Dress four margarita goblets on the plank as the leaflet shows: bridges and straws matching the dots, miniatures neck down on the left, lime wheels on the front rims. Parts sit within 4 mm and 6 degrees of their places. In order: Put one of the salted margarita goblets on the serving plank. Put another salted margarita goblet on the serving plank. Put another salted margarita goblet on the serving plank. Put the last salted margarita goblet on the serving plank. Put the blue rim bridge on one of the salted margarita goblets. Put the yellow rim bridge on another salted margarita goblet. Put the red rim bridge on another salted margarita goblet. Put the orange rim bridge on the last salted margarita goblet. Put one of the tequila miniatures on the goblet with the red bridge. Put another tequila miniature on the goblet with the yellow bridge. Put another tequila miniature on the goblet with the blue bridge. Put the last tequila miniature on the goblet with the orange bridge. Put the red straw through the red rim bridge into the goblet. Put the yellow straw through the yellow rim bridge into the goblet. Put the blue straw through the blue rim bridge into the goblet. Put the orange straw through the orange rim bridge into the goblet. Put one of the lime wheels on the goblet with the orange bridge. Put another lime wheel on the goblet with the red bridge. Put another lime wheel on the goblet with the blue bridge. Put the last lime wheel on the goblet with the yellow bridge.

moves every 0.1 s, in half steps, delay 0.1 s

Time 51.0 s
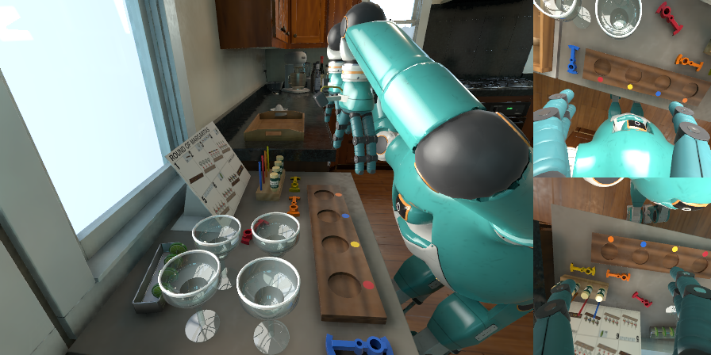C525 R553551450500600500511500401126t500425646i512574647m488574647e599509507 L544550381500600500489500599126t500575645i512426647m488426647e553527316

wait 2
R500502500 L500502500
Re500490503 Le500494497
Re501482504 Le500490494
Re501478504 Le500486492
Re500476503 Le502486490
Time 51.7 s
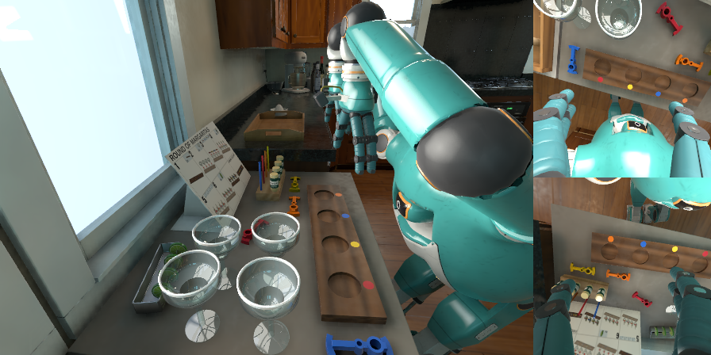C525 R553551450500600500511500401126t500425646i512574647m488574647e599507507 L544550381500600500489500599126t500575645i512426647m488426647e553526316

Re503472503 L499502499e502482490
R497502500e503466503 Le503480489
Re501462501 L499504501e505478490
R500502500e503458500 Le505474490
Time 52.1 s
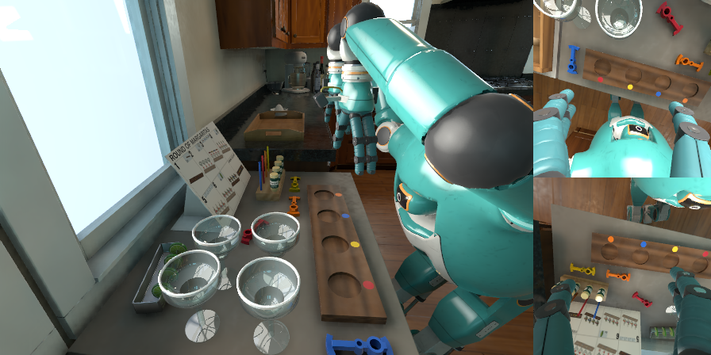C525 R553552450500600500511500401126t500425646i512574647m488574647e600501508 L544550381500600500489500599126t500575645i512426647m488426647e554522314

Re504454499 Le506474489
Re504450496 Le509472489
R500502500e506446492 Le512470489
Re506444489 Le513470491
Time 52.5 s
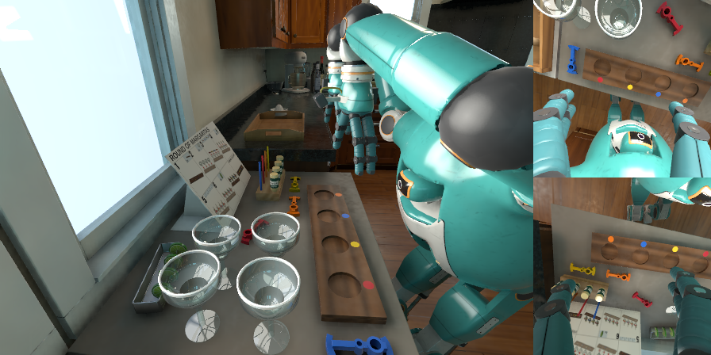C525 R553552450500600500511500401126t500425646i512574647m488574647e601491507 L544551382500600500489500599126t500575645i512426647m488426647e555516312

Re505444487 Le514468492
Re502446487 Le519468494
R500500500e498450489 Le520468495
Re493460493 L500500500e521470497
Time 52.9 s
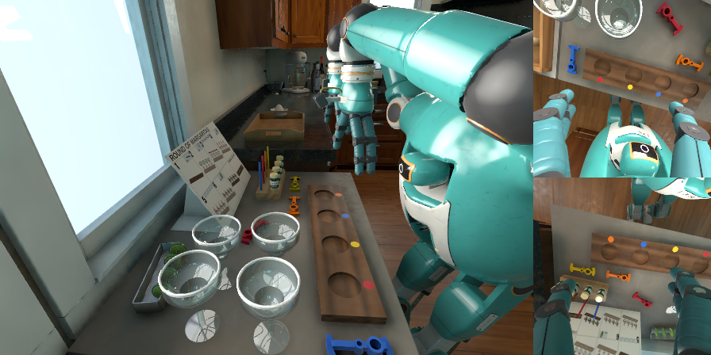C525 R553552450500600500511500401126t500425646i512574647m488574647e601479505 L543551381500600500489500599126t500575645i512426647m488426647e558509310

R500500500e493468495 L500500500e521474499
R500498500e494476500 Le520478501
Re497482500 L500498500e520480501
R501498501e499488501 Le515484502
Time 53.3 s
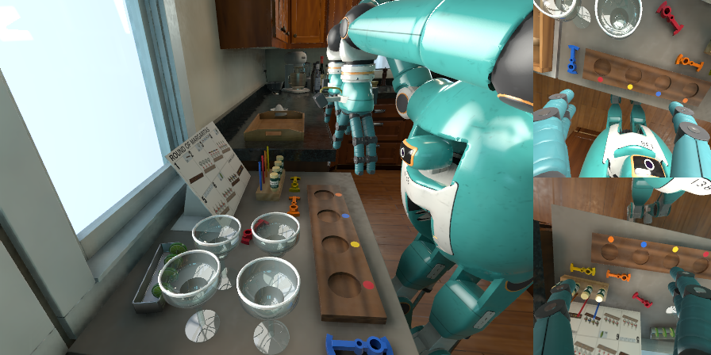C525 R553552450500600500511500401126t500425646i512574647m488574647e600471503 L544551381500600500489500599126t500575645i512426647m488426647e563503310

Re500492503 L501496499
hold
L500498500
hold
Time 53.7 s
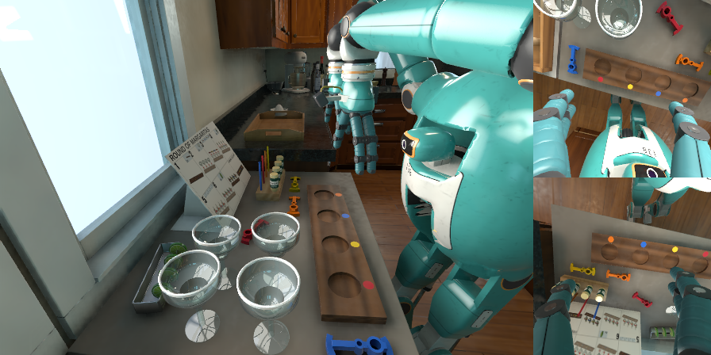C525 R553551450500600500511500401126t500425646i512574647m488574647e600469503 L544550381500600500489500599126t500575645i512426647m488426647e566500310

hold
hold
hold
R494500514500492500500e495516521 L493502498500504503500
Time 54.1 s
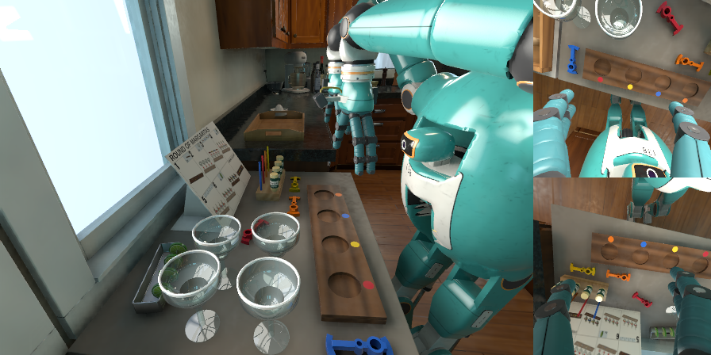C525 R553552450500600500511500401126t500425646i512574647m488574647e600469503 L544551381500600500489500599126t500575645i512426647m488426647e565501310

R489502529500482500500e488532543 L480508496501508504500
R483506546500474500500e485548560 L470516497501514507500
R479506554499470501500e493548558 L465514497502518509500
R479510557500468500500e499544550 L466520493502518509500
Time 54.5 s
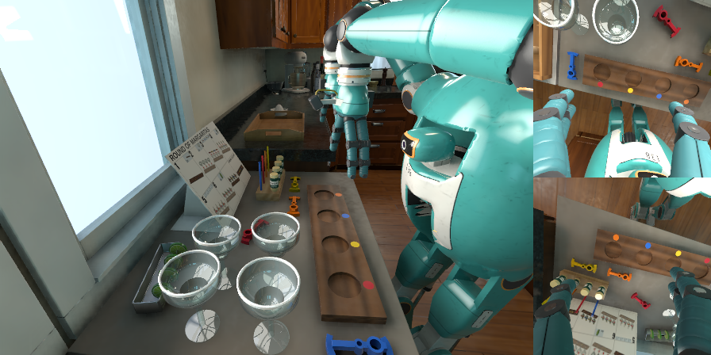C525 R550552456500600500523500403126t500425646i512574647m488574647e598475511 L540552381497600501495499600126t500575645i512426647m488426647e565502310

R482508554501466501500e504538540 L466518490502518511500
R479510554501466501500e504534537 L465518489502518511500
R475510556501466501500 L464516490502518509500
R476512557500466500500 L465520491502518509500
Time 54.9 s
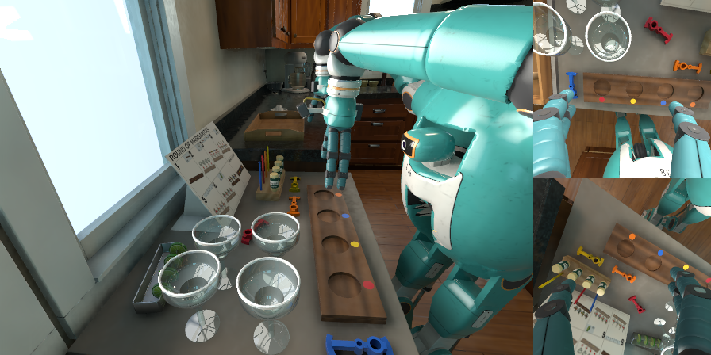C525 R546555468500600500546500411126t500425646i512574647m488574647e598485521 L532557379490599503509498600126t500575645i512426647m488426647e565506308

R479518557501466499500 L466528490502518509500
R479510557501466501500 L466520490502518511500
R479508557501466501500 L466518490502518511500
R479508557500466500500 L466518493502516509500
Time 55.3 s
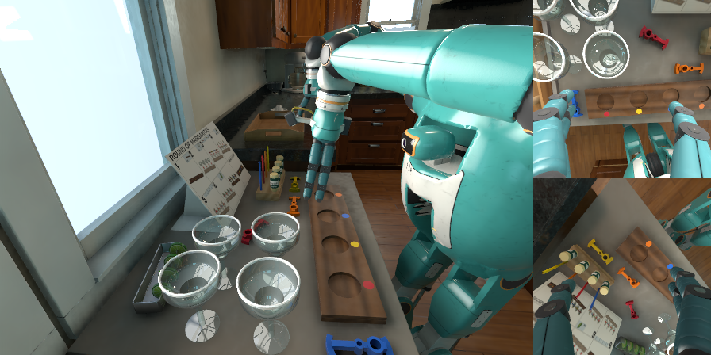C525 R541557481500600500568500426126t500425646i512574647m488574647e599491527 L524561377485599507523497597126t500575645i512426647m488426647e565510306

R479508554500466500500 L466520493502516509500
R478508556501466501500 L465520491502518511500
R479508557501466501500 L464520490502518511500
R479510557500466500500e504522513 L462520491502518509500
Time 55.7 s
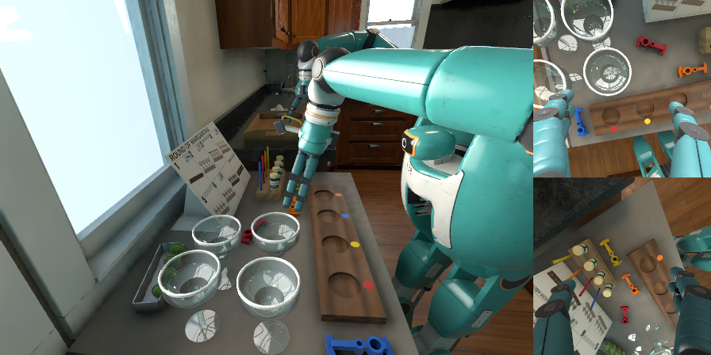C525 R536559493500600500584500446126t500425646i512574647m488574647e601495531 L516566375479597511536497593126t500575645i512426647m488426647e565514304

R479512557500466500500e501520510 L463520493502518509500
R481512556501466501500 L464520490502518509500
R481506553501468501500 L464514490502516511500
R487508545501472501500 L471514492502514509500
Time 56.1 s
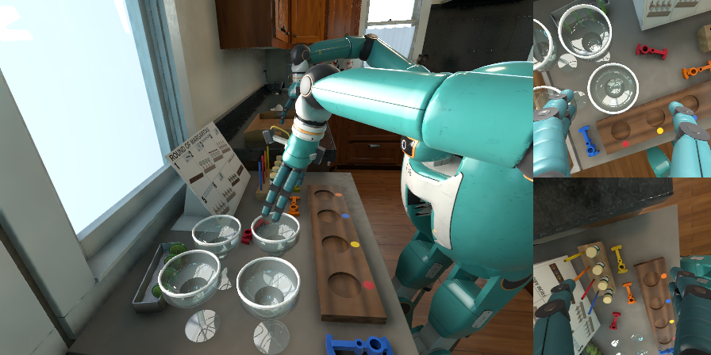C525 R532562506500600499595500469126t500425646i512574647m488574647e602500533 L508570374475595516549498587126t500575645i512426647m488426647e565519302

R490510534501480501500 L478510493503510506500
R494506520500490500500 L489504497501506504500
hold
hold
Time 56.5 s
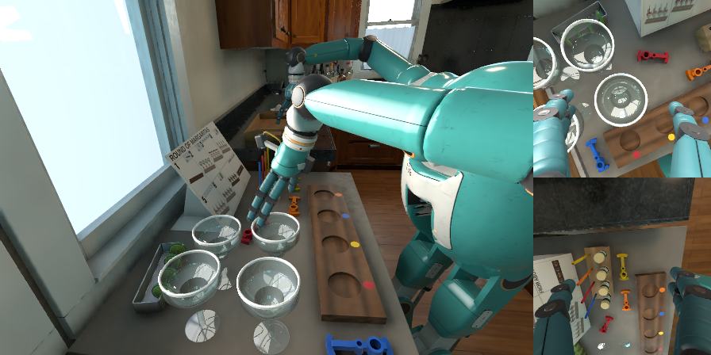C525 R529564513500600499599500484126t500425646i512574647m488574647e601501534 L503573372471594519555500583126t500575645i512426647m488426647e565521301

hold
L501510499
L501522499
L499534499499500499500
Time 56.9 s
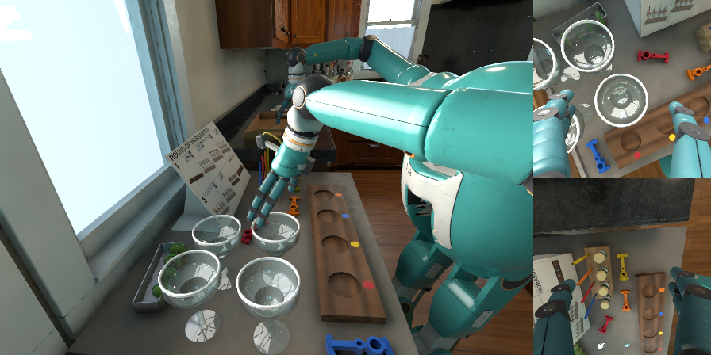C525 R529563513500600499599500484126t500425646i512574647m488574647e601500534 L503574372471594519556500583126t500575645i512426647m488426647e565523301

L500542500
L500548500
L497546500
L497538500
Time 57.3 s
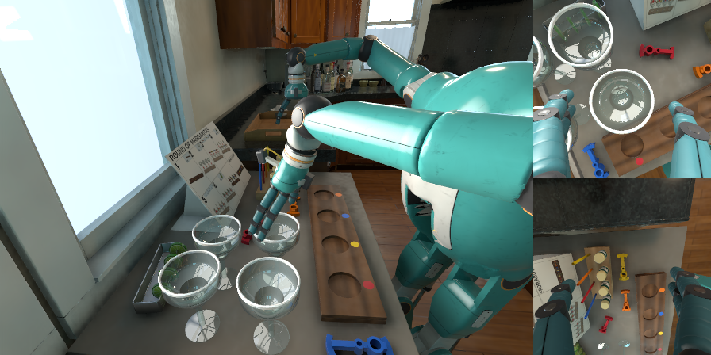C525 R529563513500600499599500484126t500425646i512574647m488574647e601500534 L503582372472594519556500583126t500575645i512426647m488426647e565526301

L499528499
L500516497
hold
hold
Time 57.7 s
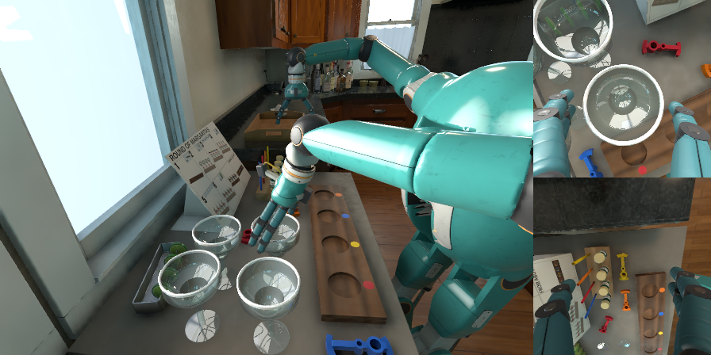C525 R529563513500600499599500484126t500425646i512574647m488574647e601500534 L503589372472594519556500583126t500575645i512426647m488426647e564529301

hold
Lt500495500i500505500m500505500
L500500500
Lt500495500i500505500m500505500
Lt500496500i500504500m500504500
Lt500496500i500504500m500505500
Li500504500m500504500
Lt500497500i500504500m500504500
Li500504500m500504500
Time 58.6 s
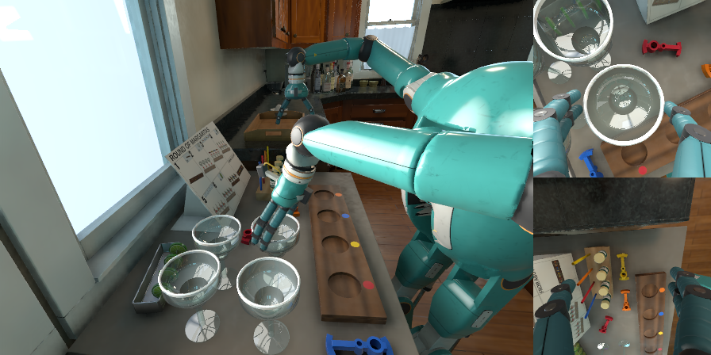C525 R529563513500600499599500484126t500425646i512574647m488574647e601500534 L503589372472594519556500583112t500566646i512437647m488437647e565529301

Lt500497500i500504500m500504500
Lt500502500i500504500m500504500
Li500504500m500504500
Li500504500m500504500
Li500504500m500504500
Li500499500m500505500
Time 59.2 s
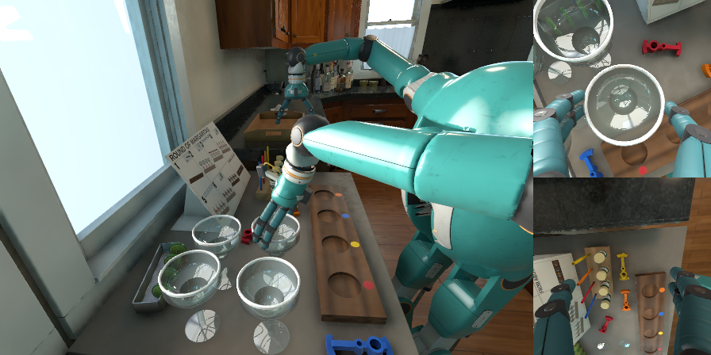C525 R529563513500600499599500484126t500425646i512574647m488574647e601500534 L503589372472594519556500583108t500567646i512442647m488442647e565529301

Lt500491501i500503501m500503501
Lt500484502i500508501m500507501
Lt500480502i500513501m500513501
L500492500i500514501m500515501
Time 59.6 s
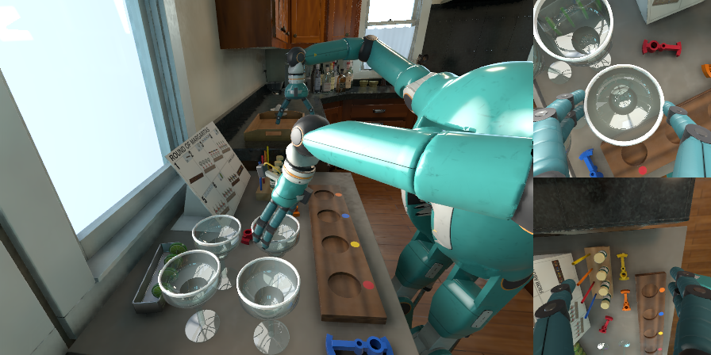C525 R529563513500600499599500484126t500425646i512574647m488574647e601500534 L503589372472594519556500583104t500563646i512442647m488443647e565529301

L500478500i500516501m500516501
L500458500
L500442503t500482501
L506440516500502500500
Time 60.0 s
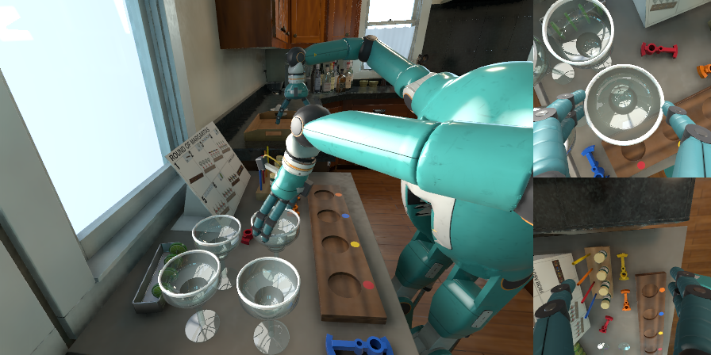C525 R529563513500600499599500484126t500425646i512574647m488574647e601500534 L503581372472594519556500583103t500563646i512443647m488443647e565526301

L517452536500506500500
L527470556499508499500
L535488568499510499500e482486533
L538496574500512500500e482490536
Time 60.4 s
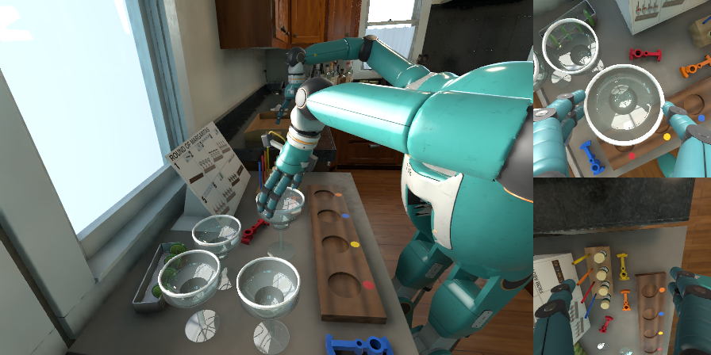C525 R529563513500600499599500484126t500425646i512574647m488574647e601500534 L507574381473594520559500581103t500563645i512443647m488443647e563522305

L539500572500514500500e482496536
L542498573500514500500e483496540
L542500575501512499500e481498545
L541496577503512500500
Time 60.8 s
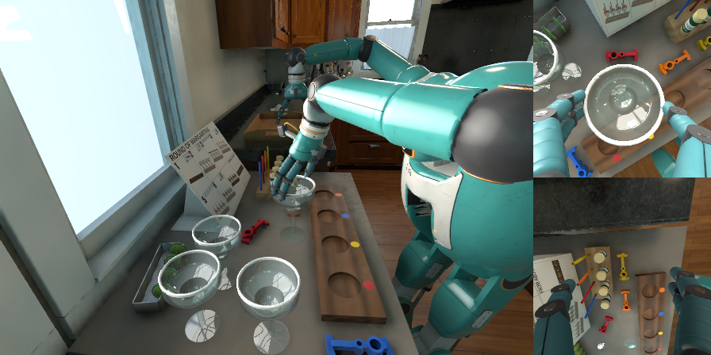C525 R529563513500600499599500484126t500425646i512574647m488574647e601501534 L516574397475594522567500574103t500563645i512443647m488443647e559521313

L539500575500512500500
R500500500 L539498575500512500500
L539496578500512500500
L541498580500514500500
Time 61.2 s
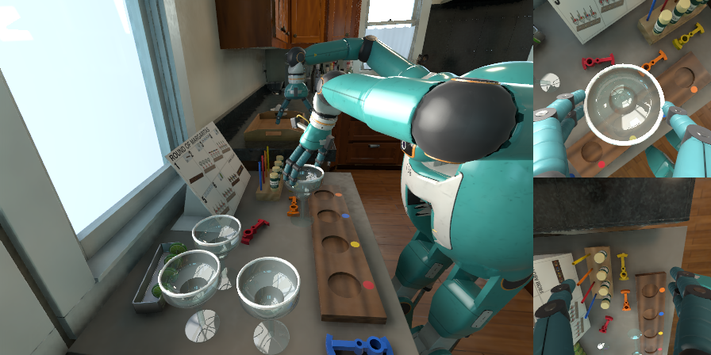C525 R529563513500600499599500484126t500425646i512574647m488574647e601501534 L525574414477594524573500568103t500563645i512443647m488444647e555520325

L541498577501514501500
L539500575503512500500
L541500574501512499500
L542498573500512500500
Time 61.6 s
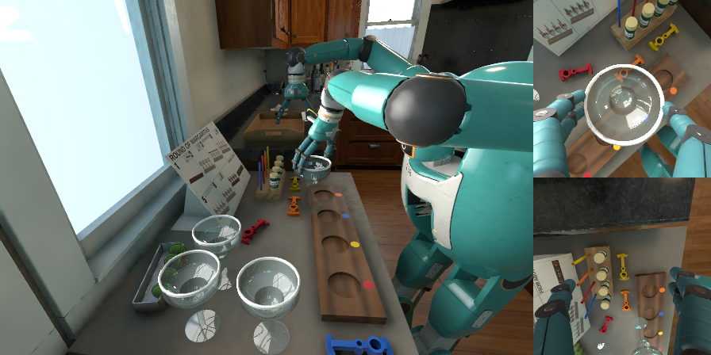C525 R529563513500600499599500484126t500425646i512574647m488574647e601501534 L533574431480594527580500561103t500563645i512443647m488443647e552520338

L542498570500512500500
L538498568500512500500
L535498571503514500500
L535498571501514501500
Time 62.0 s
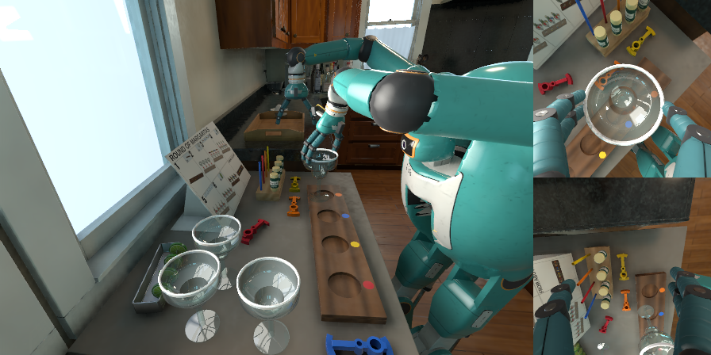C525 R529563513500600499599500484126t500425646i512574647m488574647e601501534 L542574446482594528585500553103t500563645i512443647m488444647e552520353

L538500574500512500500
L535510565500510500500
L526528546501506501500
L515536525501504501500
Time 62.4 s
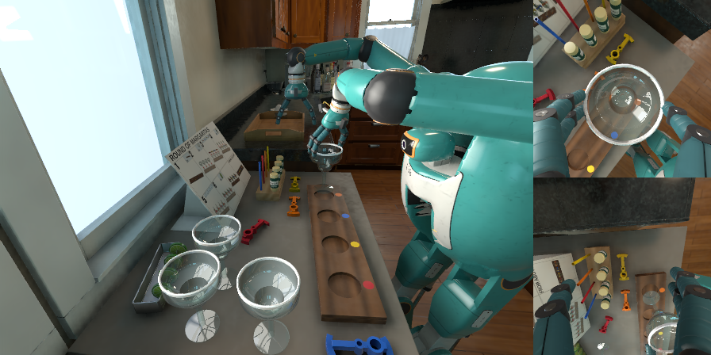C525 R529563514500600499599500484126t500425646i512574647m488574647e601501534 L550576461485594530589500545103t500563645i512443647m488444647e555520368

L505530509501502499500
L500516500
L500506497
hold
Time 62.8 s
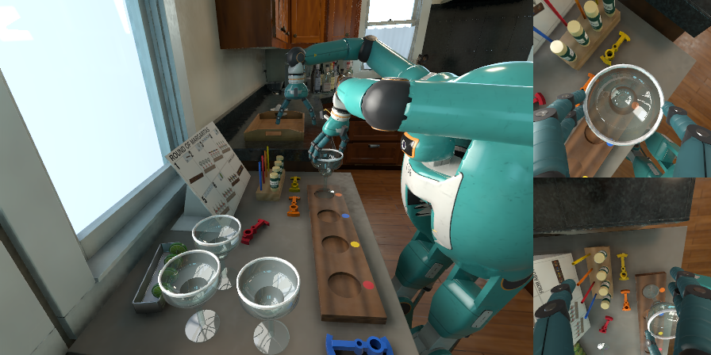C525 R529563513500600499599500484126t500425646i512574647m488574647e601501534 L551582463485594530590500544103t500563645i512443647m488444647e556524371

hold
hold
L496502498
L494506497
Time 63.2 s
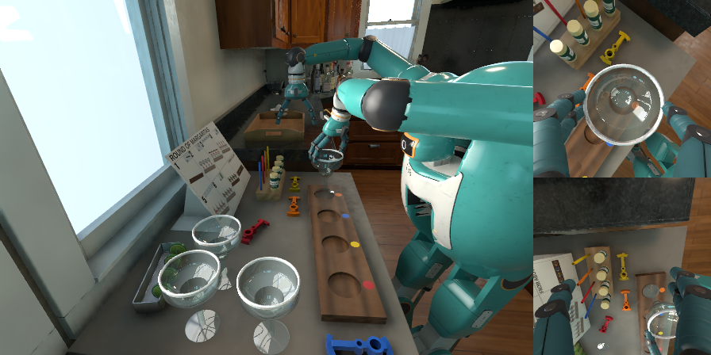C525 R529563513500600499599500484126t500425646i512574647m488574647e601501534 L551582463485594531590500544103t500563645i512443647m488444647e556524370

L494504497
hold
hold
hold
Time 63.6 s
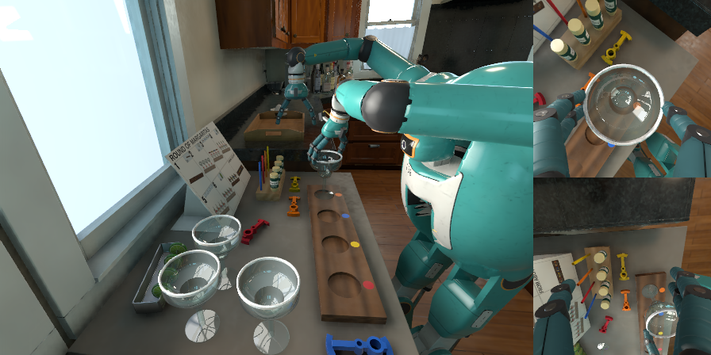C525 R529563513500600499599500484126t500425646i512574647m488574647e601501534 L550583462485594530590500544103t500563645i512443647m488444647e555524370

L500500500
hold
L499502501
L497504500
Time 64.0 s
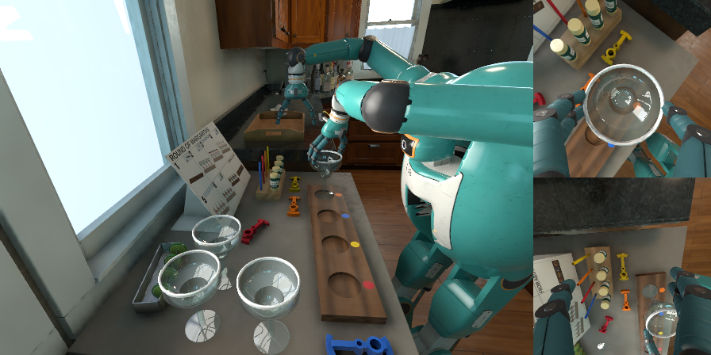C525 R529563513500600499599500484126t500425646i512574647m488574647e601501534 L550583462485594531590500544103t500563645i512443647m488444647e555525370

L500506500
L500506500
L500506500
L499504499
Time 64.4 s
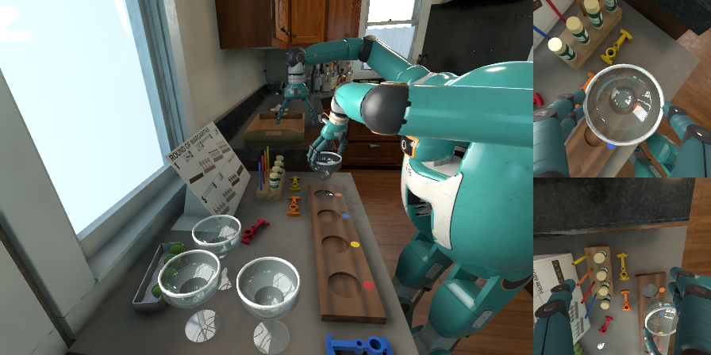C525 R529563513500600499599500484126t500425646i512574647m488574647e601501534 L550585463485594531590499544103t500563645i512443647m488444647e555526370

L499502499
Lt500481502i500514500
hold
hold
L500504500
hold
L500504500
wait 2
L500500500
L500496500
L500494500
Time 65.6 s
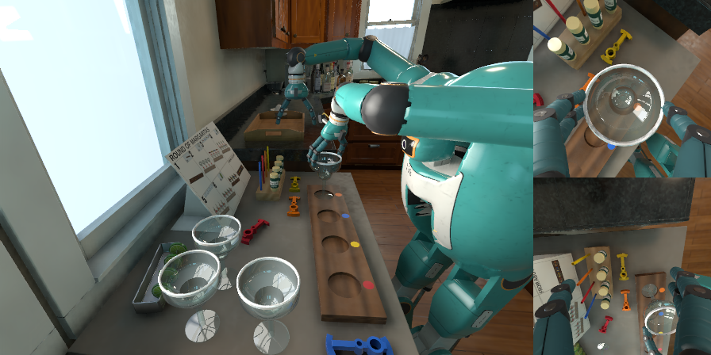C525 R529564513500600499599500484126t500425646i512574647m488574647e601501534 L550585463485594531590500544103t500564645i512443647m488444647e555526370

hold
hold
hold
L499500501
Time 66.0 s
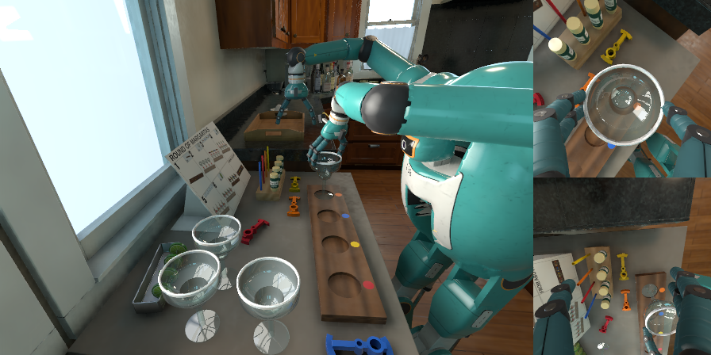C525 R529563513500600499599500484126t500425646i512574647m488574647e601501534 L550584463485594530590500544103t500564645i512443647m488444647e555525370

L499504501
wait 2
L500502500t500486502i500510501m500510501
Lt500495501i500503500m500504500
Lt500501500i500499500m500499500
Lt500502500i500498500m500498500
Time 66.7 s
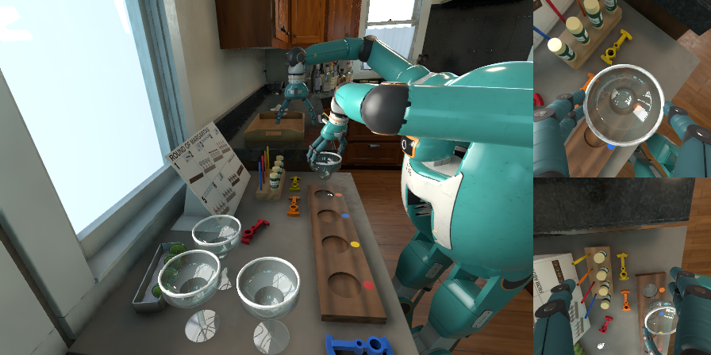C525 R529563513500600499599500484126t500425646i512574647m488574647e601501534 L550585463485594531590500544107t500566645i512442646m488442647e556526370

Lt500503500i500497500m500497500
Lt500503500i500496500m500496500
Lt500509500i500488500m500488500
Li500489501m500489501
Li500490500m500490500
hold
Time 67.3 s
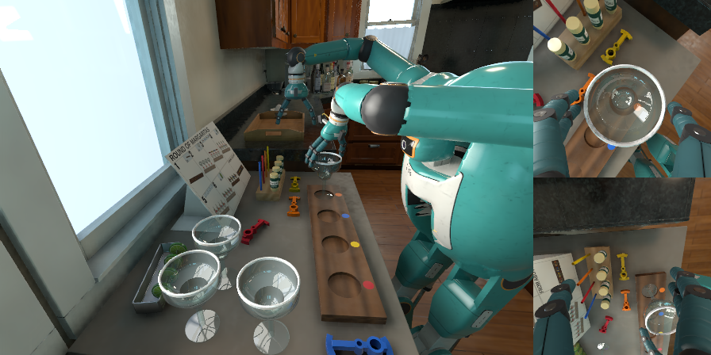C525 R529563513500600499599500484126t500425646i512574647m488574647e601501534 L550585463485594531590500544126t500575645i512431647m488431647e555526370

Lt500499501
Lm500499500
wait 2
L500486500
L500470500
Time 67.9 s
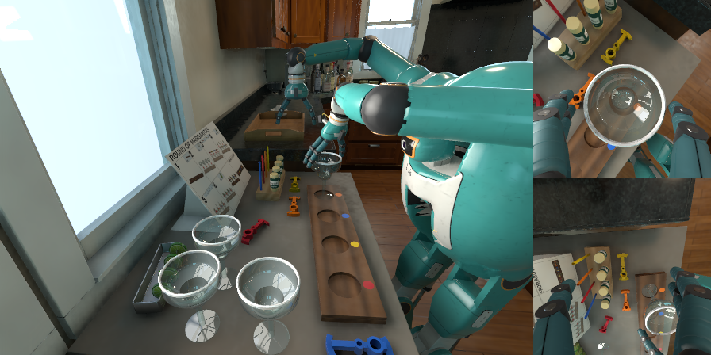C525 R529563513500600499599500484126t500425646i512574647m488574647e601501534 L550585463485594531590500544126t500575646i512426647m488426647e555526370

L499450499
L497440497
L494438484500498500500
L489446467500496500500
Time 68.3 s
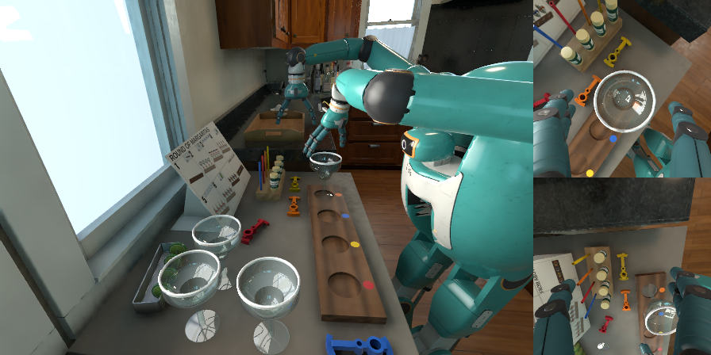C525 R529563513500600499599500484126t500425646i512574647m488574647e601501534 L549574462485594531590500544126t500575646i512426647m488426647e556520370

L477466440500494500500
L468488418500490500500
L464500411499488499500
L463502415499490499500
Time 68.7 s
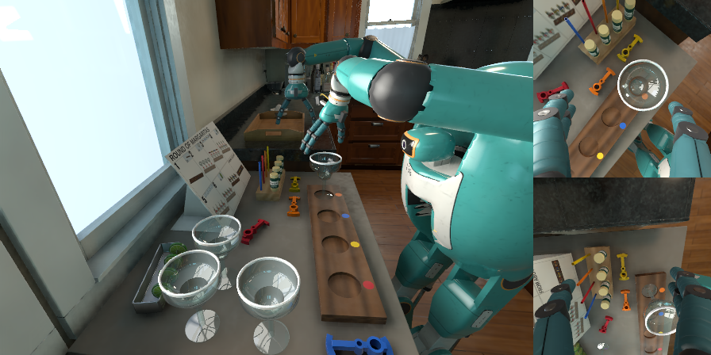C525 R529564513500600499599500484126t500425646i512574647m488574647e601501534 L544567448483594530587500550126t500575646i512426647m488426647e554516358

L464502414500490500500
L467500411500490500500
L467502408500490500500
L466504409499490499500
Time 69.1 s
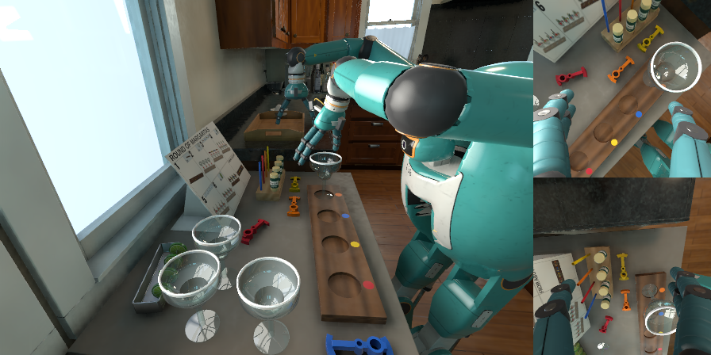C525 R529563513500600499599500484126t500425646i512574647m488574647e601501534 L536568429481594529583500556126t500575646i512426647m488426647e553517340

L465502412497490500500
L467500414499490501500
L467500411500490500500
L466500409500488500500
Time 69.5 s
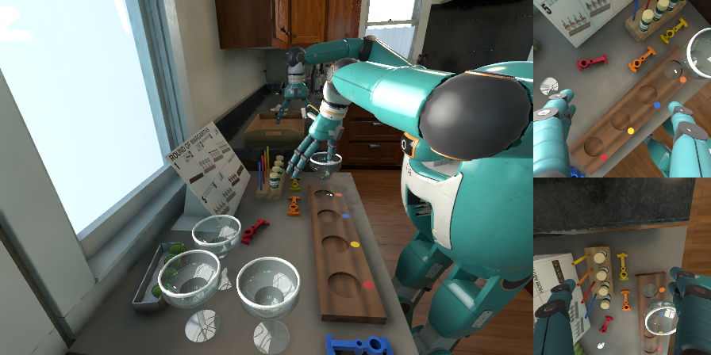C525 R529563513500600499599500484126t500425646i512574647m488574647e601501534 L529568409478594527578500562126t500575646i512426647m488426647e556519322

L463504406499488499500
L460506406499490499500
L457506406500490500500
L459504408500490500500
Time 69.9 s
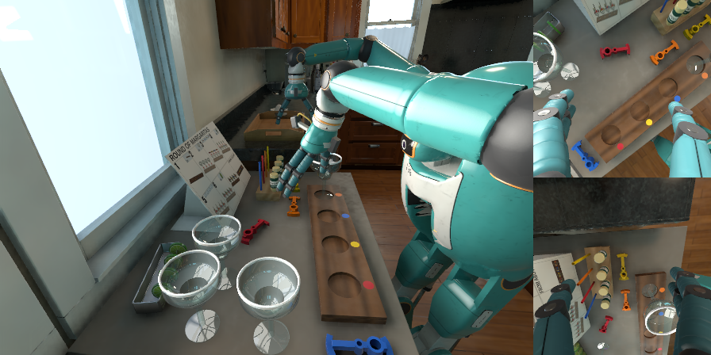C525 R529563513500600499599500484126t500425646i512574647m488574647e601501534 L519569386477594525572500569126t500575646i512426647m488426647e564521304

L461504408500488500500e535498449
L464504408500488500500
L464500411499490501500
L461500413500490500500
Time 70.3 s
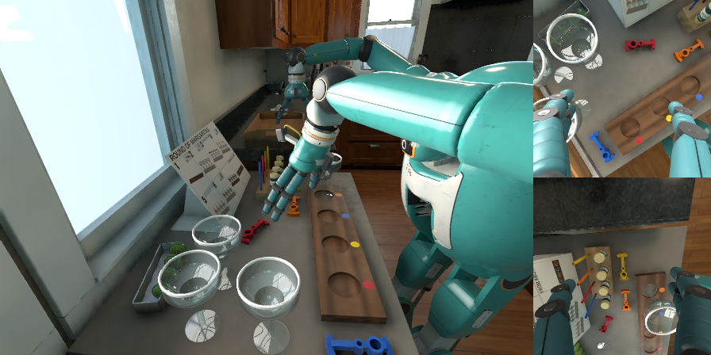C525 R529563513500600499599500484126t500425646i512574647m488574647e601501534 L512570368475594523567500574126t500575646i512426647m488426647e569521295

L463498415500490500500
L465502415500490500500
L467504414499490501500
L468508412499488501500
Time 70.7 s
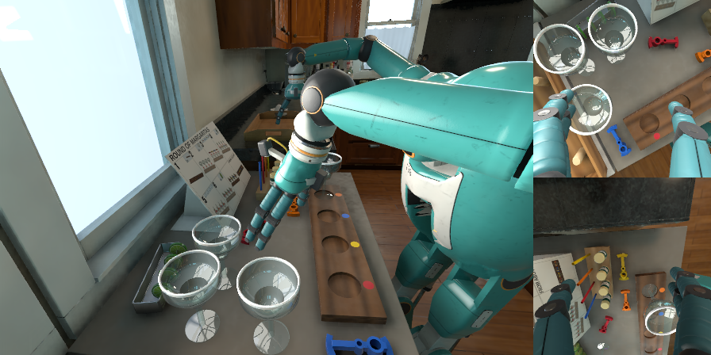C525 R529563513500600499599500484126t500425646i512574647m488574647e601501534 L504570350473594522561499579126t500575646i512426647m488426647e575522289

L468518421500490500500
L472530437500492500500
L483536461
L495532486
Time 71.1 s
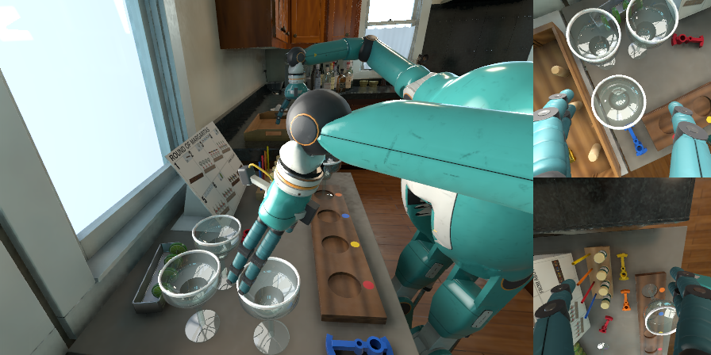C525 R529563513500600499599500484126t500425646i512574647m488574647e601501534 L498575334472594520556499583126t500575646i512426647m488426647e579524285

L501520499
hold
hold
hold
L501510499
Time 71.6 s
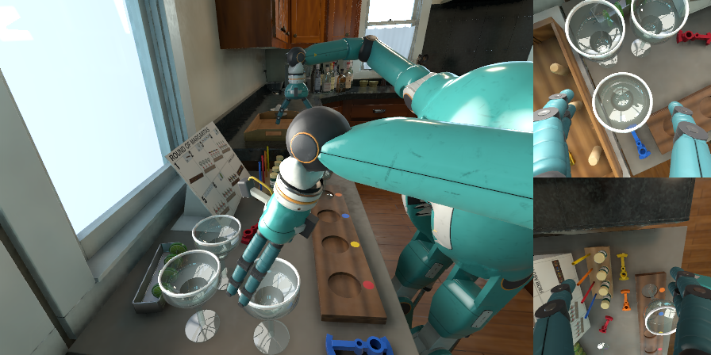C525 R529563513500600499599500484126t500425646i512574647m488574647e601501534 L498578333471594519556500583126t500575646i512426647m488426647e579526284

L501520499
L504530499
L504534502
L503536500
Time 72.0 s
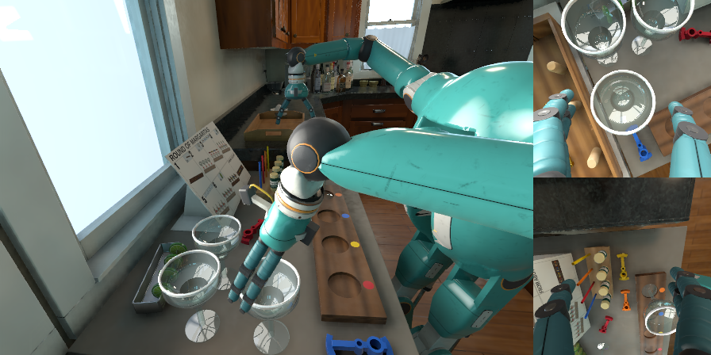C525 R529563513500600499599500484126t500425646i512574647m488574647e601500534 L498582333472594519556500583126t500575646i512426647m488426647e579528284

L503534500
L500526500
L500520500
L500510500
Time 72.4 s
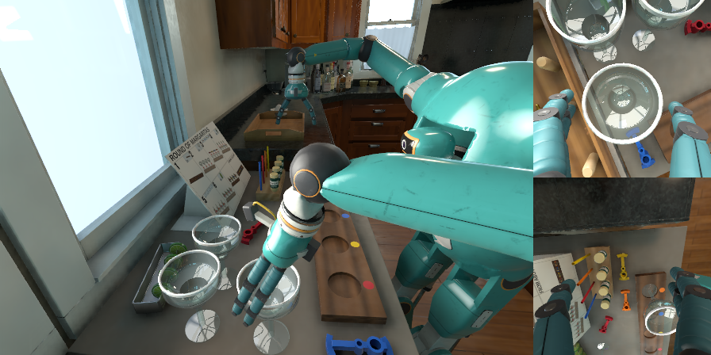C525 R529563513500600499599500484126t500425646i512574647m488574647e601501534 L499589333472594519556500583126t500575646i512426647m488426647e580531284

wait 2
L500500500t500495500i500505500m500505500
hold
Li500505500
Lt500497500i500504500m500504500
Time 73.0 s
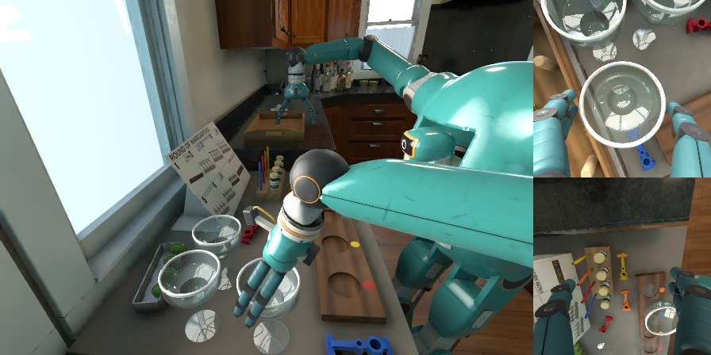C525 R529563513500600499599500484126t500425646i512574647m488574647e601501534 L499590333472594519556500583122t500570646i512431647m488431647e580532283

Lt500497500i500505500m500504500
Lt500497500i500504500m500504500
Lt500497499i500504499m500504499
Lt500497499i500504499m500503499
Lt500497500i500504500m500504500
Lt500497500i500506500m500505500
Lt500496500i500506500m500505500
Lt500501500i500501500m500505500
Lt500499500i500502500m500501500
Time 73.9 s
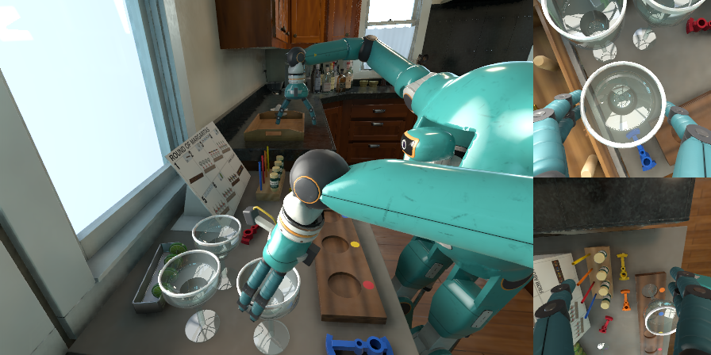C525 R529563513500600499599500484126t500425646i512574647m488574647e601500534 L499590333472594519556500583105t500564645i512441646m488442646e580532283

Lt500492502i500507502m500504501
Lt500484502i500512501m500509501
Lt500481502i500515501m500513501
Li500515501
L500492500t500482501i500516501m500514501
L501476501e500482500
L500454503
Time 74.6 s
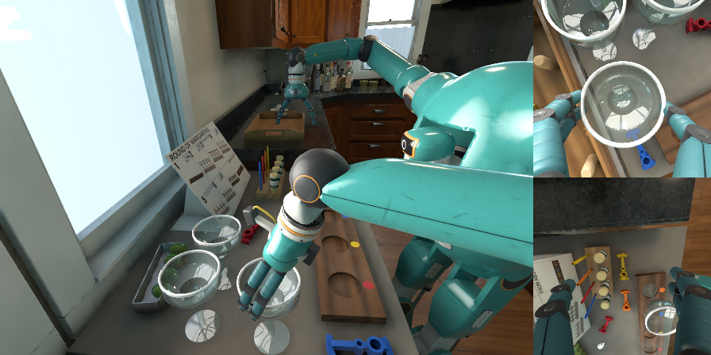C525 R529564513500600499599500484126t500425646i512574647m488574647e601501534 L499589333472594519556500583102t500562646i512442646m488443647e580532283

L500438506
L508440520500502500500
L522456545500508500500
L533474565500512500500
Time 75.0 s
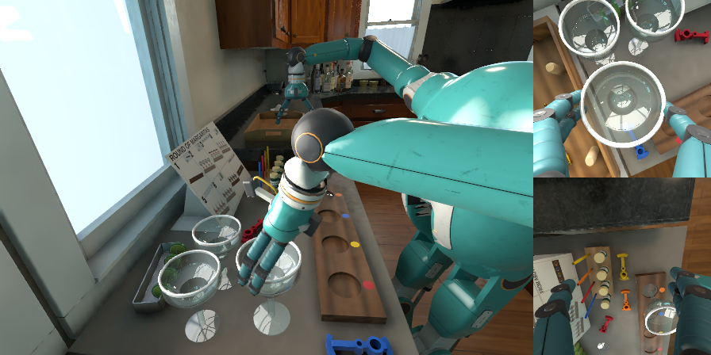C525 R529563513500600499599500484126t500425646i512574647m488574647e601501534 L500578336472594520557500582102t500562646i512442646m488443647e580526284

L536488575500512500500
L538498577500512500500
L541502577501512499500
L541502577501512499500
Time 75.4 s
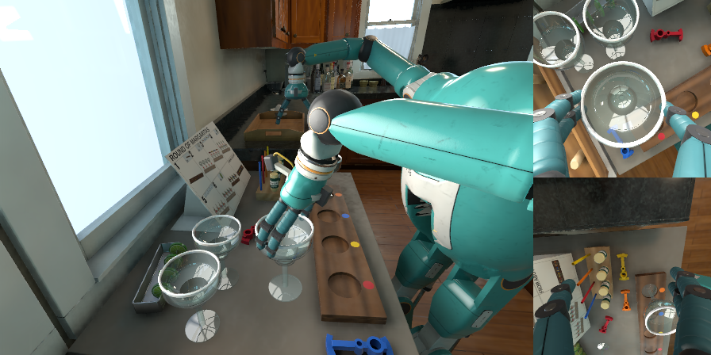C525 R529563513500600499599500484126t500425646i512574647m488574647e601501534 L508576353473594522564500577102t500562645i512442646m488443647e577525286

L541500577500512500500
L539500578500512500500e475494529
L539502578501512499500e473494533
L538502579501514499500
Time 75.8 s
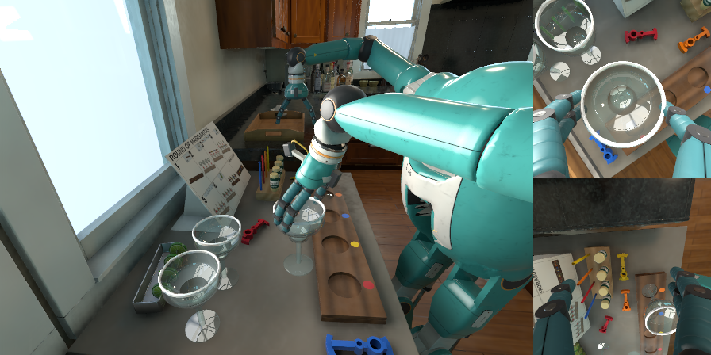C525 R529563513500600499599500484126t500425646i512574647m488574647e601501534 L517576370476594524571500571102t500562645i512442646m488443647e572524291

L538502577500514500500
L538500577500512500500
L538500577500512500500
L541500577500512500500
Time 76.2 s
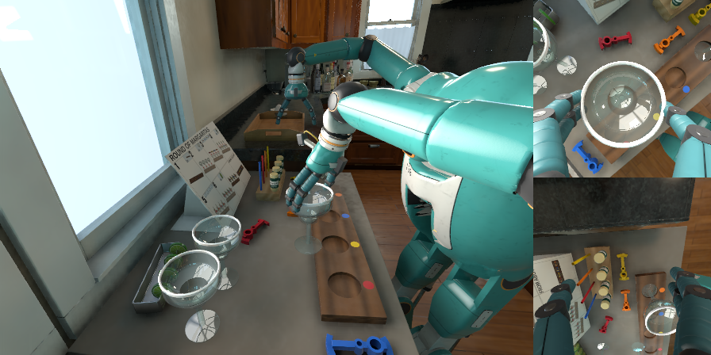C525 R529563513500600499599500484126t500425646i512574647m488574647e601500533 L525577387478594527577500564102t500562645i512442646m488443647e566524300

L541496577500512500500
L539494578501512499500
L539496578501512499500
L541498580501514501500
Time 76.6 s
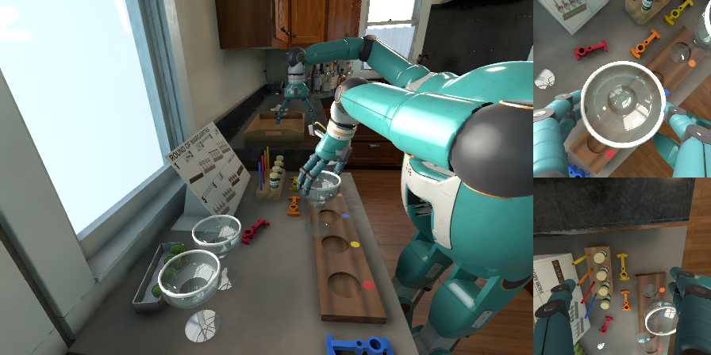C525 R529563513500600499599500484126t500425646i512574647m488574647e601500533 L534577404481594528583499556102t500562645i512442646m488443647e559524312

L541498580501514501500
L542496578500512500500
L539498575500512500500
L533508562500510500500
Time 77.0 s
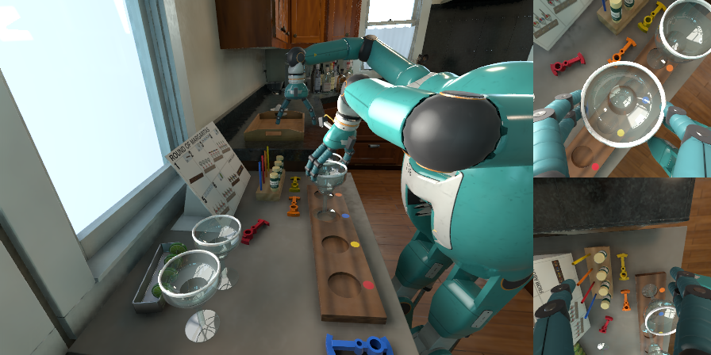C525 R529563513500600499599500484126t500425646i512574647m488574647e601500533 L543576421484594530588500548102t500562645i512442646m488443647e554524327

L522526539501506499500
L512532519
L506528503
L501516499
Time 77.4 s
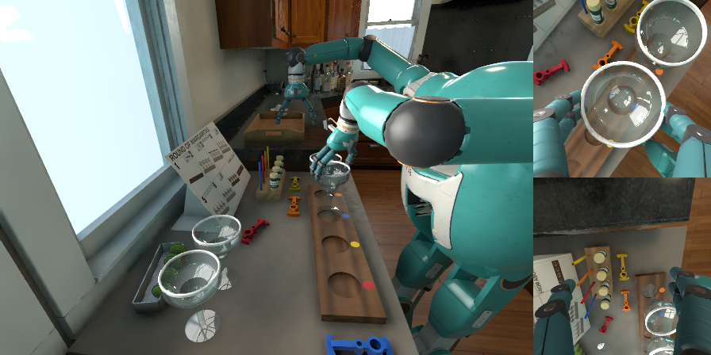C525 R529564513500600499599500484126t500425646i512574647m488574647e601500533 L547582429485594531590499545102t500562645i512442646m488443647e552527336

L501506499
L500500500
hold
hold
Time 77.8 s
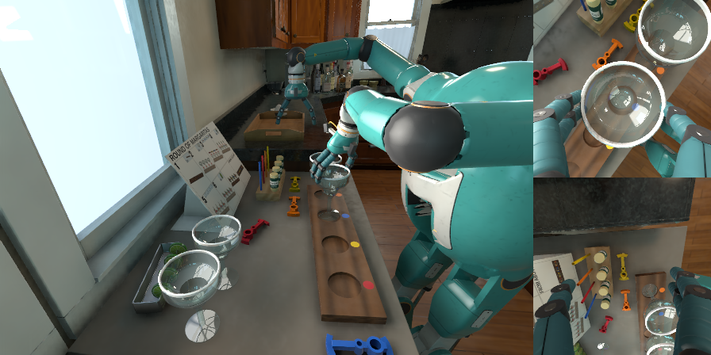C525 R529563513500600499599500484126t500425646i512574647m488574647e601500534 L547584429485594531590499544102t500562645i512442646m488443647e552528336

L500500500
L500504500
L500508500
L500510500
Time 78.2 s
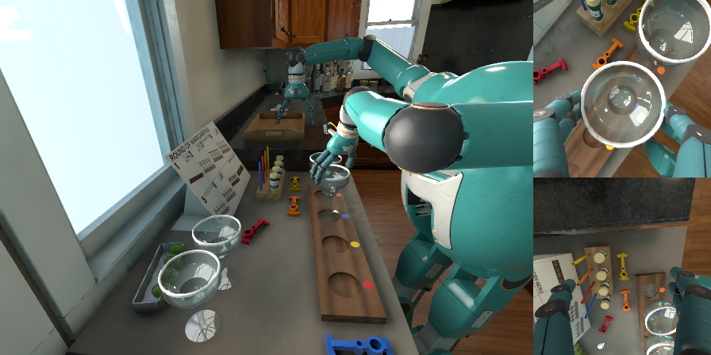C525 R529563513500600499599500484126t500425646i512574647m488574647e601500534 L547584429485594531590499544102t500562645i512442646m488443647e552529336

L501514501
L501518501e498502504
L501520501
L501520501
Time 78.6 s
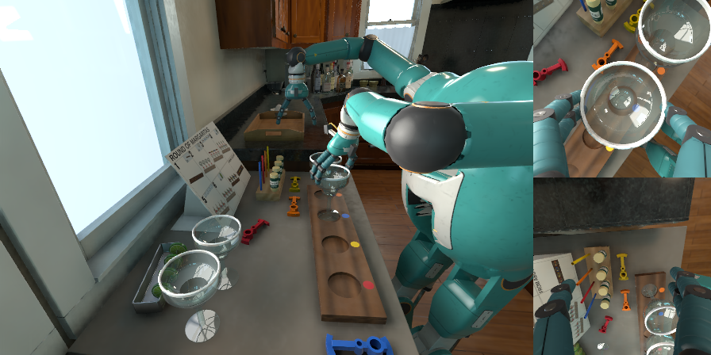C525 R530564513500600499599500484126t500425646i512574647m488574647e601500533 L547585429485594532590500545102t500562645i512442646m488443646e552528336

L501516501
hold
hold
L500508500
L500502500
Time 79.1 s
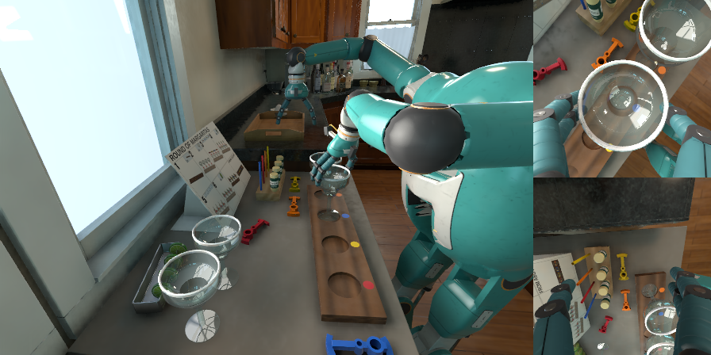C525 R529563513500600499599500484126t500425646i512574647m488574647e601500534 L547586429485594532590500545102t500562645i512442646m488443646e552529336

L500500497
L502498496
hold
L501498499500500500500
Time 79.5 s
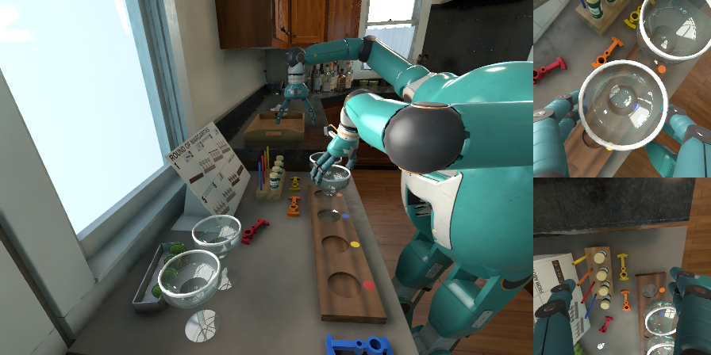C525 R529563513500600499599500484126t500425646i512574647m488574647e601501534 L548585428485594531590499544102t500562645i512442646m488443647e552528335

hold
hold
L499496499
L499494499
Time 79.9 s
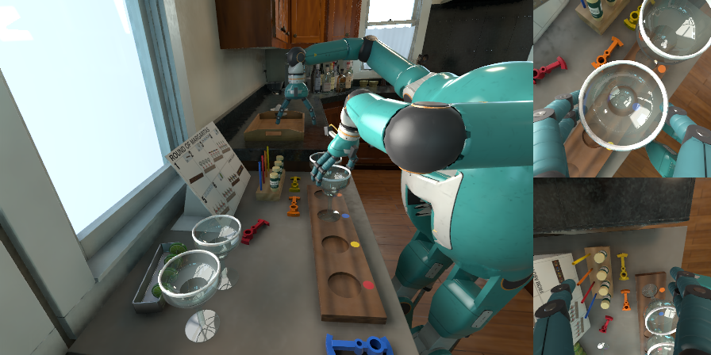C525 R529563513500600499599500484126t500425646i512574647m488574647e601501534 L548585428485594531590500544102t500562645i512442646m488443647e552528335

L500496497
L502498496
hold
hold
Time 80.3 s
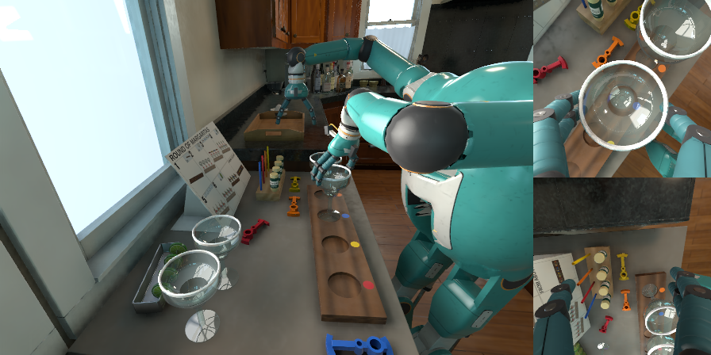C525 R529563513500600499599500484126t500425646i512574647m488574647e601501534 L548585427485594531590500544102t500562645i512442646m488443647e552528334

L500500500
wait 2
L500498503
L500498506
hold
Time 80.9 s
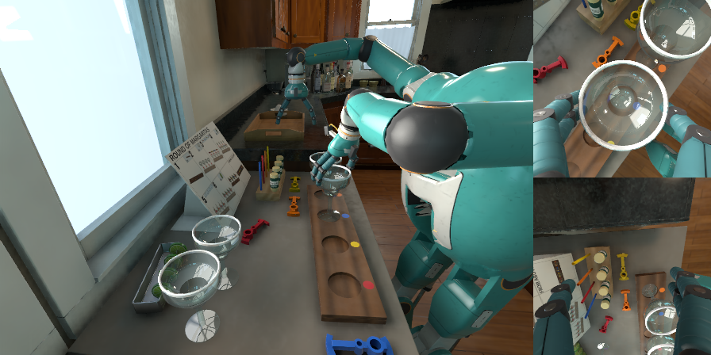C525 R529563513500600499599500484126t500425646i512574647m488574647e601501534 L548585427485594531590499544102t500562645i512442646m488443647e552528335

hold
hold
hold
hold
hold
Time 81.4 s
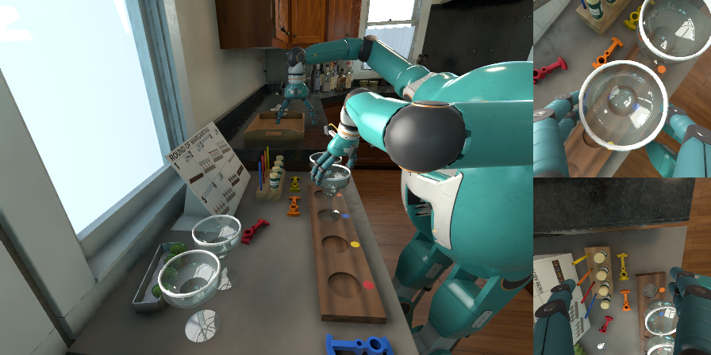C525 R529563513500600499599500484126t500425646i512574647m488574647e601501534 L548585428485594531590499544102t500562645i512442646m488443647e552528335

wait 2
L500500500
L500504500
L500506500
L500506500
L500506500
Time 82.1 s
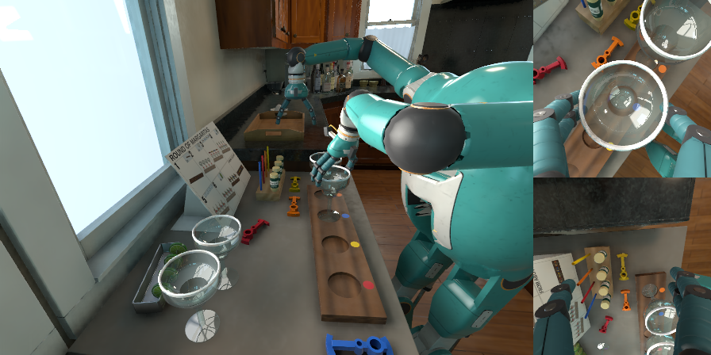C525 R529563513500600499599500484126t500425646i512574647m488574647e601501534 L547586428485594531590500544102t500562645i512442646m488443647e552529335

L500508500
L500506500
L500504500
hold
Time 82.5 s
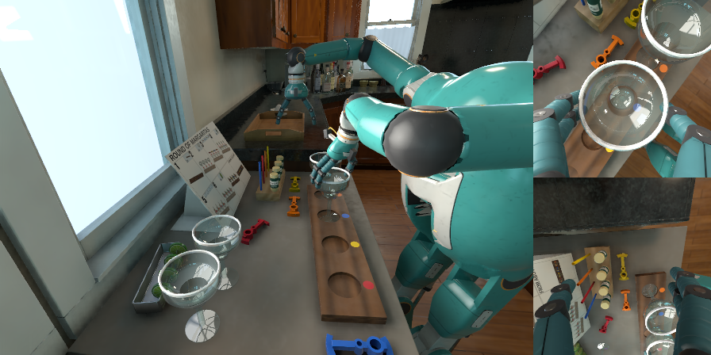C525 R529563513500600499599500484126t500425646i512574647m488574647e601501534 L547588428485594531590500544102t500562645i512442646m488443646e552530335

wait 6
L500502500t500490502i500509501m500507501
Lt500499500i500501500m500501500
Lt500501500i500499500m500499500
Lt500502500i500497500m500497500
Lt500503500i500496500m500496500
Lt500506500i500493500m500492500
Lt500510500i500490501m500489501
Li500490500m500489500
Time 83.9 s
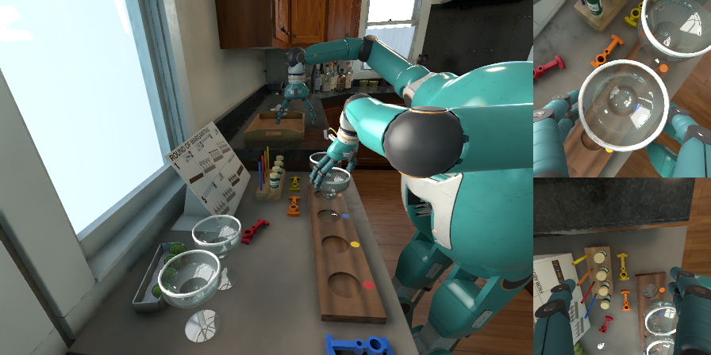C525 R529563513500600499599500484126t500425646i512574647m488574647e601501534 L547588428485594531590499544113t500567645i512437646m488438646e552530335

Li500493500m500493500
hold
hold
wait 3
L500484500
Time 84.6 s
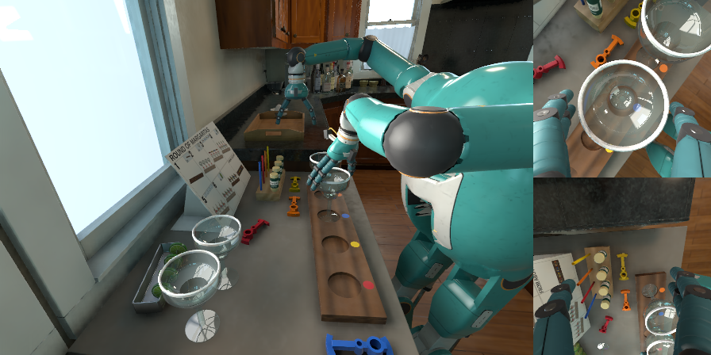C525 R529563513500600499599500484126t500425646i512574647m488574647e601501534 L547588428485594531590499544126t500575645i512426646m488426647e552530335

L500466500
L500448500
L497438497
L488438490
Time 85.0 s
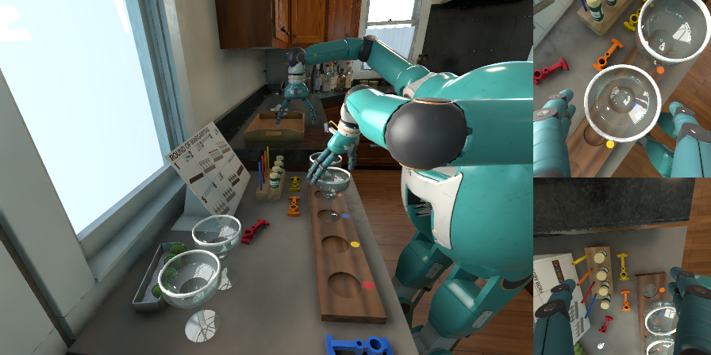C525 R529563513500600499599500484126t500425646i512574647m488574647e601501534 L547579428485594531590499544126t500575645i512426646m488426647e552524335

L473446479
L451468464501498501500
L436490451501496501500
L425502442501496501500
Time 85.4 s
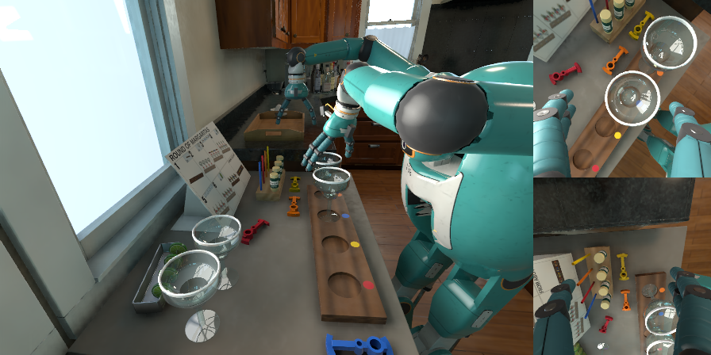C525 R529563513500600499599500484126t500425646i512574647m488574647e601501534 L541570424484594532589500545126t500575645i512426646m488426647e553521330

L422504442501496501500
L420504443501496501500
L419502444504496502500
L417498443504496502500
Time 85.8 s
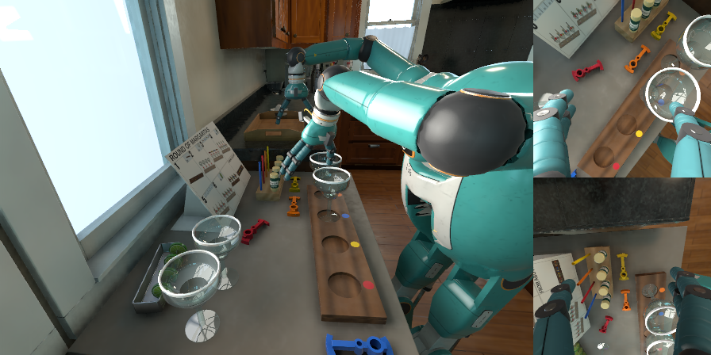C525 R529563513500600499599500484126t500425646i512574647m488574647e601501534 L525571411483593532588500548126t500575645i512426646m488426647e556523321

L420496443501494501500
L419498444500494503500
L419500444501496501500
L420500443501496501500
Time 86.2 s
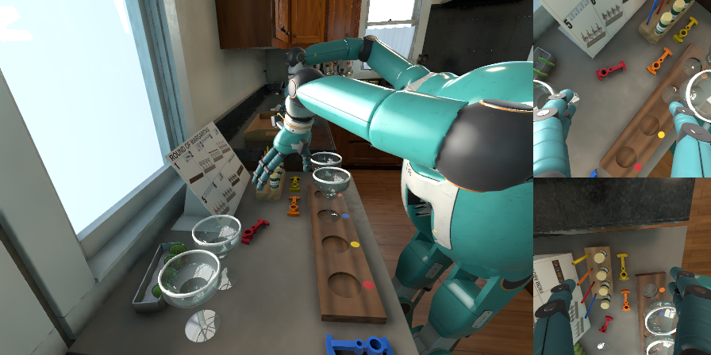C525 R529563513500600499599500484126t500425646i512574647m488574647e601501534 L507570399481592533586500551126t500575645i512426646m488426647e557525316

L419500441503496503500
L420498443503496503500
L424498444501496501500
L422498444501494501500
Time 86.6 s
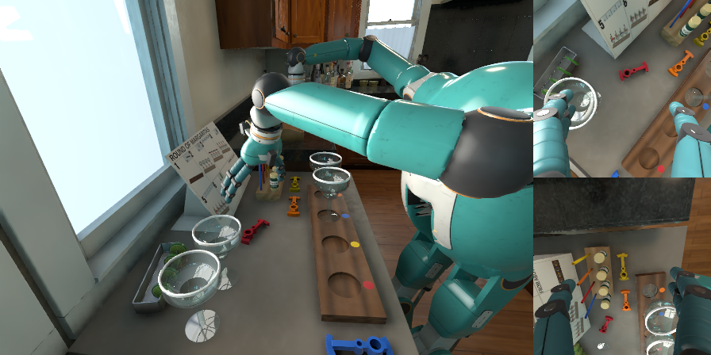C525 R529563513500600499599500484126t500425646i512574647m488574647e601501534 L489570386479592535585499553126t500575645i512426646m488426647e557527316

L422504447503494503500
L430514450
L442526458500496503500
L468534477
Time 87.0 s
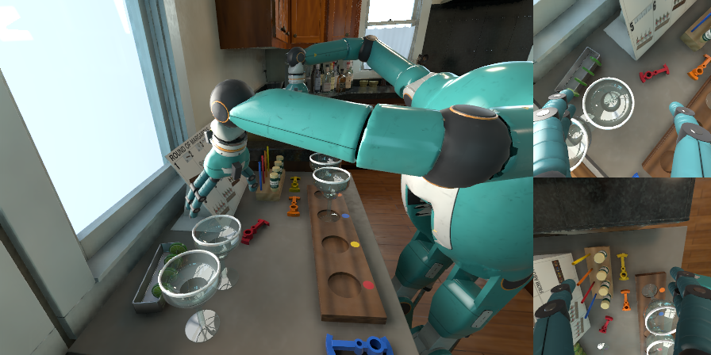C525 R529563513500600499599500484126t500425646i512574647m488574647e601501534 L473571374478591536583499555126t500575645i512426646m488426647e554528324

L492536494
L501524501
hold
L500500500
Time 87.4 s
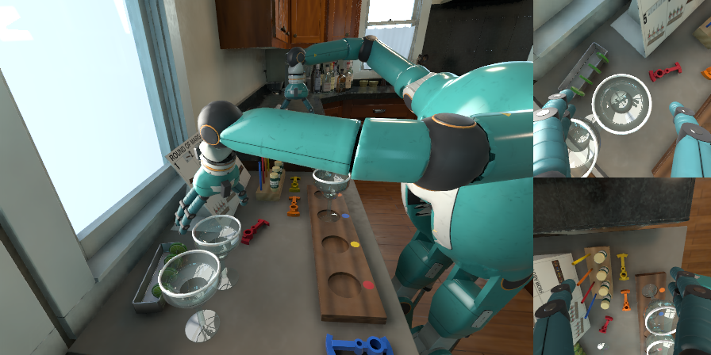C525 R529563513500600499599500484126t500425646i512574647m488574647e601501534 L469578371477591535583500556126t500575645i512426646m488426647e553531327

hold
hold
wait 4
L500512497
L500526494
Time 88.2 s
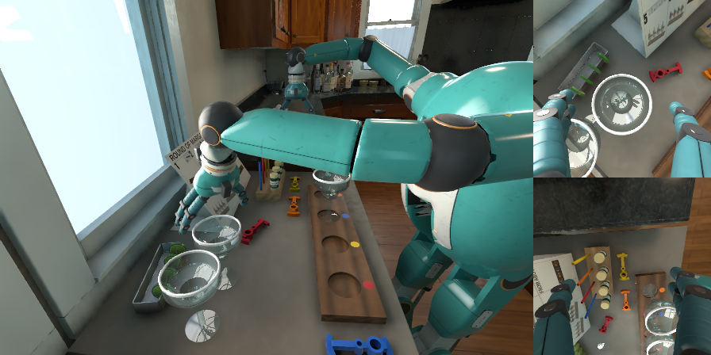C525 R529563513500600499599500484126t500425646i512574647m488574647e601501534 L469578371476591535582500557126t500575645i512426646m488426647e554531327

L500538497
L500542503
L500538503
L500528500
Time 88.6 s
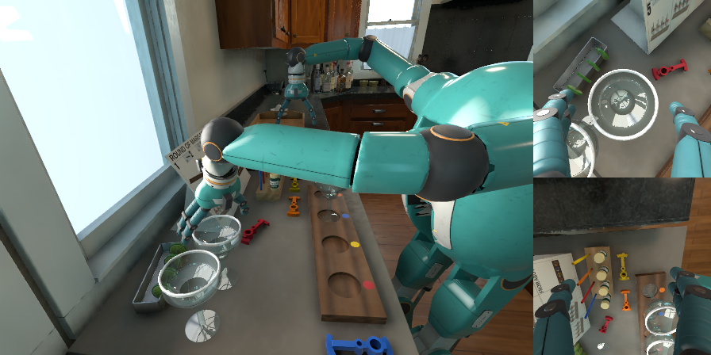C525 R529563513500600499599500484126t500425646i512574647m488574647e601501534 L469586371476591535583500556126t500575645i512426646m488426647e554536326

L500514497
L501506499
hold
hold
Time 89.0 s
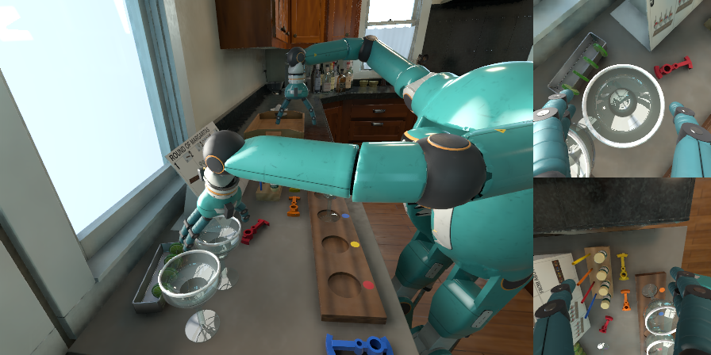C525 R529563513500600499599500484126t500425646i512574647m488574647e601501534 L469589371476591535582500557126t500575645i512426646m488426647e554537326

Lt500493500i500506500m500505500
hold
Lt500494500i500505500m500504500
Lt500496500i500505500m500504500
Lt500497500i500505500m500504500
Lt500497500i500505500m500504500
Lt500497500i500505500m500504499
Lt500497500i500505500m500504499
Lt500502500i500505500m500504500
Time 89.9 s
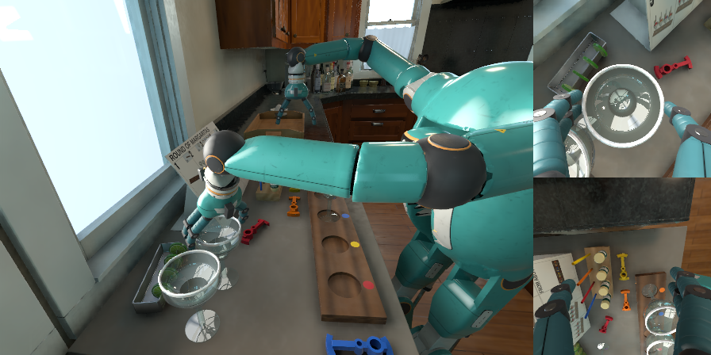C525 R529563513500600499599500484126t500425646i512574647m488574647e601501534 L469589371476591535582500557109t500564645i512439647m488438647e554537326

Li500505500m500505500
Li500499500m500506500
Lm500505500
Lt500498500i500501500m500501500
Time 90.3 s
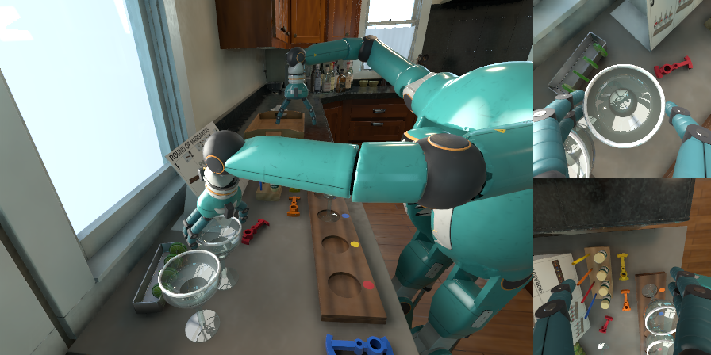C525 R529563513500600499599500484126t500425646i512574647m488574647e601501534 L469589371476591535582500557108t500567645i512441647m488443646e554537326

Lt500490502i500507501m500505501
Lt500484502i500512501m500510501
L499492501t500481502i500514501m500515501
L496476501i500514501
L497456503t500482502i500515501m500517501
L503438503
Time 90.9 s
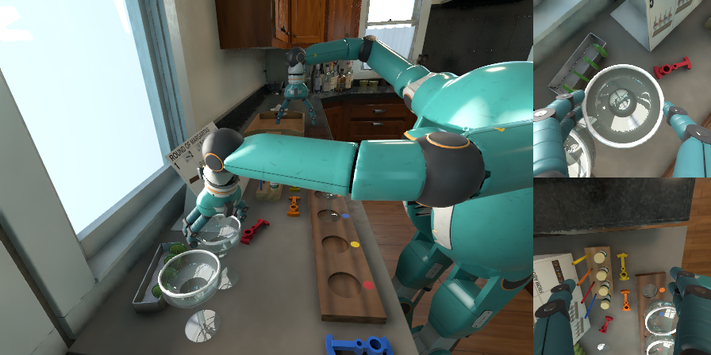C525 R529563513500600499599500484126t500425646i512574647m488574647e601501534 L469587371477591535583500557103t500563646i512443647m488443646e554536327

L524440505500502500500
L552458515500504500500
L577482522500504500500
L587494523501504499500
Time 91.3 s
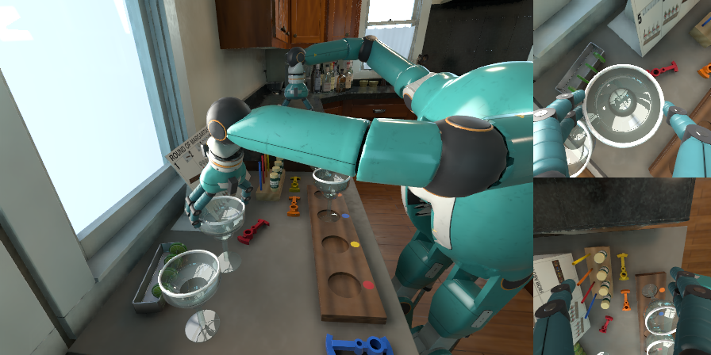C525 R529563513500600499599500484126t500425646i512574647m488574647e601501534 L476576374477591535583500555103t500563646i512443647m488443647e557530316

L587500523501506499500
L588504522
L587504521501504499500
L585504525501506499500
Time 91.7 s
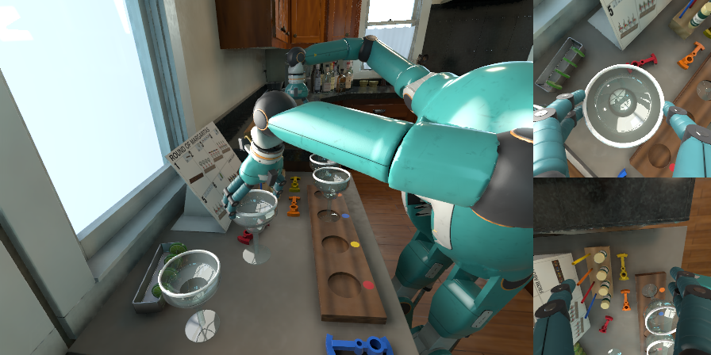C525 R529563513500600499599500484126t500425646i512574647m488574647e601501534 L493576378477591536585500553103t500563646i512443647m488443647e561531307

L584500529501506499500
L584498529500506497500
L585496528499506499500e513486482
L587496526500504500500e512486484
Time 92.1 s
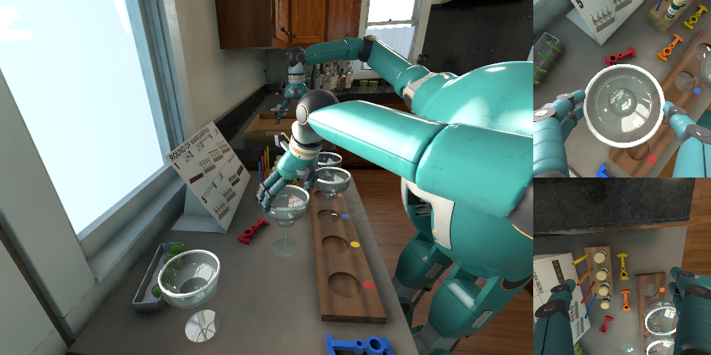C525 R529563513500600499599500484126t500425646i512574647m488574647e601501534 L512576384479591537587500550103t500563646i512443647m488444647e565530300

L588496525501504499500e511490485
L587500526501506499500
L582500525500506500500
L578506523
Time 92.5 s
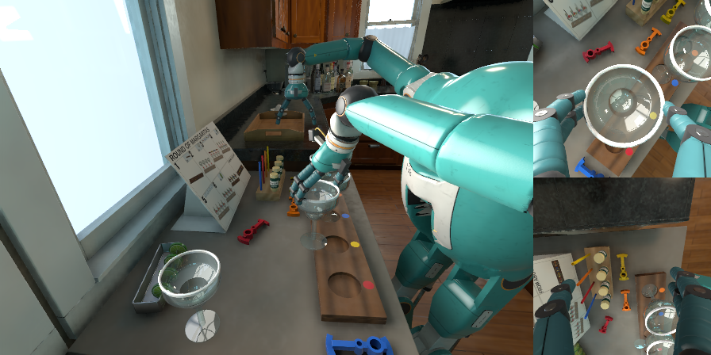C525 R529563513500600499599500484126t500425646i512574647m488574647e601501534 L531576390480590538588500547103t500563646i512443647m488444647e567528297

L563516518500504497500
L534526510
L511530503
L503524500
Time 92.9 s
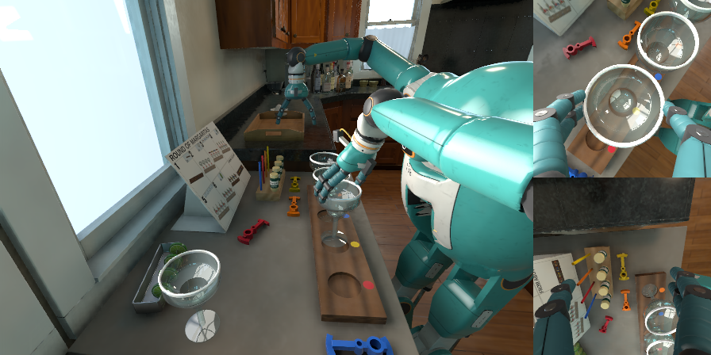C525 R529563513500600499599500484126t500425646i512574647m488574647e601501534 L544580393481591538590500544103t500563646i512443647m488444647e567530297

L500514500
L500506500
hold
hold
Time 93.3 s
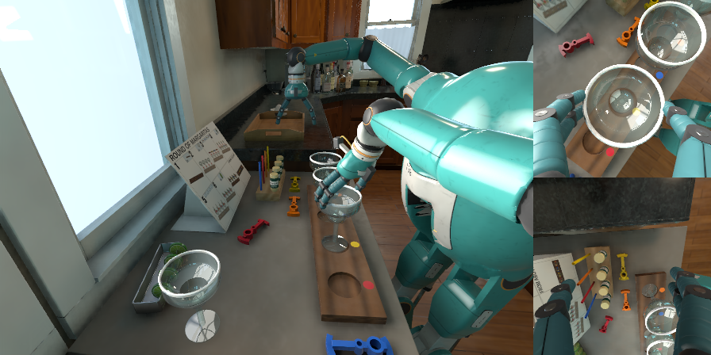C525 R529563513500600499599500484126t500425646i512574647m488574647e601500534 L544583393482591538590500544103t500563646i512443647m488444647e567532297

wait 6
L500504497
L502506496
hold
hold
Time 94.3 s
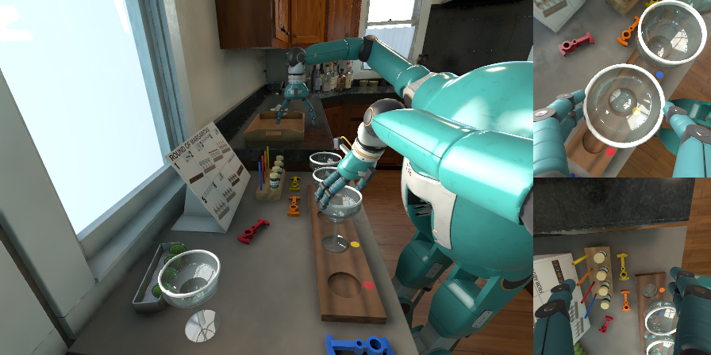C525 R529563513500600499599500484126t500425646i512574647m488574647e601500534 L544583393482591538590500544103t500563646i512444647m488444647e567532297

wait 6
L500502500
L499500499
hold
L499500501
hold
hold
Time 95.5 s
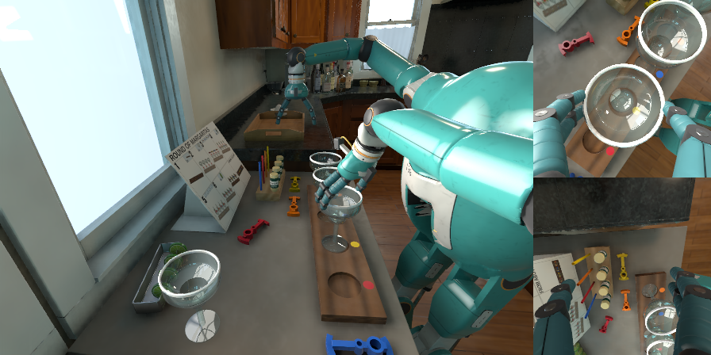C525 R529563513500600499599500484126t500425646i512574647m488574647e601501534 L544583393482591538590499544103t500563646i512444647m488444647e567532297

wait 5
L500498500
L500496500
L500494500
hold
hold
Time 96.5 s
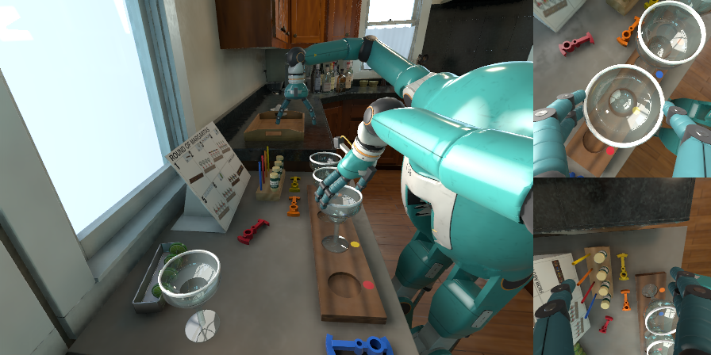C525 R529563513500600499599500484126t500425646i512574647m488574647e601501534 L544582393482591538590499544103t500563646i512444647m488444647e567532297

hold
L500500500
hold
hold
hold
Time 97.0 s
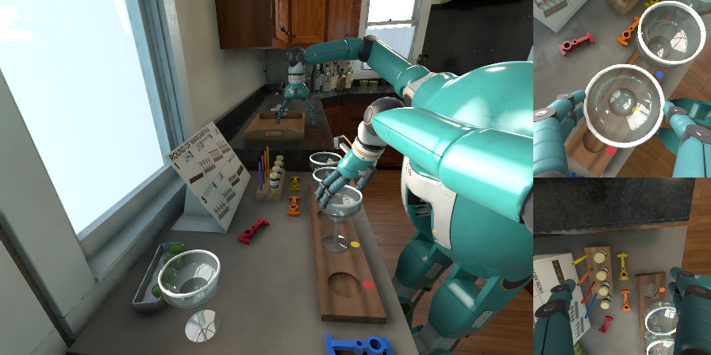C525 R529563513500600499599500484126t500425646i512574647m488574647e601501534 L544582393482591538590499544103t500563646i512444647m488444647e567532297

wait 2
L501502499
L501504499
L500506500
L500506500
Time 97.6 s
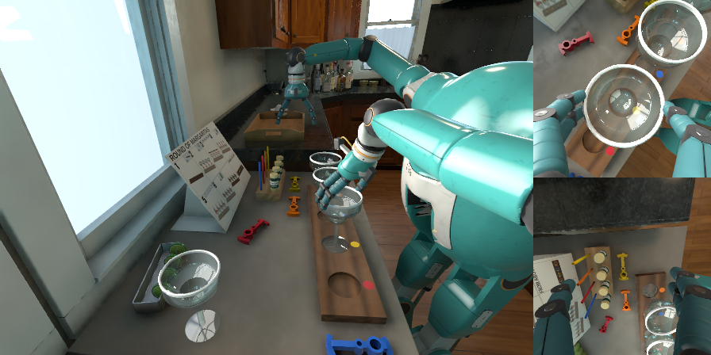C525 R529563513500600499599500484126t500425646i512574647m488574647e601501534 L544583393482591538590499544103t500563646i512444647m488444647e567532297

L500508500
hold
L501502501
hold
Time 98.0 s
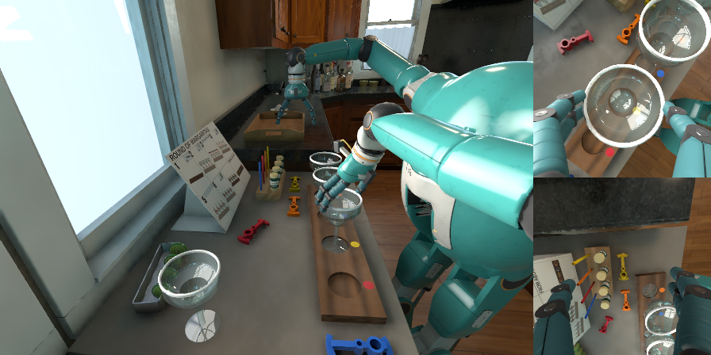C525 R529563513500600499599500484126t500425646i512574647m488574647e601501534 L544585393482591538590499544103t500563646i512444647m488444647e567533297

L500500500
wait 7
L500500500
L499502501t500486502i500510501m500512501
Lt500495501i500503501m500504501
Lt500501500i500499500m500499500
Lt500502500i500498500m500498500
Lt500503500i500497500m500497500
Lt500503500i500496500m500496500
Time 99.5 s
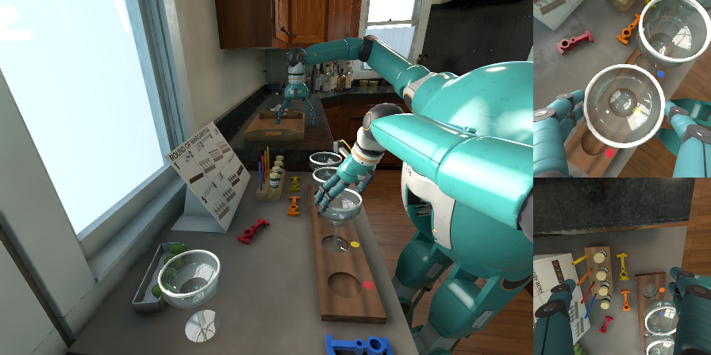C525 R529564513500600499599500484126t500425646i512574647m488574647e601500534 L544585393482591538590499544108t500566645i512442647m488442647e567533297

Lt500509500i500488500m500487500
Lt500506501i500488500m500486500
Lt500505500i500490500
hold
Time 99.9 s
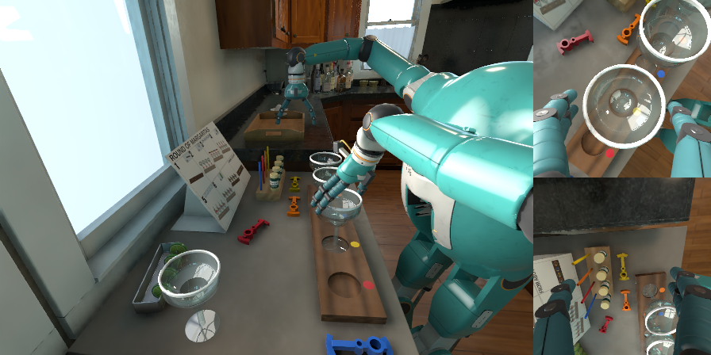C525 R529563513500600499599500484126t500425646i512574647m488574647e601501534 L544585393482591538590499544126t500574646i512429647m488428647e567533297

hold
hold
L500486500
L501468499
L500450497
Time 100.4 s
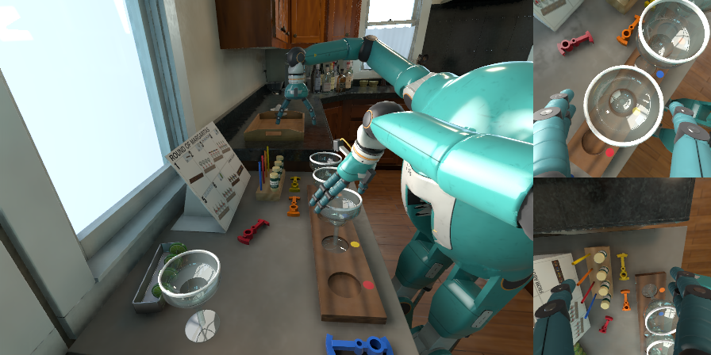C525 R529563513500600499599500484126t500425646i512574647m488574647e601501534 L544582393482591538590499544126t500576645i512426647m488426647e567531297

L500440494e504458496
L488438490500496500500e506456495
L470446482500492500500
L446472468500484500500t500499500
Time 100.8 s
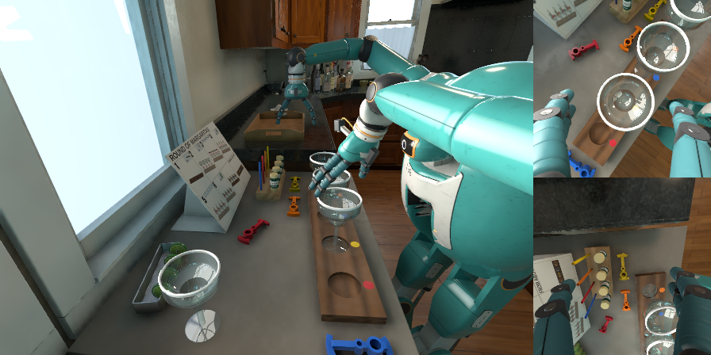C525 R529564513500600499599500484126t500425646i512574647m488574647e601501534 L542571391481591538589500546126t500576645i512426647m488426647e568525296

L428496457500480500500
L420506449500478500500
L417504448500478500500
L417502448499476501500
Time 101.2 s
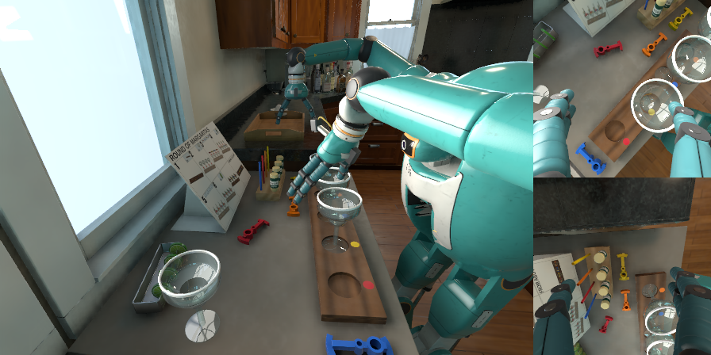C525 R529563513500600499599500484126t500425646i512574647m488574647e601501534 L527569382476591535581499559126t500575645i512426647m488426647e570524293

L419502447499476501500
L419502444500476500500
L419502444500478500500
L419500444499478501500
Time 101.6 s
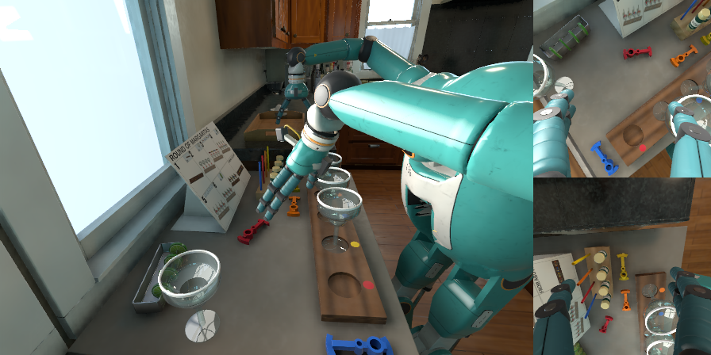C525 R529563513500600499599500484126t500425646i512574647m488574647e601501534 L509569370471591530570499572126t500575645i512426647m488426647e571525293

L419500444500478503500
L420502446500476503500
L419504447499476501500
L417500448499478501500
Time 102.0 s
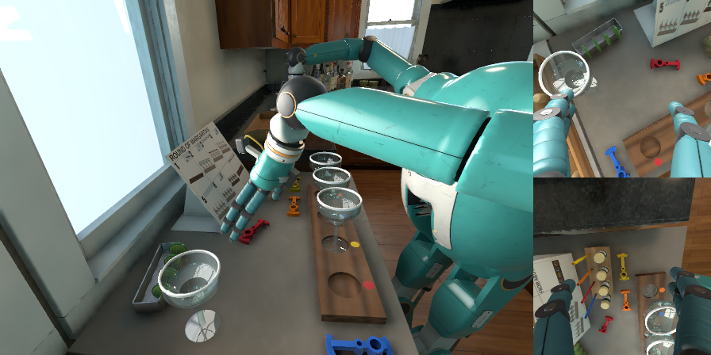C525 R529563513500600499599500484126t500425646i512574647m488574647e601501534 L491570357465591524556499583126t500575645i512426647m488426647e569526295

L416498447500478500500
L417498448500476500500
L418502453500476503500
L425514457500480503500
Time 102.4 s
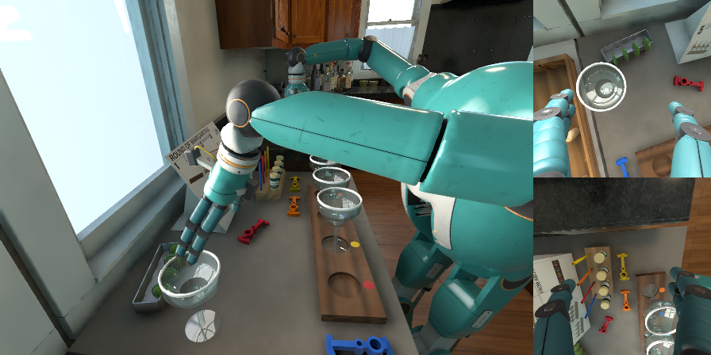C525 R529563513500600499599500484126t500425646i512574647m488574647e601501534 L473570346462591518541499591126t500575645i512426647m488426647e563526303

L436528463499484501500
L463534480499490501500
L487534495
L500522500
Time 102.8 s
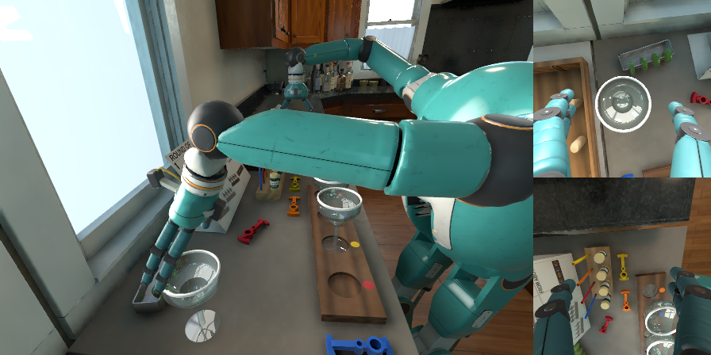C525 R529564513500600499599500484126t500425646i512574647m488574647e601501534 L462576340461591514532499595126t500575645i512426647m488426647e557528314

L501508501
hold
hold
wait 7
L501508501
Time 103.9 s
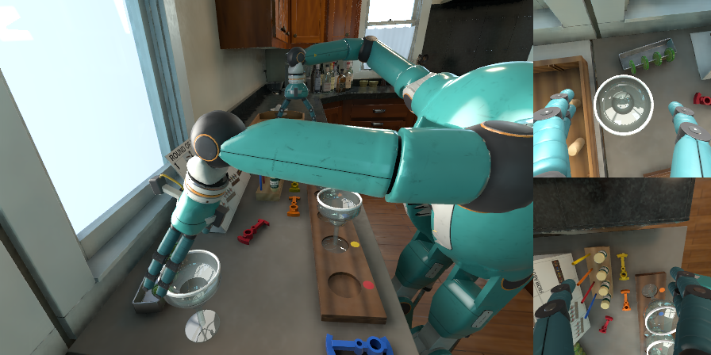C525 R529563513500600499599500484126t500425646i512574647m488574647e601501534 L462578340460591514532500595126t500575645i512426647m488426647e558530314

L504520504
L506530503
L507534502
L504532502
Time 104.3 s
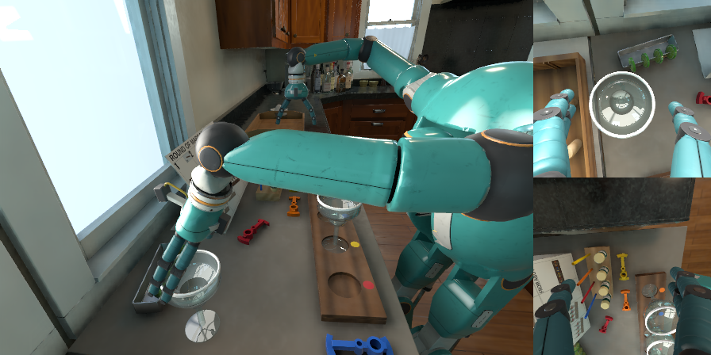C525 R529563513500600499599500484126t500425646i512574647m488574647e601501534 L463582340460591514532499595126t500575645i512426647m488426647e558532313

L501532501
L500526503
L501520501
hold
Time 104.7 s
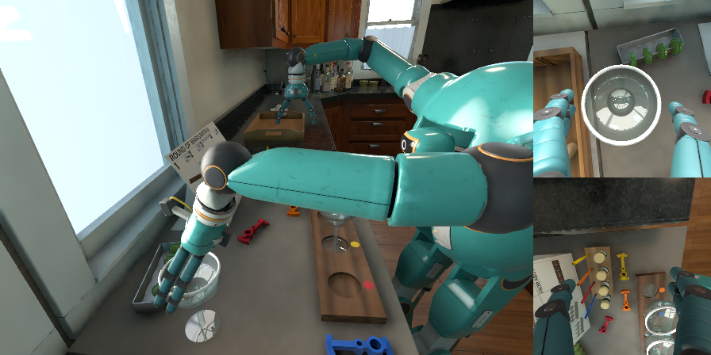C525 R529563513500600499599500484126t500425646i512574647m488574647e601501534 L463589341460591514532500595126t500575645i512426647m488426647e558535312

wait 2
L500500500
Lt500495500i500504500m500504500
Li500505500m500505500
Lt500495500m500504500
Lt500496500i500503499m500504500
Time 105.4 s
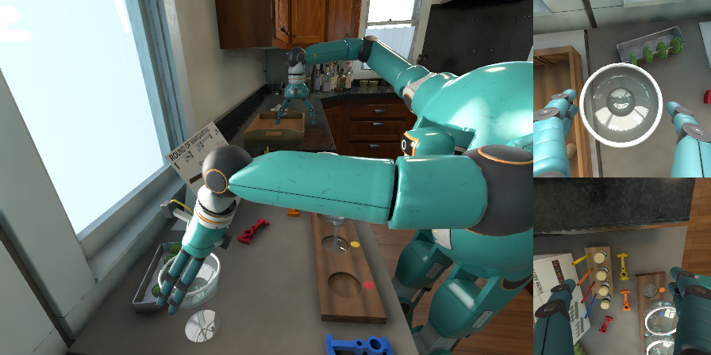C525 R529563513500600499599500484126t500425646i512574647m488574647e601501534 L463589341460591514532500595122t500570646i512431647m488431647e559536312

Li500503499m500504500
Lt500497500i500504500m500504500
Lt500497500i500504500m500504500
Li500505500m500504500
Lt500497500m500503500
Li500504500m500503500
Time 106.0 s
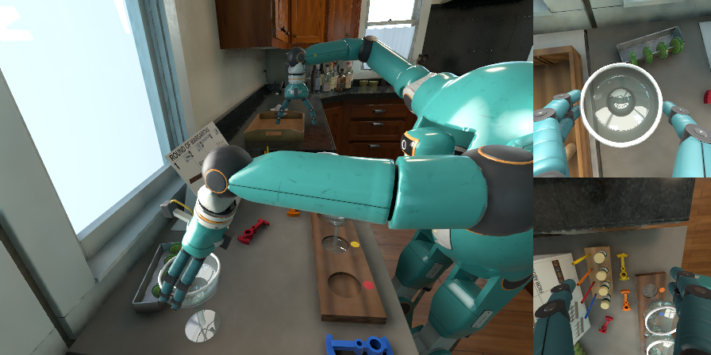C525 R529563513500600499599500484126t500425646i512574647m488574647e601501534 L463589341460591514532500595109t500564646i512438647m488438647e559536312

Lt500497500i500499500m500503500
Lt500502500m500503500
Lt500498501i500503501m500501500
Lt500491501i500509501m500506501
Lt500484502i500514502m500511502
Lt500484501i500513501m500513501
Lt500484501i500515501m500513501
hold
Li500514501
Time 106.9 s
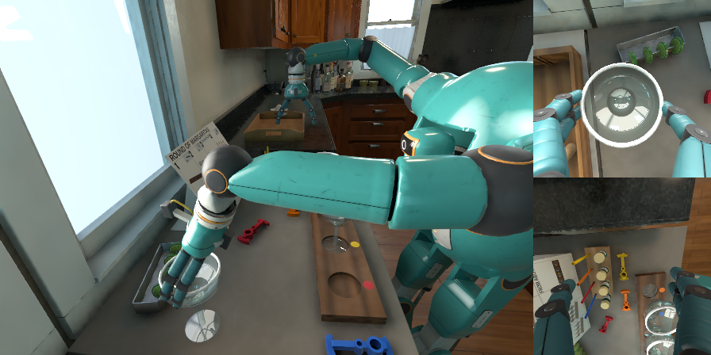C525 R529563513500600499599500484126t500425646i512574647m488574647e601501534 L463589341460591514532500595103t500561646i512440647m488441647e559536312

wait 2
L500486500
L500468500
L501446499
L513436499500502500500
L537448504500512500500
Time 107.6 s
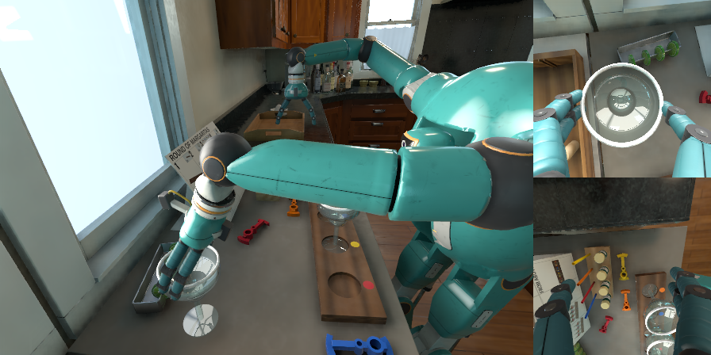C525 R529563513500600499599500484126t500425646i512574647m488574647e601501534 L463583341460591514532500595103t500561646i512440647m488441647e559533311

L562468508500520500500
L580488516500524500500
L587496521500524500500e545492434
L587498521501524499500e543492444
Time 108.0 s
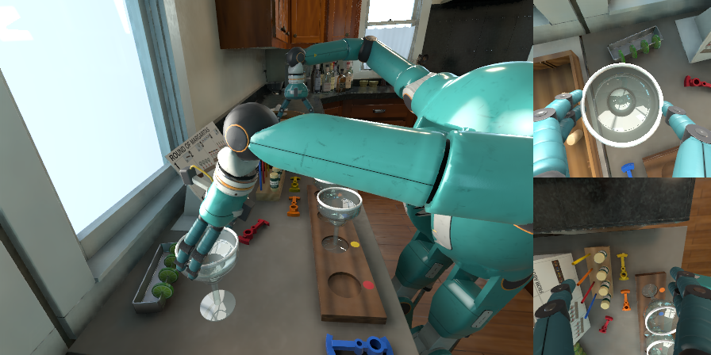C525 R529563513500600499599500484126t500425646i512574647m488574647e601501534 L475576343462590519544500590103t500561646i512440647m488441647e565529300

L587498521501526499500e542494451
L585498522501526499500
L590502521501526499500
L588500519501526499500
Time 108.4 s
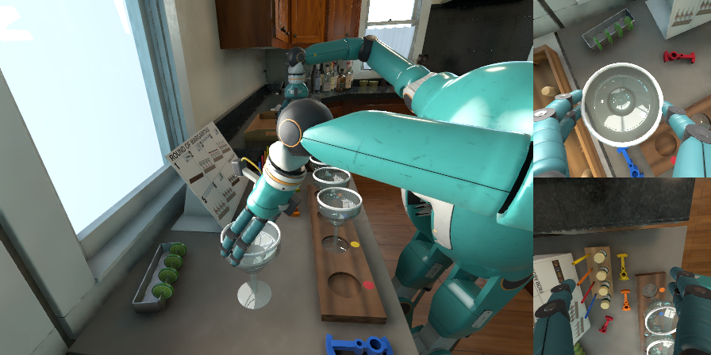C525 R529563513500600499599500484126t500425646i512574647m488574647e601500534 L494575347466590525560500580103t500561646i512440647m488441647e575528289

L588498519499526499500
L587498521499526499500
L585502522501526499500
L585502522501526499500
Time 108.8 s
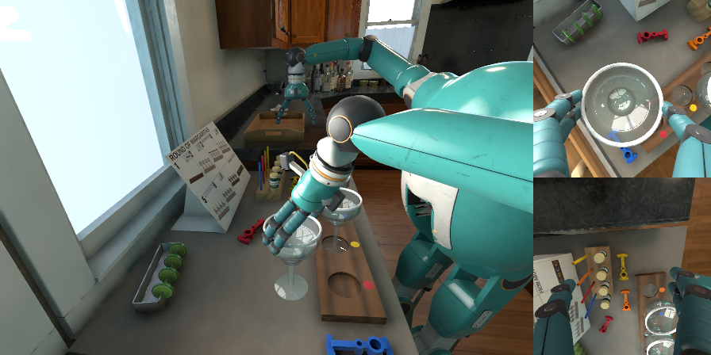C525 R529563513500600499599500484126t500425646i512574647m488574647e601501534 L514576352471591531574501567103t500561646i512440647m488441647e583527281

L587500521501526499500
L588498519501526499500e535486479
L581500518500524500500e532486482
L558516512500516500500e520498490
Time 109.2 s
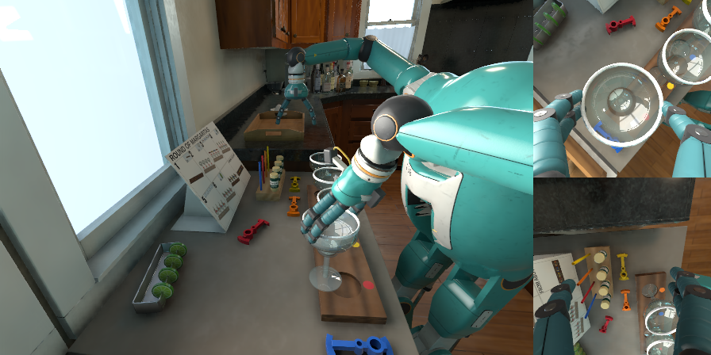C525 R529563513500600499599500484126t500425646i512574647m488574647e601501534 L533576357478590537586500552103t500561646i512440647m488441647e591525276

L532530506500510497500
L514532501
L506522500
L501510501
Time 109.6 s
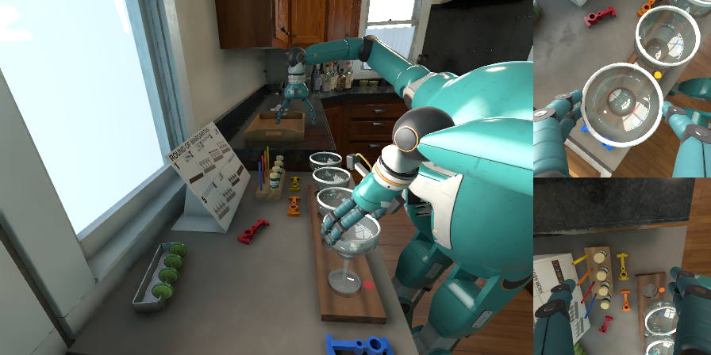C525 R529564513500600499599500484126t500425646i512574647m488574647e601501534 L542581358482591538590500544103t500561646i512440647m488441647e594526274

hold
hold
hold
hold
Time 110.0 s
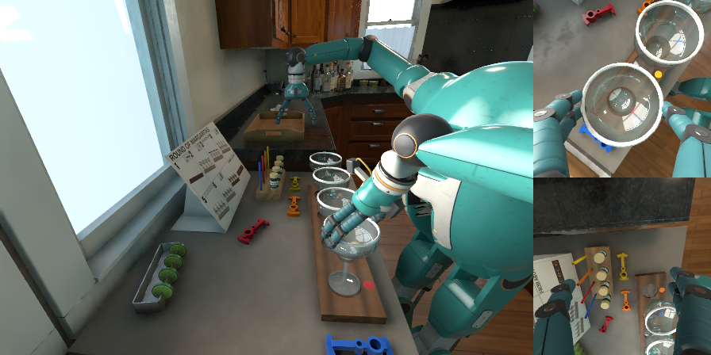C525 R529563513500600499599500484126t500425646i512574647m488574647e601501534 L542583358482591538590499544103t500561646i512440647m488441647e594527274

hold
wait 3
L500500497
L500504497
L500506497
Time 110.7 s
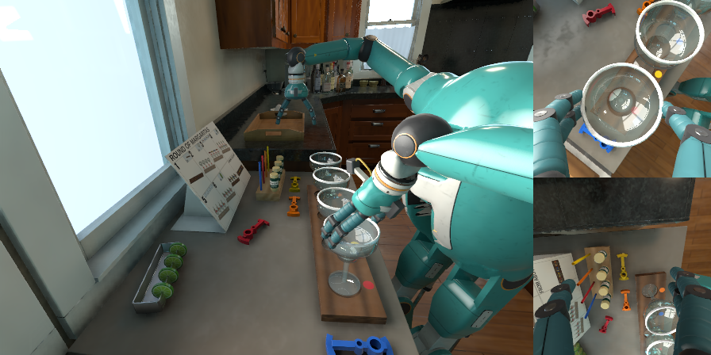C525 R529563513500600499599500484126t500425646i512574647m488574647e601501534 L542583358482591538590499544103t500561646i512440647m488441647e594527274

L499506499
hold
hold
hold
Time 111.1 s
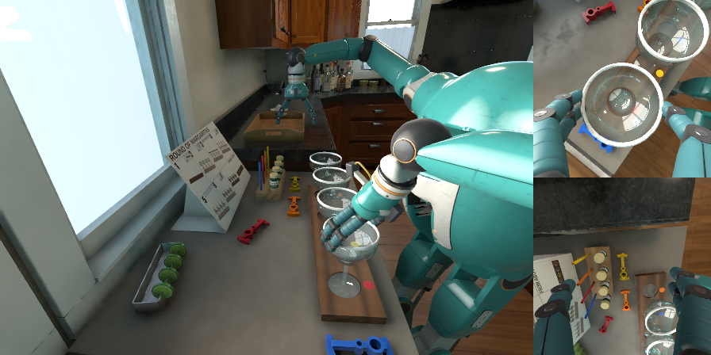C525 R529563513500600499599500484126t500425646i512574647m488574647e601501534 L541584358482591538590499544103t500561646i512440647m488441647e594528274

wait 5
L500500500
L500502500
L500506500
L499508501
L500506503
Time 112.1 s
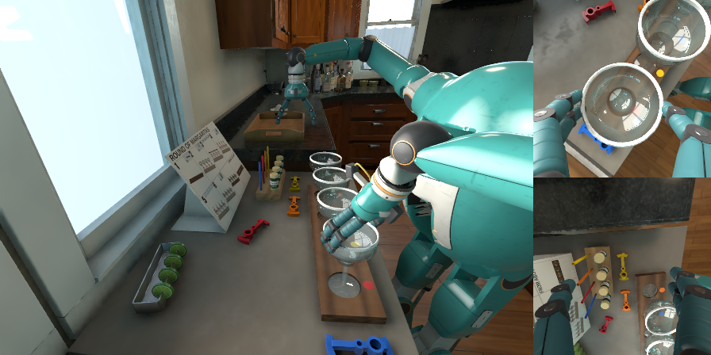C525 R529563513500600499599500484126t500425646i512574647m488574647e601501534 L541585358482591538590499544103t500561646i512440647m488441647e594528274

L501504501
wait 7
Lt500491501i500508501m500507501
Lt500499500i500501500m500501500
Lt500501500i500499500m500499500
L501504501t500502500i500497500m500497500
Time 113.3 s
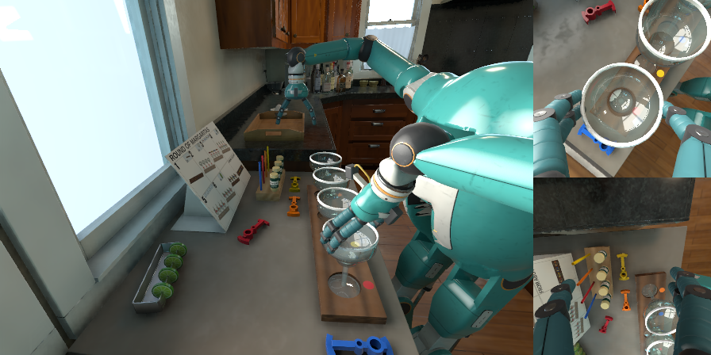C525 R529564513500600499599500484126t500425646i512574647m488574647e601500534 L541585358482591538590499544105t500562645i512440647m488441647e594529274

Lt500503500i500497500m500496500
Lt500507500i500493500m500493500
Lt500510500i500489500m500489500
Lt500508500m500491500
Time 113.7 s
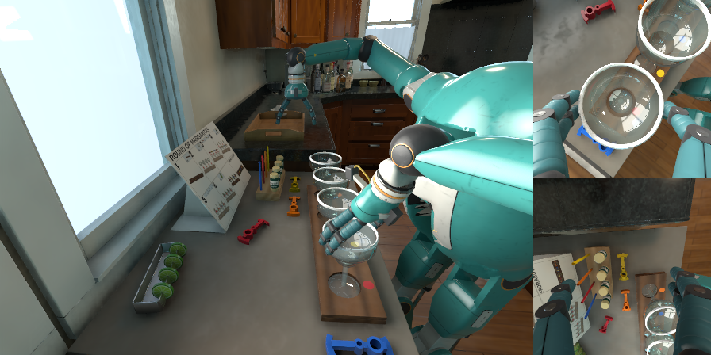C525 R529563513500600499599500484126t500425646i512574647m488574647e601501534 L542586358482591538590499544114t500566645i512435646m488435647e593529274

Lt500505500
hold
hold
hold
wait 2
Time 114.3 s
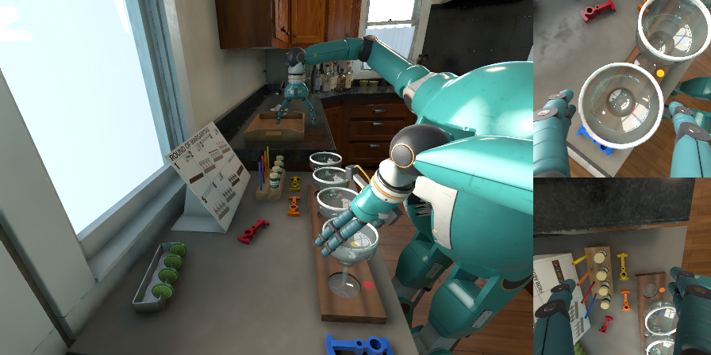C525 R529563513500600499599500484126t500425646i512574647m488574647e601501534 L542586358482591538590499544126t500575645i512426646m488426647e594529274

L500486500
L500468500
L500450500
L500440500500498500500t500495500i500505500m500504500
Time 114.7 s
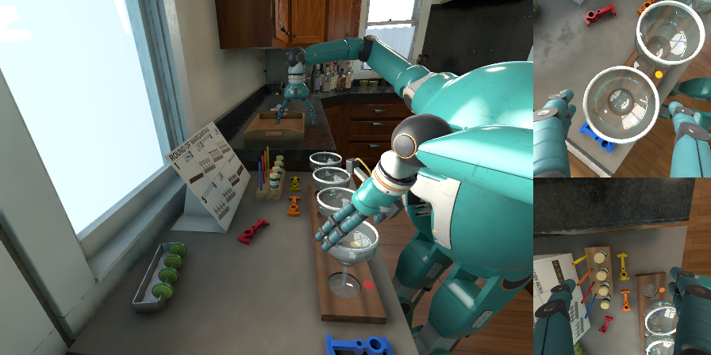C525 R529563513500600499599500484126t500425646i512574647m488574647e601501534 L542581358482591538590499544126t500575645i512426646m488426647e594527274

L496442493497490497500t500496501i500504501m500503501
L494454481496482493500t500497500i500503500m500502500
L491474473493474490500t500496500i500504500m500504500
L491490467492470488500t500492500i500508500m500508500
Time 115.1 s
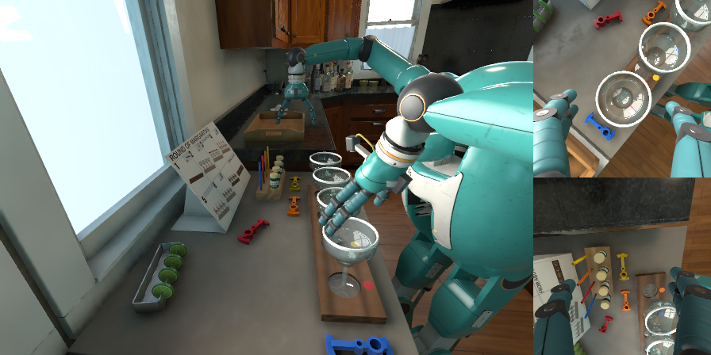C525 R529563513500600499599500484126t500425646i512574647m488574647e601500534 L541570356481592534585498553124t500571646i512430647m488430647e594522274

L493500466492470488500t500490500i500511500m500510500
L490502466492470488500t500499500i500501500m500499500
L491502467492470488500t500495501i500503501m500503501
L491502467492468488500t500498499i500506499m500506499e500486503
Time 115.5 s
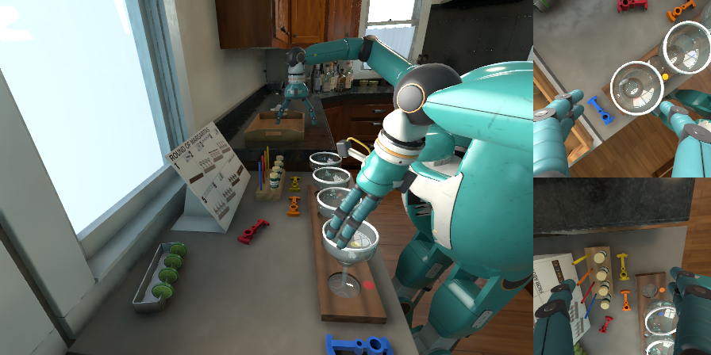C525 R529563513500600499599500484126t500425646i512574647m488574647e601500534 L539570348483595525570494571109t500563646i512438647m488436647e594520274

L491502467492468488500t500491499i500510499m500509499
L491502467492470488500t500491499i500509499m500509499
L491504467492470488500t500492500i500511500m500511500
L491502467491470490500t500494500i500512500m500512500
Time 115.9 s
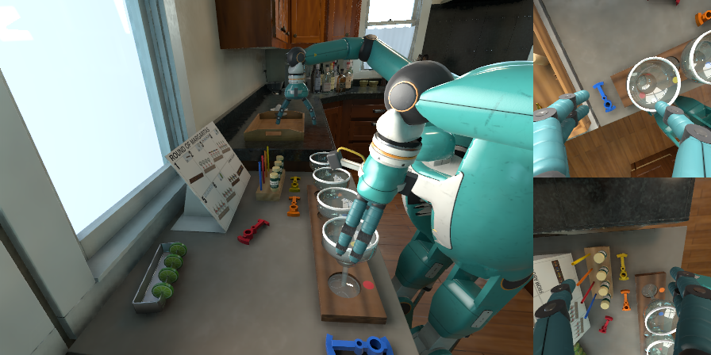C525 R529564513500600499599500484126t500425646i512574647m488574647e601500533 L537571340487598515551493586089t500554646i512448646m488447647e594518275

L494502467491470490500t500494500i500512500m500512500
L494502467492468488500t500494500i500512500m500512500
L493502469492468488500t500493500i500512500m500512500
L490508468492470488500t500492500i500512500m500512500
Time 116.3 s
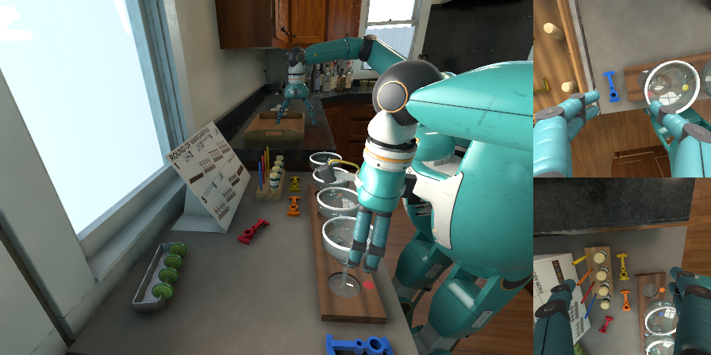C525 R529563513500600499599500484126t500425646i512574647m488574647e601500533 L536571333493599507529495596067t500547646i512463647m488462647e593517276

L490522471493470490500t500491500i500511500m500512500
L493538474492472491500t500489500i500505500m500505500
L496562484495484494500t500488500i500504500m500505500
L499580496497494497500t500488500
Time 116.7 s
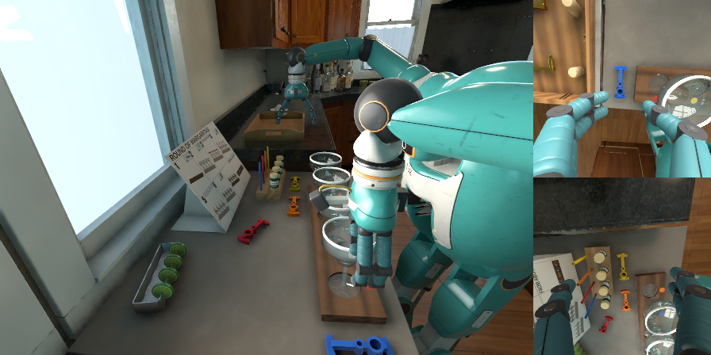C525 R529563513500600499599500484126t500425646i512574647m488574647e601500533 L534577327499600501508499600045t500535646i512474647m488473647e591519277

L499588501t500497499i500505499m500506499
L497588503t500497500i500501500m500501500e490532501
L499588501t500496499i500502499m500503499
L500586500t500490498i500505499m500506499
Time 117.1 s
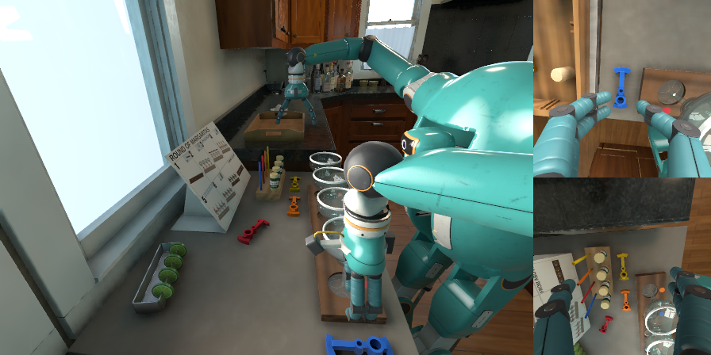C525 R529564513500600499599500484126t500425646i512574647m488574647e601501534 L534596327500600500507500600034t500528645i512477646m488477647e589526277

L501570499t500499500i500499500m500499500
L503552497
L501528499
hold
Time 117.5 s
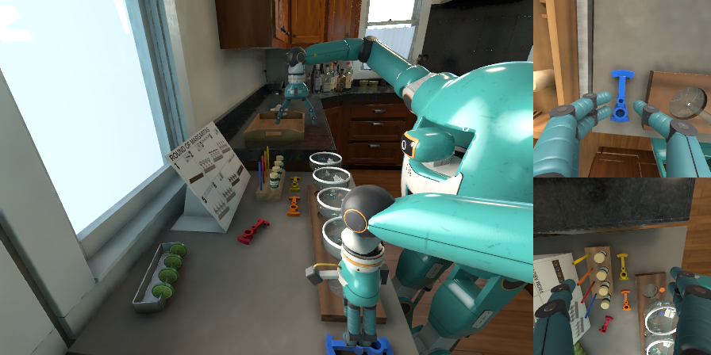C525 R529563513500600499599500484126t500425646i512574647m488574647e601501534 L534610327500600500507500600030t500525645i512477646m488477646e587533278

hold
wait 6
L497510497
L494520497
L496530498500502500500
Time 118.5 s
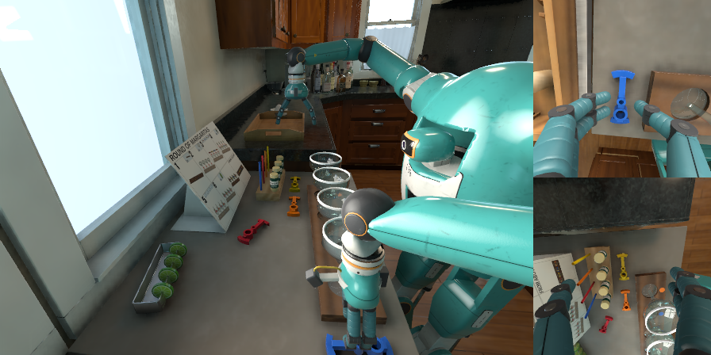C525 R529563513500600499599500484126t500425646i512574647m488574647e601501534 L534611326500600500507500600032t500525645i512476646m488476646e587534278

L499536501
L499536501
L499532501
L500522500
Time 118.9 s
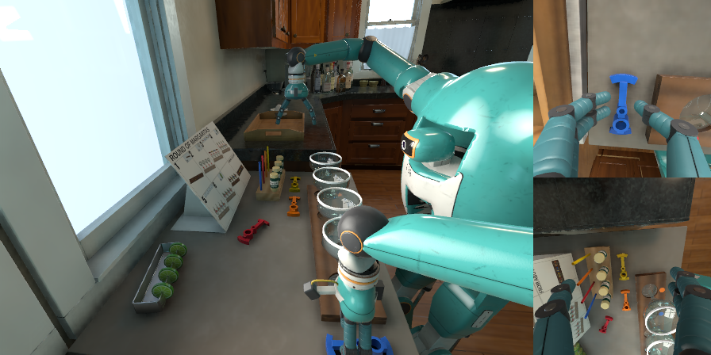C525 R529563513500600499599500484126t500425646i512574647m488574647e601501534 L533618326500600500508500600032t500525645i512476646m488476646e586538278

L501516501
hold
L500502500
hold
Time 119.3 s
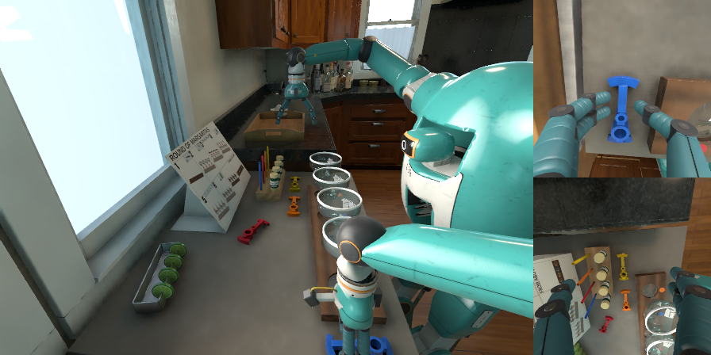C525 R529563513500600499599500484126t500425646i512574647m488574647e601501534 L533622327500600500508500600032t500525645i512476646m488476646e586540279

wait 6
L497502500
hold
L499502501
hold
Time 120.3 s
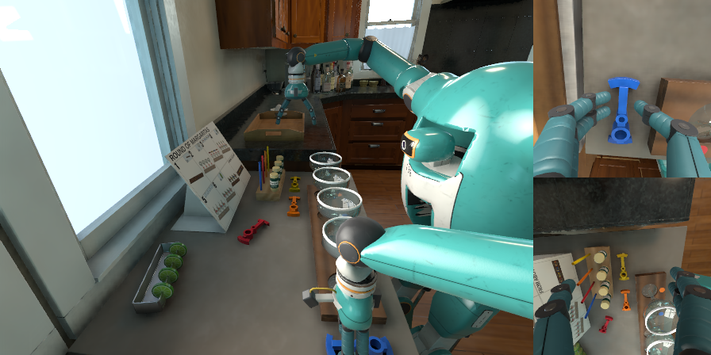C525 R529563513500600499599500484126t500425646i512574647m488574647e601501534 L533622326500600500508500600032t500525645i512476646m488476646e586540279

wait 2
Lt500496500i500504500m500504500
hold
Lt500495500m500505500
Lt500496500i500504500m500504500
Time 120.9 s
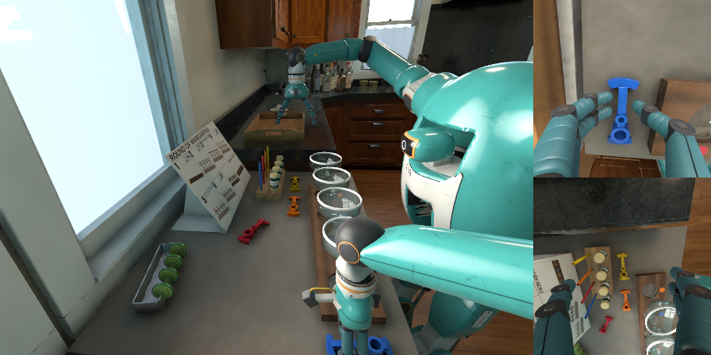C525 R529563513500600499599500484126t500425646i512574647m488574647e601501534 L533622327500600500508500600026t500522645i512479646m488479646e586540279

Lt500496500m500504500
Lt500496500i500504500m500504500
Lt500496500i500504500m500504500
Lt500496500i500504500m500504500
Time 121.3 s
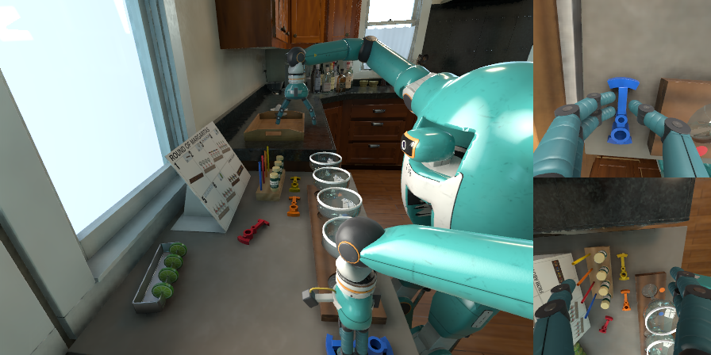C525 R529563513500600499599500484126t500425646i512574647m488574647e601501534 L533622327500600500508500600016t500517645i512483646m488484646e586540279

Lt500496500i500504500m500505500
Lt500496500i500504500m500505500
Lt500498500i500504500m500502500
Lt500499500i500499500
Lt500495498i500502499m500504498
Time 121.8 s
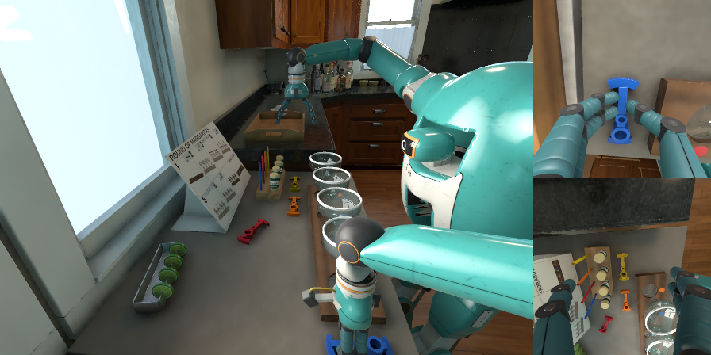C525 R529563513500600499599500484126t500425646i512574647m488574647e601501534 L533622327500600500508500600009t500514646i512487647m488488647e586540279

Lt500491496i500505498m500507497
Lt500489495i500508497m500508496
Lm500508497
Lm500508497
hold
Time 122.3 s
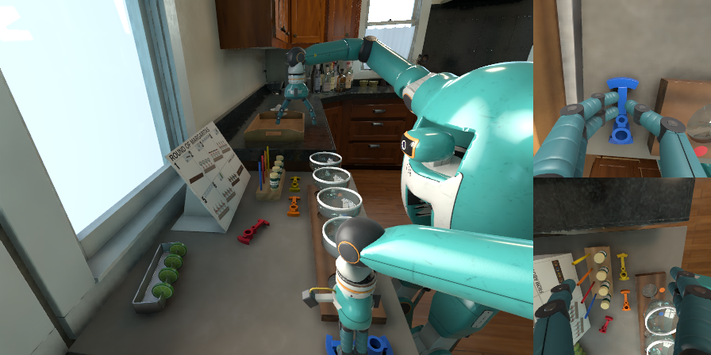C525 R529563513500600499599500484126t500425646i512574647m488574647e601501534 L533622327500600500508500600007t500512645i512488646m488488646e586540279

hold
L500490500
L499478499
L499462499
L500448497
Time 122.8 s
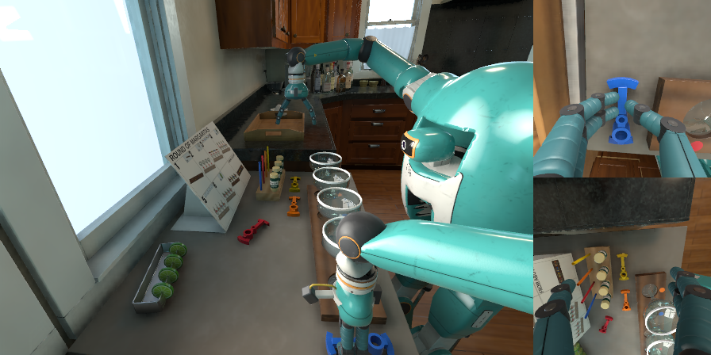C525 R529563513500600499599500484126t500425646i512574647m488574647e601501534 L533619326500600500508500600007t500512645i512488646m488488646e586539279

L500426497
L500408500e509450495
L500402500e509448498
L500402497e509452498
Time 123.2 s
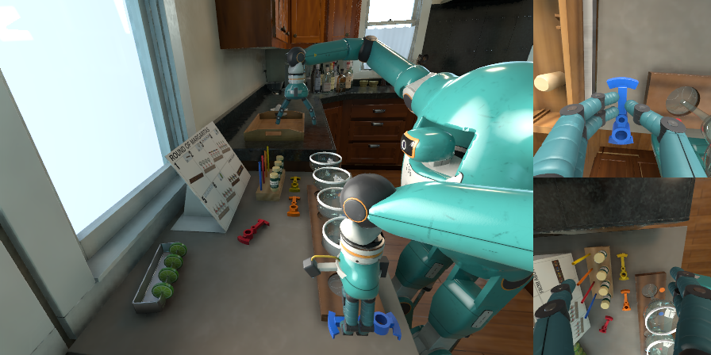C525 R529563513500600499599500484126t500425646i512574647m488574647e601501534 L533602326499600500508500600007t500512645i512488646m488488646e588531277

L500402497
L500400503501502499500
L500400506500504500500
L502406514500506500500
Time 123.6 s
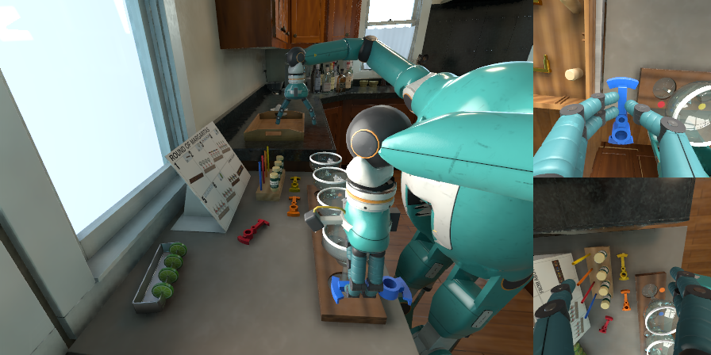C525 R529563513500600499599500484126t500425646i512574647m488574647e601501534 L533580326500600501509500600007t500512645i512488646m488488646e590521277

L507432540500516500500
L510464570499528499500
L511488583499534499500
L511496585500536500500e455496536
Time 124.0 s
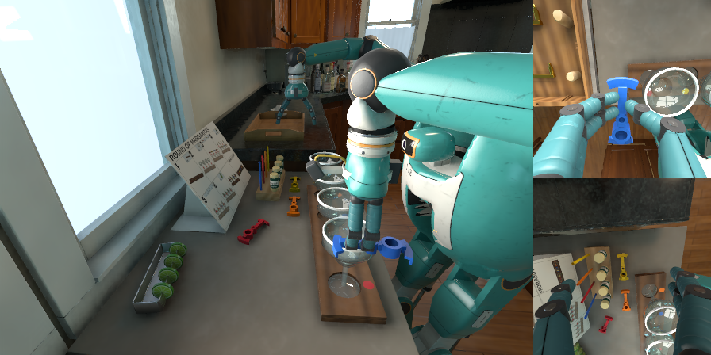C525 R529563513500600499599500484126t500425646i512574647m488574647e601501534 L534568337500600500524500597007t500512645i512488646m488488646e586516280

L509502584501536499500e454496542
L509502584501534499500
L511500583500534500500
L514500583500534500500
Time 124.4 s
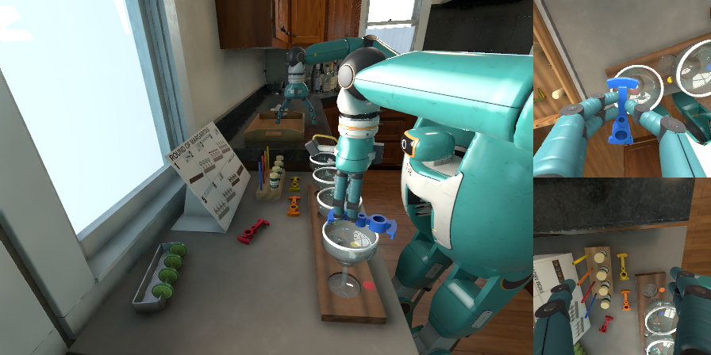C525 R529563513500600499599500484126t500425646i512574647m488574647e601500534 L537568355500600500548500588007t500512645i512488646m488488646e576516290

L514498583500534500500
L515498581501536501500
L514498580503536500500
L511498577501534499500
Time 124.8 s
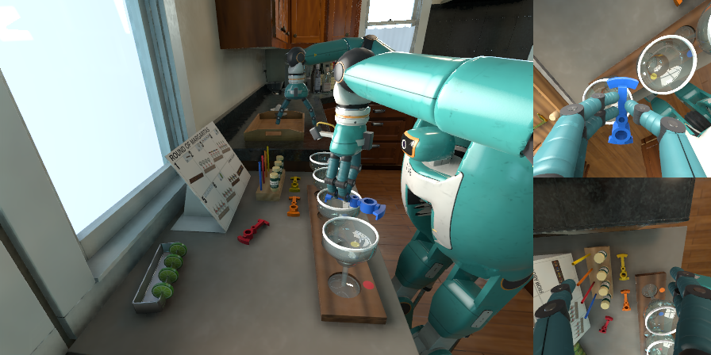C525 R529563513500600499599500484126t500425646i512574647m488574647e601500533 L540568373500600500570500571007t500512645i512488646m488488646e566517301

L509500578500534500500
L509502581500534500500
L509502584500534500500
L509500587501536501500
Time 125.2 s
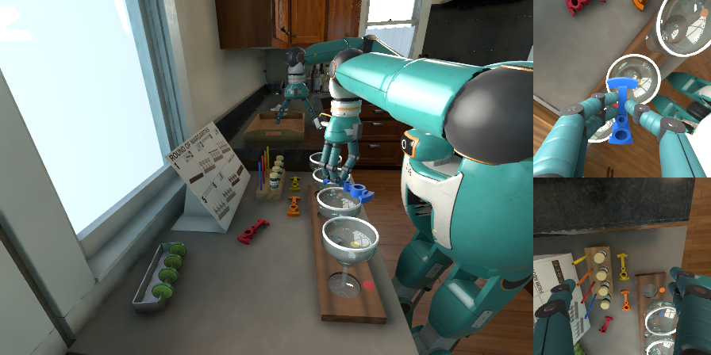C525 R529563513500600499599500484126t500425646i512574647m488574647e601500533 L542568393500600500588500548007t500512645i512488646m488489646e557517320

L509500584501534501500
L511498583500534500500
L514498583500534500500
L515498584503536500500
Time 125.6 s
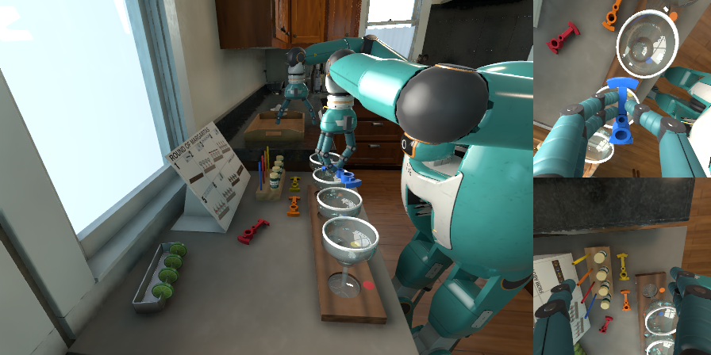C525 R529563513500600499599500484126t500425646i512574647m488574647e601500533 L544567409500600500596500527007t500512645i512488646m488489646e553517333

L512500581503536500500
L509502578500534500500
L508506577500532500500i500508496
L508512571501530501500
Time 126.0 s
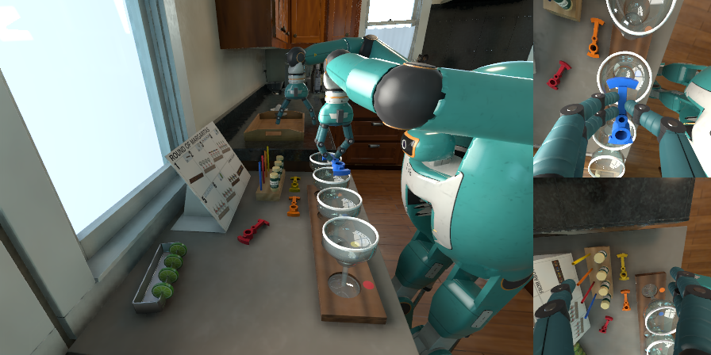C525 R529563513500600499599500484126t500425646i512574647m488574647e601500533 L547568429501600500600499498007t500512645i512488646m488489646e553517355

L507526546501520501500
L503536519501510501500
L501536504
L500528500500500500500i500502500
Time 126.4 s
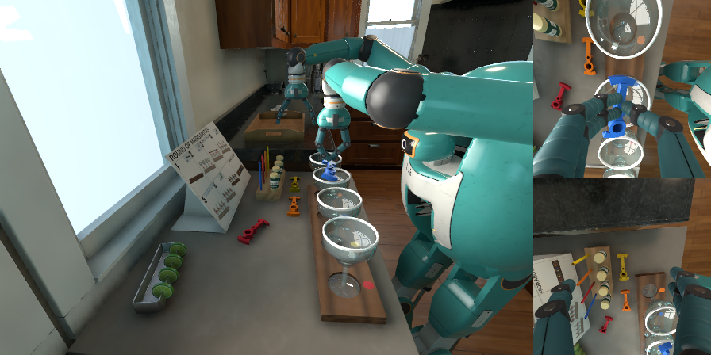C525 R529564513500600499599500484126t500425646i512574647m488574647e601500533 L548574435500600500599500488000t500505642i512494643m488494644e554520361

L500514500i500501501
Lt500503504i500498504m500500503
Li500499503
Lt500501503i500501502m500501502
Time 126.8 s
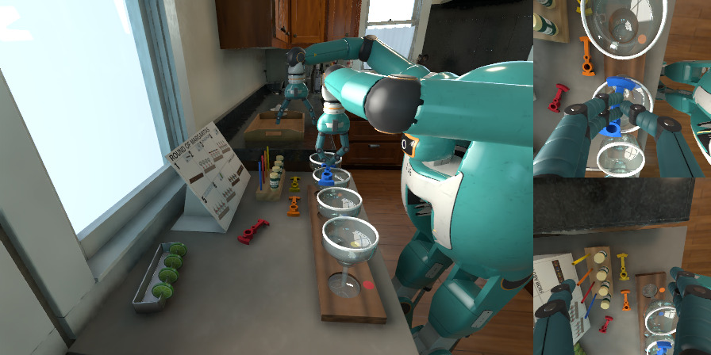C525 R529563513500600499599500484126t500425646i512574647m488574647e601500533 L548576435500600500599500488000t500506644i512493646m488494646e553522361

Lt500501500i500501500m500501500
Lt500495498i500505498m500505498
Lt500491496i500507497m500508497
Lt500490496i500508497m500508497
Lm500507497
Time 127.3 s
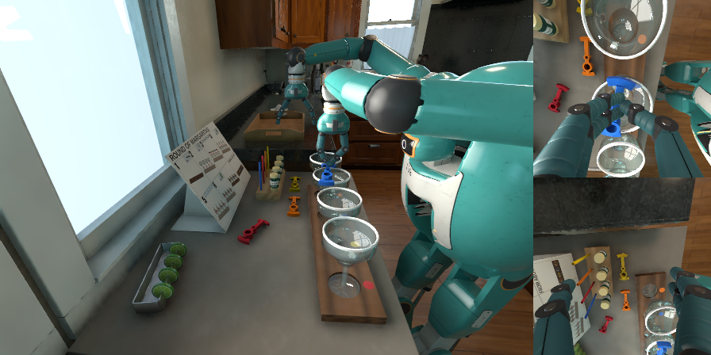C525 R529563513500600499599500484126t500425646i512574647m488574647e601500534 L548576435500600500599500488000t500504644i512496645m488497646e553522361

Lt500492496
Lt500492496
L499496499
L499494499
L500492500
L500492500
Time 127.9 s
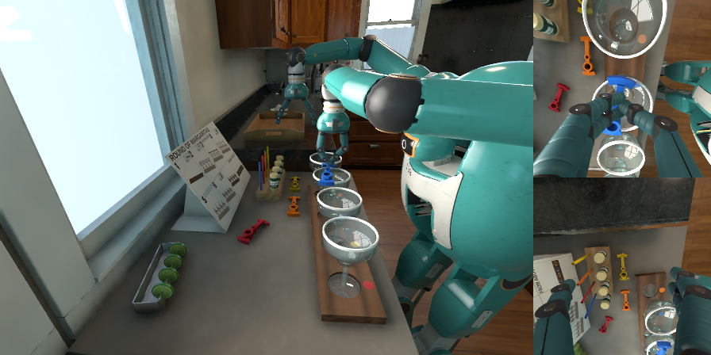C525 R529563513500600499599500484126t500425646i512574647m488574647e601500533 L547575435500600500599500488000t500504644i512497646m488497646e553522360

L499494501
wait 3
Lt500494497i500504498m500505497
Lt500505500i500493500m500494500
Lt500519501i500481501m500482500
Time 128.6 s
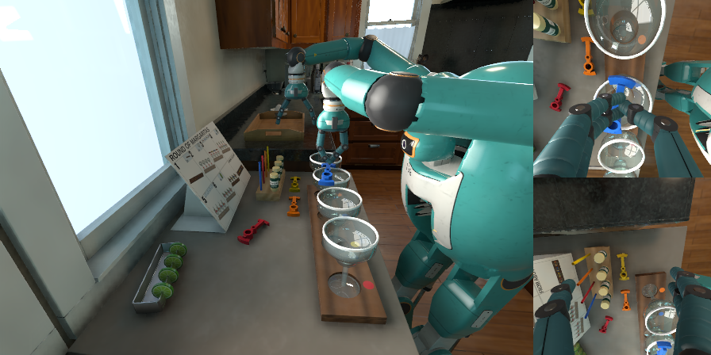C525 R529563513500600499599500484126t500425646i512574647m488574647e601500533 L547574435500600500599500488000t500504644i512497646m488497646e554521361

Lt500522501i500481501m500478501
Lt500519501i500482501m500481501
hold
hold
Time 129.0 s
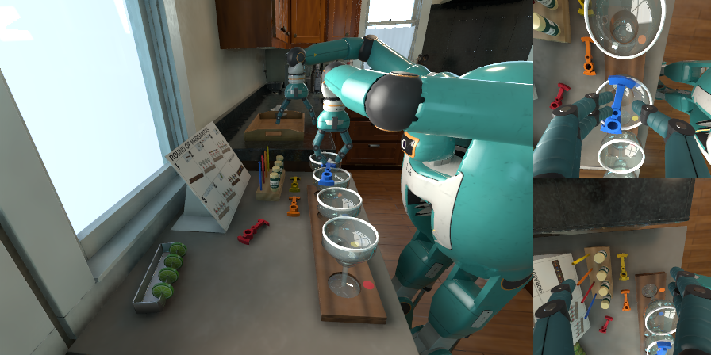C525 R529563513500600499599500484126t500425646i512574647m488574647e601500533 L547574435500600500599500488030t500525645i512478646m488477647e554521361

hold
hold
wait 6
L499500499501504499500t500498500i500501500m500502500
L496500498504510499500t500495499i500504499m500504499
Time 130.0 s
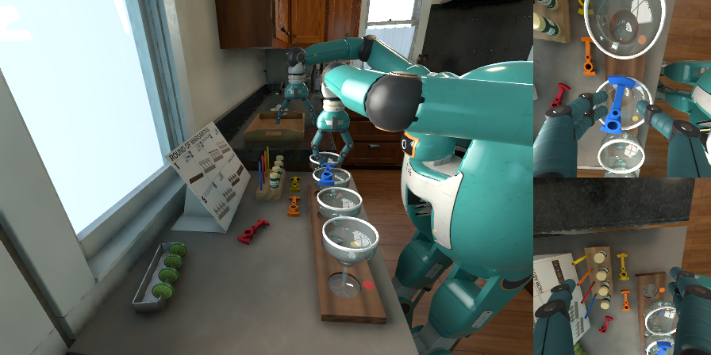C525 R529563513500600499599500484126t500425646i512574647m488574647e601500533 L547574435500600500599500488039t500529645i512472647m488472647e553521360

L493504498507516496500t500499500i500501500m500501500
L493508498509520495500t500496499i500504499m500504499
L496512498507516496500t500498500i500503500m500502500
L497516500504508499500t500497500i500502500
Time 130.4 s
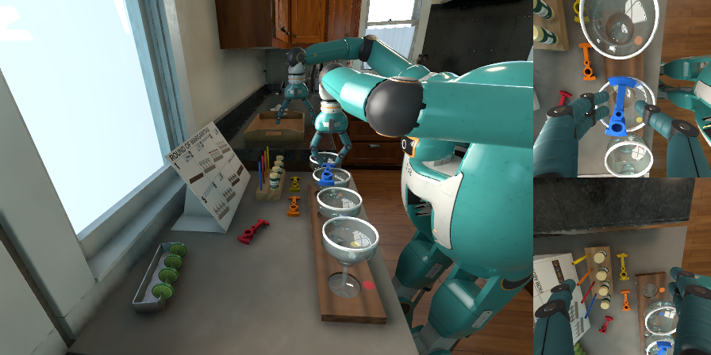C525 R529563513500600499599500484126t500425646i512574647m488574647e601500534 L546575435503600505597498477034t500526645i512475646m488475646e553523358

L499518501t500500501
L499516501500502500500t500497500i500502500m500503500
L500512500t500501500i500501500m500501500
L500510500t500501500
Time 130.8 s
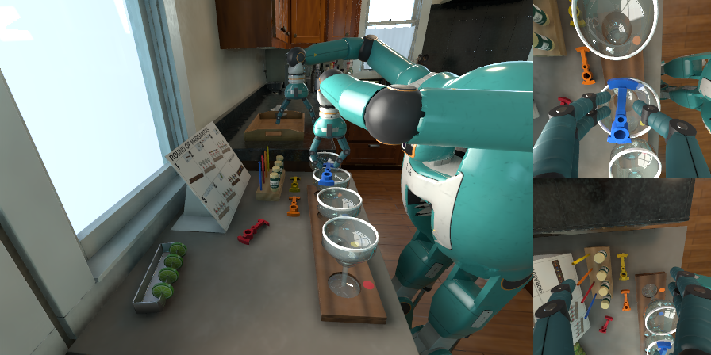C525 R529563513500600499599500484126t500425646i512574647m488574647e601500533 L546579435504600506596498473029t500523645i512477646m488477646e553526357

Lm500499500
L500502500
hold
hold
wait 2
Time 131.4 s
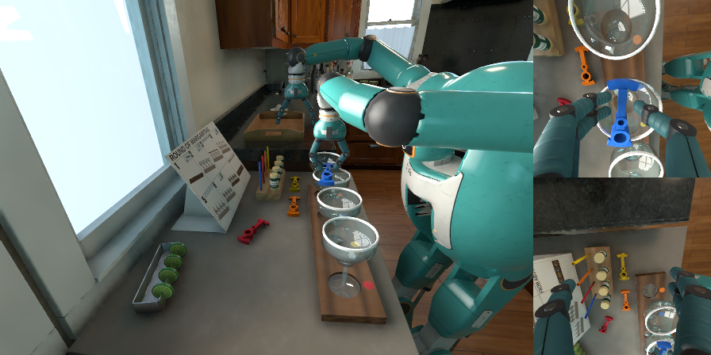C525 R529563513500600499599500484126t500425646i512574647m488574647e601500533 L546580435504600506596498473030t500524645i512478646m488477646e553526357

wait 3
Lt500495500i500504500m500504500
hold
Lt500495500i500504500m500504500
Lt500495500i500504500m500504500
Lt500495500i500504500m500504500
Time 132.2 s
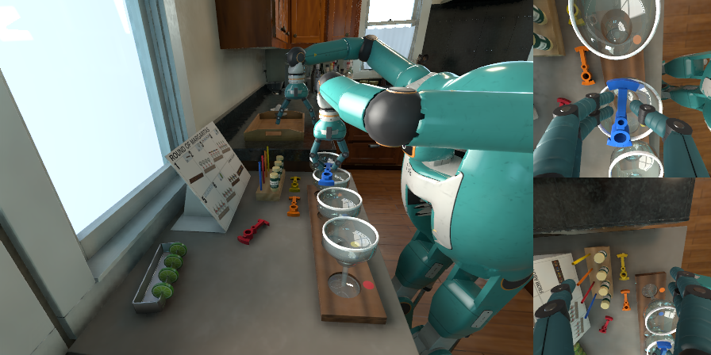C525 R529563513500600499599500484126t500425646i512574647m488574647e601500533 L546580435504600506596498473019t500518645i512482646m488482646e552526357

Lt500495500i500504500m500504500
Lt500495500i500504500m500504500
Lt500495500i500504500m500504500
Lt500498500i500504500m500504500
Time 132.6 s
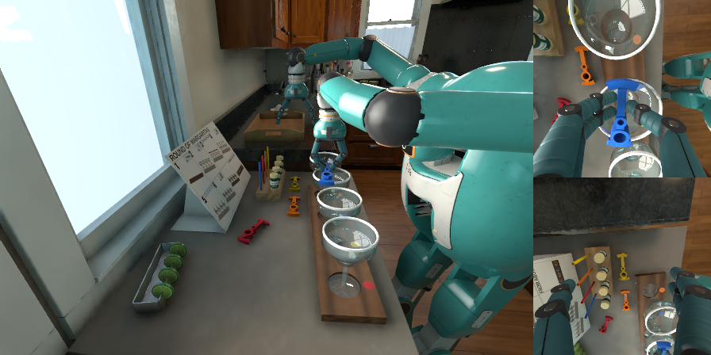C525 R529563513500600499599500484126t500425646i512574647m488574647e601500533 L546580435504600506596498473010t500513645i512486646m488486646e552526357

Li500501500m500501500
Lt500496498i500502499m500502499
Lt500493497i500504498m500504498
hold
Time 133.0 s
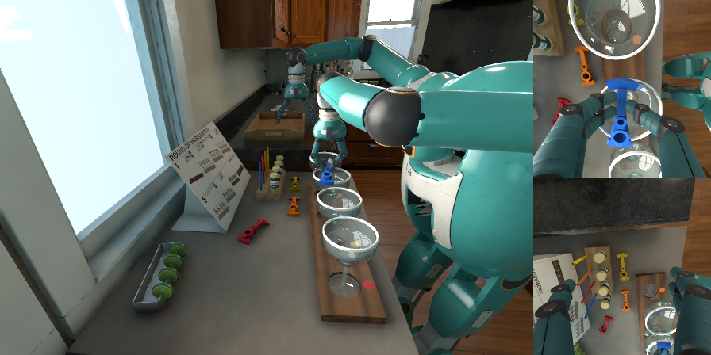C525 R529563513500600499599500484126t500425646i512574647m488574647e601500533 L546580435504600506596498473009t500512646i512486647m488486647e552526357

Lt500493497i500505498m500505498
hold
hold
Lt500494498
hold
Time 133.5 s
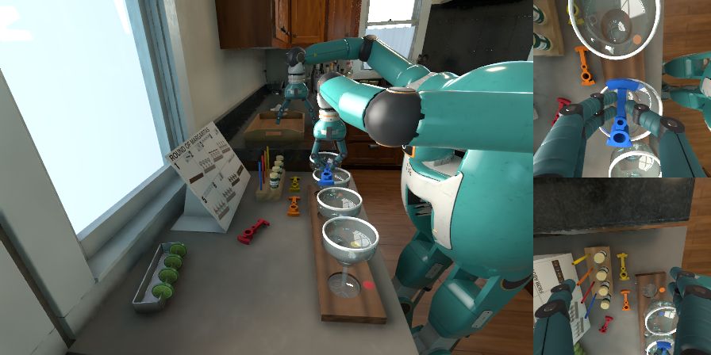C525 R529563513500600499599500484126t500425646i512574647m488574647e601500533 L546580435504600506596498473008t500512645i512487646m488487646e552526357

hold
hold
hold
L500498500499498501500
L500496500497498506500
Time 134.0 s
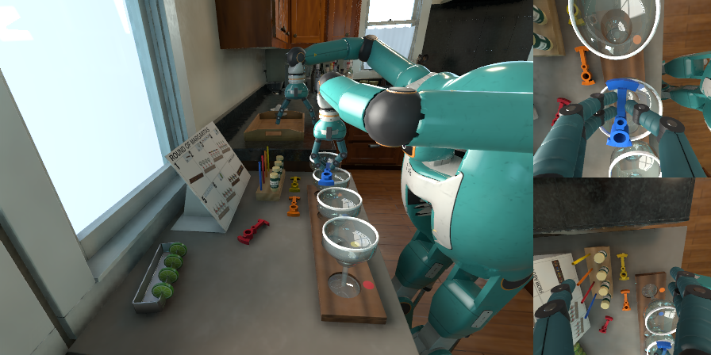C525 R529563513500600499599500484126t500425646i512574647m488574647e601500534 L546580435504600506596498473008t500512645i512487646m488487646e552526357

L501494501495498507500
L501492501493496507500
L501494501494492505500
L504496502497488506500
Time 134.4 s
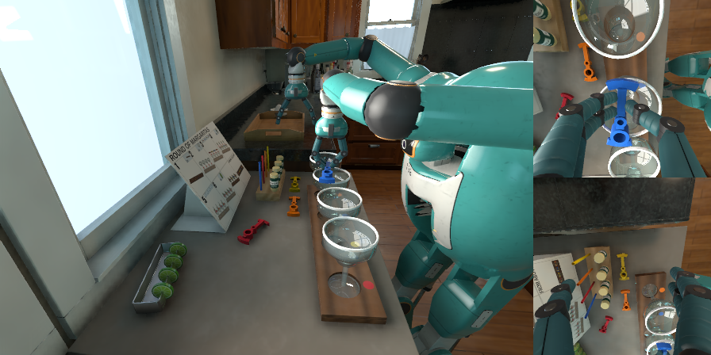C525 R529563513500600499599500484126t500425646i512574647m488574647e601500533 L546579435499600502597502477008t500512645i512487646m488487646e553524360

L508498503497486503500
L510498505499484501500
L508500503500486500500
L506502503500488500500
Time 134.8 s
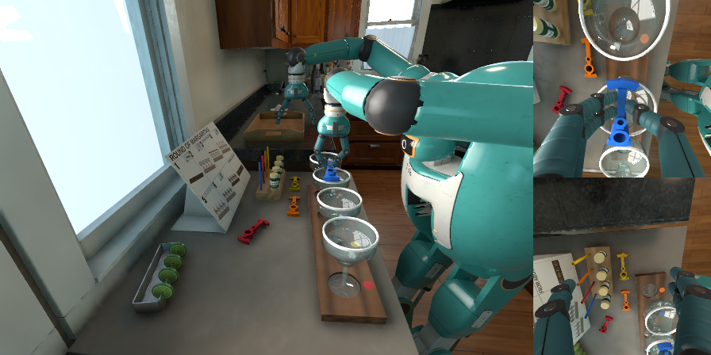C525 R529563513500600499599500484126t500425646i512574647m488574647e601500533 L547578436497600501599503487008t500512645i512487646m488487646e553523361

L504502502
hold
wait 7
L500502500
L503504500499500499500
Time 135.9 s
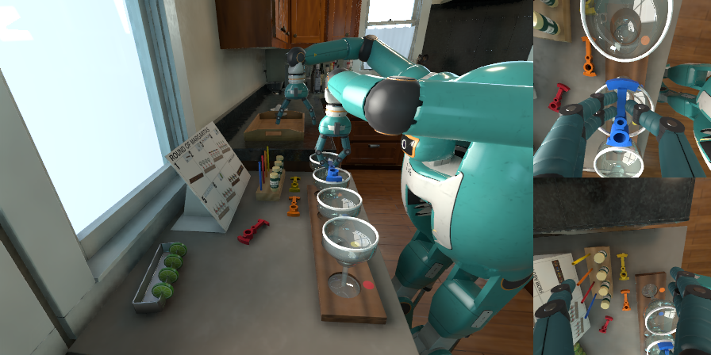C525 R529563513500600499599500484126t500425646i512574647m488574647e601500533 L548578436497600500600503491008t500512645i512487646m488487646e553523361

L503508500
L501510499499500499500
L499508499499500499500
L499506499499500499500
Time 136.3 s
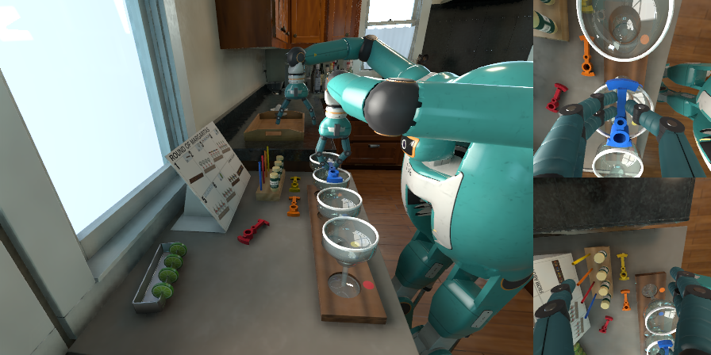C525 R529563513500600499599500484126t500425646i512574647m488574647e601500534 L549580436498600500600502491008t500512645i512487646m488487646e553523361

hold
hold
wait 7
L500502500
L500504500
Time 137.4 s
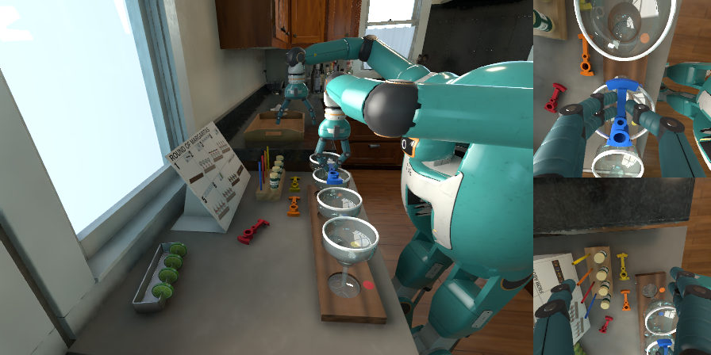C525 R529563513500600499599500484126t500425646i512574647m488574647e601500534 L548581436498600499600501491008t500512645i512487646m488487646e553524362

L501506501
L501504501
L500504500
hold
hold
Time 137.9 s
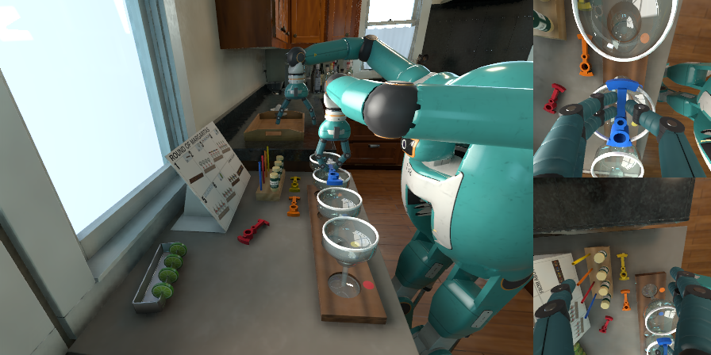C525 R529563513500600499599500484126t500425646i512574647m488574647e601500533 L549582436498600499600501491008t500512645i512487646m488487646e553524362

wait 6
L499504499
hold
hold
hold
hold
L499504499
hold
hold
L499502499
L497500500
L497498500
L499496499
hold
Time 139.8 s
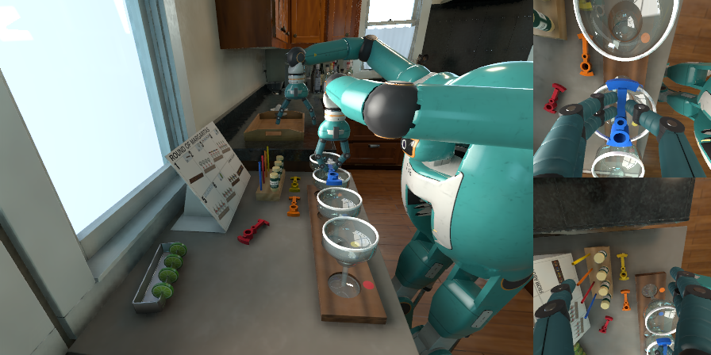C525 R529563513500600499599500484126t500425646i512574647m488574647e601500533 L548582436499600499600501491008t500512645i512487646m488487646e553524362

L501496499
hold
L500498500
hold
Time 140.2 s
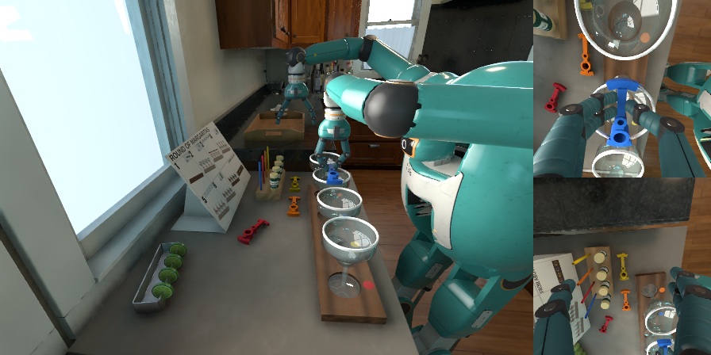C525 R529563513500600499599500484126t500425646i512574647m488574647e601500534 L548581435498600499600502491008t500512645i512487646m488487646e553524361

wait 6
L500502500
hold
L499504501
L500504503
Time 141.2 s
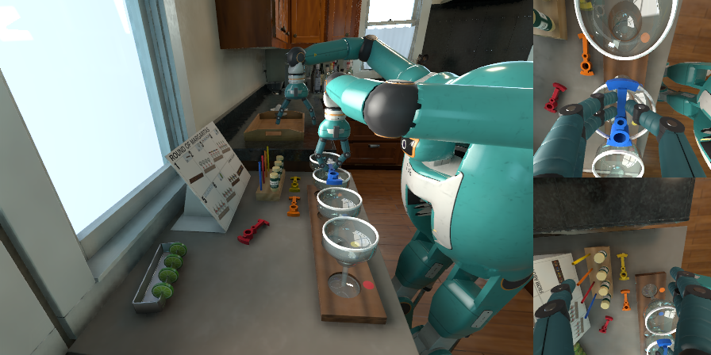C525 R529563513500600499599500484126t500425646i512574647m488574647e601500533 L548581435498600499600501491008t500512645i512487646m488487646e553524361

L500504503
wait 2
Lt500495498i500503499m500503499
Lt500498500i500501500m500501500
Lt500501500i500499500m500499500
Lt500502500i500498500m500498500
Lt500503500i500497500m500497500
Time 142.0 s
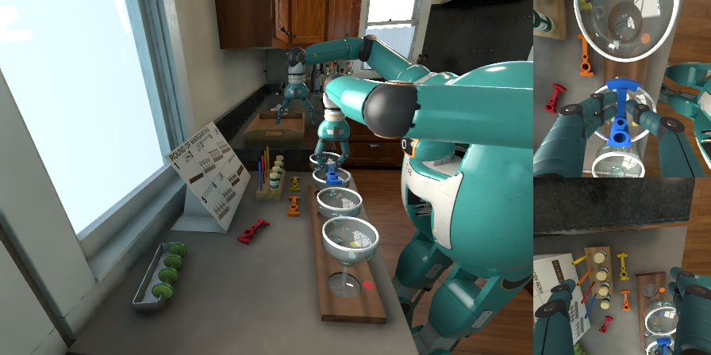C525 R529563513500600499599500484126t500425646i512574647m488574647e601500533 L548581436498600499600501491010t500513646i512486646m488486647e553524362

Lt500504500i500496500m500496500
Lt500506500i500496500m500496500
hold
hold
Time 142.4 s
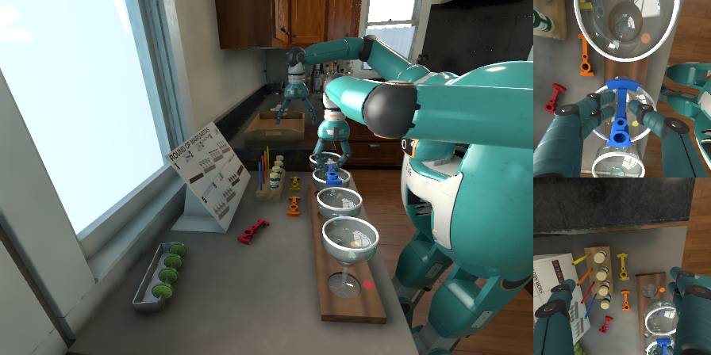C525 R529563513500600499599500484126t500425646i512574647m488574647e601500533 L548582436498600499600501491020t500518646i512482646m488482646e553524362

hold
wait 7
R499506499t500502501i500498501m500499501 L500492500
R499512496t500509503i500493502m500493502 L499482499
R499516496499498501500t500505500i500496500m500495500 L497472497
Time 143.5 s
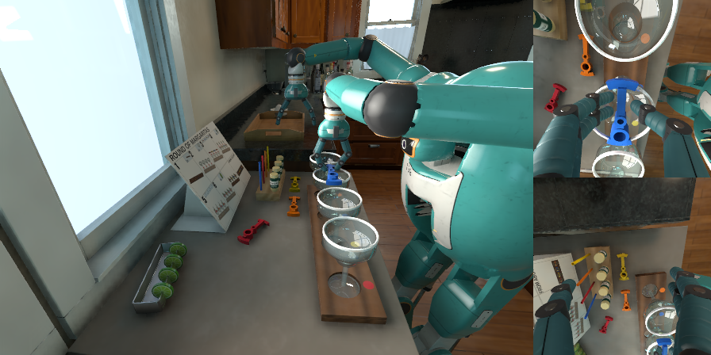C525 R529564513500600499599500484126t500426646i512573647m488573647e601500533 L548580436498600499600502491022t500520646i512481646m488481646e553524362

R499520496t500506499i500493499m500493499 L497462494
R500522494497500503500t500503500i500499500m500499500 L495444486
R502522490t500512502i500491502m500492502 L488432473500498500500
R502522490497500503500t500503499i500497499m500497499 L482434451503492500500
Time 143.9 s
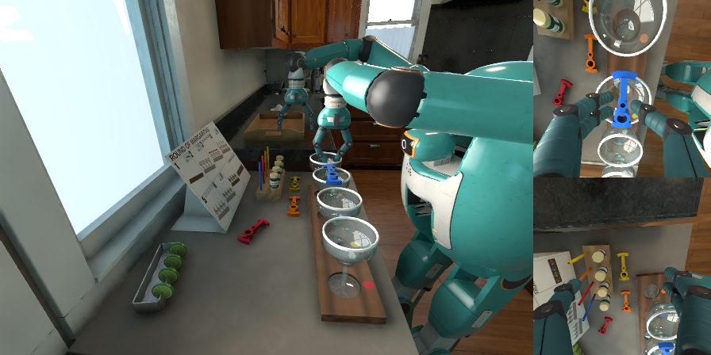C525 R529569512498600498599501485115t500434647i512566648m488567648e601501534 L547570433498600499600502491022t500520646i512481646m488481646e554519360

R500524492t500507498i500492498m500492498 L480444431506486503500
R498522491497500503500t500505498i500493498m500493498 L479466416507478505500
R498522491t500501500i500499500m500499500 L481482406508472506500
R499522493497500503500t500513501i500489501m500489501 L483490402511470506500
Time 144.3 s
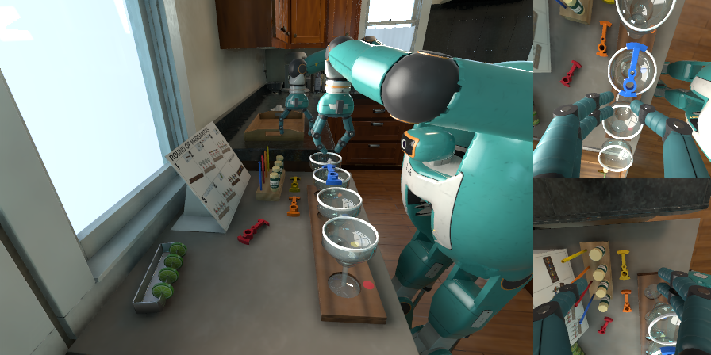C525 R529574510497600496599503485096t500443646i512556647m488557647e601501534 L543560418495600503600505504022t500520646i512481646m488481646e553514345

R499522493t500502500i500492500m500492500 L484488400511470506500
R500522492497500503500t500507499i500490499m500490499 L484490400508470506500e526496392
R500520492t500505499 L481492403508470506500
R499520493499500501500t500507499i500495500m500495500 L483494404508470506500
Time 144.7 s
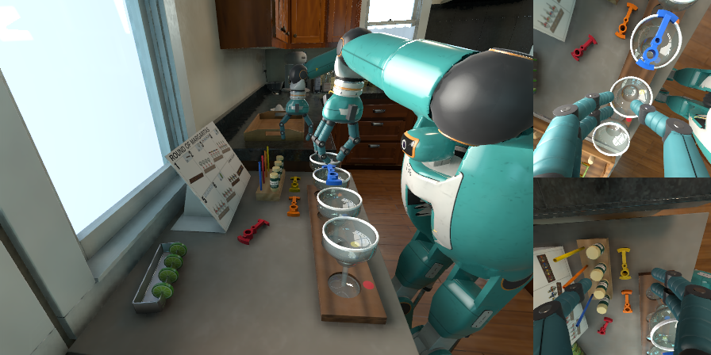C525 R529579508495600494599504485081t500450646i512547647m488548647e601502534 L539558396488599510596509527022t500520646i512481646m488481646e557514321

R498520491497500503500t500507499i500495500m500491500 L483492404510470507500
R499522490t500507500i500495500m500495500 L481494403511470506500
R500522492499500501500t500507500i500491500m500492500 L481492403511470506500
R500522492497500503500t500510500i500490500m500495500 L482490400510470507500
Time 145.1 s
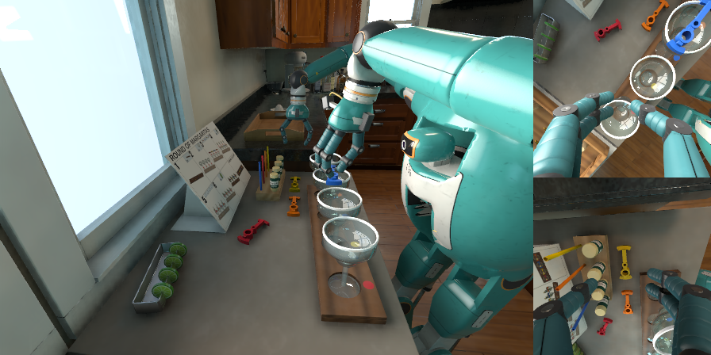C525 R528583506494600493599505485066t500458645i512542646m488541646e599502533 L535556375481597514587510549022t500520646i512481646m488481646e567515300

R499524493m500492500 L482488397508470506500
R500526494497500500500t500503500i500497500m500497500 L484488400510470505500
R500526494496500501500t500511498i500491499m500490499 L486490405511470506500e578494440
R500528494497500503500t500503500i500497500m500497500 L484490409510470507500
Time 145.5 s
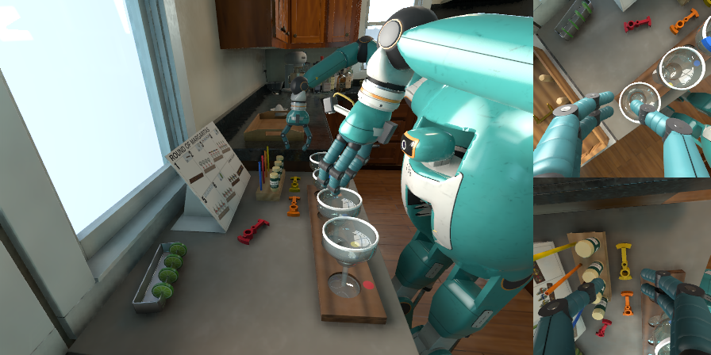C525 R528589505493599491599505485050t500466645i512533646m488534647e598501532 L531554353473595516573509568022t500520646i512481646m488481646e582516283

R499534493t500509500i500490500m500490500 L483488407510470507500
R498536491499500501500t500503500i500497500m500497500 L481492406510470507500
R498536491t500513497i500490498m500490498 L481498403510470507500
R500538494499500501500t500504500i500496500m500495500 L480496402510470507500
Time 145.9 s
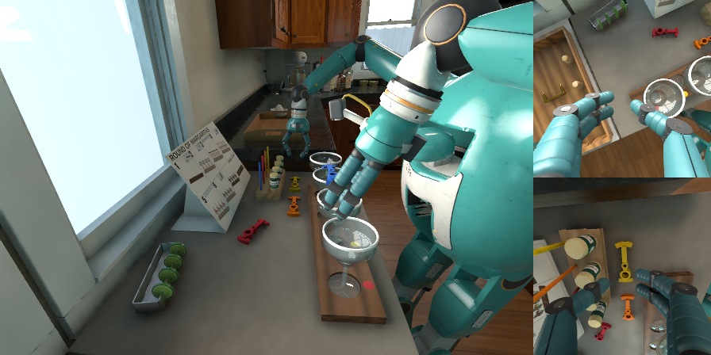C525 R528596503492599489599506485034t500475645i512525646m488526646e595500530 L527552333463592516555507583022t500520646i512481646m488481646e598515273

R500540500i500497501 L479492403510470507500
R500538503i500501501m500501501 L479488403510470507500
R501536501t500510497i500492498m500492498 L480490407510472507500
R501530501t500501501i500498500m500498500 L483492423508476506500
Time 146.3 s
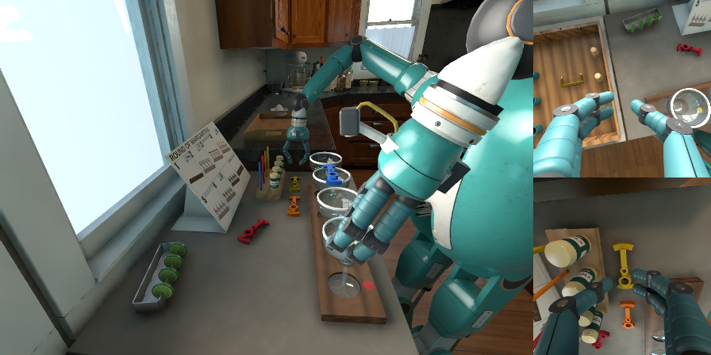C525 R528604503491599489599507485026t500479645i512522646m488522646e590500527 L522550312455588514535503594022t500520646i512481646m488481646e611514269

R501522501t500506499i500494499m500494499 L487496441507482505500
R500512500t500495502i500502501m500502501 L493498469503490503500
hold
L500500500
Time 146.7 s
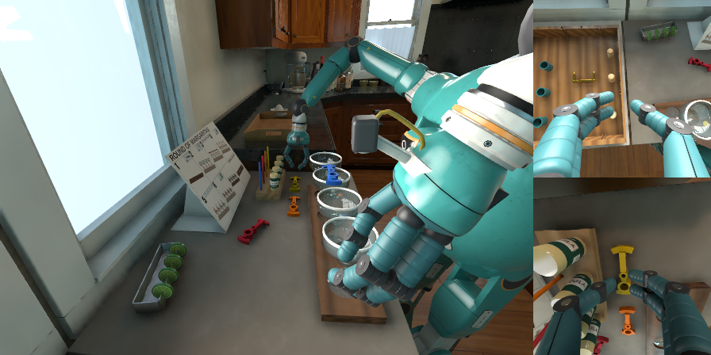C525 R528608503491599489599507485019t500482645i512518646m488518646e587501526 L520549301451586513524499597022t500520646i512481646m488481646e617513268

hold
hold
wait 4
R500510500
R500522500
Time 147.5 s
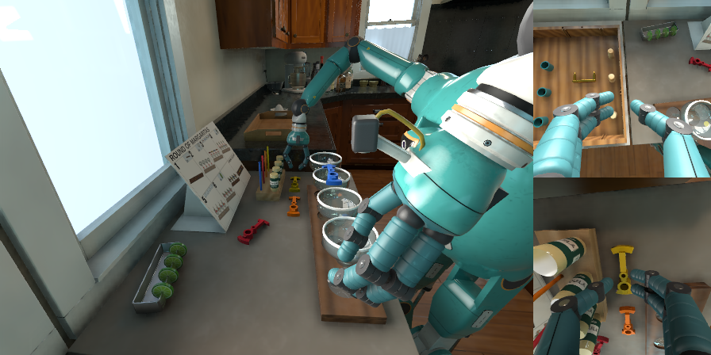C525 R528608503491599489599507485023t500479645i512519646m488519646e587501526 L520549301451586512524500597022t500520646i512481646m488481646e617513268

R499532499
R499536499
R499538499
R499538501500500503500
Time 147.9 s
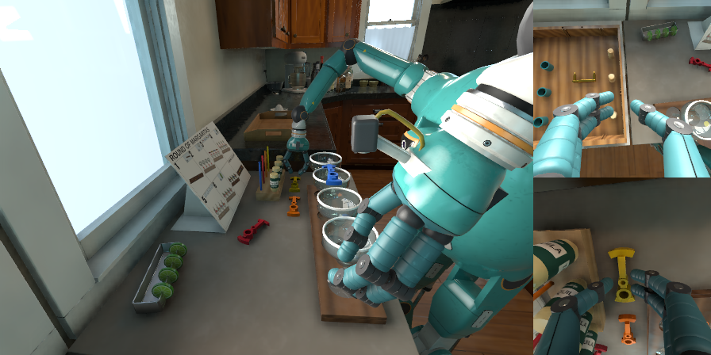C525 R528616503491599489599507485023t500479645i512519646m488519646e583502524 L520549301451587512524500597022t500520646i512481646m488481646e617513268

R499534501
R499528501
R500522500
R500516500
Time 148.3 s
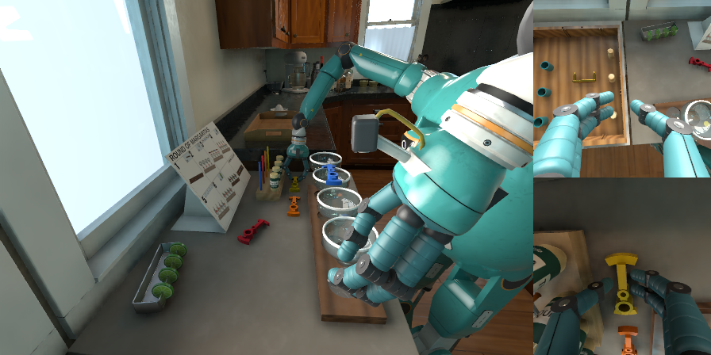C525 R528623503490599489599508485023t500479645i512519646m488519646e578505522 L520549301451586512524500597022t500520646i512481646m488481646e617513268

R500508500
hold
hold
hold
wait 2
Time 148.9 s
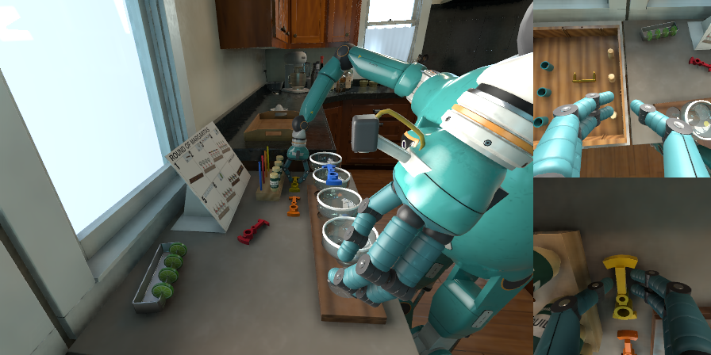C525 R528624503490599489599508485023t500479645i512519646m488519646e577507521 L520549301451586512524500597022t500520646i512481646m488481646e617513268

hold
hold
hold
R500498500
R500496500
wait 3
Rt500505500i500496500m500496500
hold
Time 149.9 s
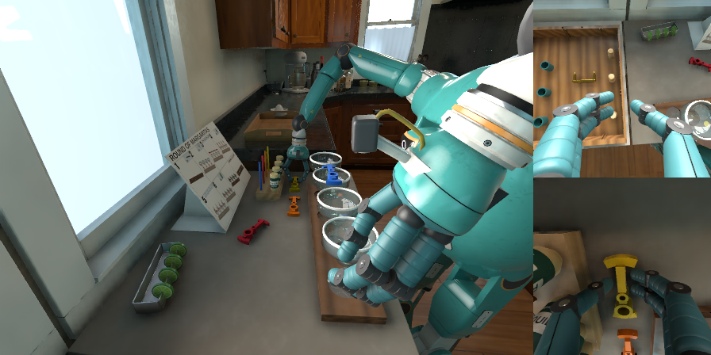C525 R528624503490599489599508485023t500479645i512519646m488519646e577506521 L520549301451586512524500597022t500520646i512481646m488481646e617513268

Rt500505500i500495500m500496500
Rt500505500i500495500m500496500
Rt500505500i500495500m500496500
Rt500505500i500495500m500496500
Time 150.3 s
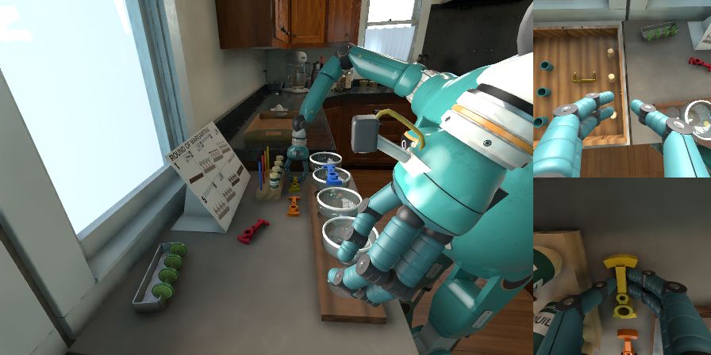C525 R528624503490599489599508485013t500485645i512514646m488515646e577506521 L520549301451586512524500597022t500520646i512481646m488481646e617513268

Rt500500499i500500499m500495500
Rt500503498i500498499m500499499
Rt500507497i500495498m500497498
Rt500508497
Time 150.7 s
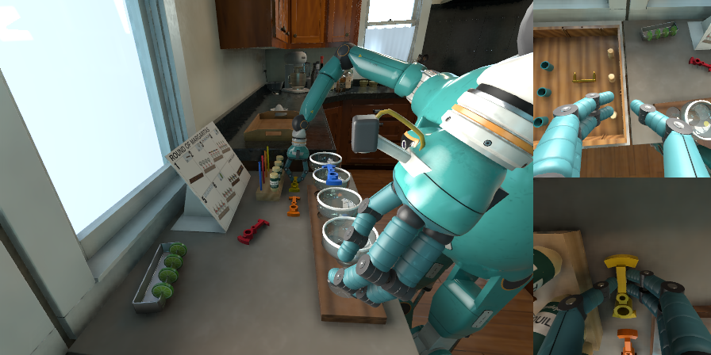C525 R528624503490599489599508485009t500486645i512513646m488513646e577506521 L520549301451586512524500597022t500520646i512481646m488481646e617513268

Rm500496499
Rt500506498
hold
hold
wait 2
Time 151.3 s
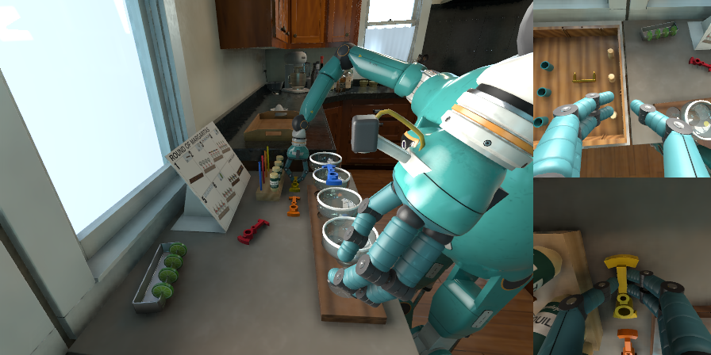C525 R528624503490599489599508485008t500487645i512513646m488513646e577506521 L520549301451586512524500597022t500520646i512481646m488481646e617513268

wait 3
R500492500
R500484500
R500476500e516494512
R500470500
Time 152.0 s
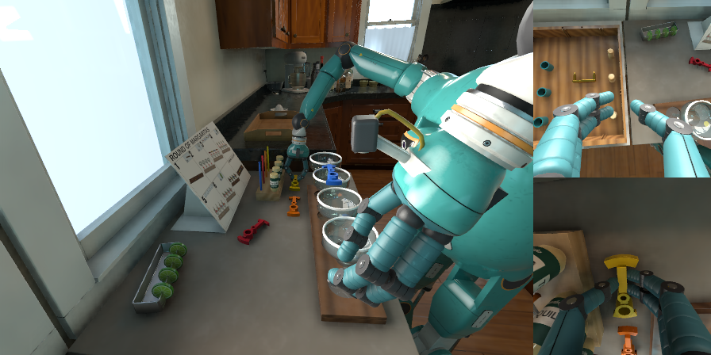C525 R528620503490599489599508485008t500488645i512513647m488513647e580505522 L520549301451586512524500597022t500520646i512481646m488481646e617513268

R501456501
R501442501
R499432499
R497428497
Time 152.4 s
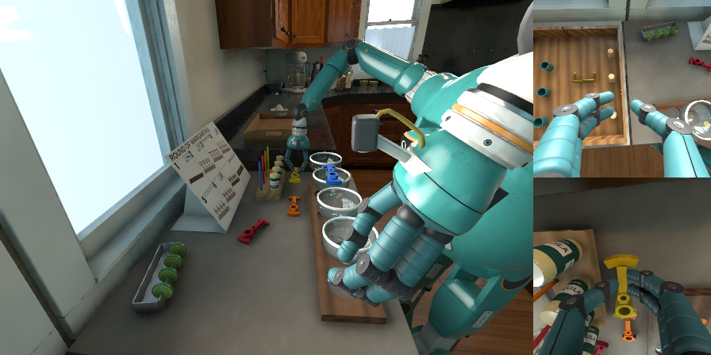C525 R528611503490599489598508485008t500488645i512513647m488513647e585502525 L520549301451586512524500597022t500520646i512481646m488481646e617513268

R499438499
R497452500
R497474500
hold
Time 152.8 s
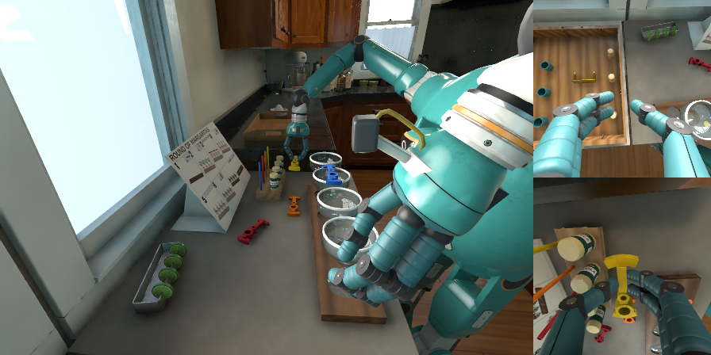C525 R527598503490599489598508485008t500488645i512513647m488513647e593500529 L520549301451586512524500597022t500520646i512481646m488481646e617513268

R500500500
hold
Rt500505498m500495498
hold
hold
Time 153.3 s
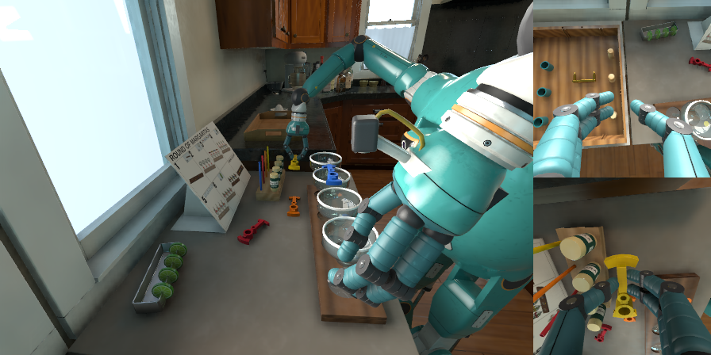C525 R528598503490599489599508485008t500488645i512513647m488513647e593500529 L520549301451586512524500597022t500520646i512481646m488481646e617513268

hold
hold
R497480500
R497458500
R496434501
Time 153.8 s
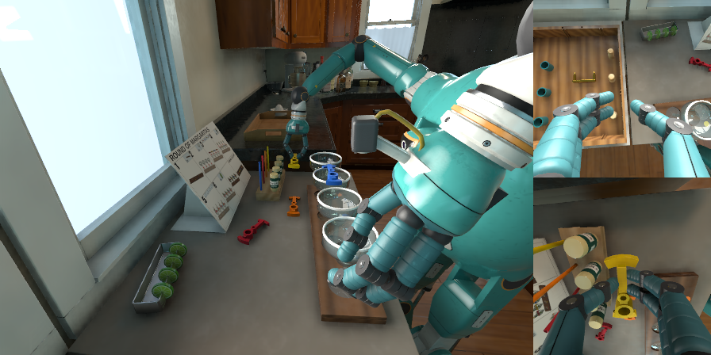C525 R527595503490599489598508485008t500488645i512513646m488513646e594500530 L520549301451586512524500597022t500520646i512481646m488481646e617513268

R496420501
R493416498
R492418494
R493434471500498497500
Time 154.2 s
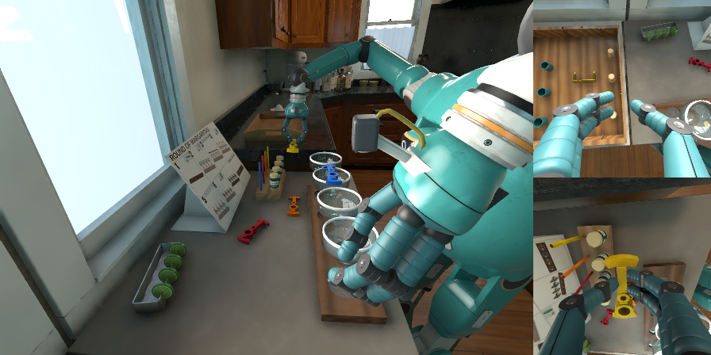C525 R526576502490599489598508485008t500488645i512513646m488513646e600501533 L520549301451586512524500597022t500520646i512481646m488481646e617513268

R495450447e481470477
R496470428500498497500e472464466
R493488419499496496500e465458456
R494496413e460460450
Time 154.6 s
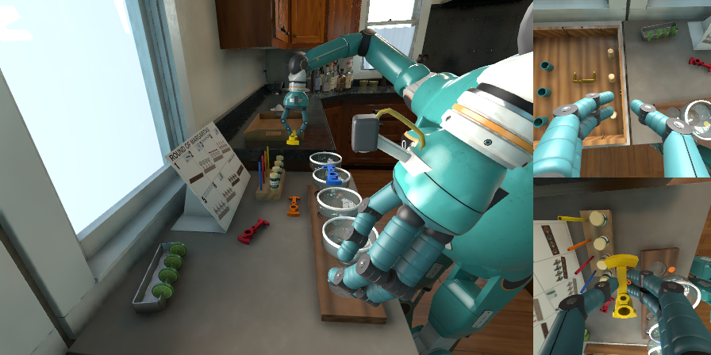C525 R525569490492599489599506486008t500488645i512513646m488513646e597495529 L520549301451586512524500597022t500520646i512481646m488481646e617513268

R497498414499498499500
R498496415497498497500
R498496418497496497500
R501498418e465488462
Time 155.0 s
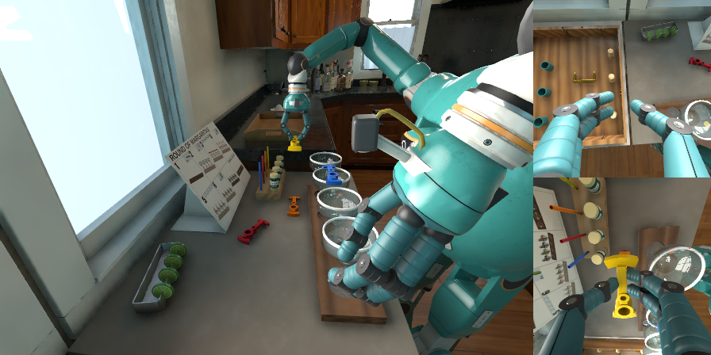C525 R524568472495599488599504488008t500488645i512513646m488513646e588487517 L520549301451586512524500597022t500520646i512481646m488481646e617513268

R505500417500498497500e464502470
R511500417e464506473
R516506414499498499500e464508473
R518496410497498500500e470504470 Le504498502
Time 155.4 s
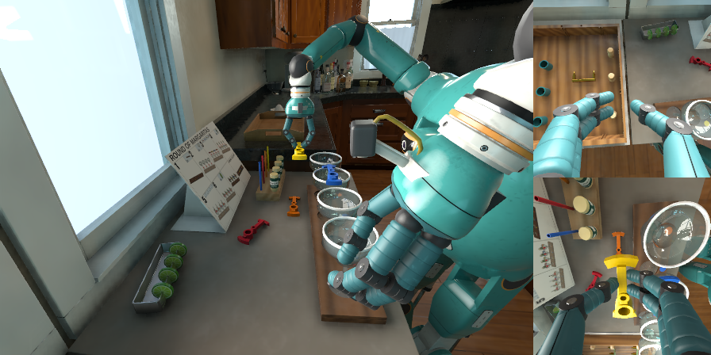C525 R526569453497599488599502490008t500488645i512513646m488513646e580486509 L520550301452587512524500597022t500520646i512481646m488481646e616514268

R522500415e465512467
R520500433e470522485
R516504455e473534500
R516504467e470548509
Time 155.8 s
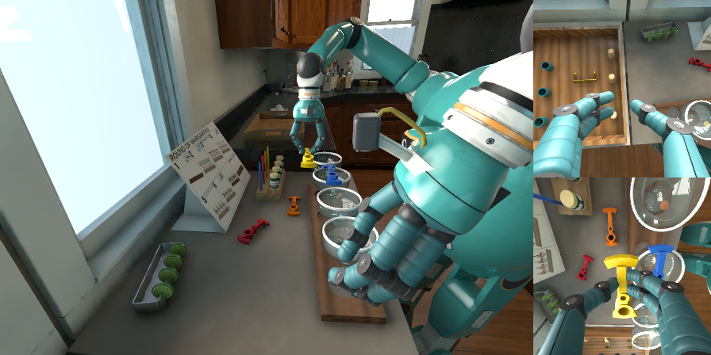C525 R530569437497599488600501491008t500488645i512513646m488513646e574488503 L520550301451587512524500597022t500520646i512481646m488481646e617513268

R516496467499498501500e470562514
R514504477e470568514
R505496490499500501500e488538511
R500498497
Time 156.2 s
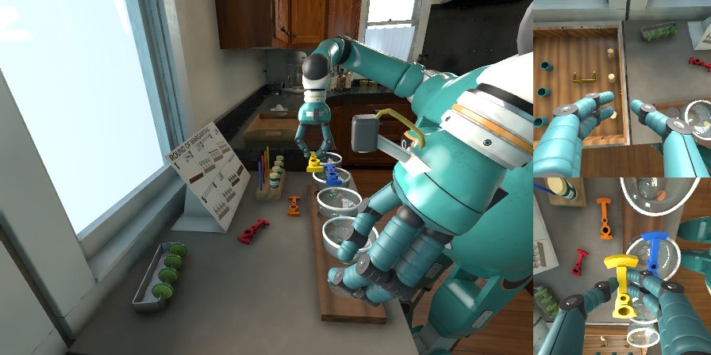C525 R533568431497599487600502491008t500488645i512513646m488513646e567500505 L520549301451586512524500597022t500520646i512481646m488481646e617513268

hold
hold
R500500500
hold
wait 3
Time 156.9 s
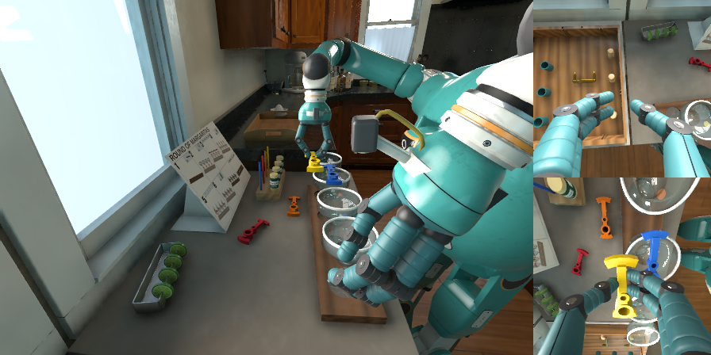C525 R533568431497599487600502491008t500488645i512513646m488513646e567502506 L520549301451586512524500597022t500520646i512481646m488481646e617513268

hold
Ri500495498m500494497
R501498507
R500496524e515490516
R500492544e529480528
R499488564e541478539 Le501494501
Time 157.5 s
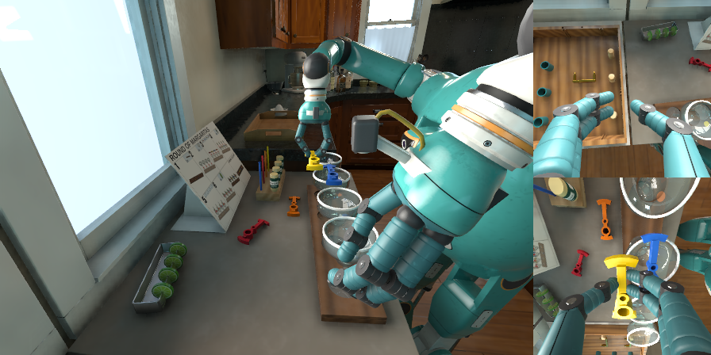C525 R533568433497599487600502491008t500487645i512513646m488512646e568501507 L520549301451586512524500597022t500520646i512481646m488481646e617513268

R497486576e549480545
R495486580e552484542
R497490582e549490539
R494488582e551488538
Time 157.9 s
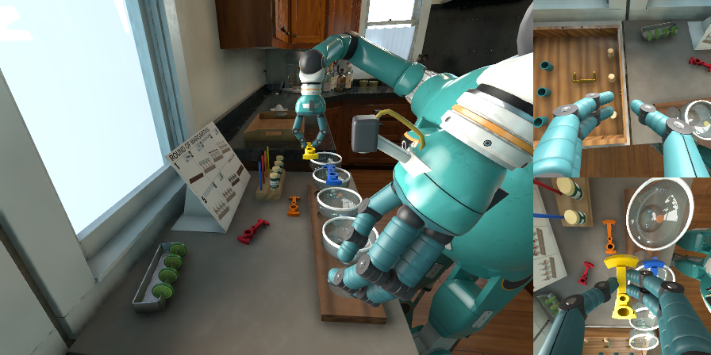C525 R532566449497599487600502491008t500487645i512513646m488512646e578497516 L520549301452587512524500597022t500520646i512481646m488481646e617513268

R495498583e541500536
R494490585e544508539
R496488585
R498488583
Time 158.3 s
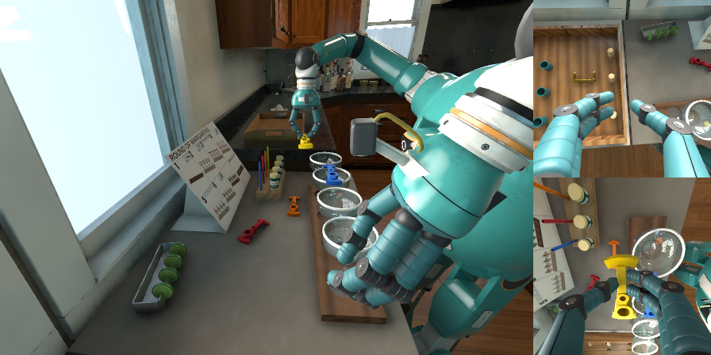C525 R531563467497599486600502491008t500487645i512513646m488512646e588497525 L520550301452587512524500597022t500520646i512481646m488481646e617513268

R495490583
R494488579
R495488580
R497490582
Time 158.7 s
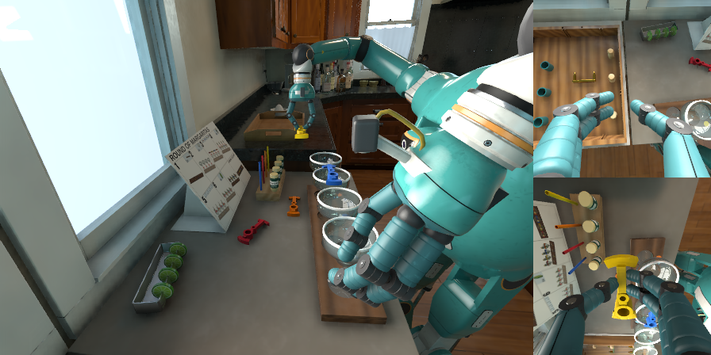C525 R530561485497599486600502491008t500487645i512512646m488512646e596501531 L520549301451586512524500597022t500520646i512481646m488481646e617512268

R498492575
R500492559m500496498
R500494541
R499498520
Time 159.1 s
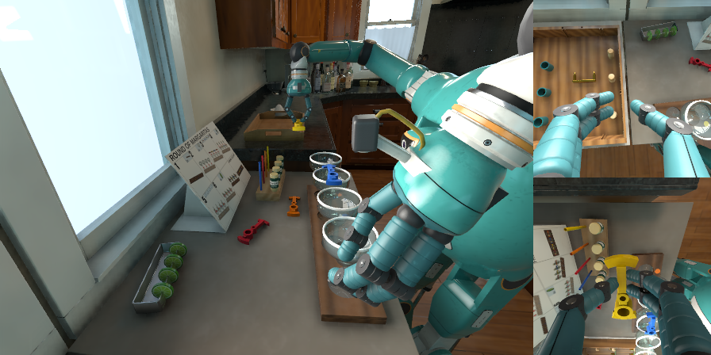C525 R530559501497599486600502491008t500487645i512512646m488512646e602504535 L520549301451586512524500597022t500520646i512481646m488481646e617512268

hold
hold
hold
R500500500
R501498501500502500500
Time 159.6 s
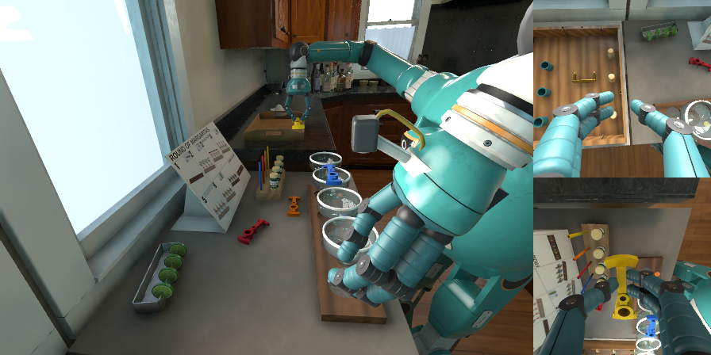C525 R530559503497599487600502491008t500487645i512512646m488513645e602505536 L520549301451586512524500597022t500520646i512481646m488481646e617512268

R503498506
R502496509500504500500
R504496510500506500500
R505494512500506500500
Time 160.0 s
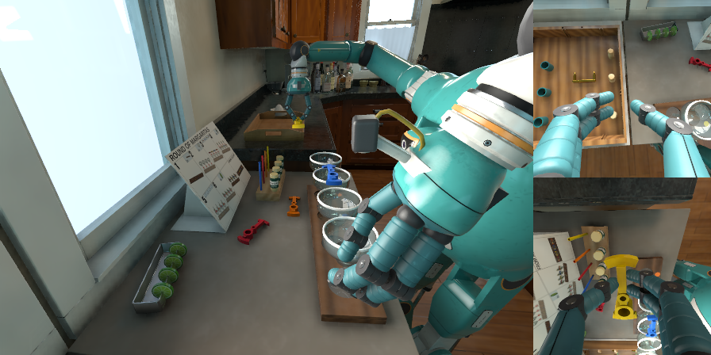C525 R530558505496599487599502488008t500487645i512512646m488513645e603505536 L520549301451586512524500597022t500520646i512481646m488481646e617512268

R507494513500506500500
R506496516500506500500
R508496517500508500500
R508498517500510500500
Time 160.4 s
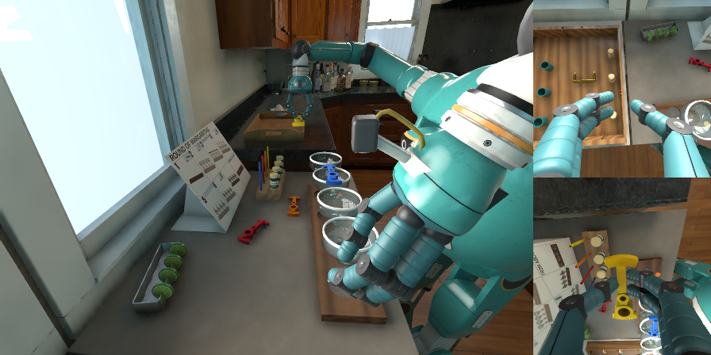C525 R532557508496599487599502484008t500487645i512512646m488513645e605506537 L520549301451586512524500597022t500520646i512481646m488481646e617512268

R509500516500508500500
R509502513500508500500e509518510
R507502510500508500500e505522512
R504506507500508500500e501524510
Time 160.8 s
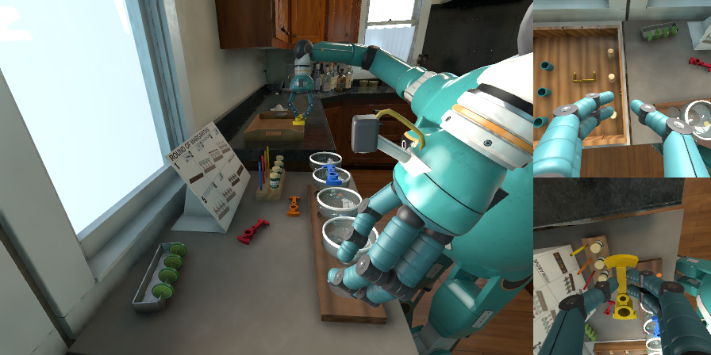C525 R534557511495599487597502477008t500487645i512512646m488513645e608509539 L520549301451587512524500597022t500520646i512481646m488481646e617513268

R503506503500508500500e500522508
R503512497e497522508
R499510493500504500500e494522505
R496510490500504500500e490520504
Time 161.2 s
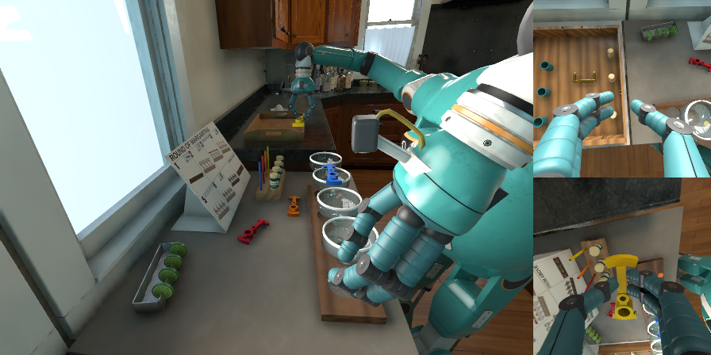C525 R534559511494599487596502473008t500487645i512512646m488513645e607514541 L520549301451586512524500597022t500520646i512481646m488481646e617513268

R495514486e484524504
R492508480e481524503
R491508478e480526502
R491508476500498500500e477528502
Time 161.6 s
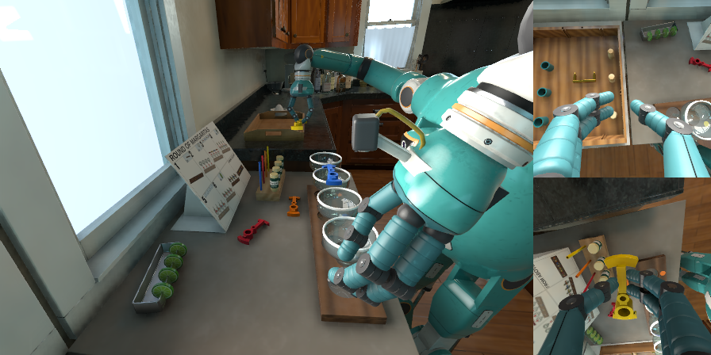C525 R533561508494599488596502472008t500487645i512512646m488513645e604519541 L520549301451586512524500597022t500520646i512481646m488481646e617513268

R490510471e469538499 Le501502501
R486504467499496501500e465538494
R486508461500494500500e459538491
R483502455500492500500e455530487
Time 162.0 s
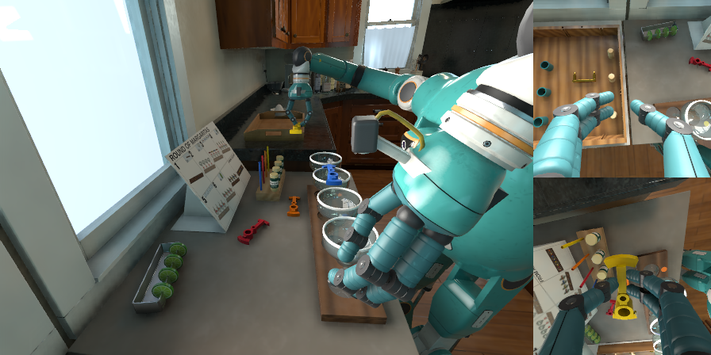C525 R530563501495599487596502474008t500487645i512512646m488513645e598527541 L520549301451586512524500597022t500520646i512481646m488481646e617512268

R484502453500492500500e453526484
R484500453500492500500e455520484
R484496453500492500500e455512481
R485490454499490501500e460506480
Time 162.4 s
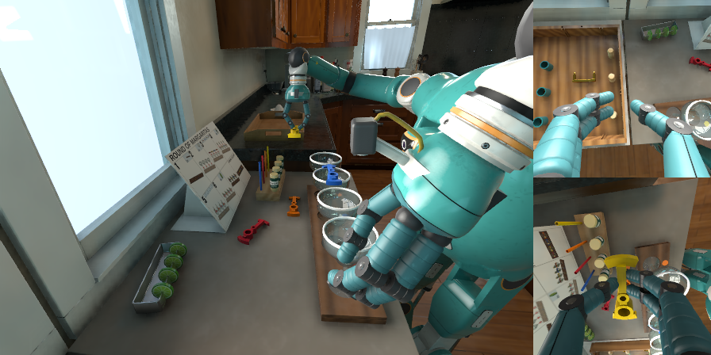C525 R527563491496599487598502480008t500487645i512512646m488513645e588532538 L520550301452587512524500597022t500520646i512481646m488481646e617512268

R486490456499490501500e464502482
R489494458500492500500e465500483
R492492464500492500500e470498485
R493488469i500494498m500496499e475494485
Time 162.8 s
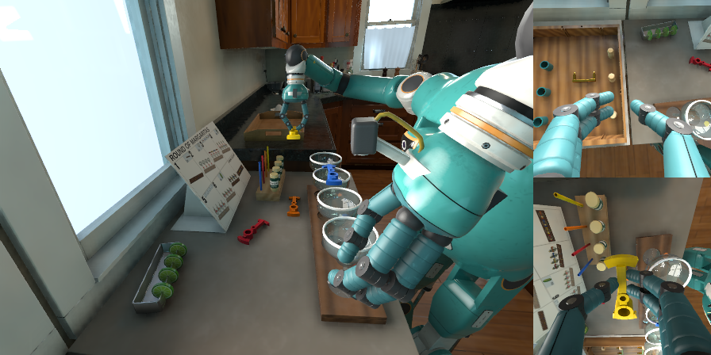C525 R524561482496599487599502486008t500487645i512512646m488513645e580533534 L520550301451587512524500597022t500520646i512481646m488481646e617513268

R495490474499494499500e479494486
R495492480e485494489
R496496484500496500500
R496496490
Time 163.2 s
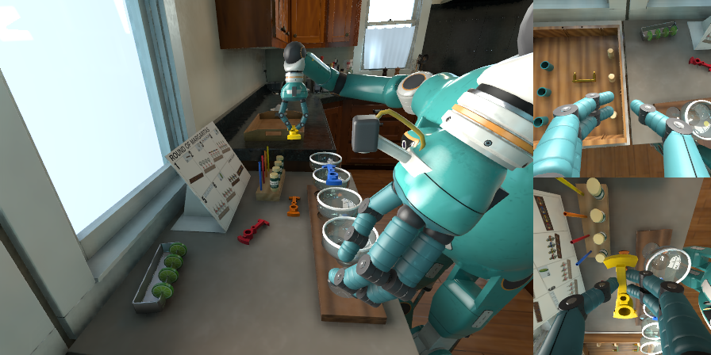C525 R523559476497599487599501490008t500487645i512512646m488513646e575532531 L520549301451586512524500597022t500520646i512481646m488481646e617512268

R499498496
hold
hold
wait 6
R506504480e499492499
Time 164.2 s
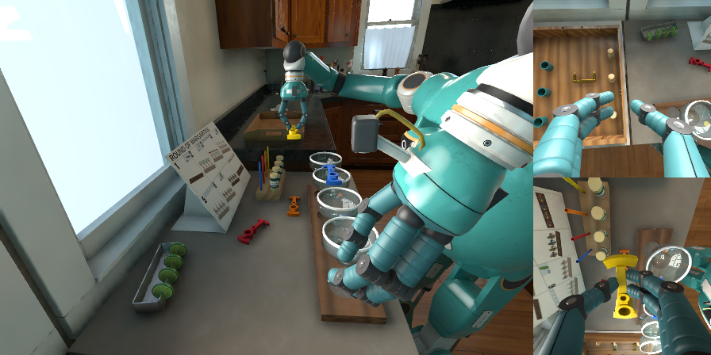C525 R523559475497599487600502491008t500487645i512512646m488513646e574532530 L520549301451586512524500597022t500520646i512481646m488481646e617512268

R513508458e493482493
R518508437e482478487
R522510420e467490476
R525512415
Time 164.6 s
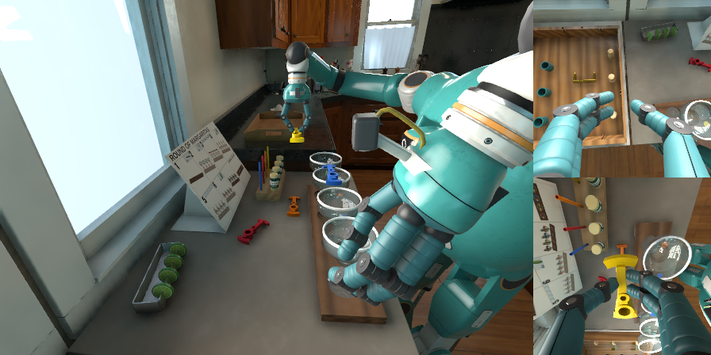C525 R526561465497599487600502491008t500487645i512512646m488513646e570529527 L520549301451587512524500597022t500520646i512481646m488481646e617513268

R525504415499502501500
R526506416e458492460
R525506418e458486454
R523506416500500500500
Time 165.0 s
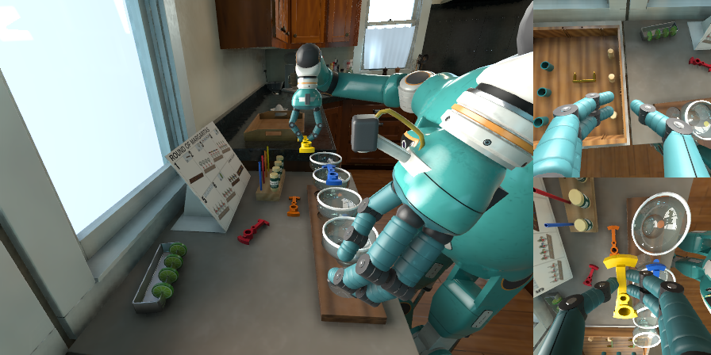C525 R531562449496599487599502490008t500487645i512512646m488513646e562529520 L520549301451586512524500597022t500520646i512481646m488481646e617512268

R522508412
R523512413
R525512415
R525510418499502501500
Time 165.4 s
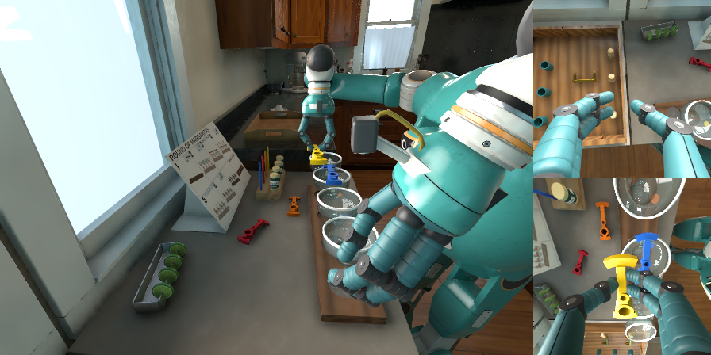C525 R536564430496599488599502490008t500487645i512512646m488513646e552530507 L520549301451587512524500597022t500520646i512481646m488481646e617512268

R526510416
R523512416500500500500
R522518417500500500500
R521526434
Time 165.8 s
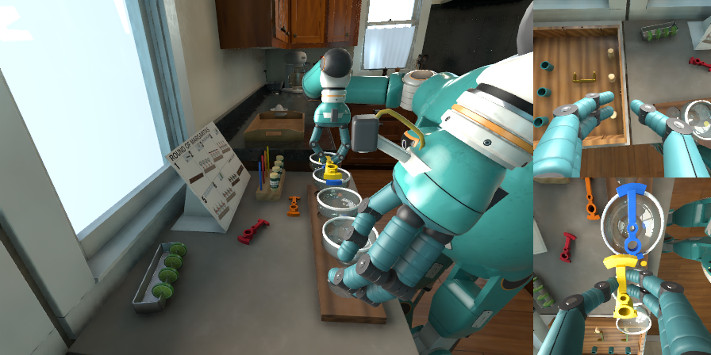C525 R541566412496599488599503489008t500487645i512512646m488513646e543531490 L520549301451587512524500597022t500520646i512481646m488481646e617512268

R516534455
R508536479
R502536493500500500500
R499528499
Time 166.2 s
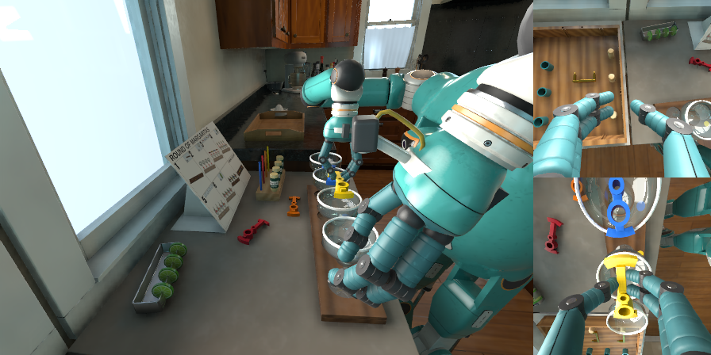C525 R545573401496599488599503489008t500487645i512512646m488513646e540534480 L520549301451586512524500597022t500520646i512481646m488481646e617512268

R500522500
hold
hold
R500500500
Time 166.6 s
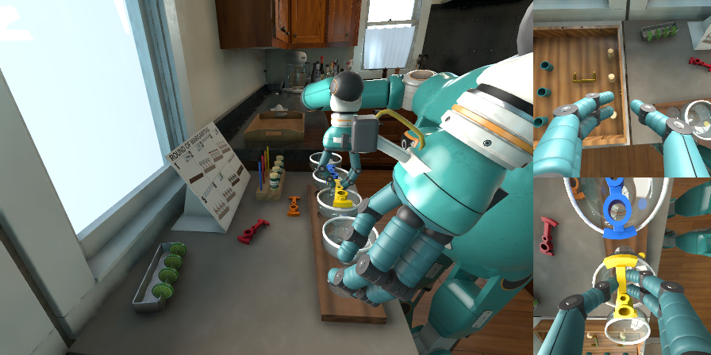C525 R544578401496599488599503489008t500487645i512512646m488513646e541537481 L520549301451586512524500597022t500520646i512481646m488481646e617512268

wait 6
R500502500
R501504501500502500500
R503508503
R501508501
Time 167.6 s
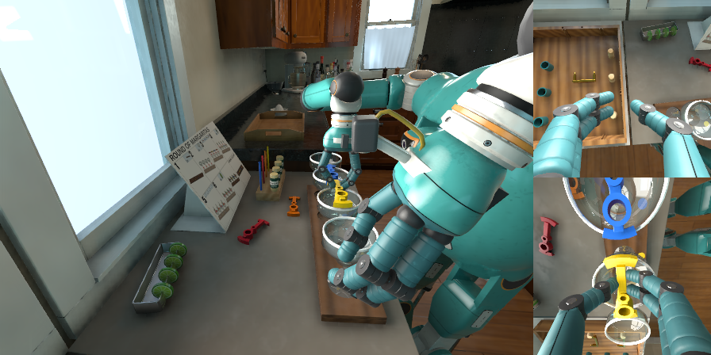C525 R545579401496599488599503488008t500487645i512512646m488513646e541537481 L520549301451586512524500597022t500520646i512481646m488481646e617512268

R500508500
R501508499
R501508499
R500508500
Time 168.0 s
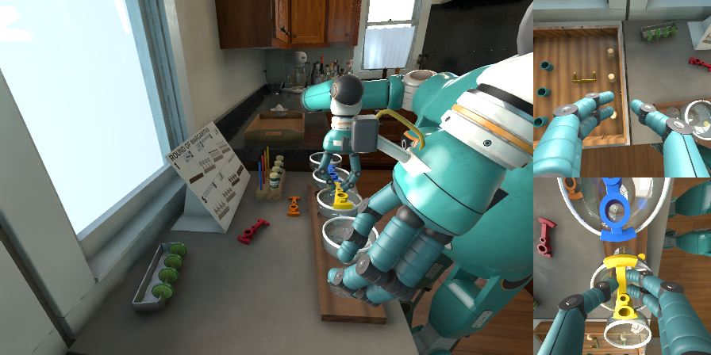C525 R545580401496599488599503488008t500487645i512512646m488513646e541538481 L520549301451586512524500597022t500520646i512481646m488481646e617512268

R500508500
R500508500
hold
hold
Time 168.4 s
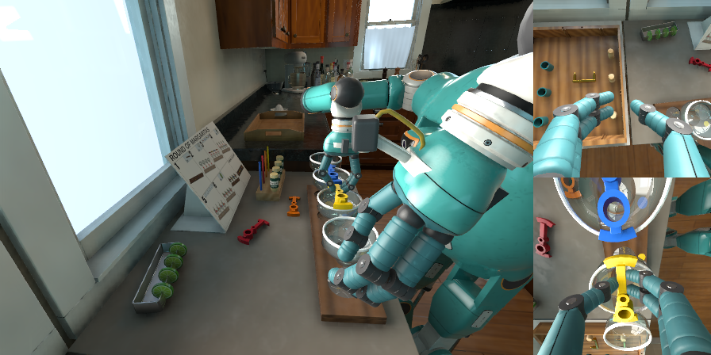C525 R545582401495599488599503488007t500488645i512512646m488512646e541539481 L520549301451586512524500597022t500520646i512481646m488481646e617512268

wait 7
R500500500
R500498500
R500494500
R500490500
R499492499
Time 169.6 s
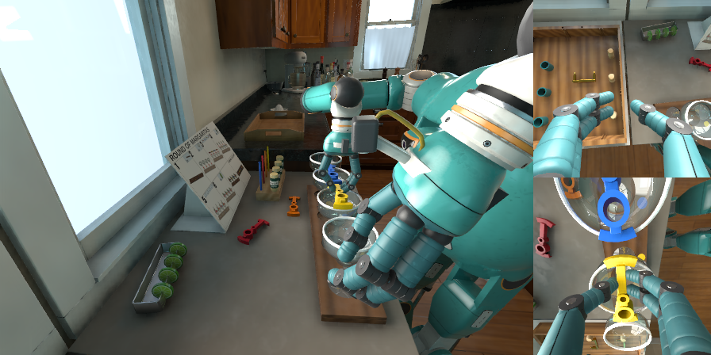C525 R545581401496599488599503488008t500487645i512512646m488513646e541538481 L520549301451586512524500597022t500520646i512481646m488481646e617512268

R499496499
hold
hold
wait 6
R499498499503500497500
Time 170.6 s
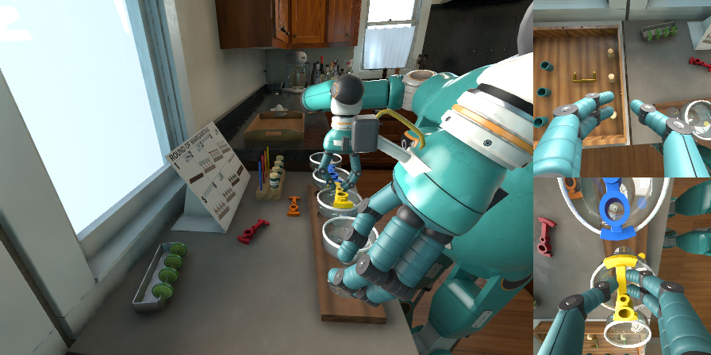C525 R545580401496599488599503488008t500487645i512512646m488513646e541538481 L520549301451586512524500597022t500520646i512481646m488481646e617512268

R500498497504500496500
R501500499506500497500
R501504499506500497500
R501506499506500497500
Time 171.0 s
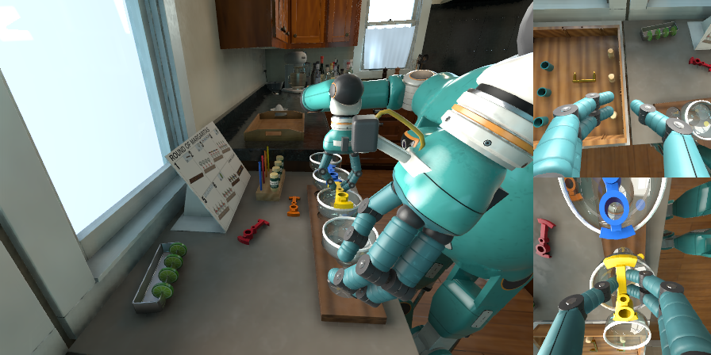C525 R545580401497600491599501488008t500487645i512512646m488513646e540537479 L520549301451586512524500597022t500520646i512481646m488481646e617512268

hold
R500502500
hold
hold
hold
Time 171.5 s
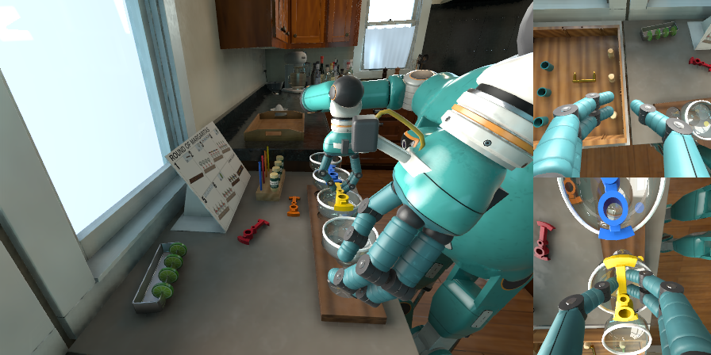C525 R545581401499600493599501488008t500487645i512512646m488513646e540537477 L520549301451586512524500597022t500520646i512481646m488481646e617512268

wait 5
R500502500
R500504500
R499506499
R497506500
hold
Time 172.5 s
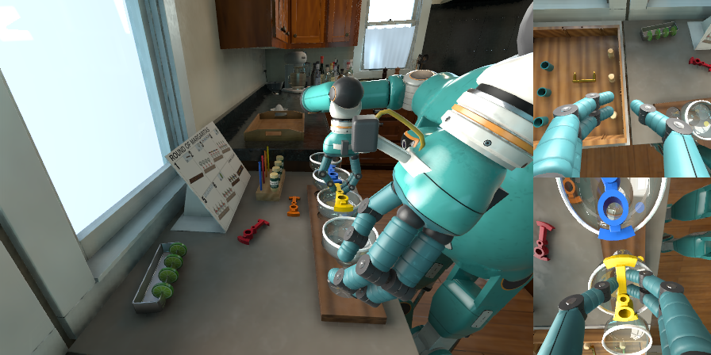C525 R545581400499600493599501488008t500487645i512512646m488513646e540538478 L520549301451586512524500597022t500520646i512481646m488481646e617512268

R500504500
hold
hold
hold
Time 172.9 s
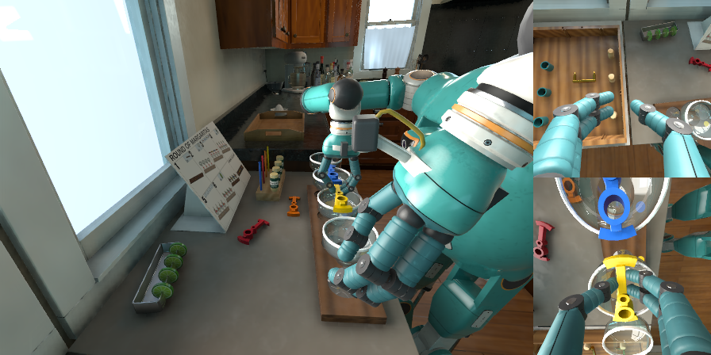C525 R545582400498600493599501488008t500487645i512512646m488513646e540538478 L520549301451586512524500597022t500520646i512481646m488481646e617512268

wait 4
Rt500505498i500496499m500497499
Rt500502500i500499500m500499500
Rt500499500i500501500m500501500
Rt500498500i500502500m500502500
Rt500497500i500503500m500503500
Rt500496500i500504500m500504500
Rt500493500i500506500m500505500
Rm500505500
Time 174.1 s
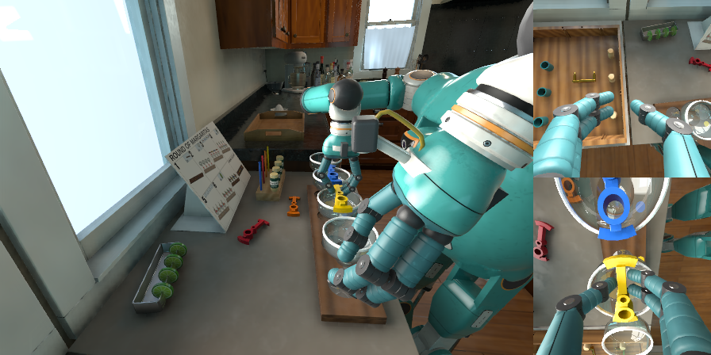C525 R545582400499600493599501488014t500484646i512515646m488516646e540538478 L520549301451586512524500597022t500520646i512481646m488481646e617512268

Ri500504500
hold
hold
hold
R500488500
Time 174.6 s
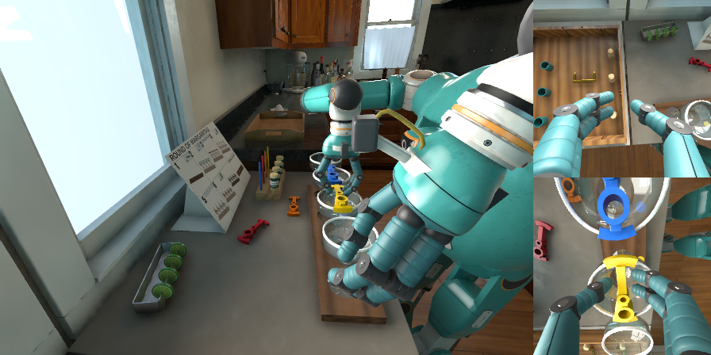C525 R545582400499600493599501488025t500478646i512521646m488521646e540538478 L520549301451586512524500597022t500520646i512481646m488481646e617512268

R499472499
R499456499501500501500
R494450503e499452501
R468456516500508500500e503446519
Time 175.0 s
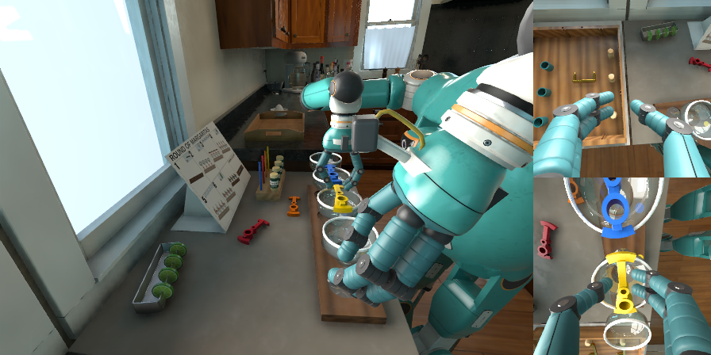C525 R545577400498600494599501488025t500478645i512521646m488521646e540535477 L520549301451586512524500597022t500520646i512481646m488481646e617512268

R439470529501518499500e506462527
R420486541503524497500
R412496546503526497500
R410502544504526499500
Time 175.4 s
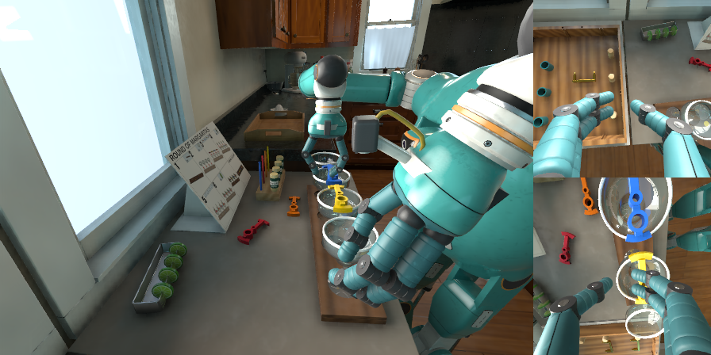C525 R533570406498600495597501477025t500478645i512521646m488521646e541527482 L520549301451587512524500597022t500520646i512481646m488481646e617512268

R412504540504526499500
R411506542503528500500
R409510543503528500500
R411524542503524500500
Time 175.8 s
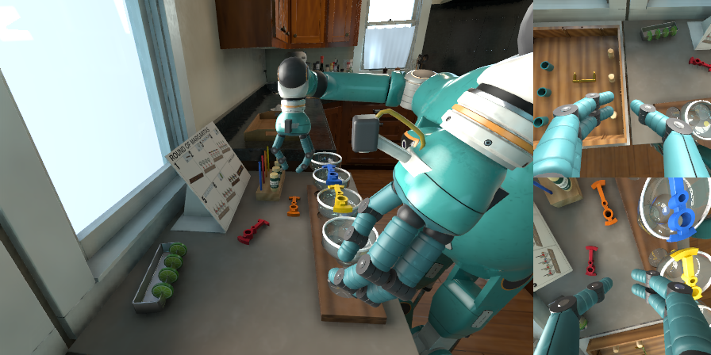C525 R514570415499600498591500458025t500478645i512521646m488521646e542527485 L520549301451586512524500597022t500520646i512481646m488481646e617512268

R419542536503520500500t500499500i500501500m500501500
R438566527503516500500
R457582515503510500500t500499500i500501500
R472594504t500499500i500501500
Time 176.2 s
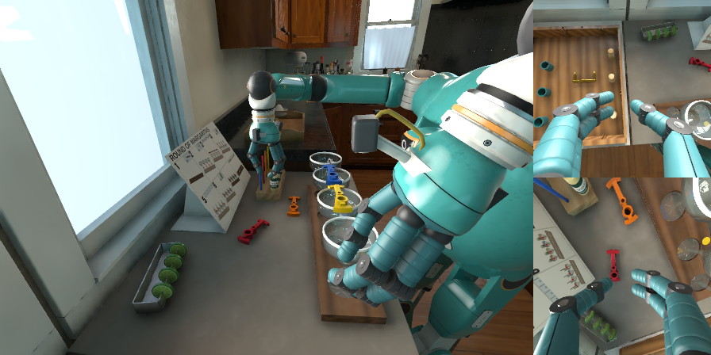C525 R497579423500600500583499444026t500478646i512521646m488521646e541530483 L520549301451586512524500597022t500520646i512481646m488481646e617512268

R479600498t500499500i500501500m500501500
R483600496i500501500
R486596497
R490580498
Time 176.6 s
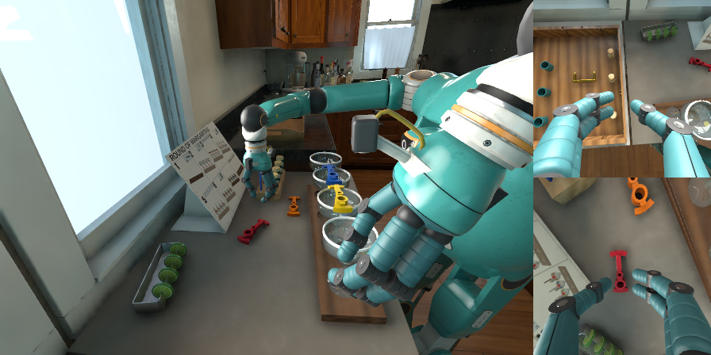C525 R491600424501600500582500443028t500477646i512522647m488522646e541540479 L520549301451586512524500597022t500520646i512481646m488481646e617512268

R492558497499500501500
R494530497
R499510499
hold
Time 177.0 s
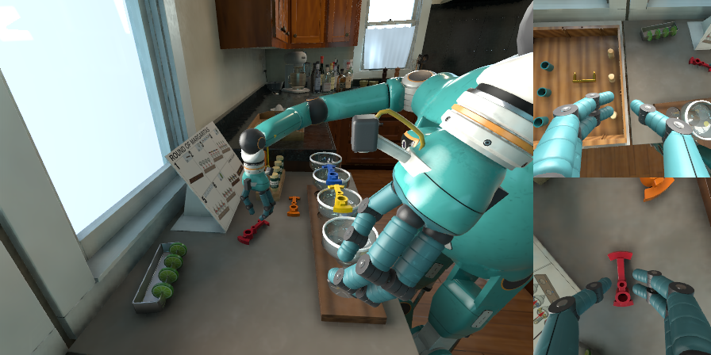C525 R489614423500600500582500443029t500476646i512523647m488522646e541547476 L520549301451586512524500597022t500520646i512481646m488481646e617512268

hold
hold
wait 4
R499510501
R499518501
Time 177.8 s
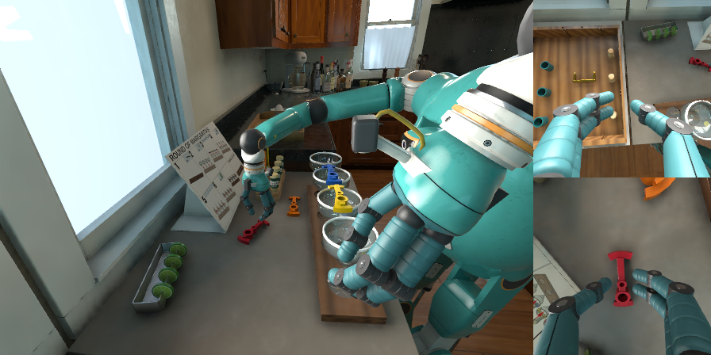C525 R489614423500600500582500443029t500476646i512523647m488522646e541547477 L520549301451586512524500597022t500520646i512481646m488481646e617512268

R497528503
R496532501
R497530500
R499524499
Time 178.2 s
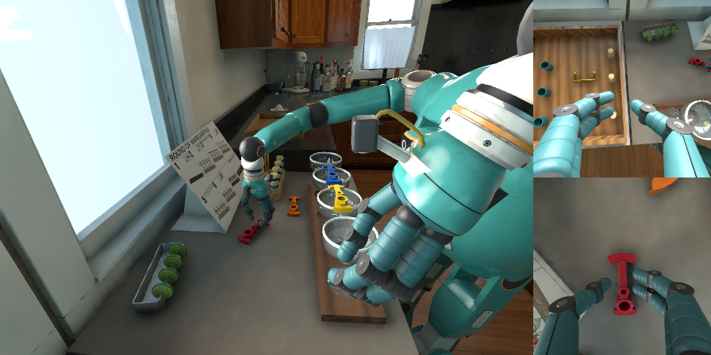C525 R489621423500600500582500443029t500476646i512523647m488522646e541550475 L520549301451587512524500597022t500520646i512481646m488481646e617512268

R500518500
R500514500
hold
R500502500
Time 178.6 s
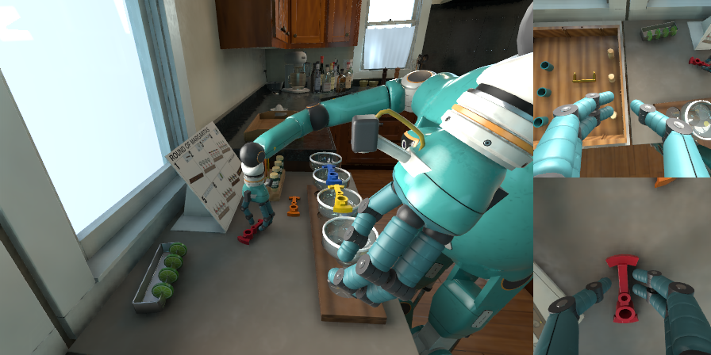C525 R489624423500600500582500443029t500476646i512523647m488522646e542552475 L520549301451586512524500597022t500520646i512481646m488481646e617512268

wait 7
Rt500505500i500495500m500496500
hold
Rt500505500i500495500m500496500
Rt500505500i500495500m500496500
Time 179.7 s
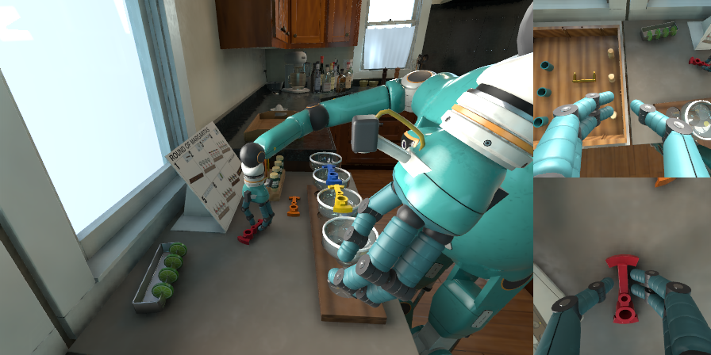C525 R489624423500600500582500443021t500481646i512519647m488519646e542552474 L520549301451586512524500597022t500520646i512481646m488481646e617512268

Rt500505500i500495500m500496500
Rt500505500i500495500m500496500
Rt500505500i500495500m500496500
Rt500505500i500495500m500496500
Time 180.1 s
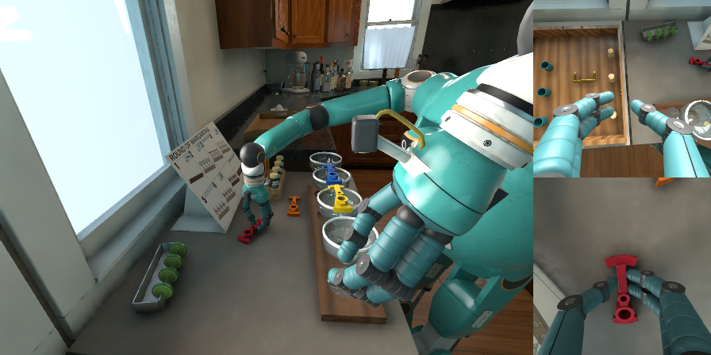C525 R489624423500600500582500443011t500486646i512514647m488515646e542552474 L520549301451586512524500597022t500520646i512481646m488481646e617512268

Rt500500499i500500499m500496501
Rt500503499i500497499m500499500
Rt500507497i500495498m500497498
Rt500508497i500494498m500497498
Rt500508497i500494498m500496498
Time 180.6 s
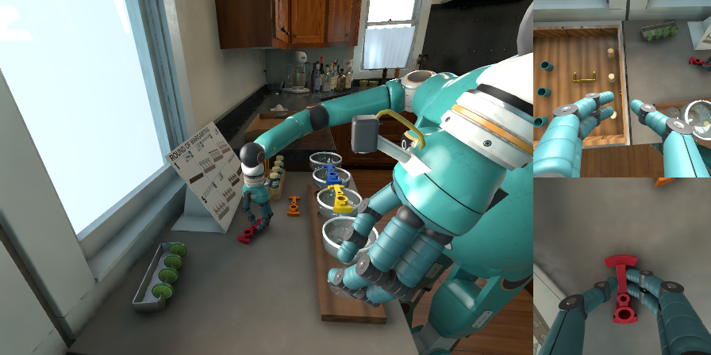C525 R489624423500600500582500443009t500487646i512513647m488513647e542552474 L520549301451586512524500597022t500520646i512481646m488481646e617512268

Rm500495498
hold
hold
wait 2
R500492500
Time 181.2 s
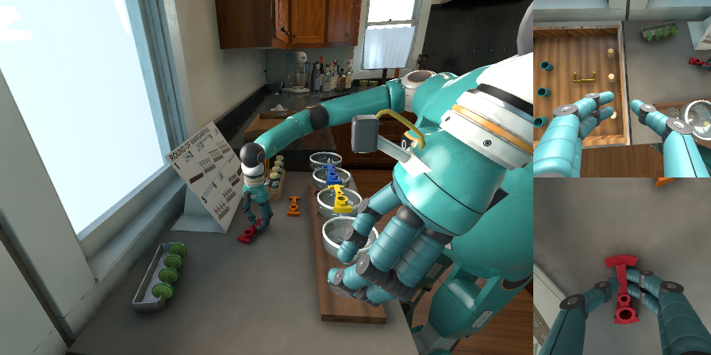C525 R489624423500600500582500443008t500488645i512513647m488514646e542552474 L520549301451586512524500597022t500520646i512481646m488481646e617512268

R500486500
R499478499
R499474499
R500464500
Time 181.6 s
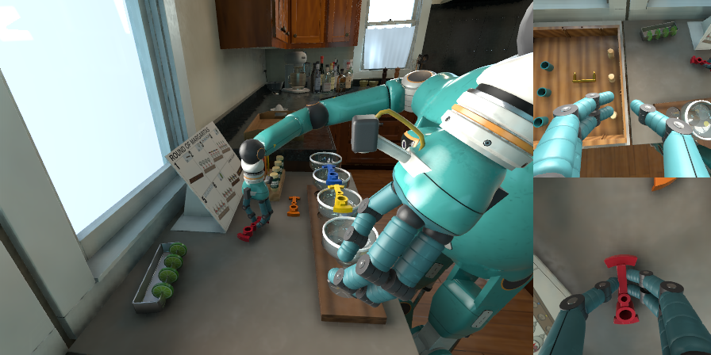C525 R489620423500600500582500443008t500488645i512513647m488514646e542551475 L520549301451586512524500597022t500520646i512481646m488481646e617512268

R501456499
R504440496
R507430493
R505422490500498500500
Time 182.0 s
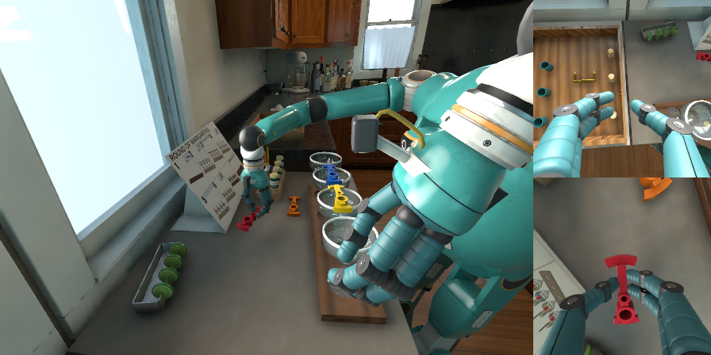C525 R489609423500600500582500443008t500488645i512513647m488514646e541546477 L520549301451586512524500597022t500520646i512481646m488481646e617512268

R505422482500496500500
R511428465500490500500
R520436451499486499500
R528446439500482497500
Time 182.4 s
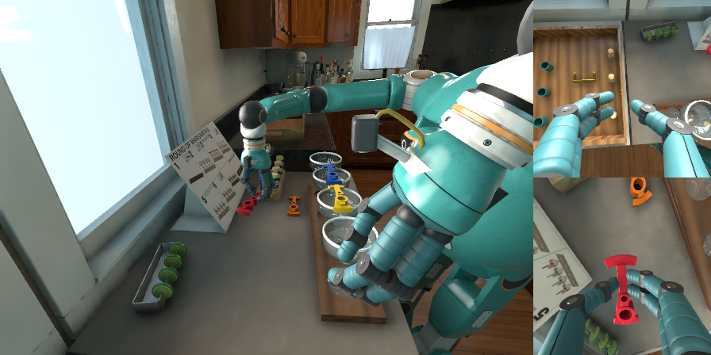C525 R492591416500600499586500448008t500488645i512513647m488513646e539536474 L520549301451586512524500597022t500520646i512481646m488481646e617512268

R531456433500478500500
R534460428499476499500
R536460426499476499500
R536460426499478499500
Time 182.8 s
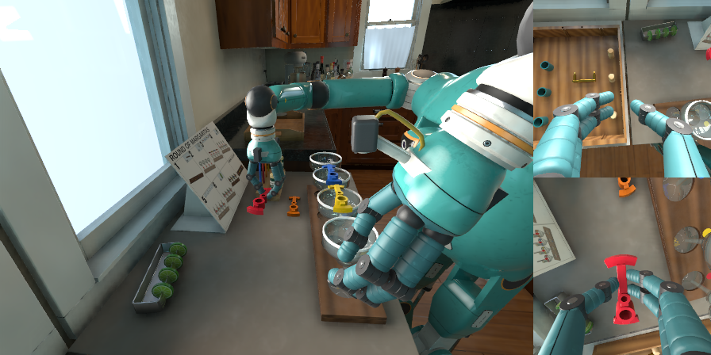C525 R498583402501600499592499462008t500488645i512513647m488513646e538532467 L520549301451587512524500597022t500520646i512481646m488481646e617512268

R536460426499478499500
R538460429499478499500
R541462432500478500500
R547470435500482500500
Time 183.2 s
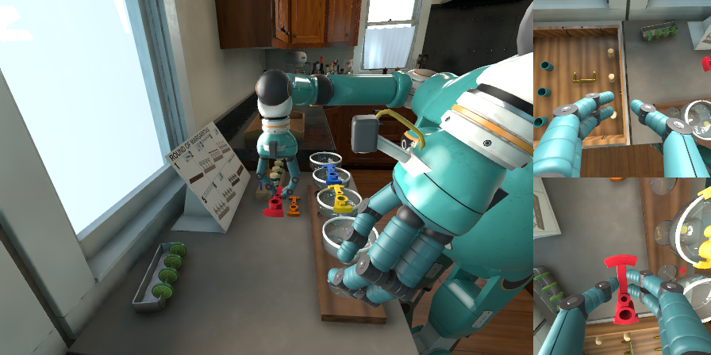C525 R507574387502600499598498478008t500488645i512513647m488513646e539527455 L520549301451587512524500597022t500520646i512481646m488481646e617512268

R553478443499486499500
R563488453497490500500
R571496462
R572502469500498500500
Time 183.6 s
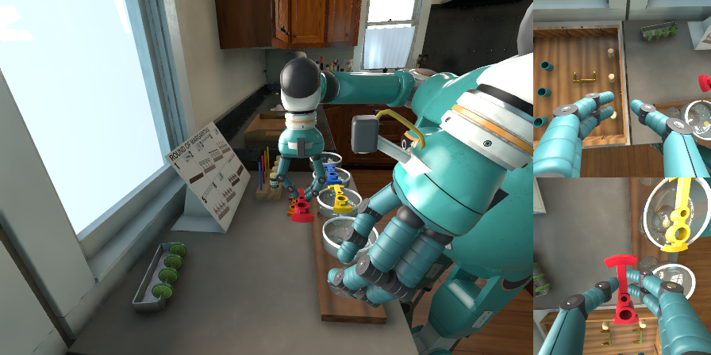C525 R519570375501600498599498487008t500488645i512513647m488513646e540524447 L520549301451586512524500597022t500520646i512481646m488481646e617512268

R572504472
R571506470
R565508470
R546516479
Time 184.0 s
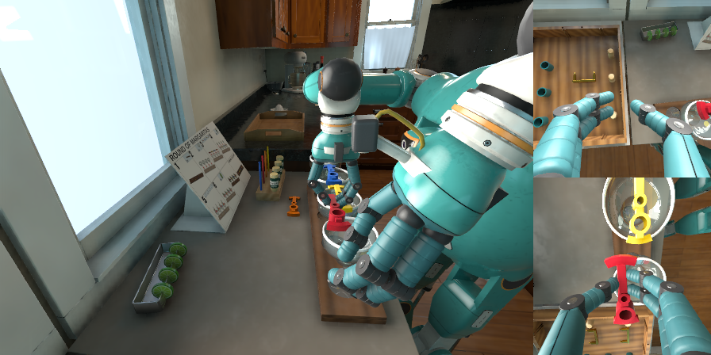C525 R535571368501600498599498488008t500488645i512513647m488513646e541525443 L520549301451586512524500597022t500520646i512481646m488481646e617512268

R529526487
R513526493
R504518499 L500500500
R500508500
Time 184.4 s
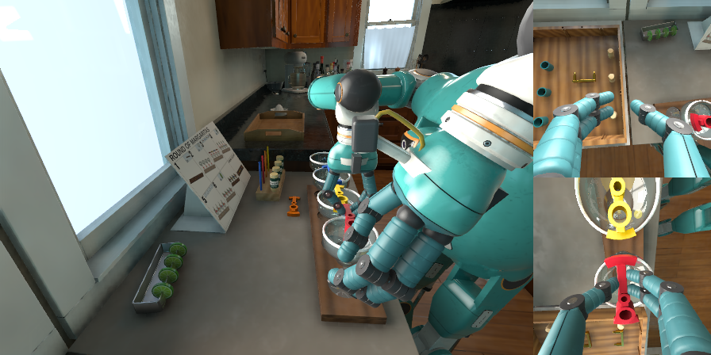C525 R541576366502600498599498488008t500488645i512513647m488513646e541528441 L520549301451586512524500597022t500520646i512481646m488481646e617512268

hold
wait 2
Rt500506498m500494498
hold
hold
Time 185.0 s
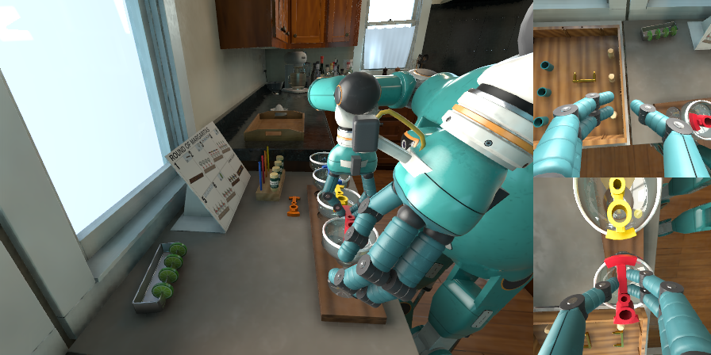C525 R540576366502600498599498488008t500488646i512513647m488513646e541528441 L520549301451586512524500597022t500520646i512481646m488481646e617512268

hold
hold
R500502500
R501504501
R503508500
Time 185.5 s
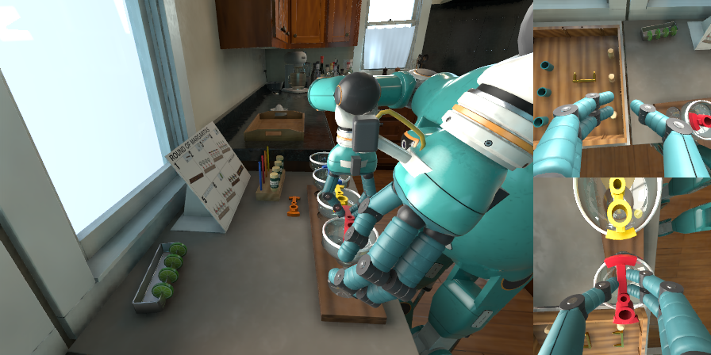C525 R540577366502600498599498488008t500488646i512512647m488513646e541528441 L520549301451586512524500597022t500520646i512481646m488481646e617512268

R503508500
R503510500
R501510499
R501510499501500499500
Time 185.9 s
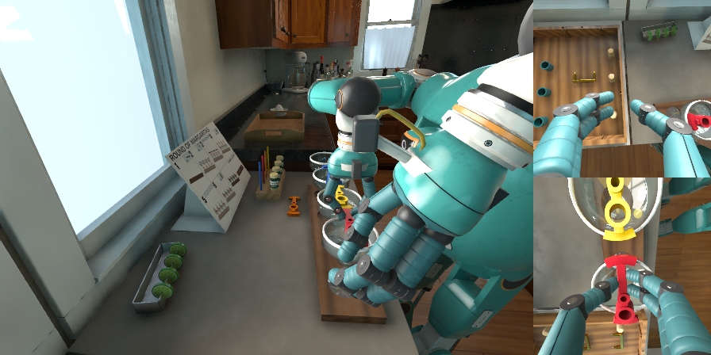C525 R541579366502600498599498488008t500488646i512512647m488513646e541529441 L520549301451586512524500597022t500520646i512481646m488481646e617512268

R501506499504500499500
R501504499
R500504500503500500500
hold
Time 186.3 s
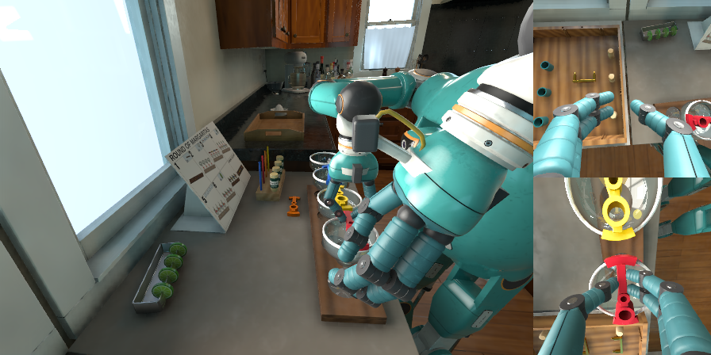C525 R541580366502600500599498488008t500488646i512512647m488513646e542530440 L520549301451586512524500597022t500520646i512481646m488481646e617512268

hold
hold
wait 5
R499498499
R499496499
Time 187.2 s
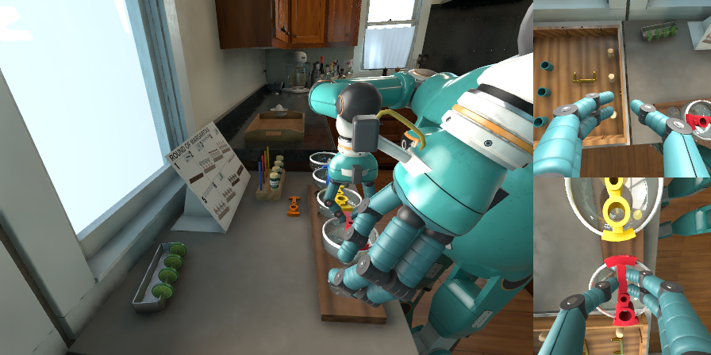C525 R541580366502600501599498488008t500488646i512512647m488513646e542530440 L520549301451586512524500597022t500520646i512481646m488481646e617512268

R500496497
R500498497
hold
R499504499
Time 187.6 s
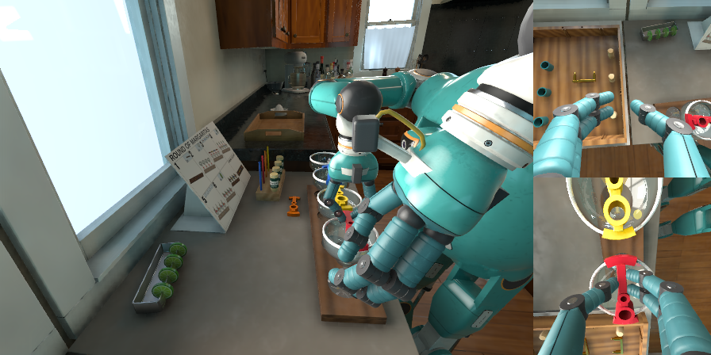C525 R541580365502600501599498488008t500488646i512512647m488513646e542529439 L520549301451586512524500597022t500520646i512481646m488481646e617512268

hold
R500504500
hold
hold
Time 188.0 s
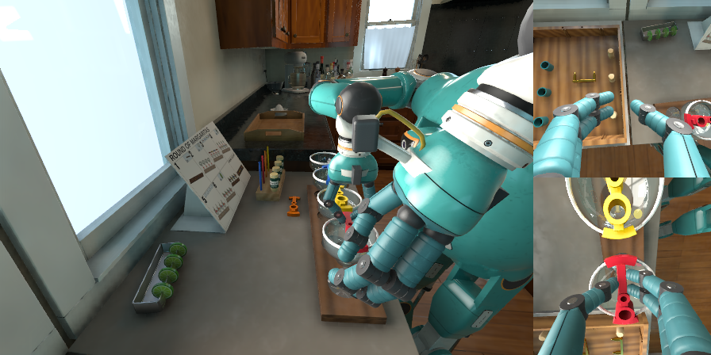C525 R541580365502600501599498488008t500488646i512512647m488513646e542530439 L520549301451586512524500597022t500520646i512481646m488481646e617512268

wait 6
R500502500
R500506500501498501500
R500508500
R501506501501500501500
R503504500500500503500
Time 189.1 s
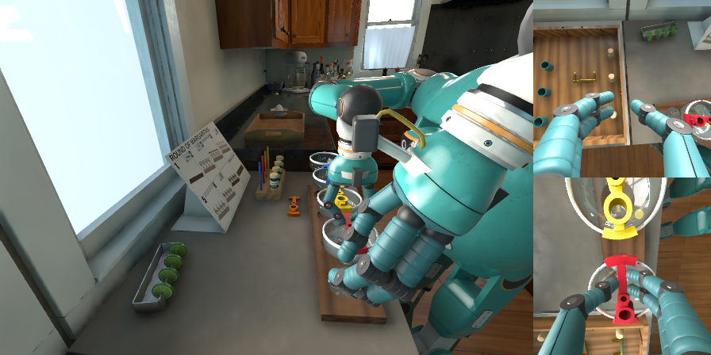C525 R541581365502600502599499489008t500488646i512512647m488513646e542530439 L520549301451586512524500597022t500520646i512481646m488481646e617512268

R501504499
hold
hold
R500502500
hold
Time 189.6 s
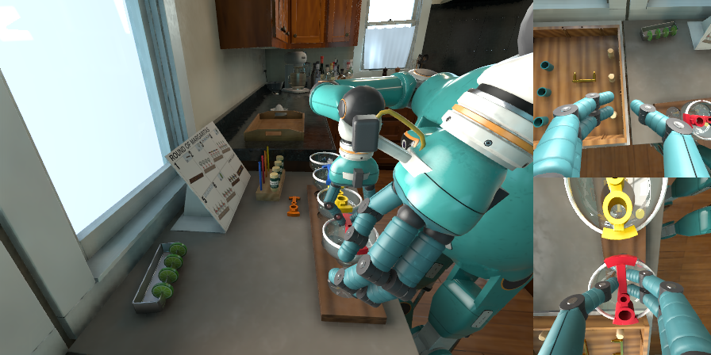C525 R541582365500600502599500489008t500487646i512513647m488513646e542530439 L520549301451586512524500597022t500520646i512481646m488481646e617512268

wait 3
Rt500504499i500497499m500497499
Rt500501500i500499500m500499500
Rt500499500i500501500m500501500
Rt500497500i500503500m500503500
Rt500496500i500504500m500504500
Rt500492500i500507500m500507500
Rm500505500
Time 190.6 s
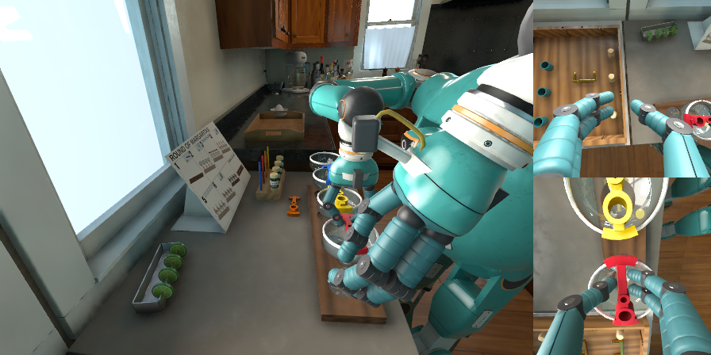C525 R541582365500600502599500489015t500484646i512516647m488516646e542530439 L520549301451586512524500597022t500520646i512481646m488481646e617512268

Rt500496499
hold
hold
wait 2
R500488500
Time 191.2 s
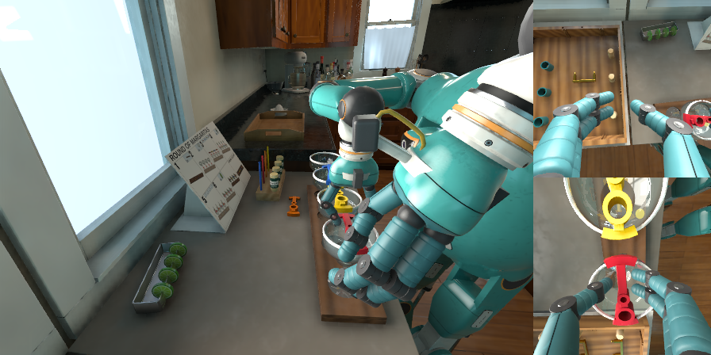C525 R541582365500600502599500489025t500478645i512521647m488520646e542530439 L520549301451586512524500597022t500520646i512481646m488481646e617512268

R500474500
R499458499
R497448506
R490452531e496464528
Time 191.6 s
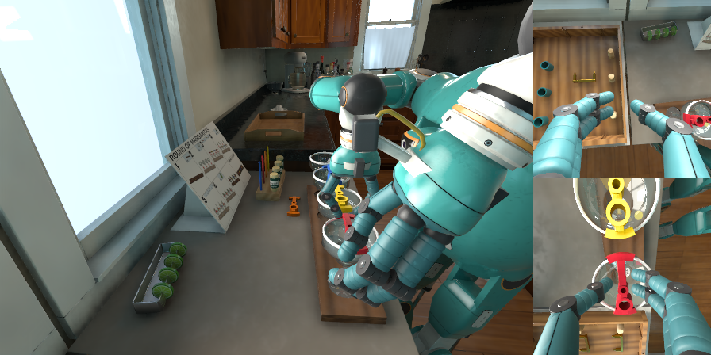C525 R541575365500600502599500489025t500478645i512521647m488520646e542527439 L520549301451586512524500597022t500520646i512481646m488481646e617512268

R482466560e489468559
R477484584500500497500
R475498597
R472502599500502497500
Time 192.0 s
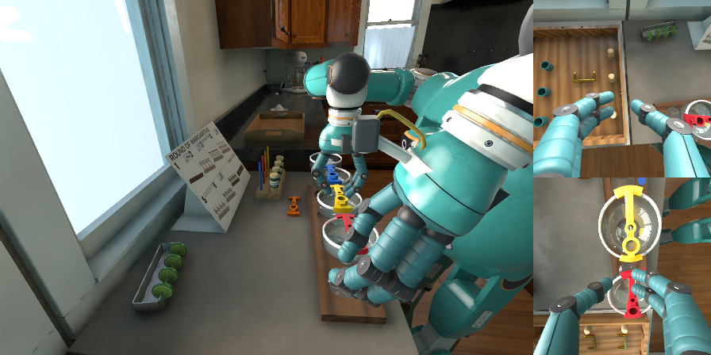C525 R537569379501600501599499489025t500478645i512521647m488520646e540521450 L520549301451587512524500597022t500520646i512481646m488481646e617512268

R472500596500502497500
R473500595
R472500594500500497500
R472504594
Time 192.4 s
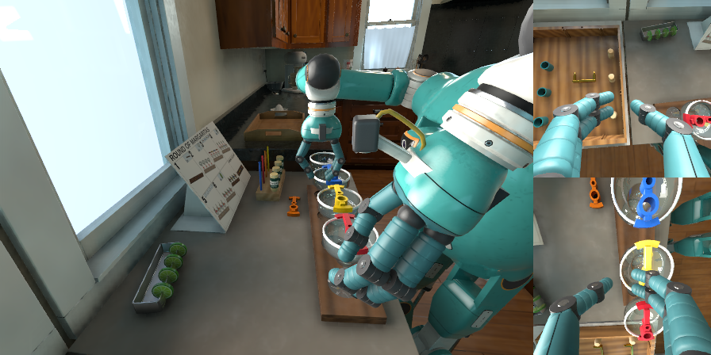C525 R531569400502600501599498488025t500478645i512521647m488520646e539523471 L520549301451586512524500597022t500520646i512481646m488481646e617512268

R473506595500502497500
R473504595499502496500
R472500594
R471500595500500497500
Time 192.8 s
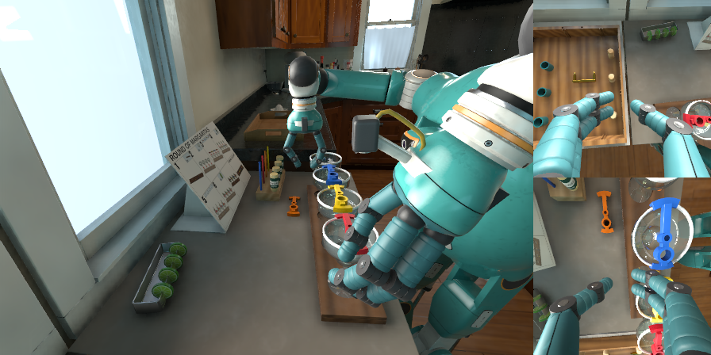C525 R524570424505600500599495487025t500478645i512521647m488520646e545524494 L520549301451586512524500597022t500520646i512481646m488481646e617512268

R471500595
R473498595500502497500
R476500595
R476508592
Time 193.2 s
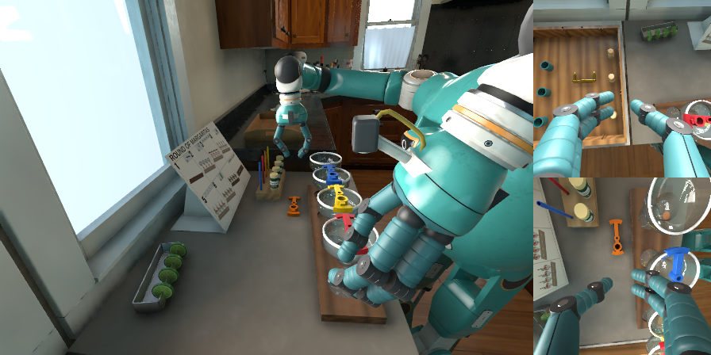C525 R519570442507600499599493486025t500478645i512521647m488520646e551524505 L520549301451586512524500597022t500520646i512481646m488481646e617512268

R477520584500500497500
R480546564
R488570541
R495582518
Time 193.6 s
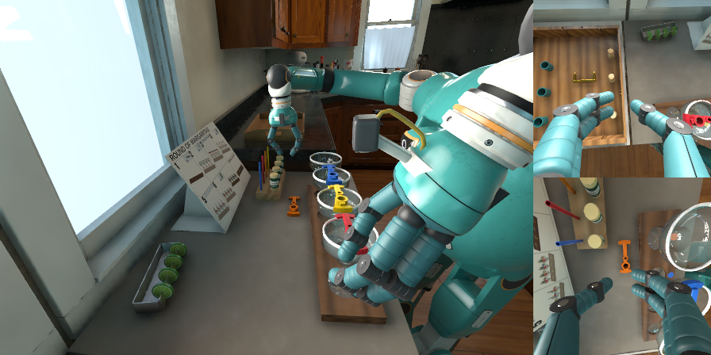C525 R515577458508600499599492486025t500478645i512521647m488520646e558526515 L520549301451586512524500597022t500520646i512481646m488481646e617512268

R500584506t500499500i500501500m500501500
R504586502
R506582503
R510574502
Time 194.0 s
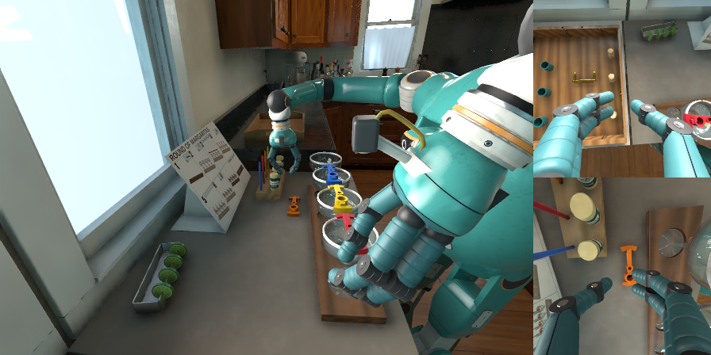C525 R515595460508600499599492486026t500478645i512521647m488521646e559534517 L520549301451586512524500597022t500520646i512481646m488481646e617512268

R514564498
R519556497
R520550498
R517542498
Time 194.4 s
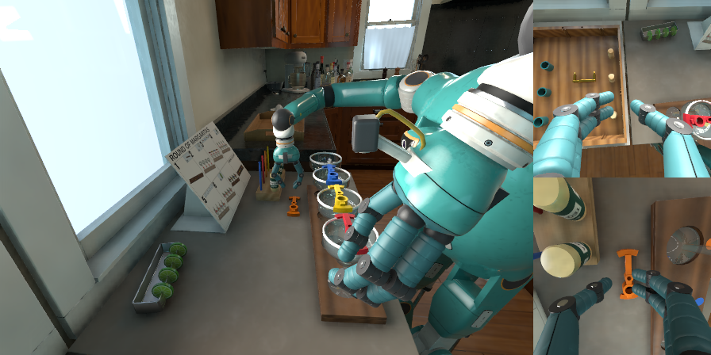C525 R518609460508600499599492486027t500477645i512522647m488521647e560541517 L520549301451586512524500597022t500520646i512481646m488481646e617512268

R511530498
R506516497
hold
hold
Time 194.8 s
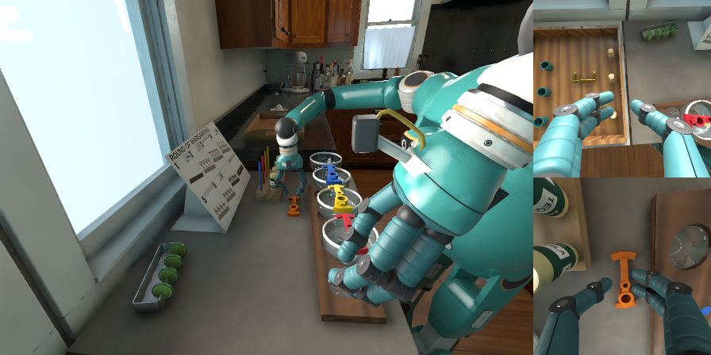C525 R520615459508600499599492486027t500477645i512522647m488521647e561544518 L520549301451586512524500597022t500520646i512481646m488481646e617512268

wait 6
R503508500
R506518500
R508526500
R507528499499500501500e501506501
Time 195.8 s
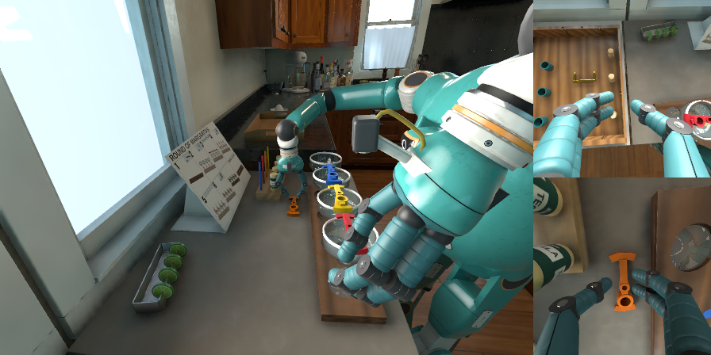C525 R521617459508600499599492486027t500477645i512522647m488521647e561545518 L520549301451586512524500597022t500520646i512481646m488481646e617512268

R506526497
R503520500
R503514500
R501510501
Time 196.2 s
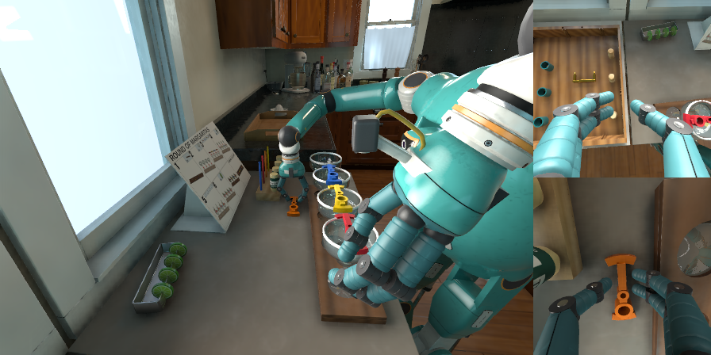C525 R522622459507600499599493486027t500477645i512522647m488521647e562546518 L520549301451586512524500597022t500520646i512481646m488481646e617512268

R501506501
R500502500
hold
hold
hold
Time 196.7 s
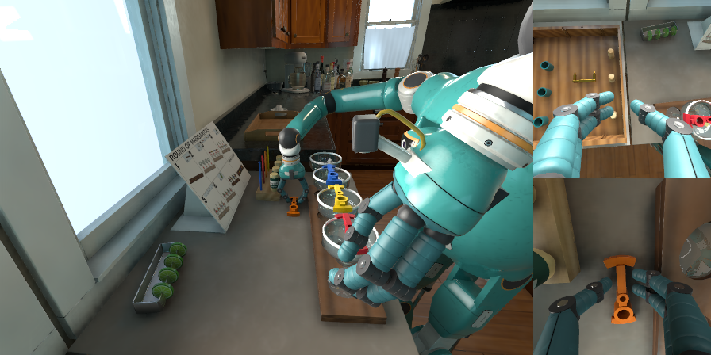C525 R522623459507600499599493486027t500477645i512521647m488521647e562547518 L520549301451586512524500597022t500520646i512481646m488481646e617512268

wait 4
Ri500498499m500499500
R500502500t500504499i500496499m500497499
Rt500503500i500497500m500497500
Rt500502500i500499500m500499500
Rt500504499i500496499m500496499
Rt500501500i500499500m500499500
Rt500502501i500498501m500498501
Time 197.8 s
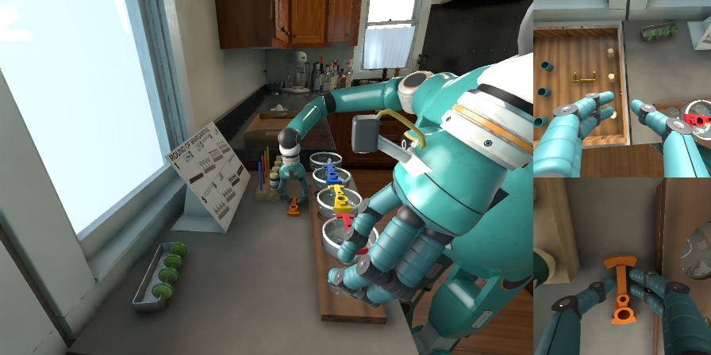C525 R522623459507600499599493486018t500482645i512517646m488517646e562547518 L520549301451586512524500597022t500520646i512481646m488481646e617512268

Rt500503501i500496501m500497501
Rt500504500i500495500m500496500
Rt500505500i500494500m500494500
Rt500505500i500494500m500495500
Rt500499500i500499500m500495500
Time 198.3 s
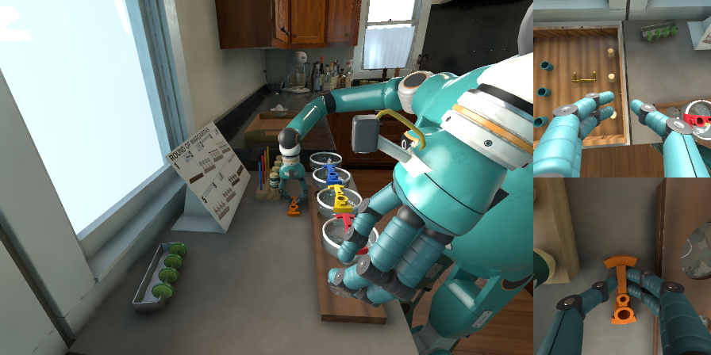C525 R522623459507600499599492486011t500485645i512513647m488514647e562547518 L520549301451586512524500597022t500520646i512481646m488481646e617512268

Rt500502499i500497499m500498499
Rt500506497i500495497m500497498
Rt500508497m500497498
Rt500508497i500495498m500496498
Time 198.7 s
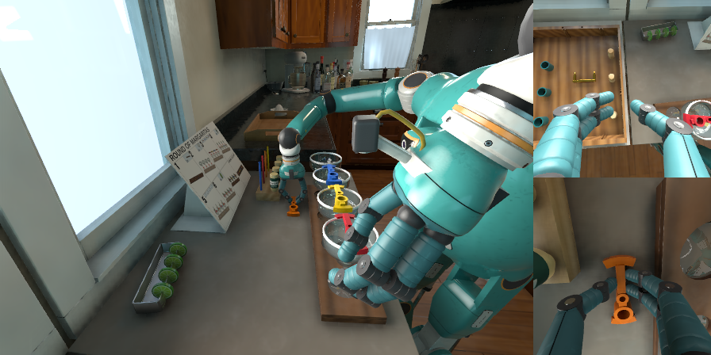C525 R522623459507600499599493486009t500486646i512511647m488512647e562547518 L520549301451586512524500597022t500520646i512481646m488481646e617512268

hold
hold
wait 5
R499494501
R499488501
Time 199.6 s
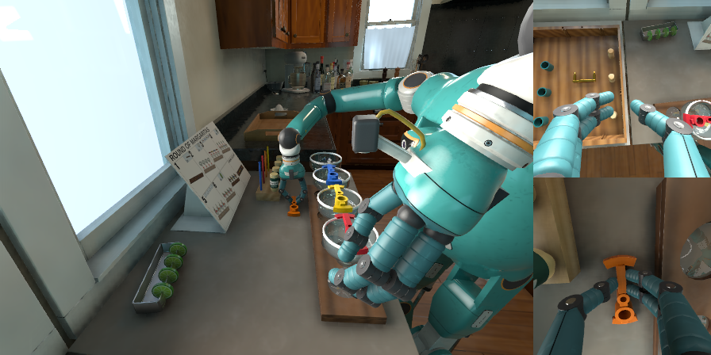C525 R522623459507600499599493486008t500487645i512512647m488512646e562547518 L520549301451586512524500597022t500520646i512481646m488481646e617512268

R499480501
R499474501
R493462501
R489452502
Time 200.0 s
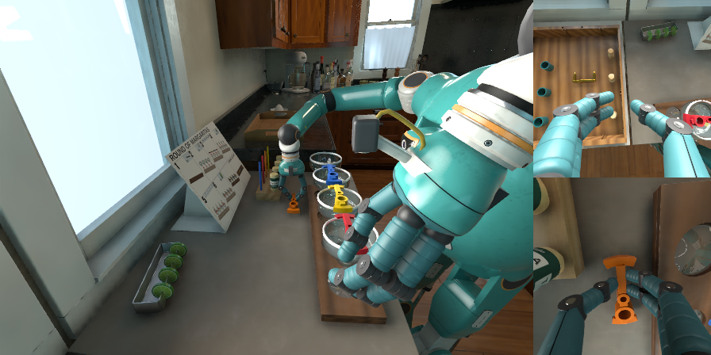C525 R522619459507600499599493486008t500487645i512512647m488512646e562545518 L520549301451586512524500597022t500520646i512481646m488481646e617512268

R483440502
R483432502
R487422501499500499500
R493416501497498500500
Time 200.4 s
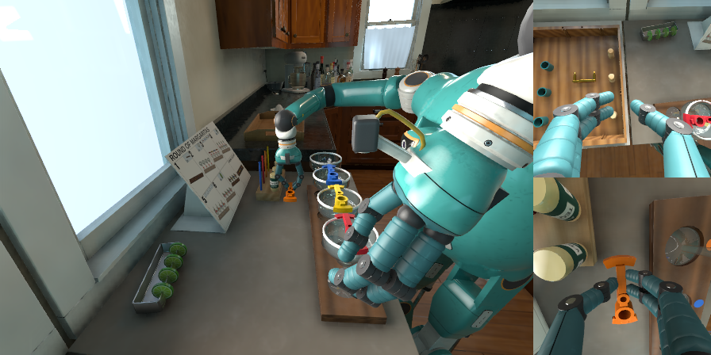C525 R519607460507600499599493486008t500487645i512512647m488512646e561539518 L520549301451586512524500597022t500520646i512481646m488481646e617512268

R496414501497498500500
R499414501497498500500
R500414500497498500500
R503412497497498500500
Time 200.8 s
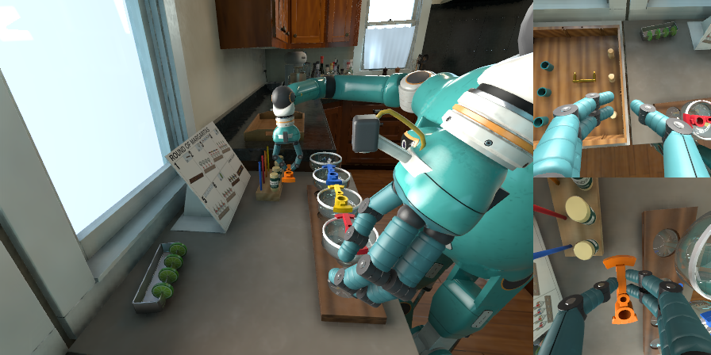C525 R517588460507600496599493487008t500487645i512512647m488512646e561531519 L520549301451586512524500597022t500520646i512481646m488481646e617512268

R514418506
R530430515499498499500
R553454519
R570480520
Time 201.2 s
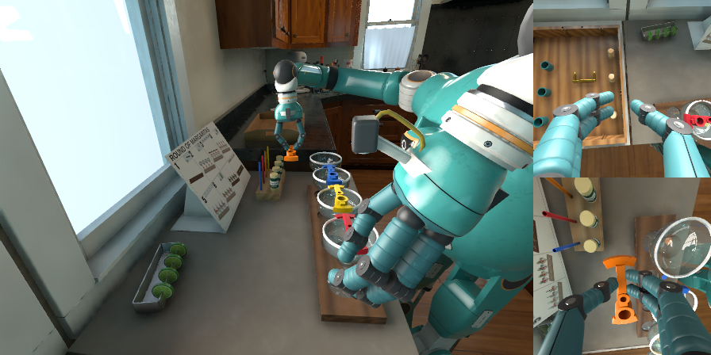C525 R521571461507600495599493489008t500487645i512512647m488512646e564524521 L520549301451586512524500597022t500520646i512481646m488481646e617512268

R574500521499500499500e556476541
R574508521
R573510520
R571508519
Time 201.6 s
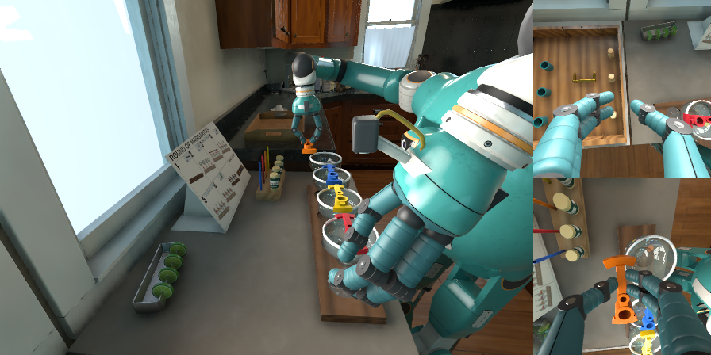C525 R536569466507600494599492489008t500487645i512512647m488512646e576519530 L520549301451586512524500597022t500520646i512481646m488481646e617512268

R559514517
R545522513
R524526508
R508526503
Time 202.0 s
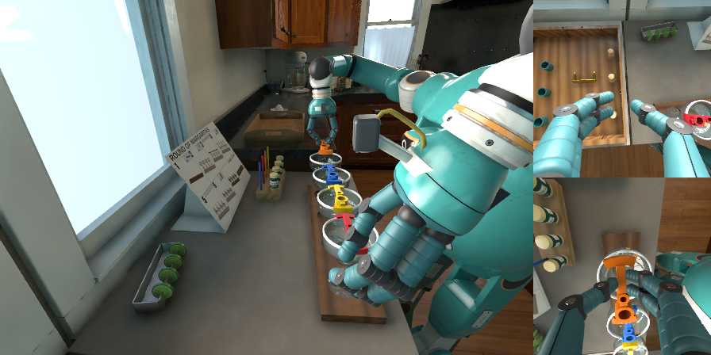C525 R549572470507600494599492489008t500487645i512512647m488512646e587515535 L520549301451586512524500597022t500520646i512481646m488481646e617512268

R501520501
R500514500
hold
hold
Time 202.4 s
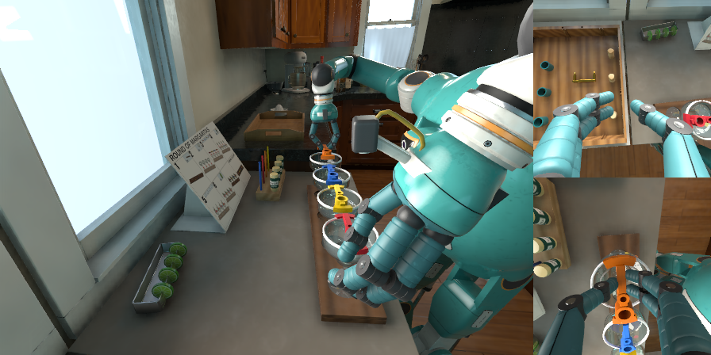C525 R550577470508600494599492489008t500487645i512512647m488512646e588516535 L520549301451586512524500597022t500520646i512481646m488481646e617512268

hold
R500500500
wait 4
R499502501
R498504504
R500506503
R503508503
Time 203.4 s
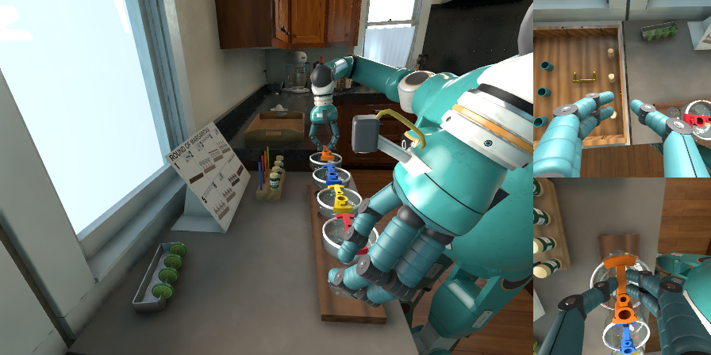C525 R550577470508600494599492489008t500487645i512512647m488512646e588516536 L520549301451586512524500597022t500520646i512481646m488481646e617512268

R501508501
R501508501
R500506500
R499504499
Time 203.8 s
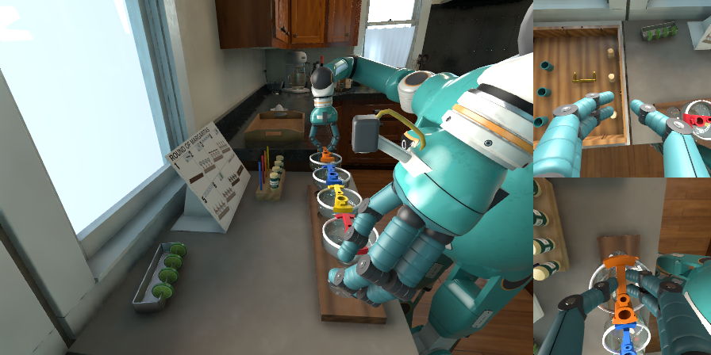C525 R551579471508600494599492489008t500487645i512512647m488512646e588516536 L520549301451586512524500597022t500520646i512481646m488481646e617512268

R499502499503502500500
R499502499506502500500
R500502497506500500500
R501502499506500500500
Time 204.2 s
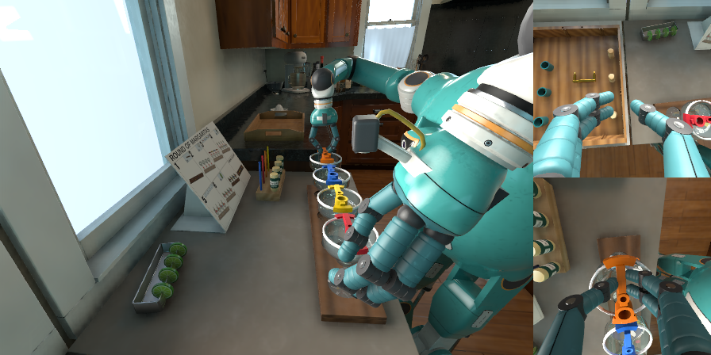C525 R550580471507600497599492488008t500487645i512512647m488512646e586517535 L520549301451586512524500597022t500520646i512481646m488481646e617512268

R501502501503500500500
hold
R500500500
hold
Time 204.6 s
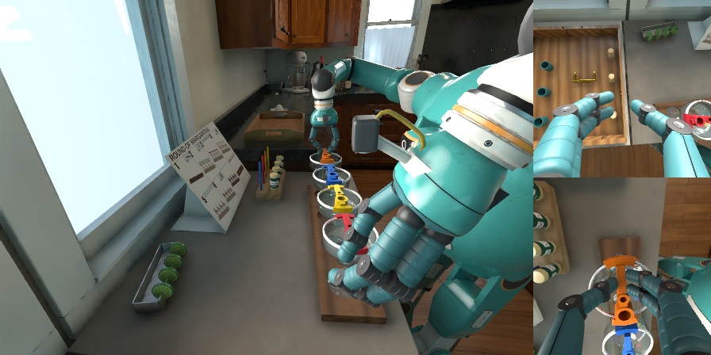C525 R551580470507600498599492488008t500487645i512512647m488512646e586518535 L520549301451586512524500597022t500520646i512481646m488481646e617512268

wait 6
R501500499
R501498499
R503498497
hold
hold
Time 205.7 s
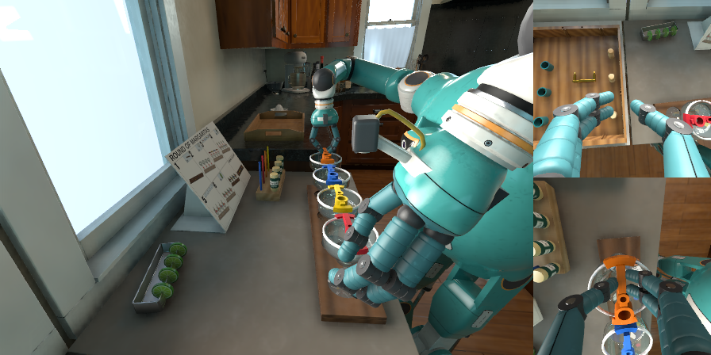C525 R551580470507600498599492488008t500487645i512512647m488512646e586518535 L520549301451586512524500597022t500520646i512481646m488481646e617512268

R500502500
R500504500
hold
hold
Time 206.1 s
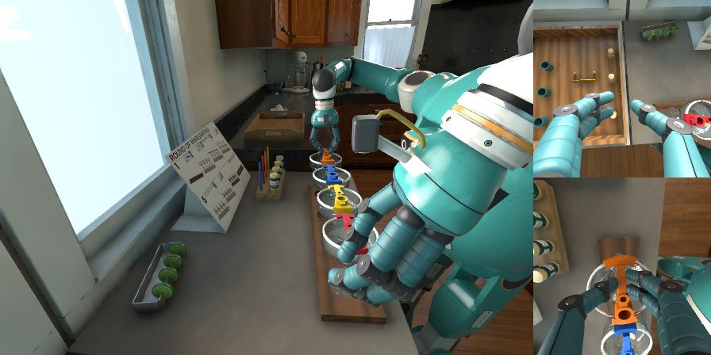C525 R551580470507600498599493488008t500487645i512512647m488512646e586518535 L520549301451586512524500597022t500520646i512481646m488481646e617512268

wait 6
R500502500
R499504501
R499504501500498500500
R499504499
R499504499
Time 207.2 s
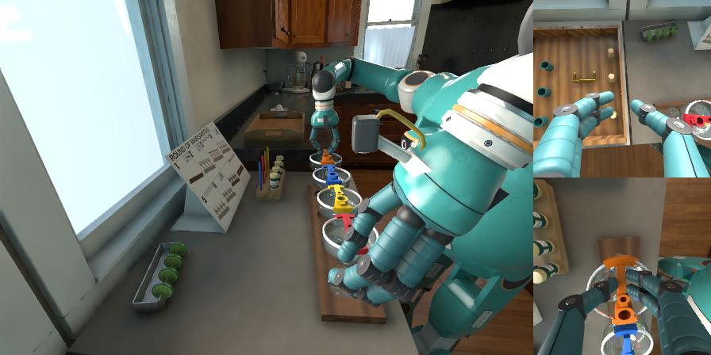C525 R551581470507600498599493489008t500487645i512512647m488512646e585518535 L520549301451586512524500597022t500520646i512481646m488481646e617512268

R499504501
hold
R500502500
hold
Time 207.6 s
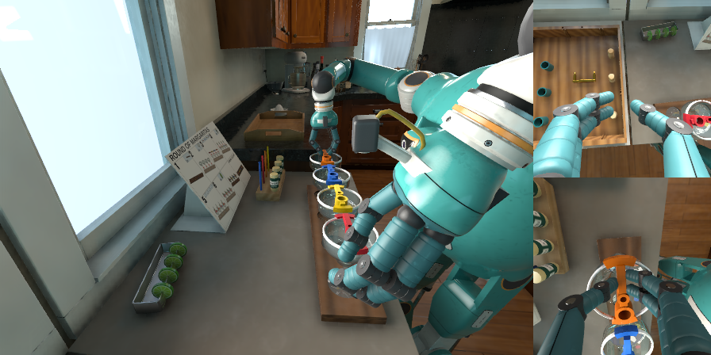C525 R551582470507600498599493489008t500487645i512512647m488512646e585518535 L520549301451586512524500597022t500520646i512481646m488481646e617512268

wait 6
Rt500505498i500495498m500496499
Rt500502499i500498499m500499499
Rt500499500i500501500m500501500
Rt500498500i500502500m500502500
Rt500497500i500503500m500503500
R500500500t500496500i500504500m500504500
Rt500494500i500508500m500506500
Ri500506500m500505500
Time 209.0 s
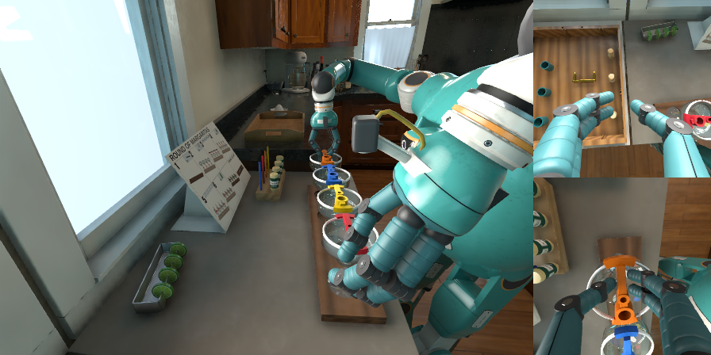C525 R551582470507600498599492489016t500483645i512516647m488516646e585519535 L520549301451586512524500597022t500520646i512481646m488481646e617512268

hold
Rt500498500m500502500
hold
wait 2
R500488500
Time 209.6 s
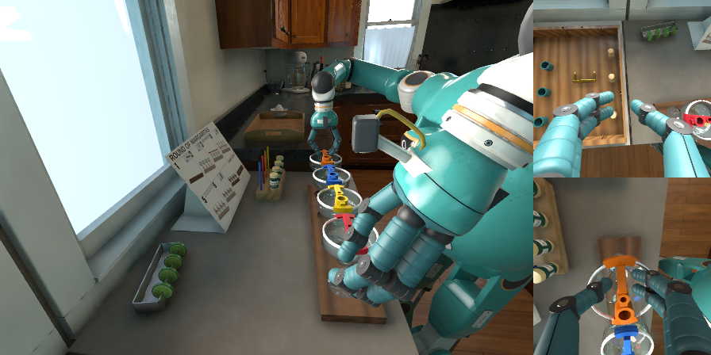C525 R551582470507600498599493489026t500478645i512521647m488521646e585519535 L520549301451586512524500597022t500520646i512481646m488481646e617512268

R499474499
R496456498
R484448501499504501500t500498500i500503500m500502500
R453462505496516504500
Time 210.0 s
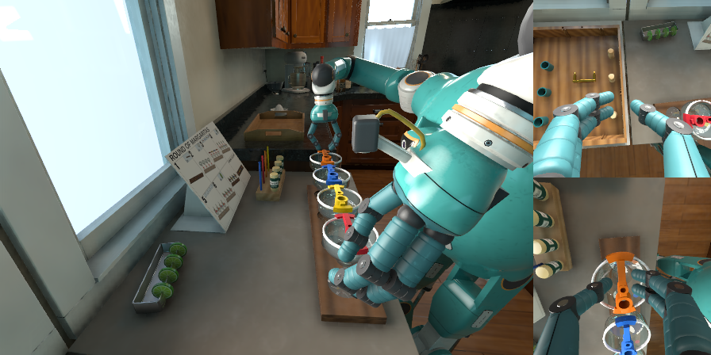C525 R550575470507600498599493489026t500478645i512521647m488521646e585517535 L520549301451586512524500597022t500520646i512481646m488481646e617512268

R423482508493526507500t500496500i500504500m500504500
R406496510493532507500
R402502509491534508500t500496500i500504500m500504500e471512486
R403506507493534510500m500503500
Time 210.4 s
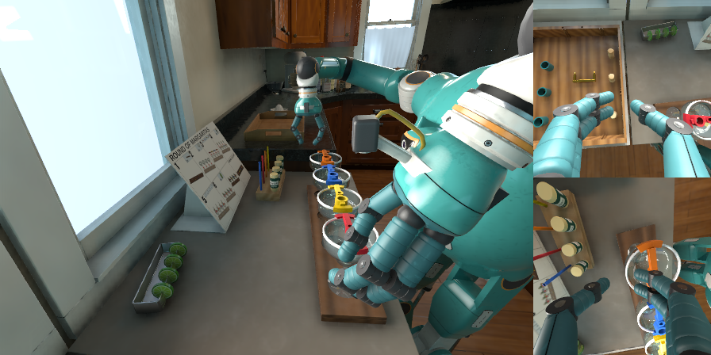C525 R533571472502600492595496470034t500474645i512525647m488525646e582518533 L520549301451587512524500597022t500520646i512481646m488481646e617512268

R408508506493534510500t500497500i500504500m500504500
R411522503493530510500
R418534502494526508500t500498500
R439552499495518507500
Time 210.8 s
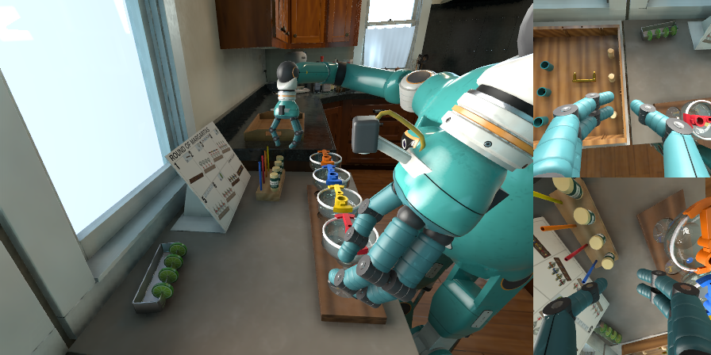C525 R513574473493599487586499448041t500471645i512529647m488529646e574522529 L520549301451587512524500597022t500520646i512481646m488481646e617512268

R460566498498510504500
R479570501500504503500
R490566501
R496554501
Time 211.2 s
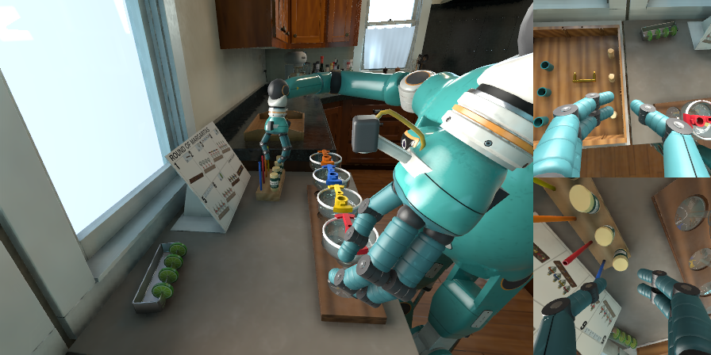C525 R505588472491599486582500443042t500470645i512529647m488529646e570529526 L520549301451586512524500597022t500520646i512481646m488481646e617512268

R497542500
R499522499
hold
hold
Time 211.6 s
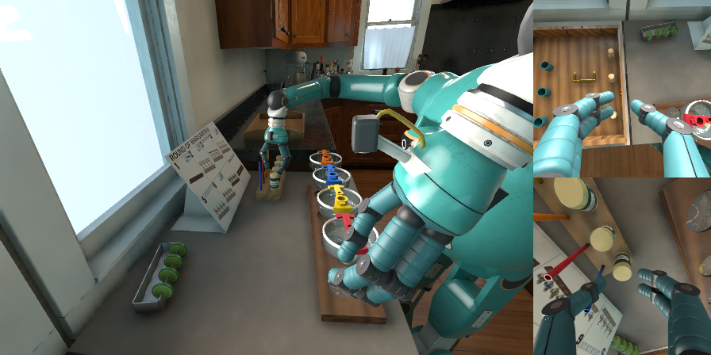C525 R504595472490599486582500443042t500470645i512529647m488529646e569533526 L520549301451586512524500597022t500520646i512481646m488481646e617512268

R500500500
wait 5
R500508500
R501516499
R500528497
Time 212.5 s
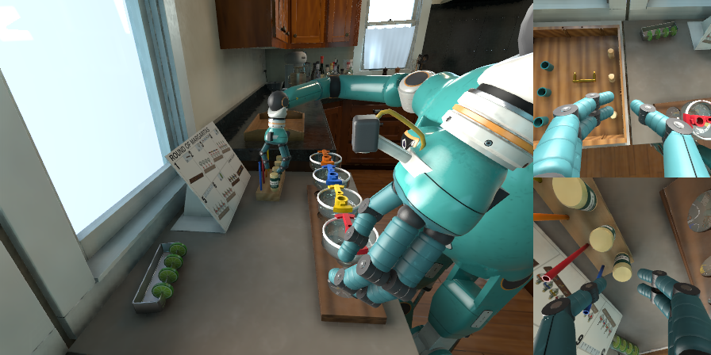C525 R504597472490599486582500443042t500470645i512529647m488529646e569533526 L520549301451586512524500597022t500520646i512481646m488481646e617512268

R499534499
R500534500
R500526500
R500520500
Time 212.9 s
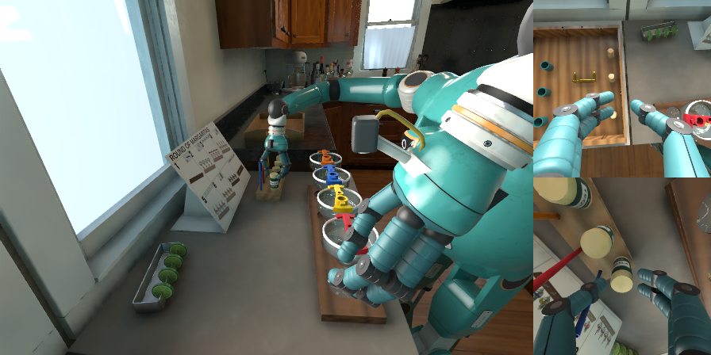C525 R504603472490599486582500443042t500470645i512529647m488529646e569536526 L520549301451587512524500597022t500520646i512481646m488481646e617512268

R500516500
hold
hold
hold
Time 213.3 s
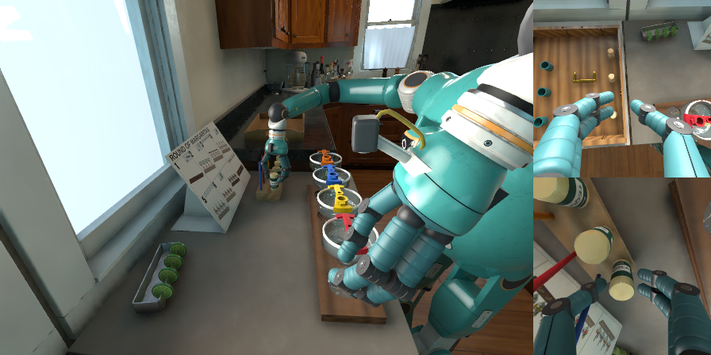C525 R504606472490599486582500443042t500470645i512529647m488529646e569538526 L520549301451586512524500597022t500520646i512481646m488481646e617512268

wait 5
R500502503t500501500i500498500m500499500
R498502504t500504499i500496499m500497499
Rt500501500i500499500m500499500
Rt500504499i500497499m500497499
Rt500501500i500499500m500500501
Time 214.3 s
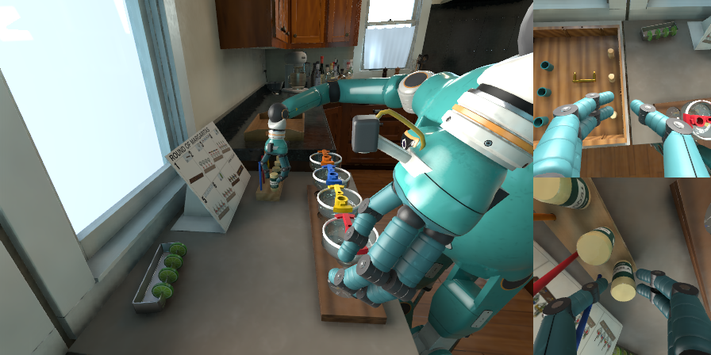C525 R504606472490599486582500443036t500473645i512526646m488527646e569538526 L520549301451586512524500597022t500520646i512481646m488481646e617512268

Rt500504500i500496500m500497500
Rt500502501m500497501
Rt500503501i500496500m500495500
Rt500504500i500496500m500495500
Rt500505500i500496500m500495500
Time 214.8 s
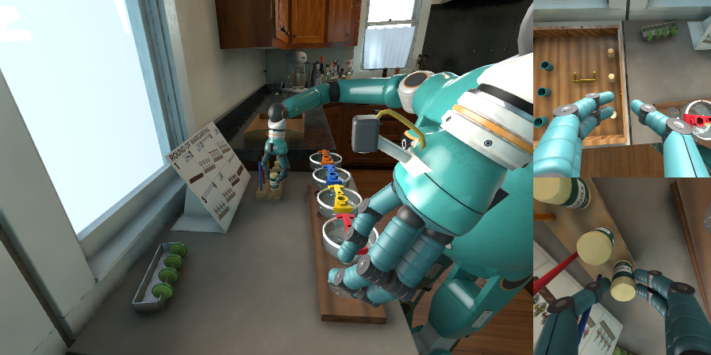C525 R504606472490599486582500443030t500476646i512522646m488523647e569538526 L520549301451586512524500597022t500520646i512481646m488481646e617512268

Rt500505500i500496500m500495500
Rt500501500i500499500m500499500
Rt500504498i500498499m500497499
R500502500t500507497i500495498m500495498
Rt500509497i500494498m500493498
hold
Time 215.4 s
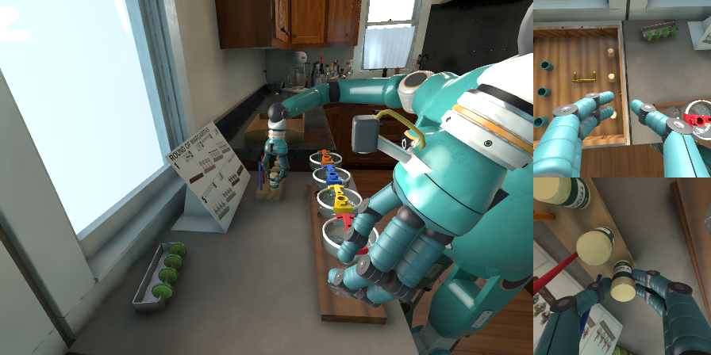C525 R504606472490599486582500443024t500479645i512520646m488521647e569538526 L520549301451586512524500597022t500520646i512481646m488481646e617512268

Ri500494499m500493498
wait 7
R500492500
R499484501
R497474500
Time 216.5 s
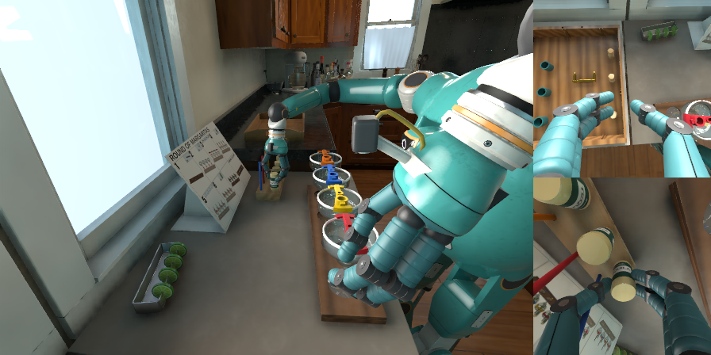C525 R504604473490599486582500443024t500479645i512520647m488521647e569537526 L520549301451586512524500597022t500520646i512481646m488481646e617512268

R499468499
R500466500e500478503
R499466501
R497454500
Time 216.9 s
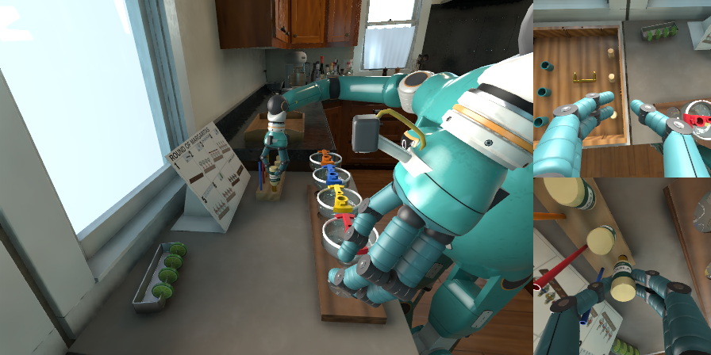C525 R504599473490599486582500443024t500479645i512520647m488521647e569534526 L520549301451587512524500597022t500520646i512481646m488481646e617512268

R497436497
R502422496
R502414487
R502420463
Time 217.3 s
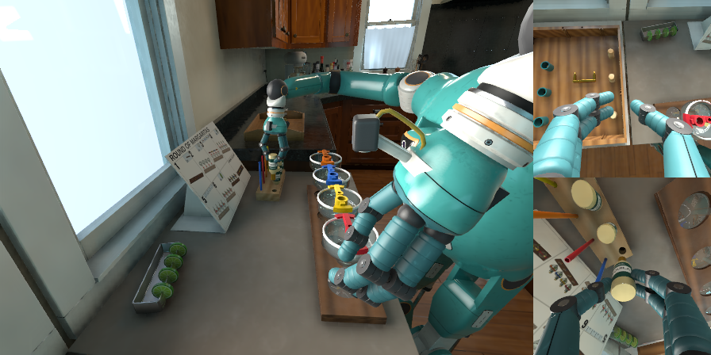C525 R504584472490598486582500443024t500479645i512520647m488521647e569529526 L520549301451586512524500597022t500520646i512481646m488481646e617512268

R506438435
R509456413500498500500
R511468403500496500500
R510476399
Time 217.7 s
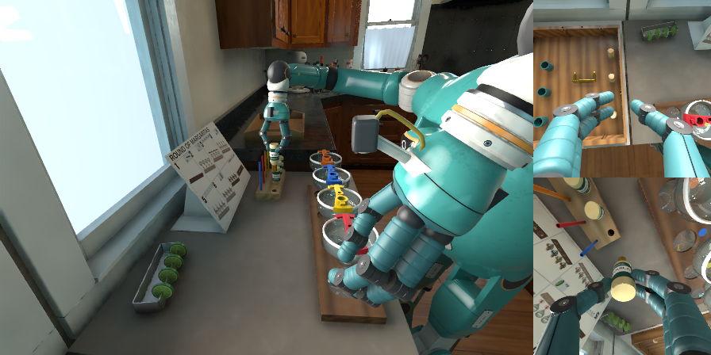C525 R505571457490598486582500443024t500479645i512520647m488521647e563525520 L520549301451587512524500597022t500520646i512481646m488481646e617512268

R510478399499498499500
R510478399499498499500
R511478397500498500500e458486430
R514476397500496500500
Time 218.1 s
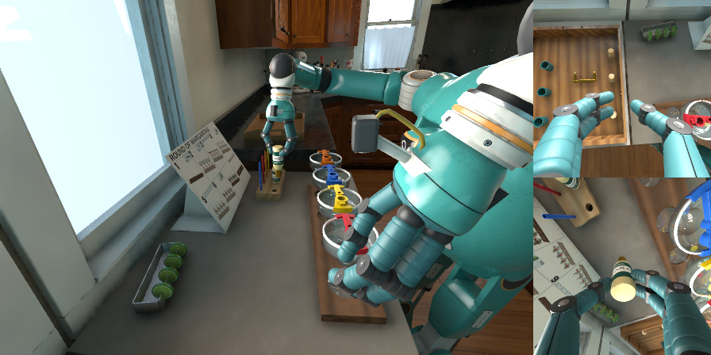C525 R508567434491598485584500445024t500479645i512520647m488521647e552525507 L520549301451587512524500597022t500520646i512481646m488481646e617512268

R514472400
R513476399
R510476396499498501500
R510478399
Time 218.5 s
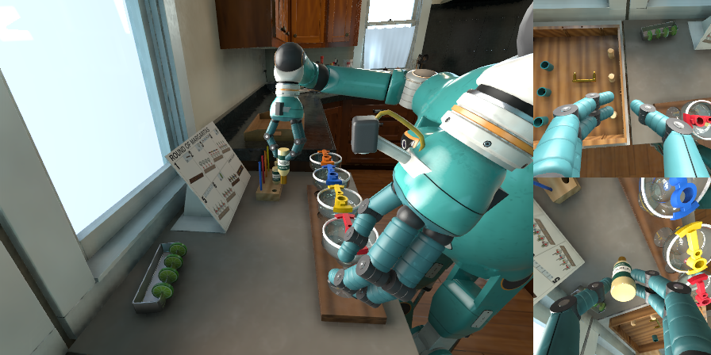C525 R510561412491599485584500446024t500479645i512520647m488521647e544521490 L520549301451587512524500597022t500520646i512481646m488481646e617512268

R510480399500496500500
R511480400
R514478397499498501500
R520478403499498501500
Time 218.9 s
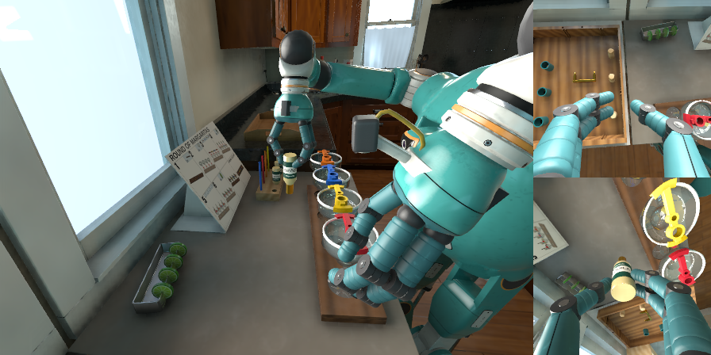C525 R513556390492599485586500448024t500479645i512520647m488521647e540518470 L520549301451587512524500597022t500520646i512481646m488481646e617512268

R527480408
R535486417499498501500
R544490424
R554494434
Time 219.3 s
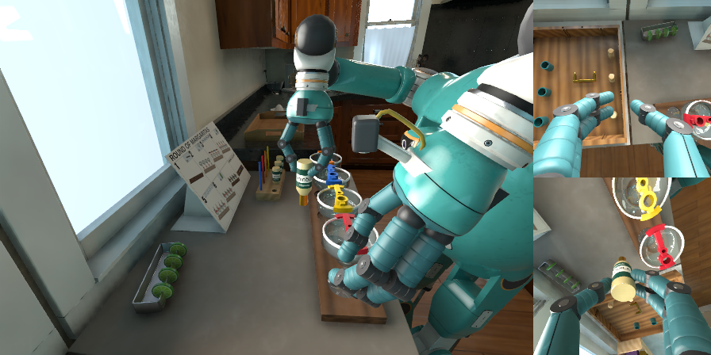C525 R519553370491598485586500450024t500479645i512520647m488521647e541514451 L520549301451587512524500597022t500520646i512481646m488481646e617512268

R559494443
R562496449
R561498452
R556504457
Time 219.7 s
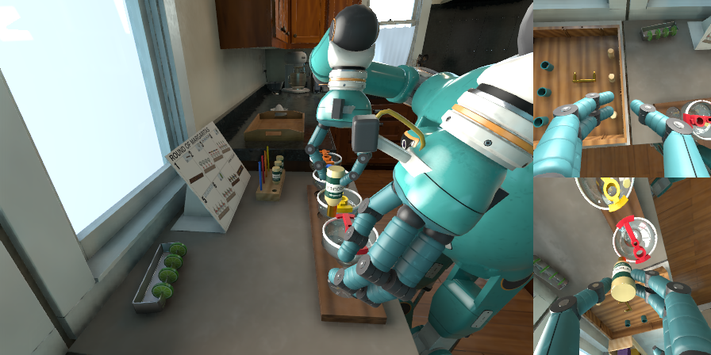C525 R532552358491598485586500450024t500479645i512520647m488521647e544512440 L520549301451586512524500597022t500520646i512481646m488481646e617512268

R545512464
R525516480
R507514493
R500508500
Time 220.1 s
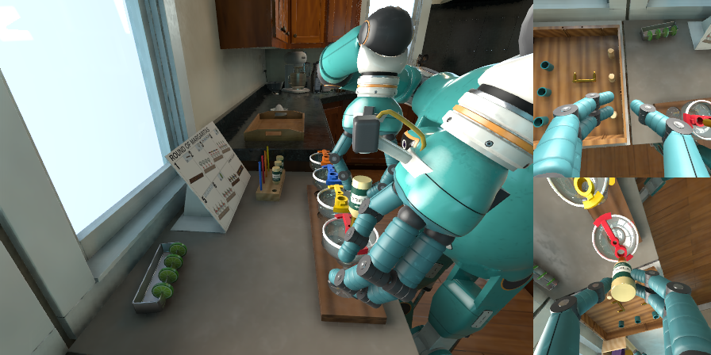C525 R540554352491598485586500449024t500479645i512520647m488521647e546512434 L520549301451586512524500597022t500520646i512481646m488481646e617512268

hold
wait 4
Ri500494498
hold
hold
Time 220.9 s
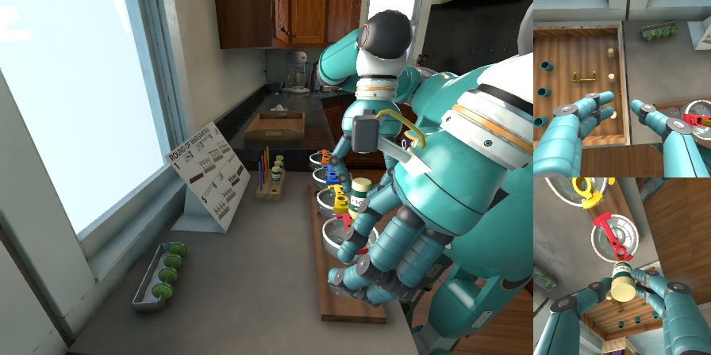C525 R540555352491598485586500450024t500479645i512520647m488521647e546512434 L520549301451586512524500597022t500520646i512481646m488481646e617512268

R500504503
R501508504
R500510506
R501512507501500499500
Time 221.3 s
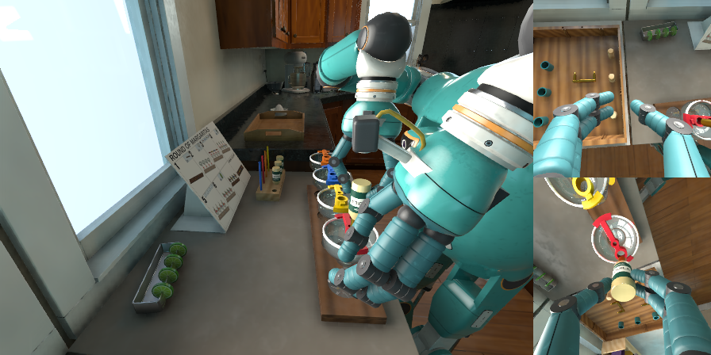C525 R540556352491598485586500450024t500479645i512520646m488521647e545513434 L520549301451586512524500597022t500520646i512481646m488481646e617512268

R500512506
R498512504
R499512501
R499512501
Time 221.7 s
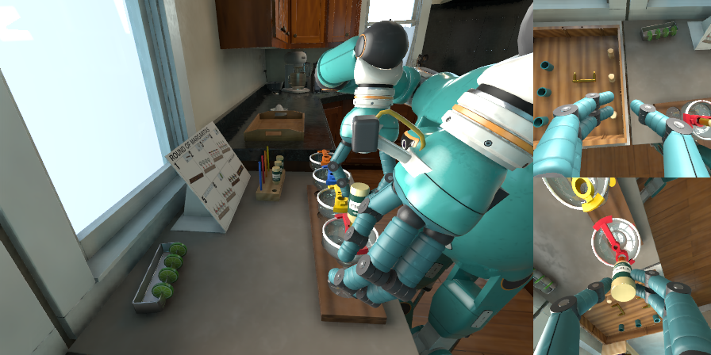C525 R540559353492599485586500450024t500479645i512520646m488521647e545514436 L520549301451586512524500597022t500520646i512481646m488481646e617512268

R499510501
R499508501
hold
hold
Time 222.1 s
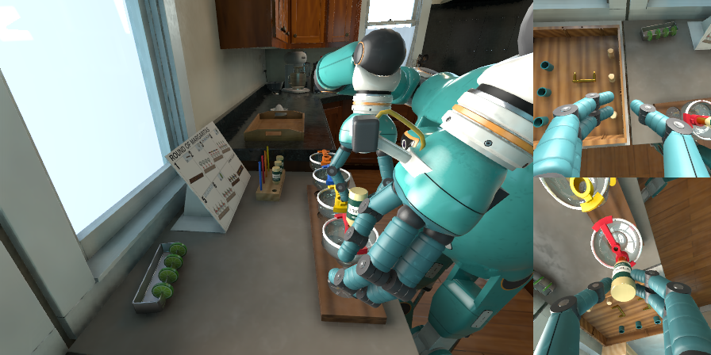C525 R540561353492599485586500450024t500479645i512520646m488521647e544516436 L520549301451586512524500597022t500520646i512481646m488481646e617512268

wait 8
R499498499
hold
R500500497
hold
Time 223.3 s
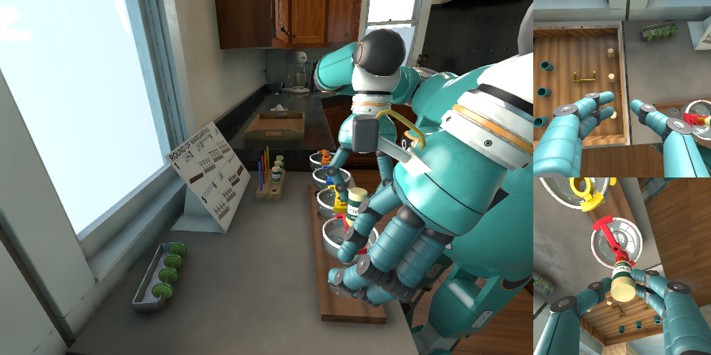C525 R540561353492599485586500450024t500479645i512520646m488521647e544516436 L520549301451586512524500597022t500520646i512481646m488481646e617512268

R499500499
hold
hold
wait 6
R499500499
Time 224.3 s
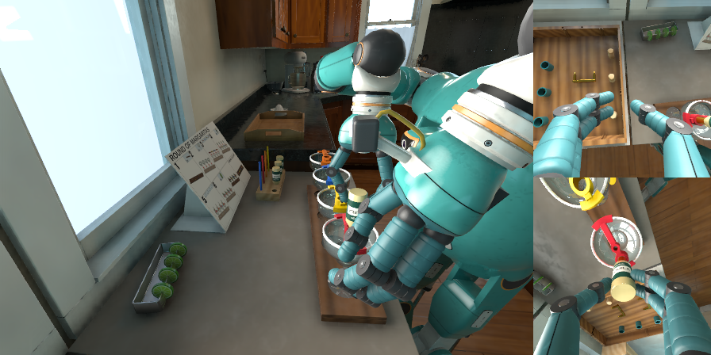C525 R539561353492599485586500450024t500479645i512520646m488521647e545516435 L520549301451586512524500597022t500520646i512481646m488481646e617512268

hold
R500502500
R500502500
R500502500
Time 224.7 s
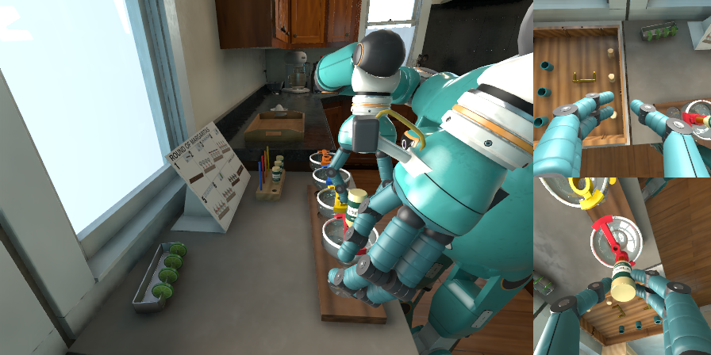C525 R539561353492599485586500450024t500479645i512520646m488521647e545516435 L520549301451586512524500597022t500520646i512481646m488481646e617512268

R500504500
hold
R500504500
hold
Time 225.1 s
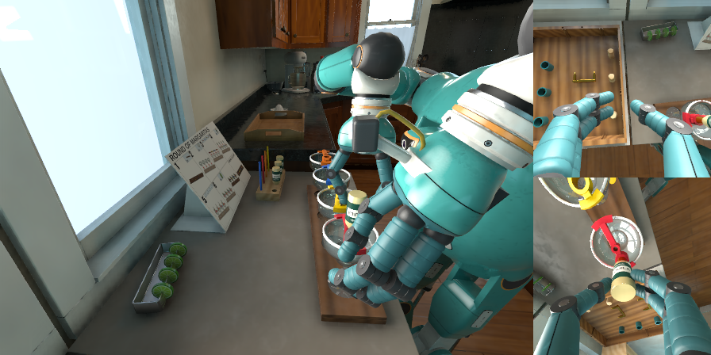C525 R539562353492599485586500450024t500479645i512520646m488521647e544516435 L520549301451586512524500597022t500520646i512481646m488481646e617512268

R500502500
R501502501
hold
hold
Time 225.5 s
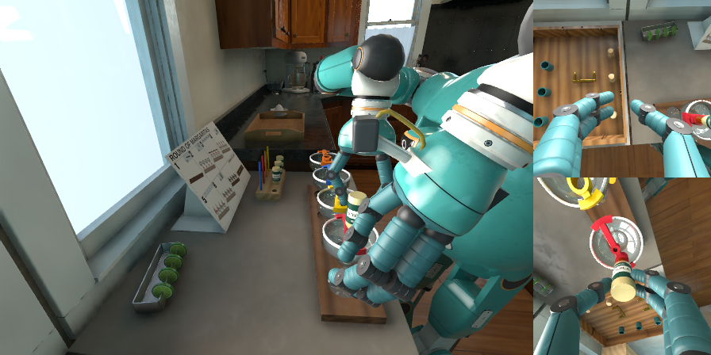C525 R539563353492599485586500450024t500479645i512520646m488521647e544516435 L520549301451586512524500597022t500520646i512481646m488481646e617512268

hold
R500500500
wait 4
R500502500
R500504500t500507498i500493497m500492497
R500506500
R499508499
R499508499
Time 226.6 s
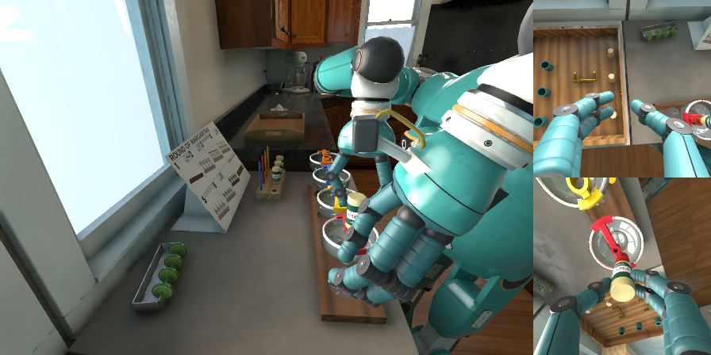C525 R539563353492599485586500450024t500479645i512519646m488520646e544517436 L520549301451586512524500597022t500520646i512481646m488481646e617512268

R500508500
R500508500
R500506500i500495499m500494499
R500506500
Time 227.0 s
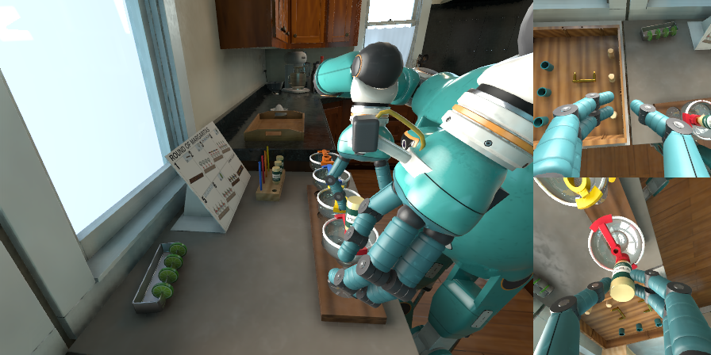C525 R539565353492599485586500450024t500478645i512519646m488520646e544518436 L520549301451586512524500597022t500520646i512481646m488481646e617512268

R499506501
hold
hold
hold
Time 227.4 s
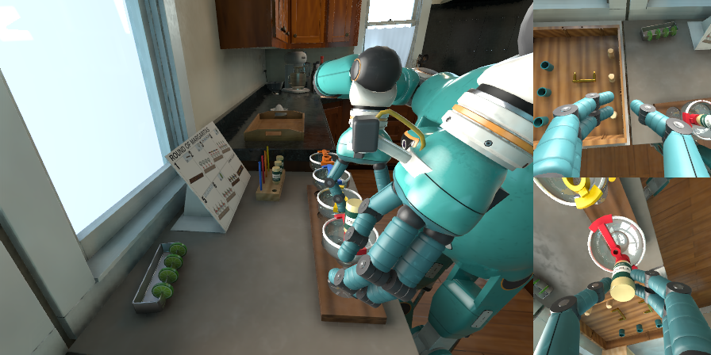C525 R539566353492599485586500450024t500479645i512519646m488520647e544519436 L520549301451586512524500597022t500520646i512481646m488481646e617512268

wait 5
R501502499
hold
R500504500
R500506500
R500506500
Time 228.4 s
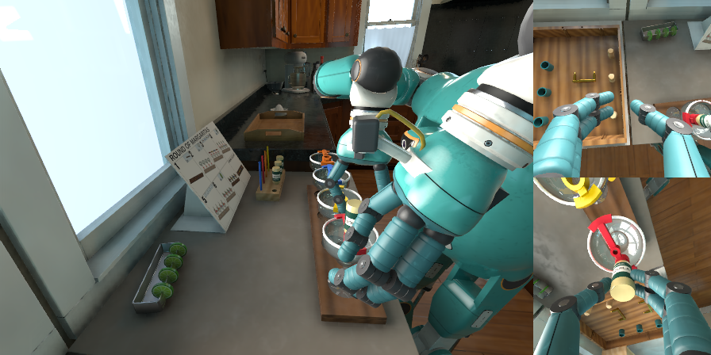C525 R539567353492599485586500450024t500479645i512519646m488520647e544519436 L520549301451586512524500597022t500520646i512481646m488481646e617512268

R501508499
R501510499
R500510500
hold
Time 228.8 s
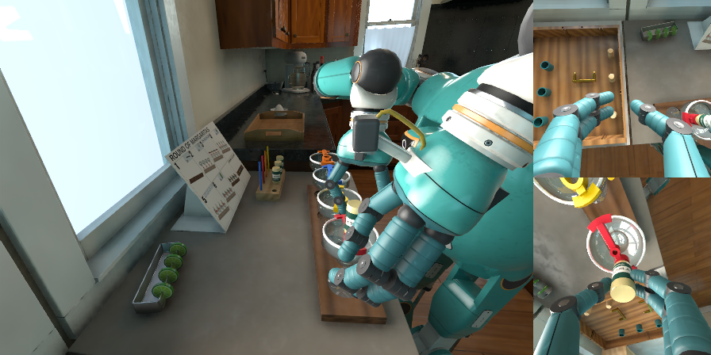C525 R539567353491598485586500450023t500479645i512519646m488520647e544519436 L520549301451586512524500597022t500520646i512481646m488481646e617512268

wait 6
R500504500
R500502500
R501502499
hold
hold
hold
Rt500504499i500497499m500496499
Rt500499500i500499500m500499500
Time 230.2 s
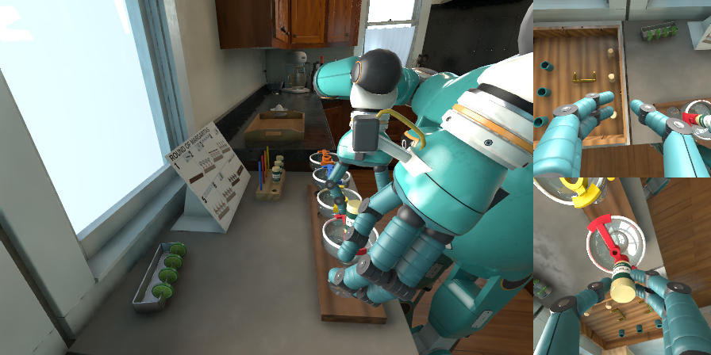C525 R539567353492599485586500450025t500478645i512519646m488520647e544519436 L520549301451586512524500597022t500520646i512481646m488481646e617512268

Rt500499500i500502500m500502500
Rt500498500i500503500m500503500
Rt500497500i500505500m500504500
Rt500492500i500508500m500508500
Ri500508501
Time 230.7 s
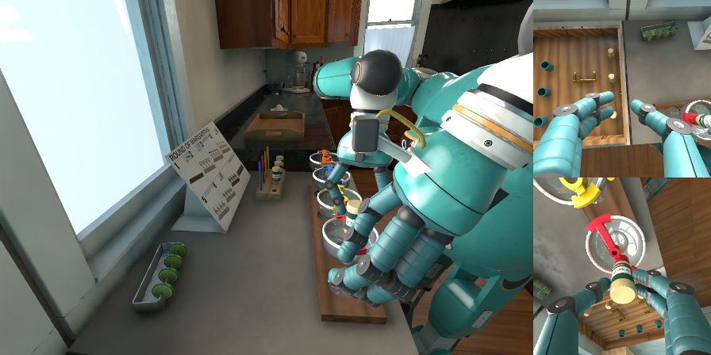C525 R539568353492599485586500450034t500473646i512524646m488525647e544519435 L520549301451586512524500597022t500520646i512481646m488481646e617512268

hold
hold
Ri500501500
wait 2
R499486501
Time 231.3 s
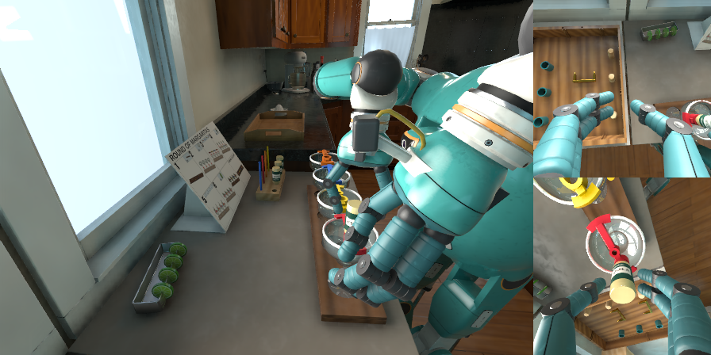C525 R539568353492599485586500450044t500469646i512529647m488530647e544519435 L520549301451586512524500597022t500520646i512481646m488481646e617512268

R499472501
R499456499
R501448499
R501442501
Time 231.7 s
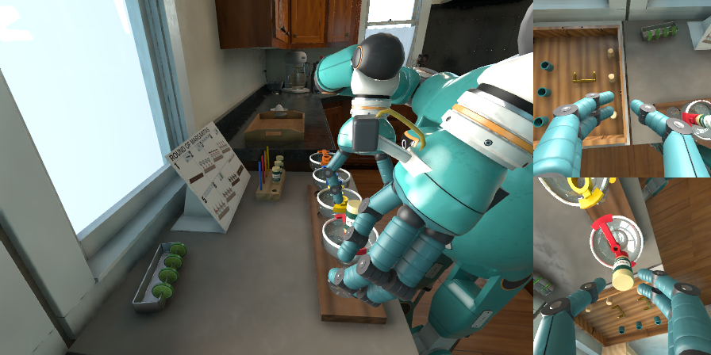C525 R539560353492599485586500450044t500469646i512530647m488530647e545516435 L520549301451586512524500597022t500520646i512481646m488481646e617512268

R497446514
R487468548
R477494581500502500500
R470508598
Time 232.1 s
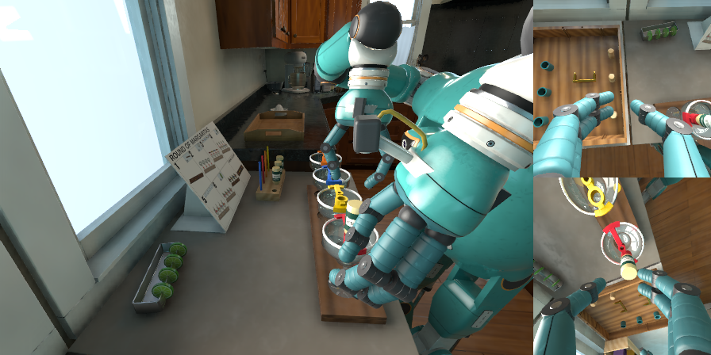C525 R538552359491598485586500450044t500469646i512530647m488530647e545511439 L520549301451586512524500597022t500520646i512481646m488481646e617512268

R469510602500502500500
R473512601
R479514598
R480516600501502499500
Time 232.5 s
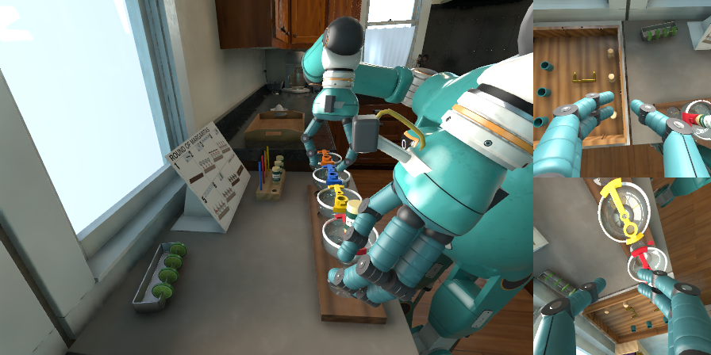C525 R531554381491598485586500448044t500469646i512530647m488530647e540514460 L520549301451586512524500597022t500520646i512481646m488481646e617512268

R480514600
R480510597500502500500
R479508595500502500500
R479510598501502499500
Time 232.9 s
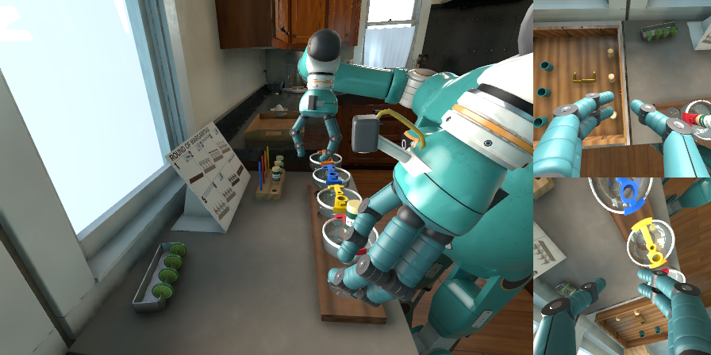C525 R527557403490598484585500447044t500469646i512530647m488530647e542517481 L520549301451586512524500597022t500520646i512481646m488481646e617512268

R479510601501502499500
R476512601
R475514599501502499500
R473514601501504499500
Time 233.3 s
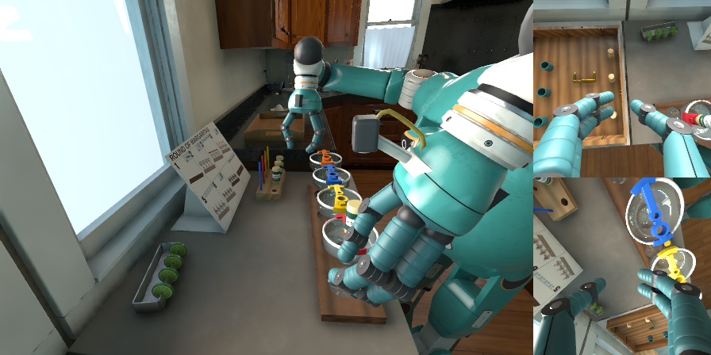C525 R522559425491598485584500446044t500469646i512530647m488530647e549520501 L520549301451586512524500597022t500520646i512481646m488481646e617512268

R472514602
R472516599501502501500
R473518598
R473514601500502500500
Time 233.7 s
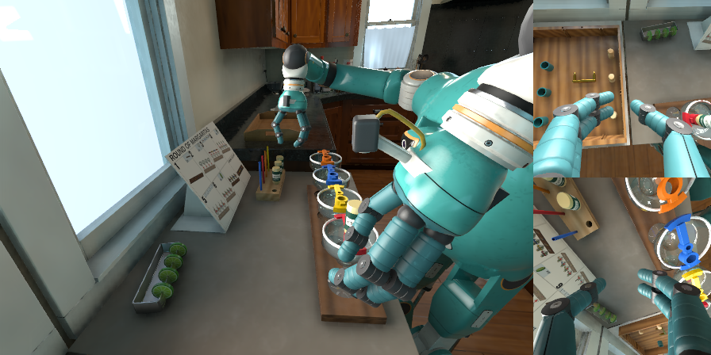C525 R516562447490598485583500444044t500469646i512530647m488530647e559521516 L520549301451586512524500597022t500520646i512481646m488481646e617512268

R476506601500502500500
R476504598
R475508594500502500500
R475524588
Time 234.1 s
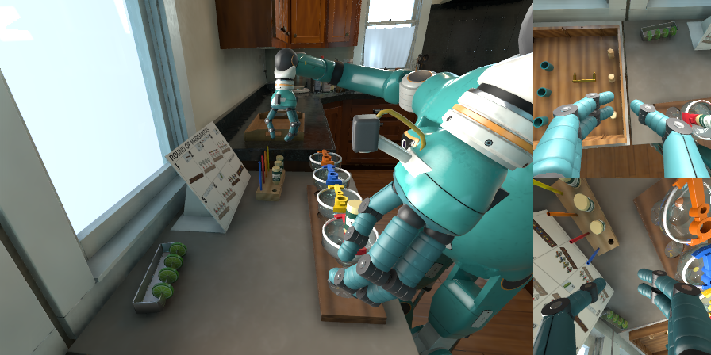C525 R511564468490598485583499444044t500469646i512530647m488530647e570521526 L520549301451586512524500597022t500520646i512481646m488481646e617512268

R481544580501502501500
R490564560
R496574539
R498578521
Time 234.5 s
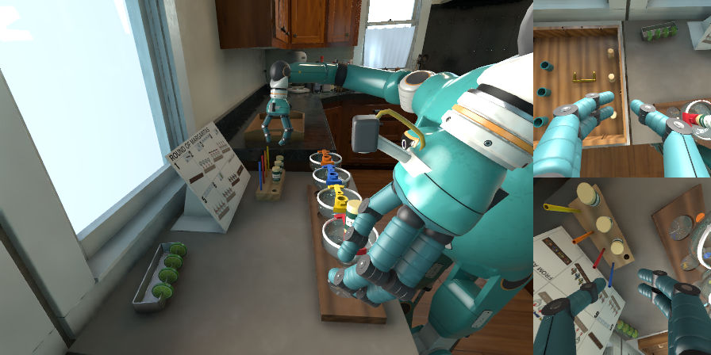C525 R507575484490598485582500443044t500469646i512530647m488530647e576523531 L520549301451586512524500597022t500520646i512481646m488481646e617512268

R497578511
R498576507
R500572508
R501560507
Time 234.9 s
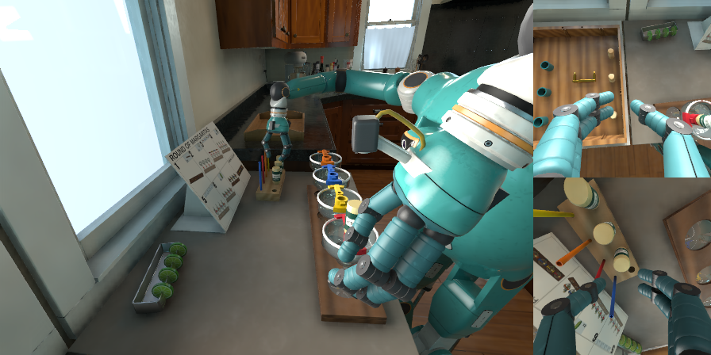C525 R507592487490598485582500443044t500469646i512530647m488530647e577528532 L520549301451586512524500597022t500520646i512481646m488481646e617512268

R501548501
R500540500
R500536500
R500528500
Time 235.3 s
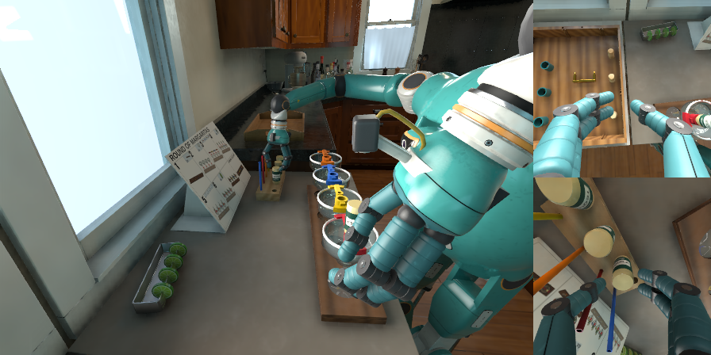C525 R507602487490598486582500443044t500469646i512530647m488530647e577533532 L520549301451586512524500597022t500520646i512481646m488481646e617512268

R501520499
R500510497
hold
hold
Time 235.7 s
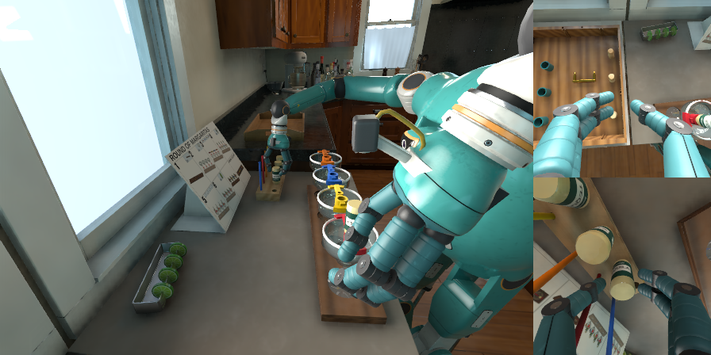C525 R507606487490598486582500443044t500469646i512530647m488530647e577535532 L520549301451586512524500597022t500520646i512481646m488481646e617512268

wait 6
R499502501t500501500i500499500m500499500
R500502503t500505499i500496499m500496499
Rt500503500i500497500m500497500
Rt500502500i500498500m500498500
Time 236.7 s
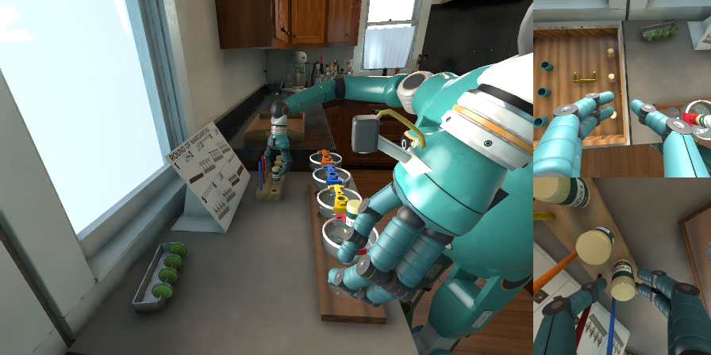C525 R507606487490598486582500443038t500472645i512527646m488527647e577535532 L520549301451586512524500597022t500520646i512481646m488481646e617512268

Rt500505499i500496499m500496499
Rt500501500i500499500m500499500
Rt500503500i500497500m500496500
Rt500503501i500496501m500496501
Rt500504500m500496500
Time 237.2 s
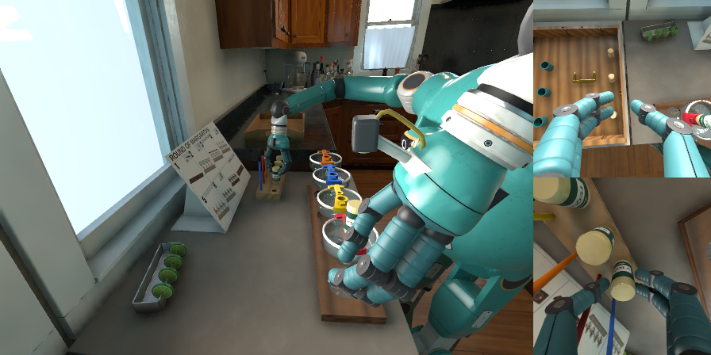C525 R507606487490598486582500443034t500474645i512525646m488525646e577535532 L520549301451586512524500597022t500520646i512481646m488481646e617512268

Rt500504500i500495500m500495500
Rt500505500i500494500m500495500
Rt500501500i500499500m500499500
Rt500503499i500498499m500498499
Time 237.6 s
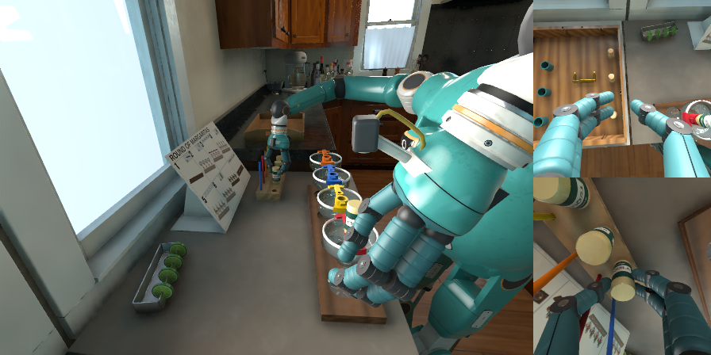C525 R507606487490598486582500443026t500478646i512520647m488521647e577535532 L520549301451586512524500597022t500520646i512481646m488481646e617512268

Rt500507497i500495498m500495498
Rt500509497i500493498m500493498
hold
Rt500509497i500493498m500493498
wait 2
R500492500
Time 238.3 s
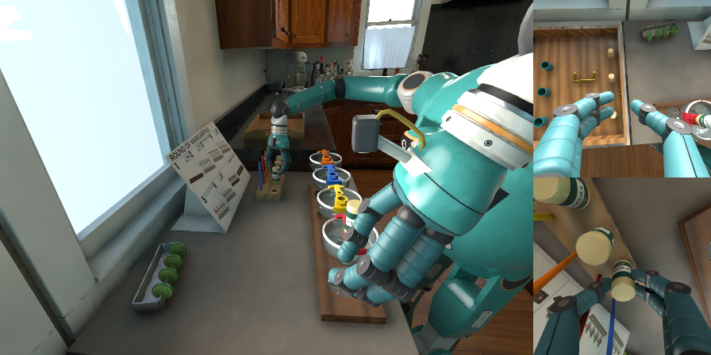C525 R507606487490598486582500443024t500479645i512520647m488520647e577535532 L520549301451586512524500597022t500520646i512481646m488481646e617512268

R500484497
R501474499
R500470500
R499466501
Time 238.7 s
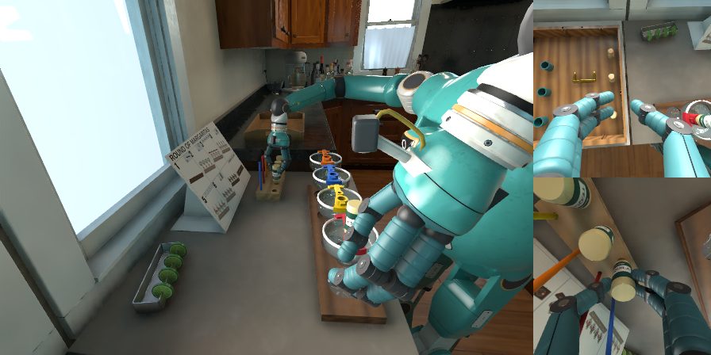C525 R507603487490598486582500443024t500479645i512520647m488520647e577534532 L520549301451586512524500597022t500520646i512481646m488481646e617512268

R499460501
R497440500
R499422496
R502414490e497464497
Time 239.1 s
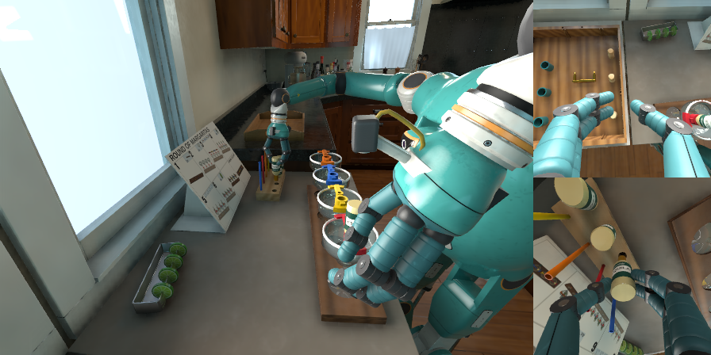C525 R506593487489598486582500443024t500479645i512520647m488520647e578530532 L520549301451586512524500597022t500520646i512481646m488481646e617512268

R505416482
R510432455
R513448431500498500500
R518468413
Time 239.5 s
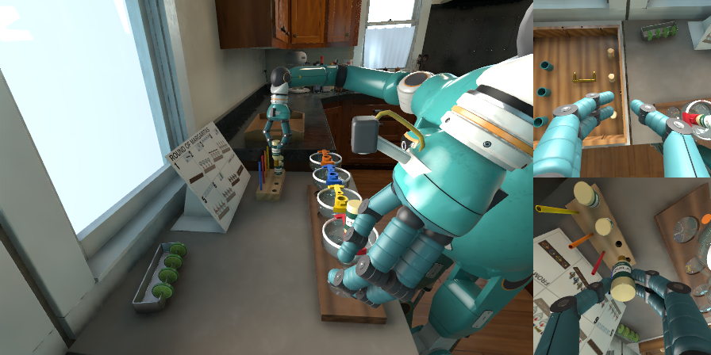C525 R508576482489598486582500443024t500479645i512520647m488520647e576524531 L520549301451586512524500597022t500520646i512481646m488481646e617513268

R522476406500496497500
R525478401
R524478396500496500500
R523478398
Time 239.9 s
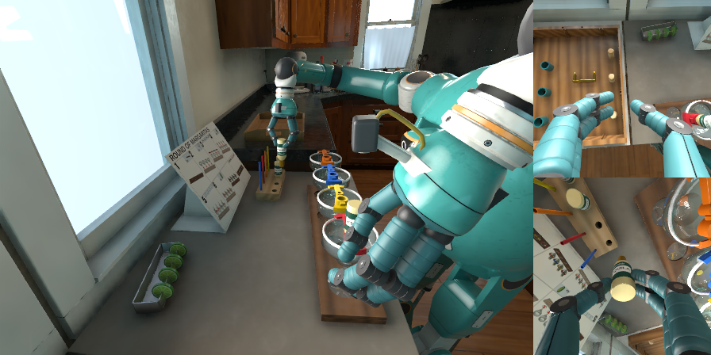C525 R512570462491599486583500444024t500479645i512520647m488520647e568524525 L520549301451587512524500597022t500520646i512481646m488481646e617513268

R520478400500498500500e450494446
R514474403499496499500
R512470404
R514476406499496499500
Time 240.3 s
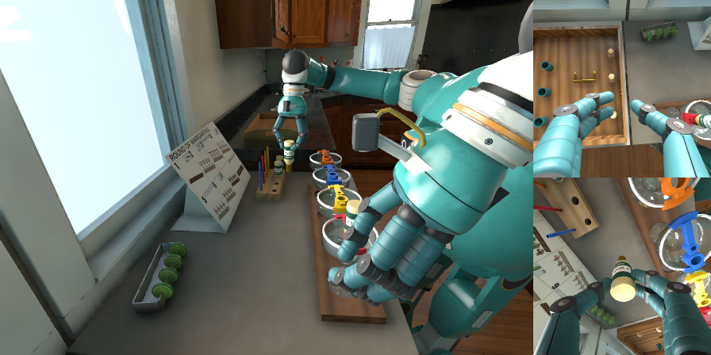C525 R517564440491599486585500447024t500479645i512520647m488520647e556523513 L520549301451586512524500597022t500520646i512481646m488481646e617512268

R514474406
R517474406499498501500
R524476408499498501500
R532480414500498500500
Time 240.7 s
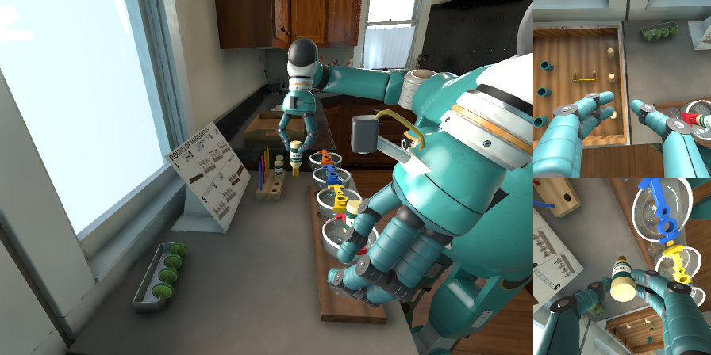C525 R520559419491598485586500448024t500479645i512520647m488520647e547521497 L520549301451587512524500597022t500520646i512481646m488481646e617512268

R537484419500498500500
R547490430
R555494439
R558496444
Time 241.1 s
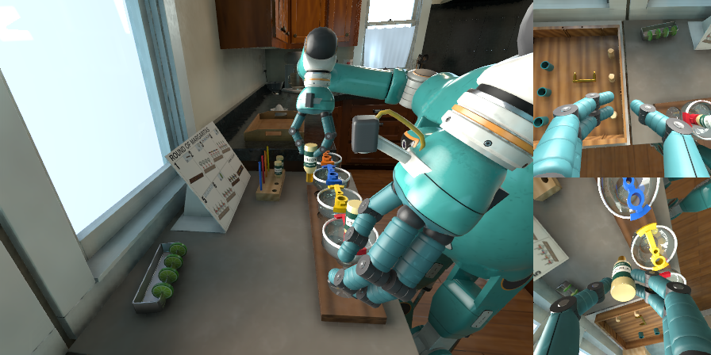C525 R528555402491599485586500449024t500479645i512520647m488520647e542518482 L520549301451587512524500597022t500520646i512481646m488481646e617512268

R556498449
R551504455
R543508464
R526512478
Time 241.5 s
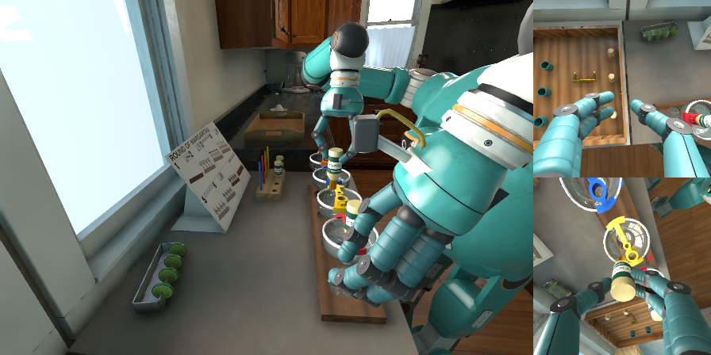C525 R540555391491598485586500449024t500479645i512520647m488520647e540516472 L520549301451586512524500597022t500520646i512481646m488481646e617512268

R510514493
R503514500
R500510500
hold
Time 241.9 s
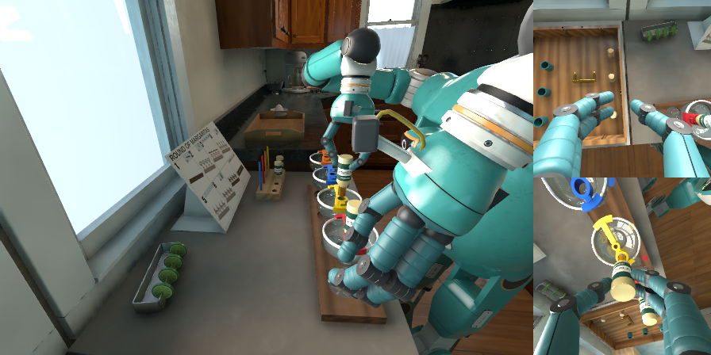C525 R544558388491598485586500449024t500479645i512520647m488520647e540517469 L520549301451586512524500597022t500520646i512481646m488481646e617512268

R500502500
hold
hold
hold
hold
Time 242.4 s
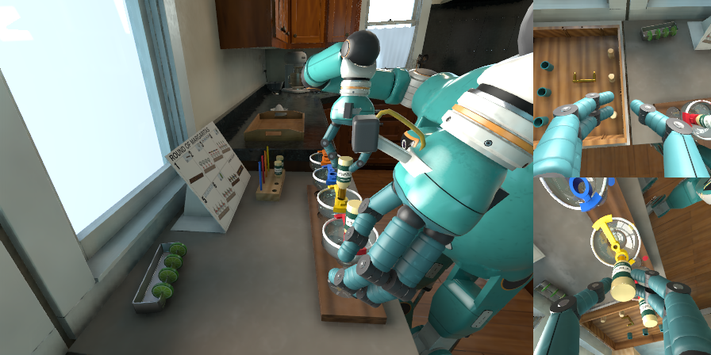C525 R544559388491598485586500449024t500479645i512520647m488520647e540517469 L520549301451586512524500597022t500520646i512481646m488481646e617512268

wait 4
R500502500
hold
R497504500
R499504501
R499506501
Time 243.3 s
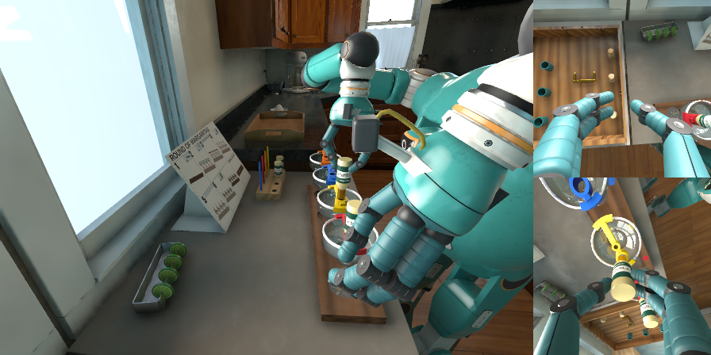C525 R543559388491598485586500449024t500479645i512520647m488520647e540518469 L520549301451586512524500597022t500520646i512481646m488481646e617512268

hold
R500502500
hold
hold
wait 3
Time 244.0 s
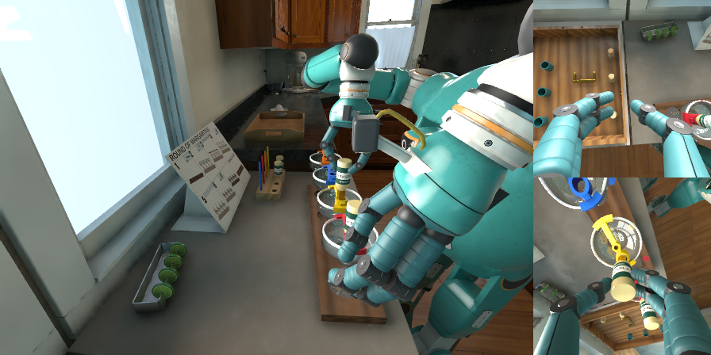C525 R543560388491598485586500449024t500479645i512520647m488520647e540518470 L520549301451586512524500597022t500520646i512481646m488481646e617512268

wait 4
R501502499
hold
hold
hold
R501502499
hold
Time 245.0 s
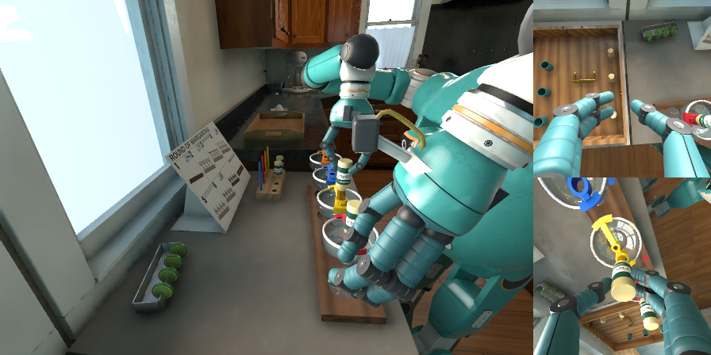C525 R543560388491598485586500449024t500479645i512520647m488520647e540518469 L520549301451586512524500597022t500520646i512481646m488481646e617512268

hold
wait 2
Rt500507498m500492497
hold
hold
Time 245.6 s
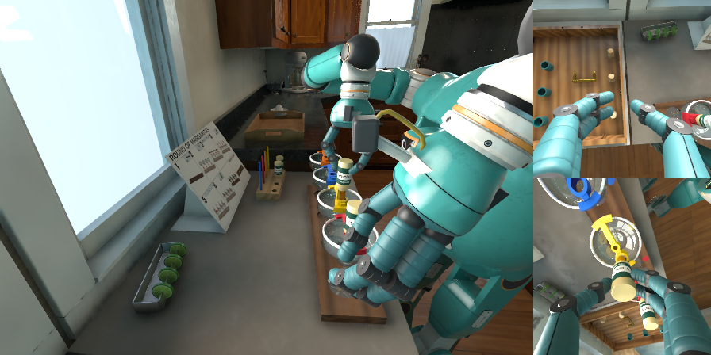C525 R544560388491598485586500449024t500479645i512520647m488520646e540518469 L520549301451586512524500597022t500520646i512481646m488481646e617512268

hold
hold
hold
hold
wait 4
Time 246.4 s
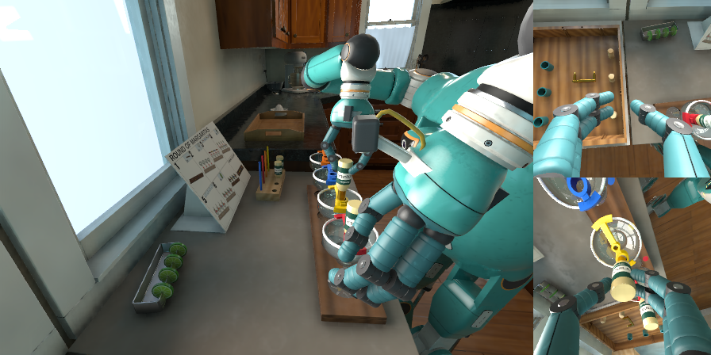C525 R544560388491598485586500449024t500479645i512519647m488520646e540518469 L520549301451586512524500597022t500520646i512481646m488481646e617512268

hold
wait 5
R500500500
hold
R499498499
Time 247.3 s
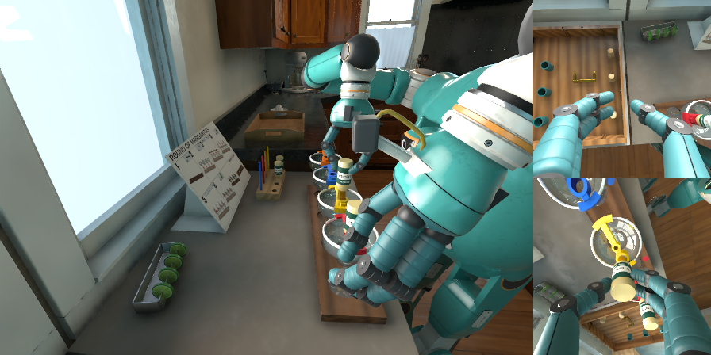C525 R544560388491598485586500449024t500479645i512519647m488520646e540518469 L520549301451586512524500597022t500520646i512481646m488481646e617512268

hold
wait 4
R499500501
hold
hold
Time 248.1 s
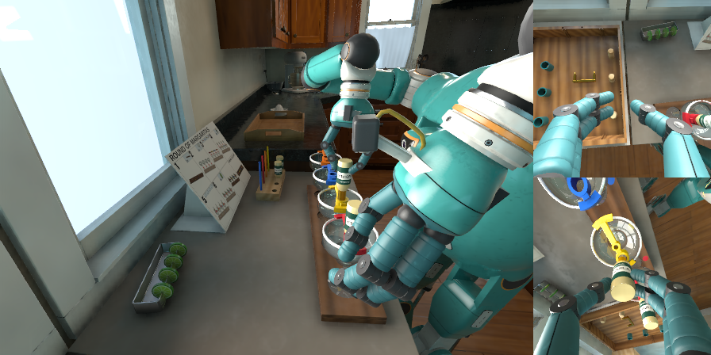C525 R543560388491598485586500449024t500479645i512519647m488520646e540518469 L520549301451586512524500597022t500520646i512481646m488481646e617512268

R501500501
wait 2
R501498501
hold
R501500501
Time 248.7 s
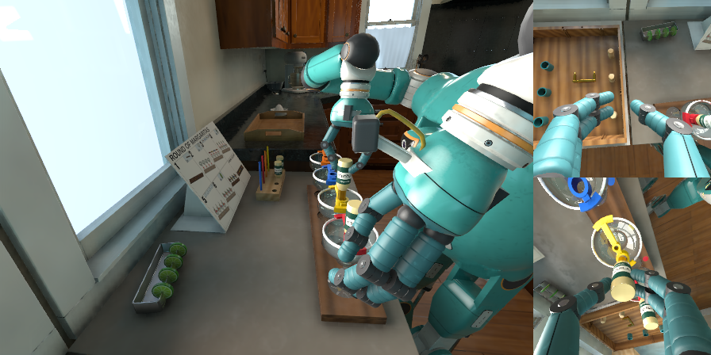C525 R544560388491598485586500449024t500479645i512519647m488520646e540518469 L520549301451586512524500597022t500520646i512481646m488481646e617512268

hold
R500500500
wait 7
Rt500508497m500493498
hold
R501502499
hold
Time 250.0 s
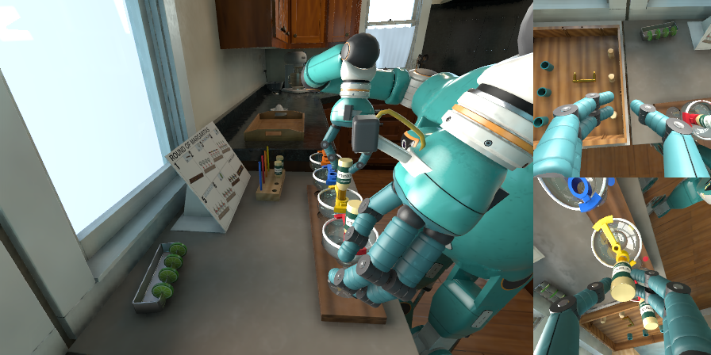C525 R544560388491598485586500449024t500479645i512519647m488520646e540518470 L520549301451586512524500597022t500520646i512481646m488481646e617512268

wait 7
R501500501
R503500500
hold
R501502499
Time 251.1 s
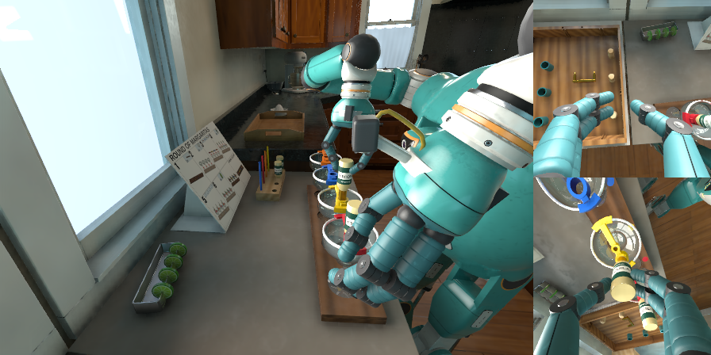C525 R544560388491598485586500449024t500479645i512519647m488520646e540518469 L520549301451586512524500597022t500520646i512481646m488481646e617512268

R501504499
R501504499
R500502500
R500502500
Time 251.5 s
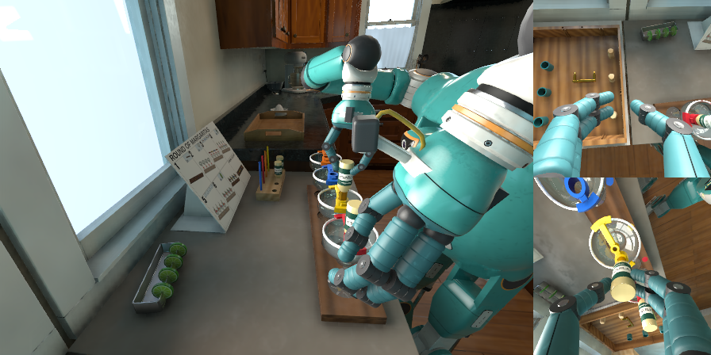C525 R544561388491598485586500449024t500479645i512519647m488520646e540519469 L520549301451586512524500597022t500520646i512481646m488481646e617512268

hold
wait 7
R500502500
R499504501
R500508500
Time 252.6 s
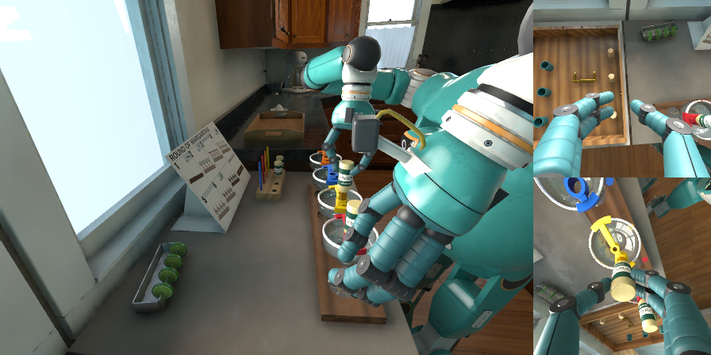C525 R544561388491598485586500449024t500479645i512519647m488520646e540519469 L520549301451586512524500597022t500520646i512481646m488481646e617512268

R500510500
R500512500
R500512500
R500510500
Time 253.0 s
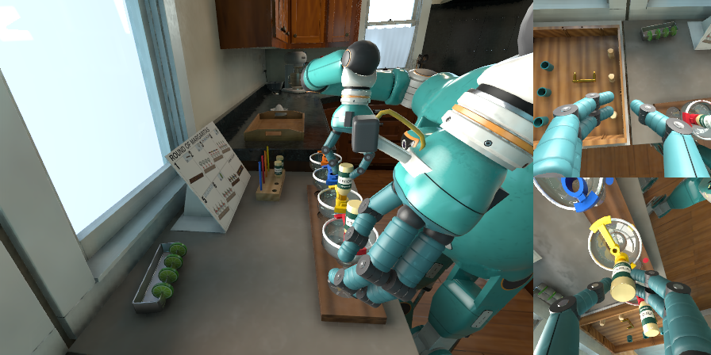C525 R544564388491598485586500449024t500479645i512519647m488520646e539520469 L520549301451586512524500597022t500520646i512481646m488481646e617512268

R500510500
R500508500
R500506500
R500504500
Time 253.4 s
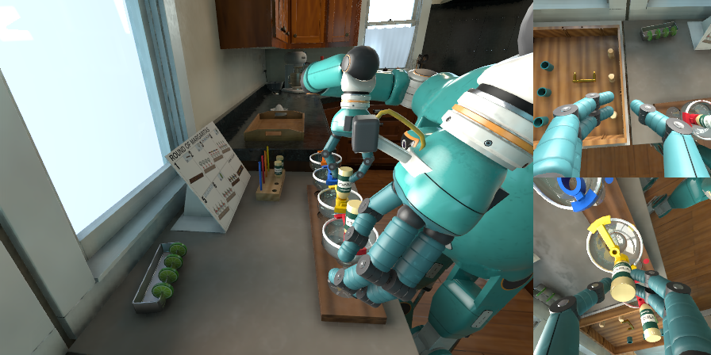C525 R544566388491598485586500449024t500479645i512519647m488520646e539521470 L520549301451586512524500597022t500520646i512481646m488481646e617512268

R500504500
R500504500
hold
R499500499
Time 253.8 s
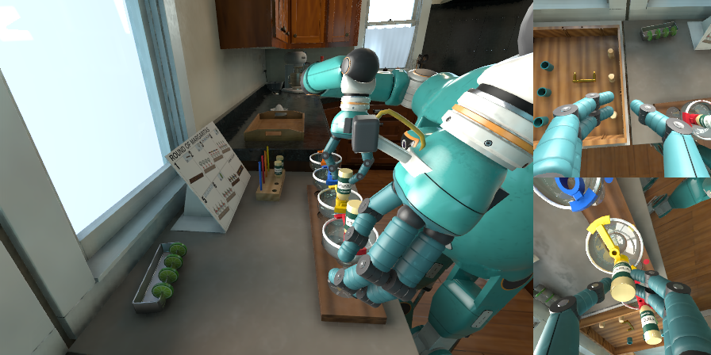C525 R544567388491598485586500449024t500479645i512519647m488520646e539522470 L520549301451586512524500597022t500520646i512481646m488481646e617512268

hold
hold
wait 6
R500502500
R500504500
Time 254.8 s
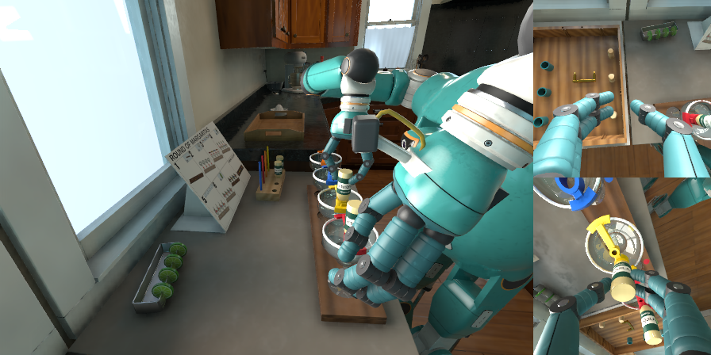C525 R544567388491598485586500449024t500479645i512519647m488520646e539522469 L520549301451586512524500597022t500520646i512481646m488481646e617512268

R500504500
R499504501
hold
hold
hold
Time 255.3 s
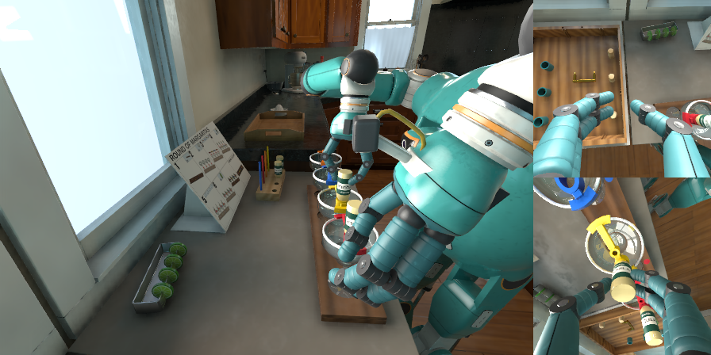C525 R544567388491598485586500449024t500479645i512519646m488520646e539522470 L520549301451586512524500597022t500520646i512481646m488481646e617512268

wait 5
Rt500504499i500496499m500496499
Rt500501500i500499500m500499500
Rt500499500i500501500m500501500
Rt500498500i500503500m500503500
Rt500496500i500504500m500504500
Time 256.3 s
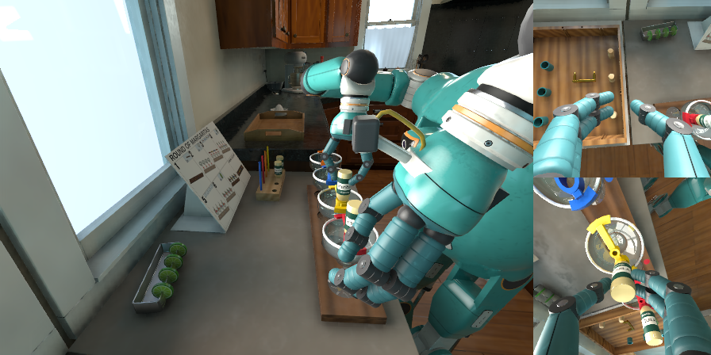C525 R544567388491598485586500449027t500477645i512521647m488522646e539522470 L520549301451586512524500597022t500520646i512481646m488481646e617512268

Rt500493500i500509500m500508500
hold
Rt500496500
Rt500498500
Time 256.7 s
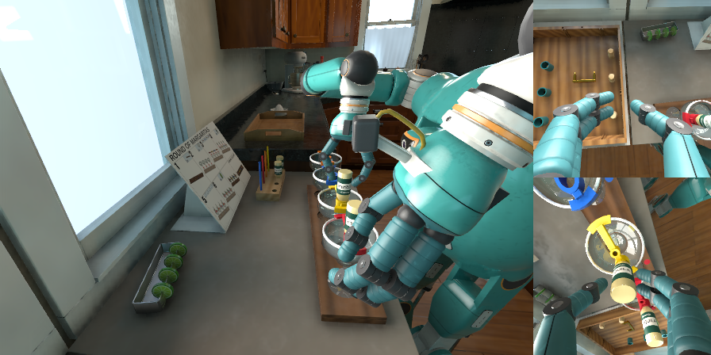C525 R544568388491598485586500449041t500470645i512529647m488529646e539522470 L520549301451586512524500597022t500520646i512481646m488481646e617512268

hold
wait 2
R500488500
R501474499
R500458497
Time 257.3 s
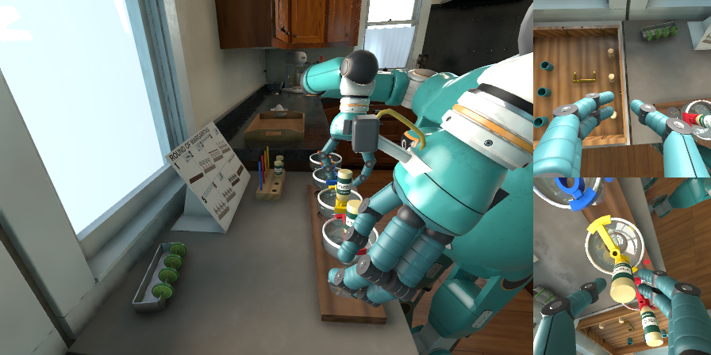C525 R544566388491598485586500449043t500469645i512530647m488530646e539521469 L520549301451586512524500597022t500520646i512481646m488481646e617512268

R499450499
R496444504
R494450517
R484474547
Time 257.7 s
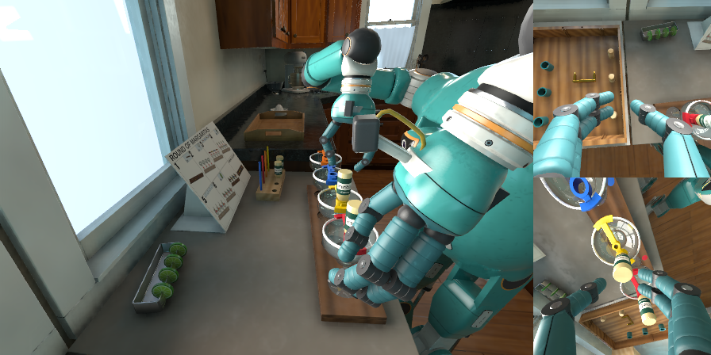C525 R544556388491598485586500449043t500469645i512530647m488530646e540516469 L520549301451586512524500597022t500520646i512481646m488481646e617512268

R471500581
R467512601500502500500
R470510603
R472510602501502499500
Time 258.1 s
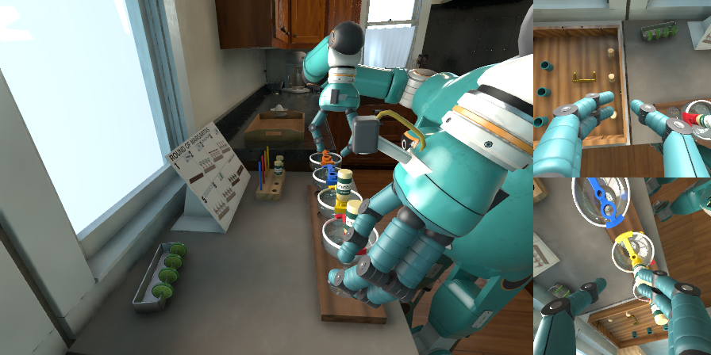C525 R539554403491598485586500449043t500469645i512530647m488530646e543517484 L520549301451586512524500597022t500520646i512481646m488481646e617512268

R472512599501502499500
R469514602501504499500
R467514603
R467514601501502501500
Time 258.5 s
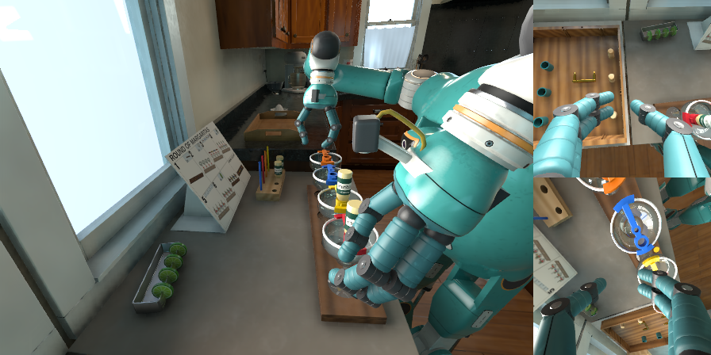C525 R532556425491598485585499447043t500469645i512530647m488530646e551520505 L520549301451586512524500597022t500520646i512481646m488481646e617512268

R469516599501502501500
R468514598500502500500
R469510596500504500500
R471510595
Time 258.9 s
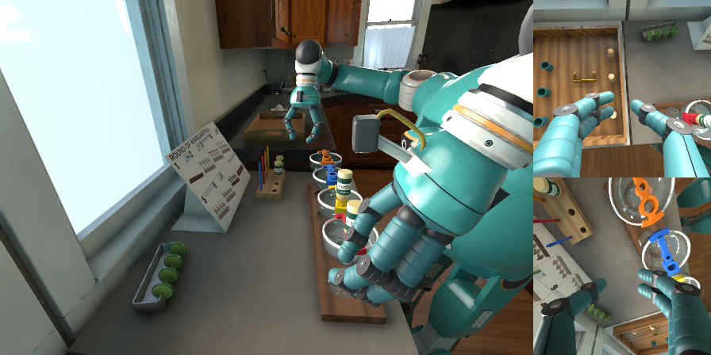C525 R525560447491598485584500446043t500469645i512530647m488530646e563521520 L520549301451586512524500597022t500520646i512481646m488481646e617512268

R472512594e552488539
R470512598500502500500
R470510601
R473510601501504501500
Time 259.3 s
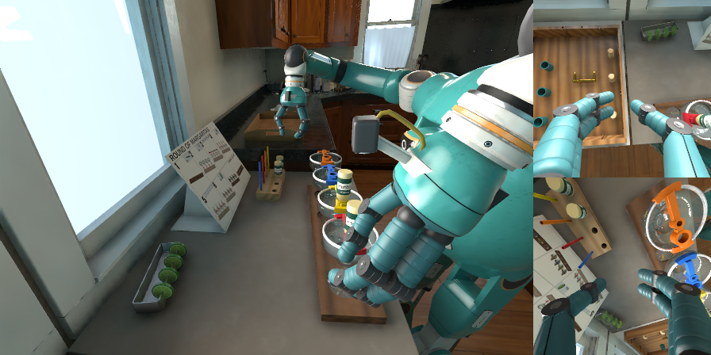C525 R519562468491598485583499445043t500469645i512530647m488530646e575520529 L520549301451586512524500597022t500520646i512481646m488481646e617512268

R475516599
R478528591
R478544580501502499500
R480560561
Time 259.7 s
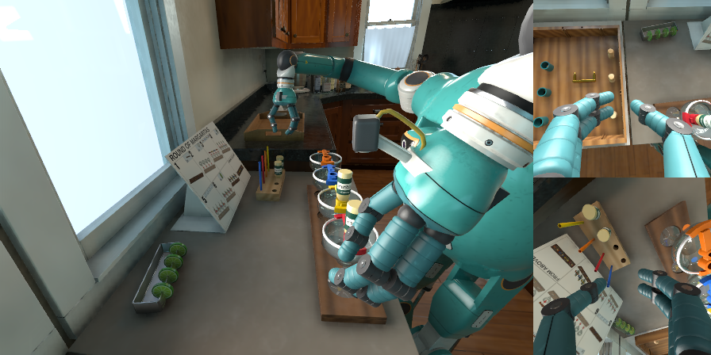C525 R513566489490598485582500443043t500469645i512530647m488530646e583519534 L520549301451586512524500597022t500520646i512481646m488481646e617512268

R484572542
R490578525
R495580515
R497580511
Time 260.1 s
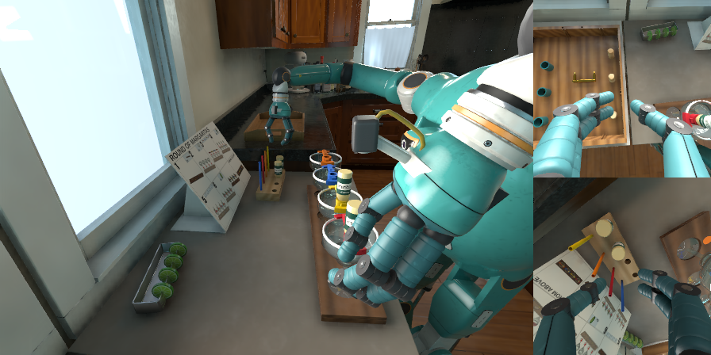C525 R510581500491599486582499443043t500469645i512530647m488530646e585523535 L520549301451586512524500597022t500520646i512481646m488481646e617512268

R498576510
R498562507
R500550503
R500542500
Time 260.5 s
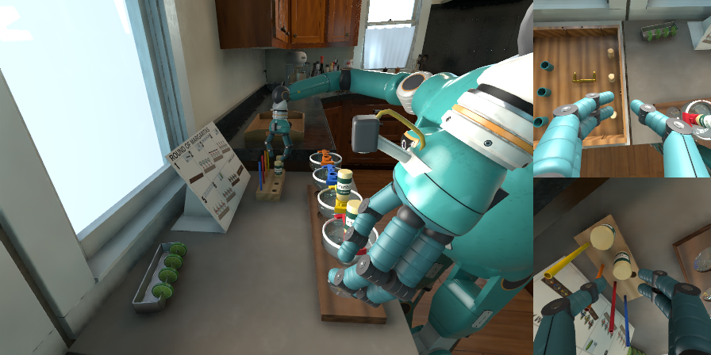C525 R509597502491599486582499443043t500469645i512530647m488530646e584528536 L520549301451586512524500597022t500520646i512481646m488481646e617512268

R500536497
R501528499
R504522499
R504512499
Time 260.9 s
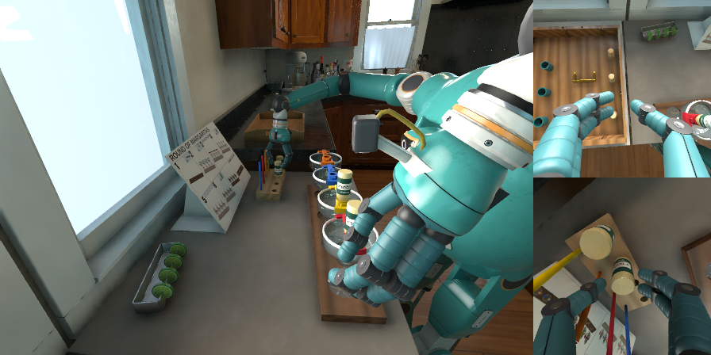C525 R509604502491599486582500443043t500469645i512530647m488530646e583532535 L520549301451586512524500597022t500520646i512481646m488481646e617512268

hold
hold
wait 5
R499500501t500503500i500497500m500497500
R497500503t500502500i500498500m500498500
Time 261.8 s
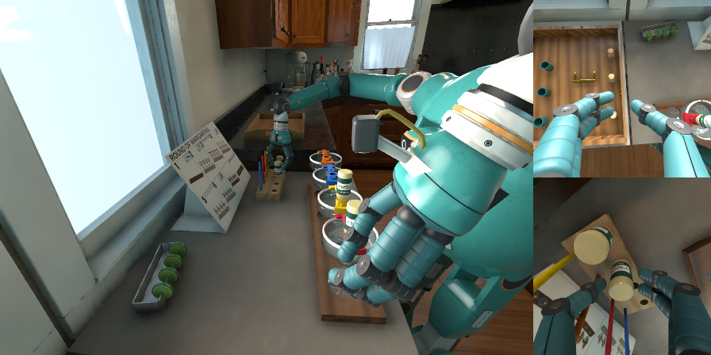C525 R510606501490599486582500443043t500470645i512530647m488530646e583532536 L520549301451586512524500597022t500520646i512481646m488481646e617512268

R497500503t500506499i500495499m500496499
Rt500501500i500499500m500499500
Rt500504500i500497500m500497500
Rt500499501i500500501m500500501
Rt500503500i500497500m500497500
Rt500504500i500495500m500495500
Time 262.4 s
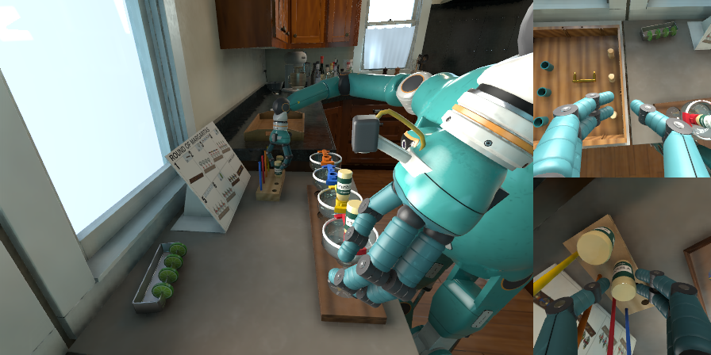C525 R509606502490599486582500443035t500474645i512526647m488526647e583532535 L520549301451586512524500597022t500520646i512481646m488481646e617512268

Rt500505500i500494500
Rt500504500i500495500m500495500
Rt500499500i500498500m500495500
Rt500501500m500499500
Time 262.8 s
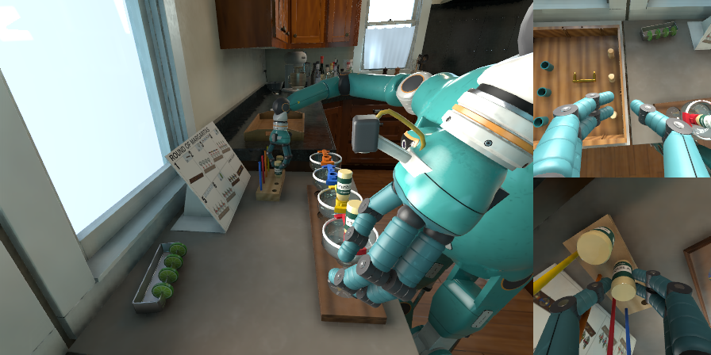C525 R509606502490599486582500443026t500478646i512521647m488521647e583532535 L520549301451586512524500597022t500520646i512481646m488481646e617512268

Rt500505498i500496498m500498499
Rt500508498i500495499m500498499
Ri500496499m500497499
Ri500495499m500496499
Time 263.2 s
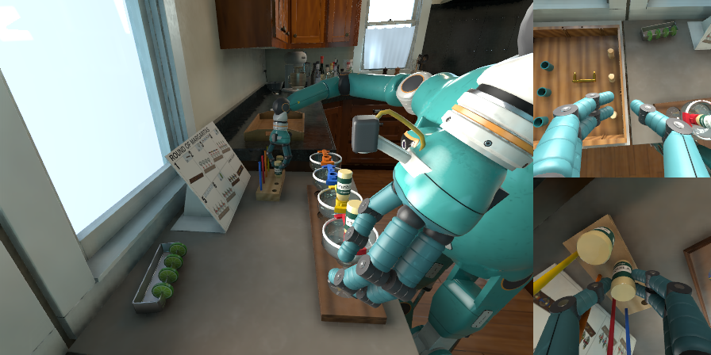C525 R509606502491599486582500443025t500479645i512521647m488521646e583532535 L520549301451586512524500597022t500520646i512481646m488481646e617512268

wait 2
R499492499t500506498i500494498
R499482499m500495498
R499472499
R499468499t500507498
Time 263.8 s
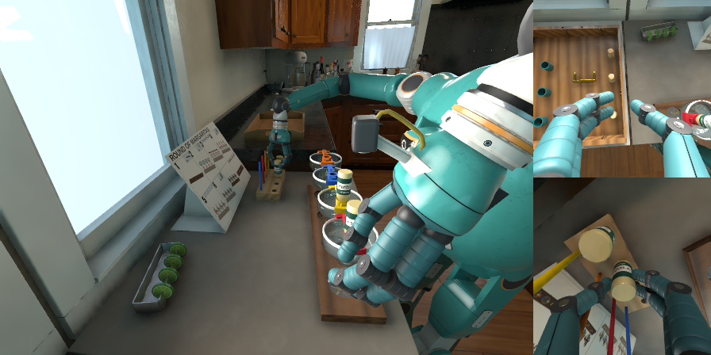C525 R509604502490599486582500443024t500479645i512520647m488521646e583532535 L520549301451586512524500597022t500520646i512481646m488481646e617512268

R499462501m500495499
R498454504t500508497i500493498
R498436504m500494498
R500422503
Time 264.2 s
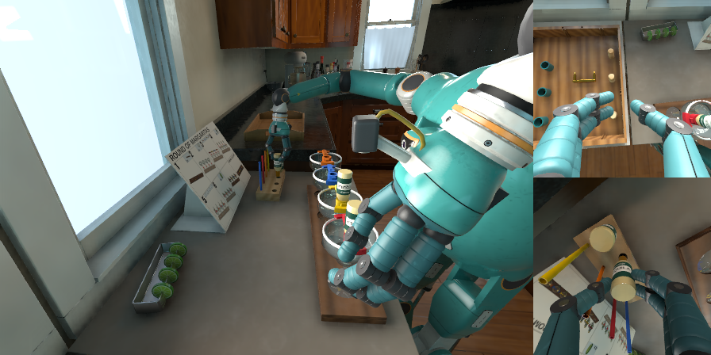C525 R509596502490599486582500443024t500479645i512520646m488521646e584528536 L520549301451586512524500597022t500520646i512481646m488481646e617512268

R503412494
R509416478e503466497
R518432448500498500500
R524450423
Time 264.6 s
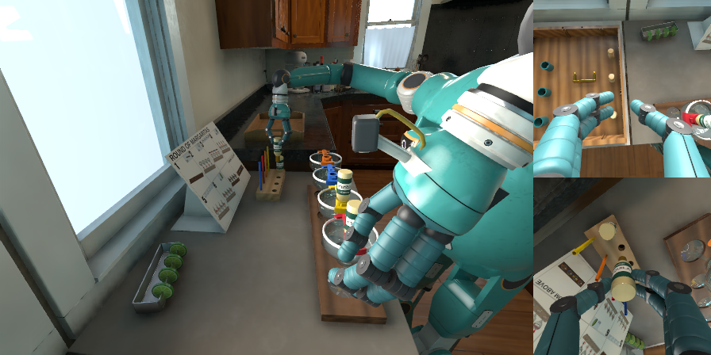C525 R510578500490599486582500443024t500479645i512520646m488520646e585522535 L520549301451586512524500597022t500520646i512481646m488481646e617512268

R526458411500496500500
R525468406500496497500
R524472405500496497500
R522472403500496497500
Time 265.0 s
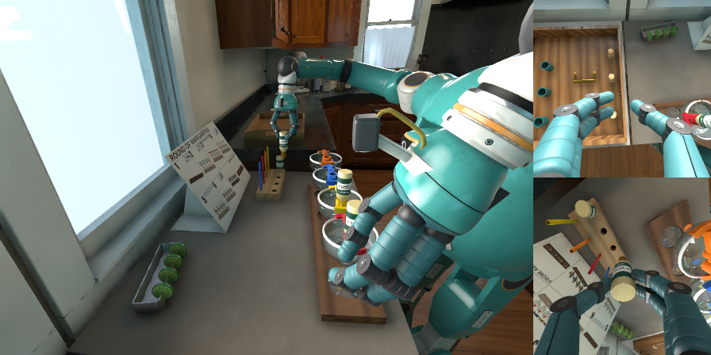C525 R515569482491599486583500445024t500479645i512520646m488520646e581520533 L520549301451586512524500597022t500520646i512481646m488481646e617513268

R524470405499496499500
R527468402499496499500
R528470401501496499500e445494455
R530472399501496499500
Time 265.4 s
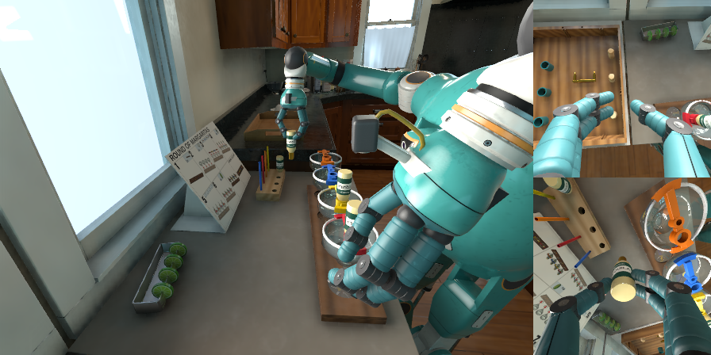C525 R521562461492599486585499447024t500479645i512520646m488520646e570521526 L520549301451587512524500597022t500520646i512481646m488481646e617513268

R536472407499496499500
R543478420499496499500
R548482434
R553488443
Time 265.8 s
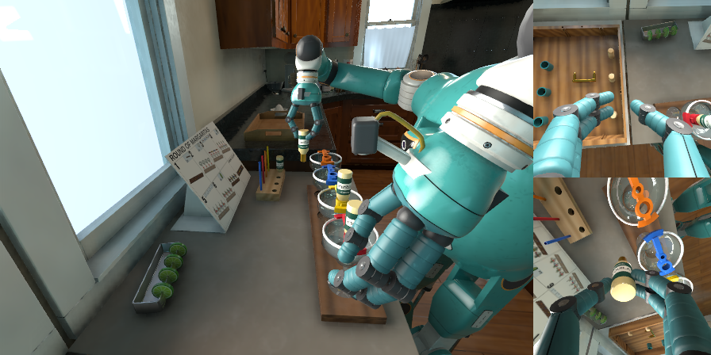C525 R528556441493599487586499449024t500479645i512520646m488520646e559520516 L520549301451587512524500597022t500520646i512481646m488481646e617512268

R556494446
R553498446
R550506451
R544510459
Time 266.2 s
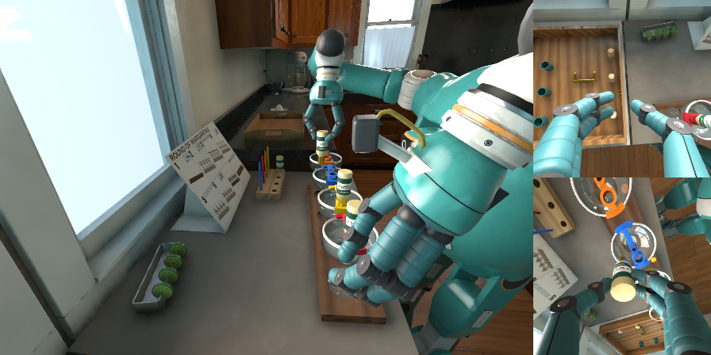C525 R540555429493599486586499450024t500479645i512520646m488520646e554518508 L520549301451587512524500597022t500520646i512481646m488481646e617512268

R529514476
R512516492
R501514501
R500510503
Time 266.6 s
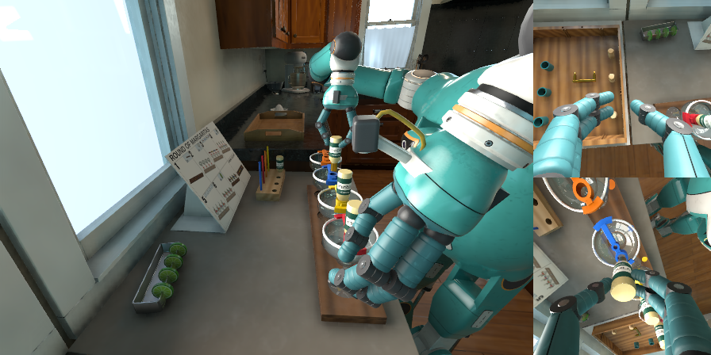C525 R547558423493599486586499450024t500479645i512520646m488520646e551518503 L520549301451586512524500597022t500520646i512481646m488481646e617512268

hold
hold
hold
hold
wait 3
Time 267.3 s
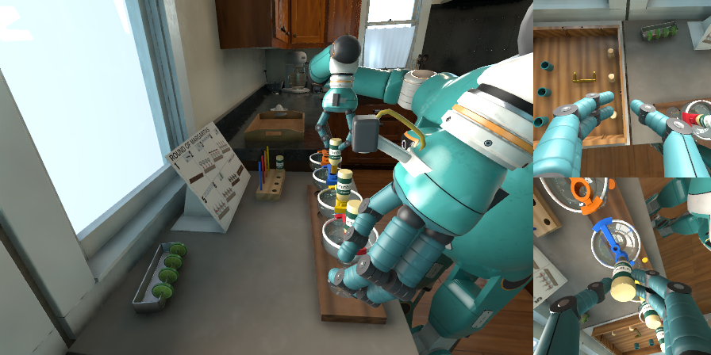C525 R547559423493599486586499450024t500479645i512520646m488520646e551519504 L520549301451586512524500597022t500520646i512481646m488481646e617512268

hold
R499502499
hold
R499502499
R499504499
R499504499
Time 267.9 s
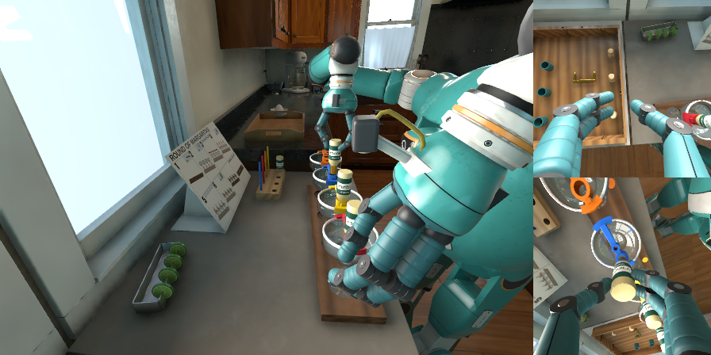C525 R546559423493599486586499450024t500479645i512520646m488520646e551519504 L520549301451586512524500597022t500520646i512481646m488481646e617512268

R499502499
hold
hold
hold
R500500500
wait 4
R500500500
R500502500
hold
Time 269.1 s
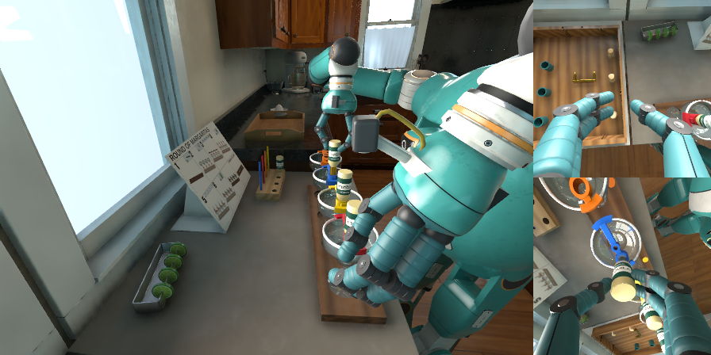C525 R546560423493599486586499450024t500479645i512520646m488520646e550520504 L520549301451586512524500597022t500520646i512481646m488481646e617512268

R500502500
R500502500
R500502500
R500504500
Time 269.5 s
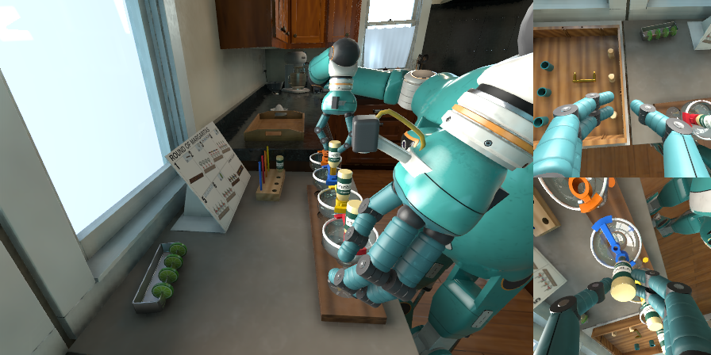C525 R546561423493599486586499450024t500479645i512520646m488520646e550520504 L520549301451586512524500597022t500520646i512481646m488481646e617512268

hold
R500502500
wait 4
R500500500
hold
hold
R500502500
R500506500
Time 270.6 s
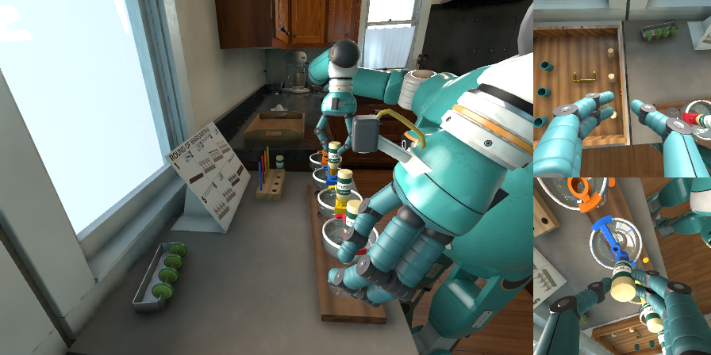C525 R546561423493599486586499450024t500479645i512520646m488520646e550520504 L520549301451586512524500597022t500520646i512481646m488481646e617512268

R500508500
R500510500
R500510500
R501508499
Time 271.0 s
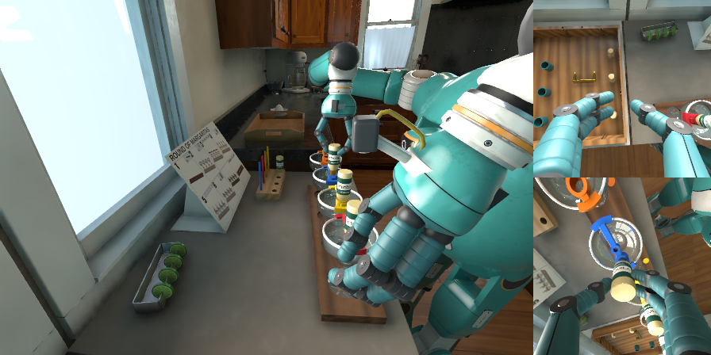C525 R546563423493599486586499450024t500479645i512520646m488520646e550521504 L520549301451586512524500597022t500520646i512481646m488481646e617512268

R501508499
R501508499
R500508500
R500508500
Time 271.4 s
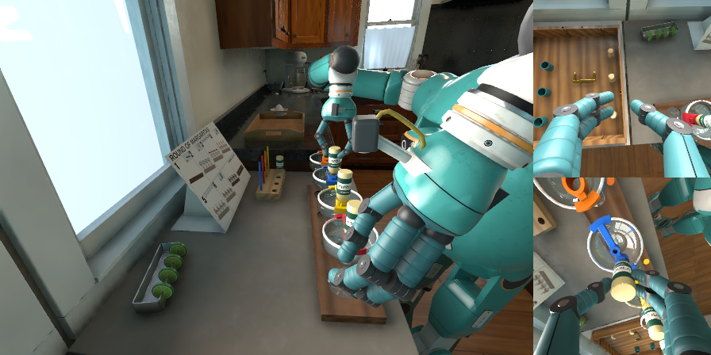C525 R546565422493599486586499450024t500479645i512520646m488520646e550522504 L520549301451586512524500597022t500520646i512481646m488481646e617512268

R500508500
R499506499
R500506500
hold
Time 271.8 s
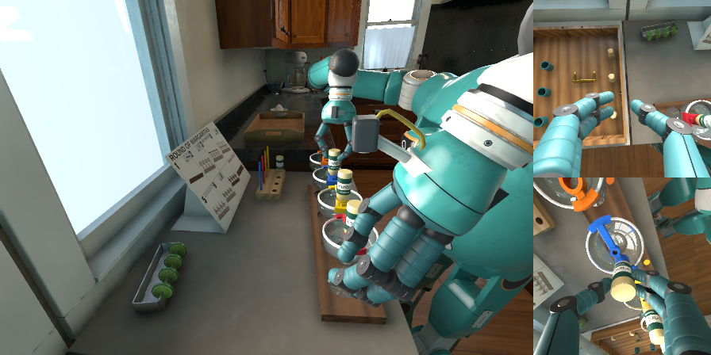C525 R546567422493599486586499450024t500479645i512520646m488520646e550523504 L520549301451586512524500597022t500520646i512481646m488481646e617512268

R500504500
hold
R499504501
hold
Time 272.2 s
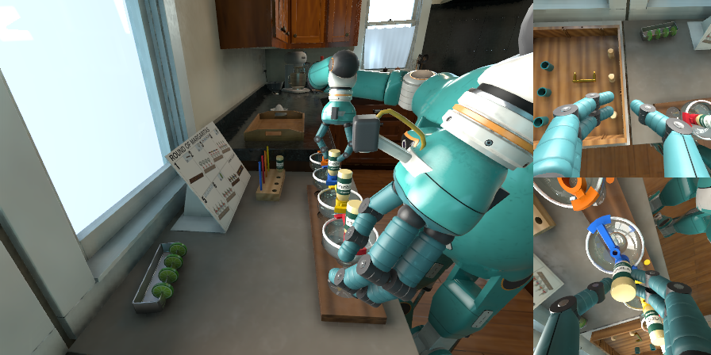C525 R546567422493599486586499450024t500479645i512520646m488520646e550523504 L520549301451586512524500597022t500520646i512481646m488481646e617512268

hold
R500504500
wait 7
Rt500506499i500495499m500496499
Rt500502500i500498500m500499500
Rt500499500i500501500m500501500
Rt500498500i500502500m500502500
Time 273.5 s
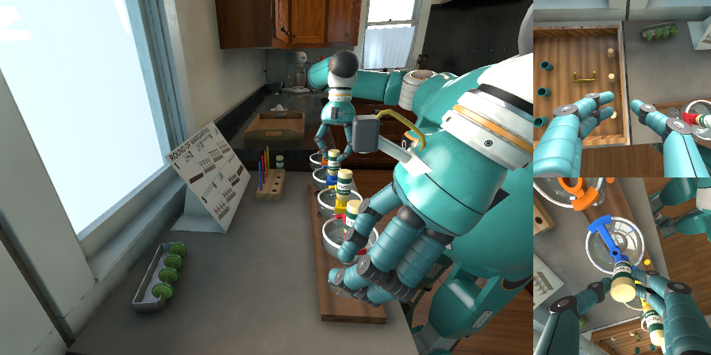C525 R546567422493599486586499450024t500479645i512520646m488521646e550524504 L520549301451586512524500597022t500520646i512481646m488481646e617512268

Rt500497500i500504500m500503500
Rt500496500i500504500m500504500
Rt500493500i500508500m500507500
hold
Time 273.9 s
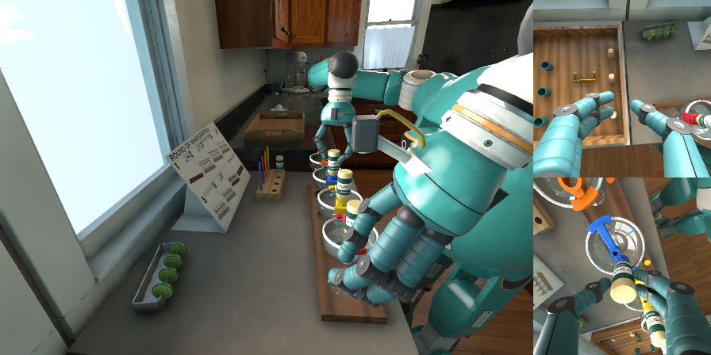C525 R546568422493599486586499450031t500475645i512524647m488524646e550524504 L520549301451586512524500597022t500520646i512481646m488481646e617512268

Rt500496500
hold
hold
hold
R500488500
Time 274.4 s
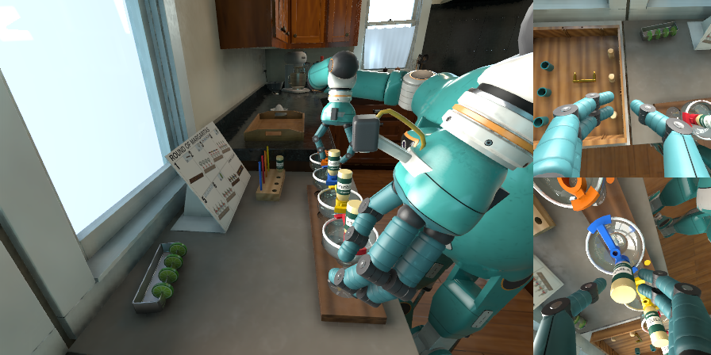C525 R546568422493599486586499450043t500470645i512530647m488530646e550524504 L520549301451586512524500597022t500520646i512481646m488481646e617512268

R501472501
R499458501
R497450500
R496446501
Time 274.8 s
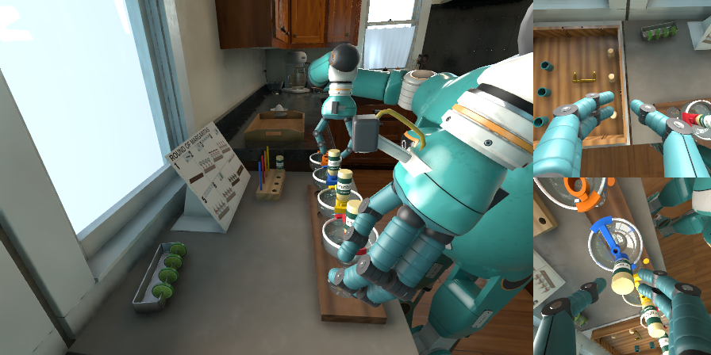C525 R546562423493599486586499450043t500469645i512530647m488530646e550521504 L520549301451586512524500597022t500520646i512481646m488481646e617512268

R494450508
R483472540
R471494572500502500500
R466508591500504500500
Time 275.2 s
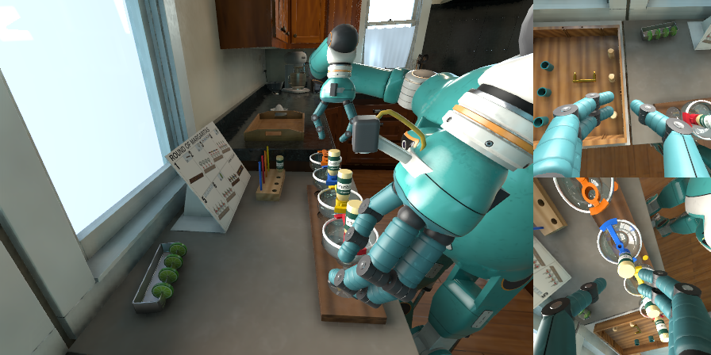C525 R544553426493599486586499450043t500469645i512530647m488530646e553516506 L520549301451586512524500597022t500520646i512481646m488481646e617512268

R468514595
R468516595500502500500
R466514593
R463514596501504501500e570492552
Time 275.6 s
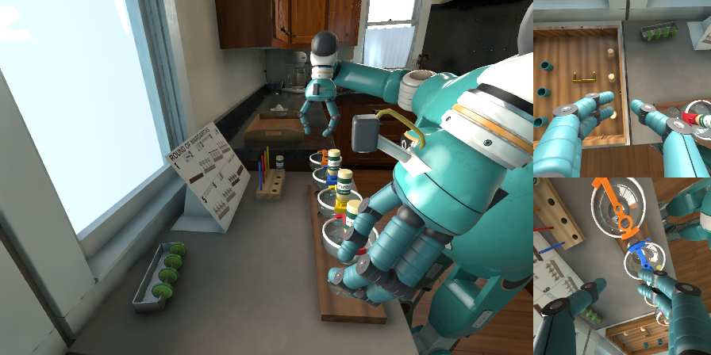C525 R537555446493599486585499448043t500469645i512530647m488530646e566518522 L520549301451586512524500597022t500520646i512481646m488481646e617512268

R462514597
R462512595
R465516592500502500500
R466514593500504503500
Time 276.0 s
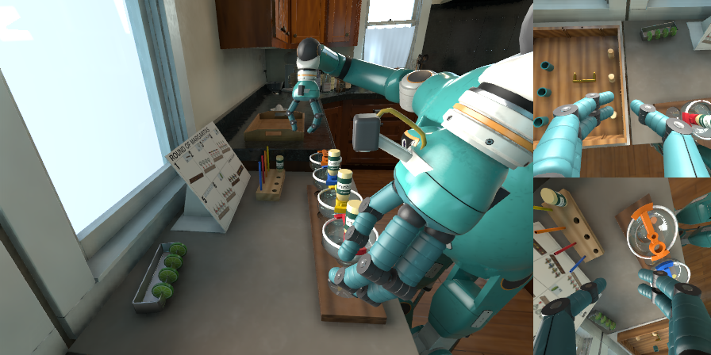C525 R529558467492599486585499447043t500469645i512530647m488530646e580517532 L520549301451586512524500597022t500520646i512481646m488481646e617512268

R466514596
R469514594501502501500
R468516592500504500500
R466518591
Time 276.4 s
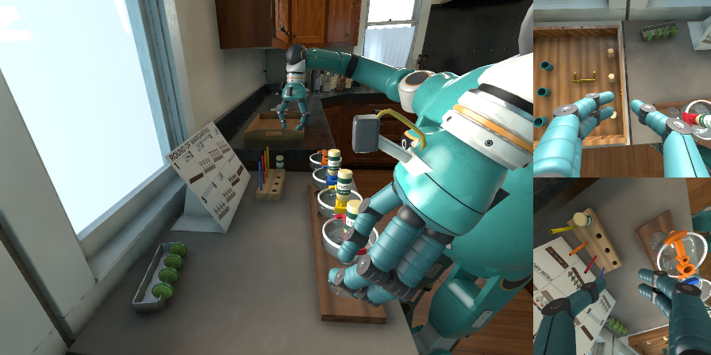C525 R522561488491599486583499445043t500469645i512530647m488530646e589515536 L520549301451586512524500597022t500520646i512481646m488481646e617512268

R467524588501502501500
R473536577501502501500
R478548564
R484562547501502501500
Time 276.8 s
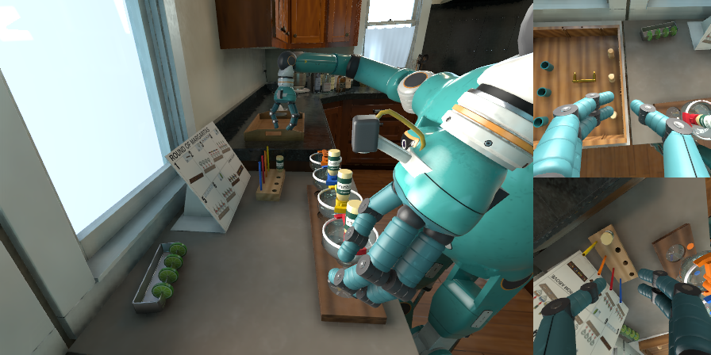C525 R515567506491599485582499443043t500469645i512530647m488530646e591516537 L520549301451586512524500597022t500520646i512481646m488481646e617512268

R490572534
R493576522
R494576514
R498576507e494516500
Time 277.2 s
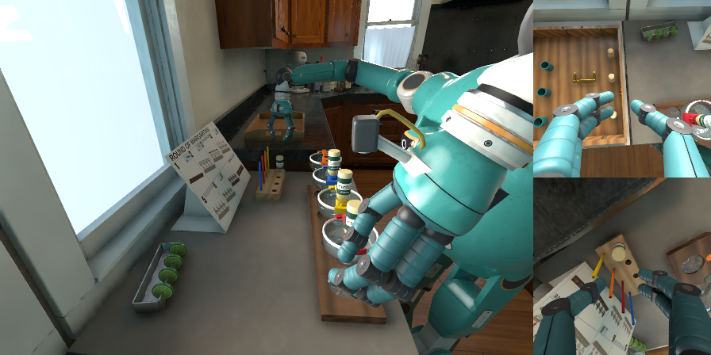C525 R512582515490599486582500443043t500469645i512530647m488530646e591520538 L520549301451586512524500597022t500520646i512481646m488481646e617512268

R501572504
R500558503
R501552501
R498538504
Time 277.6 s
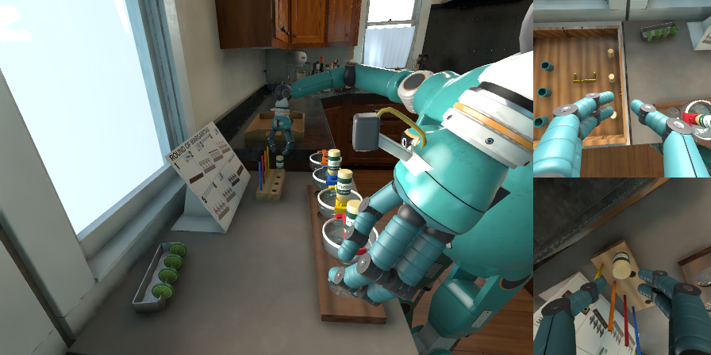C525 R512597516491599486582500443043t500469645i512530647m488530646e590525538 L520549301451586512524500597022t500520646i512481646m488481646e617512268

R500534503
R501528501
R500520500
R500512500
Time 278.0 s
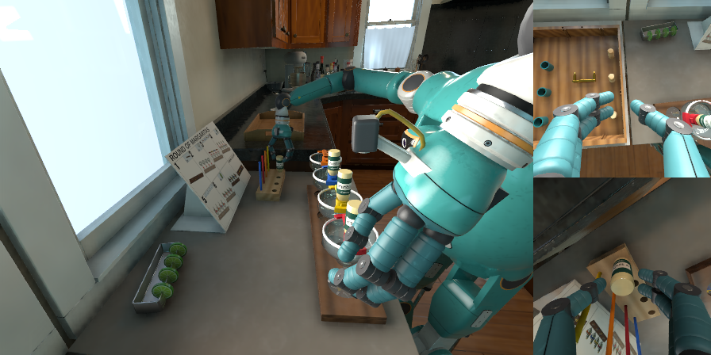C525 R512604516490599486582500443043t500469645i512530647m488530646e589528538 L520549301451586512524500597022t500520646i512481646m488481646e617512268

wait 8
Rt500501500i500499500
Rt500504499i500497499m500498500
R500500503t500501500i500499500m500500501
Rt500503500i500497500m500498500
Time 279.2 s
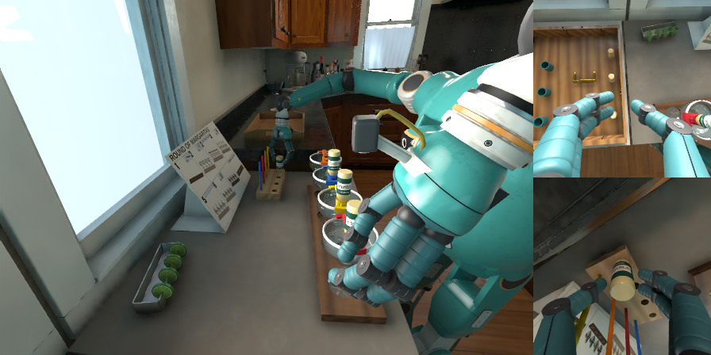C525 R512606516490599486582500443041t500471645i512529646m488529646e589528538 L520549301451586512524500597022t500520646i512481646m488481646e617512268

Rt500501500i500498500m500498500
Rt500502500
Rt500500501i500499500m500498500
Rt500502500i500498500
Rt500499500i500499500
hold
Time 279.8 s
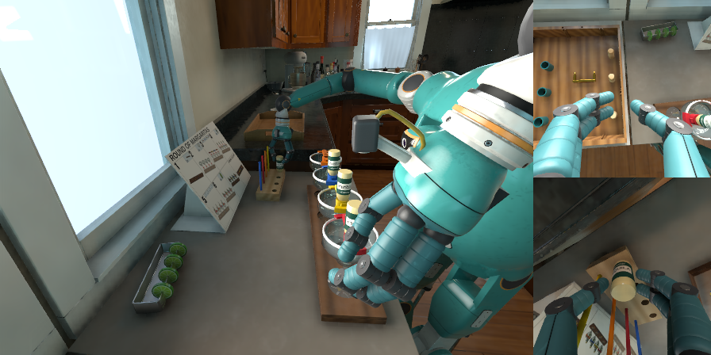C525 R512606517490599486582500443036t500473645i512526646m488526646e589528538 L520549301451586512524500597022t500520646i512481646m488481646e617512268

Rt500499500i500501500
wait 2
Rt500505500i500496500m500496500
hold
Rt500505500i500496500m500496500
Rt500505500i500496500m500496500
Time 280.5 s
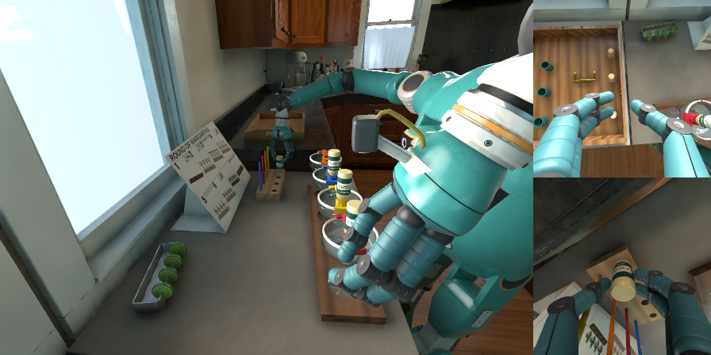C525 R512606517490599486582500443029t500476645i512523646m488523646e589528538 L520549301451586512524500597022t500520646i512481646m488481646e617512268

Rt500505500i500496500m500496500
Rt500499500i500496500m500501500
Rt500502499i500499500m500499500
Rt500506498i500497499m500496499
Rt500508498m500495499
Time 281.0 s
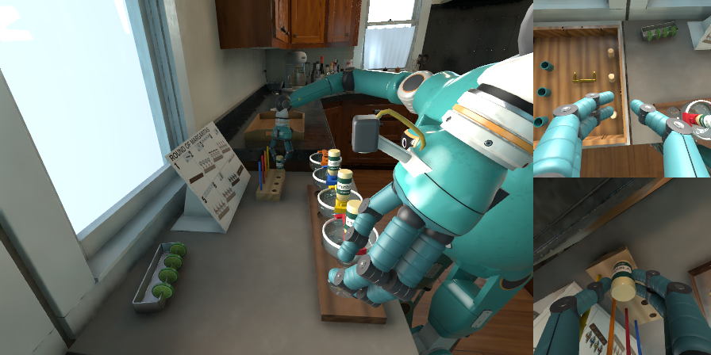C525 R512606517490599486582500443027t500478646i512521647m488522647e589528538 L520549301451586512524500597022t500520646i512481646m488481646e617512268

Rt500506498
Ri500495499m500495499
R500496500t500506498
R500488500
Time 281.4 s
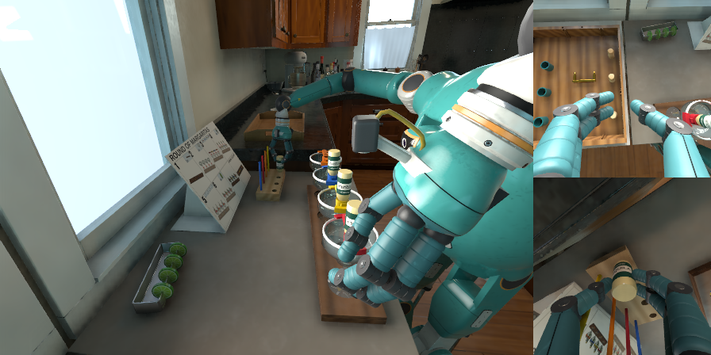C525 R512606517490599486582500443025t500480645i512521647m488522647e589528538 L520549301451586512524500597022t500520646i512481646m488481646e617512268

R500480500
R500474500
R497468500
R497464500t500507498i500494498m500494498
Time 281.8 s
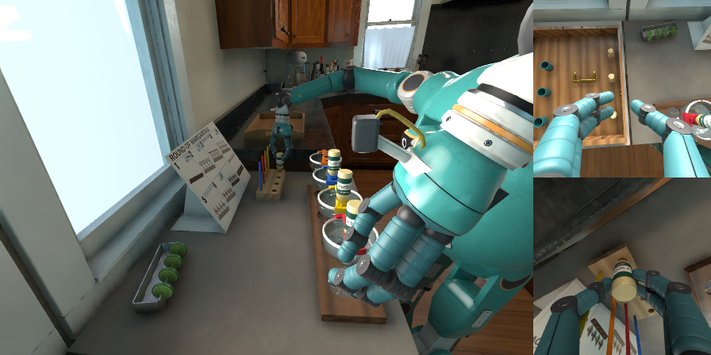C525 R512601517490599486582500443024t500480645i512521647m488522647e589527538 L520549301451586512524500597022t500520646i512481646m488481646e617512268

R499454499t500508498m500493498
R499434499
R500418497i500494498
R507414493t500508497
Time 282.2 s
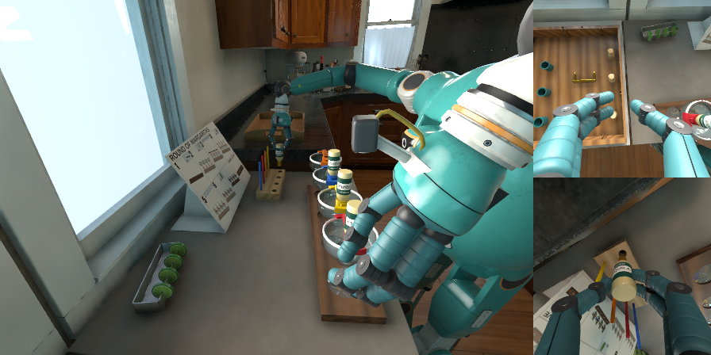C525 R511589517490599486582500443024t500480645i512520646m488521647e590523538 L520549301451586512524500597022t500520646i512481646m488481646e617512268

R514420479
R522432456499498499500
R527444435500496497500
R530454423501494499500
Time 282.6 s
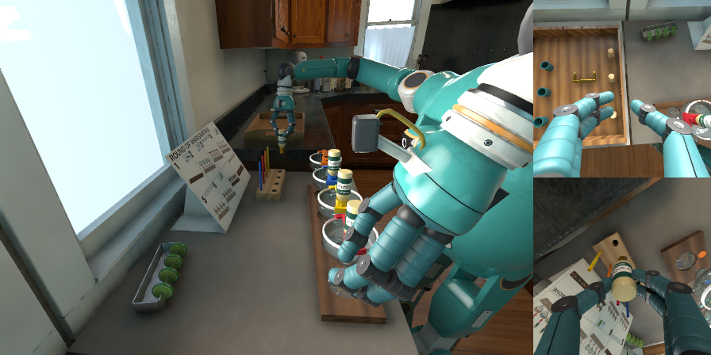C525 R515573510490599486582500443024t500480645i512520646m488521647e593517538 L520549301451586512524500597022t500520646i512481646m488481646e617512268

R533462418500494497500
R535464414499496499500
R534464409499496499500 L500500500
R534462409500494497500
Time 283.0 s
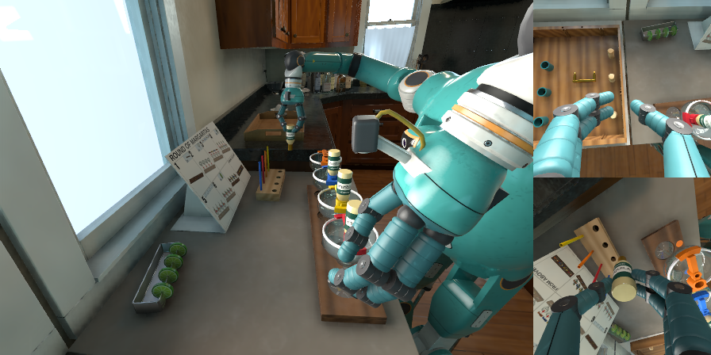C525 R522565492492599486584500446024t500480645i512520646m488521647e592515537 L520549301451587512524500597022t500520646i512481646m488481646e617512268

R536464412500494497500
R543470420
R550478430499498499500
R553484443
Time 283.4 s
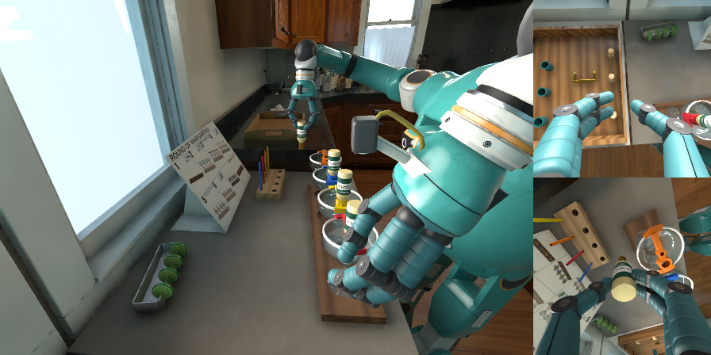C525 R531558473493599487586499449024t500480645i512520646m488521647e586515535 L520549301451587512524500597022t500520646i512481646m488481646e617512268

R554488450
R557494453
R556498454
R547504460
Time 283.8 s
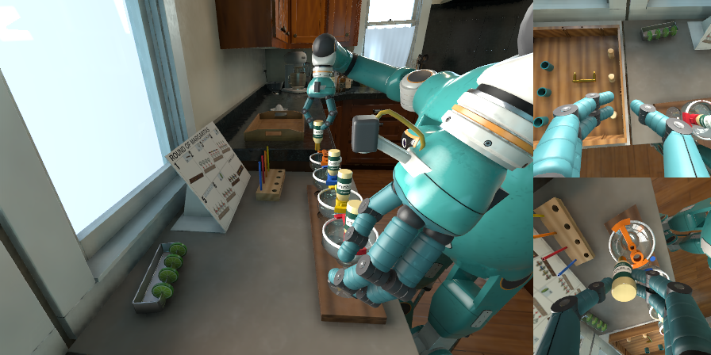C525 R544555462493599486586499449024t500480645i512520646m488521647e584514533 L520549301451586512524500597022t500520646i512481646m488481646e617512268

R532508473
R516512488
R503514497
R500512500e503496500
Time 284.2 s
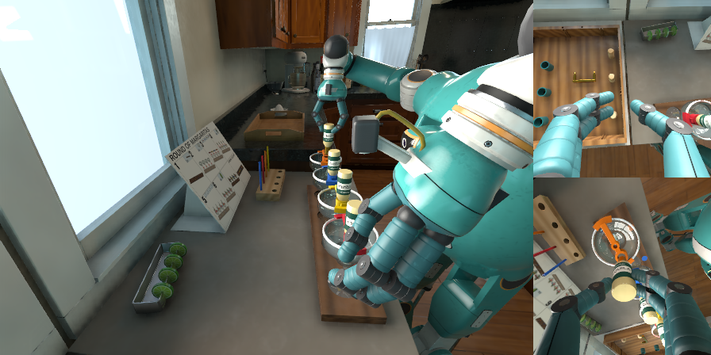C525 R550557457493599486586499449024t500480645i512520646m488521647e583514532 L520549301451586512524500597022t500520646i512481646m488481646e617512268

R500506500
hold
hold
hold
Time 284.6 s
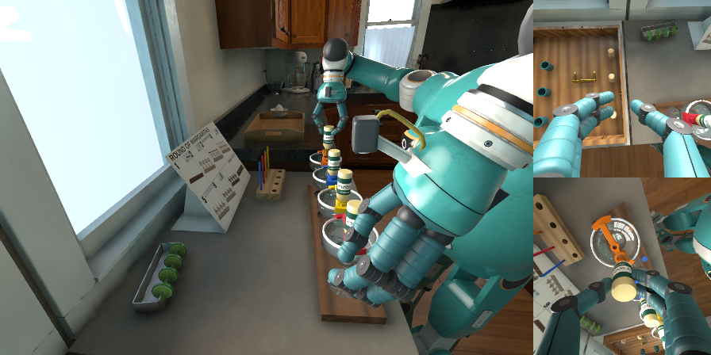C525 R549559457494599486586498449024t500480645i512520646m488521647e583514533 L520549301451586512524500597022t500520646i512481646m488481646e617512268

hold
hold
hold
R500500500
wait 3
R500502500
R499504499
R499504499
R497502500
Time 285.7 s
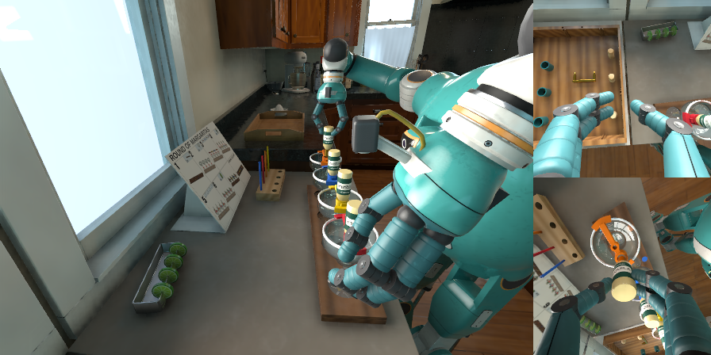C525 R549559457494599486586498449024t500480645i512520646m488521647e583514533 L520549301451586512524500597022t500520646i512481646m488481646e617512268

R499502501
hold
R500502500
R500502500
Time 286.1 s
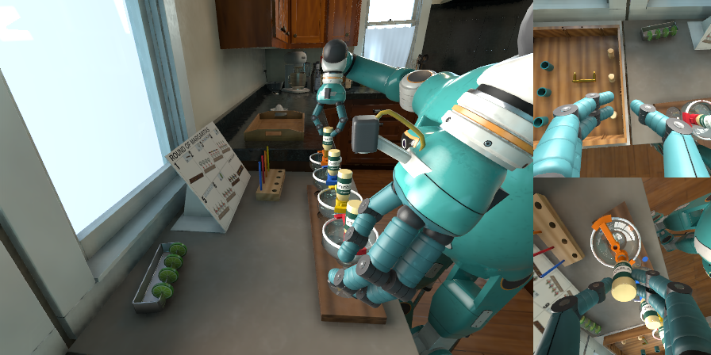C525 R549560457494599486586498449024t500480645i512520646m488521647e583514533 L520549301451586512524500597022t500520646i512481646m488481646e617512268

hold
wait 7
R499500501
R499502501
hold
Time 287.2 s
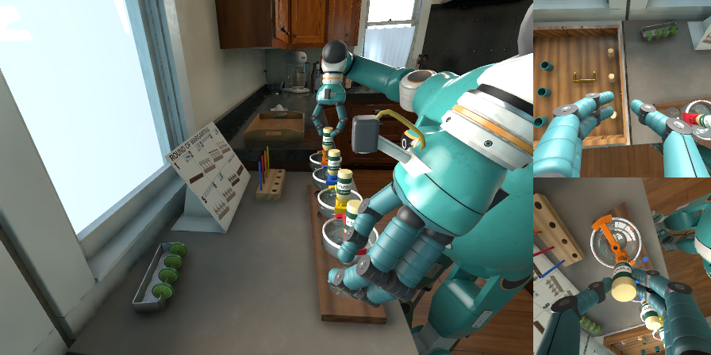C525 R549560457494599486586498449024t500480645i512520646m488521647e583514533 L520549301451586512524500597022t500520646i512481646m488481646e617512268

R501504501
hold
R501504501
hold
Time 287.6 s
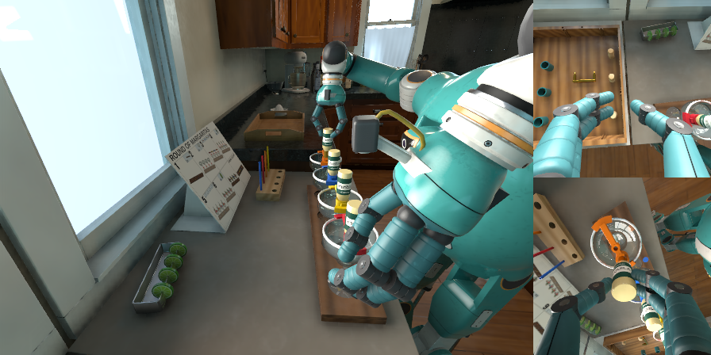C525 R549561457494599486586498449024t500480645i512520646m488521647e583515533 L520549301451586512524500597022t500520646i512481646m488481646e617512268

R501502499
hold
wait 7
R500502500
R500506500
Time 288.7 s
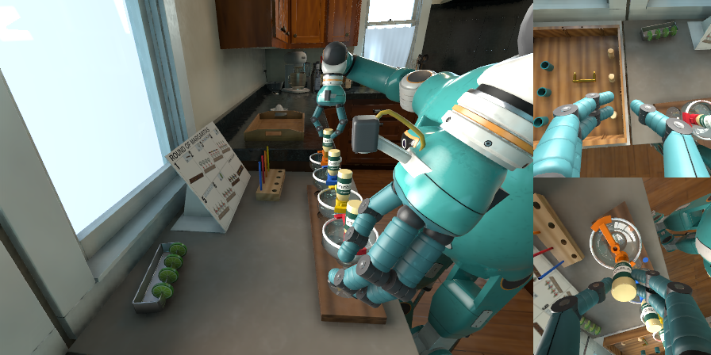C525 R549561457494599486586498449024t500480645i512520646m488521647e583515533 L520549301451586512524500597022t500520646i512481646m488481646e617512268

R500508500
R500510500
R499510499
R499510499
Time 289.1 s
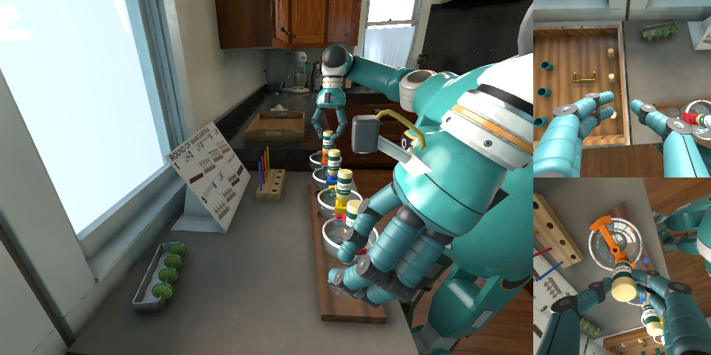C525 R549563457494599486586498449024t500480645i512520646m488521647e583515533 L520549301451586512524500597022t500520646i512481646m488481646e617512268

R500510500
R501510501
R500508503
R499508501
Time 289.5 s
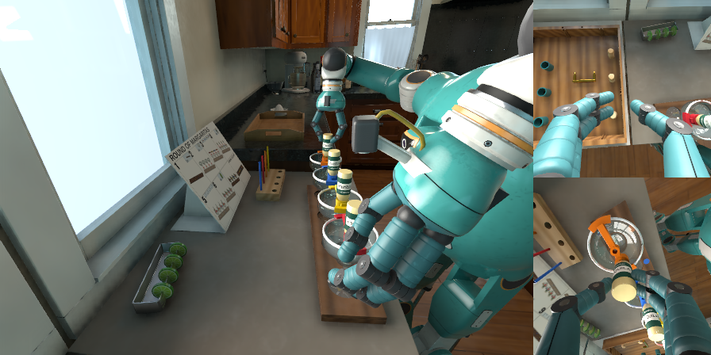C525 R549565457494599486586498449024t500480645i512520646m488521647e583516533 L520549301451586512524500597022t500520646i512481646m488481646e617512268

R497508500
hold
R500504500
R500504500
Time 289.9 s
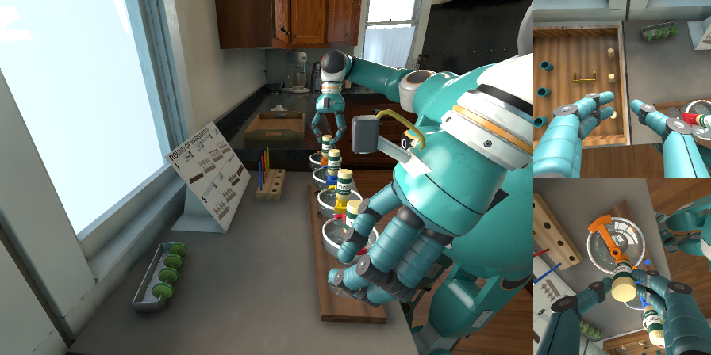C525 R549567457494599486586498449024t500480645i512520646m488521647e583516533 L520549301451586512524500597022t500520646i512481646m488481646e617512268

R500504500
hold
R500504500
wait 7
Rt500504499i500496499m500496499
Rt500501500i500499500m500499500
Rt500499500i500501500m500501500
Rt500498500i500503500m500503500
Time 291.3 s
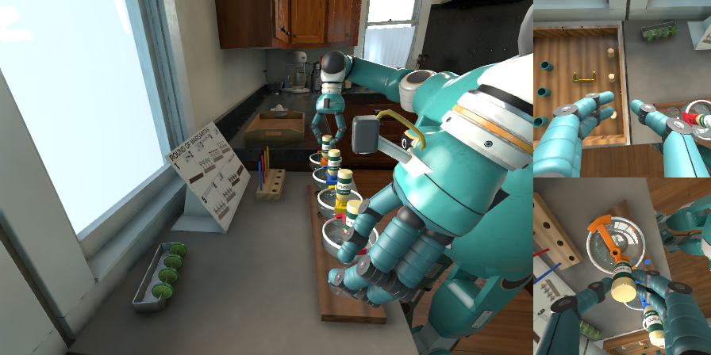C525 R549567457493599486586498449025t500479645i512521646m488522647e583517533 L520549301451586512524500597022t500520646i512481646m488481646e617512268

Rt500496500i500504500m500504500
R500502500t500492500i500508500m500507500
Rt500492500
hold
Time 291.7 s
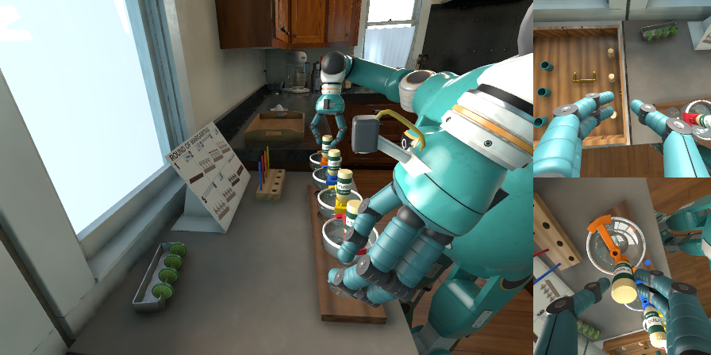C525 R549568457494599486586498449037t500473645i512526646m488527647e583517533 L520549301451586512524500597022t500520646i512481646m488481646e617512268

hold
hold
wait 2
R501486499
R501470499
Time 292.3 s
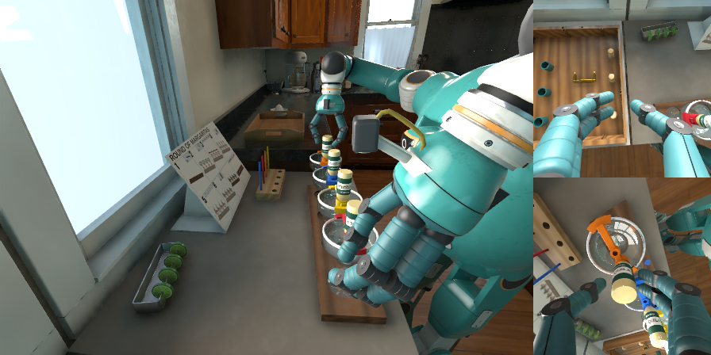C525 R549567457494599486586498449043t500469645i512530646m488530647e583517533 L520549301451586512524500597022t500520646i512481646m488481646e617512268

R501458499
R501450501
R494444503500498500500
R483448508500496500500t500497500i500503500m500503500
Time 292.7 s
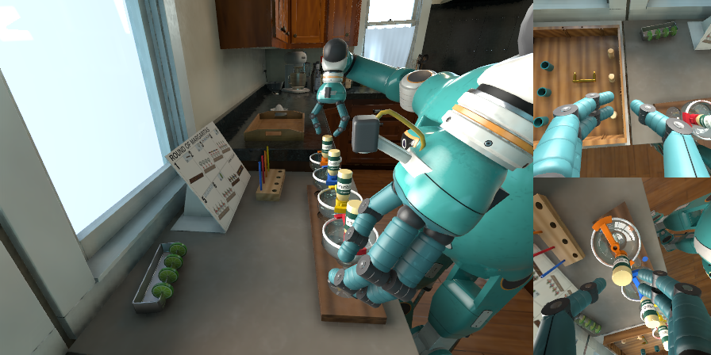C525 R549558457493599486586499450043t500469645i512530646m488530647e583514533 L520549301451586512524500597022t500520646i512481646m488481646e617512268

R457470524500490500500
R430494542499484501500t500496500i500504500m500504500
R416510553499480501500t500496500i500504500m500504500
R410514556497480503500t500496500i500504500m500504500
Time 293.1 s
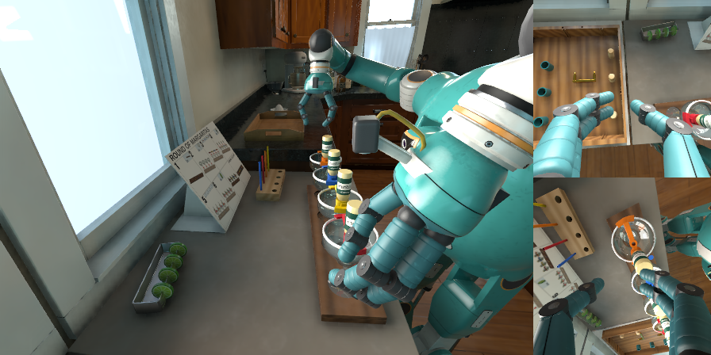C525 R538553464495599484591498458050t500466645i512533646m488533647e582514532 L520549301451586512524500597022t500520646i512481646m488481646e617512268

R409512554497480503500t500496500i500504500m500504500
R409508551498480504500t500496500i500504500m500504500
R412508552500480503500t500496500i500505500m500504500
R416512550500480503500t500496500m500504500
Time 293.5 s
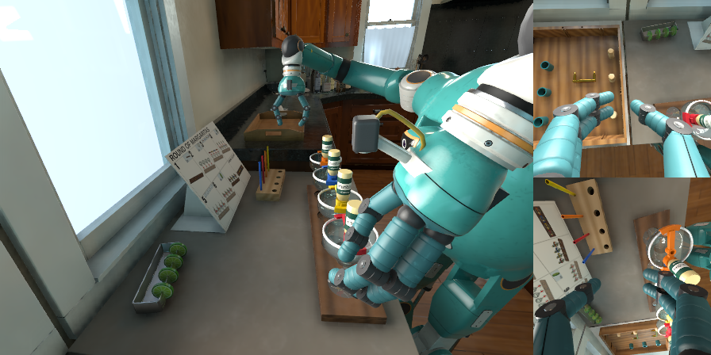C525 R518555475496598481596499472059t500461645i512537646m488538647e578519531 L520549301451586512524500597022t500520646i512481646m488481646e617512268

R417524549498482504500t500495500i500505500m500505500
R420536543500486503500
R432552535500490503500t500494500i500506500m500506500
R447558525500492503500t500497500i500504500m500504500
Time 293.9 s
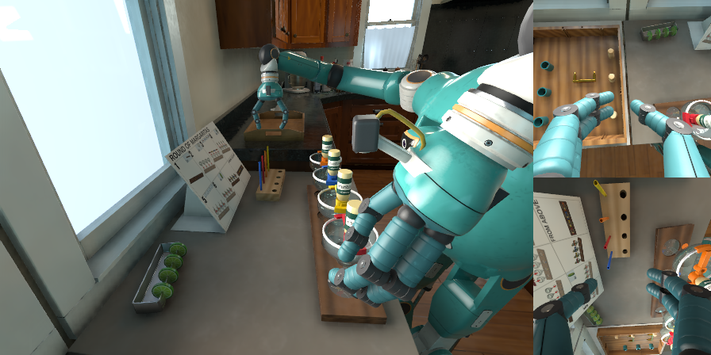C525 R501561485498598480599499484069t500456645i512542646m488542647e569524526 L520549301451586512524500597022t500520646i512481646m488481646e617512268

R464554517t500496500i500505500m500505500
R478542509
R491524505
hold
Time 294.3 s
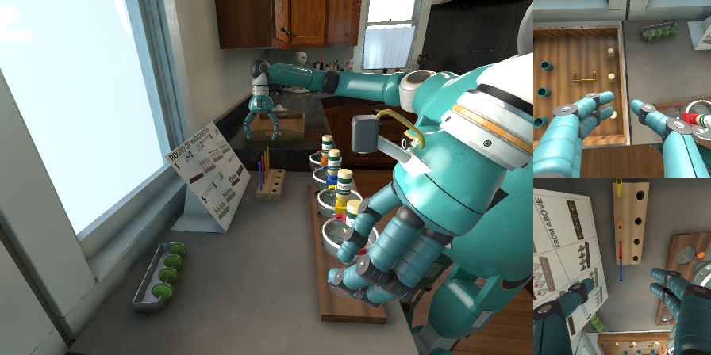C525 R494571489498598479599500487079t500452645i512547646m488547647e565529523 L520549301451586512524500597022t500520646i512481646m488481646e617512268

Rt500499500
hold
hold
Rt500496501i500504501m500504501
Rt500488502i500513502m500512501
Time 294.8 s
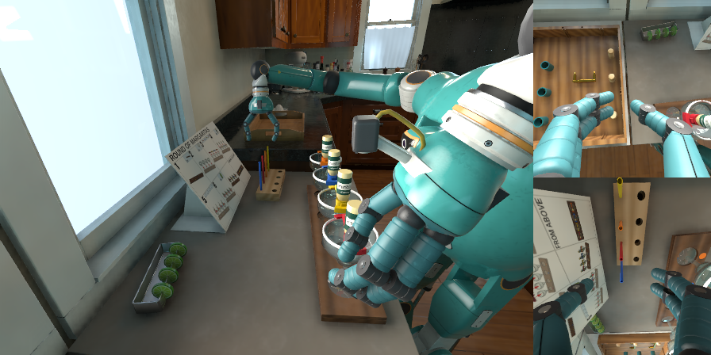C525 R494571489497598479599500487080t500451645i512548646m488548647e566529523 L520549301451586512524500597022t500520646i512481646m488481646e617512268

Rt500480501i500520501m500519501
Rt500482500i500520499m500520499
Rt500485498i500513498m500514498
hold
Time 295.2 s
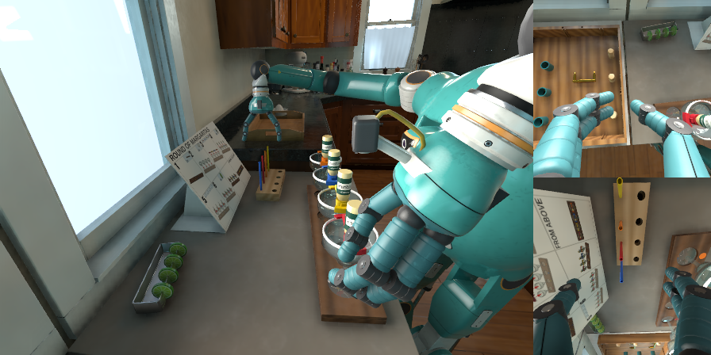C525 R494571489497598479599500487126t500428646i512572647m488571647e566529523 L520549301451586512524500597022t500520646i512481646m488481646e617512268

Rt500497499
Ri500501500
Rt500505500i500495500m500495500
R500506500t500505500
R500510500t500508500i500492500m500492500
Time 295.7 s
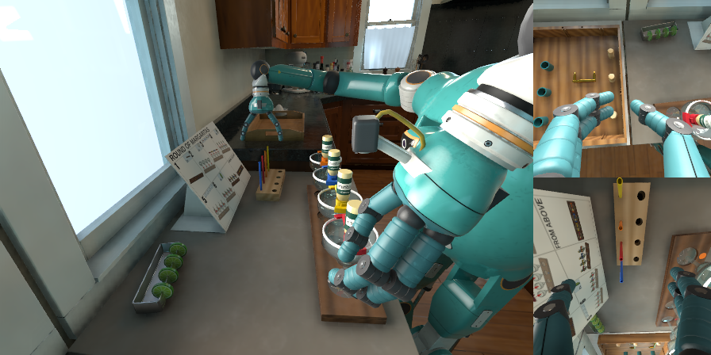C525 R494571489497598479599500487126t500426646i512572647m488572647e566529523 L520549301451586512524500597022t500520646i512481646m488481646e617512268

R500516500t500511500i500488500m500488500
R499518499t500510500i500488500m500488500
R499520499t500508500i500489500m500489500
R499520499t500506500i500488500m500488500
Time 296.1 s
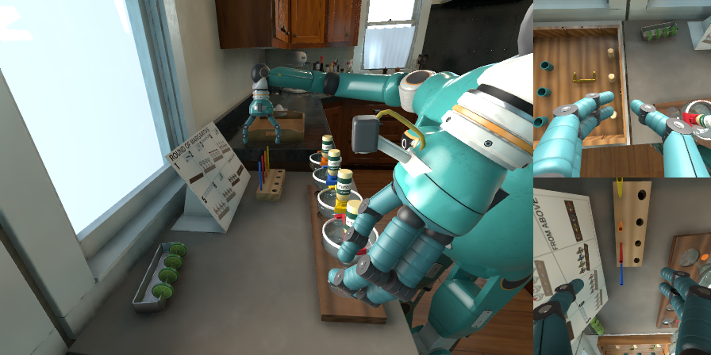C525 R494575489497598479599500487103t500439646i512559647m488559647e566531523 L520549301451586512524500597022t500520646i512481646m488481646e617512268

R500520500t500505500i500488500m500488500
R500518500t500506500i500488500m500488500e501500504
R500518500t500508500i500488500m500488500
R500518500t500509500i500488500m500488500
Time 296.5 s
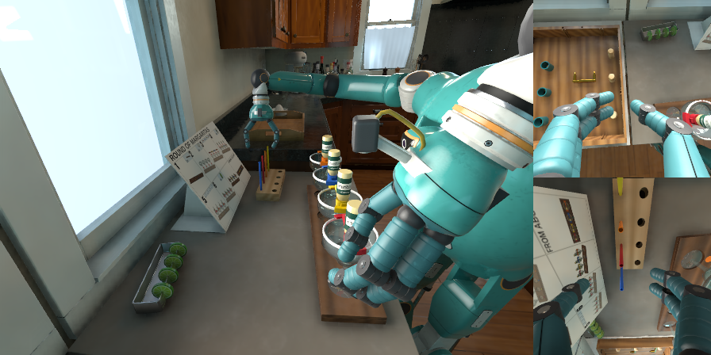C525 R494579489497598480599500487079t500447646i512543647m488543647e566532524 L520550301451587512524500597022t500520646i512481646m488481646e617513268

R500514500t500509500i500488500m500488500
R501512501t500509500i500488500m500488500
R500508500t500509500i500488500m500488500
Rt500511500i500488500m500488500
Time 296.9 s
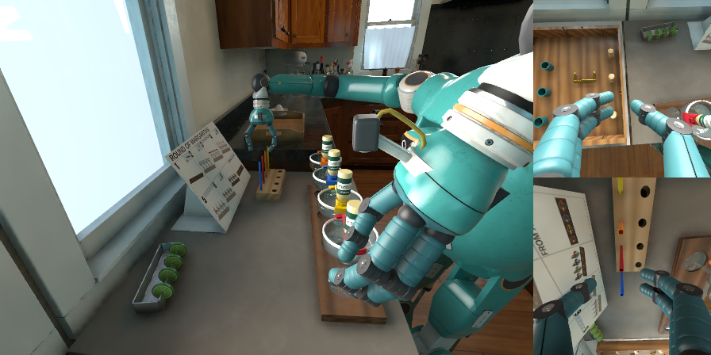C525 R494582489497598479599500487057t500456646i512531647m488530647e566533524 L520549301451586512524500597022t500520646i512481646m488481646e617512268

R500500500t500512500i500494500m500495500
Rt500513500i500495500m500495500
Rt500513500
Rt500503499i500497499m500497499
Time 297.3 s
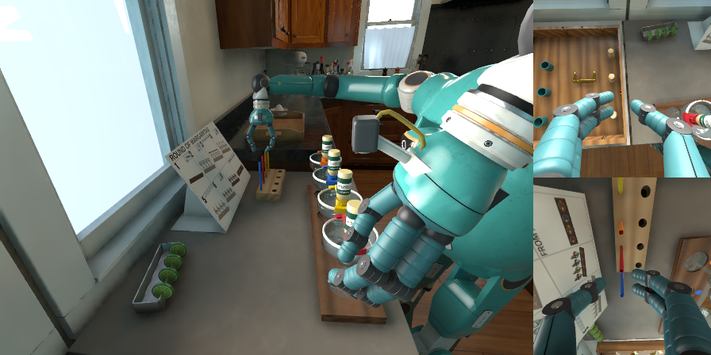C525 R494582489497598479599500487033t500470646i512520647m488521647e566533524 L520549301451586512524500597022t500520646i512481646m488481646e617512268

Rt500505498i500495499m500495499
Rt500502500i500499500m500499500
Rt500506499i500498499m500498499
Rt500507498i500497499m500497499
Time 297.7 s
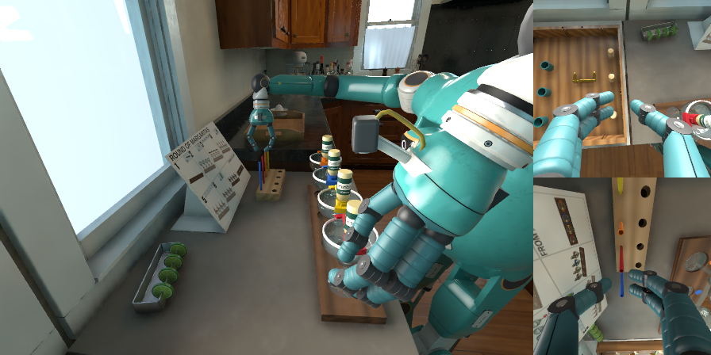C525 R494582489497598479599500487021t500478645i512516646m488516646e566533524 L520549301451586512524500597022t500520646i512481646m488481646e617512268

R500500500500498500500t500501500i500502500m500502500
R500502500500490500500t500499501
R501502501501480501500i500503501m500503501
R500502503504472502500
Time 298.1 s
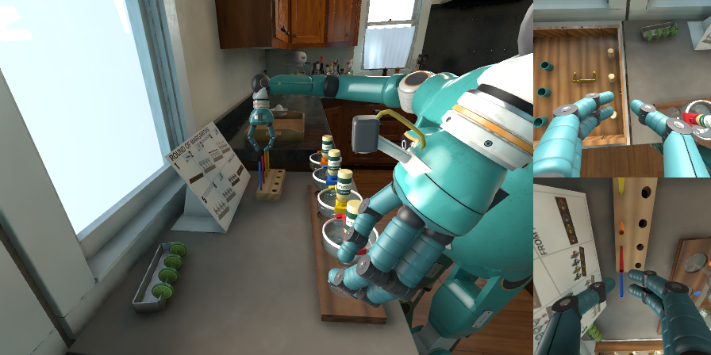C525 R494583489498598479599500490018t500481645i512517646m488517646e566533524 L520549301451586512524500597022t500520646i512481646m488481646e617512268

R497504503504468502500
R497504503504466502500
R497504503503464503500
R497506503503464503500
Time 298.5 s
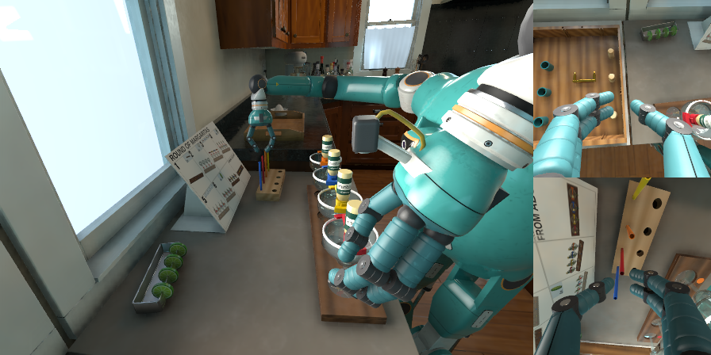C525 R494583490501598482599501513021t500480645i512518646m488518646e564533522 L520549301451586512524500597022t500520646i512481646m488481646e617512268

R498508504504466502500
R500508506504468502500
R498512504501472501500
R501520501
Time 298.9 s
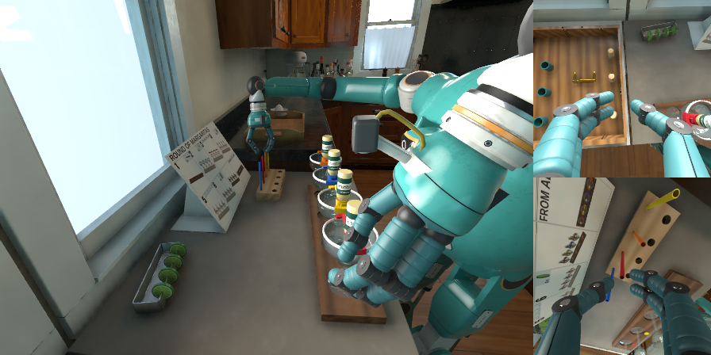C525 R493585490504599485592502538021t500480645i512518646m488518646e563534521 L520549301451586512524500597022t500520646i512481646m488481646e617512268

R503526500
R500522500501500501500
R499514499
hold
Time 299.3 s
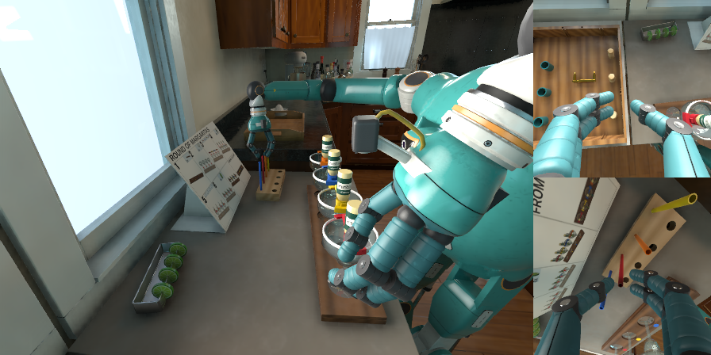C525 R494589491504599485590503545021t500480645i512518646m488518646e563536520 L520549301451586512524500597022t500520646i512481646m488481646e617512268

hold
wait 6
R499502501t500502500i500499500m500499500
R497504500t500503499i500497499m500498499
Rt500503500i500497500m500497500
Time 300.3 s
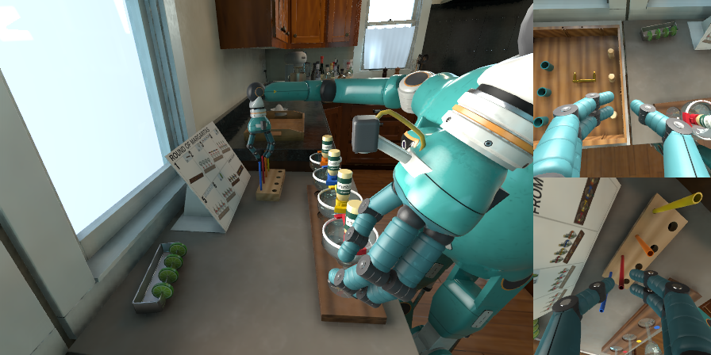C525 R493590491504599486590503544019t500481645i512518646m488518646e563536520 L520549301451586512524500597022t500520646i512481646m488481646e617512268

Rt500502500i500499500m500499500
Rt500504499i500497499m500497499
Rt500501500i500499500m500499500
Rt500502501i500498501m500498501
Rt500503501i500497501m500497501
Rt500504500i500496500m500496500
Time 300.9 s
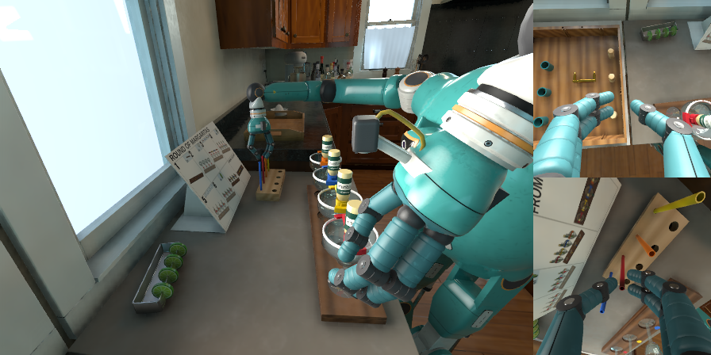C525 R493590491504599486590503544012t500486645i512514647m488515647e562537520 L520549301451586512524500597022t500520646i512481646m488481646e617512268

Rt500505500i500494500m500495500
Rt500505500i500495500m500495500
Rt500505500i500495500m500495500
Rt500501500m500499500
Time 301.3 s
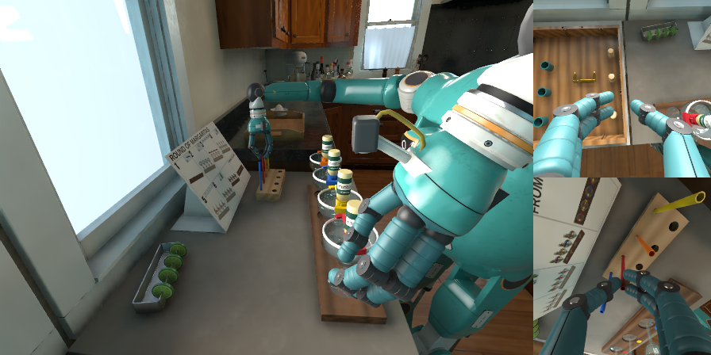C525 R493590491504599486590503544001t500491646i512509647m488510647e562537520 L520549301451586512524500597022t500520646i512481646m488481646e617512268

Rt500503498i500498499m500497498
Rt500504498i500498499m500496498
Rt500505498i500498499m500494498
Ri500498499
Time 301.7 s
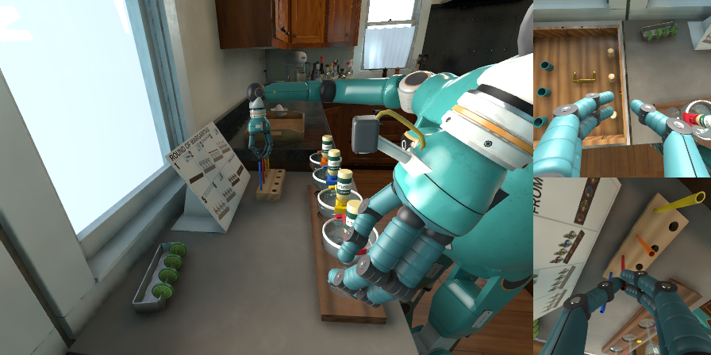C525 R493590491504599486590503544000t500492645i512506646m488510647e562537520 L520549301451586512524500597022t500520646i512481646m488481646e617512268

hold
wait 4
R499494501
R499488501
R500482503
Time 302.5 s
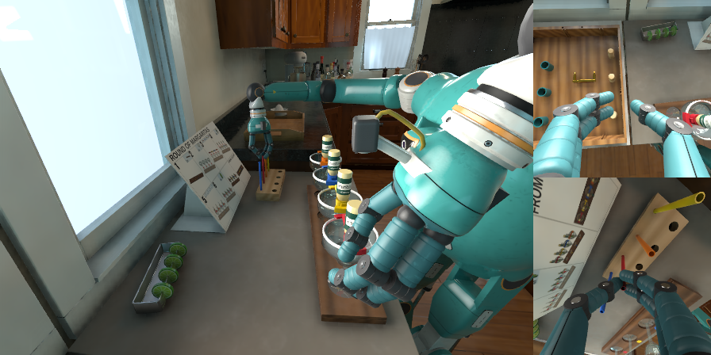C525 R493590491504599486590503544000t500492645i512504645m488510647e562536520 L520549301451586512524500597022t500520646i512481646m488481646e617512268

R501478501
R500476500
R500478497
R499478499
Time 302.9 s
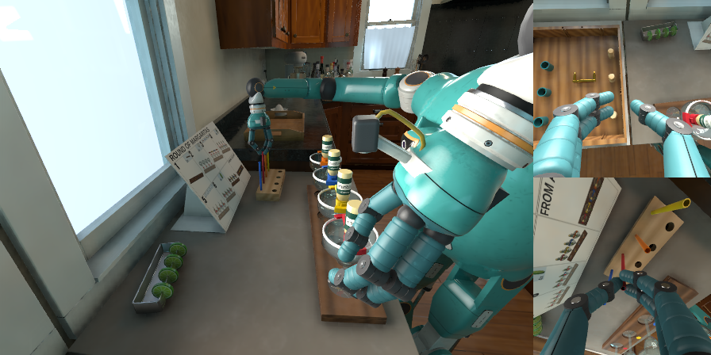C525 R493585491504599486590503544000t500492645i512504645m488510647e562534520 L520549301451586512524500597022t500520646i512481646m488481646e617512268

R500476500
R500480500
R500486500
hold
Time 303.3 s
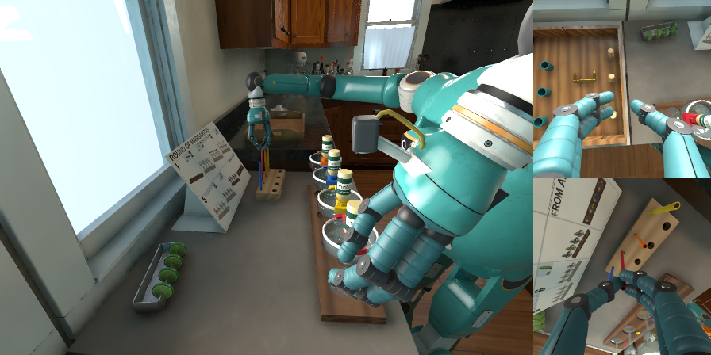C525 R493581491504599486590503544000t500492645i512504645m488510647e562533520 L520549301451586512524500597022t500520646i512481646m488481646e617512268

R500498500
hold
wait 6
R509484495
R517464489
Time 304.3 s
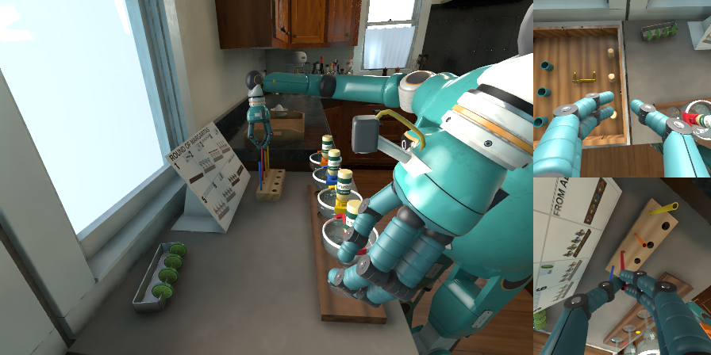C525 R493580491504599486590503544000t500492645i512504645m488510647e562532520 L520549301451586512524500597022t500520646i512481646m488481646e617512268

R525440483
R529428476
R532430457
R532442440500500497500
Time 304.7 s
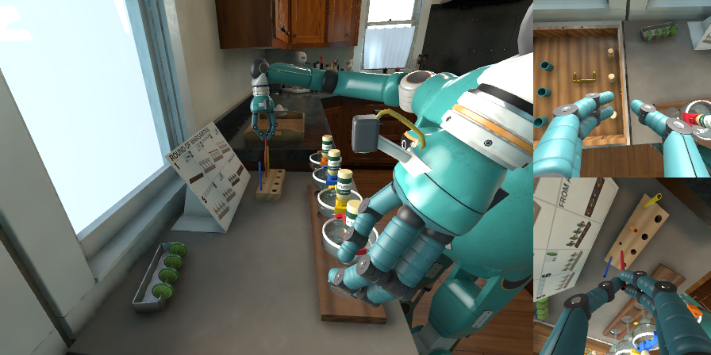C525 R498568487504599486590503544000t500492645i512504645m488510647e564527521 L520549301451586512524500597022t500520646i512481646m488481646e617512268

R525456420
R515468407e474480469
R513478401e472476463
R514480400499500499500e468482459
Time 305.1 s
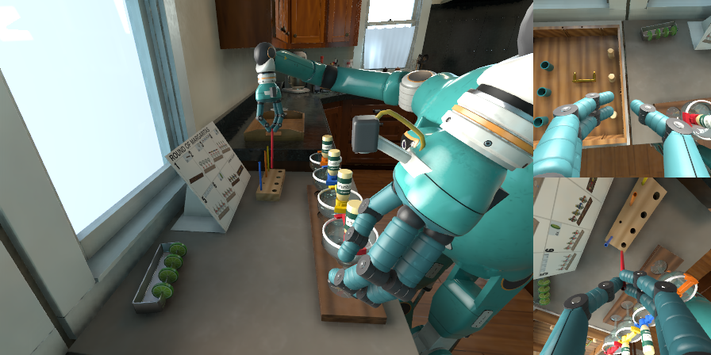C525 R503558471505599486590502545000t500492645i512504645m488510647e560523518 L520549301451587512524500597022t500520646i512481646m488481646e617512268

R514482400
R511480400499500499500
R511478400t500503499m500493497e468474445
R514484400e470472444
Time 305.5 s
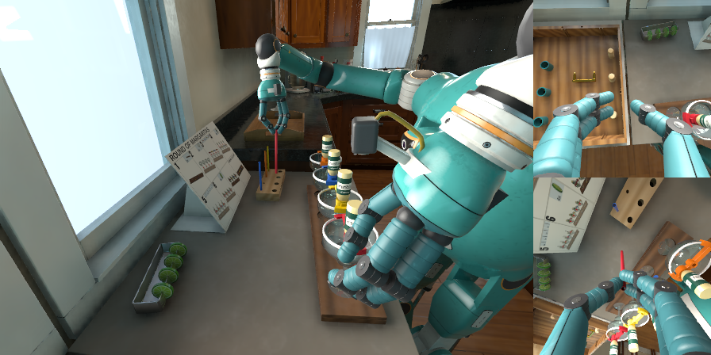C525 R506554449505599486590502544000t500492645i512504645m488510647e553520507 L520549301451587512524500597022t500520646i512481646m488481646e617512268

R515482402499500499500e470480438
R517484400
R517480400
R517486400
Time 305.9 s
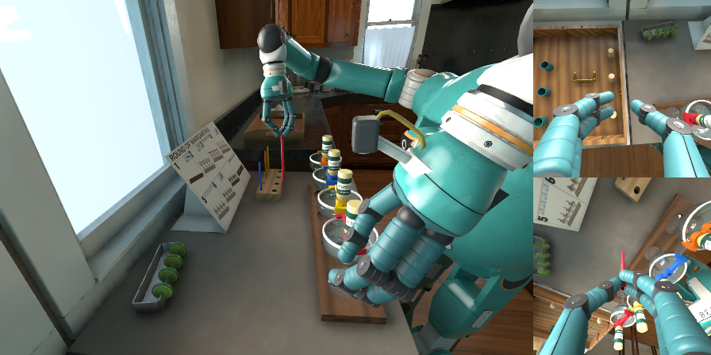C525 R510550427506599486590501544000t500492645i512504645m488509647e547515494 L520549301451586512524500597022t500520646i512481646m488481646e617512268

R517484400499500499500
R516482399
R516482399
R514482403500500500500
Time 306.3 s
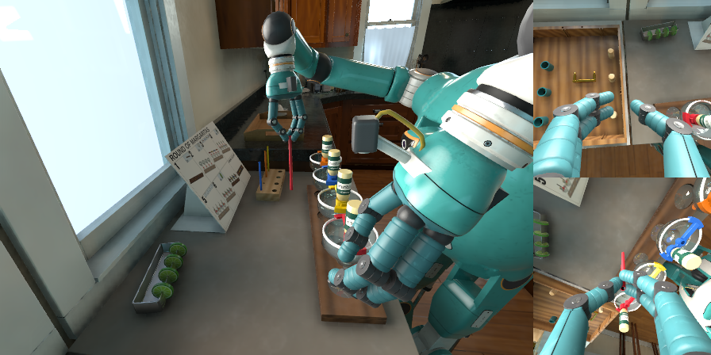C525 R513546405507599485590500544000t500492645i512504645m488509647e542512476 L520549301451587512524500597022t500520646i512481646m488481646e617512268

R514480403
R515478404499500499500
R522480409
R530484418
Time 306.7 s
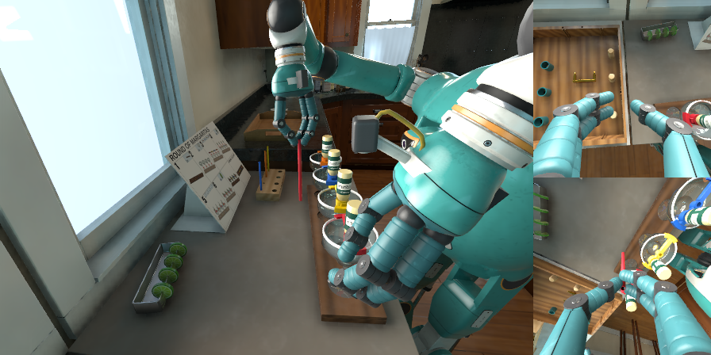C525 R517542384508599486590499545000t500492645i512504645m488509647e542508456 L520549301451587512524500597022t500520646i512481646m488481646e617512268

R544488432
R555490447
R558494460
R557498464
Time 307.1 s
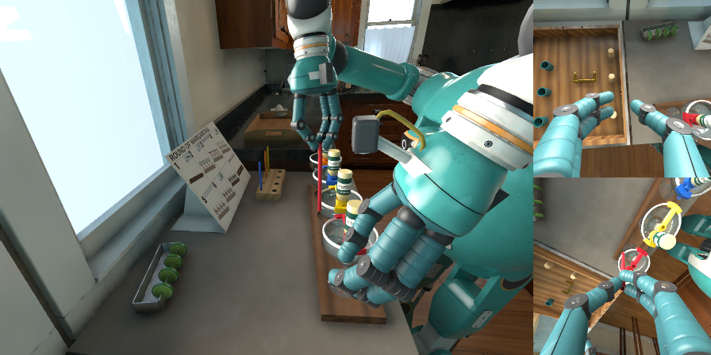C525 R527539367508599485590499544000t500492645i512504645m488509647e545505443 L520549301451586512524500597022t500520646i512481646m488481646e617512268

R554500467
R549502468
R533510480
R513516493
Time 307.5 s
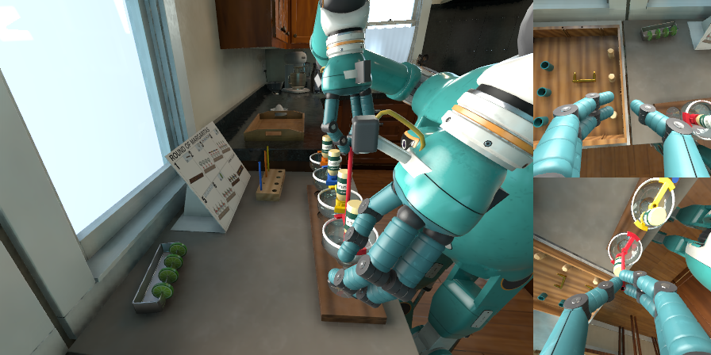C525 R537539361508599485590500544000t500492645i512504645m488509647e546504440 L520549301451586512524500597022t500520646i512481646m488481646e617512268

R503514500
R499508501
hold
hold
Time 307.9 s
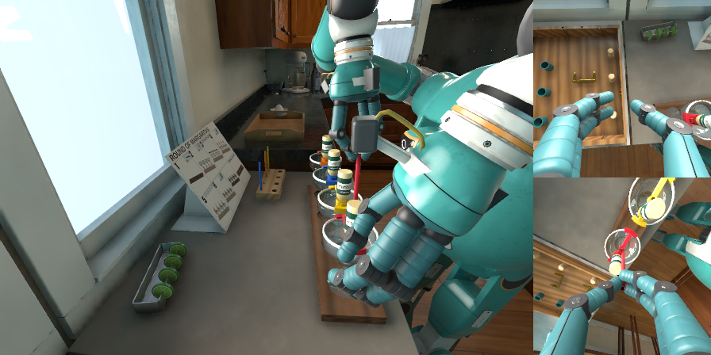C525 R539542360508599485590499544000t500492645i512504645m488509647e546506440 L520549301451587512524500597022t500520646i512481646m488481646e617512268

hold
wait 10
R500502500
R500504500
R500504500
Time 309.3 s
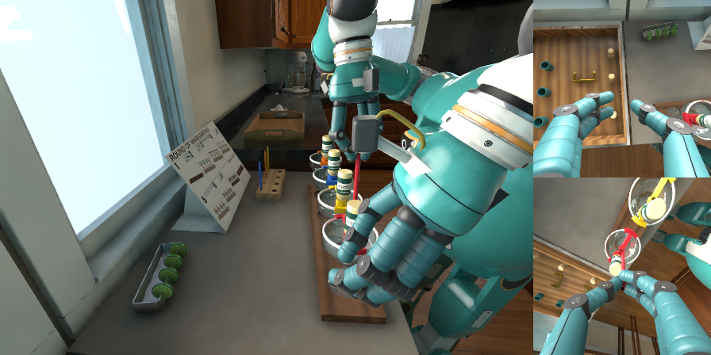C525 R539542360508599485590499544000t500492645i512504645m488509647e546506440 L520549301451586512524500597022t500520646i512481646m488481646e617512268

R499504499
R499506499
R499506499
R499504499
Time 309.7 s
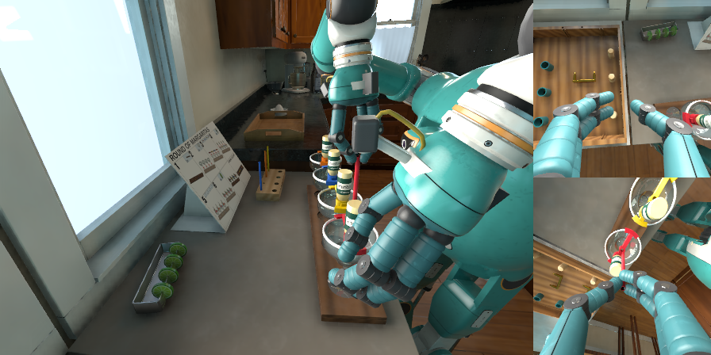C525 R539543360508599485590499544000t500492645i512504645m488509647e545506440 L520549301451586512524500597022t500520646i512481646m488481646e617512268

R499504499
R499504499
R500504500
R500502500
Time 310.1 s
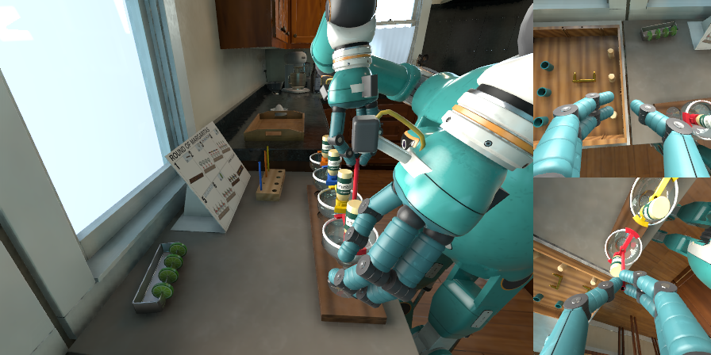C525 R539544360508599485590499544000t500492645i512504645m488509647e545507440 L520549301451586512524500597022t500520646i512481646m488481646e617512268

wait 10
R497502503
hold
R497502503
R498502504
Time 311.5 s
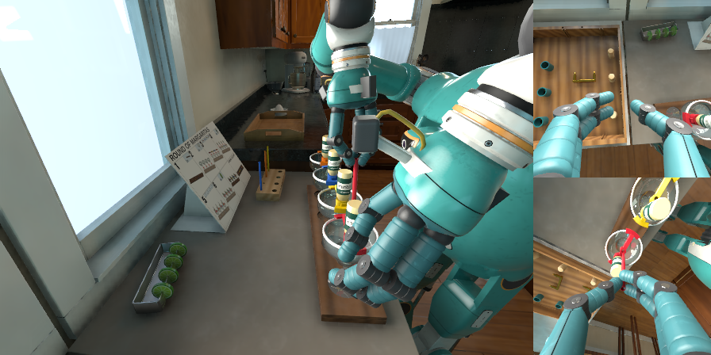C525 R538544360508599485590499544000t500492645i512504645m488509647e545507440 L520549301451586512524500597022t500520646i512481646m488481646e617512268

hold
R499502501
hold
hold
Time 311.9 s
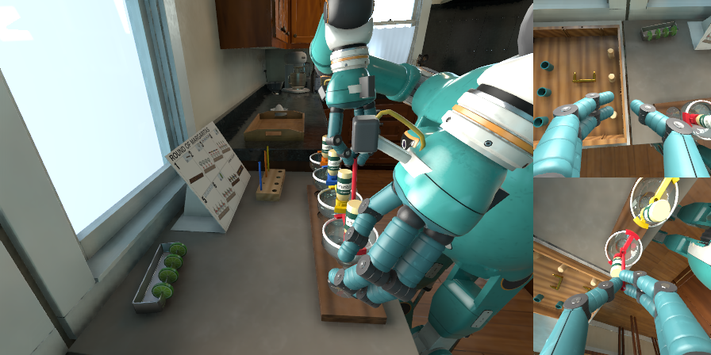C525 R538544361508599485590499544000t500492645i512504645m488509647e545507440 L520549301451586512524500597022t500520646i512481646m488481646e617512268

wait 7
R500500500
R500498500
R500496500
hold
hold
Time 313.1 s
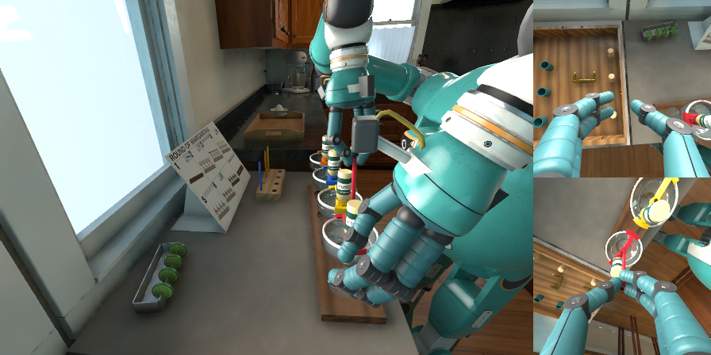C525 R538544361508599485590499544000t500492645i512504645m488509647e545507440 L520549301451586512524500597022t500520646i512481646m488481646e617512268

R500498500
hold
hold
Rm500495498
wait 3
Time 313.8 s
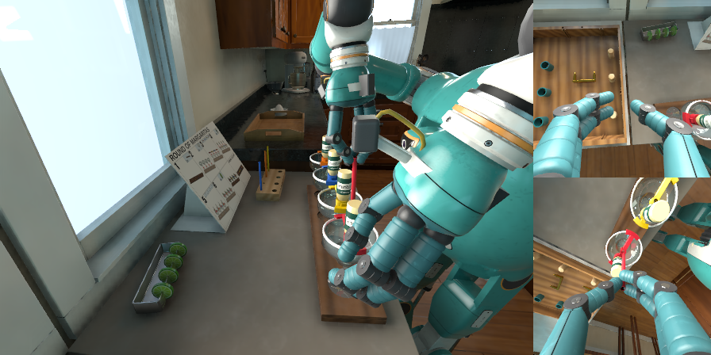C525 R538544361508599485590499544000t500492645i512504645m488509647e545507440 L520549301451586512524500597022t500520646i512481646m488481646e617512268

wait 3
R500498500
R499498501
R499498501
R497498503
hold
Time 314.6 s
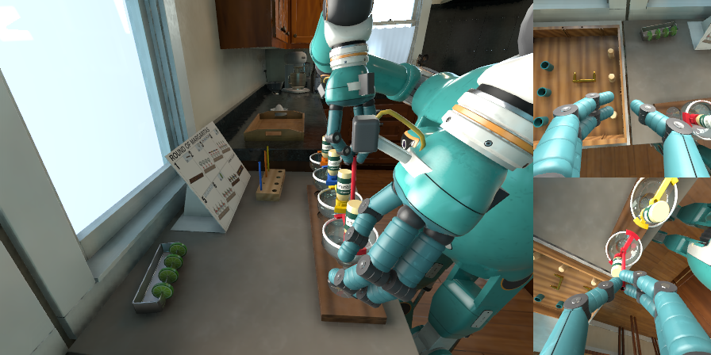C525 R538543361508599485590499545000t500492645i512504645m488509647e545507440 L520549301451586512524500597022t500520646i512481646m488481646e617512268

R499500501
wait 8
R499500501
hold
R497502500
R497502500
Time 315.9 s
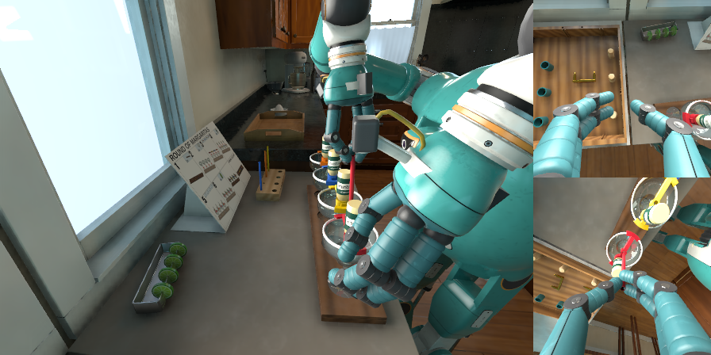C525 R537543361508599485590499544000t500492645i512504645m488509647e545507441 L520549301451586512524500597022t500520646i512481646m488481646e617512268

R499502501
hold
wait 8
R500502503
hold
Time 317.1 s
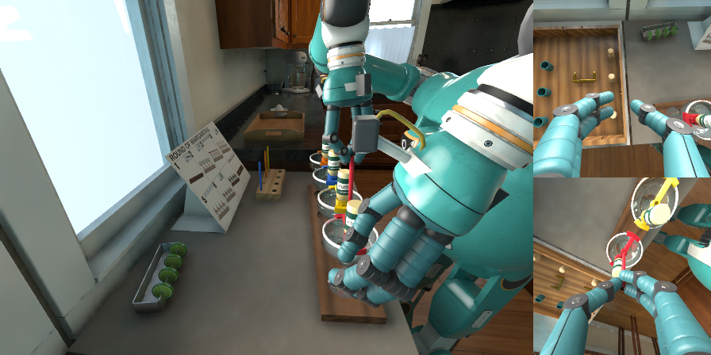C525 R537543362508599485590499544000t500492645i512504645m488509647e545507441 L520549301451586512524500597022t500520646i512481646m488481646e617512268

R500504500
hold
hold
R500502500
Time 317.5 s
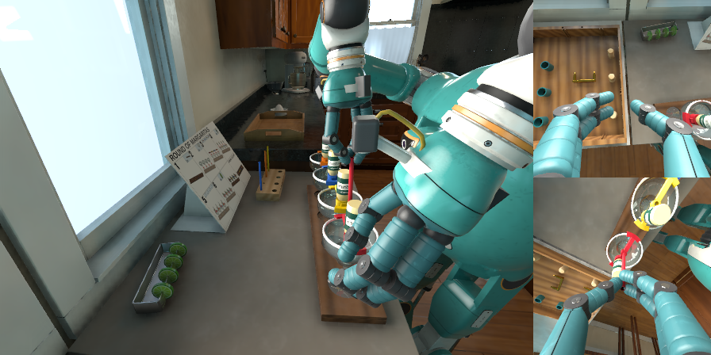C525 R537544362508599485590499544000t500492645i512504645m488509647e545507441 L520549301451586512524500597022t500520646i512481646m488481646e617512268

R500504500
R500504500
R501502499
R501502499
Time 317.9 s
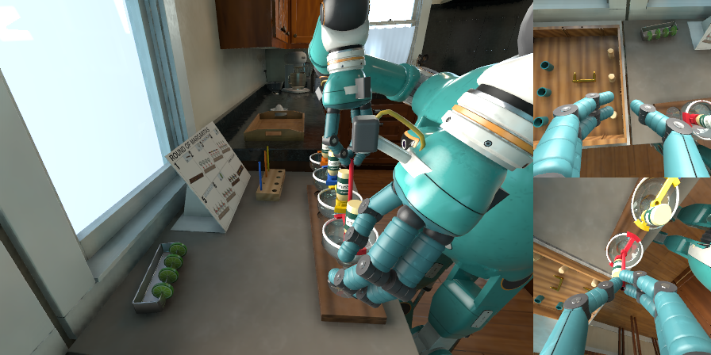C525 R537545362508599485590499544000t500492645i512504645m488509647e545507441 L520549301451586512524500597022t500520646i512481646m488481646e617512268

hold
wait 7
R500502500501500501500
R503504500
R504508499503500503500
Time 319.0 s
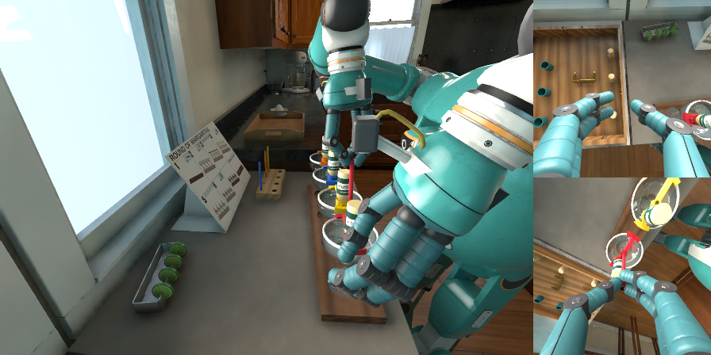C525 R537545362508599485590500544000t500492645i512504645m488509647e545508441 L520549301451586512524500597022t500520646i512481646m488481646e617512268

R504510499
R506508497501500504500
R506508497501500504500
R506508497501500504500
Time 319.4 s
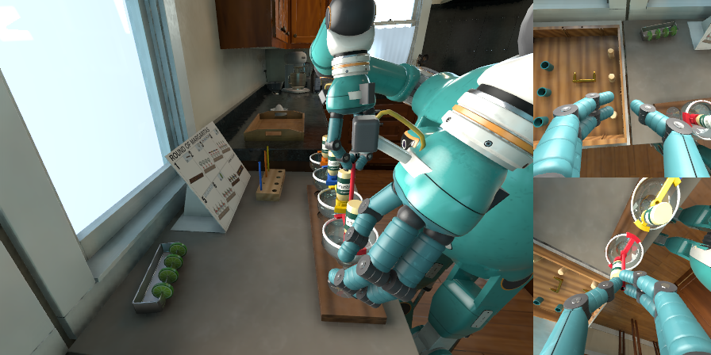C525 R538547361506599487590501544000t500492645i512504645m488509647e545508441 L520549301451586512524500597022t500520646i512481646m488481646e617512268

R506512497503500503500
R503518497503500503500
R501526499
R500530500
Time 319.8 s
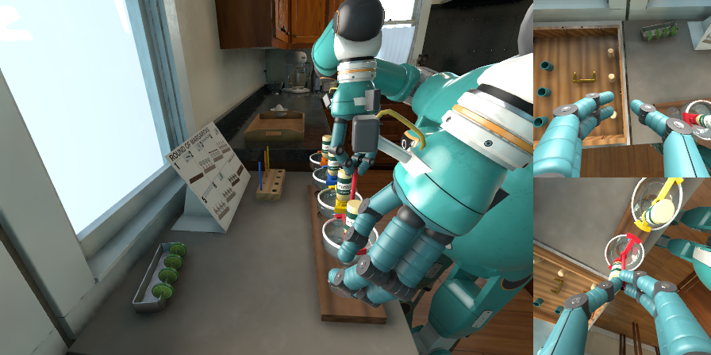C525 R539550361503599488590503544000t500492645i512504645m488509647e545508440 L520549301451586512524500597022t500520646i512481646m488481646e617512268

R499530499
R500530497
R503532497
R500530500
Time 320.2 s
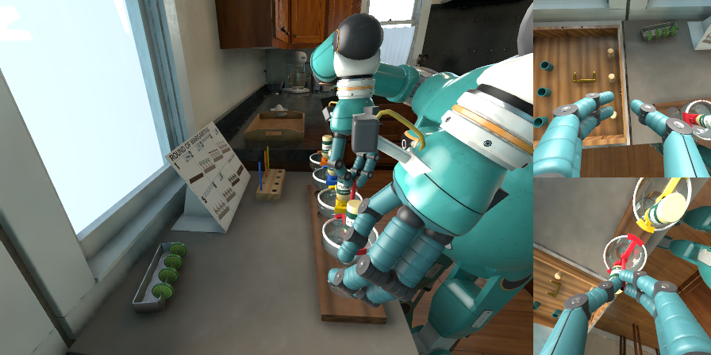C525 R539556360503599488590503544000t500492645i512504645m488509647e544512441 L520549301451586512524500597022t500520646i512481646m488481646e617512268

R499528501
R499524501
R500520500
R500514500
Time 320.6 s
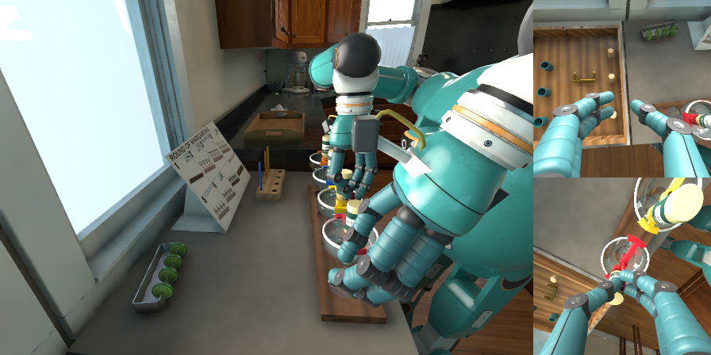C525 R539563361503599488590503544000t500492645i512504645m488509647e543515441 L520549301451586512524500597022t500520646i512481646m488481646e617512268

R500512500
R499510501
R501506501
R501502501
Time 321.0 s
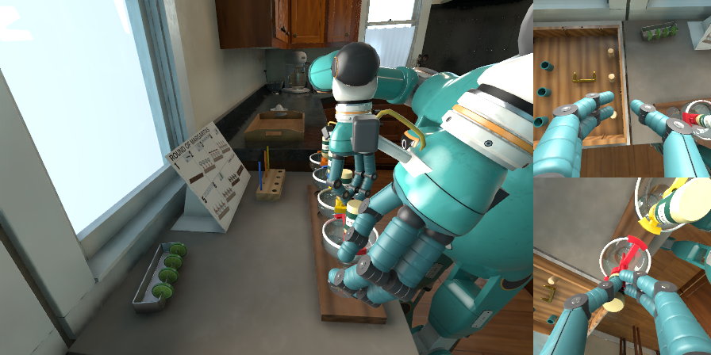C525 R539565361503599488590503544000t500492645i512504645m488509647e543516441 L520549301451586512524500597022t500520646i512481646m488481646e617512268

hold
hold
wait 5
Rt500502499m500498499
Rt500501500m500499500
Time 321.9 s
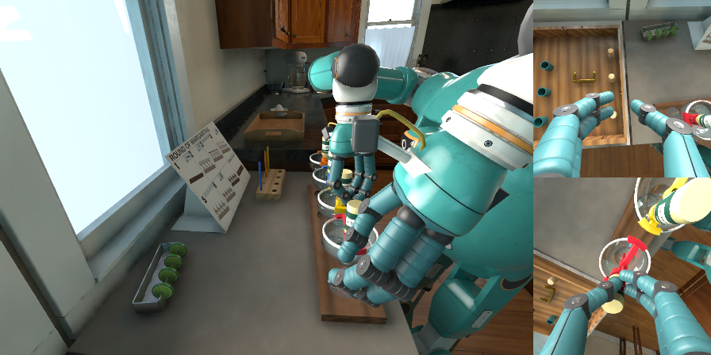C525 R539565361503599488590503544000t500492645i512504645m488509647e542517442 L520549301451586512524500597022t500520646i512481646m488481646e617512268

Rt500499500i500502500m500501500
Rt500497500i500503500m500502500
Rt500496499i500505500m500504499
Rt500492500i500508501m500507500
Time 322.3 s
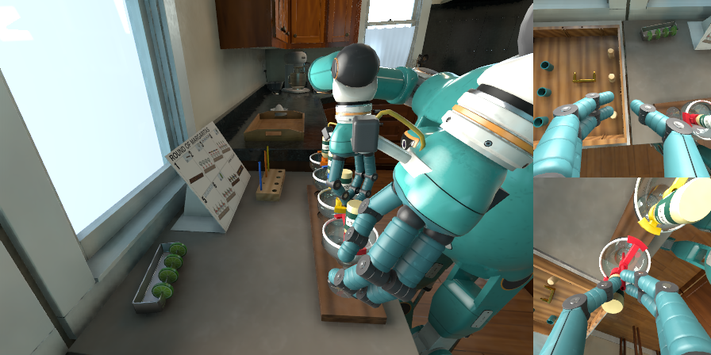C525 R539565361503599488590503544002t500490646i512506645m488511647e542517442 L520549301451586512524500597022t500520646i512481646m488481646e617512268

Rt500491500i500510501m500507500
Ri500508501m500504500
Rt500497500i500505501
hold
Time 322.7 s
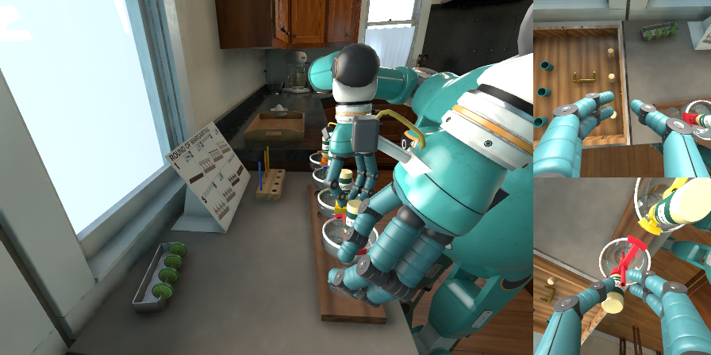C525 R539565361503599488590503544019t500481645i512516646m488518647e542517442 L520549301451586512524500597022t500520646i512481646m488481646e617512268

Ri500502500
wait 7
R500490500
R500478503
R501466504
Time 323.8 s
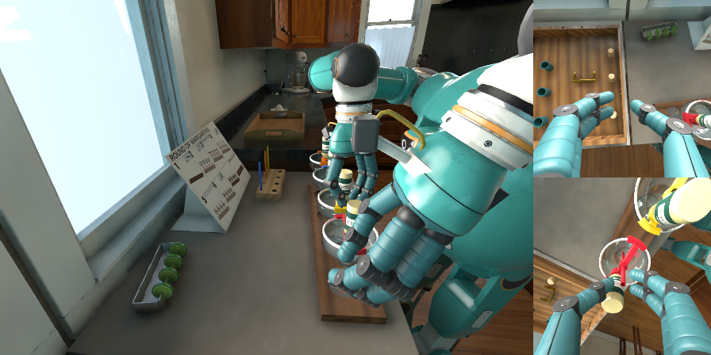C525 R539565361503599488590503544020t500481646i512518646m488518647e543516442 L520549301451586512524500597022t500520646i512481646m488481646e617512268

R503458503
R499454501
R487456504
R454466518
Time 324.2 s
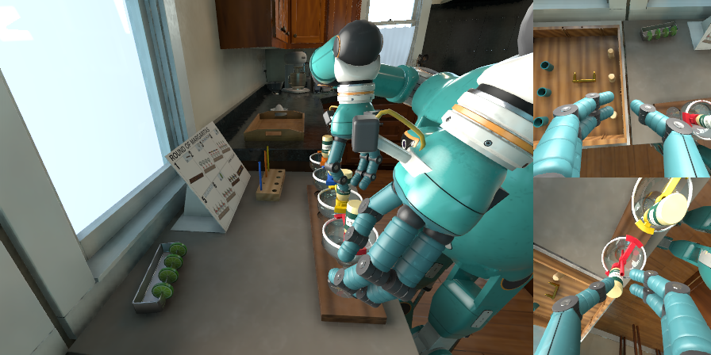C525 R539556361503599488590503544020t500481646i512518646m488518647e543512442 L520549301451586512524500597022t500520646i512481646m488481646e617512268

R422478536
R410492550
R417500560
R435506577
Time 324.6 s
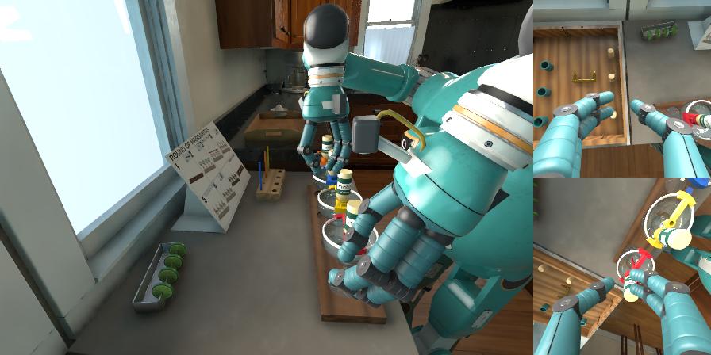C525 R525551368503599488590503544020t500481646i512518646m488518647e543510445 L520549301451586512524500597022t500520646i512481646m488481646e617512268

R457510592
R474512602
R486510606
R491508606
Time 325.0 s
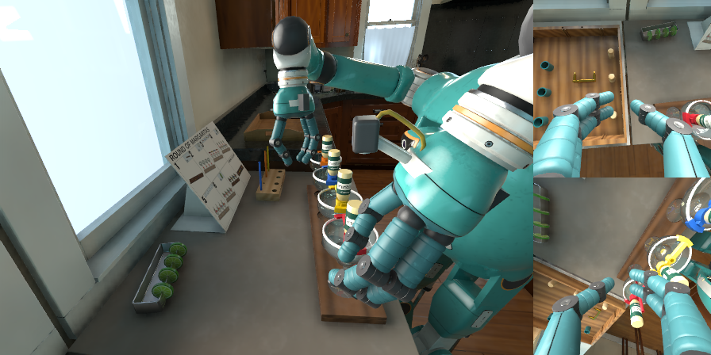C525 R515553387503599488590503544020t500481646i512518646m488518647e541512461 L520549301451586512524500597022t500520646i512481646m488481646e617512268

R491508606499500499500
R487510607
R484514607m500501500
R484514604
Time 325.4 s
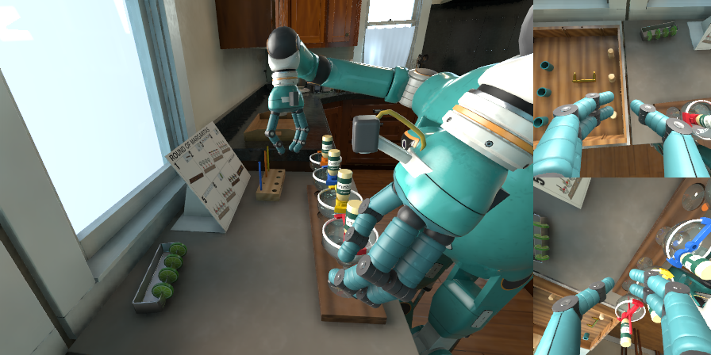C525 R512555410503599487590503544020t500481646i512518646m488518647e543515483 L520549301451586512524500597022t500520646i512481646m488481646e617512268

R484512601
R487510601
R490512601
R489512600
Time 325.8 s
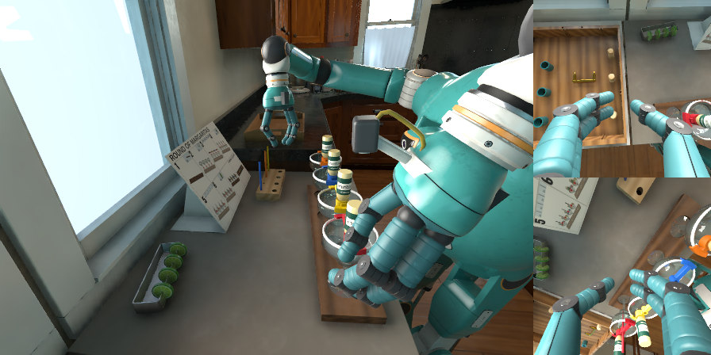C525 R509557433503599487590503544021t500481646i512518646m488519647e549517500 L520549301451586512524500597022t500520646i512481646m488481646e617512268

R484512601499500499500
R484514601
R489518606
R490516607
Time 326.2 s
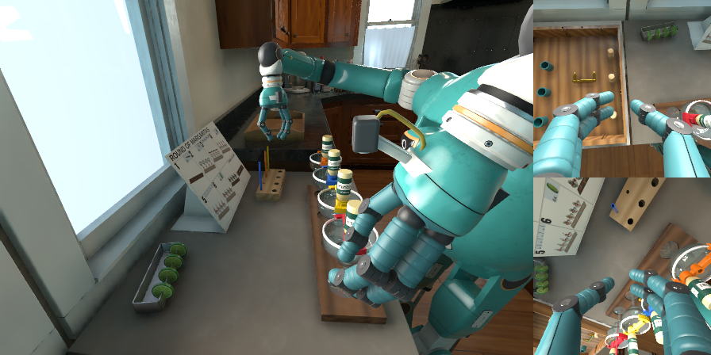C525 R506560455504599486590503544021t500481646i512518646m488519647e557519513 L520549301451586512524500597022t500520646i512481646m488481646e617512268

R491514609
R490512604
R486510603
R483512603
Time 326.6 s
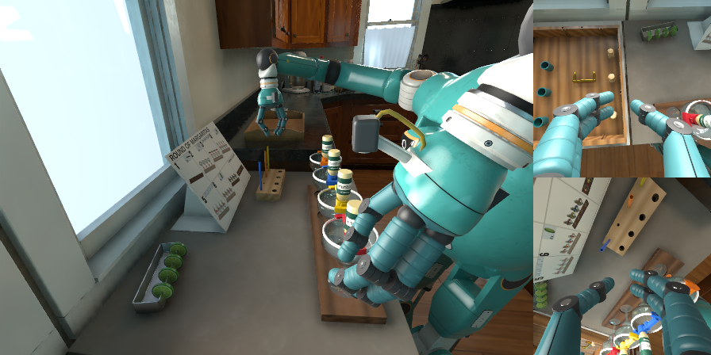C525 R504564479504599486590503544021t500481646i512518646m488519647e566520522 L520549301451586512524500597022t500520646i512481646m488481646e617512268

R482512601500500500500t500499500i500501500
R483510603
R487512601
R489522594501500499500
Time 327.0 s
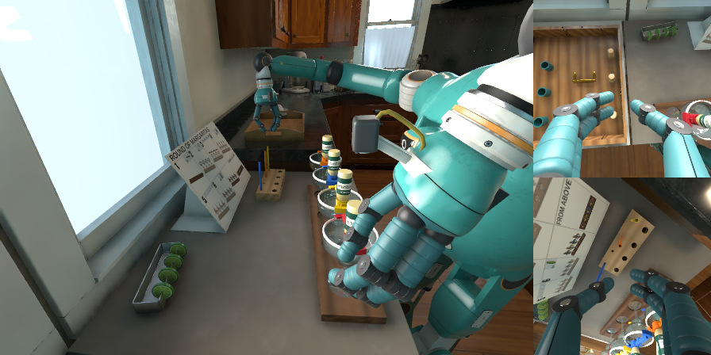C525 R500566501504599485590503544021t500480646i512519646m488519647e570521526 L520549301451586512524500597022t500520646i512481646m488481646e617512268

R489536583
R491558555500500500500
R493570528
R497566511
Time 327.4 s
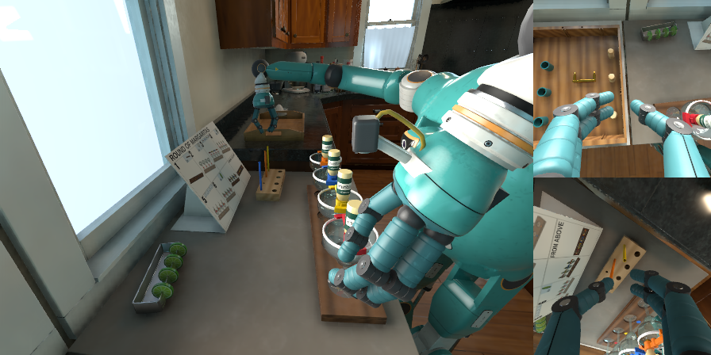C525 R498574518505599485590502544022t500480646i512519646m488519647e570524526 L520549301451586512524500597022t500520646i512481646m488481646e617512268

R497554506
R499542501
R500532500
R501522499
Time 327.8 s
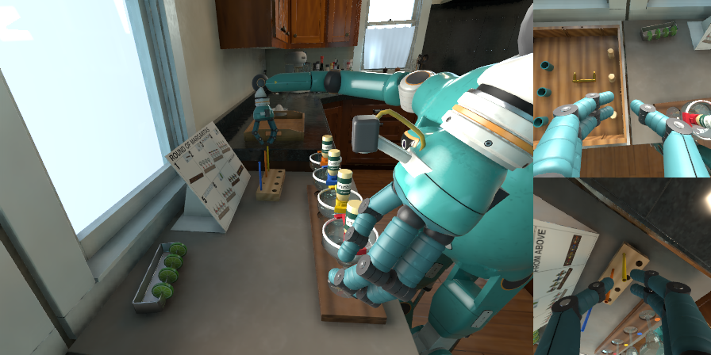C525 R497586520504599485590502544022t500480646i512519646m488519647e570529526 L520549301451586512524500597022t500520646i512481646m488481646e617512268

R500516500
R500508500
hold
hold
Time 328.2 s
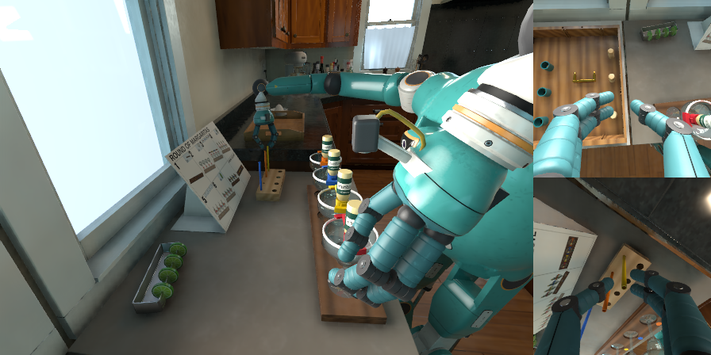C525 R497590520504599486590503544022t500480646i512519646m488519647e570530527 L520549301451586512524500597022t500520646i512481646m488481646e617512268

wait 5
R501502501t500504500i500497500m500497500
Rt500503499i500499499m500498499
R501502501t500505498i500497499m500497499
Rt500501500i500500501m500499500
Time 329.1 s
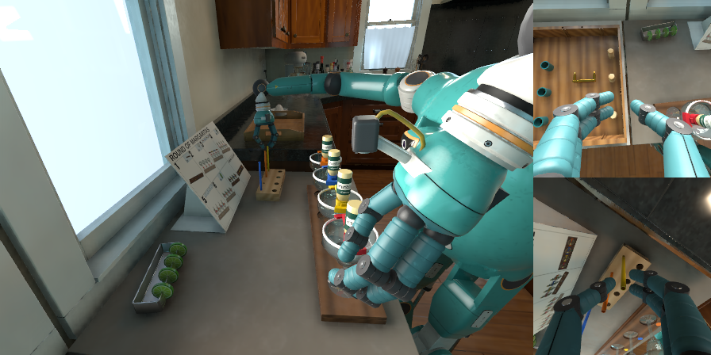C525 R498590520504599486590503544015t500484645i512517646m488516646e570530527 L520549301451586512524500597022t500520646i512481646m488481646e617512268

Rt500503500i500498500m500498500
Rt500502500
Rt500503501i500495500m500496501
Rt500503501
Rt500504500i500496500m500496500
Rt500505500i500495500m500494500
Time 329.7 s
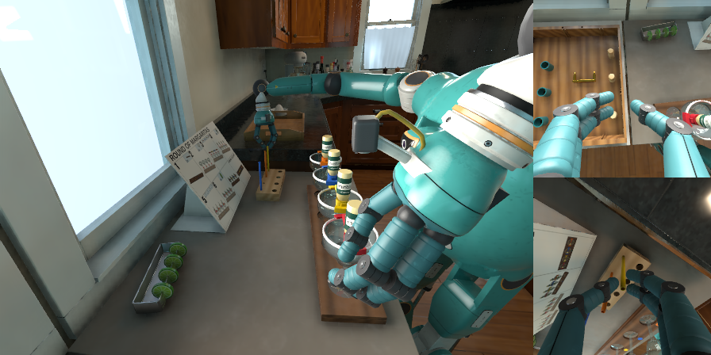C525 R498590520504599486590503544008t500488646i512513646m488513647e570530527 L520549301451586512524500597022t500520646i512481646m488481646e617512268

Rt500505500m500494500
Rt500504500i500496500m500495500
Rt500499500i500495500m500500499
Ri500495500
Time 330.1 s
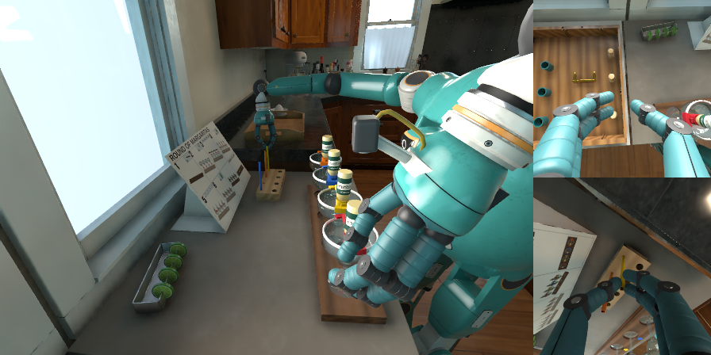C525 R498590520504599486590503544001t500491646i512508646m488509648e570530527 L520549301451586512524500597022t500520646i512481646m488481646e617512268

Rt500505498i500499499m500495498
Rt500507498i500500499m500494499
Rm500494499
Rm500494498
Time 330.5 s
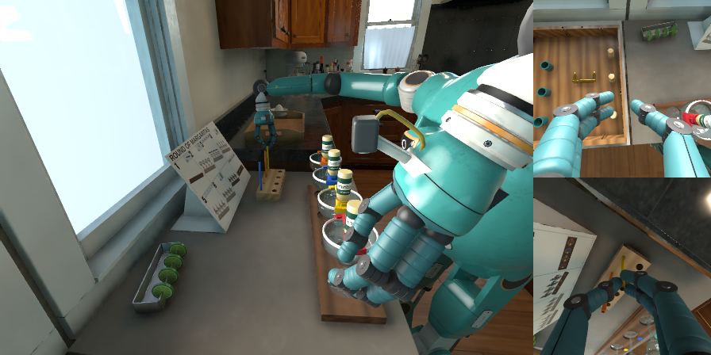C525 R498590520504599486590503544000t500492646i512506646m488510648e570530527 L520549301451586512524500597022t500520646i512481646m488481646e617512268

R500494500t500504498m500493497
R500488500
R500478500
R500470500
R500466500
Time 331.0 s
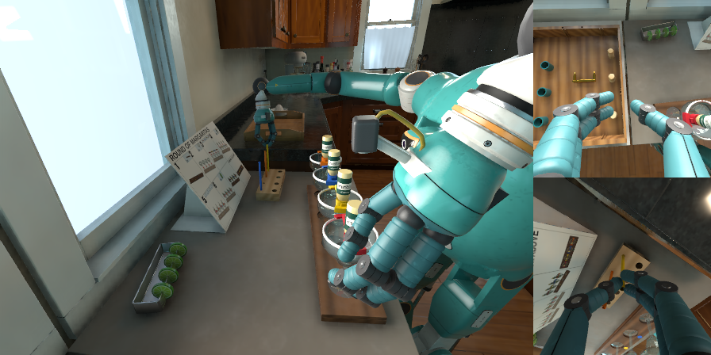C525 R498588520504599486590503544000t500492645i512506646m488509647e570529527 L520549301451586512524500597022t500520646i512481646m488481646e617512268

R503464500
R509454498
R514440495
R522426488
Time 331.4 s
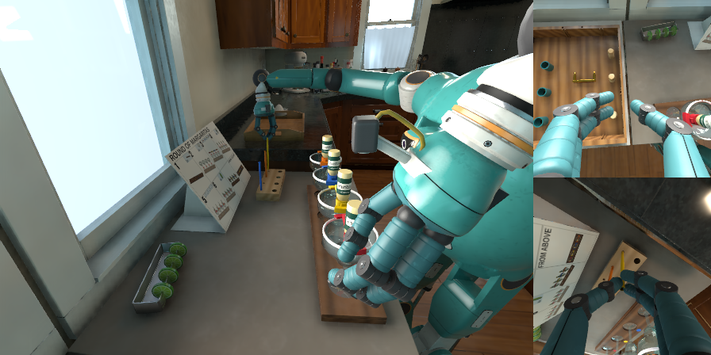C525 R499579520504599486590503544000t500492645i512506646m488509647e571526527 L520549301451587512524500597022t500520646i512481646m488481646e617512268

R529420481e522460509
R534426460
R535438438
R528460415
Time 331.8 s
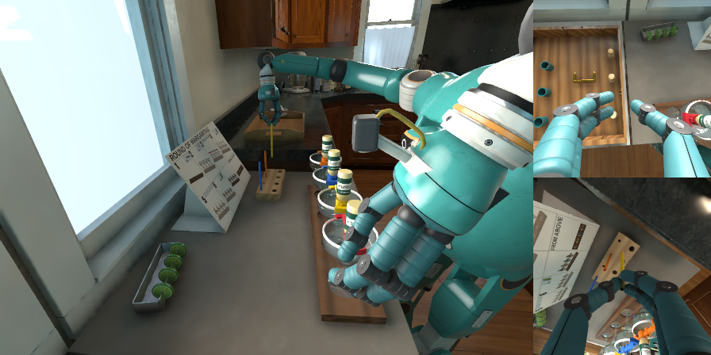C525 R505561513504599486590503544000t500492645i512506646m488509647e577517530 L520549301451586512524500597022t500520646i512481646m488481646e617512268

R518476402
R516484393
R516484396
R516478396
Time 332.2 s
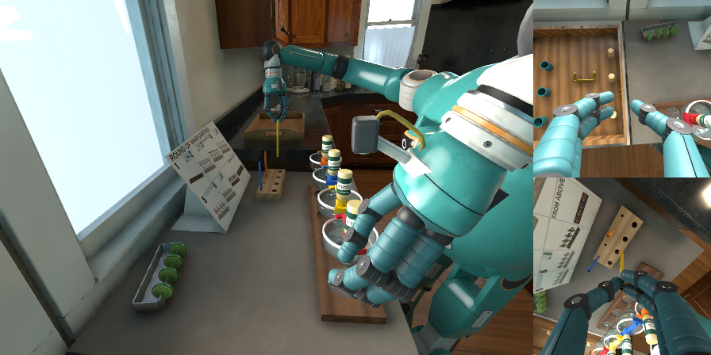C525 R510556495504599486590503544000t500492645i512506646m488509647e575516529 L520549301451587512524500597022t500520646i512481646m488481646e617512268

R514476394
R514476394
R516478393e461488463
R519476396
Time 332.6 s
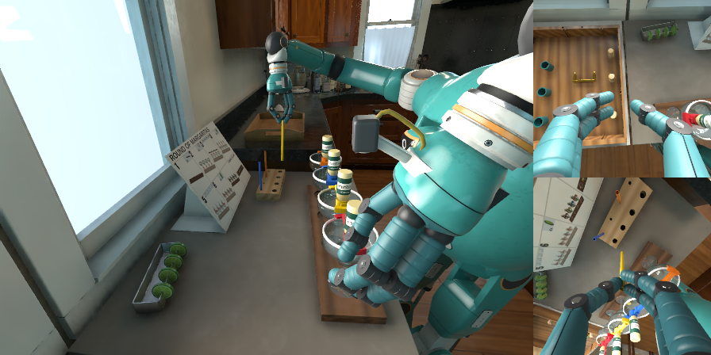C525 R513551472504599486590503544000t500492645i512506646m488509647e568516523 L520549301451587512524500597022t500520646i512481646m488481646e617512268

R517474397
R516472399
R517472397
R519476396
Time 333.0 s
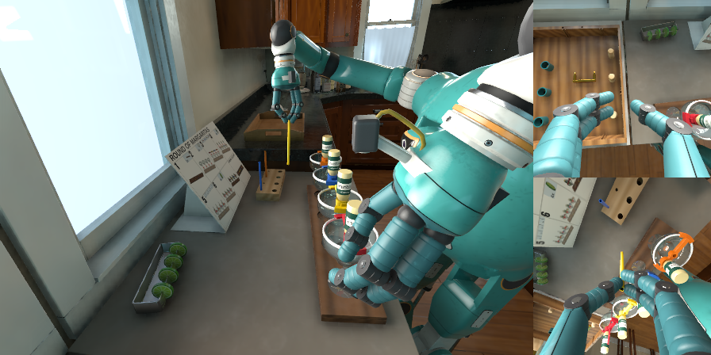C525 R517546449504599486590503544000t500492645i512506646m488509647e559513513 L520549301451586512524500597022t500520646i512481646m488481646e617512268

R519480396
R513480399
R510480399
R515482404
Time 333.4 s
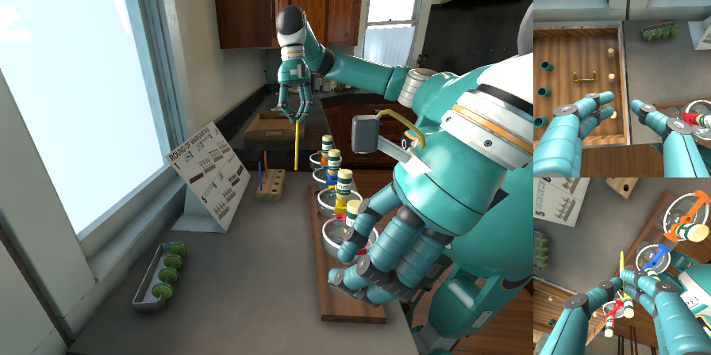C525 R520541427504599486590502544000t500492645i512506646m488509647e550510497 L520549301451587512524500597022t500520646i512481646m488481646e617512268

R528482412
R540488425
R551494437
R557498453
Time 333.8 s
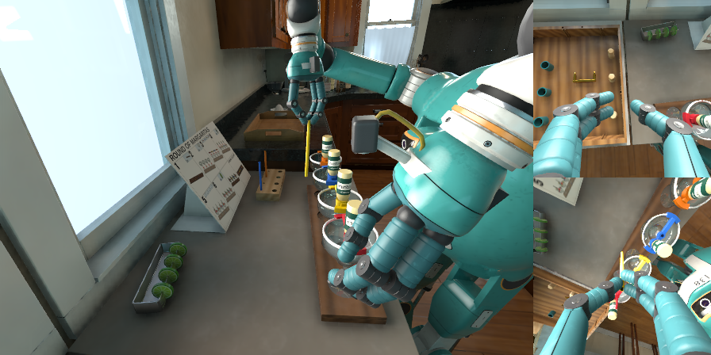C525 R526537407504599486590502544000t500492645i512506646m488509647e545506482 L520549301451587512524500597022t500520646i512481646m488481646e617512268

R560498461
R558500468
R554502473
R535510482
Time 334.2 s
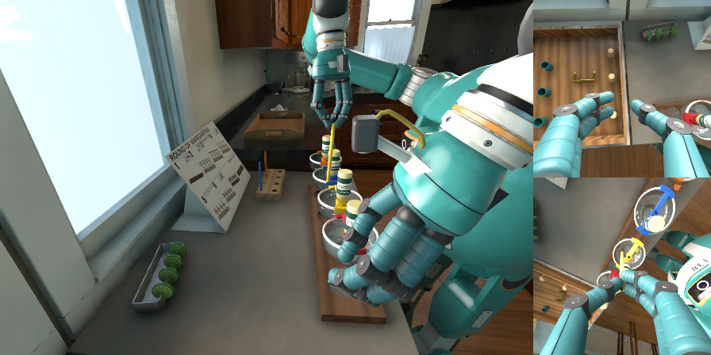C525 R539537398504599486590503544000t500492645i512506646m488509647e544504477 L520549301451586512524500597022t500520646i512481646m488481646e617512268

R514516492e499500499
R503516500
R499508501
hold
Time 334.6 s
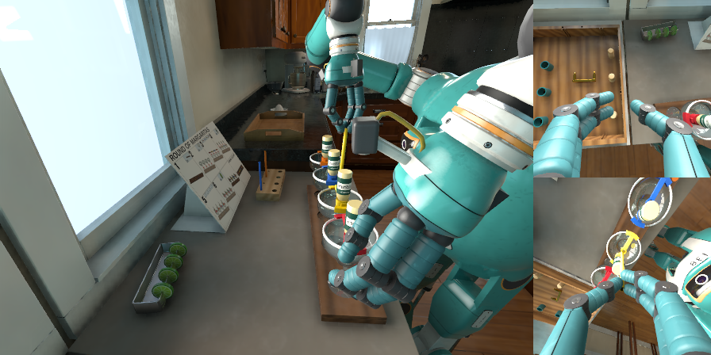C525 R543540396504599486590503544000t500492645i512506646m488509647e544504476 L520549301451587512524500597022t500520646i512481646m488481646e617512268

hold
hold
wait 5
R501502501
hold
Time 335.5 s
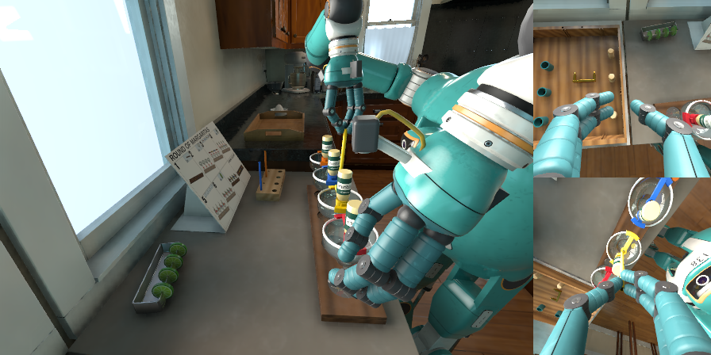C525 R543540396504599486590503544000t500492645i512506646m488509647e544504476 L520549301451586512524500597022t500520646i512481646m488481646e617512268

R503504500
R506506500
R506506500
R503504500
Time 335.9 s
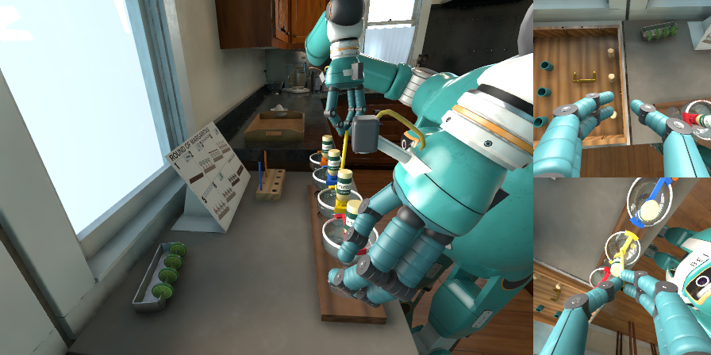C525 R544541396504599486590503544000t500492645i512506646m488509647e544504476 L520549301451586512524500597022t500520646i512481646m488481646e617512268

R503506500
R503506500
R503504500
R501502501
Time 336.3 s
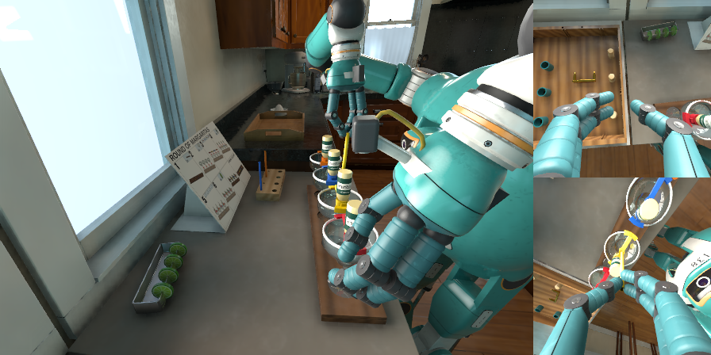C525 R545542396504599486590503544000t500492645i512506646m488509647e544505476 L520549301451586512524500597022t500520646i512481646m488481646e617512268

R501502501
hold
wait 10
R500502500
R499504499
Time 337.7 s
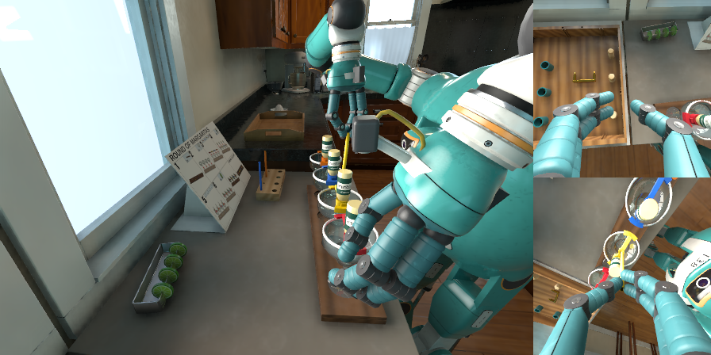C525 R545542396504599486590503544000t500492645i512506646m488509647e544505477 L520549301451586512524500597022t500520646i512481646m488481646e617512268

hold
R499502499
R499502499
hold
hold
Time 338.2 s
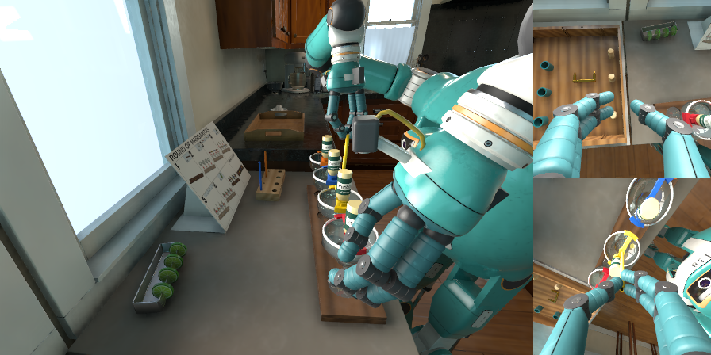C525 R545543396504599486590503544000t500492645i512506646m488509647e544505476 L520549301451586512524500597022t500520646i512481646m488481646e617512268

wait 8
R500502500
R499504499
R500504500
R500504500
R500504500
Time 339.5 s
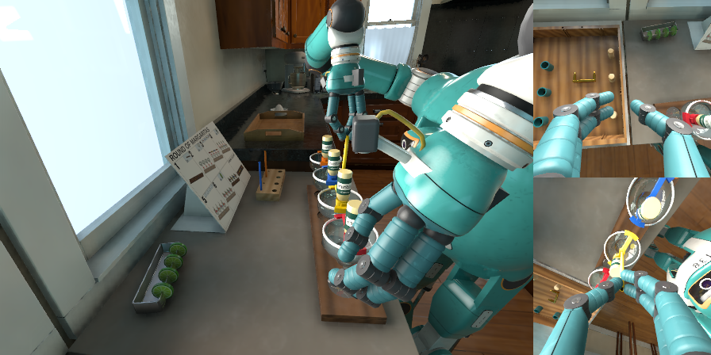C525 R545544396504599486590503544000t500492645i512506646m488509647e544506476 L520549301451586512524500597022t500520646i512481646m488481646e617512268

R500504500
hold
R500502500
hold
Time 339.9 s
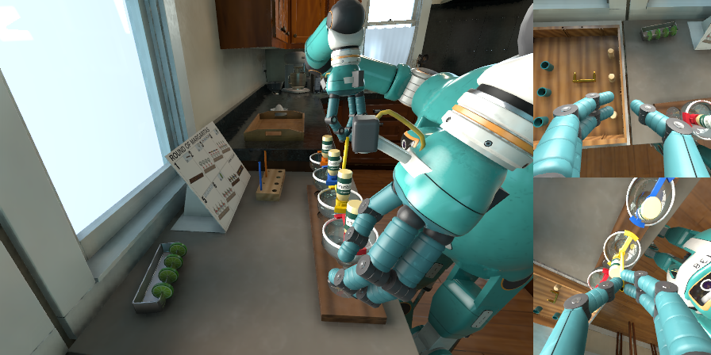C525 R545545396504599486590503544000t500492645i512506646m488509647e543506477 L520549301451586512524500597022t500520646i512481646m488481646e617512268

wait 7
R499504499
R499506499
R499510499501500499500
R497512497
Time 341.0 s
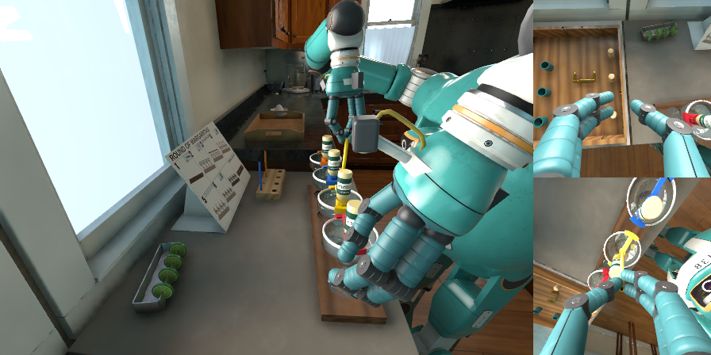C525 R545545396504599486590503544000t500492645i512506646m488509647e543507476 L520549301451586512524500597022t500520646i512481646m488481646e617512268

R497514497501500499500
R499514499500500497500
R500520500
R501528501
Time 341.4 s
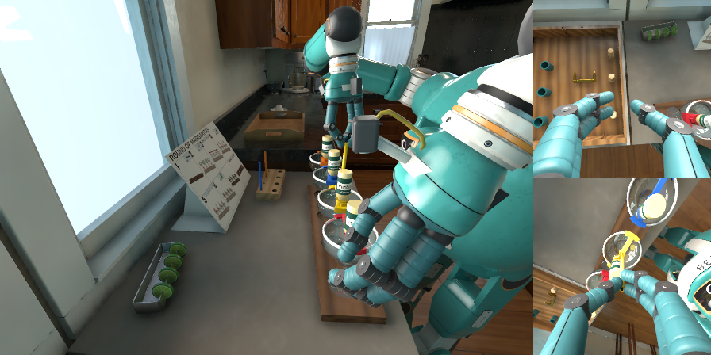C525 R544548395506599487590501544000t500492645i512506646m488509647e543508476 L520549301451586512524500597022t500520646i512481646m488481646e617512268

R501534501
R499536501
R499534499
R499532499
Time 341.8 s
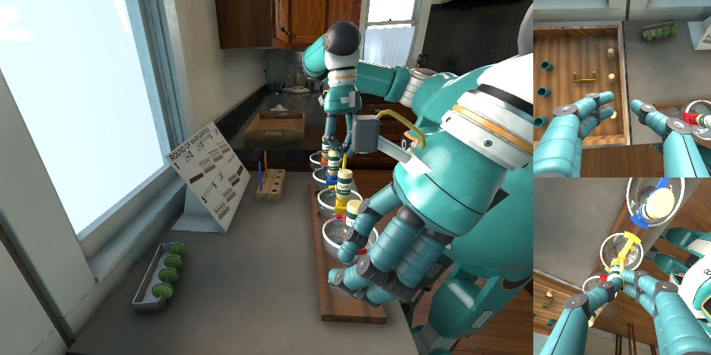C525 R544555395506599486590501544000t500493645i512506646m488509647e542512477 L520549301451586512524500597022t500520646i512481646m488481646e617512268

R500532500
R500532500
R500526500
R500520500
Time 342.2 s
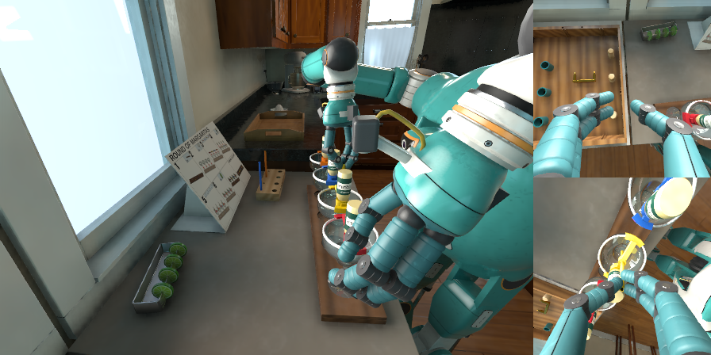C525 R544562395506599486590501544000t500493645i512506646m488509647e541516477 L520549301451586512524500597022t500520646i512481646m488481646e617512268

R501516501
R501514501
R500510500
R500506500
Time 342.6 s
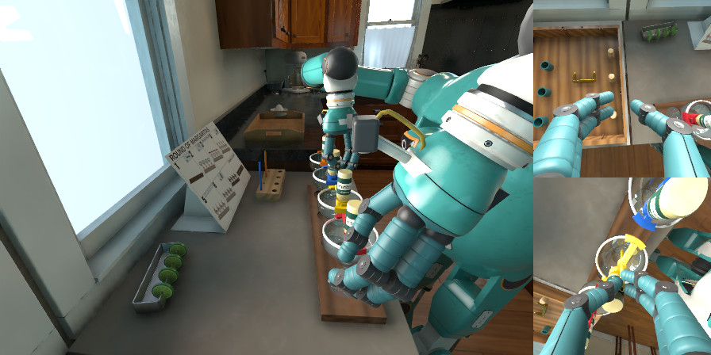C525 R544566395506599486590501544000t500493645i512506646m488509647e541518478 L520549301451586512524500597022t500520646i512481646m488481646e617512268

R500504500
hold
hold
hold
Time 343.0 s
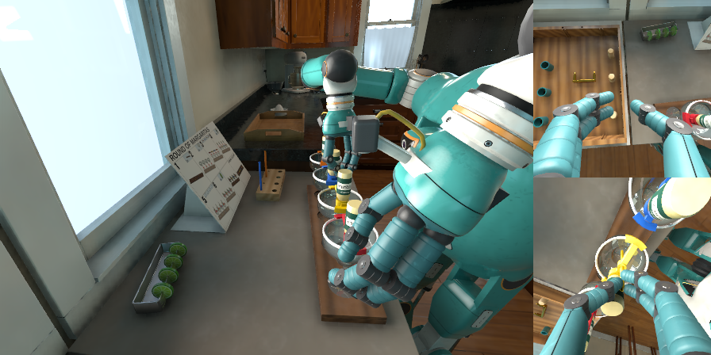C525 R544567395506599486590501544000t500493645i512506646m488509647e541518478 L520549301451586512524500597022t500520646i512481646m488481646e617512268

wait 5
Rt500502500m500496499
Rt500501500m500499500
Rt500499500i500502500m500501500
Rt500497499i500503500m500503499
Rt500496499i500505500m500504499
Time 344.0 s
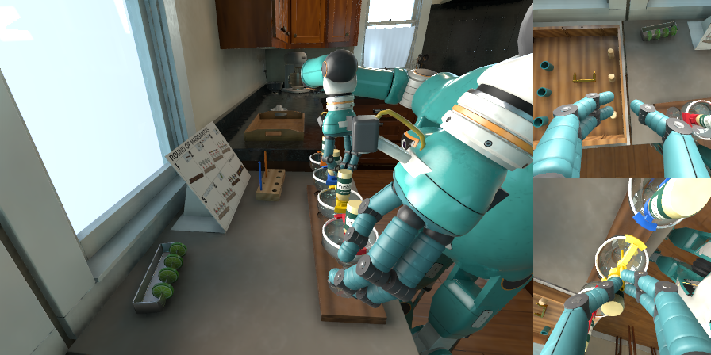C525 R544567395506599486590501544000t500492646i512506646m488510648e541518478 L520549301451586512524500597022t500520646i512481646m488481646e617512268

Rt500492500i500508501m500507500
Rt500491500i500509501m500507500
hold
Rt500497500i500504500
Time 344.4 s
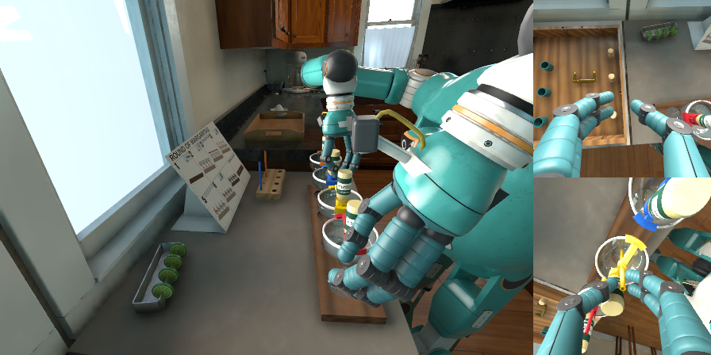C525 R544567395506599486590501544014t500484645i512514646m488516647e541518478 L520549301451586512524500597022t500520646i512481646m488481646e617512268

hold
hold
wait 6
R501490501
R501478501
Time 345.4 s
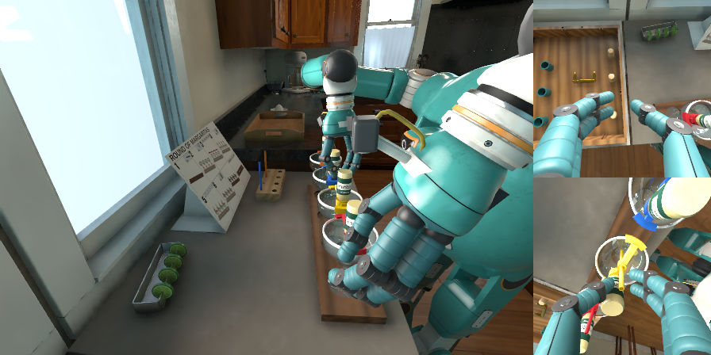C525 R544567395506599486590501544020t500481645i512518646m488519647e541518478 L520549301451586512524500597022t500520646i512481646m488481646e617512268

R500466500
R500458500
R500452503
R493454507
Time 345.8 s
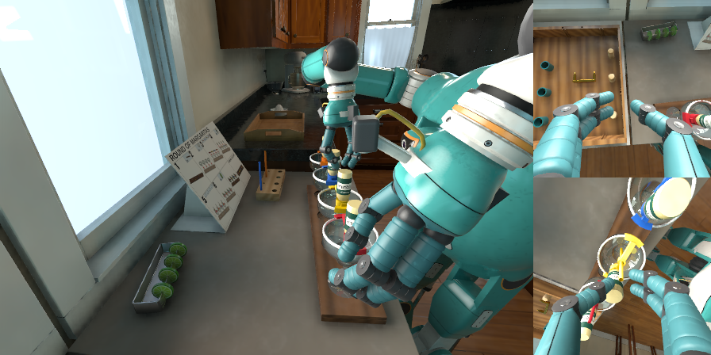C525 R544560396506599486590501544020t500481645i512518646m488519647e541515477 L520549301451586512524500597022t500520646i512481646m488481646e617512268

R461468520
R426484532
R410496544
R410502556
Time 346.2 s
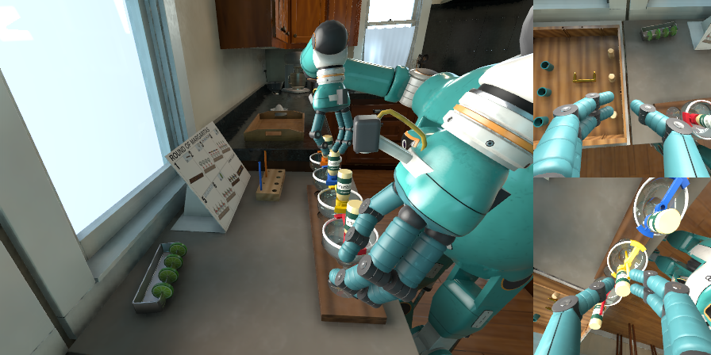C525 R536553400506599486590501544020t500481645i512518646m488519647e542512480 L520549301451586512524500597022t500520646i512481646m488481646e617512268

R422508569
R437514579
R447518587
R454520591t500499500i500501500
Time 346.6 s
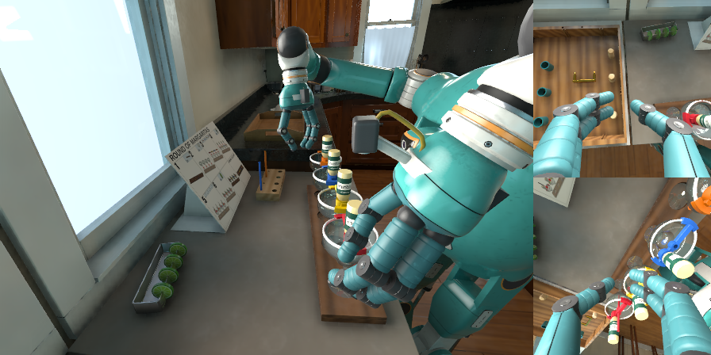C525 R519555414506599486590500544020t500481645i512518646m488519647e544515489 L520549301451586512524500597022t500520646i512481646m488481646e617512268

R457524592500500503500
R457526592
R456522594
R456518597
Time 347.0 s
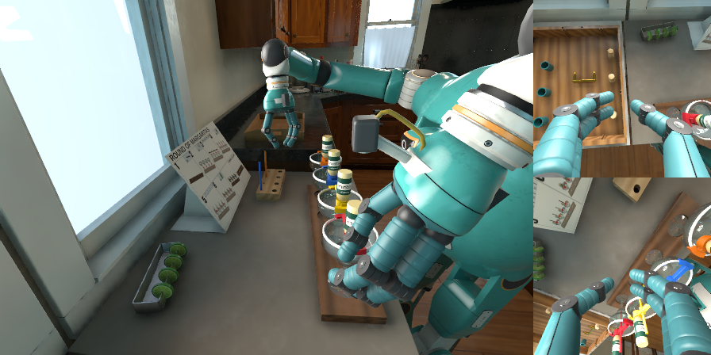C525 R509560434505599486590502544021t500480645i512518646m488519647e549519501 L520549301451586512524500597022t500520646i512481646m488481646e617512268

R458518593
R457522592
R457522586
R458522585
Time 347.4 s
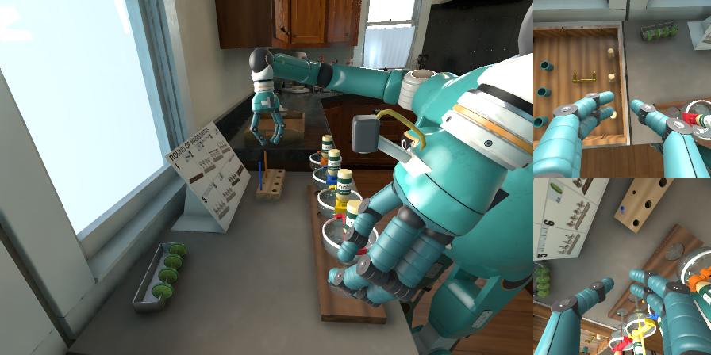C525 R500564455505599486590502544021t500480645i512519646m488519647e554521509 L520549301451586512524500597022t500520646i512481646m488481646e617512268

R461528579500500503500e511504515
R466542572
R481558550
R495572524
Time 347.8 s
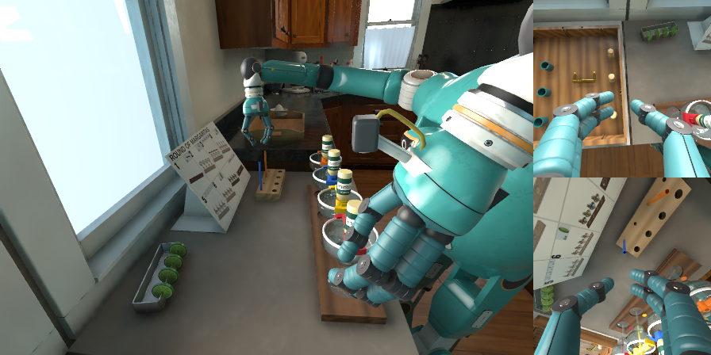C525 R491572473505599485590503544021t500480645i512519646m488519647e556525512 L520549301451586512524500597022t500520646i512481646m488481646e617512268

R501568510
R501556504
R501540499
R501530499
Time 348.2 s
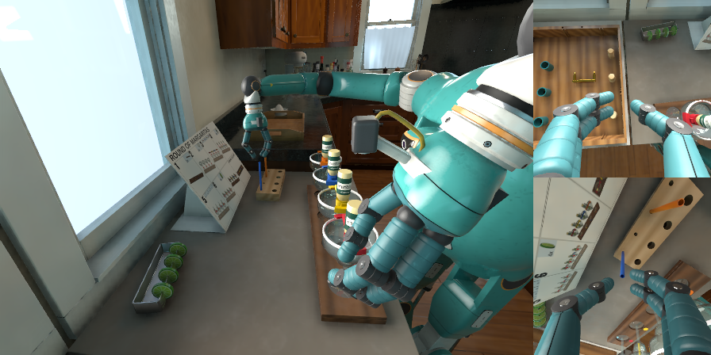C525 R491584476504599486590502544021t500480645i512519646m488519647e557529514 L520549301451586512524500597022t500520646i512481646m488481646e617512268

R500522497
R499518499
hold
hold
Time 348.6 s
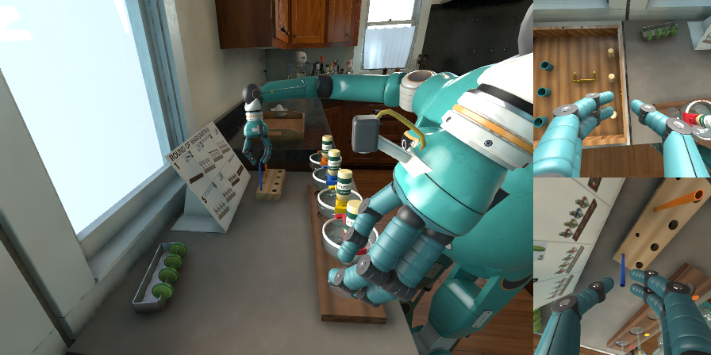C525 R491590475504599486590503544021t500480645i512519646m488519647e556531514 L520549301451586512524500597022t500520646i512481646m488481646e617512268

R500500500
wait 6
R499500501t500503500i500497500m500496500
R497502503t500502500i500499500m500498500
R497502503t500504499i500497499m500496499
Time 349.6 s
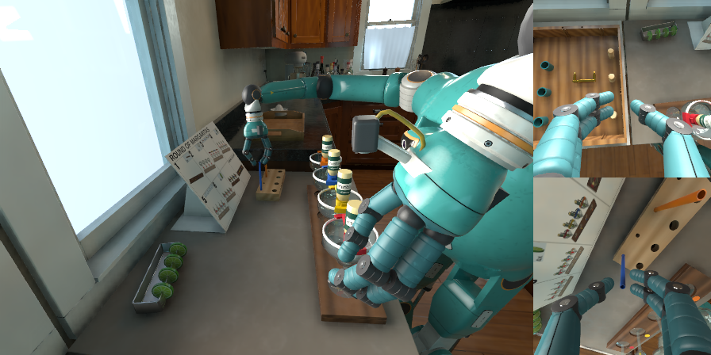C525 R490590475504599486590503544020t500481645i512518646m488518647e556532514 L520549301451586512524500597022t500520646i512481646m488481646e617512268

Rt500501500i500499500m500499500
Rt500503499i500497499m500497499
Rt500501501i500498501m500499500
Rt500501500i500499500m500498500
Rt500503501i500496501m500496501
Rt500504500i500495500m500496500
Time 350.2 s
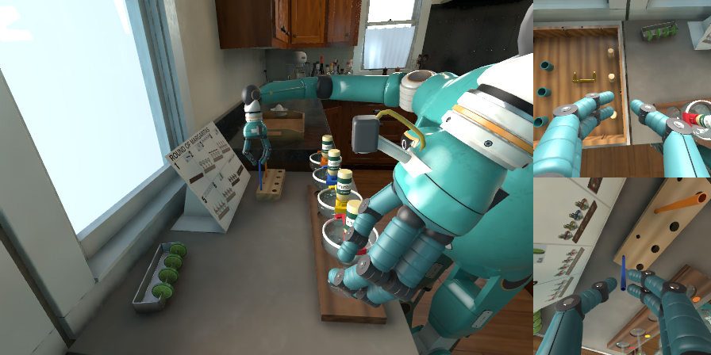C525 R490591476504599486590503544013t500484645i512515646m488514646e556532513 L520549301451586512524500597022t500520646i512481646m488481646e617512268

Rt500504500m500495500
Rt500505500i500495500m500494500
Rt500505500i500495500m500495500
Rt500499500i500495500m500499500
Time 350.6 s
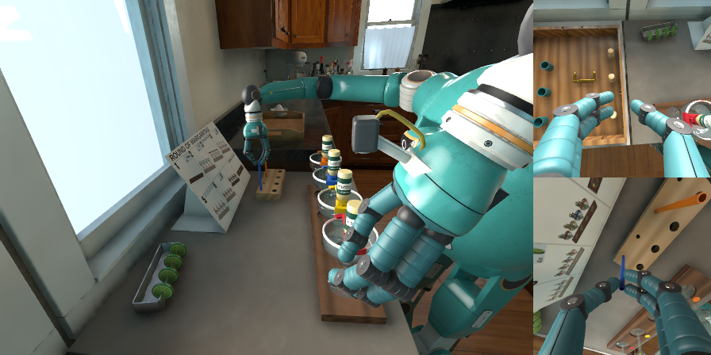C525 R490591476504599486590503544003t500489645i512510647m488509647e556532513 L520549301451586512524500597022t500520646i512481646m488481646e617512268

Rt500502499i500499499m500497498
Rt500505498i500499499m500495498
hold
Ri500499499
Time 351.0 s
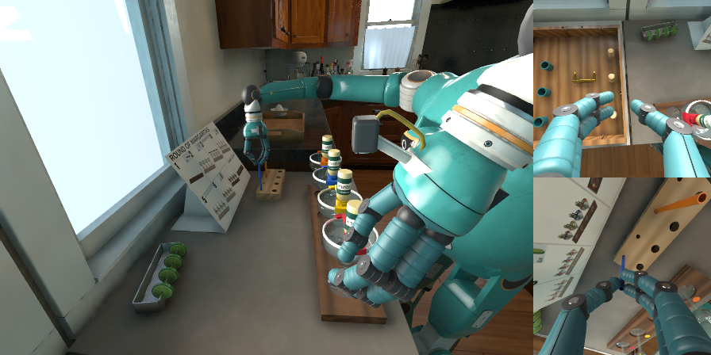C525 R490591476504599486590503544000t500490645i512506646m488508647e556532513 L520549301451586512524500597022t500520646i512481646m488481646e617512268

Rm500494498
R500494500
R500486500
R500476500
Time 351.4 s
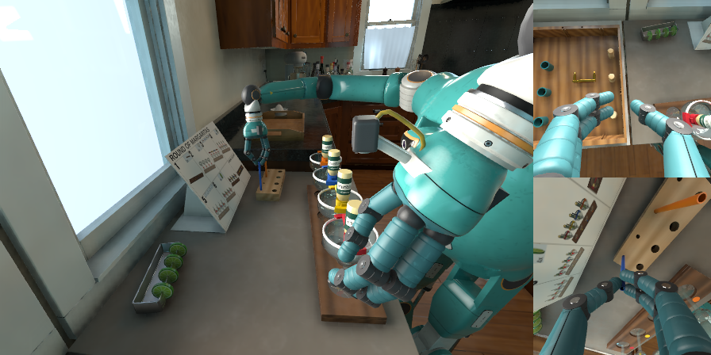C525 R490590476504599486590503544000t500491645i512505645m488508647e556532513 L520549301451586512524500597022t500520646i512481646m488481646e617512268

R500472500
R499470501
R500466503
R507456499
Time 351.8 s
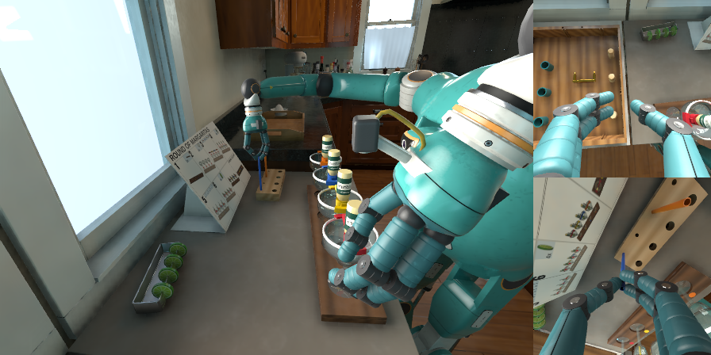C525 R490584476504599486590503544000t500491645i512505645m488508647e556529513 L520549301451586512524500597022t500520646i512481646m488481646e617512268

R516446494
R523434490
R529426484
R538424473
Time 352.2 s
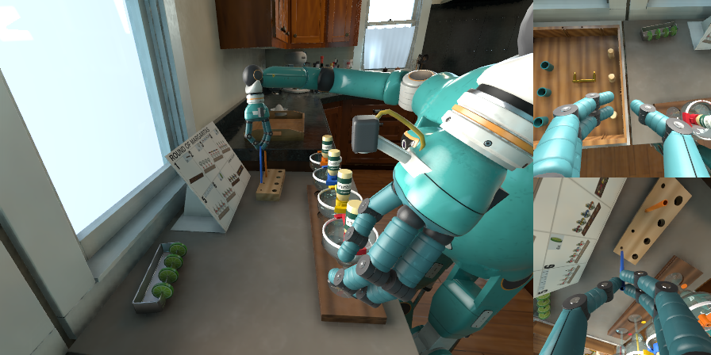C525 R493573475504599486590503544000t500491645i512505645m488508647e558524515 L520549301451586512524500597022t500520646i512481646m488481646e617512268

R548430464
R554440450
R558446439
R561452433
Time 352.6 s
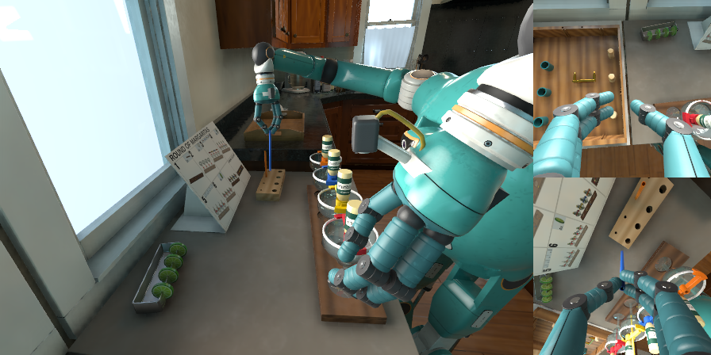C525 R503558467504599486590503544000t500491645i512505645m488508647e560518516 L520549301451586512524500597022t500520646i512481646m488481646e617512268

R562450432
R562452429
R564454428e492470480
R564458433
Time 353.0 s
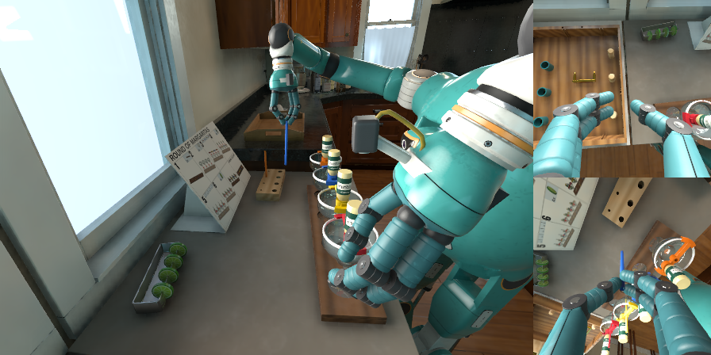C525 R516547452504599486590503544000t500491645i512505645m488508647e560513514 L520549301451586512524500597022t500520646i512481646m488481646e617512268

R563464442
R560478453
R557482459
R557488464
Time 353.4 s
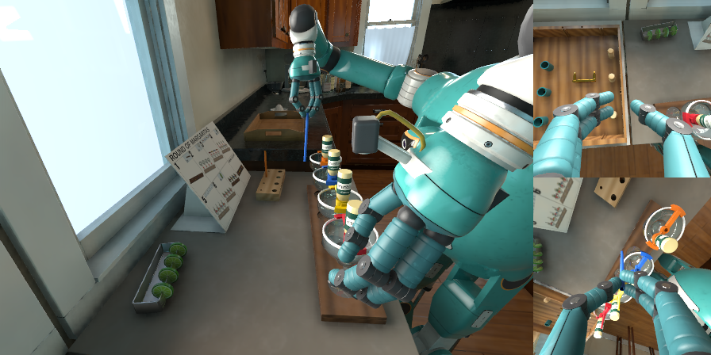C525 R530539439504599486590503544000t500491645i512505645m488508647e559508510 L520549301451587512524500597022t500520646i512481646m488481646e617512268

R555496468
R554502473
R548506475
R530512486
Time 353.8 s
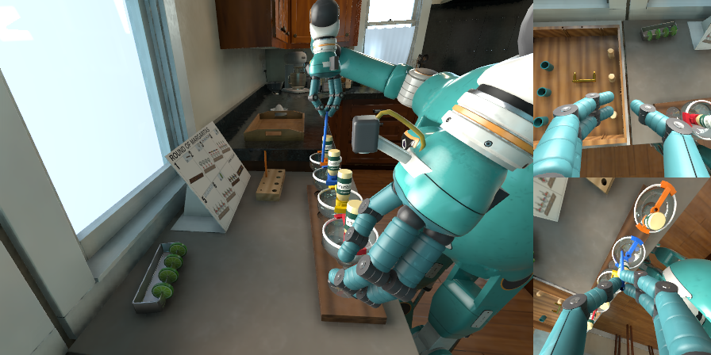C525 R542538432504599486590503544000t500491645i512505645m488508647e558505509 L520549301451586512524500597022t500520646i512481646m488481646e617512268

R513516493
R503514500
R499508501
hold
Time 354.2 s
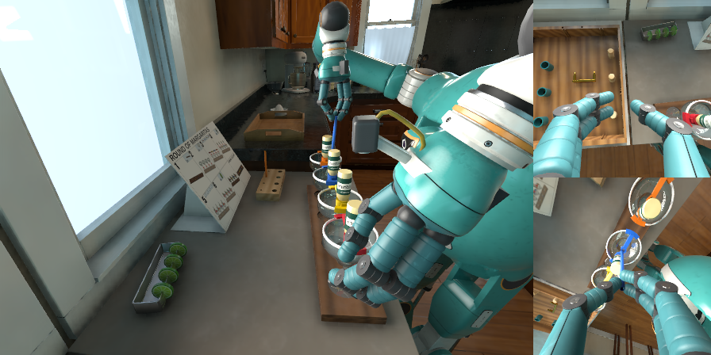C525 R547541430504599486590503544000t500491645i512505645m488508647e558506508 L520549301451586512524500597022t500520646i512481646m488481646e617512268

hold
R500500500
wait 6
R500502500
hold
R503504500
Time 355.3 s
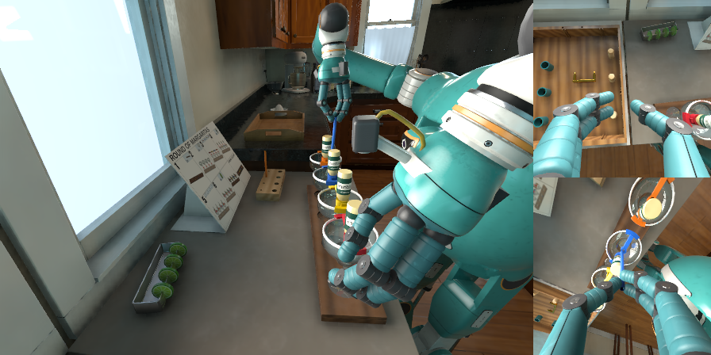C525 R546541430504599486590503544000t500491645i512505645m488508647e558506509 L520549301451586512524500597022t500520646i512481646m488481646e617512268

R503506500
R503506500
R504506502
hold
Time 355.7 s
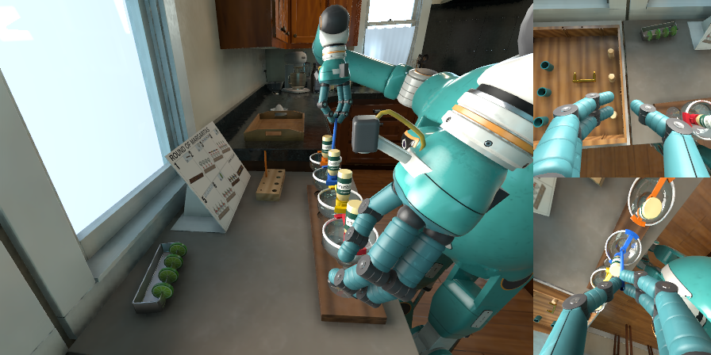C525 R547542430504599486590503544000t500491645i512505645m488508647e558506509 L520549301451586512524500597022t500520646i512481646m488481646e617512268

R501502499
hold
R500502500
hold
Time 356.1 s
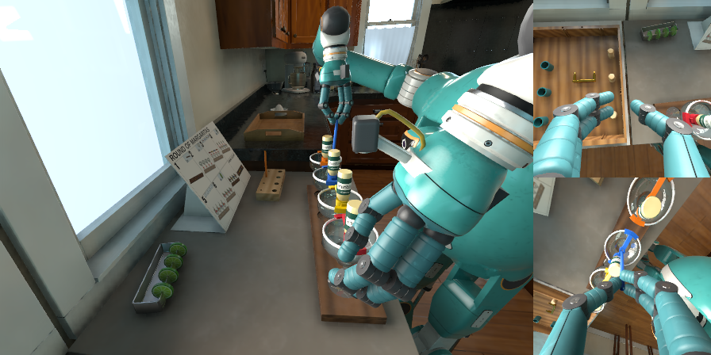C525 R547543430504599486590503544000t500491645i512505645m488508647e558507509 L520549301451586512524500597022t500520646i512481646m488481646e617512268

hold
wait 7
R500502500
hold
R499504501
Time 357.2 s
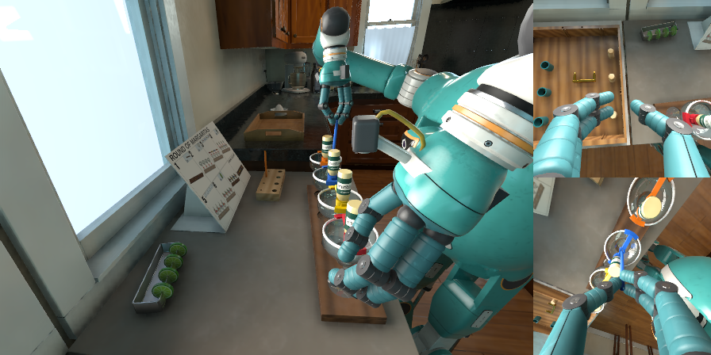C525 R547543430504599486590503544000t500491645i512505645m488508647e558507509 L520549301451586512524500597022t500520646i512481646m488481646e617512268

hold
R500504500
R501504499
hold
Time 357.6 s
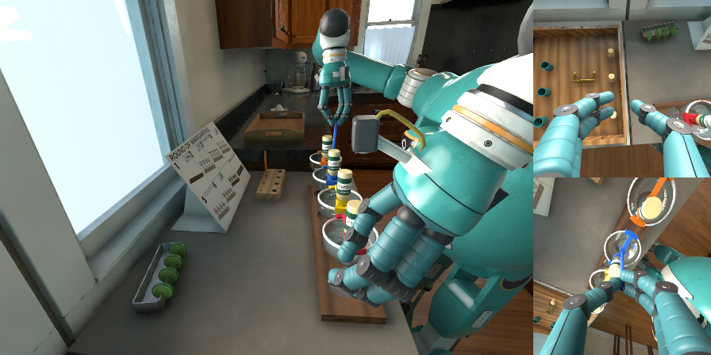C525 R547544430504599486590503544000t500491645i512505645m488508647e558507509 L520549301451586512524500597022t500520646i512481646m488481646e617512268

R501502501
hold
hold
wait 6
R499504499
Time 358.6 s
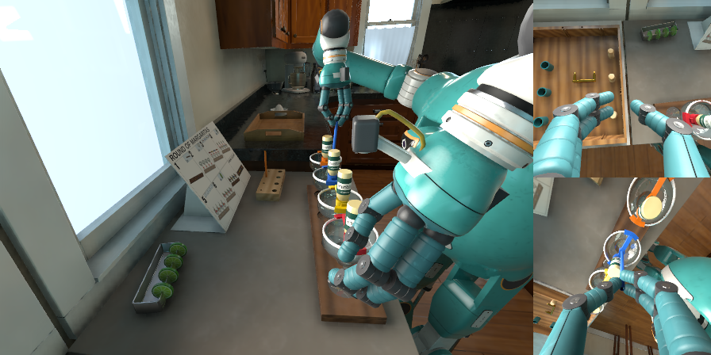C525 R547545430504599486590503544000t500491645i512505645m488508647e558507510 L520549301451586512524500597022t500520646i512481646m488481646e617512268

R499508499
R500512500500500497500
R499512501t500502499m500493497
R496514501500500497500
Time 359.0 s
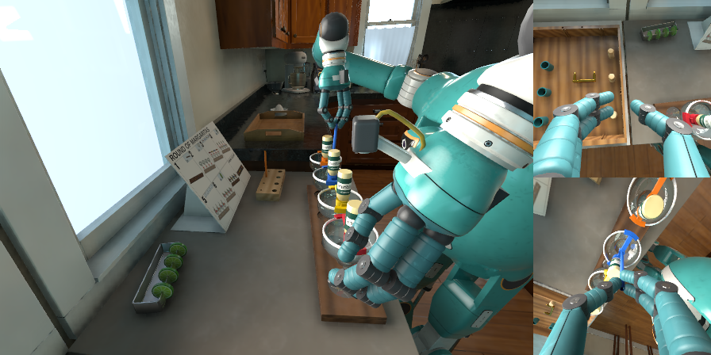C525 R547546430505599486590502544000t500491645i512505645m488508647e558508510 L520549301451586512524500597022t500520646i512481646m488481646e617512268

R494516500
R496522498
R499528499501500499500
R501532499
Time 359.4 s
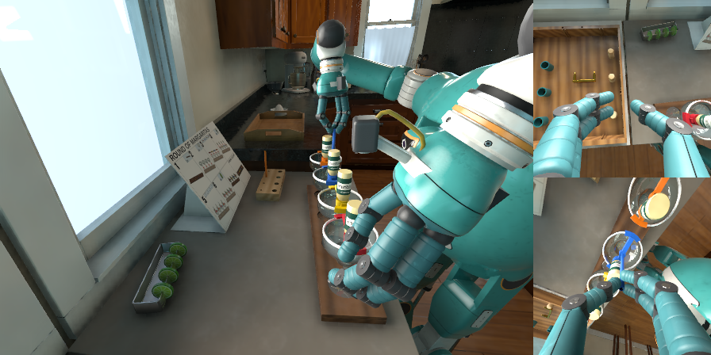C525 R546551430506599486590501544000t500490645i512505645m488508647e557510510 L520549301451586512524500597022t500520646i512481646m488481646e617512268

R503534500
R501532501e502508509
R500532500
R500532500
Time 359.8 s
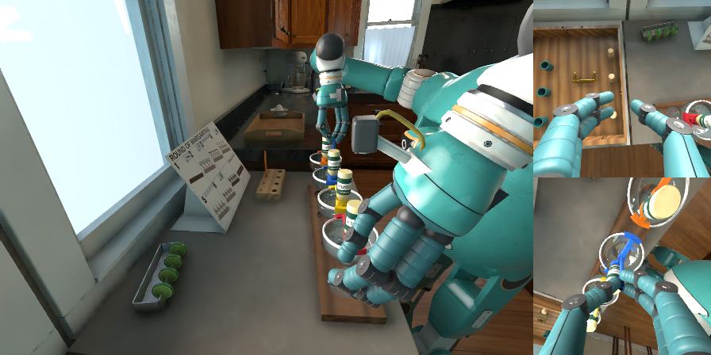C525 R547558430507599486590500544000t500490645i512505645m488508647e557513510 L520549301451587512524500597022t500520646i512481646m488481646e617512268

R501532499
R500528500
R499522501
R499516499
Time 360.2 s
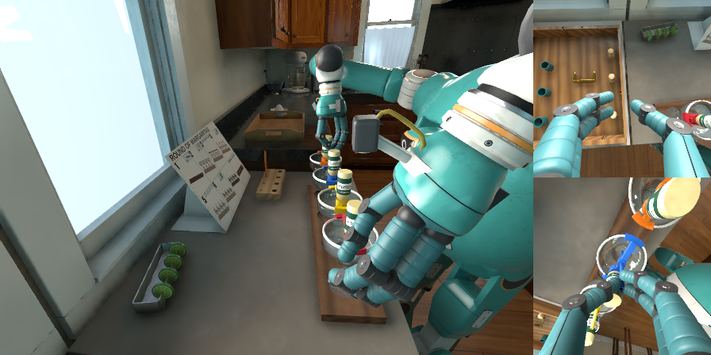C525 R547564430507599486590500544000t500490645i512505645m488508647e556516511 L520549301451586512524500597022t500520646i512481646m488481646e617512268

R499512499
R500508500
R500506500
hold
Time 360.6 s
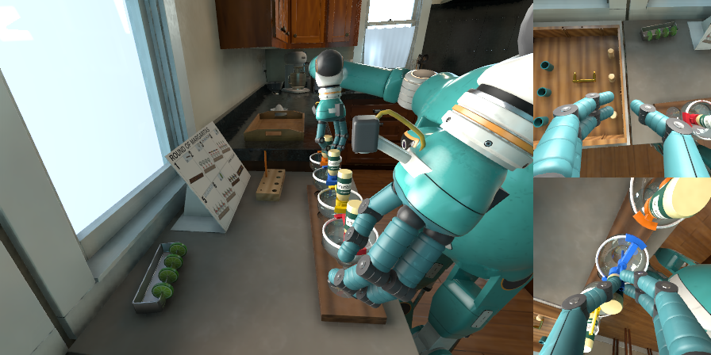C525 R547567430507599486590500544000t500490645i512505645m488508647e556517511 L520549301451586512524500597022t500520646i512481646m488481646e617512268

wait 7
Rt500502499m500497499
Rt500501500m500499500
Rt500499500i500502500m500501500
Rt500497500i500503500m500503500
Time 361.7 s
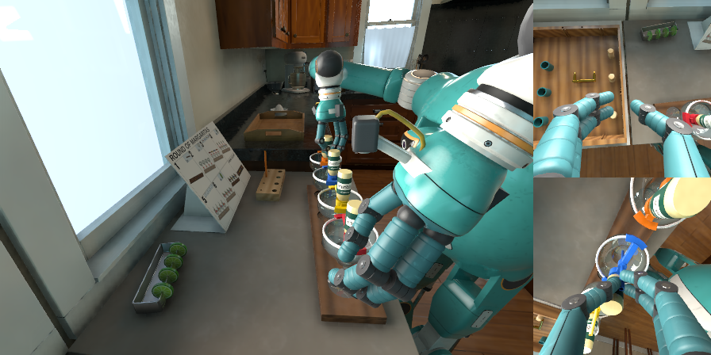C525 R547567430507599486590500544000t500490646i512505645m488508647e556517511 L520549301451586512524500597022t500520646i512481646m488481646e617512268

Rt500496499i500505500m500504499
Rt500493500i500508501m500508500
Rt500493500i500509501m500508500
Ri500507501
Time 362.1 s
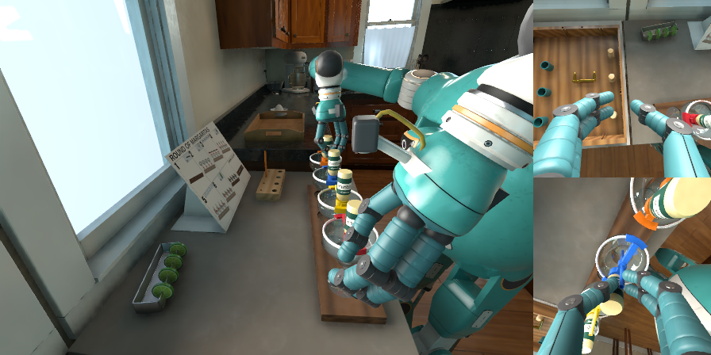C525 R547567430507599486590500544009t500485645i512510645m488513647e556517511 L520549301451586512524500597022t500520646i512481646m488481646e617512268

Rt500498500i500505501
hold
hold
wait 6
R501490501
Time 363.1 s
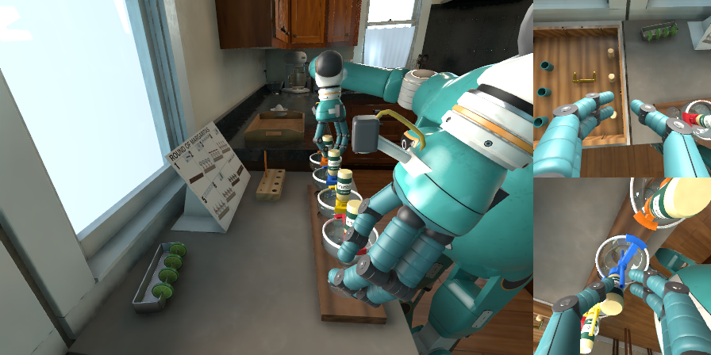C525 R547567430507599486590500544020t500481645i512518647m488518647e556517511 L520549301451586512524500597022t500520646i512481646m488481646e617512268

R501480501
R501468501
R500460503
R498456504
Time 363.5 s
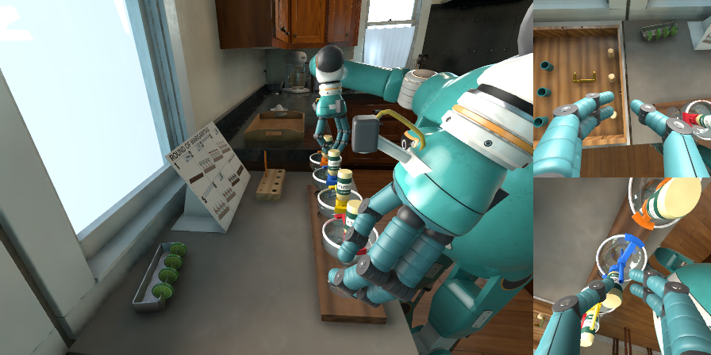C525 R547563430507599486590500544020t500481645i512518647m488518647e557515511 L520549301451586512524500597022t500520646i512481646m488481646e617512268

R491458505
R463466515
R431478528
R413490539
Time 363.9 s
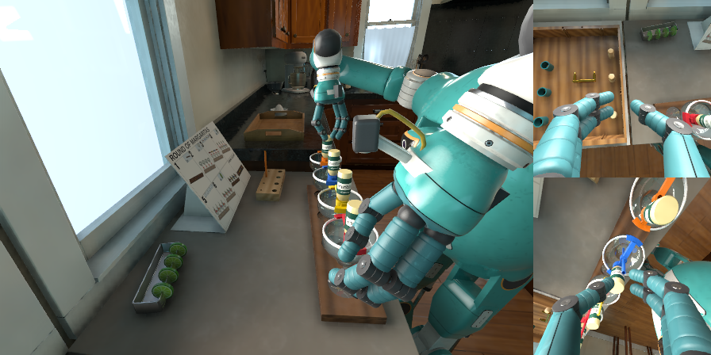C525 R543554432507599486590500544020t500481645i512518647m488518647e557512511 L520549301451586512524500597022t500520646i512481646m488481646e617512268

R412498546
R421504559
R433510572500500503500
R447516584e528504534
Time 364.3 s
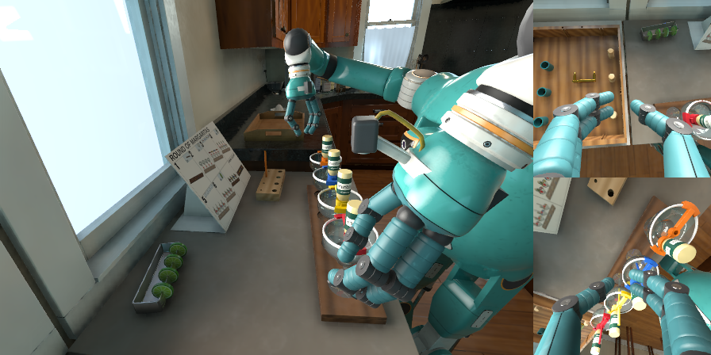C525 R525553442508599486590499544020t500481645i512518647m488518647e558514512 L520549301451587512524500597022t500520646i512481646m488481646e617512268

R457518589i500501500
R461522590
R462526589
R462524589500500503500
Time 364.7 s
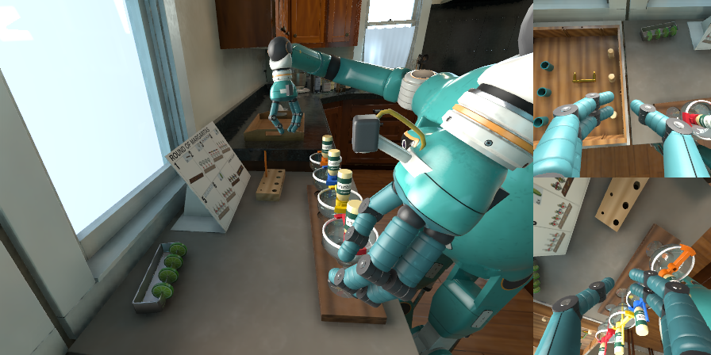C525 R515557461507599486590501545020t500481646i512518647m488518647e564516519 L520549301451586512524500597022t500520646i512481646m488481646e617512268

R462522592
R461522593
R458522593t500499500i500501500m500501500
R457522589501500501500
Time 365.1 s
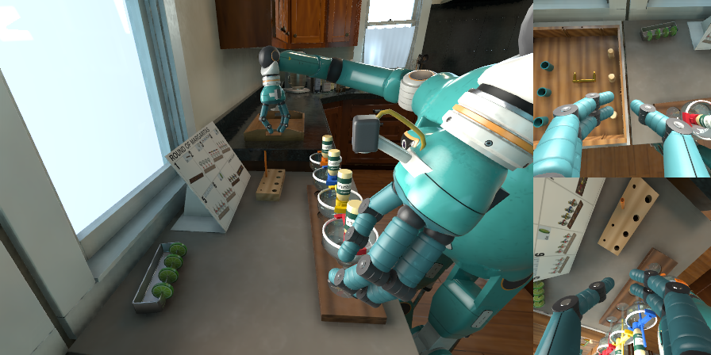C525 R506562481506599485589502545021t500481646i512518647m488518647e568518524 L520549301451586512524500597022t500520646i512481646m488481646e617512268

R458524585
R463538575
R472550561
R486562538
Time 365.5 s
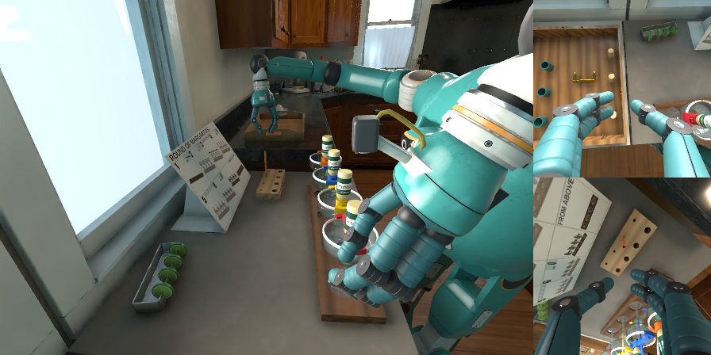C525 R497568500505599485589502545022t500480646i512519647m488519647e567522523 L520549301451586512524500597022t500520646i512481646m488481646e617512268

R496568520
R501562507
R501550501
R499538499
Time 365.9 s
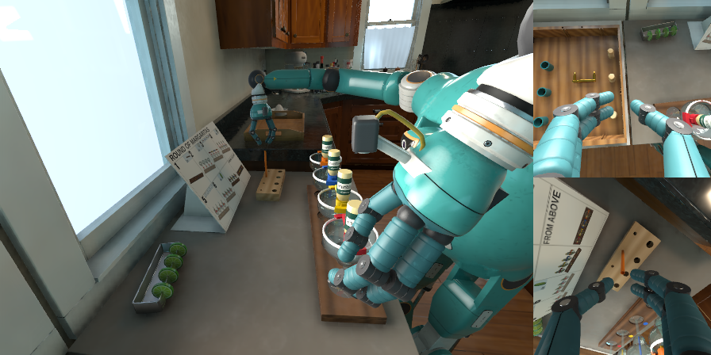C525 R496582505505599485589502545022t500480646i512519647m488519647e566527524 L520549301451586512524500597022t500520646i512481646m488481646e617512268

R499530499
R499524499
R500518500
R500510500
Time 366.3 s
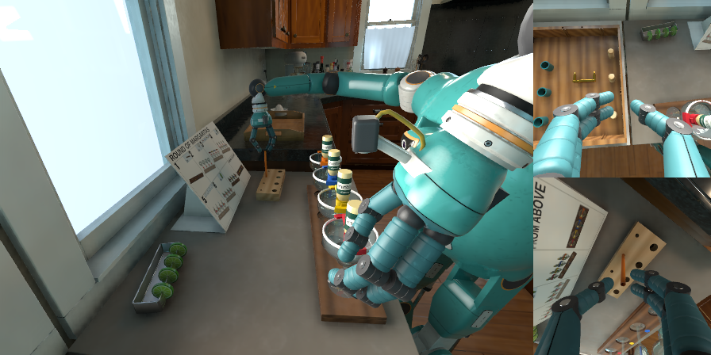C525 R495589505505599486589502545022t500480646i512519647m488519647e566530524 L520549301451586512524500597022t500520646i512481646m488481646e617512268

hold
hold
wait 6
Rt500501500m500498499
R499502501t500504499i500497499m500496499
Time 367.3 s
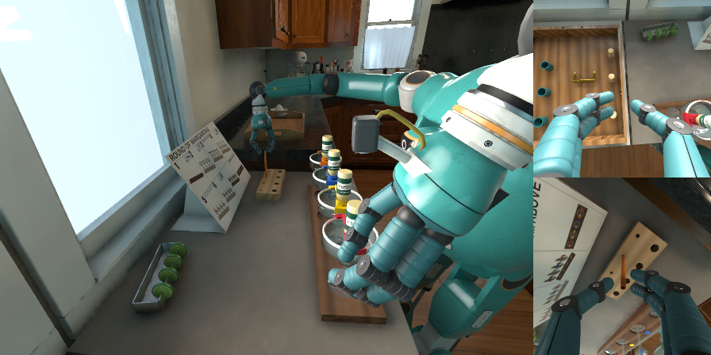C525 R495590505505599486589502545022t500480646i512519647m488519647e566530524 L520549301451586512524500597022t500520646i512481646m488481646e617512268

Rt500503500i500497500m500496500
Rt500502500i500498500m500498500
Rt500504499i500497499m500497499
Rt500501500i500499500m500499500
Rt500503499i500498499m500497499
Rt500503501i500497501m500496501
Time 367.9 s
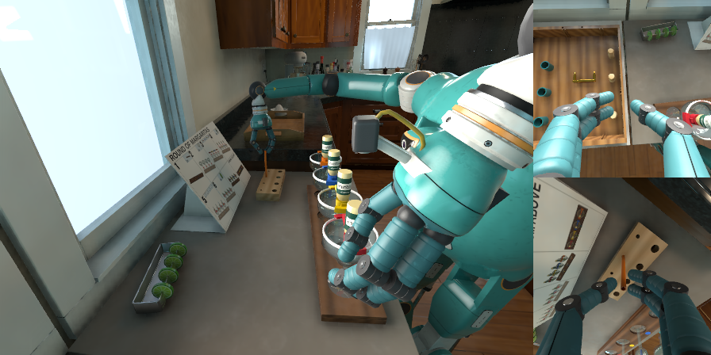C525 R495590505505599486589502545014t500484645i512516646m488515646e566530524 L520549301451586512524500597022t500520646i512481646m488481646e617512268

hold
Rt500503501i500497501m500496501
Rt500505500i500495500m500494500
Rt500506500i500494500m500494500
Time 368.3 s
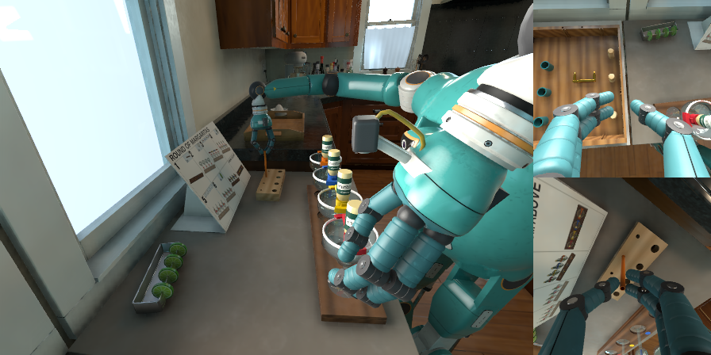C525 R495591505505599486589502545006t500488646i512513647m488510647e566530524 L520549301451586512524500597022t500520646i512481646m488481646e617512268

Rt500503500i500494500m500497500
Rt500500499i500494500m500499499
Rt500504498i500499499m500495498
Rt500506497i500499498m500493497
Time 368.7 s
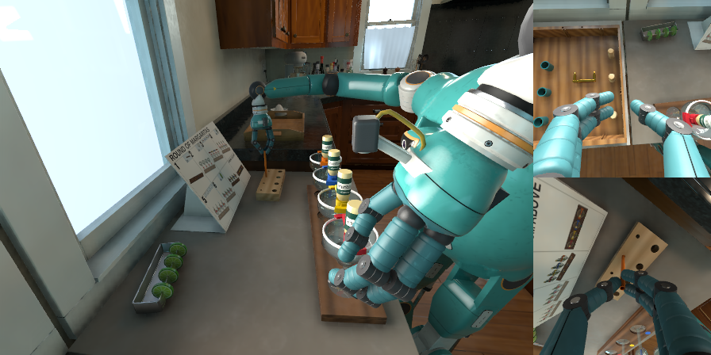C525 R495590505505599486589502545001t500490646i512506647m488509648e566530524 L520549301451586512524500597022t500520646i512481646m488481646e617512268

hold
hold
hold
R500492500
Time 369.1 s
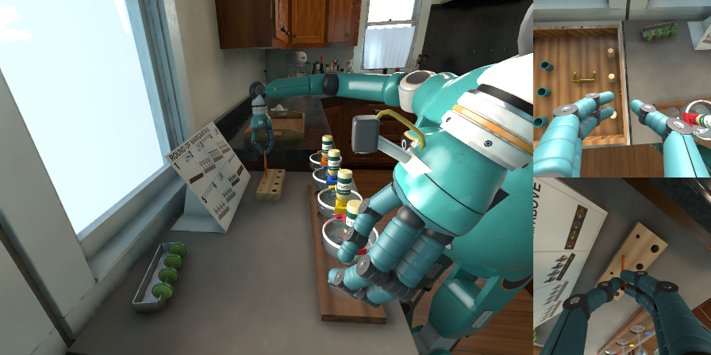C525 R495590505505599486589502545000t500491645i512505645m488508648e566530524 L520549301451586512524500597022t500520646i512481646m488481646e617512268

R500484500e503486503
R501476499e504482502
R501474499
R500466500
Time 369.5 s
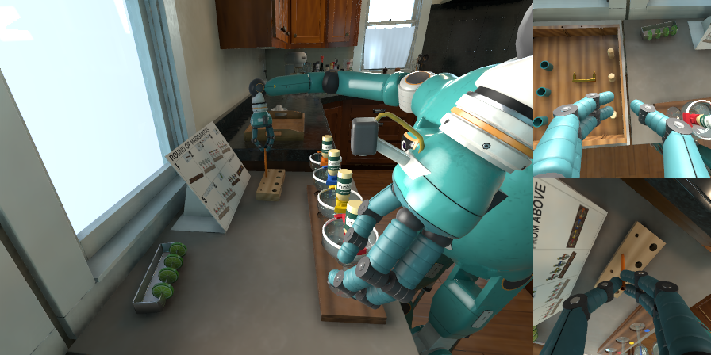C525 R495587505505599486589502545000t500491645i512506645m488509648e566529524 L520549301451586512524500597022t500520646i512481646m488481646e617513268

R503474500500500500500
R506462497
R513450493
R523436490
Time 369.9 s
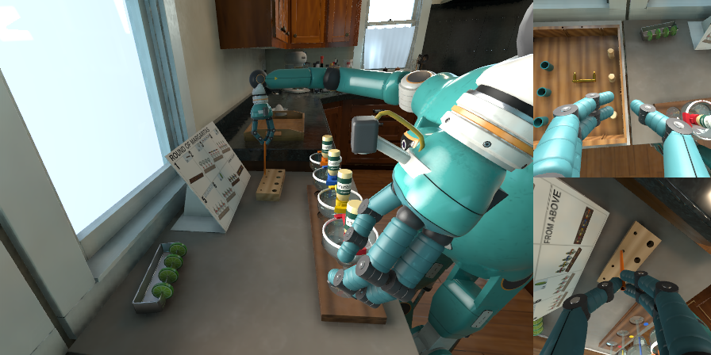C525 R496579505504599486590503544000t500491645i512506645m488509648e567525524 L520549301451587512524500597022t500520646i512481646m488481646e617512268

R529426490
R535422484
R541424476
R548432464
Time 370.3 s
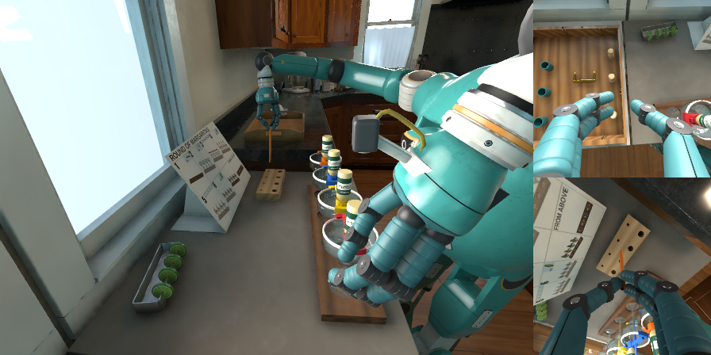C525 R503563502504599486590503544000t500491645i512506645m488509648e572519527 L520549301451586512524500597022t500520646i512481646m488481646e617512268

R554440453
R559448443
R561450436
R559454435
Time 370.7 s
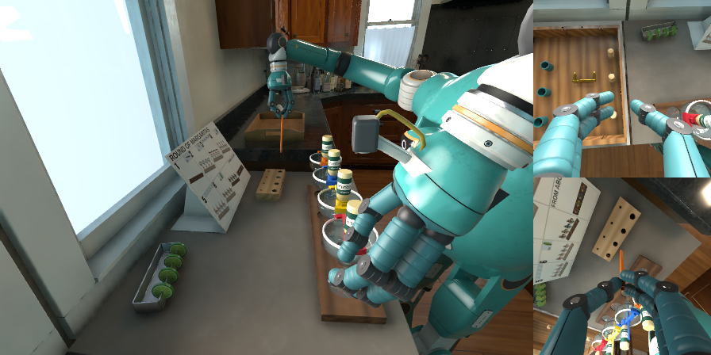C525 R515550491504599486590503544000t500491645i512506645m488509648e577513529 L520549301451586512524500597022t500520646i512481646m488481646e617512268

R559454435
R560460442
R563466450
R560476456
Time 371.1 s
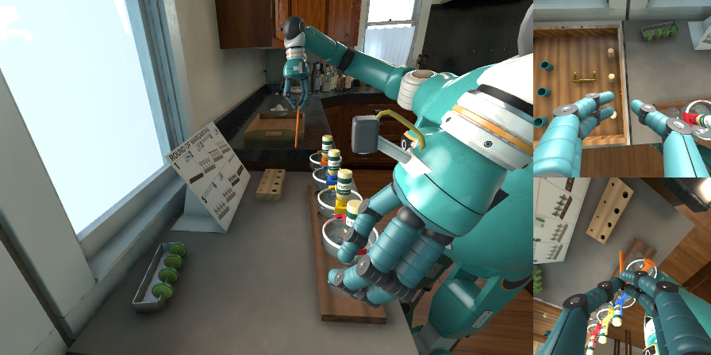C525 R528541477504599486590503544000t500492645i512506645m488509648e580510530 L520549301451586512524500597022t500520646i512481646m488481646e617512268

R558484457
R557492461e517484504
R558496466
R554500473
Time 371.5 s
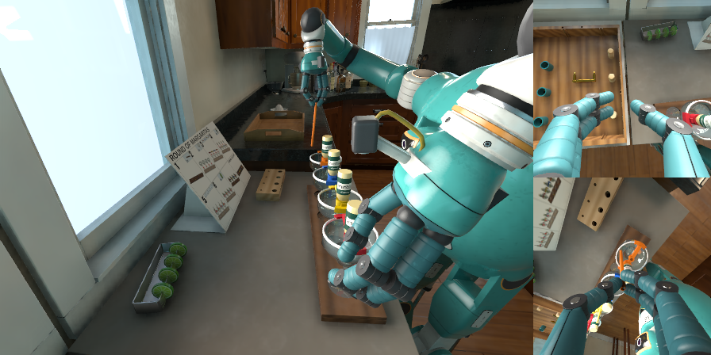C525 R541538469504599486590503544000t500492645i512506645m488509648e583507531 L520549301451586512524500597022t500520646i512481646m488481646e617512268

R548508478
R527510488
R510514496
R503514500
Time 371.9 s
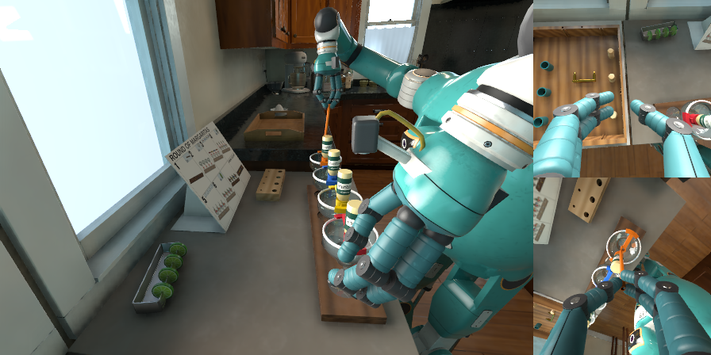C525 R550539465504599486590503544000t500492645i512506645m488509648e587505532 L520549301451586512524500597022t500520646i512481646m488481646e617512268

R500508500
Rt500504499m500493497
hold
hold
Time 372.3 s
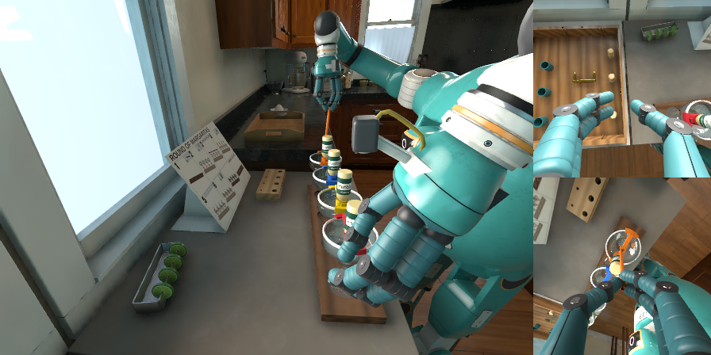C525 R550541465504599486590503545000t500491645i512506645m488508647e587506532 L520549301451586512524500597022t500520646i512481646m488481646e617512268

hold
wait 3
R500502500
hold
hold
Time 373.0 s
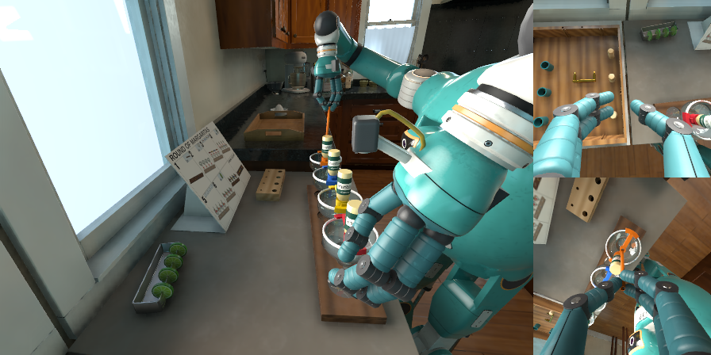C525 R550541465504599486589502545000t500491646i512506645m488508647e587506532 L520549301451586512524500597022t500520646i512481646m488481646e617512268

R500502503
R500506503
R499508501
R499506501
R501506501
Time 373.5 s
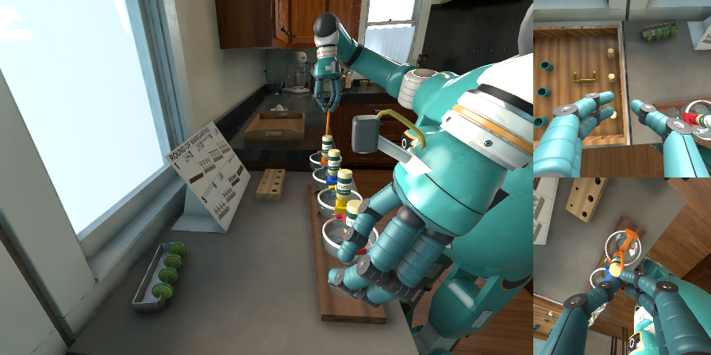C525 R550542465504599486589502545000t500491646i512506645m488508647e587506533 L520549301451586512524500597022t500520646i512481646m488481646e617512268

R501506501
R501504501
hold
hold
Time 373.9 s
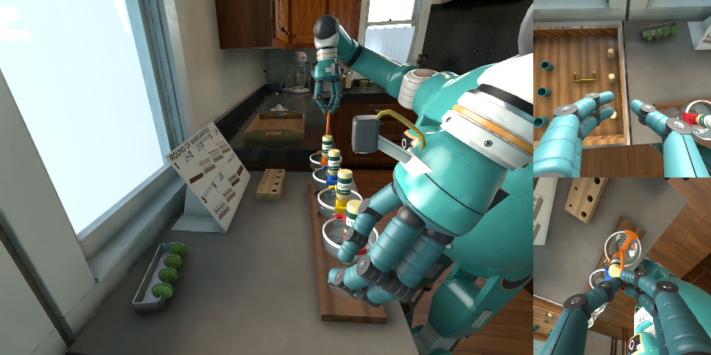C525 R550543465504599486590502545000t500491646i512506645m488508647e588506533 L520549301451586512524500597022t500520646i512481646m488481646e617512268

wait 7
R497500500
hold
R499502501
R501504501
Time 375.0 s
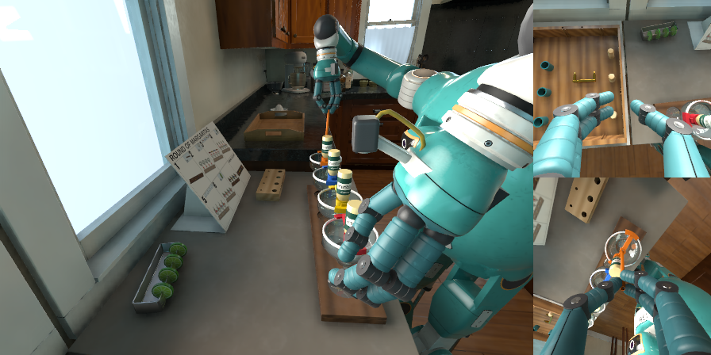C525 R550543465504599486589502545000t500491646i512506645m488508647e588506533 L520549301451586512524500597022t500520646i512481646m488481646e617512268

R503504500
R500504500
R500504500
R500504500
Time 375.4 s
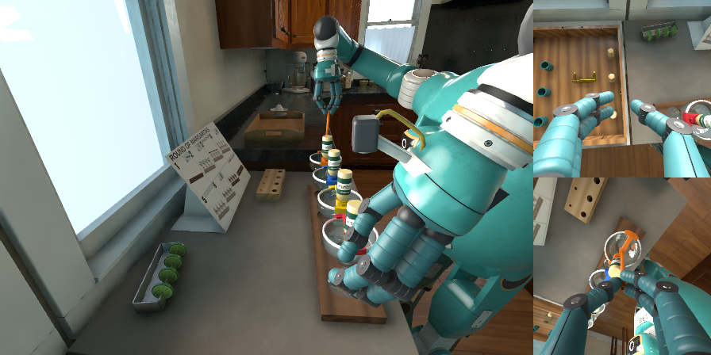C525 R550544466504599486589503545000t500491646i512506645m488508647e588506533 L520549301451586512524500597022t500520646i512481646m488481646e617512268

hold
hold
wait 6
R499504499
R499506499
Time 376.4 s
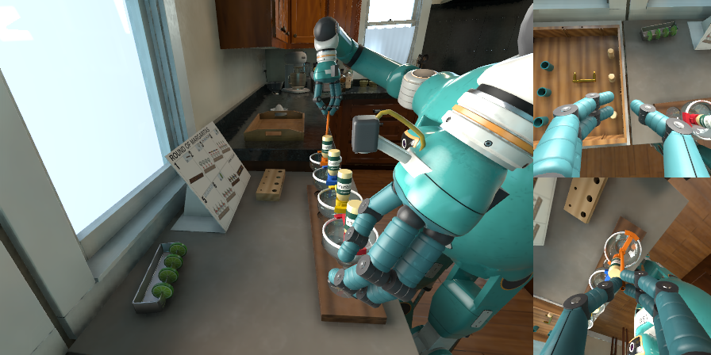C525 R550545466504599486590503545000t500491646i512506645m488508647e588507533 L520549301451586512524500597022t500520646i512481646m488481646e617512268

R497510497501500499500
R497514497
R497516500500500497500
R497516500
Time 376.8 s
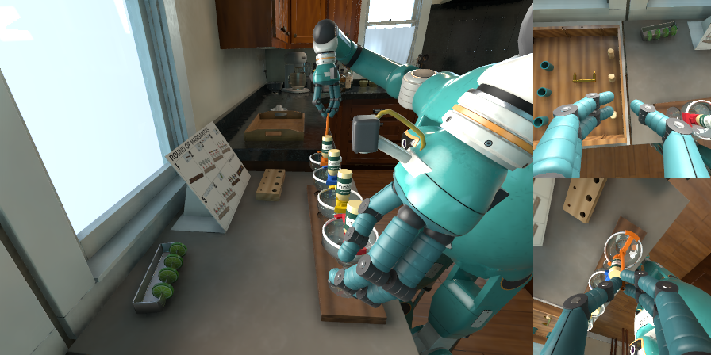C525 R549547465505599486589502545000t500491646i512506645m488508647e587507533 L520549301451586512524500597022t500520646i512481646m488481646e617512268

R499520501501500499500
R500528503
R500534500
R500534500
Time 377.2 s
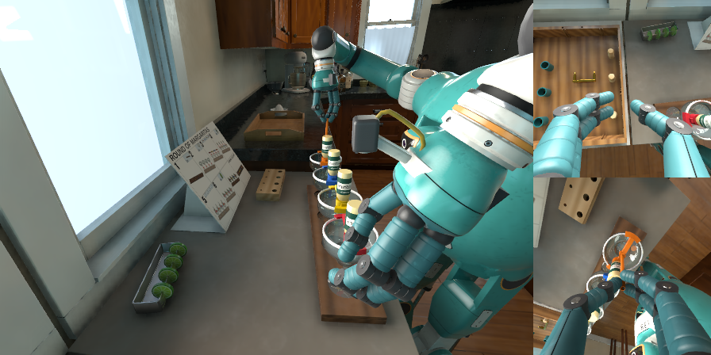C525 R549551465506599487589500545000t500491646i512506645m488508647e587508533 L520549301451586512524500597022t500520646i512481646m488481646e617512268

R499534501
R499534501
R500534500
R501534499
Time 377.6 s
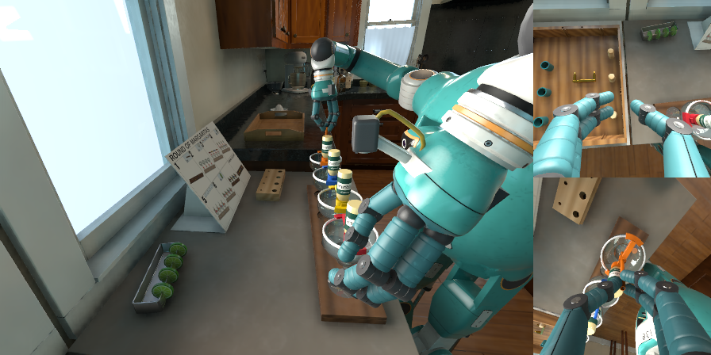C525 R549559465506599487589500545000t500491646i512506645m488508647e588510534 L520549301451586512524500597022t500520646i512481646m488481646e617512268

R500526500
R500518500
R500514500
R500512500
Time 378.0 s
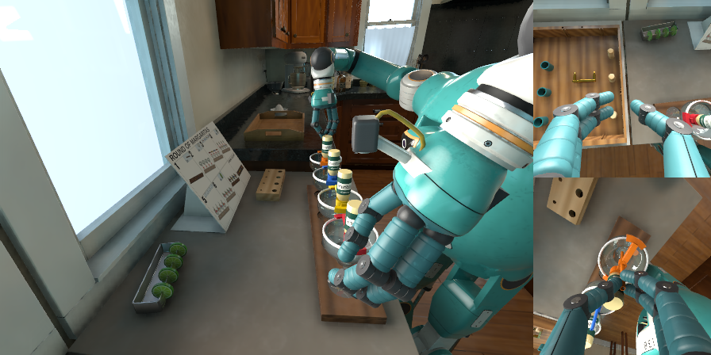C525 R549565465506599487589500545000t500491646i512506645m488508647e588511534 L520549301451586512524500597022t500520646i512481646m488481646e617512268

R500508500
R500504497
R500502497
hold
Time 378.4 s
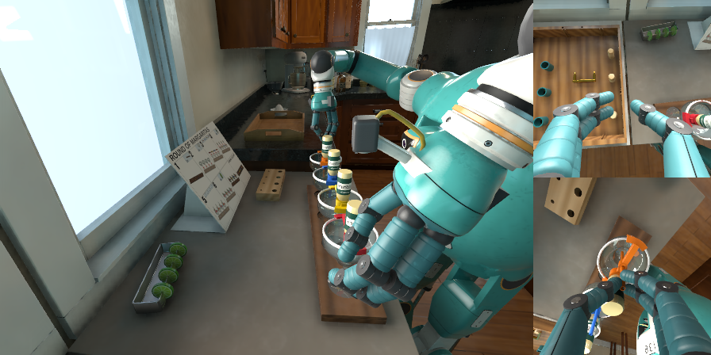C525 R549567465506599487590500545000t500491646i512506645m488508647e588512534 L520549301451586512524500597022t500520646i512481646m488481646e617512268

hold
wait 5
Rt500502499m500496498
Rt500501500m500499500
Rt500499500i500502500m500501500
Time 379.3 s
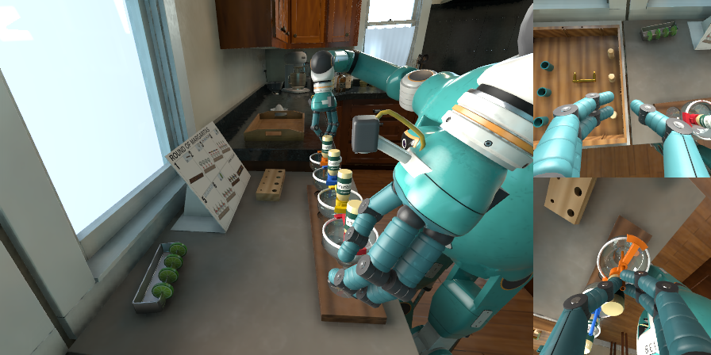C525 R549567465506599487590500545000t500491646i512506645m488509647e587512534 L520549301451586512524500597022t500520646i512481646m488481646e617512268

Rt500497500i500503500m500503500
Rt500496499i500505500m500504499
Rt500492499i500508500m500508499
Rt500492500i500508501m500508499
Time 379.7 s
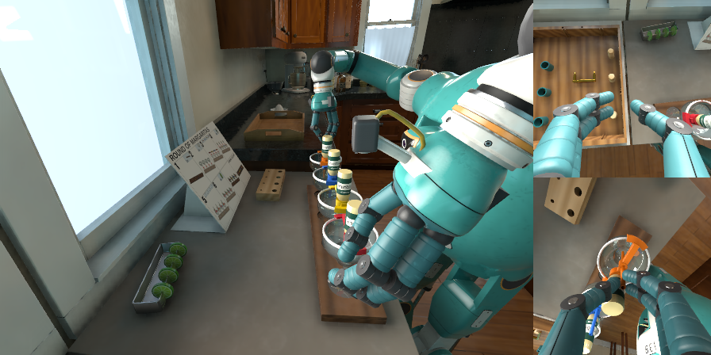C525 R549567465506599487590500545006t500488645i512509645m488512647e587512534 L520549301451586512524500597022t500520646i512481646m488481646e617512268

Ri500507502m500505500
Rm500502500
hold
hold
Ri500501500
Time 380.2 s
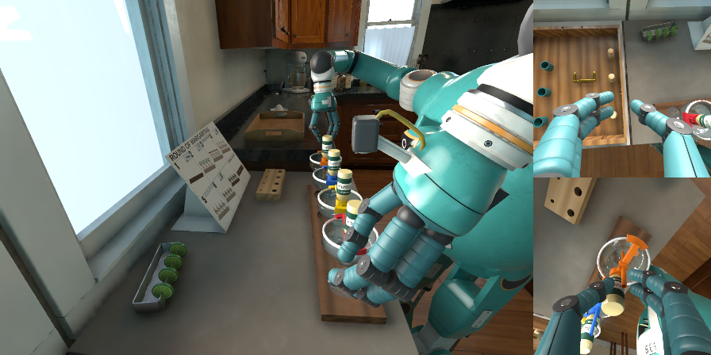C525 R549567465506599487590500545020t500481646i512518647m488518647e587512534 L520549301451586512524500597022t500520646i512481646m488481646e617512268

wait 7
R500490503 L497502508500498500500
R500478503 L492502518500496500500
R501468501 L486504526500496500500
R500460500 L483504532500494500500
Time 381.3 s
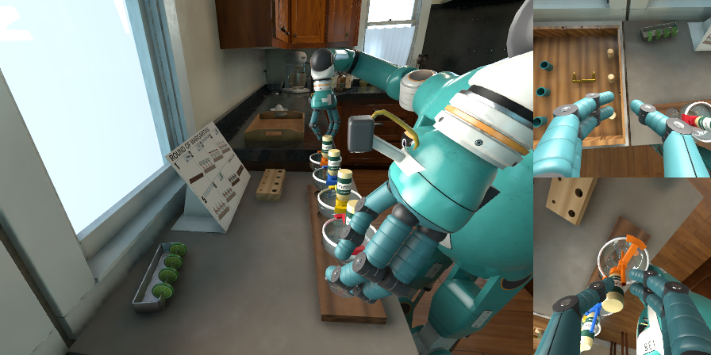C525 R549565465506599487590500545020t500481646i512518647m488518647e588511534 L519549303451586511523500597022t500520646i512481646m488481646e616513268

R499456501 L483504532500494500500
R496456501 L483504532501494501500
R480458502501492504500 L483506532500494503500
R459460503507482510500e471490483 L484506533499494501500
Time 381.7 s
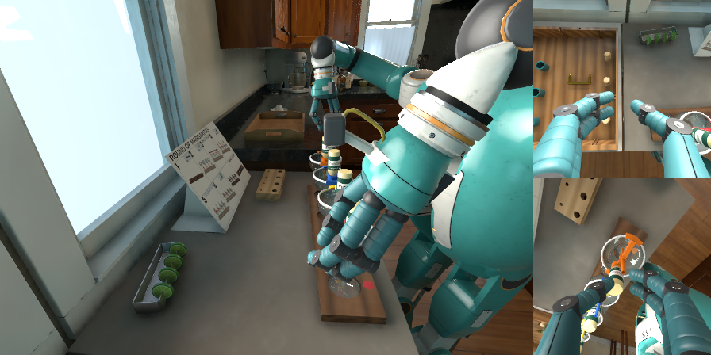C525 R549555466506599487590500545020t500481646i512518647m488518647e588509534 L515550310450586510519500598022t500520646i512481646m488481646e609514269

R442466505509476513500e461494479 L484506533500494500500
R435472503509474516500 L485506530500494500500t500499499
R435480492509472516500 L485504530500494500500t500499500i500501500m500501500
R439486478511472517500 L485504530501494501500
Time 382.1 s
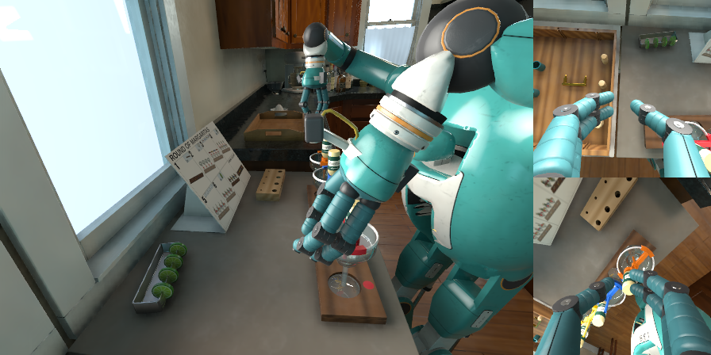C525 R537548466499600492581505559020t500481646i512518647m488518647e580509530 L512552316450586507514500599022t500520646i512481646m488481646e603516271

R444498462511472517500 L483506529501494501500
R447506448511472517500 L485504530
R452510436511472517500 L483502529499494501500
R455514430509470519500t500501500m500499500 L483504529499494501500
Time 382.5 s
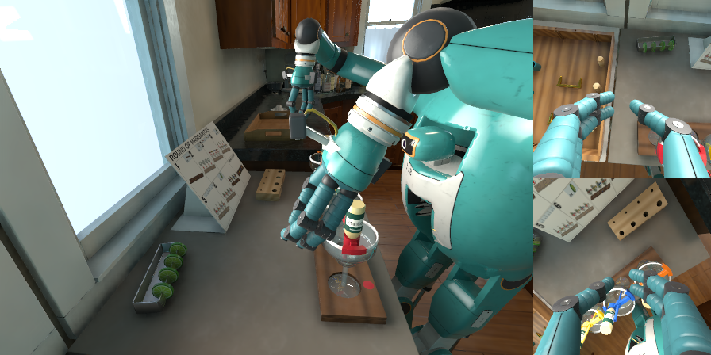C525 R523547457486599499563509577020t500481646i512518647m488518647e565511518 L508553324449586505510500600021t500519646i512482646m488482646e594517275

R455514430509470519500 L483508529500494500500
R453512432509472516500 L483508529501494501500
R452514427509472516500 L483508532501494501500
R452516427509472519500 L482508533500494500500
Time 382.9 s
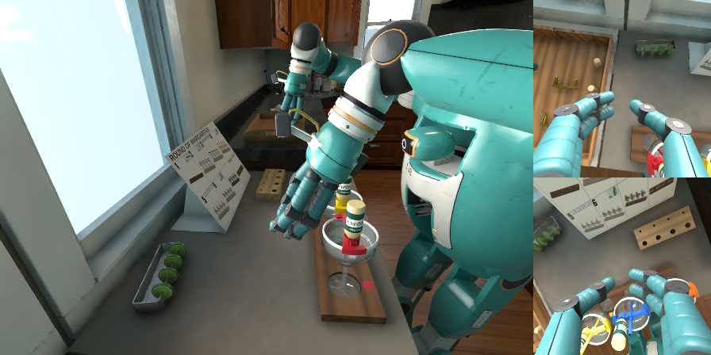C525 R514549444475597502546510588019t500482646i512518647m488517647e556512509 L505554329448585503505500600020t500519646i512482646m488482646e589519278

R453518429509472519500 L482504533500494500500
R455518430508472517500 L482502533499494501500t500499499
R456514429508472517500e473502446 L483504535500494503500t500499500i500501500m500501500
R458512430509472519500i500499500 L483504532501494501500
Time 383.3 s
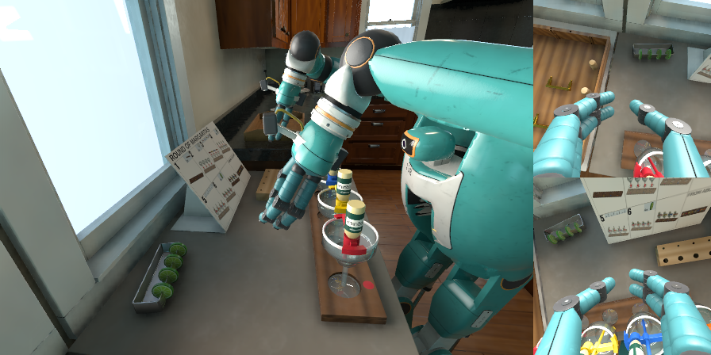C525 R503553428463593502525508596019t500482646i512518647m488517647e548515496 L501555337448585500501500600020t500519646i512482646m488482646e582520283

R456512432511472517500 L483504529500494500500
R455510433509472516500 L483502532499496501500
R463510445507476513500 L486506529500496500500
R473510459505482512500 L491504519
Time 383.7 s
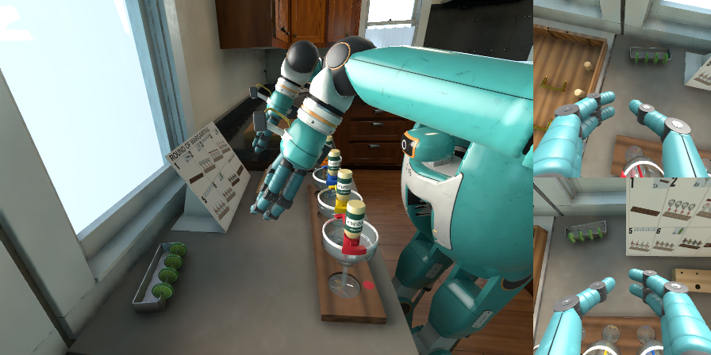C525 R493555413452587500503502600018t500482646i512517647m488517647e543515484 L497556344447585498497500600019t500518646i512483646m488483646e575521289

R485504478 L497502511501498501500
R495500491500496503500
R500500500
hold
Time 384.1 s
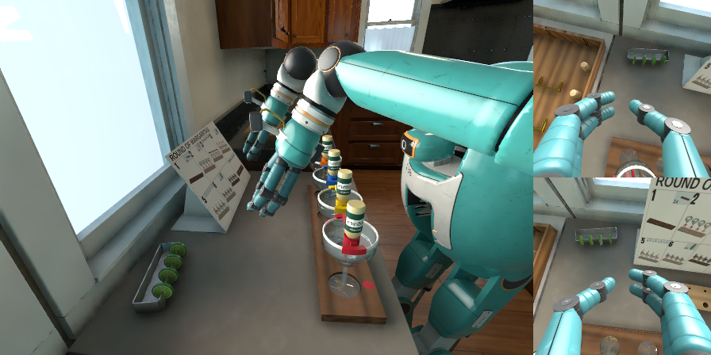C525 R489556407447585498495500600018t500482646i512517647m488517647e542516479 L496556346447585498495500600019t500518646i512483646m488483646e573521291

hold
hold
hold
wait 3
B508501500
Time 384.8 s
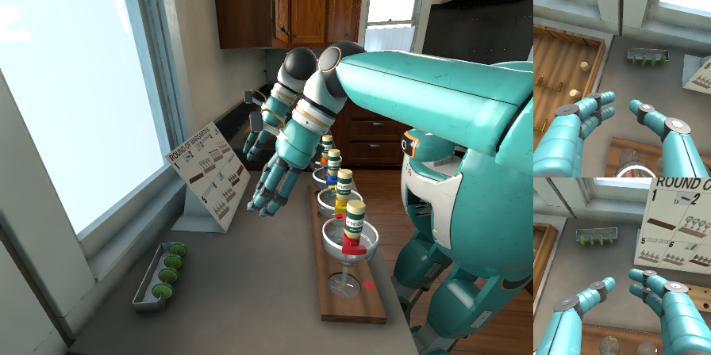C525 R489557407447585497495500600018t500482646i512517647m488517647e542516480 L496557346447585498495499600019t500518646i512483646m488483646e573521291

B523504500
B538506500
B547508500
B549508500
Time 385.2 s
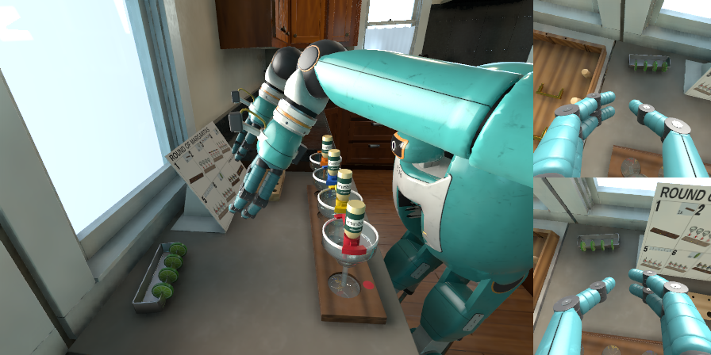C525 R476557403447585497495500600018t500482646i512517647m488517647e528516476 L482557342447585498495499600019t500518646i512483646m488483646e560521287

B543507499
B530505499
B513502500
hold
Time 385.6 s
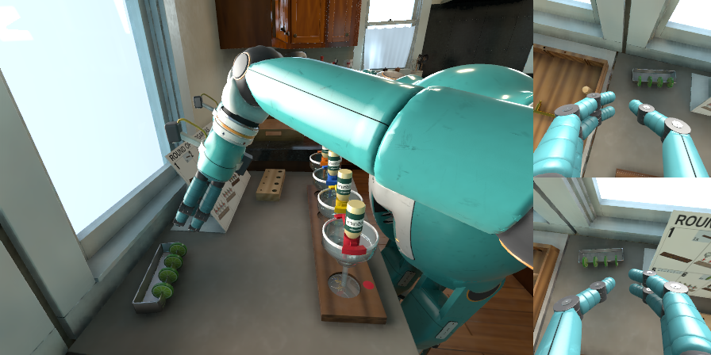C525 R461557400447585497495500600018t500482646i512517647m488517647e515516473 L467557339447585498495499600019t500518646i512483646m488483646e547521283

L508494503499500501500
L504498502
hold
hold
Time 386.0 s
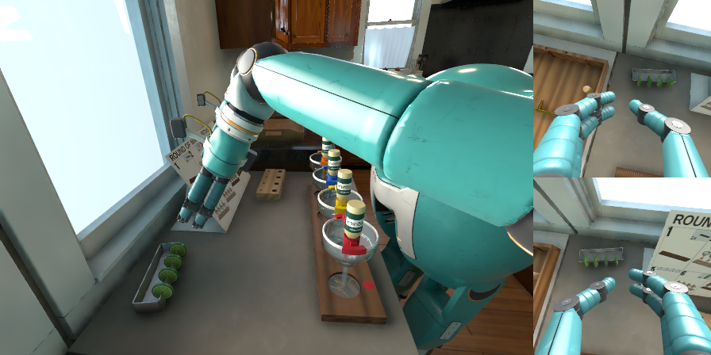C525 R463556400447585497495500600018t500482646i512517647m488517647e515516473 L470556339447585497495500600019t500518646i512483646m488483646e547521283

hold
hold
hold
hold
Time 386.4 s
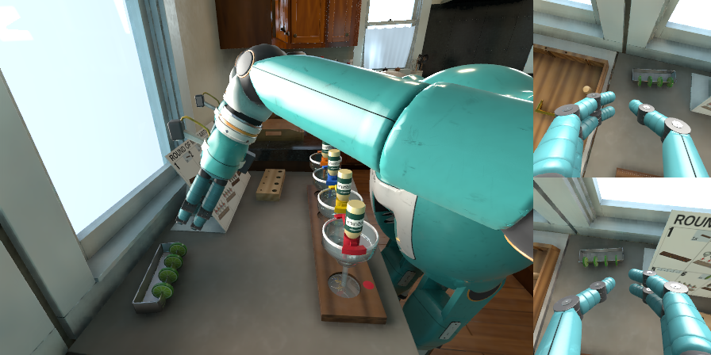C525 R463556400447585497495500600018t500482646i512517647m488517647e515516473 L469556339447585497495500600019t500518646i512483646m488483646e546521283

hold
hold
hold
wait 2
R494520497 L494512503
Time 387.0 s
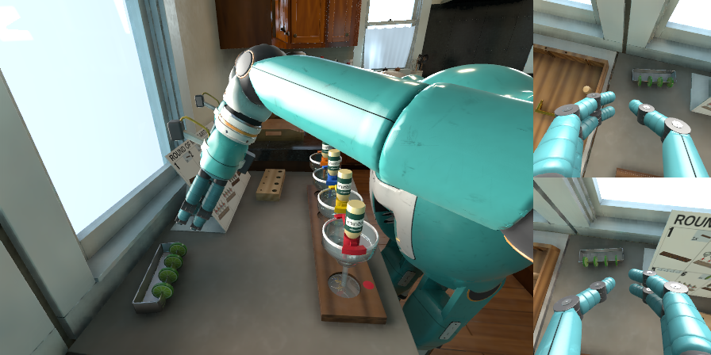C525 R463557400447585497495500600018t500482646i512517647m488517647e515516473 L469556339447585497495500600019t500518646i512483646m488483646e546521283

R488542492 L490526507
R482570489 L483542508
R478586485 L476550509
R475590482 L474554513
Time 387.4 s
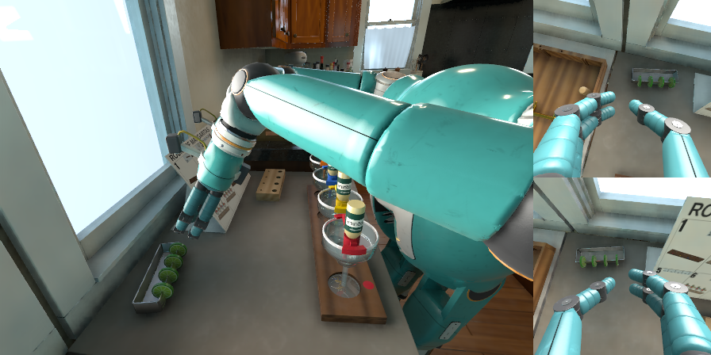C525 R460568398447585497495500600018t500482646i512517647m488517647e514521471 L466563340447585497495500600019t500518646i512483646m488483646e545524285

R475582479 L477552516
R475580479 L480552513
R475582482 L478552512
R475578488 L478550512
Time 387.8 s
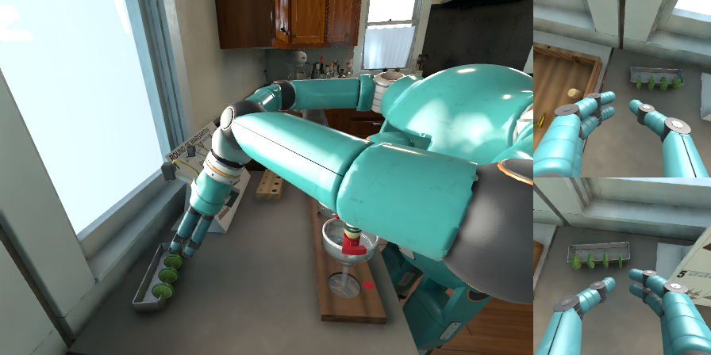C525 R453589393447585498495500600018t500482646i512517647m488517647e512534464 L460576344447585497495500600019t500518646i512483646m488483646e541531289

R475568490 L478550515
R475556493 L475548515
R475546496 L477552516
R472540499 L478554515
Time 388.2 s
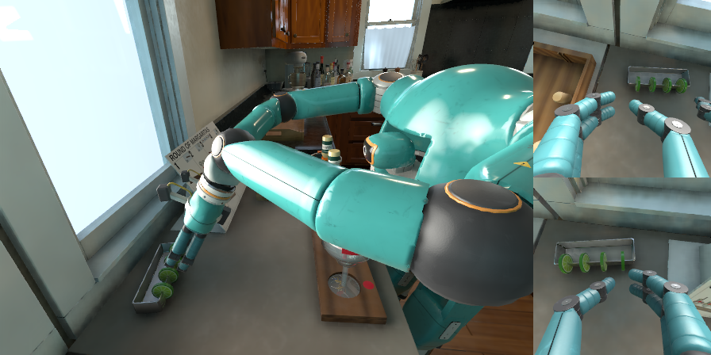C525 R448601392447585497495500600018t500482646i512517647m488517647e512541459 L455587347447585497495500600019t500518646i512483646m488483646e538537294

R472538499 L480554513
R477532499 L483544511
R483524499 L487532509
R492512500 L493514507
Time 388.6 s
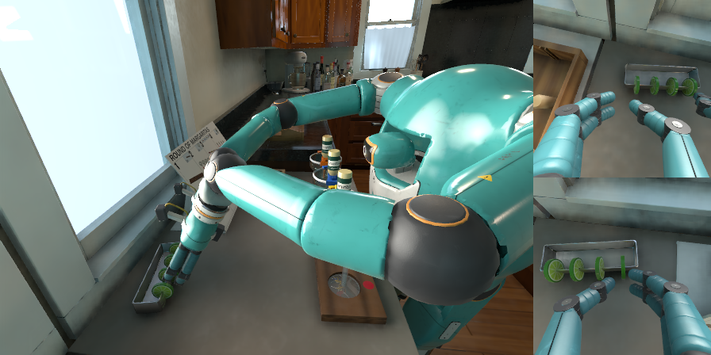C525 R443608392447585497495500600018t500482646i512517647m488517647e513544456 L452596349447585497495500600019t500518646i512483646m488483646e536542298

L499504501
hold
hold
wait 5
R497504500
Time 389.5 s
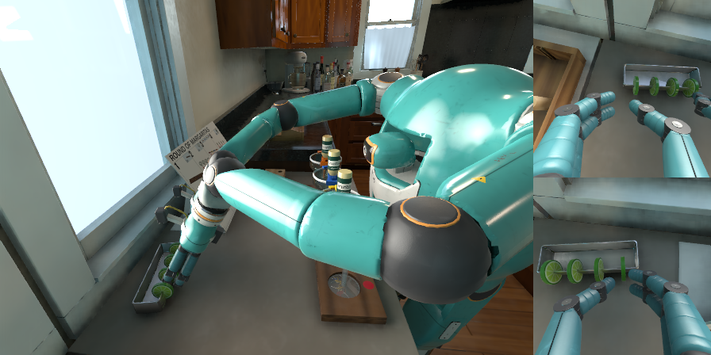C525 R442609392447585497495500600018t500482646i512517647m488517647e513545455 L451597350447585497495500600019t500518646i512483646m488483646e535543299

R494510500t500501500i500499500m500499500
R492516500
R489518500
R489518500
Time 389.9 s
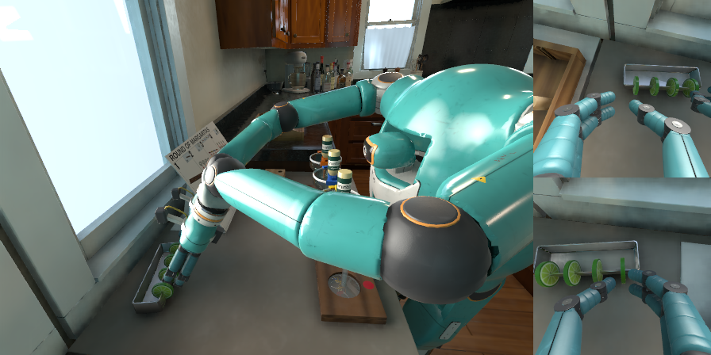C525 R441611392447585497495500600017t500482646i512516647m488517647e513546454 L451597350447585497495500600019t500518646i512483646m488483646e535543299

R492518500
R492514500
R492512500
R493510501
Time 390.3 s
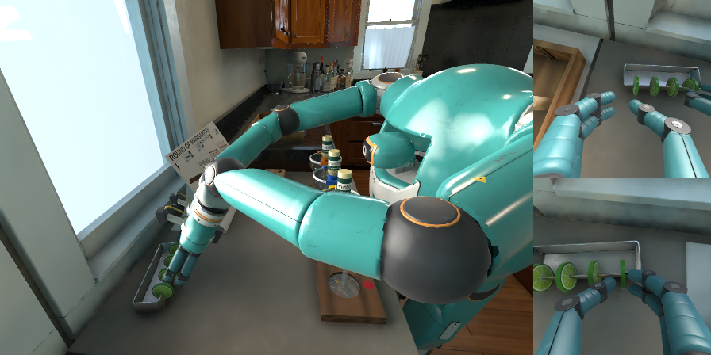C525 R439615392447585497495500600016t500483645i512516647m488516647e514548452 L451597350447585497495500600019t500518646i512483646m488483646e535543299

R496506501
R497502500
hold
R500500500
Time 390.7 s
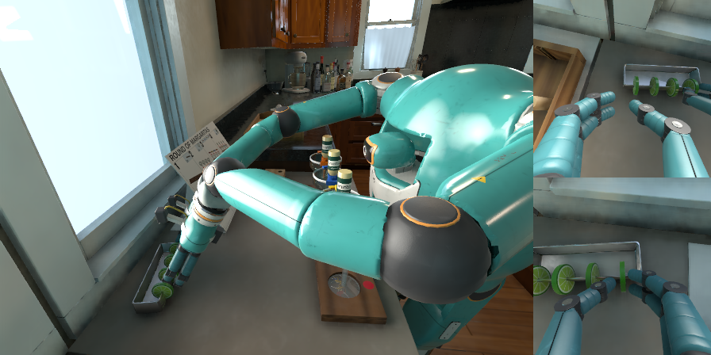C525 R438616392447585497495500600016t500483645i512516647m488516647e514549451 L451597350447585497495500600019t500518646i512483646m488483646e535543299

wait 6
Rt500503500i500496500m500497500
Rt500505500i500495500m500495500
Rt500505500i500495500m500495500
Rt500505500i500495500m500495500
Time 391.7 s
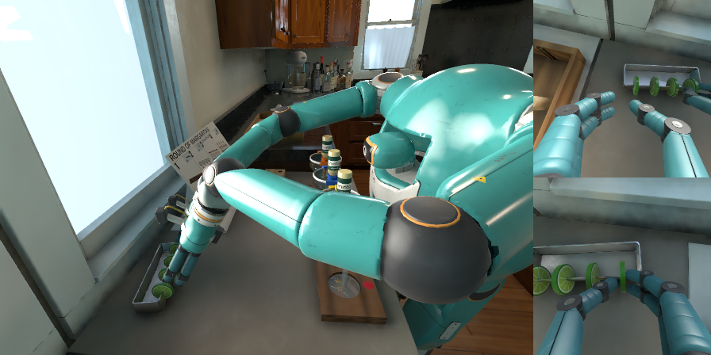C525 R438616392447585497495500600010t500486646i512513647m488513647e514549451 L451597350447585497495500600019t500518646i512483646m488483646e535543299

Rt500505500i500495500m500495500
Rt500503500i500494500m500495500
Rt500502499i500498499m500498499
Rt500506497i500496497m500496497
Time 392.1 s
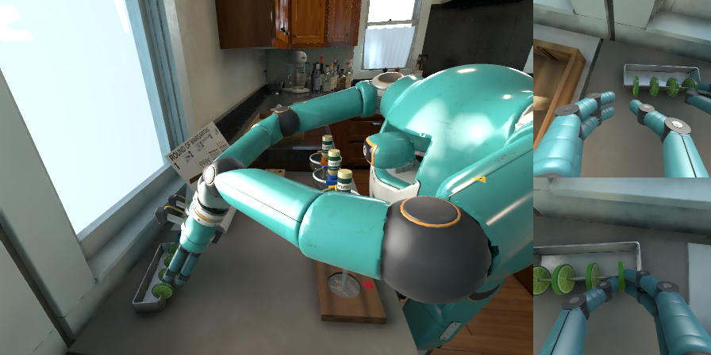C525 R438616392447585497495500600004t500489646i512509648m488510648e514549451 L451597350447585497495500600019t500518646i512483646m488483646e535543299

Rt500509496i500494497m500494497
Rt500509496i500493497
hold
Rm500493497
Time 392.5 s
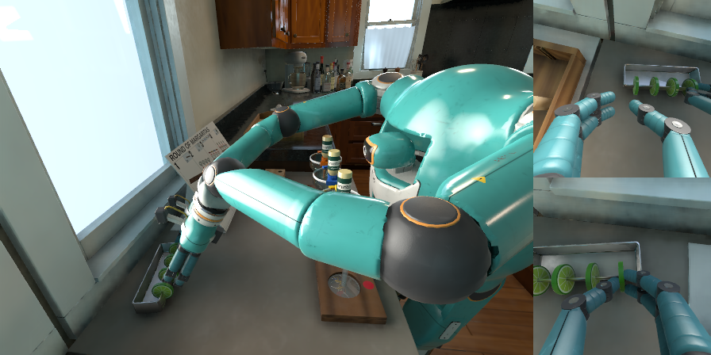C525 R438616392447585497495500600003t500490645i512509647m488510647e514549451 L451597350447585497495500600019t500518646i512483646m488483646e535543299

hold
hold
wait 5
R500498500
R500494500
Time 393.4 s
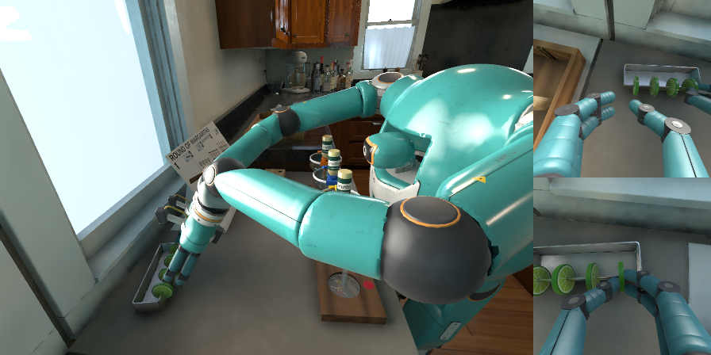C525 R438616392447585497495500600002t500490645i512509647m488510646e514549451 L451597350447585497495500600019t500518646i512483646m488483646e535543299

R500488500
R499484501
R499484501
R499484499
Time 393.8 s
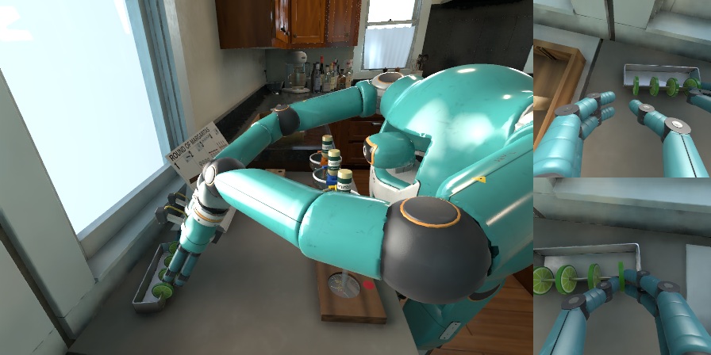C525 R438614392447585497495500600002t500490645i512509647m488510646e513548451 L451597350447585497495500600019t500518646i512483646m488483646e535543299

R500484497
R502482496
R503480497
R503476497
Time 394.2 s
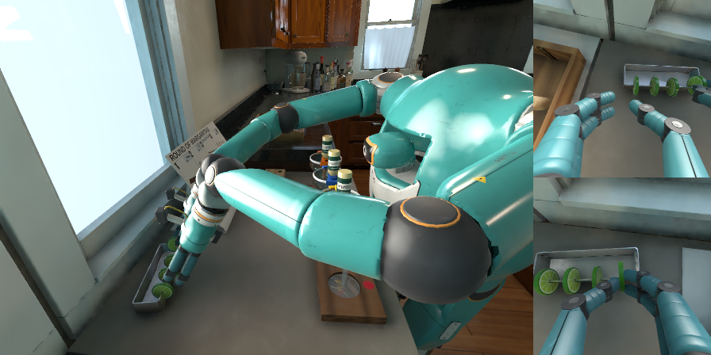C525 R438610391447585497495500600002t500490645i512509647m488510646e513546452 L451597350447585497495500600019t500518646i512483646m488483646e535543299

R501474499
R501478501
R501488501
hold
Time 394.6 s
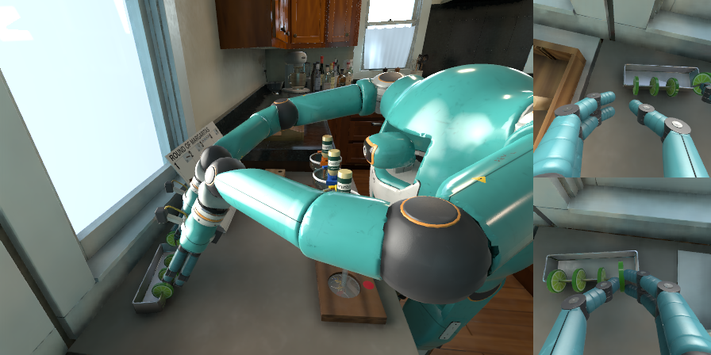C525 R438605391447585497495500600002t500490645i512509647m488510646e513543453 L451597350447585497495500600019t500518646i512483646m488483646e535543299

R500500500
hold
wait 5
R511480503 L497504506
R522458507 L493510510
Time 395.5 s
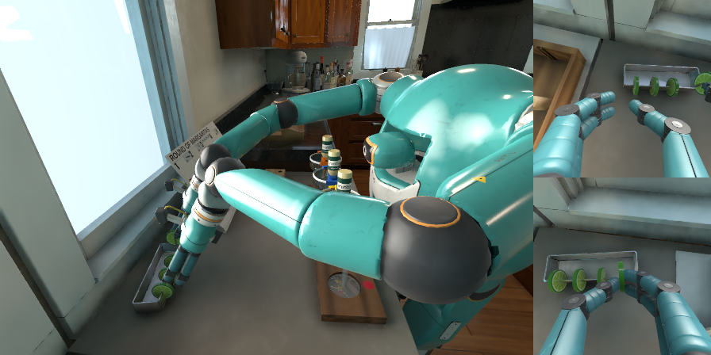C525 R438605391447585497495500600002t500490645i512509647m488510646e513543453 L451597350447585497495500600019t500518646i512483646m488483646e535543299

R531436510 L489516515
R538424511 L488520516
R542418513 L485520516
R545416516 L482520516
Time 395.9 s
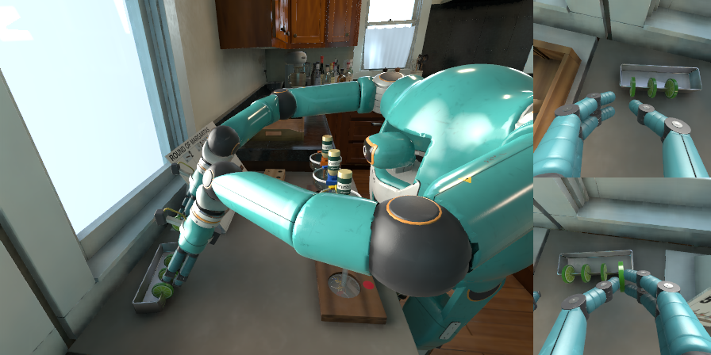C525 R445592393447585497495500600002t500490645i512509647m488510646e512536460 L449600352447585497495500600019t500518646i512483646m488483646e534544302

R549420523 L484520518
R551422529 L487522518t500499499
R552430545501504499500 L489520518t500499500i500501500
R550438560 L490520512
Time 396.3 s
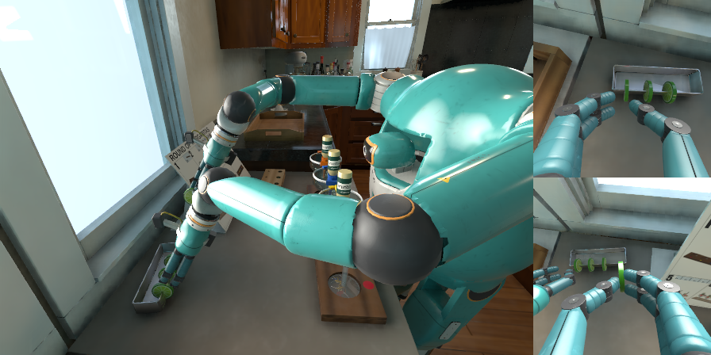C525 R455575398447585497495500600002t500490645i512509647m488510646e513526470 L446605356447585497495500600018t500518645i512483646m488483646e532547308

R549450571499504499500 L490518507
R548458576499506499500 L490518504i500499500
R548462578501506499500 L490518501i500501500m500501500
R549462580501506499500 L490516498
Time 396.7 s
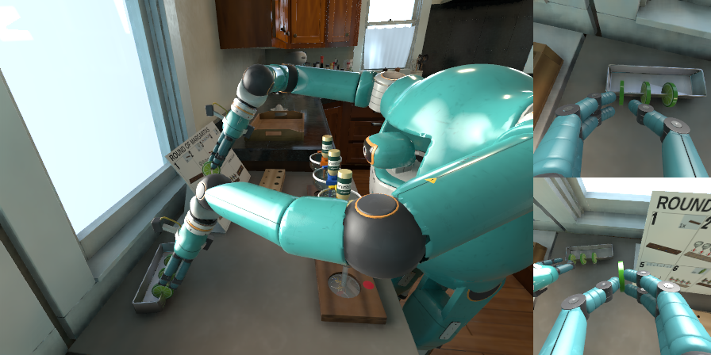C525 R466563413446584499498500600002t500490645i512509647m488510646e518519485 L443609358447585497495500600017t500517646i512483646m488483646e531549312

R549466580500506497500i500492497m500494498 L490516498i500501500
R549468580500506497500 L489516500
R546470577501506499500 L490514498
R546470577500506500500 L492510500
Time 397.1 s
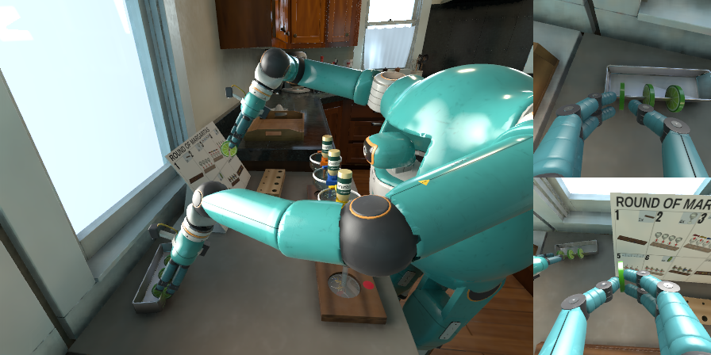C525 R477555430447585501502500600002t500490645i512509647m488510647e528515501 L441613358447585497495500600017t500517646i512484646m488483646e530551314

R543468577500506500500 L494508500
R543464577501506499500 L497508500
R537468567501506499500 L497508500
R526478549 L499506501
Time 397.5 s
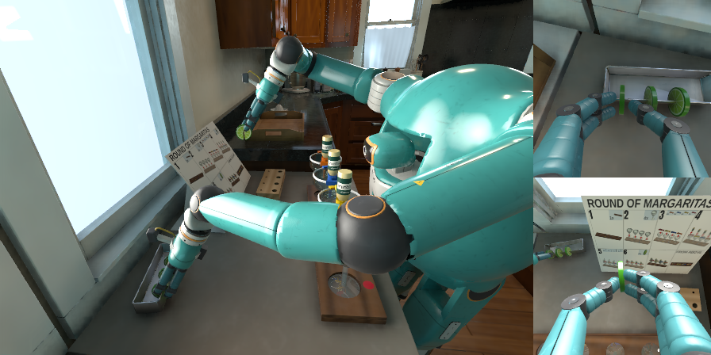C525 R487548447447585504507500600002t500490645i512509647m488510647e542510515 L440615358447585497495500600017t500517646i512484646m488483646e530552316

R513490526
hold
R500500500
R500500500500502500500
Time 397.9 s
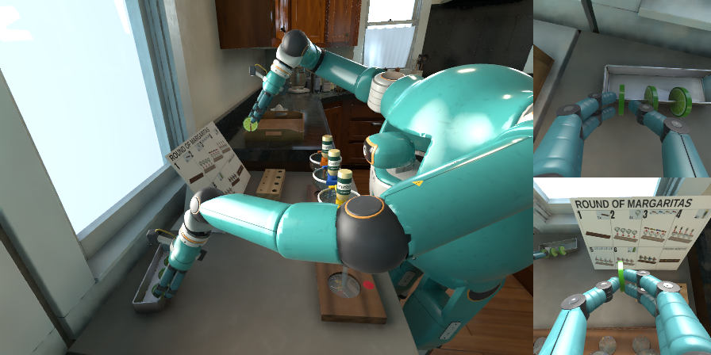C525 R490545454447585504508500600002t500490645i512509647m488510647e549509519 L440616358447585497495500600017t500517646i512484646m488483646e530552316

hold
hold
hold
hold
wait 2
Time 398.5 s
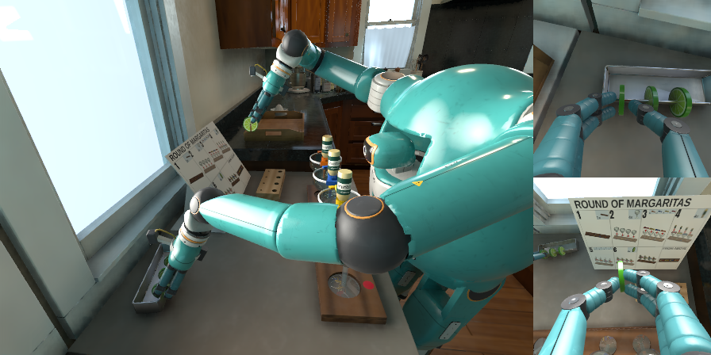C525 R490545454447585505509500600002t500490645i512509647m488510647e549509519 L439615358447585497495500600017t500517646i512484646m488483646e530552316

hold
Lt500496500i500502500m500503500
Lt500495500i500504500m500504500
Lt500495500m500504500
Lt500495500i500504500m500505500
Lt500495500i500504500m500505500
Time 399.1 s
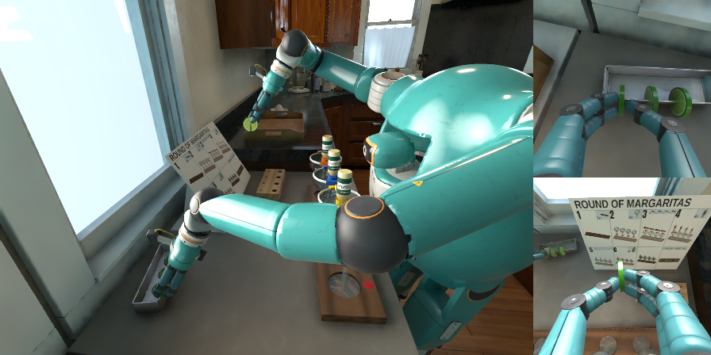C525 R490545454447585505509500600002t500490645i512509647m488510647e549509519 L439615358447585497495500600008t500512646i512487646m488487646e530552316

Lt500495500i500504500m500505500
Lt500498499i500501500m500501500
Lt500495497i500502498m500503498
Lt500492496i500505498m500505497
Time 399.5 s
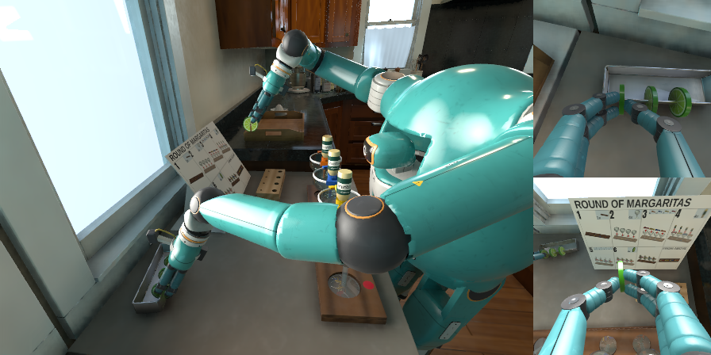C525 R490545454447585505509500600002t500490645i512509647m488510647e549509519 L439615358447585497495500600004t500510646i512489647m488489647e530552316

Lt500491496i500506497m500507497
hold
Li500507498
Li500506498
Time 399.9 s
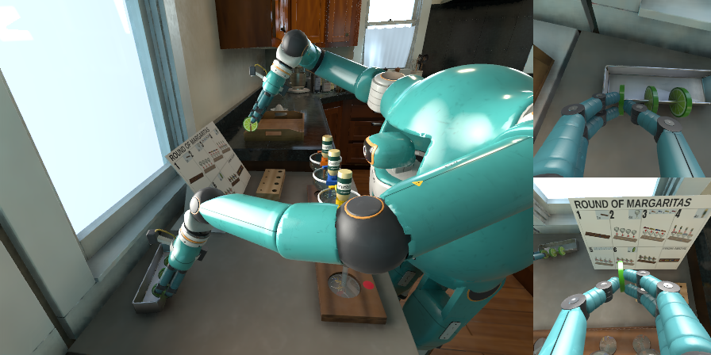C525 R490545454447585505509500600002t500490645i512509647m488510647e549509519 L439616358447585497495500600003t500509645i512489646m488490646e530552316

hold
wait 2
L500496500
L500492500
L500488500
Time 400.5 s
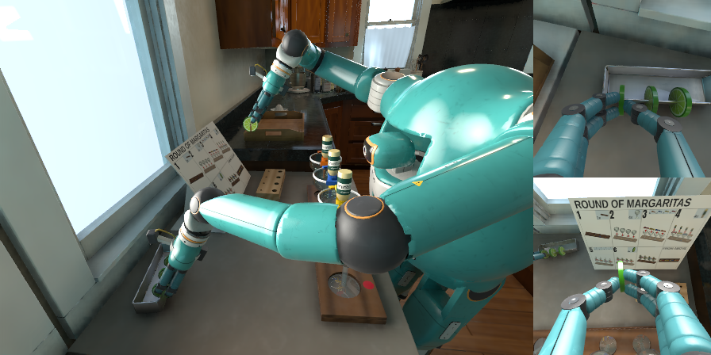C525 R490545454447585505509500600002t500490645i512509647m488510647e549509519 L439615358447585497495500600003t500509645i512489646m488490646e530552316

L500486500
L500486500
L500486500
L499484499
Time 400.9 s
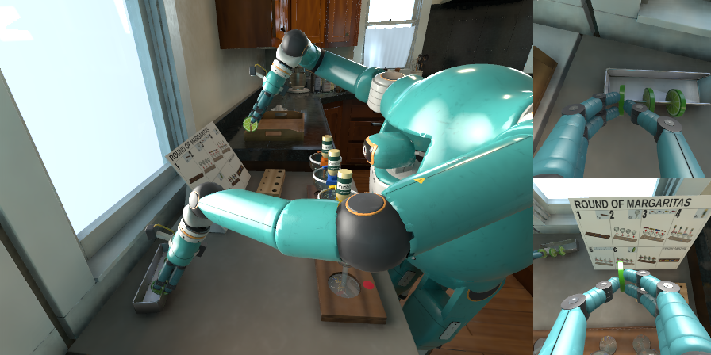C525 R490545454447585505509500600002t500490645i512509647m488510647e549509519 L439612358447585497495500600003t500509645i512489646m488490646e530551316

L499482499
L500478500
L501470499
L504456499
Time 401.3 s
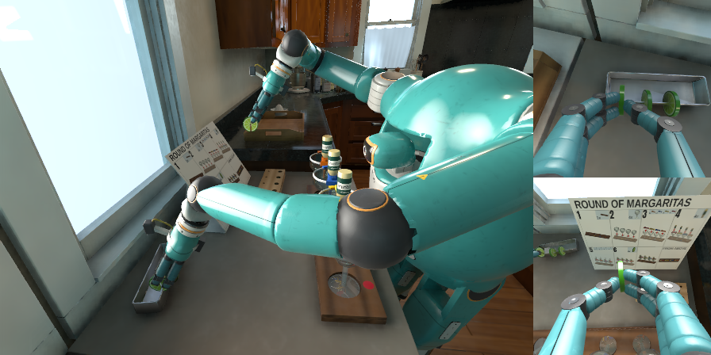C525 R490545454447585505509500600002t500490645i512509647m488510647e549509519 L439609358447585497495500600003t500509645i512489646m488490646e530549315

L511444498
L526430495
L539420492
L543416488
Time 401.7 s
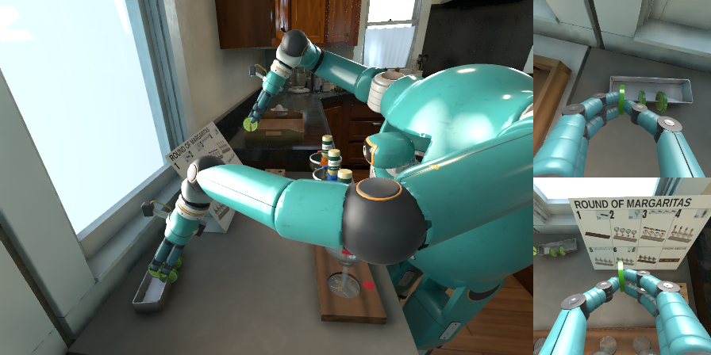C525 R490545454447585505509500600002t500490645i512509647m488510647e549509519 L442597357446584497495500600003t500509645i512489646m488490646e530542310

L543416488501500499500
L542416489
L543416490
L549424491499504499500
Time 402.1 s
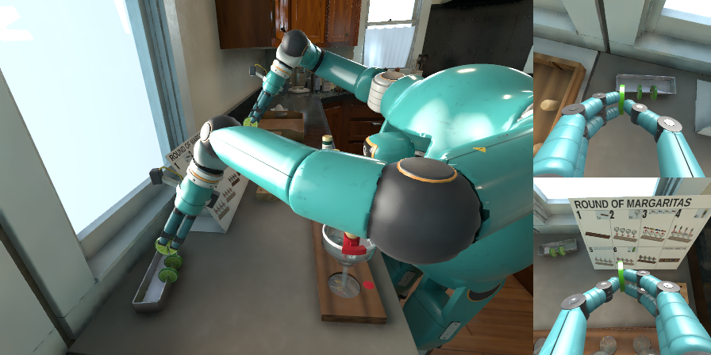C525 R490545454447585505509500600002t500490645i512509647m488510647e549509519 L452578355446584498495499600003t500509645i512489646m488490646e533533301

L556428490499506499500
L561428487500508500500
L564424487501510499500
L566430486500512497500
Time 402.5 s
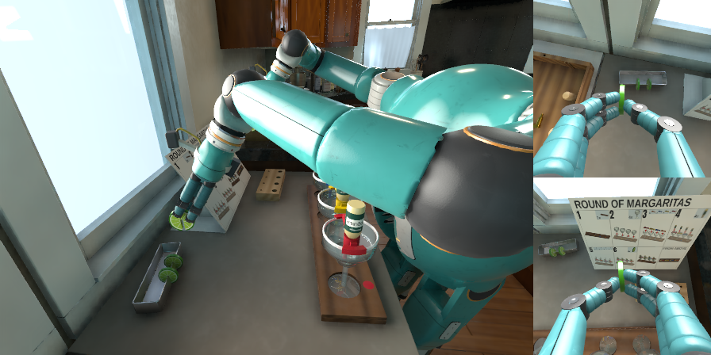C525 R490545454447585505509500600002t500490645i512509647m488510647e549509519 L464562352446584500499500600003t500509645i512489646m488490646e538524293

L564436487499512499500
L553448489500510500500
L538460495501508499500
L520478498
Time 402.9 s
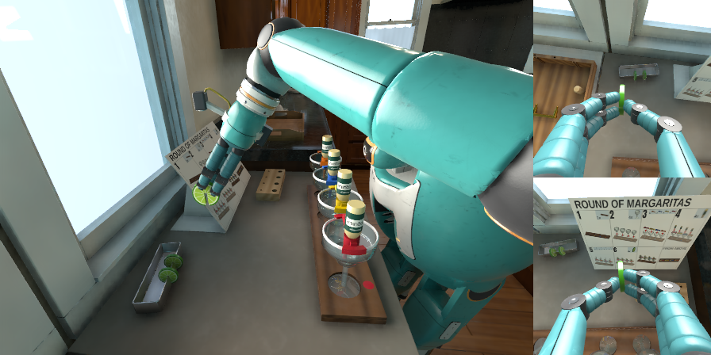C525 R490545454447585505509500600002t500490645i512509647m488510647e549509519 L477548350446584504507500600003t500509645i512489646m488490646e545517285

hold
hold
hold
hold
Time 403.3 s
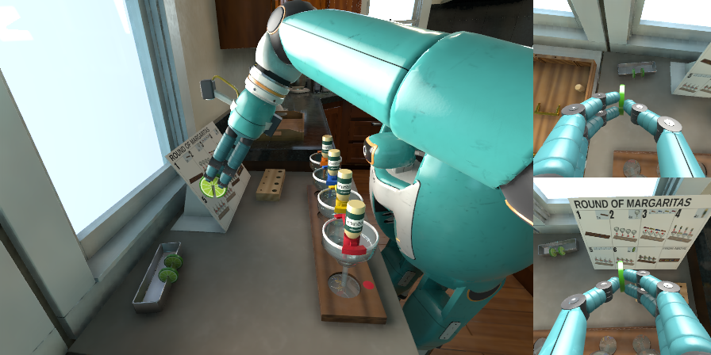C525 R490545454447585505509500600002t500490645i512509647m488510647e549509519 L480545349447585505509499600003t500509645i512489646m488490646e547516284

hold
hold
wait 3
B495500500
B485500500
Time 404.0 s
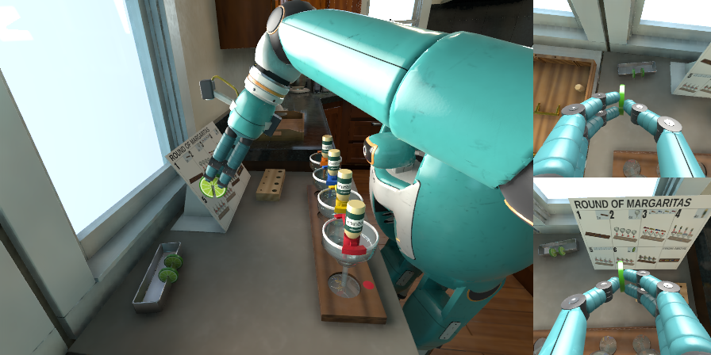C525 R490545454447585505509500600002t500490645i512509647m488510647e549509519 L480545349447585505509499600003t500509645i512489646m488490646e547516284

B473500500
B462500501
B452500501
B445500500
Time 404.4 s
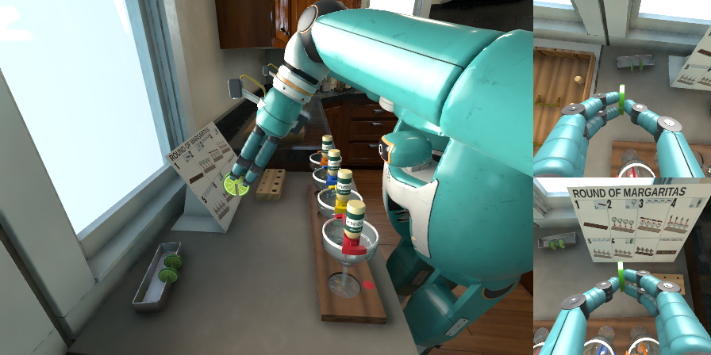C525 R503545455447585505509500600002t500490645i512509647m488510647e559509520 L492545351447585505509499600003t500509645i512489646m488490646e557516285

B440500500
B436500501
B434500501
B434499501
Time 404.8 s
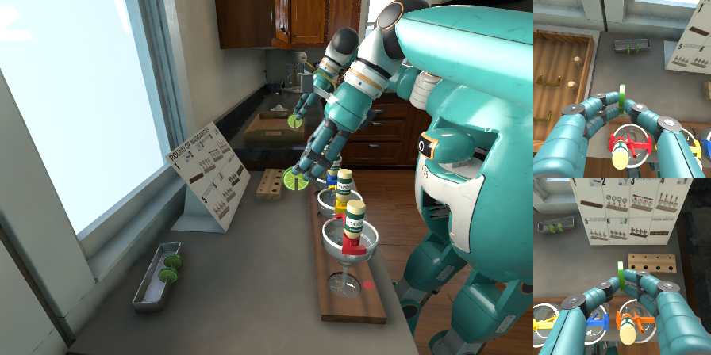C525 R530545458447585505509500600002t500490645i512509647m488510647e584509523 L519545353447585505509499600003t500509645i512489646m488490646e583516288

B438499501
B443500500
B450500500
B459500501
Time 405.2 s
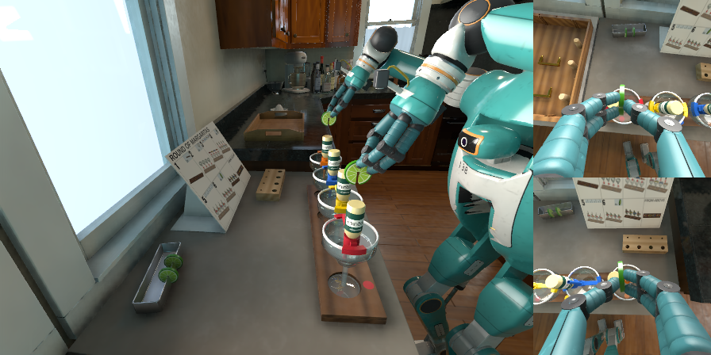C525 R557545461447585505508500600002t500490645i512509647m488510647e611509526 L546545357447585505509499600003t500509645i512489646m488490646e610516291

B468500501
B479500500
Lt500493497i500507497 B491500500
hold
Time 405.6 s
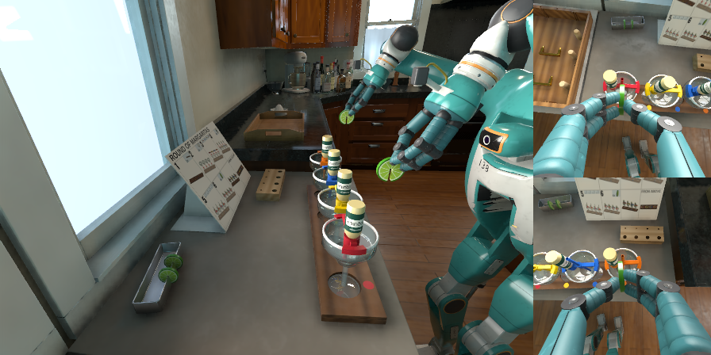C525 R569545462447584505508500600002t500490645i512509647m488510647e626509528 L559545358447585505509499600003t500509645i512489646m488490646e625516293

hold
hold
hold
hold
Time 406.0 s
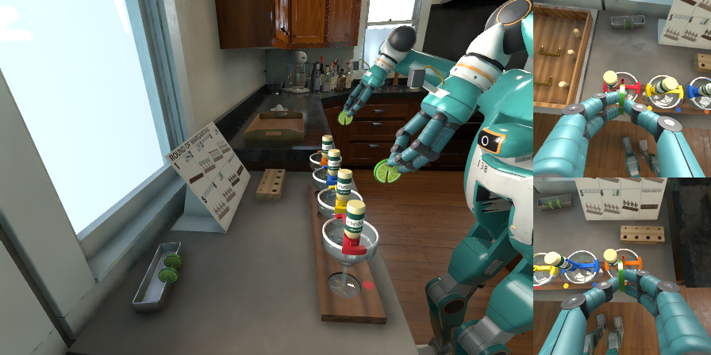C525 R568545462447585505508500600002t500490645i512509647m488510647e626509528 L558545358447585505508499600003t500509645i512489646m488490646e625516293

hold
hold
hold
hold
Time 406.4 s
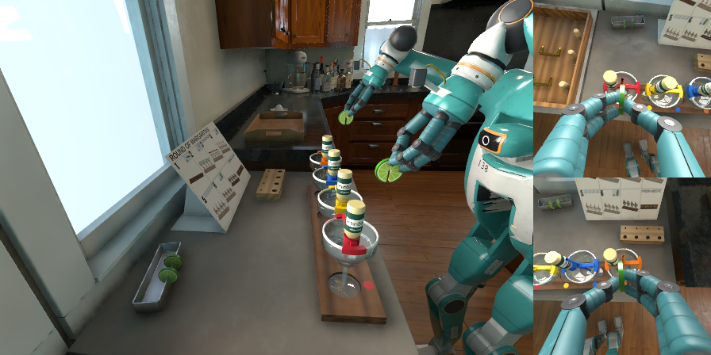C525 R568545462447585505508500600002t500490645i512509647m488510647e626509528 L558545358447585505508499600003t500509645i512489646m488490646e625516293

hold
hold
hold
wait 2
R500518500 L500518500
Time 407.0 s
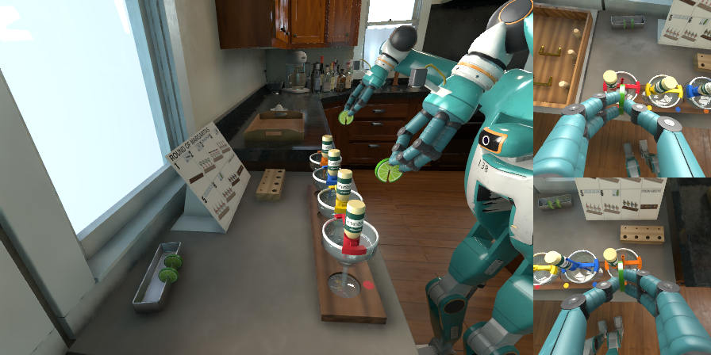C525 R568545462447585505508500600002t500490645i512509647m488510647e626509528 L558545358447585505508499600003t500509645i512489646m488490646e625516293

R499538501500502500500 L499538501
R499556501500504500500 L497558500
R499566501500504500500 L497568500499500501500
R499572501500504500500 L497570503
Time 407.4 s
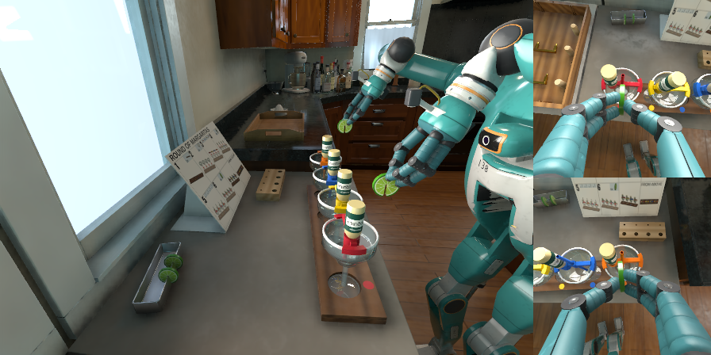C525 R568554462447585506510500599002t500490645i512509647m488510647e625511528 L557554358447585505508499600003t500509645i512489646m488490646e625520292

R500568503500504500500 L496564504
R500556503 L497552503
R497540500 L500538500
R497530500 L501530499
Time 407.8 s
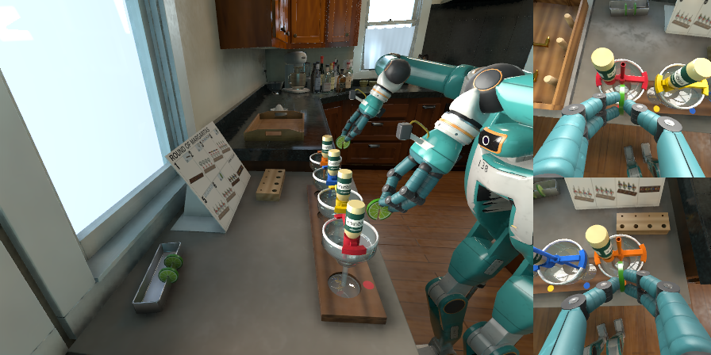C525 R567568463447585507512500599002t500490645i512509647m488510647e624517529 L557567358447585505508500600003t500509645i512489646m488490646e625527291

R497526500 L501526499
R497520500 L500522500
R500516500 L499516501
R500510500
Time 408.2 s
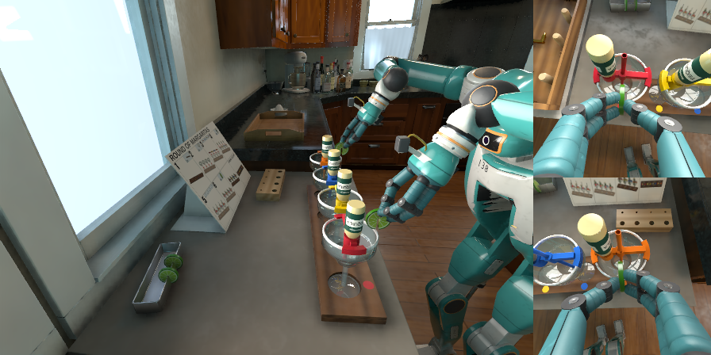C525 R567573463447585507512500599002t500490645i512509647m488510647e623519529 L557572358447584505508500600003t500509645i512489646m488490646e625530291

L500502500
hold
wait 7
R501502499 L503500500
L503502500
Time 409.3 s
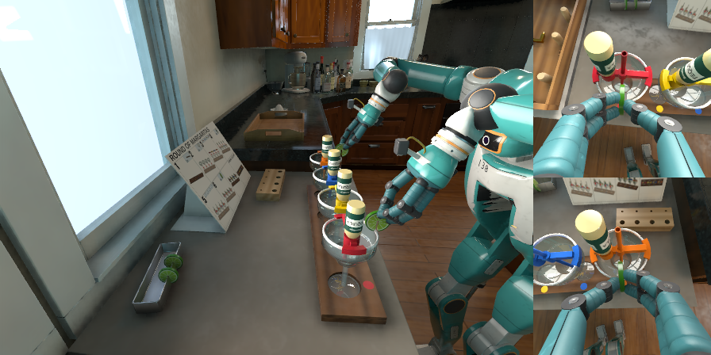C525 R567574462447585507512500599002t500490645i512509647m488510647e623520529 L557573358447585505508500600003t500509645i512489646m488490646e625530291

R503502500 L503504500
R501502501 L503506500
R500504500 L500506500
R500506500 L500506500
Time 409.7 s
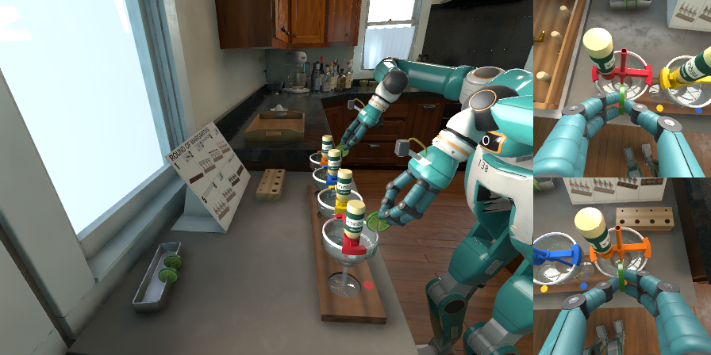C525 R567574462447585507512500599002t500490645i512509647m488510647e623520529 L557574358447584505508500600003t500509645i512489646m488490646e625531291

R501506499 L500508500
R501504499 L500508500
R500504500
hold
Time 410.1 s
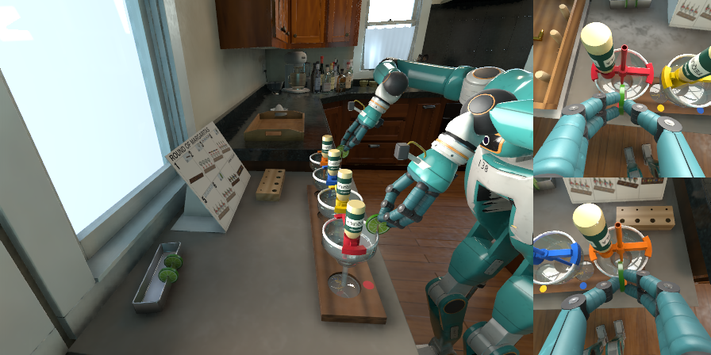C525 R567575462447585507512500599002t500490645i512509647m488510647e623521529 L557575358447584505508500600003t500509645i512489646m488490646e625532291

hold
hold
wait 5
L500502500
R500502500 L500504500
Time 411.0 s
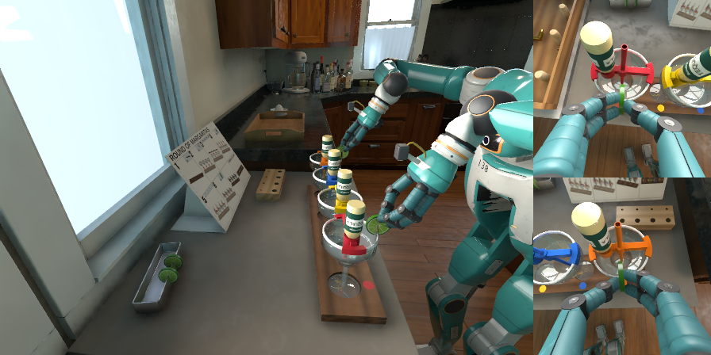C525 R567575462447585507512500599002t500490645i512509647m488510647e623521529 L557575358447584505508500600003t500509645i512489646m488490646e625532291

L500504500
R501504499 L501504501
R500504500 L501504501
R500506500 L500506500
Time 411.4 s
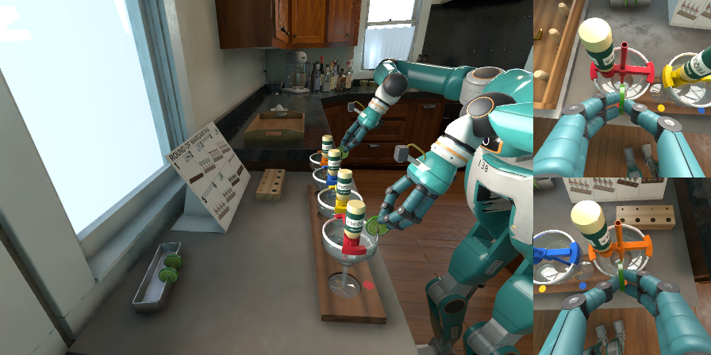C525 R567576462447585507512500599002t500490645i512509647m488510647e623521529 L558576358447585505508500600003t500509645i512489646m488490646e625532291

R500506500 L500506500
R500506500 L500506500
R499506501 L500506500
R500506500 L500506500
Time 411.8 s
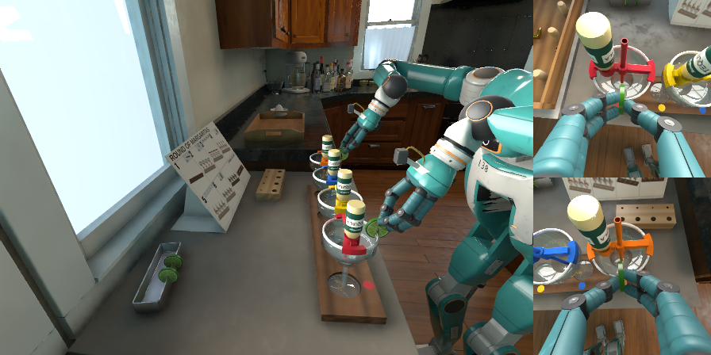C525 R567578462447585507512500599002t500490645i512509647m488510647e623522529 L558578358447585505508500600003t500509645i512489646m488490646e625533291

R500504500 L500504500
R500502500 L500504500
hold
hold
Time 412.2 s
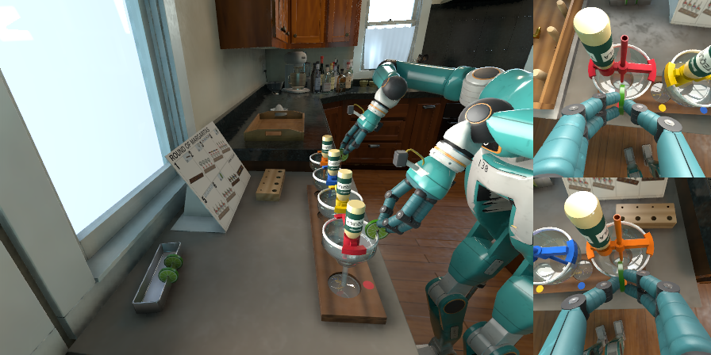C525 R567578462447585507512500599002t500490645i512509647m488510647e623522529 L558579358447584505508500600003t500509645i512489646m488490646e625533291

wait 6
R499502499
R499504499 L499502499
R500506500 L499504499
R500506500e500494500 L500506500
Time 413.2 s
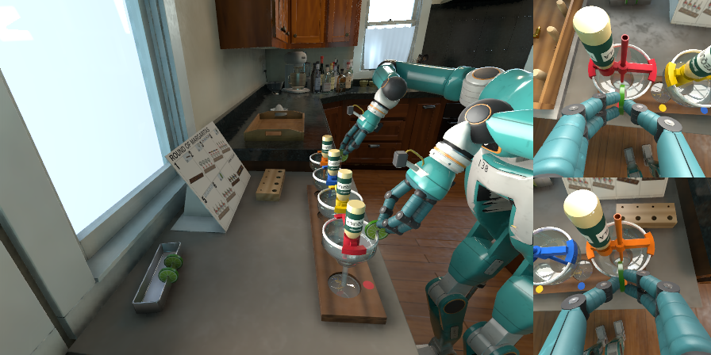C525 R567579462447585507512500599002t500490645i512509647m488510647e622522529 L557579358447584505508500600003t500509645i512489646m488490646e625533291

R500506500 L500506500
R500504500 L501506499
R501504501
R501504501 L500504500
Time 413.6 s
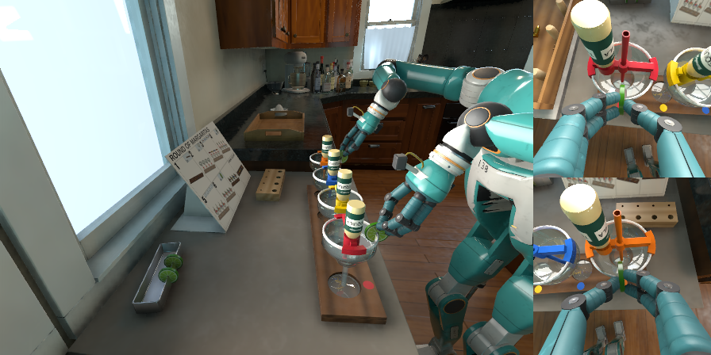C525 R567580462447585507512500599002t500490645i512509647m488510647e622522529 L557580358447584505508500600003t500509645i512489646m488490646e625534290

R501504501
R500504500 L499502501
hold
R500502500 L500502500
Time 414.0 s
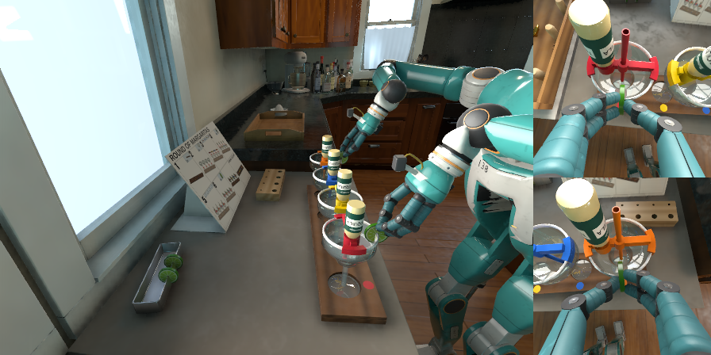C525 R567581462447585507512500599002t500490645i512509647m488510647e622522529 L557581358447585505508500600003t500509645i512489646m488490646e625534291

hold
hold
hold
hold
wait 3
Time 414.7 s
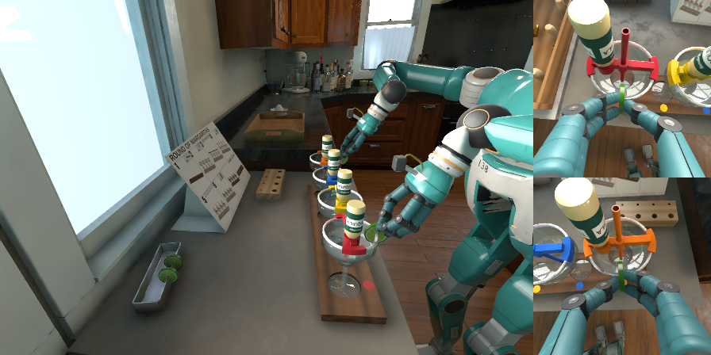C525 R567581462447585507512500599002t500490645i512509647m488510647e622522529 L557581358447584505508500600003t500509645i512490646m488490646e625535291

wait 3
R497500500
R497502500 L500500500
hold
R500502500 Li500506498m500508497
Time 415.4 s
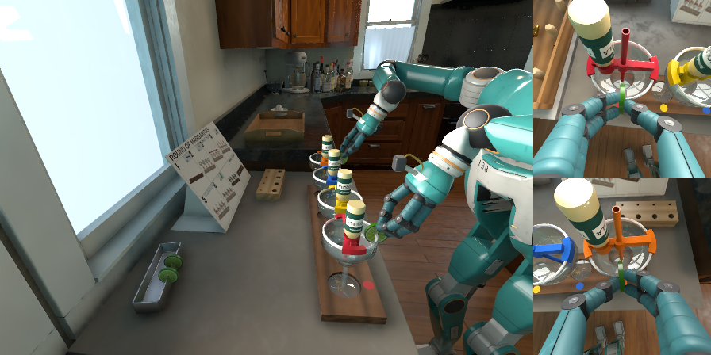C525 R567581462447585507512500599002t500490645i512509647m488510647e622522529 L557581358447584505508500600003t500509645i512490646m488490646e625535291

hold
hold
hold
hold
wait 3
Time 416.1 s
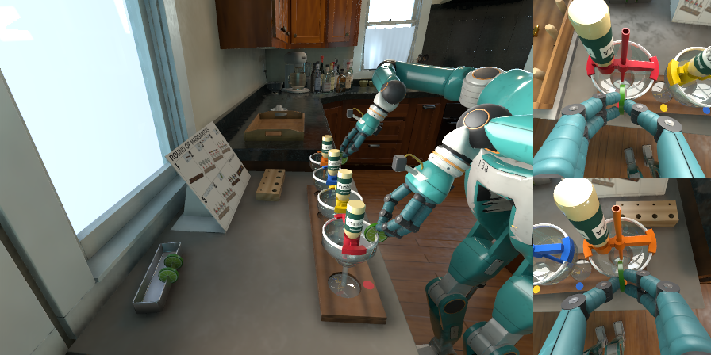C525 R567581462447585507512500599002t500490645i512509647m488510647e622523529 L557581358447584505508500600003t500509645i512489646m488490646e625535291

Rt500505498i500496498m500496498 Lt500496499i500504499m500504499
Rt500501500i500499500m500499500 Lt500499500i500501500m500501500
Rt500499500i500501500m500501500 Lt500501500i500499500m500499500
Rt500497500i500503500m500503500 Lt500502500i500497500m500497500
Rt500496500i500504500m500504500 Lt500504500i500496500m500496500
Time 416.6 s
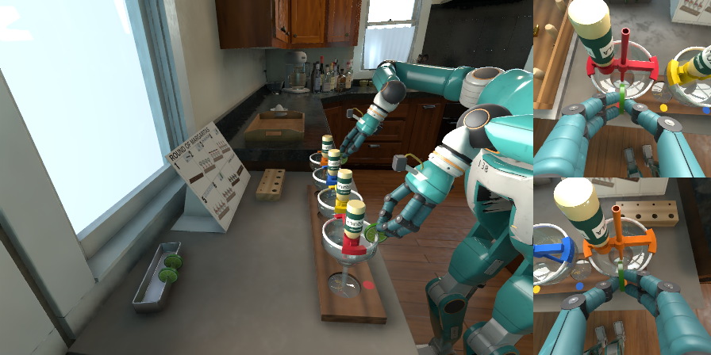C525 R567581462447585507512500599004t500489646i512510647m488511647e622522529 L557581358447584505508500600005t500511646i512489646m488489647e625534291

Rt500494500i500507500m500506500 Lt500507500i500494500m500495500
Li500496500
Li500498500
Ri500501500m500501500
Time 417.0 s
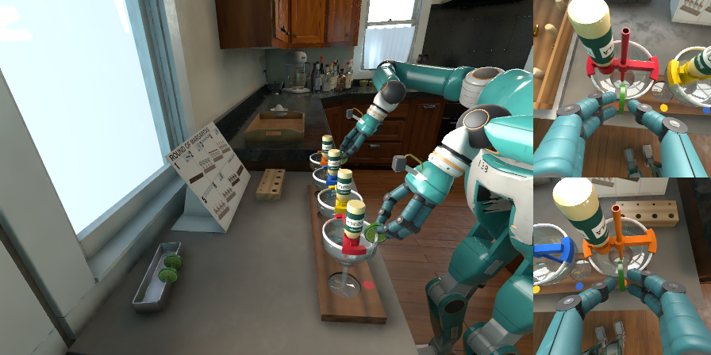C525 R567581462447585507512500599016t500483646i512516647m488516647e622523529 L557581358447585505508500600016t500517646i512484646m488484647e625535291

hold
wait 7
R503496500 L503496500
R508490500 L506494497
R513484499 L506490497
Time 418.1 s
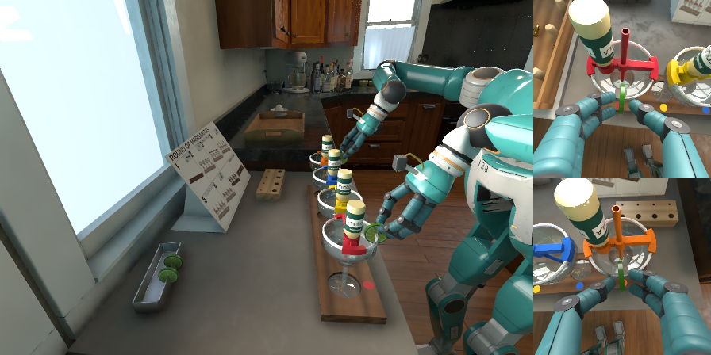C525 R567581462447585507512500599018t500482646i512517647m488517647e622522529 L558580358447584505508500600018t500518646i512483646m488483647e625534290

R516478499 L507488499
R513468499 L507486502
R510456499 L508486500
R506438500 L508486500
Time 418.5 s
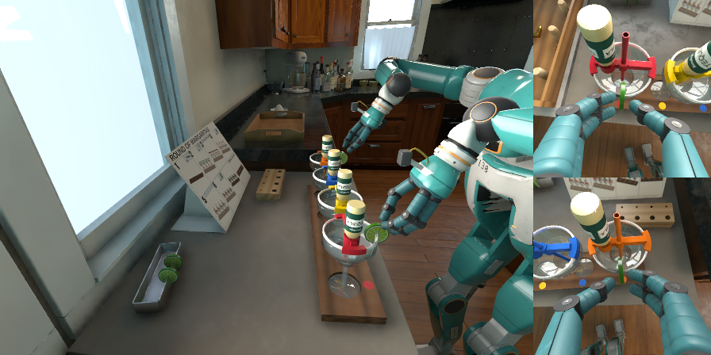C525 R570575462447585507512500599018t500482646i512517647m488517647e624520529 L559578358447585505508500600018t500518646i512483646m488483647e626533290

R503420500 L507482499
R498412491 L507470499
R490416477 L507458499
R478438450500496500500 L504452499
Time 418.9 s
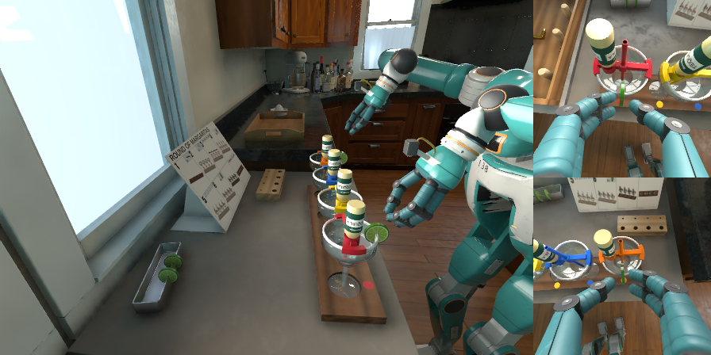C525 R570555460447585507512500599018t500482646i512517647m488517647e623512527 L561571358447584505508500600018t500518646i512483646m488483647e627529289

R468462426500492500500e433490439 L501450499
R461476411500492500500e427494426 L499450499e498468504
R460482403500492500500e428498419 L497448500e500466506
R464488405500492500500e438498418 L495444494500498500500
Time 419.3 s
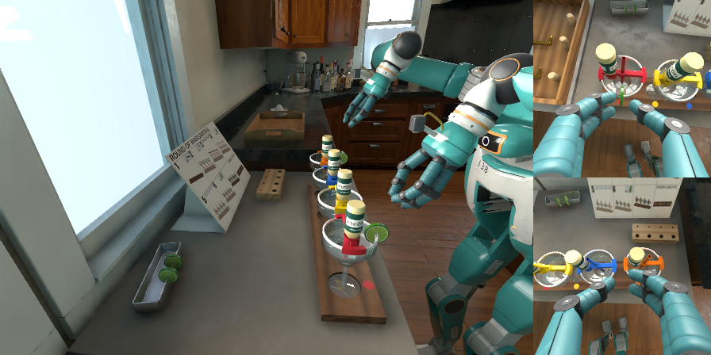C525 R563549445447585504507500600018t500482646i512517647m488517647e612511517 L561561358447584504508500600018t500518646i512483646m488483647e627525289

R467496405500492500500 L491448487500496500500
R464498405500492503500 L485456475500494500500
R459496402500492503500 L480462467500490500500
R459492399499492501500 L475468458500488500500
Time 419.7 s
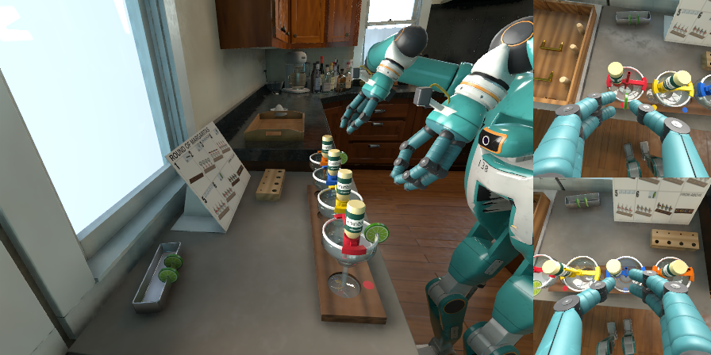C525 R555548424447585501501499600018t500482646i512517647m488517647e599511498 L559551354447585503505500600018t500518646i512483646m488483647e627519290

R462488402499492501500 L475472455500488500500
R471490418499492501500 L478480461500490500500
R481492441499494501500 L483488472500492500500
R490496471 L489494485
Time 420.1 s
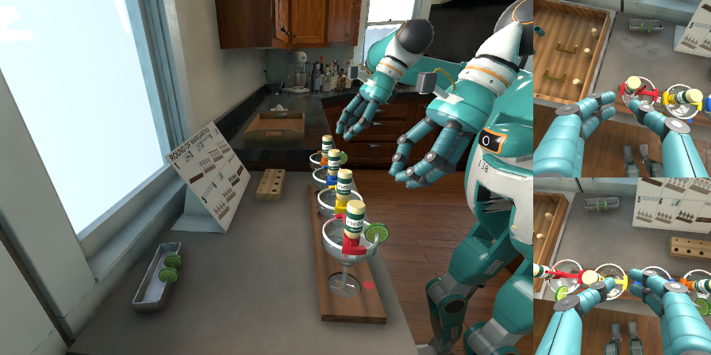C525 R548546404447585498496500600018t500482646i512517647m488517647e593511479 L554545345447585498497500600018t500518646i512483646m488483647e629517289

L496498496500498500500
hold
hold
hold
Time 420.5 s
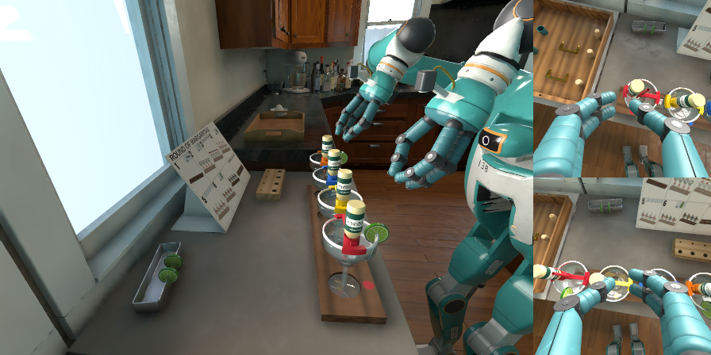C525 R547545402447585497495500600018t500482646i512517647m488517647e593511476 L553545344447585498495500600018t500518646i512483646m488483647e629516289

hold
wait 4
B505500500
B515500500
B528500501
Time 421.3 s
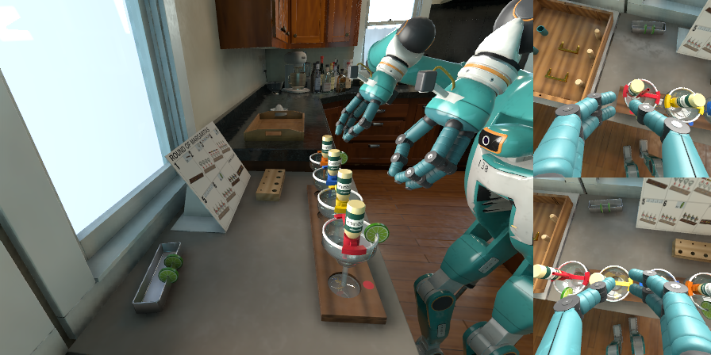C525 R547545402447584497495500600018t500482646i512517647m488517647e592511476 L553545344447585498495500600018t500518646i512483646m488483647e628516289

R490506498501500499500 B539500501
B548500501
B556500501
L500498500 B561500501
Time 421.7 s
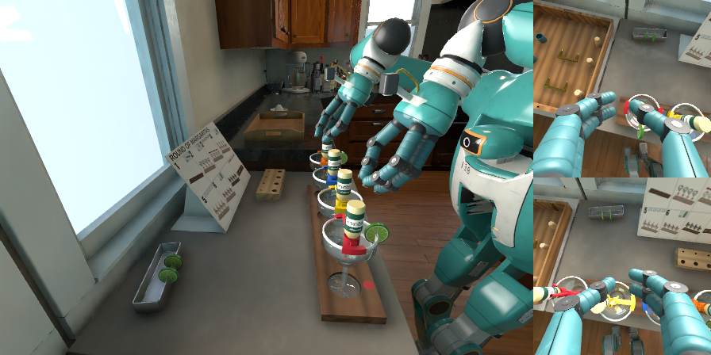C525 R531546400447585498495500600018t500482646i512517647m488517647e576511473 L537545342447585498495500600018t500518646i512483646m488483647e613517287

B563500501
B565500501
B564500502
B560500502
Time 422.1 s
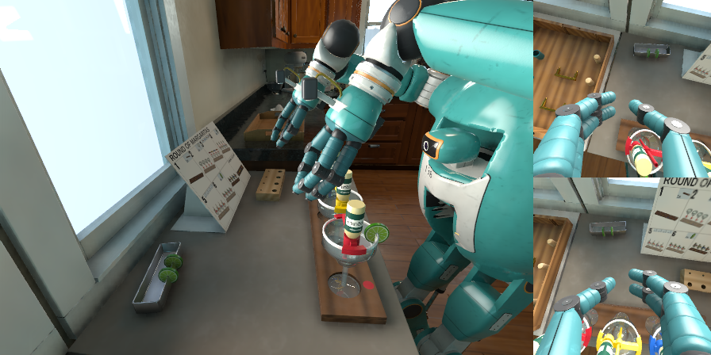C525 R504546396447585497494500600018t500482646i512517647m488517647e549511470 L510545338447585497494500600018t500518646i512483646m488483647e586516284

B555500501
B546500501
B537500501
B527500500
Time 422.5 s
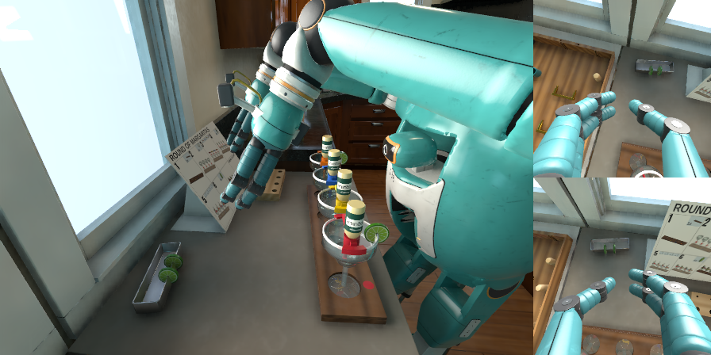C525 R479546392447585497494500600018t500482646i512517647m488517647e525511466 L486545334447585497494500600018t500518646i512483646m488483647e563516280

B516500500
hold
hold
hold
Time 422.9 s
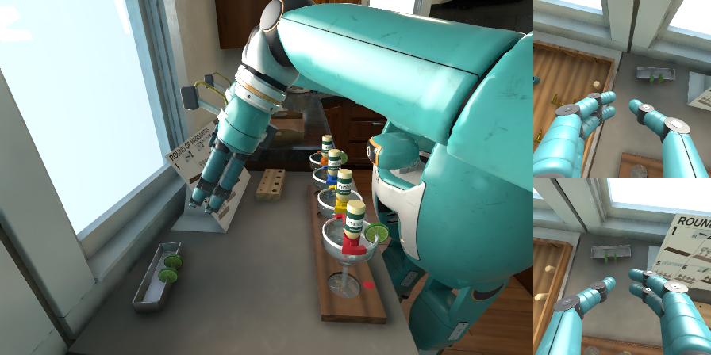C525 R471546391447585497494500600018t500482646i512517647m488517647e516511465 L478545333447585497494500600018t500518646i512483646m488483647e555516279

hold
hold
hold
hold
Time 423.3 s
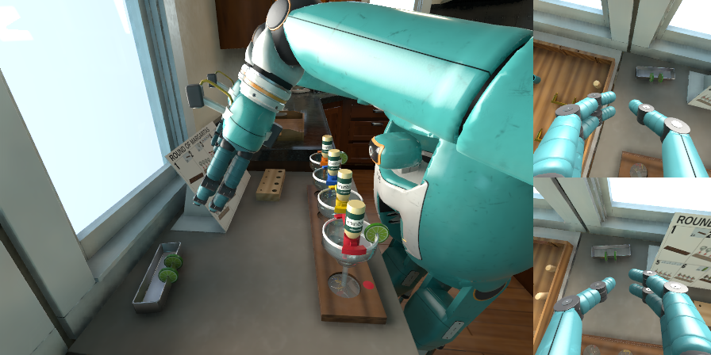C525 R472546391447585497494500600018t500482646i512517647m488517647e517511465 L479545333447585497494500600018t500518646i512483646m488483647e555516279

hold
hold
hold
hold
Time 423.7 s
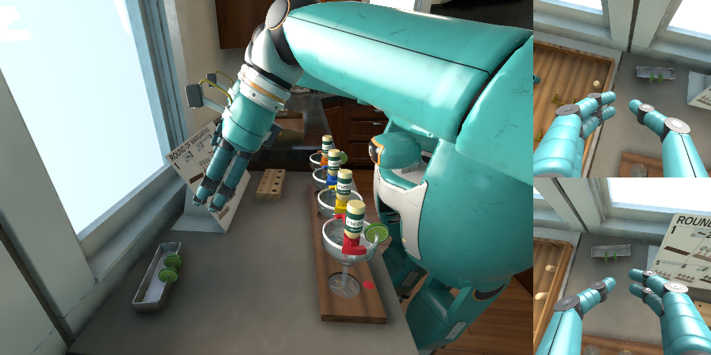C525 R472546391447585497494500600018t500482646i512517647m488517647e517511465 L479545333447585497494500600018t500518646i512483646m488483647e555516279

hold
hold
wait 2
R492518497 L493512501
R483538494 L486526502
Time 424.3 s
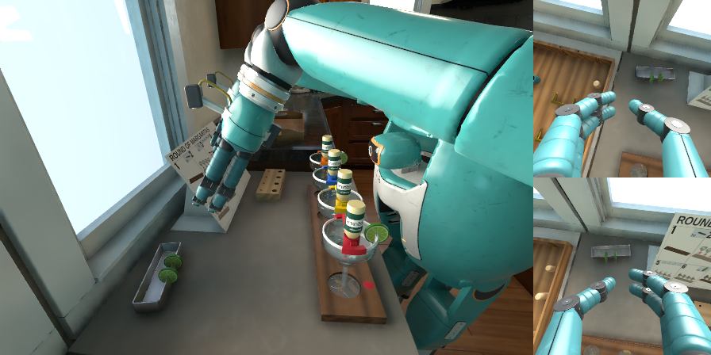C525 R472546391447585497494500600018t500482646i512517647m488517647e517511465 L479545333447585497494500600018t500518646i512483646m488483647e555516279

R473560492 L476542503
R466570490 L472548504
R468580486 L472552504
R470582482 L472550504
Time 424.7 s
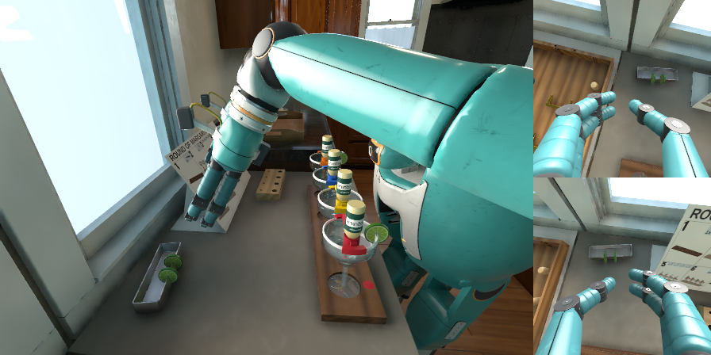C525 R467557390447585497494500600018t500482646i512517647m488517647e515517463 L474553334447585497494500600018t500518646i512483646m488483647e553520281

R470580479 L472552504
R470580482499502501500 L473556506
R468580483 L473554506
R468580483 L474554507
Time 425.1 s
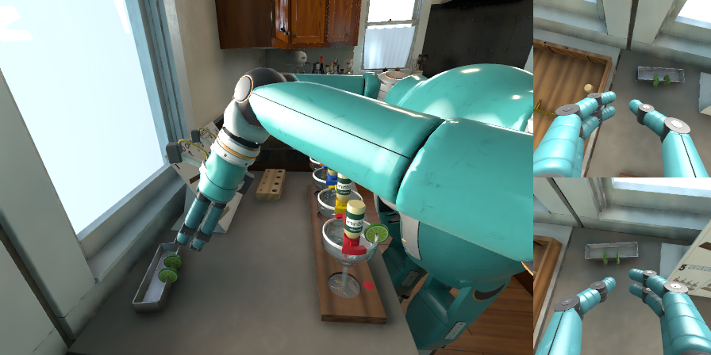C525 R460577385447585497495500600018t500482646i512517647m488517647e514529457 L467566335447585497494500600018t500518646i512483646m488483647e549528284

R468576483 L474554505500502500500
R470572485 L473554503
R471562489 L473550503
R471558495 L472552504
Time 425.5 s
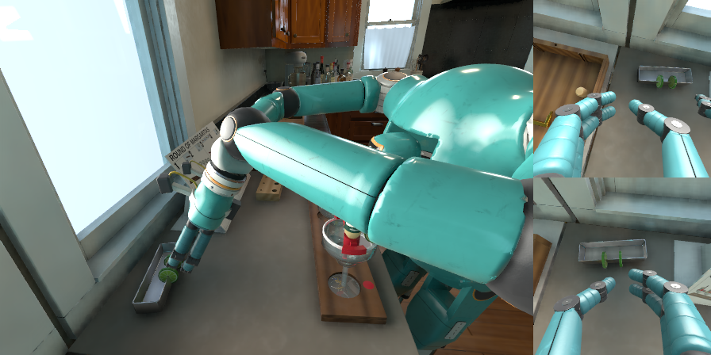C525 R453592382447585497495500600018t500482646i512517647m488517647e514536452 L462576336447585498495499600018t500518646i512483646m488483647e547532286

R473552497 L470550506
R475546499 L470550506
R476542500 L473552506
R477540499 L473552509
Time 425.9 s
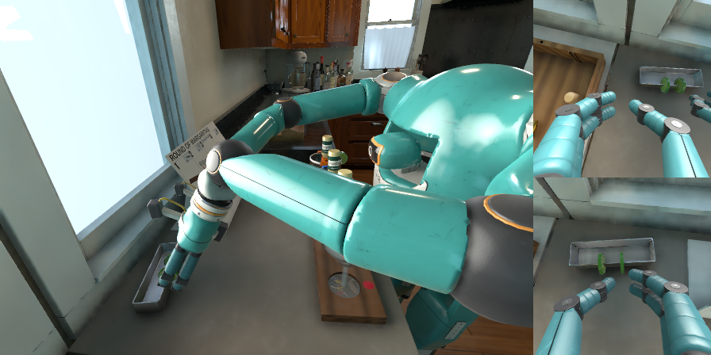C525 R447603381447585497495500600018t500482646i512517647m488517647e515542447 L456587337448585498495500600018t500518646i512483646m488483647e544538291

R479530498 L476542506
R483522499 L483532502
R492512500 L492518500
hold
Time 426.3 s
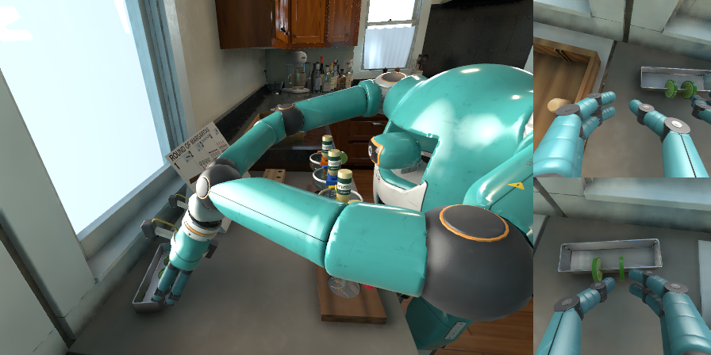C525 R443610381447585497495500600018t500482646i512517647m488517647e516546443 L450597338447585498495499600018t500518646i512483646m488483647e541543295

hold
hold
hold
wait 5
R494504500
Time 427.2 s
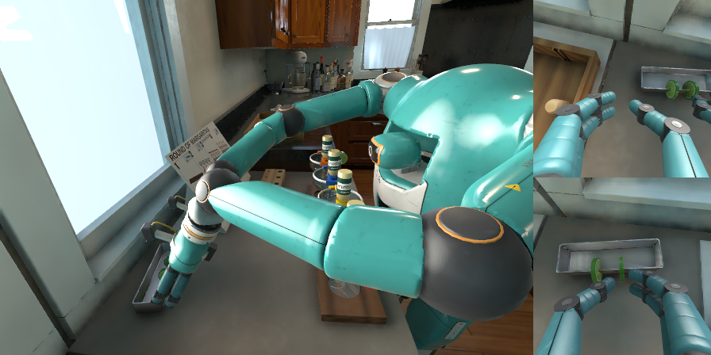C525 R442611381447585497495500600018t500482646i512517647m488517647e516547443 L450598338447585498495500600018t500518646i512483646m488483647e541544295

R489508500
R487514498
R486518497
R487518498
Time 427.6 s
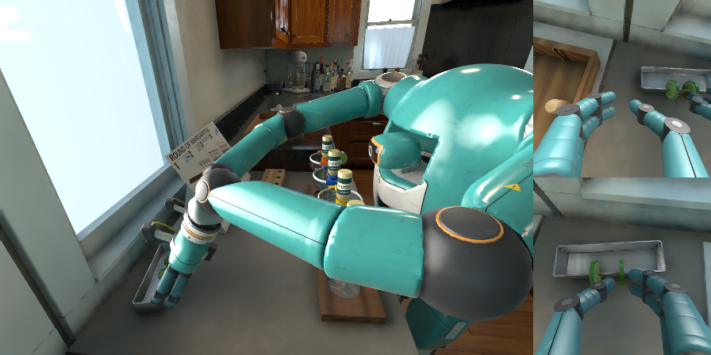C525 R440613381447585497495500600018t500482646i512517647m488517647e516548440 L450598338447585498495500600018t500518646i512483646m488483647e541544295

R492514500
R494508500
R496506498
hold
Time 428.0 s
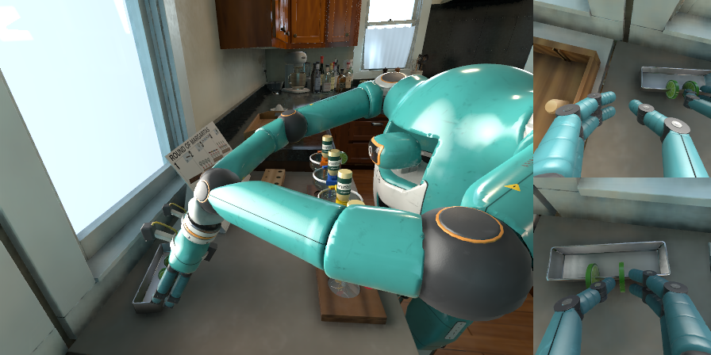C525 R438615380447585497495500600018t500482646i512517647m488517647e517549437 L450598338447585498495500600018t500518646i512483646m488483647e541544295

hold
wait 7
Rt500506500i500494500m500494500
hold
Rt500506500i500494500m500494500
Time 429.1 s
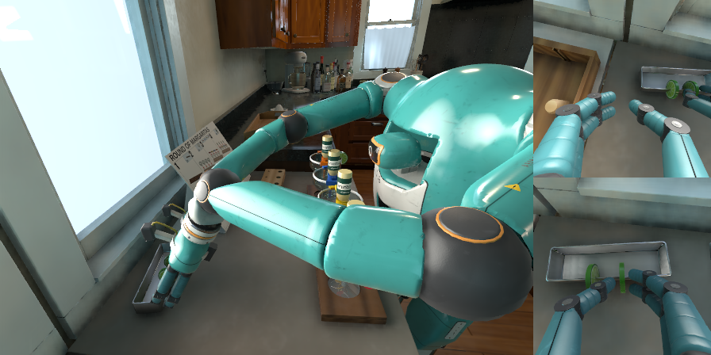C525 R438616380447585497495500600016t500483646i512516647m488516647e518550437 L450598338447585498495500600018t500518646i512483646m488483647e541544295

Rt500506500i500494500m500494500
Rt500505500i500494500m500494500
Rt500501499i500498499m500498499
Rt500504498i500496498m500496498
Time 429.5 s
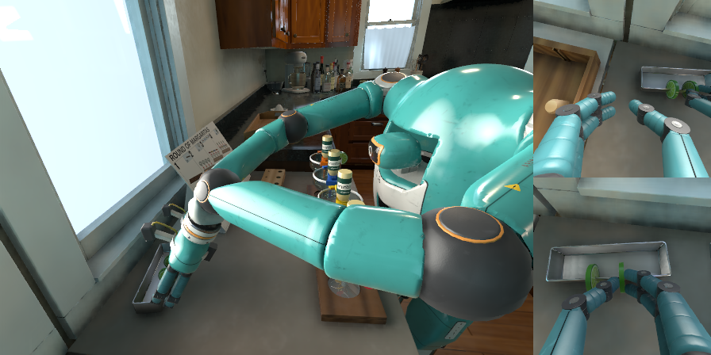C525 R438616380447584497495500600004t500489646i512510648m488510648e518550437 L450598338447585498495500600018t500518646i512483646m488483647e541544295

Rt500508496i500494497m500494497
Rt500510495i500493497m500494497
Rm500494497
Ri500493497m500493497
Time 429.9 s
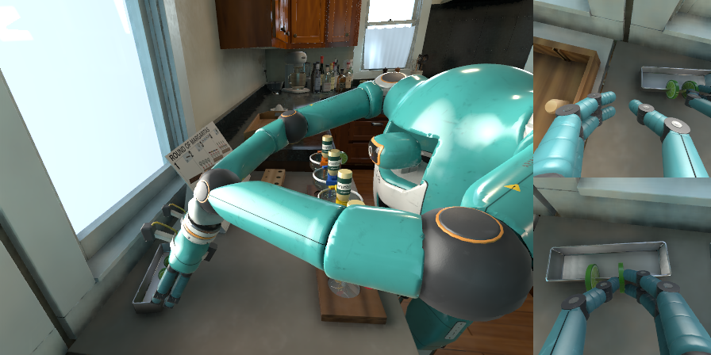C525 R438616380447585497495500600003t500490645i512509647m488509647e518550437 L450598338447585498495500600018t500518646i512483646m488483647e541544295

Rt500509497
hold
hold
hold
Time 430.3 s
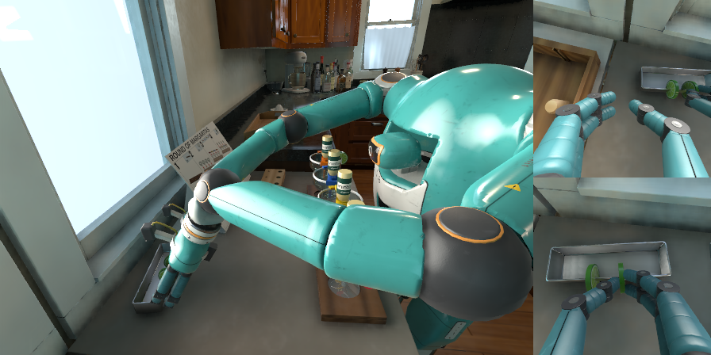C525 R438616380447585497495500600002t500490646i512509647m488510647e518550437 L450598338447585498495500600018t500518646i512483646m488483647e541544295

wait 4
R500498500
R500494500 L501500501
R500488500
R500486500
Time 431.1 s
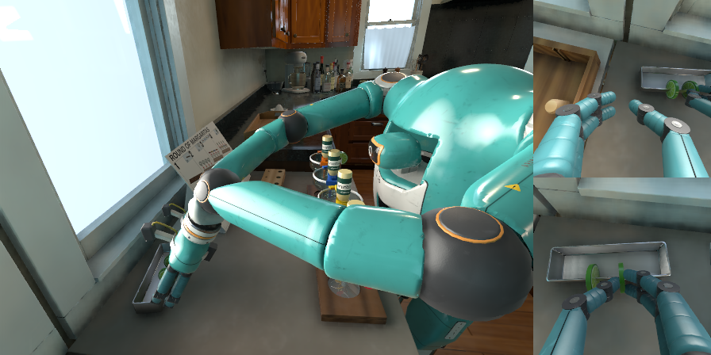C525 R438615380447585497495500600002t500490646i512509647m488510647e518549437 L450598338447585498495499600018t500518646i512483646m488483647e541544295

R500484500
R501486501 L501500501
R501486501
R501484501 L501502501
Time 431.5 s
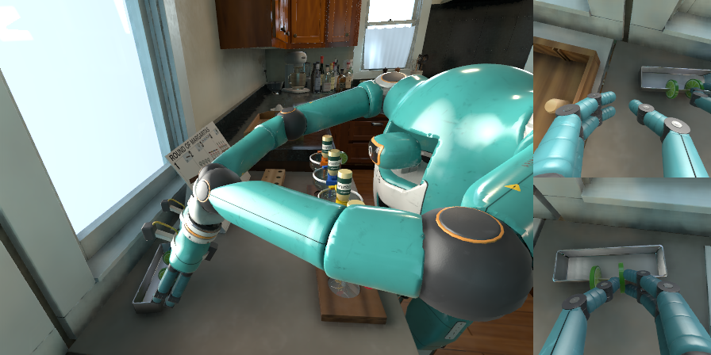C525 R438612380447584497495500600002t500490646i512509647m488510647e517548438 L450598339447585498495500600018t500518646i512483646m488483647e541544295

R503476500 L500502503
R503468500
R507454502
R514442506 L501500501
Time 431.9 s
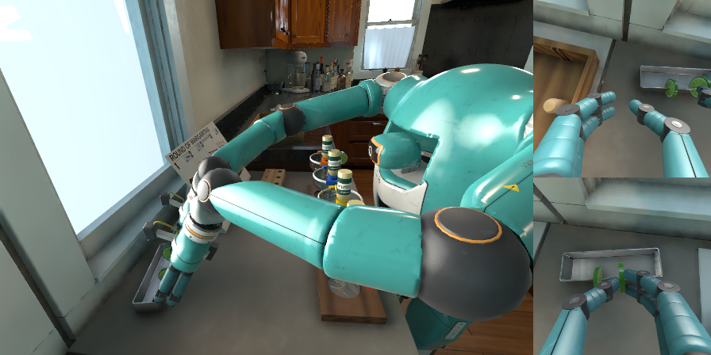C525 R439607381447584497495500600002t500490646i512509647m488510647e516545440 L451598339447585498495500600018t500518646i512483646m488483647e541544296

R526430517 L500500508
R537422526 L498504518
R543418532 L496506531
R544420533 L494510541
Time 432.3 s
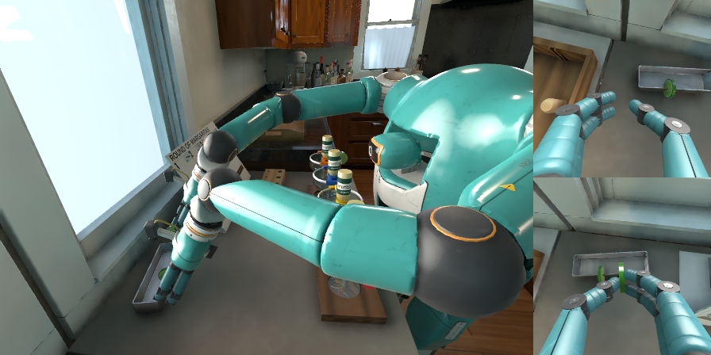C525 R444592384446584497495500600002t500490646i512509647m488510647e514536450 L450598341447585498495499600018t500518646i512483646m488483647e540544297

R545424534 L494512546
R547426536500502497500 L494512549
R551430540 L494510549
R556436546501504499500 L492510548
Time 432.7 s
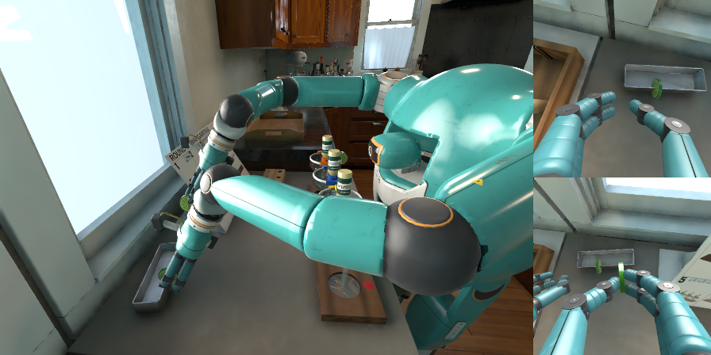C525 R454575391446584497495500600002t500490646i512509647m488510647e514527462 L449600351447585498495499600018t500518646i512483646m488483647e537546304

R563444548500506500500 L492508548
R569450548500506500500 L492506548
R572454548501508499500 L492508545
R573456547500508497500 L490514542
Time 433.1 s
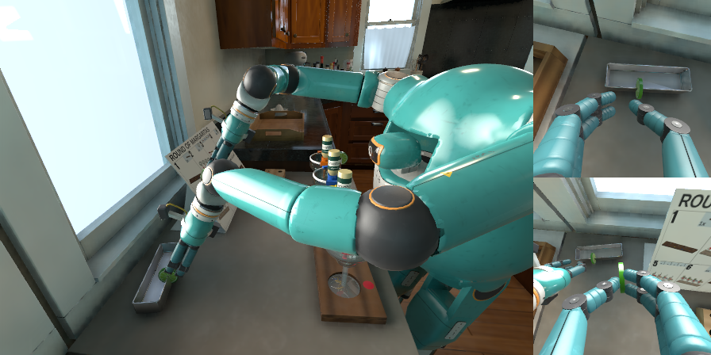C525 R468563402446584499498500600002t500490646i512509647m488510647e517519475 L447602361447585498495500600018t500518646i512483646m488483647e534547313

R576456547500508497500 L487518533
R576458547501508499500 L485522522
R576456544501508499500 L485522511
R572456540500508497500 L487522504
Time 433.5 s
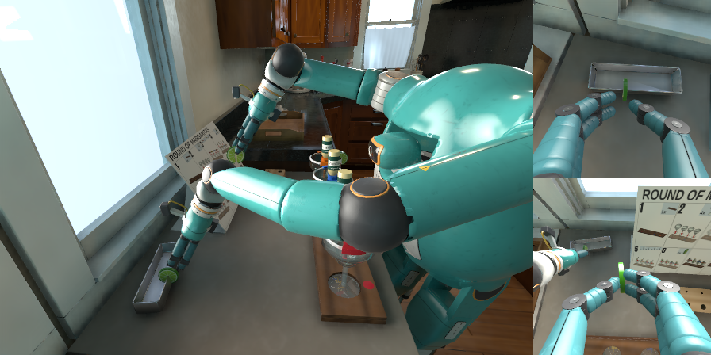C525 R484553412446584502504500600002t500490646i512509647m488510647e522513485 L445606368447585498495500600018t500518646i512483646m488483647e532548321

R559466535500506497500 L490518501
R541478527501504499500e520474522 L491514502
R521490516e514480512 L494508500
R507496505
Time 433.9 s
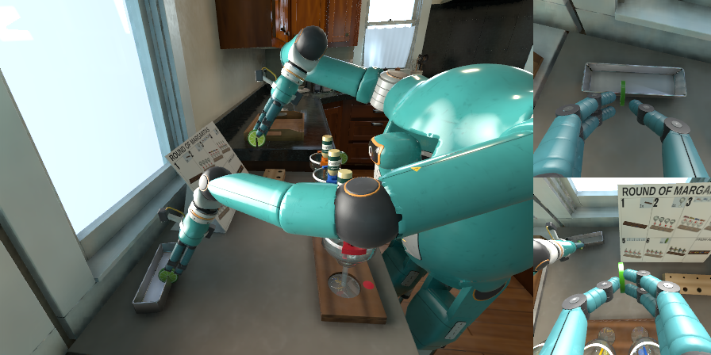C525 R497546420446584504508500600002t500490646i512509647m488510647e526507491 L442610369447585498495500600018t500518646i512483646m488483647e532550325

hold
hold
R500500500
hold
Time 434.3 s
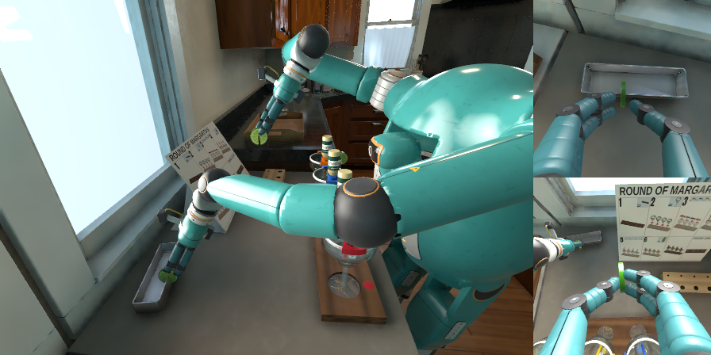C525 R497545420447585505509500600002t500490646i512509647m488510647e527506492 L442610369447585498495500600018t500518646i512483646m488483647e532550325

hold
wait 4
L497504503
L494510503
L491514502
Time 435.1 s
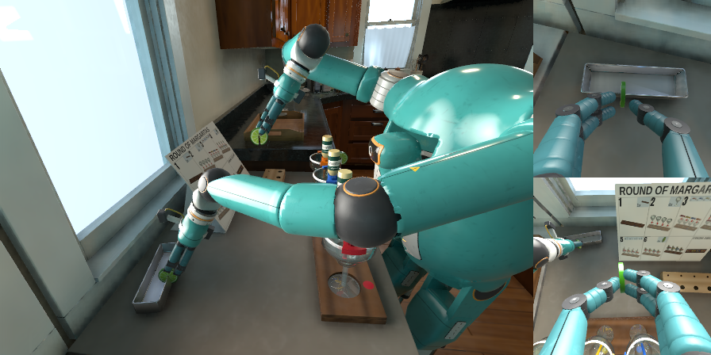C525 R498545420447585505509500600002t500490646i512509647m488510647e527506492 L442611369447585498495500600018t500518646i512483646m488483647e532550326

L490516501
L491514502
L494512503
L496510501
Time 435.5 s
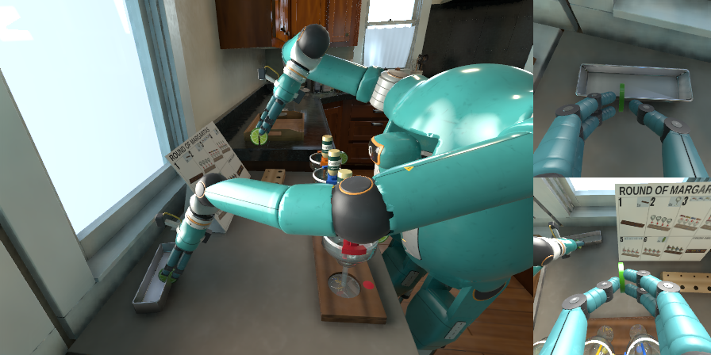C525 R497545421447585505509500600002t500490646i512509647m488510647e527506492 L440614370447585498495500600018t500518646i512483646m488483647e532552329

L497508497
hold
L500502500
hold
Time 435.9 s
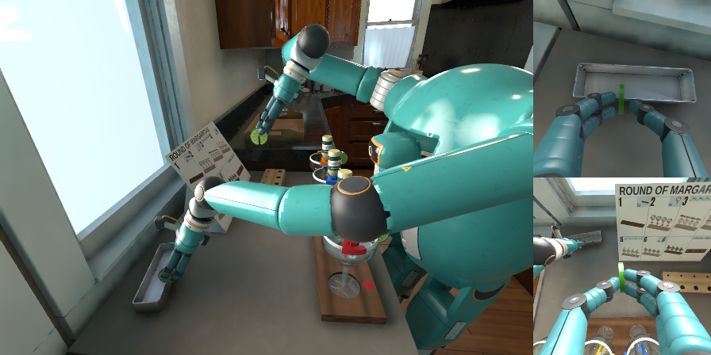C525 R498545420447585505509500600002t500490646i512509647m488510647e527506492 L439615370447585498495500600018t500518646i512483646m488483647e532552331

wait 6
Lt500495500i500503501m500504500
Lt500494500i500504501m500505500
Lt500494500i500505500m500505500
Lt500494500i500506500m500506500
Lt500494500i500506500m500506500
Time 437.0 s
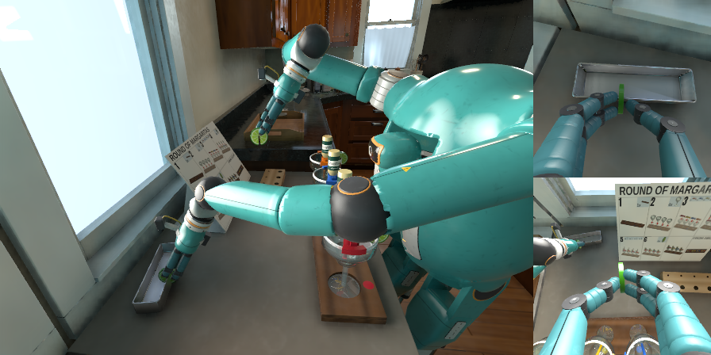C525 R497545420447585505509500600002t500490646i512509647m488510647e527506492 L439615370447585498495500600009t500513646i512487647m488487647e532553331

Li500506500m500506500
Lt500496498i500503499m500503499
Lt500493496i500505497m500505497
Lt500489494i500507496m500507496
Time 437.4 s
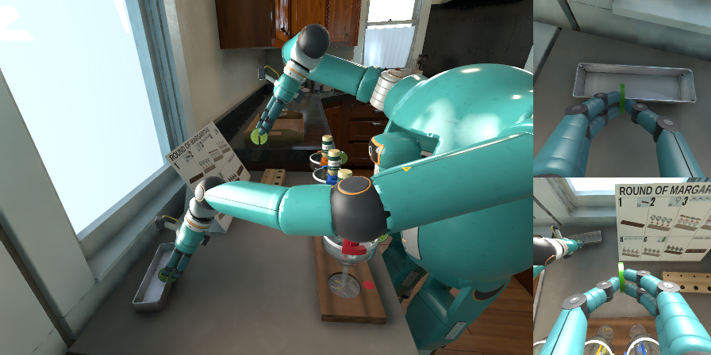C525 R498545420447585505509500600002t500490646i512509647m488510647e527506492 L439615370447585498495500600004t500511647i512490648m488490648e532553331

Lt500490495
hold
hold
hold
hold
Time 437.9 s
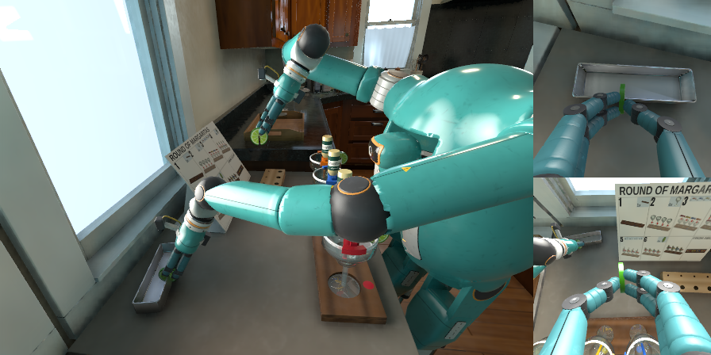C525 R497545420447585505509500600002t500490646i512509647m488510647e527506492 L439615370447585498495500600002t500509645i512490647m488490647e532553331

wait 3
L500496500
L500492500
L499488501
L500486503
L500484500
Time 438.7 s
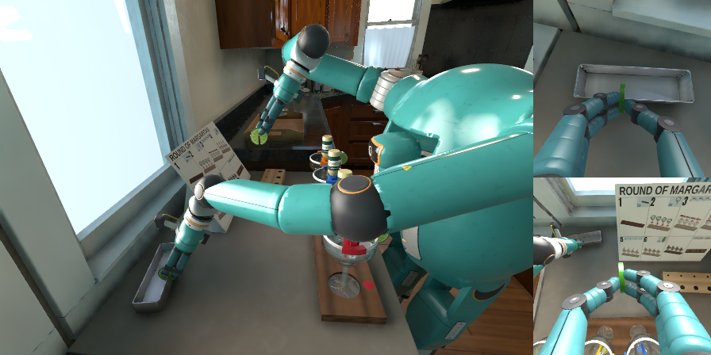C525 R497545420447585505509500600002t500490646i512509647m488510647e527506492 L439614370447585498495500600002t500509645i512490647m488490647e531552330

L500482497
L499482496
L500482497
L503474500
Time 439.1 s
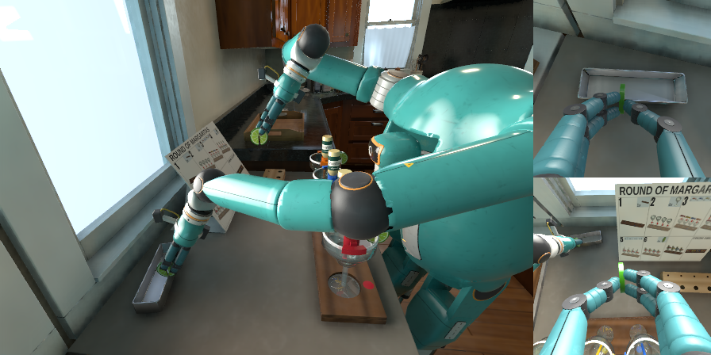C525 R498545420447585505509500600002t500490646i512509647m488510647e527506492 L439610369447585498495499600002t500509645i512490647m488490647e531550329

L507460502
L513444499
L523434498
L536422494
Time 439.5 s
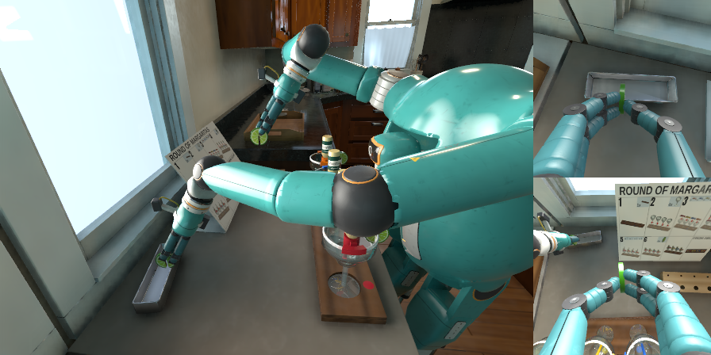C525 R497545421447585505508500600002t500490646i512509647m488510647e527506492 L441602369447585498495500600002t500509645i512490647m488490647e531546325

L546414493
L549410491
L550414492
L554412497500502500500t500492497
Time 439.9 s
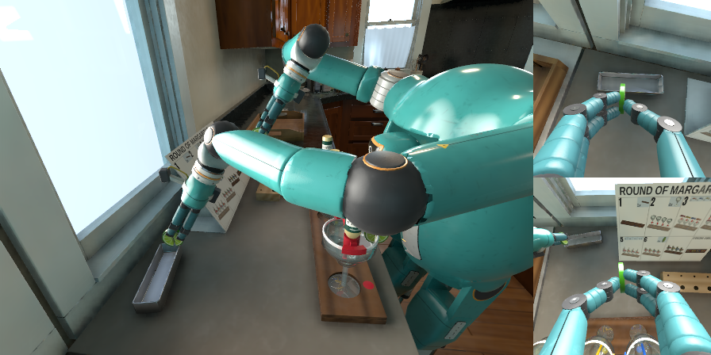C525 R498545420447585505508500600002t500490646i512509647m488510647e527506492 L450584368447585498495500600002t500509645i512490647m488490647e532537315

Rt500509496i500492497m500494498 L559412502500504500500
L566420507500506497500
L573432512500506497500
L579440515500508500500
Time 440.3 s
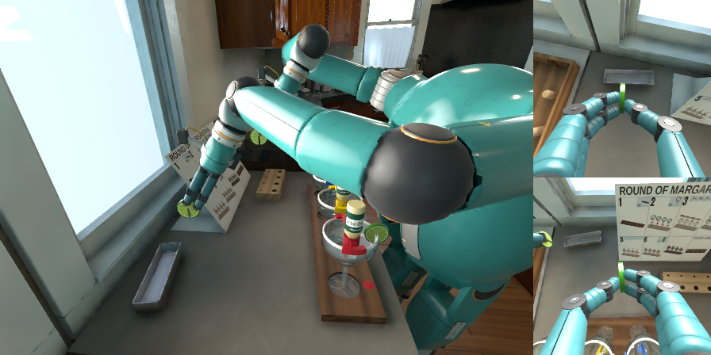C525 R497545420447585505508500600002t500490646i512509647m488510647e527506492 L463565368447585499498499600002t500510646i512490647m488490647e535527307

L580444516500510500500
L580448516500510497500
L577450516500510497500
L565458514500508497500
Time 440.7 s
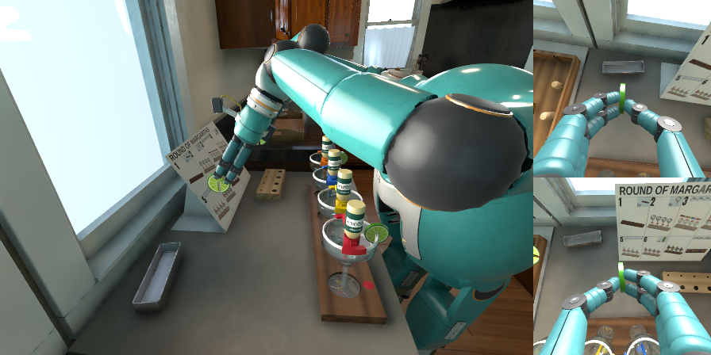C525 R498545420447585505508500600002t500490646i512509647m488510647e527506492 L480553371446584503504499600002t500510646i512490647m488490647e538520302

L549468509499506499500
L528482504
L508494500501502499500
hold
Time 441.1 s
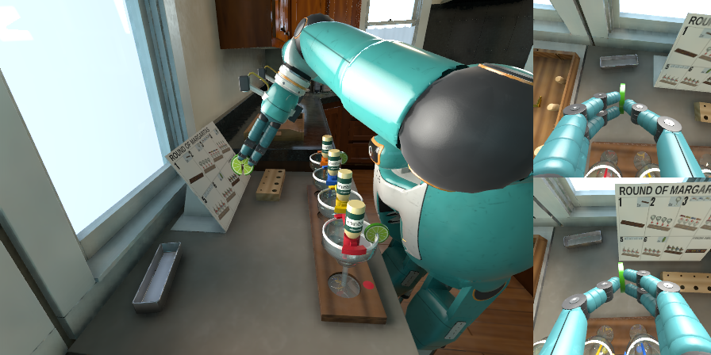C525 R498545421447585505509500600002t500490646i512509647m488510647e527506492 L491546373447585505509500600002t500510646i512490647m488490647e539516300

L499500501
hold
hold
hold
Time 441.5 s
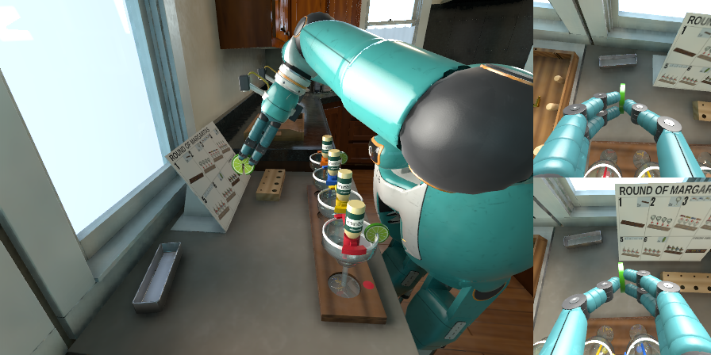C525 R497545420447585505509500600002t500490646i512509647m488510647e527506492 L491546374447585506509499600002t500510646i512490647m488490647e539516300

L500500503
hold
L500500500
hold
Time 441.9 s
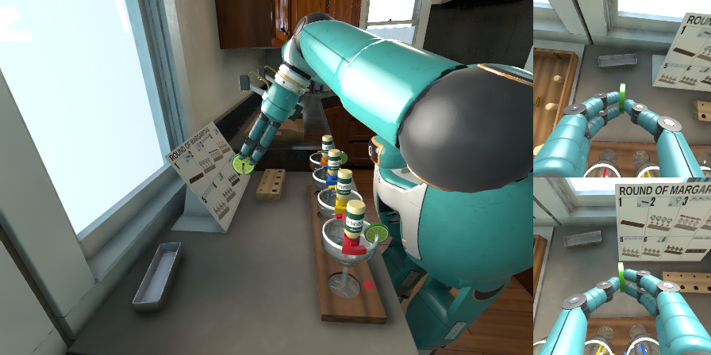C525 R497545421447585505509500600002t500490646i512509647m488510647e527506492 L491546374447585506509499600002t500510646i512490647m488490647e539516301

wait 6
B497500500
B489500500
B477500500
R507496502499502501500 B465501501
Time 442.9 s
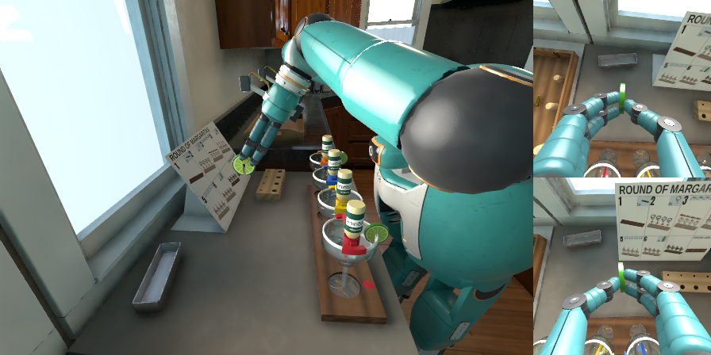C525 R498546421447585505509500600002t500490646i512509647m488510647e529506492 L492546374448585506509499600002t500510646i512490647m488490647e541516301

B454501501
B445501501
B439500501
B437500501
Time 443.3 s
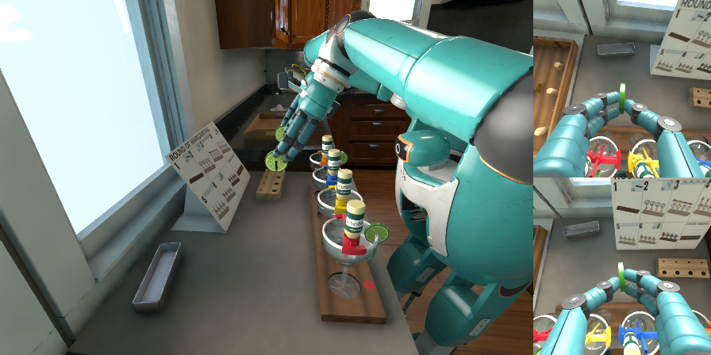C525 R518545422447585505509500600002t500490646i512509647m488510647e547506494 L511546376448585506509499600002t500510646i512490647m488490647e560516303

B438501501
B440501501
B445501501
B453501501
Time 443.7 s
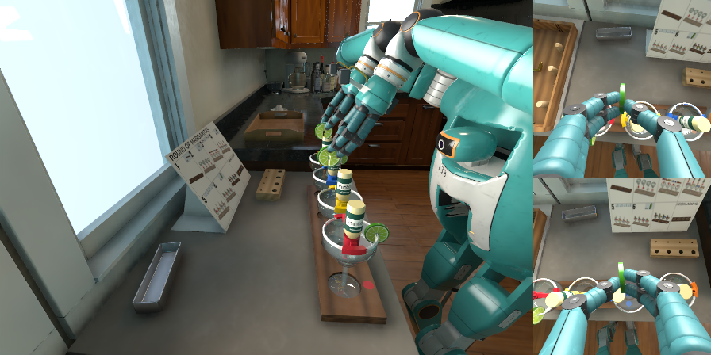C525 R545545426447584504509500600002t500490646i512509647m488510647e574506497 L539545379447585505509499600002t500510646i512490647m488490647e587516306

B463500500
B474500500
B488500500
hold
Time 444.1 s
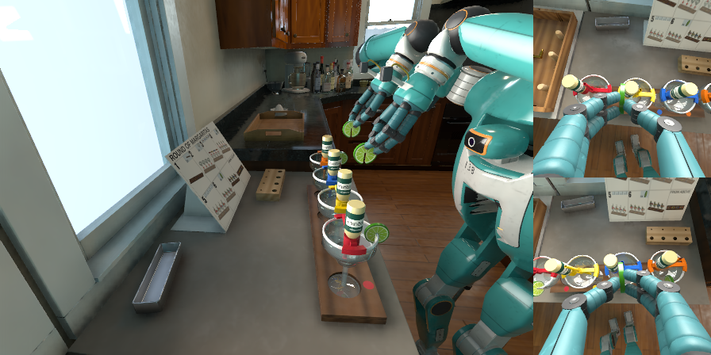C525 R563545428446584504509500600002t500490646i512509647m488510647e591506499 L557545381447585505509499600002t500510646i512490647m488490647e604516308

hold
hold
hold
Lm500508496
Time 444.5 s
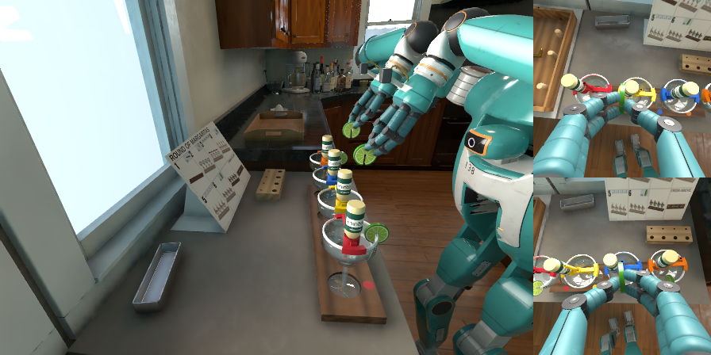C525 R562546427447585504509500600002t500490646i512509647m488510647e591506499 L556546381448585505509499600002t500510646i512490647m488490647e605516308

hold
hold
hold
hold
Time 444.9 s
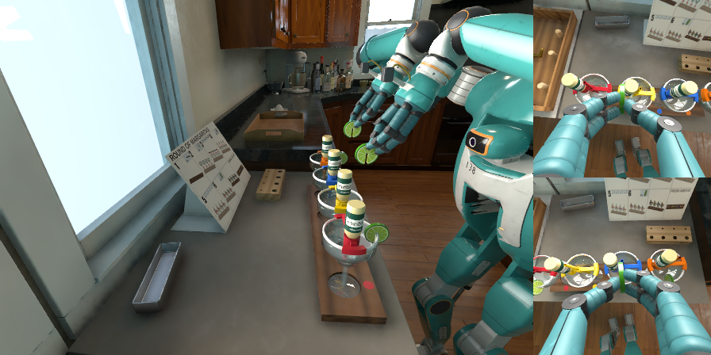C525 R562545428447585504509500600002t500490646i512509647m488510647e592506499 L556546381447585505509499600002t500510646i512490647m488491646e605516308

hold
hold
hold
hold
hold
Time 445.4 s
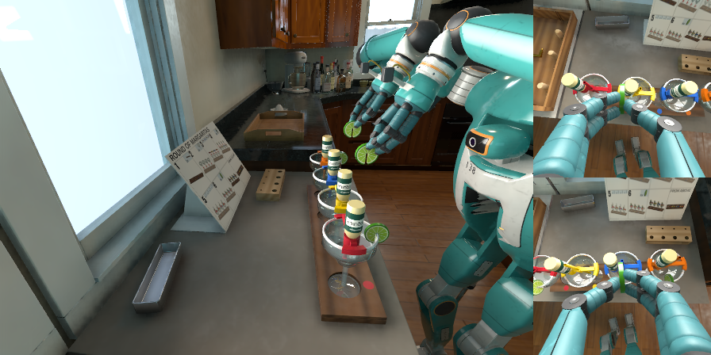C525 R562545428447585504509500600002t500490646i512509647m488510647e592506499 L556546381447585505509499600002t500510646i512490647m488491646e605516308

hold
R503518500
R504536502
R504554502500502500500
R504564502
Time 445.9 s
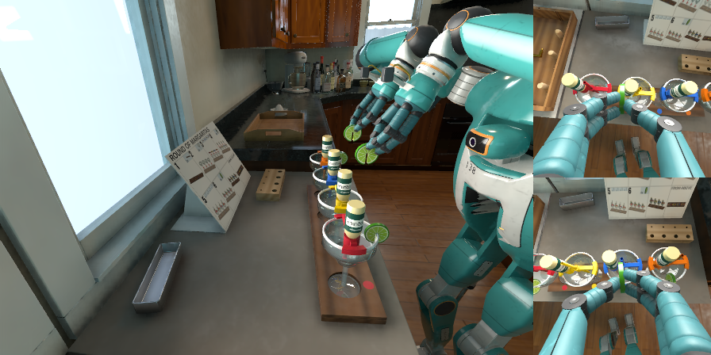C525 R563549428447585504509500600002t500490646i512509647m488510647e591508499 L556546381447585505509499600002t500510646i512490647m488491646e605516308

R506568500500502500500
R507566499
R506552500
R501538501
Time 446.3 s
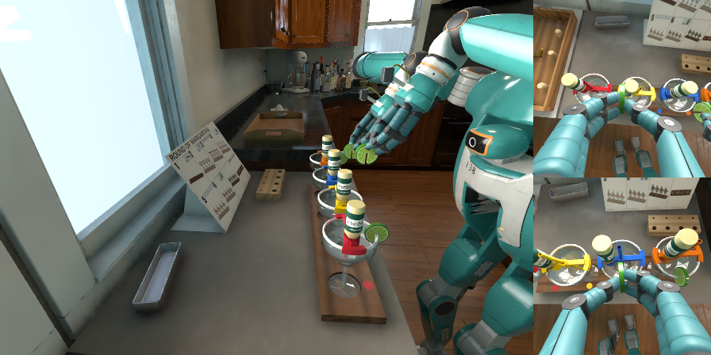C525 R564563428447584505510500599002t500490646i512509647m488510647e589515499 L556546381447585505509499600002t500510646i512490647m488491646e605516308

R499530501 L500500500
R499526501
R499520501
R499516501
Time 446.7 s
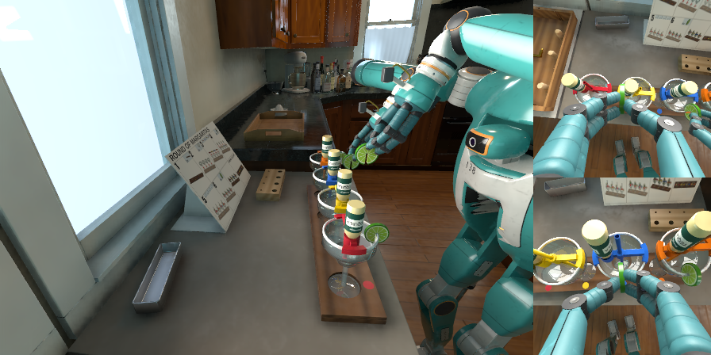C525 R564571428447584505510500599002t500490646i512509647m488510647e588520499 L556546381447585505509499600002t500510646i512490647m488491646e605516308

hold
R501502501
hold
R500500500
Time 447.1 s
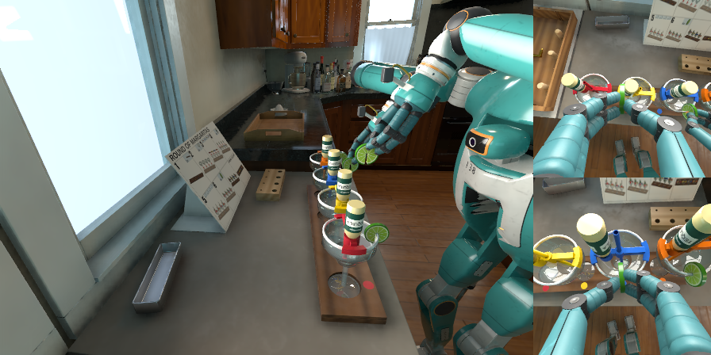C525 R564573428447584505510500599002t500490646i512509647m488510647e588521500 L556546381447585505509499600002t500510646i512490647m488491646e605516308

hold
Lm500507497
Rm500492497
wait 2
R499500499500502500500
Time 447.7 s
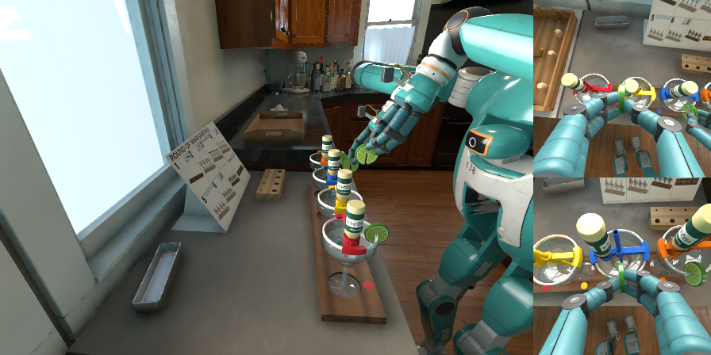C525 R564573428447584505510500599002t500490646i512509647m488510647e588521500 L556546381447585505509499600002t500510646i512490647m488491646e605516308

R500502497503502500500
R500504497
R500504497503502500500
R500504497503502500500
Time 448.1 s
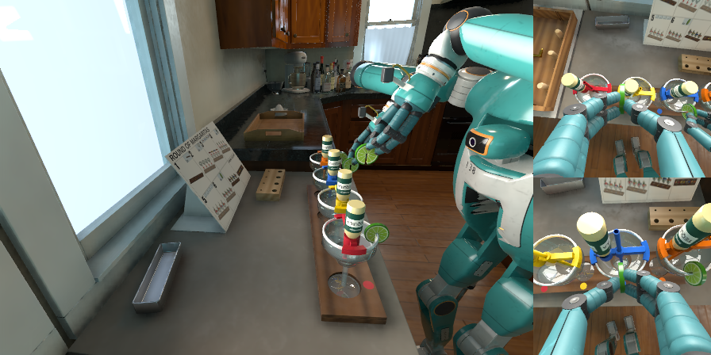C525 R564573428447584507511499599002t500490646i512509647m488510647e588521498 L556546381447585505509499600002t500510646i512490647m488491646e605516308

R500504497503502500500
R499504499
R497506500
R500506500
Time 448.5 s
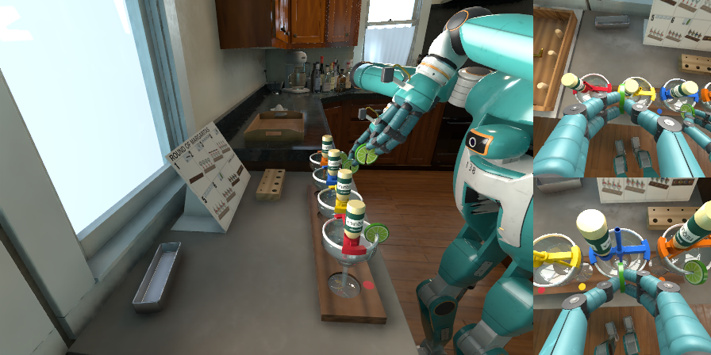C525 R564574427447584509513497599002t500490646i512509647m488510647e587521496 L556546381447585505509499600002t500510646i512490647m488491646e605516308

R500504500
hold
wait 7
R500502500
R500504500
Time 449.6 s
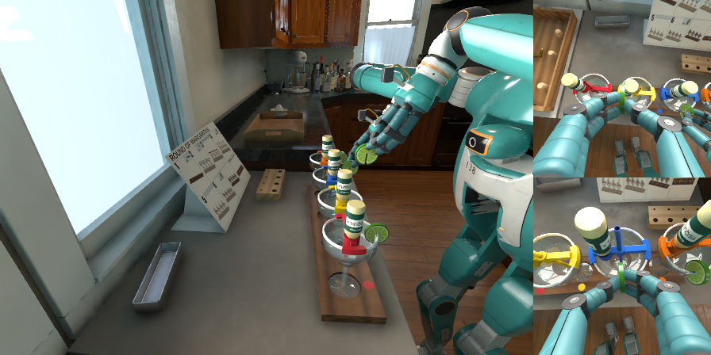C525 R564575427447584509513497599002t500490646i512509647m488510647e586522496 L556546381447585505509499600002t500510646i512490647m488491646e605516308

R500504500
R500504500
R500506500
R501506501
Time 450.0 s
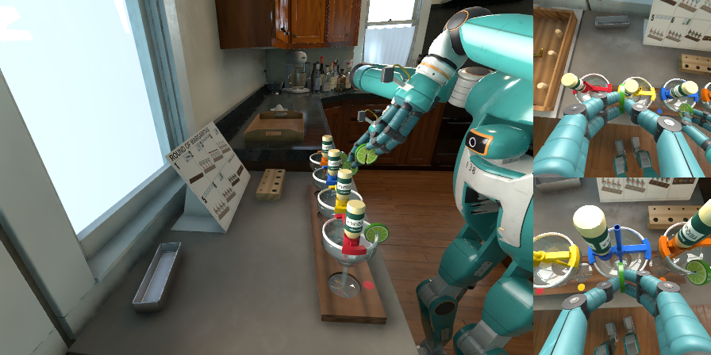C525 R564576427447584509513497599002t500490646i512509647m488510647e586523496 L556546381447585505509499600002t500510646i512490647m488491646e605516308

R501506501
R500506500
R500506500
R500506500 Li500508496m500506498
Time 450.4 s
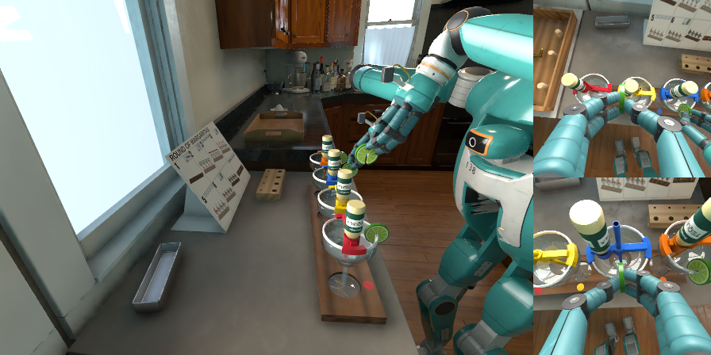C525 R564577428447584509513497599002t500490646i512509647m488510647e586523496 L556546381447585505509499600002t500510646i512490647m488491646e605516308

R500506500
R500506500
R500506500
R500506500
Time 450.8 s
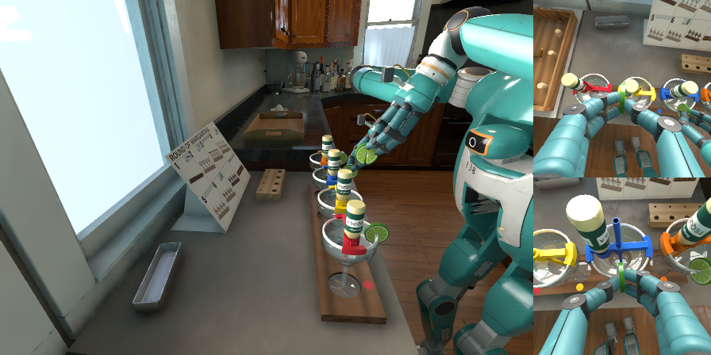C525 R564578428447584509513497599002t500490646i512509647m488510647e586524496 L556546381447585505509499600002t500510646i512490646m488490647e605516308

hold
hold
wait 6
Li500507497m500507497
R500502500
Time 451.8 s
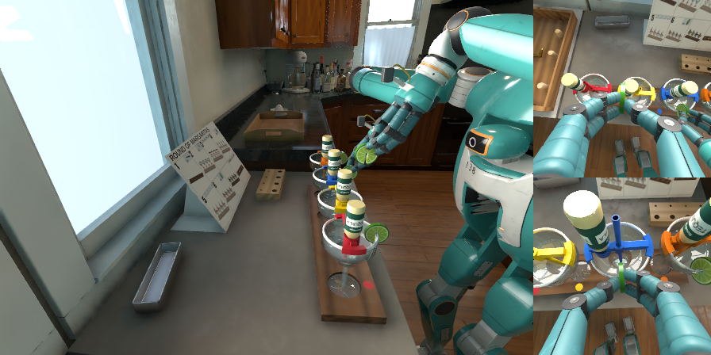C525 R564579428447584509513497599002t500490646i512509647m488510647e586525496 L556546381447585505509499600002t500510646i512490646m488490647e605516308

R500506500
R503508500
R501506501
R499504501
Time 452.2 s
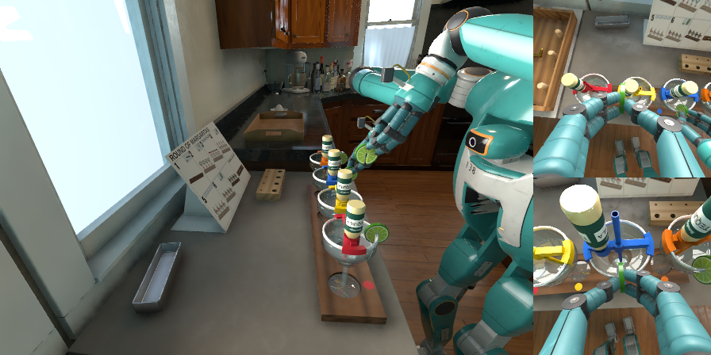C525 R564580428447584509513497599002t500490646i512509647m488510647e586525496 L556546381447585505509499600002t500510646i512490646m488490647e605516308

hold
R500502500
hold
R501504499
Re499494499
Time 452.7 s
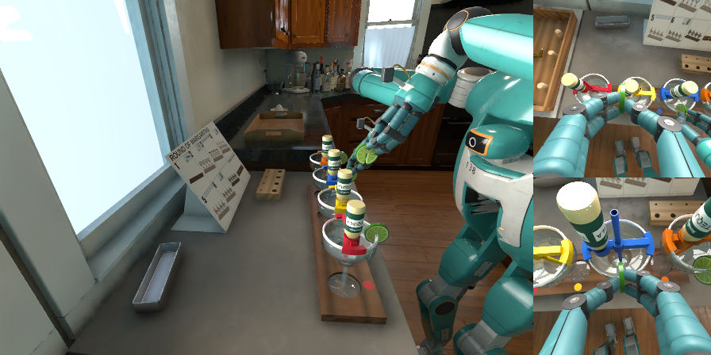C525 R564581428447584509513497599002t500490646i512509647m488510647e586526497 L556546381447585505509499600002t500510646i512490646m488490647e605516308

R499502499
hold
hold
R500502500
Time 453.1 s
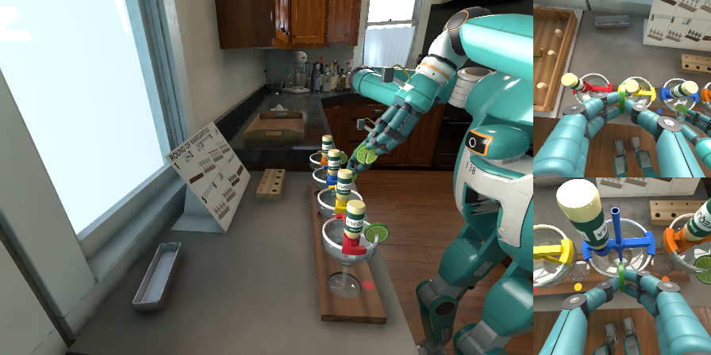C525 R564581428447584509513497599002t500490646i512509647m488510647e586525496 L556546381447585505509499600002t500510646i512490646m488490647e605516308

hold
hold
hold
Lt500491496i500506498
hold
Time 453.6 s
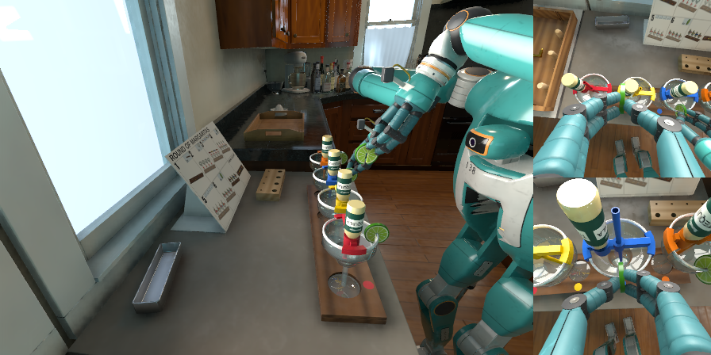C525 R564581427447584509513497599002t500490645i512509647m488510647e586525496 L556546381447585505509499600002t500510646i512490646m488490647e605516308

hold
Rt500507497i500494497m500494498
Rt500503499i500498499m500498499
Rt500499500i500501500m500501500
Rt500498500i500502500m500502500
Rt500497500i500503500m500503500
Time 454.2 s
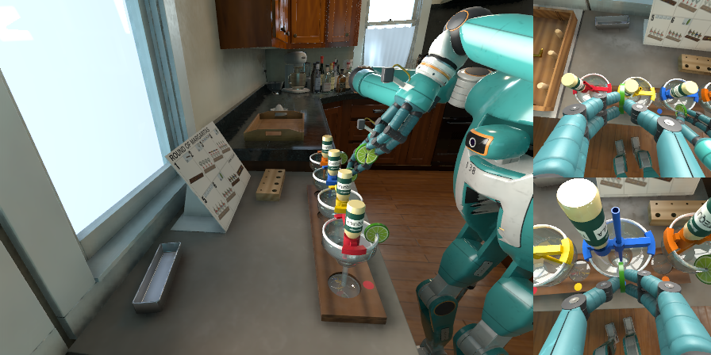C525 R564581427447584509513497599005t500489646i512511647m488511647e586525496 L556546381447585505509499600002t500509646i512490647m488490647e605516308

Rt500496500i500504500m500504500
Rt500494500i500506500m500505500
hold
hold
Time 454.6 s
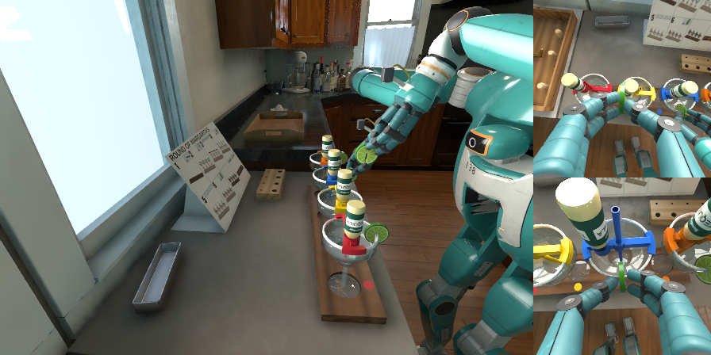C525 R564581428447584509513497599015t500484646i512516647m488515647e586525496 L556546381447585505509499600002t500509646i512490647m488490647e605516308

Ri500501500
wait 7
R501496501 L503500500
R504492502 L504502499
R510486499 L507502499
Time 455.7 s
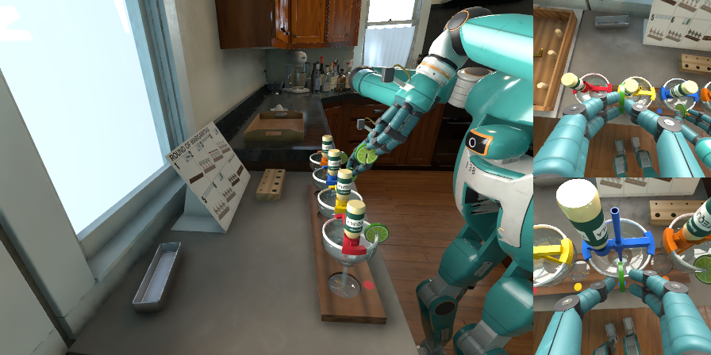C525 R564581428447584509513497599018t500482646i512517647m488517647e586525496 L557546381447585505509499600002t500509646i512490647m488490647e605516308

R513482499 L510504499
R513480499 L514506501
R510478499 L517512504
R510472502 L515532516
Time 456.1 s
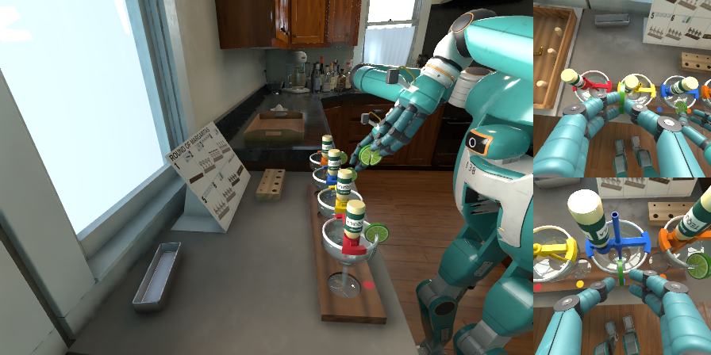C525 R566577428447584509513497599018t500482646i512517647m488517647e586523496 L559547381447585505509499600002t500509646i512490647m488490647e605516307

R511464509 L513554532
R508456512 L508562541499500499500
R504450516 L507560543
R503450519 L506556536
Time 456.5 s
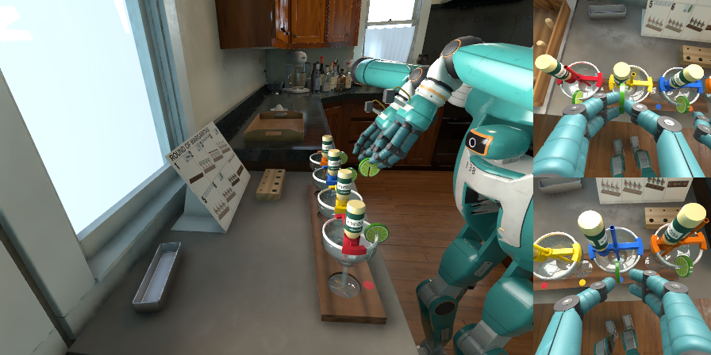C525 R568568429447584509512497599018t500482646i512517647m488517647e588518498 L561558388448585505509500600002t500509646i512490647m488490647e602521311

R503450521 L505550526
R502452523 L502538514
R502454523 L500532506
R506456524 L497526500
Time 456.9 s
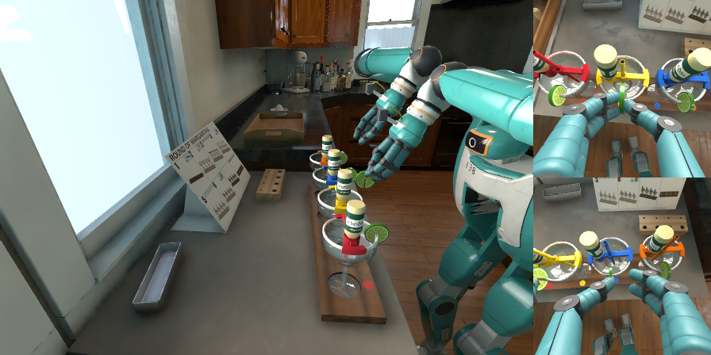C525 R569557434447584509513497599018t500482646i512517647m488517647e592512502 L562568392448585505509500600002t500509646i512490647m488490647e600527316

R506456524 L496524498
R505464520 L497520500
R502474514 L499514501
R501484507 L499506501
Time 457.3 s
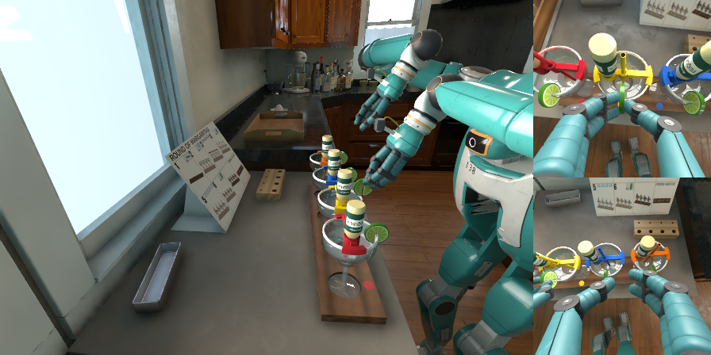C525 R570549439447584509513498599018t500482646i512517647m488517647e596508507 L562573392448585505509500600002t500509646i512490647m488490647e600530316

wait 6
L499500499
hold
hold
hold
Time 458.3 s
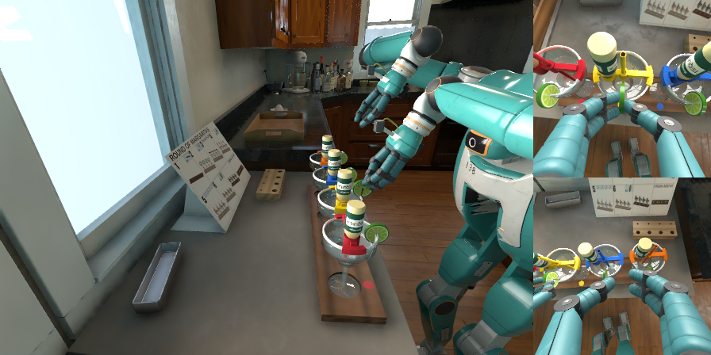C525 R570548439447584509513497599018t500482646i512517647m488517647e597507508 L561573392448585505509500600002t500509646i512490647m488490647e600530316

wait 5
L501500501
hold
L503502503
L503504503
L501504501
L500504500
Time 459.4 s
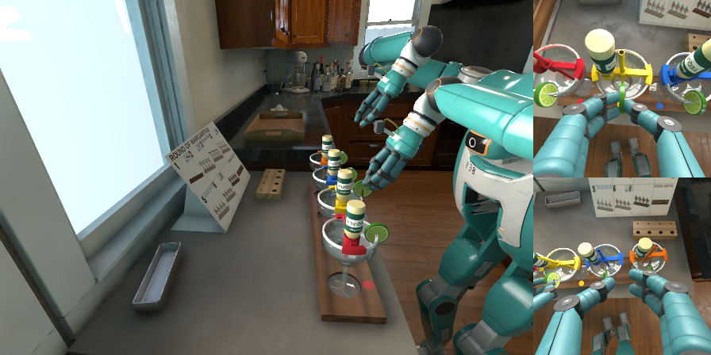C525 R570548439447584509513497599018t500482646i512517647m488517647e597507508 L562574393448585505509500600002t500509646i512490647m488490647e600530316

L500506500
L500506500
L500504500
L500504500
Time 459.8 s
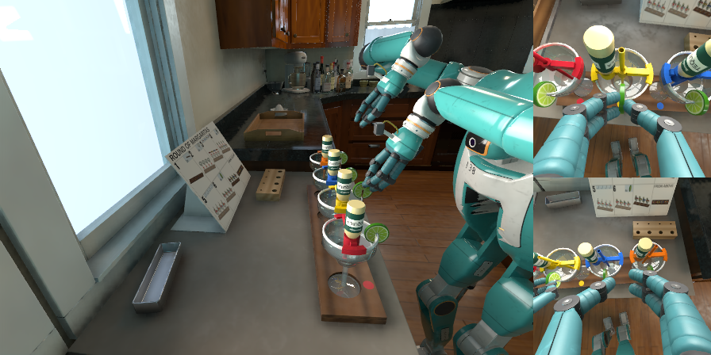C525 R570548439447584509513497599018t500482646i512517647m488517647e597507508 L562575393448585505509500600002t500509646i512490647m488490647e600531316

hold
hold
hold
hold
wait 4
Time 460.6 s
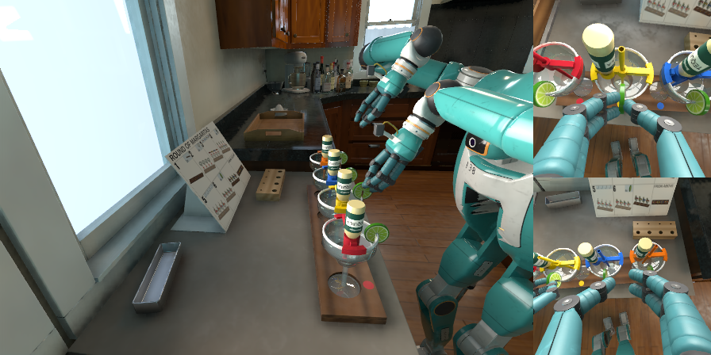C525 R570548439447584509513497599018t500482646i512517647m488517647e597507508 L562575393448585505509500600002t500509646i512490647m488490647e600531316

hold
L500502500
L497504500
L497506500
L499506501
L501506501
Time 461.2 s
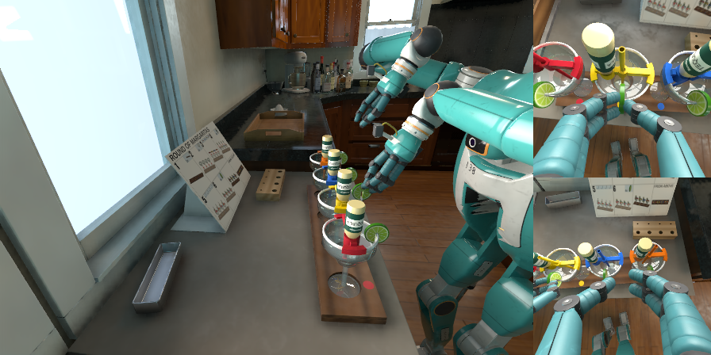C525 R570548439447584509513497599018t500482646i512517647m488517647e597507508 L561576393448585505509500600002t500509646i512490647m488490647e600532316

L501506501
hold
L500506500
L501508501
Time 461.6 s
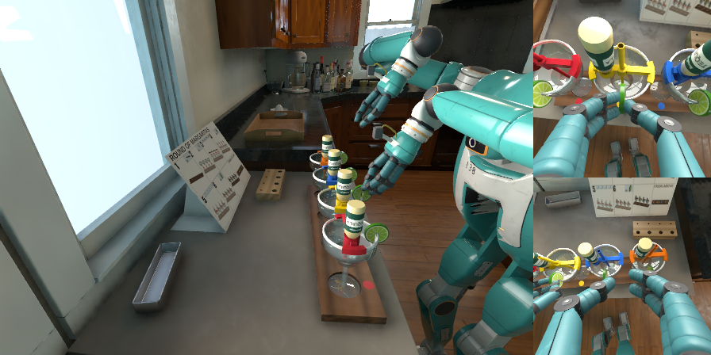C525 R570548439447584509513497599018t500482646i512517647m488517647e597507508 L561577393448585505509500600002t500509646i512490647m488490647e600533316

L501508501
L500504500
L500504500
L499504499
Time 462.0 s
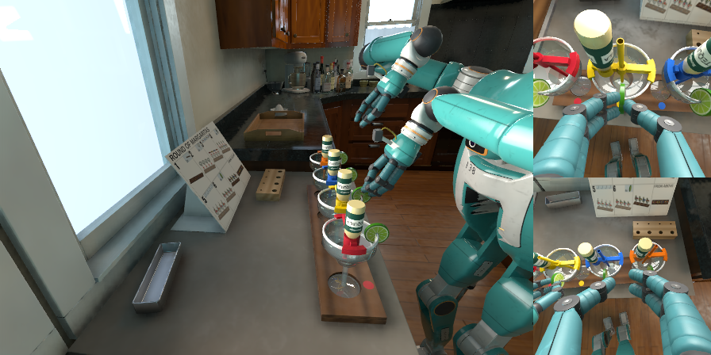C525 R570548439447584509513497599018t500482646i512517647m488517647e597507508 L562578393448585505509500600002t500509646i512490647m488490647e600534316

hold
hold
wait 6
L500502500
hold
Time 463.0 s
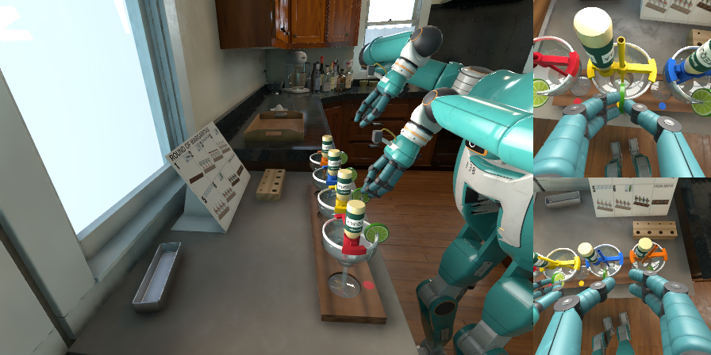C525 R570548439447584509513497599018t500482646i512517647m488517647e597507508 L561579393448585505509500600002t500509646i512490647m488490647e600534316

L500504500
L500504500
L500504497t500492496i500507497m500508496
hold
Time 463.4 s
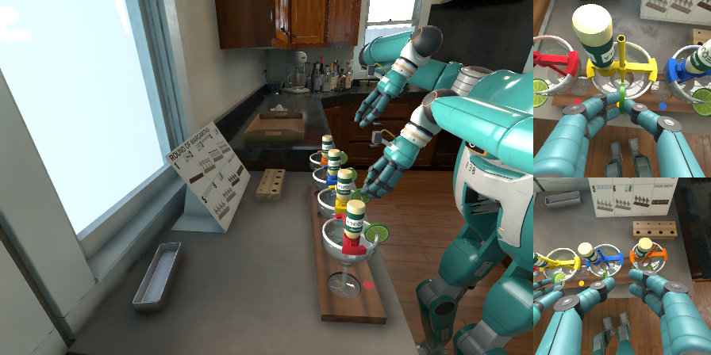C525 R570548439447584509513497599018t500482646i512517647m488517647e597507508 L561580393448585505509500600002t500509646i512490647m488490647e600534316

L500502497
L500504500
L500504500
hold
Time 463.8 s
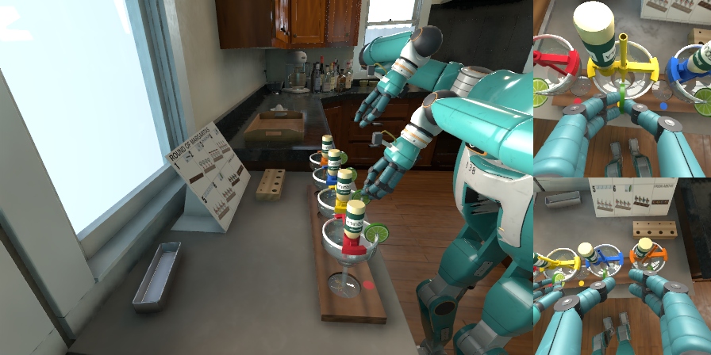C525 R570548439447584509513497599018t500482646i512517647m488517647e597507508 L561580393448585505509500600002t500510645i512490646m488491646e600534316

L501502499
hold
hold
hold
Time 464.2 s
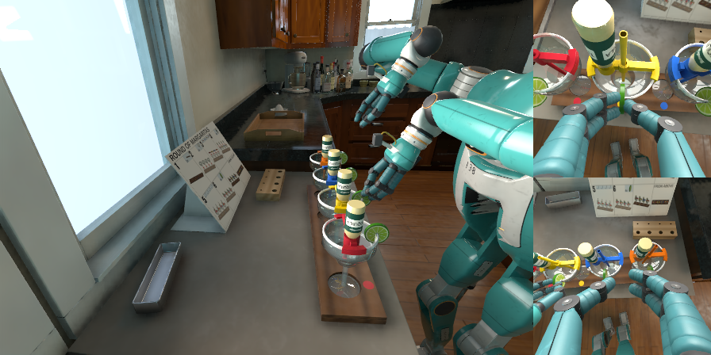C525 R570548439447584509513497599018t500482646i512517647m488517647e597507508 L562581393448585505509500600002t500510645i512490646m488491646e600535315

hold
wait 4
Lt500495499i500504499m500504499
Lt500499500i500501500m500501500
Lt500501500i500499500m500499500
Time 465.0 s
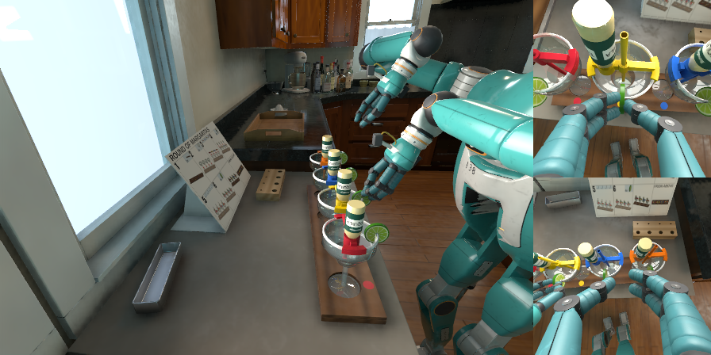C525 R570548439447584509513497599018t500482646i512517647m488517647e597507508 L562581393448585505509500600003t500510646i512490646m488490646e600535315

Lt500503500i500497500m500498500
Lt500504499i500496499m500496499
Lt500506500i500494500m500494500
Lt500505500i500496500m500495500
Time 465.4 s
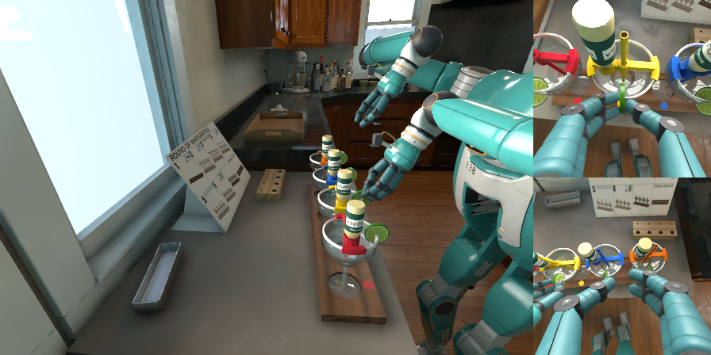C525 R570548439447584509513497599018t500482646i512517647m488517647e597507508 L562581393448585505509500600008t500513646i512487646m488488646e600535315

hold
hold
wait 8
R501498501t500497500i500503500m500504500 L504496502
R501496504e508492506 L508490500
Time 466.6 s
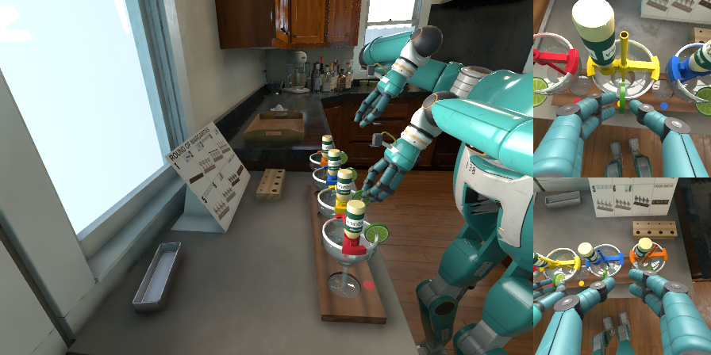C525 R570548439447584509513497599018t500482646i512517647m488517647e597507508 L562581393448585505509500600017t500518646i512483647m488483646e600535315

R501492507500498500500t500491500i500509500m500509500 L510484499
R502488509t500497500i500503500m500503500 L511480498
R501490510499498499500t500491500i500509500m500509500 L513476499
R500488508t500497500i500503500m500503500 L511464498
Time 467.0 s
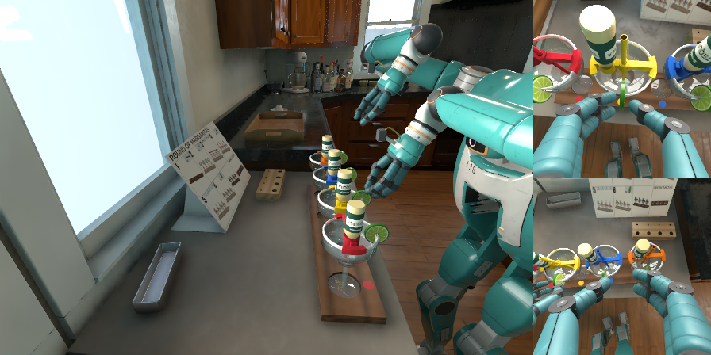C525 R571546441447584509512497599031t500475646i512523647m488524647e599505510 L564578392448585505509500600017t500518646i512483647m488483646e600533315

R501486510t500490500i500510500m500510500 L510448496
R504486510t500498500i500503500m500502500 L509434495t500504500i500496500m500496500
R504488510500498500500t500491499i500510499m500509499 L508430488t500508500i500492500m500493500
R502490509t500497499i500503499m500503499 L505436479t500503500i500496500m500497500
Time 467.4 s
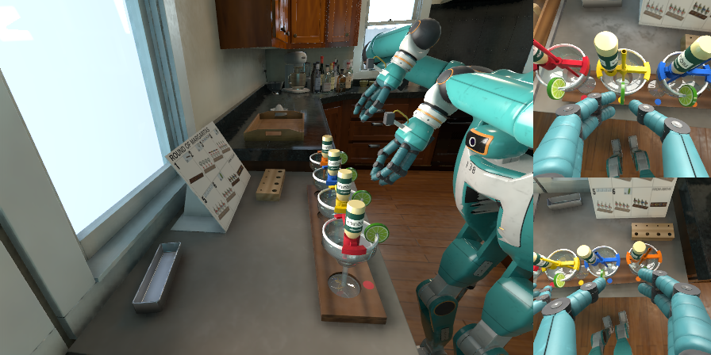C525 R571543443447584508511498599046t500468646i512531647m488531647e601504512 L566567392448585505509500600019t500519646i512483647m488482646e601526315

R501490507t500490500i500510500m500510500 L501446472t500509500i500491500m500491500
R501490507t500497500i500503500m500504500 L499454466t500503500i500496500m500496500
R501488510499498501500t500490500i500510500m500511500 L502458463t500511500i500489500m500489500
R501486510t500496500i500504500m500504500 L503458465t500503500i500497500m500497500
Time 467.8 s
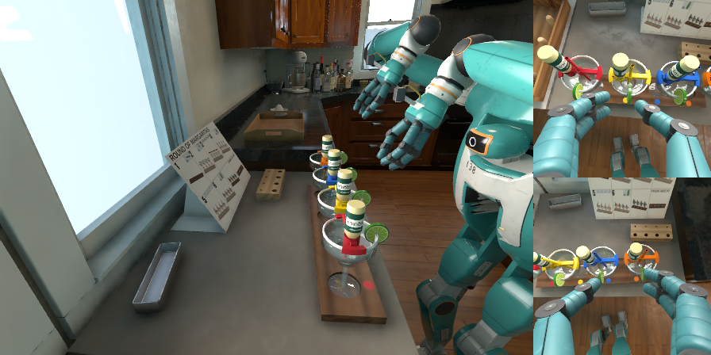C525 R571541445447585507510498599061t500460645i512539647m488539647e604504515 L567553385448585505509500600036t500527646i512474647m488474646e604519308

R502488509t500489500i500511500m500510500 L501460466t500510500i500490500m500490500
R502490509499500499500t500496500i500504500m500503500 L500460465t500503500i500497500m500496500
R501490510t500490500i500510500m500510500 L500460465t500510500i500489500m500489500
R501488510500498500500t500496500i500504500m500504500 L501460466t500503500i500497500m500497500
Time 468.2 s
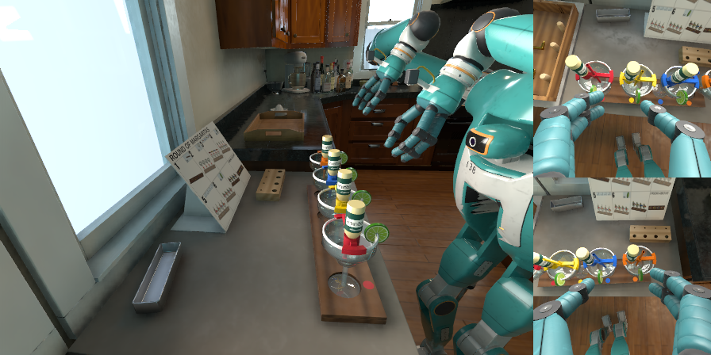C525 R572538447447585506509499600078t500452646i512547647m488547647e606503517 L567546378448585505509500600052t500535646i512466647m488466647e608515304

R501490507t500489500i500511500m500511500 L501466472t500510500i500490500m500490500
R501494504t500486500i500517499m500517499 L499474479t500516500i500484500m500484500
Rt500478499i500517500m500517500 L498486489t500523500i500477500m500477500
Rt500485500i500513500m500513500 L500496497t500526499i500474499m500476500
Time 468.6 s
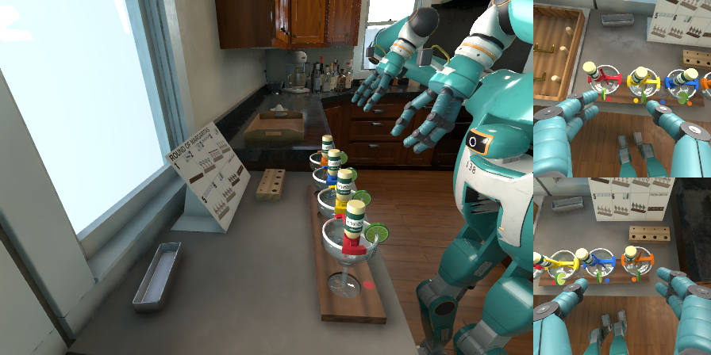C525 R572536448447585505508499600101t500440646i512559647m488559647e608503518 L567538372448585505509500600074t500546646i512455647m488455647e611512299

Rt500491500i500508500m500509500 Lt500521499i500479499m500483500
Rt500498500 Lt500513499m500487499
hold
hold
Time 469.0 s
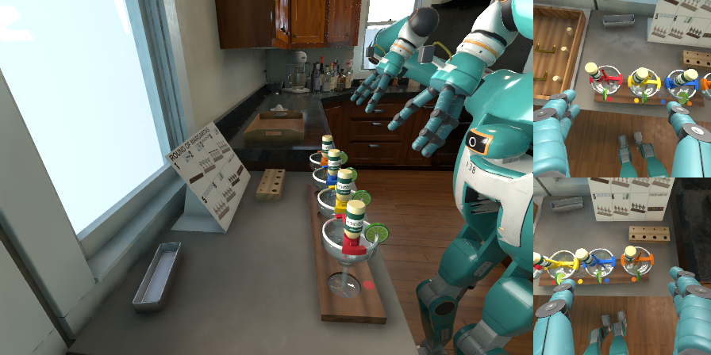C525 R572536448447585505508499600126t500424646i512574647m488574647e608503518 L567538371448585505509500600126t500574646i512427646m488430647e612512299

hold
hold
hold
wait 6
L496500496499508499500t500497501i500502501m500503501
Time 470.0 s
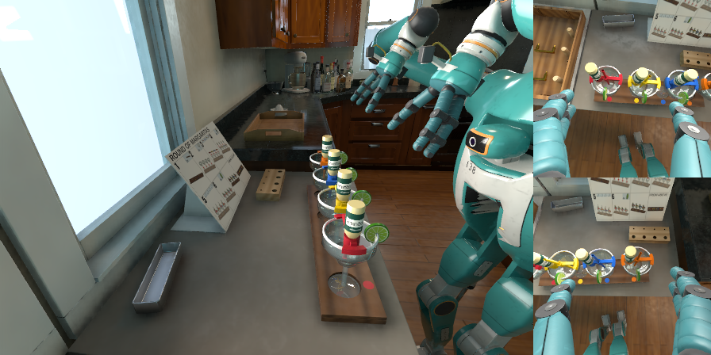C525 R572536448447585505508499600126t500425646i512574647m488575647e608503518 L567538371448585505509500600126t500576645i512426646m488426646e612512299

L492502491496516498500t500494502i500505502m500505502
L488504487493522495500t500496500i500501500m500501500
L484504485493528493500t500498501i500503501m500502501
L481504485493532493500t500500499i500501499m500501499
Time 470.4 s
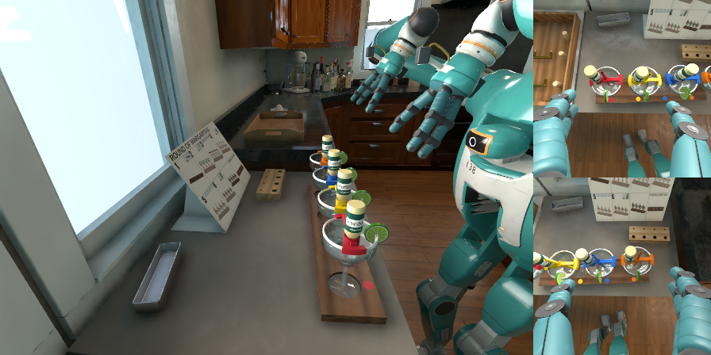C525 R572536448447585505508499600126t500425646i512574647m488575647e608503518 L566538370450586507519503598125t500571647i512429647m488429647e613513297

L481504485495532494500t500496499i500507499m500508499
L482504484495532494500t500496500i500499500m500499500
L481504485493532495500t500496501i500502501m500502501
L481504485492532494500t500496500i500504500m500504500
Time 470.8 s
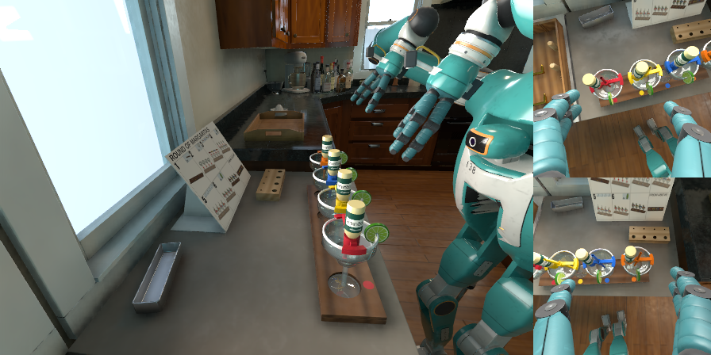C525 R572536448447585505508499600126t500425646i512574647m488575647e608503518 L562539367457589515542505590117t500568646i512433647m488434647e614516295

L479506486492532494500t500491499i500510499m500510499
L481506488492532494500t500491499i500509499m500509499
L481504488493532493500t500500499i500498500m500499500
L481504485495532494500t500499501i500501501m500501501
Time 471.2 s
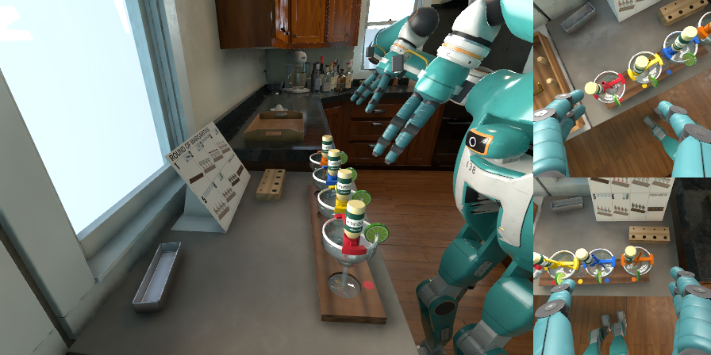C525 R572536448447585505508499600126t500425646i512574647m488575647e608503518 L558540364466592519563508577101t500559646i512441647m488441647e614517295

L481504485493532495500t500499500i500508500m500508500
L481504485492532494500t500490499
L479504486492532494500t500490499i500509499m500509499
L479506486493530495500t500492499i500503499m500504499
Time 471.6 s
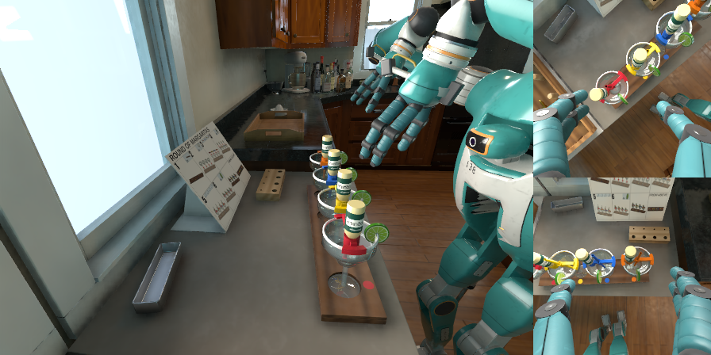C525 R572536448447585505508499600126t500425646i512574647m488575647e608503518 L553541360476595521582508557089t500554646i512447647m488448647e611518297

L482506487492532494500t500495500i500507500m500504500
L481504485492532494500t500495500i500505500m500505500
L481504485492530494500t500493500i500509500m500505500
L481506485493532495500t500492500i500505500m500505500
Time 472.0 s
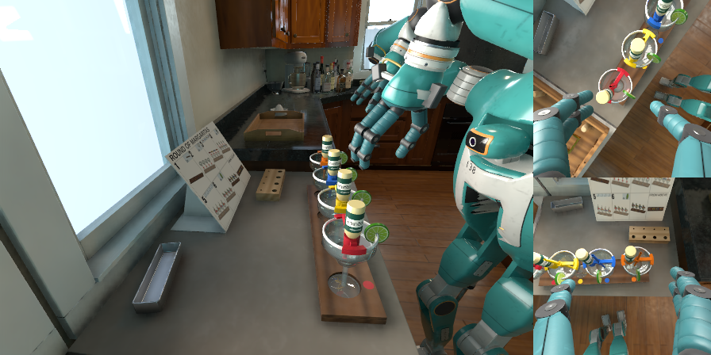C525 R572536448447585505508499600126t500425646i512574647m488575647e608503518 L550542357485597521592506538077t500547645i512453647m488453647e609518300

L482506487493532495500t500493500i500505500m500509500e488488519
L482508487492532494500t500496500i500505500m500505500e488486522
L481512485492532494500t500496500i500505500m500508500e488486525
L478518488492530494500t500495500i500505500m500505500e486492529
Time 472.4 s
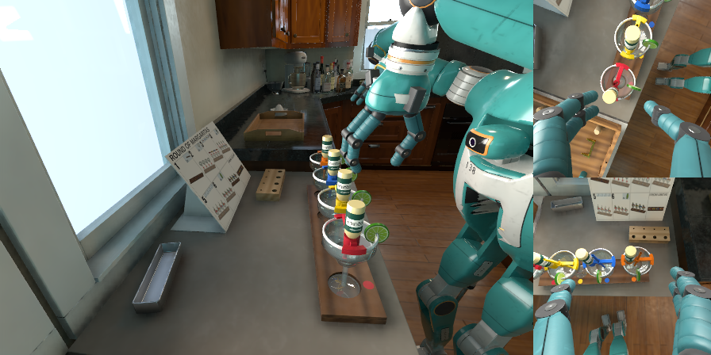C525 R572537448447585505508499600126t500425646i512574647m488574647e608503518 L546544354494598518599503514062t500539645i512460647m488460646e606516305

L478528488495528494500t500495500i500505500m500505500e485502530
L482540492496522496500t500495500i500505500m500505500e488514519
L486542497496512498500t500499500i500501500m500501500
L490538498497506500500t500496500i500503500m500503500
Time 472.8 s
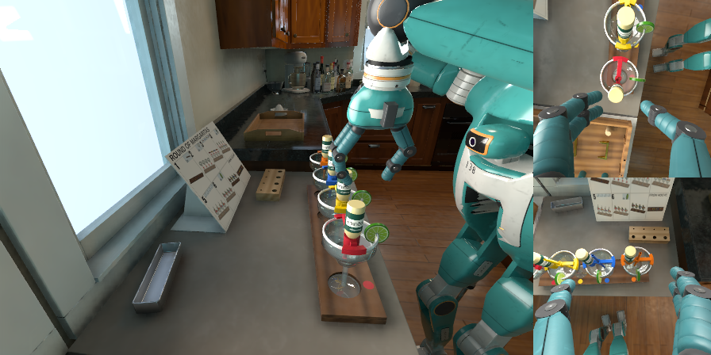C525 R572536448447584505508499600126t500425646i512574647m488574647e608502518 L542549352502599515600499493051t500534645i512466647m488466647e604516311

R500498500 L494522500t500499500
L497512500t500497500i500503500m500503500
Lt500501500m500501500
L500500500t500501500i500501500
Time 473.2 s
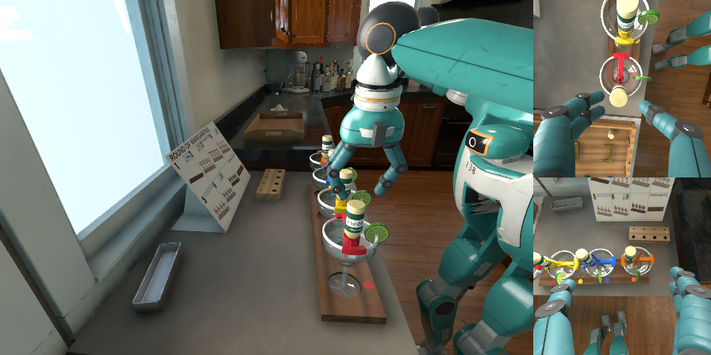C525 R572536448447585505508499600126t500425646i512574647m488574647e608503518 L540555352502599513600499491046t500532645i512468647m488469647e603519311

Lt500501500
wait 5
L499504501
L499510501
L496514501
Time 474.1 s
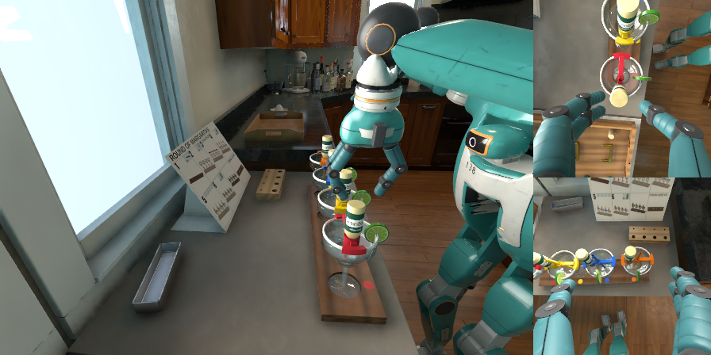C525 R572536448447585505508499600126t500425646i512574647m488574647e608503518 L540556352502599513600499491046t500532645i512469647m488469647e603519311

L496516501t500499500i500501500m500501500
L497518503
L497518503
L499516501t500496499i500503499m500503499
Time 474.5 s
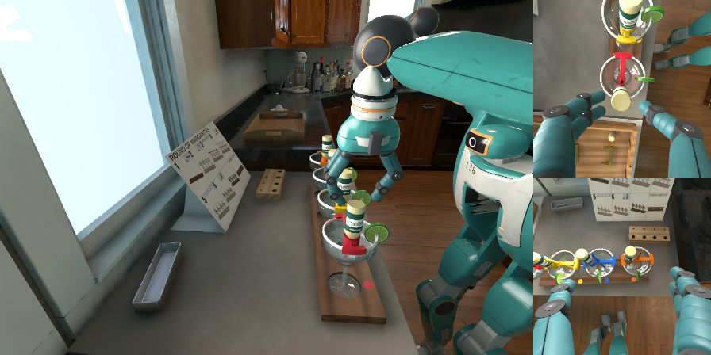C525 R572536448447585505508499600126t500425646i512574647m488574647e608503518 L539559352502599513600499491045t500532645i512469647m488470647e602521311

L497516500t500497500i500503500m500503500
L499516499i500502500m500502500
L499514499i500502500m500502500
L499512499t500497500i500502500m500502500
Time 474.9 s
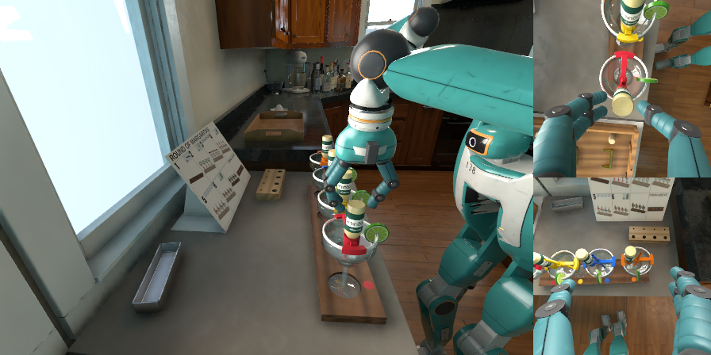C525 R572536448447585505508499600126t500425646i512574647m488574647e608503518 L539563352502599513600499491040t500529645i512472646m488472646e602523311

L500510500t500499500i500500501m500499500
Li500501500m500500501
Lt500501500
Lm500501500
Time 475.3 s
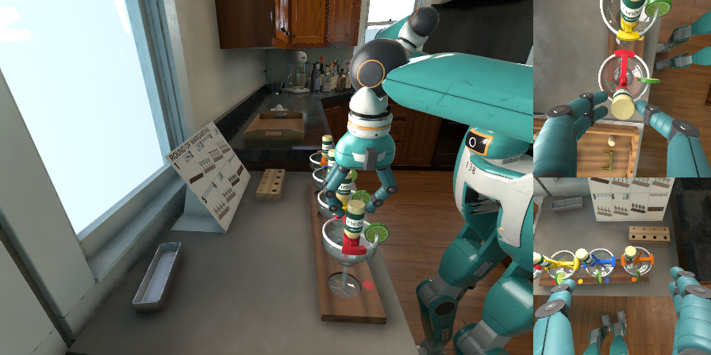C525 R572536448447585505508499600126t500425646i512574647m488574647e608503518 L539565352502599513600499491038t500528645i512473647m488473647e602524311

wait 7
L503500500
hold
L501500499
hold
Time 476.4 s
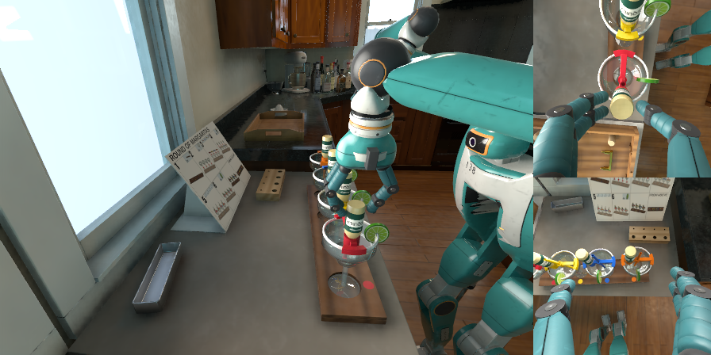C525 R572536448447585505508499600126t500425646i512574647m488574647e608503518 L539565352502599513600499491037t500528645i512473646m488474647e603524310

hold
Lt500496500i500504500m500504500
Lt500495500i500505500m500505500
Lt500495500i500505500m500505500
Lt500495500i500505500m500505500
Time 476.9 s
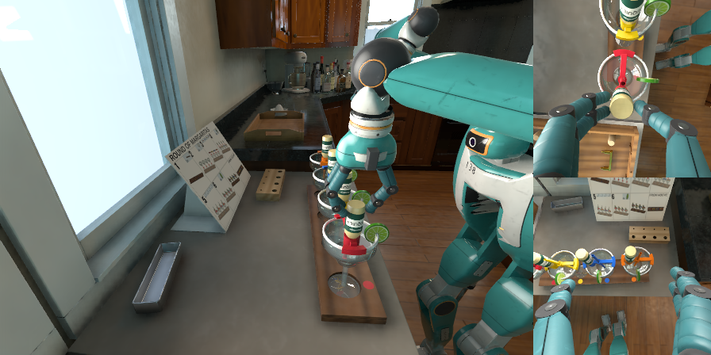C525 R572536448447585505508499600126t500425646i512574647m488574647e608503518 L539565352502599513600499491030t500524645i512477646m488477647e603524310

Lt500495500i500505500m500505500
Lt500501500i500505500m500501500
Lt500497499i500502499m500502499
Lt500493497i500503498m500505498
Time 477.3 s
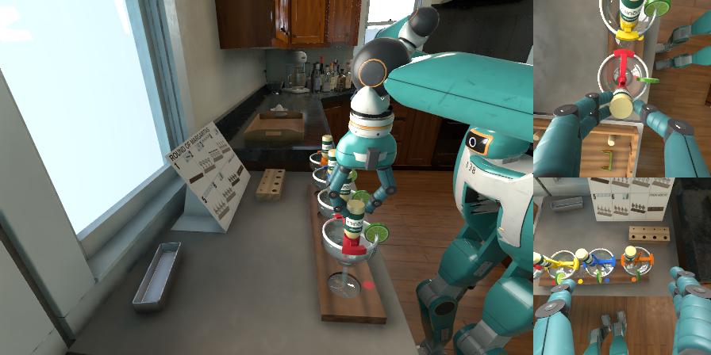C525 R572536448447585505508499600126t500425646i512574647m488574647e608503518 L539565352502599513600499491026t500523646i512480647m488479647e603524310

Lt500493498i500502499m500504499
Lm500503499
Lt500495499i500503499
Li500504499m500504499
hold
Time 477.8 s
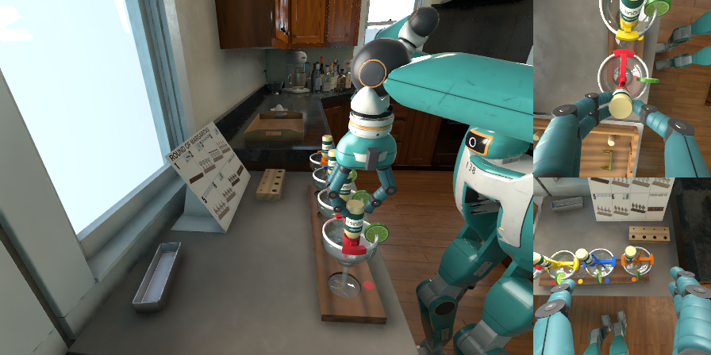C525 R572536448447585505508499600126t500425646i512574647m488574647e608503518 L539565352502599513600499491025t500522645i512480646m488479647e603524310

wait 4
Lt500494498
Lm500505499
L504498499
L510496499
Li500505498
hold
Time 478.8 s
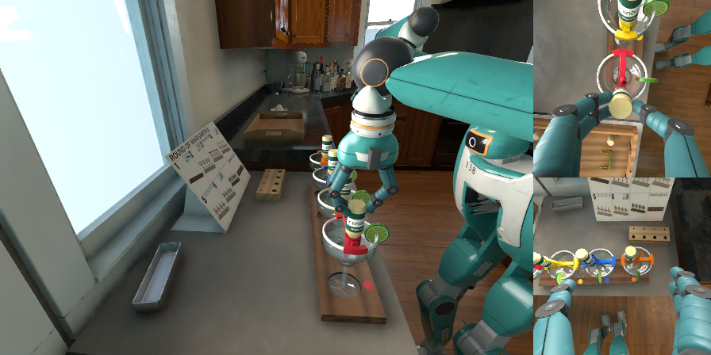C525 R572536448447585505508499600126t500425646i512574647m488574647e608503518 L540564352502599513600499491025t500521645i512480646m488480647e603524309

L500500500
Lt500494498i500505499m500505498
hold
hold
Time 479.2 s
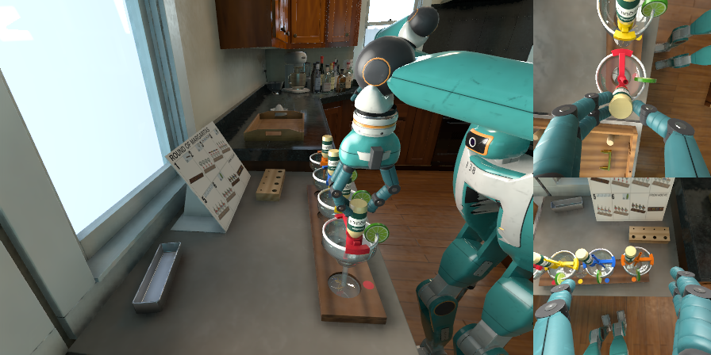C525 R572536448447585505508499600126t500425646i512574647m488574647e608503518 L541564352502599513600499491025t500521645i512480646m488480647e603524309

hold
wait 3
L497502500
hold
hold
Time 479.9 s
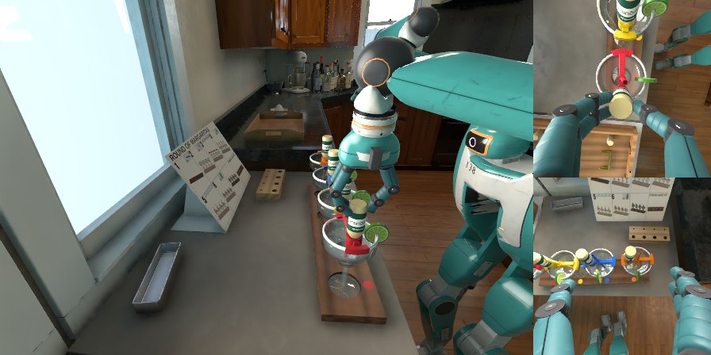C525 R572536448447585505508499600126t500425646i512574647m488574647e608503518 L540565352502599513600499491025t500522645i512480646m488480646e603524309

hold
hold
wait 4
Lt500495499i500504499m500504499
Lt500498500i500501500m500501500
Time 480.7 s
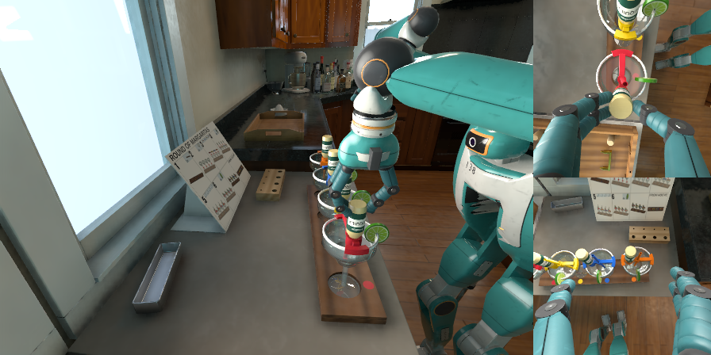C525 R572536448447585505508499600126t500425646i512574647m488574647e608503518 L540565352502599513600499491025t500522645i512480646m488480646e603524309

Lt500501500i500499500m500499500
Lt500502500i500498500m500498500
Lt500503500i500497500m500497500
Lt500504500i500496500m500496500
Lt500506500i500493500m500494500
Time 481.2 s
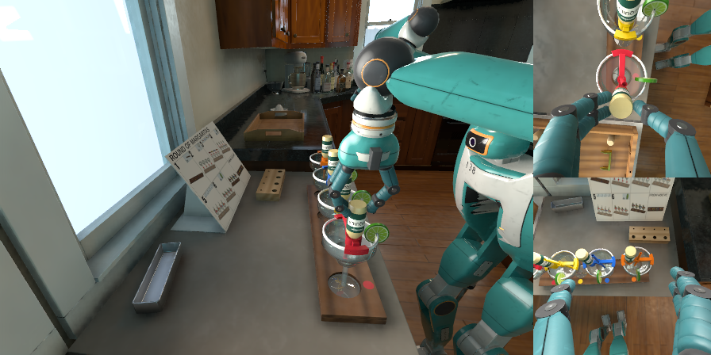C525 R572536448447585505508499600126t500425646i512574647m488574647e608503518 L540565352502599513600499491029t500524646i512478647m488478647e603524309

Lm500495500
hold
hold
Lm500499500
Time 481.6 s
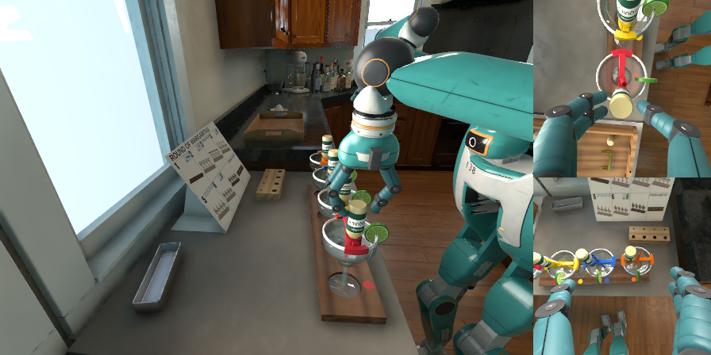C525 R572536448447585505508499600126t500425646i512574647m488574647e608503518 L540565352502599513600499491041t500530646i512471647m488472647e603524309

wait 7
L501490499
L500480497
L502468496
L504464499500502500500t500499500m500501500
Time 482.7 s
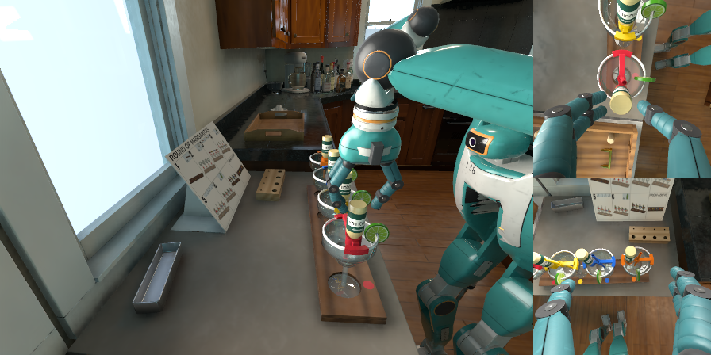C525 R572536448447585505508499600126t500425646i512574647m488574647e608503518 L540562351502599513600499491042t500530646i512471647m488471647e603523309

L504468507493510501500t500496499i500503499m500503499
L504478516486520502500t500496500i500504500m500504500
L505488523484526504500t500498500i500502500m500502500
L507492526484528504500t500495499i500504500m500504500
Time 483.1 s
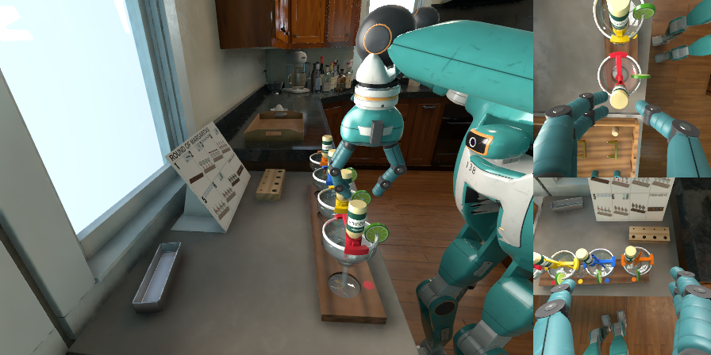C525 R572536448447585505508499600126t500425646i512574647m488574647e608503518 L541556353502600507598500481036t500527645i512474646m488474646e602518312

L506496524483528505500t500499500i500501500m500501500e495478524
L505498526483528505500t500497499i500502499m500502499e495472524
L503496524483528505500t500498500i500503500m500503500e495476524
L505502523483528502500t500496500i500504500m500504500e495482521
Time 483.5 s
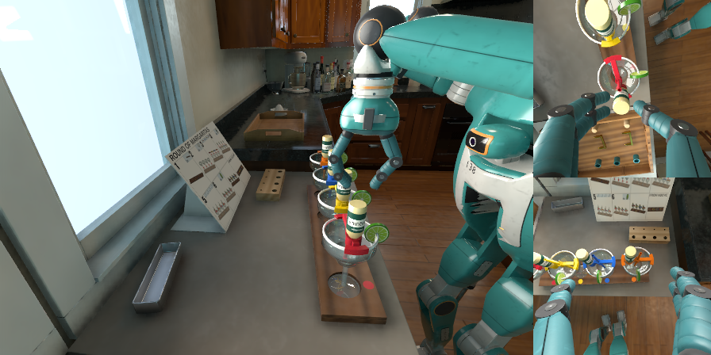C525 R572536448447585505508499600126t500425646i512574647m488574647e608502518 L542555358498600494592499461031t500524645i512476646m488476646e601514317

L505506517486522502500e497488514
L504520510491514502500t500497500i500504500m500504500e498502504
L503522503496508501500t500499500i500501500m500501500
L500518497t500495499i500504499m500504499
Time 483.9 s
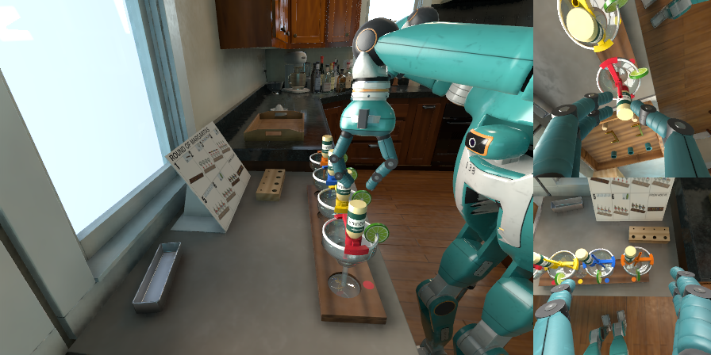C525 R572536448447584505508499600126t500425646i512574647m488574647e608503518 L543557361495599485585497448023t500520645i512480646m488481646e600512320

L500514497t500500501i500500501m500500501
Lt500497500i500502500m500502500
Lt500500501i500500501m500500501
Lt500501500i500501500
hold
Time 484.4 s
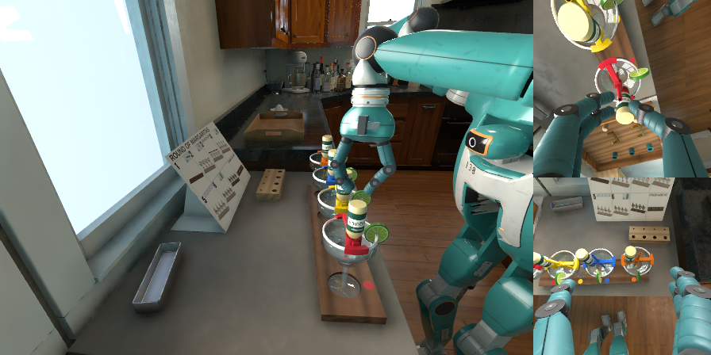C525 R572536448447585505508499600126t500425646i512574647m488574647e608503518 L543559361495599485585496447019t500518645i512482647m488482647e600513320

hold
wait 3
L497506500
L494514500
L492522500
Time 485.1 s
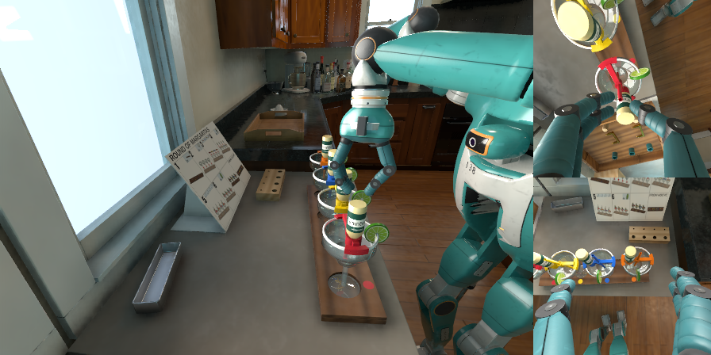C525 R572536448447585505508499600126t500425646i512574647m488574647e608503518 L543560361495599485585496448020t500519645i512482647m488482647e600513320

L492526500
L496526501
L499522501
L499516501
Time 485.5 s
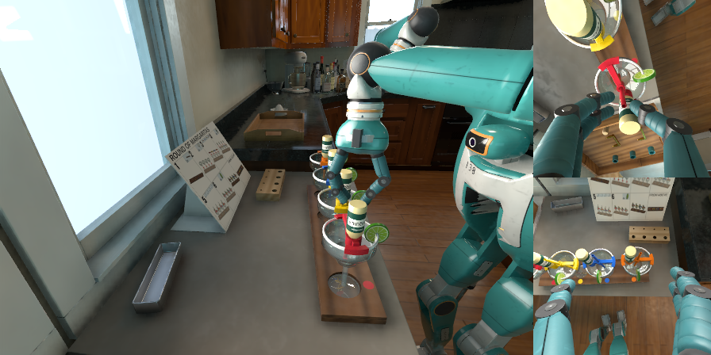C525 R572536448447585505508499600126t500425646i512574647m488574647e608503518 L542565361495599485585496448020t500519645i512482647m488482647e600516320

L500512500
hold
hold
hold
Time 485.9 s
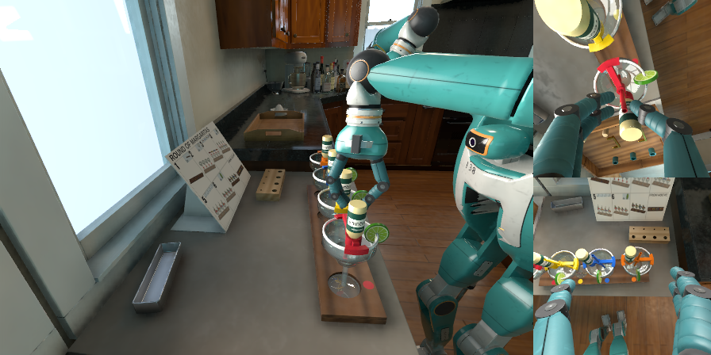C525 R572536448447585505508499600126t500425646i512574647m488574647e608503518 L541567361495599485585496447020t500519645i512482647m488482647e599517320

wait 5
Lt500496500i500505500m500506500
hold
Lt500496500i500505500m500506499
Lt500496500i500505500m500506499
Lt500496500i500505500m500506500
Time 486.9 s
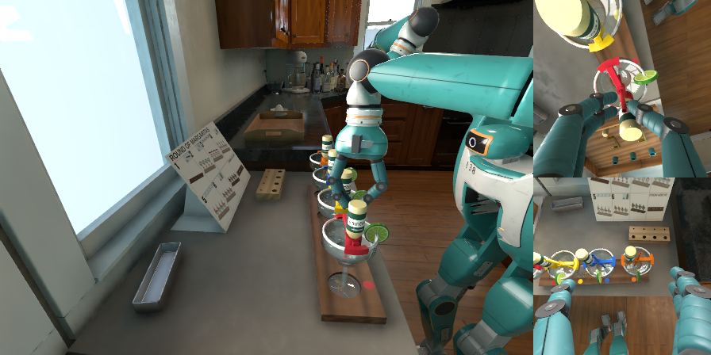C525 R572536448447585505508499600126t500425646i512574647m488574647e608503518 L541567361495599485585496447012t500516645i512486647m488487647e599517320

Lt500496500i500505500
Lt500496500i500505500m500505500
Lt500501500i500505500m500501500
Lt500499499i500501499m500503499
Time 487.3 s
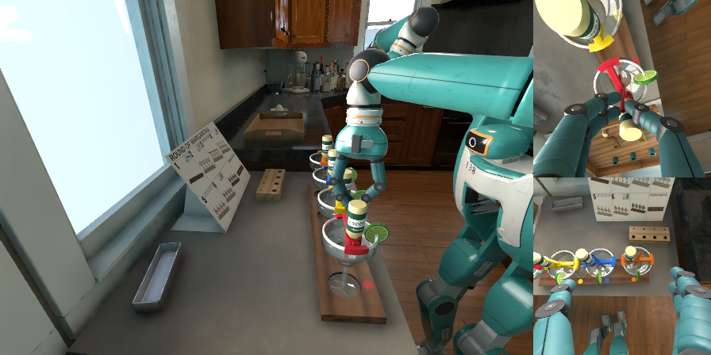C525 R572536448447585505508499600126t500425646i512574647m488574647e608503518 L541567361495599485585496447003t500512645i512492647m488492647e599517320

Lt500498499
Lt500496499i500500499
hold
hold
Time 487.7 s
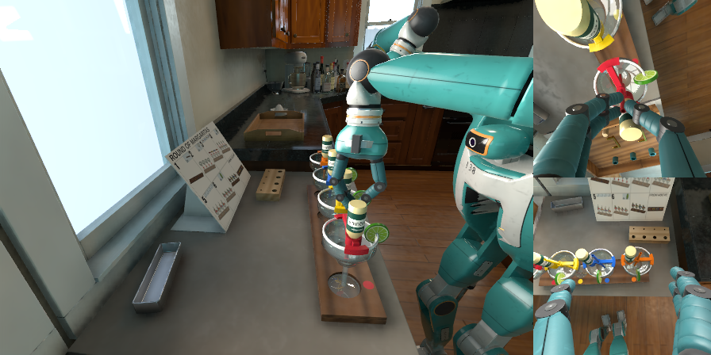C525 R572536448447585505508499600126t500425646i512574647m488574647e608503518 L541567361495599485585496447001t500511645i512494646m488493647e599517320

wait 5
Lt500499500m500502499
Lt500499500m500501500
Lt500501500i500499500m500499500
Lt500503500i500497500m500497500
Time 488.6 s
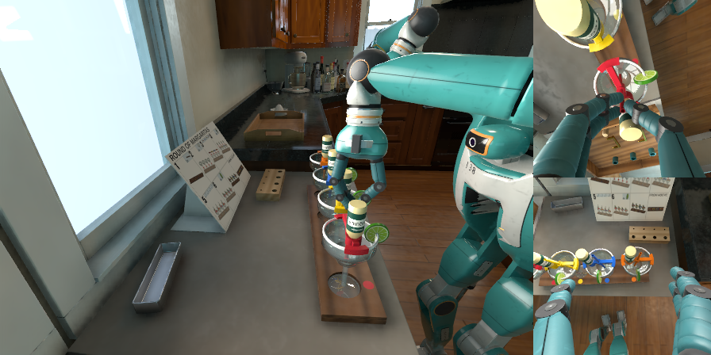C525 R572536448447585505508499600126t500425646i512574647m488574647e608503518 L541567361495599485585496447001t500511645i512494646m488492647e599517320

Lt500504500i500495500m500496500
Lt500506500i500492501m500491500
Lt500505500i500491501
Lt500504500
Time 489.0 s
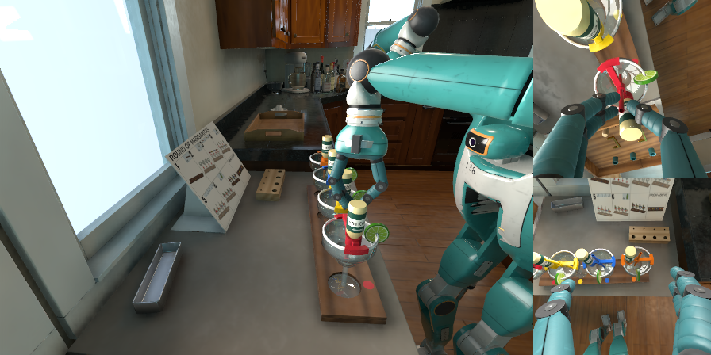C525 R572536448447585505508499600126t500425646i512574647m488574647e608503518 L541567361495599485585496447012t500516646i512488646m488486647e599517320

Lm500497499
Li500498500m500499499
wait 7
L500490500
L501480501
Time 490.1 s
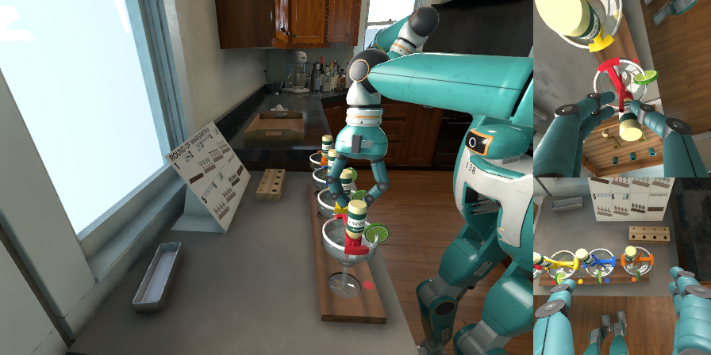C525 R572536448447585505508499600126t500425646i512574647m488574647e608503518 L541567361495599485585496447020t500519646i512482647m488482646e599517320

L503468503
L501464504
L501462504
L501464507
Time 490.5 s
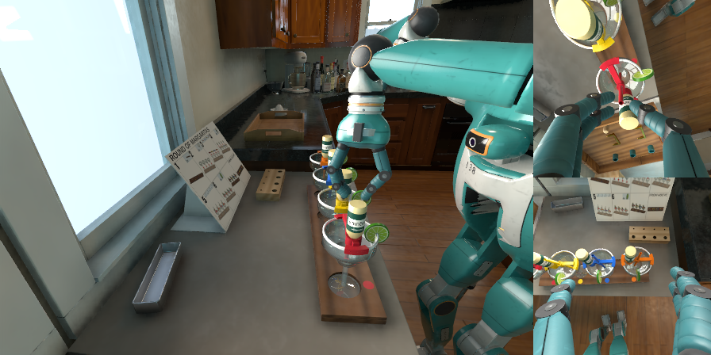C525 R572536448447585505508499600126t500425646i512574647m488574647e608503518 L542561361495599485585496447020t500519646i512482647m488482646e600514321

L502466520
L504472537
L508482556
L508492568
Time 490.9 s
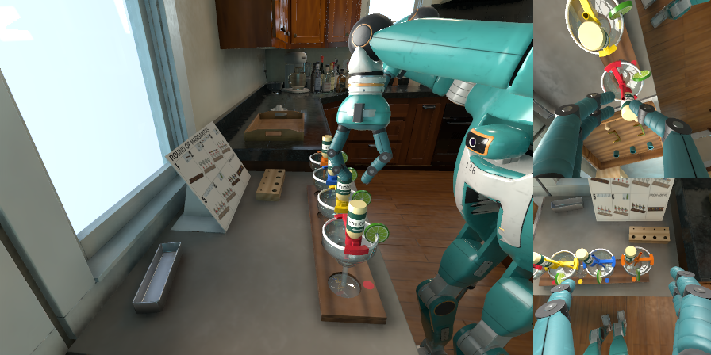C525 R572536448447585505508499600126t500425646i512574647m488574647e608503518 L542554367495599485585496448020t500519646i512482647m488482646e599510327

L508496574
L507496575
L505498574
L506498571
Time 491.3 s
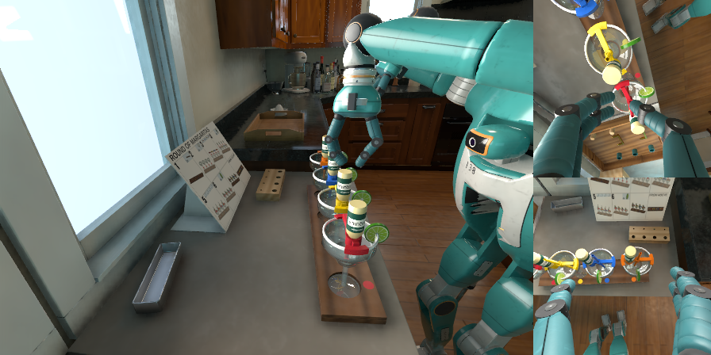C525 R572536448447585505508499600126t500425646i512574647m488574647e608503518 L544553381495599485585496448020t500519646i512482647m488482646e597509337

L507506561
L509514551
L506524530
L500526508
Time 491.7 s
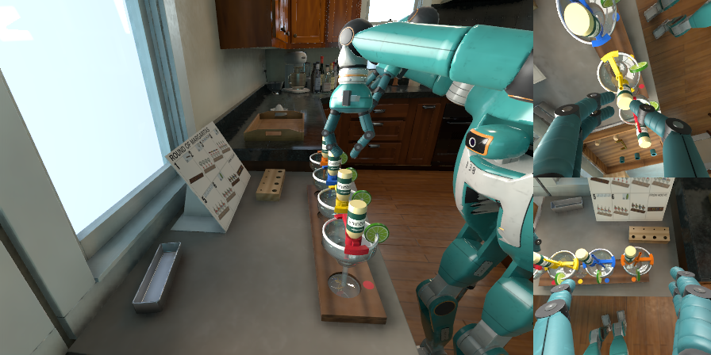C525 R572536448447585505508499600126t500425646i512574647m488574647e608503518 L546554395495599485585496448020t500519646i512482647m488482646e597510348

L499524499
L499516499
L499508499
hold
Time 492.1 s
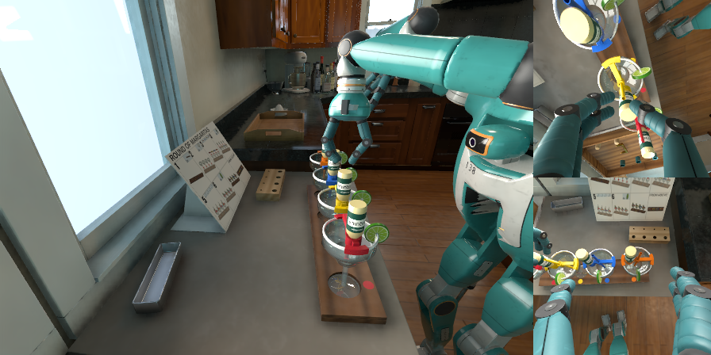C525 R572536448447585505508499600126t500425646i512574647m488574647e608503518 L546559396495599485585496448020t500519646i512482647m488482646e596512349

hold
hold
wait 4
L500508500
L500516500
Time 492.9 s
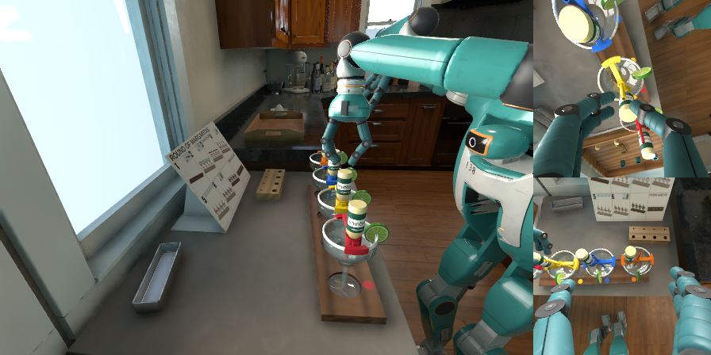C525 R572536448447585505508499600126t500425646i512574647m488574647e608503518 L546559396495599485585496447020t500519646i512482647m488482646e596512348

L500524500
L500526500
L500526500
L500522500
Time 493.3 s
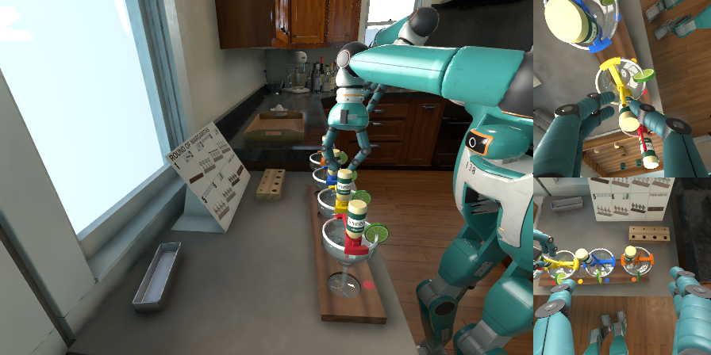C525 R572536448447585505508499600126t500425646i512574647m488574647e608503518 L546564396495599485585496447020t500519646i512482647m488482646e596515348

L500516500
L500510500
hold
hold
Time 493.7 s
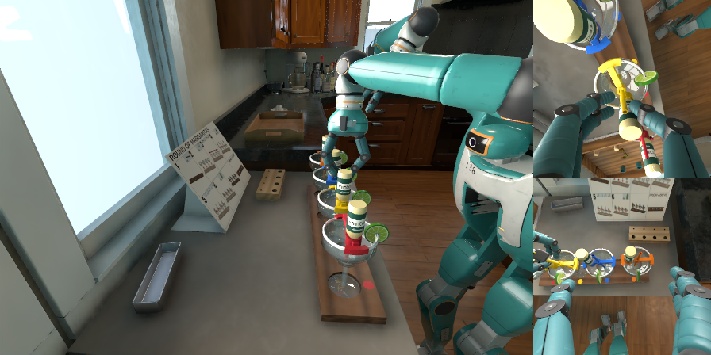C525 R572536448447585505508499600126t500425646i512574647m488574647e608503518 L546567396495599485585496448020t500519646i512482647m488482646e595516347

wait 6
Lt500495500i500505500m500505500
hold
Lt500495500i500505500
Lt500495500i500505500m500505500
Lt500495500i500505500m500505500
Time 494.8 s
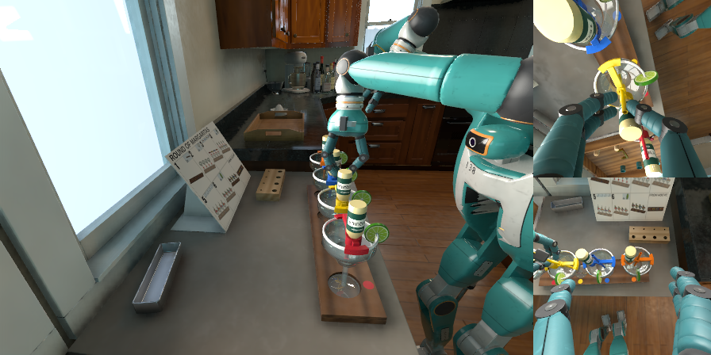C525 R572536448447585505508499600126t500425646i512574647m488574647e608503518 L546567396495599485585496447011t500514646i512486647m488486646e595517347

Lt500495500i500505500m500505500
Lt500495500i500505500m500505500
Lt500495500i500505500m500505500
Lt500498499i500501499m500502499
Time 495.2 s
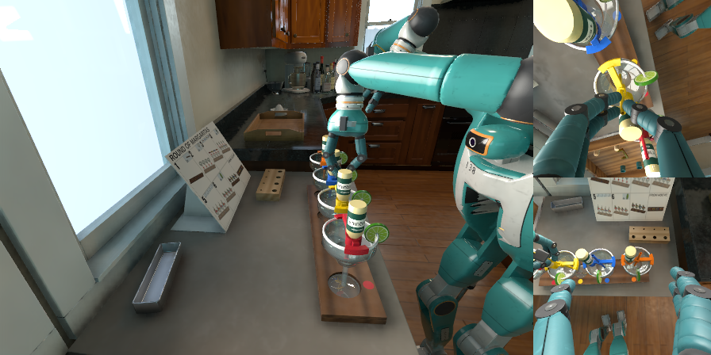C525 R572536448447585505508499600126t500425646i512574647m488574647e608503518 L546567396495599485585496447000t500509646i512492647m488491647e595517347

Li500500499
L500502500
Lt500498499i500501500m500503499
hold
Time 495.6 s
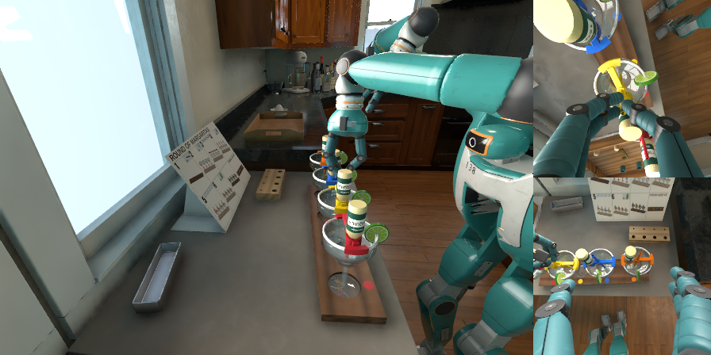C525 R572536448447585505508499600126t500425646i512574647m488574647e608503518 L546567396495599485585496447000t500508645i512494646m488491647e595517347

hold
hold
Lt500499500
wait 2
L501500501
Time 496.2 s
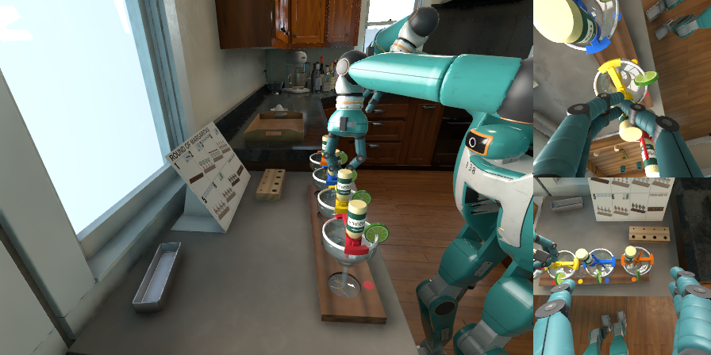C525 R572536448447585505508499600126t500425646i512574647m488574647e608503518 L546568396495599485585496447000t500506645i512495646m488493646e595517347

L500500503497500500500t500499500
L498498504494500500500
L497498506493500498500
L498500507493500498500i500501500m500501500
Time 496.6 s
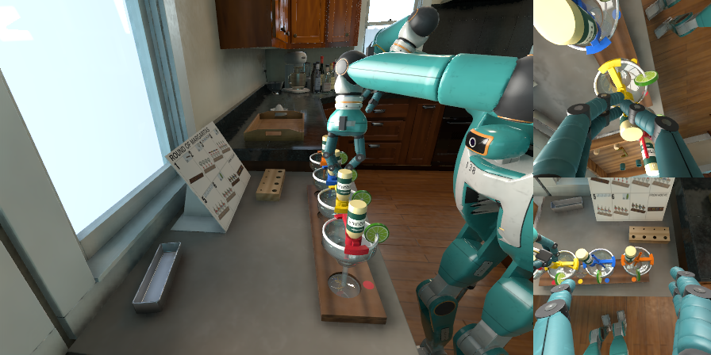C525 R572536448447585505508499600126t500425646i512574647m488574647e608503518 L545567397496598483585495448000t500506645i512495646m488494646e595516349

L500500506494500500500t500499499
L498502504494500500500
L500502503
L500502503497500500500t500499500
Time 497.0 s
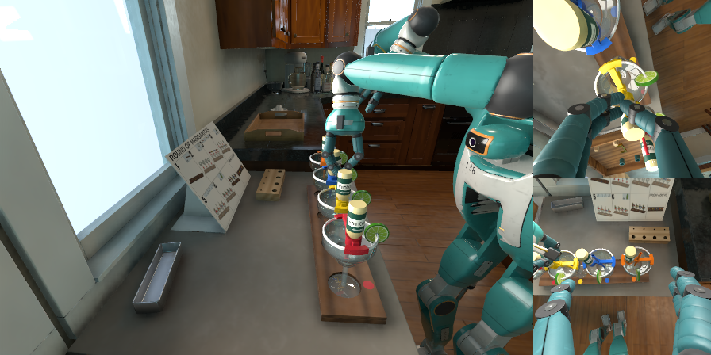C525 R572536448447585505508499600126t500425646i512574647m488574647e608503518 L545568398496598478585492448000t500506645i512495646m488494646e596516353

L501500501
hold
hold
hold
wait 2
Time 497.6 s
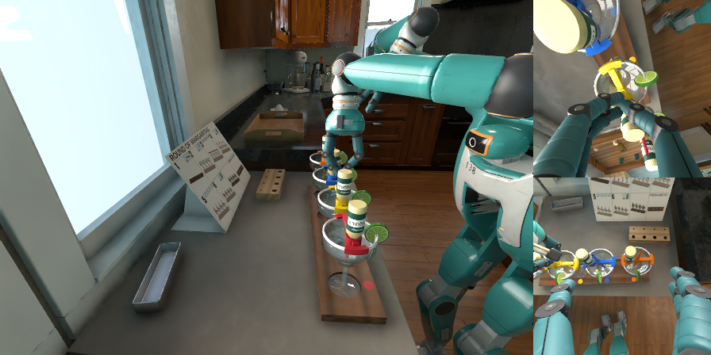C525 R572536448447585505508499600126t500425646i512574647m488574647e608503518 L545568398496597477585491448000t500506645i512495646m488494646e596516354

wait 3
Lt500502500i500498500m500498500
Lt500508500i500492500m500493500
Lt500512500i500488500m500489500
Lt500511500i500489500m500490500
hold
hold
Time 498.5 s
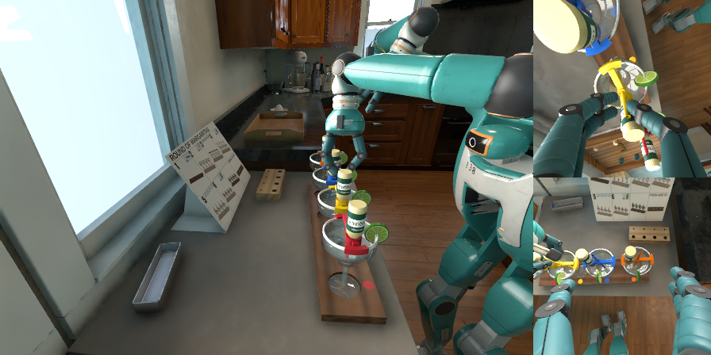C525 R572536448447585505508499600126t500425646i512574647m488574647e608503518 L545568398496597477585491448014t500516645i512485646m488485646e596516354

hold
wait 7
L500500497500502500500
L500498494500504500500
L502498490500506500500
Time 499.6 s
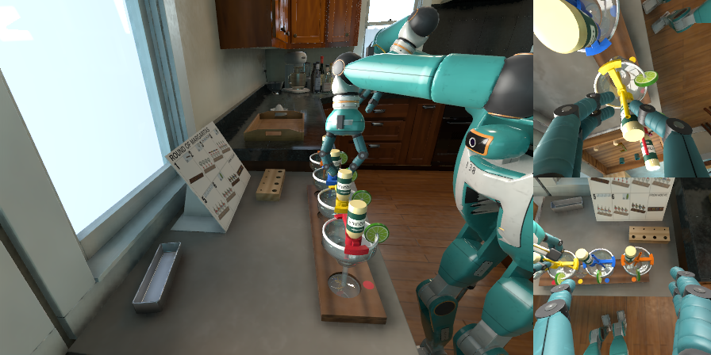C525 R572536448447585505508499600126t500425646i512574647m488574647e608503518 L545568398496597477585491448020t500519645i512482646m488482646e596516354

L502498490500508500500
L502498490500508500500
L502498490500508500500
L502500490500508500500
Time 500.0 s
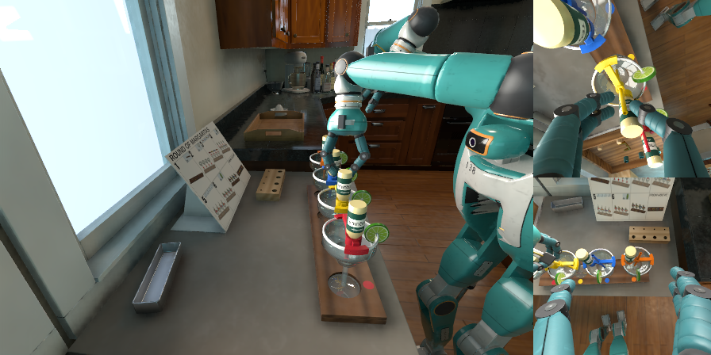C525 R572536448447585505508499600126t500425646i512574647m488574647e608503518 L546567396495597478582491443020t500519645i512482646m488482646e596516351

L500500494500506500500
L501500499
hold
hold
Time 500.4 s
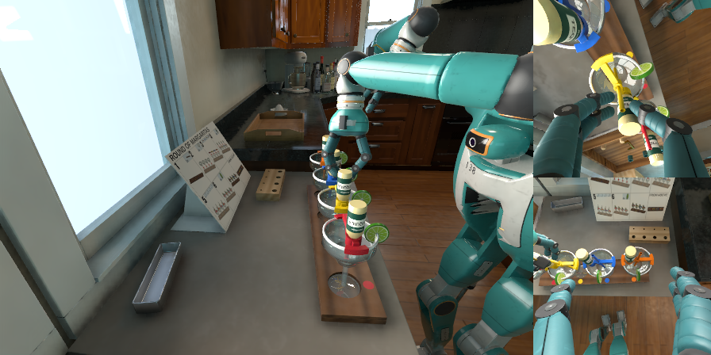C525 R572536448447585505508499600126t500425646i512574647m488574647e608503518 L546567394494597478579491440020t500519645i512482646m488482646e596516349

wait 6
Lt500496500i500504500m500504500
hold
Lt500496500i500504500m500504500
Lt500496500i500504500m500504500
Lt500496500i500504500m500504500
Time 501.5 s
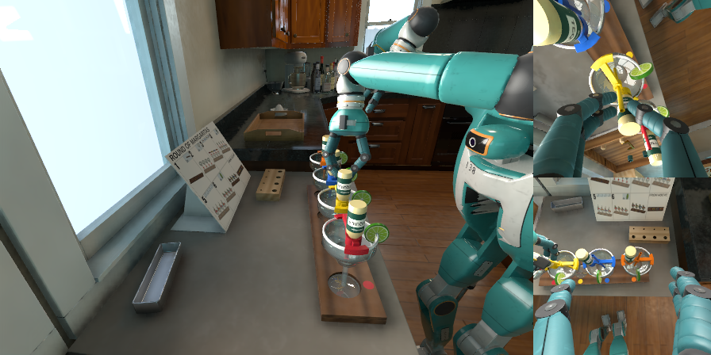C525 R572536448447585505508499600126t500425646i512574647m488574647e608503518 L546567394494597478579491440013t500515645i512485646m488486646e596515349

Lt500496500i500504500m500504500
Lt500496500i500505500m500504500
Lt500496500i500505500m500504500
Lt500496500i500505500m500505500
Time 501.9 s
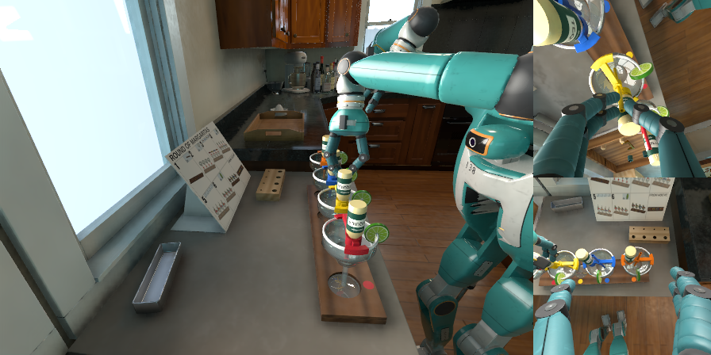C525 R572536448447585505508499600126t500425646i512574647m488574647e608503518 L546567394494597478579491440004t500511645i512490646m488490646e596515349

Lt500499500i500502500m500501500
Lt500499499m500502499
hold
Lt500497499i500501500m500504499
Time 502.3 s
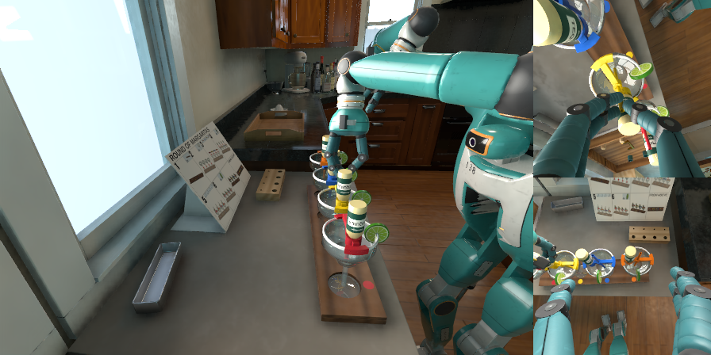C525 R572536448447585505508499600126t500425646i512574647m488574647e608503518 L546567394494597478579491440001t500510646i512494647m488491647e596515349

hold
hold
hold
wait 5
L499500501499500499500
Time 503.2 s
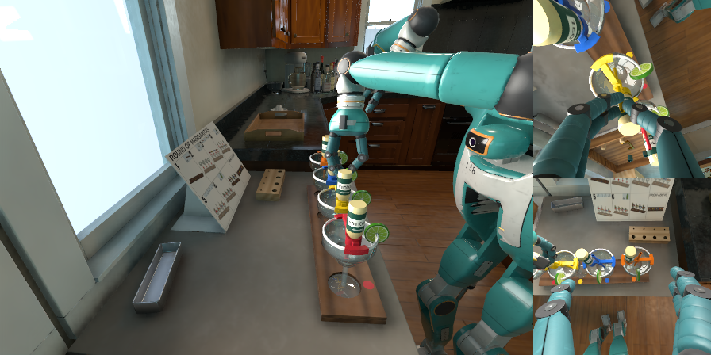C525 R572536448447585505508499600126t500425646i512574647m488574647e608503518 L546567394494597478579491440000t500509646i512494646m488491647e596515349

L499498501
L498498504494500500500
L498500504493500498500
L498500504493500498500
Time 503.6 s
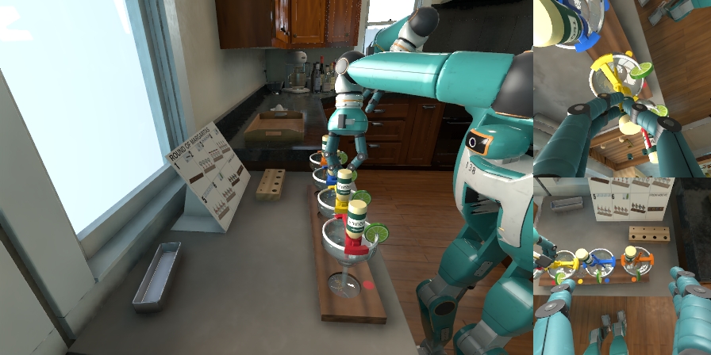C525 R572536448447585505508499600126t500425646i512574647m488574647e608503518 L546567395495597475579489440000t500509646i512494646m488491647e596515351

L497500506493500498500
L498500504494500500500
L500500503496500498500
L499500501497500500500
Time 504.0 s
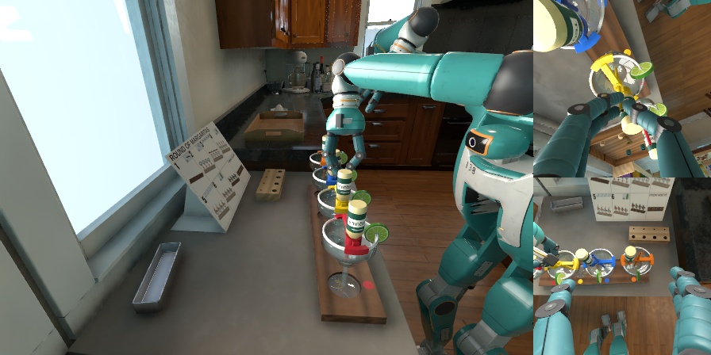C525 R572536448447585505508499600126t500425646i512574647m488574647e608503518 L545567396496596471579485441000t500509646i512494646m488491647e596515356

L499500501
hold
hold
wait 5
L501500499
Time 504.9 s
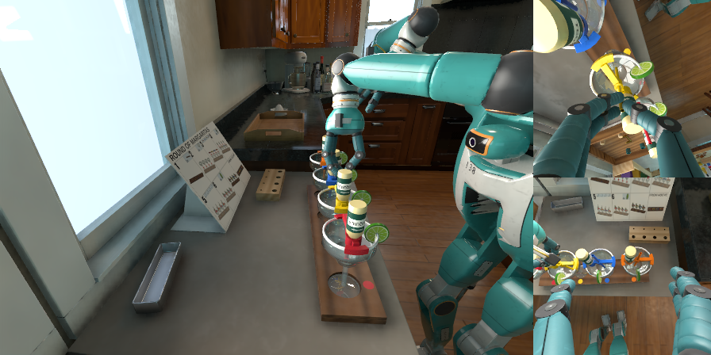C525 R572536448447585505508499600126t500425646i512574647m488574647e608503518 L545567396496595470579485441000t500509646i512494646m488491647e596515357

L501500499501500501500
L501500499501500504500
L501498499500500506500
L503498500
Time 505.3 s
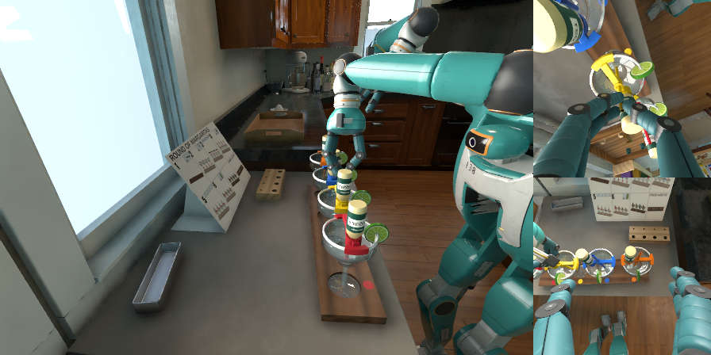C525 R572536448447585505508499600126t500425646i512574647m488574647e608503518 L545567396493595470579487441000t500509646i512494646m488491647e596515355

L501498501500500503500
L501500501
hold
hold
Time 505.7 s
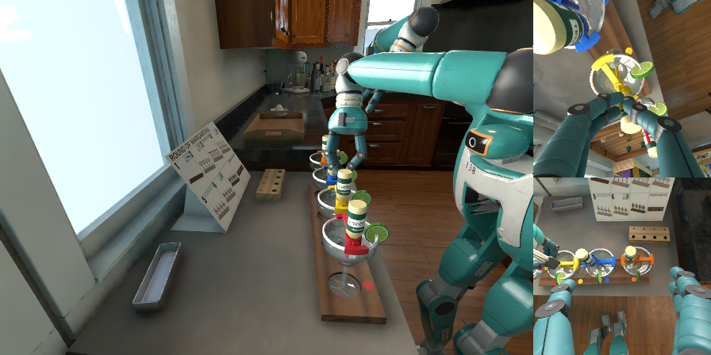C525 R572536448447585505508499600126t500425646i512574647m488574647e608503518 L546566396492595470580488441000t500509646i512494646m488491647e596515354

hold
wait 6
L500502500501500501500
hold
L499500499
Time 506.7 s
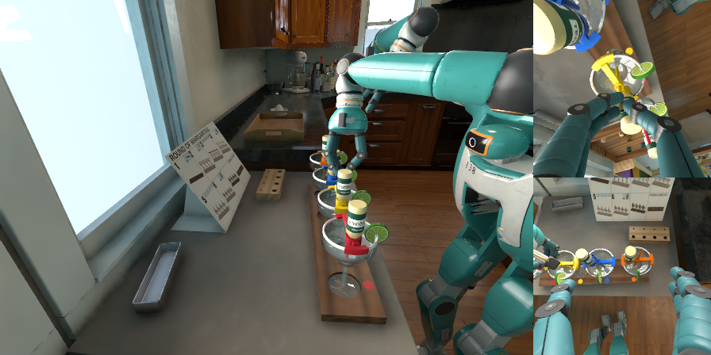C525 R572536448447585505508499600126t500425646i512574647m488574647e608503518 L546567396492595471580489441000t500509646i512494646m488491647e596515354

L499500499
hold
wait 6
Lt500499500m500502499
Lt500499500m500501500
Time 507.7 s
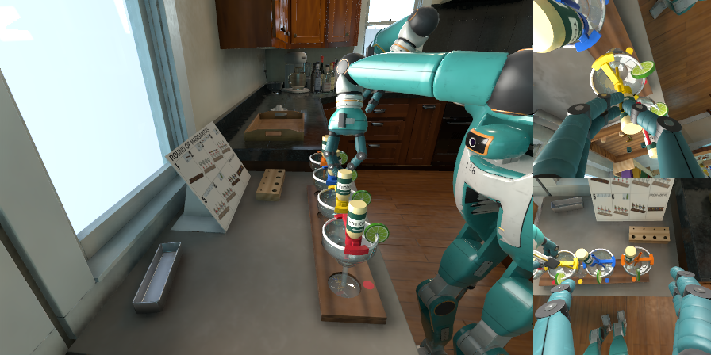C525 R572536448447585505508499600126t500425646i512574647m488574647e608503518 L546567396491595471580489440000t500509646i512494646m488491647e596515353

Lt500501500i500498500m500499500
Lt500503500i500497500m500497500
Lt500504500i500495500m500496500
Lt500507499i500491500m500493499
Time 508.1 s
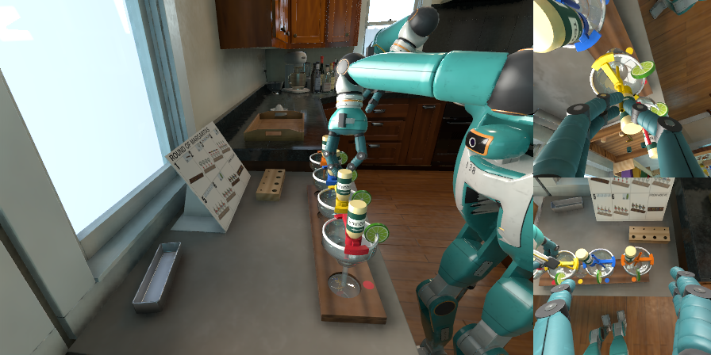C525 R572536448447585505508499600126t500425646i512574647m488574647e608503518 L546567396491595471580489440002t500511646i512493646m488489648e596515353

Lt500507499i500490500m500493499
Lt500505500
hold
Lm500499500
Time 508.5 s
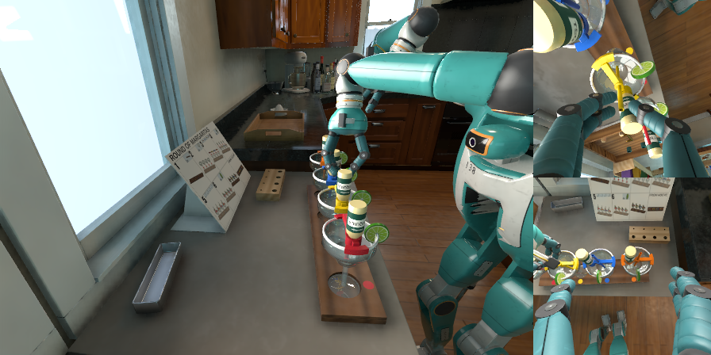C525 R572536448447585505508499600126t500425646i512574647m488574647e608503518 L546567396491595471580489440018t500518645i512484646m488483647e596515353

hold
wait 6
L500494500
L501486501
L501478504501500501500
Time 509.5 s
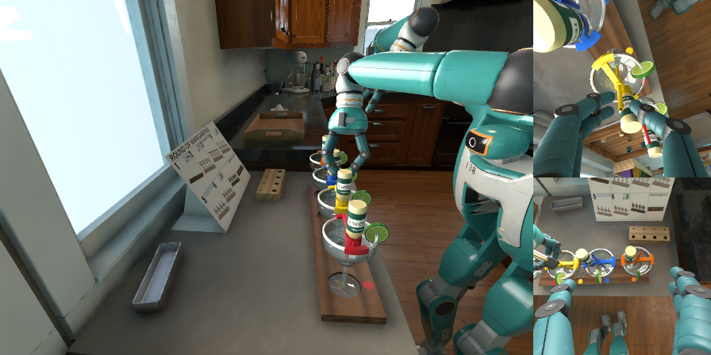C525 R572536448447585505508499600126t500425646i512574647m488574647e608503518 L546566396491595471580489440020t500519646i512482646m488482647e596515353

L501474504503500500500
L500468503506496500500e507472502
L501464501510492499500e507468496
L500462500514490498500
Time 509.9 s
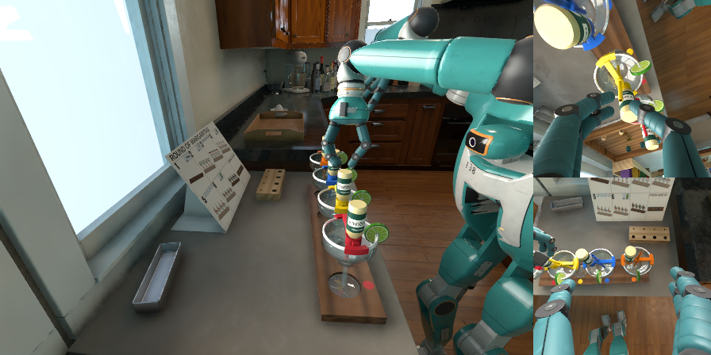C525 R572536448447584505508499600126t500425646i512574647m488574647e608503518 L546560396492596474581491442020t500519646i512482646m488482647e597511354

L499466499516490496500
L497470497514490498500
L499478499510492499500
L499488499506496500500
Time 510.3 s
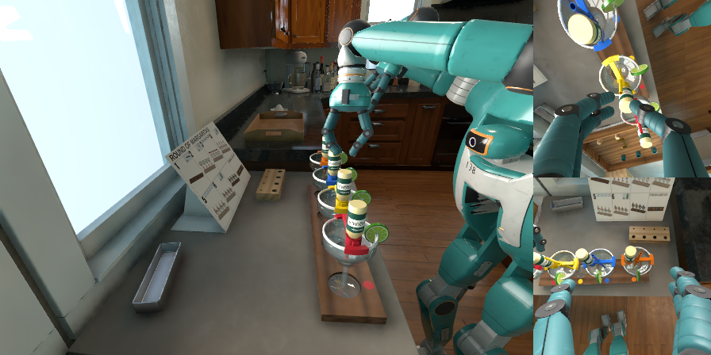C525 R572536448447585505508499600126t500425646i512574647m488574647e608503518 L546553396495599484585496447020t500519646i512482646m488482647e598507351

hold
hold
hold
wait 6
L500510497
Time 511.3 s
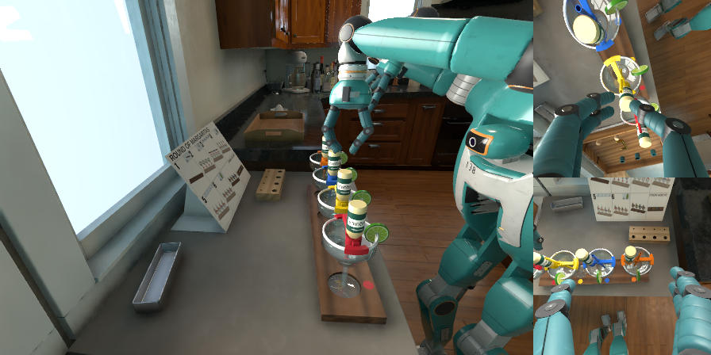C525 R572536448447585505508499600126t500425646i512574647m488574647e608503518 L546552396495599485585497448020t500519646i512482646m488482647e598506350

L502520496
L502528493
L502532493
L502534496
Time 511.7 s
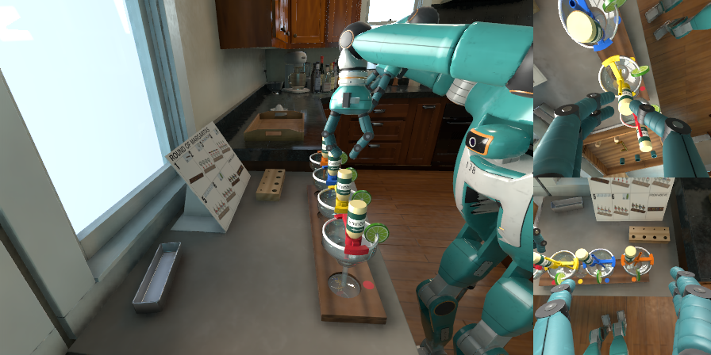C525 R572536448447585505508499600126t500425646i512574647m488574647e608503518 L546556395495599485585497448020t500519646i512482646m488482647e597509347

L503532500
L503530500
L501526499
L499522499
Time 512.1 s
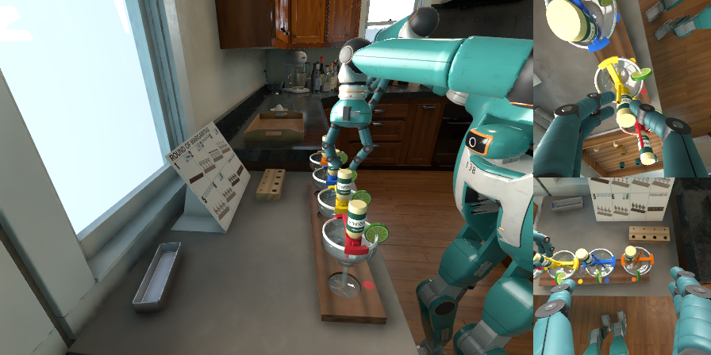C525 R572536448447585505508499600126t500425646i512574647m488574647e608503518 L546563395495599485585497448020t500519646i512482646m488482647e596512346

L500516500
L500512500
L500508500
L500506500
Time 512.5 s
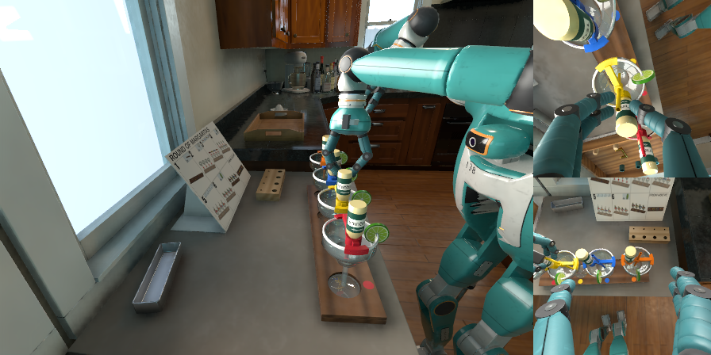C525 R572536448447585505508499600126t500425646i512574647m488574647e608503518 L546566395495599485585497448020t500519646i512482646m488482647e596514345

hold
hold
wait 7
L501498501
L503498500
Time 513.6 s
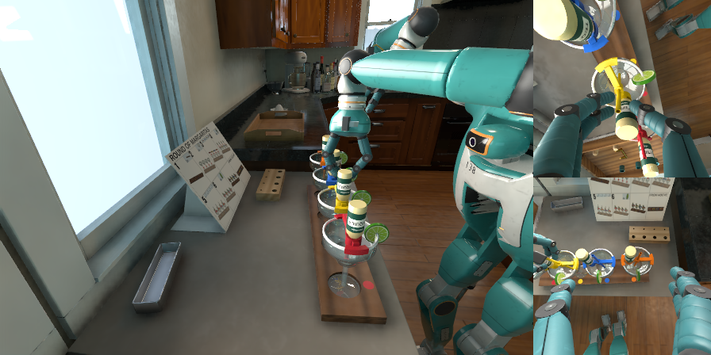C525 R572536448447585505508499600126t500425646i512574647m488574647e608503518 L546567395495599485585497448020t500519646i512482646m488482647e596514345

L504500499
L504502499
L504500499
hold
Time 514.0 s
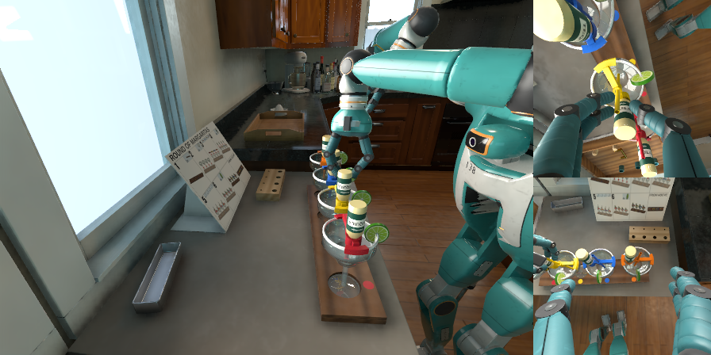C525 R572536448447585505508499600126t500425646i512574647m488574647e608503518 L547567395495599485585497448020t500519646i512482646m488482647e596514344

L500500500
hold
hold
hold
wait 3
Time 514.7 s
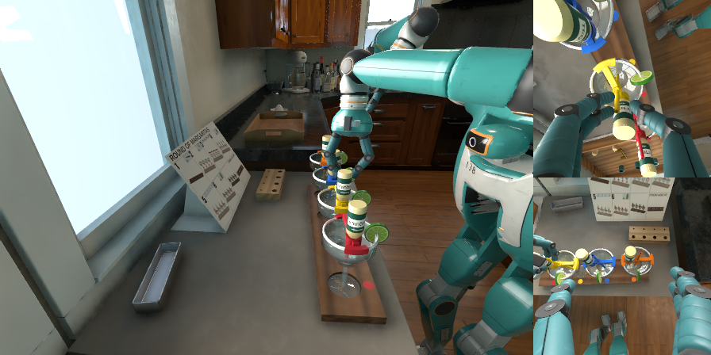C525 R572536448447585505508499600126t500425646i512574647m488574647e608503518 L547567395495599485585497448020t500519646i512482646m488482647e596514344

hold
L499500501
L497498503
L496494504
L496488504
L497480506
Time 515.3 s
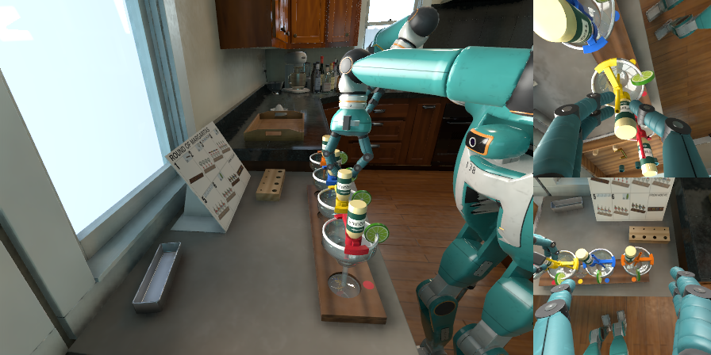C525 R572536448447585505508499600126t500425646i512574647m488574647e608503518 L547567395495599485585497448020t500519646i512482646m488482647e596514345

L498474504
L500470503
L500466503
L501462504
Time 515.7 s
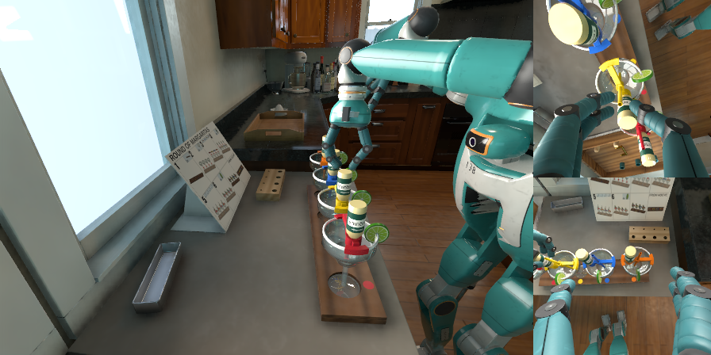C525 R572536448447585505508499600126t500425646i512574647m488574647e608503518 L546561396495599485585497448020t500519646i512482646m488482647e596511347

L503460503
L501466501
L501474501
L503486500
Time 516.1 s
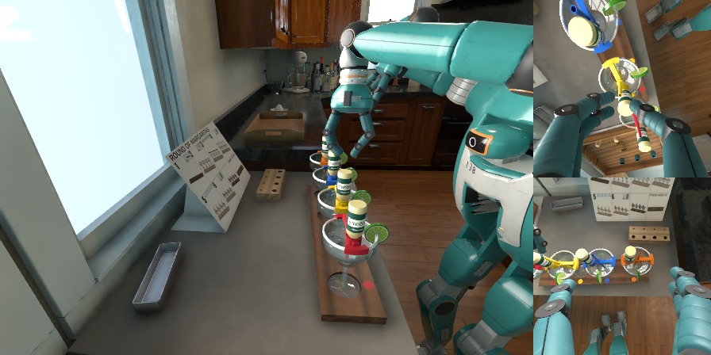C525 R572536448447585505508499600126t500425646i512574647m488574647e608503518 L547553397495599485585497448020t500519646i512482646m488482647e598506350

hold
hold
hold
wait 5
R497500503497508497500t500502501i500498501m500498501 L502492496
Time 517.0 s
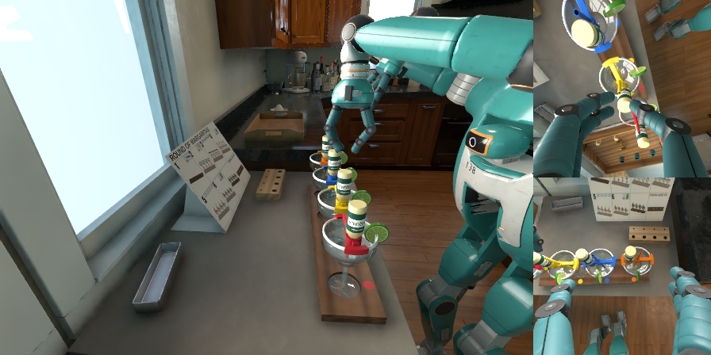C525 R572536448447585505508499600126t500425646i512574647m488574647e608503518 L547552397495599485585497448020t500519646i512482646m488482647e598506349

R493502504494516497500t500506502i500496501m500495501 L505484490
R487504504494524497500t500503500i500499500m500498500 L508478485
R484506504495530494500t500503501i500498501m500498501 L509476483
R484504504493532493500t500500499i500499499m500500499 L512472484
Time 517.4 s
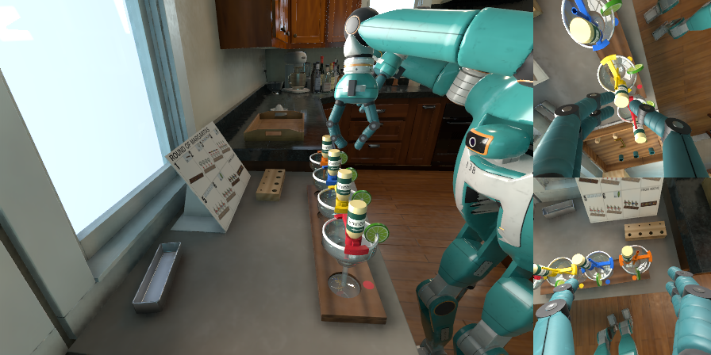C525 R570537449450586509522502597125t500429647i512571647m488571648e606503517 L548548395495599485585497448020t500519646i512482646m488482647e598504347

R484502504492532494500t500507499i500493499m500493499e493488487 L516472482t500502500i500498500m500498500
R484504504492532494500t500503500i500501500m500501500e500478489 L516472479e510476475
R486504505493532495500t500504501i500498501m500498501e500480489 L517474477t500504500i500496500m500497500e514468474
R484506506495532494500t500503499i500494499m500495499e495490488 L517478474t500505500i500495500m500495500
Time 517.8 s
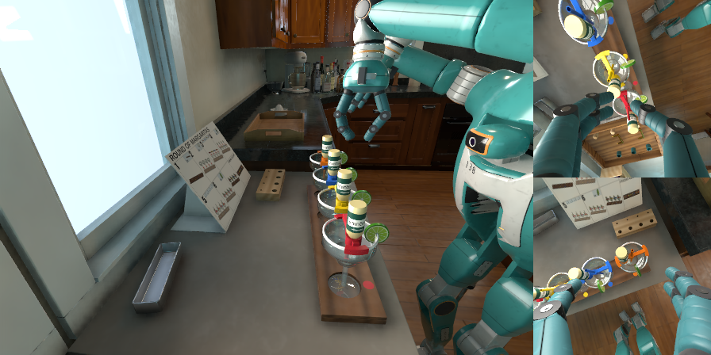C525 R567538450458589515545506589119t500433646i512569647m488569648e604501514 L551542390495599485585497448023t500520646i512480646m488480647e600500342

R484506506493532493500t500509499i500490499m500491499e493496490 L519482474m500497500
R486506505492532494500t500508499i500491499m500492499e493492490 L520488471t500508500i500492500m500492500
R487506504492532494500t500507499i500490499m500490499e496488490 L520494471t500504500i500497500m500496500
R486504505493532495500t500505500i500496500e495492488 L520496471t500510500i500490500m500490500
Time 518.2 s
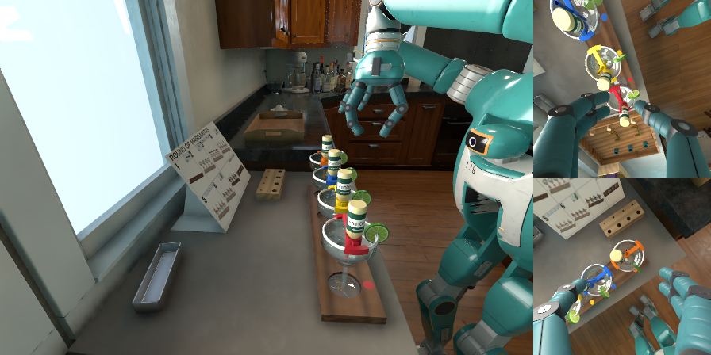C525 R564540451467592520566508575099t500442646i512558647m488559647e603498511 L556539384495599485585497448037t500528646i512474647m488474647e602496335

R484496504493532495500t500505500i500495500m500494500 L519486474t500503500i500497500m500496500
R486508505493532493500t500506500i500495500m500495500 L521504473t500510500i500490500m500490500e513490469
R484508506493532493500t500507500m500495500 L518504472t500503500i500496500m500497500e517482468
R484504506492532494500t500506500i500495500m500495500e497494494 L517500474t500510500i500489500m500490500e517482468
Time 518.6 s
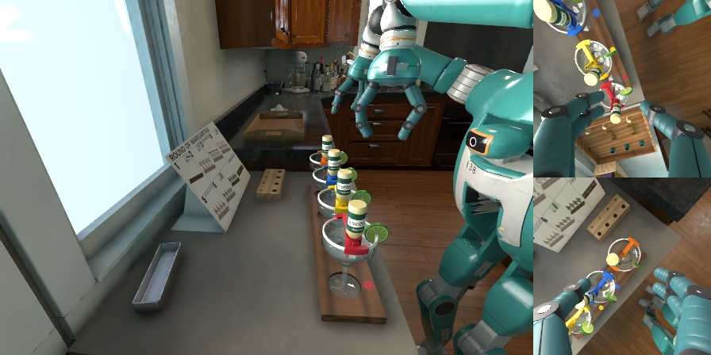C525 R560540453477595522584508553083t500450646i512550647m488550647e601498508 L560538378495599485585497448054t500536646i512465647m488465647e606494326

R486506508493532495500i500495500m500495500 L518502472t500503500i500496500m500496500
R484502506493532495500t500506500i500495500m500495500 L518500472t500510500i500490500m500489500
R484500504492530494500t500507500i500495500m500495500 L518496472t500504500i500497500m500496500
R484504504492532494500t500507500i500495500m500495500 L515500472t500511500i500490500m500490500
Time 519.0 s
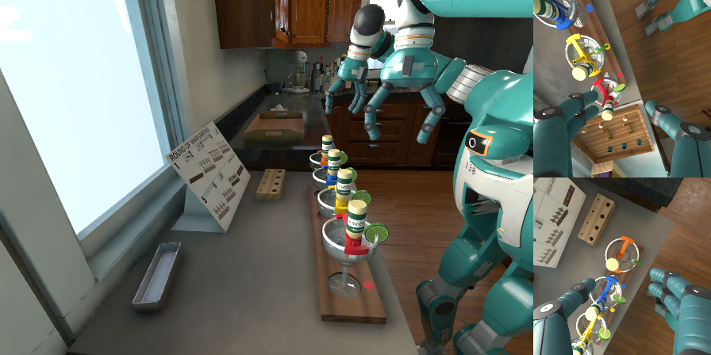C525 R558541454485597521594507534073t500455646i512545646m488545647e600497507 L564538372495599485585497448069t500544646i512458647m488457647e608493320

R484506506493532495500t500507500i500491500m500495500 L517500471t500504500i500496500m500496500
R483508508495532494500t500504500i500495500m500495500 L517498471t500511500i500489500m500489500
R483510508493532493500t500505500i500495500m500492500 L517498471t500503500i500496500m500496500
R481518506492532494500t500505500i500495500m500495500 L518498472t500510500i500489500m500489500
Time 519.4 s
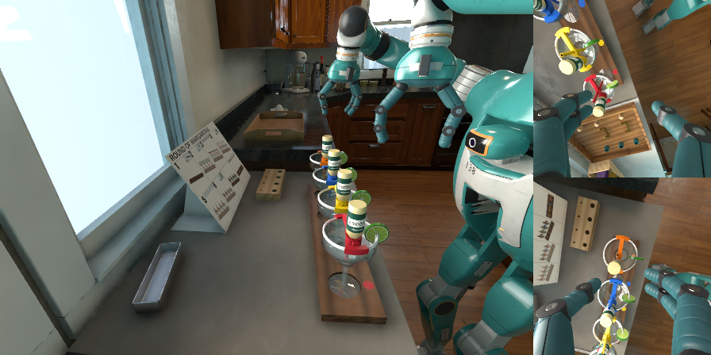C525 R554543455496598518600502507058t500463646i512538647m488538647e598499505 L568538365495599485585497448089t500554646i512448647m488448647e611493312

R481524506493528495500i500495500m500495500 L518496472t500503500i500497500m500497500
R483534505496520496500i500495500m500496500 L518496472t500510499i500490499m500490499
R487540504t500503499i500498500m500497500 L518498472t500504499i500498499m500498499
R490536504t500507498i500496499m500495499 L515500478t500510499i500490499m500491499
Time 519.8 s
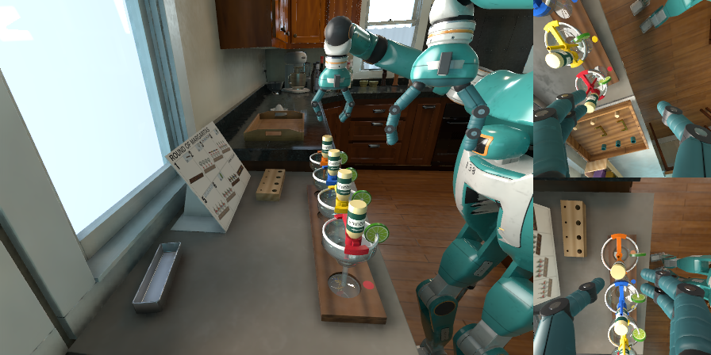C525 R551549456502599514600499492049t500467646i512533647m488533647e597502505 L571537360495599485585497448103t500561646i512441647m488440647e614493308

R494526503t500501500i500498500m500499500 L512500484t500513500i500486500m500486500
R499514501t500498500i500499500 L506500492t500512500
Rt500497501
hold
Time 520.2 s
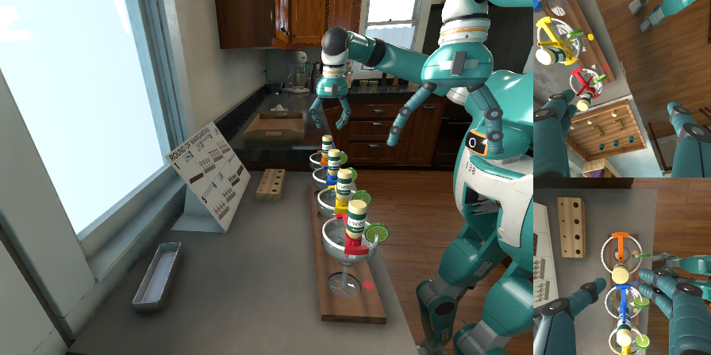C525 R550553456502599514600500492045t500469645i512531646m488531647e596504505 L574537357495599485585497448126t500574645i512427646m488426647e616493304

hold
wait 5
R497508500
R496516498
R494524497
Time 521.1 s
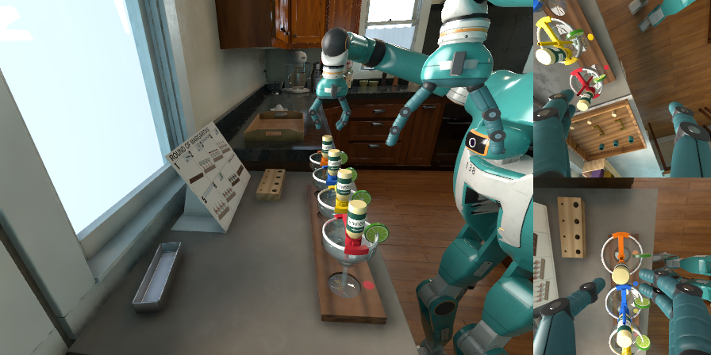C525 R549554457502599515600500492046t500468646i512531646m488532647e596504505 L574537357495599485585497448126t500575645i512426647m488426647e616493304

R494528497t500501500m500499500
R496532498i500499500
R497528497t500502500i500498500m500497500
R500522497t500504500
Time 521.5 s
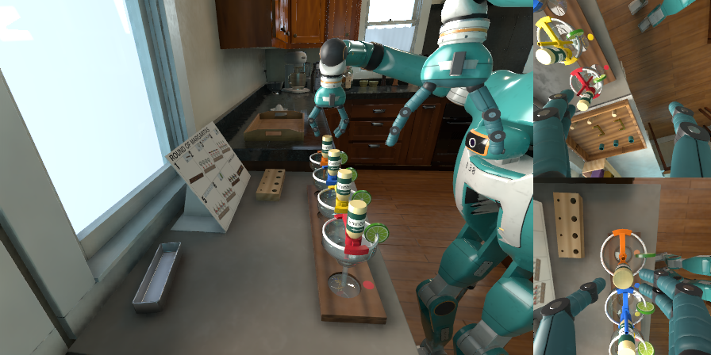C525 R548561456502599515600499492045t500469646i512531646m488531647e595507505 L573537357495599485585497448126t500575645i512426647m488426647e616493304

R501516499t500502500i500497500
R500514500t500503500m500498500
R500510500t500499500i500499500m500499500
R500506500t500499500
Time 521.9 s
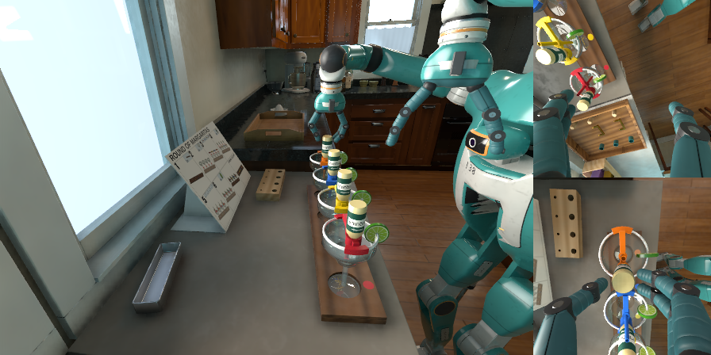C525 R548564456502599515600500492039t500472646i512528646m488528647e594508505 L574537357495599485585497448126t500575645i512426647m488426647e616493304

Rt500499500
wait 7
Rt500505500i500496500m500495500
hold
Rt500505500i500496500m500495500
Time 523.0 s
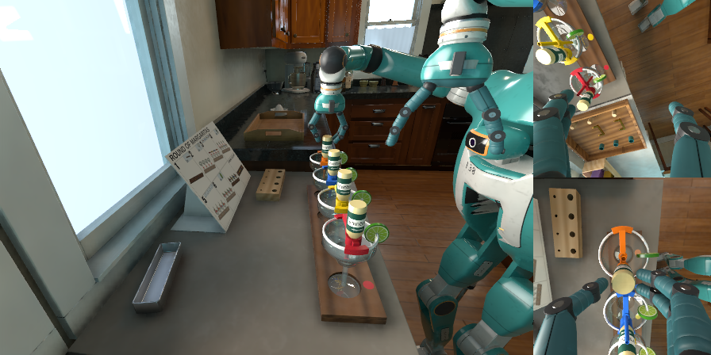C525 R548565456502599514600500492034t500474646i512525646m488525647e594509505 L574537357495599485585497448126t500575645i512426647m488426647e616493304

Rt500505500i500496500m500495500
Rt500505500i500496500m500495500
Rt500505500i500496500m500495500
Rt500500499i500501500m500495500
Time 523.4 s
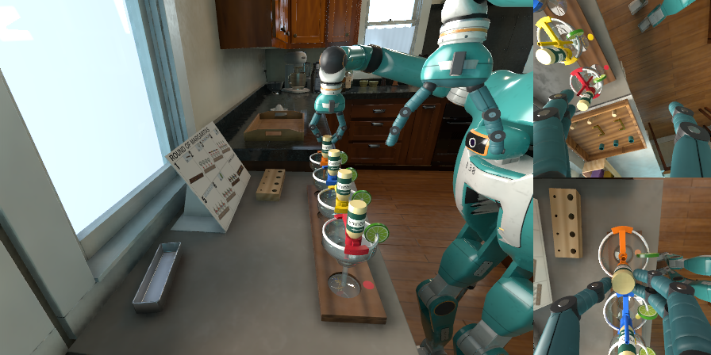C525 R548565456501599514600500492026t500478646i512523647m488520647e594509505 L574537357495599485585497448126t500575645i512426647m488426647e616493304

Rt500503499i500498500m500498500
Rt500507498i500496499m500497499
Rt500506498
Rt500506498
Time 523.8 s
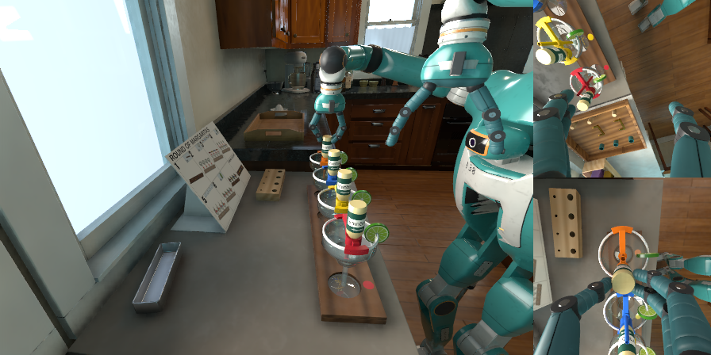C525 R548565456502599514600500492025t500479645i512523647m488520647e594509505 L574537357495599485585497448126t500575645i512426647m488426647e616493304

Rm500496499
Rt500505499m500496498
hold
hold
Rt500506498i500495499m500496499
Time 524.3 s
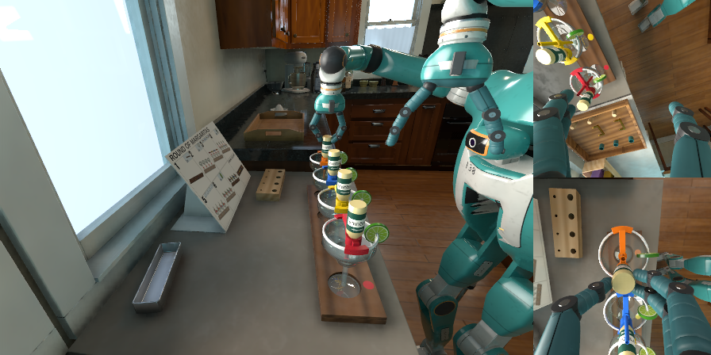C525 R548565456501599514600500492025t500479646i512523647m488520646e594509505 L574537357495599485585497448126t500575645i512426647m488426647e616493304

hold
hold
Rm500495499
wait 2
R500498500
R501496499t500506498
Ri500494498m500495498
hold
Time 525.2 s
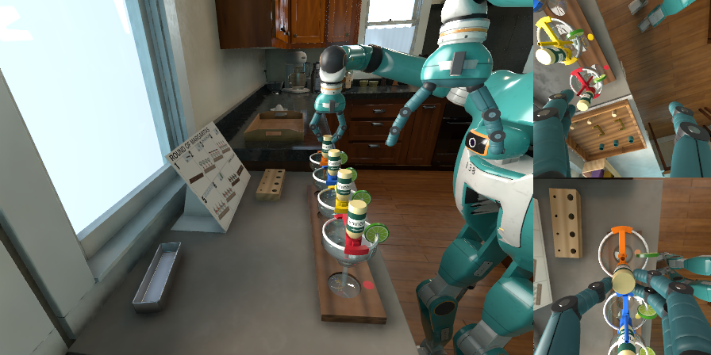C525 R549564456502599514600500492024t500480645i512523647m488520647e594509505 L573537357495599485585497448126t500575645i512426647m488426647e616493304

R501498501
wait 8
R501500499
hold
hold
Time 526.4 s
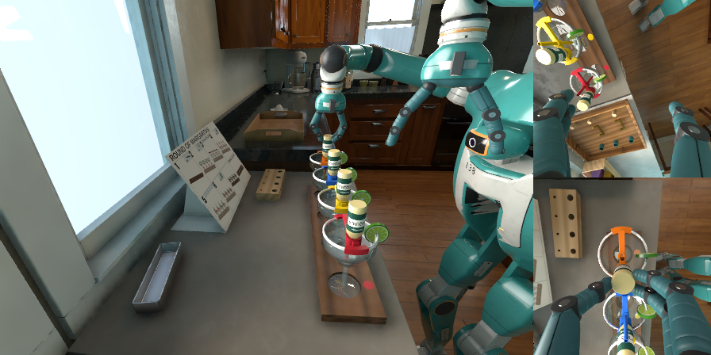C525 R549564456501599514600500492024t500479645i512522646m488519646e595508506 L574537357495599485585497448126t500575645i512426647m488426647e616493304

R500502500
hold
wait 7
R501500501
Re504492502
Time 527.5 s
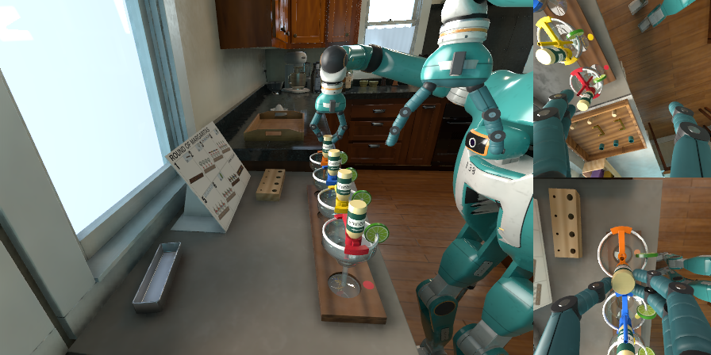C525 R549564456502599514600500492024t500479645i512522646m488519646e595509506 L574537357495599485585497448126t500575645i512426647m488426647e616493304

hold
hold
hold
hold
hold
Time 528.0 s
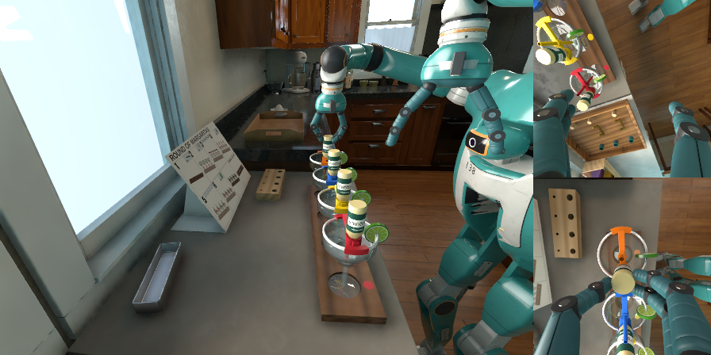C525 R549564456501599514600500492024t500479645i512522646m488519646e595508506 L573537357495599485585497448126t500575645i512426647m488426647e616493304

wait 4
Rt500506498i500496499m500496499
Rt500502500i500498500m500499500
Rt500499500i500501500m500501500
Rt500498500i500502500m500502500
Rt500497500i500503500m500503500
Rt500496500i500504500m500504500
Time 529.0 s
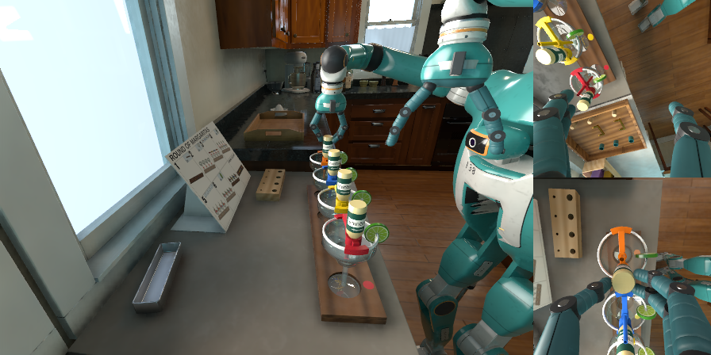C525 R549564456501599514600500492028t500477646i512524647m488521647e595508506 L574537357495599485585497448126t500575645i512426647m488426647e616493304

Rt500492500i500507500m500508500
Ri500504500m500507500
hold
hold
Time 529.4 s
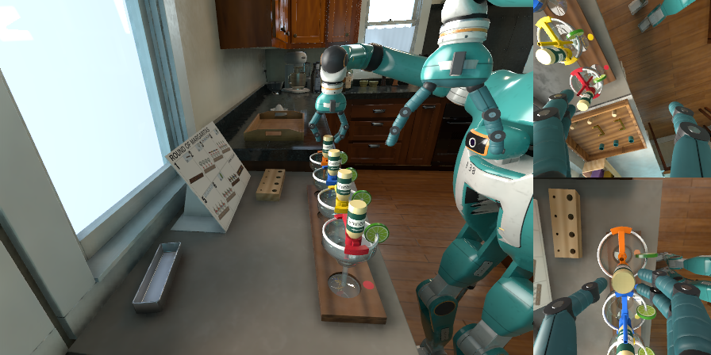C525 R549564456501599514600500492042t500470646i512530647m488528647e595508506 L574537357495599485585497448126t500575645i512426647m488426647e616493304

Rm500501500
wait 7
R500492500
R500482500
R500472500
R500466500
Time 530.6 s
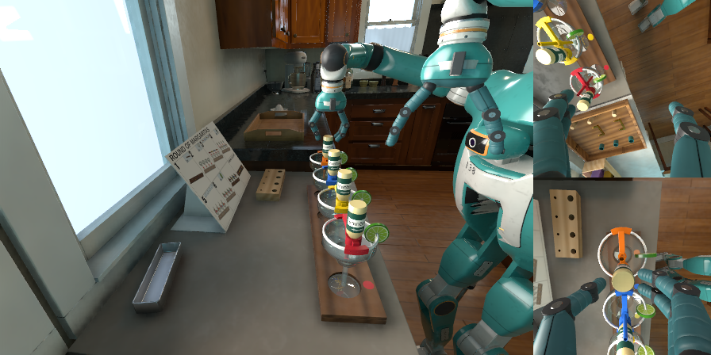C525 R549562456502599514600500492043t500469646i512530647m488529647e595507506 L573537357495599485585497448126t500575645i512426647m488426647e616493304

R500464500
R501462501t500496500i500504500m500504500
R510458505t500494500i500506500m500506500
R521456508t500497500i500503500m500503500
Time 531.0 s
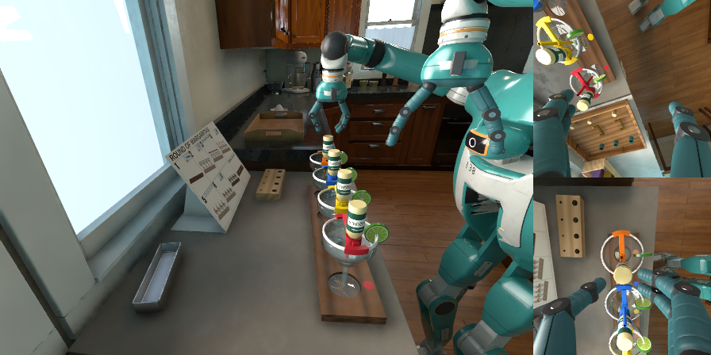C525 R549555456501599514600500492045t500468646i512530647m488530647e596504505 L574537357495599485585497448126t500575645i512426647m488426647e616493304

R535458514t500491500i500510500m500510500
R545460516t500497500i500504500m500504500
R550462519500502500500t500490500i500511500m500511500
R553464516t500497500i500503500m500503500
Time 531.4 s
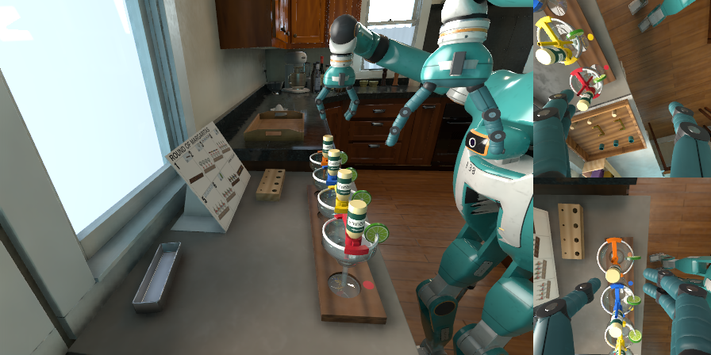C525 R556545459501599514600500492060t500461646i512538647m488538647e600500509 L574537357495599485585497448126t500575645i512426647m488426647e616493304

R554464518t500489500i500510500m500510500
R552464518t500496500i500504500m500504500
R542468516t500489500i500511500m500511500
R529476511t500483500i500517500m500517500
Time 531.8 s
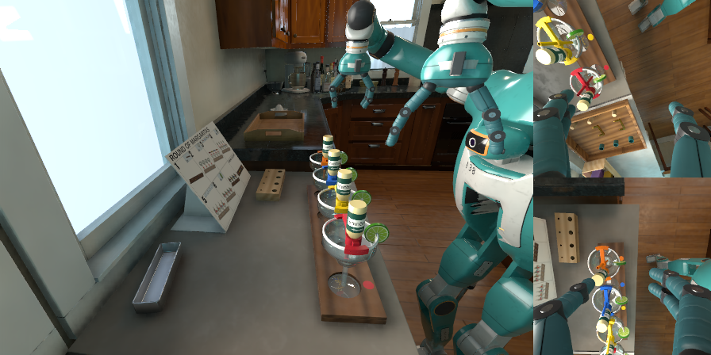C525 R568537463501599514600500492077t500452646i512546647m488546647e607498515 L574537357495599485585497448126t500575645i512426647m488426647e616493304

R515488508t500477500i500523500m500522500
hold
R500500500i500511499m500512499
Rt500495499i500505499
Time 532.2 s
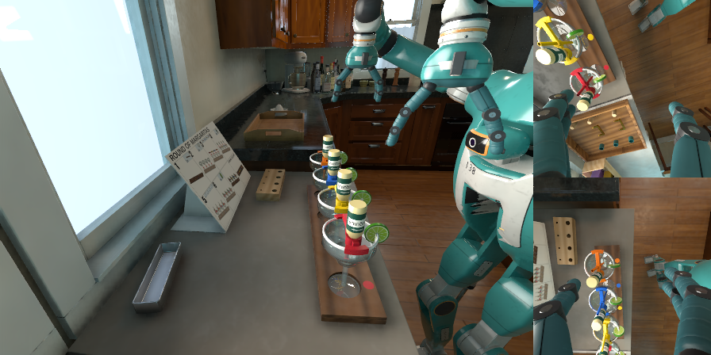C525 R572534464501599514600500492122t500430646i512569647m488568647e610497517 L574537357495599485585497448126t500575645i512426647m488426647e616493304

hold
hold
hold
hold
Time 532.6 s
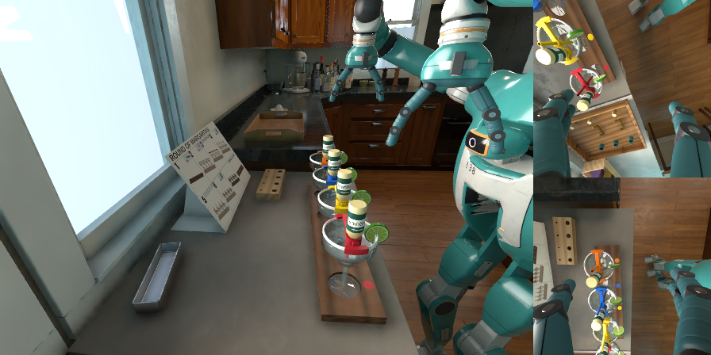C525 R572534464501599514600500491126t500425645i512574647m488574646e610497517 L574537357495599485585497448126t500575645i512426647m488426647e616493304

hold
hold
hold
hold
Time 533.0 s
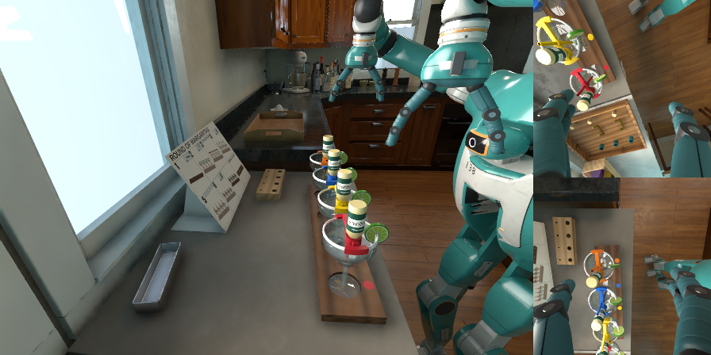C525 R572534464501599514600500491126t500425645i512574647m488574646e610497516 L574537357495599485585497448126t500575645i512426647m488426647e616493304

hold
hold
hold
hold
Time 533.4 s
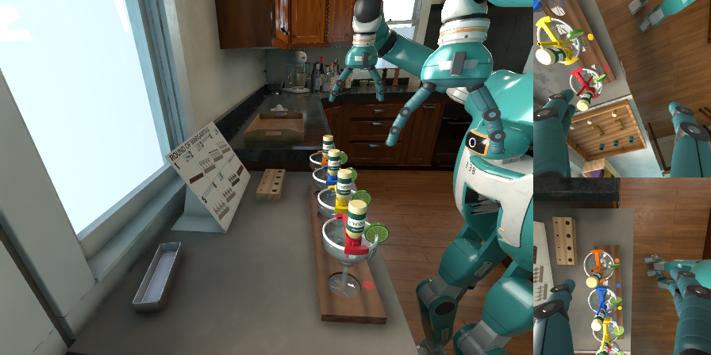C525 R572534464501599514600500491126t500425645i512574647m488574646e610497516 L574537357495599485585497448126t500575645i512426647m488426647e616493304

done
